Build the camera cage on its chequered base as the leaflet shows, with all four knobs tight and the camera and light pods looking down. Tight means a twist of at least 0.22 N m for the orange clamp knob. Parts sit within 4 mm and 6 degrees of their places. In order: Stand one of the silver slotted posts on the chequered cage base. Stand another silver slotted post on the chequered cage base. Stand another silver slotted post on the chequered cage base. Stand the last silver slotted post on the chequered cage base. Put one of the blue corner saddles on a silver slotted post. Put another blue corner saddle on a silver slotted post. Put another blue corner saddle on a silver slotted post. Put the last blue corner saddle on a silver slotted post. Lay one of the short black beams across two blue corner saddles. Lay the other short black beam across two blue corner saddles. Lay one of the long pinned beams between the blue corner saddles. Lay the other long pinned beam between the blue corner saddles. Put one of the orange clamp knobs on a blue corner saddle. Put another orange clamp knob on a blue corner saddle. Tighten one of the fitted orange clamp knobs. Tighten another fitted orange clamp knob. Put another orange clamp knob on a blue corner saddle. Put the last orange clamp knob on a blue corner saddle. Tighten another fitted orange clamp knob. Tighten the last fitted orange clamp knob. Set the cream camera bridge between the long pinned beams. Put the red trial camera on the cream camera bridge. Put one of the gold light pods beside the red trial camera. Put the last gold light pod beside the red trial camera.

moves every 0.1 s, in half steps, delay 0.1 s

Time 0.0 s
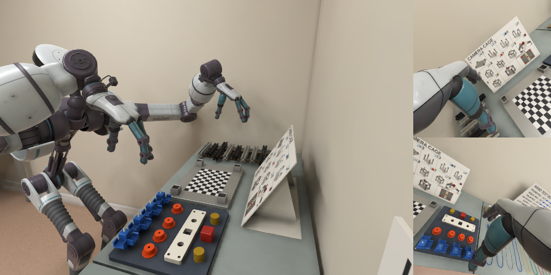C519 R446562406500600500588500452119t521486652i530630654m506630655e338549353 L531567528500600499413501548119t522514652i530370654m506370654e470581625

hold
B500498502
B502494508
B504488516
B505481524
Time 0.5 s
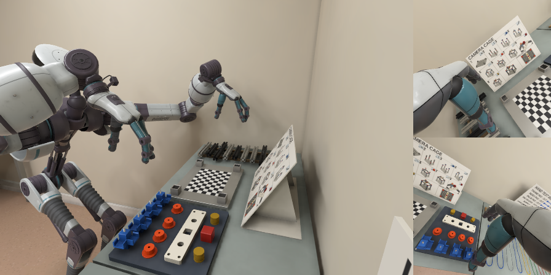C519 R448562407500600500589500454119t521486652i530630654m506630655e342549351 L531567531500600499411501546119t522514652i530370654m506370654e467581626

B507476530
B509472536
B510469540
B510466544
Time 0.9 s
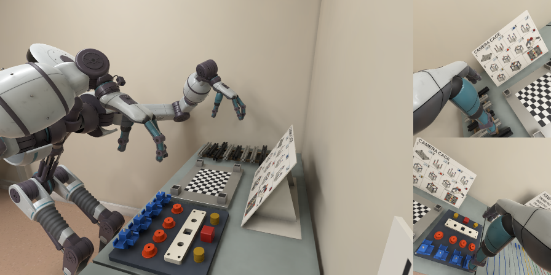C519 R457562409500600500593500463119t521486652i530630654m506630655e358549342 L527567540500600499407501537119t522514652i530370654m506370654e454581629

B510465545
B511466545
B510467543
B509469540
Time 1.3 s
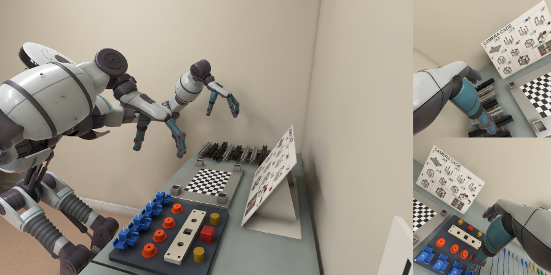C519 R469562412500600500597500476119t521486652i530630654m506630655e380549333 L520567552501600499403501524119t522514652i530370654m506370654e436581630

B508473535
B507477529
B505482523
B504488516
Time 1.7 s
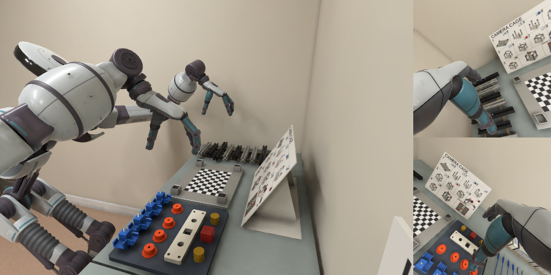C519 R477562416500600500599500485119t521486652i530630654m506630655e396549328 L515567560501600499401501515119t522514652i530370654m506370654e424581630

B502495508
hold
hold
hold
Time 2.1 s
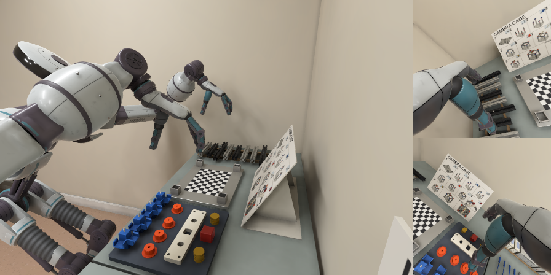C519 R479562417500600500599500487119t521486652i530630654m506630655e398549328 L515567561501600499401501514119t522514652i530370654m506370654e423581630

hold
hold
hold
hold
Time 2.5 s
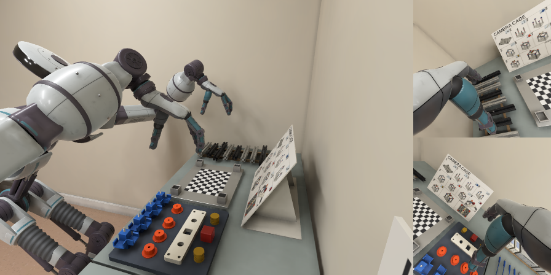C519 R479562417500600500599500487119t521486652i530630654m506630655e398549328 L515567561501600499401501514119t522514652i530370654m506370654e423581630

hold
R500502500 L500502500
Re499498499 Le496496501
hold
R500500500e494488497 Le490488504
Re491486497 L500502500e486484506
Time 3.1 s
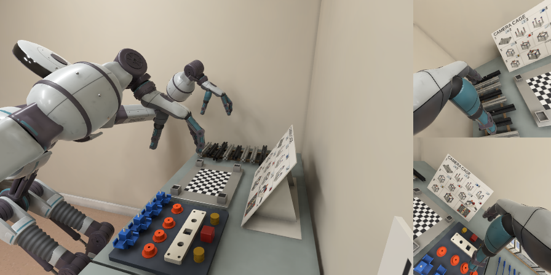C519 R479562417500600500599500487119t521486652i530630654m506630655e398548328 L515568561500600499401500514119t522514652i530370654m506370654e422580630

Re490482496 Le485478507
Re490482496 Le485480507
Re490480496 Le483478509
R500502500e490480496 L500502500e482476507
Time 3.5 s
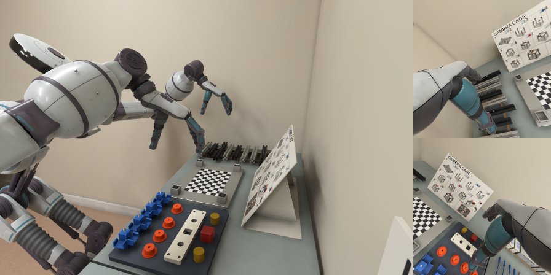C519 R479562417500600500599500486119t521486652i530630654m506630655e395544327 L515567561501600499401501514119t522514652i530370654m506370654e418575632

Re489478497 Le482474507
Re489476497 Le480472509
Re490478496 Le482472507
Re489476497 Le482470507
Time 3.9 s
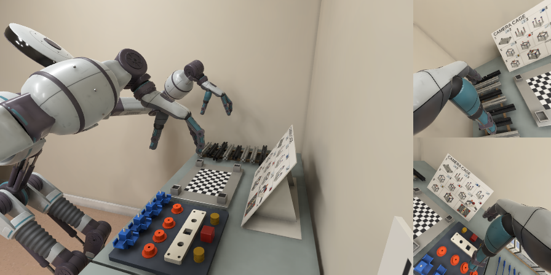C519 R479562417500600500599500486119t521486652i530630654m506630655e393539327 L515568561501600500401501513119t522514652i530370654m506370654e414569633

Re489474497 Le482470507
Re489476497 Le482470507
Re490474499 Le482468507
Re489472497 Le482466507
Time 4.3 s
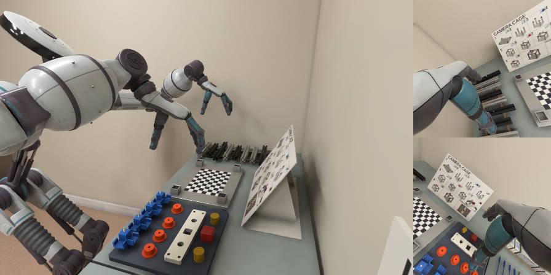C519 R479562417500600500599500486119t521486652i530630654m506630655e391533326 L515568561500600500401500513119t522514652i530370654m506370654e411562634

Re490474499 Le483470506
R500500500e493480499 L499498501e487474504
R500498500e493484499 Le490480504
Re494486500 Le493484502
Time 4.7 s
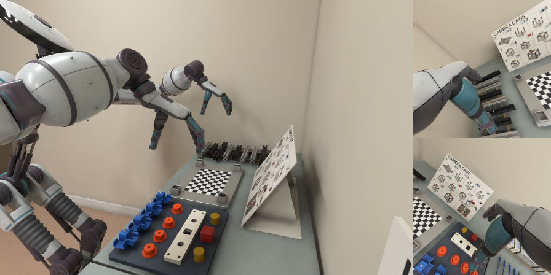C519 R479562417500600500599500486119t521486652i530630654m506630655e390529326 L514568561500600500401500513119t522514652i530370654m506370654e408556635

hold
R500498500e497492500 L501496499e497490500
hold
L500496500
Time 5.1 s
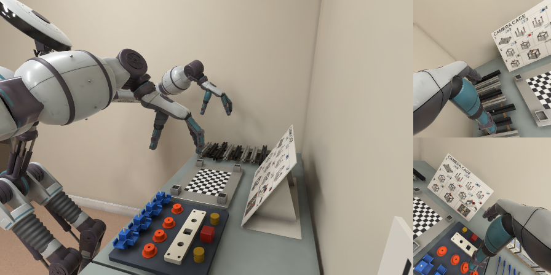C519 R479562417500600500599500486119t521486652i530630654m506630655e389527326 L515567561501600500401501514119t522514652i530370654m506370654e407554635

hold
hold
hold
Li499500500m500508500
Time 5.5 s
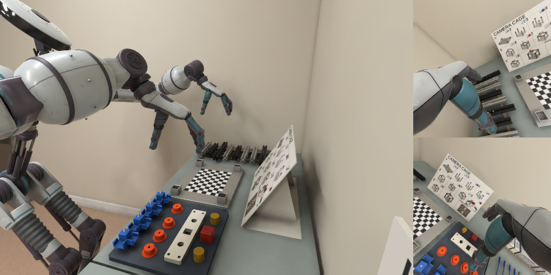C519 R479562417500600500599500486119t521486652i530630654m506630655e389527326 L515567561501600499401501513119t522514652i530370654m506370654e407554636

Li496500500m500539493
Li494500499m501566467
Li493500499m502559446
Lm505531455
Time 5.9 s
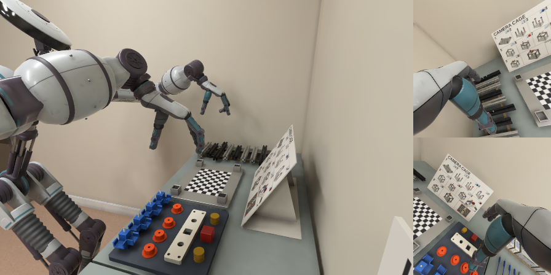C519 R479562417500600500599500486119t521486652i530630654m506630655e389527326 L515567561501600499401501513087t522514652i523371653m508442610e407554636

Lm502509477
Lm500503491
Lm500501494
Lm500500496
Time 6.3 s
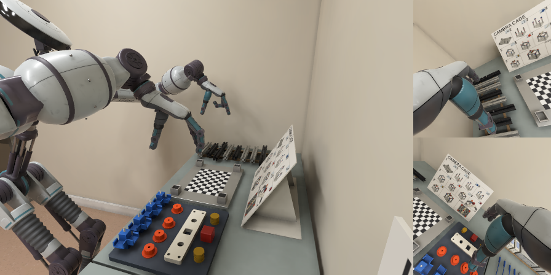C519 R479562417500600500599500486119t521486652i530630654m506630655e389527326 L515567561501600499401501513085t522514652i521370652m509446595e407554636

L501502501t500499500i500508502
L510522507496502501500t500495501i500512502
L521546515492506503500t500492501i500513501
L534570522489508503500t500491501i500511500
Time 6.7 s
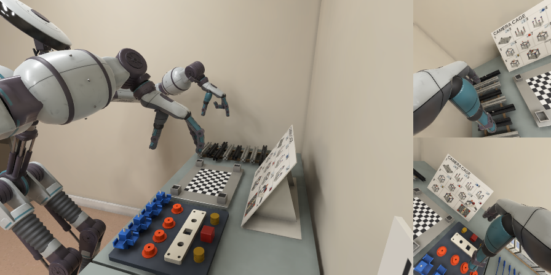C519 R479562417500600500599500486119t521486652i530630654m506630655e389527326 L517572563499600497401500516074t522509653i521383655m509446593e406556636

L541586526486510503500t500490500i500510500
L543594528485512504500t500490500i500510500
L541594529486512503500t500490500i500510500
L543594531486510503500t500490500i500510500
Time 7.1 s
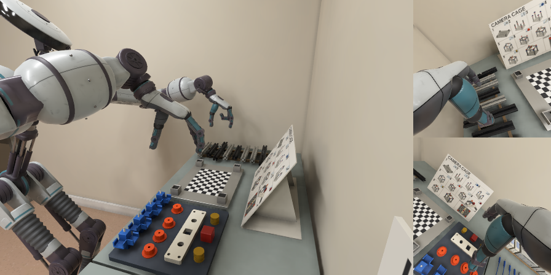C519 R479562417500600500599500486119t521486652i530630654m506630655e389527326 L525592568495599487403499524055t522496653i521396654m509446593e404563635

L544594529484510502500t500489500i500511500e505534486
L540594525486510503500t499489500i500511500e508534483
L533592524489508503500t500489500i501511500
L523576514492504500500t500489500i501511500
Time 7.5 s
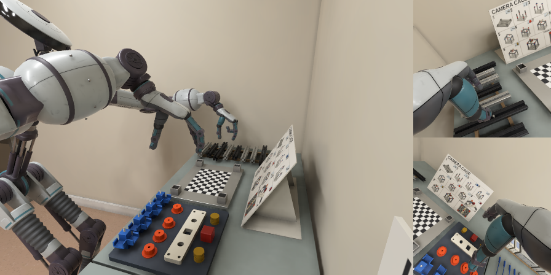C519 R479562417500600500599500486119t521486652i530630654m506630655e389527326 L534612573491597477405499531034t521482653i522410654m509446593e407571631

L511554508t500490500i500504500
L503530503t500490500i501504500
Lt500495500i500499500
L500500500500500500500t501496499i501508499m500500499
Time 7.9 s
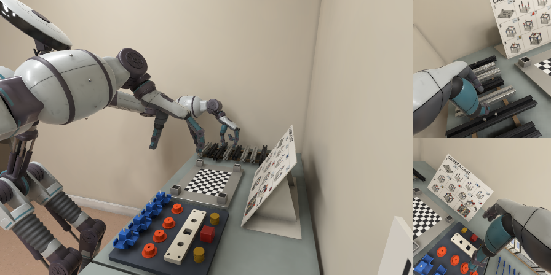C519 R479562417500600500599500486119t521486652i530630654m506630655e389527326 L535619575492596475405500532020t521471653i523416655m509446593e407574629

Lt500501500i499500500m499500500
Lt500498500i500501500
Lt500497501
Lt500493499i501506499m500500499
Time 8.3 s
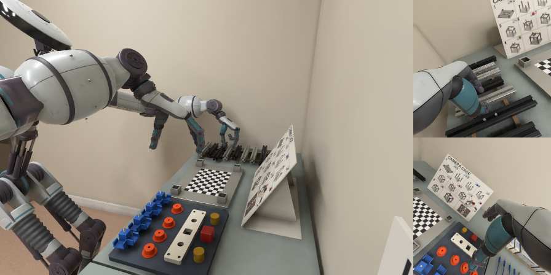C519 R479562417500600500599500486119t521486652i530630654m506630655e389527326 L535619575491596475405500532016t522469653i523418654m508446593e407574629

L501506504t501484496i502517496m501500496
L504518510503498500500t500498499i499500500m501500500
L504528510t500505502i499492502
L503530506t499508502m500500502
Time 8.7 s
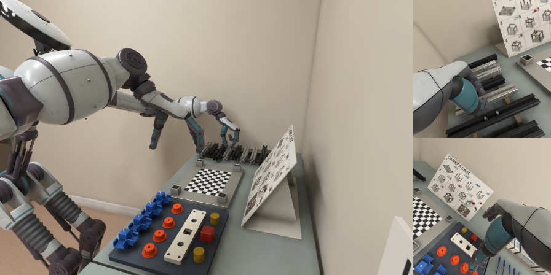C519 R479562417500600500599500486119t521486652i530630654m506630655e389527326 L536623576491597476405499531009t522463652i523422654m509446592e407575629

L501526501
L500520500
L499514499
hold
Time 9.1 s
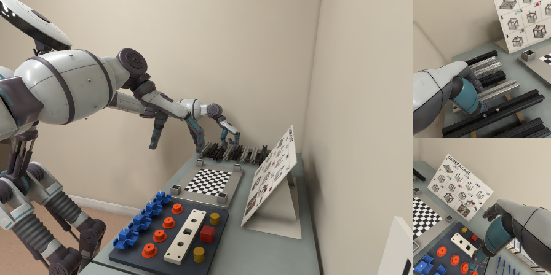C519 R479562417500600500599500486119t521486652i530630654m506630655e389527326 L536627576492597476405500531013t521466653i523419655m509446593e407576628

hold
hold
Lt500499501i500502500
Lt500496500i500505500
Lt500495500
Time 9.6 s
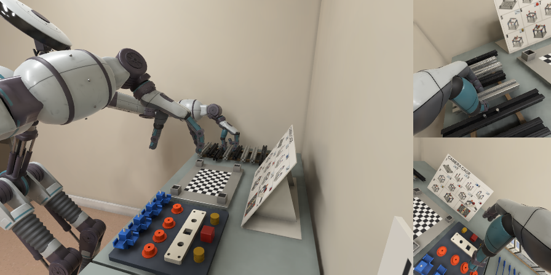C519 R479562417500600500599500486119t521486652i530630654m506630655e389527326 L536627576492597476405500531010t521464653i523421655m509446593e407577628

Lt500499500i500501500
Lt500492498i501508498m500500499
Lt501484495i502516495m500501496
L500494500t502479494i504521493
L500468500t502480494m500500496
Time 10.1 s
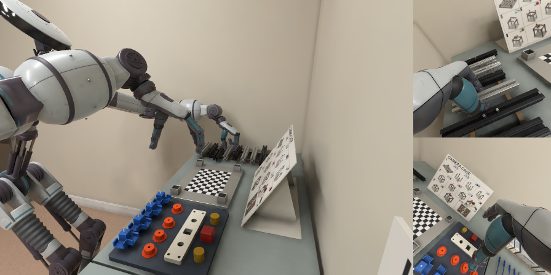C519 R479562417500600500599500486119t521486652i530630654m506630655e389527326 L536627576491597476405499531008t521462653i523422655m509447589e407577628

L500438494500502497500t502479494i503521493m500500496
L494422472504508490500m500500496
L485424444510516481500m500500496e496476513
L479448415514522472500e492486511
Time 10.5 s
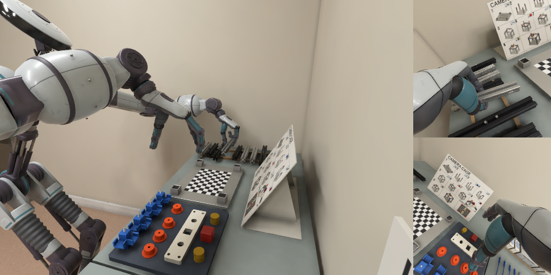C519 R479562417500600500599500486119t521486652i530630654m506630655e389527326 L535613570497598480407505537007t520462653i523423655m509446584e406572630

L476470398515528464500t504480494m500500496
L473484390516530463500
L473482390516530463500
L470484390516532463500m500499498
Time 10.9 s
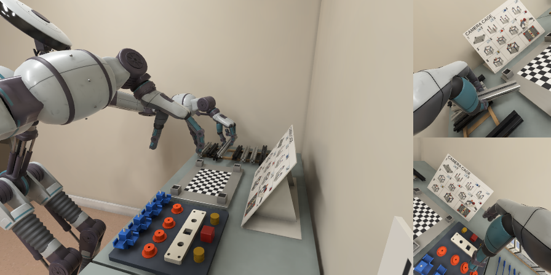C519 R479562417500600500599500486119t521486652i530630654m506630655e389527326 L531608548521597492421522557007t521462653i523423655m509446581e405574630

L472482391516532463500
L472484391515530464500
L472486391515530464500e514526477
L473486393516530463500e518524476
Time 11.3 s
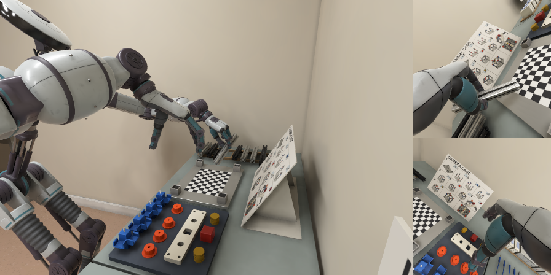C519 R479562417500600500599500486119t521486652i530630654m506630655e389527326 L526604524546589497444532576008t521462653i523423655m509445579e408580626

L475484394516532463500
L475484394516532463500
L473484393515530462500
L472486394516530463500
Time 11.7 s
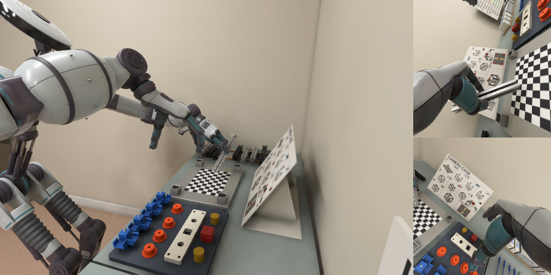C519 R479562417500600500599500486119t521486652i530630654m506630655e389527326 L521600498571571494476532592008t521462653i523423655m509445579e413586618

L475486397516532463500
L476486396516532463500
L476490396516530463500
L476488396516530463500
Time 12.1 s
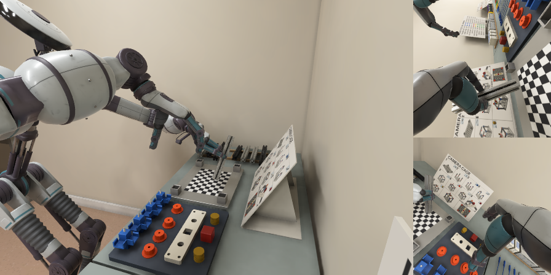C519 R479562417500600500599500486119t521486652i530630654m506630655e389527326 L518596477584553486502523597008t521462653i523423655m509445579e420590609

L476488398516530463500
L479488401516530463500
L480494408515528467500
L484506431511522474500
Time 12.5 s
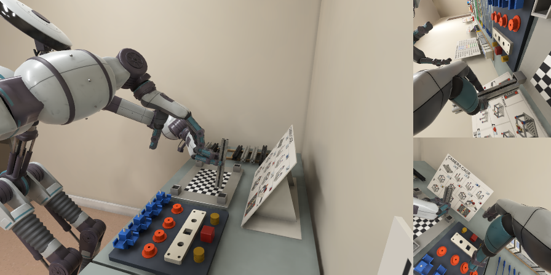C519 R479562417500600500599500486119t521486652i530630654m506630655e389527326 L514593455591531473527506596008t521462653i523423655m509445579e429590598

L490516456507514484500
L496514482504508493500
hold
hold
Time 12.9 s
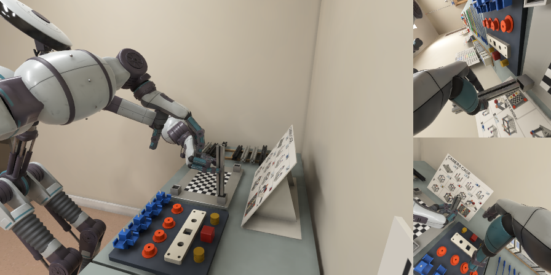C519 R479562417500600500599500486119t521486652i530630654m506630655e389527326 L512595449591525468534500594008t522462653i523423655m509445579e431589596

hold
L506504503496498501500
L513508504494496500500
L510510504
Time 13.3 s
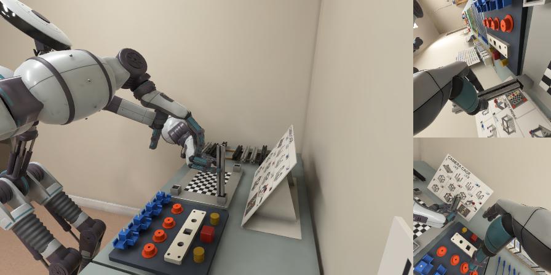C519 R479562417500600500599500486119t521486652i530630654m506630655e389527326 L514596450591525468532502595008t522462653i523423655m509445579e430591595

L504508501
L500514500
L499518499
L499512499
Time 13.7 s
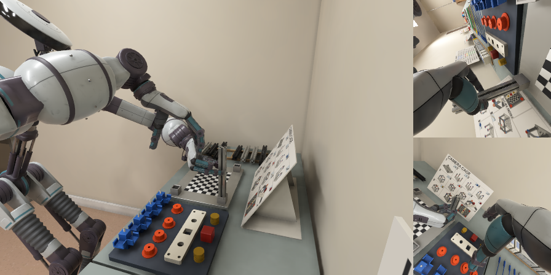C519 R479562417500600500599500486119t521486652i530630654m506630655e389527326 L514599450592525468532502595008t522462653i523423655m509445579e429593595

hold
hold
hold
L499512501
L499524501
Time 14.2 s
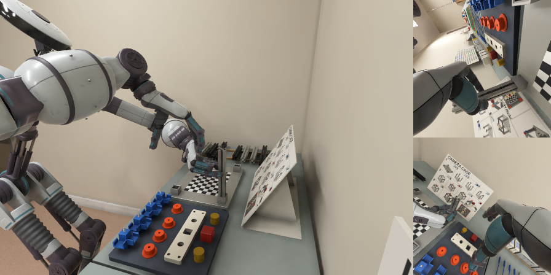C519 R479562417500600500599500486119t521486652i530630654m506630655e389527326 L514601450592525468532502595008t522462653i523423655m509445579e429594595

L500526500
L500522500
L500512500
hold
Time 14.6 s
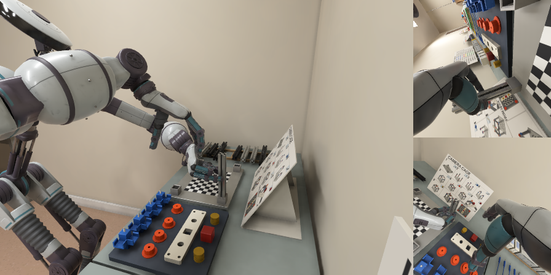C519 R479562417500600500599500486119t521486652i530630654m506630655e389527326 L514605450592525468532502595008t521462653i523423655m509445579e427596594

hold
L500502500t502489497i502511497
Lt501500500i500501500
Lt500501500i500499500
hold
Lt501500500i500499500
Lt500501500
Lt500505500i499495500m500500501
Lt500505500m500502504
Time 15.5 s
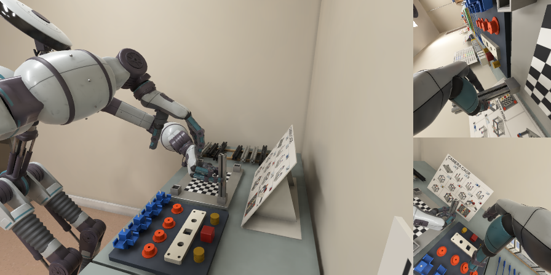C519 R479562417500600500599500486119t521486652i530630654m506630655e389527326 L514605450592525468532502595012t521465653i523420655m509445579e427596594

L500500500t501503500m500501509
Lt501500500m500501509
L486496506499498501500t500499500m500499506
L461490518m499498504
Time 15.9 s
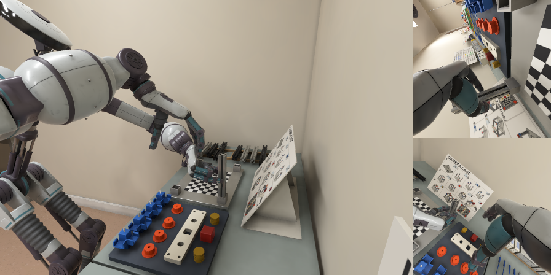C519 R479562417500600500599500486119t521486652i530630654m506630655e389527326 L513605450592525469532503595017t522469653i522415655m509447589e426597595

L450488540497492506500m500500503
L459488571493482513500m500500503
L473498594492472520500
L489504601489468523500
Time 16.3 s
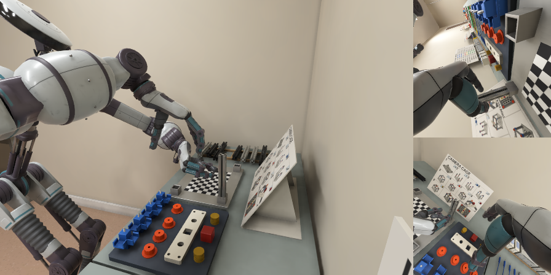C519 R479562417500600500599500486119t521486652i530630654m506630655e389527326 L504603461592531476523508597017t521468653i522415655m509446592e414602604

L496506602488466524500
L500506603489464526500
L499506605489464526500
L499506605489464523500
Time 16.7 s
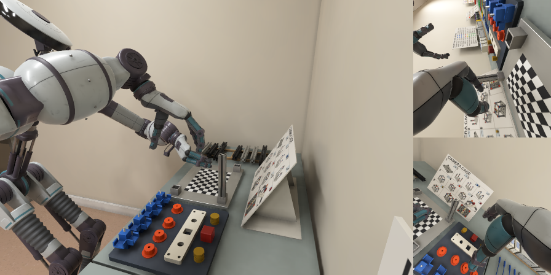C519 R479562417500600500599500486119t521486652i530630654m506630655e389527326 L503605485588547495496518598017t521468653i522415655m509446593e401605612

L500506606489464523500e454492539
L500506606489464526500e461482540
L501506605489464526500
L501508605489464526500
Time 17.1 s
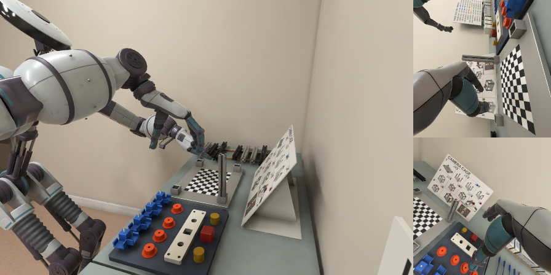C519 R479562417500600500599500486119t521486652i530630654m506630655e389527326 L502607508577562511468524592017t521468653i522415655m509446593e391602621

L501508607489464526500
L501506607489464526500
L503506609490466527500
L503508609490466527500
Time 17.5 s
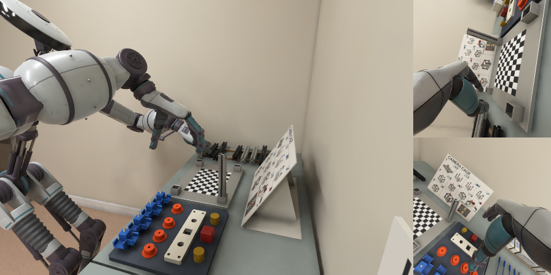C519 R479562417500600500599500486119t521486652i530630654m506630655e389527326 L500609532560577522441523578017t521468653i522415655m509446593e384595629

L504508607489464526500
L504508607489464526500
L503508609490464527500
L503506609490466527500
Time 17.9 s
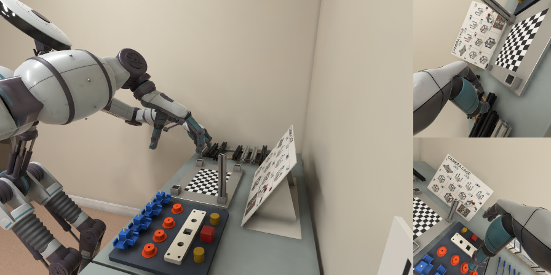C519 R479562417500600500599500486119t521486652i530630654m506630655e389527326 L500612558534590527418514555017t521468653i522415655m509446593e379586637

L503510609490466524500
L503516603490468524500
L501526582492474520500
L501536551496484513500
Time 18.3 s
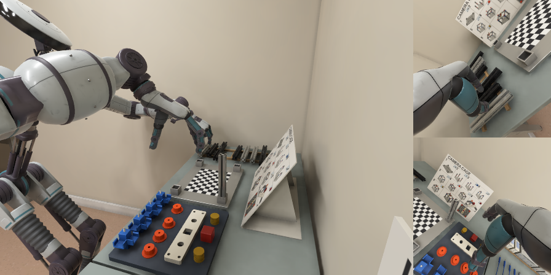C519 R479562417500600500599500486119t521486652i530630654m506630655e389527326 L499616580512596525406503534017t521468653i522415655m509446593e376578642

L500534523500492506500
L502518507
hold
hold
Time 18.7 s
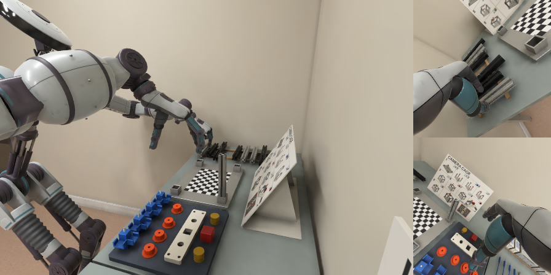C519 R479562417500600500599500486119t521486652i530630654m506630655e389527326 L499620583509597525405501531017t521468653i522415655m509446593e375579641

hold
L500506500t500498500i500503500
L501514499t501495499i501507499m500500498
L501522499t500499500i500503500m500499500
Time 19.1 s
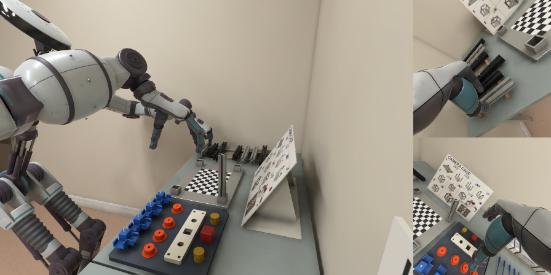C519 R479562417500600500599500486119t521486652i530630654m506630655e389527326 L499621583509596525405501531015t521467653i523417655m509446593e375580641

L500526500i500499500
L499524501m500500501
L500520500
L500512500
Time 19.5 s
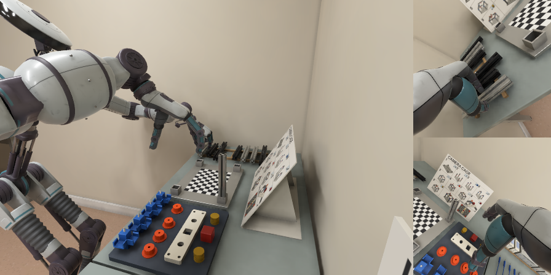C519 R479562417500600500599500486119t521486652i530630654m506630655e389527326 L499626583509596525405501531014t521467653i523418655m509445593e374582640

hold
hold
hold
Lt500496500i500503500
Lt500494500i501505500
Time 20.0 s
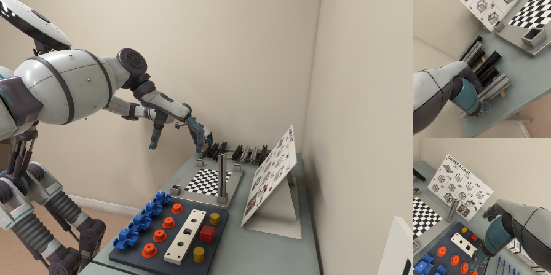C519 R479562417500600500599500486119t521486652i530630654m506630655e389527326 L499627583509596525405501531013t521466653i523419655m509446593e374582640

Li501505500
Lt500499500i500501500
Lt501491498i501508498m500500498
Lt501483495i502516495m500501496
Lt502478493i503521493
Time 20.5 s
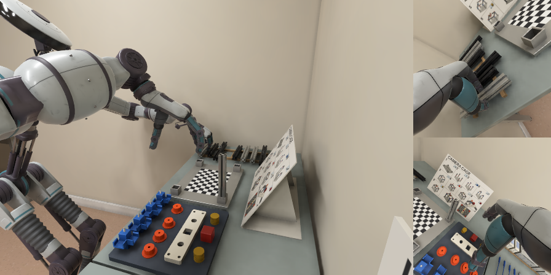C519 R479562417500600500599500486119t521486652i530630654m506630655e389527326 L499627583509596525405501531008t522463653i523422655m509446591e374582640

Lm500500496
L499486499t502479494i504522493m500500496
L500460500m500500496
L498434490496500501500m500500496
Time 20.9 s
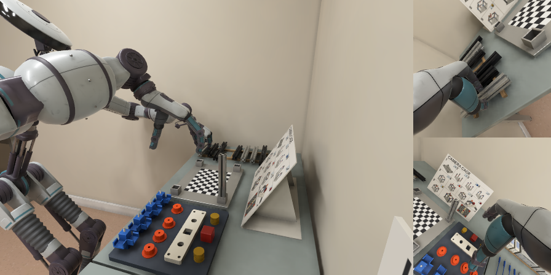C519 R479562417500600500599500486119t521486652i530630654m506630655e389527326 L499623583509596525405501531007t521462653i524423655m509446586e374581641

L494418475489500503500
L488424452482500507500t503478493m500500496
L481448428472500512500
L476468413465500513500m500499497
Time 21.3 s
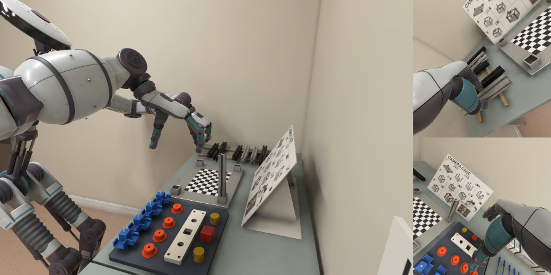C519 R479562417500600500599500486119t521486652i530630654m506630655e389527326 L496609572504599512405501531007t521462653i524423655m509446581e379579640

L476474410465500513500
L476474410463500515500
L476472410462502513500m500499499
L476474407462502513500
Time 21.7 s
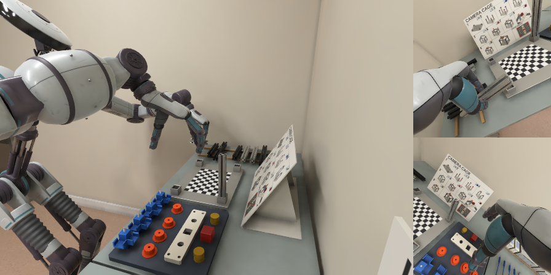C519 R479562417500600500599500486119t521486652i530630654m506630655e389527326 L490602549494598481405500532008t521462653i524423655m509445579e383587635

L476476407462500513500
L476480407462500513500
L475482408462500513500
L475482408462502513500
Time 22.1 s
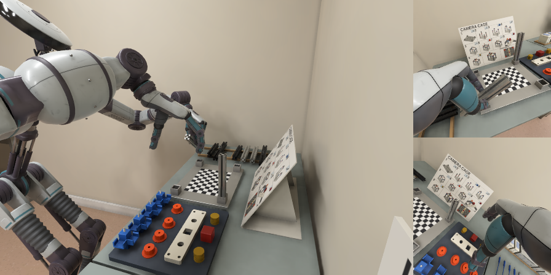C519 R479562417500600500599500486119t521486652i530630654m506630655e389527326 L485598530486590458405500532008t521462653i524423655m509444579e386598626

L476484407462502513500
L476488407463500515500t504479493
L475492406462500513500
L473494404462500513500
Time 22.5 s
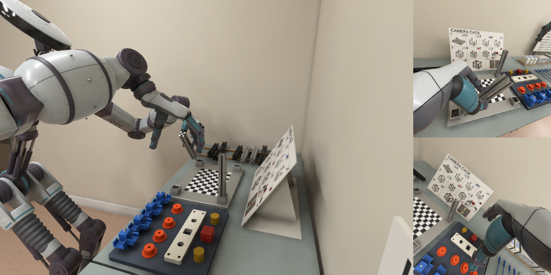C519 R479562417500600500599500486119t521486652i530630654m506630655e389527326 L480595509478573435405500533008t521462653i524423655m509444579e388610615

L473496404462500513500
L476496404462500513500e483570422
L476496404462500513500e479572415
L475498406462500513500
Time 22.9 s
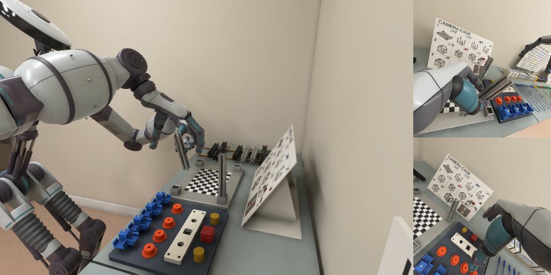C519 R479562417500600500599500486119t521486652i530630654m506630655e389527326 L474593484471546416406500533008t521462653i524423655m509444579e385625599

L473502407462500513500t505479494i502521493
L478506423469500512500
L485518446479500507500
L493520470489500503500
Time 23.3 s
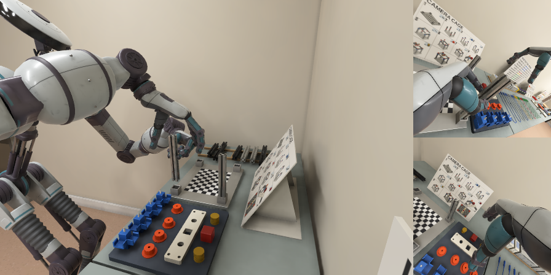C519 R479562417500600500599500486119t521486652i530630654m506630655e389527326 L470594469468527409406500533008t522462653i523423655m509444579e379636584

hold
hold
hold
hold
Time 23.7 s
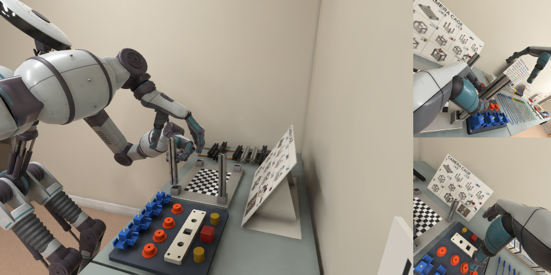C519 R479562417500600500599500486119t521486652i530630654m506630655e389527326 L470595468468526409406500533008t522462653i523423655m509444579e378637583

L504508501499498499500
L507516504497496497500
L506518503
L501514501
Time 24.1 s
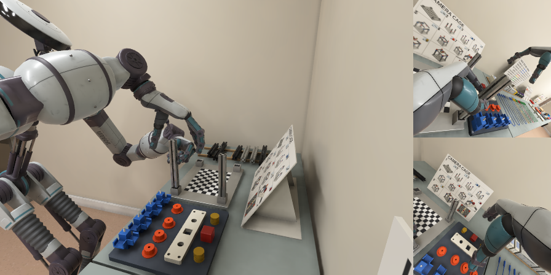C519 R479562417500600500599500486119t521486652i530630654m506630655e389527326 L471598469470526408405502532008t522462653i523423655m509444579e376638582

L500514500
L499516499
L499512499
L500504500
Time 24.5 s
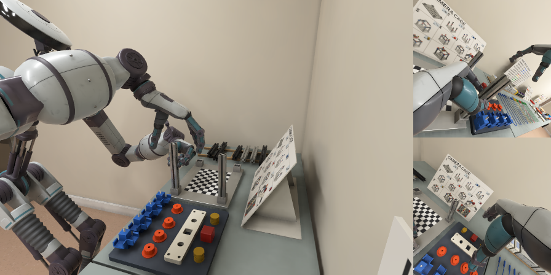C519 R479562417500600500599500486119t521486652i530630654m506630655e389527326 L471601469470526408405502532008t522462653i523423655m509444579e374638582

hold
hold
L500512500
L500524500
L500526500
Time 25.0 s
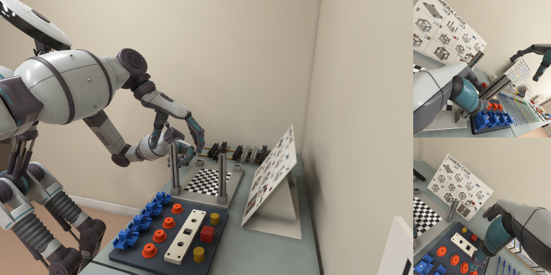C519 R479562417500600500599500486119t521486652i530630654m506630655e389527326 L471604469470526408405502532008t522462653i523423655m509444579e373638582

L500520500
L500512500
hold
hold
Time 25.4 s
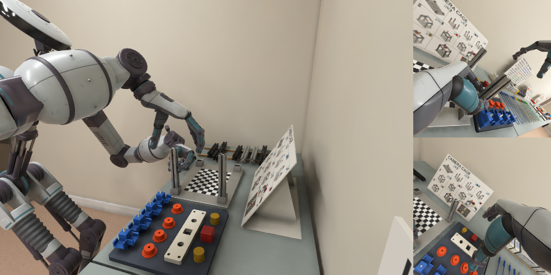C519 R479562417500600500599500486119t521486652i530630654m506630655e389527326 L471606469470525408405502532008t523462653i523423655m509444579e372639582

L500504500t501489497i501511497
Lt499500500i500501500
Lt500501500i500499500
L500502500
Lt500500499i500499500
Lt500501500
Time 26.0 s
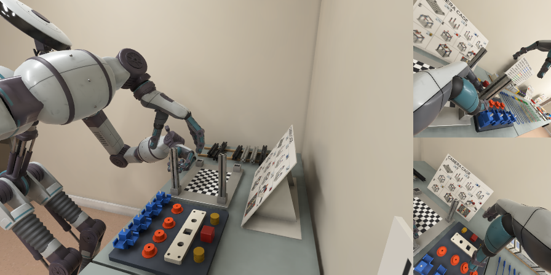C519 R479562417500600500599500486119t521486652i530630654m506630655e389527326 L471607469470526408405502532012t523465653i523420655m509444579e372639582

Lt500505500i499495500m500500501
Lt499506500i499494499m500499504
Lt499503500i499496499m500500506
Lt499500500i500499500m500500507
L506496514m500501505
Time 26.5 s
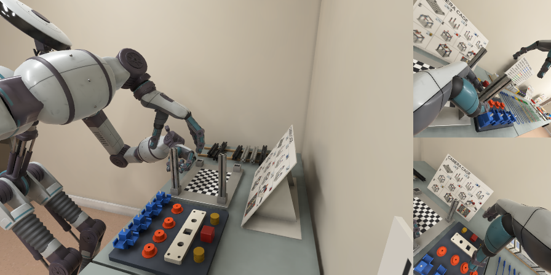C519 R479562417500600500599500486119t521486652i530630654m506630655e389527326 L471607469470526408405502532020t522470653i523415655m509444584e372639582

L515490539i500501500
L532486559508500497500m500500503e520480534
L553490571521500493500
L569494573530500490500m499500503
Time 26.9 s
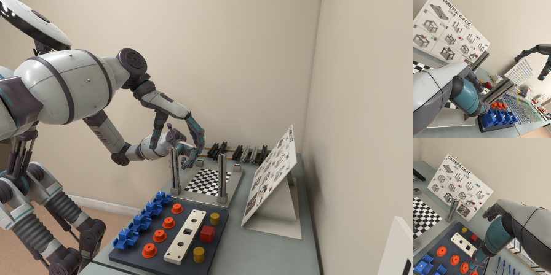C519 R479562417500600500599500486119t521486652i530630654m506630655e389527326 L476605478471530409405502531018t521469653i523416655m509445589e376634589

L579498571538500487500
L582500565542500485500m500500502
L583500564544500484500m500500502
L580502564544498484500
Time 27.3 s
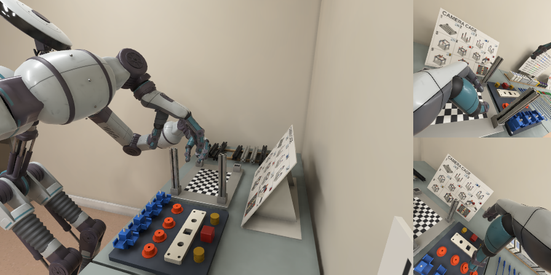C519 R479562417500600500599500486119t521486652i530630654m506630655e389527326 L493606494474557422405502532018t521469653i523416655m509445591e393621599

L580502564544498484500m500501501
L580502561545498485500
L580502561545498485500
R500500500 L580504561544498484500
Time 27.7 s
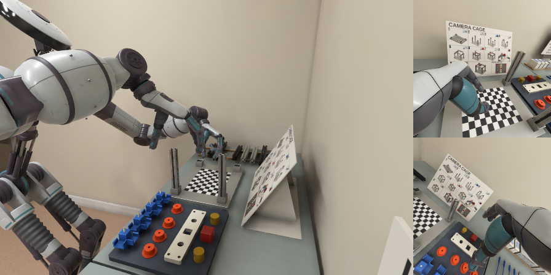C519 R479562417500600500599500486119t521486652i530630654m506630655e389527326 L512607511483583447405501532018t521469653i523416655m509446593e407608604

L580504561544500484500
L579504560544500484500
L580506558544498484500
L580508558544498484500
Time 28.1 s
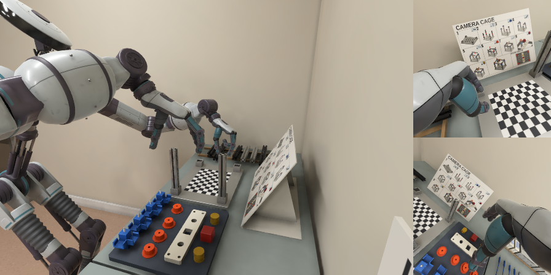C519 R479562417500600500599500486119t521486652i530630654m506630655e389527326 L530609526493597477405500532017t521469653i523416655m509446593e419597604

L579508557544500484500
L579508557544500484500
L580508558544498484500
L580510558542498482500
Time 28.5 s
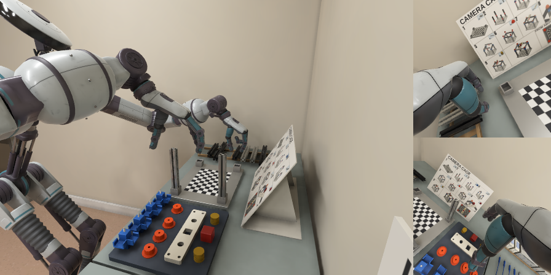C519 R479562417500600500599500486119t521486652i530630654m506630655e389527326 L545611539501600505405500532017t521469653i523416655m509446593e428589600

L579512557542500482500
L577516556544500484500
L574522553542500482500
L559530540534500485500
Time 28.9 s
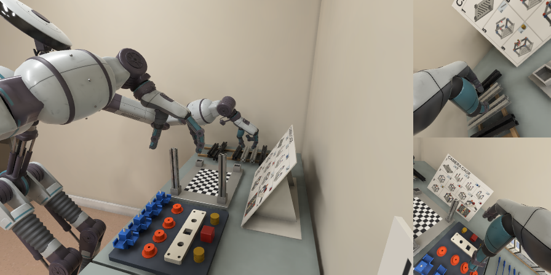C519 R479562417500600500599500486119t521486652i530630654m506630655e389527326 L563613553511593535405499531017t521469653i523416655m509446593e435584595

L536540524520502491500
L516536510510502496500
L504520501
hold
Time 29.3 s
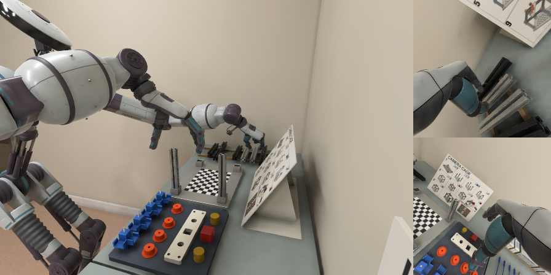C519 R479562417500600500599500486119t521486652i530630654m506630655e389527326 L570620559515587548405499531017t521469653i523416655m509446593e436585592

hold
hold
hold
L501510501t500498500i500502500
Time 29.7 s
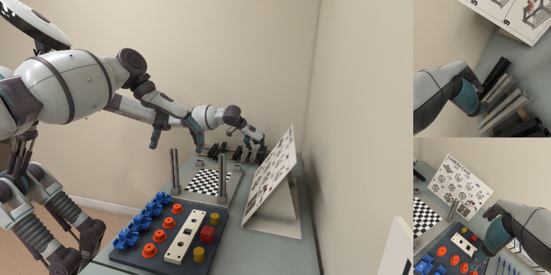C519 R479562417500600500599500486119t521486652i530630654m506630655e389527326 L570620559516587548405500531017t521469653i523416655m509446593e436585592

L500518503t500497499i500503499
L500526503t500492499i501507499m500500498
L501528501t500499500i500501500m500499500
L500524500t500497499i500503499m500500499
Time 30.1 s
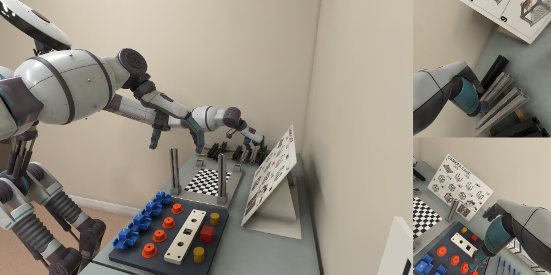C519 R479562417500600500599500486119t521486652i530630654m506630655e389527326 L570624559516587547405500531010t521464653i523420654m509446592e435587592

L500520500t500503501i499497501m500500501
L500512500m500500501
L500512500500498500500t500503501i499496501
Lt500501500
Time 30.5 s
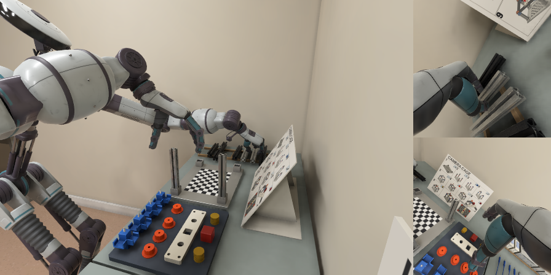C519 R478562417500600500599500486119t521486652i530630654m506630655e389527326 L570626559516587547405501531013t521466653i523419655m509446592e434588592

Li499496501
Lt501497500i500499501
Lt500494500i500504500
Li501506500
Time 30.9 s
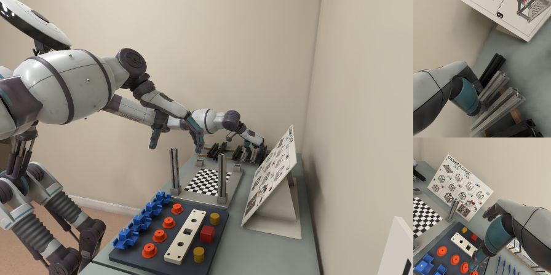C519 R478562417500600500599500486119t521486652i530630654m506630655e389527326 L570626559517587547405502531011t521464653i523420655m509446593e434588592

Lt500499500i500501500
Lt501491498i501507498m500500499
Lt502483495i502515495m500501496
L499498501t502481494i503518494
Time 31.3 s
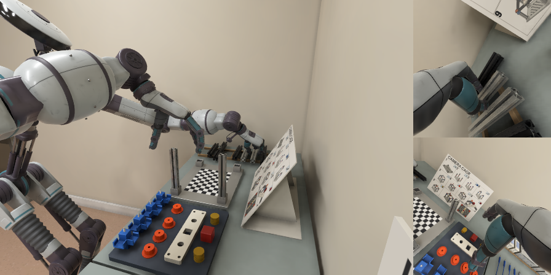C519 R479562417500600500599500486119t521486652i530630654m506630655e389527326 L570627559516587547405501531009t521463653i523423655m509446591e435589591

L499472501t502479494i503519494m500500496e506482508
L500442500499500501500t502482494i503517494m500500496
L493416490489500503500t502480494i503519494m500500496
L483412478477502509500t503479493i503520493m500500496
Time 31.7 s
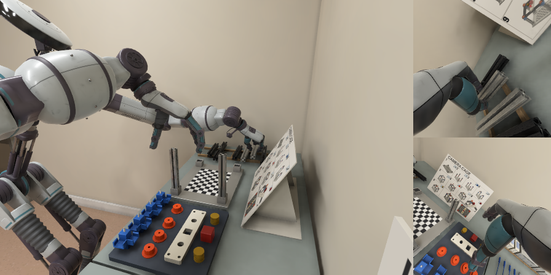C519 R479562417500600500599500486119t521486652i530630654m506630655e389527326 L569617558515588545405501531008t521462653i524423655m509446586e436584593

L476428471463502515500m500500496
L471446464455500518500m500500496
L468458461451500519500
L468460458448500519500t503480494m500499497
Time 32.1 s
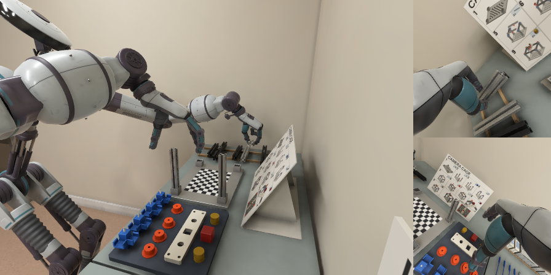C519 R479562417500600500599500486119t521486652i530630654m506630655e389527326 L563605549505599516405500532007t521462653i523423655m509446581e436582595

L467462459448500519500
L465468458448502519500e493512502
L467474459448502519500
L467478459448500519500
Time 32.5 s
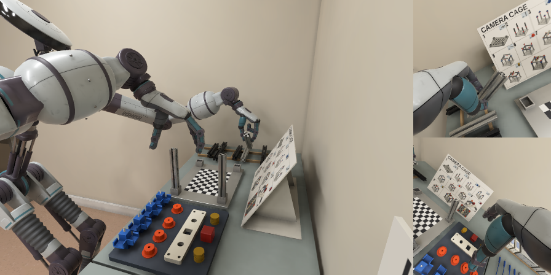C519 R479562417500600500599500486119t521486652i530630654m506630655e389527326 L554597537491596473405501533008t521462653i523423655m509445579e435585595

L468482458448500519500
L468486458448500519500
L467490459449500520500
L465494458449502520500
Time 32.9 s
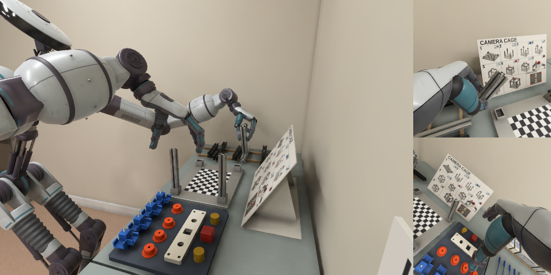C519 R479562417500600500599500486119t521486652i530630654m506630655e389527326 L547593527479577440405500533008t521462653i523423655m509445579e431593591

L468498458449502518500
L471500461452500518500
L477512469463500515500
L486522480476500510500
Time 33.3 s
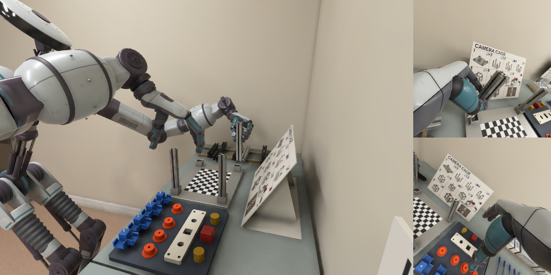C519 R479562417500600500599500486119t521486652i530630654m506630655e389527326 L541594518472553420406500533008t521462653i523423655m509445579e426604586

L491516492487500504500
L497506497
hold
L500500500
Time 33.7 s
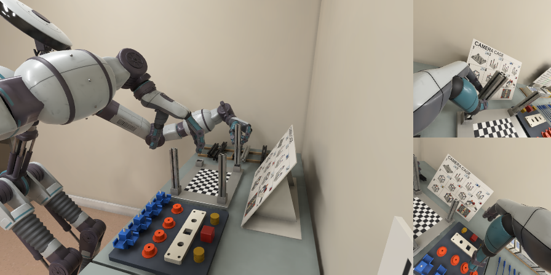C519 R479562417500600500599500486119t521486652i530630654m506630655e389527326 L541595518472550418406501533008t521462653i523423655m509445579e425607584

hold
L500506503500498500500
L500514506500496500500
L499516504
L500512500
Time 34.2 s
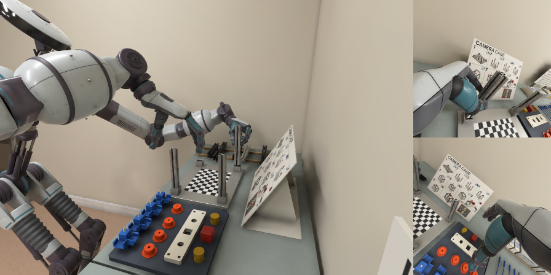C519 R479562417500600500599500486119t521486652i530630654m506630655e389527326 L541597518473550418405500531008t521462653i523423655m509445579e423608584

L501512499
L500516500
L499512501t504480494m500499500
hold
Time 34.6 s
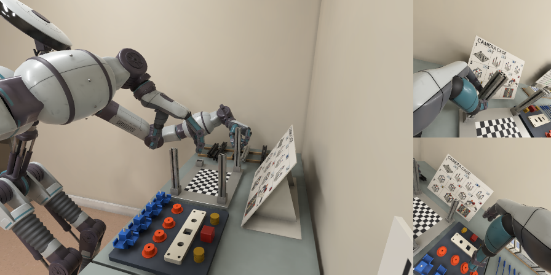C519 R479562417500600500599500486119t521486652i530630654m506630655e389527326 L541600518473550418405500531008t521462653i523423655m509445579e423609584

hold
hold
L500512500
L500524500
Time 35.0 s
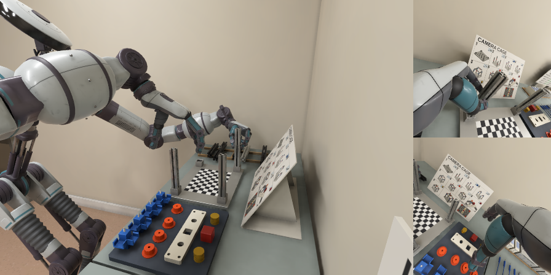C519 R479562417500600500599500486119t521486652i530630654m506630655e389527326 L541601518473550418405501531008t521462653i523423655m509444579e423609584

L500528500
L500522500
hold
hold
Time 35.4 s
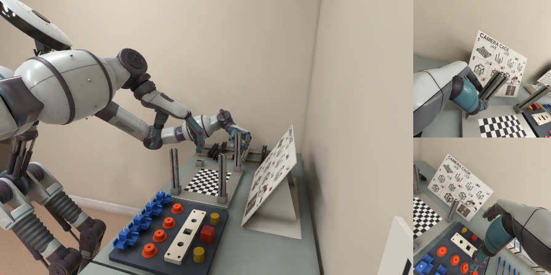C519 R479562417500600500599500486119t521486652i530630654m506630655e389527326 L541606518473550417405501531008t521462653i523423655m509444579e422611583

L499504499t503485496i502515496
Lt501495499i501505499
Lt500501500i500499500
hold
Lt500501500
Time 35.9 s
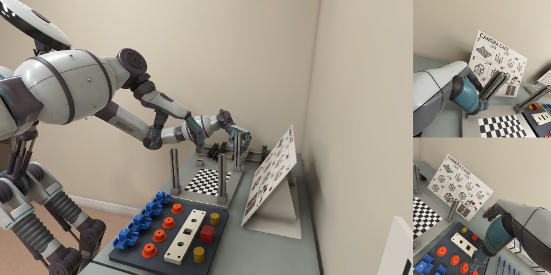C519 R479562417500600500599500486119t521486652i530630654m506630655e389527326 L540606518473550417405501531011t522464653i523420655m509444579e422611583

Lt500501500i500500499
L500498500t500503500i500498500
Lt500505500i499495500m500501503
Lt500504500i499495500m500500507
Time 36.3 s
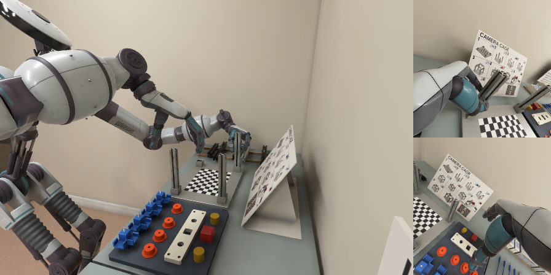C519 R479562417500600500599500486119t521486652i530630654m506630655e389527326 L540606518473550418405500531015t522467653i523418655m509444580e422611583

Lt500501500i500497500m500500507
L501498504m500500504
L509486525i500501500m500500503
L519476552504500499500m500500503
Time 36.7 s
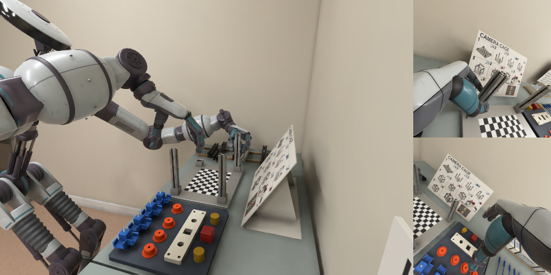C519 R479562417500600500599500486119t521486652i530630654m506630655e389527326 L542604522473550418405501531018t522468653i523415655m509445587e422610584

L529484576520500494500
L535498590534500488500m500500503
L538510596542500485500
L539520594549500484500m500500502
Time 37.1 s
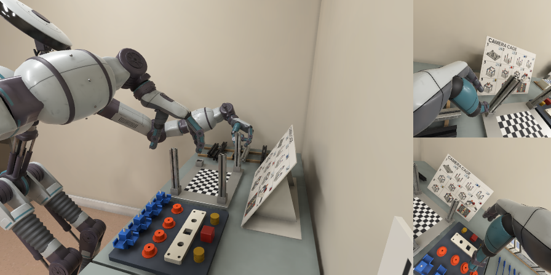C519 R479562417500600500599500486119t521486652i530630654m506630655e389527326 L548605539477568430405500531017t522468653i523416655m509445590e427599591

L539524591552500481500m500500502
L538526590552498481500
L537532586551498482500m500501502
L532536576546500484500
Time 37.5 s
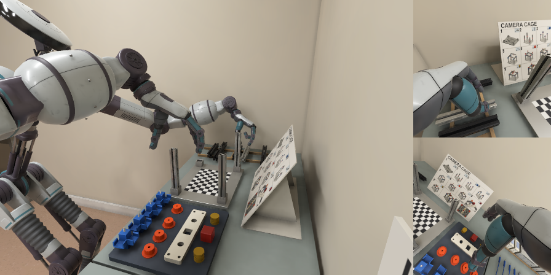C519 R479562417500600500599500486119t521486652i530630654m506630655e389527326 L557612560487591460405500531017t522468653i523416655m509445592e430589597

L522542552532500487500
L512544528518500493500
L504530510
hold
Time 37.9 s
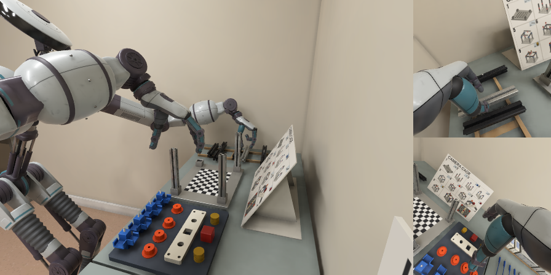C519 R479562417500600500599500486119t521486652i530630654m506630655e389527326 L560620569492597475405500531017t522468653i523416655m509446593e430589599

L500502497
hold
hold
hold
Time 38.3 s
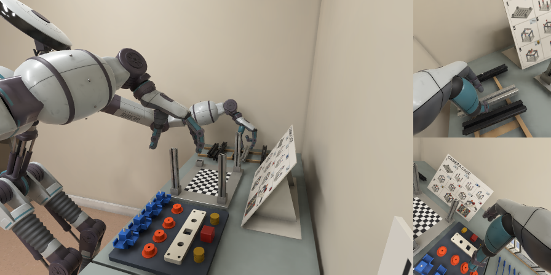C519 R479562417500600500599500486119t521486652i530630654m506630655e389527326 L560620568492597476405500531017t522468653i523416655m509446593e430589599

L499510501t500499500i500501500
L497520500501498499500t500495499i500505499m500500498
L497528500t500499500i500501500m499500500
L500528500499500499500t500497500i500503500m499500500
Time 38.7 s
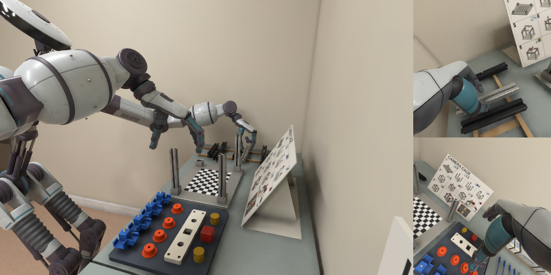C519 R479562417500600500599500486119t521486652i530630654m506630655e389527326 L560624569493597476405501530013t522465653i523419654m509446592e428591599

L500524500t500494499i501506499m500500497
L500520500t500501500i500499500m500499500e497500503
L500512500m500500501
Lt499504501m500500502
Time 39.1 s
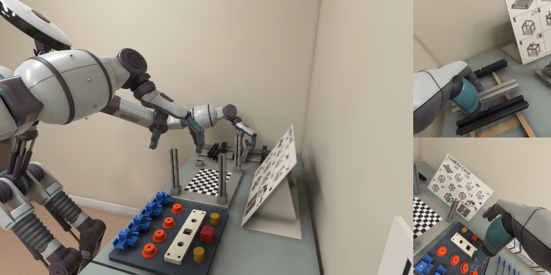C519 R479562417500600500599500486119t521486652i530630654m506630655e389527326 L560628569493597476405501531013t522465653i523418655m508445592e428591599

hold
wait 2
Lt500497500i500501500
Lt500493500i500504500
hold
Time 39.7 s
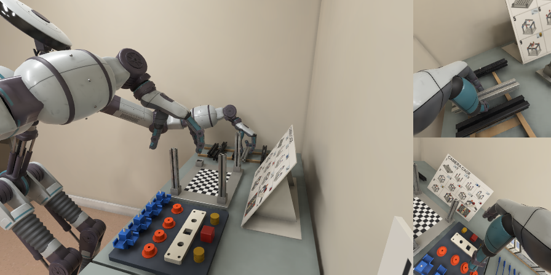C519 R479562417500600500599500486119t521486652i530630654m506630655e389527326 L560628569493597475405501531013t521466654i523418655m509446593e428591599

Lt500494499i500504500
Lt501495498i501504499
Lt502487496i502512496m500500497
Lt502480494i503519494m500501496
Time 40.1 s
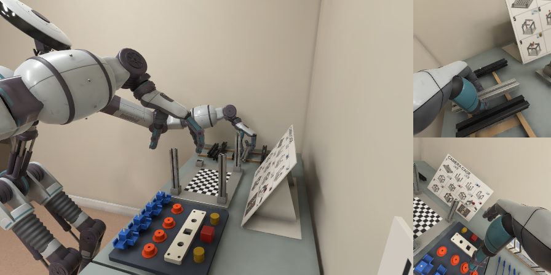C519 R479562417500600500599500486119t521486652i530630654m506630655e389527326 L560628569493597475405501531009t521462653i523420655m509446593e428591599

Lt502479494i503520494m500500496
L500492500m500500496
L500468500m500500496
L496440499503500500500m500500496
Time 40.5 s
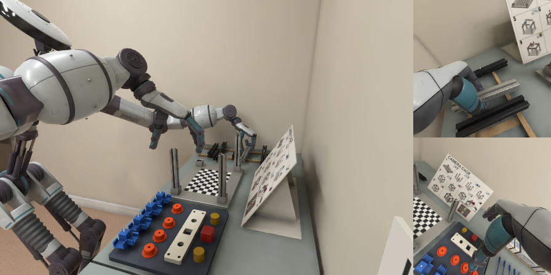C519 R479562417500600500599500486119t521486652i530630654m506630655e389527326 L560627568493597475405501531007t521461653i523421655m509446587e428591599

L479422488513500496500m500500496
L459420474524500493500
L437440458537500488500i503520493m500500496
L422464449545500485500
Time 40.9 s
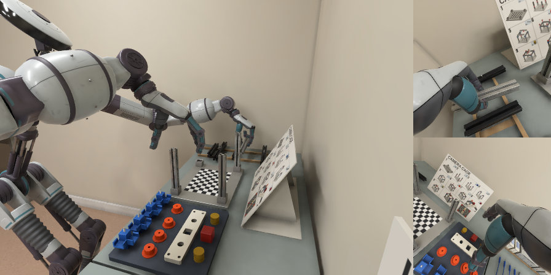C519 R479562417500600500599500486119t521486652i530630654m506630655e389527326 L554611565498599488405501530007t521461653i523421655m509446583e423588606

L414476445549502484500
L416476446549502484500m500499498
L416476446549500484500
L416478446551500485500
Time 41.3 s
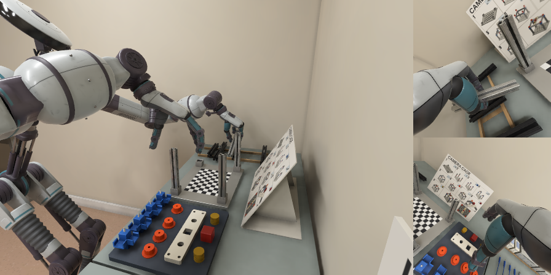C519 R479562417500600500599500486119t521486652i530630654m506630655e389527326 L536605555510596525405502531007t521461653i523421654m509445579e417588613

L417478445551502485500
L419480446551500485500
L417480447551500485500
L417480447551500485500
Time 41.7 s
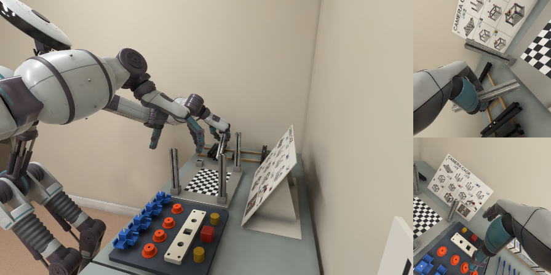C519 R479562417500600500599500486119t521486652i530630654m506630655e389527326 L517599543523575561405502533008t521461653i523421654m509445579e419589610

L419480449552500484500
L424484452549498487500e535502461
L443488464538498490500
L463492475525498494500
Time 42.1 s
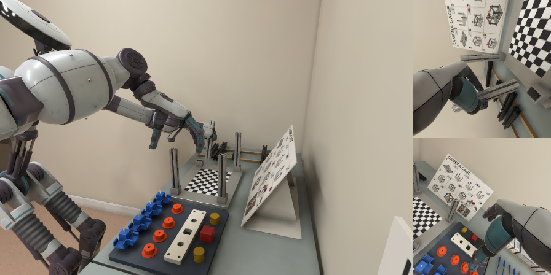C519 R479562417500600500599500486119t521486652i530630654m506630655e389527326 L501595534530548582406502533008t521461653i523421654m509445579e425589604

L470496482521498495500
L471496481520500494500e507518473
L473498479518500496500e482566458
L470506482518498496500e470580457
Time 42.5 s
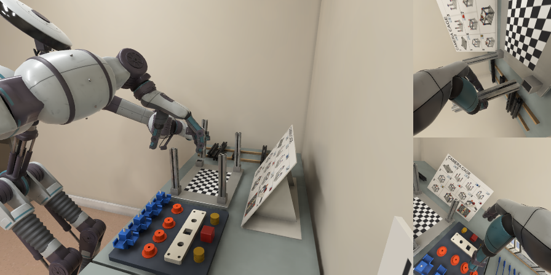C519 R479562417500600500599500486119t521486652i530630654m506630655e389527326 L496593531532536587406501534008t521461653i523421654m509445579e425596598

L469518483520498494500e471564466
L480512489514500494500e484534482
Le493512493
hold
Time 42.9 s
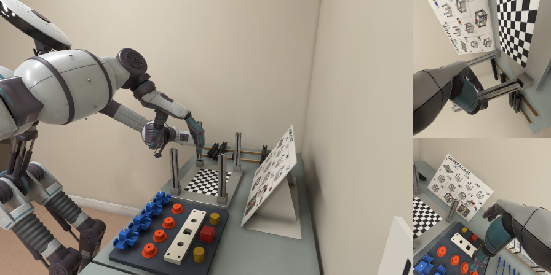C519 R479562417500600500599500486119t521486652i530630654m506630655e389527326 L491595528532526591406501533008t521461653i523421654m509445579e421605593

Lt504480494i503519494
L500502500
hold
L501504501
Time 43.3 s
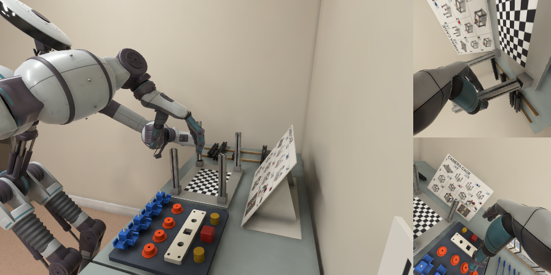C519 R479562417500600500599500486119t521486652i530630654m506630655e389527326 L491595528532526591406501533008t522461653i523421654m509445579e421604593

L501510504499498496500e486514500
L503512506498498493500e479524499
L501512504e480524497
L500514500e482522496
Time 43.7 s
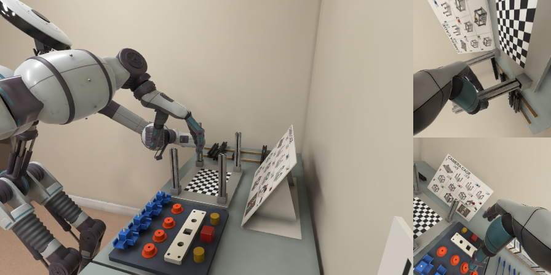C519 R479562417500600500599500486119t521486652i530630654m506630655e389527326 L492597529532526591405504532008t522461653i523421654m509445579e417608592

L499516499e480522495
L500518500500500500500e482520496
hold
hold
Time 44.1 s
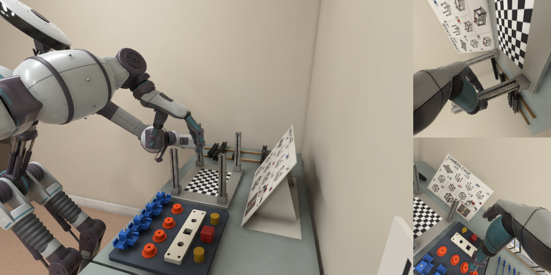C519 R478562417500600500599500486119t521486652i530630654m506630655e389527326 L491599529532525591405505532008t519461653i523421655m509445579e414612591

L501510501
hold
L501504501
L503494500e496508493
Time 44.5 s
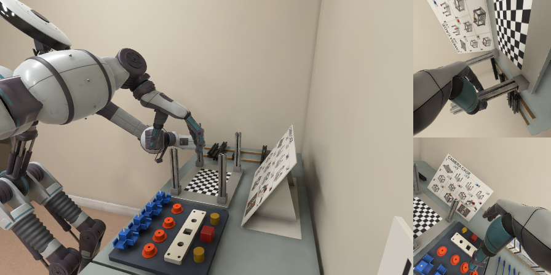C519 R478562417500600500599500486119t521486652i530630654m506630655e389527326 L491599529532525591405505532008t519461653i523421655m509445579e414612591

L503484500e496512487
L500476500e496512487
L497480500e497510489
L499490499
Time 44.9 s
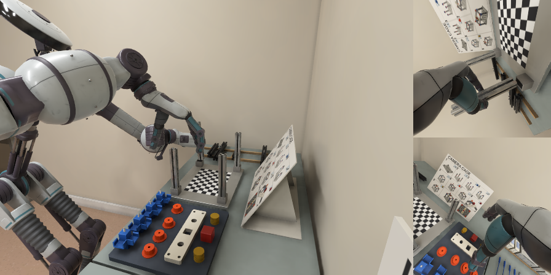C519 R479562417500600500599500486119t521486652i530630654m506630655e389527326 L491595529532526591405504532008t521461653i523421655m509445579e413614589

hold
hold
L500500500
L499500501501500501500
L499500501504500507500e496508493
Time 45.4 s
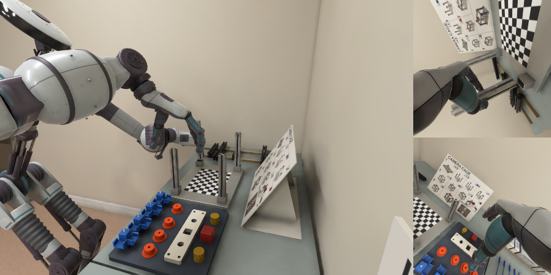C519 R479562417500600500599500486119t521486652i530630654m506630655e389527326 L492595529532526591405504532008t521461653i523421655m509445579e414614589

L500502500506502511500e493514487
L500504500507502510500e491516486
L500502500504500507500
L500500500503500503500
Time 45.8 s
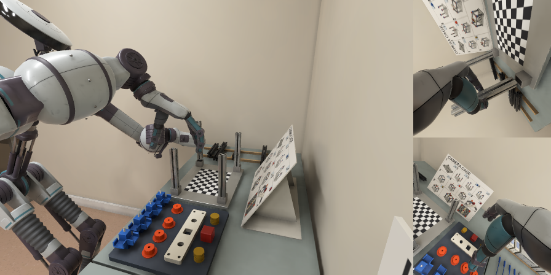C519 R479562417500600500599500486119t521486652i530630654m506630655e389527326 L491596530531524592406495533008t521461653i523421655m509445579e412617586

hold
hold
L499506499e487512493
L499514499501502501500e479520490
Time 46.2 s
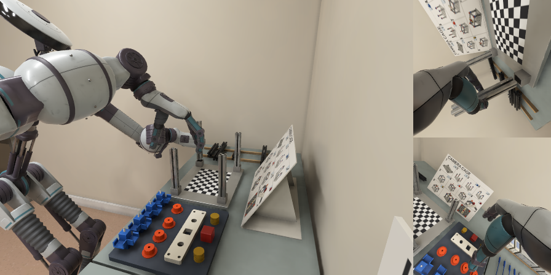C519 R479562417500600500599500486119t521486652i530630654m506630655e389527326 L491596530531523592406495533008t521461653i523421655m509445579e411618585

L499516499e477522489
L500512500e480520489
L500514500e477520489
L500516500e479520490
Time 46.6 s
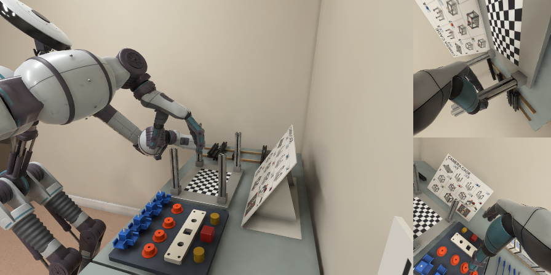C519 R479562417500600500599500486119t521486652i530630654m506630655e389527326 L491599529532523592406494534008t521461653i523421655m509445579e407623583

L500512500
hold
hold
hold
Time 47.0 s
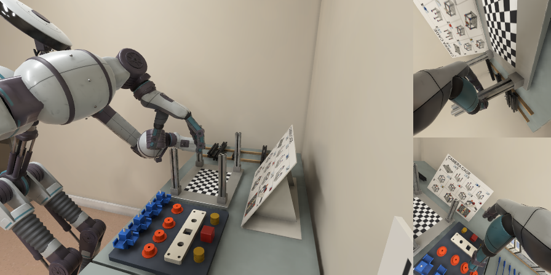C519 R479562417500600500599500486119t521486652i530630654m506630655e389527326 L492601529532523592406494534008t521461653i523421655m509445579e405624582

L499512499e480518489
L499524499e463532478
L499528499e462532479
L500520500e472522486
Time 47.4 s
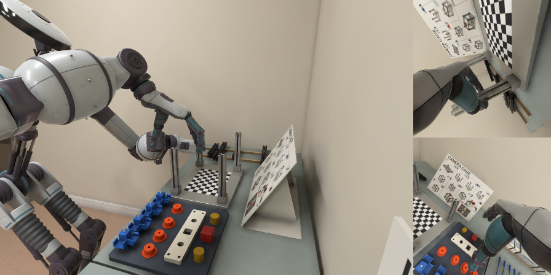C519 R479562417500600500599500486119t521486652i530630654m506630655e389527326 L491605529532523592406494534008t521461653i523421655m509445579e399629579

L499512501
L500504500
hold
hold
hold
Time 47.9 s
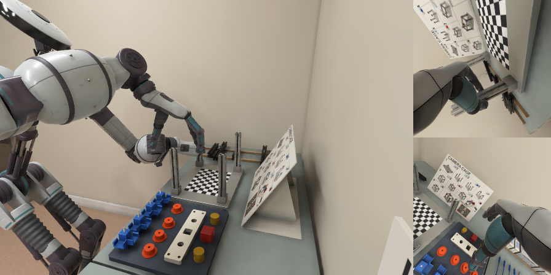C519 R479562417500600500599500486119t521486652i530630654m506630655e389527326 L491606529532523592406494534008t521461653i523421655m509445579e397631578

Ri499500500m500492500
Ri496500500m500468494
Ri493500499m501439471
Ri493500499m502438446
Rm502464453
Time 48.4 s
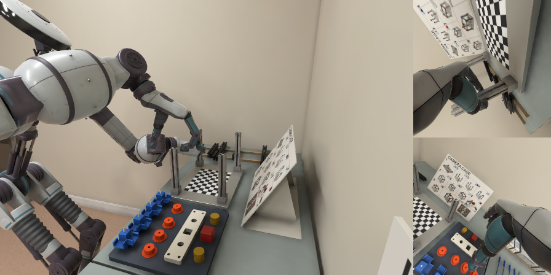C519 R479562417500600500599500486091t521486652i523629653m507566623e389527326 L491606529532523592406494534008t521461653i523421655m509445579e397631578

hold
Rm501497491
Rm501499494
hold
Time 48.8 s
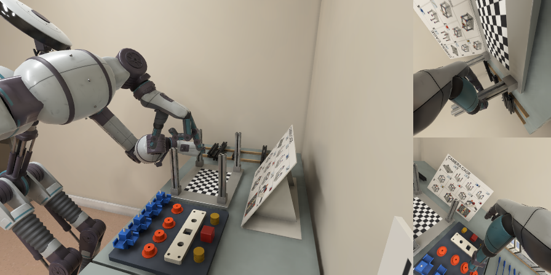C519 R479562417500600500599500486086t521486652i521629653m509554594e389527326 L491606529532523592406494534008t521461653i523421655m509445579e397631578

Rt500502501i500492502 Lt504485496i502515496
Rt500505501i500488502 Lt501495499i500505499
Rt500508501i500487501 Lt500501500i500499500
Rt500510501i500489500
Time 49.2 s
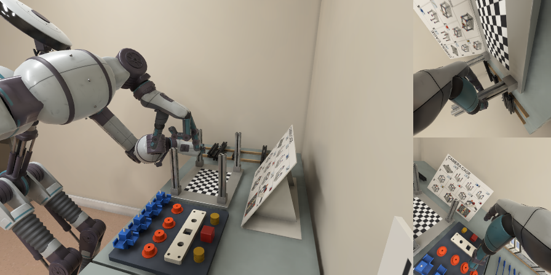C519 R479562417500600500599500486075t521490653i522617655m509555593e389527326 L491607529532523592406494534010t521462653i523420655m509445579e397631578

Rt500511501i500490500 L500502500
Ri500490500 Lt500501500i500500499
Ri500490500 Lt501503500i500498500
Rt500502498i500489500 Lt501506500i500495500m500501504
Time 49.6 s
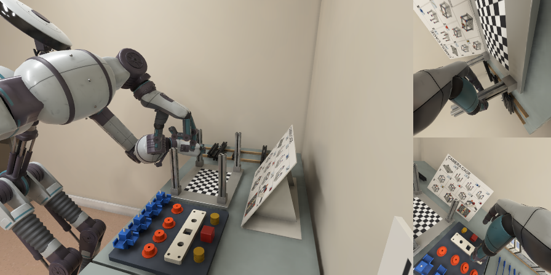C519 R479562417500600500599500486057t522502654i522604654m509555593e389527326 L491607529532523592406494534012t521464653i523418654m509445579e397631578

Rt500506499i500489500 Li499495500m500502508
Rt500509499i501489500 Lt500502500i499498500m500502509
Rt500510500i501490500 Li500501500m500500508
Rt499510500i500495500 Lm500499506
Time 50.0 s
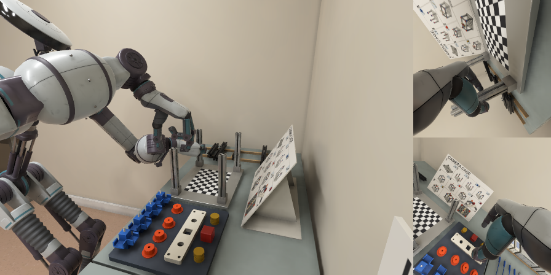C519 R479562417500600500599500486041t522511653i522590655m509555593e389527326 L491607529532523592406494534017t521469653i522414655m509447589e397631578

Rt500511500i500496500 Lm500500503
Rt500511500 Lm500499502
Rt500511500
Rt500499500
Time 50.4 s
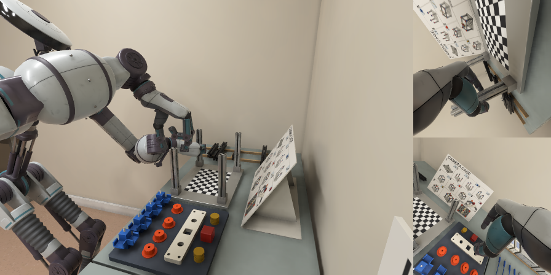C519 R479562417500600500599500486026t521524653i522586655m509555593e389527326 L491607529532523592406494534017t521468653i523415655m509446592e397631578

Rt500506499i501491498m500500498
Rt500501500i500499500m499500500
Rt500504500
Rt500504500m500500501
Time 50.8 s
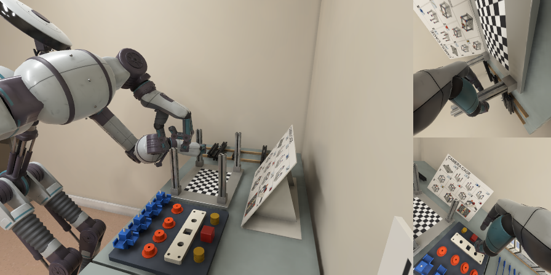C519 R479562417500600500599500486022t521527653i523584654m508554593e389527326 L491607529532523592406494534017t521468653i523415655m509446592e397631578

Rt501509499i501492499m500500498
Rt500501500i500501500m501500500
R500502500500502500500t500501500i500501500 L499500496
R496506504500514500500t499498501i499505501m500500501 L491492475e487524454
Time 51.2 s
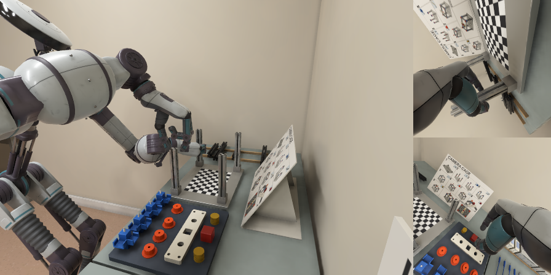C519 R479562417500600500599500486017t522532653i523583654m509554593e389527326 L491607529532523592406494534017t521468653i523415655m509446592e397631578

R493512510500530500500 L484478454e475544411
R489518514500542500500 L482448452e474546386
R486522517500550500500 L488418466500500500500e501522401
R485524519499554499500 L494402483e546488444
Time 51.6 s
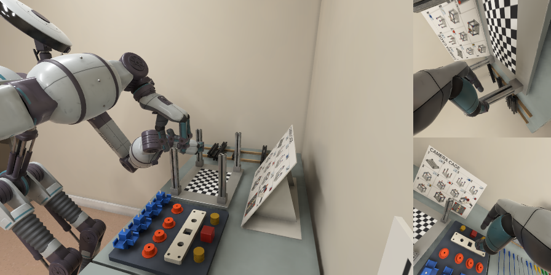C519 R476565419500600501591500458019t521531653i522585655m509554593e397527331 L488596520532524592406494534017t521468653i523415655m509446592e394638557

R488524521497554500500e560484542 L501396499e570470471
R488524521499554501500e557462544 L510396513493498502500e572466469
R488522519499556501500e554448547 L519402524485498504500e569464461
R486522517499556501500e553442552 L533428543470498510500
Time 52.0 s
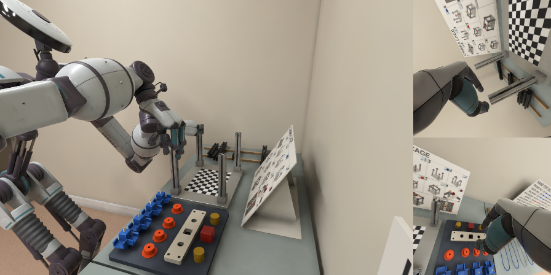C519 R473571424501600501567500425019t521531653i522585655m509554593e408521339 L490574522531529590406494534017t521468653i523415655m509446592e410631550

R485524519497554503500e552446553 L549464564458498515500
R486522520497554503500e547446555 L558498576452498515500e520490483
R486524520499554501500e542446555 L559524580451500516500e507498476
R488522519499556501500e537446553 L559538580449500515500
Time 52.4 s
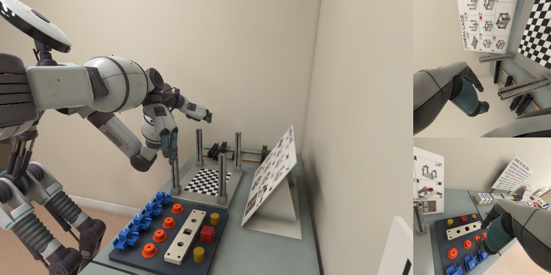C519 R470576428501600501532500405019t521531653i522585655m509554593e417510350 L501574537525561575406495534017t521468653i523416655m509446592e415628544

R486522517499556501500e535448556 L558544578449498515500e509494503
R486522517499554501500e530448555 L559546577451498516500e516482552
R486522517499554501500e525448552 L559548583451498516500e516480561
R488524519500556503500e522448552 L559548585449498515500e516482546
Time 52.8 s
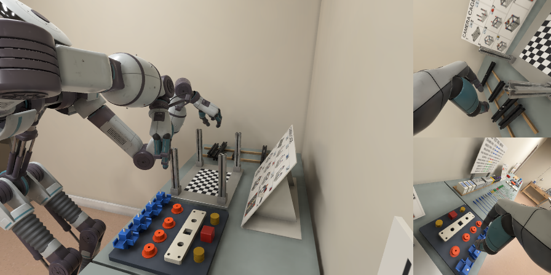C519 R467581431501600500491500400019t521531653i522585655m509554593e423499362 L513585553514587547406497534017t521468653i523416655m509446592e419625550

R486524517500556503500e519454549 L559548583449498515500e520480525
R487522516500554500500e517478537 L559548580451498513500
R487522516500554500500e517506522 L556546574454500513500
R487526516501554501500e516520513 L545540560463500512500
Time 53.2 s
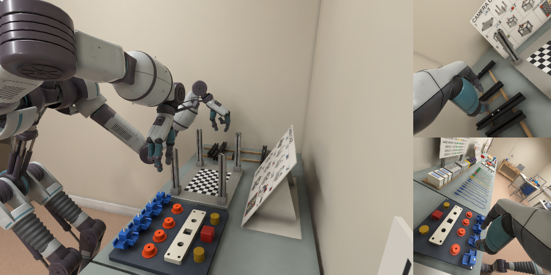C519 R464586435501600500452500412019t521531653i522585655m509554593e427494370 L525595569504599512406499534017t521468653i523416655m509446592e424619554

R486526517501554501500e513522507 L533528546473498507500
R486524517501556501500e510520504 L517514525486498503500
R485526516501556501500
R485526516501554501500
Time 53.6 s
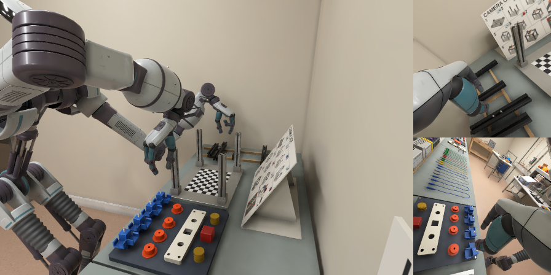C519 R461591439501600499421500439019t521531653i522585655m509554593e429499371 L529599574500600499406500534017t521468653i523416655m509446592e427616555

R487524516503554500500
R489524517503554500500
R486524517501554501500e494518483
R485526519501554501500e491516480 L500502500
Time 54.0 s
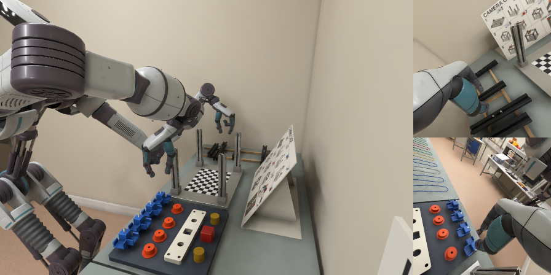C519 R458597443500600499403500475019t521531653i522585655m509554593e429503368 L529599574500600500406500534017t521468653i523416655m509446592e427616555

R486526517503556500500e485516472
R487530516503554500500 L500500500
R489532514503550500500
R490544510503536500500
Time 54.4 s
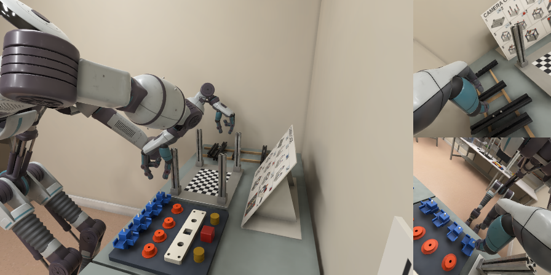C519 R455603446500600499401500515019t521531653i522585655m509554593e427507363 L529599574500600500406500534017t521468653i523416655m509446592e427617555

R494546506503520500500
R497530503503508500500
hold
R500500500
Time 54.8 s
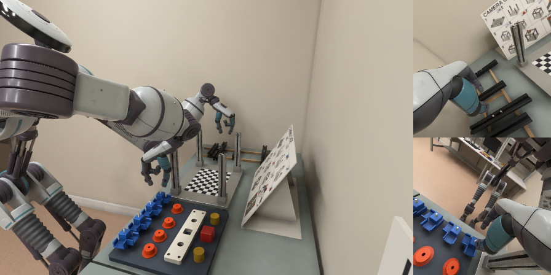C519 R455609447500600500403500524019t521531653i522585655m509554593e427511361 L529599574500600500406500534017t521468653i523416655m509446592e427617555

hold
R501502499
R513510496501500499500
R521522493504500499500
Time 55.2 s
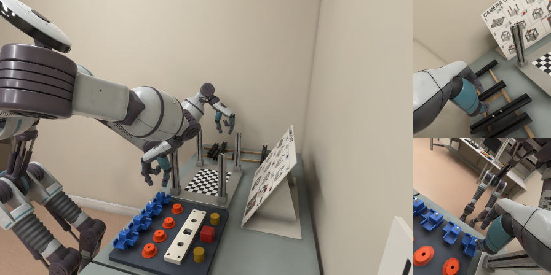C519 R456611446501600501403500524019t521531653i522585655m509554593e427512361 L529599574500600500406500534017t521468653i523416655m509446592e427617555

R517538494
R506548497
R500540500e507512507
R500524500e507502510
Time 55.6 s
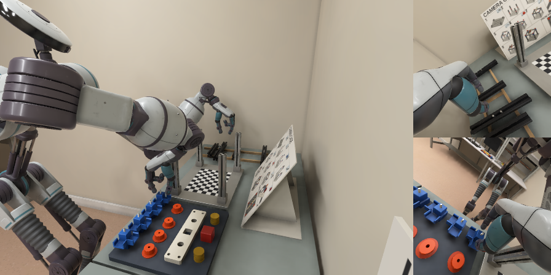C519 R458619446500600502403500524019t521531653i522585655m509554593e428517362 L529599574500600500406500534017t521468653i523416655m509446592e427617555

Re501502501
hold
hold
R500500500
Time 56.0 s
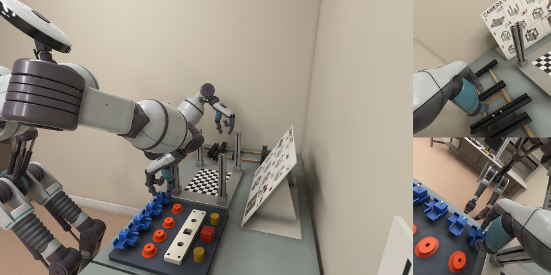C519 R458620446501600502403500524019t521531653i522585655m509554593e428517362 L529599574500600500406500534017t521468653i523416655m509446592e427617555

Rt500504500i500497500
Rt500507500i501494500
Ri501494500
Rt500506500i501494500
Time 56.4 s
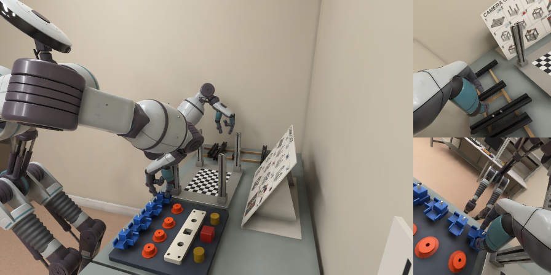C519 R458620446501600502403500524011t521536654i523580655m509554593e428517362 L529599574500600500406500534017t521468653i523416655m509446592e427617555

Rt500501500i500498500
Rt501505498i501493498m500500499
Rt501511496i502488496m500499496
Rt501515496i502486496
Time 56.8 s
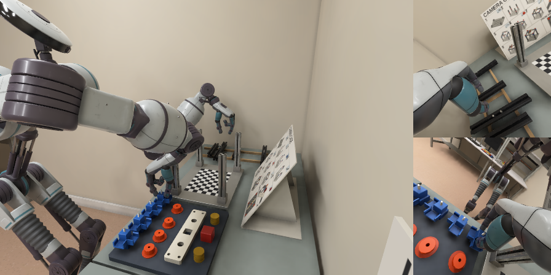C519 R458620446501600502403500524009t521537653i524578655m509554591e428517362 L529599574500600500406500534017t521468653i523416655m509446592e427617555

R500494500m500500496
R500470500t502514496m500500496
R500440500m500500496
R500410500i502486496m500500496
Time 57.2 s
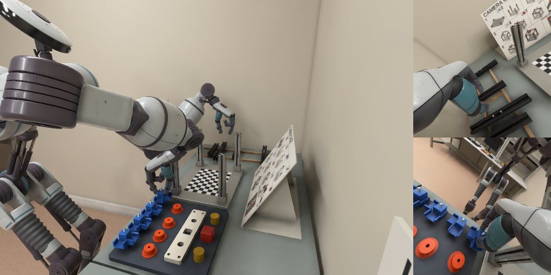C519 R458613446501600502403500523008t521538653i523578655m509554586e427514361 L529599574500600500406500534017t521468653i523416655m509446592e427617555

R500396500e483444495
R500390500t502513497m500500496
R499390501
R503388503m500500497
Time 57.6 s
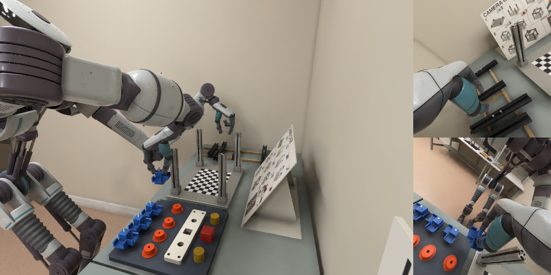C519 R458590446501600502403501523008t521538653i523578655m509554581e422502359 L529599574500600500406500534017t521468653i523416655m509446592e427617555

R509390506499502501500m500501498e486446506
R521398518499512501500e493448516
R537408531499522501500e503458525
R557432547500532503500e516476535
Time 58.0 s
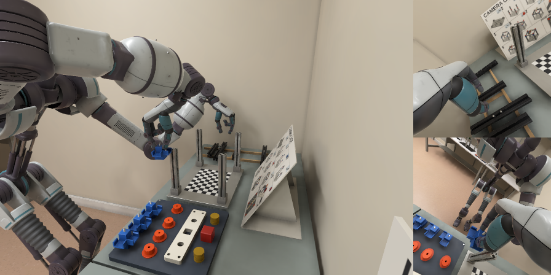C519 R462567449501600502405500532009t521538653i523578655m509555579e421492362 L528599574500600500406500534017t521468653i523416655m509446592e427616555

R576454560501542501500e526480548
R584480568500548500500e532492550
R587492571500550500500e532498550
R587502571501552499500
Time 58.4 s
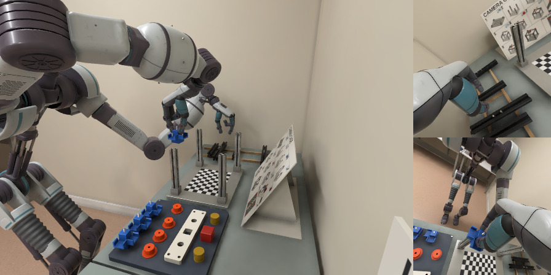C519 R479560464500600501421499561009t521538653i523578655m509555579e427489373 L529599574500600500406500534017t521468653i523416655m509446592e427617555

R589506570501552499500
R589506570501552499500
R587506571501552499500
R587506571501552496500
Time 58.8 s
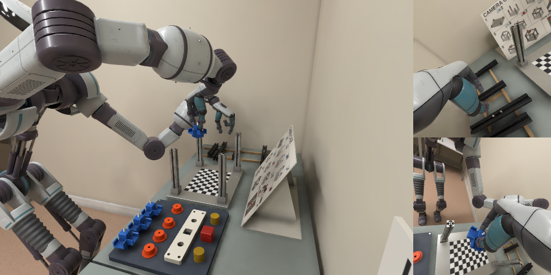C519 R500561481499600501454499589009t521538653i523578655m509555579e434490386 L529599574500600500406500534017t521468653i523416655m509446592e427617555

R587506571501552496500
R587506571501552496500
R587506571501552496500e522494569
R589506572501552496500e519492575
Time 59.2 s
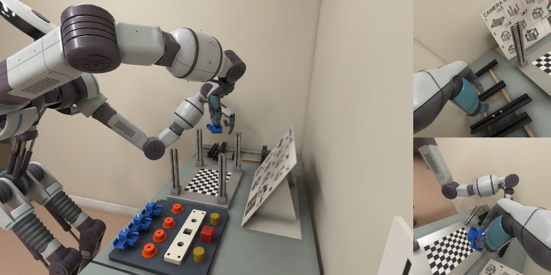C519 R516562495499600501486499599009t521538653i523578655m509555579e439490400 L529599574500600500406500534017t521468653i523416655m509446592e427617555

R589506572501552496500e518494579
R587508568501550496500
R580512564500546497500
R561520549500536497500e512516559
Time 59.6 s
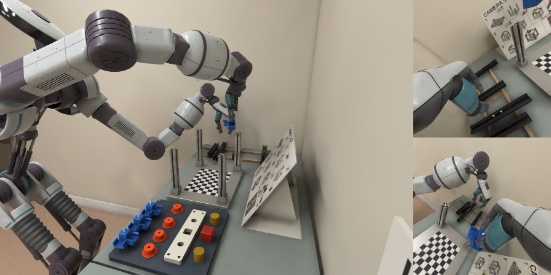C519 R534563510498600501522500598009t521538653i523578655m509555579e443491419 L529599574500600500406500534017t521468653i523416655m509446592e427617555

R541528532501524496500e510526527
R520520514501512496500e506518506
R506508503
hold
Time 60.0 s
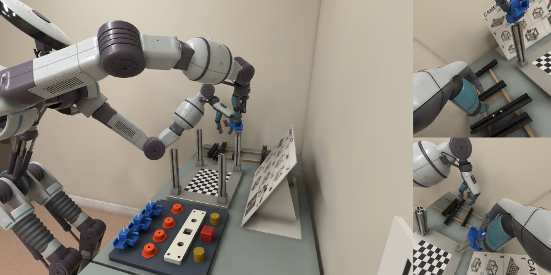C519 R539566514500600501533499594009t521538653i523578655m509555579e445494423 L529599574500600500406500534017t521468653i523416655m509446592e427617555

hold
hold
hold
R501502499
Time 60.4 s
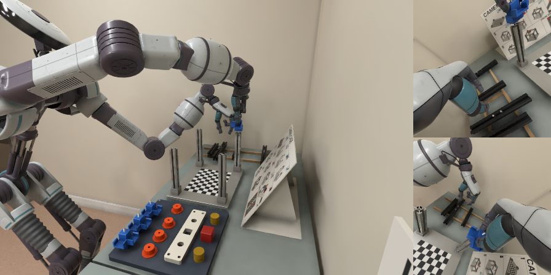C519 R539567514500600501533499595009t521538653i523578655m509555579e445494423 L529599574500600500406500534017t521468653i523416655m509446592e427617555

R501502499
hold
hold
hold
R497506506499506499500
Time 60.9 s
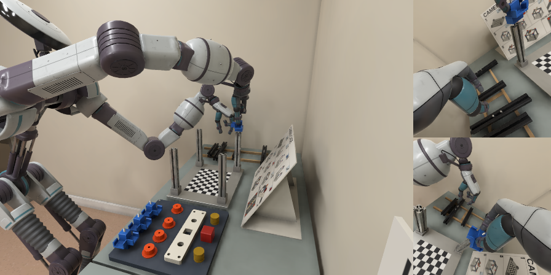C519 R540567514500600501533499594009t521538653i523578655m509555579e445495423 L529599574500600500406500534017t521468653i523416655m509446592e427617555

R494512509500510497500
R494514506500506497500
R499514501
R500518500
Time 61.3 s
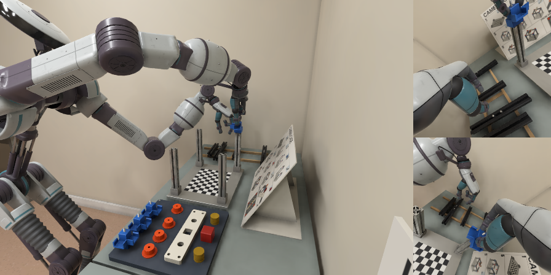C519 R539569515502600501537499593009t521538653i523578655m509555579e444493423 L529599574500600500406500534017t521468653i523416655m509446592e427617555

R500522500
R500522500
R500516500
R500508500
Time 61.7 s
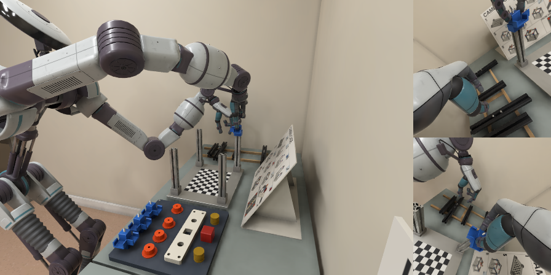C519 R539574515502600501537499593009t521538653i523578655m509555579e445495423 L529599574500600500406500534017t521468653i523416655m509446592e427617555

R500502500
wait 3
Rt502510497i502490497m500501499
Rt501503499i501496499m500500499
Rt500499500i500501500m500499500
Rm500499501
hold
Rt500499500i500501500
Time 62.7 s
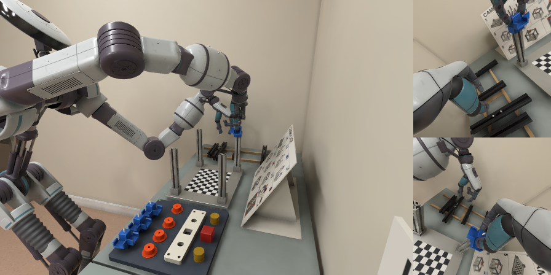C519 R539574515502600501537499593011t521536653i524580655m509555580e445495423 L529599574500600500406500534017t521468653i523416655m509446592e427617555

Rt500497500i499503500
Rt500494500i499506500m500500504
Rm500500507
Rt500498500i499502500m500499509
R500496500m500500504
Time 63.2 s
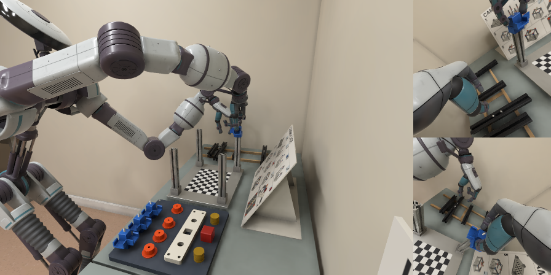C519 R539574515502600501537499593019t521531653i522586655m509554587e445495423 L529599574500600500406500534017t521468653i523416655m509446592e427617555

R500472500m500500503
R497444497500498500500m500500503
R480436480500490500500m500500503
R460446461500478500500m500500503
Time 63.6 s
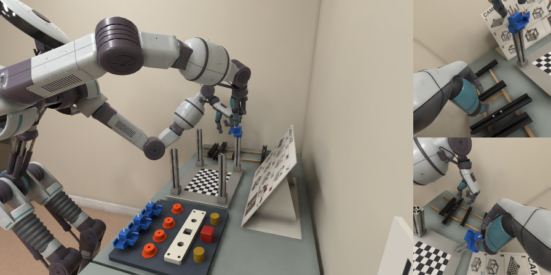C519 R537565514502600501534499594019t521531653i522586655m509554591e443491420 L529599574500600499406500534017t521468653i523416655m509446592e427617555

R444466440500468500500
R431488427500462503500
R425500422500458503500
R423502422500458503500
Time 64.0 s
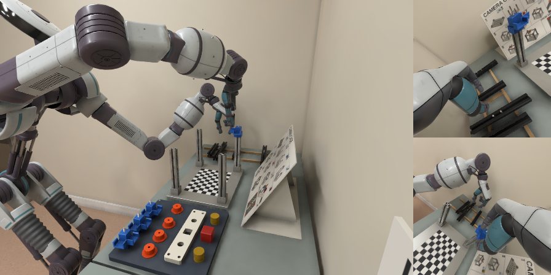C519 R521561497503600501504499600019t521531653i522585655m509554592e439489402 L529599574500600500406500534017t521468653i523416655m509446592e427617555

R421502423500458503500
R420500425499458504500
R421502423499456504500
R421506423499456504500e475508440
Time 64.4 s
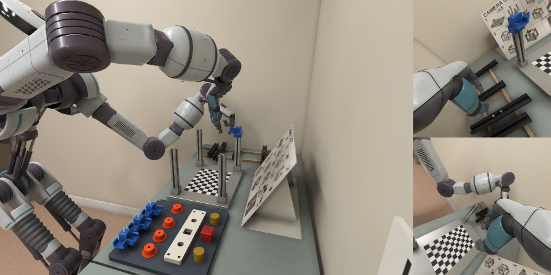C519 R507560483503600502476499597019t521531653i522585655m509554592e434491384 L529599574500600499406500534017t521468653i523416655m509446592e427617555

R423512425499458504500
R423518425499458504500
R424528426499460504500
R427538426497460503500
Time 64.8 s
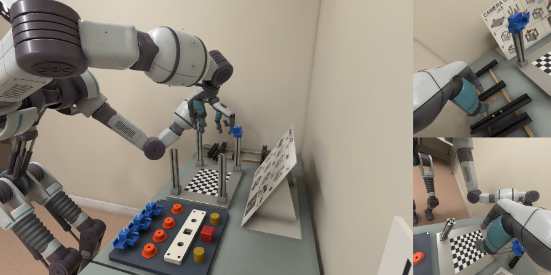C519 R490564466502600502448499585019t521531653i522585655m509554592e427493370 L529599574500600499406500534017t521468653i523416655m509446592e427617555

R428548430497462503500
R433554434499464504500
R436562437499464504500e480526461
R438568440497466503500e481526465
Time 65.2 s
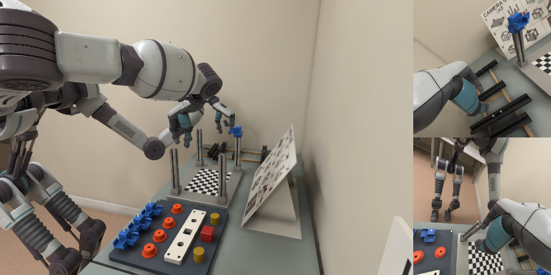C519 R476575452501600502427499568019t521531653i522585655m509554592e422499360 L529599574500600499406500534017t521468653i523416655m509446592e427617555

R438572443497468503500e481530465
R440574441499468501500e480528466
R441572443499468501500e481526471
R440572444499468501500
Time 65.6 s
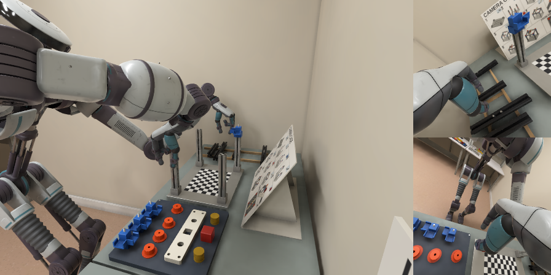C519 R463591439501600502413500549019t521531653i522585655m509554592e417505352 L529599574500600500406500534017t521468653i523416655m509446592e427617555

R446572447499470501500
R451574453499474501500
R468566469499484501500
R484552485499492501500
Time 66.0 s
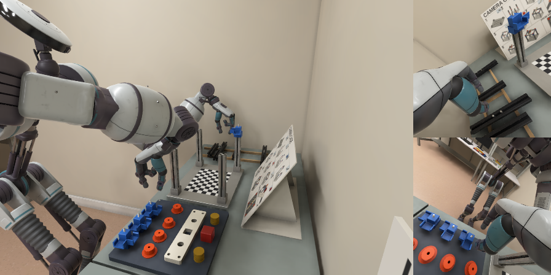C519 R453607429500600502405500532019t521531653i522585655m509554592e414513346 L529599574500600500406500534017t521468653i523416655m509446592e427617555

R494528497
hold
R500500500
hold
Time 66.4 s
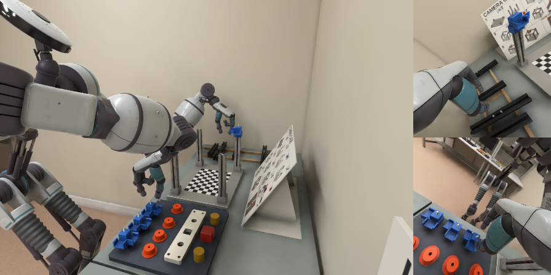C519 R452610429500600502405499531019t521531653i522585655m509554592e414515346 L529599574500600500406500534017t521468653i523416655m509446592e427617555

hold
hold
R500498500
hold
R499498501
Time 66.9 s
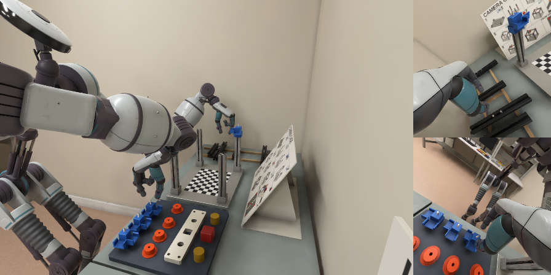C519 R452610429500600502405499531019t521531653i522585655m509554592e414514346 L529599574500600500406500534017t521468653i523416655m509446592e427617555

hold
R500500500
hold
R500506500
R499518501497500500500e507498507
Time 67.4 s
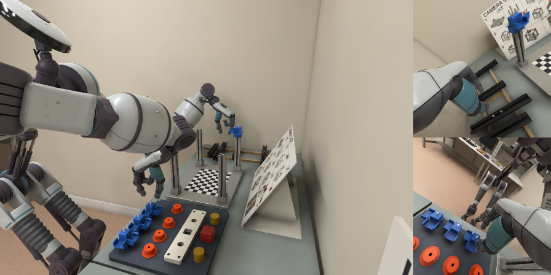C519 R452610429500600502405500531019t521531653i522585655m509554592e414515346 L529599574500600500406500534017t521468653i523416655m509446592e427617555

R499532501
R500546503
R500548500
R501532499
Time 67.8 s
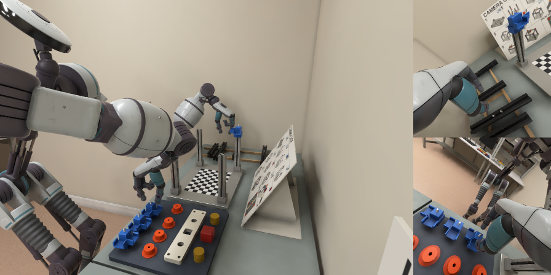C519 R452619429500600500405500531019t521531653i522585655m509554592e417518348 L529599574500600500406500534017t521468653i523416655m509446592e427617555

R500516500
hold
hold
hold
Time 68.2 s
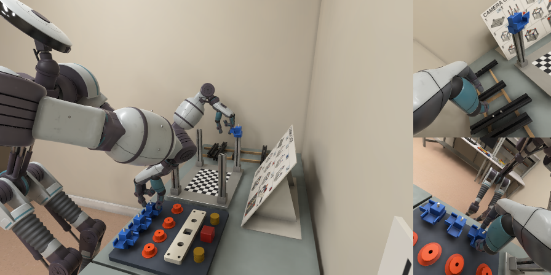C519 R452621429500600500405500531019t521531653i522585655m509554592e417519348 L529599574500600500406500534017t521468653i523416655m509446592e427617555

hold
Rt500503500i501495500
Rt500505500i501493500
Ri501493500
Rt500504500i501493500
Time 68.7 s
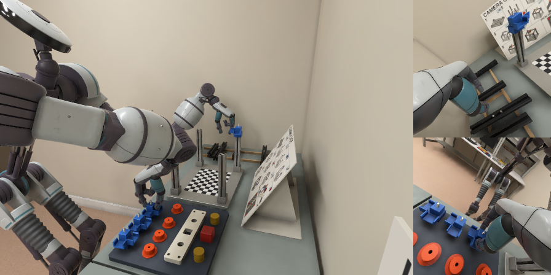C519 R452621429500600500405500531012t521535653i523579655m509554592e417519348 L529599574500600500406500534017t521468653i523416655m509446592e427617555

Rt500501500i500498500
Rt501504499i501494498
Rt501510497i502489496m500500497
Rt501514496i502486495m500499496
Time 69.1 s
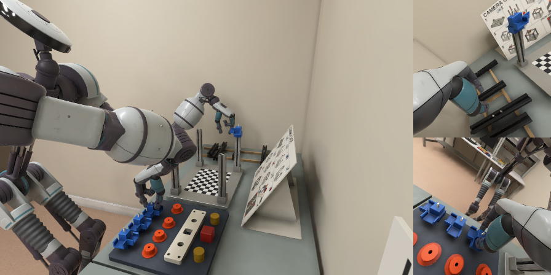C519 R452621429500600500405500531010t521535653i524577655m509554592e417519348 L529599574500600500406500534017t521468653i523416655m509446592e427617555

R500484500i502487496m500500496
R500454500m500500496
R501424504t502514497m500500496e490458496
R503402508m500500496e490448502
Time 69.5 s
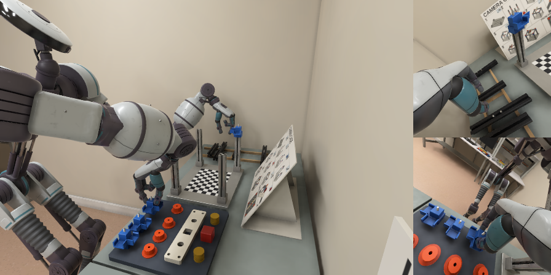C519 R452612429500600500405500531009t521536653i524576655m509554586e415514347 L529599574500600500406500534017t521468653i523416655m509446592e427617555

R509396523e496452507
R518400539m500500496e512452525
R522408552
R525408558
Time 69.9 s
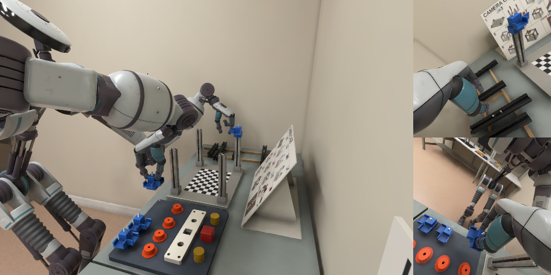C519 R455590437500600500405500531009t521536653i524577655m509554581e416504351 L529599574500600500406500534017t521468653i523416655m509446592e427617555

R525408560m500501498
R526414565e526458548
R529422573e532458559
R532434582m500501499e538466567
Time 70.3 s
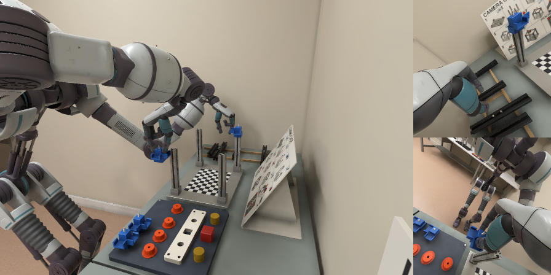C519 R461569453500600500405500531009t521536653i524577655m509555579e422495362 L529599574500600500406500534017t521468653i523416655m509446592e427616555

R537450589500502500500e542476574
R541464596e545482583
R541478601
R541488604
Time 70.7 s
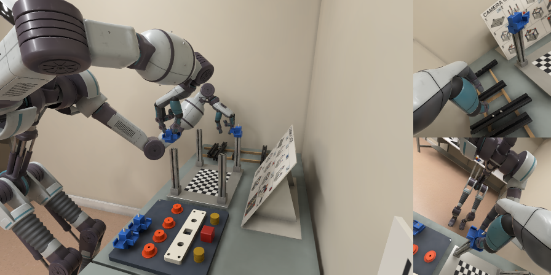C519 R469562472499600500405500532010t521536653i524577655m509556579e432491381 L529599574500600500406500534017t521468653i523416655m509446592e427617555

R541498604
R542504603
R542506603e534508600
R542506603
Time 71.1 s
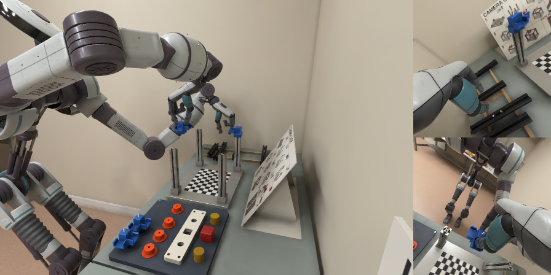C519 R479562497499600500405499532010t521536653i524577655m509556579e441493403 L529599574500600500406500534017t521468653i523416655m509446592e427617555

R541504604
R541504604
R542506603501502496500e521536607
R541508601e520558603
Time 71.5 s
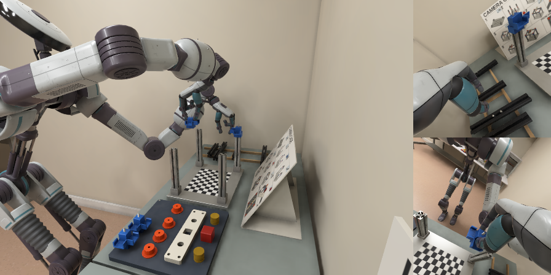C519 R486562517499600500405499532010t521536653i524576655m509556579e446499427 L529599574500600500406500534017t521468653i523416655m509446592e427617555

R535514584e517572589
R525526558e511566563 Le501502501
R515526531e505544532
R507512510
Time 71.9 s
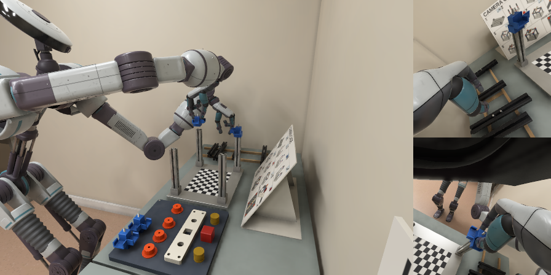C519 R492567531499600500405499533010t521536653i524576655m509556579e449512443 L529599574500600500406500534017t521468653i523416655m509446592e427617555

R500502500
hold
Rt503514496
hold
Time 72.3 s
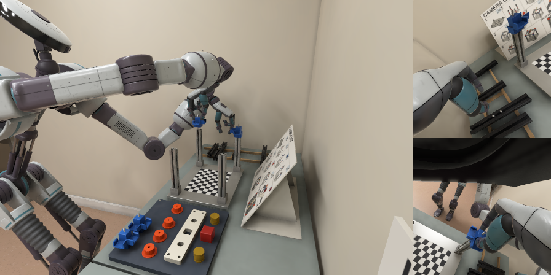C519 R492567531500600501405500533010t522536653i524577655m509556579e449512442 L529599574500600500406500534017t521468653i523416655m509446592e427617555

hold
R501500501
hold
hold
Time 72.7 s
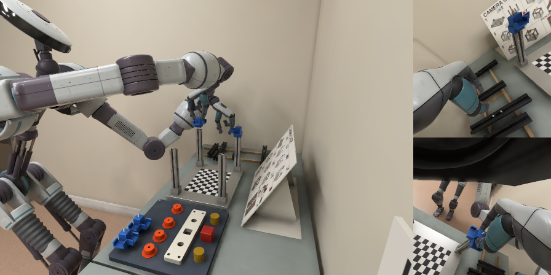C519 R492567531500600501405500533010t522536653i524577655m509556579e449512443 L529599574500600500406500534017t521468653i523416655m509446592e427617555

hold
R500510500499504501500
R500520500499508501500
R500522500
R501518499
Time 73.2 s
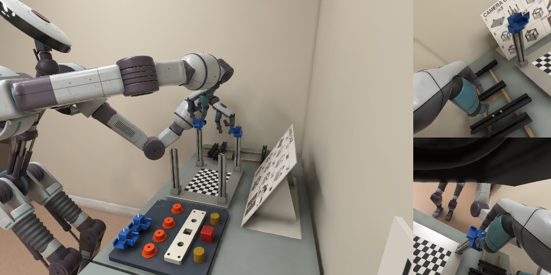C519 R492570531500600500407500536010t522536653i524577655m509556579e449514442 L529599574500600500406500534017t521468653i523416655m509446592e427617555

R500518500
R499520501
R500520500
R500518500
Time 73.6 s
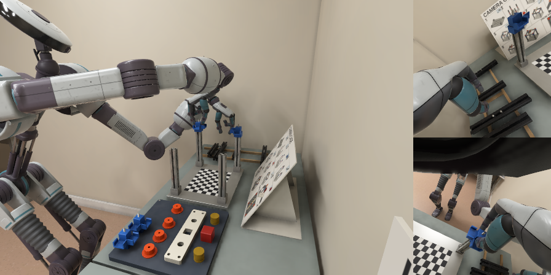C519 R492574531500600500407500536010t522536653i524577655m509556579e449516442 L529599574500600500406500534017t521468653i523416655m509446592e427617555

hold
hold
hold
hold
Rt501507498i500494498
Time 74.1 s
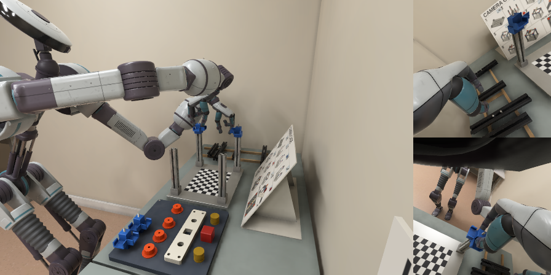C519 R492575531500600500407500536010t522536653i524577655m509556579e449517442 L529599574500600500406500534017t521468653i523416655m509446592e427617555

Rt500501500i500499500
Rt500499500i500501500
hold
Rt500499500i500501500
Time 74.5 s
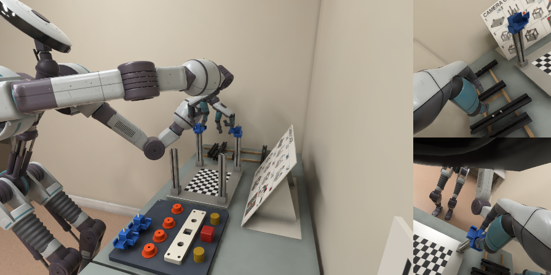C519 R492575531500600500407500536012t522535653i524578655m509556579e449517442 L529599574500600500406500534017t521468653i523416655m509446592e427617555

R500502500
Rt500495500i499505500m500500501
Rt500494500i499507500m500499506
Rt500496500i499505500m500500507
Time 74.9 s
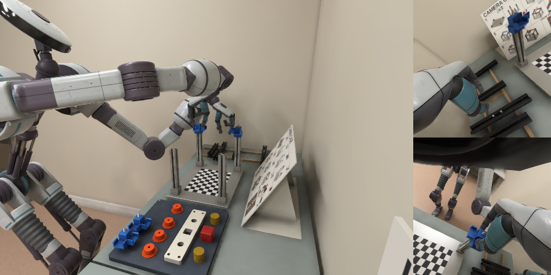C519 R492576531500600500407500536019t522530653i523583655m509555581e449517442 L529599574500600500406500534017t521468653i523416655m509446592e427617555

Rt500500501m500500507
R499484499t500502500m500500503
R500458497500502500500m500500503
R491444477500508500500m500500503
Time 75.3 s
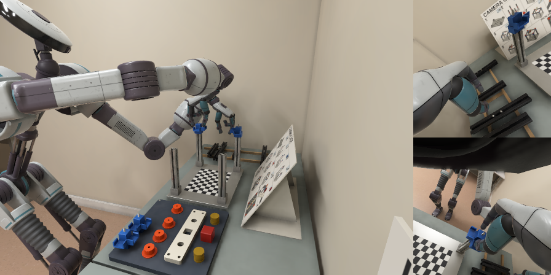C519 R492572531500600500407500536019t522531653i523585655m509555587e449515441 L529599574500600500406500534017t521468653i523416655m509446592e427617555

R477452444500520500500
R468468413500530500500m499500503
R465484396501536501500
R463492394504538501500m500500502
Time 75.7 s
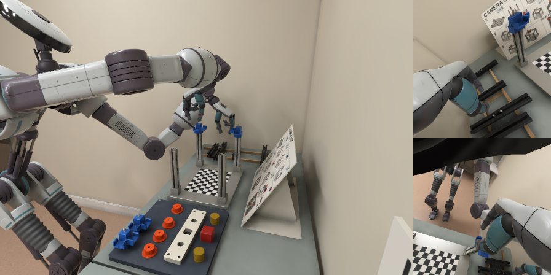C519 R486564515501600499416501554019t522531653i523585655m508555591e447508416 L529599574500600499406500534017t521468653i523416655m509446592e427617555

R460494397503538503500m500500502e460480346
R459494399501536501500
R460494400501536501500
R459502399503538503500
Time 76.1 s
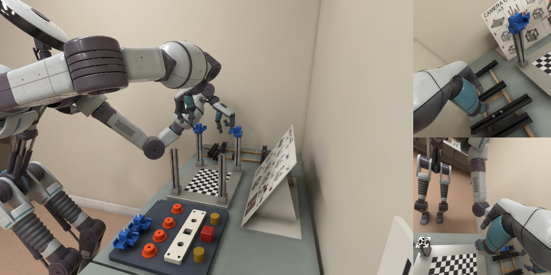C519 R477563491501600500436501577019t522531653i523585655m508555593e438504384 L529599574500600499406500534017t521468653i523416655m509446592e427616555

R460506397503538503500
R462514399501536501500
R462522402500534503500
R461532406500534503500
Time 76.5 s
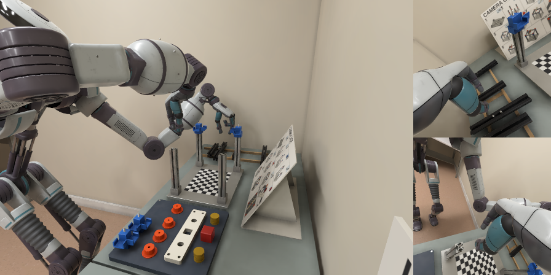C519 R469566471500600500457500590019t522531653i523585655m508555593e422504358 L529599574500600499406500534017t521468653i523416655m509446592e427616555

R462538407501534501500e412510404
R463546409501532501500e413508415
R463550414500532500500e414520422
R464554417500532500500e413522429
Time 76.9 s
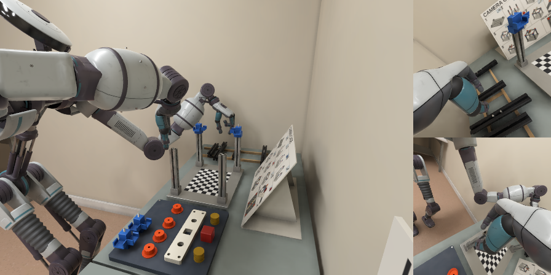C519 R461577450500600501484499599019t522531653i523585655m508555593e404507339 L529599574500600499406500534017t521468653i523416655m509446592e427617555

R465558418500530500500
R466558417500530500500
R466558417500530500500
R465558418500530500500
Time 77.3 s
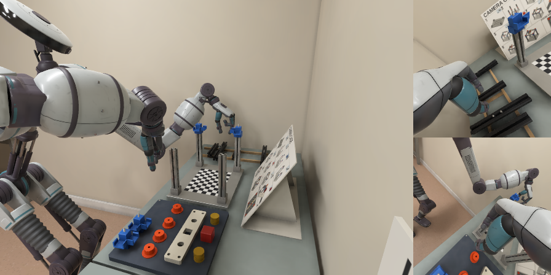C519 R454588434500600501504499600019t522531653i523585655m508555593e384513325 L529599574500600499406500534017t521468653i523416655m509446592e428617555

R465558418500530500500
R466560423499528501500e409528462
R468564427499526501500e418528470
R477560444500520500500e436526480
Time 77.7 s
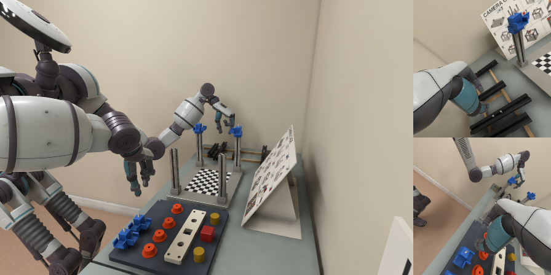C519 R447602416500600501525499597019t522531653i523585655m508555593e364520316 L529599574500600500406500534017t521468653i523416655m509446592e427616555

R487556468500512500500
R496540487
hold
hold
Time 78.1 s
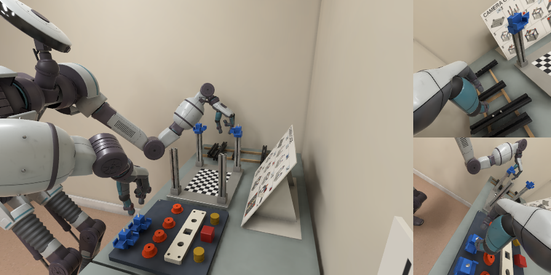C519 R445610412500600501531499595019t522531653i523585655m508555593e360524315 L529599574500600500406500534017t521468653i523416655m509446592e427617555

R500498500
hold
hold
hold
R500500500500502500500
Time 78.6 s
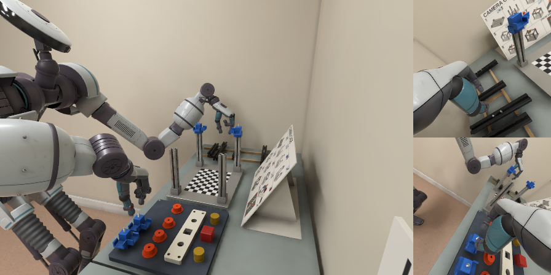C519 R445610412500600501531499595019t522531653i523585655m508555593e360524315 L529599574500600500406500534017t521468653i523416655m509446592e427616555

hold
hold
R500510497
R501524496499498499500
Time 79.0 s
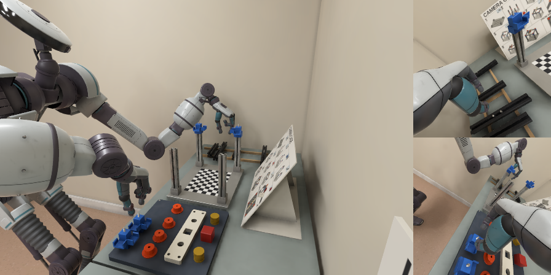C519 R445611412500600501531499595019t522531653i523585655m508555593e360524315 L529599574500600500406500534017t521468653i523416655m509446592e427616555

R501540499
R501548501
R500542500
R501526499
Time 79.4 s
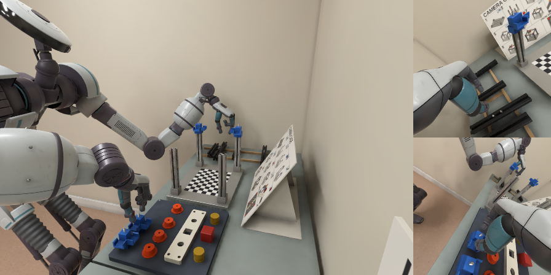C519 R445619412500600500530500595019t522531653i523585655m508555593e363527315 L529599574500600500406500534017t521468653i523416655m509446592e427617555

hold
hold
hold
hold
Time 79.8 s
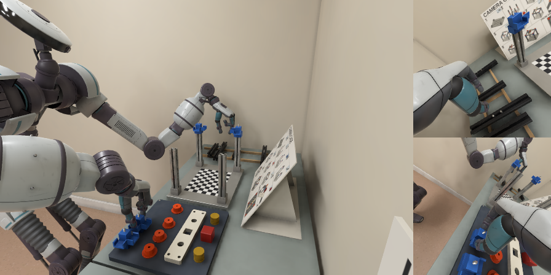C519 R446621411501600500531500595019t522531653i523585655m508555593e363527315 L529599574500600500406500534017t521468653i523416655m509446592e427616555

Rt500501500i500498500
Rt500504500i501494500
hold
Rt500504500i501494500
Rt499503500i500494500
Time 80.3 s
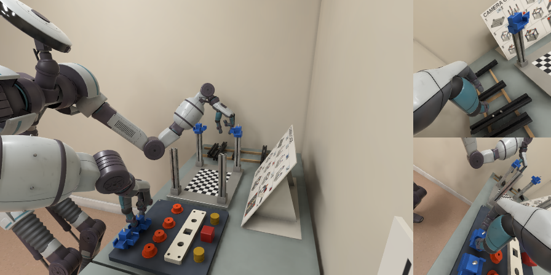C519 R446621411501600500531500595012t522535653i524579655m508555593e363527315 L529599574500600500406500534017t521468653i523416655m509446592e427616555

Rt499500500i500499500
Rt500504499i500495498m500500499
Rt501510498i501490497m500499496
R500496500t502514496i502487496
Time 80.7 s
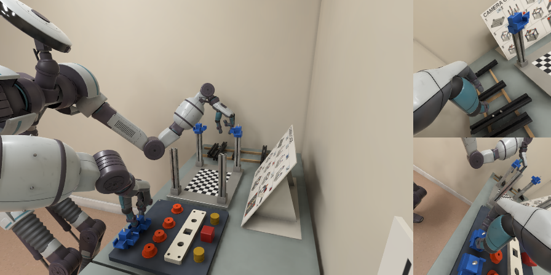C519 R446621411501600500531500595010t521535653i523577655m508554592e363527315 L529599574500600500406500534017t521468653i523416655m509446592e427616555

R500472500m500500496e491488497
R500444500t501514496i502487496m500500496e486482497
R506420503500492500500i502486496m500500496e493476499
R513412507500484500500m500500496e511474503
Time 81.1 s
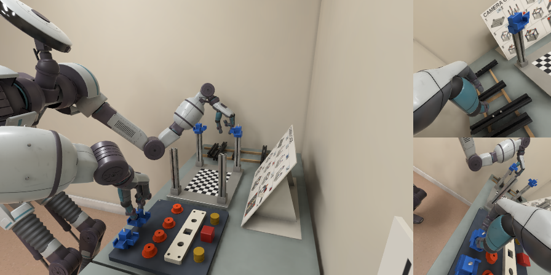C519 R446610412501600501528499596009t521537653i524577655m509554586e361524315 L529599574500600500406500534017t521468653i523416655m509446592e427616555

R527430512499468501500e547478515
R538458518499454501500t502513497m500500496e577480524
R546472522500448503500e592484531
R547474523500446503500m500500496e595486537
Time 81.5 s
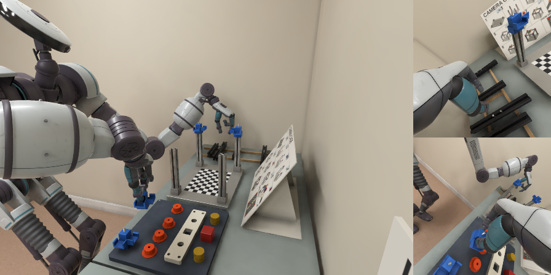C519 R453599415501600500499500600009t521536653i524577655m509554582e374519319 L529599574500600500406500534017t521468653i523416655m509446592e427616555

R543474522500446500500e594488541
R543474522500448500500i502487496m500501498e588486544
R543472522499448501500
R543474522499446501500
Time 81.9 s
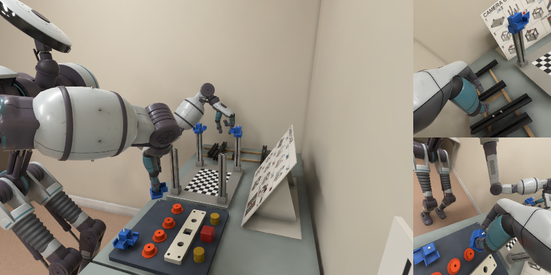C519 R463592420501600501455499589009t521536653i524577655m509555579e392517329 L529599574500600500406500534017t521468653i523416655m509446592e427617555

R544476523497446500500
R543476522497448500500
R543474522497448500500
R543474522499448501500e576486568
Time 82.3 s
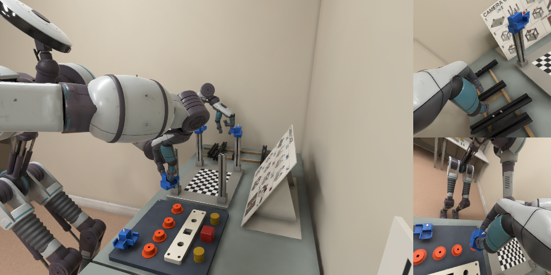C519 R471587425501600501427500569010t521536653i524577655m509555579e409515341 L529599574500600500406500534017t521468653i523416655m509446592e427617555

R543474522499448501500e572480570
R543474522497446500500
R543474522496446499500
R543474522497448500500
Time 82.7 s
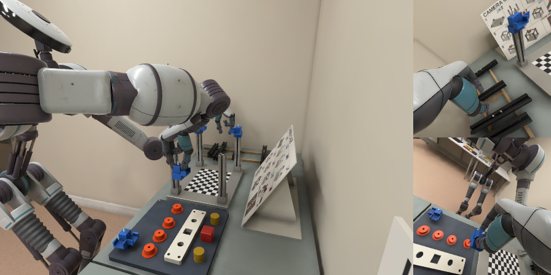C519 R480581429500600502406499535010t521536653i524577655m509555579e423512356 L529599574500600500406500534017t521468653i523416655m509446592e427617555

R543474522497448500500
R543476522499446499500e543470573
R544476521497446497500e538446579
R544472521496448499500e531428586
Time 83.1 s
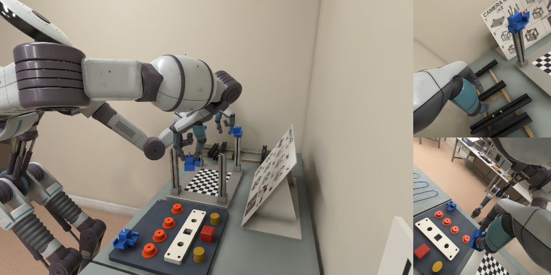C519 R491575434499600502400500491010t521536653i524577655m509555579e432506372 L529599574500600500406500534017t521468653i523416655m509446592e427617555

R543472522496448499500e527430587
R541478521497448497500e520434583
R543478519497446497500e515442579
R541478518497446497500e511450572
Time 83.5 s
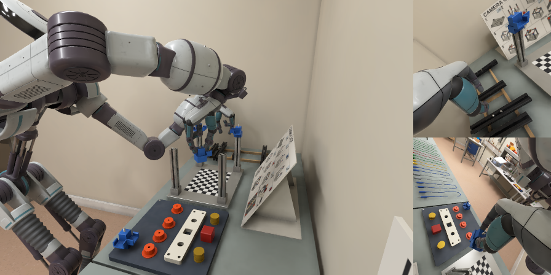C519 R498570439499600501409500458010t521536653i524577655m509555579e437493390 L529599574500600500406500534017t521468653i523416655m509446592e427617555

R540482519499448499500e508458566
R541480521499448499500e506468556
R541484521497446497500
R541486521497446497500
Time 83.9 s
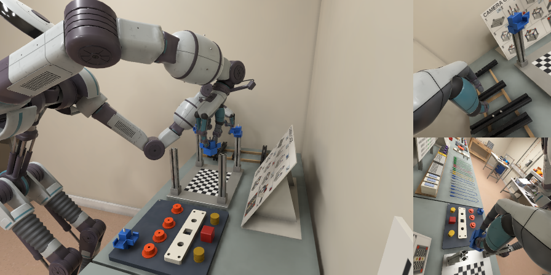C519 R507566443499600501433500426010t521536653i524577655m509555579e438487402 L529599574500600500406500534017t521468653i523416655m509446592e427617555

R541490521500448497500
R538492518500452497500
R528506514499462496500t503514496
R520518511499474496500
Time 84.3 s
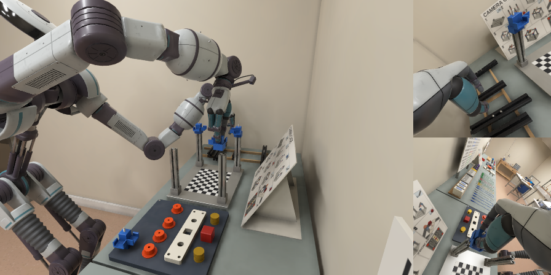C519 R515566448499600500464500407009t522536653i524577655m509555579e439486406 L529599574500600500406500534017t521468653i523416655m509446592e427617555

R510516504499488499500
hold
hold
hold
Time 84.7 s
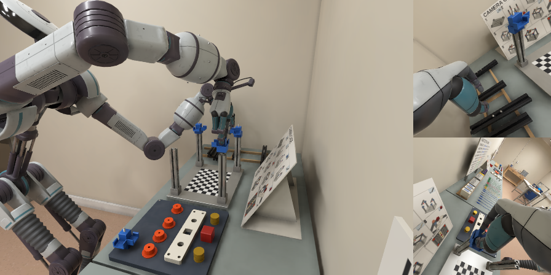C519 R516567448499600500467500406009t522536653i524577655m509555579e439486407 L529599574500600500406500534017t521468653i523416655m509446592e427617555

R501510501
R503520503501502501500
R501522501
R501518499500502500500
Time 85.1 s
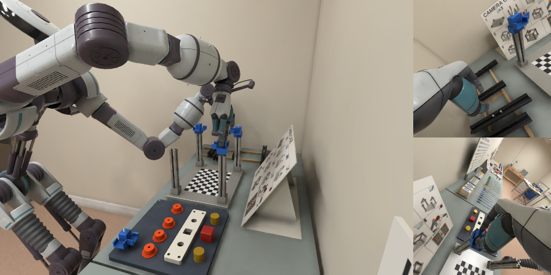C519 R516571448499600501466500406009t522536653i524577655m509555579e440489407 L529599574500600500406500534017t521468653i523416655m509446592e427617555

R501518499e500502503
R500520500
R499518501
R500516500
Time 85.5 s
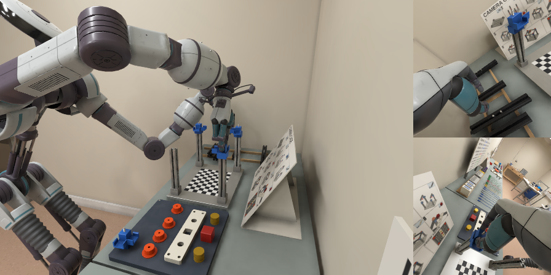C519 R516575448499600500465500406009t522536653i524577655m509555579e441490408 L529599574500600500406500534017t521468653i523416655m509446592e427617555

R500510500
R500504500
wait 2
Rt501507498i501493498
Rt499500500i500499500
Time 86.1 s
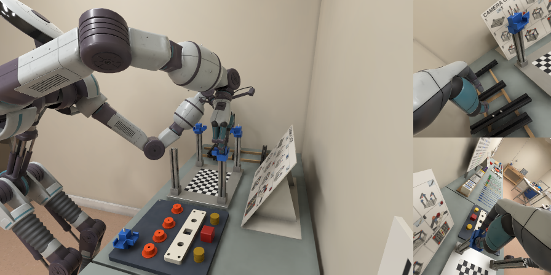C519 R516576448499600500465500406011t522535653i523577655m509555579e441490408 L529599574500600500406500534017t521468653i523416655m509446592e427617555

Rt500499500i500501500
hold
Rt501500500i500501500
Rt501499500i500501500
Rt500495500i499505500m500500501
Rt500494500i499507500m500500502
Rt499497500i499505500m500499509
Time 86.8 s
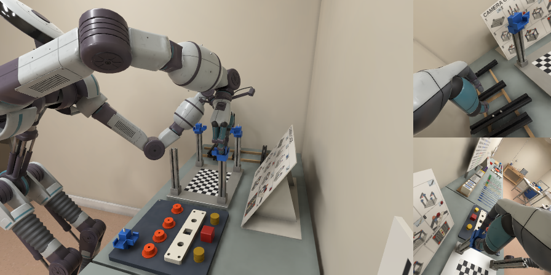C519 R516576448499600500465500406019t522530653i523583655m509555580e441491408 L529599574500600500406500534017t521468653i523416655m509446592e427617555

Rm500501509
R500484500t499501500m500500504
R499458499m500500503
R480442486500512500500m500500503
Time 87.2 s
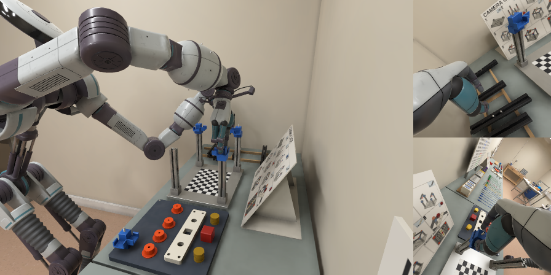C519 R516572448499600500465500406020t521530653i522585655m509555588e440489407 L529599574500600500406500534017t521468653i523416655m509446592e427617555

R450446465503528500500
R427468449503540500500m500500503
R417490439501546501500e465478424
R416514437500548503500m500500502e465488424
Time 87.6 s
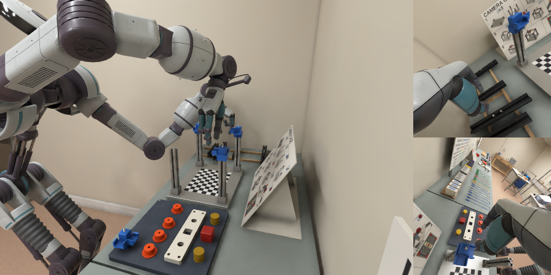C519 R502564439501600502442502419020t521530653i522585655m509555591e434482394 L529599574500600499406500534017t521468653i523416655m509446592e427617555

R416528440500548503500e465498421
R416542443501546504500m500500501
R420546445501544504500
R421552443500544503500
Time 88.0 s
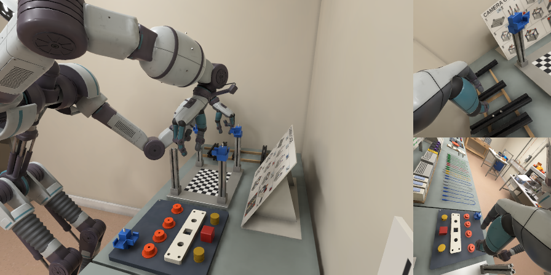C519 R485572426501600502418501443020t521530653i522585655m509555593e426483376 L529599574500600499406500534017t521468653i523416655m509446592e427617555

R423556444500544503500e461518426
R423558444500542503500e457518427
R423556447500542503500e451520424
R423556447503542503500e448530422
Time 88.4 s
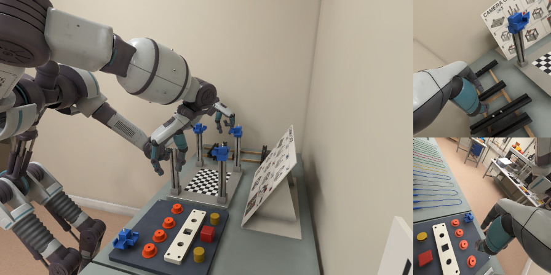C519 R468584415501600501404501471020t521530653i522585655m509555593e417487360 L529599574500600499406500534017t521468653i523416655m509446592e427617555

R423554447501542501500e439554407
R421558446500542503500e434568405
R423558444501542501500e422574405
R427558449501540501500e421572415
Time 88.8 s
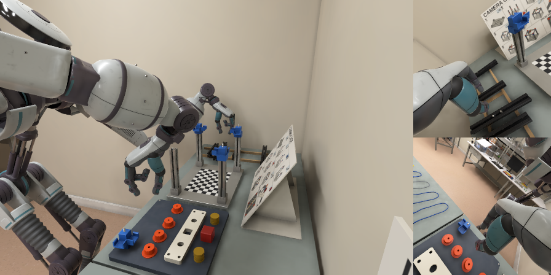C519 R452596403501600501400501502020t521530653i522585655m509555593e403500340 L529599574500600499406500534017t521468653i523416655m509446592e427617555

R430560454501538501500e420576425
R447558465500528503500e437564444
R470554479501516501500e470542474
R489536492500508500500e491518492
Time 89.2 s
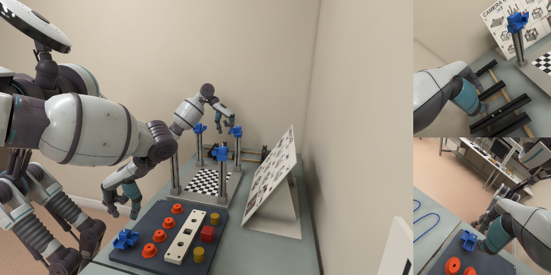C519 R440609395500600501403500524020t521530653i522585655m509555593e390512328 L529599574500600500406500534017t521468653i523416655m509446592e427616555

hold
R500502500
hold
hold
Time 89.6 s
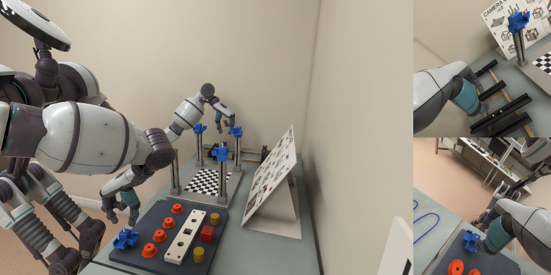C519 R440611395500600501403500525020t521530653i522585655m509555593e390514328 L529599574500600500406500534017t521468653i523416655m509446592e427616555

hold
R501510501
R500524503501500501500
R500540503
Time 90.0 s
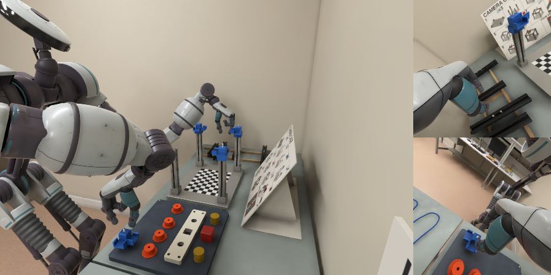C519 R440613395500600501403499525020t521530653i522585655m509555593e391515328 L529599574500600500406500534017t521468653i523416655m509446592e427616555

R500548500
R500540500e503534497
R500524500e497532494
R500510500
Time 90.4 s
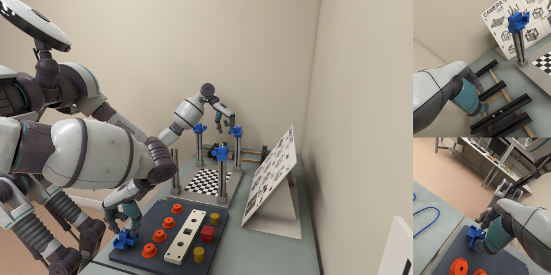C519 R440621395499600501403499525020t521530653i522585655m509555593e392521328 L529600574500600500406500534017t521468653i523416655m509446592e427617555

hold
hold
hold
R500502500t500501500i500497500
Rt500504500i501494500
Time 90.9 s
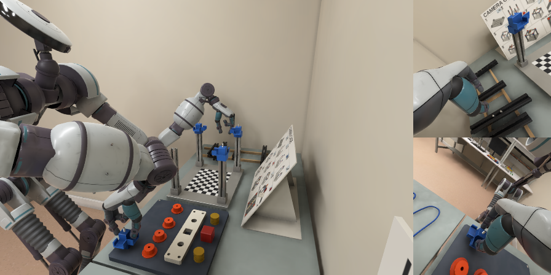C519 R440621395499600501403499525019t521530653i522585655m509555593e392521328 L529599574500600500406500534017t521468653i523416655m509446592e427617555

Ri501494500
Rt500504500i501494500
Rt500503500i500494500
Rt500503500i500494500
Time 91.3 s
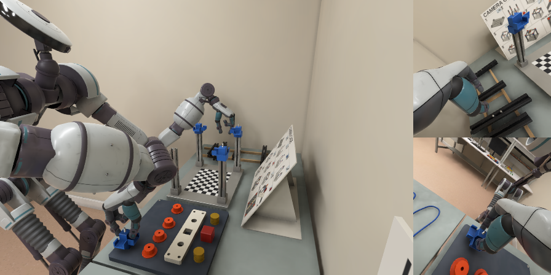C519 R440622395499600501403499525012t521534653i523578655m509555593e392522328 L529599574500600500406500534017t521468653i523416655m509446592e427617555

Rt500502500i500496499
Rt501508498i502492497m500500497
Rt501513496i502488495m500499496
Rt501514496i502488496m500500496
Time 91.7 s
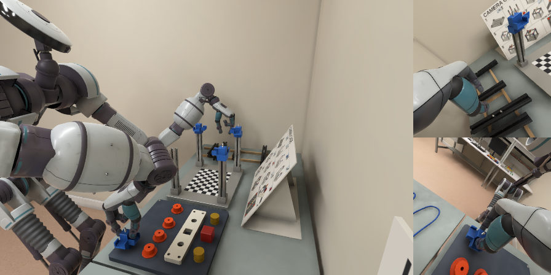C519 R440622395499600501403499525010t521535653i524576655m509554590e392522328 L529599574500600500406500534017t521468653i523416655m509446592e427617555

R500494500t502514496i502486496m500500496
R500470500t502514497m500500496
R501442501500498500500m500500496
R503418508500494500500m500500496
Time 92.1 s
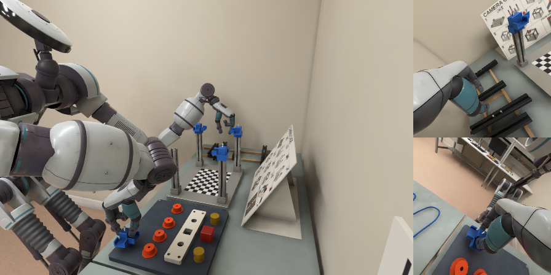C519 R440617395499600501403499525009t521536653i524576655m509554586e391519327 L529599574500600500406500534017t521468653i523416655m509446592e427617555

R507408521500486500500e506460508 Le500500500
R520418548500472500500m500500496e540454531
R532434573500458500500e574456556
R537444586499450501500
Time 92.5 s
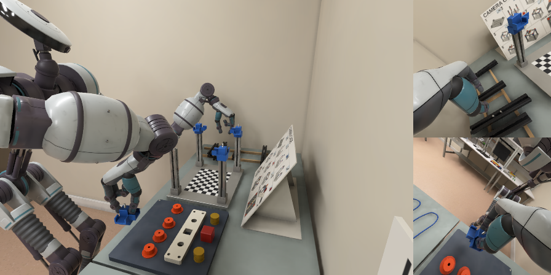C519 R444598404500600502400500505009t521536653i524576655m509555580e398510333 L528599574500600500406500534017t521468653i523416655m509446592e427617555

R538446587499448501500m500501498
R538446584500448500500
R535446584499448499500e573460580
R535446584499448499500e568436594
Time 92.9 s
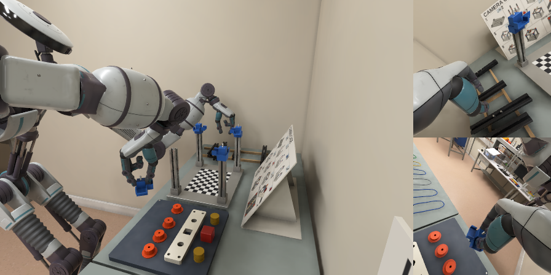C519 R452586423500600501406500466010t521536653i524576655m509556579e415503350 L529599574500600500406500534017t521468653i523416655m509446592e428617555

R537446586500448500500e558422601
R537448586500448500500e547416607
R537448586500450497500e538426604
R537452586500448497500e530432601
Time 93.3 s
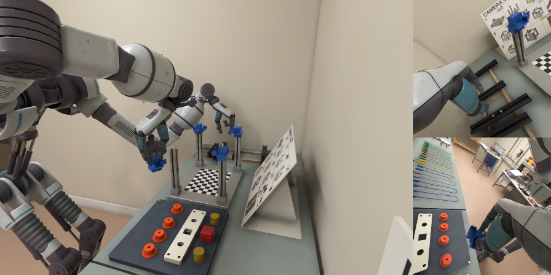C519 R459574442499600501426500432010t521536653i524576655m509556579e426486373 L529599574500600500406500534017t521468653i523416655m509446592e427617555

R535456584499448499500e524438602
R534462583499450499500e521456590
R532474579501452499500e521480573
R526496559501462499500
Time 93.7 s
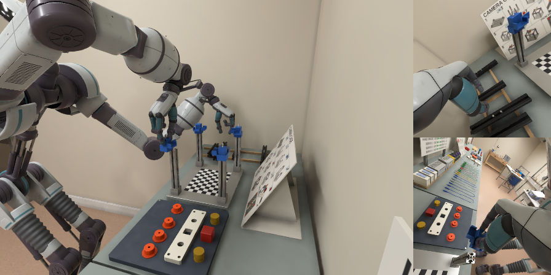C519 R466567458499600500453500412010t521536653i524576655m509556579e431477393 L529599574500600500406500534017t521468653i523416655m509446592e427617555

R519512538501476499500
R509514517501490499500
hold
hold
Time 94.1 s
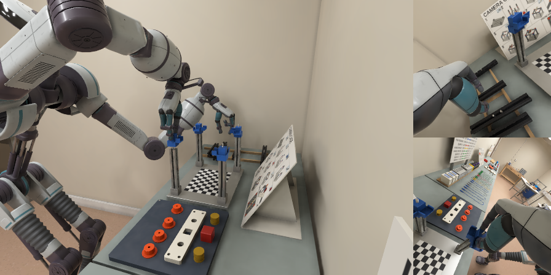C519 R469568465499600501467500405010t521536653i524576655m509556579e433478398 L529599574500600500406500534017t521468653i523416655m509446592e427617555

hold
R497506497501504499500
R497514494501510499500
R497518494
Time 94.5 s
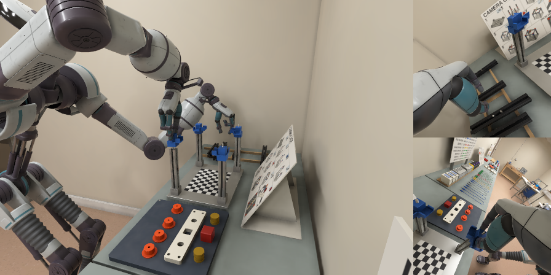C519 R468569465500600501464501407010t521536653i524576655m509556579e433479397 L529599574500600500406500534017t521468653i523416655m509446592e427617555

R500518497
R500520500
R500520500
R500520500
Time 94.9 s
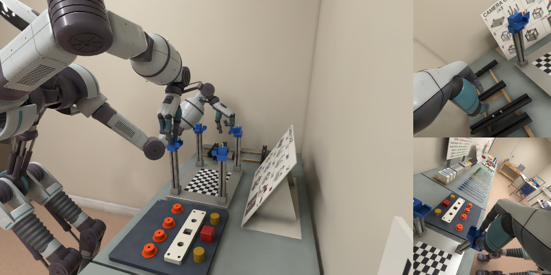C519 R468573465500600501463501407010t521536653i524576655m509556579e434481397 L529599574500600500406500534017t521468653i523416655m509446592e427617555

R500516500
R500510500
hold
hold
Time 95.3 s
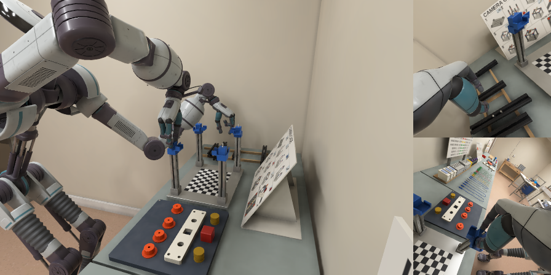C519 R468576465500600501463501407010t521536653i524576655m509556579e435482397 L529599574500600500406500534017t521468653i523416655m509446592e427617555

Rt502507498i501493498 Lt500498500i500502500
Rt499500500i500499500 Lt500495499i500503499
Rt500499500i500501500 Lt500498500i499500500
Lt500498499i500501500
Rt501500500i500501500 Lt501494499i501506499m500500498
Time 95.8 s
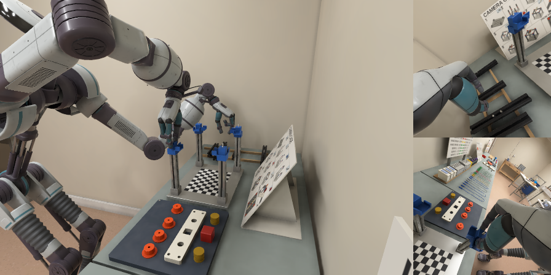C519 R468576465500600502463501407013t521534653i524577655m509556579e435482397 L529599574500600500406500534014t521465653i523417654m509446592e427617555

Rt500499500i500501500 Lt500501500i500501500m500500501
Rt500495500i499505500m500500501 Lt500498500i500501500m499500500
Rt500494500i499508500m500500502 Lt499504501i499497501m500500501
Rt500496500i499506500m500498509
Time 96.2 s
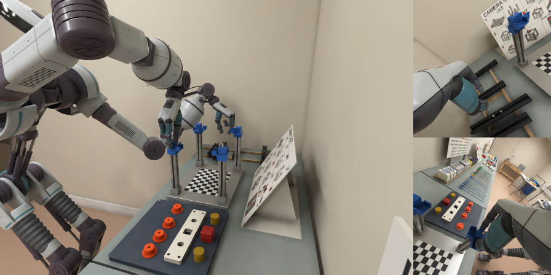C519 R468576465500600502463501407017t521531653i523581655m509556579e435483397 L529599574500600500406500534010t522463653i523419654m508446592e427617555

Rt501500500m500499510
R500484500t501502500m500499509 L510508498497500500500t500501500
R500456497t500502500m500500503e486472497 L525522497490498502500
R500444475500494500500m500500503e473464476 L544536492482496504500e509490506
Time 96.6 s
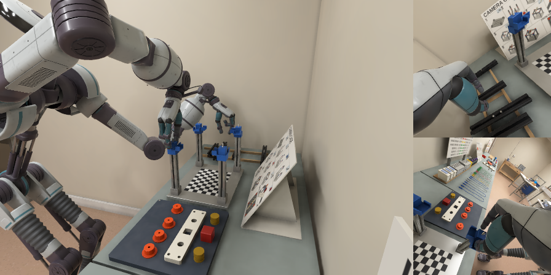C519 R468574464500600502463501407020t521530653i523585655m509554590e434480396 L530600574500600498406501534014t521466653i523418655m509446592e428616554

R496452438500484500500t500501500e461470443 L558550489476496507500e510486518
R496472407499476501500e455484417 L559560491475496506500
R496488393499472501500m499501501e451494407 L555562489477494503500
R496500390500470500500e445500405 L541558490484496502500
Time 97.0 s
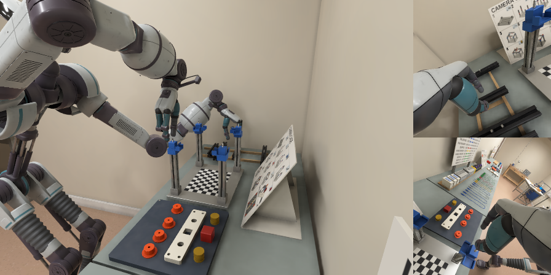C519 R468565447500600501479501402019t521531653i523585655m509554592e424476380 L543613571495597478405502530014t521466653i523418655m509446592e431612556

R494506391499470499500e442506405 L523548497492498500500
R493506393497470500500e438510406 L507532501
R493508395497470500500e434514408 L501516501
R494512394499470499500e427518409
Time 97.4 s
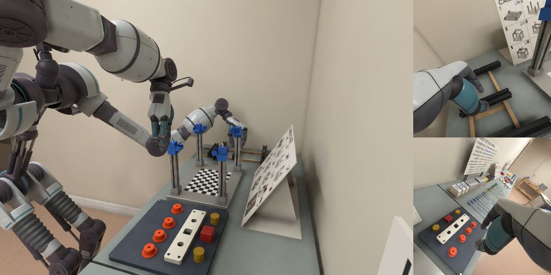C519 R467566426499600501499501400019t521531653i523585655m508555593e411478359 L546621570494596474404502529014t521466653i523418655m509446592e431613555

R494512391499472499500e421524409
R494512391499472499500e415530412
R496512393499470499500e411534416
R496514395499470499500e410554415
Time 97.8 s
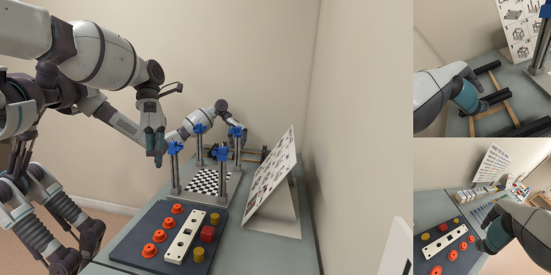C519 R466569403500600501521501402019t521531653i523586655m508555593e393484339 L546621570495597475404503529014t521466653i523418655m509446592e431613555

R496512398499472499500e408572416
R495512408499476499500e414570430
R496510429499482499500e433562449
R498504456499488499500e456544468
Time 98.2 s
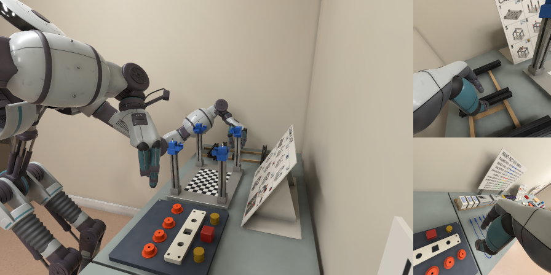C519 R466571382500600500540500408019t521531653i523586655m508555593e376499324 L546621570495597475404503529014t521466653i523418655m509446592e431613555

hold
R501500499
hold
hold
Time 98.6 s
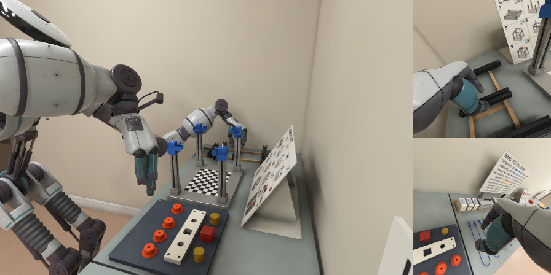C519 R466571378500600499543499410019t521531653i523586655m508555593e373501323 L546621571495597475404503529014t521466653i523418655m509446592e431613555

L499510499500500503500
L499520499
L499528501
L499528501
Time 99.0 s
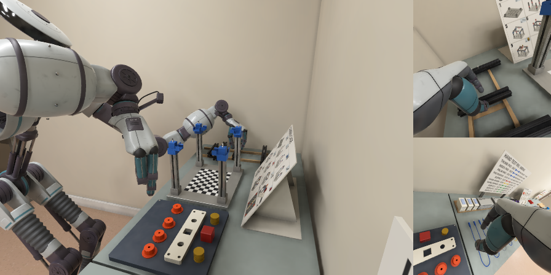C519 R466572378500600499543499410019t521531653i523586655m508555593e373501323 L546624570494597475404501529014t521466653i523418655m509446592e430614555

L500526500
L501520499
L500510500
L500502500500498500500
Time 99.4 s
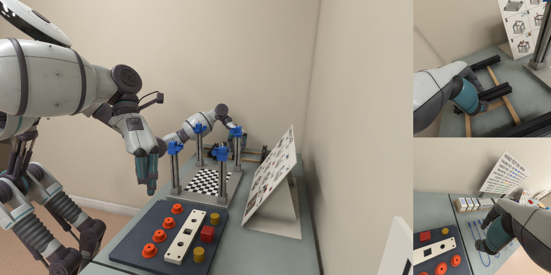C519 R466571378500600499543499410019t521531653i523586655m508555593e373501323 L546628570494596475404501529014t521466653i523418655m509446592e429615555

L500500500
L500500500500500500500
L500500500t500498500i500502500
Lt500495500i500505500
Lt500495500i501505500
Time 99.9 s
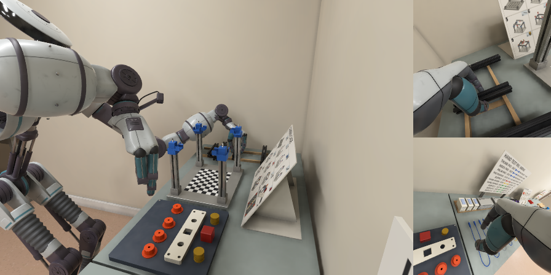C519 R466571378500600499543499410019t521531653i523586655m508555593e373501323 L546629570494596474404501529013t521465653i523419655m509446592e429615555

Lt500501500i501505500
Lt501493498i501507498m500500499
Lt501485495i502514495m500500496
L500496500t502477493i503519493
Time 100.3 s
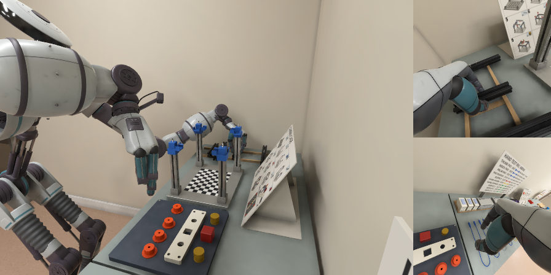C519 R466571378500600499543499410019t521531653i523586655m508555593e373501323 L546629570494596474404501529009t521464653i524422655m509446592e429615555

L500470500m500500496
L499442499t503480494m500500496
L494418489500504500500m500500496
L488406475500510500500m500500496
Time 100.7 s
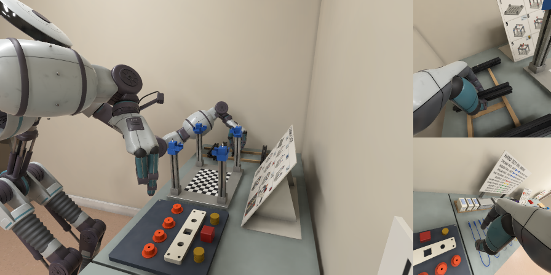C519 R466571378500600499543499410019t521531653i523586655m508555593e373501323 L546621570494596475404501529008t521462653i524423654m509445586e431613555

L481406456500518500500e527470487
L471418441499524501500m500500496e522476486
L468422433499528501500e516480507
L468424433500530503500m500500497e516478515
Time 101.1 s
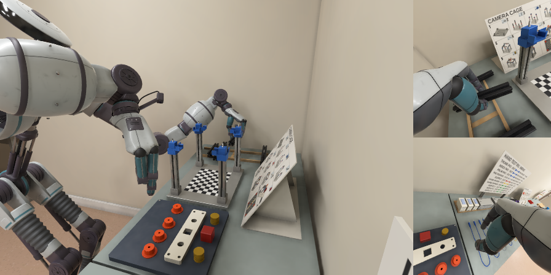C519 R466572378500600499543499410019t521531653i523586655m508555593e373501323 L541601559491597476409502542008t521462653i524423654m509445582e435608554

L469422434499530501500m500499498e516474527
L468422433499528501500e512472545
L468424433499528501500e512466556
L467426431499528501500e513460555
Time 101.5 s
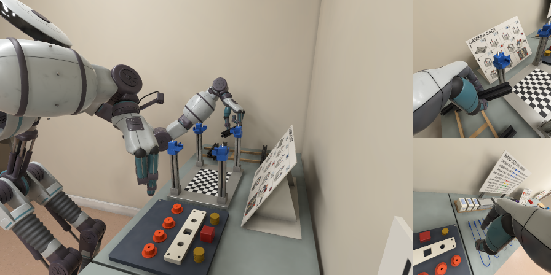C519 R466572378500600499543499410019t521531653i523586655m508555593e373501323 L534585545486597480420501560008t521462653i524423654m509444579e438602563

L465428430496530501500e516454552
L464434426496532501500e518450548
L464442420497534503500e518448542
L461450414497534503500e519448535
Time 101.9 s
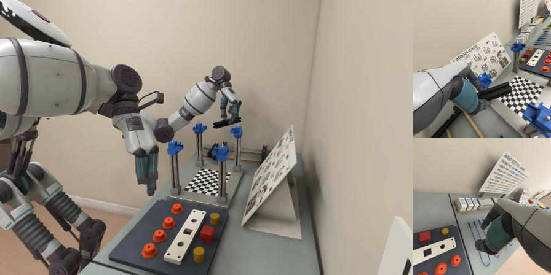C519 R466571378500600499543499410019t521531653i523586655m508555593e373501323 L526568527481597485439501579008t521462653i524423654m509444579e442591573

L458460411496536501500e519448529
L456470407496538501500e519448524
L455480403497540503500e520446517
L455490403497540503500e520448508
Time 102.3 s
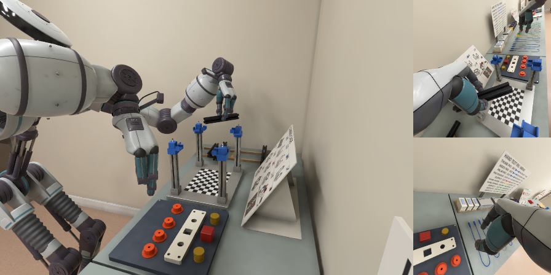C519 R466571378500600499543499410019t521531653i523586655m508555593e373501323 L518562509478597490460500592008t521462653i524423654m509444579e446579578

L455496403497538503500e521454495
L453498402496540501500e524458484
L453500402497540503500t504480494e526466464
L453500402499540501500e528476443
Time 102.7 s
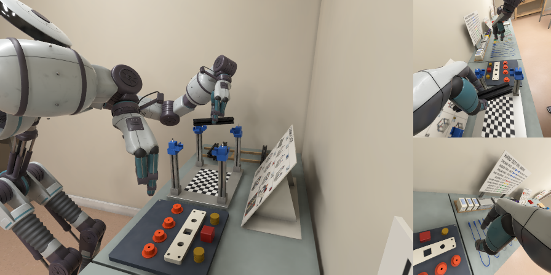C519 R466572378500600499543499410019t521531653i523586655m508555593e373501323 L508561488475597497489500599008t521462653i524423654m509444579e452570575

L455500400499540501500e529470439
L455500400499538501500e526472436
L456500404499538501500e525468435
L458506411499536501500e520470439
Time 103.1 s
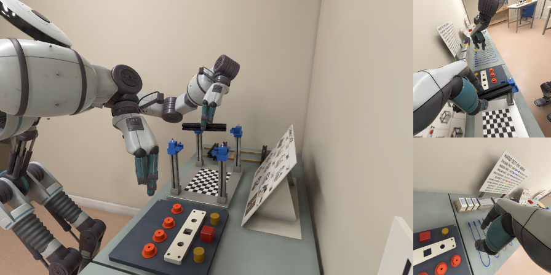C519 R466572378500600499543499410019t521531653i523586655m508555593e373501323 L498561467475597505519500598008t521462653i524423654m509444579e458563561

L472520442500522500500e509488465
L488532478500510500500
L499524499
hold
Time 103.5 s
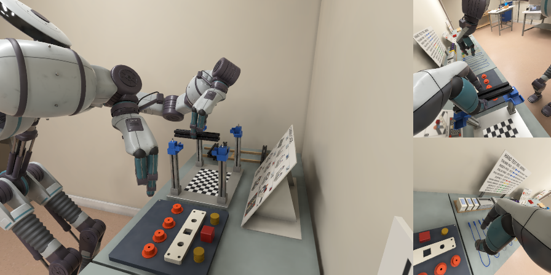C519 R466572378500600499543499410019t521531653i523586655m508555593e373501323 L493566457476597509533500594008t521462653i524423654m509444579e459563555

hold
hold
hold
hold
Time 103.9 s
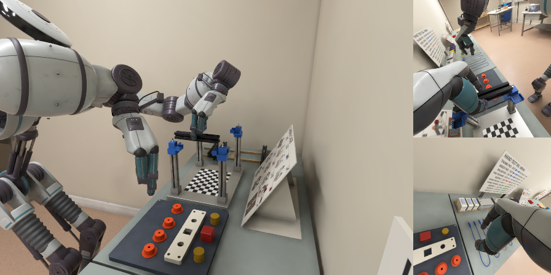C519 R466571378500600499543499410019t521531653i523586655m508555593e373501323 L493566457476597508533500594008t521462653i524423654m509444579e459563555

L500510500497496500500
L499518499494492500500
L500520500
R500500500 L501516501
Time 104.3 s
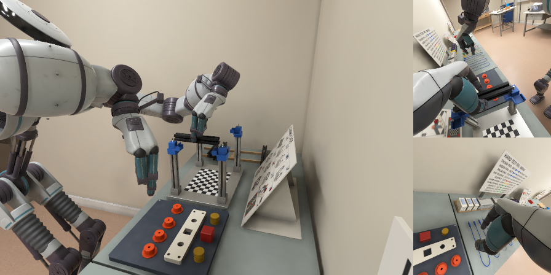C519 R466572378500600499543499410019t521531653i523586655m508555593e373501323 L493569457475597506530502595008t521462653i524423654m509444579e458566557

L500522500
L499528499
L500528500
L500522500
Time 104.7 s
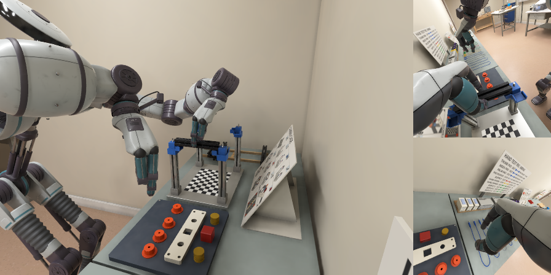C519 R466572378500600499543499410019t521531653i523586655m508555593e373501323 L493574456475597505530502595008t521462653i524423654m509444579e457569558

L500514500
hold
hold
hold
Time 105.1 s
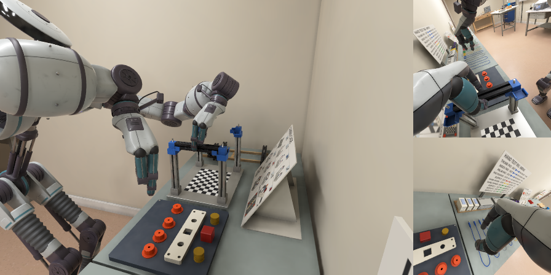C519 R466572378500600499543499410019t521531653i523586655m508555593e373501323 L493576457475597505530502595008t521462653i524422654m509444579e456570558

Lt503485496i502514496
Lt501495499i501505499
Lt500501500i500499500
hold
Lt500501500
L500502500i500499500
Lt500503500i499497500
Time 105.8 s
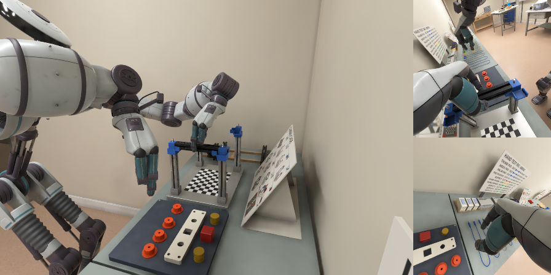C519 R466572378500600499543499410019t521531653i523586655m508555593e373501323 L493577457475597505530502595012t521465653i523420655m509444579e456570558

Lt500503500i499497500
Lm500500501
Li500498500m500501506
L500496500m500500507
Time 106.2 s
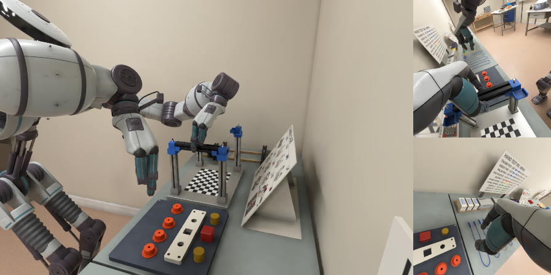C519 R466572378500600499543499410019t521531653i523586655m508555593e373501323 L493577457475597505530502595016t521467653i523417655m509445583e456570558

L507472501500498500500t500501500m500500507
L514448508501494499500m499499505
L519450544503484497500
L521470582501470496500m500500503e484488585
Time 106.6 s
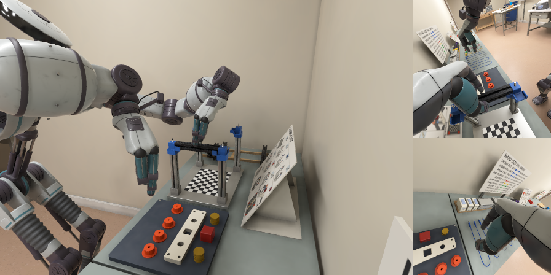C519 R466572377500600500543500410019t521531653i523586655m508555593e373501323 L496568462476597505521501598017t521468653i523416655m508444589e457566560

L518492607503462494500
L516502616503460494500m500500502
L514504612503460494500m500500502
L514506609503460494500
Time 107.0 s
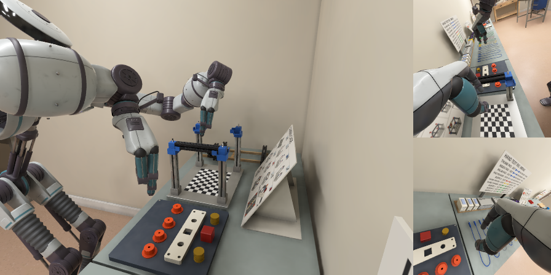C519 R466571378500600499543499410019t521531653i523586655m508555593e373501323 L500568484480598500495498600017t521468653i523416655m509445591e449567585

L516504607503462494500m500501501
L514506609504462493500m500501501e442492600
L514506612504460493500e439486597
L514506612503460494500e436486591
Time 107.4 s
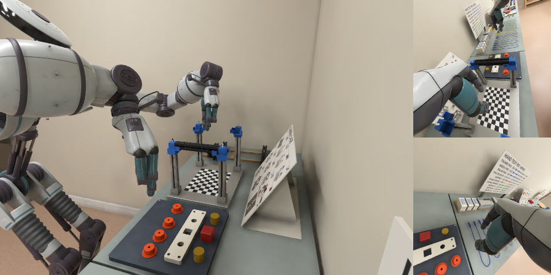C519 R466572378500600500543500410019t521531653i523586655m508555593e373501323 L503569511485599497462497592017t521468653i523416655m509446593e436566606

L514506609503460494500
L513506607504460493500
L516512607504462493500
L514522606504462493500
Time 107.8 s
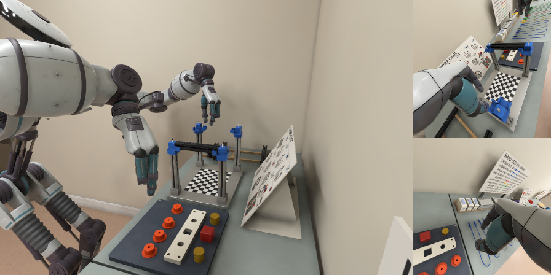C519 R466572378500600500543500410019t521531653i523586655m508555593e373501323 L506572534491600496436497577017t521468653i523416655m509446593e420563624

L514534603504462496500
L513544599504464496500
L513556593504468493500e430478552
L511568586504470493500
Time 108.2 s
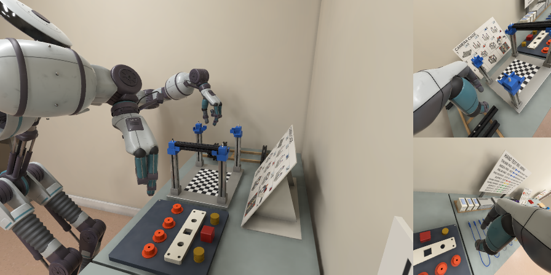C519 R466572378500600500543500410019t521531653i523586655m508555593e373501323 L509580553495600497420498560017t521468653i523416655m509446593e405559636

L510576576503472494500
L509584571503474494500
L509588568503476494500
L509590565504476496500
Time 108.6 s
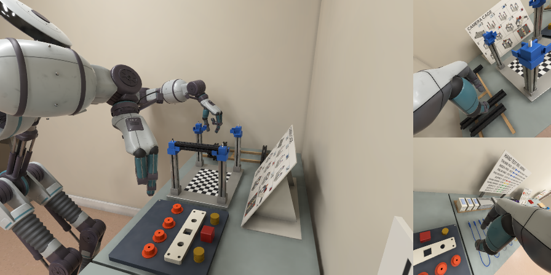C519 R466572378500600500543500410019t521531653i523586655m508555593e373501323 L511600571499600498409500541017t521468653i523416655m509446593e392557643

L508590561503478497500
L506588551501480496500
L503576534501488496500
L502558516501494499500
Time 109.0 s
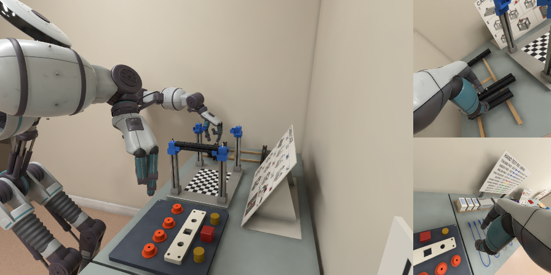C519 R466572378500600499543499410019t521531653i523586655m508555593e373501323 L512616581501600499405501530017t521468653i523416655m509446593e387558645

L501530504
L501510501
L500500500501500499500
hold
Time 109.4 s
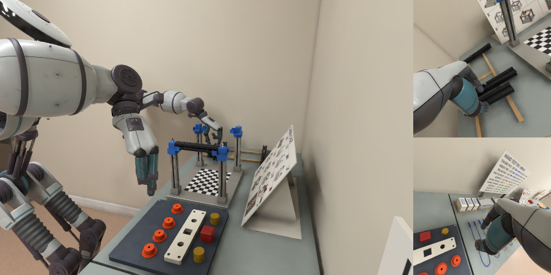C519 R466572378500600499543499410019t521531653i523586655m508555593e373501323 L512620581501600500404501529017t521468653i523416655m509446593e386559645

hold
L503508500t501499500i500501500
L503518500t501498500i500502500
L501526499t501493499i501507499m500500497
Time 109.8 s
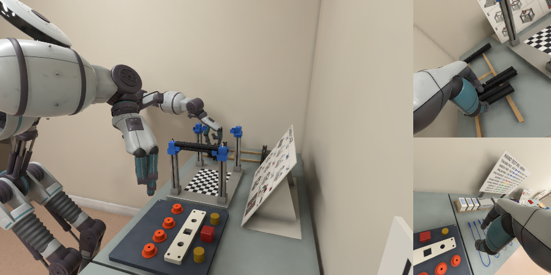C519 R466572378500600499543499410019t521531653i523586655m508555593e373501323 L513622581501600500404501529016t521467653i523417655m509446593e387560644

L500528500t500500501i500501500m499500500
L500526500t500496499i500505499m500500499
L500522500t499502501i499497501m500500502
Li499496501
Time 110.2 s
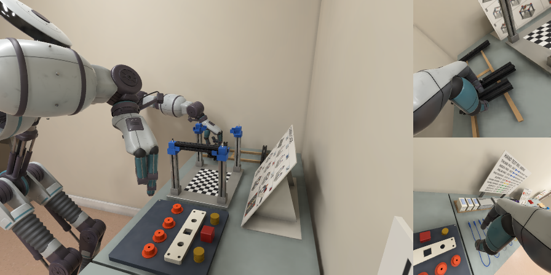C519 R465571378500600499543499410019t521531653i523586655m508555593e373501323 L513627581502600500404502529012t521466653i523420655m509446592e387562644

hold
L500504500i499496501
Li499496500
Lt500496499i500501500
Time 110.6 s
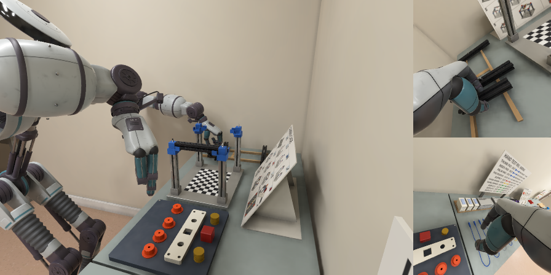C519 R465572378500600499543499410019t521531653i523586655m508555593e373501323 L512627581502600500404502529015t521467654i523417655m509446593e386562644

Lt500492500i501506500
hold
Lt500499500i500502500
Lt501492497i501509497m500500498
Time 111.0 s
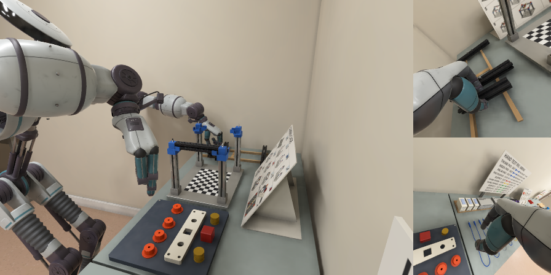C519 R466572378500600499543499410019t521531653i523586655m508555593e373501323 L513627581502600500404501529010t521463654i523420656m509446593e387562644

Lt502484495i503517495m500501496
L500496500t503478493i504521493e500490503
L500470500t502479493m500500496
L500440497t503478493i503521493m500500496
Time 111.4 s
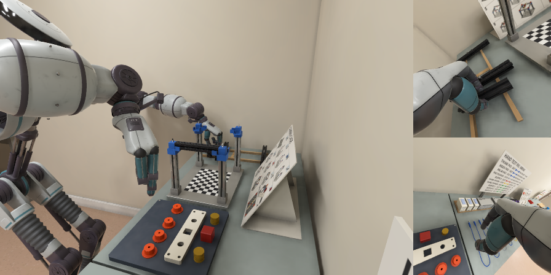C519 R466572378500600499543499410019t521531653i523586655m508555593e373501323 L513623581502600500404501529007t521461653i525422655m509446588e387560644

L501416487500492500500m500500496
L501404476500482500500m500500496
L502406455499466501500
L502414438500454500500m500500496
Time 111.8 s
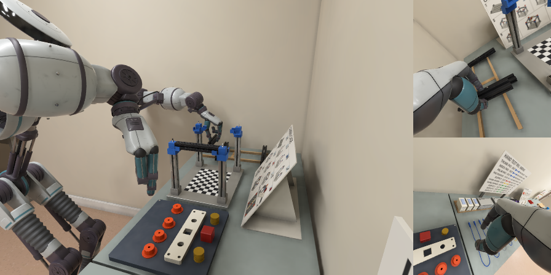C519 R465571378500600499543499410019t521531653i523586655m508555593e373501323 L513604574501600499401502510007t521461653i524422655m509446583e390559643

L505418429501448501500
L506418428501448501500m500499497e586534444
L505418426501448501500e597528432
L503416428503446500500e605524421
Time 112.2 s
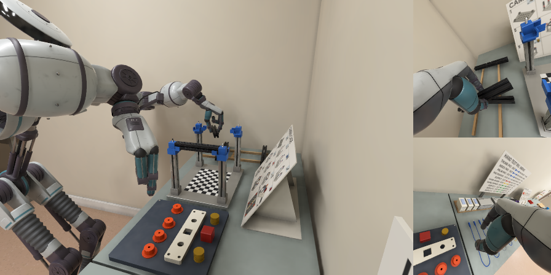C519 R466572378500600499543499410019t521531653i523586655m508555593e373501323 L514589561501600499403501477007t521461653i524422655m509445580e406565633

L503418428503446500500m500499498e611516409
L505422429501450501500
L502442443503460503500
L501462459503472503500e557468455
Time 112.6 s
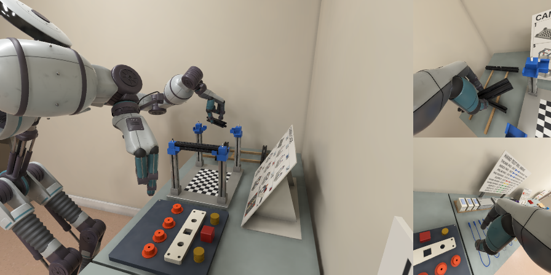C519 R466572378500600499543499410019t521531653i523586655m508555593e373501323 L514573547501600499417501444008t521461653i524422655m509444578e427567615

L502474469501478501500e539426488
L502472475501480501500e533402498
L500474475501480501500e527394498
L501476470500478500500e524392495
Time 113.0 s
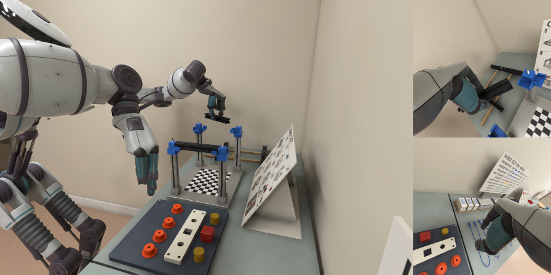C519 R466571378500600499543499410019t521531653i523586655m508555593e373501323 L515567541501600500427501431008t521461653i524422655m509444578e435549613

L501478467500476500500e525396486
L501478467499476501500e527400473
L502478469499474501500e522404471
L504486459500468500500e529400453
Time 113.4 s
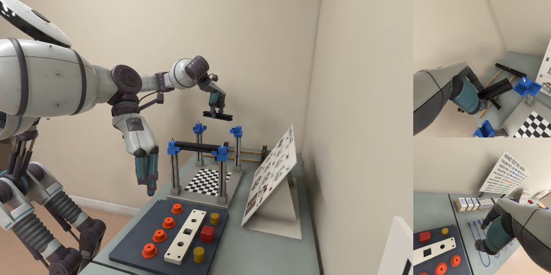C519 R466571378500600499543499410019t521531653i523586655m508555593e373501323 L515563534501600500442500419008t521461653i524422655m509444578e440527609

L502498446500460500500t505479494e537398430
Re499496501 L504508448500462500500e533424432
L502520463500472500500e525464449
Re497506497 L503522483501484501500e515492473
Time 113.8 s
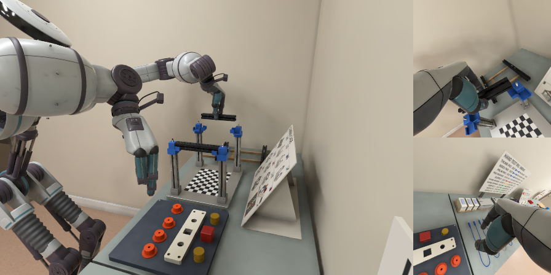C519 R466572377500600499543499410019t521531653i523586655m508555593e373500323 L516566523500600500466501406008t522461653i524422655m509444578e447512596

Le507498487
L499502501
hold
hold
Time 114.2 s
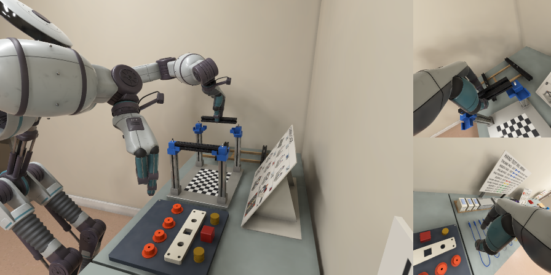C519 R466571378500600499543499410019t521531653i523586655m508555593e373501323 L516567523500600501467501406008t522461653i524422655m509444578e448512594

hold
hold
L501500499
hold
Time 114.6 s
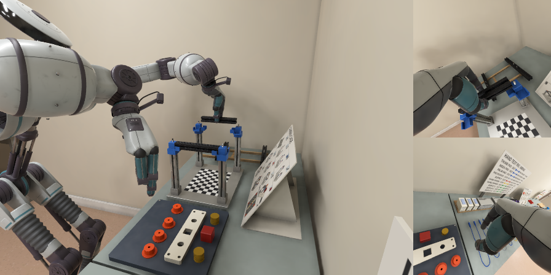C519 R466572378500600499543499410019t521531653i523586655m508555593e373501323 L516567523500600501467501406008t522461653i524422655m509444578e448512594

hold
L496508501497498500500e497494503
L493516502496496501500e496492504
L496518501e496490504
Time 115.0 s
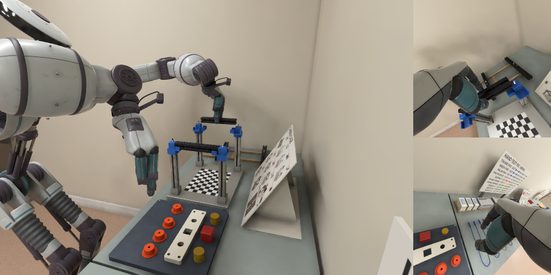C519 R466572378500600499543499410019t521531653i523586655m508555593e373501323 L515569523500600499469499405008t522461653i524422655m509444578e447511595

Re499504499 L499518501e501488499
L501518499e497480497
L499530499e497480497
L500524500e497480497
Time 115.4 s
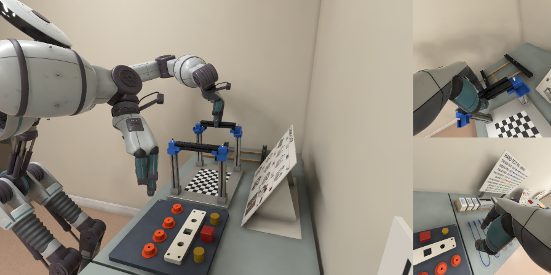C519 R466571378500600499543499410019t521531653i523586655m508555593e373501323 L515574523500600499469499405008t523461653i524422655m509444578e447507594

L499522501e499486496
L499514501
L500504500
L501504501499500501500
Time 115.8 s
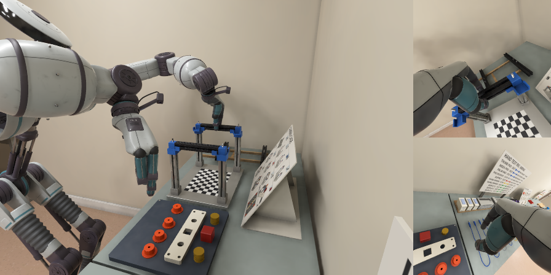C519 R465571378500600499543499410019t521531653i523586655m508555593e373501323 L515576523500600499469499405008t523461653i524422655m509444578e447506593

hold
Lt502484495i502516495
Lt501494499i501506499
Lt500501500i500499500
hold
Li500499500
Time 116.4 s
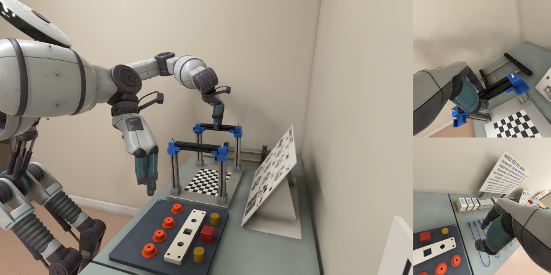C519 R465572378500600499543499410019t521531653i523586655m508555593e373501323 L515576523499600498469498405011t522463654i524420655m509444578e447506593

Lt500501500
Lt500503500i499497500
Lt500506499i499495499m500501504
Lm500502508
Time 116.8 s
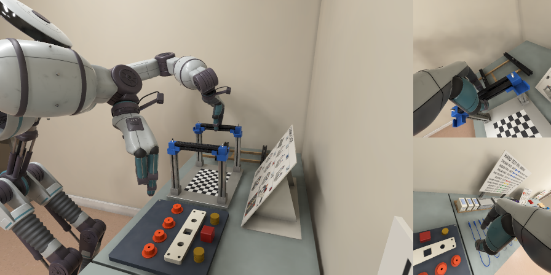C519 R466572378500600499543499410019t521531653i523586655m508555593e373501323 L515577523499600498469498405014t522466654i524418655m509444578e447506594

Lt499502500i499498500m500502509
L500498500m500500508
L500478500m500500503e494472497
L500458500i500501500m500500503e489448494
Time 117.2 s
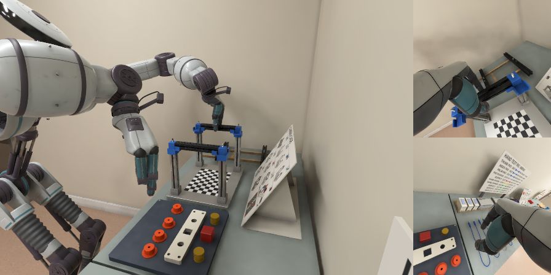C519 R466572378500600499543499410019t521531653i523586655m508555593e373501323 L515576523499600498469498405018t521469653i523415655m509446589e447504593

L500448500m500500503e487440490
L500458500e487446490
L500474500m500499502e491464492
L500492500
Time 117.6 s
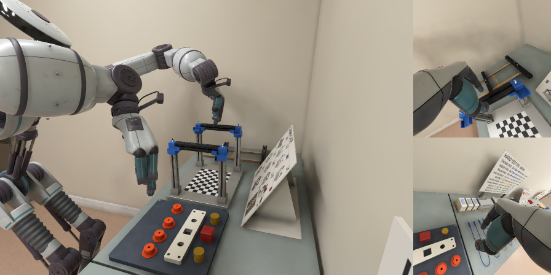C519 R465571378500600499543499410019t521531653i523586655m508555593e373501323 L515566523499600498469498405017t521469653i523415655m509446592e444493591

hold
hold
hold
hold
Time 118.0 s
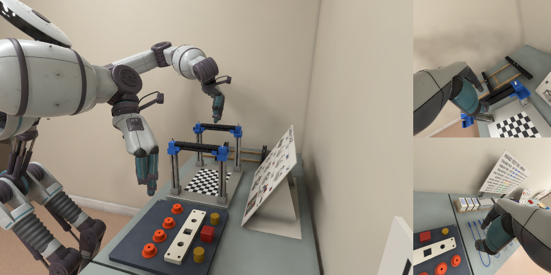C519 R466572378500600499543499410019t521531653i523586655m508555593e373501323 L515566523499600498469498405018t521469653i523415655m509446593e444493591

L499498501
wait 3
Lt500501500i500498500m500500501
Lt500510502i500488502m499499514
Lt500526502i501473502m498487538
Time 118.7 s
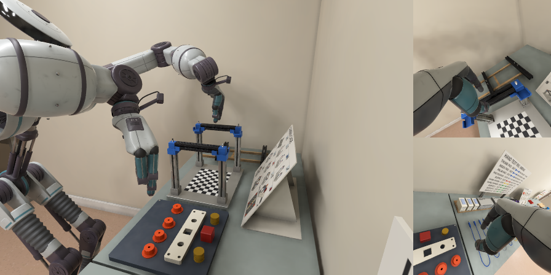C519 R466572378500600499543499410019t521531653i523586655m508555593e373501323 L515566523499600498469498405019t521469653i523414655m509446594e444493592

Lt500534500i506467500m498453555
Lt500532497i508471497m499430543
Lt500521496i508482496m502441519
Li506492498
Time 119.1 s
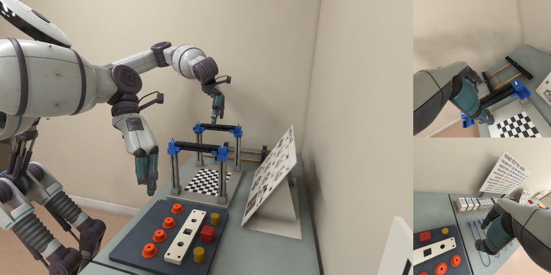C519 R466572378500600499543499410019t521531653i523586655m508555593e373501323 L515566523499600498469498405105t521507654i529375655m506388655e444493592

Li503497499m502490499
hold
hold
L504494518500514500500t500491501i500503500m500504500
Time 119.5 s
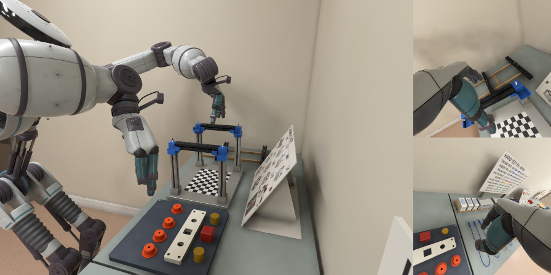C519 R466572378500600499543499410019t521531653i523586655m508555593e373501323 L515566523499600498469498405119t521514652i533373654m509370654e444493592

L509488539499530499500t500488501i500506500m500508500
L512490556499542499500t500487501i500508499m500511500
L512500565499550499500t500489500i500507498m500511500e447512583
L514520566497554497500t500489500i500507499m500511500e442524588
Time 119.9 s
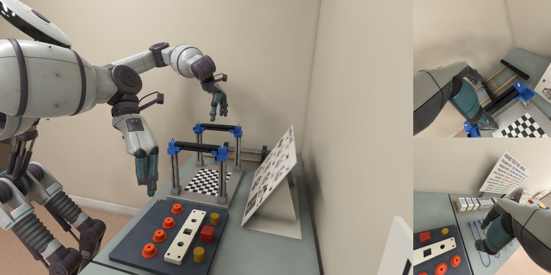C519 R466572378500600500543500410019t521531653i523586655m508555593e373501323 L517564532499600499447498415099t521500653i533382655m509380654e435494605

L515538565497554497500t500489500i500508500m500510500e440540590
L514558563499554499500t500489500i500510500m500510500e443548581
L512570565499554499500t500489500i500510500m500510500e443554576
L512576565499554499500t500489500i500510500m500511500e440556573
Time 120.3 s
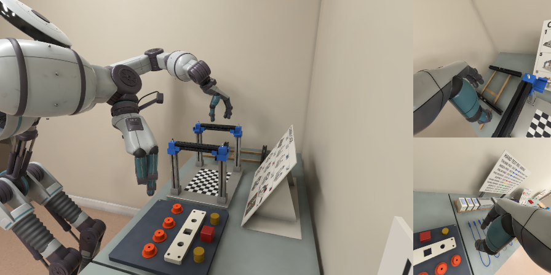C519 R466572378500600500543500410019t521531653i523586655m508555593e373501323 L520574546499600499418498443073t521486653i533393654m509394654e423503622

L512580565499554496500t500491500i500510500m500511500e440558567
L511586563499554496500t500492500i500511500m500511500e443558559
L511584563497554497500t500492500i500511500m500511500e447552549
L511586563499554499500t500493500i500510500m500504500e451546542
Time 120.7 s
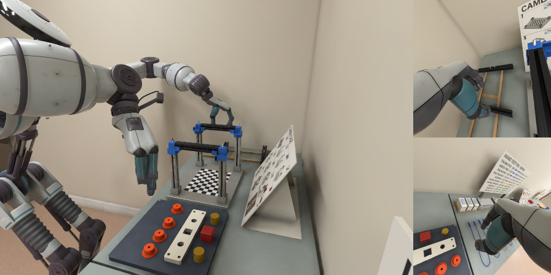C519 R465572378500600499543499410019t521531653i523586655m508555593e373501323 L523591560499600500402499481047t521475653i533407654m509408654e412515634

L512584565499554496500t500499500i500504500m500504500e461542532
L511584561499552496500t500498500i500503500m500503500e468542527
L509586554497544497500t500498500i500501500e479546516
L508574538499530499500t500501500m500501500
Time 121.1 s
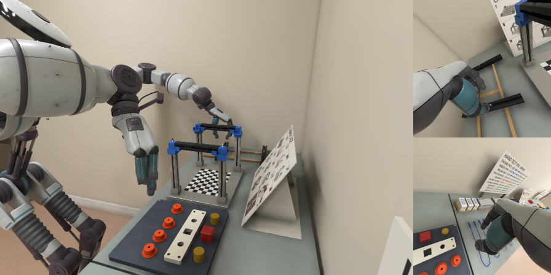C519 R466571378500600499543499410019t521531653i523586655m508555593e373501323 L525609573501600501402501520036t521471653i533414654m509414654e406523639

L503558520499516499500t500499500m500501500
L503530506t501492498i500504499m500504499
Lt500499500i501500500m500500501
Lt500498500i500501500m500501500
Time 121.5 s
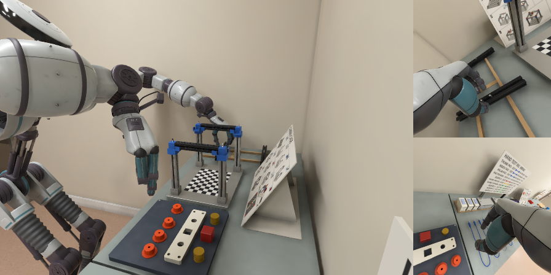C519 R466572378500600499543499410019t521531653i523586655m508555593e373501323 L526619577501600500405501530029t522466652i533416654m509416654e406526639

Lt499503501i500498501m500498501
L500502500m500499500
L500510500
L501518499t500501500
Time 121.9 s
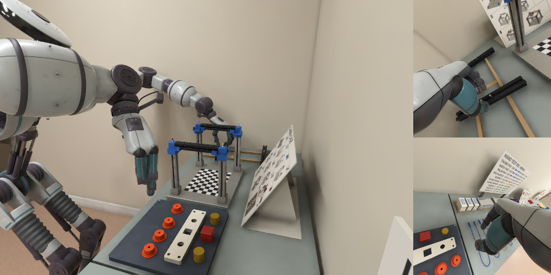C519 R466572378500600499543499410019t521531653i523586655m508555593e373501323 L526619577502600500405502530033t521468653i533414655m509415655e406527639

L501530499
L500538500
L500534500
L499522499
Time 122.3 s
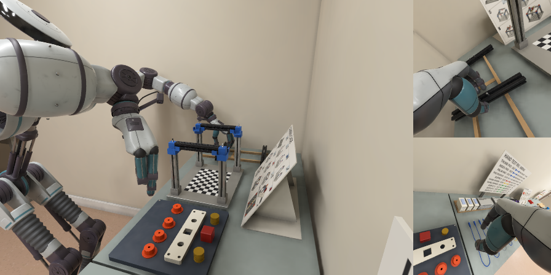C519 R466572378500600499543499410019t521531653i523586655m508555593e373501323 L526626577501600500405501530034t521469653i533414655m509415655e408529637

L500510500
hold
hold
Lt500499500i500502500m500502500
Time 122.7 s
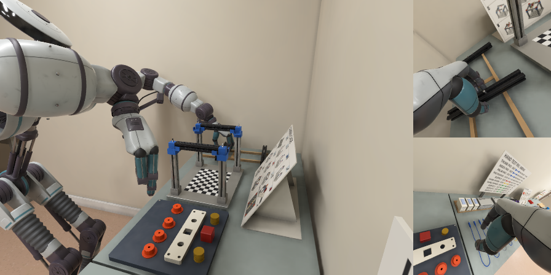C519 R466572378500600499543499410019t521531653i523586655m508555593e373501323 L526628577502600500405502530034t521469653i533414655m509415655e409529637

Lt500495500i500506500m500505500
Lm500505500
Lt500496500i500506500m500505500
Lt500499500i500506500m500505500
Lt500501500i500506500m500505500
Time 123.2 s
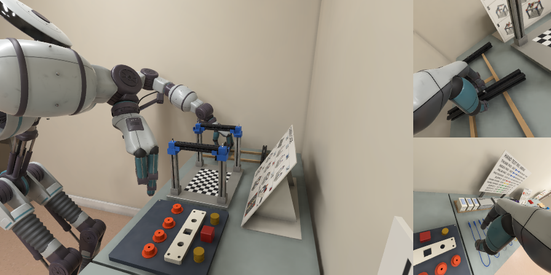C519 R466572378500600499543499410019t521531653i523586655m508555593e373501323 L526628577502600500405502530024t521465653i534421655m509421655e409529637

Lt501494499i500503499m500502499
Lt502481495i499507497m500506497
Lt503469490i498511495m499511494
Lt503469489i498514495m499513494
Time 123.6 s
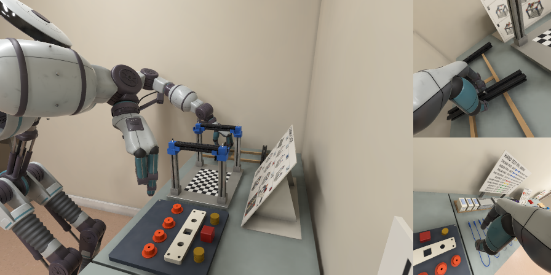C519 R466572378500600499543499410019t521531653i523586655m508555593e373501323 L526628577502600500405502530020t521464653i534423655m509423654e409529637

L500494500t503469489i498516495m499514494
L500468500e493488504
L500438497e487476507
L500412492
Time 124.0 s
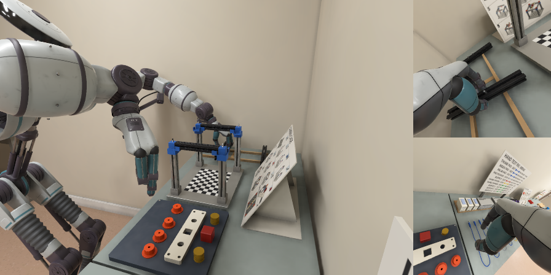C519 R466572378500600499543499410019t521531653i523586655m508555593e373501323 L526622577502600500405502530019t521463653i534424655m509423654e407527638

L498396484
L500392477
L500394469e497472497
L501396462e507468493
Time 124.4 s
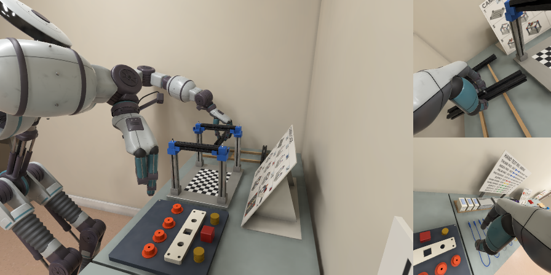C519 R466572378500600499543499410019t521531653i523586655m508555593e373501323 L526602573502600500405502530019t521463653i534424655m509423654e404522639

L501396459499502501500e508468491
L500398463e510470490
L498396465e511470489
L498394462e514466486
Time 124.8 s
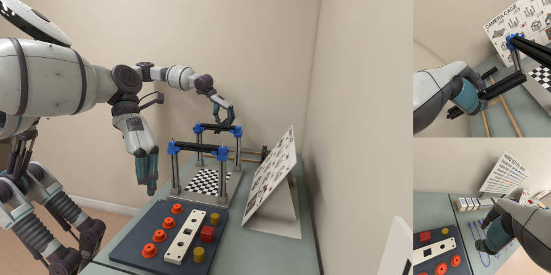C519 R466572378500600499543499410019t521531653i523586655m508555593e373501323 L526580565502600499405502531019t521463653i534424655m509423654e406515638

L499396458e518462481
L499404449e522460477
L501412439501502501500e527458473
L500428422e533456466
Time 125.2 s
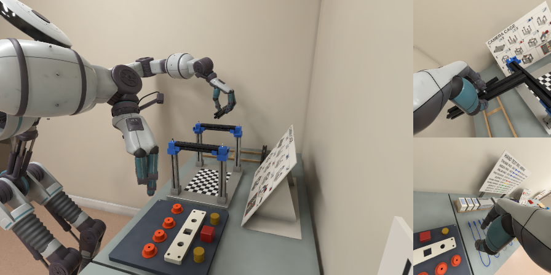C519 R466572378500600499543499410019t521531653i523586655m508555593e373501323 L526558555502600499405502531019t521463653i534424655m509423654e410507633

L500450408e542458457
L501476398t505469489e549470453
L503494394500502500500e550472448
L501514395e550474446
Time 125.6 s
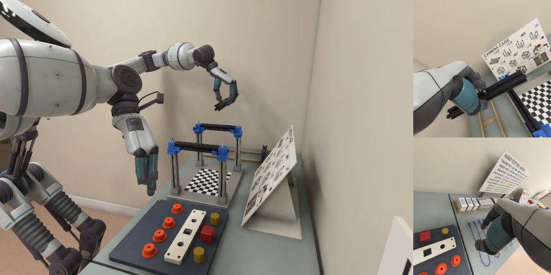C519 R466571378500600499543499410019t521531653i523586655m508555593e373501323 L526549535501600499405501532019t521463653i534424655m509423654e420499623

L501524395e552482444
L501526395e552486441
L500528397e550490440
L500528397e550490434
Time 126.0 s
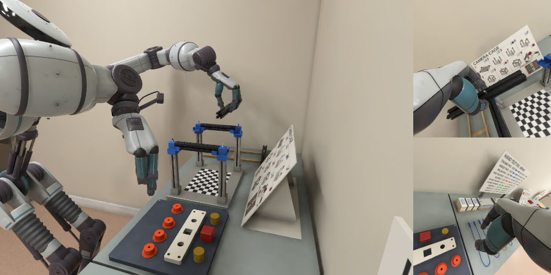C519 R466572378500600499543499410019t521531653i523586655m508555593e373501323 L527555512500600500405500532019t521463653i534424655m509423654e432496610

L501526395500502500500e550490429
L501528398e549494427
L500530405e543496430
L500534431
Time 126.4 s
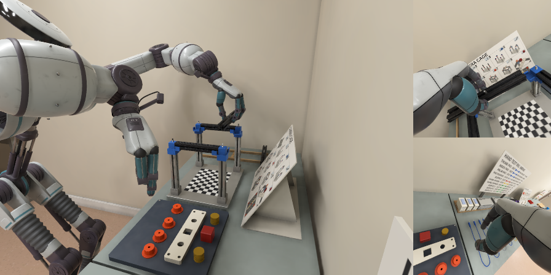C519 R466572378500600499543499410019t521531653i523586655m508555593e373501323 L527561489500600500406500533019t521463653i534424655m509423654e443494595

L501532459
L498520484
hold
L499496501
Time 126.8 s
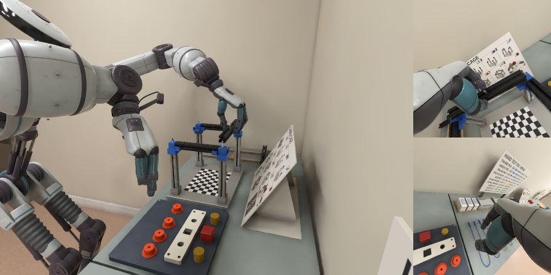C519 R466572378500600499543499410019t521531653i523586655m508555593e373501323 L527567481500600500406500533019t522463653i534424655m509423654e446496590

hold
hold
hold
L503508503499498499500
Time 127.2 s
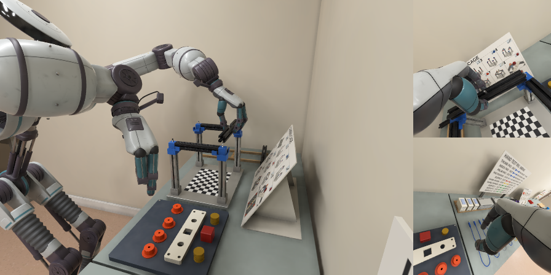C519 R466572378500600499543499410019t521531653i523586655m508555593e373501323 L527567481500600500406500533019t522463653i534424655m509423654e446496590

L506516506497496497500
L504518504
L503516500
L500522500
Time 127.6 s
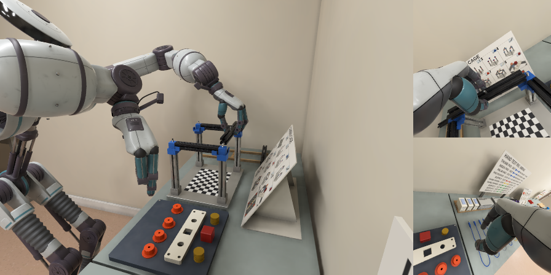C519 R466572378500600499543499410019t521531653i523586655m508555593e373501323 L528570482501600498405502531019t522463653i534424655m509423654e446498591

L500526500e504506496
L500526500e503504497
L500522500
L499514501
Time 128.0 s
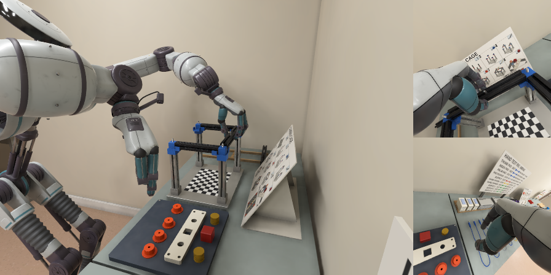C519 R466572378500600499543499410019t521531653i523586655m508555593e373501323 L528575481501600498405502531019t522463653i534424655m509423654e447500591

L500504500
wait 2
Lt505469489i496516494
Lt502484495i498508497m499507497
Lt501500500i501500500m500501500
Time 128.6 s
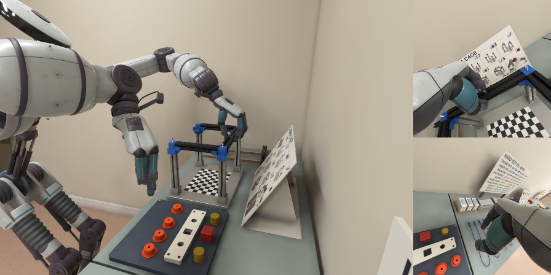C519 R466572378500600499543499410019t521531653i523586655m508555593e373501323 L528576481501600498405502532020t521463653i533423655m509423654e447500591

Lt500501500i501500500m500499500
Li501499500
Lt500500499i500499500m500499500
L500502500i500499500m500499500
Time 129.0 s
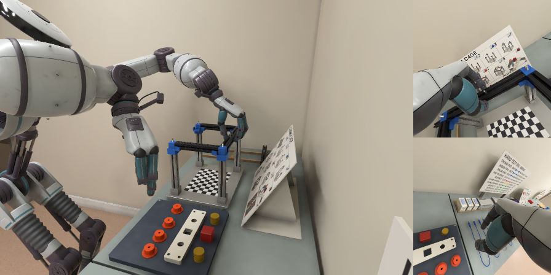C519 R466572378500600499543499410019t521531653i523586655m508555593e373501323 L528577482501600498405502531024t521465653i535421655m509421655e447500591

Lt500504500i500495500m500495500
Lt500506501i499492500m500493500
Li499494500m500495500
Lt500501500i499498500
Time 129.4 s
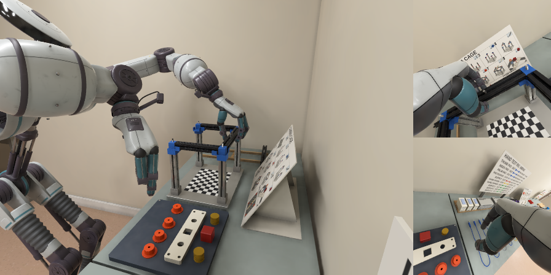C519 R466572378500600499543499410019t521531653i523586655m508555593e373501323 L528577482501600498405502531036t521470653i534414655m509415655e447500591

L500484503
L501458504
L513444518
L535448545e485484519
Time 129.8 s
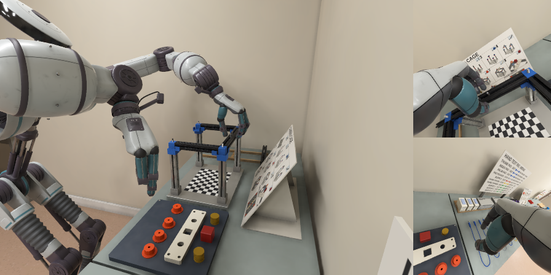C519 R466572378500600499543499410019t521531653i523586655m508555593e373501323 L530570483502600498405502531035t521470653i534415655m509414655e446498592

L552464570e482492527
L562480580e486508528
L566490584e489518528
L566494584500498500500e492518523
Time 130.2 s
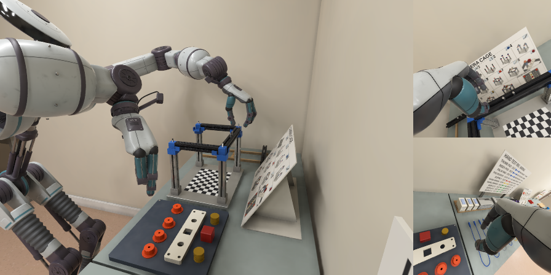C519 R466571378500600499543499410019t521531653i523586655m508555593e373501323 L544564502501600498405502531035t521470653i534415655m509414655e442499598

L563504584e493516518
L561516581e497520514
L560526578
L559542577
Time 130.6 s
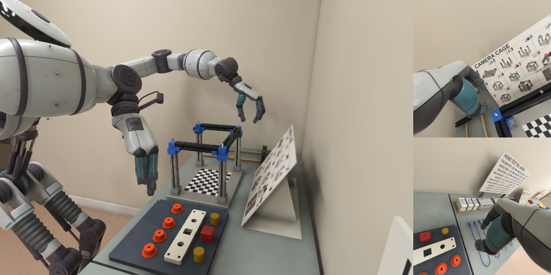C519 R465571378500600499543499410019t521531653i523586655m508555593e373501323 L555566518501600498405501531035t521470653i534415655m509414655e442504601

L553556574501498499500
L550564569e506534503
L546570562
L543574559500498500500
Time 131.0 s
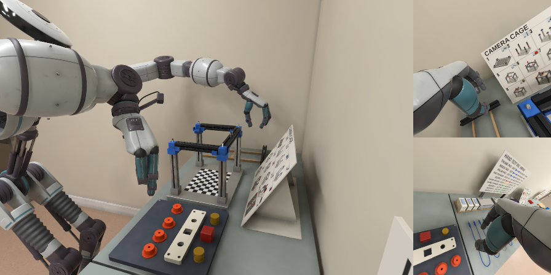C519 R466572378500600499543499410019t521531653i523586655m508555593e373501323 L567582535501600499405501530035t521470653i534415655m509414655e443512602

L542578557
L542578557e513546490
L542578557e514546486
L542578557501498499500e517550480
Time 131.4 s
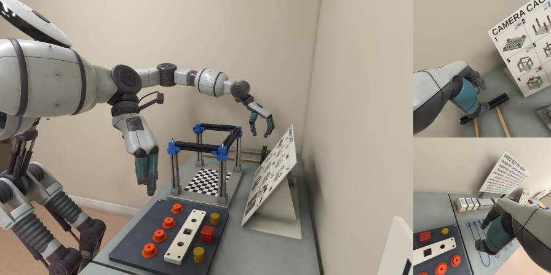C519 R466572378500600499543499410019t521531653i523586655m508555593e373501323 L575597546500600499404500529035t521470653i534415655m509414655e447523599

L542576555e515552476
L536580549e514556474
L527572538e512550476
L516562521
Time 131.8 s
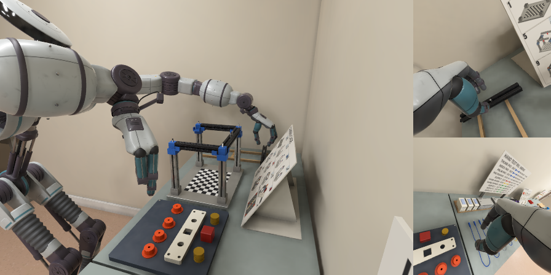C519 R466572378500600499543499410019t521531653i523586655m508555593e373501323 L583615557500600499404500529035t521470653i534415655m509414655e450535593

L509538508
L501518501
hold
hold
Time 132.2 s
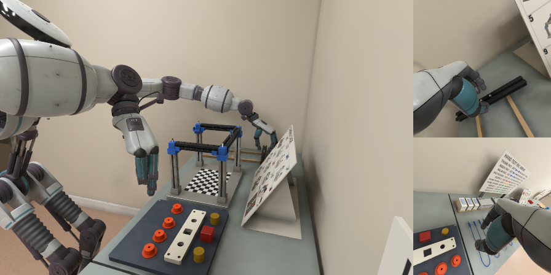C519 R466572378500600499543499410019t521531653i523586655m508555593e373501323 L584619558501600499404501528035t521470653i534415655m509414655e451538592

hold
L501508499501498499500
L501518499
L500530497
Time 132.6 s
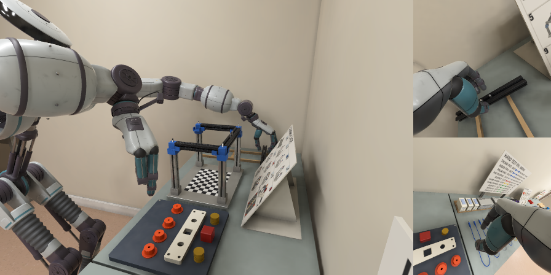C519 R466572378500600499543499410019t521531653i523586655m508555593e373501323 L584621558501600500404501528035t521470653i534415655m509414655e451539591

L501538499
L500532500
L500522500
L500510500
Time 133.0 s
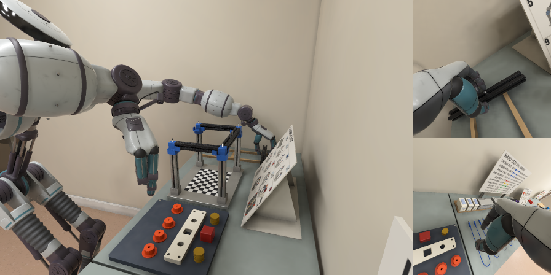C519 R466572378500600499543499410019t521531653i523586655m508555593e373501323 L584627558501600500404501528035t521470653i534415655m509414655e451543590

hold
hold
Lt500499500i500503500m500502500
Lt500495500i500506500m500505500
Li500506500m500505500
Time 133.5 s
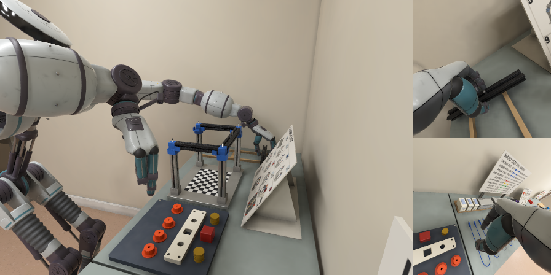C519 R466572378500600499543499410019t521531653i523586655m508555593e373501323 L584628557501600500404501528033t521469653i534416655m509416655e451543590

Lt500496500i500506500m500505500
Lt500501500i500506500m500505500
Li500504500m500505500
Li500501499m500506500
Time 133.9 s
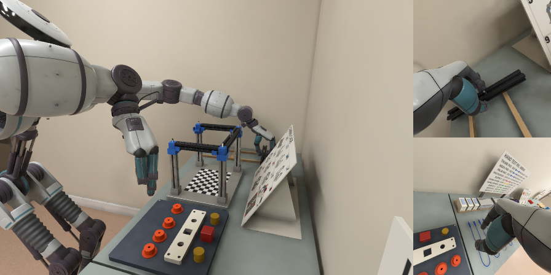C519 R466572378500600499543499410019t521531653i523586655m508555593e373501323 L584628557501600500404501528024t521467653i534423655m509422655e451543590

Lt500498500i500503499m500501500
Lt501486497i499508498m500504498
Lt502475493i498513496m499509495
L500496500t503468489i497516494m499514493
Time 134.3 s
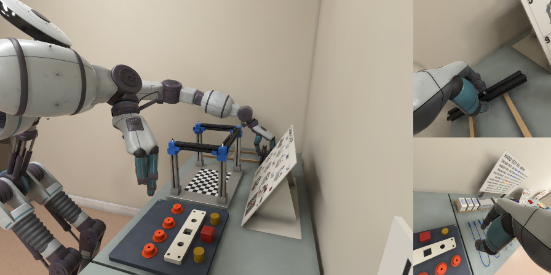C519 R466572378500600499543499410019t521531653i523586655m508555593e373501323 L584628557501600500404501528021t521466653i534425655m509424655e451543590

L501470501e499478507
L500438500t504469489i497517494e493458516
L491408494m499514494e488446527
L481394490e485440533
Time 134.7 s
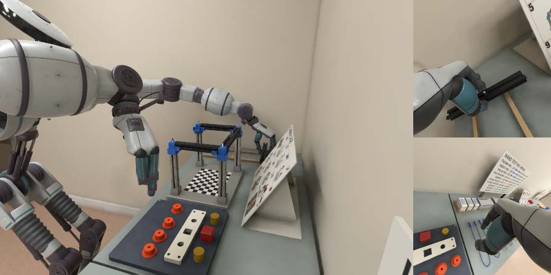C519 R466572378500600499543499410019t521531653i523586655m508555593e373501323 L584619558502600500404502527019t521465653i533425655m509425654e450536593

L470392485500502500500e478434540
L461396476e474436541
L456402474e474442539
L456400474e474442533
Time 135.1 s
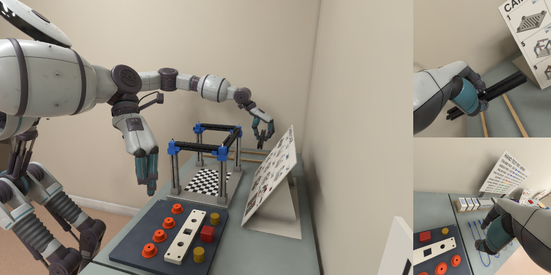C519 R466572378500600499543499410019t521531653i523586655m508555593e373501323 L577597553502600500404502528019t521464653i533425655m509425654e445522602

L456400474497502503500e476446527
L456400474e473448524
L452404472
L449406470500502503500
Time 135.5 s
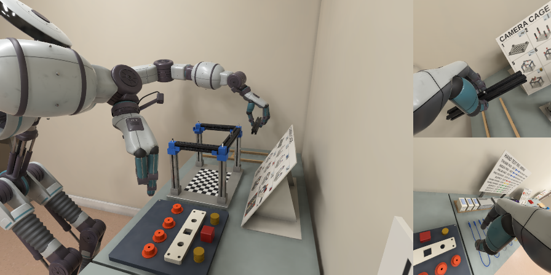C519 R466572378500600499543500410019t521531653i523586655m508555593e373501323 L567576548502600499404502529019t521464653i533425655m509425654e438511608

L440412464
L432424461e471456522
L420438456
L413452452500502503500
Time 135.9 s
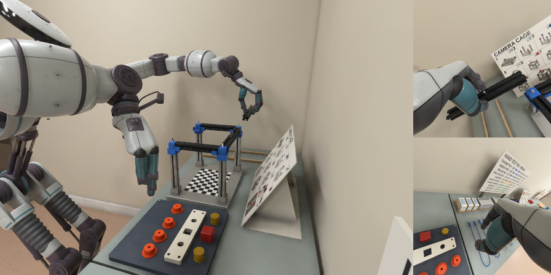C519 R466572378500600499543500410019t521531653i523586655m508555593e373501323 L554558540502600499405502530019t521464653i533425655m509425654e432503614

L407470449
L407484446500502503500e472484523
L405494446e476486519
L403498445500502503500e479488516
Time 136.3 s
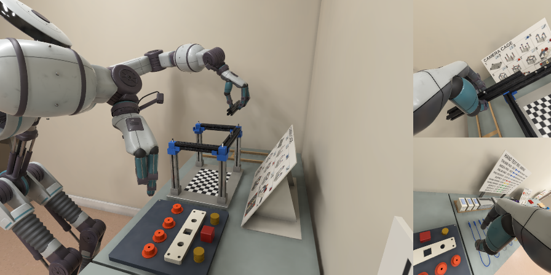C519 R466572378500600499543500410019t521531653i523586655m508555593e373501323 L534553528502600500405502531019t521464653i533425655m509425654e425500619

L403502445e483488512
L403504445500502503500e487488507
L403508445e490492507
L403514448500502503500e493494504
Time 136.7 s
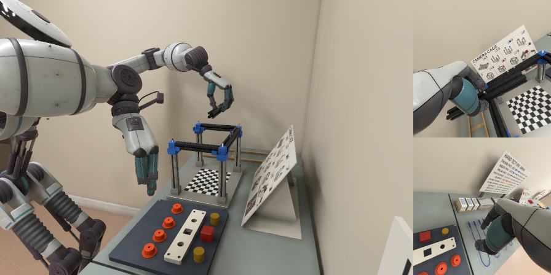C519 R466572378500600499543499410019t521531653i523586655m508555593e373501323 L513553516502600500405502532019t521464653i533425655m509425654e422497621

L406520448e497492500
L407526449e504494493
L410532449e508496491
L416538454500502503500e511500491
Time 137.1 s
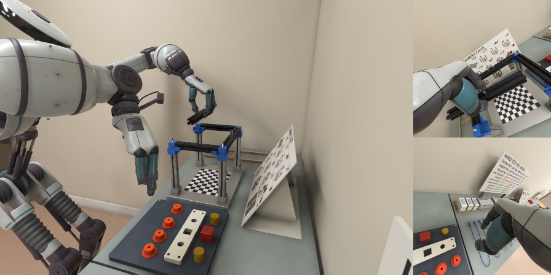C519 R466572378500600499543499410019t521531653i523586655m508555593e373501323 L493558505501600500405501532019t521464653i533425655m509425654e422496621

L440540467e513502490
L464536479e511506494
L484522490e508506494
L496506499
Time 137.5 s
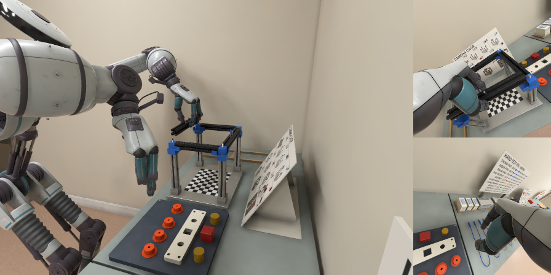C519 R466572378500600499543499410019t521531653i523586655m508555593e373501323 L481567498500600500406500533019t521464653i533425655m509425654e425497619

hold
hold
L501506499497498497500
L503514497496496496500
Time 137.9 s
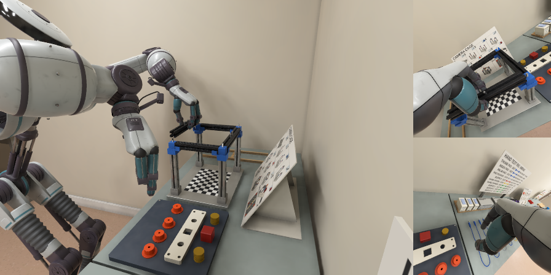C519 R466572378500600499543499410019t521531653i523586655m508555593e373501323 L481567498501600499405501533019t521464653i533425655m509425654e425498619

L501516499
L501516499
L500522500
L500526500e504506499
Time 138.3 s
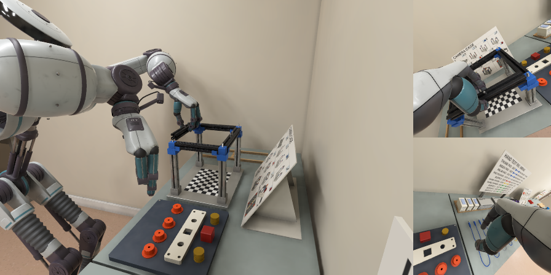C519 R466572378500600499543499410019t521531653i523586655m508555593e373501323 L481571498502600498405502532019t521464653i533425655m509425654e426500619

L500526500e504506499
L500522500e504508499
L499514501e503506497
hold
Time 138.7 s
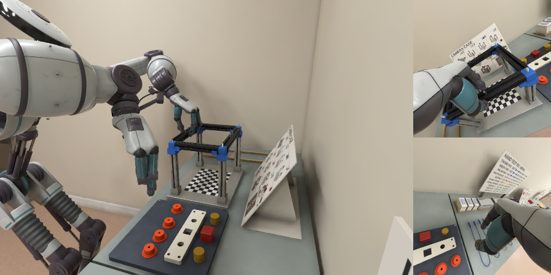C519 R466572378500600499543499410019t521531653i523586655m508555593e373501323 L481576498502600498405502531019t521464653i533425655m509425654e426502619

hold
L500502500
Lt503477493i498514495m499511495
Lt501492499i500505499m500504499
Lt500501500i500499500m500499500
hold
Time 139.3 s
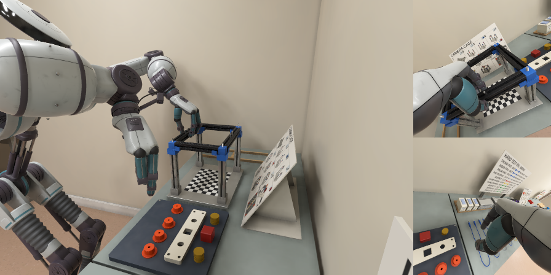C519 R466572378500600499543499410019t521531653i523586655m508555593e373501323 L481576498502600498405503531022t521466653i534424655m510424655e426502619

Li499499500m500499500
Lt500500499i500499500m500499500
Lt500502500i500497500m500497500
Lt500506500i500491499m500491499
Lt500507500i500490499m500491499
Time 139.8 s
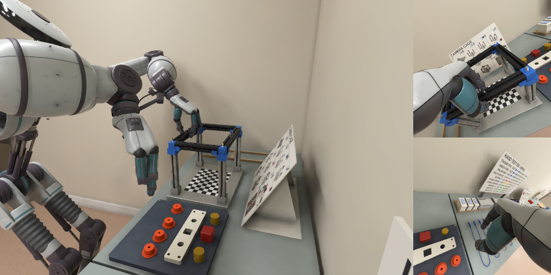C519 R466572378500600499543499410019t521531653i523586655m508555593e373501323 L481577498502600498405502532027t521468653i533421655m510420655e426502619

Lt500504501i500494500
R500496497 L500496500t500500501m499498500
R496478485 L500472500t500498500
R490456470 L500448497500498500500
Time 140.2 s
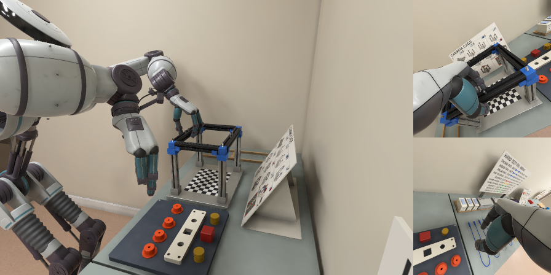C519 R466571377500600499543499410019t521531653i523586655m508555593e372501322 L481576498502600498405502532039t521473654i533413655m509413654e426501619

R482434455 L500436480500494500500e505462477
R479422447e445512480 L499442455501488499500e525450454
R481420442e449522481 L495462425501482499500e550448420
R482428444 L489488403501478501500e565452393
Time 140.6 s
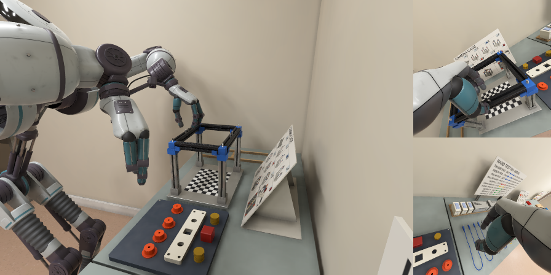C519 R462556368500600499543499410019t521531653i523586655m508555593e361503318 L481563492503600498403503525038t521471653i533413655m509413654e431492610

R488442455 L486500394501476501500e569458375
R491458469 L483504397501476501500e562462370
R494478486 L480508400500476500500e553468368
R497490497 L480514400501476499500e549476366
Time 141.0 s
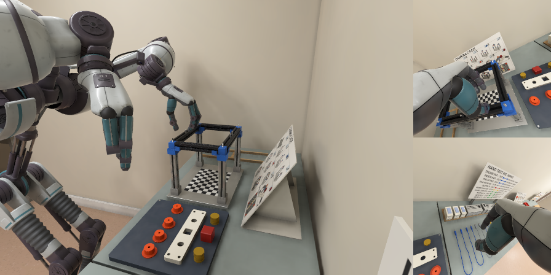C519 R459544359500600500543500410019t521531653i523586655m508555593e355504316 L478563469501600498400501508038t521471653i533413655m509413654e445484582

R500500500500500500500 L483528403501478499500e543490364
L485540407500478500500e538502369
L485558415501480501500e534518376
L485564421500482500500e530530384
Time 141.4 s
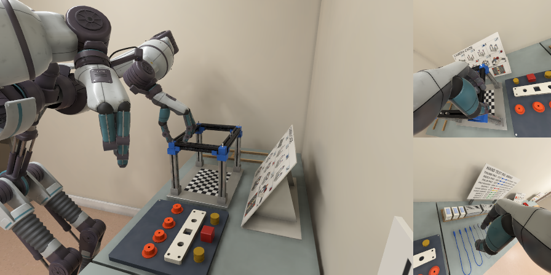C519 R459544359500600500543500410019t521531653i523586655m508555593e355504317 L475570448501600499401501490038t521471653i533413655m509413654e454484554

L486576431500484500500e525538396
L488578438500486500500e520542402
L489584442500488500500e517548411
L491588444500488497500
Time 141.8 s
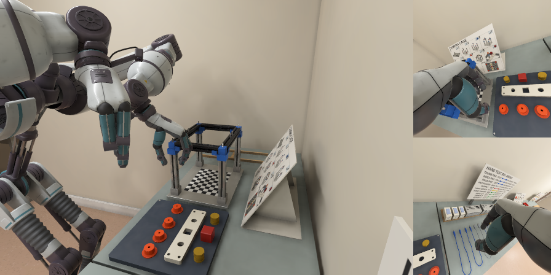C519 R459544359500600500543500410019t521531653i523586655m508555593e355504317 L472589432500600500403500477038t521471653i533413655m509413654e459493533

L489588445500486497500
L488588446500486500500e507564421
L491586449500488500500e503560425
L491584458499490499500e499558435
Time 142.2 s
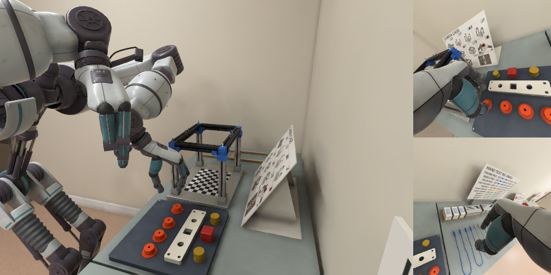C519 R459544359500600500543500410019t521531653i523586655m508555593e355504317 L470608420500600500405500467038t521471653i533413655m509413654e461507515

L494570475e499548458
L497552489e501538479
L500526497e501520493
L500508500500500500500e500506497
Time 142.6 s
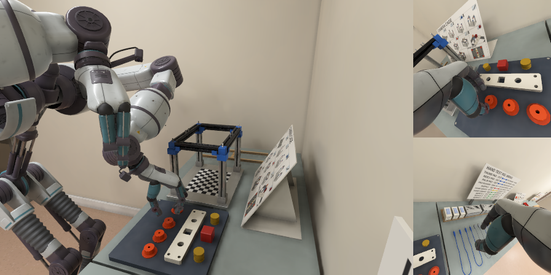C519 R459544359500600500543500410019t521531653i523586655m508555593e355504316 L469620416501600500406501465038t521471653i533413655m509413654e461515508

Le499498496
hold
hold
L500500500
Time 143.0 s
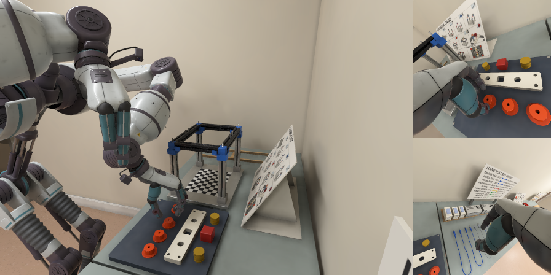C519 R459544359500600500543500410019t521531653i523586655m508555593e355504316 L469620416501600500406501465038t521471653i533413655m509413654e461515508

L500506500499500501500
L500514497
L500522497499500501500e503524500
L500528497e507548510
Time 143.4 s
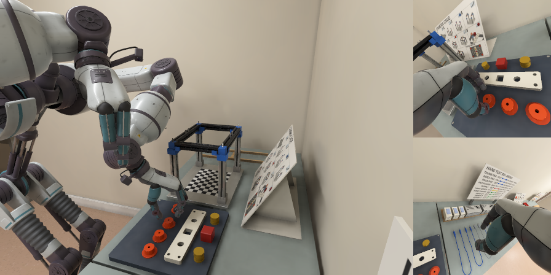C519 R459544359500600500543500410019t521531653i523586655m508555593e355504316 L469622416500600500406500465038t521471653i533413655m509413654e461518508

L500528500e507550513
L499524501e504534507
L500514500e501514501
hold
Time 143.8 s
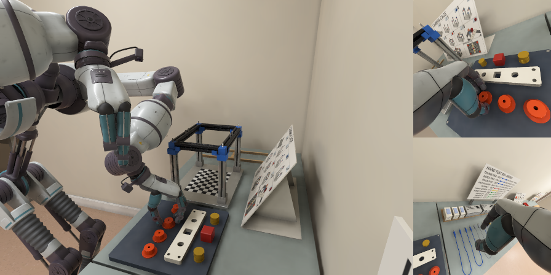C519 R459544359500600500543500410019t521531653i523586655m508555593e355504316 L469628416499600499406499465038t521471653i533413655m509413654e462526509

hold
hold
hold
hold
Lt500499501i500503500
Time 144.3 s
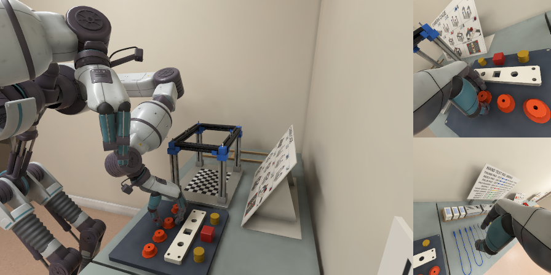C519 R459544359500600500543500410019t521531653i523586655m508555593e355504316 L469628416500600499406499465038t521471653i533414655m509413654e462526509

Lt500496501i500506500m500504501
Lt500495500i500506500
Lt500494499i500506499m500505500
Lt500494500i500506500m500506500
Lt500496500i500505500m500506500
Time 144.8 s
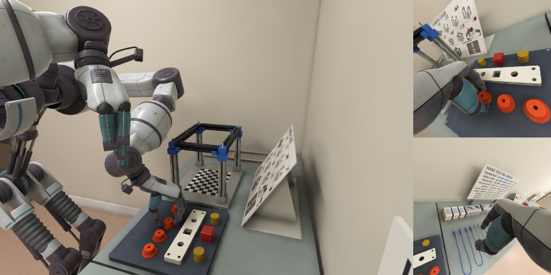C519 R459544359500600500543500410019t521531653i523586655m508555593e355504316 L469628416500600499406499465027t521466653i533421655m509417655e462526509

Lt501495499i500502500m500503499
Lt502483495i499506497m500507496
Lt502477493i499509496m500510495
Lt502479493
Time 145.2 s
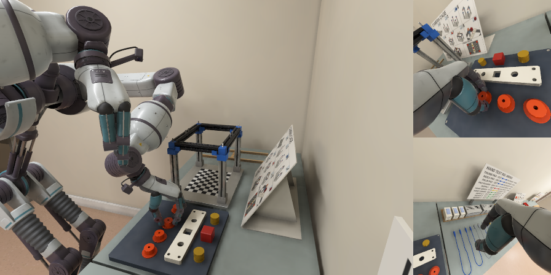C519 R459544359500600500543500410019t521531653i523586655m508555593e355504316 L469628416500600499406499465023t521464653i534422655m509418655e462526509

L500496500t502479494i498512497m499513495
L500472500m499514495
L503442503500498500500i497513496e500464511
L510416510500494500500t503484495i498513496m500506498e500446523
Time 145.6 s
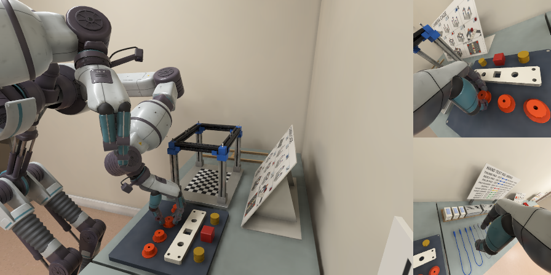C519 R459544359500600500543500410019t521531653i523586655m508555593e355504316 L469624416500600499406499465019t521462653i534421655m508423653e462522511

L514402520500490500500t503480494i498514495m500507497e499442527
L522398529500484500500t503479493i498515495e499442535
L527402538501480501500t504476492i497516495m500509497e499444538
L529404539501480501500t505473491i496517494m500510496e496448541
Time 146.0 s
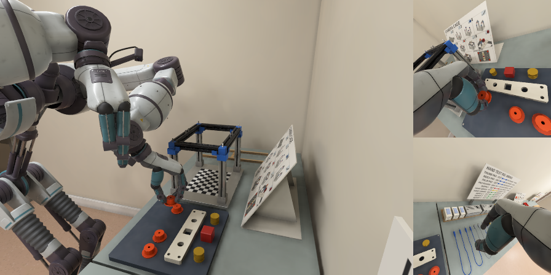C519 R459544359500600500543500410019t521531653i523586655m508555593e355504316 L472603421500600499410500456019t521462653i535422655m508423654e462509518

L529402539501478501500t505471490i496518494m500511496e493446535
L529404539501478501500i497519493m500511495
L530400541503478500500
L532408545503476500500e488448533
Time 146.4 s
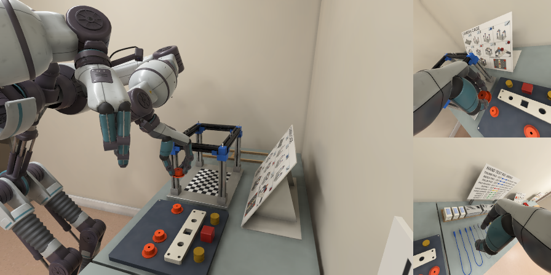C519 R459544359500600500543500410019t521531653i523586655m508555593e355504316 L479581430500600498418499442019t521462653i535422655m509423654e460499527

L539410549503474500500e476422527
L545420557501470501500e476428530
L549432567500464500500e476436533
L555450576500460500500e478446531
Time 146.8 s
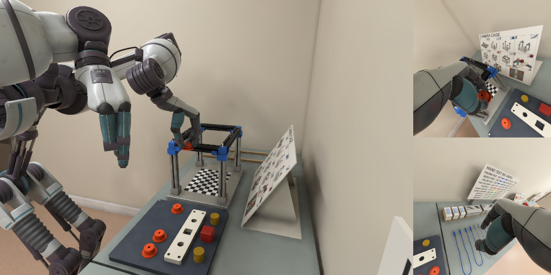C519 R459544359500600500543500410019t521531653i523586655m508555593e355504316 L487563441500600499432499426019t521462653i535422655m509423654e455484534

L561462581501456501500e482462530
L563480584501454501500e483466523
L566492587503454500500e490482524
L565500588501454499500e492484520
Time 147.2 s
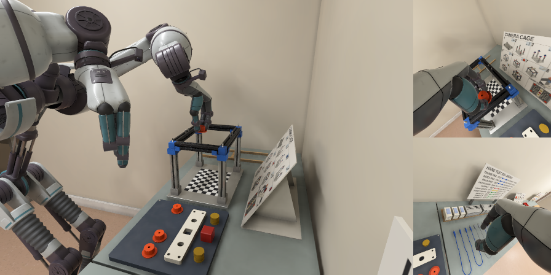C519 R459544359500600500543500410019t521531653i523586655m508555593e355504316 L500557460500600499460499408019t521462653i535422655m509423654e452477540

L565506588501454499500e493488516
L565502588501454499500e500500514
L563506587501454501500e509520520
L565508588501454501500e513528518
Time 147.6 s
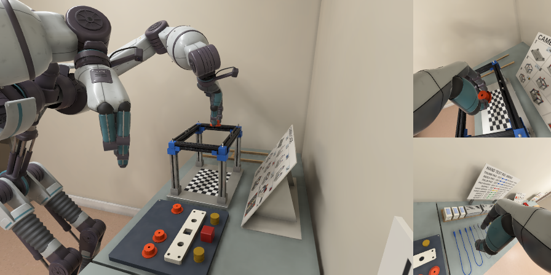C519 R459544359500600500543500410019t521531653i523586655m508555593e355504316 L514557479500600499494499400019t521462653i535422655m509423653e452478545

L565508588501454499500e513528515
L565506585501454499500e513532513
L563506587501454499500e514534508
L562508585500454500500
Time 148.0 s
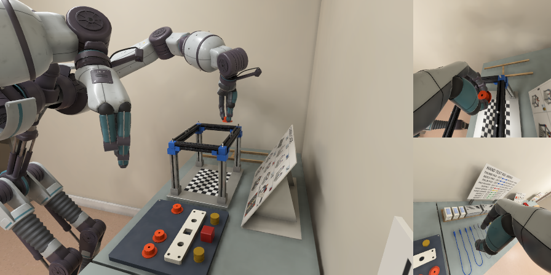C519 R459544359500600500543500410019t521531653i523586655m508555593e355504316 L529559501500600499534499406019t521462653i535422655m509423653e455485548

L558510578500458500500
L543520559501468499500t506471490i496519493m499510496
L529526536501480499500
L513518515
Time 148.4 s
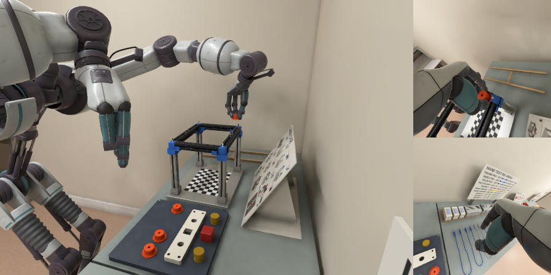C519 R459544359500600500543500410019t521531653i523586655m508555593e355504316 L538562514500600498555499417019t522462653i535422655m509423654e458494548

hold
L499498499501500499500
hold
L499502499
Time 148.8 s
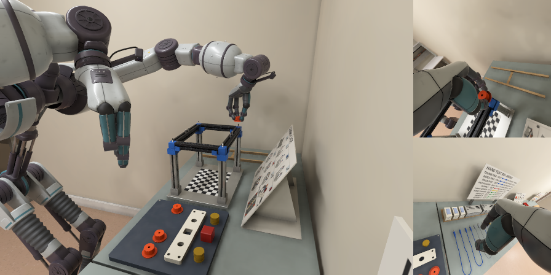C519 R459544359500600500543500410019t521531653i523586655m508555593e355504316 L539563515500600499557499418019t522462653i535422655m509423654e459494548

L499508496504500499500
L498514493507500498500
L498518493
L500516497503500500500i496520492e501504493
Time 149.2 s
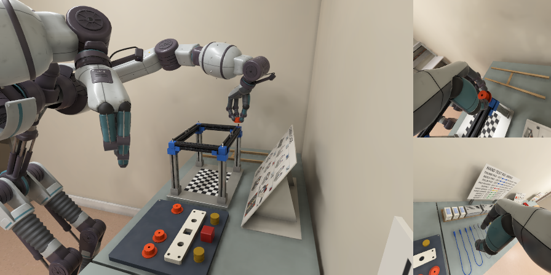C519 R459544359500600500543500410019t521531653i523586655m508555593e355504317 L539566514501600502557501418019t522462653i535422655m509423654e459495546

L500514500e500500494
L500512500
L500512500
L500508500
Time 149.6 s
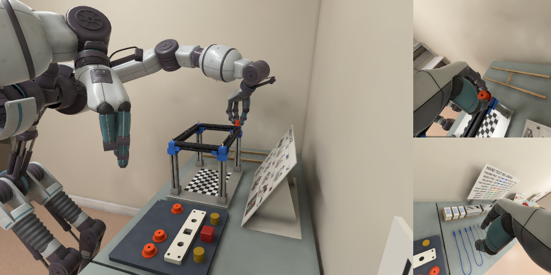C519 R459544359500600500543500410019t521531653i523586655m508555593e355504316 L539569514501600503557502418019t522462653i535421655m509423653e459496545

R500500500
L500502500
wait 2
Rt500499500i500502500m500500501
Rt500490502i500513502m500501514
Rt500475502i504526502m499513538
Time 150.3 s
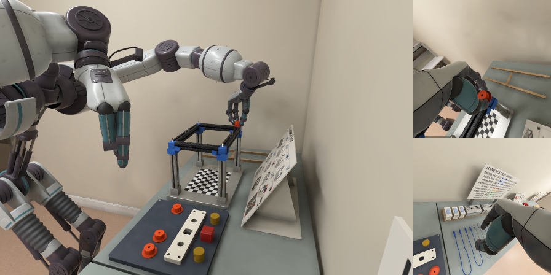C519 R459544359500600500543500410021t521530653i523587655m508554594e355504316 L539569514501600503557502418019t522462653i535421655m509423653e459496545

Rt500465500i508535499m499548555
Rt500467497i507528497m501569543 Lt504471489i496521492m500509497
Ri507516497m502558519
Ri504507499m502527502
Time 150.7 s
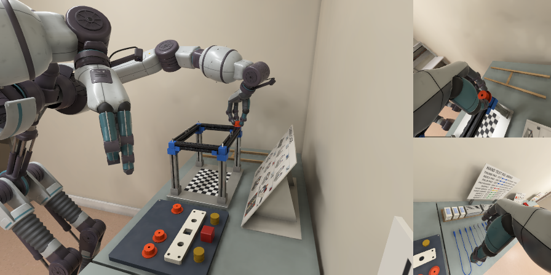C519 R459544359500600500543500410107t521491653i530626655m508612654e355504316 L539569514501600503557502418019t522462653i535422655m509423654e459496545

Rm501511499
hold
Rt500504501i500499500m500499500
R503510511500492500500t500507501i500496500m500493500
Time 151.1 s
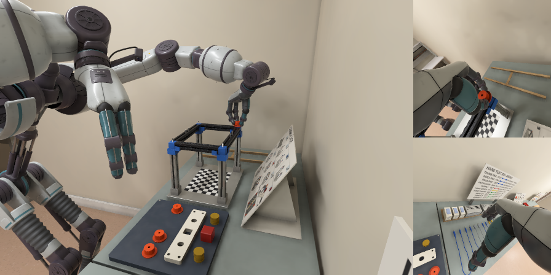C519 R459544359500600500543500410119t521488652i533627654m509629654e355504316 L539569514500600503557502418019t522462653i535421655m509423654e459496545

R506528531500480500500t500510501i500493500m500490500
R511546549500466500500t500510500i501494499m500489500
R514558563500454500500t500510500i501494499m500489501e506534494
R514566572500450500500t500510500i500494499m500489500
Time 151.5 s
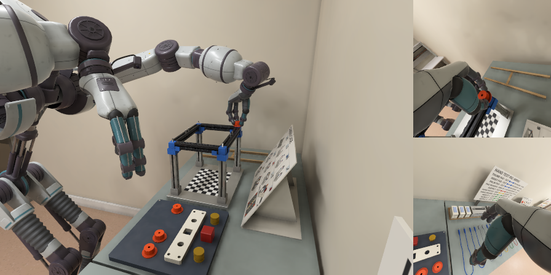C519 R461551367500600499559499419098t521500653i534618655m509617654e356508316 L539569514500600503557502418019t522462653i535421655m509423654e459496545

R514570572503450500500t500510500i500492500m500490500
R515568573503448500500t500511500i500490500m500490500
R515566573501448499500t500511500i500490500m500490500
R514566572501448499500t500510500i500489500m500489500e513516501
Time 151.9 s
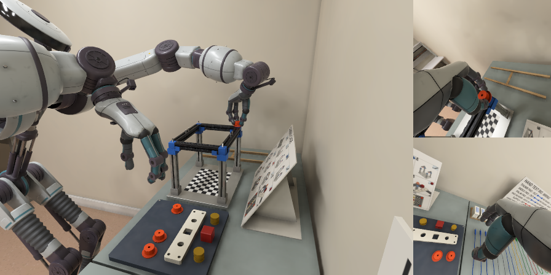C519 R464565383500600499585500448073t521513653i534607655m509604654e360512316 L539569514500600503557502418019t522462653i535421655m509423654e459496545

R512568573504448499500t500509500i500489500m500489500e514514503
R512568573504450499500t500509500i500489500m500489500e521516504
R514568572504450499500t500509500i500490500m500495500e527516507
R515568573503448500500t500502500i500495500m500495500e533516507
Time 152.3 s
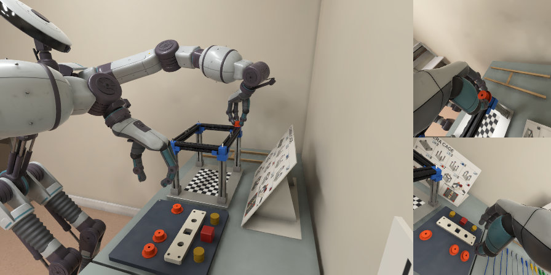C519 R466580399500600499599500483047t521524653i534593655m509590654e365515317 L539569514501600503557502418019t522462653i535421655m509423654e459496545

R515568573501448499500t500502500i500495500e538516509
R517566572503448497500i500498500m500499500e541516512
R514568572503448500500t500507499i500496499m500498499e547516515
R515566571503450500500t500502500i500499500m500499500e554512519
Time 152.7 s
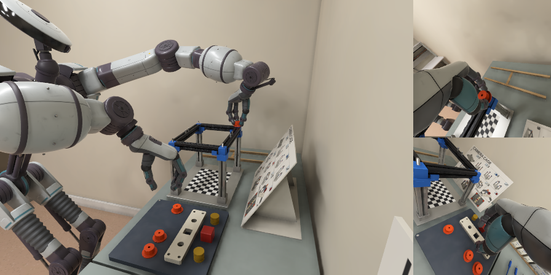C519 R469594414500600499598500522040t521527653i534587655m509587654e376518320 L539569514500600503557502418019t522462653i535422655m509423654e459496545

R515568571503450500500m500500501e560514525
R516570569503452500500m500501500e564516529
R514574563503456500500e564514532 Lt504472490i495522492m499508497
R511566547501466499500
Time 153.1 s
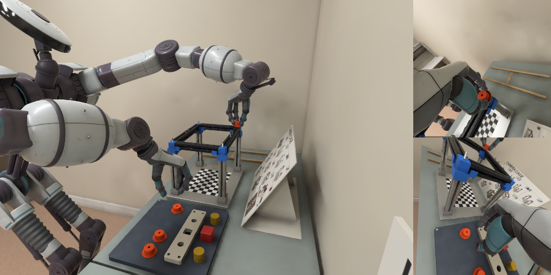C519 R473611431500600500581500558037t521529653i534586655m509587654e390520327 L539569514500600503557502418019t522462653i535421655m509423654e459496545

R505558524501482499500
R500538508503492500500
R500514503
R501502501501500499500
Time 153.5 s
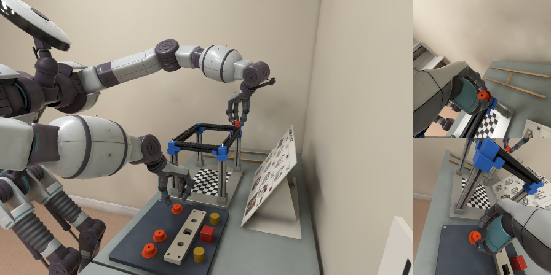C519 R473619435500600500575500566037t521529653i534586655m509587654e394523329 L539569514501600503557502418019t522462653i534421655m508423654e459495545

hold
hold
R500502500
R501510501
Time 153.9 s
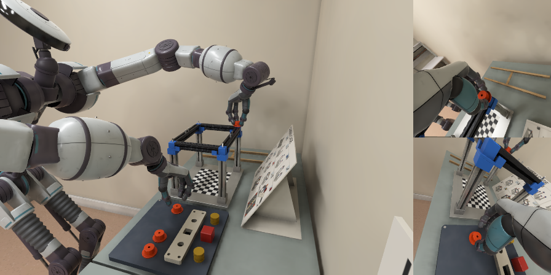C519 R473619435501600500576499566037t521529653i534586655m509587654e394524329 L539569514501600503557502418019t522462653i534421655m508423654e459495545

R503518503
R503524500
R501528499
R500526500
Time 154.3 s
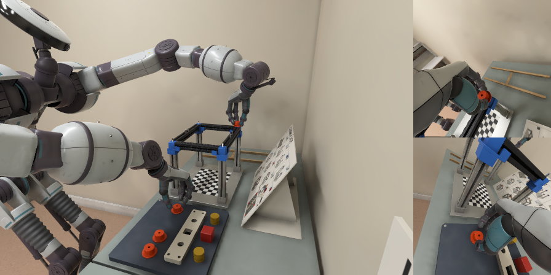C519 R474624435501600500576499566037t521529653i534586655m509587654e395527330 L539569514501600503557502418019t522462653i534421655m508423654e459495545

R500520500
R500510500
hold
hold
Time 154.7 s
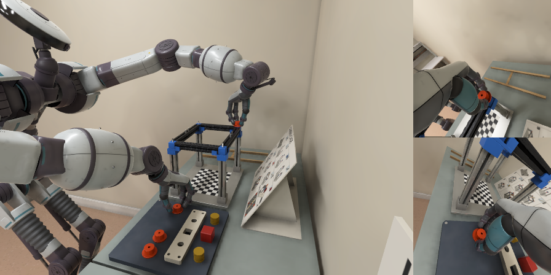C519 R474627435501600500576499565037t521529653i534586655m509587654e395528330 L539569514501600503557502418019t522462653i534421655m508423654e459495545

hold
Rt500504500i500495500m500497501
Rt500506500i500494500m500496501
Ri500494500m500495500
Rt500505500i500494500m500494500
Rt500504500i500494500m500494500
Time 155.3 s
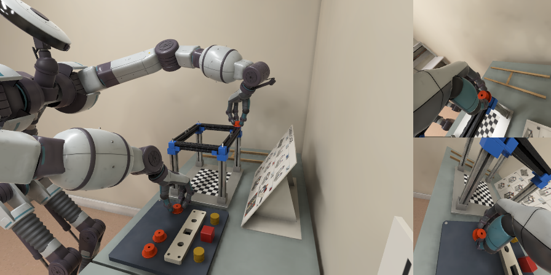C519 R474627435501600500576499565027t521535653i534580655m509582655e395528330 L539569514501600503557502418019t522462653i534421655m508423654e459495545

Rt500499500i500499500m500495500
Rt500502499i500497499m500499499
R500502500t501514496i499492497m500495497
Rt502524493i498488496m499491496
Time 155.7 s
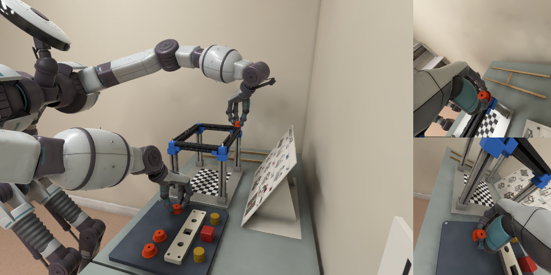C519 R474627435501600500576499565024t521534653i534578655m509578654e395528330 L539569514501600503557502418019t522462653i534421655m508423654e459495545

Rt503524493i498488496 Lt503472490i496523491m500507498
R501484501t504523493i498488496m499490496
R500456500t504523493i498487496
R501426501t504524493e489452494
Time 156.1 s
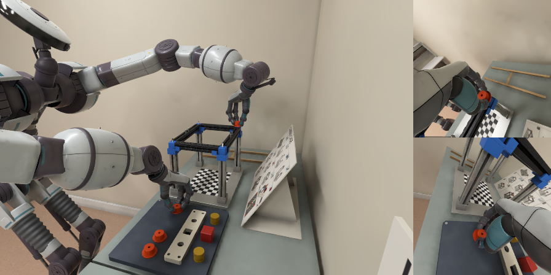C519 R474623435501600501576499565020t520537653i535577655m508577654e394526329 L539569514500600503557502418019t522462653i534421655m508423654e459495545

R500404506
R499392510t504526491i497486495m500489495
R497392514t505529490i496484495m500487495
R499392516t505530489i496483494m500486494e490448502
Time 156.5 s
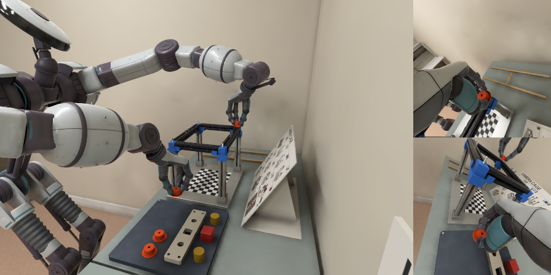C519 R473604437501600501576499566019t520538653i535577655m509577654e391515328 L539569514500600503557502418019t522462653i534421655m508423654e459496545

R497392517e493440507
R497392520
R496396524
R496394535
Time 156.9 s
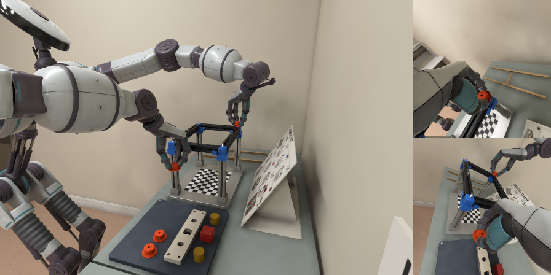C519 R472577441501600501576499566019t520538653i534577655m509578654e390504330 L539569514501600503557502418019t522462653i533421655m508423654e459496545

R494406550e519442529
R491426569
R490454588t505524492i498485495m499489496
R491484584t505523493i498486496m499490496
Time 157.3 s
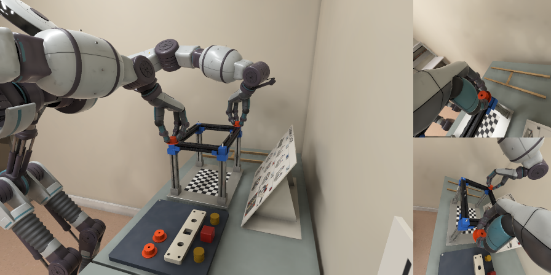C519 R470562453501600501575499566020t520538653i534577655m509578654e396493337 L539569514501600503557502418019t522462653i533421655m508423654e459496545

R494508561t505526491i497485495m499489495e542478540
R495516534t505529490i497483494m499487495e524490524
R497508511500500500500t505530489i497482493m499487494e511502508
Re501504499
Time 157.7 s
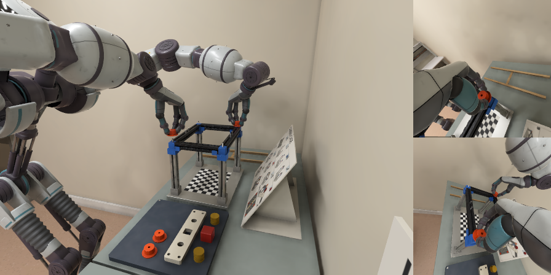C519 R469563465500600500575500566019t521538653i535577655m508577654e403491343 L539569514500600503557502418019t522462653i533421655m508423654e459496545

R501500499i496483494 Lt502473490m501507498
hold
hold
R501510501501500501500
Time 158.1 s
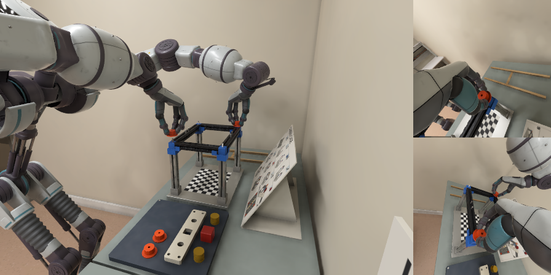C519 R469563464500600500576500566019t521538653i534577655m508577654e403491343 L539569514501600503557502418019t522462653i533421655m509423654e459495545

R503518503501500504500
R503520500
R503518500
R500516500
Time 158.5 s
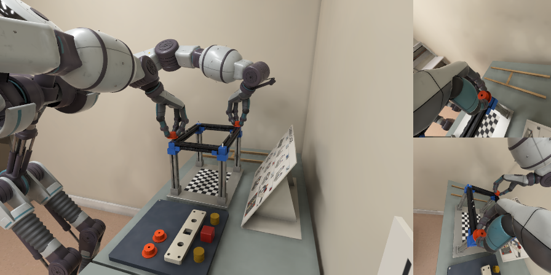C519 R469566465499600501576501566019t521538653i534577655m508577654e404493343 L539569514500600503557502418019t522462653i533421655m509423654e459495545

R500514500
R500510500
R500508500
hold
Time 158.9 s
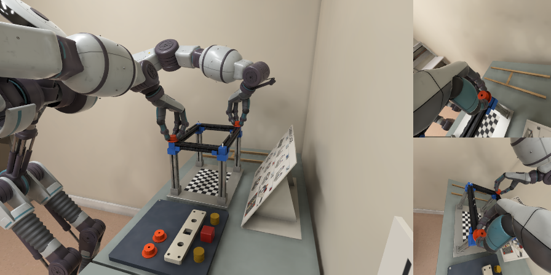C519 R469568465499600501575500566019t521538653i534577655m508577653e404494343 L539569514501600503557502418019t522462653i533421655m509423654e459495545

hold
R500502500499516499500 L501502501494516500500
R499500501499534496500 L503500503492534500500
R499500504499554496500e524514515 L501500504494556500500
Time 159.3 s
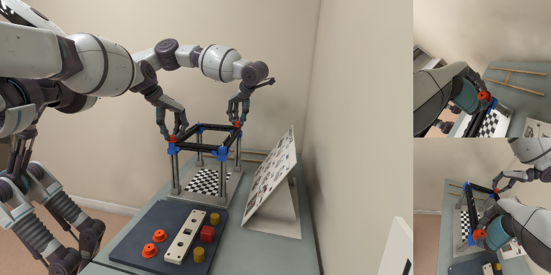C519 R469568465500600501583499556019t521538653i534577655m508577653e405493344 L539569514500600500547500412019t522462653i533421655m509423654e458494549

R499498504499572499500e546534528 L500500500497574500500
R501500501500586500500 L500500497499584499500e474452558
R501500501500594500500t504530489i497482494m500488496 L500502500499592499500
R501498504499598499500 L497504503497598500500e470482597
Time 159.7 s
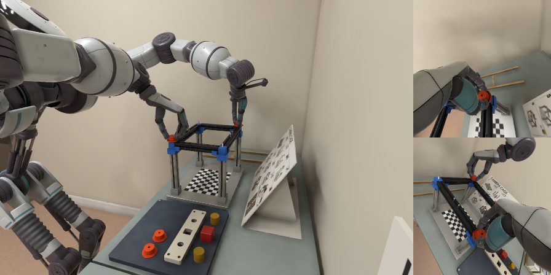C519 R469568465500600502600500499019t521538653i534577655m508577654e415495353 L539569514500600500487500401019t522462653i533421655m509423654e453485560

R501500504497600500500e569456607 L497504503496600499500e471514619
R501500504497602500500e564450615 L499504501496602499500e468536631
R503500503496604501500e551438620 L500504500496604499500
R501500501496604501500e537428623 L499504501496604499500
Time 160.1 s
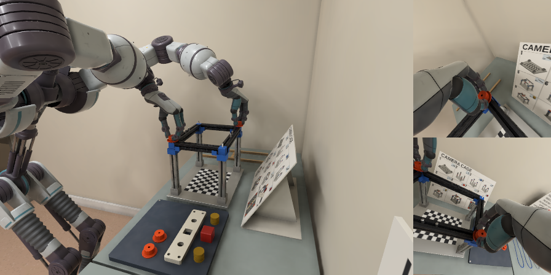C519 R469568465501600502565501424019t520538653i534577655m508578654e427485375 L539569514501600500416501445019t522462653i533421655m509423654e446488585

R500500500496604501500e521420621 L497504500496602501500
R503498500499600501500e517448597 L497504500496598501500
R503498500499588501500e511464575 L499506501494588500500
R503500497499580501500e507472562 L501506501496578501500
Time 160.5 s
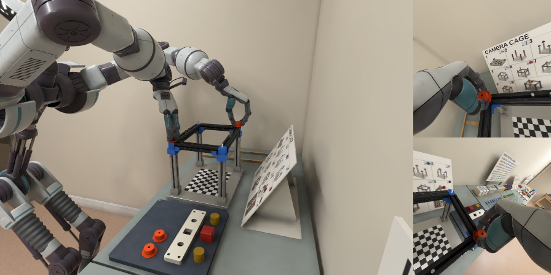C519 R469568465502600501501501400019t519538653i534577655m508578654e430474395 L539568514501600500401501512019t522462653i533421655m509423654e438494603

R501498499499574501500 L501506501496572501500
R501498499500568503500e510504524 L500506503496568501500
R503500500501566501500 L501506501497566503500
R503500500501566501500t507530489m500487494 L501504501497564503500e509558511
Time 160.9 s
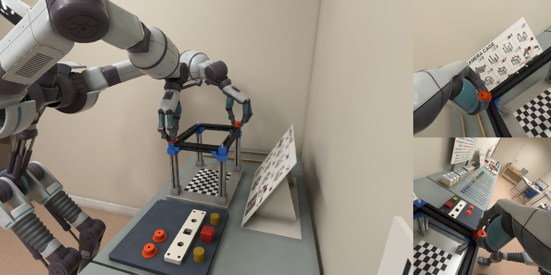C519 R469568465501600500457501410019t519538653i534577655m508578654e432473401 L539568514502600500416502554019t522462653i533421655m509423654e435502609

R501500499501566501500e511528489 L500504500497564503500e514578505
R501500499501566501500 L501504501497566503500
R501500499501568501500 L501504501500570503500
R501500499503574500500 L500504500500574503500
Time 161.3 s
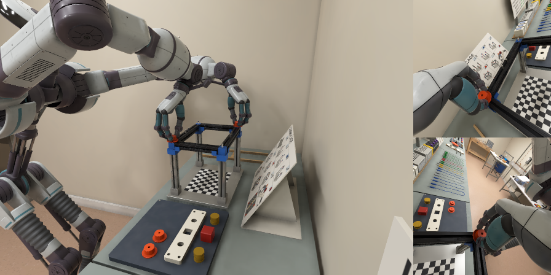C519 R469568465501600500419500442019t520538653i534577655m509577654e433478398 L539569515502600499452502587019t522462653i533421655m509423654e439516608

R501500499503578500500e491504469 L500504500500578503500
R500500497503586500500 L501504499500586503500
R501500499503594500500 L501502499501594501500e561518403
R500500497503598500500e469496434 L503502497503598503500
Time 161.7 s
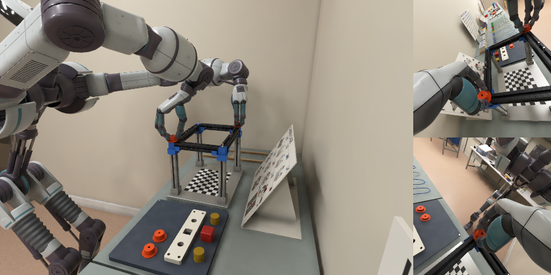C519 R469568465501600499401501511019t521538653i534577655m509577654e431478390 L539569515502600498522502598019t522462653i533421655m509423654e449523595

R500500497504600499500e464506417 L503502497503600503500
R500500497504584499500e466518417 L500500497503584503500
R500500497506558500500 L500500497504558501500
R500500500504530499500 L500500500504530501500
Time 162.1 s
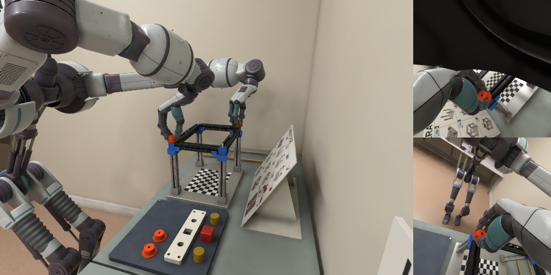C519 R469568465500600500420500560019t520538653i534577655m509577654e424480375 L539569514501600497569501572019t522462653i533421655m509423654e459522573

R500500503501512499500
L500500503501502501500
hold
hold
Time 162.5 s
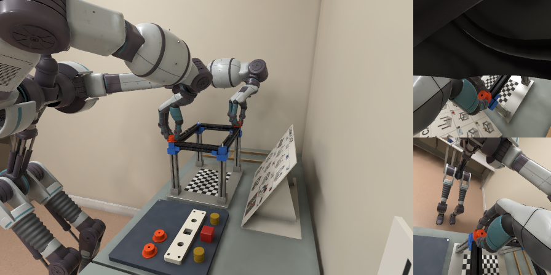C519 R469568465501600500422500562019t521538653i534577655m509577654e423480374 L539569514500600498570501571019t522462653i533421655m509423654e459522570

L500500500503500500500
hold
Rt507531489i496482493
R500500500500498500500t505522493i497487496m500491497 L500500500t501481494i498517494m500505499
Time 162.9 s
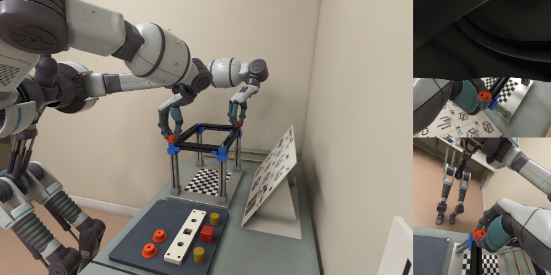C519 R469568465501600501422500562019t521538653i534577655m509577654e423480374 L539569514500600499570501571019t522462653i533421655m509423654e459522570

R500500500501496501500t501507498i499496499m500497499 L501500499500498500500t500494499i499505499m500501500
R501498501501494501500t499500500i501500500m500501500 L504502499501494501500t500501500i500499500m500499500
R500498500500492500500t499500500i500501500 L503502500503490500500
R499500501500486500500t500500499m500501500 L500502500501486499500i500499500m500499500
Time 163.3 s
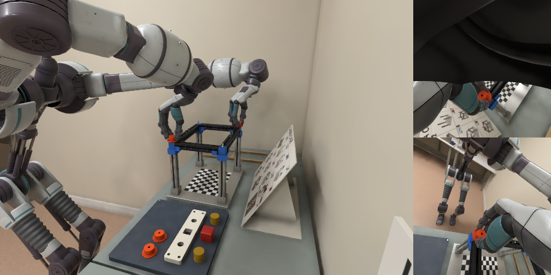C519 R469568465500600501419499559023t520535653i535578655m509579654e424481374 L540569514500600500567501574023t521464653i534420655m509422654e459522570

R499500501500472500500i500501500m500501500 L499500501500472500500t500500499i500499500m500498500
R500500503500454500500t500498500i500503500m500503500 L500502503500454500500t500502500i499496500m500496500e475502565
R500500503499426499500t500494500i500509499m500508499 L501502504499426499500t501506500i500493500m500491500
R500500503499402499500t501491500i499509499m500510499e538504573 L499502504499402499500t501508500m500489500e442496625
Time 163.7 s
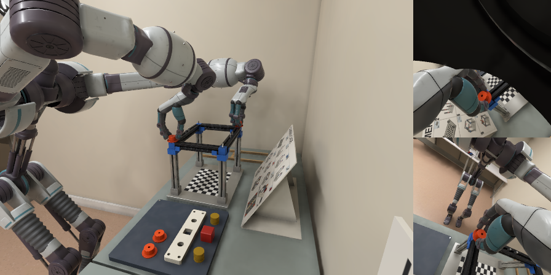C519 R469568465500600502404500527030t520533653i535583655m509583654e429483381 L540569514500600501538499593030t521467653i533416655m509418654e455523583

R500500506497400500500t501495500m500506500 L497502506497398500500m500490501
R499498504496404499500i499501500m500501501 L494498503496404499500t500502500m500498500e441476601
R497500500496412499500t500501500 L496498499494414497500m500502500
R499500499496422499500 L497496497496422496500
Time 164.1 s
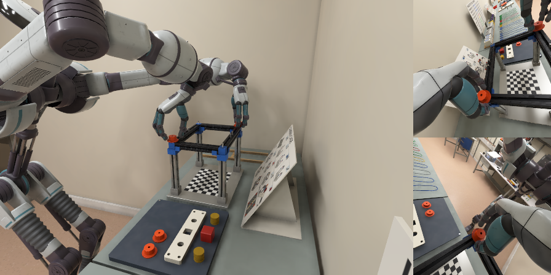C519 R469568466500600502410501457040t521527653i533588654m509588654e434483393 L540569515499600500468499595041t522473653i534412655m509410654e443518604

R501500499496428499500e502478533 L499500499497428497500e464464543
R500500500497430500500e491452538 L499502501499430499500
R499498501499434499500 L499500501499434499500
R499498501497436497500e489472511 L497500500500434497500
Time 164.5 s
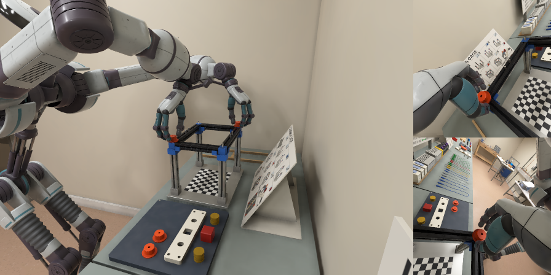C519 R469568466499600501443501418040t521528653i533587654m509588655e433477399 L539569515499600499425500566040t522472653i534412655m509412654e437509610

R499500499499434499500 L499500499500434497500
R500500497499430499500 L499498499501432499500e501476490
R501500499499428499500 L500498500501428499500
R499500501499424499500e484486476 L501500499501422499500
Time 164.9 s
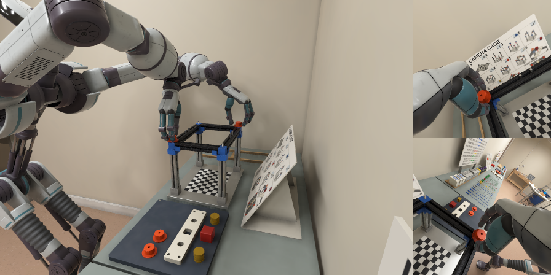C519 R469568465499600501491500400040t521528653i533587654m509588655e431475397 L539569515500600498402500520040t522472653i534412655m509412654e437504608

R497500500500416497500e477482464 L501498499501414499500
R499500499501408499500 L500498497503408500500
R497500497501398499500 L500500497504400501500e545470410
R500502497501392499500e460520403 L501500496504392501500
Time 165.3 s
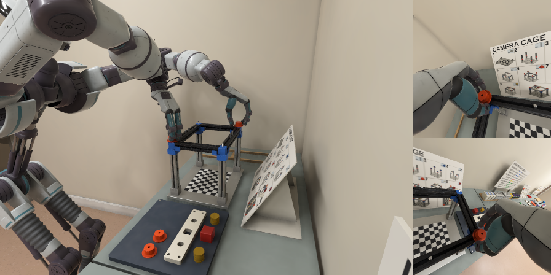C519 R469568466500600500557500418040t521528653i533587654m509588655e426473386 L539569515500600497411499454040t522472653i534412655m509412654e444498595

R500500497501390499500 L501498496504390501500
R499502496501390499500e442532382 L500500497506390503500e548502385
R499500499501394499500 L500500497506392503500
R497500500503398500500 L500498497506396503500e532490384
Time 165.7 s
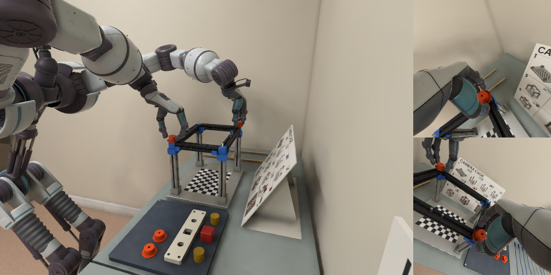C519 R469568465500600498599500484040t521528653i533587654m509588655e416479363 L539569514501600497473498404040t522472653i534412655m509412654e454498573

R499500499503406500500 L500502500503406503500e524478389
R500500497506416500500 L501494499503416503500e516486406
R500500497506424500500 L500498500503424503500e517512425
R501500499504438501500 L503498500503438503500e511516443
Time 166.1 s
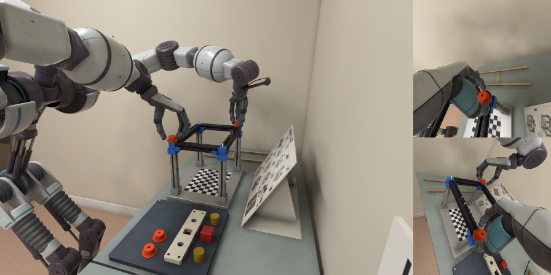C519 R469568465501600499588500547040t521528653i533587654m509588655e406487348 L539569514501600499537498407040t522472653i534412655m509412654e458496554

R501500501503454500500 L501500501501454501500e509508456
R501500501503474500500 L501500501501474501500e502500472
R500498500503490500500
hold
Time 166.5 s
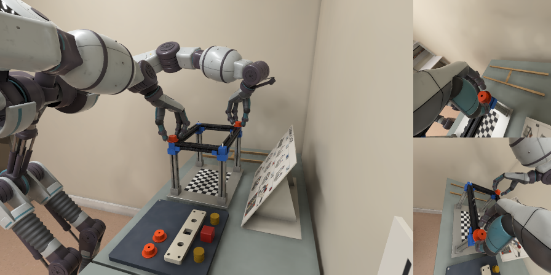C519 R469568465502600500575499566040t521528653i533587654m509588655e404489345 L539569514500600499556499417040t522472653i534412655m509412654e460497548

R500500500501500501500 L499500501500500500500
L500500500
hold
hold
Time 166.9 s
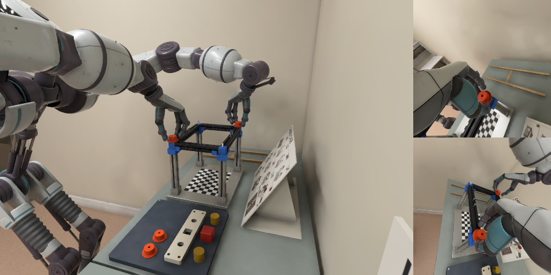C519 R469568465501600500575499566040t521528653i533587654m509588655e404490345 L539569514500600499557499418040t522472653i534412655m509412654e460497548

hold
Rt500502500i500498500m500497500 Lt500498500i500505499m500502500
Rt500504500i500496500m500495500 Lt500496500i500507499m500504500
Ri500496500m500495500 Lm500504500
Rt500503500i500496500m500495500 Lt499496500i500504500m500504500
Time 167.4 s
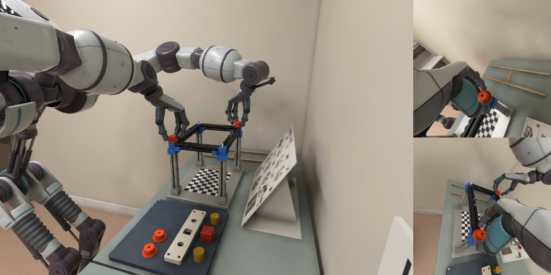C519 R469568465501600500575499566032t521531653i533584654m509583655e404490345 L539569514500600499556499417032t522469653i534419654m509415654e460497548

Rt500503500i500496500m500495500 Lt499497500i500504500m500504500
Rt500503500i500496500m500495500 Lt500497500i500504500m500504500
Rt500503500i500496500m500495500 Lt500496500i500499500m500504500
Rt500503500i500496500m500500499 Lt500497500i500501500m500501500
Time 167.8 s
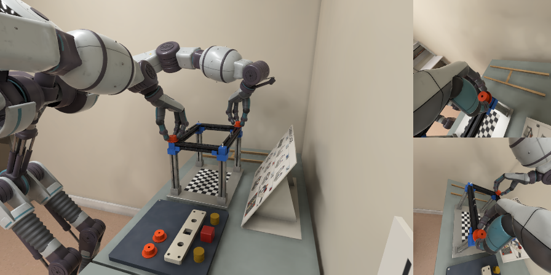C519 R469568465501600500575499566024t522534653i533578655m509578655e404489345 L539569514500600499556499417026t521466653i534420655m509419655e460497548

Rt500499500i500495500m500500499 Lt501486496i499507498m499506497
Ri500498500 Lt502479494i498511497m499510496
Rt501509498i500497499m500494499
Rt502521495i499493497m500490497 Lt502484496i498511497m500505499
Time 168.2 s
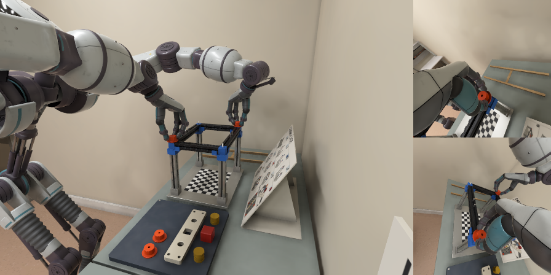C519 R469568465501600500575499566023t522534653i534577655m509578654e404489345 L539569514500600499556499417021t521463652i534421655m509423653e460497548

R500500500500508500500 L500500500500506500500t503481494i498513496m500506498
R500500500500526500500t502521494i498491497m499489496 L500500500500524500500t503480494
R499500501500546500500i498490497e514498514 L499500501499546499500t503479494i498514496m500507498e489468528
R497500503500566500500t502522493i498489497m499488495e534528517 L499500501499566499500
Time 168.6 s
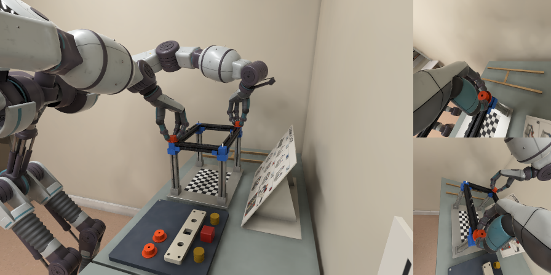C519 R469568465500600501589499545020t522537653i533577654m509577654e405489346 L539569514500600499535499406020t522463653i534421655m509424653e458494551

R499500501500580500500t502525492i498488496m499487495e550530532 L499500501500580500500t503476492i498516495m500508497
R501500501500588500500t502528490i498486495m499486493 L499502501500588500500t503473491i498517494m500509496
R500500503499594499500t502529490 L499502501499594499500t503471490i497518494m499510496e469466584
R500500506497600500500m500486494 L499502504497598500500
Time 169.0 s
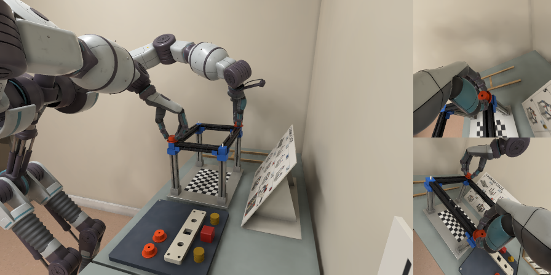C519 R469568465500600502599500489019t522537653i533576654m508577654e416490356 L539569514500600500477500403019t522462653i534421655m509424653e453486564

R500500506497602500500e562450614 L499504504497600500500e469510615
R501500501496602501500e557452617 L500504503496602499500i497519494
R501498501496602501500e547456613 L500504503496602499500
R501498501496602501500e534448611 L499504501496602499500
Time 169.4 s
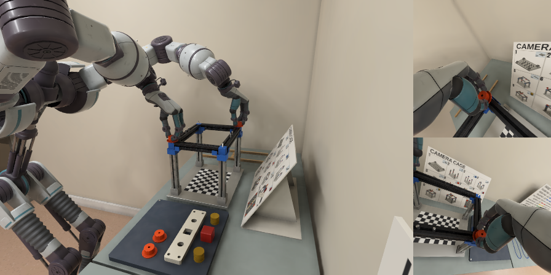C519 R469568465501600502557501418019t522537653i533576654m509577654e427482378 L539569514500600501411501454019t522462653i534421655m508424653e445488587

R501498501496602501500e525454600 L499504501497600500500
R501498501497594503500e515460585 L499506501496592501500
R503500500499584501500e508466569 L501506501496582501500
R501498499499576501500e508482549 L501506501496576501500
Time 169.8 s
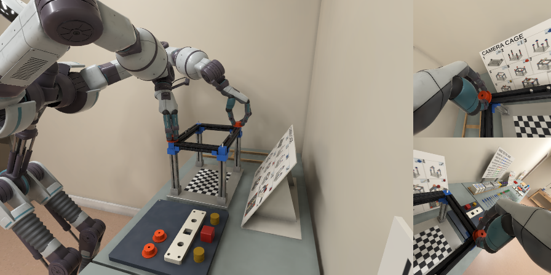C519 R469568466501600501500501400019t522537653i533576654m509577654e430473396 L539569515501600501401501512019t522462653i534421655m508424653e437494603

R501498499500570503500 L501506501496570501500
R503498500500566503500 L503506500496566501500t502472490
R503500500500564503500e509508511 L503506500497564503500
R500500500501566501500 L503504500497564503500e513574510
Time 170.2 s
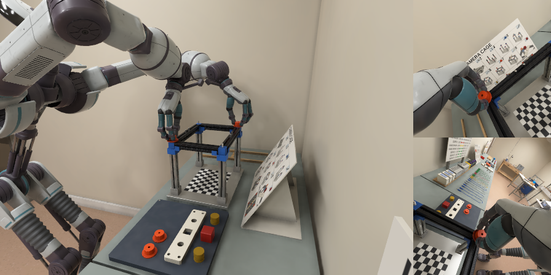C519 R469568465500600501451501413020t522537653i533576654m509577654e432474400 L539569515501600500419501559019t522462653i534421655m508424653e436502609

R500498500501568501500e508524486 L500504500497566503500
R501500499501568501500 L500506503499568501500
R503500497501572501500 L503504500499572501500
R501500499501576501500 L501504499500576503500
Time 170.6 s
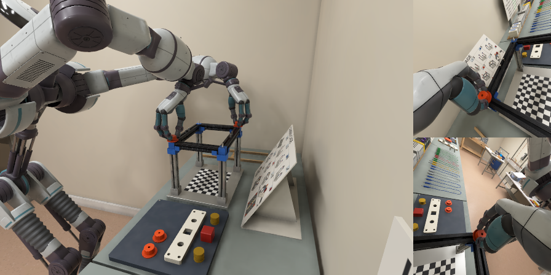C519 R469568465500600500411500455020t522537653i533576654m509577654e433479397 L540569515502600499465501594019t522462653i534421655m508424653e440516607

R501500499501580501500e490506465 L501504499500580503500
R501498499503588500500 L501504499500588503500
R500498497503596500500e472498440 L503504497501596504500e561516389
R500500497504600501500 L501502496503600503500
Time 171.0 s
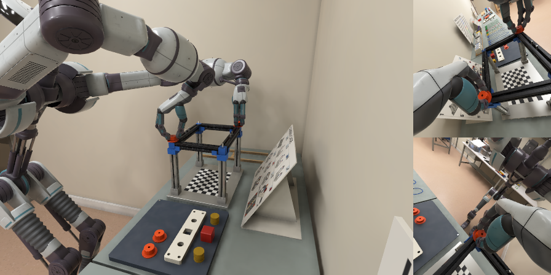C519 R469568466500600499401501511020t522537653i533576654m509577654e430479388 L540569515502600498522501597019t522462653i534421655m508424653e451522591

R500500497504594501500 L501502496503594503500
R500498497503570500500 L500502497503570503500t501472490i497519493e538496395
R500498500503542500500e477504455 L500502497503542503500
R500498503504520499500 L499500501504520501500
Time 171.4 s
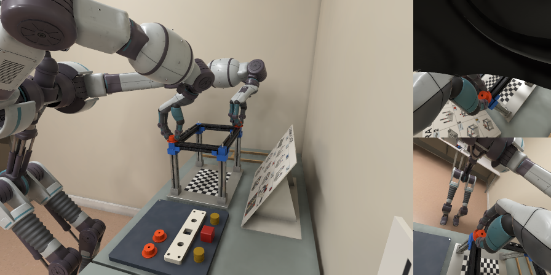C519 R469568465500600500420500560020t522537653i533576654m509577654e424478376 L540569514501600498568501573019t521462653i534421655m508424653e459522571

hold
hold
hold
R500500500501498501500t502519494i499491497m499490496 L501502501501496501500t501482495i498513496m500506498
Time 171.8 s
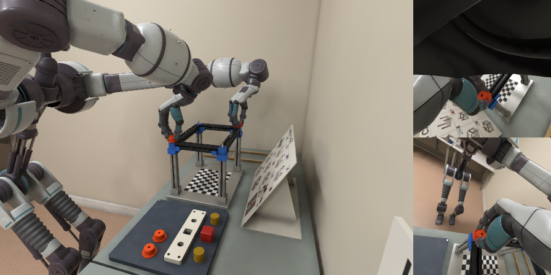C519 R469568465500600501421499562020t522537653i533576654m509577654e423479374 L540569514500600499570501571019t521462653i534422655m508424653e460522569

R500500500501494501500t500505499i500498499m500498499 L501502501500494500500t500496499i500503499m500501499
R500498500500492500500t500499500i500501500m500501500 L501502501500492500500t500501500i500499500m500499500
R500498500500488500500 L501502501500486500500
R500500500500474500500i499500500 L500502500500474500500i499499500m500499500
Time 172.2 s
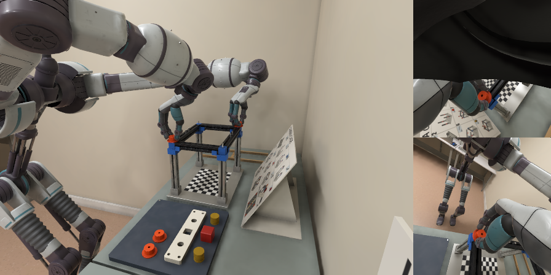C519 R469568465500600502418498557023t522535653i534578654m509579655e424480375 L540569514500600499565501576023t521465653i534420655m508423653e459522571

R500500500499456499500t500499500i500501500m500501500 L499502501500456500500t501500500i500499500
R500500503499428499500t500497500i500504500m500504500e532504556 L500502503500428500500t501503500i500496500m500496500e460498598
R500500506499404499500t499493500i500509500m500509500 L500502506499404499500t501507500i500492500m500491501
R500500506499398499500t499493500i500509500m500509500 L497502506496400499500t501508500i500492499m501488501e439490622
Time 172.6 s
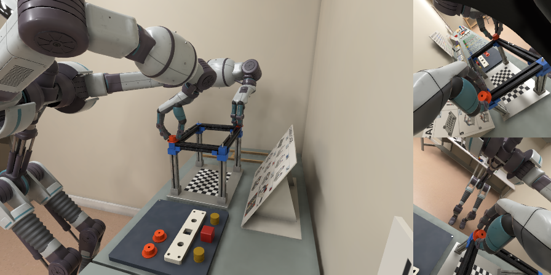C519 R469568465500600503400500500035t521530653i534584654m509585654e430482385 L540569515500600501511499599034t521470653i534414655m508417653e452522589

R500500503496404499500t500497500i500505500m500505500e525496563 L496502504496404499500t500505500i500496499m501489501
R500502500496412499500 L497504500499412499500t500501500m501492501
R500500500496422499500 L499502499497420497500i500501500m501496501
R499502499496428499500e506490528 L499502499497426497500m500502500e461464546
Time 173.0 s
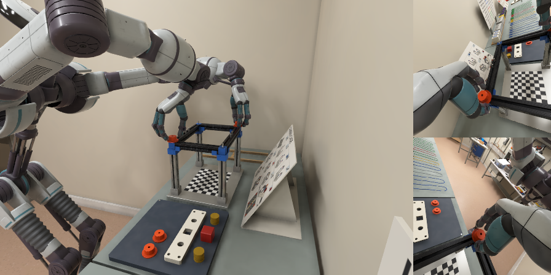C519 R469568465499600502419501441040t521528653i534587654m509588655e434482395 L540570515499600500450500586042t522472653i534412654m509408654e441516606

R500500500497430497500 L499498501497430497500m500504500
R499500501499432499500 L496498501499434499500
R499502501499434499500e496488507 L496500501499436499500e485456507
R500500500497434497500e485460516 L500500500500434497500m500501500
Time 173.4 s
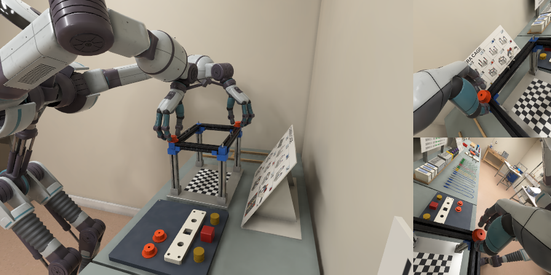C519 R469568466499600502453501412040t521528653i534587654m509588655e434479397 L539569515499600499418500557040t522472653i534412654m509411654e436507610

R500500500497432497500e478448514 L500500497501432499500e501474490
R499498499499430499500 L499498499501430499500
R499500499499428499500e481480479 L500500500501426499500
R500502497500420497500 L501498499503418500500
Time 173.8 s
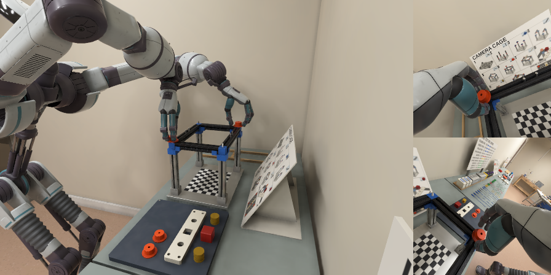C519 R469568466500600501503501400040t521528653i534587654m509588655e430472397 L539569515500600498400500508040t522472653i534412654m509412654e438502606

R500500497501410499500 L500498497503410500500e536466432
R499500499500400500500e472508425 L500498494504400499500
R499500499500394497500 L501496496506392500500
R499502499501390499500 L501498496504390501500e551484388
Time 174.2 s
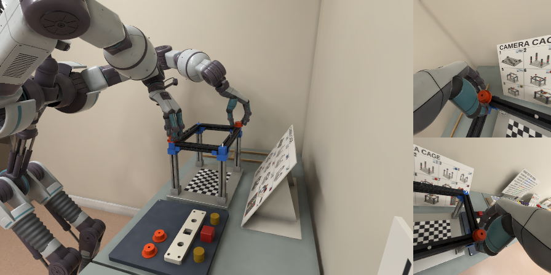C519 R469568465500600500576500435040t521528653i534587654m509588655e424473382 L539569515501600497427498432040t522472653i534412654m509412654e446496590

R499502499501390499500e440524383 L501500496504390501500
R499500499501392499500 L501498496504392501500
R499500499503396500500e435544386 L500498497504396504500e538510389
R499500499506404500500 L501498499504404504500e525488391
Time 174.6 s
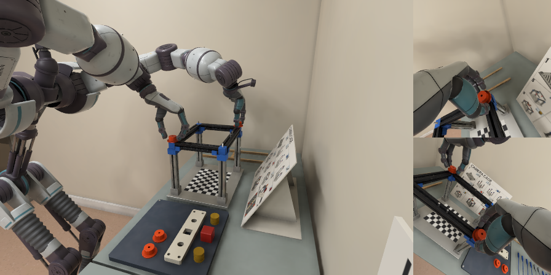C519 R469568465500600498600500500040t521528653i534587654m509588655e413479360 L539570514501600497488497401040t522472653i534412654m509412654e455497568

R499500499506416500500 L503498497503416503500e520492405
R500500497504422499500 L501496499503422503500e514502419
R500500500503434500500 L500500500503434503500
R501500501503450500500 L503498500501450501500e509518459
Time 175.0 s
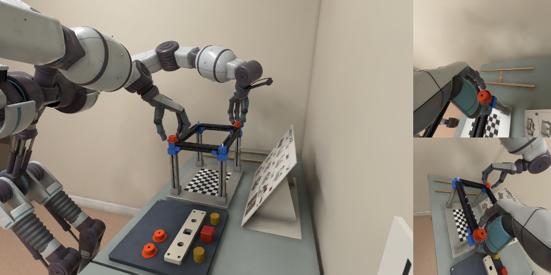C519 R469568465501600499584500555040t521528653i534587654m509588655e404486347 L539569514501600499545498411040t522472653i534412654m509412654e459497552

R501500501504470501500 L501500501501470501500
R500500500503488503500 L500500503501488501500
hold
R500500500
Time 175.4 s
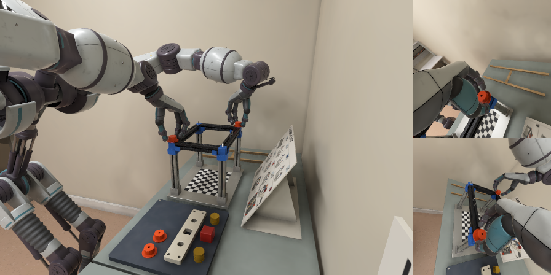C519 R469568465501600500575499566040t521528653i534587654m509588655e403488345 L539569514500600499557499418040t522472653i534412654m509412654e460499549

Rt500501500 Lt500501500i500499500
Rt500505500i500497500m500496500 L501500499t500497500i500503500m500503500
Rt500506500i500496500m500495500 Lt500496500i500504500m500504500
Ri500496500m500495500 L500500500t500496500i500504500m500504500
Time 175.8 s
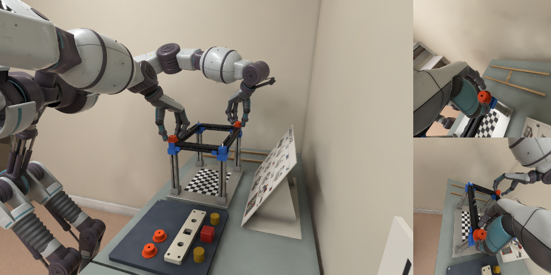C519 R469568465501600500575499566033t521532653i534585654m509585655e403488345 L539569514500600499556499417035t522470653i534415654m509415654e460499549

Rt500504500i500496500m500495500 Lt500496500i500504500m500504500
Rt500503500i500496500m500495500 Lt500497500i500504500m500504500
Rt500503500i500496500m500495500 Lt500497500i500504500m500499500
Rt500499500i500496500m501500500 Lt500496500i500504500
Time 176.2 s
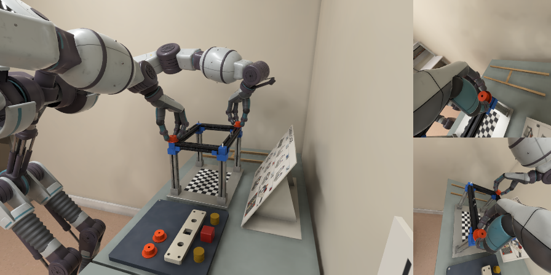C519 R469568465501600500575499566024t522535653i534580655m509580655e403488345 L539569514500600499556499417027t522466653i534420654m509417654e460499549

Ri500495500 Li500504500
Rt500502499i500501500m500498499 Lt500501500i499500500m500501500
Rt501514497i499496499m499493498 Lt501491498i499504499m500506499
Rt502520495i499493498m499490497 Lt502481494i499509497m499510497
Rt502521494i499491497m499489496 Lt502478493i499510497m499511496
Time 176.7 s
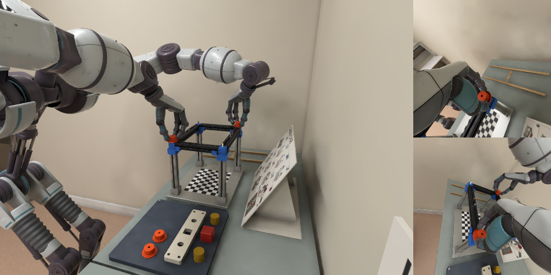C519 R469568465501600500575499566022t522537653i534578655m509579655e403488345 L539569514500600499556499417025t522464653i533421654m509417654e460499549

R500500500501512499500t501521494i498490497 L500500500500512500500t501481494
R500500500501530499500i498490497m500488496 L500500500500530500500t502482495i498513496
R499500501500552500500e521504515 L499500501499552499500m500506498e488470533
R499500504499572501500t503522493i498490497m500487495e544532523 L499500501499572499500
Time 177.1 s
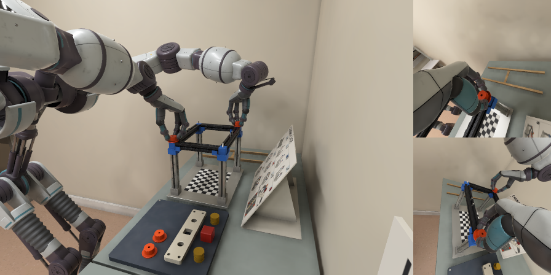C519 R469568465501600501585499553020t521538653i534577654m509579655e405488346 L539569514500600500543500410020t522461652i534420655m508422653e459496552

R500500503500584500500t503525492i498488496m499486494 L497500503499582499500t502479494i497515496m500507498
R501500501499590499500t504528490i498487495m499485493 L499502501499590499500t502476492i497516495m500508497e471462575
R500498503497596500500t504530489i498486495m499484493 L499502504499596499500t503473490i497518494m500510496
R499498504497600500500 L497502506499598499500e462472594
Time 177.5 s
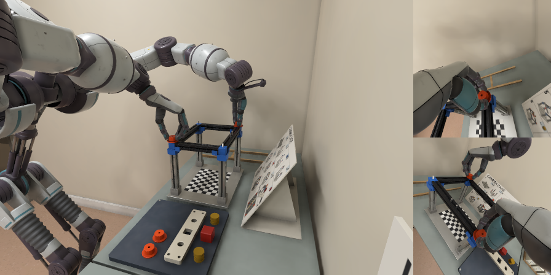C519 R469569465500600502600500492019t521538653i534577654m508578654e417488359 L539569514500600500481500402020t522461652i534420655m509422653e453488567

R501500504497602500500e562458611 L499502504497600500500
R503498503497602500500e554458614 L499504501497602500500
R500498503496602501500e545460611 L500504503497602500500
R500498503497602503500e533456607 L500504503497602500500
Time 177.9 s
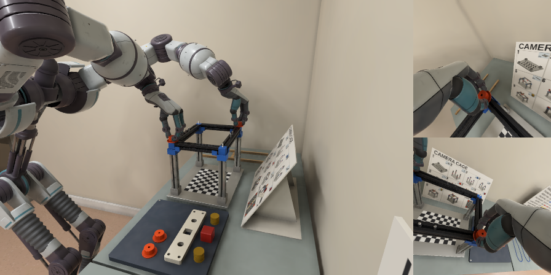C519 R469569465501600503567501426019t521538653i534576654m508578654e427480380 L539569514500600501419501442019t522461652i534420655m509422653e444486588

R501498501497600503500e521456596 L500504503496600501500
R501498501497590503500e519478575 L499504504496590501500
R501498501497580503500 L500506503494580500500
R501498499500574503500 L501506501496574501500
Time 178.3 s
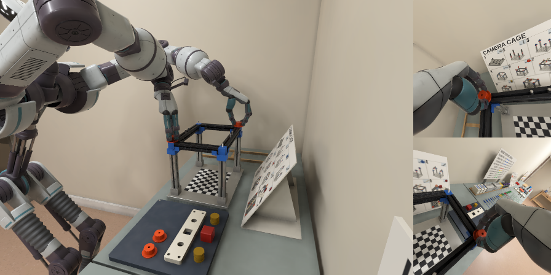C519 R469568466501600501503501400019t521538653i534576654m508578654e431475395 L539569515501600501400501509019t523461652i534420655m509422653e436493604

R501500499500570503500e513510521 L501504501496568501500e491538533
R501500501500566503500 L503504500496564501500
R501498501500564503500 L501504501499564501500e506562517
R500500500501564501500 L501504501499564501500e514584511
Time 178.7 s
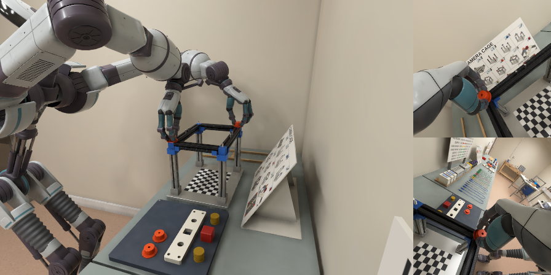C519 R469569465501600501453501412019t521538653i534576654m508578654e434478398 L539569515501600500417501556019t522461652i534420655m509422653e436503609

R500500500501564501500 L503504500499566501500
R500498500501566501500e500506489 L504504501500568503500
R501498499501572501500 L503504500500572503500
R501498499501576501500e493504473 L501504499499576504500
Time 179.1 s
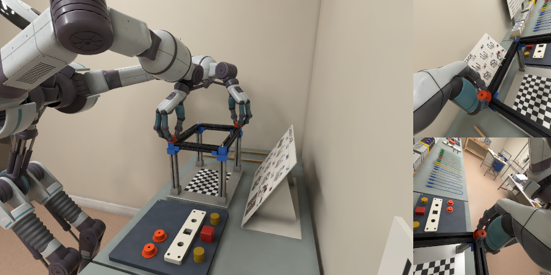C519 R469568466500600500417501445019t521538653i534576654m508578654e434480396 L540569515502600500455501589019t523461652i534420655m509422653e441516606

R501500499503582503500 L501504499500582503500
R501500499504590501500e480502449 L503502497500590503500e555524409
R500500497503596500500 L503502497500596503500t501474491
R500498497503600500500 L501502496503600503500e560506369
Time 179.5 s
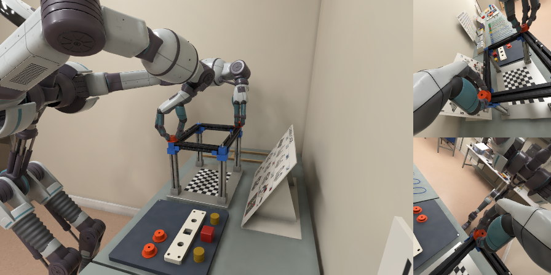C519 R469569466500600500401500515019t521538653i534576654m508579654e430480386 L540569515501600498526502597019t523461652i534420655m509422653e452522589

R500498497504588501500 L501502496504590501500
R500498497504564501500 L500500494504564501500
R500498500503538500500e480508458 L499500499503538503500
R500498503503516500500
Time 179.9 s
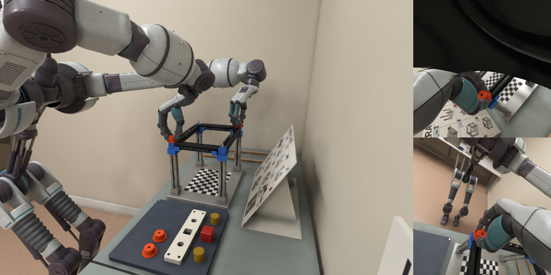C519 R469569465499600501420499561019t521538653i534576654m508579654e424479375 L540569514501600498569501572019t522461652i534420655m509422653e459522570

hold
R500498503501500499500 Lt501476492m500508497
Lt501483495i497515495m500505499
hold
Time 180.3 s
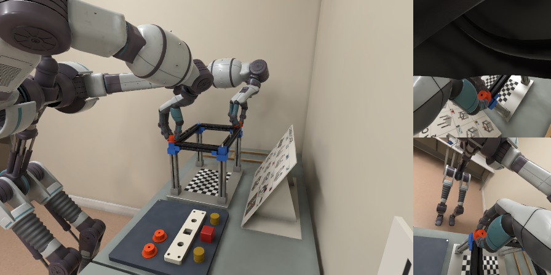C519 R469569465499600501421499562019t521538653i534576654m508578654e424480374 L540569515500600499570501572019t522461652i534421655m509422653e460522569

L500500500500502500500
R500498500 Li498514495
hold
R499496501
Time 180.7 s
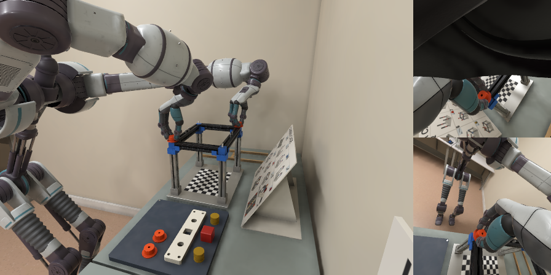C519 R469569465500600502421499562019t521538653i534576654m508579654e424480374 L540569514500600499570501571020t522462653i534421655m509422653e460522568

hold
hold
hold
R501498499500498500500t502517495i498492497m500491496 L500500500501496499500t500490497i498508498m500503499
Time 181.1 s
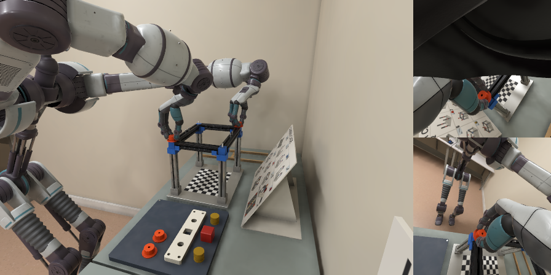C519 R469568465500600502421499562019t521538653i534576654m508578654e424480374 L540569514500600499570501571020t522462653i534421655m509422653e460522568

R503498497500494500500t500502500i500499500m500499500 L501502501501494499500t500499500i500501500m500501500
R501498499500492500500t500499500i500501500m500501500 L500502503500492500500t500501500i500499500m500499500
R500498500500488500500 L500502500500486500500i500499500
R500500500500474500500t500500499i500501499m500500499 L500502500500474500500t501500500i500499500m500499500e491498535
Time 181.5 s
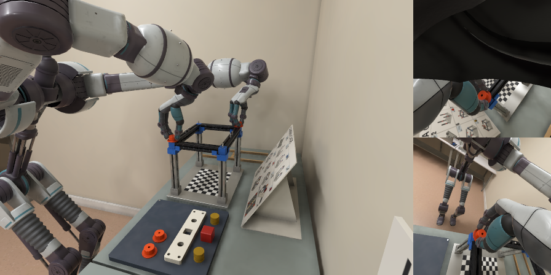C519 R469568465500600502416499555024t521536653i534578654m508581655e424480375 L540570514500600500563500578024t521464653i535420655m509421653e459522571

R500500500499456499500i500501500m500501500 L500502503500458500500t500501500i500498500m500499500
R501500501499428499500t500497500i500504500m500504500e533506555 L500502506499428499500t501504500i500495500m500495500e463498601
R501500504497404500500t500492500i500509500m500508499 L499502504499404499500t500508500i500493500m500490501
R500500506497400500500m501508499 L496502507497398500500t500508500i499495500m500489501e439490622
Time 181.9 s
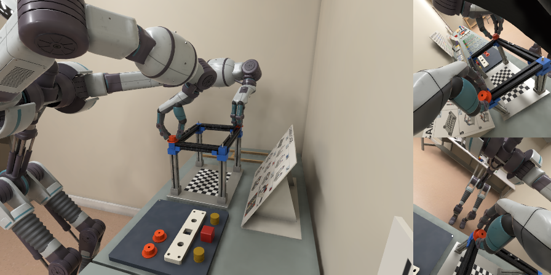C519 R470568465500600503400500510031t521532653i534583654m508585654e431482385 L540569515500600501521499598032t522468653i535415655m509416653e452521589

R500502506496404499500t500496500m501503500e526498562 L496504504496404499500t500504500m500490502e439480605
R500502500496412499500i499501501 L497504500497414497500
R501500499497422500500e509486539 L499504499497424497500e456468560
R501504499497430500500 L499506499497428497500m500503500
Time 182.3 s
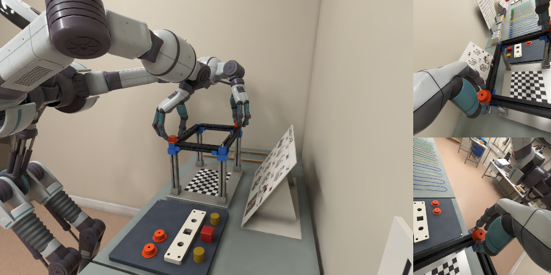C519 R469568465499600502415501447040t521528653i534588655m509588654e434482395 L540570515499600500457500590042t522472653i534412655m509407655e441515606

R501500501497432497500 L497498500497430497500m500505499
R499500501497432497500 L497498500499434499500e479456516
R497500500497434497500e493478510 L497498500499436499500
R499500499499436499500e482452519 L499498499501434499500m500501500
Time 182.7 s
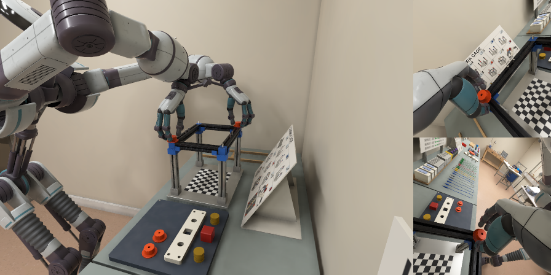C519 R469568466500600501452501412039t521528653i533588655m509588654e434479397 L539570515500600499419501558040t522472653i534412655m509411654e436506610

R499500499499432499500 L499500499501432499500e500484494
R499498501499430499500e483474495 L499500499501430499500e511508489
R499500501499428499500 L500502500501428499500
R500500500499420499500e480484469 L501498499501420499500
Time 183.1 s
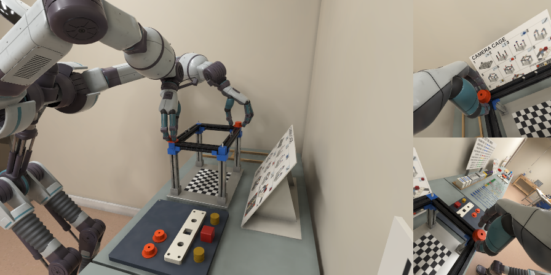C519 R469568466500600501502501400039t521528653i533588655m509588654e430473397 L539570515500600498400500510040t522472653i534412655m509412654e438504607

R499500499501410499500 L500498497503410500500
R497500497501402499500 L500496494506400500500e546472416
R497502497501396499500e465518407 L500498494506394500500e552474397
R497502497501392499500 L500498494504390501500
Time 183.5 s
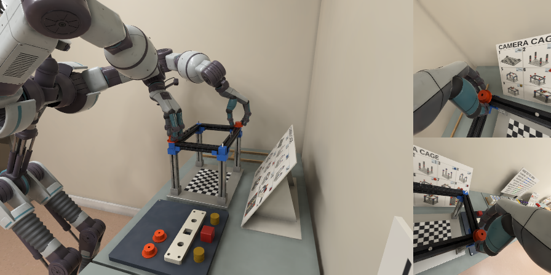C519 R469568466500600500568500426039t521528653i533588655m509588654e424473383 L539570515501600497419499442040t522472653i534412655m509412654e446499592

R497504497501390499500e446530383 L501500496504390501500e551496385
R499502499501392499500 L503498497506392503500e547502383
R499500499503396500500 L501498496506396503500e535486381
R499500499504404499500 L500500497504404504500e524476387
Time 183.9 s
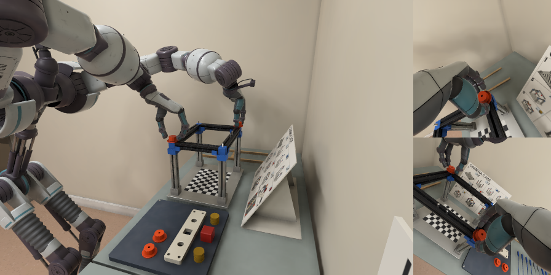C519 R469569466500600498600500498039t521528653i533587655m509588654e413479360 L539570514501600498486498401040t522472653i534412655m509412654e456499569

R500498497504414499500 L503494497503414503500e520484399
R497500497504422501500 L501498499503420503500e516500415
R500500500504432501500 L501498501501432501500e513500429
R503502500504448501500 L501498501501448501500
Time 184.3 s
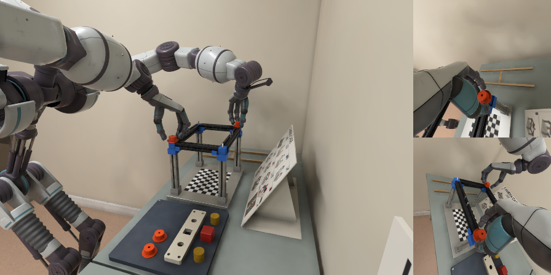C519 R469568465501600499584500554039t521528653i533587655m509588654e405486347 L539570514501600499544498410040t522472653i534412655m509412654e459496552

R501502499504468501500 L501498499501468501500
L500502500
R500500500
L499498501500500500500
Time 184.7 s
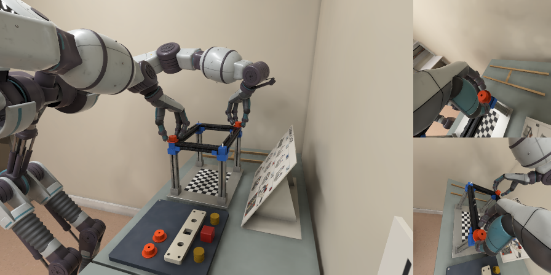C519 R469568465501600500575499566039t521528653i533587655m509588654e403489345 L539570514500600499556499417040t522472653i534412655m509412654e460498549

R500500500500500500500
hold
hold
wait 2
L500500500
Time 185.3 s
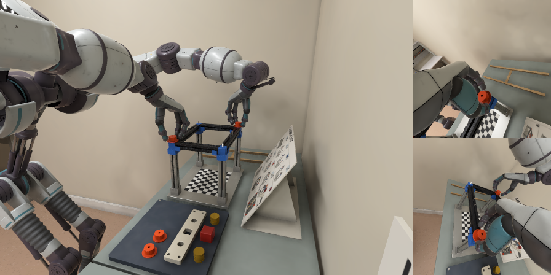C519 R469568465501600500575499566039t521528653i533587655m509588654e404489345 L539569514501600499556499417040t522472653i534412655m509412654e460498549

R500502500
hold
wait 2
Rt500503500i500496500m500497500 Lt500497500i500504500m500503500
Rt500504500i500494500m500495500 Lt500496500i500506500m500504500
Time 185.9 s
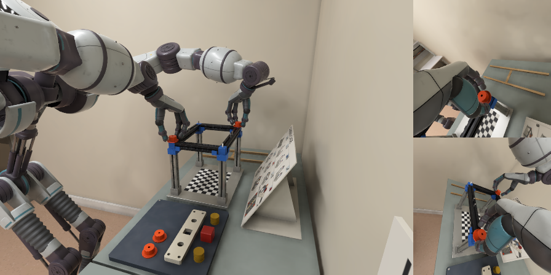C519 R469569465501600500575499566038t521529653i533587655m509587654e404489345 L539570514501600499556499417038t522472653i534413655m509413654e460498549

Rt500504500i500494500m500495500 Lt500496500i500506500m500504500
Rt500503500i500494500m500495500 Lt500496500i500506500m500504500
Rt500503500i500494500m500495500 Lt500496500i500506499m500504500
Rt500503500i500494500m500495500 Li500506499m500505500
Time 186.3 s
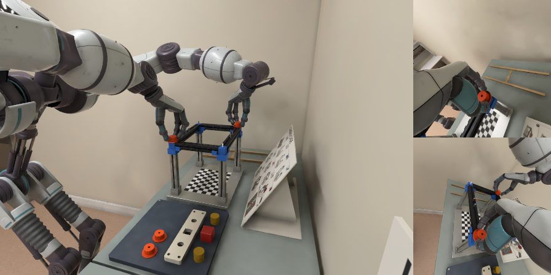C519 R469569465501600500575499566026t521533653i533579655m509580654e404489345 L539570514501600499556499417027t522467653i534421655m509418654e460498549

Rt500503500i500494499m500495500 Lt499501500i500501500m500499500
Rt501500500i500498499m500499500 Lt500489497i499505498m500504498
Rt501511497i499494498m500496498 Lt502477494i498510497m499509496
Rt502523493i498489496m499491495 Lt503474492i498512496m499512495
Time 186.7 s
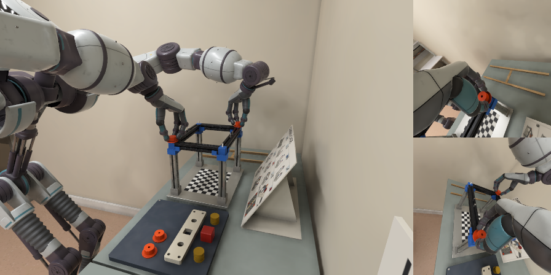C519 R469569465501600500575499566021t521535653i534576655m509578654e404489345 L539570514500600499556499417023t521464653i534422654m509418654e460498549

Rt503531490i498485495m499486494 Lt503474492i498513496m499514495
Rt503529490m499487494 Li498515496
R500498500500510500500t503529490i497484494m499486494 L500500500500510500500m500515494
R500498500500528500500 L500502500500528500500
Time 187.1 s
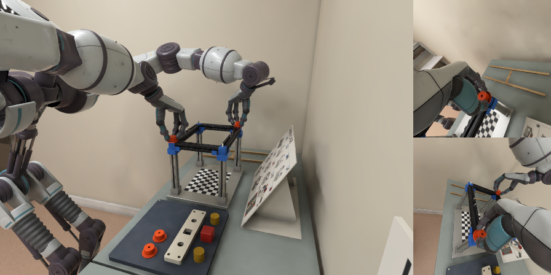C519 R469569465501600500577499563019t521537652i534575654m509577654e404489345 L539569514500600500554500416022t521464653i534423655m508419655e460498549

R499500501500550500500e519502515 L499502501499550499500t503473491i498515495m500515494
R499500501500570500500e538534518 L499502501499570499500t503471490i497516494m499516493e481460548
R500498503500582500500 L499502501499582499500
R503498503500590500500 L500502500499590499500e471460573
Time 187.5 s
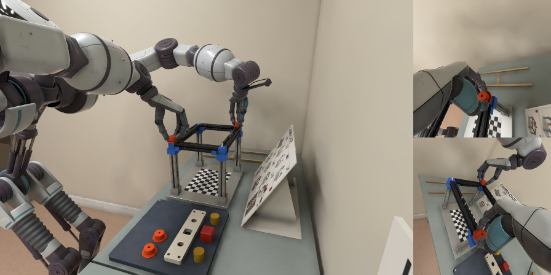C519 R469569465500600501598500521019t521537652i534575654m508577654e410492350 L539569514500600500508500400022t521464653i534423655m508419655e456491558

R501498504499596499500 L499502501499594499500
R500498506497600500500 L497504503497598500500e463476595
R501498504497602500500e562454614 L497504503497600500500e463508618
R503498503496602501500e557458614 L497504503496602499500
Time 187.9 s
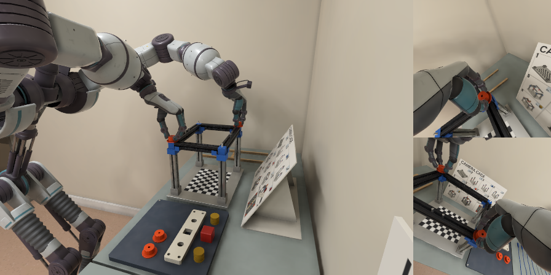C519 R469569465501600503586501449019t520537652i533575654m508577654e423485369 L539569514500600501440501420022t522464653i534423655m508419655e449487577

R501498501496602501500e548468608 L499504504494602500500
R501498501497602503500e534458606 L500506503496602501500
R503498500497600503500e521452599 L499506501496600501500
R503496500497592503500e515464582 L499506501494590500500
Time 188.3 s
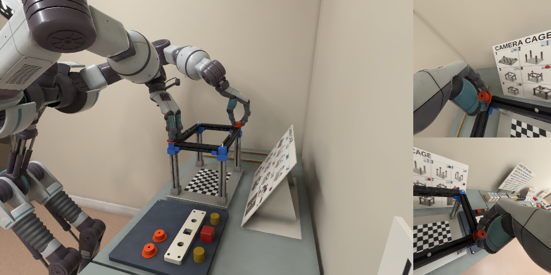C519 R469569465501600502520502402019t520537653i533575654m508577654e430477390 L539569515501600501400501492022t522464653i534423655m508419655e440492598

R501498501497582503500e507464568 L500506503496580501500
R501496499499576501500e505476549 L501506501496574501500
R501496499500570503500 L501506501496570501500
R501498499500566503500 L500506503497566503500
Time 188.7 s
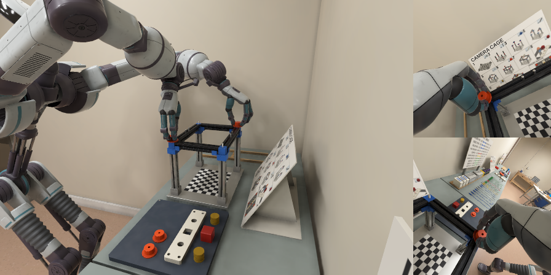C519 R469568465501600501471501404019t520537653i533575654m508577654e431473400 L539569515502600500408502540022t522464653i534423655m508419655e435499608

R503500500501564501500e509510511 L503506503497562503500
R501500501501564501500e508520494 L503506500497564503500e513574507
R500498500501564501500 L501506501499566504500e521584498
R501500499501566501500 L503506503499566504500
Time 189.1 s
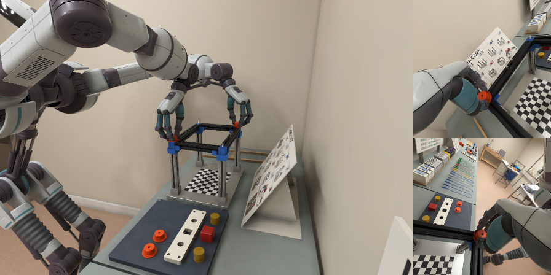C519 R469569465501600500430501429019t520537653i533575654m508577654e433477399 L539569515502600500438502578022t522464653i534423655m508419655e437512610

R501498499501572501500 L503506500499570504500
R501498499503576503500 L501504501501576504500
R501498499504582501500e490504462 L503504500501582504500e547528431
R501500499503590500500 L503504500501588504500
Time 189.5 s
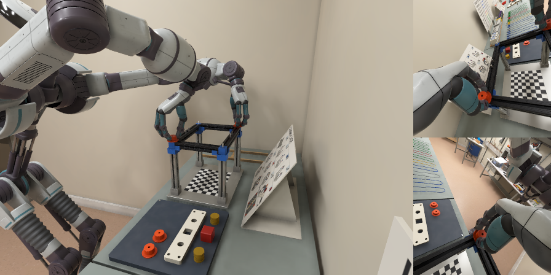C519 R469569465500600500403500477019t520537653i533575654m508577654e432479393 L540569515502600499489501599022t522464653i534423655m508419655e445521601

R500498497503596500500 L504504499503596503500e558512389
R500500497504600501500t505529490 L503504497503600503500
R500496497504592501500 L501502496503592503500
R500498497504568501500e467504437 L500502497504566504500e535494398
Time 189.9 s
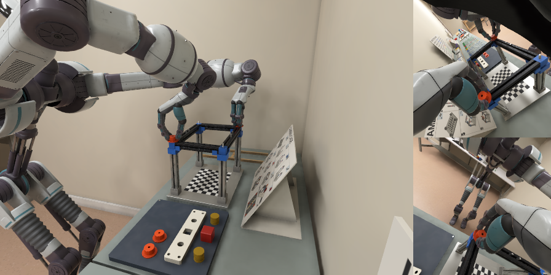C519 R469569465499600500411500546019t521537653i533575654m508577654e426478381 L540570515501600497556501583022t522463653i534423655m508419655e457524577

R500496500504542499500 L500502500506540503500
R500496503504520499500 L500502503504518501500t503472490i497520493m500511496
hold
hold
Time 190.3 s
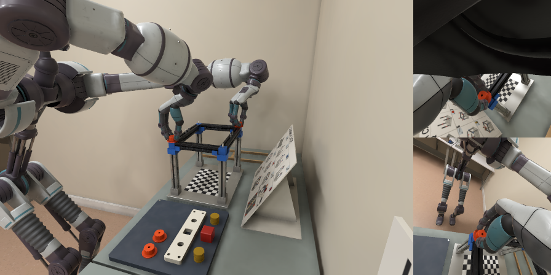C519 R469568465500600501422499562019t521537653i533575654m508577654e423478375 L540570515500600498570501571019t521462652i534422655m508424653e460523569

hold
hold
hold
hold
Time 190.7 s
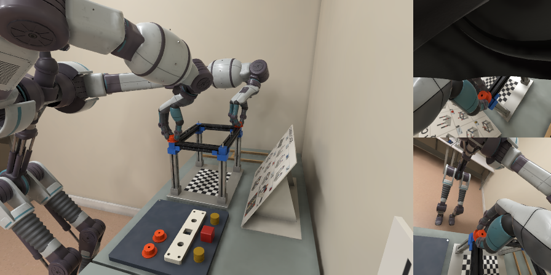C519 R469568465500600502422499562019t521537653i533575654m508577654e423478375 L540570515500600499570501571019t521462652i534422655m508424653e460522569

hold
R501498501500496500500t503518495i498490497m500492497 L500502500500498500500t502482495i498512496m500506498
R499500501500494500500t500503500i500498500m500498500 L500502500500494500500t500497500i500502500m500501500
R499500501500492500500t500499500i500501500m500501500 L500502500501492499500t500501500i500499500m500499500
R500498500500486500500 L500502500501488499500
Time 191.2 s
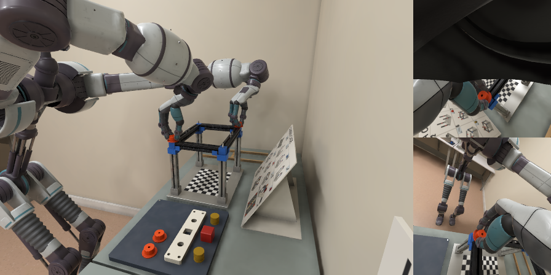C519 R469568465500600502420499560022t521535653i534576655m509578655e424479375 L540570515500600499568501573021t521464653i535422655m508423653e459523570

R501498501500474500500t500500499i500501499m500501499 L500502500500474500500t500500499i500499500m500499500
R501500501500456500500 L501502501500456500500t501500500i500499500m500499500e480500561
R500500503499428499500t500497500i500504500m500504500e533508555 L501502504499428499500t501503500i500495500m500496500
R500500503499404499500t500492500i500511500m500509500 L499502504499404499500t501507500i499490499m500490500
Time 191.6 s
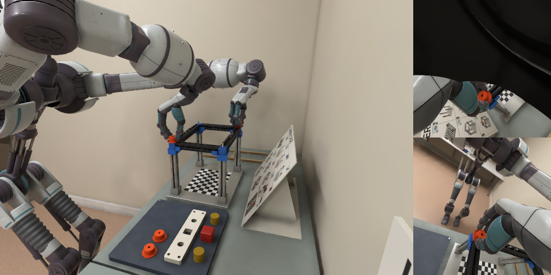C519 R469568465500600503407499536025t521534653i534578654m508580654e428481382 L540570514500600501547499588025t521466653i535420655m508422653e455522583

R500500506496400499500t500492500m500510500e534500572 L496502507497398500500t501508500i499490499m501488501e438492624
R500502506496404499500t500496500i500506500m500505500 L496504504496404499500t500504501i499496500m501489502e441484604
R500500503496412499500t500500501i500501500 L497504500497412497500m501492502
R501500499496422499500 L497504497497422497500t500499500i500502500m500495502e453470563
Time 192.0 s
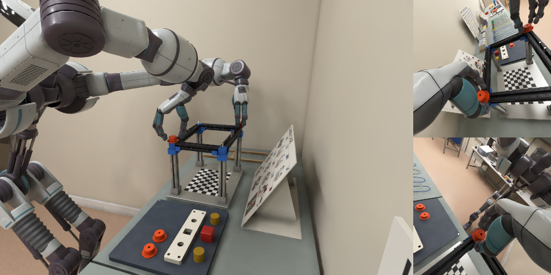C519 R469568466500600503406501466042t521527653i534588654m508589654e434481394 L540570516500600501477499597043t522473653i534411655m509409654e443519604

R501502499497428500500 L499500499497428497500m500503501
R500500500499430499500t500501500 L497500500497430497500m500505500
R497504500499432499500 L497504500499432499500e478458517
R499498501497434497500e493486510 L499498499499434499500
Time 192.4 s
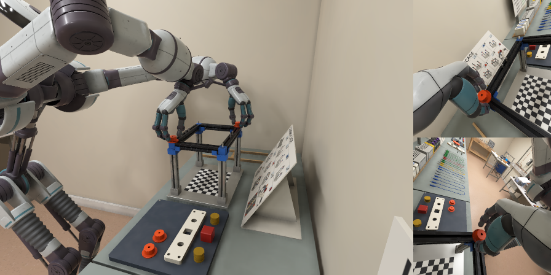C519 R469568465499600502437501422040t521528654i534588654m508589654e434480397 L539570515500600499430500571040t522472653i534412654m509411655e437510610

R499500499497434497500e489478506 L499498499500434497500
R500498500499432499500e478452512 L499498499501432499500e501476490
R499498499499432499500e475452503 L497498497501430499500
R497500500500428497500 L496500496501428499500t505499501
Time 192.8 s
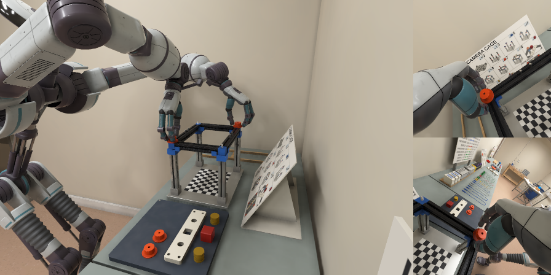C519 R469568466499600501483501401040t521528653i534588654m508589654e431472398 L540570516500600499404500529040t516472653i534412654m509411655e436504609

R499502499500418497500e478484465 L497500492501418499500t509500501
R499502496500410500500 L497500486501408501500t511502501
R499500496500402500500m501499501e472510423 L497500483501400501500t515504502e550468412
R500500494501394499500 L498500482503392500500e554474393
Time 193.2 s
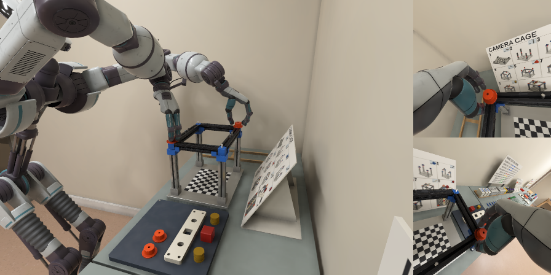C519 R469568466499600500553500415040t521528653i534588654m509588654e426471388 L539570516500600497409499458039t523471653i534412654m509411655e443499596

R498502493503390497500m500499500 L501498490506388500500t500501500e554484385
R497500497503390497500 L499498496504388501500t496500500e551494382
R496502501501394499500 L500500500503392503500
R499500501503396500500e436544388 L501500499504396504500e535498384
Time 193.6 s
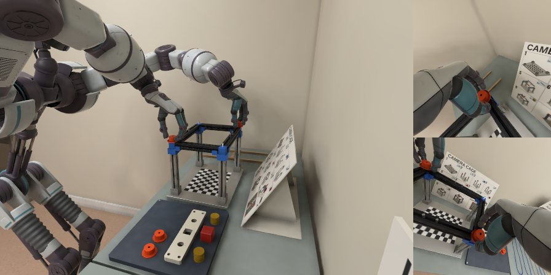C519 R469568465500600499598499480040t521528653i534588654m509587654e416477365 L539570514502600497469498405040t522472654i534412654m509412655e454498575

R500502500503404500500 L501502496504404504500e525484388
R499500496506414500500 L503494494504414501500e518482398
R499500496504422501500 L500498497503422503500e516502418
R500498500503434500500 L500496500503434503500
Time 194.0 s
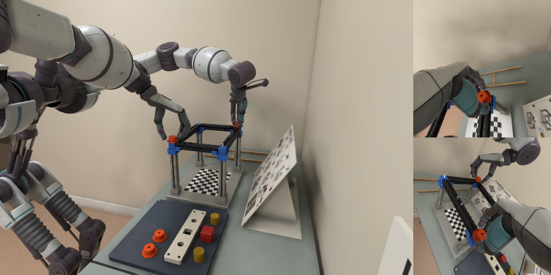C519 R469569464501600499589500545040t521528653i534588654m509587654e405484349 L539570514501600499534498406040t521472654i534412654m509412655e458496555

R503500503503450500500 L501500501500450503500e508510455
R503500503504470501500 L501502501500470503500
R500500500
hold
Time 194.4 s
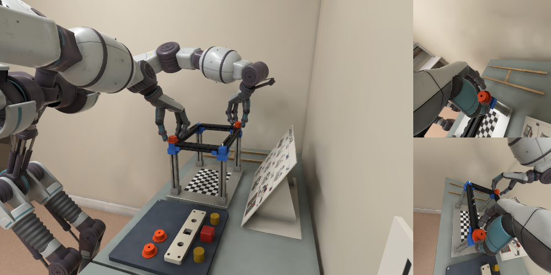C519 R469568465501600500575499566040t521528653i534588654m509587654e403487346 L539570514500600499556499417040t521472654i534412654m509412655e460498549

L500498500500500500500
hold
hold
hold
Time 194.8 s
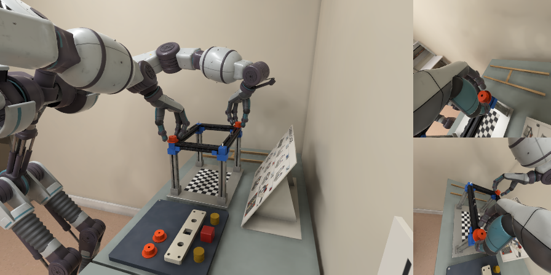C519 R469568465501600500576499565040t521528653i534588654m509587654e403487345 L539570514500600499556499417040t521472654i534412654m509412655e460498548

R501502501 L501502501
hold
hold
Rt500501500i500501500 Lt500499500m500501500
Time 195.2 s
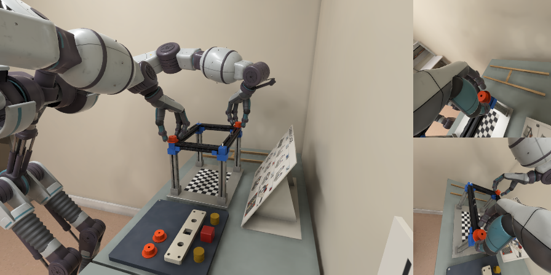C519 R469569465501600501576499565040t521528653i534588654m509587654e403487345 L540570514500600499556499417040t521472654i534412654m509412655e460498548

Rt500505500i500497500m500496500 Lt500495500i500503500m500504500
Rt500506500i500496500m500495500 Lt500494500i500504500m500505500
Rt500505500i500496500m500495500 Lt500494500i500504500m500505500
Rt500505500i500496500m500495500 Lt500495500i500504500m500505500
Rt500504500i500496500m500495500 Lt500495500i500504500m500501500
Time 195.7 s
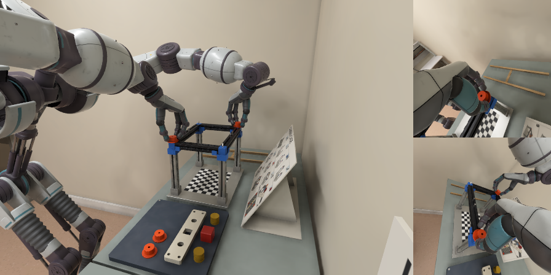C519 R469569465501600501576499565028t521534654i534583654m509581654e403487345 L540570514500600499556499417029t522466654i534417654m509417655e460498548

Rt500505500i500496500m500495500 Lt500499499i500504500
Rt500499500i500496501m500501500 Li500505500
Ri500496500 Li500505500
Ri500494500m500501499 Li500505500
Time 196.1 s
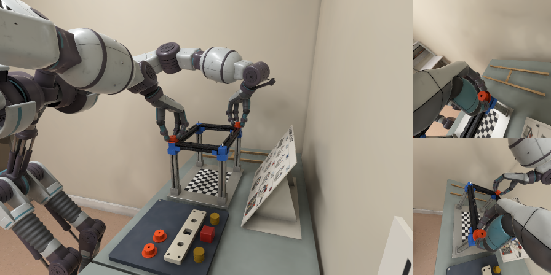C519 R469569465501600501576499565025t521534654i534578655m509581655e403487345 L540570514500600499556499417026t522466653i534422655m509417655e460498548

Rt501509498i499496499m500496499 Lt500501500i500503500
Rt502519495i499493498m500492497 Lt501488497i499506498m499506498
R500500500i499495498m500493498 Lt502476493i498510496m499512496
Rt501519495i499492497m500492497 Lt503468489i497514495m499515494
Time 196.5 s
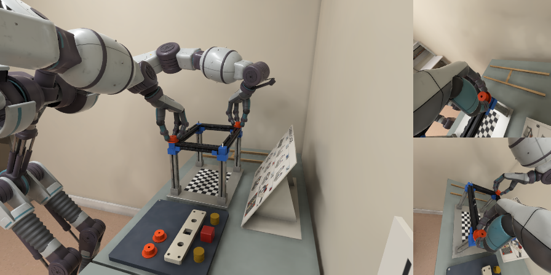C519 R469569465501600501576499565021t522537653i534577655m509579654e403487345 L540570514500600499556499417023t521465653i534424654m509418655e460498548

Rt501521494i498491497m499490497 Lt503470490
R500500500500512500500t502522493i498490497m499489496 L500502500500512500500i497515495m499516493
R500500500500530500500 L500502500499530499500m499517493e492476517
R499500501500552500500e520506514 L500502500499552499500
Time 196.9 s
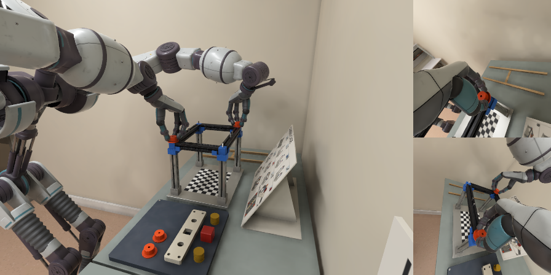C519 R469569465501600501582499557020t521538653i534576655m508580654e404486346 L540570514500600500548500412023t521463652i533423655m508417655e459496549

R500500503500570500500t502523492i498489496m500488495e541534521 L499502501499572499500
R501500501500584500500t503527491i498487496m500486495 L499504501499584499500
R501500501500594500500t504530489i498486495m500485493 L500504503497594500500
R500500506497600500500 L499504504497600500500e466466590
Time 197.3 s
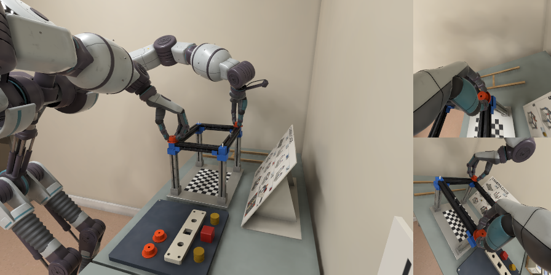C519 R469569465500600502600500500019t521538653i534576654m509580654e413489354 L540570514500600500489500401022t521463652i533423655m508418655e454488562

R500500506497602500500m499484493 L497506503497602500500e465492608
R501498504497602500500e561456615 L497504503497602500500
R503498503496602501500e554458614 L500506503496602499500
R501498501496602501500e548472605 L499506501496602499500
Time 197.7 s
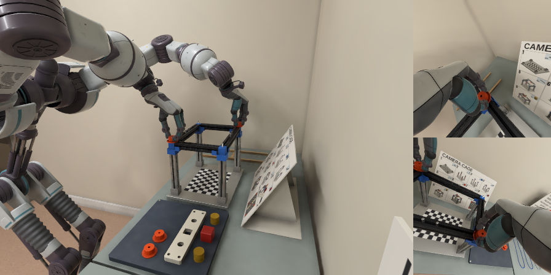C519 R469569465501600503573501431019t521538653i535576654m509579654e425481376 L540570515500600501423501436022t521463652i533423655m508418655e446487583

R501500501497602503500e532462601 L497506503496604501500
R501500501497600503500e521458596 L497506503496600501500
R501498501497590503500e517474575 L499508504496590501500
R503498500497580503500 L501508504496580501500
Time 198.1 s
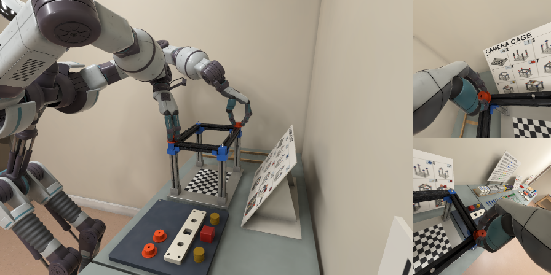C519 R469569466501600502509501400019t521538653i535576654m509579654e430475394 L539569515501600500400501503023t522463653i533423655m508418655e438492601

R503498497500574503500e516508532 L503508503496574501500
R501500499500568503500 L501508501499568501500
R500498500500566503500 L500508503499564501500
R501500501501564501500 L500508503497564503500e509572517
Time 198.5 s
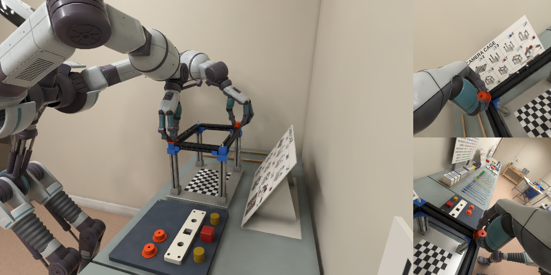C519 R469569465501600501458501409019t521538653i535576654m509579654e433477398 L540569515502600500415502552022t522463653i533423655m508418655e435501609

R501500501501564501500e503506500 L503506503499566504500e514586508
R501500501501566501500 L504506504500566503500
R501500499501568501500 L503508503500568503500t502472490
R501500499503572503500 L501506501500572503500
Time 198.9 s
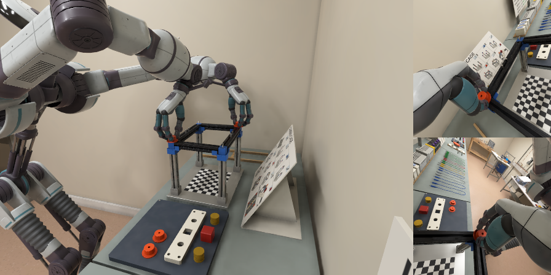C519 R469569466501600500420501441019t521538653i535575654m509579654e434479397 L540569515502600499450502586022t522463653i533423655m508418655e439515608

R501500499503576503500e494506472 L501506501500576503500e540534450
R501500499501582501500 L504506501501584501500
R501498499503590500500 L504506501501592501500
R500500497504598501500e471498435 L503506497503598503500e562512385
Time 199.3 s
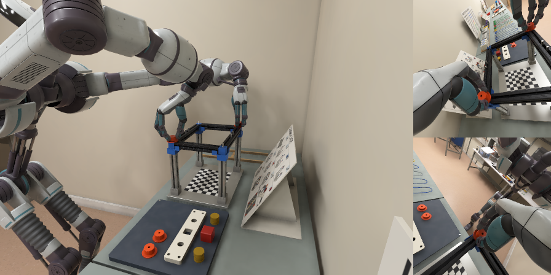C519 R469569466501600500400501498019t521538653i535575654m509579654e432480389 L540570516502600498509502600022t522463652i533423655m508418655e449523595

R500500497504600501500 L504504496504600501500
R500498497504586501500 L503504497504588501500
R501498499504562501500 L501504499504562501500
R501498501503536500500e480506461 L500504500504536501500t501473490m500517492e518490439
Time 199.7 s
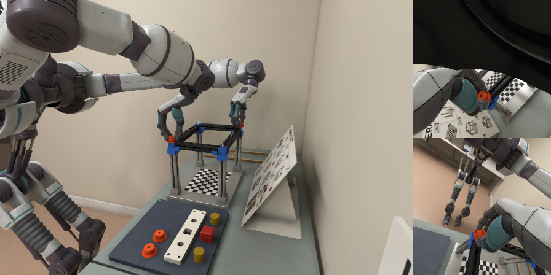C519 R469569465499600501419499559019t521538653i535575654m509579654e425478377 L540570514501600497568502573022t521463652i533423655m508418655e459523572

R500498503503516500500
Rt505527491i497488496m499485494
R501500501501500499500t504521494i497491497m499488496
hold
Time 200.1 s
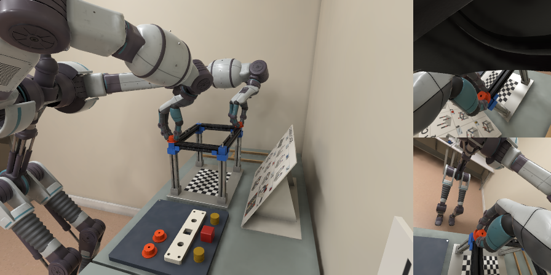C519 R469569465500600502422499562019t522538653i534576654m508579654e424479374 L540570515500600498570501571022t520463652i533423655m508417655e460522569

hold
Rt504522493m500489495
R500498500500498500500t502511497i499495499m500494498 Lt501486496i499508497m500509496
R500498500500496500500t499500500i500499500m500499500 L500502503501496499500t500501500i500501500m500501500
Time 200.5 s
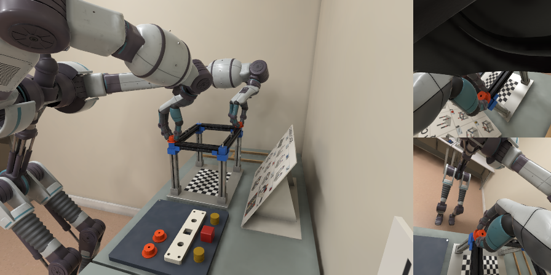C519 R469569465500600502421499561020t522537653i533576655m508579654e423479374 L540570515500600498570501571022t520463652i533423655m508417655e460522569

R501498501500494500500t499500500i500500499m500501500 L500502503501492499500i500499500m500499500
R501498501499492501500t499500500i500501500 L500502503500490500500
R501500501499480501500t500500499i500501500m500501500 L500502500500482500500t501500500i500498500m500499500
R500500500500466500500i500501500m500501500 L500502500500466500500t500501500m500498500
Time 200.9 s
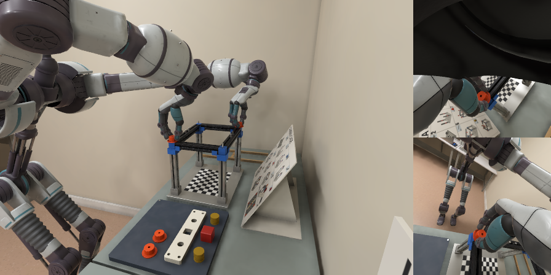C519 R469568465499600501416499554024t522535654i534578655m508581655e425480376 L540570515500600499564501577026t520465652i534422655m508416655e459522573

R501500501500442500500t500496500i500505500m500505500 L500502503500442500500t500505500i500494500m500495500e471500581
R500502503499414499500t500492500i500510500m500508500e538508565 L499502504500414500500t501507501i500489500
R500502506499400499500i500508500 L497502506499400499500i500488500
R500498506497402500500t500497500m501503500 L497502506497402497500m501500500
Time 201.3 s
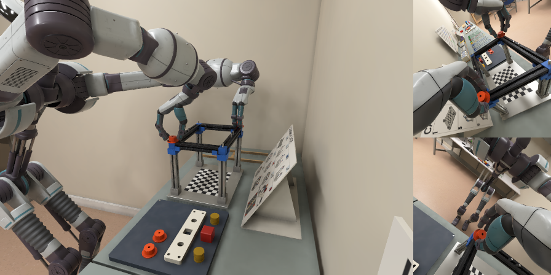C519 R469568465500600503400500500039t522528653i534587655m508588655e431482387 L540570515500600501511499599039t521471653i534411655m508411655e450521593

R499502501496408499500m501500500e522496558 L496502501496408499500i499500500e442480594
R501502499496418499500 L497502497496418499500i500502500
R501500499497426500500 L499502499497426497500i500503500m500501499
R500500500499430499500e502488521 L500502500497430497500e467460537
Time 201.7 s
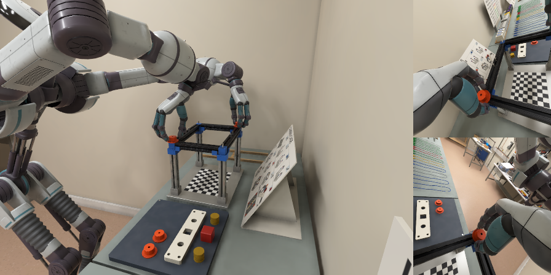C519 R469569465499600502419500442040t522528653i534587655m509588655e435482395 L540570515499600500451500587040t521472653i534412654m509412655e440516607

R499500501497432497500 L499502501499432499500
R499500501497434497500 L497500500500434497500
R500502500499434499500e493482504 L499500501500434497500
R500500500499434499500e482454516 L499500499501434499500e497472494
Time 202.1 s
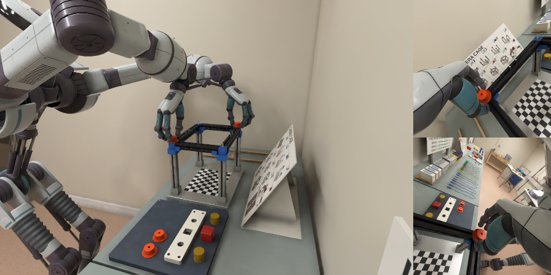C519 R469569466499600501457501410040t522528653i534588655m509588655e434479397 L539570516500600498415501553040t519472653i534412654m509412654e436506610

R500500500499432499500e477450509 L500500497501432499500e508498489
R497500500499430499500 L499500496501428499500t505499500
R499500499499424499500 L497500494501422499500t508499500
R499500496500414497500e475486459 L497500489501414499500t511500501
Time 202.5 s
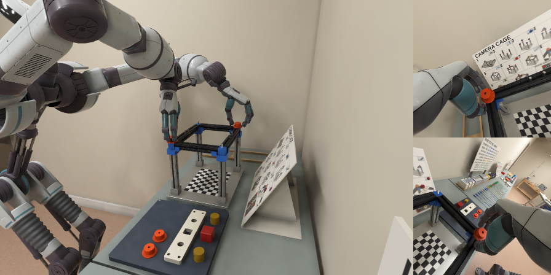C519 R469569466499600500509500400040t522528653i534588655m509588655e430473396 L539570517500600498400500503037t512470652i533412654m509412654e438505607

R499500496501406499500 L498498484503404500500t515502501
R497500494501398499500e469512417 L498498482503396500500t517504502e552474403
R498502493501392499500 L500500480503390500500t516506502e556478387
R500502494501390499500 L503500491504388501500t500502500e555492383
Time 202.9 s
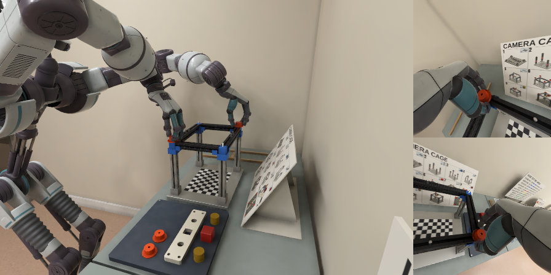C519 R469569465500600499575500433040t522528653i534588655m509588655e423473380 L539570514501600497425499434039t526472653i533412654m509412654e448501589

R499500501501390499500 L501500499504388501500t496500500e549500383
R497500503503394500500 L501500501503392503500t495500500e539484379
R497500500503398500500 L500500500503398503500e529474381
R499500496504408499500 L501496499506408503500t499500500e523480391
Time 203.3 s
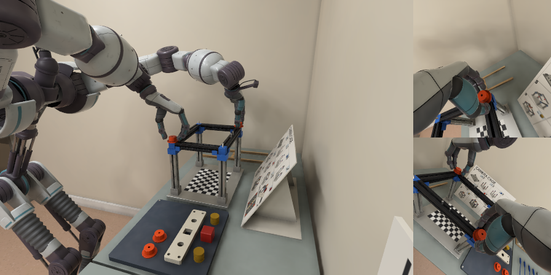C519 R469569466500600498600500507040t522528653i534588655m509588655e412480358 L539571515501600497495497400040t522472653i533412654m509412654e456498567

R499500496506418500500 L503496497504418504500e519494406
R501500499504426501500 L504498499503426503500e513504423
R503502500504440501500 L501500501501440501500
R501502501504458501500 L501500501501458501500
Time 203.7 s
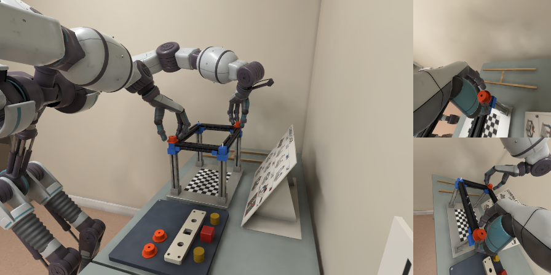C519 R469569465501600499582500558040t522528653i534588655m509588655e404486347 L539570514501600499548499412040t522472653i533412654m509412654e459499552

R500500500503478500500 L500498503501478501500
hold
hold
L499500499500500500500
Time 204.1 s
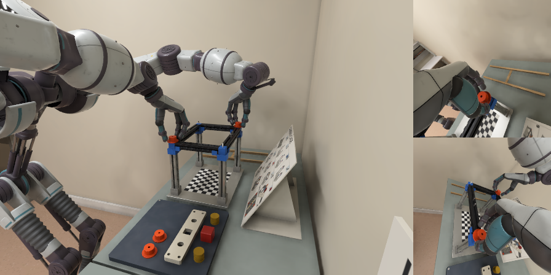C519 R469569465501600500575499566040t522528653i534588655m509588655e404488345 L539570514500600499556499417040t522472653i533412654m509412654e460500550

R501500501
R501500501t500502500i500498500m500498500 Lt500499500i500501500m500501500
Rt500506500i500495500m500494500 Lt500495500i500504500m500504500
Li500504500
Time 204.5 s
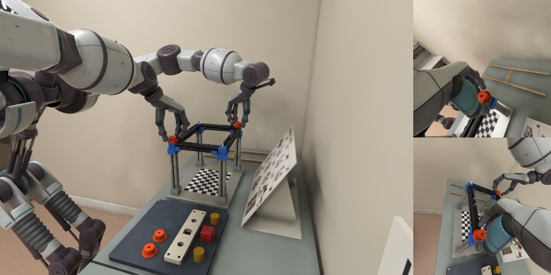C519 R469569465501600500576499565035t522530653i534585655m509586655e404488345 L539570514500600499556499417036t522471653i533414654m509414654e460500550

Rt500505500i500495500m500494500 Lt500496500i500504500m500504500
Rt500504500i500495500m500494500 Lt500496500i500504500m500504500
Rt500504500i500495500m500494500 Li500504500m500504500
Rt499500500i500495500m500499500 Lt499500500i500504500m500501500
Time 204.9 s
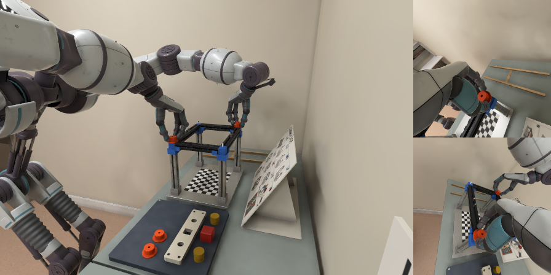C519 R469569465501600500576499565024t522535654i534579655m509579655e404488345 L539570514500600499556499417027t522466653i533419654m509418654e460500550

Ri500495500m500500499 Lt499501500i500504500m500499500
Rt500503499i500499500m500497499 Li500505500
Rt501515496i499496498m499492497 Li500505500
Rt502524493i498491497m499488496 Lt501493499i500502499m500503499
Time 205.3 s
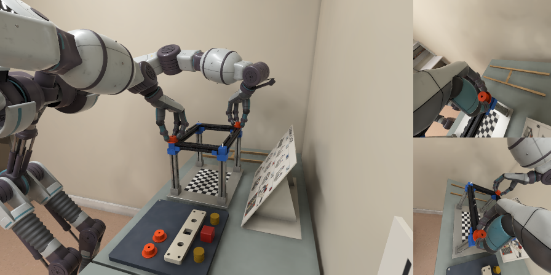C519 R469569465501600500576499565022t522536653i534577655m509578655e404488345 L539570514500600499556499417028t521468653i534423655m509417654e460500550

Rt502524493i498490497 L501502499t502481495i499507497m499509497
Ri498490497m500488495 Lt503470490i498512495m499513495
Rt502523493i498489496m500487495 Lt503469489i498514495m499515494
R500500500500502500500t502524492m499487495 L500502500500502500500t503474492m499514495
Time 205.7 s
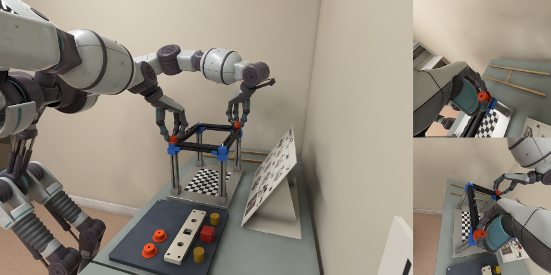C519 R469569465501600500576499565020t522537653i533576654m509578655e404488345 L539570514500600500556500417023t521464652i534423654m509418655e460500549

R500500500500518500500 L500502500499518499500t503472491i497516495m499516494
R500500500500540500500t503525491 L500502500499540499500e490472524
R500500503500560500500t503527491i498488496m500486494e529516517 L500502503499562499500m500516493
R500500503500576500500t503529489i498486495m500484493e547536523 L500504503499576499500
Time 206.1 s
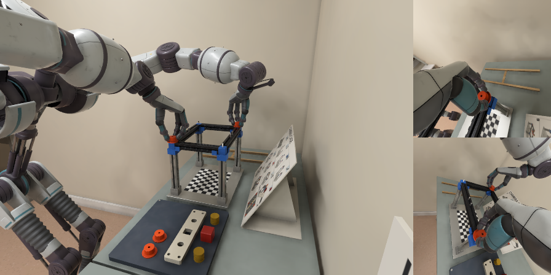C519 R469569465501600500590499543019t521538653i533576654m509578655e406489347 L539570514500600500532500405023t521463653i534423655m508418655e458495554

R501500501500586500500t503530489 L500504500499586499500
R503500503500594500500 L500504500499594499500e470464580
R501500504499600499500 L499504504497598500500
R501498504497604500500e567454612 L497504506497602500500e460482604
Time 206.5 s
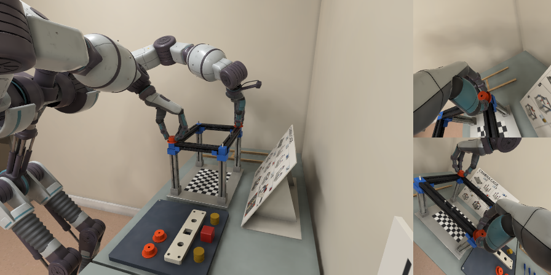C519 R469569465501600502594500466019t521538653i534576654m510578655e418488361 L539570515500600501456501410023t522464653i534423655m509418655e452488569

R501498504497606503500e560450619 L499506504496604499500
R501498504496606501500e552462615 L499506501494604500500e455506615
R501498501496604501500e538454613 L497506503496604501500
R503498500497602503500e525454603 L499506501496602501500
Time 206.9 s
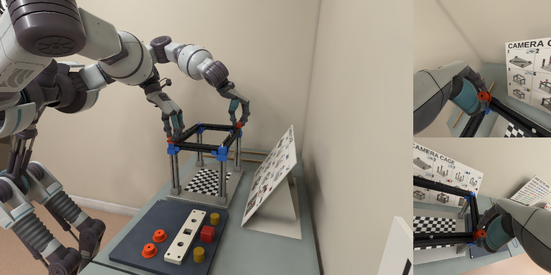C519 R469569465501600502543501410019t521538653i534576654m510578655e428479384 L539570515501600502405501468023t522464653i534423655m509418655e443488591

R501498501497596503500e520468583 L499506504494596503500
R501498501497584503500 L500508503494584503500
R503498500499574501500e506476554 L500508503496574501500e477536553
R501498499500566503500e501470545 L501508501496564501500e482534536
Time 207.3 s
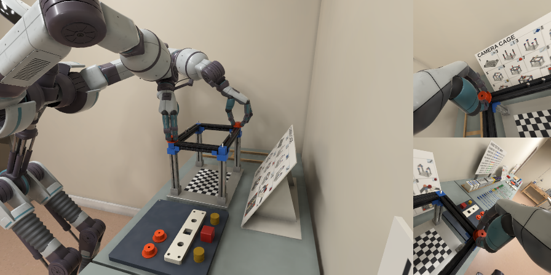C519 R469569465501600501484501401019t521538653i534576654m510578655e431474397 L539570515502600501404502528023t522464653i534423655m509418654e436495605

R500496500499554501500 L500506503497552503500e493532524
R501498501500536500500 L500506503497536503500
R503498500501518501500
L500506503499504504500
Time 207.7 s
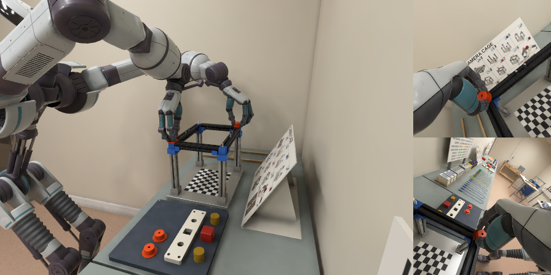C519 R469569466500600501462501408019t521538653i534576654m510578655e432473401 L540570515503600499412503548023t522464653i534423655m509418654e435500609

R499498499500500500500
hold
Rt504530489m498484493 L500506503
L501506501500500503500
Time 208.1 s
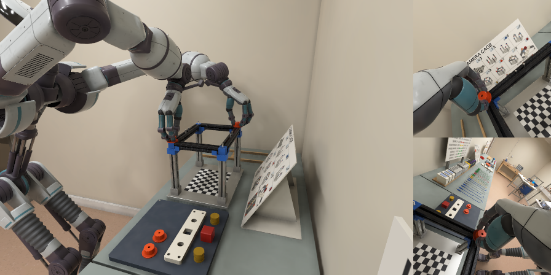C519 R469569465500600501462500408019t521538653i534576654m509578655e432473401 L539570515502600499413503548023t522464653i534423655m509418654e435500609

R501500501501512501500 L501506501501512504500
R503502503500530503500 L501506501503528503500
R504502501499546501500 L503506500501544501500e511546503
R501502501500558500500e504508499 L503508503500558503500
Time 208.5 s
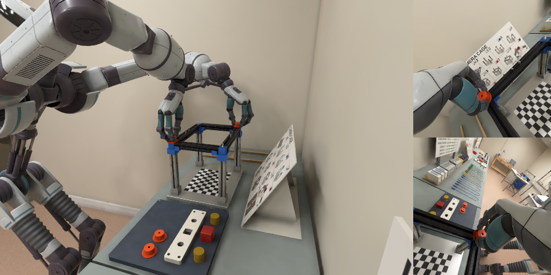C519 R469569466499600500444500417019t521538653i534576654m508578655e433475402 L540570515503600500424502565023t522464653i534423655m509418654e436505610

R500502500500566500500 L501508504500566506500
R501500499501570501500 L501508501501568504500
R501500496501568501500e495506479 L501508501501568504500t500472490i497516494
R501500499500562500500 L501508501501564504500
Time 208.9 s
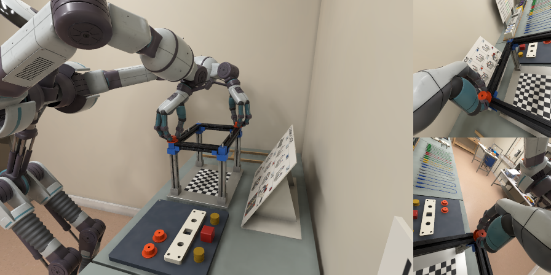C519 R469569465499600501411499454019t520538653i534576654m508578655e433476399 L540570515502600499464502593023t523464653i534423655m509419654e441515606

R500500500500558500500 L500508503501560504500
R500500500503556500500t508530489 L500508503501558504500
R501500499503556500500e487498465 L501508501503556503500e539512440
R501500499501556501500 L500508500503556503500e536502434
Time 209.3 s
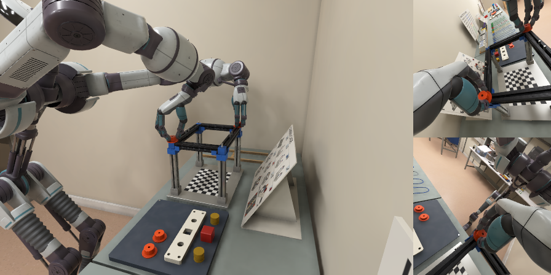C519 R469569465499600501400499495019t518538653i534575654m508579655e431477393 L540570515502600497506502600023t523464653i533422655m509419654e448521596

R500500500500556500500e487516448 L500508503504558504500
R500500500501558499500e485528435 L500508503506558503500t497472491
R500500500503550500500t512530490m499481492 L500508500504550501500
R500500500503530500500 L499508501504530501500
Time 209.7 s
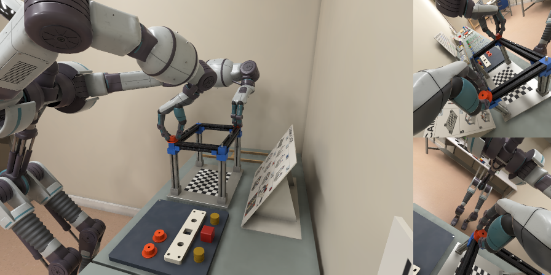C519 R469569465499600501406499534017t519539652i534573653m508580655e428479383 L540570514501600497544502590022t525464653i533421655m508422653e455522583

Lm500511495
Lt497471490i498520494m499508498
hold
Rt510529489m500480491
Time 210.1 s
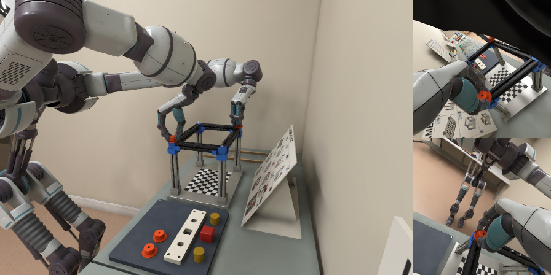C519 R469569465499600501407499538017t519539653i534572653m508580655e427479381 L540570515501600498547501588019t524463653i533422655m508425653e456522581

R501500501500506500500 L501508501501506501500
R501500501500520500500 L503508503501520501500t496471489m500508496
R501500501500530500500 L501508501504530501500
R501500499500528500500t512530489m499479491 L503508500504528501500
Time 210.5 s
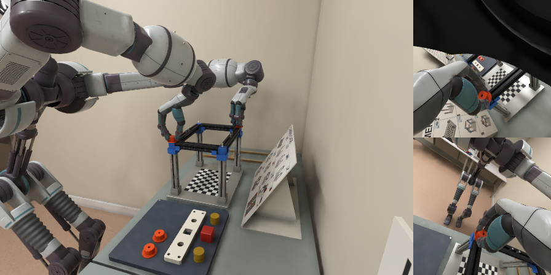C519 R469569465499600501412499548016t523540652i534571653m509581655e426479379 L540570515500600498557501582019t524463653i534422655m507426652e458522575

R503500500500520500500t507528490i498493497 L501508501503522500500
R504498504500512500500 Lt493471490i497519493m501507497
Rt495520492i499495498m498477490
Rt492518492i499494498m499483493
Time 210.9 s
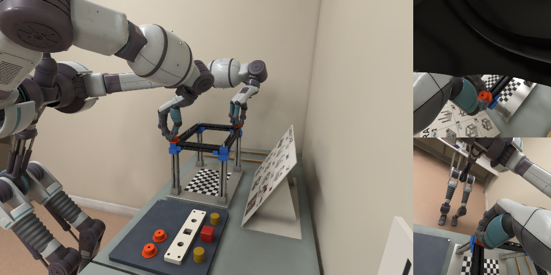C519 R468569465499600501418498557000t534553649i533569652m508574653e424479377 L540570515500600499564501577018t519463653i534422655m508427652e459522571

Rt492516493i499492498m499486494 L501508501t500472490i497520493
Rm499485494 L501508501501502501500
Rt495511496i499494498m499490496
R507500501501496499500t499502499i500499499m500498499
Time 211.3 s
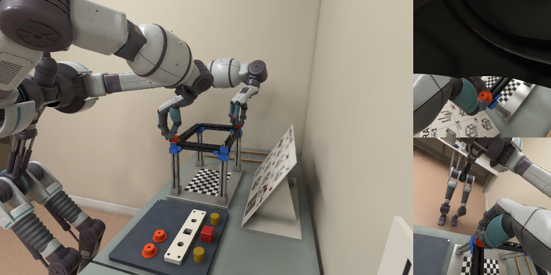C519 R468569465499600501418498557000t534554649i533569652m508574654e424478377 L540570515499600499564501577018t519463653i535422655m508427652e459522571

R507500501501492499500t500499500i500500499m501500499 Lt501472490m500505498
R507500501499490499500t499498500i500500499m500501499
R506500500499484499500i500500499m500500499
R504500501500470500500t498498500i500501500m500500499
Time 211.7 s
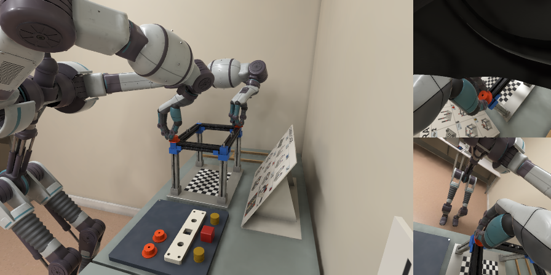C519 R469569465500600501414499550001t536553649i533571652m509577654e425479378 L540570515499600499564501577018t519463653i535422655m508427652e459522571

R504500501500452500500t497495500i500503500m500502499e523504539
R506500503500432500500t492484504i500509502m500507500 Lt502472490i496520492
R506502506499416499500t487474505i500514502m500512500
R503504506497410500500t484472504i500512502m500509501e531504563
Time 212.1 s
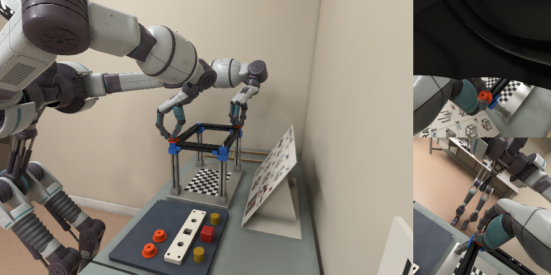C519 R469568465500600502400500506024t529538652i533580653m509585654e431481387 L540570514499600499564501577018t519462653i535422655m508427652e459522571

R501502504497416500500t485479501m500503500
R501500504497436500500t496497500
R500500503497458500500t502505500i500501500m500499500
R500500500497480500500t504507500 Lt503473491i495522492
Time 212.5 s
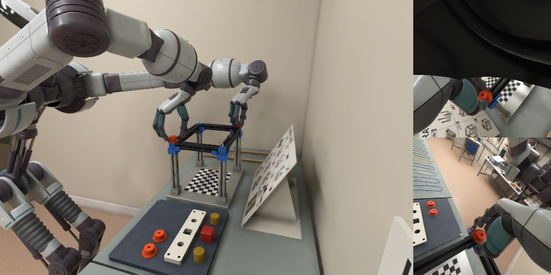C519 R469568465499600502409500460043t519524653i533587654m509588654e434481395 L540570515499600499564502576018t519462653i535422655m508426652e459522571

Ri500501500
hold
Lt504472491i496521493
Rt500501500i500498500m500498500
Rt500504500i500496500m500495500
R503502500500498500500
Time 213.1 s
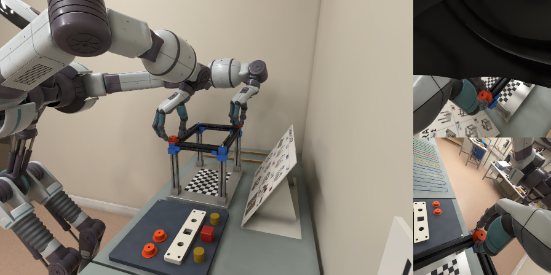C519 R469568465499600501410500457038t521528653i533586654m509587654e434481395 L540570515499600499565501576018t520462653i534421655m508426652e459522571

Rt500504500i500496500m500495500
Rt500503500i500496500m500495500
Rt500503500i500496500m500495500
Rt500503500i500496500m500495500
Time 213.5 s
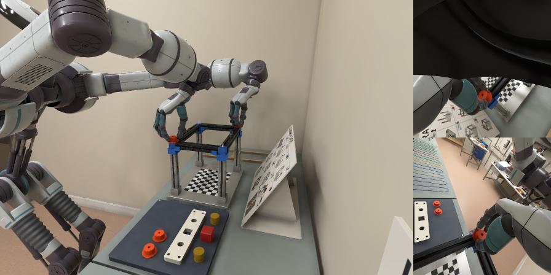C519 R469569465499600501410500457028t521533653i533581654m509580654e434481395 L540570515499600499565501576018t520462653i534421655m508426652e459522571

Rt500504500i500496500m500501500
Rt500499500i500496500m500501500
Ri500499500
Rt501509498i500497499m500494498
Rt502520495i499492497m500489496
R500502500500506500500e497494500 Lt505473490i497522492
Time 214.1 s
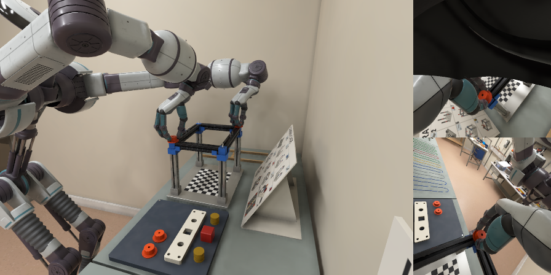C519 R469569465499600501410500457022t522535653i534577654m509579654e434481395 L540570515499600499565501576018t520462653i534421655m508426652e459522571

R500502500500524500500t501520494i498491497m499489496e496496493
R500504500500540500500
R501504499501546501500t503521494 Li496523491m500505498
R501502499501546501500t506524493i499491497m499487495
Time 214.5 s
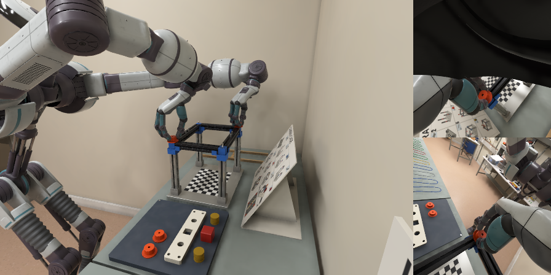C519 R469569465499600501403500476020t518537652i533575654m509579654e433481392 L540570515499600499565501576018t520462653i535421655m508426652e459522571

R500502500500546500500t508527491i498489496m499485493e487498473
R501502501500542500500t509529490m499484493
R501502501500524500500
Rt512528491m500483493
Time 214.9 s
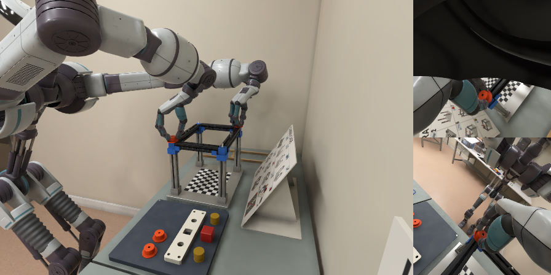C519 R469569465499600500400499506018t514538652i533573653m508579654e431481388 L540570514499600499565501576018t520462653i535421655m508427652e459522571

Rt514528491
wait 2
Rt509519495i499494498m499488496 Lt504482495i497515495m500503499
Rt502505499i500498499m500497499 Lt501496499i499504499m500501500
Rt500499500i500501500m500501500 Lt500501500i500499500m500499500
hold
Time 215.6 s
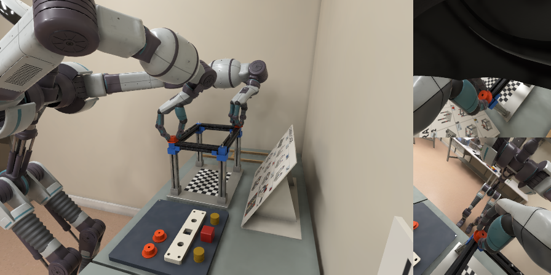C519 R469569465499600501400499507021t514536652i534574653m510580655e431481388 L540570515499600499565501576020t520464653i535420655m508426652e459522571

Rt501500500i499501500 Li500499500m500499500
Rt501500500m500501500 Lt500501500i500499500m500498500
Rt501497500i500503500m500504500 Lt500503500i500496500m500496500
Rt503493500i500509500m499507499 Lt501508500i499491500m501490501
Rt505493501i500512501m499505500 Li499491500m501488502
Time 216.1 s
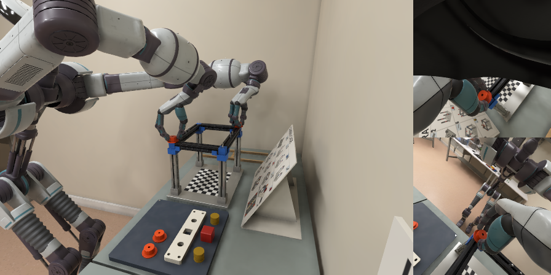C519 R469569465499600501400499507030t516532652i534580653m510585655e431481388 L540570515500600499565501576028t520468653i534416655m508421652e459522571

Rt505497501i500508501 Lt501504500i499493500m501487502
Ri500503501 Li500499500m501488503
Ri500499500m500499500 Lt500499500i500502500m501490503
R501492499i500499500 L499496499i500503500m500498502
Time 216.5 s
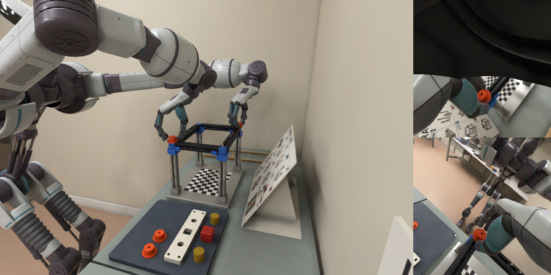C519 R469569465499600501400499507038t521529653i534587654m509587655e431481388 L540571515500600499565501576041t521471653i534411655m509409654e459522571

R503466497 L499466499m500502501e496476499
R507442487 L491444489501492499500m500504500
R519438457t501500500 L473446462501474499500m500504499
R532452427500502500500 L454466438500456500500e474482570
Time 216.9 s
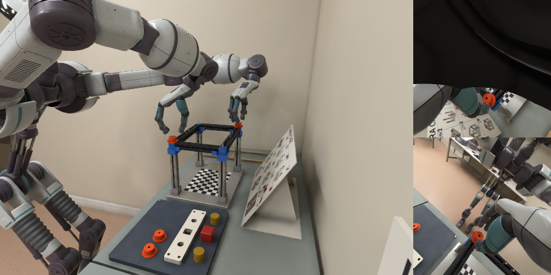C519 R472559461500600501400499507038t521529653i534587654m509587655e428477386 L538562511500600500558500581038t521471653i534413655m509412655e457517575

R544464409 L448478424499448501500e468484575
R547474403 L447488420497446500500e471490570
R548480402e488512472 L445496419497446500500e471490558
R548478405e490504479 L444494420496446501500e474480550
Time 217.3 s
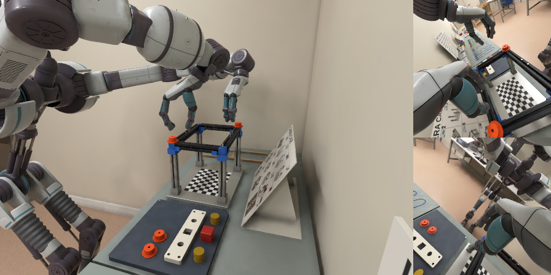C519 R481553441499600502400499508038t521529653i534587654m509587655e425478377 L527559494500600501522499597037t521471653i534413655m509413654e451514588

R548470405e491498483 L445484422496446499500e474466539
R543480405e497508486 L441496423497444500500e479466527
R545478407496500499500 L445492419496444499500e482456516
R543480413 L447496420496446499500e484442502
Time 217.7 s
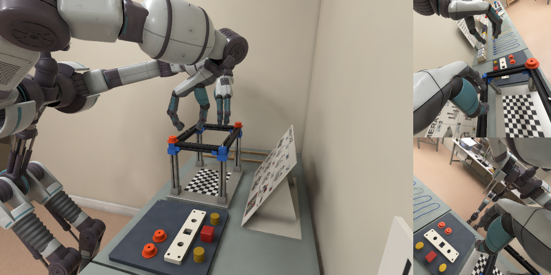C519 R492546421499600501400499508038t521529653i534587654m509587655e423479374 L515556477500600500481500598037t521471653i534413655m509413654e447505593

R533486432 L447508423497448500500e488434486
R523490453 L448512424499448499500
R514494477 L449520426499450499500
L451528430499452499500
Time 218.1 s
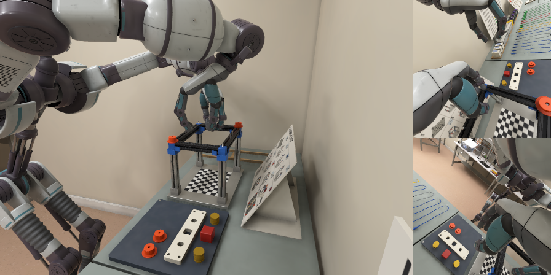C519 R497544410499600501400499508038t521529653i534587654m509587655e424481374 L504559460500600500446500584037t521471653i534413655m509413654e446490587

L451540433499454499500e515470439
L452548431499454499500e525492432
L454560430499452499500
L454566430500452497500
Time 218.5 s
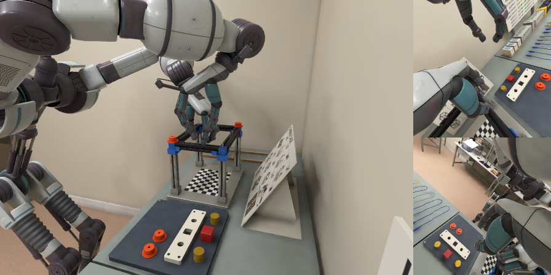C519 R497544410500600500400500508038t521529653i534587654m509587655e424480374 L494569445499600499420500560037t521471653i534413655m509413654e450486572

L451572430501454499500
L451572430501454499500e528512379
L452572431501454499500e524516372
L452572431501454499500e521528370
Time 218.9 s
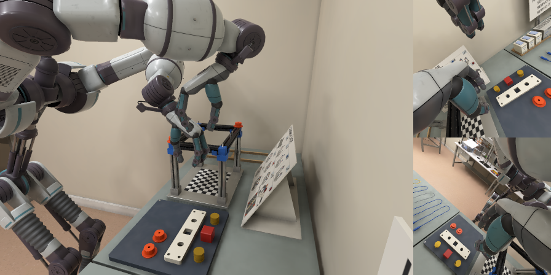C519 R497544410500600500400500508038t521529653i534587654m509587655e424481374 L484584430499600499405500530037t521471653i534413655m509413654e457489548

L454574430501454499500e515536364
L454574430501454499500e508542363
L451574430501454499500e501550364
L451572430501456499500e497568369
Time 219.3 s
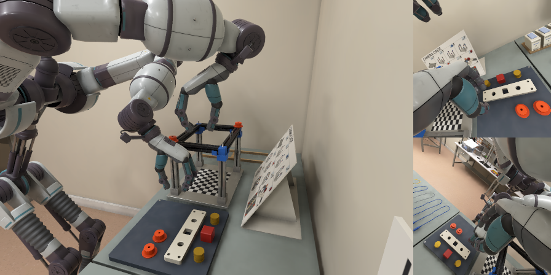C519 R497544410500600500400500508038t521529653i534587654m509587655e424480374 L474600415499600499400499496037t521471653i534413655m509413654e459498520

Re499500499 L452574431501458499500e500608391
L457576438501460499500e502648412
L467574457501470499500e499650441
L483562475500482500500e497616472
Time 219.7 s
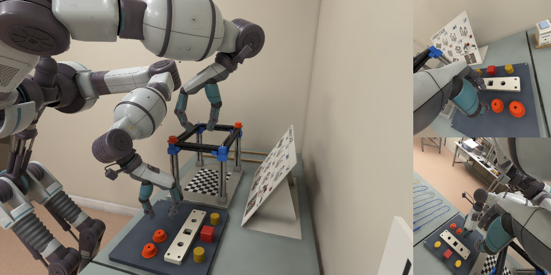C519 R497544409500600500400500508038t521529653i534587654m509587655e424480374 L465616403499600499405499468037t521471653i534413655m509413654e460525501

L491542489500492500500e497570489
R499498501
hold
L500500500
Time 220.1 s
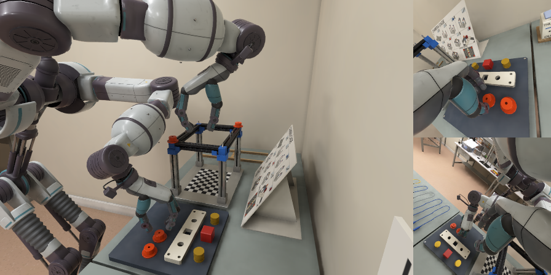C519 R497544410500600500400500508038t521529653i534587654m509587655e424480374 L464621401499600499406499465037t521471653i534413655m509413654e459533500

hold
hold
L501506499e500514503
L500512497e499530501
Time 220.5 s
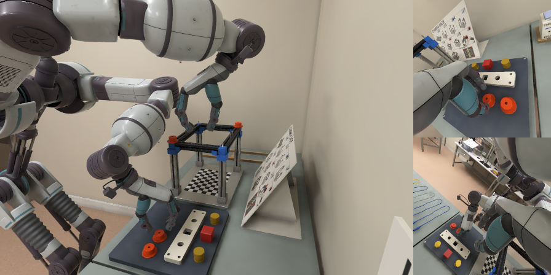C519 R497544410500600500400500508038t521529653i534587654m509587655e424480374 L464622401499600499406499465037t521471653i534413655m509413654e459535500

L500522497e499548504
L501526499e497558509
L500526500e497552509
L500520500e497536506
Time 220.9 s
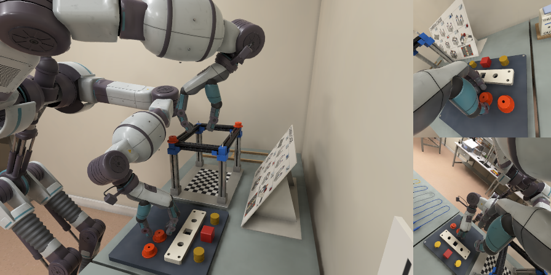C519 R497544410500600500400500508038t521529653i534587654m509587655e424480374 L464626401499600499406499465037t521471653i534413655m509413654e459545501

L499514501e497522503
hold
hold
hold
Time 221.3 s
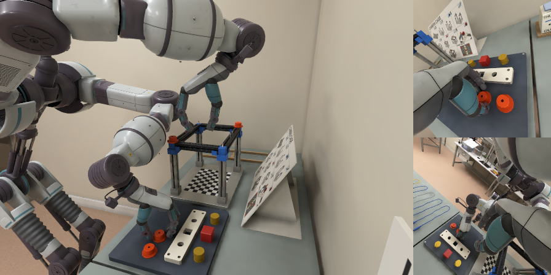C519 R497544410500600500400500508038t521529653i534587654m509587655e424480374 L464628401499600499406499465037t521471653i534413655m509413654e458548502

hold
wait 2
L499498499
hold
hold
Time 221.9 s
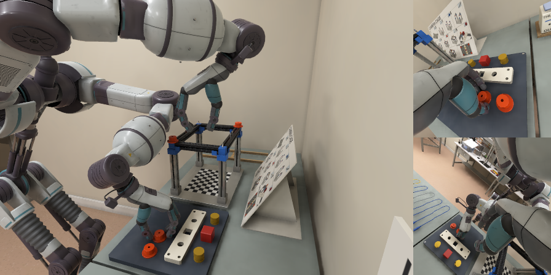C519 R497544410500600500400500508038t521529653i534587654m509587655e424480374 L464628401499600499406499465037t521471653i534413655m509413654e458548502

hold
Lt500498500i500504500m500504500
Lt500496500i500505500m500505500
Li500505500m500505500
Lt500496500i500505500m500505500
Lt500497500i500505500m500505500
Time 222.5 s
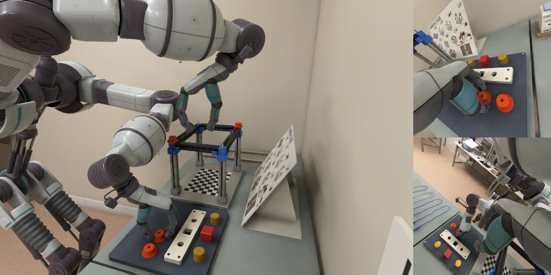C519 R497544410500600500400500508038t521529653i534587654m509587655e424480374 L464628401499600499406499465029t521467653i534418655m509418655e458548502

Lt500501500i500505500m500500499
Li500506500m500500499
Lt500501500i500503500
Lt501487497i499504498m499506498
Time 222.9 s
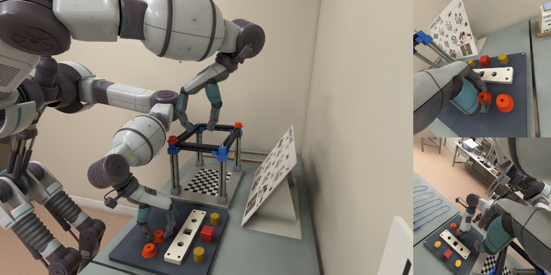C519 R497544410500600500400500508038t521529653i534587654m509587655e424480374 L464628401499600499406499465027t521469653i534424655m509419654e458548502

Lt503475493i498508496m499511496
Lt502479495i499507497m499510497
Li499508497m500511496
L500486500t502478494i498511497m500513495e500510506
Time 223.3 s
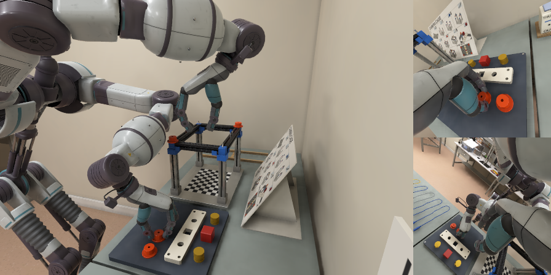C519 R497544410500600500400500508038t521529653i534587654m509587655e424480374 L464627401500600499406499465023t521465653i534424654m509419655e458548502

L500460500t503476492i498512496m499515494e500524514
L503434511500498500500t503481494i498512496m499507497e505514521
L509416528500496500500t503480494m500508497e513478530
L511412547500494500500t503477492i498514495m500510496e520424536
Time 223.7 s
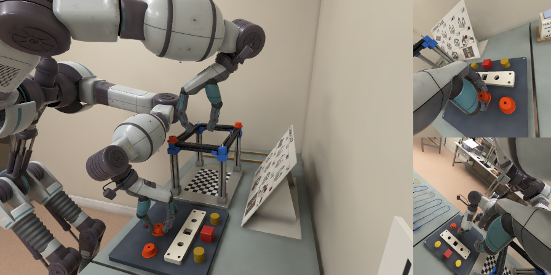C519 R497544410500600500400500508038t521529653i534587654m509587655e424481374 L465615403499600499407499464020t521463652i534424654m508422653e460548506

L515416562501492499500t503474491i497516495m500511496e522376544
L518420570501492499500t504473490i497516494e516354552
L517424575501492501500m499512495e508366555
L518422576501490501500t503473491e499374558
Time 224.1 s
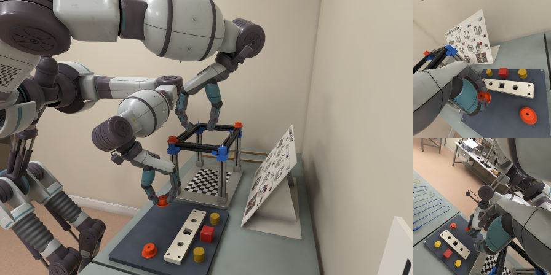C519 R497544410500600500400500508038t521529653i534587654m509587655e424480374 L467600416501600499409500459019t521462652i534423655m509422654e463521517

L519422575501490501500e497402564
L518422573501490501500e497426569
L517424575503492503500e487416565
L518422573501492501500e480406567
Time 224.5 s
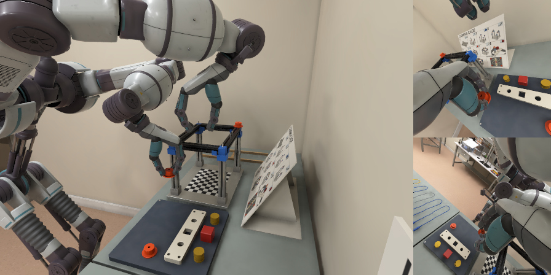C519 R497544410500600500400500508038t521529653i534587654m509587655e424480374 L471583432501600499412500453019t521462652i534424655m508422654e461502532

L518422573501490501500e470398563
L517424575501490501500e470416565
L517422572501490501500e474442572
L519430578501490501500e477462575
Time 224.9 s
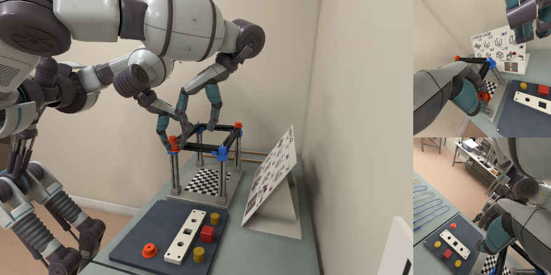C519 R497544410500600500400500508038t521529653i534587654m509587655e424480374 L474564450500600499416500446019t521462652i534424655m508422654e455485547

L521438585501490501500e477474578
L522446589503490500500e476478582
L521458593503488500500e474486587
L521472599500488500500e473496588
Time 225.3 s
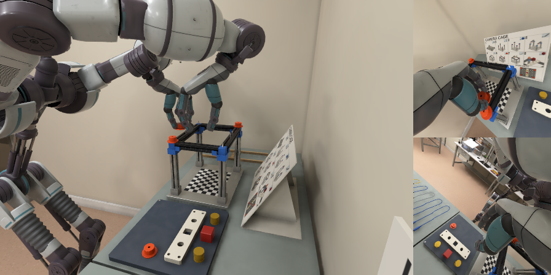C519 R497544410500600500400500508038t521529653i534587654m509587655e424480374 L478554466500600499419500441019t521462652i534424655m508422654e450480566

L521488602500488500500e472504589
L524500602500486500500e471510587
L524512602501486501500e473518582
L524516602501488501500e471522578
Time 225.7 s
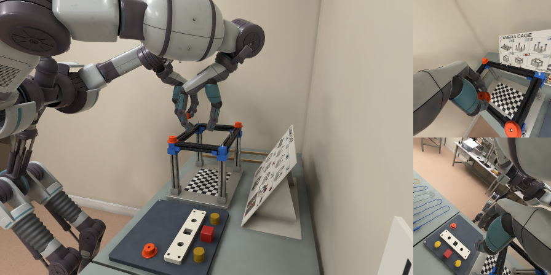C519 R497544410500600500400500508038t521529653i534587654m509587655e424480374 L483552488501600499426499433019t521462652i534424655m508422654e443483585

L521520602501488501500e469526581
L521522602500488500500e466530578
L523522600500488500500e463528575
L523522600501488499500e463528567
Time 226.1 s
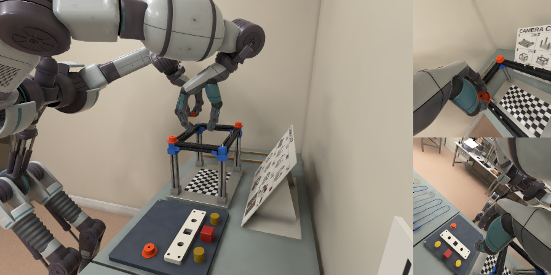C519 R497544410500600500400500508038t521529653i534587654m509587655e424480374 L488556511500600498432499427019t521462652i534424655m508422654e435489603

L521522596501488499500e461528566
L518528579500490500500e468528553
L512532554500492500500
L505526527
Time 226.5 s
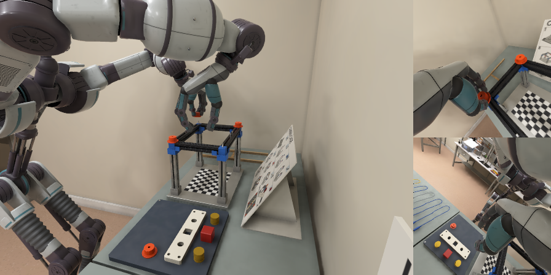C519 R497544410500600500400500508038t521529653i534587654m509587655e424480374 L492562530500600498438498422019t521462652i534424655m508422654e428495614

L503514508
Lt505474491i497517493
hold
hold
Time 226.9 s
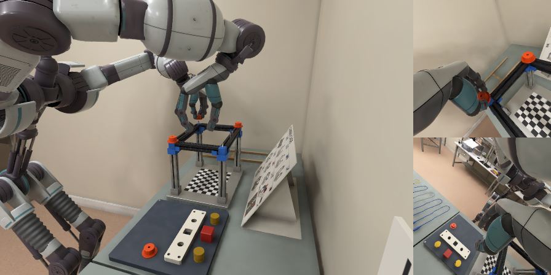C519 R497544410500600500400500508038t521529653i534587654m509587655e424480374 L492564532500600499439499421019t521463652i534424654m508423654e428496615

Re497496506 L500504494504498496500e507508493
L501512490507498493500e514508486
L501516493e511506489
L503512497e504504499
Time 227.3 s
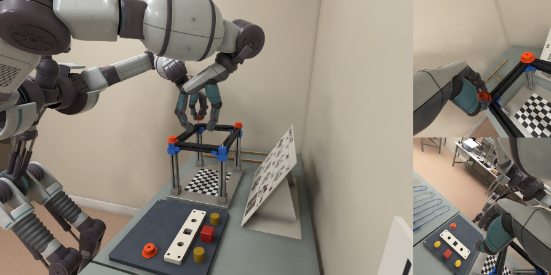C519 R497544410500600500400500508038t521529653i534587654m509587655e423480375 L492566531503600502439503420019t522463652i534423654m508423653e430497613

L500514500e503504500
L499514501
L500510500t503473491m500511496
L500508500
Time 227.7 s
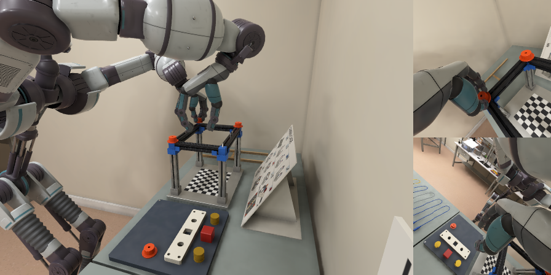C519 R497544410500600500400500508038t521529653i534587654m509587655e423480375 L492569531503600502440503420019t522463652i534423654m508423653e431498613

hold
hold
R487522493500486500500
R476546485500472500500
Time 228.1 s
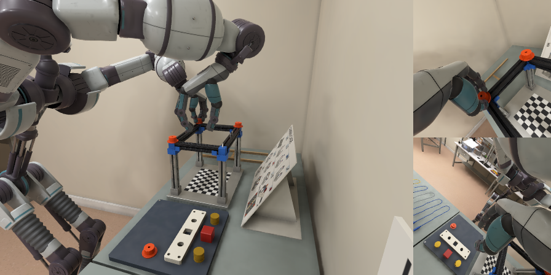C519 R497544410500600500400500507038t521529653i534587654m509587655e423480373 L492569531504600502440504420019t522463652i534423654m508423653e431498613

R463568478500460500500
R457578475500452500500
R454582472501448501500e478512462
R454580472501448501500
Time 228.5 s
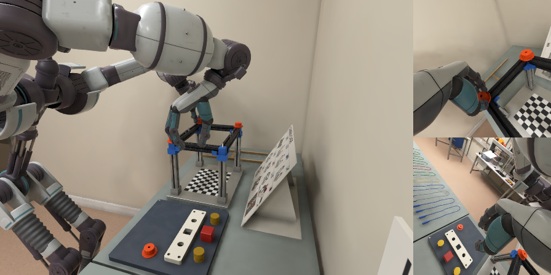C519 R489560405500600500403500475038t521529653i534587654m509587655e419484365 L492569531504600502440504420019t522463652i534423654m508423653e431498613

R453580474499448501500
R454584475499448501500
R456582474500448500500
R454582472500450500500e475520462
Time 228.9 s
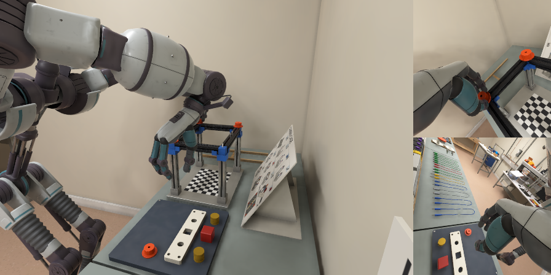C519 R479578399500600501421500439038t521529653i534587654m509587655e414489356 L492569531504600502440504420019t522463652i534423654m508423653e431498613

R453582474500450500500e474518464
R452582475500448500500e473522462
R453582474500448500500e471526461
R454582475500450500500e471530461
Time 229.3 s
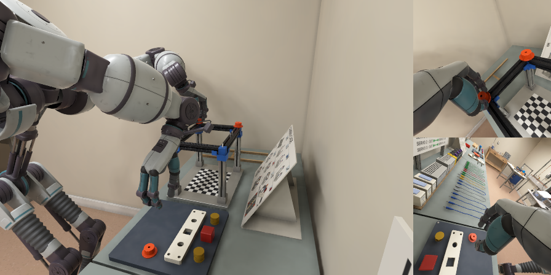C519 R468596393499600501450500413038t521529653i534587654m509587655e409494348 L492569531504600502440504420019t522463652i534423654m508423653e431498613

R459584477501454499500e468560450
R463584478500460497500e470566451
R474572483499474499500
R489554494500486500500e496540485
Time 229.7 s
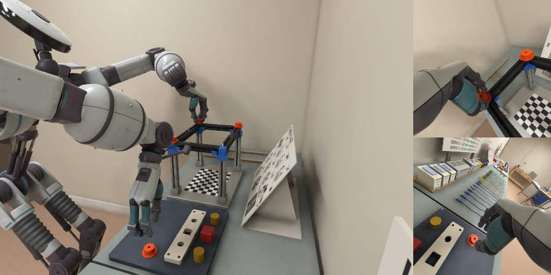C519 R460614388500600501481501402038t521529653i534587654m509587655e404505339 L492569531504600502440504420019t522463652i534423654m508423653e431498613

R497528500
hold
hold
hold
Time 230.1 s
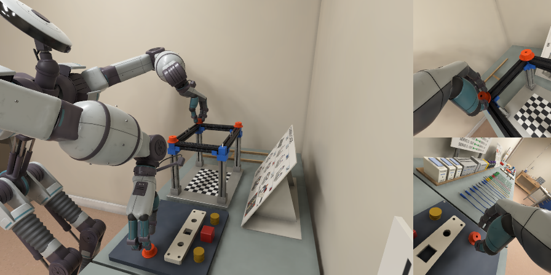C519 R459619387499600501484501401038t521529653i534587654m509587655e404508338 L492569531504600502440504420019t522463652i534423654m508423653e431498613

hold
hold
R503512500
R506522500499500499500
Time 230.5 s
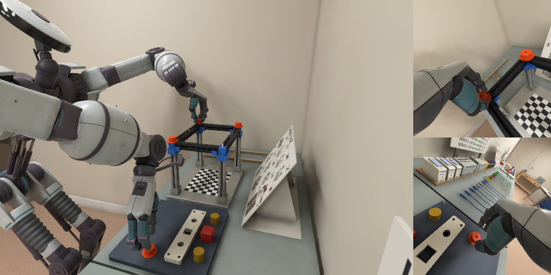C519 R459620387500600501484501401038t521529653i534587654m509587655e404509338 L492569531504600502440504420019t522463652i534423654m508423653e431498613

R504528501
R501528501e504530496 Lt502473490i497518493m500510496
R500526500e500536492
R501522499e497530492
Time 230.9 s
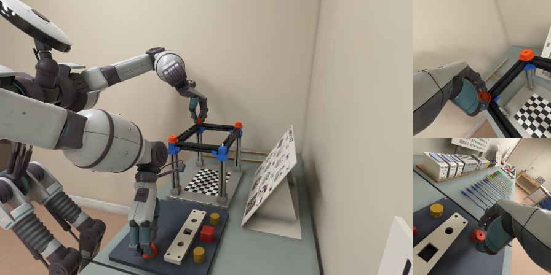C519 R460626387500600500484500401038t521529653i534587654m509587655e405514338 L493569531504600502440504420019t521463652i534424654m508423653e431498613

R500512500e496522493
Re499504499
hold
hold
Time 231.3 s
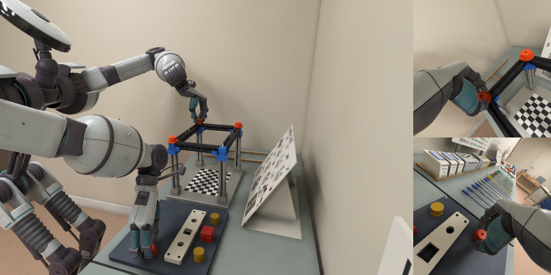C519 R460627387500600500484500401038t521529653i534587654m509587655e405516338 L492569531504600502440504420019t521463652i534424654m508423653e431498612

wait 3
R500500500
hold
hold
Rt500504500i500497500m500496500
Rt500505500i500496500m500494500
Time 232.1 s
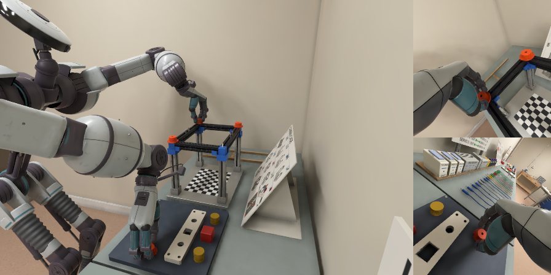C519 R459627387500600500484500401034t522531653i534585654m509584655e405516338 L492569531504600502440504420019t521463652i534424654m508423653e431498612

Rt500505500i500496500
Rt500505500i500496500m500494500
Rt500504500i500496500m500494500
Rt500501500i500496500m500498500
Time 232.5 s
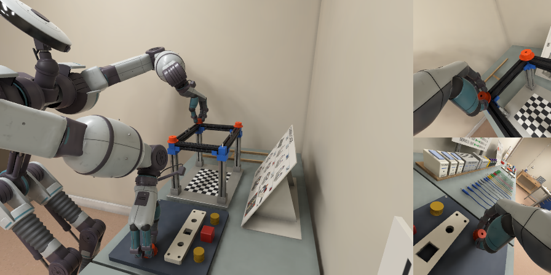C519 R459627387500600500484500401024t522535654i534580654m509579655e405516338 L492569531504600502440504420019t521463652i534424654m508423653e431498612

Rt500499500i500495500m500500499
Ri500495500
Rt500507499i500499500m500496499
Rt501519495i499495498m500491497
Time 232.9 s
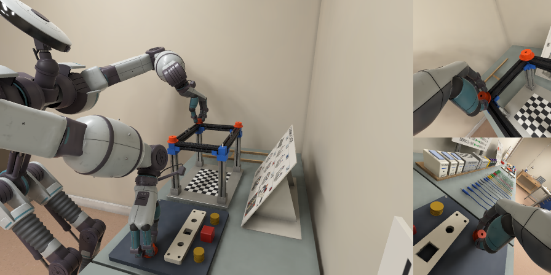C519 R459627387500600500484500401023t522534654i534577655m509578654e405516338 L492569531504600502440504420019t521463652i534424654m508423653e431498612

Rt502525493i498492497m499489496
Ri498490497m499489496
R501484499i498489496m499487495
R500456500t502523493
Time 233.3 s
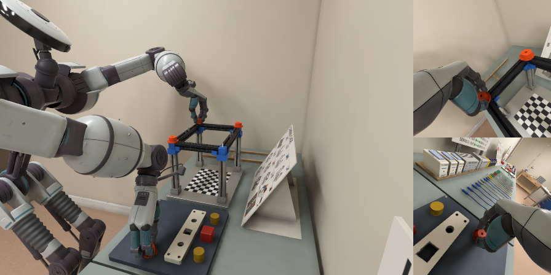C519 R459626387500600500484500401020t522537653i533577654m509577655e405516337 L493569531504600502440504420019t521463652i534424654m508423653e431498612

R509430508500492500500t502524492
R523416525500480500500
R537416542500466500500t502526491i499488496m499487494e504450515
R550424554499454501500e516446527
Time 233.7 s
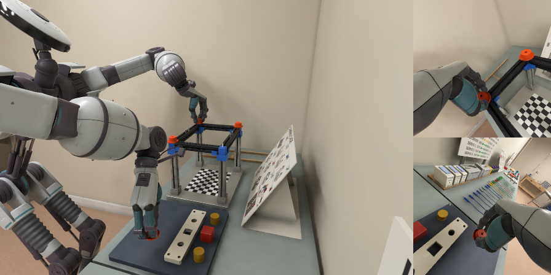C519 R464609392501600500499500400019t522538653i534577654m508577654e403507338 L492569531504600502440504420019t521463652i534424654m508423653e431498612

R556430560499448501500t502529490i498486496m500485494 Lt503473491i496519493m500509497
R557430561500448500500t502530489i497485495m500484493
R556432563501448501500
R556432563501446499500
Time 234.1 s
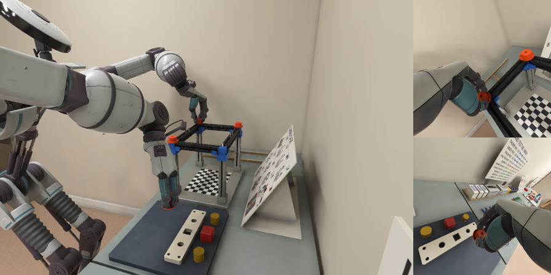C519 R476594405499600500537500407019t522538653i534577654m509577654e406498344 L492569531504600502440504420019t521463652i534424654m508423653e431498613

R559436563501446499500e503464517
R559440563501446499500e503466517
R560442561501446499500e503476514
R560446561501446499500e503482511
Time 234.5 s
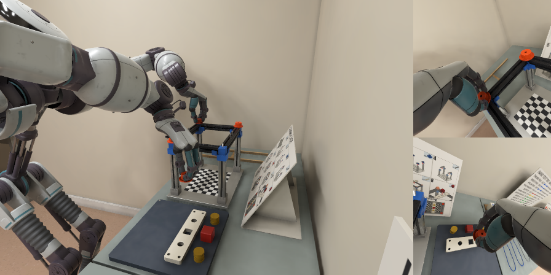C519 R488580419500600499571500429019t522538653i534577654m509577654e408491348 L492569531504600502440504420019t521463652i534424654m508423653e431498613

R560450561503446500500e506484514
R560452561501446499500
R560454561503446497500
R562458560504446499500
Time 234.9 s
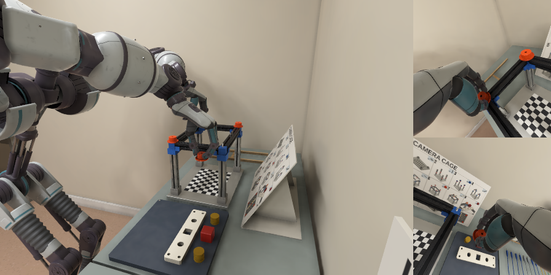C519 R502568435500600499595500468019t522538653i534577654m509577654e410488352 L492569531504600502440504420019t521463652i534424654m508423653e431498613

R562460560503448500500
R560462559501450499500e521502521
R552476550503456497500e519508515
R537498536504468499500e517514511
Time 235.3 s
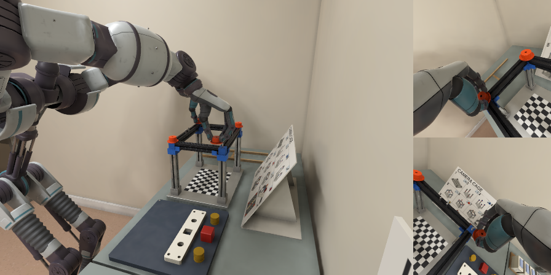C519 R513562445500600499600500500019t522538653i534577654m509577654e415488357 L492569531504600502440504420019t521463652i534424654m508423653e431498613

R523510519504482499500
hold
R504504501501498499500
hold
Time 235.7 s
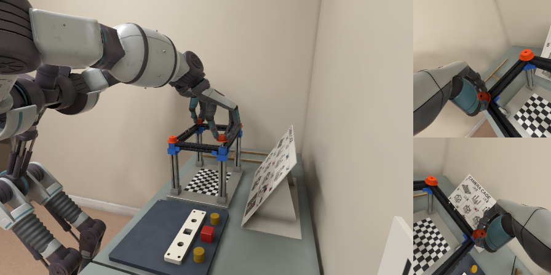C519 R516563448500600500600500508019t522538653i534577654m509577654e416490358 L492569531504600502440504420019t521463652i534424654m508423653e431498613

hold
R500508500
R501516501501500501500
R501518501
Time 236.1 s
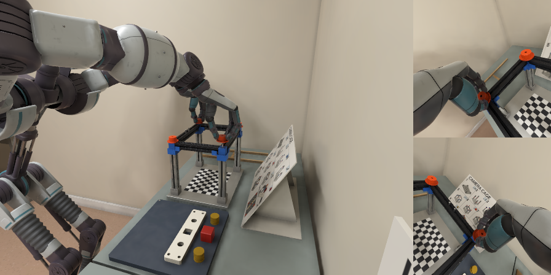C519 R516564448500600500600500508019t522538653i534577654m509577654e417491358 L492569531504600502440504420019t521463652i534424654m508423653e431498613

R503516500
R500514500
R500514500
R500510500
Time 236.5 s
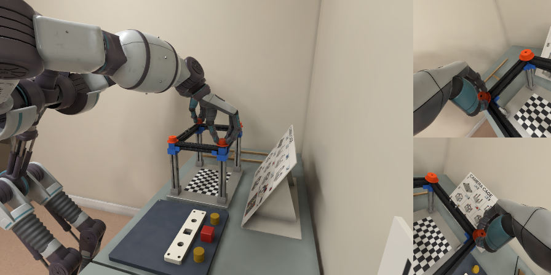C519 R516568448500600501600500508019t522538653i534577654m509577654e417492358 L492569531504600502440504420019t521463652i534424654m508423653e431498613

R501508501
hold
hold
hold
R500500500500516500500 L501504501497516506500
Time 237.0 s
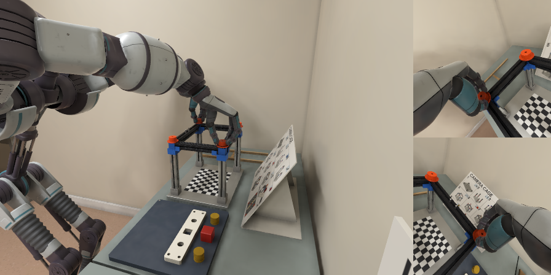C519 R516568448500600501600500508019t522538653i534576654m509577654e418493358 L492569531504600502440504420019t521463652i534424654m508423653e431498613

R501498501499534499500 L503502503496536507500
R501498504497562500500e526468551 L501504504494564506500e448518559
R501498504499586501500 L499504504496586504500
R501498504499596499500e546468590 L499504504496596501500e420540582
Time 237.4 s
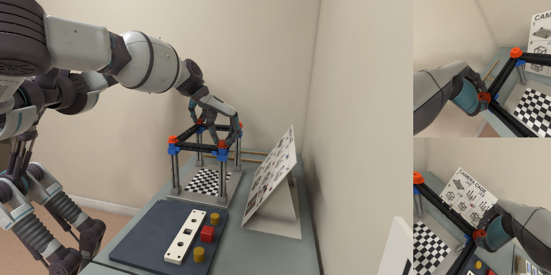C519 R516568448500600501594500466019t522538653i534576654m509577654e423488367 L493569531500600501412500453020t521463652i534423654m509423653e421502623

R503498503499598499500 L497506503497598500500
R503498500497592500500 L499506501497594500500
R503498500499586501500 L499506501496586501500e437540553
R503498500499580501500 L500506503496580501500
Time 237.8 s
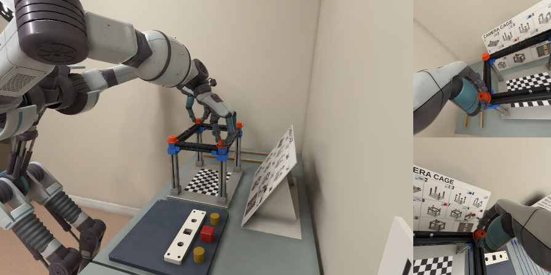C519 R516568449501600501558500418019t522538653i534576654m509577654e432486384 L493569531501600501401501513020t522463652i534423654m509423653e407510636

R501498501496574501500 L500506503496574501500
R501498501497570503500e531512569 L500506503496570501500e480516514
R503498503499570501500t501530489 L500506503497570503500
R503498503500570500500 L500506503499570501500
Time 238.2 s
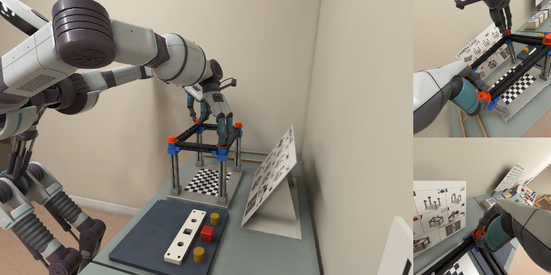C519 R516568449500600501506501400019t522538653i534576654m509577654e438489398 L493569531501600500422501563020t522463652i534423654m509423653e403514639

R503498500500568500500e522518549 L503506503499570501500
R501498499499570501500e518506556 L501506501499570501500
R503496500499574501500e518512554 L501504501500574503500
R503496503500578500500 L503504503500578503500
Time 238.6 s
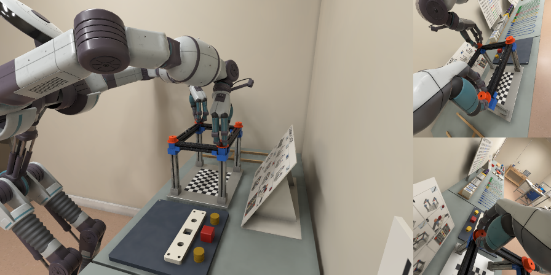C519 R516568449500600500455500411019t521538653i534576654m509577654e442492408 L493569531501600499464502593020t522463652i534423654m509423653e407516637

R503500500501586499500e515520537 L504504501501586501500e563500458
R503500497503596500500e510512532 L504504499501596501500
R501496499503600500500 L501504499501602501500
R501498499501602501500 L503504497501604501500e585500424
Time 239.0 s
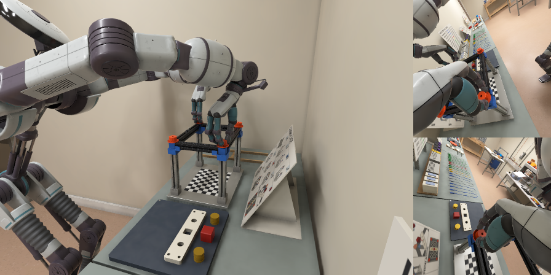C519 R516568449501600500406501466019t521538653i534576654m509577654e444497413 L493569532501600498538502592020t522463652i534423654m509423653e422516627

R501500496503604500500 L504504499503604500500
R501500496503604500500e491510441 L503504497504604501500e577492418
R500500497503604500500 L503504497504604501500
R501500499504604499500 L503504497503604500500e560488424
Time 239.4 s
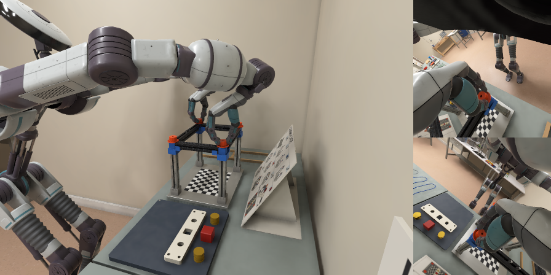C519 R516569448500600498405501532019t521538653i534576654m509577654e443499402 L493569531500600498588501548020t522463652i534423654m509423654e437516611

R500500497504604499500 L503504497503604497500
R500500497504604499500e445460393 L501502496503604497500e529420430
R499500499506586497500 L501502496504586499500e512392442
R499500499506560497500 L501502499504562499500t502472490i498515495m499512495e504414456
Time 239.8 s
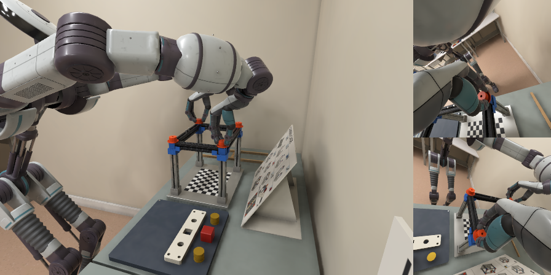C519 R516568448500600499459501591019t521537653i534576654m509577654e433492383 L493569531499600499595500470020t522463652i534423655m509423653e443503598

R501500499504534499500 L503502500501536499500e501456476
hold
R503500503501504499500
hold
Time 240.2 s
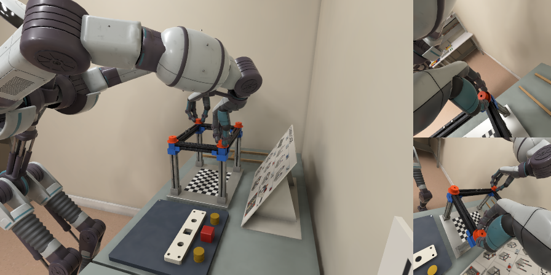C519 R516568448500600500473500596019t521537653i534576654m509577654e430490378 L493569531499600499589501455019t522463652i534423655m508423653e444498595

R500500500501500499500
R501500499
hold
Rt503530489i498487495m499483492
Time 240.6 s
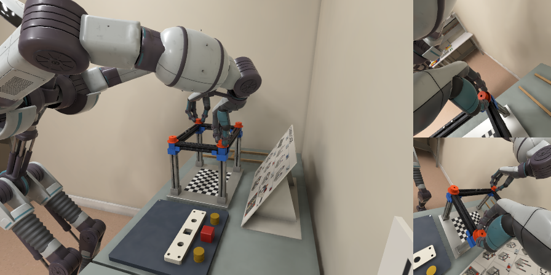C519 R516568448501600501473500596019t521537653i534576654m509577654e430490378 L493569531499600500589501455019t522463652i534423655m508423653e444498595

hold
hold
R500500500501498501500t501516496i498493498m499491497 L499502499499498499500t501486496i498508498m500506498
R501500501501494501500t499500500i499500500m500499500 L497502500499494499500t501500500i500501500m500501500
R500500503500490503500t500499500i500501500m500501500 L499502501499490499500t500501500i500499500m500499500
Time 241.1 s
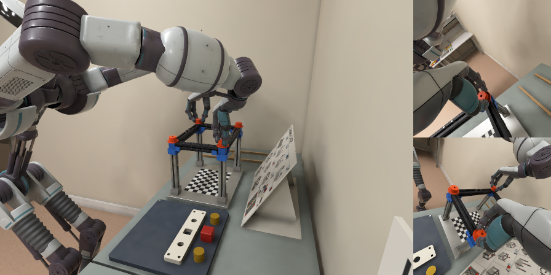C519 R516568448500600501472499596020t521537653i534576654m509577655e431491378 L493569531499600499590500456020t522463652i534423655m508423653e443498596

R500500503499486501500 L500502500499486499500
R501500501500474500500t500500499i500501500m500501500 L500502500499474499500t500499500i500498500m500499500
R501498501500458500500i500501500m500501500 L500502500500456500500t500500499i500498500m500499500e492502514
R501500501500428500500t500497500i500505500m500505500 L501502501500428500500t500504500i500494500m500495500
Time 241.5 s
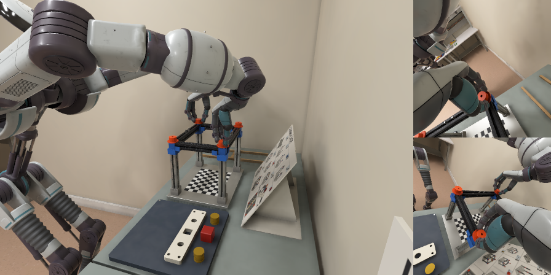C519 R516568448500600501457499590024t522534653i534578654m509579655e434494383 L492569531500600499596499471024t522466653i534421655m508422653e442499598

R501500501497402500500t500493500i500510500m500510499 L500502503500404500500t500508500i500491500m500489501e470506549
R501502504497392500500t500493500m500510499 L500504506499392501500i499493500m501489501
R502500507496390501500t500496500i500504500m500504500e538516610 L500502503497390500500t499503501m501490502e446516576
R499500504496388501500 L499500501497390500500m501498501e438530587
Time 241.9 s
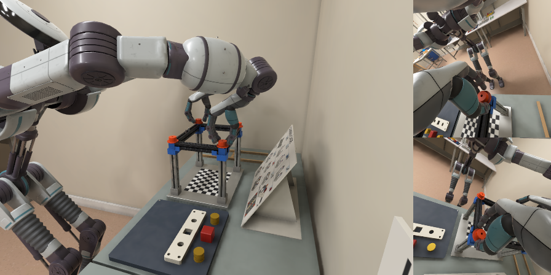C519 R517568448500600503405500531041t521527653i534588654m509589654e443500403 L493570531500600501587500550042t522473653i534413655m509410654e434501610

R497496503496388501500t500501500e511482580 L497496500497390500500t500499500m500502500
R497498500494390500500t500501500 L496498501496388499500t500499500m500503500
R497498500496392499500e491452530 L497496500496390499500e411510583
R499500499496400499500 L497498500496400499500m500501500
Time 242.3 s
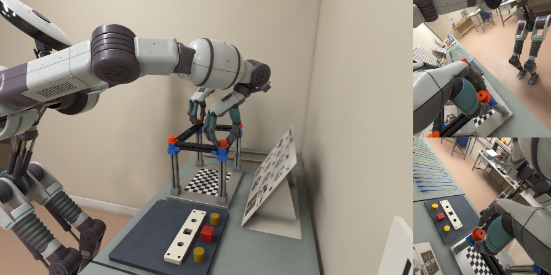C519 R516568449499600502408500460040t521528653i534588654m509588654e444494414 L493570531500600501531499595040t521472653i533412655m509411655e418504627

R500496497496410499500 L497498497497410497500e430498552
R500500497497418500500 L499500499497420497500
R500500497499428499500 L500498497497430497500e449486529
R500500500499436499500 L499500499499436499500e462494522
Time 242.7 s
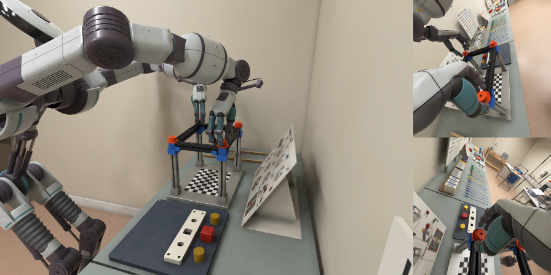C519 R516568449499600501452500412040t521528653i534588654m509588654e440486411 L493570531499600499467500595040t521472653i533412655m509412655e406502635

R500500500499438499500 L499498499500438497500e472512520
R500500500499438499500 L500500500500438497500e480520517
R497502500500438500500 L500500500500438497500e490530513
R499500499501438499500e481494439 L501498499501438499500e500528506
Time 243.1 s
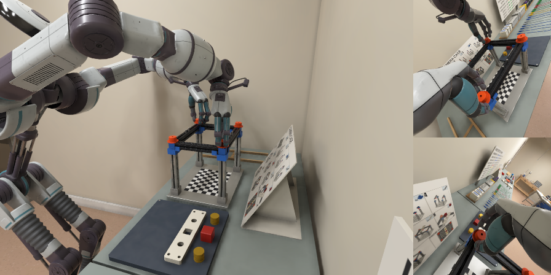C519 R516568449499600500503500400040t521528653i534588654m509588654e435480404 L492570531500600499424501565040t521472653i533412655m509412655e402506638

R499500499501434499500 L501498499501434499500e511526500
R500500497501428499500e474496430 L501498499501428499500e522516488
R499500499501424499500 L500498500503424497500
R499500499501420499500 L500498500504418499500
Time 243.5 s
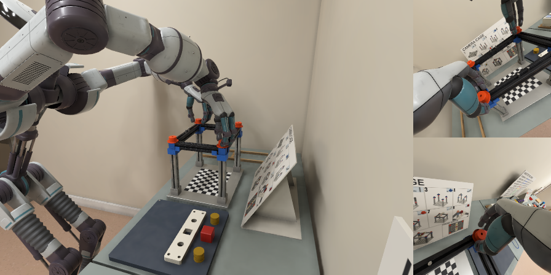C519 R516568449500600500553500415040t521528653i534588654m509588654e430479389 L492570531500600498402500518040t521472653i533412655m509412655e406509636

R499500499501412499500 L501498499503410500500
R500502497503406500500e453512404 L503500497503404500500e575454428
R500504497503402500500 L503498497506402500500
R500502497503404500500 L501496499507406501500e581456411
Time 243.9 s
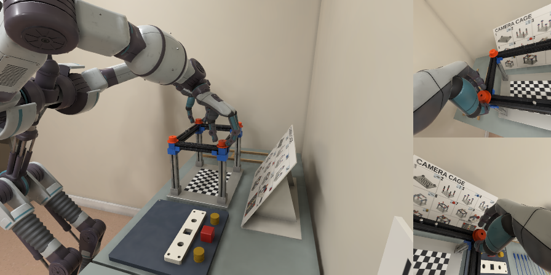C519 R516568449500600499595500469040t521528653i534588654m509588654e422481370 L493570531500600497413499451040t521472653i533412655m509412655e420501624

R500502497503426500500 L501498499506426500500
R501498499504452499500 L501498499506452500500
R500500503504476499500 L500500503504476501500
hold
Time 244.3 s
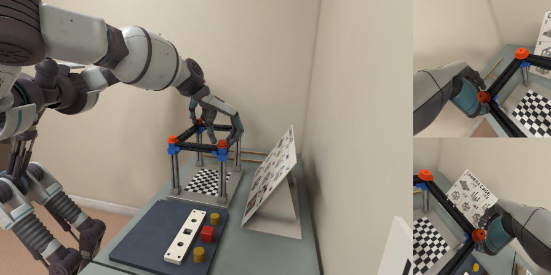C519 R516568448501600499600499508040t521528653i534588654m509588654e417487360 L493570531501600499438499422040t521472653i533412655m509412655e430498614

hold
R499500499
hold
hold
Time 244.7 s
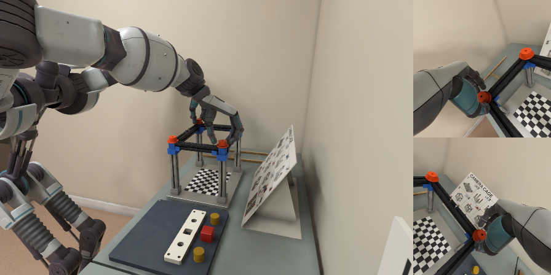C519 R516568449501600500600499509040t521528653i534588654m509588654e417487360 L493569531500600499439500421040t521472653i533412655m509412655e430497613

hold
R500502500
R499502499
hold
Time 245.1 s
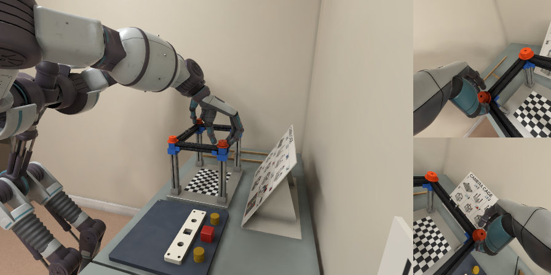C519 R516568448501600500600499508040t521528653i534588654m509588654e417487360 L493569531500600500439500421040t521472653i533412655m509412655e430497613

L499500499
hold
Rt500503500i500497500m500497500 Lt500496500i500504500m500504500
Rt500505500i500496500m500495500 Lt500495500i500505500m500505500
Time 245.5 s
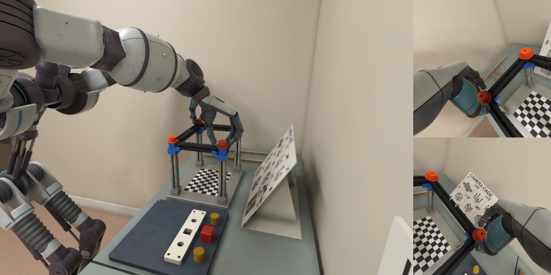C519 R516568448501600500600499508038t521529653i534587654m509587654e417487359 L493569531500600500439500421038t521471653i533413655m509413655e430497613

Ri500496500m500495500 Lt500495500i500505500m500505500
Rt500504500i500496500m500495500 Lt500495500i500506500m500505500
Rt500504500i500496500m500495500 Lt500501500i500506500m500505500
Rt500504500i500496500m500495500 Lt500501500i500506500m500500499
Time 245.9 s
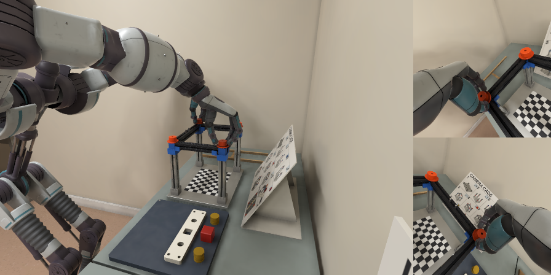C519 R516568448501600500600499508026t522534653i534581654m509581654e417487359 L493569531500600500439500421028t522467654i534420655m509418655e430497613

Rt500504500i500496500m500495500 Li500506499m500500499
Rt500499500i500495500m500501500 Li500507500
Rt500506498i499498499m500497498
Rt501518495i498494498m500491496 Lt500497499i500501499
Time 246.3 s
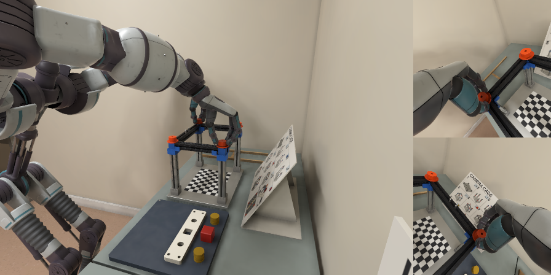C519 R516568448501600500600499508024t521535653i534578655m509579654e417487359 L493569531501600500439500421027t521469654i534425656m509418654e430497613

Rt502523493i498492497m499489496 Lt501485496i499506497m500505498
Ri499491497 Lt502474492i498511495m500510496
Rm499489496 Lt503468490i497516494m499514495
Ri498491497 Lt503470490i497517494m499515494
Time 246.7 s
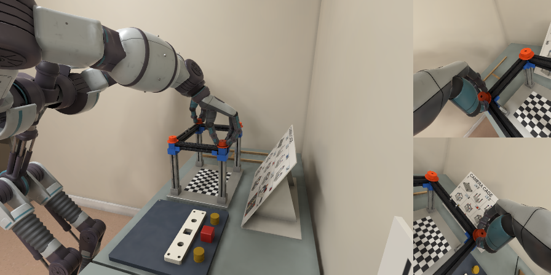C519 R516568448501600500600499508020t522538653i534578654m508578654e417487359 L493569531501600500439500421023t521465653i534424655m509418654e430497613

R500498500500510500500 L500502500499510501500
R500498500500528500500e510480524 L500502500499528501500e478504523
R501500501500554500500 L499504501499554501500
R501498504499582501500t502522493i499490497m500489496 L499504501499582501500e437528573
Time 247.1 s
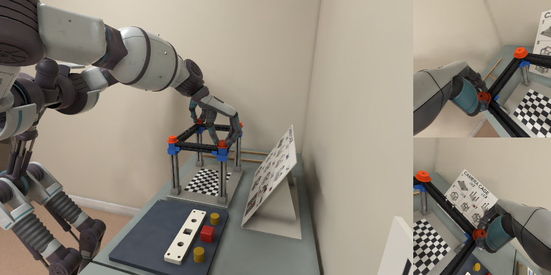C519 R516568448501600501599500487020t521538653i533578654m508578654e419484364 L493569531500600501424501436022t521464652i535425655m508418655e426498618

R501498504499596501500t502525492i498488497m500488495 L499504501496596501500
R501500504497598500500t503528490i498487496m500486494e548474600 L499506501496598501500e418546582
R501498501497594500500t504529490i498487496 L499506501496596501500
R501498501497588500500 L497506500496588501500e436540555
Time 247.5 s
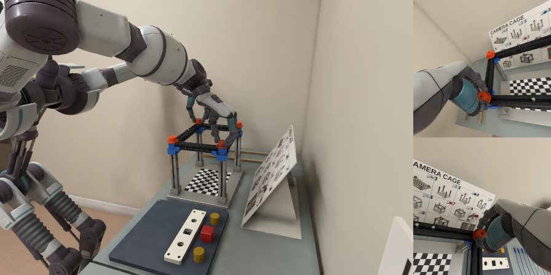C519 R516568448501600501567501425020t521538653i534577654m509578654e428480382 L493569531500600501400500501022t521464652i535425655m508418655e411507633

R501498501499582501500 L499506501494582500500
R501498501499576501500e536510574 L499506501496576501500
R501498501497570503500 L500506503497570500500t504472491m500517493
R501498501497568503500 L499506501497568500500
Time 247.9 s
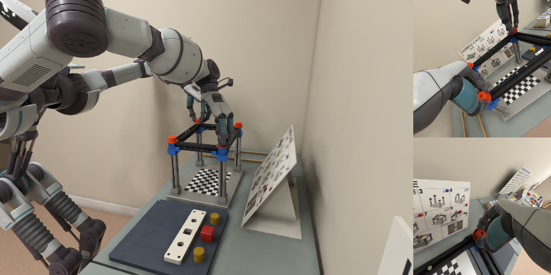C519 R516568448501600501516501401020t521538653i534577654m509578654e435482397 L493569531501600500417501555022t521463652i535425655m509418655e403512639

R501500501499568501500 L499506501497568503500
R501500501499568501500 L501506501497570503500e513504493
R501500501499568501500e523528545 L501506501499570501500
R501500501500572500500 L500506500501572501500
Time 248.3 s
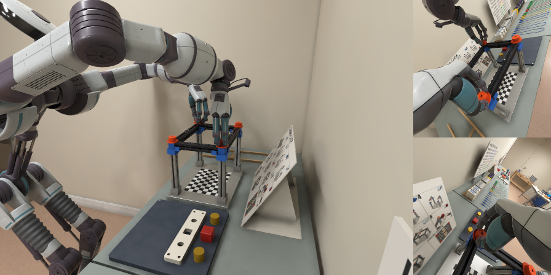C519 R516569449500600500465500406020t521538653i535577654m509578654e440488407 L492569531501600499455502589022t521464653i535425655m509418655e404514638

R501498501500576500500 L500506500501576501500
R501502499501580501500e519538527 L501504501500580503500
R503500500501590501500e515526531 L503504500500590503500
R503500500501598501500e509522520 L501504499501600501500
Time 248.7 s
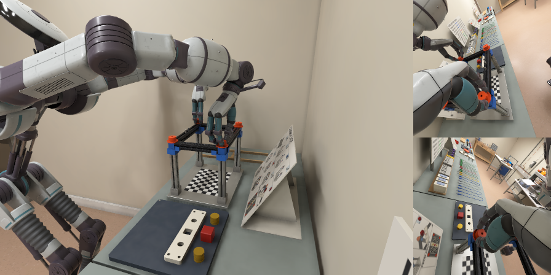C519 R516569449500600500417500444020t521538653i535577654m509578654e444495413 L492569531501600498513502599022t521463653i535425655m509418655e416515631

R500500500501600501500 L501504499501602501500
R500500497501600501500 L501504499503602500500
R500500497503602500500e495516448 L501504499503604500500e580492421
R500500497503602500500 L501504499504604501500t504473491i495518493m499517492
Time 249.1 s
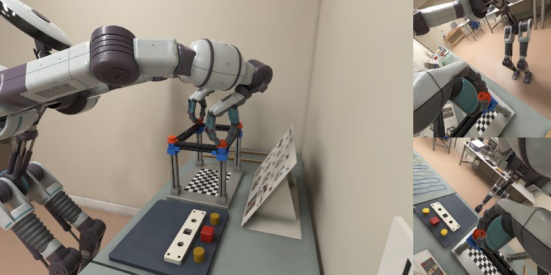C519 R516569449500600499403500526020t521538653i535577654m509578654e444499408 L492569531500600497584501554022t522464653i535425655m509418655e432515617

R499500499503602500500e473488413 L501504499504602499500e561490423
R500500497504602499500 L503504497504602499500
R499502499504602499500i497486495e450464396 L503504497504602499500e534436430
R499502499506594500500 L501502499503594497500e520404436
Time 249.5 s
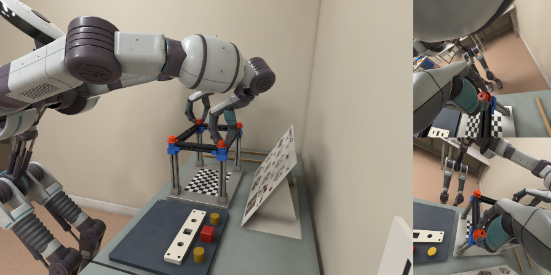C519 R516569448499600499440501580019t521538653i534577654m509578654e437494389 L492569531499600498600500491022t523464653i534424655m508419654e442509602

R499500499504570499500e455482420 L501502499503570497500t501471490i497517494m500514494e508432460
R500500500504544499500 L503502500503544497500
R501502504504520499500e485506466 L503502503501522499500
hold
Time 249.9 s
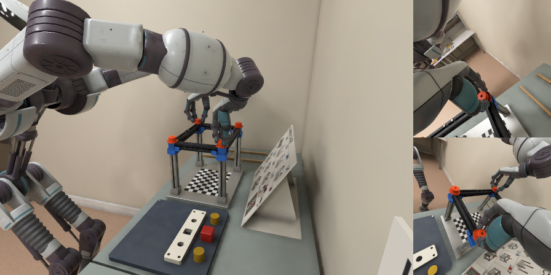C519 R516569448499600501473499596019t521538653i534577654m509578654e431492378 L492569531500600499589500455022t523464653i534424655m508419654e443501597

Rt504526491i497488496m499487495
Rt504529489i497487495m499486494
Rt503519494i498491497m500490496 L500502497t501481494i498511496m500510496
R500500500501496499500t501505499i500498499m501498499 L500502497500496497500t500495499i500503499m500502499
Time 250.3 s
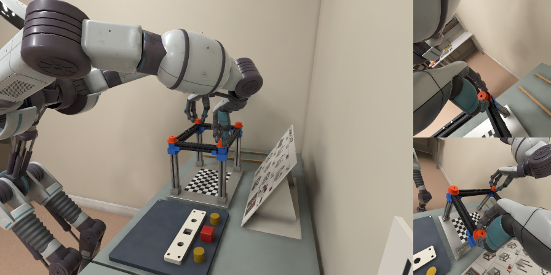C519 R516569448499600501473499596020t521538653i534577654m508578654e431492377 L492569531500600499589500455022t523464653i534424655m508418654e444501597

R501500501500494497500t500499500i501500500m501500500 L500502497500494497500t500501500i500499500m500499500
R501500501500490497500m500501500 L500502500499492499500
R500500500500484500500t500500499i500501500m500501500 L500502500499484499500t500501500i499499500m500499500
R500500500500472500500m500501500 L500502500500470500500i500499500m500499500e494500509
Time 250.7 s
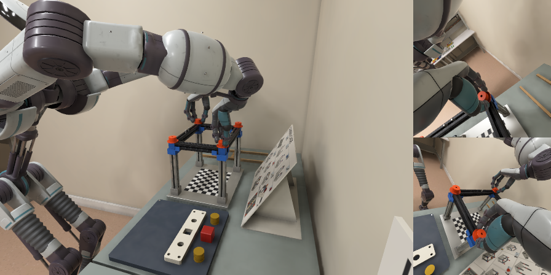C519 R516568448501600501465499594024t521535653i535579654m509580655e432493378 L492569531501600499593499462025t523466653i534423655m508417654e443501598

R501500501500452500500t500498500i500504500m500504500 L500502500499452501500t500503500i500496500m500496500
R501500501499422501500t500493500i500507500m500508499 L500502500499424501500t500507500i500489500m500493500e481510534
R503500503497400500500t500492501i499507501m500508500 L501502501497400500500t499508500i499487499m501495500e468506550
R502500507497390500500t500495500i499505500m500504500 L501500504497390500500t499504500i499492499m501498500
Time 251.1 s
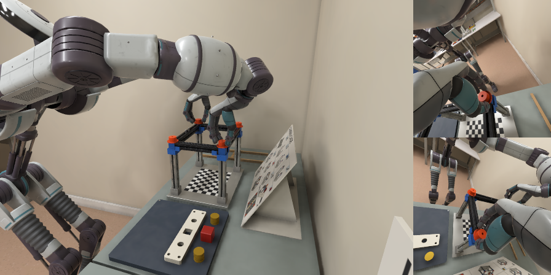C519 R517568448501600503422499563037t521529653i534585654m509587654e440499392 L492570530501600500599499515040t522472653i534413655m508411654e439502604

R499500507494390500500t500499500e537512608 L499500504497390500500t499500500i500499500m501501500e444512577
R499496504494390500500i500501500 L497498500497390500500e436510580
R499496501494388500500e510476576 L497496497497390500500i500502500e425508583
R499500499494388500500 L497498500496388499500e413508586
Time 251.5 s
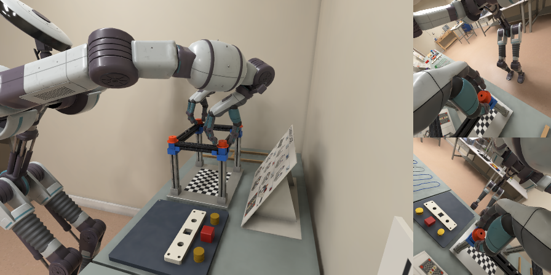C519 R516569449500600503403501475040t521528653i534588655m509588654e445499410 L493570531500600501547499588040t521472653i534412654m509412654e426503619

R499498501493392499500e490452527 L499500501496392499500e411500578
R497498500496402499500 L499500501496402499500
R499498499496412499500 L499498499496412499500
R500500497496422499500e480456483 L500498497497422497500e441490538
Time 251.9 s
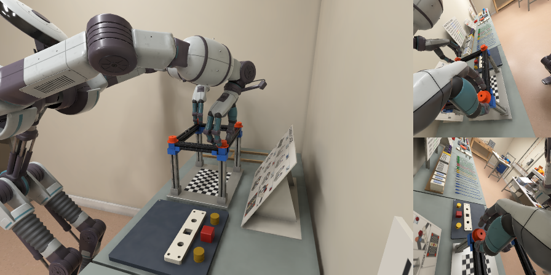C519 R516568449500600501437501422040t521528653i534588655m509588654e442490412 L493570531499600500485500599040t521472653i534412654m509412654e410503632

R500500500499430499500 L500498497497430497500
R500498500499434499500 L499498499499436499500e465508525
R500500497499436499500 L499502499500438497500e475528523
R500500500499438499500 L500500500500438497500e483528517
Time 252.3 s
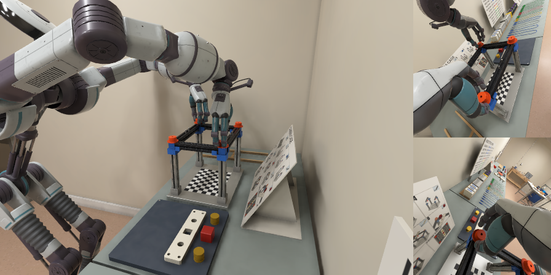C519 R516568449500600500483500401040t521528653i534588655m509588654e438483406 L493570531500600499439501579040t521472653i534412654m509412654e403504637

R499500499499438499500 L500500500501436499500e493530513
R500498500500438500500 L501498499501436499500e506528503
R500502497500434500500 L500500500501434499500e514528497
R500500497501428499500e467480437 L500498500503428497500e528522488
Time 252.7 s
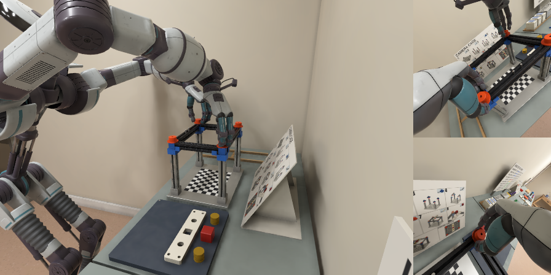C519 R516569449499600499531500405040t521528653i534588655m509588654e433478397 L493570531499600498409500542040t521472653i534412654m509412654e403510638

R499498499501422499500 L500498500503422497500
R499500499501416499500 L501498499503414500500
R499502496503410500500e456506407 L501500499503408500500e567462443
R500500497503406500500 L503500497506404500500
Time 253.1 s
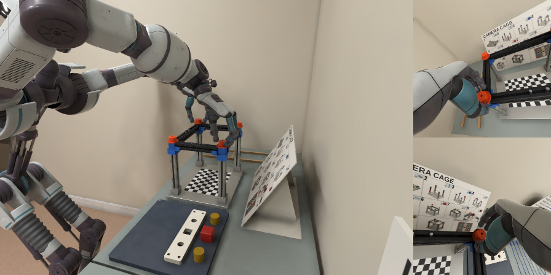C519 R516568449500600499581500441040t521528653i534588655m509588654e425477380 L493570531500600497402499480040t521472653i534412654m509412654e414507631

R500502497503402500500 L501498499506402500500e584454414
R500502497503410500500 L501498499506410500500
R501500496504434499500e469530437 L500498500507434501500
R500498500504460499500 L500500500506460503500
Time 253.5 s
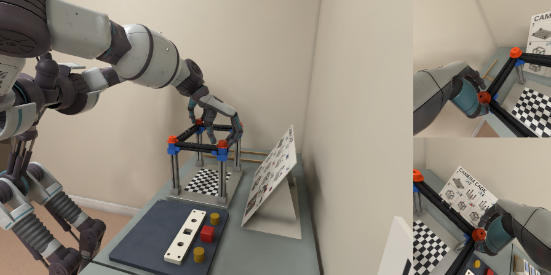C519 R516569448500600499600500501040t521528653i534588655m509588654e417482364 L493569530501600498433499426040t521472653i534412654m509412654e428501617

R500498503503482500500 L500500503504482501500
hold
hold
hold
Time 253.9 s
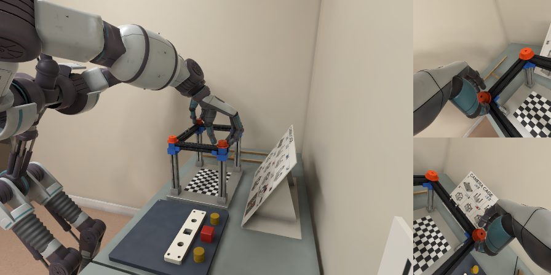C519 R516568449501600500600499509040t521528653i534588655m509588654e416484361 L493569531500600499439500421040t521472653i534412654m509412654e430500614

Rt500502500i500497500m500498500 Lt500498500i500502500m500503500
Rt500504500i500495500m500496500 Lt500496500i500504500m500505500
Rt500504500i500495500m500496500 Lt500496500m500505500
Rt500504500i500495500m500496500 Lt500496500i500504500m500505500
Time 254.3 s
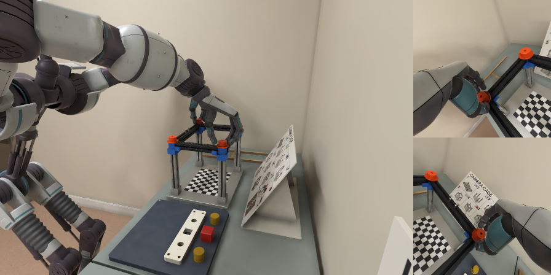C519 R516568448501600500600499509032t522531653i534583655m509585654e416484361 L493569531500600500439500421033t521469653i534415654m509416654e430500614

Rt500503500i500495500m500496500 Lt500496500i500504500m500505500
Rt500503500i500495500m500496500 Li500504500m500505500
Rt500503500i500494500m500496500 Lt500501500i500504500m500500499
Rt500503500i500499500m500496500 Li500504500
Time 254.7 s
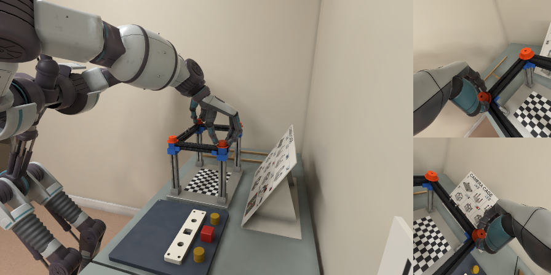C519 R516568448501600500600499509024t522535653i534578655m509580654e416484361 L493569531500600500439500421028t522467653i534420654m509419655e430500614

Rt500499500m500496500 Li500504500
Rm500495500 Li500504500
Rt500509498i499493498m500497498 Li500504500
Rt502520495i498488497m500493497 Li500505500m500499500
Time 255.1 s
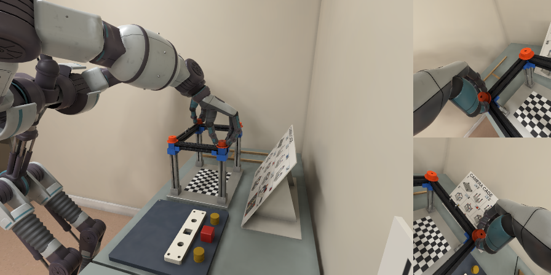C519 R516568448501600500600499509022t522534653i534577655m509576654e416484361 L493569531500600500439500421027t521468653i534424655m509418654e430500614

Rt502520495m500494497 Lt501490498i499504499m500503499
Rt502522493i498488496m499492496 Lt502478494i498508496m499509497
Rm499491496 Lt503469490i497513494m499514495
Li498514495
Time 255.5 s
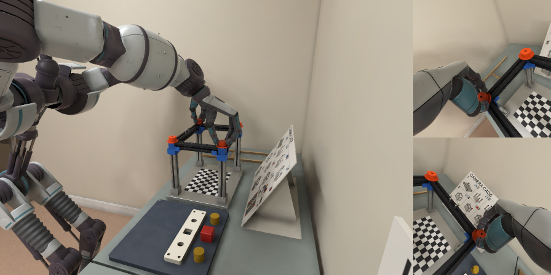C519 R516568448501600500600499508020t522537653i534577655m508577654e416484361 L493569531500600500439500421023t522465652i533425654m509418654e431500614

R500500500500506500500t502522493i498487496 L500500500499506501500i498515495m499515495
R500500500500524500500 L500502500499524501500m499516494
R499500501500550500500t503523493m500490496 L499502501497548500500t502474492m500515494e464510540
R499500504500576500500t504525492i497486495m500489495e529466565 L499504501497576500500t502475492
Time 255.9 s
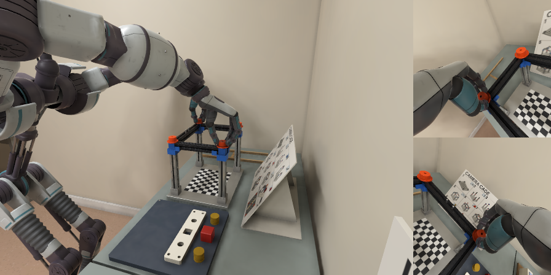C519 R516568448500600501599500490019t521537653i534576655m509577654e418482365 L493569531500600501426501433022t522463652i534425655m508418655e427501618

R499500504500594500500t504528491i497485495m500488495 L499504501496596501500t502473491i497516494m500516493
R501500504499600501500t504529489i497484494m499487494e547472601 L499504501496600501500e418546582
R503500503497596500500 L499506501494596500500
R501500501497588500500 L499506501494588500500e433540555
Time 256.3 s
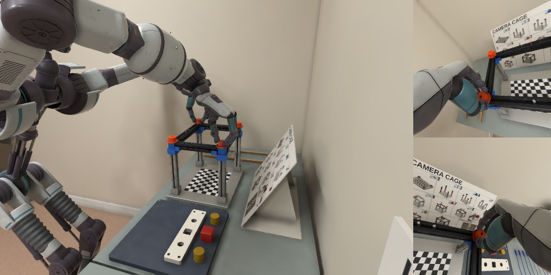C519 R516569449501600502563501422019t521537652i534576655m508577654e426477383 L493569531501600501400501506022t522464652i534425654m509418654e412508633

R501498501497582500500 L499506501496582501500
R503498500499578501500 L500504500496578501500
R501500501499574501500e533516569 L500504500496574501500
R501500501499572501500 L501504501496572501500
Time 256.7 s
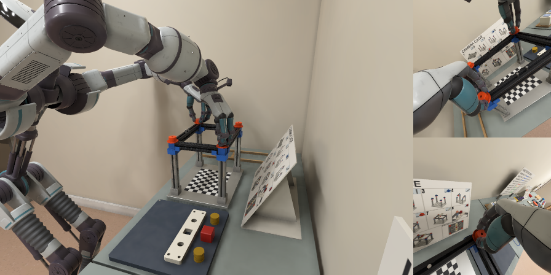C519 R516569448501600501517501402019t521537652i534576655m508577654e434479398 L493569530501600500416501554022t521464652i534425654m509418654e403514639

R503498503499570501500 L500504503497570503500e497506503
R501500501500568503500 L500504500499568501500
R501500501500568503500t505529490e523530542 L500504500499568501500
R501498501501572501500 L501504501500572503500
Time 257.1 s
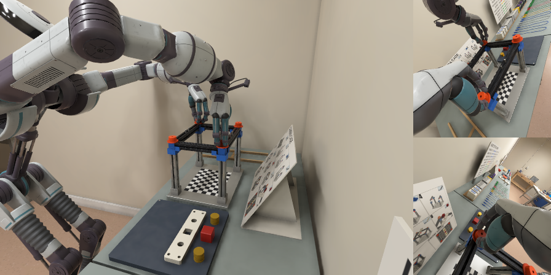C519 R516569449501600501466501406019t521537652i534576655m508577654e439485408 L492569531502600499453502588020t521463652i534425655m509422653e405515638

R501498501500576500500 L501504501500576503500t504472491i497518494m499513495
R503502500501580501500 L501504499499580501500
R503500500501588501500e519542521 L503504500500590500500e567504451
R503500500501596501500 L503502500501598501500
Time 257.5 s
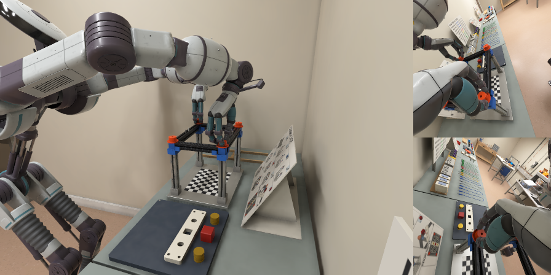C519 R516569449501600500418501442019t521537652i534576655m508576654e443494413 L492569531502600498512502599019t522463653i535425655m508423653e415517632

R503500500501600501500 L501502499501602501500e584496428
R501502499503602500500 L503502497501602501500
R500500497503602500500 L501502496503602500500e580494421
R500500497506602500500 L500502497504604499500e571490421
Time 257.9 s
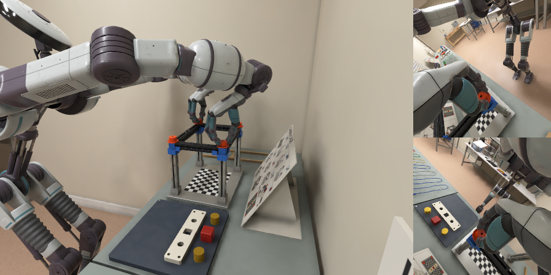C519 R516569449500600499401501514019t521537652i534576655m508576654e444500408 L492569531501600497577501564019t522463653i535425655m508423653e432517617

R500500497506602500500e473490413 L501502499504604499500
R499502499504602499500 L503502497504602499500e553482429
R499500499504604499500 L501502496504602499500
R499500499506598500500 L500502497504596499500
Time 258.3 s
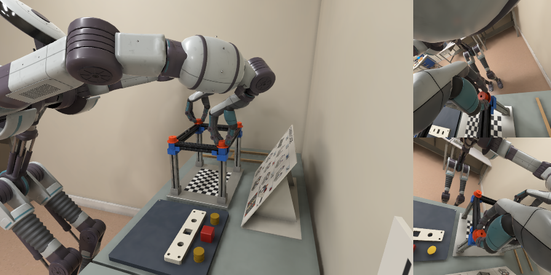C519 R516569449500600499438501579019t521537653i534576654m508576653e437495389 L492569531500600497600500493019t523463653i535425655m508423653e442514604

R500502497506572500500 L500502497504574499500t501472490i495519492e505388449
R499500499506546497500e467478454 L501500499503546497500e498394462
R500500500503522497500 L501500501501524499500
hold
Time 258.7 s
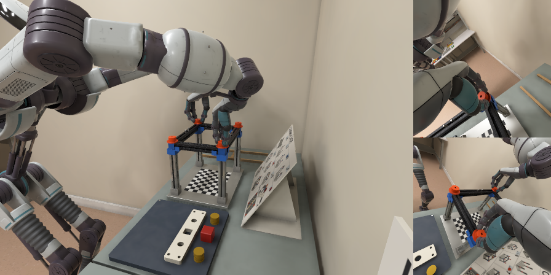C519 R516568448500600501472499596019t521537653i534576654m508576653e431490379 L492569531500600499590500456019t523463653i534424655m508423653e443499596

hold
hold
hold
R499500499
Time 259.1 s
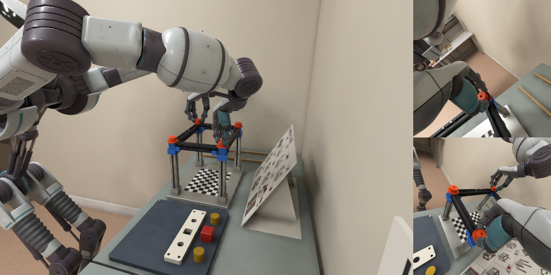C519 R516569448500600501472499596019t521537653i534576654m508576653e430490378 L492569531500600500590500455019t523463653i534424655m508423653e443498596

Lt500472490
hold
Rt504521494i498488497m500492497 Lt499480494i498514495m501508497
R501502501500498500500t501506499i499497499m500497499 L500500500499498499500t500494499i499504499m500502499
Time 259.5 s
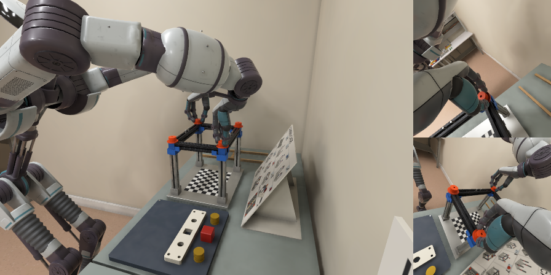C519 R516569449500600501472499596020t521537653i534576655m509576654e430490378 L492569531500600500590500456020t522463653i534424655m508423653e443498596

R501502501500494500500t500499500i500501500m500501500 L501500501500494500500t501500500i500499500m499500500
R501502501500492500500 L501502501500492500500t501500500m499500500
R501502501500486500500 L500502500500486500500t500500499i500498500m500499500
R501502501500472500500t500500499i500501500m500501500 L500500500500472500500t500500499e494500509
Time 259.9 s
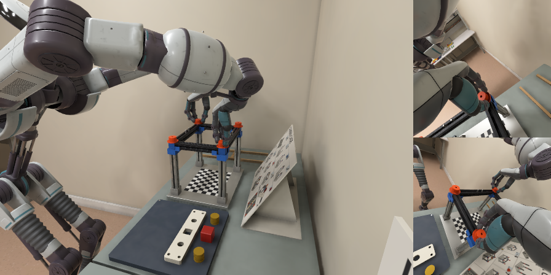C519 R516569449500600501463499593023t521535653i534578655m508578654e432492380 L492569531500600500593500464023t522466653i534423655m507421653e443499597

R500502503500454500500t500497500i500503500m500504500 L501500501500454500500t500502500i499496500m500497500
R500502503499426501500t500494500i500509499m500509500 L501502501497426500500t500507500i499490499m501492500e482508533
R500500503497402500500t500492500i499510499m500510500 L500502503497402500500t499509501i500489500m501491501e470510551
R500498506497390500500t500496501i499506500m500506501 L500500506497392500500t499505500i500493500m501494501e457506564
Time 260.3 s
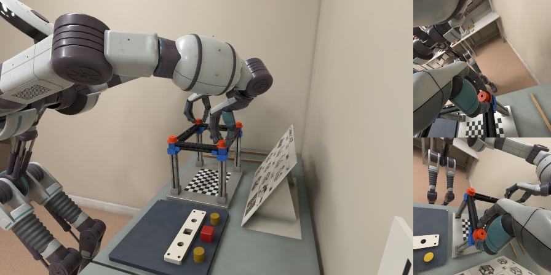C519 R516569448501600502424499564037t521529653i534586654m509586654e440498393 L492570531501600500599499513038t522472653i533414655m508414654e439500603

R499498507496388501500 L499500504497390500500t499500500i500498500m501498501
R499498504494390500500t500501500 L497498500497388500500i500501500e436532589
R499498501494390500500e511486572 L496498499497388500500
R497498500494390500500 L497500500497390500500
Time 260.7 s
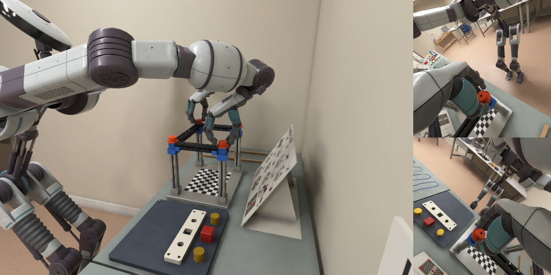C519 R516569449500600502403501477040t521528653i533588655m509588655e445499411 L492570531500600501548499587040t521472653i534412655m509412655e426504619

R497496500494392500500e492456526 L499498499496392499500e412510579
R499496499496400499500 L499498499496402499500
R499498499496410499500 L499496499497410497500e429500553
R497500497497420500500 L499500499497420497500e438492540
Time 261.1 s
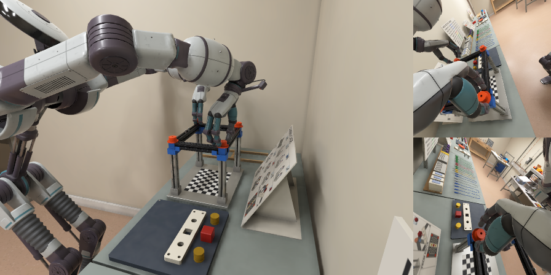C519 R516569449500600501436501423040t521528653i533588655m509588655e442491412 L492570531499600500486499599039t521472653i534412655m509412655e411504632

R499498499499428499500 L500500497497430497500
R501500499499434499500e478462473 L499500499497436497500e461498523
R501500499499438499500 L499500499500436497500e472518523
R500498500499438499500 L500500500500436497500e483528517
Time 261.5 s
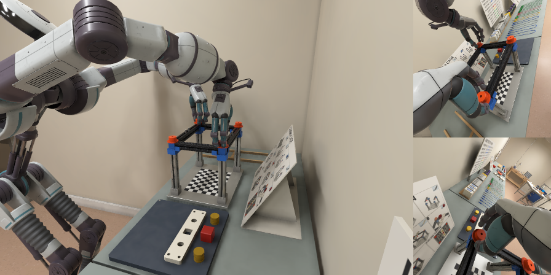C519 R516569449500600500482500402040t521528653i533588655m509588655e438483407 L492570531499600499440500580039t521472653i534412655m509412655e403504637

R499500499500438500500 L501500501500438497500e492528511
R499502499500438500500 L500500500501438499500e503530506
R500498497501434499500 L501498499501434499500e514526497
R500500497501428499500 L501498499503426497500e527514487
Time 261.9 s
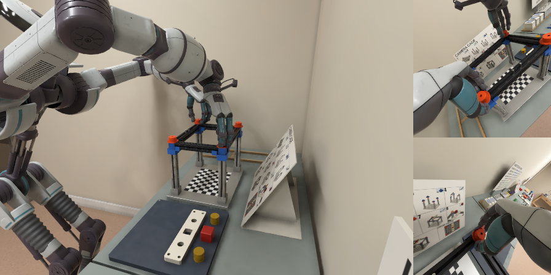C519 R516569449500600500530500405040t521528653i533588655m509588655e433478397 L493570531499600498410500543039t521472653i534412655m509412655e403510638

R497500497501424499500 L500498500504422499500
R499498499501416499500 L501498499503416500500
R500500497501410499500e455502409 L501498499504410499500e566458444
R500502497503404500500 L501500499504404499500
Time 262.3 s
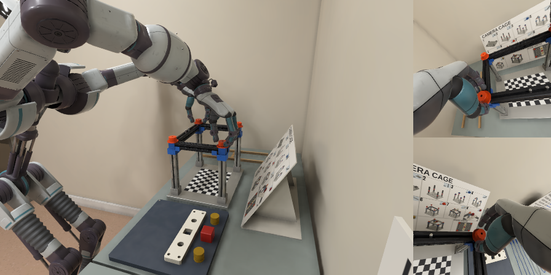C519 R516569449500600499580499440040t521528653i533588655m509588655e425477381 L492570531500600498402499482039t521472653i534412655m509412655e413506631

R500500497503402500500 L501498499506402500500e582452415
R501500496503408500500 L501500499504408501500
R501500496503432500500e469528437 L503498497506430500500e558470431
R501500499504458499500 L500500500507458501500
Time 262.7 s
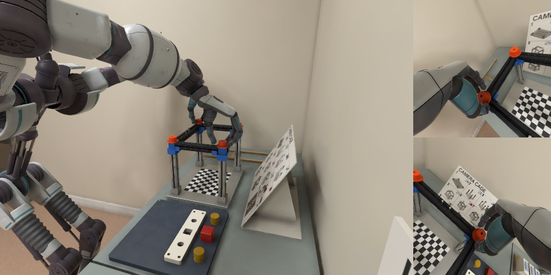C519 R516569448500600498600500500040t521528653i533588655m508588655e417483364 L493570530501600498432499426039t521472653i534412655m509412655e427499617

R500498503504480499500 L500498503504480501500
hold
hold
hold
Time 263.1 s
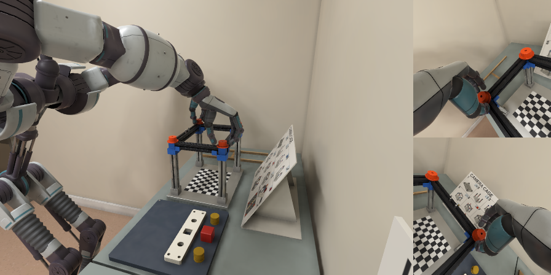C519 R516568448501600500600499509040t521528653i533588655m509588655e416484361 L493570531500600499439499420039t521472653i534412655m509412655e430498614

Rt500502500i500498500m501497500 Lt500498500i500503500m500503500
Rt500504500i500495500m501495500 Lt500496500i500506500m500505500
Rm500495500 Li500506500m500505500
Rt500504500i500495500m500494500 Lt500496501i500506500m500505500
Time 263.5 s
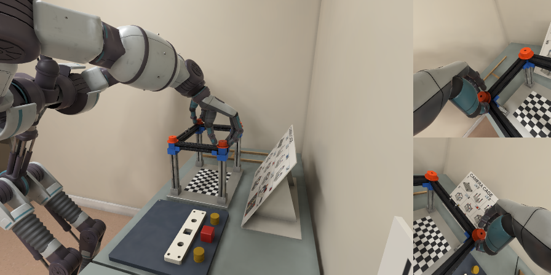C519 R516569448501600500600499509032t521531653i533584655m509584655e416484361 L493570531500600499439500421031t521469653i534418655m509416655e430498613

Rt500503500i500495500m500494500 Li500506500m500505500
Rt500503500i500495500m500494500 Lt500496500i500506500m500505500
Rt500503500i500495500m500494500 L500500500t500499499i500507499m500500499
Rt499500500i500499500m500498499 Li500507499
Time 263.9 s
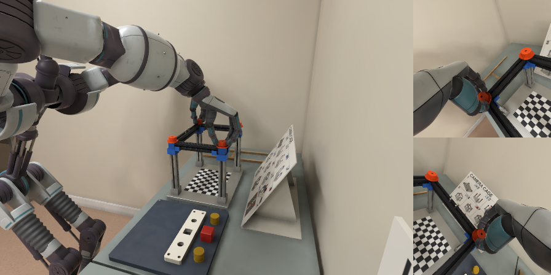C519 R516568448501600500600499509024t521534653i533579655m509578655e416484361 L493569531500600499439500421026t521467654i534424655m509419655e430498613

Rt501512497i499494498m499494497 Lt500496499i500502499m500503499
Rt502524493i499489496m499489495 Lt501483497i499506498m499508498
Rt503531490i498486495m499486494 Lt503472492i498511496m499513496
Rt503529490 Lt503470491i497514495m499515494
R500500500500506500500t503529490i497484495m499485494 L500502500500506500500t504469489i497516494m499518493
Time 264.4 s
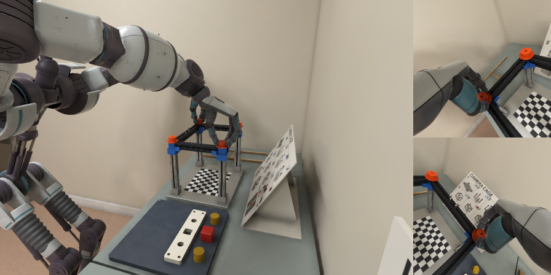C519 R516569448501600500600499509020t521537653i534578654m509576654e416484361 L493569531500600500439500421023t521465653i535425655m509419655e430498613

R499500501500524500500 L500502500500524500500m499518492
R499500501500546500500i498484495 L500502500499546501500i497517494
R500500503499572501500e529466565 L499502501497572503500t503470490e444522563
R501500504499592501500 L499504501496592501500
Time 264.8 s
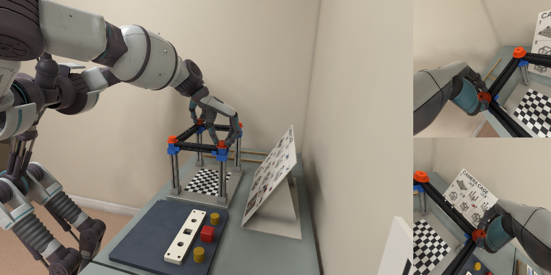C519 R516569448501600501599499484019t521537653i534577654m508575654e419480368 L493569531500600501422501438022t522464653i535425655m508419655e424500621

R500500506500600500500e547470601 L497504503496600501500e418544582
R500500503499598499500 L499504501496598501500
R501500501497590500500 L497504500494590500500e430538558
R501500501497582503500 L499504501494582500500
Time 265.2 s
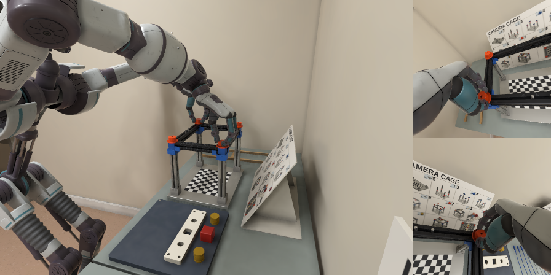C519 R515569449501600502564500423019t521537653i535577654m508575654e428477387 L493569531500600501400500505022t522464653i535425655m508419655e408508635

R501498501497578503500 L500504500497578500500
R501498501499572501500e532512567 L500504500497572500500
R501500501499570501500 L500504503496568501500
R501498501499568501500 L499504501497568503500
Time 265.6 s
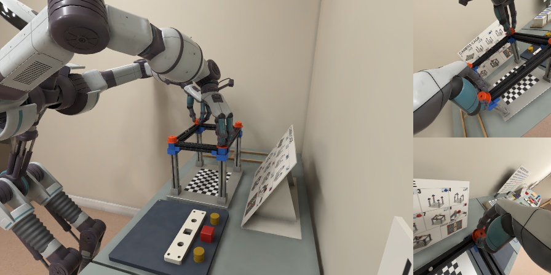C519 R516569449501600501513501401019t521537653i535577654m508575654e435480401 L492569531501600500418501557021t522464653i535425655m508419655e403513639

R501500501499568501500 L500504500499568501500
R503500500500568500500 L500504500499568501500e518504490
R501500501500572500500 L501504501499572501500t503471490m500519492
R501498501501576501500e520532536 L501504501499576501500
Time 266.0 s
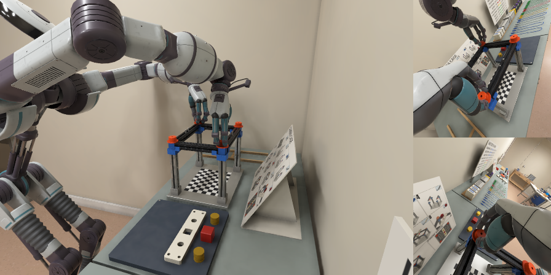C519 R516569449501600501463501407019t521537653i535577654m508575654e440487409 L492569531501600499456501590021t522464653i535425655m508419655e406515637

R501500501501578501500 L501504501499580501500
R503500500501586501500 L501504501500588503500e563500455
R503500500501596501500 L503504500501596501500
R503500497501602501500t504529489i496484494m500487494 L503504497501602501500e584500431
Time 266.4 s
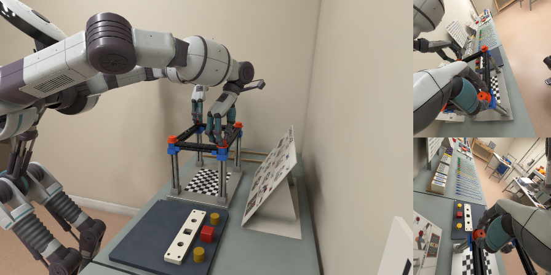C519 R516569449500600500416501446019t521537653i535577654m508575654e444496414 L492569531501600498518502598021t522464653i535425655m508419655e418516629

R501500499501602501500 L501502499503602503500
R501500499503602500500 L501502499504602501500
R500504497503602500500 L501502499503604500500e572488420
R500500497503602500500 L501502499503604500500
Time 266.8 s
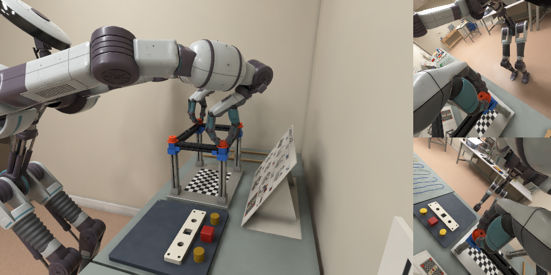C519 R516569449500600500402500520019t522537652i533578655m508575654e444500405 L492569531501600497581501559021t522464653i535425655m508419656e434516614

R500500497504602499500e465478404 L501502499504602499500e554480430
R500502497504602499500 L503502497504602499500t502471490m500519490
R499502496506600500500 L501502499504600499500
R500500497506578500500 L503502500504578499500e511400446
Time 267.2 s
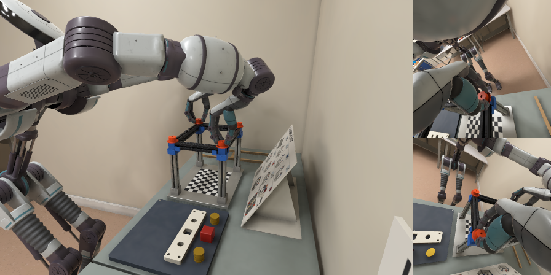C519 R516569449500600499443500582019t522537652i533578654m508575654e435494385 L492570531500600498599500487021t522464653i535425655m508419655e443512601

R499500499504552499500 L501502499504552499500e499402460
R500502500503526497500 L501500501503526497500
hold
R500502503501502499500 L503502503500502500500
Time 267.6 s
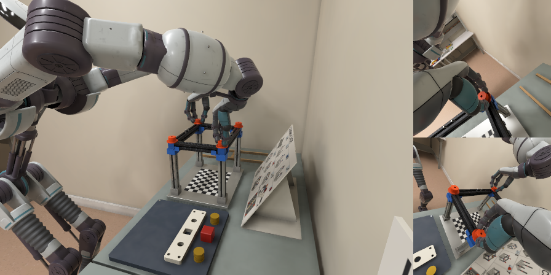C519 R516569449500600501472499596019t522537652i533578654m508575654e431491378 L492570531500600500590500456022t522464653i535425655m508419655e443500596

hold
Rt502529490i498483494m500488495
Rt502524493i498486496m500491496 L501500499500500497500t501477493i496514495m500516493
R503500500500498500500t501509498i499495499m500496499 L500500500500498497500t500491498i498505499m500506498
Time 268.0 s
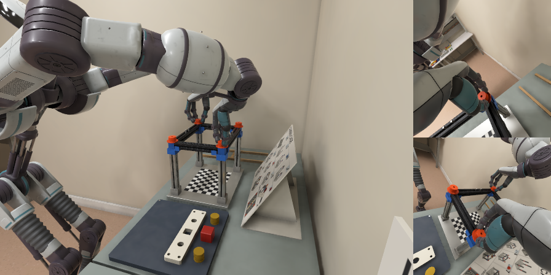C519 R516569449500600501473499596019t522537652i534578654m508575654e430491378 L492570531499600500589500455022t522464653i535425655m508419655e444500596

R503498500500494500500t500499500i499500500m499500500 L499502499499494499500t500501500i500499500m500499500
R503500500500492500500i499501500m500501500 L499502499499492499500
R500500500500488500500 L500502500499488499500m500499500
R500500500500476500500t500500499i500501500m501501500 L500502500500476500500t501500500i500499500m500498500e496496504
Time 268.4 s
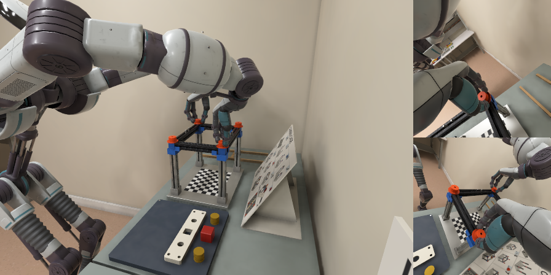C519 R517569449500600502468499595023t522535653i533580655m508576654e432492379 L492570531501600499591499459025t521466653i535424655m508418655e443500597

R500500500500458500500t500498499i500502499m500503499 L500502500500458500500t501502500i500497500m500497500
R500500503499430499500t500494500i500506499m500509499e541524570 L500502500499432501500t500506500i500491500m500494500e486510528
R501500504496406499500t500492501i500507500m500513500 L501502501497406500500t500509499i500486499m500494499e472508546
R502500507496392501500t500495501m501510500 L501500504497392500500t500505500i498488499m500497499
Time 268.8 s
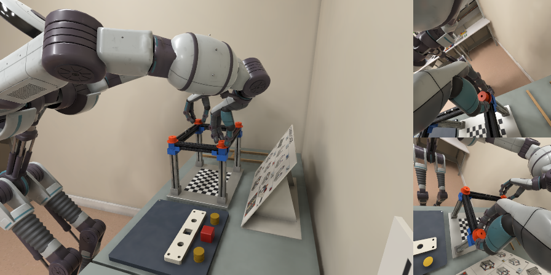C519 R517568448502600503433499575032t522531652i533584654m508583654e439497392 L492570530501600500600499498034t522470653i535418655m508413655e440500602

R500500506496388501500t500499500m501503500 L499500504497390500500t500501500i498496500m501500500e446510576
R499498504494390500500m501499500 L499500501496390501500t500498500
R497496503494390500500t500501500e512486576 L499498499497390500500i500503500m500501500e429530587
R496498501494390500500 L496498499497388500500
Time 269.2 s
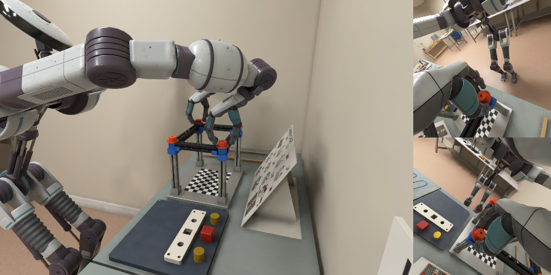C519 R517569449500600503400501492040t522528653i533587655m509588654e445499410 L493570531500600501561499579040t522472653i534411654m509412655e428504618

R499498501493390499500 L499498499496390499500i500501500e413516583
R499498501496398499500 L500498500496400499500
R497498500496408499500e483452495 L499498499496410499500e427500555
R499500496496418499500 L499500499497418497500
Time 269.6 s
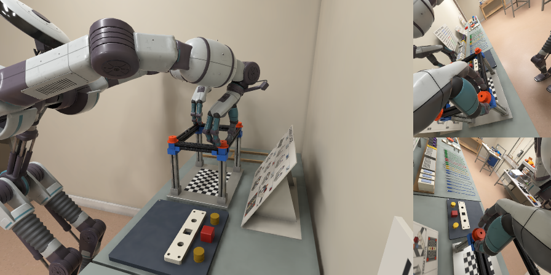C519 R516569450500600502428501431039t522528653i533587655m509588654e442491412 L493570531499600500498500600040t522472653i534412654m509412655e412505632

R500500497496426499500 L499498499497426497500e448488530
R500500500499434499500 L499500499497434497500e461496523
R500500500499436499500 L500500500500438497500e472512520
R499498499499438499500 L500500500501438499500e483526517
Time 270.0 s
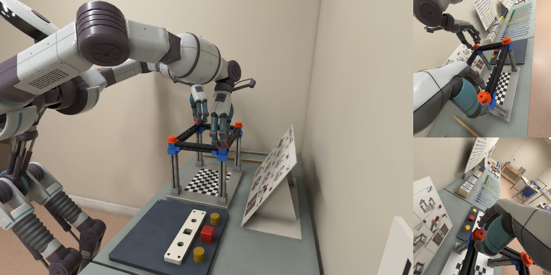C519 R516569449500600500480500402039t522528653i533587655m509588654e438484407 L493570531499600499442500581040t522472653i534412654m509412655e403504637

R499500499500438500500 L501498499500436497500e490528513
R499500499501438499500 L501500499500436497500e500526506
R499502499501434499500 L500500500501434499500e511530500
R500498497500428500500 L500498500501430499500e524524490
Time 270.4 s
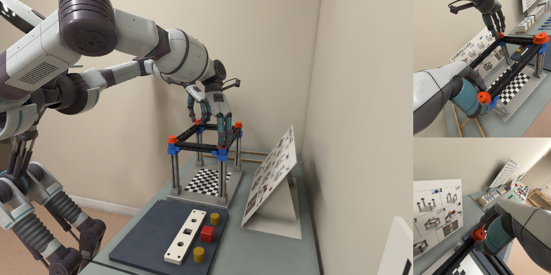C519 R516569449500600500527500404039t522528653i533587655m509588654e433479397 L493570531499600498411500545040t522472653i534412654m509412655e403511638

R500500497500424500500 L501500501503424497500
R500500497501418499500 L503498500504418499500
R499502496503412500500e455500412 L501498499503410500500e566462447
R500500497503406500500 L500498497503404500500
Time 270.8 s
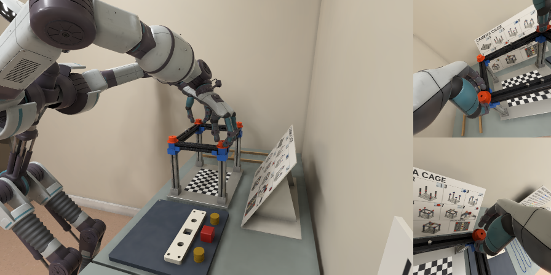C519 R516569449500600499572500431039t522528653i533587655m509588654e426477382 L493570531500600498400500494040t522472653i534412654m509412655e413508632

R500500497503402500500 L501498499506402500500e584454417
R500500497504404499500 L501500499507406501500
R500500497504426499500e465530430 L501498499507426501500e563470430
R501500499504452499500 L500500500504452501500
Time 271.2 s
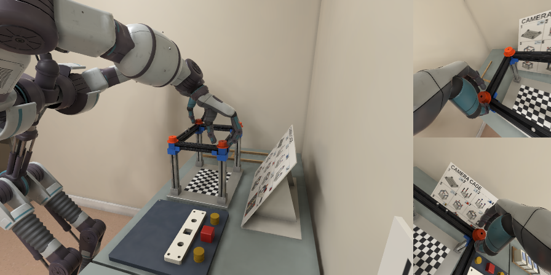C519 R516569448500600499600500498039t522528653i533587655m509588654e418482364 L493570530501600498431499428039t522472653i534412654m509412655e428501617

R500498503503476500500 L500498503504476501500
hold
hold
L500500500
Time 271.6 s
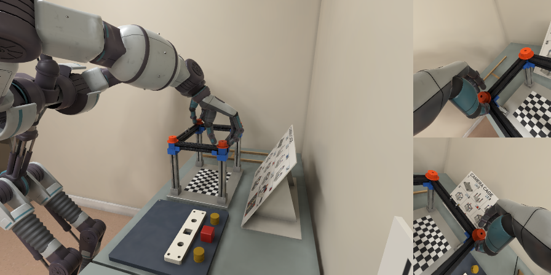C519 R516568449500600500600500509039t522528653i533587655m509588654e416484361 L493570531500600499439500421039t522472653i534412654m509412655e430500614

Ri500498500m500499500 Li500501500m500502500
Rt499504500i500495500m500496500 Lt500496500i500504500m500505500
Li500504500m500505500
Rt500504500i500495500m500496500 Li500505500m500505500
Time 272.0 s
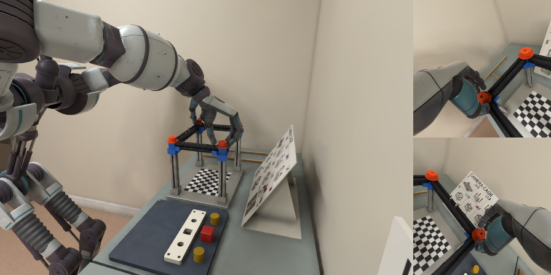C519 R516569448500600500600500509034t521530653i533584655m509586654e416484361 L493570531500600500439500421035t522470653i534415654m509415655e430500614

Rt500503500i500495500m500496500 Lt499497500i500505500m500505500
Rt500503500i500495500m500496500 Lt499497500i500505500m500505500
Rt500503500i500495500m500496500 Lt500497500i500505500m500500499
Rt500504500i500500499m500496500 Lt500502500i500505500m500500499
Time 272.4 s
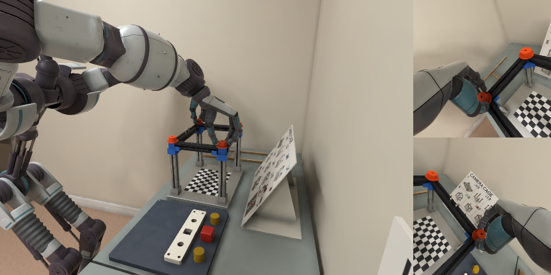C519 R516568448500600500600500509026t521534653i533579655m509581654e416484361 L493569531500600500439500421027t521467653i534421655m509419655e430500614

Rt500499500m500496500 Li500505500
Rt499500500i500498500m500501500 Lt500499500i500500499
Rt501511497i499492499m499496498 Lt501489498i499503498m500504498
Rt502521494i499488497m499491496 Lt501484497i499506498m500507498
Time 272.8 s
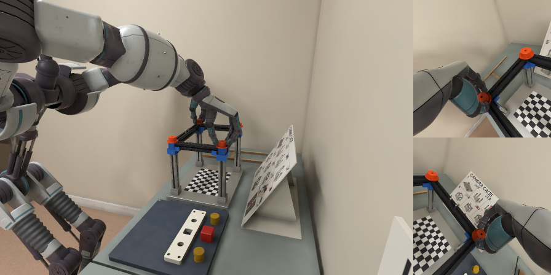C519 R516568448500600500600500509023t521535653i534578655m509579654e416484361 L493570531500600500439500421025t522467653i534424654m509419654e430500614

R500500500500504500500t502519495m499492497 L500500500500502500500t501484496i499507498m500508497
R500500500500520500500t502520494i498488496m500492497 L500500500499518499500t501482496i499508498m500510497
R499500501500540500500 L500502500499540499500t501480494i498510497m499511496e471506533
R499500504500566500500t503521493i498488496 L499502501497568500500t502477493i498511496m499513495
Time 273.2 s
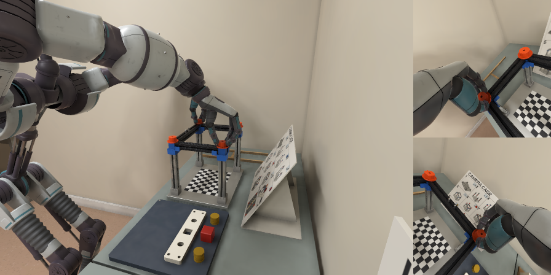C519 R516569448500600500600500498020t521537653i534577654m509577653e418482364 L493569531501600500432500427023t522465653i534424654m509418655e428501617

R500500503500590500500t504524492i498487496m499490496e539464583 L499502501499590501500t502474492i498513496m499515494e428532577
R501500504499598499500t504527491i497485495m499488495 L499504501497600500500t503472490i498515495m500516493
R501498504497598500500t505528490i497484495 L499504501496598501500e420542573
R500498503497592500500 L499504501496590501500
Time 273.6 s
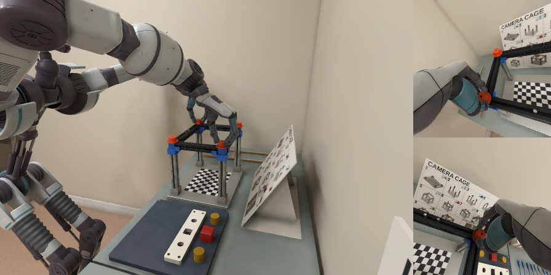C519 R516569449501600502573501431019t520538652i534577655m508577653e426477382 L493569531500600501400500493022t522464653i534424654m509418655e413508632

R501498501497584500500e539500586 L500504500494584500500m499517493
R501498501499578501500 L500504500494580500500
R503498503499574501500 L499504501496574501500
R503498503499572501500e532518565 L499504501496572501500e482512510
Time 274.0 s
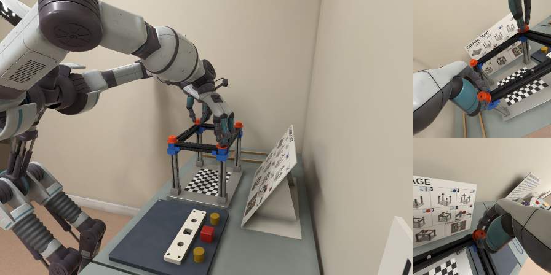C519 R516569449501600501522501402019t520538652i535577655m508577653e433479397 L493569531501600500414501550022t522463652i534424654m509418655e404514639

R501498501499570501500 L500504500496570501500
R501498501499570501500 L500504500499568501500
R501500501500568503500 L500504500499568501500
R501498501501570501500 L500504500499572501500
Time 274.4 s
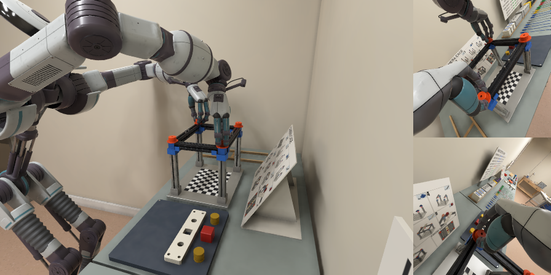C519 R516569449501600500476501403019t520538652i535577655m508577654e439485407 L492569531502600499444501583022t522463652i534424654m508418655e405516639

R503500500501574501500e520534536 L500504500500576503500e544500475
R501500501501578501500 L501504499500578503500
R501498501501586501500 L500502500500586503500
R503498500501594501500 L500502500501596501500e574502444
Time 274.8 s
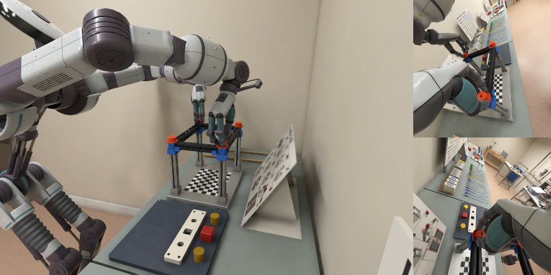C519 R516569449501600501427501431019t520538652i535577655m508577654e443493413 L492569531502600498498502600022t522463652i534424655m508418655e414517632

R504500499501600501500t506528490i496483494 L501502499501602501500
R501500499501602501500e505532480 L501502499503602503500e585494424
R500500497503602500500 L500502497504602501500t502474491i497515494
R500500497504602499500 L500502497504604499500e574490421
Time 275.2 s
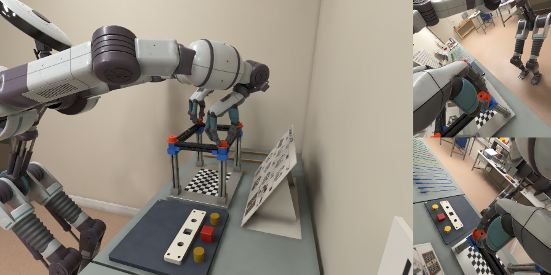C519 R517569449501600499400501509019t521538652i533577655m508577653e444500409 L492570531501600497573501568022t522463652i534424655m508418655e431517618

R500500497506602500500 L501502499504604499500
R500500497506602500500e466480406 L501500499506602500500e554484427
R500500497504602499500 L501502499506602500500
R500500497504600499500 L500502497504602499500
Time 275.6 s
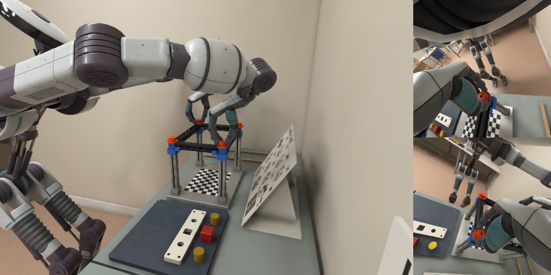C519 R517569449500600499427500569019t521538652i533577655m508577653e438496391 L492570531500600497600500508022t522464652i534424654m508418655e442515604

R500498497506580497500 L500500497504582499500e509388445
R499500499506554497500 L501500499503554497500e498386456
R499500499504528499500 L501500501503530497500
hold
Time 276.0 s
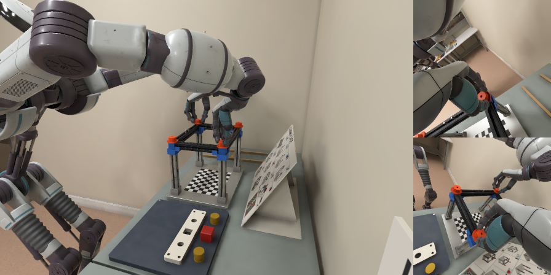C519 R516569448500600500471499596019t521538652i533577655m508577653e431491378 L492570531500600498590500457022t523464652i534424654m508418655e443499596

Lt500473491
R501500501501500499500
L499500499
Rt504524492i498485494m500490496 Lt500477493i498513496m500515494
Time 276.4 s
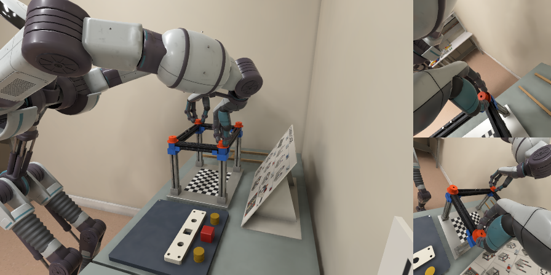C519 R517569449500600501473499596019t521538652i533577655m508577653e431491378 L492570531500600499589500455022t522464652i534424654m508418655e443499596

R500500500500498500500t502510497i499494498m500496498 L499500499500498497500t500490498i499505499m500506498
R500500500500494500500t500499500i500501500m499500500 L499500501499494499500t501500500i500499500m500499500
R500500500500492500500m500501500 L499500501499492499500t501500500
R500500500500488500500i500501500m500501500 L499500501500490500500t501500500i500498500m500499500
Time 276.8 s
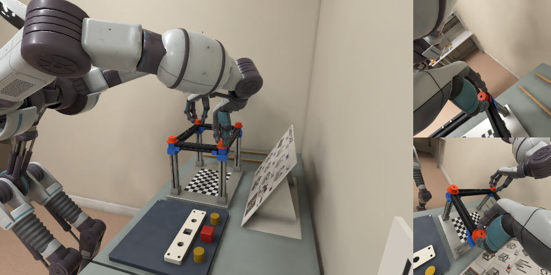C519 R516569449500600502470499595023t521535653i534579655m508578654e431492378 L492570531500600499591499458025t522466653i534423654m508418655e443499597

R500502500500476500500t500500499 L500500500500478500500t500500499m500498500e496500507
R500502500500462500500t500498500i499502500m500502500 L500500500500462500500t500502499i500497500m500497500
R501500501497434500500t500494500i499507500m500507500 L500502500500434500500t500505500i500493500m500494500e485502524
R501500501497406500500t500491500i500510499m501511500e548530597 L499504501499406501500t500507500i500491500m500496500
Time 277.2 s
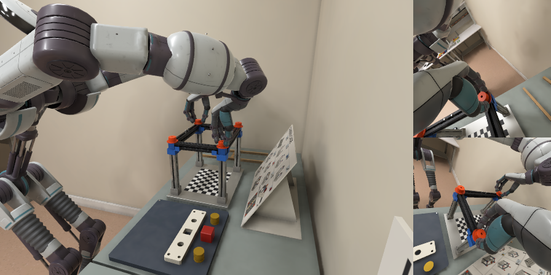C519 R516569448501600502449498586027t521534652i533581655m508580654e436496386 L492570530501600500598499479029t522468652i534421654m508415655e442499599

R502500507497394500500t500495500i500507499m501509500 L500500503497392500500t500505501
R502498507496390501500t500498501i500502500m501503501 L501498504497390500500t500501500e450508571
R497500506494388500500m500499501 L499498501496390501500e442526583
R497498503494390500500 L499498499497390500500t500499500
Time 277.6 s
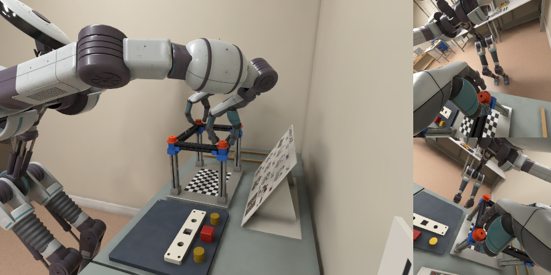C519 R517569449501600503401500514041t521527653i533589655m509589655e444500407 L492570531500600500577500563040t522473653i534413654m509412655e432502613

R499500501494390500500t501501500m500499500e502474558 L497500500497388500500
R499500501494390500500 L499498499496390499500m501500500e412508582
R497496500496398499500 L500498500496398499500
R499496499496408499500 L500498500497408497500
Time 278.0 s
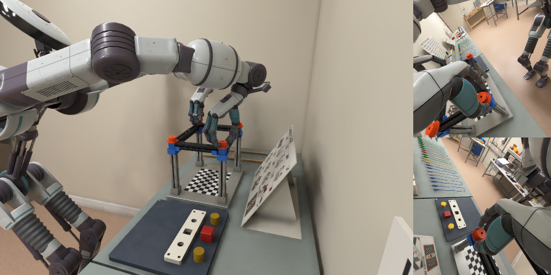C519 R516569449499600502421501439040t521528653i533588655m509588655e443493413 L492570531499600500508500600040t522472653i534413654m509412655e415505629

R500500497496416499500 L500498497497416497500e436492543
R501500499497426497500 L500498497497426497500
R499500499499436499500e478460476 L501498499497436497500
R499500499499438499500 L500500500499440499500e472510520
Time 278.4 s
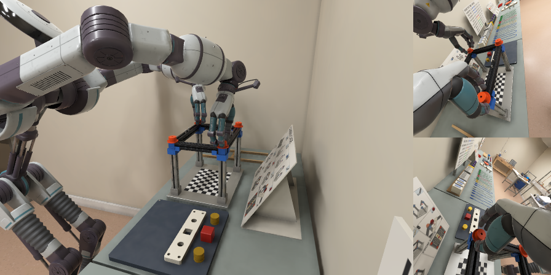C519 R516569449500600501461501408040t521528653i533588655m509588655e439485409 L492570530499600499458500591039t522472653i534413654m510412655e405502635

R500500500499438499500 L500500500500438497500e480522517
R499500501499438499500 L501500501500436497500e489532514
R500500500500438500500e478484448 L501498499501438499500e499530507
R500500500501436499500e481504431 L501498499501436499500e510528501
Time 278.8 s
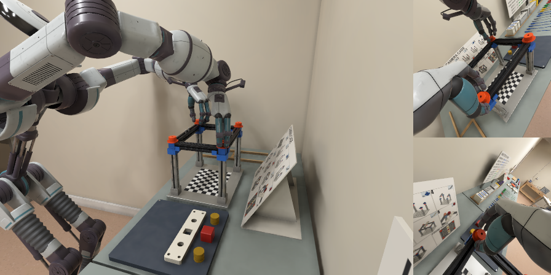C519 R516569449500600499507499400040t521528653i533588655m509588655e435480401 L493570531500600498422501563039t522472653i534413654m510412655e402508638

R500502497501432499500 L503500500501430499500e521526493
R500502497501426499500 L503500500501424499500
R499500499501420499500 L501498501504418499500
R497500497503412500500 L500498500504412499500e562460448
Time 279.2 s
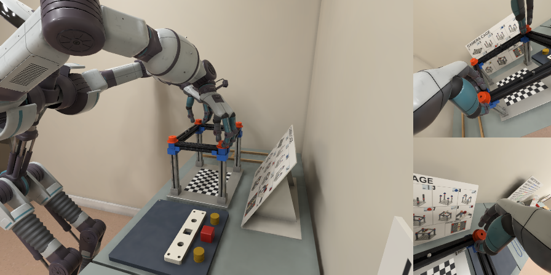C519 R516569449500600499557499418040t521528653i533588655m509588655e429480386 L493570531500600498401500514039t522472653i534413654m510412655e409509635

R497498497503406500500 L501498499503406500500
R499500496503402500500 L501498499504402501500e580452421
R500504497503402500500 L501500499506402500500
R501500499504422499500 L503498500506420500500e565466424
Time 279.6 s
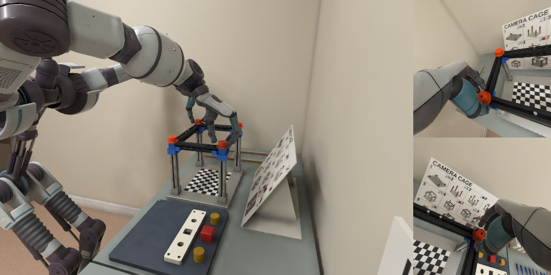C519 R516569449500600498599500484040t521528653i533588655m509588655e420484366 L493570531501600497421499439039t522472653i534413654m510412655e424501621

R501498499504448499500 L501500501507446501500
R500500500503472500500 L500498503504472501500
R500500503
hold
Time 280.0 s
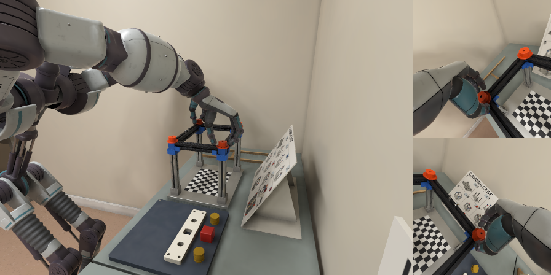C519 R516569448500600499600500509040t521528653i533588655m509588655e417488360 L493570531500600499439499421039t522472653i534413654m510412655e430498614

L499500501503500500500
L500500500
Rt500501500i501499500m500498500 Li500501500m500502500
Rt500505500i501495500m500495500 Lt500496500i500504500m500505500
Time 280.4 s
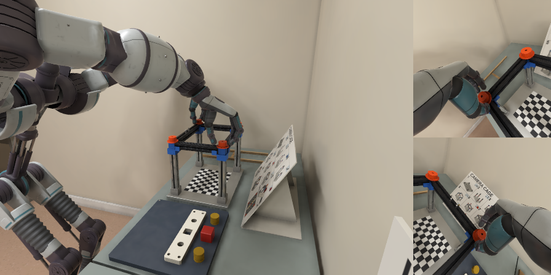C519 R516569448500600500600500509040t521528653i533588655m509588655e417488360 L493570531500600500439500421039t522472653i534413654m510412655e430498613

Rm500494500 Li500505500m500506500
Rt500505500i500495500m500494500 Lt499496500i500505500m500506500
Rt500504500i500495500m500494500 Lt499497500i500505500m500506500
Rt500504500i500495500m500494500 Lt500497500i500505500m500506500
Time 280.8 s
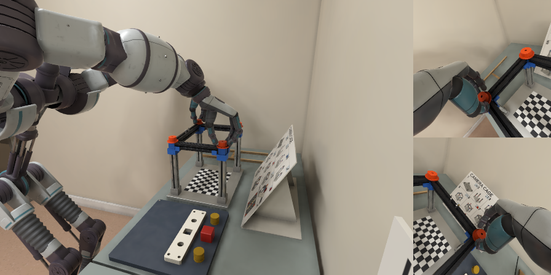C519 R516569449500600500600500509028t522534653i534582655m509581655e417488360 L493570531500600500439500421029t521468653i534418655m510419655e430498613

Rt500504500i500495500m500499500 Lt500501500i500505500m500500499
Rt500499500i500495500m500500499 Li500505500
Rt500501500i500499500m500498499 Li500505500
Rt500511497i499496498m499492497 Li499503500
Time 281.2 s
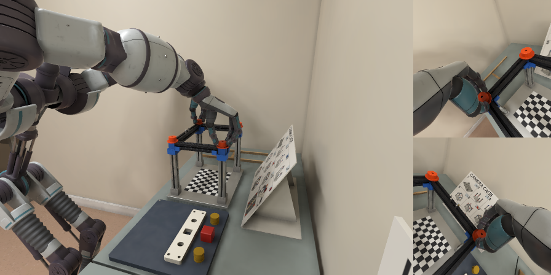C519 R516569449501600500600499509024t522534654i534578655m509580655e417488360 L493570531500600500439500421027t521469653i534424655m510419654e430498613

Rt502522494i498491497m499488496 Lt501492499i499503499m499504499
Rt502524493i498490497m499488496 Lt501485497i498506498m499507498
L500500500500502500500t501484496i499507497m499508497
R499500499500516500500t502523493i498490497 L500500500500516500500t502482496i498509497m500509497
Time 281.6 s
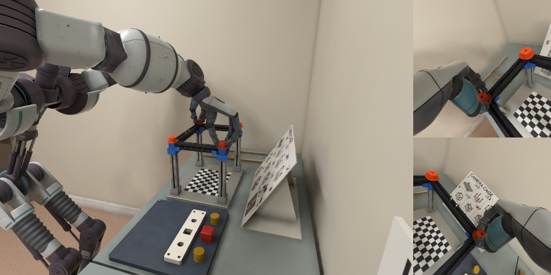C519 R516569449500600500600500509020t522537653i534577654m509578655e417488360 L493570531500600500439500421024t521467653i534425655m509419654e430498613

R500500500500536500500m500488495e510478527 L499500499499534501500t502479494i498511496m500511496
R500500503500562500500t502524492i498489496 L500500500497562500500t502478494i498512496m500512496e453516554
R499500504500586500500t502526491i498488496m499487494 L500502500497586500500t502475493i498514495m499514495
R500500506499596499500t503530489i498486495m499485493 L499502501497596500500t502472491i497516494m499515494e425540577
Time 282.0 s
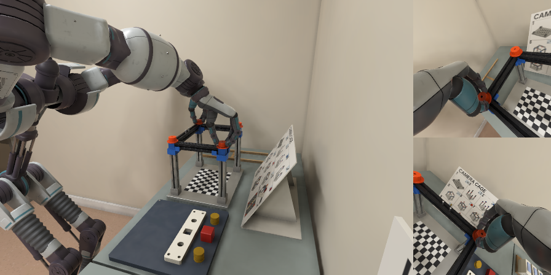C519 R516569448500600501594500465020t522537653i534577654m509578655e422483369 L493569531500600501411500454023t522466653i534425655m509420655e421502623

R501500504497596500500t503531489 L499502501497596500500t502471490
R501498501499592501500e547486598 L499502499494592500500e427544566
R501498501499586501500 L499502499494584500500m500515493
R501498501497580500500 L499502499496580501500t502472491
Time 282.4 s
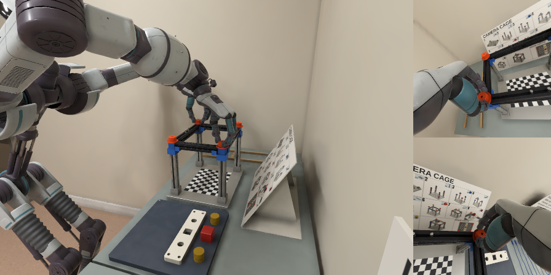C519 R516569449501600502557501418019t522537653i534576654m509577654e430481387 L493569531501600501401501513023t522465653i533424655m508420655e407510636

R501500501497574503500 L499502499496576501500e468526524
R501498501499570501500 L499502499496570501500
R501498501499568501500 L500502500497568503500
R501498501499568501500e526522553 L500502500497568503500e503506497
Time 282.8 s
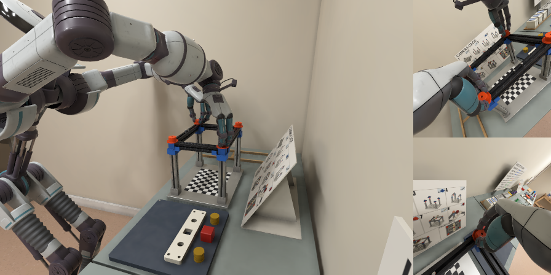C519 R516569449501600501500501400019t522537653i534576654m509577654e437485400 L493569530502600500427501568023t522465653i533424655m509420655e403514639

R501500501499568501500 L499502499497568503500
R501498501500568500500 L497502500499568501500
R501500501501570501500 L497502500500570503500
R501498499501576501500 L499502499500576503500e548500468
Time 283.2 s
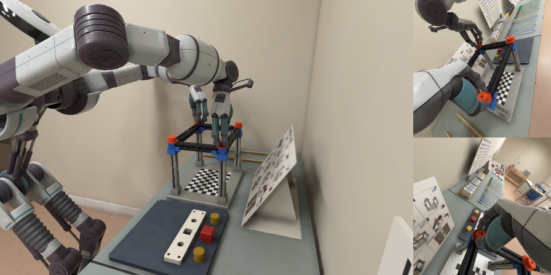C519 R516569449501600500456501410019t522537653i534576654m509577654e442492408 L492570531502600499463502593023t522465653i533424655m509420655e407516637

R501500499501578501500e517530531 L500502497500578503500
R503498500501562501500e510514527 L500500497501564504500t501472491m499516493
R501498501501544501500e506504520 L499500499501544504500
R499500501501524501500 L497500500501522501500e525510483
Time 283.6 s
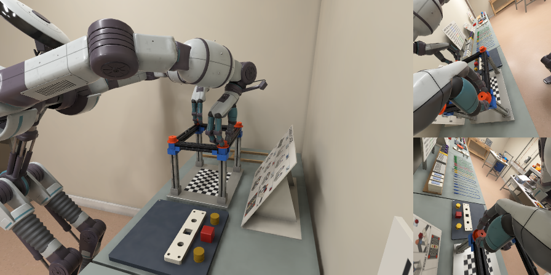C519 R517569449500600501419500442019t522537653i534576654m509577654e444496413 L493570530501600498512502599023t522465653i533424655m508420655e416515631

L497500500501508501500
hold
hold
hold
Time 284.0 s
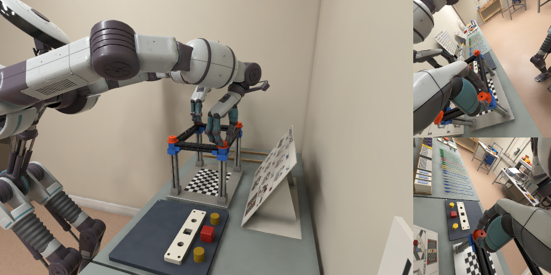C519 R516569449500600501415500448019t522537653i534576654m509577654e444496414 L492570531501600498519502598023t522465653i533424655m508420655e417516630

Lt500472491i498516494
R499496501
hold
hold
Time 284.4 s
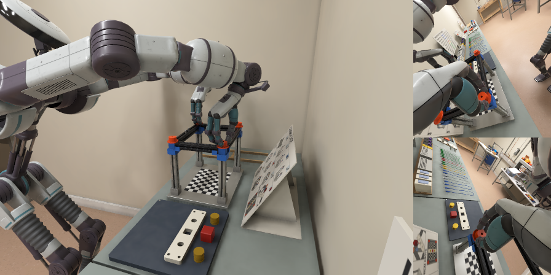C519 R516569449500600501415500447019t522537653i534576654m509577654e444496414 L492570530500600498518502598023t521465653i533425655m508420655e417516630

R500496500
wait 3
R499500501500516500500 L500502500503516500500
R497502500500534500500e504508504 L500504503503534500500
R500504497501554501500 L501504501503554500500t499472491e541496464
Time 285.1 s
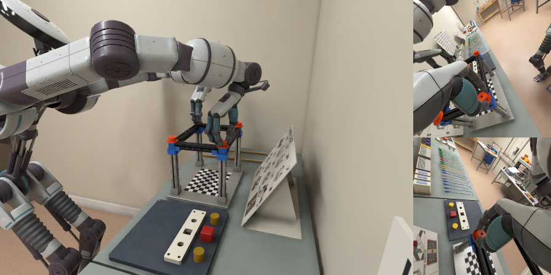C519 R516569449500600501409500458019t522537653i534576654m509577654e444496414 L492570531501600498530502595023t521465653i533425655m508420655e420517628

R501502499501570501500 L500504500503572500500
R501502499501578501500 L501504499503580500500e561494440
R501502499501578501500 L501504499503578500500
R501500499501570501500 L501504499503570500500e550492446
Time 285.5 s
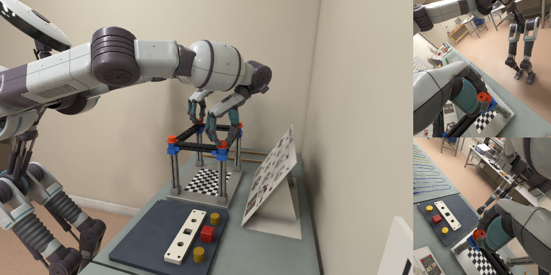C519 R516569449500600501400500505020t520538653i534576654m509578654e445500409 L492570531501600497571501571023t520465653i533425655m508420655e431516618

R500500500503560500500 L500504500504562499500
R500502503501556499500 L500504500504558499500
R499500501501556499500e482488446 L500504500504558499500e533490460
R500500500503556500500t511530489m499482493 L503504500504558499500
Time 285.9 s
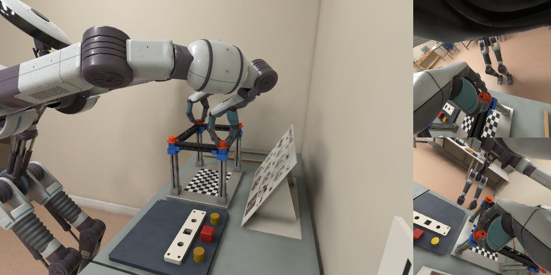C519 R516569449500600500412499548018t515538652i534574654m509579655e442499399 L492570531500600498594501533023t522466653i533425655m508421654e438515609

R500500500503556500500 L501504499504558499500e525492463
R503500500501558499500 L500504500501558499500
R501500501501554499500t513530489 L501504501501554499500
R501500501501534499500e480484466 L501504501503534497500t495471490m501513494e507450476
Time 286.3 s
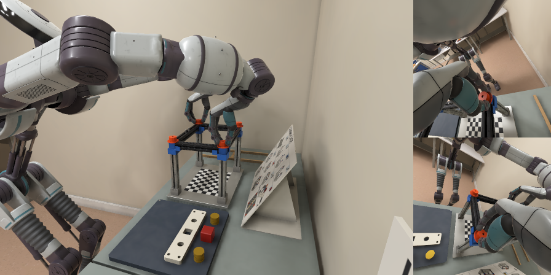C519 R516569448499600501439499580018t515539652i534573653m510581655e437495387 L492570531500600498600500492022t524466653i533424655m507422654e443514603

L501504501503514497500
Rt515530489m497480492
Lt492471490m501512494
Rt516530489
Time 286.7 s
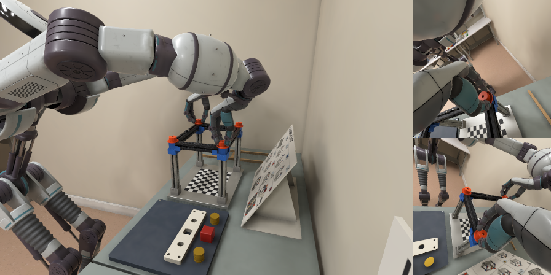C519 R516569448500600501447499585018t515539652i534573653m508580655e436494386 L492570531500600499598500483023t525466653i534424655m508423654e443508601

hold
R501500501500508500500 Lt496470490i497518494m500510497
R500500500500524500500t516531489
R500500500500532500500
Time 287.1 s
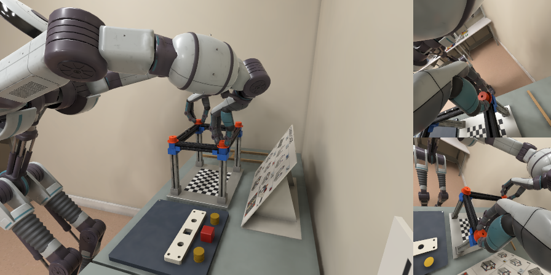C519 R516569449499600501450499587018t516538652i534574653m508580655e434493384 L492570531500600499598500483020t522465653i534424655m509426652e443508601

R500500497500528500500
R501500499500518500500t515531488i496485495m500485493 L501504501500502500500
L501504501
R501500501500504500500
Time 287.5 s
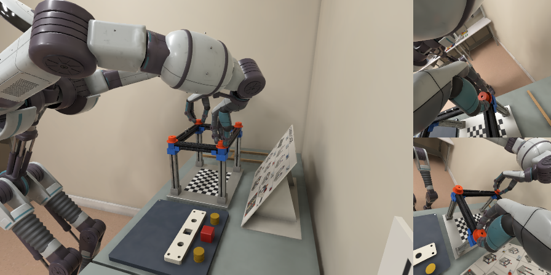C519 R516569448499600501465499594018t518539653i535576654m507577655e432492380 L492570531500600499598500482020t522466653i533425655m509427653e443508601

Lt495469489i498517494
hold
Rt509517495i497491497m500491496 Lt497483495i499510497m500505498
Rt501502500i500499500m500499500 Lt500498500i499501500m500501500
Rt500499500i500501500m500501500 Lt500501500i499499500m500499500
Li499498500
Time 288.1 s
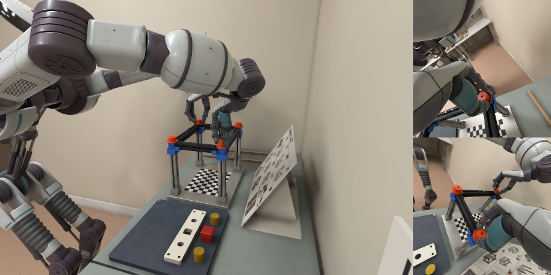C519 R516569448499600501465499594021t517536653i535577655m507579655e432492380 L492570531500600499598500482022t523468654i534424655m509426653e443508601

Rt501500500i500501500m500501500 Lt499500500m500499500
Rt501500500i500501500 Lt499500500i499498500m500499500
Rt501497500i500504500m500504500 Lt499504499i500495500m500495500
Rt503492499i499509499m501509499 Lt499507500i500488500m500488501
Rt504489500i499511500m501511499 Li500487499m500487501
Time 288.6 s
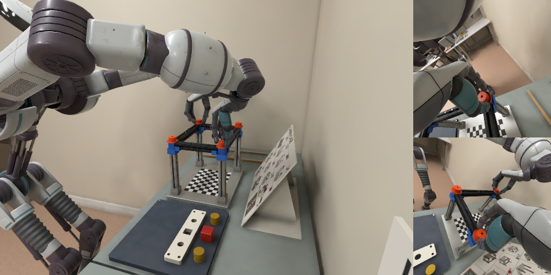C519 R516569448499600501466499594031t519533653i535583654m508584655e432491380 L492570531500600499598500482032t522472653i534418655m509421652e443508601

Rt503490500i499511500m501510499 Lt499501500i500493500m500487502
Rt501491500i499510500m501509500 Lt500497500i501500500m500495501
Rt500492500i499508500m500508500 Li500503501m500501501
Lt500497500i500502500m500504500
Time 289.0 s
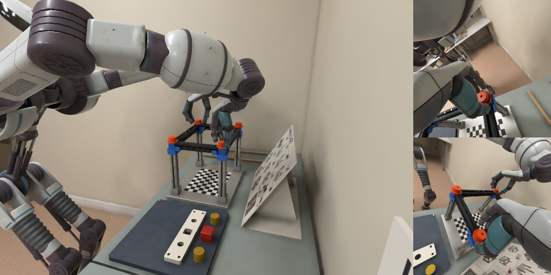C519 R516569448499600501466499594056t521520653i534596654m509596654e432491380 L492570531500600499598500482041t522472653i534412655m509410654e443508601

hold
Rm500501500 Lt500498500
hold
R499488499 L500488500e497482497
R499462499 L500458500500498500500e492470500
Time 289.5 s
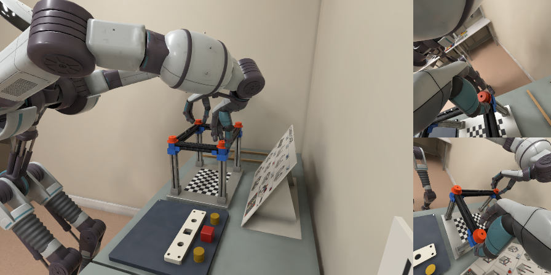C519 R516569448499600501466499594061t521517653i533598654m509599654e432491380 L492570531500600499598500482037t522470653i534413655m509413654e443507601

R488450486500490500500 L501440504500488500500e490468502
R470464462500470500500e489486492 L509450511500468500500t500501500e487482513
R457494444500456500500e490500482 L514472517500452500500e485494521
R455522437500450500500e491510475 L520486517500446500500e482500524
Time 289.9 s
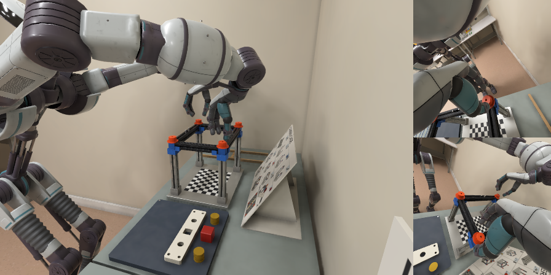C519 R512561443500600501453499588061t521517653i533598654m509599654e429488377 L493560532501600499600499498037t522470653i534413655m509413654e440502603

R455550437499450501500 L520494517500446500500e481504529
R458568443499454501500 L520494517499446501500e478506531
R458584448499462501500 L517494517497446500500e476504533
R463590455499468501500 L516492518499446499500e474504536
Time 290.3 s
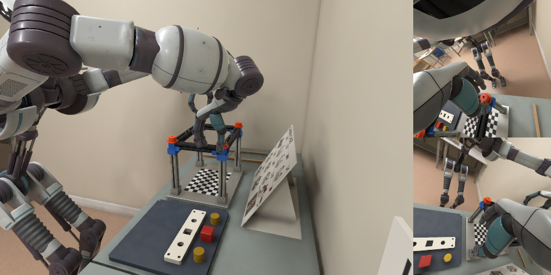C519 R502575429501600502424499565061t521517653i533598654m509599654e428494371 L498558537500600500590500543037t522471653i534413655m509413654e436503609

R468592461499470501500 L516492518499446499500e471500536
R470596465499472501500e505554480 L516494518499446499500
R473596465499474501500e504564476 L519494518499446499500
R473596465497476500500e501556479 L519494515500446500500
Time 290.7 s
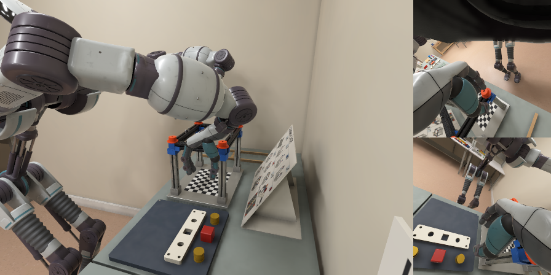C519 R496592422500600502413499549061t521517653i533598654m509599654e428505366 L501556540501600500569500572037t522471653i534413655m509413654e429503616

R474596466497478500500 L517494517500446500500
R477592472500478500500 L516494518499446499500
R481582479500484500500 L516492518497446497500e458502540
R489566489499492499500 L516494518499446499500e459498536
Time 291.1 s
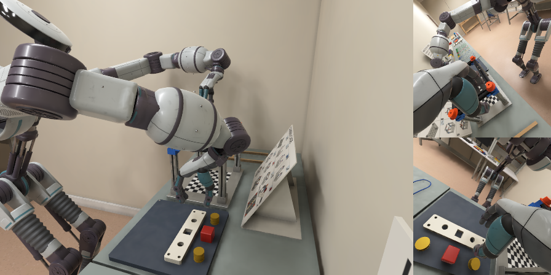C519 R491613415500600501406499534061t521517653i533598654m509599654e429515364 L505555544500600500535500594037t522471653i534413655m509413654e422504624

R496542496499496499500 L517494517499446499500e458498535
R497520497 L517496517499446499500e459502533
R500504500 L516494518500446497500e462512533
L516492518500446497500
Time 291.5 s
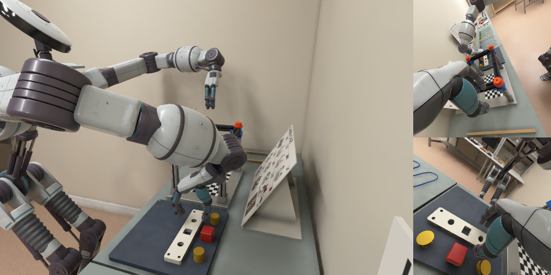C519 R490621413500600501405500531061t521517653i533598654m509599654e430517364 L509554548500600500494500600037t522471653i534413655m509413654e414504630

L517494517499446499500e466518529
L517494517500446500500e471516524
L517496517501446499500e472506520
L516494515500446497500e473506519
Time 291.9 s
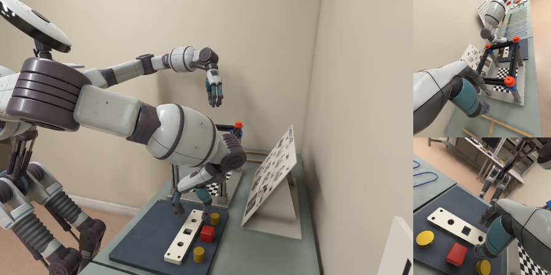C519 R490621414500600501405500531061t521517653i533598654m509599654e430517364 L513552552499600500450500587037t522471653i534413655m509413654e408506635

L516492515500446497500e479510516
L517494517501446499500e483506512
L517496517501446499500e490506507
L517494517503446497500e496508504
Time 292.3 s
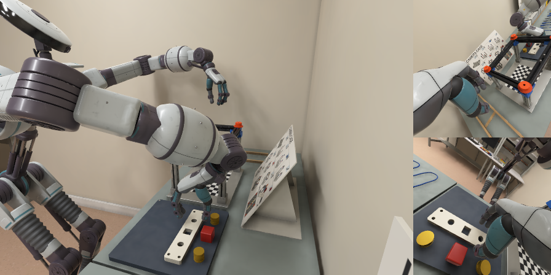C519 R489621414500600501405500531061t521517653i533598654m509599654e430518364 L516551555499600499423500564037t522471653i534413655m509413654e404508637

L516492515503452497500e496496501
L511496511501464499500
L507498507501476499500
hold
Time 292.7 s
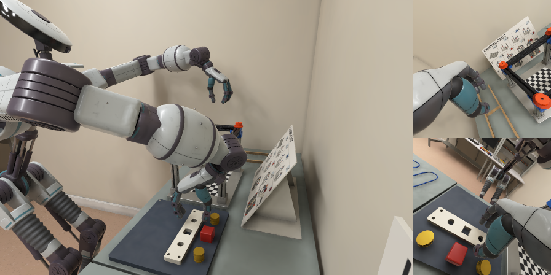C519 R489621414500600501405500531061t521517653i533598654m509599654e430517364 L519549558500600499407501536037t522471653i534413655m509413654e404507637

L500500500
hold
hold
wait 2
R500502500
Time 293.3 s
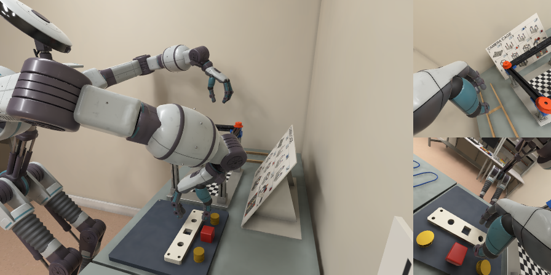C519 R490621414500600501405500531061t521517653i533598654m509599654e430517364 L519549558501600500406501534037t522471653i534413655m509413654e404507637

hold
hold
hold
R499510501501500501500
R499520504
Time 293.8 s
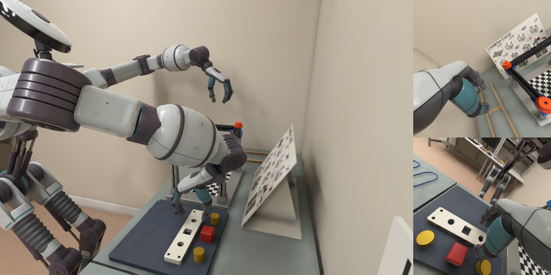C519 R489622414500600501405500531061t521517653i533598654m509599654e430518364 L519549558501600500406501534037t522471653i534413655m509413654e404507637

R500526503
R500526500
R500524500
R500520500e503520500
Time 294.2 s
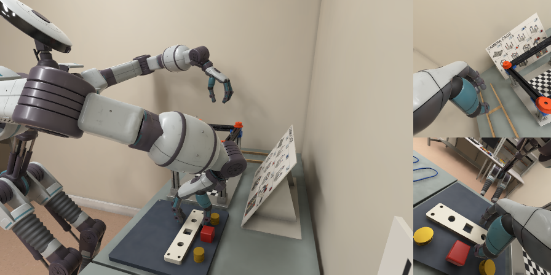C519 R489627414500600501405499531061t521517653i533598654m509599654e431522365 L519549558501600500406501534037t522471653i534413655m509413654e404507637

Re500516497
R499504499
hold
hold
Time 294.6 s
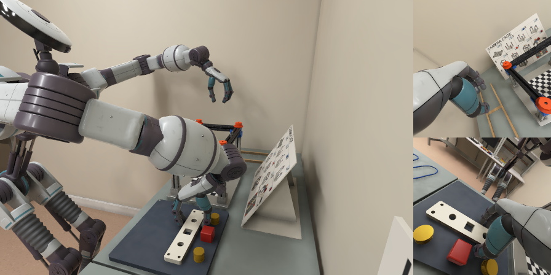C519 R489629414500600501405499531061t521517653i533598654m509599654e431524365 L519549558501600500406501534037t522471653i534413655m509413654e404507637

Rt500502500i500498500m500499500
Rt500505500i500495500m500496500
hold
Rt500504500i500495500m500496500
Rt500504500i500496500m500496500
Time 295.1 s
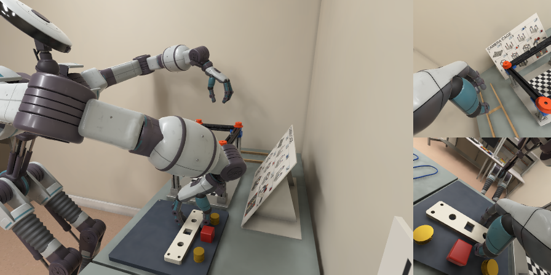C519 R489629414500600501405499531053t521521653i533594654m509595654e431524365 L519549558501600500406501534037t522471653i534413655m509413654e404507637

Ri500499500m501496500
Rt500498500i500501500m501496500
Rt500504500i500497500m500499500
Rt501517497i499491498m499494498
Rt502529494i499486498m499489497
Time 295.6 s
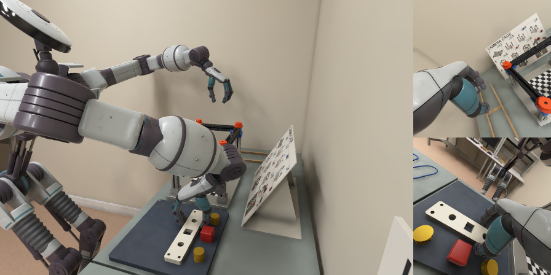C519 R489629414500600501405499531049t521522653i533592655m509592654e431524365 L519549558501600500406501534037t522471653i534413655m509413654e404507637

R500496500t503531492i499485497m499487496
R500470500t503531492i499484497m500485496
R501442501i499483496
R503414506500504500500
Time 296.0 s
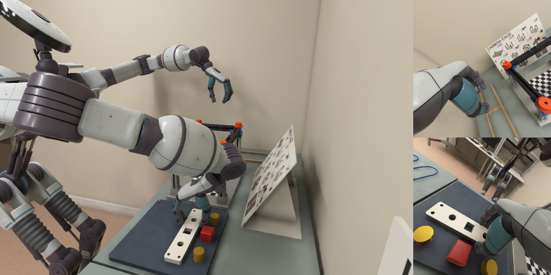C519 R489625414500600501405499531046t521525653i534591655m509591654e430520364 L520550558501600500406501534037t522471653i534413655m509413654e404507637

R502400513500508500500t503531492e487444493
R506394520500512500500
R509398528499516501500
R512400531499518501500
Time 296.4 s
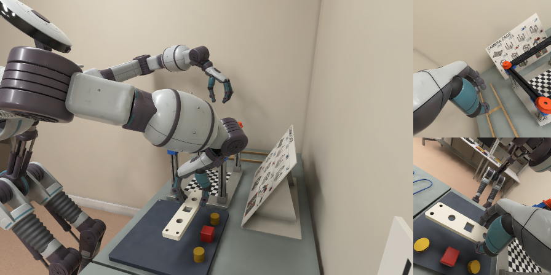C519 R490603417501600501407500538046t521525653i534591654m510591654e427509362 L519549558501600500406501534037t522471653i534413655m509413654e404507637

R513398532500520500500
R512398531501520501500e493450510
R512398531501520501500
R513400538500522500500
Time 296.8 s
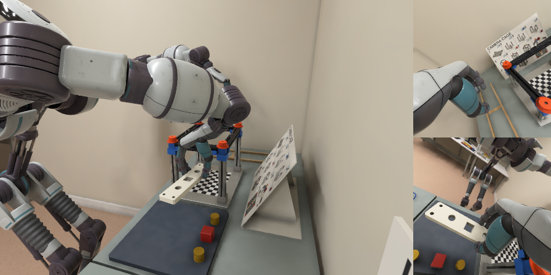C519 R493581424500600501414500551046t521525653i534591654m510591654e425499364 L519549558501600500406501534037t522471653i534413655m509413654e404507637

R515406545500528500500
R521416556500536500500
R525430566500544500500e500462523
R526450576501548501500e502466524
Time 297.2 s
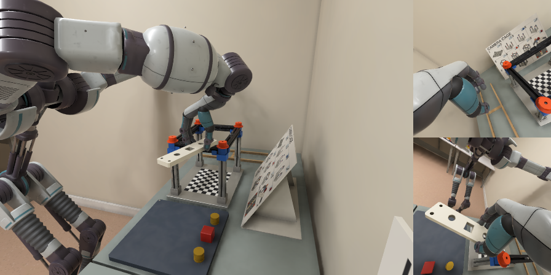C519 R497562435500600500428500570046t521525653i534591654m510591654e424490368 L519549558501600500406501534037t522471653i534413655m509413654e404507637

R528472583501550501500e502476521
R528490583501552499500e503478520
R529504582501554499500t504531492i498484497
R528508580501554499500
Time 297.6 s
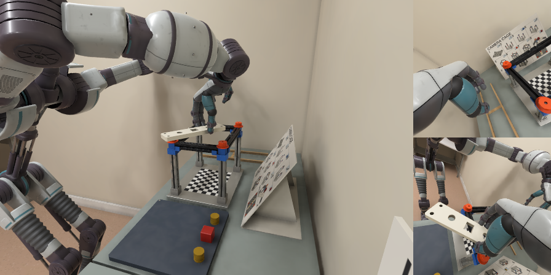C519 R502556453499600500460500592046t521525653i534591654m510591654e425485374 L519550558501600500406501534037t522471653i534413655m509413654e404507637

R528512583503552497500
R528512583501552496500
R528512580500552497500
R528512580503552497500e505474535
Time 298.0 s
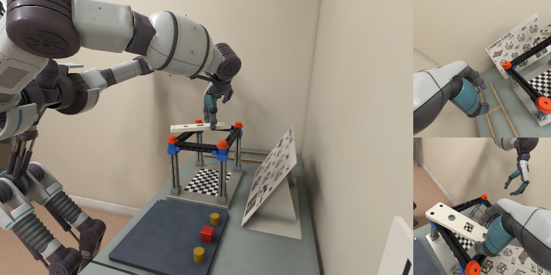C519 R509558471499600500499500600046t522525653i534591655m510591654e426478381 L519549558501600500406501534037t522471653i534413655m509413654e404507637

R525518575503548497500e506476540
R519524555501536496500e503476537
R512528537500524497500e505486530
R506522517501512499500e503496514
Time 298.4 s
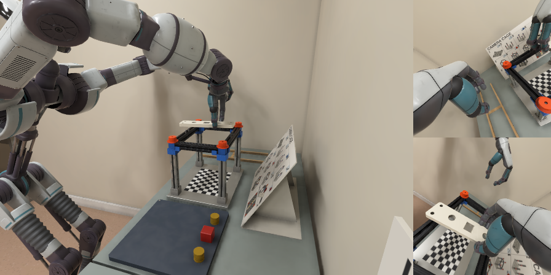C519 R513563486499600500531500595046t522525653i534591655m510591654e428474390 L519549558501600500406501534037t522471653i534413655m509413654e404507637

R503508503e500498503
Re499500496
hold
hold
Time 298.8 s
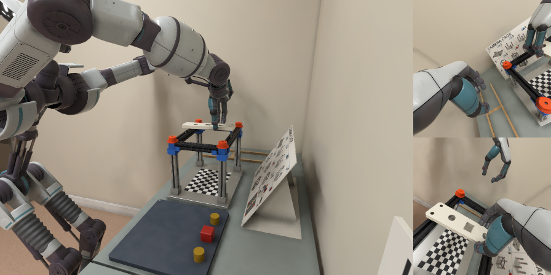C519 R514564486500600501533499595046t522525653i534591655m510591654e428474390 L519549558501600500406501534037t522471653i534413655m509413654e404507637

R503510503500500503500
R504518504503498506500
R504522504503498506500
R503518500
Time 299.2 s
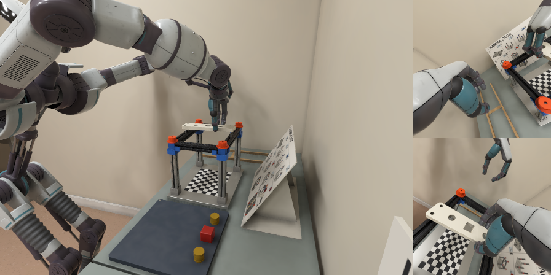C519 R514567487498600502532499595046t522525653i534591655m510591654e430478390 L519549558501600500406501534037t522471653i534413655m509413654e404507637

R500514500
R497514500
R499512501
R500510500
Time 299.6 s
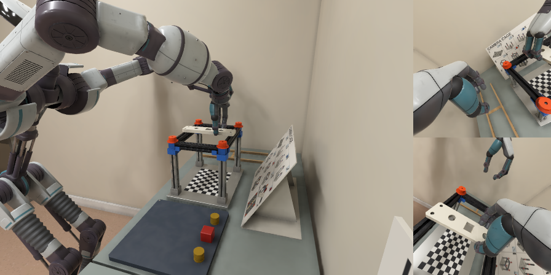C519 R514570487497600502532499595046t522525653i534591655m510591654e431479390 L519549558501600500406501534037t522471653i534413655m509413654e404507637

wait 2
R500504500t502516497i499492498m499492498
Rt500499500i500499500m500499500
Ri500501500m500501500
hold
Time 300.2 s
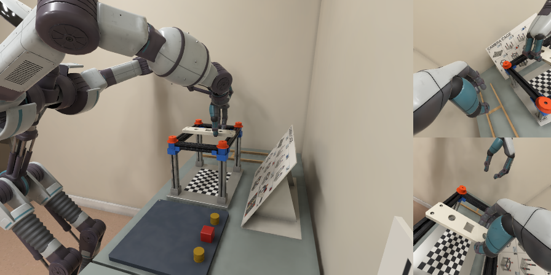C519 R514571487497600502532499595049t522522653i534592655m509592654e431479390 L519549558501600500406501534037t522471653i534413655m509413654e404507637

Rt500501500i500501500m500501500
Rt500499500i500501500m500501500
Rt500495500i500505500m500505500
Rt500493500i500507500m500508500
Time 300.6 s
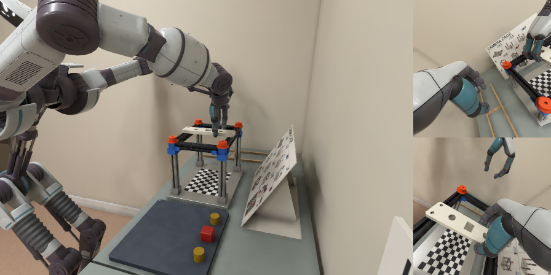C519 R514571487497600502532499595054t522521653i534595655m509595654e431480390 L519549558501600500406501534037t522471653i534413655m509413654e404507637

Rt500495500i500505500m500505500
Rt500499500i500501500m500501500
R501486499
R501458496
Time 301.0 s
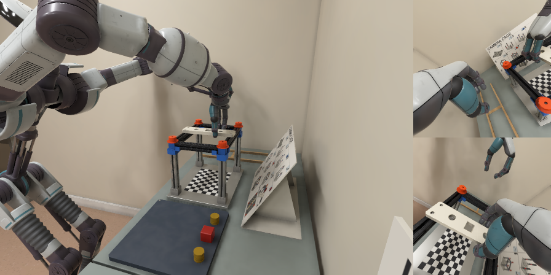C519 R514570487497600502532499595062t521517653i534599655m509599654e431479390 L519549558501600500406501534037t522471653i534413655m509413654e404507637

R498440476
R491442444
R488454415e465502427
R486466400500500500500e462514416
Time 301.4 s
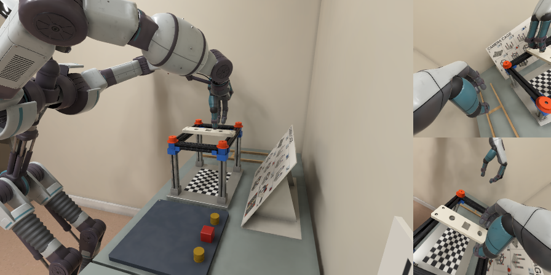C519 R513557473498600502532499595062t522517653i534599655m509599654e425476381 L519549559501600499406501534037t522471653i534413655m509413654e404507637

R486480394499498499500e458514420
R484488396e459526419
R484500398e461534420
R484514398
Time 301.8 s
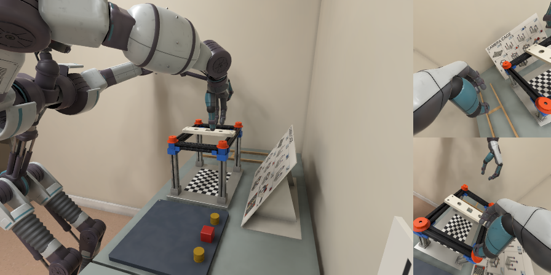C519 R510555453499600502531498595062t522517653i534599655m509599654e416481363 L519549558501600500406501534037t522471653i534413655m509413654e404507637

R485536401
R486552408500500500500
R486566420
R488576427
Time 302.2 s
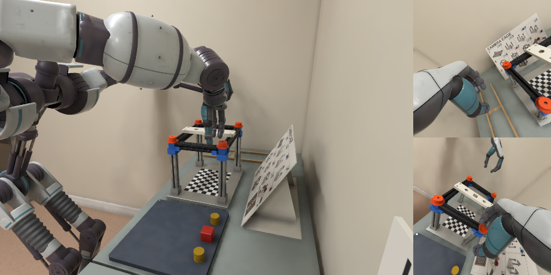C519 R507566433499600502531498595062t522517653i534599655m509599654e409489350 L519549558501600500406501534037t522471653i534413655m509413654e404507637

R489582434
R488584438
R488584438499500499500
R489586437e486538475
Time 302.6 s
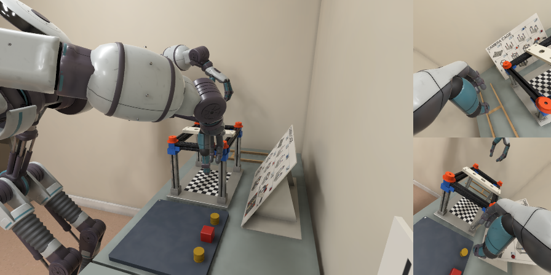C519 R505584419500600502531499595062t522517653i534599655m509599654e405499342 L519549558501600500406501534037t522471653i534413655m509413654e404507637

R489586437e487542476
R491584438
R491586441
R489586445499498499500
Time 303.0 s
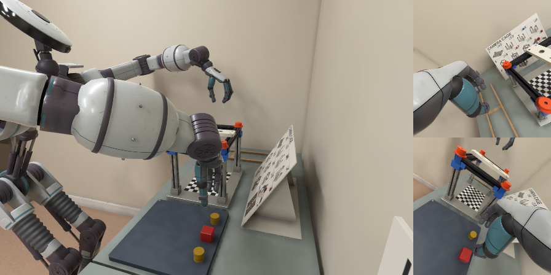C519 R503603405500600501531499595062t522517653i534599655m509599654e403510337 L519549558501600500406501534037t522471653i534413655m509413654e404507637

R491578461
R495562476
R500540492
R500518500
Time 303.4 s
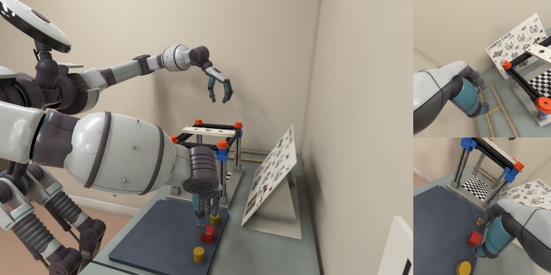C519 R502616399500600501530499595062t522517653i534599655m509599654e402517335 L519549558501600500406501534037t522471653i534413655m509413654e404507637

hold
hold
hold
R500506500t500504500i500496500m500497500
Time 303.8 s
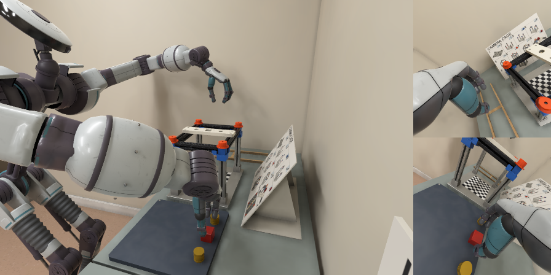C519 R501617399500600501530499595061t522517653i534598655m509599654e402518336 L519549558501600500406501534037t522471653i534413655m509413654e404507637

R501516499500502500500t500506500i500495500m500495500
R501528499i500495500
R500536500t500504500i500495500m500495500
R500532500t500503500m500496500
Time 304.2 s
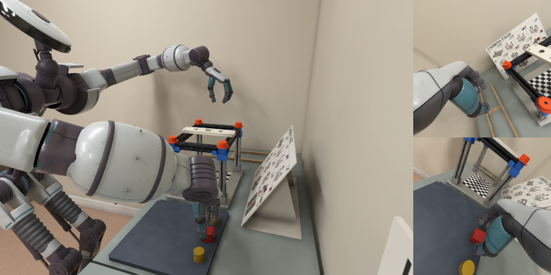C519 R502623399500600501531499595049t522523653i534592655m509593654e404520336 L519549558501600500406501534037t522471653i534413655m509413654e404507637

R500522500i499498500m500499500
Rt500510499i499494499m499496499
Rt500501500i500499500m500499500
R500500500t500504500i500498500m500497500
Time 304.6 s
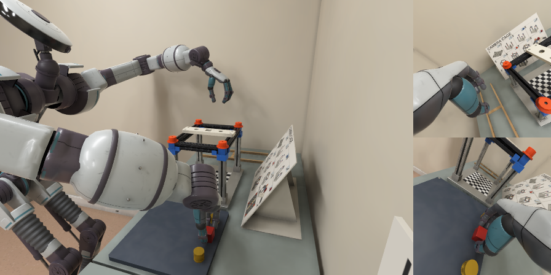C519 R502625399500600501531499595039t522529653i533588654m509590654e404522336 L519549558501600500406501534037t522471653i534413655m509413654e404507637

R500502500t500496501i500503501m500501501
Ri500502500
hold
Rt500504500i500495500m500496500
Rt500507500i500495500m500495500
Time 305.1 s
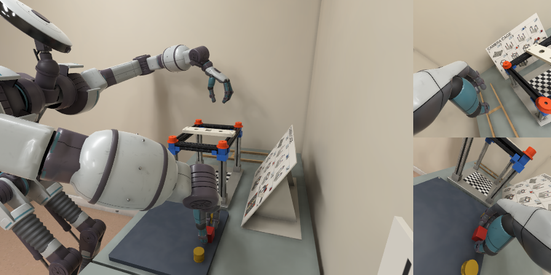C519 R502625399500600501531499595044t522526654i533590655m509590655e404522336 L519549558501600500406501534037t522471653i534413655m509413654e404507637

Ri500495500m500495500
Rt500505500i500494500m500495500
Rt500501500i500499500m500499500
Rt500510497i500496498m500496498
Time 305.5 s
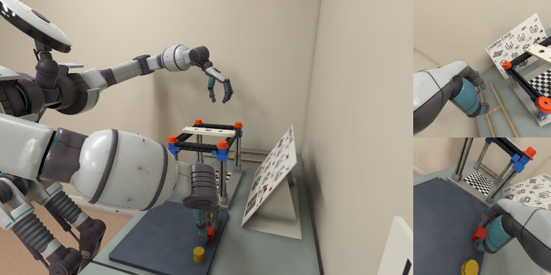C519 R502625399500600501531499595034t522531654i534584655m509585655e404522336 L519549558501600500406501534037t522471653i534413655m509413654e404507637

Rt501519495i499492498m500492497
Rt502524493i499489497m499489496
R500484500
R500456500t502523493i498488497m499488496e493468499
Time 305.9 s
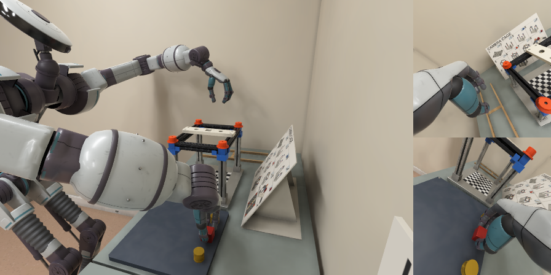C519 R502623399500600501531499595031t522533653i534584655m509584654e404522336 L520550558501600500406501534037t522471653i534413655m509413654e404507637

R500426508e490452499
R500408525
R501406542
R504408557
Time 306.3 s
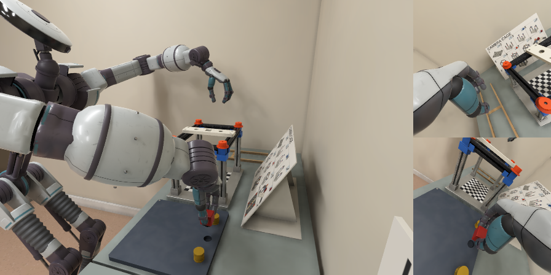C519 R502606404501600501531499595030t522534653i533584655m509584654e402511336 L519549558501600500406501534037t522471653i534413655m509413654e404507637

R504414565
R502414566
R502414566
R504414565
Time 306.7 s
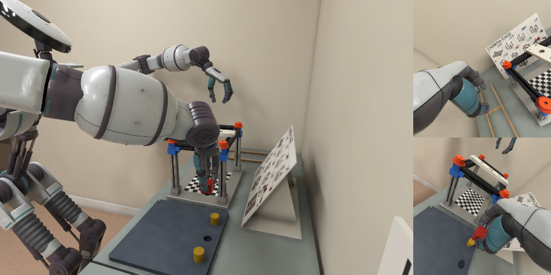C519 R502588418501600501531499595030t522534653i533584655m509584654e404500341 L520550558501600500406501534037t522471653i534413655m509413654e404507637

R502414566
R502414566
R504418571e513466527
R504424576500502500500e519474529
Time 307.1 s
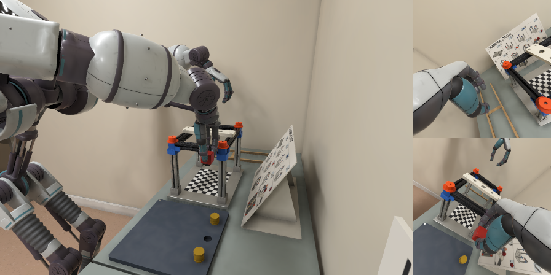C519 R502569433500600501531499595030t522534653i533584655m509584654e407490347 L519549558501600500406501534037t522471653i534413655m509413654e404507637

R504432582e523466539
R503440589e523456548
R503454598
R503470603
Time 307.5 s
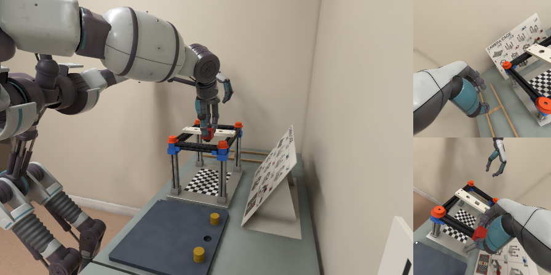C519 R503556452500600500532500595030t522534653i533584655m509584654e412482358 L519549558501600500406501534037t522471653i534413655m509413654e404507637

R506484606
R506492606
R504500605501502499500
R503504603
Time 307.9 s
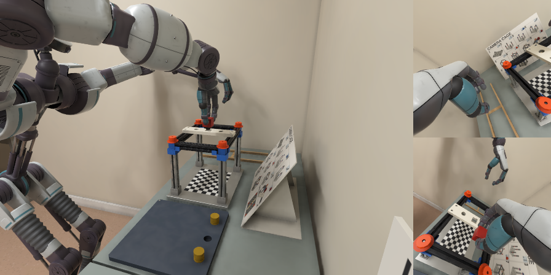C519 R504554476500600500532500595030t522534653i533584655m509584654e420477373 L520550558501600500406501534037t522471653i534413655m509413654e404507637

R503512586
R502522561
R502522530
R502512510
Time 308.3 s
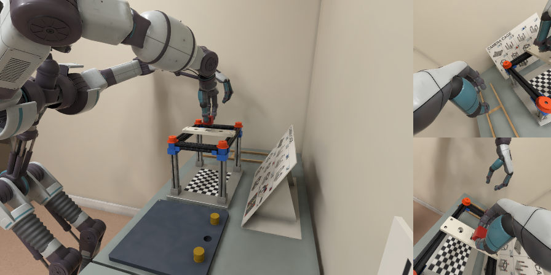C519 R504558490500600500533500595030t522534653i533584655m509584654e426476383 L520550559501600500406501534037t522471653i534413655m509413654e404507637

hold
hold
hold
R499506501497502500500
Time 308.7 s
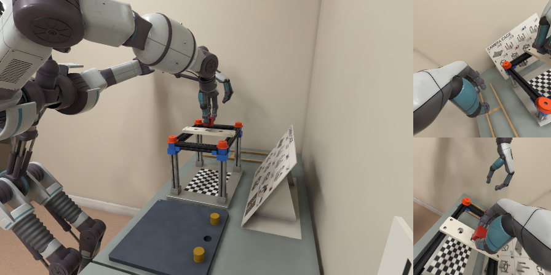C519 R504558490501600501533499594030t522534653i533584655m509584654e426476383 L519549558501600500406501534037t522471653i534413655m509413654e404507637

R499512501494502500500
R500514503
R499516501
R500516500
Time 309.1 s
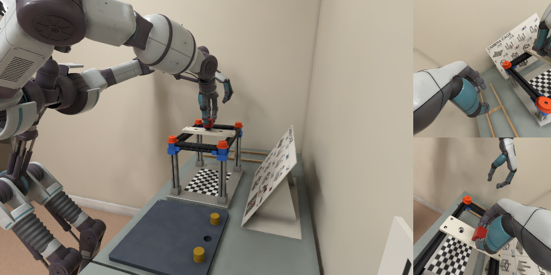C519 R504561490500600498533501594030t522534653i533584655m509584654e426475385 L519549558501600500406501534037t522471653i534413655m509413654e404507637

R500516500
R500512500
R500510500
hold
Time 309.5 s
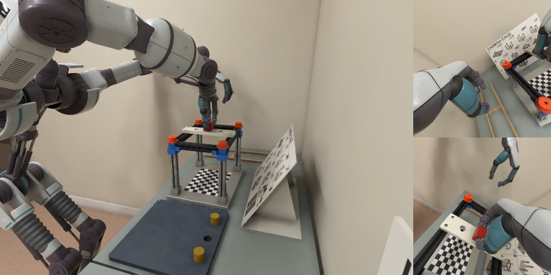C519 R504564490501600499533501594030t522534653i533584655m509584654e427476385 L519549558501600500406501534037t522471653i534413655m509413654e404507637

R499504499
hold
R500504500
Rt501517496i499491498m500491497
Rt500506499i500497499m500497499
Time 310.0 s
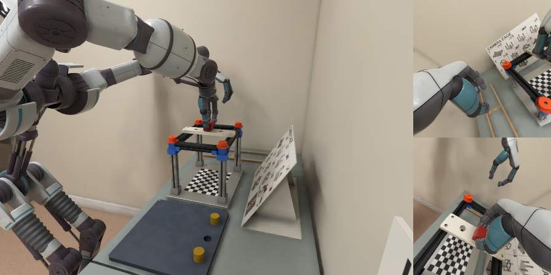C519 R504564490501600499534501594030t522533653i533584655m509584654e427477385 L519549558501600500406501534037t522471653i534413655m509413654e404507637

Rt500499500i500501500m500501500
hold
Ri500501500m500501500
Rt500500499i500501500m500501500
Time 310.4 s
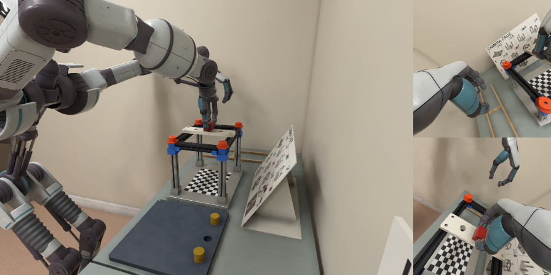C519 R504564490501600499534501594034t521531653i533585655m509586654e427477385 L519549558501600500406501534037t522471653i534413655m509413654e404507637

Rt500498500i500503500m500503500
Rt500495500i500505500m500505500
Rt500495500i500504500m500504500
Ri500502500m500502500
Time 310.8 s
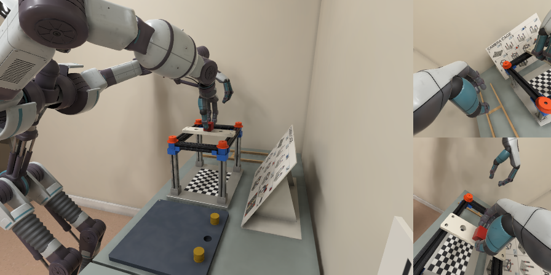C519 R504564490501600498533501594043t521527653i533590655m509590655e427477385 L519549558501600500406501534037t522471653i534413655m509413654e404507637

R500496500t500499500
R500474500
R500450492
R502446460
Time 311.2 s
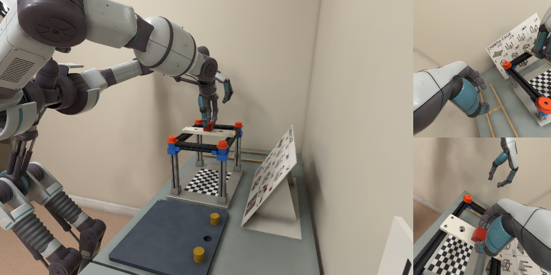C519 R504557489501600498533501594045t521526653i533591655m509591655e425474384 L520549558501600500406501534037t522471653i534413655m509413654e404507637

R503458425
R506474402501498501500
R507488395
R508498394501498501500
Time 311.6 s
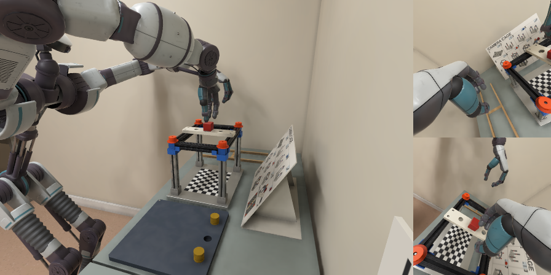C519 R505553471501600499533501595045t521526653i533591655m509591655e419477371 L519549558501600500406501534037t522471653i534413655m509413654e404507637

R507498395
R503498397
R503498397501500501500
R504502395
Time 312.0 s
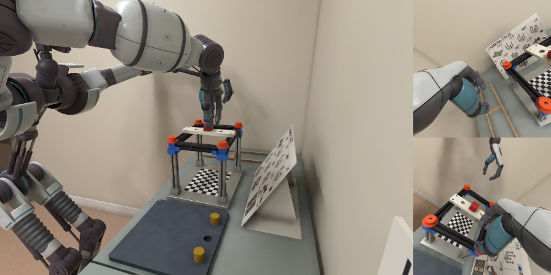C519 R507552445501600501532499595045t521526653i533591655m509591655e412483357 L519549558501600500406501534037t522471653i534413655m509413654e404507637

R504508395e468522455
R503524402499498501500e471522461
R503542411
R500566428
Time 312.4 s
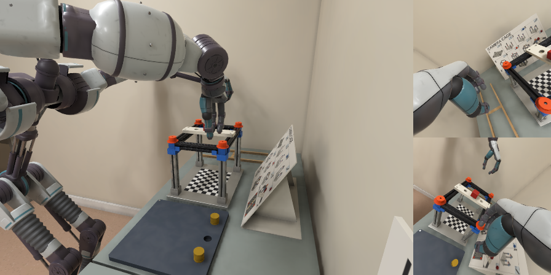C519 R507557426500600501531499595045t521526653i533591655m509591655e406489347 L519549558501600500406501534037t522471653i534413655m509413654e404507637

R502584446500500500500
R502596469
R501602484
R500604494
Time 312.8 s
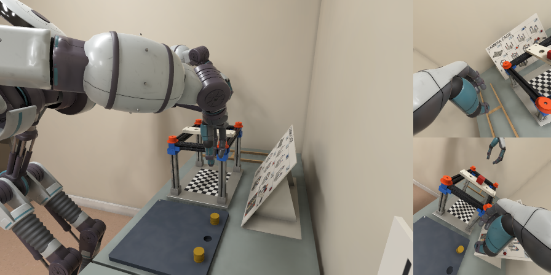C519 R508577418500600501531499595045t521526653i533591655m509591655e406500343 L519549558501600500406501534037t522471653i534413655m509413654e404507637

R500604497
R500606500e516542501
R500606500e518544504
R500602500e520546505
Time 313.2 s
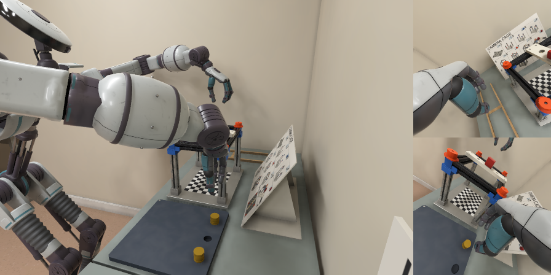C519 R508600418500600501531499595045t521526653i533591655m509591655e410510343 L519549558501600500406501534037t522471653i534413655m509413654e404507637

R500594500
R500576500
R500556500
R500528500
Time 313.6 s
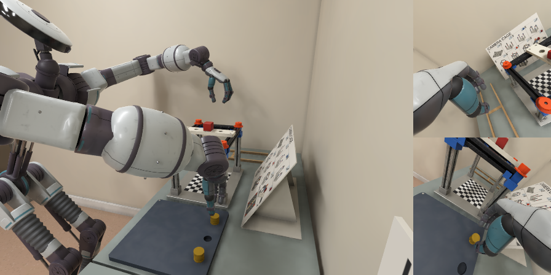C519 R508617418500600501531499595045t521526653i533591655m509591655e413518344 L520549558501600500406501534037t522471653i534413655m509413654e404507637

hold
hold
hold
R499510501t500501500i500498500m500498500
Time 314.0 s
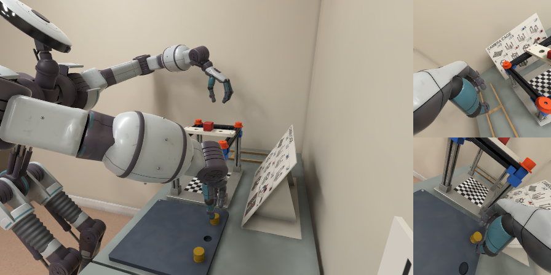C519 R508618418500600501531499595045t521526653i533591655m509591655e413519344 L519549558501600500406501534037t522471653i534413655m509413654e404507637

R499520501t500502500i500499500m500499500
R500528500t501509499i500496499m500496499
R500530500t500502500i500498500m500498500
R500528500t500505499i500497499m500497499
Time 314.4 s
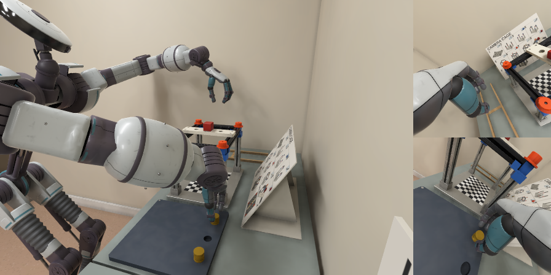C519 R508624418500600501531499595036t522531653i533587654m509587654e414522345 L519549558501600500406501534037t522471653i534413655m509413654e404507637

R500520500t500497501i500501501m500500501
Rt500501500i500499500m500499500
Rt500497501i500500501m500500501
hold
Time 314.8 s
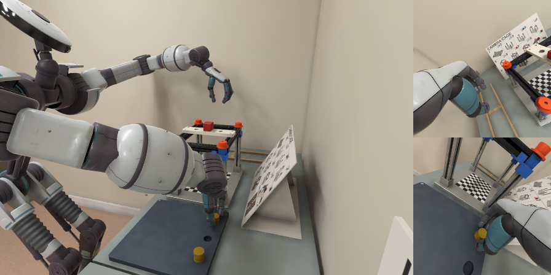C519 R508626418500600501531499595038t521529653i533587655m509587655e414523345 L519549558501600500406501534037t522471653i534413655m509413654e404507637

hold
R500502500t500502500i500497500m500498500
Rt500506500i500494500m500494500
Ri500494500
Rt500505500i500494500m500494500
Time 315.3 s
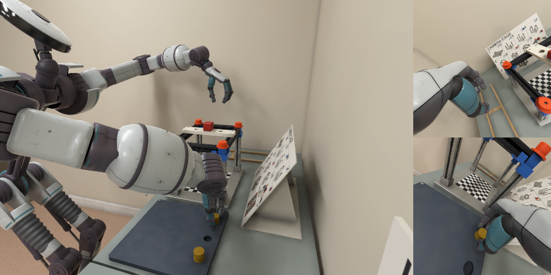C519 R508627418500600501531499595028t522534653i533582655m509582655e414523345 L519549558501600500406501534037t522471653i534413655m509413654e404507637

Rt500504500i500493500m500494500
Rt500505500i500493500m500494500
Rt500505499i500497499m500498499
Rt501514496i499494498m500495497
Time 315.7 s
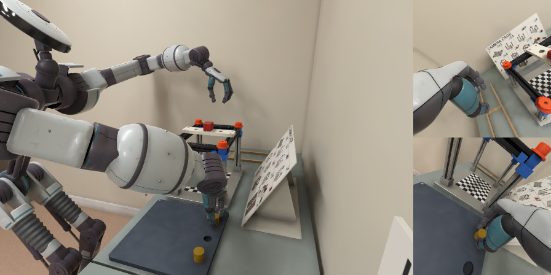C519 R508626418500600501531499595023t521535654i534577655m509578655e414523345 L519549558501600500406501534037t522471653i534413655m509413654e404507637

Rt502523493i498491496m500491495
Rt502524492i498489496m499489495
R500494500t502524492i498487496m499487495
R500470500
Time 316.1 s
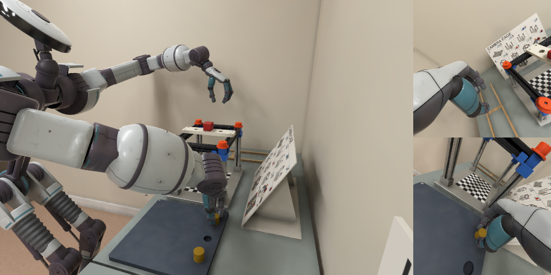C519 R508626418500600501531499595020t521537653i534577655m509578655e414523345 L519549558501600500406501534037t522471653i534413655m509413654e404507637

R500440500
R500412500
R500396500
R500390500
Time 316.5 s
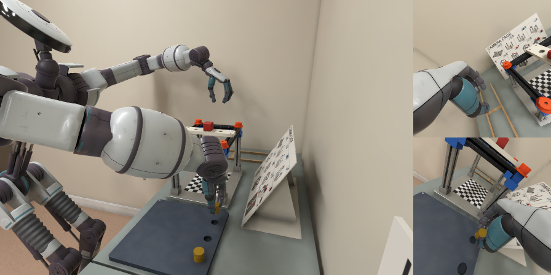C519 R508606418501600501531499595020t521537653i534577655m509578655e411514343 L519549558501600500406501534037t522471653i534413655m509413654e404507637

R499392501
R500392500e483444500
R501390501
R501390504
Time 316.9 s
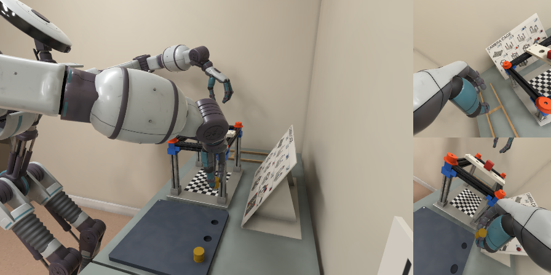C519 R508585418501600501531499595020t521537653i534577655m509578655e407502343 L519549558501600500406501534037t522471653i534413655m509413654e404507637

R502394510
R503396525
R508404544
R512424568e523452542
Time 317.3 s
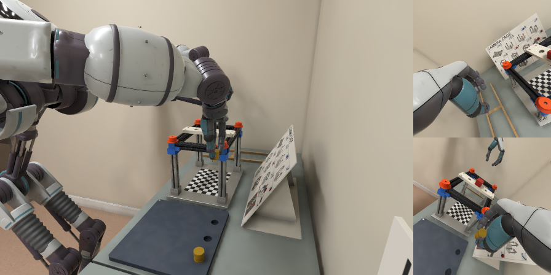C519 R508561425501600501531499595020t521537653i534577655m509578655e406493346 L519549558501600500406501534037t522471653i534413655m509413654e404507637

R514446586
R516468602
R517484606500502500500
R516498607
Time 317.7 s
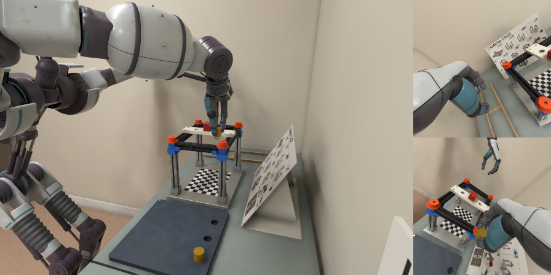C519 R511555444500600500532500595020t521537653i534577655m509578655e414485358 L519549558501600500406501534037t522471653i534413655m509413654e404507637

R516502607
R516502607
R516500607
R516502604
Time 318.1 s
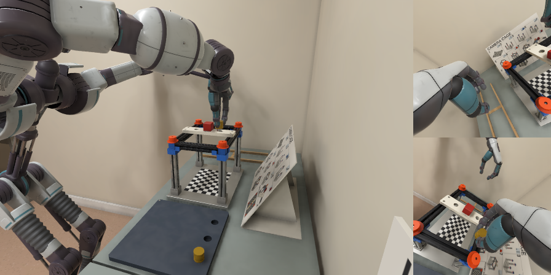C519 R514555468500600500532500595020t521537653i534577655m509578655e424482373 L519549558501600500406501534037t522471653i534413655m509413654e404507637

R515508599
R511518575501502499500
R506524545
R503516517
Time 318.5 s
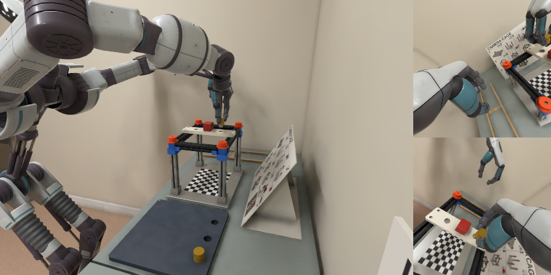C519 R517558485499600500533500595020t521537653i534577655m509578655e430483384 L520550559501600500406501534037t522471653i534413655m509413654e404507637

hold
Rt503523492i498487495
hold
R500502500
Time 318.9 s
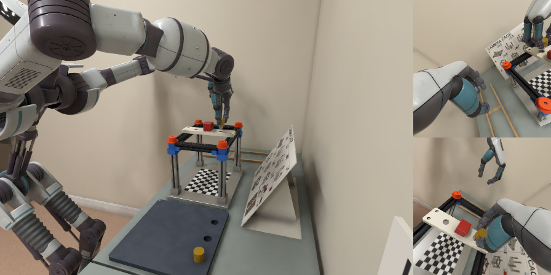C519 R517559485500600501533499594020t521537653i534577655m509578655e430483385 L519549558501600500406501534037t522471653i534413655m509413654e404507637

R500508500501500499500
R500516500503498497500t503521494i498489497m500490496
R500518500
R500516500
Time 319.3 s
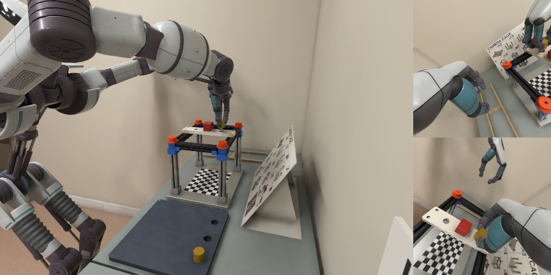C519 R517561485501600502532498595020t522537653i534577655m509578655e431485383 L519549558501600500406501534037t522471653i534413655m509413654e404507637

R499516501
R499516501
R500516500
R500510500e500498503
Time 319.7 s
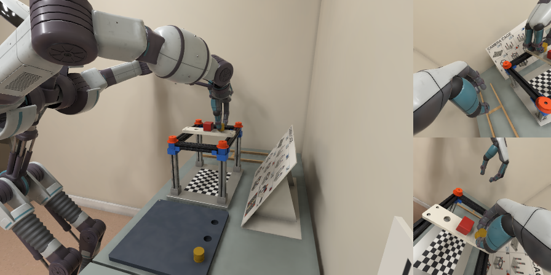C519 R517565485501600502532498595020t522537653i534577655m509578655e431486383 L519549558501600500406501534037t522471653i534413655m509413654e404507637

R500504500
R499502499t503523493i498488496m499489496
hold
hold
R500502500t503518495i498490497m500491496
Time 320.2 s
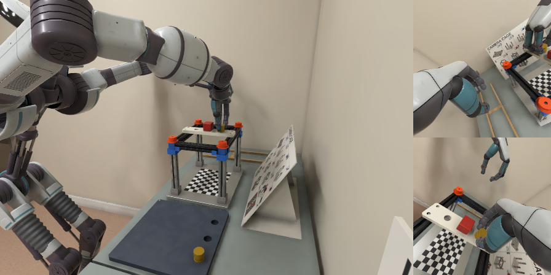C519 R517565485501600502532498595022t522536653i534577655m509578655e431486384 L519549558501600500406501534037t522471653i534413655m509413654e404507637

Rt501506499i499497499m500497499
Rt500499500i500501500m500501500
hold
Rt500499500i500501500m500501500
hold
Rt500497500i500503500m500503500
Rt500493500i500509500m500507500
Rt500493500m500508500
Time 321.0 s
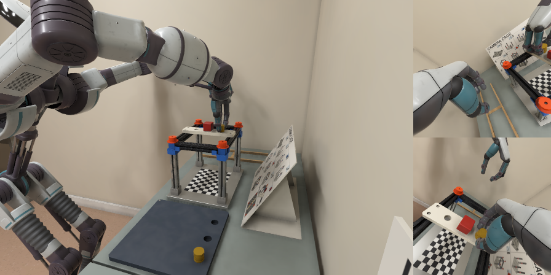C519 R517566485501600502532498595031t521532653i534583655m509583655e431486384 L519549558501600500406501534037t522471653i534413655m509413654e404507637

Rt500497500m500505500
Ri500501500
Rm500500499
R500496500
R500472497
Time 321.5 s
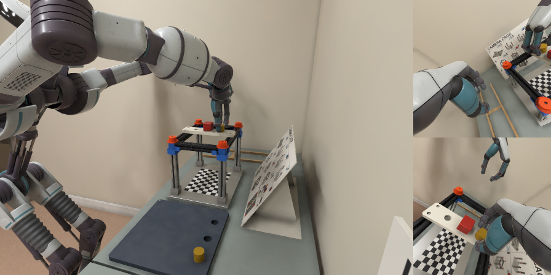C519 R517565485501600502532498595039t521528653i534587655m509588654e431485384 L519549558501600500406501534037t522471653i534413655m509413654e404507637

R497448489
R491452455500494500500
R483474420499488501500
R480496397500484503500
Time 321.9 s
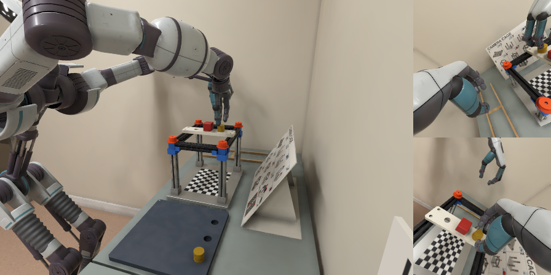C519 R515557476501600502528498596039t521529653i534587655m509588654e427484377 L519549559501600499406501534037t522471653i534413655m509413654e404507637

R480510391501484501500
R480516391501484501500
R480516394499484501500
R479522396499484501500
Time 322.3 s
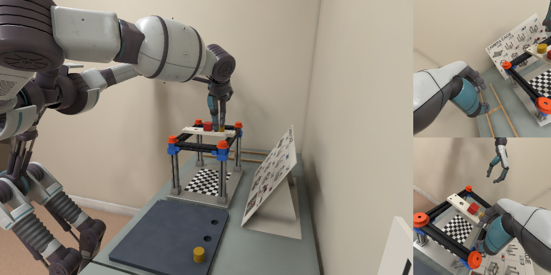C519 R511559456501600503518497598039t521529653i534587655m509588654e420491361 L520549558501600500406501534037t522471653i534413655m509413654e404507637

R477526397499484501500
R479536398499484501500e470528454
R480542400499486501500
R480550403497486503500
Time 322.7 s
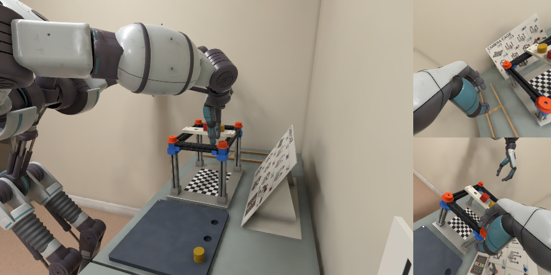C519 R506566431502600502505497600039t521529653i534587655m509588654e413498350 L519549558501600500406501534037t522471653i534413655m509413654e404507637

R479554407497486503500
R480560411499486501500
R480564414499488501500
R480566414499488501500
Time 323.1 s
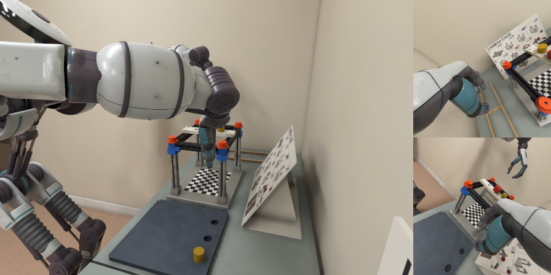C519 R503577414501600502496498600039t521529653i534587655m509588654e407507342 L519549558501600500406501534037t522471653i534413655m509413654e404507637

R480566417499488501500
R482568418499488501500e483532480
R482568418499488501500e486528483
R482570421497488500500
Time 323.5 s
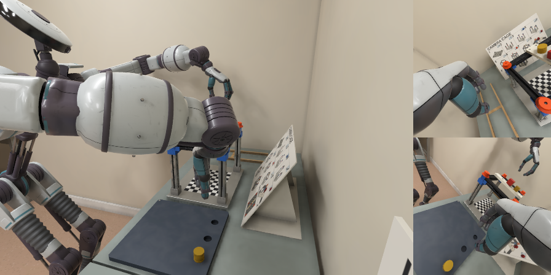C519 R499591396500600502487498599039t521529653i534587655m509588654e403515337 L519549558501600500406501534037t522471653i534413655m509413654e404507637

R482572427497488500500
R487582445499492501500
R492588465499496501500
R497578483
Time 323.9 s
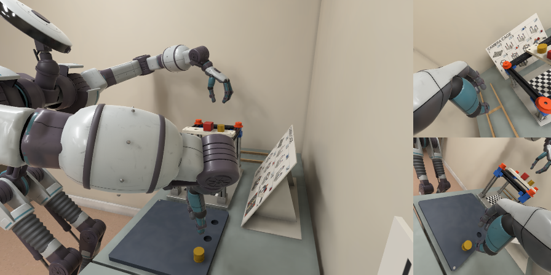C519 R495608382500600502480499598039t521529653i534587655m509588654e402524335 L519549558501600500406501534037t522471653i534413655m509413654e404507637

R500558494
R500530500e509506506
hold
hold
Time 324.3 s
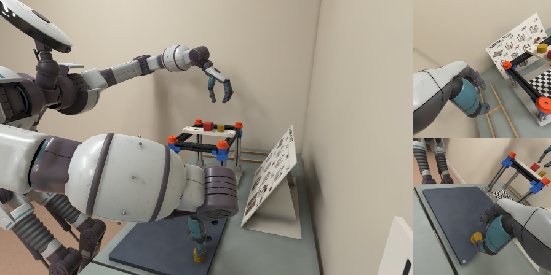C519 R495619380500600501480499598039t521529653i534587655m509588654e404527336 L520549558501600500406501534037t522471653i534413655m509413654e404507637

hold
R500510500
R500520500501498499500
R500528500
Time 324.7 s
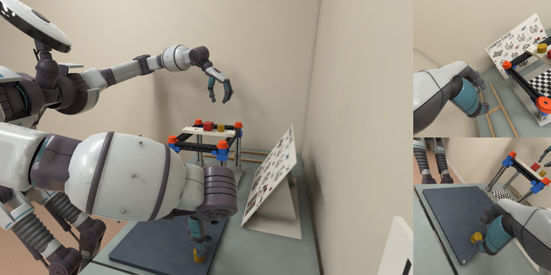C519 R495620380500600501479499598039t521529653i534587655m509588654e404528336 L519549558501600500406501534037t522471653i534413655m509413654e404507637

R500530500
R500528500
R500520500
R500510500
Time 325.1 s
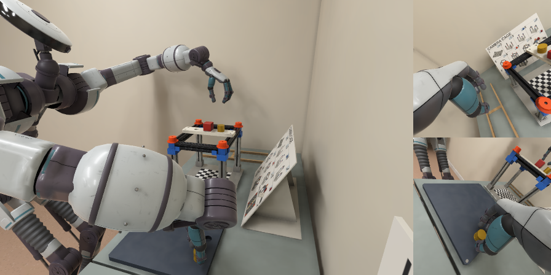C519 R495626380500600501479499598039t521529653i534587655m509588654e405531337 L519549558501600500406501534037t522471653i534413655m509413654e404507637

R500502500
R500500500
hold
Rt500502500i500496499m500499500
Rt500505500i500493499m500496500
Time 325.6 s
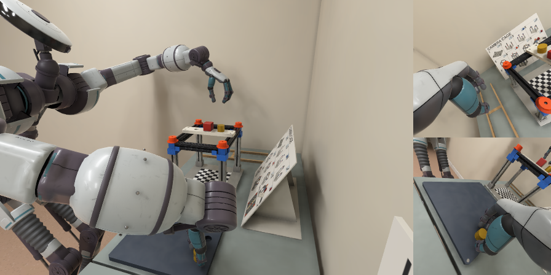C519 R495627380501600501479499598039t521529653i534587655m509588654e405531337 L519549558501600500406501534037t522471653i534413655m509413654e404507637

Ri500494500
Rt500504500i500496500m501496500
Rt500504500i500496500m501496500
Rt500504500i500495500m500496500
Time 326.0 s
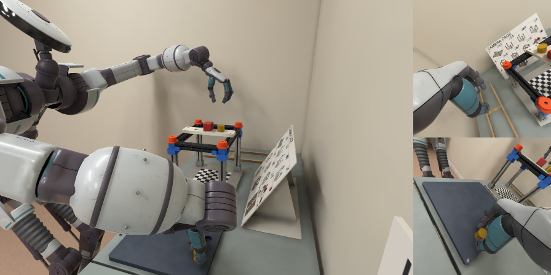C519 R495627380501600501479499598028t522534653i534580655m509583654e405531337 L519549558501600500406501534037t522471653i534413655m509413654e404507637

Rt500501500i500495500m500496500
Rt500499500i500501500m500496500
Rt500505499i499497499m500499500
Rt501515496i499493498m499497498
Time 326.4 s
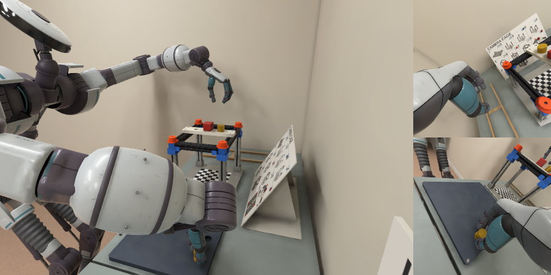C519 R495627380501600501479499598025t521534654i534578655m509579655e405531337 L519549558501600500406501534037t522471653i534413655m509413654e404507637

Rt502519495i499491497m499494497
hold
R500494500i498491498
R500472500t501515496
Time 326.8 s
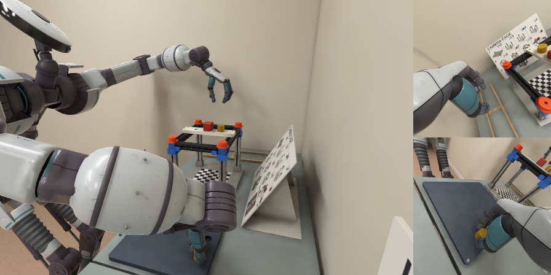C519 R495627380500600501479499598020t521537653i534577654m508580654e405531336 L519549558501600500406501534037t522471653i534413655m509413654e404507637

R500444503
R500420520
R499410538e493450499
R498414557
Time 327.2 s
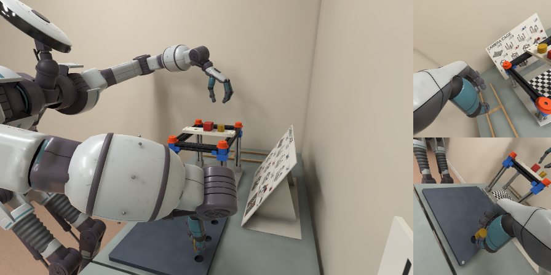C519 R495614383501600501479499598021t521537653i534576655m508580654e403523335 L519549558501600500406501534037t522471653i534413655m509413654e404507637

R498420568500502500500t502517495i498490497m500492497
R500424572t502518495
R500422572t502519494i498489496m500491496
R498424574t502520494m500491497
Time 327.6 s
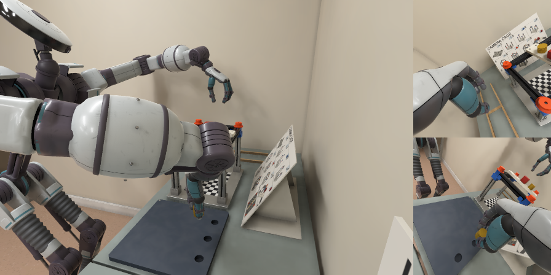C519 R495594399501600501480500598020t521537653i534576655m508579654e403514337 L519549558501600500406501534037t522471653i534413655m509413654e404507637

R498424574
R500424572e513454521
R500424575501500501500e517456525
R500424575t502521493i498489496m500490496e517462525
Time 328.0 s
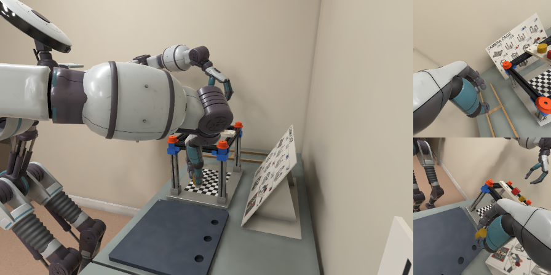C519 R494579413501600501480499598020t521537653i534576655m509579654e406505341 L519549558501600500406501534037t522471653i534413655m509413654e404507637

R498430576t502522493i498488496e519466527
R498432579500502500500e522460532
R498440585
R498448591
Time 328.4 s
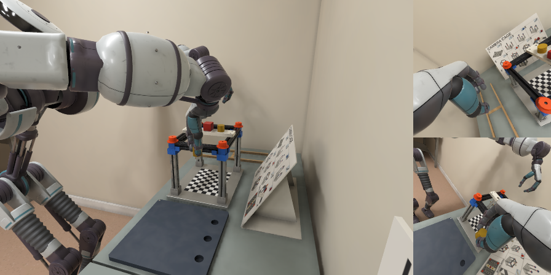C519 R494564430500600500480500598020t521538653i534576655m509579654e411497348 L519550558501600500406501534037t522471653i534413655m509413654e404507637

R498458596
R497470600
R497480603e535476550
R497488603e535478553
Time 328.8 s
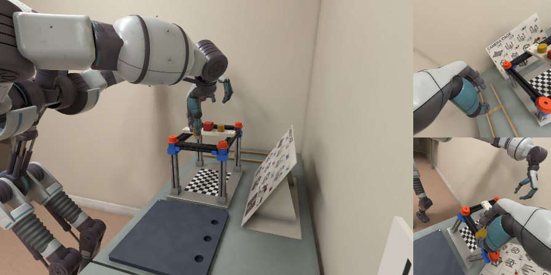C519 R493556452500600500480500598020t521538653i534576655m509579654e418491359 L519549558501600500406501534037t522471653i534413655m509413654e404507637

R497494606e535480556
R497500606
R499502605
R497506600501502499500
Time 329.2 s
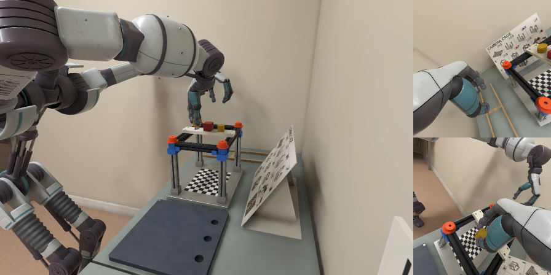C519 R492555475500600500480500598020t521538653i534576655m509579654e426488372 L519549558501600500406501534037t522471653i534413655m509413654e404507637

R497508595
R498516571
R498524542
R499518518
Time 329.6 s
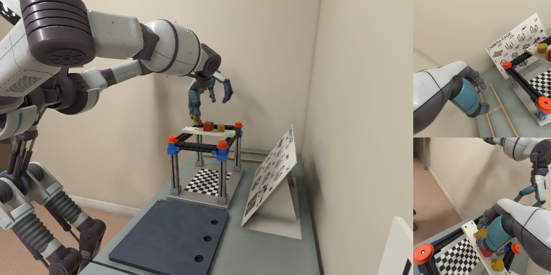C519 R491557493500600500481500598020t521538653i534576655m509579654e431488382 L519549559501600500406501534037t522471653i534413655m509413654e404507637

hold
hold
hold
R499508499503500503500
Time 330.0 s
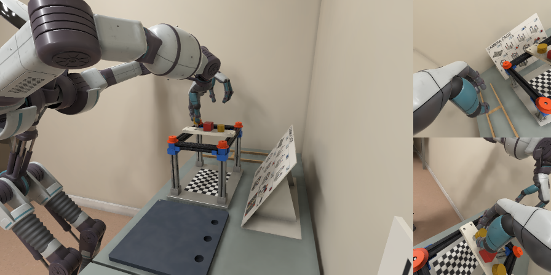C519 R491559494500600501481499598020t521538653i534576655m509579654e432488383 L519549558501600500406501534037t522471653i534413655m509413654e404507637

R497518497504500504500
R497520497
R499516499503500500500
R500516500
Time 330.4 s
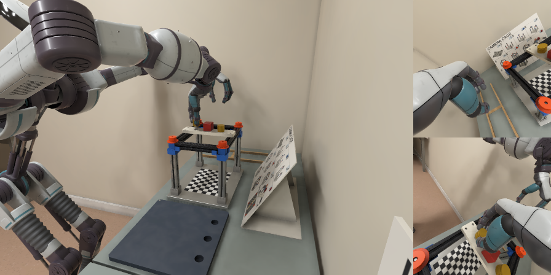C519 R491563494499600503481496598020t521538653i534576655m509579654e432491381 L520549558501600500406501534037t522471653i534413655m509413654e404507637

R500516500
R500512500
R500510500
R500506500
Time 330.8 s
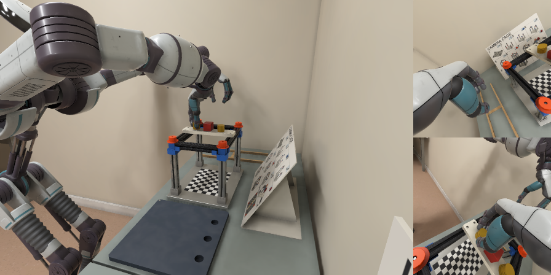C519 R491565494499600504481496598020t521538653i534576655m509579654e433493381 L519549558501600500406501534037t522471653i534413655m509413654e404507637

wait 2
Rt502516496i498491497m500492497
Rt501505499i499497499m500497499
Rt500499500i500501500m500501500
hold
Ri500501500m500501500
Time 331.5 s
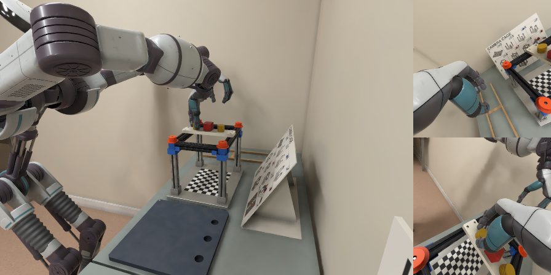C519 R491566494499600504481496598023t521536653i534578655m509581654e433493381 L519549558501600500406501534037t522471653i534413655m509413654e404507637

Rt500499500i500501500
Rt500497500i500503500m500503500
Rt500493500i500509500m500507500
Ri500509500m500507500
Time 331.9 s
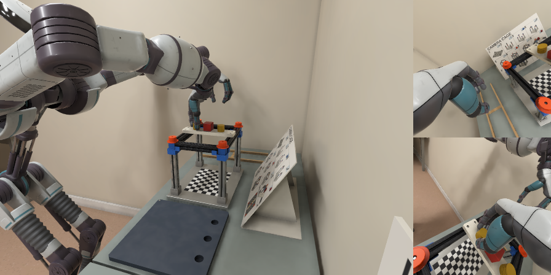C519 R491566494499600504481496598031t521532653i534582655m509584654e433493381 L519549558501600500406501534037t522471653i534413655m509413654e404507637

Ri500505500m500503500
hold
hold
R500496500
R500478500
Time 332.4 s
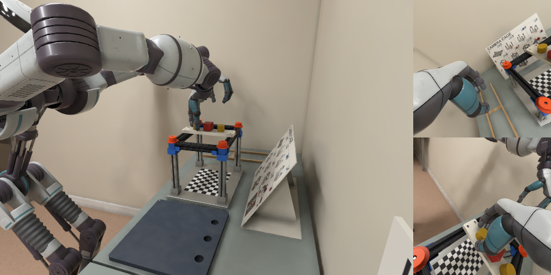C519 R491566494499600504481496598039t521529653i534587655m509588654e433493381 L519549558501600500406501534037t522471653i534413655m509413654e404507637

R500456500
R500434500
R500420500
R500416500e487460510
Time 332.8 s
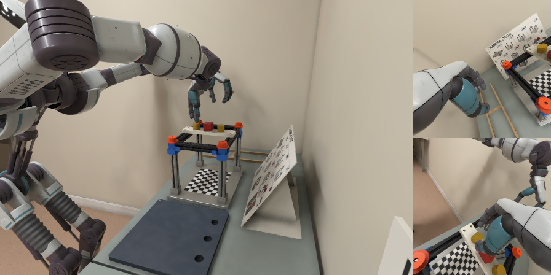C519 R491552494499600504481496598039t521529653i534587655m509588654e431487381 L519549558501600500406501534037t522471653i534413655m509413654e404507637

R500422500e487462510
R501438499e490472507
R501458499e493482504
R500478500
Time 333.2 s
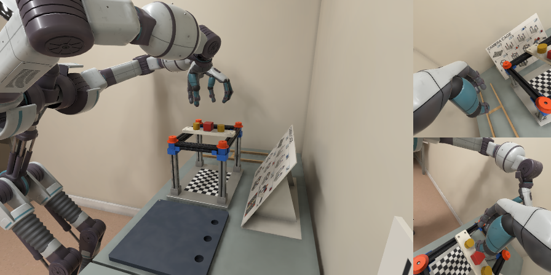C519 R491539494499600504481496598039t521529653i534587655m509588654e428481382 L519549558501600500406501534037t522471653i534413655m509413654e404507637

hold
hold
hold
hold
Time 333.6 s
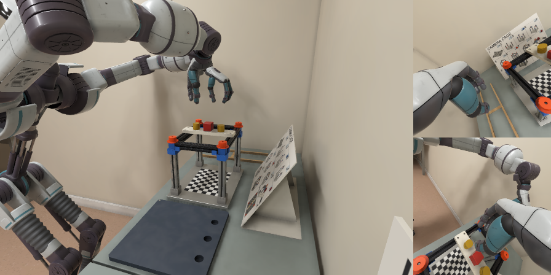C519 R491538494499600504481496598039t521529653i534587655m509588654e428480383 L519549558501600500406501534037t522471653i534413655m509413654e404507637

hold
hold
hold
hold
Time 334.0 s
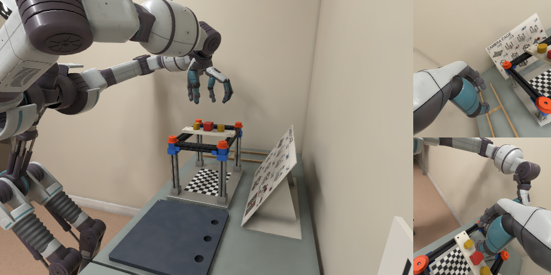C519 R491538494499600504481496598039t521529653i534587655m509588654e428480383 L519549558501600500406501534037t522471653i534413655m509413654e404507637

hold
hold
hold
hold
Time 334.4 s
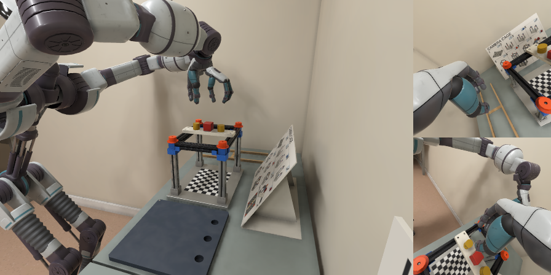C519 R491538494499600504481496598039t521529653i534587655m509588654e428480383 L519549558501600500406501534037t522471653i534413655m509413654e404507637

done
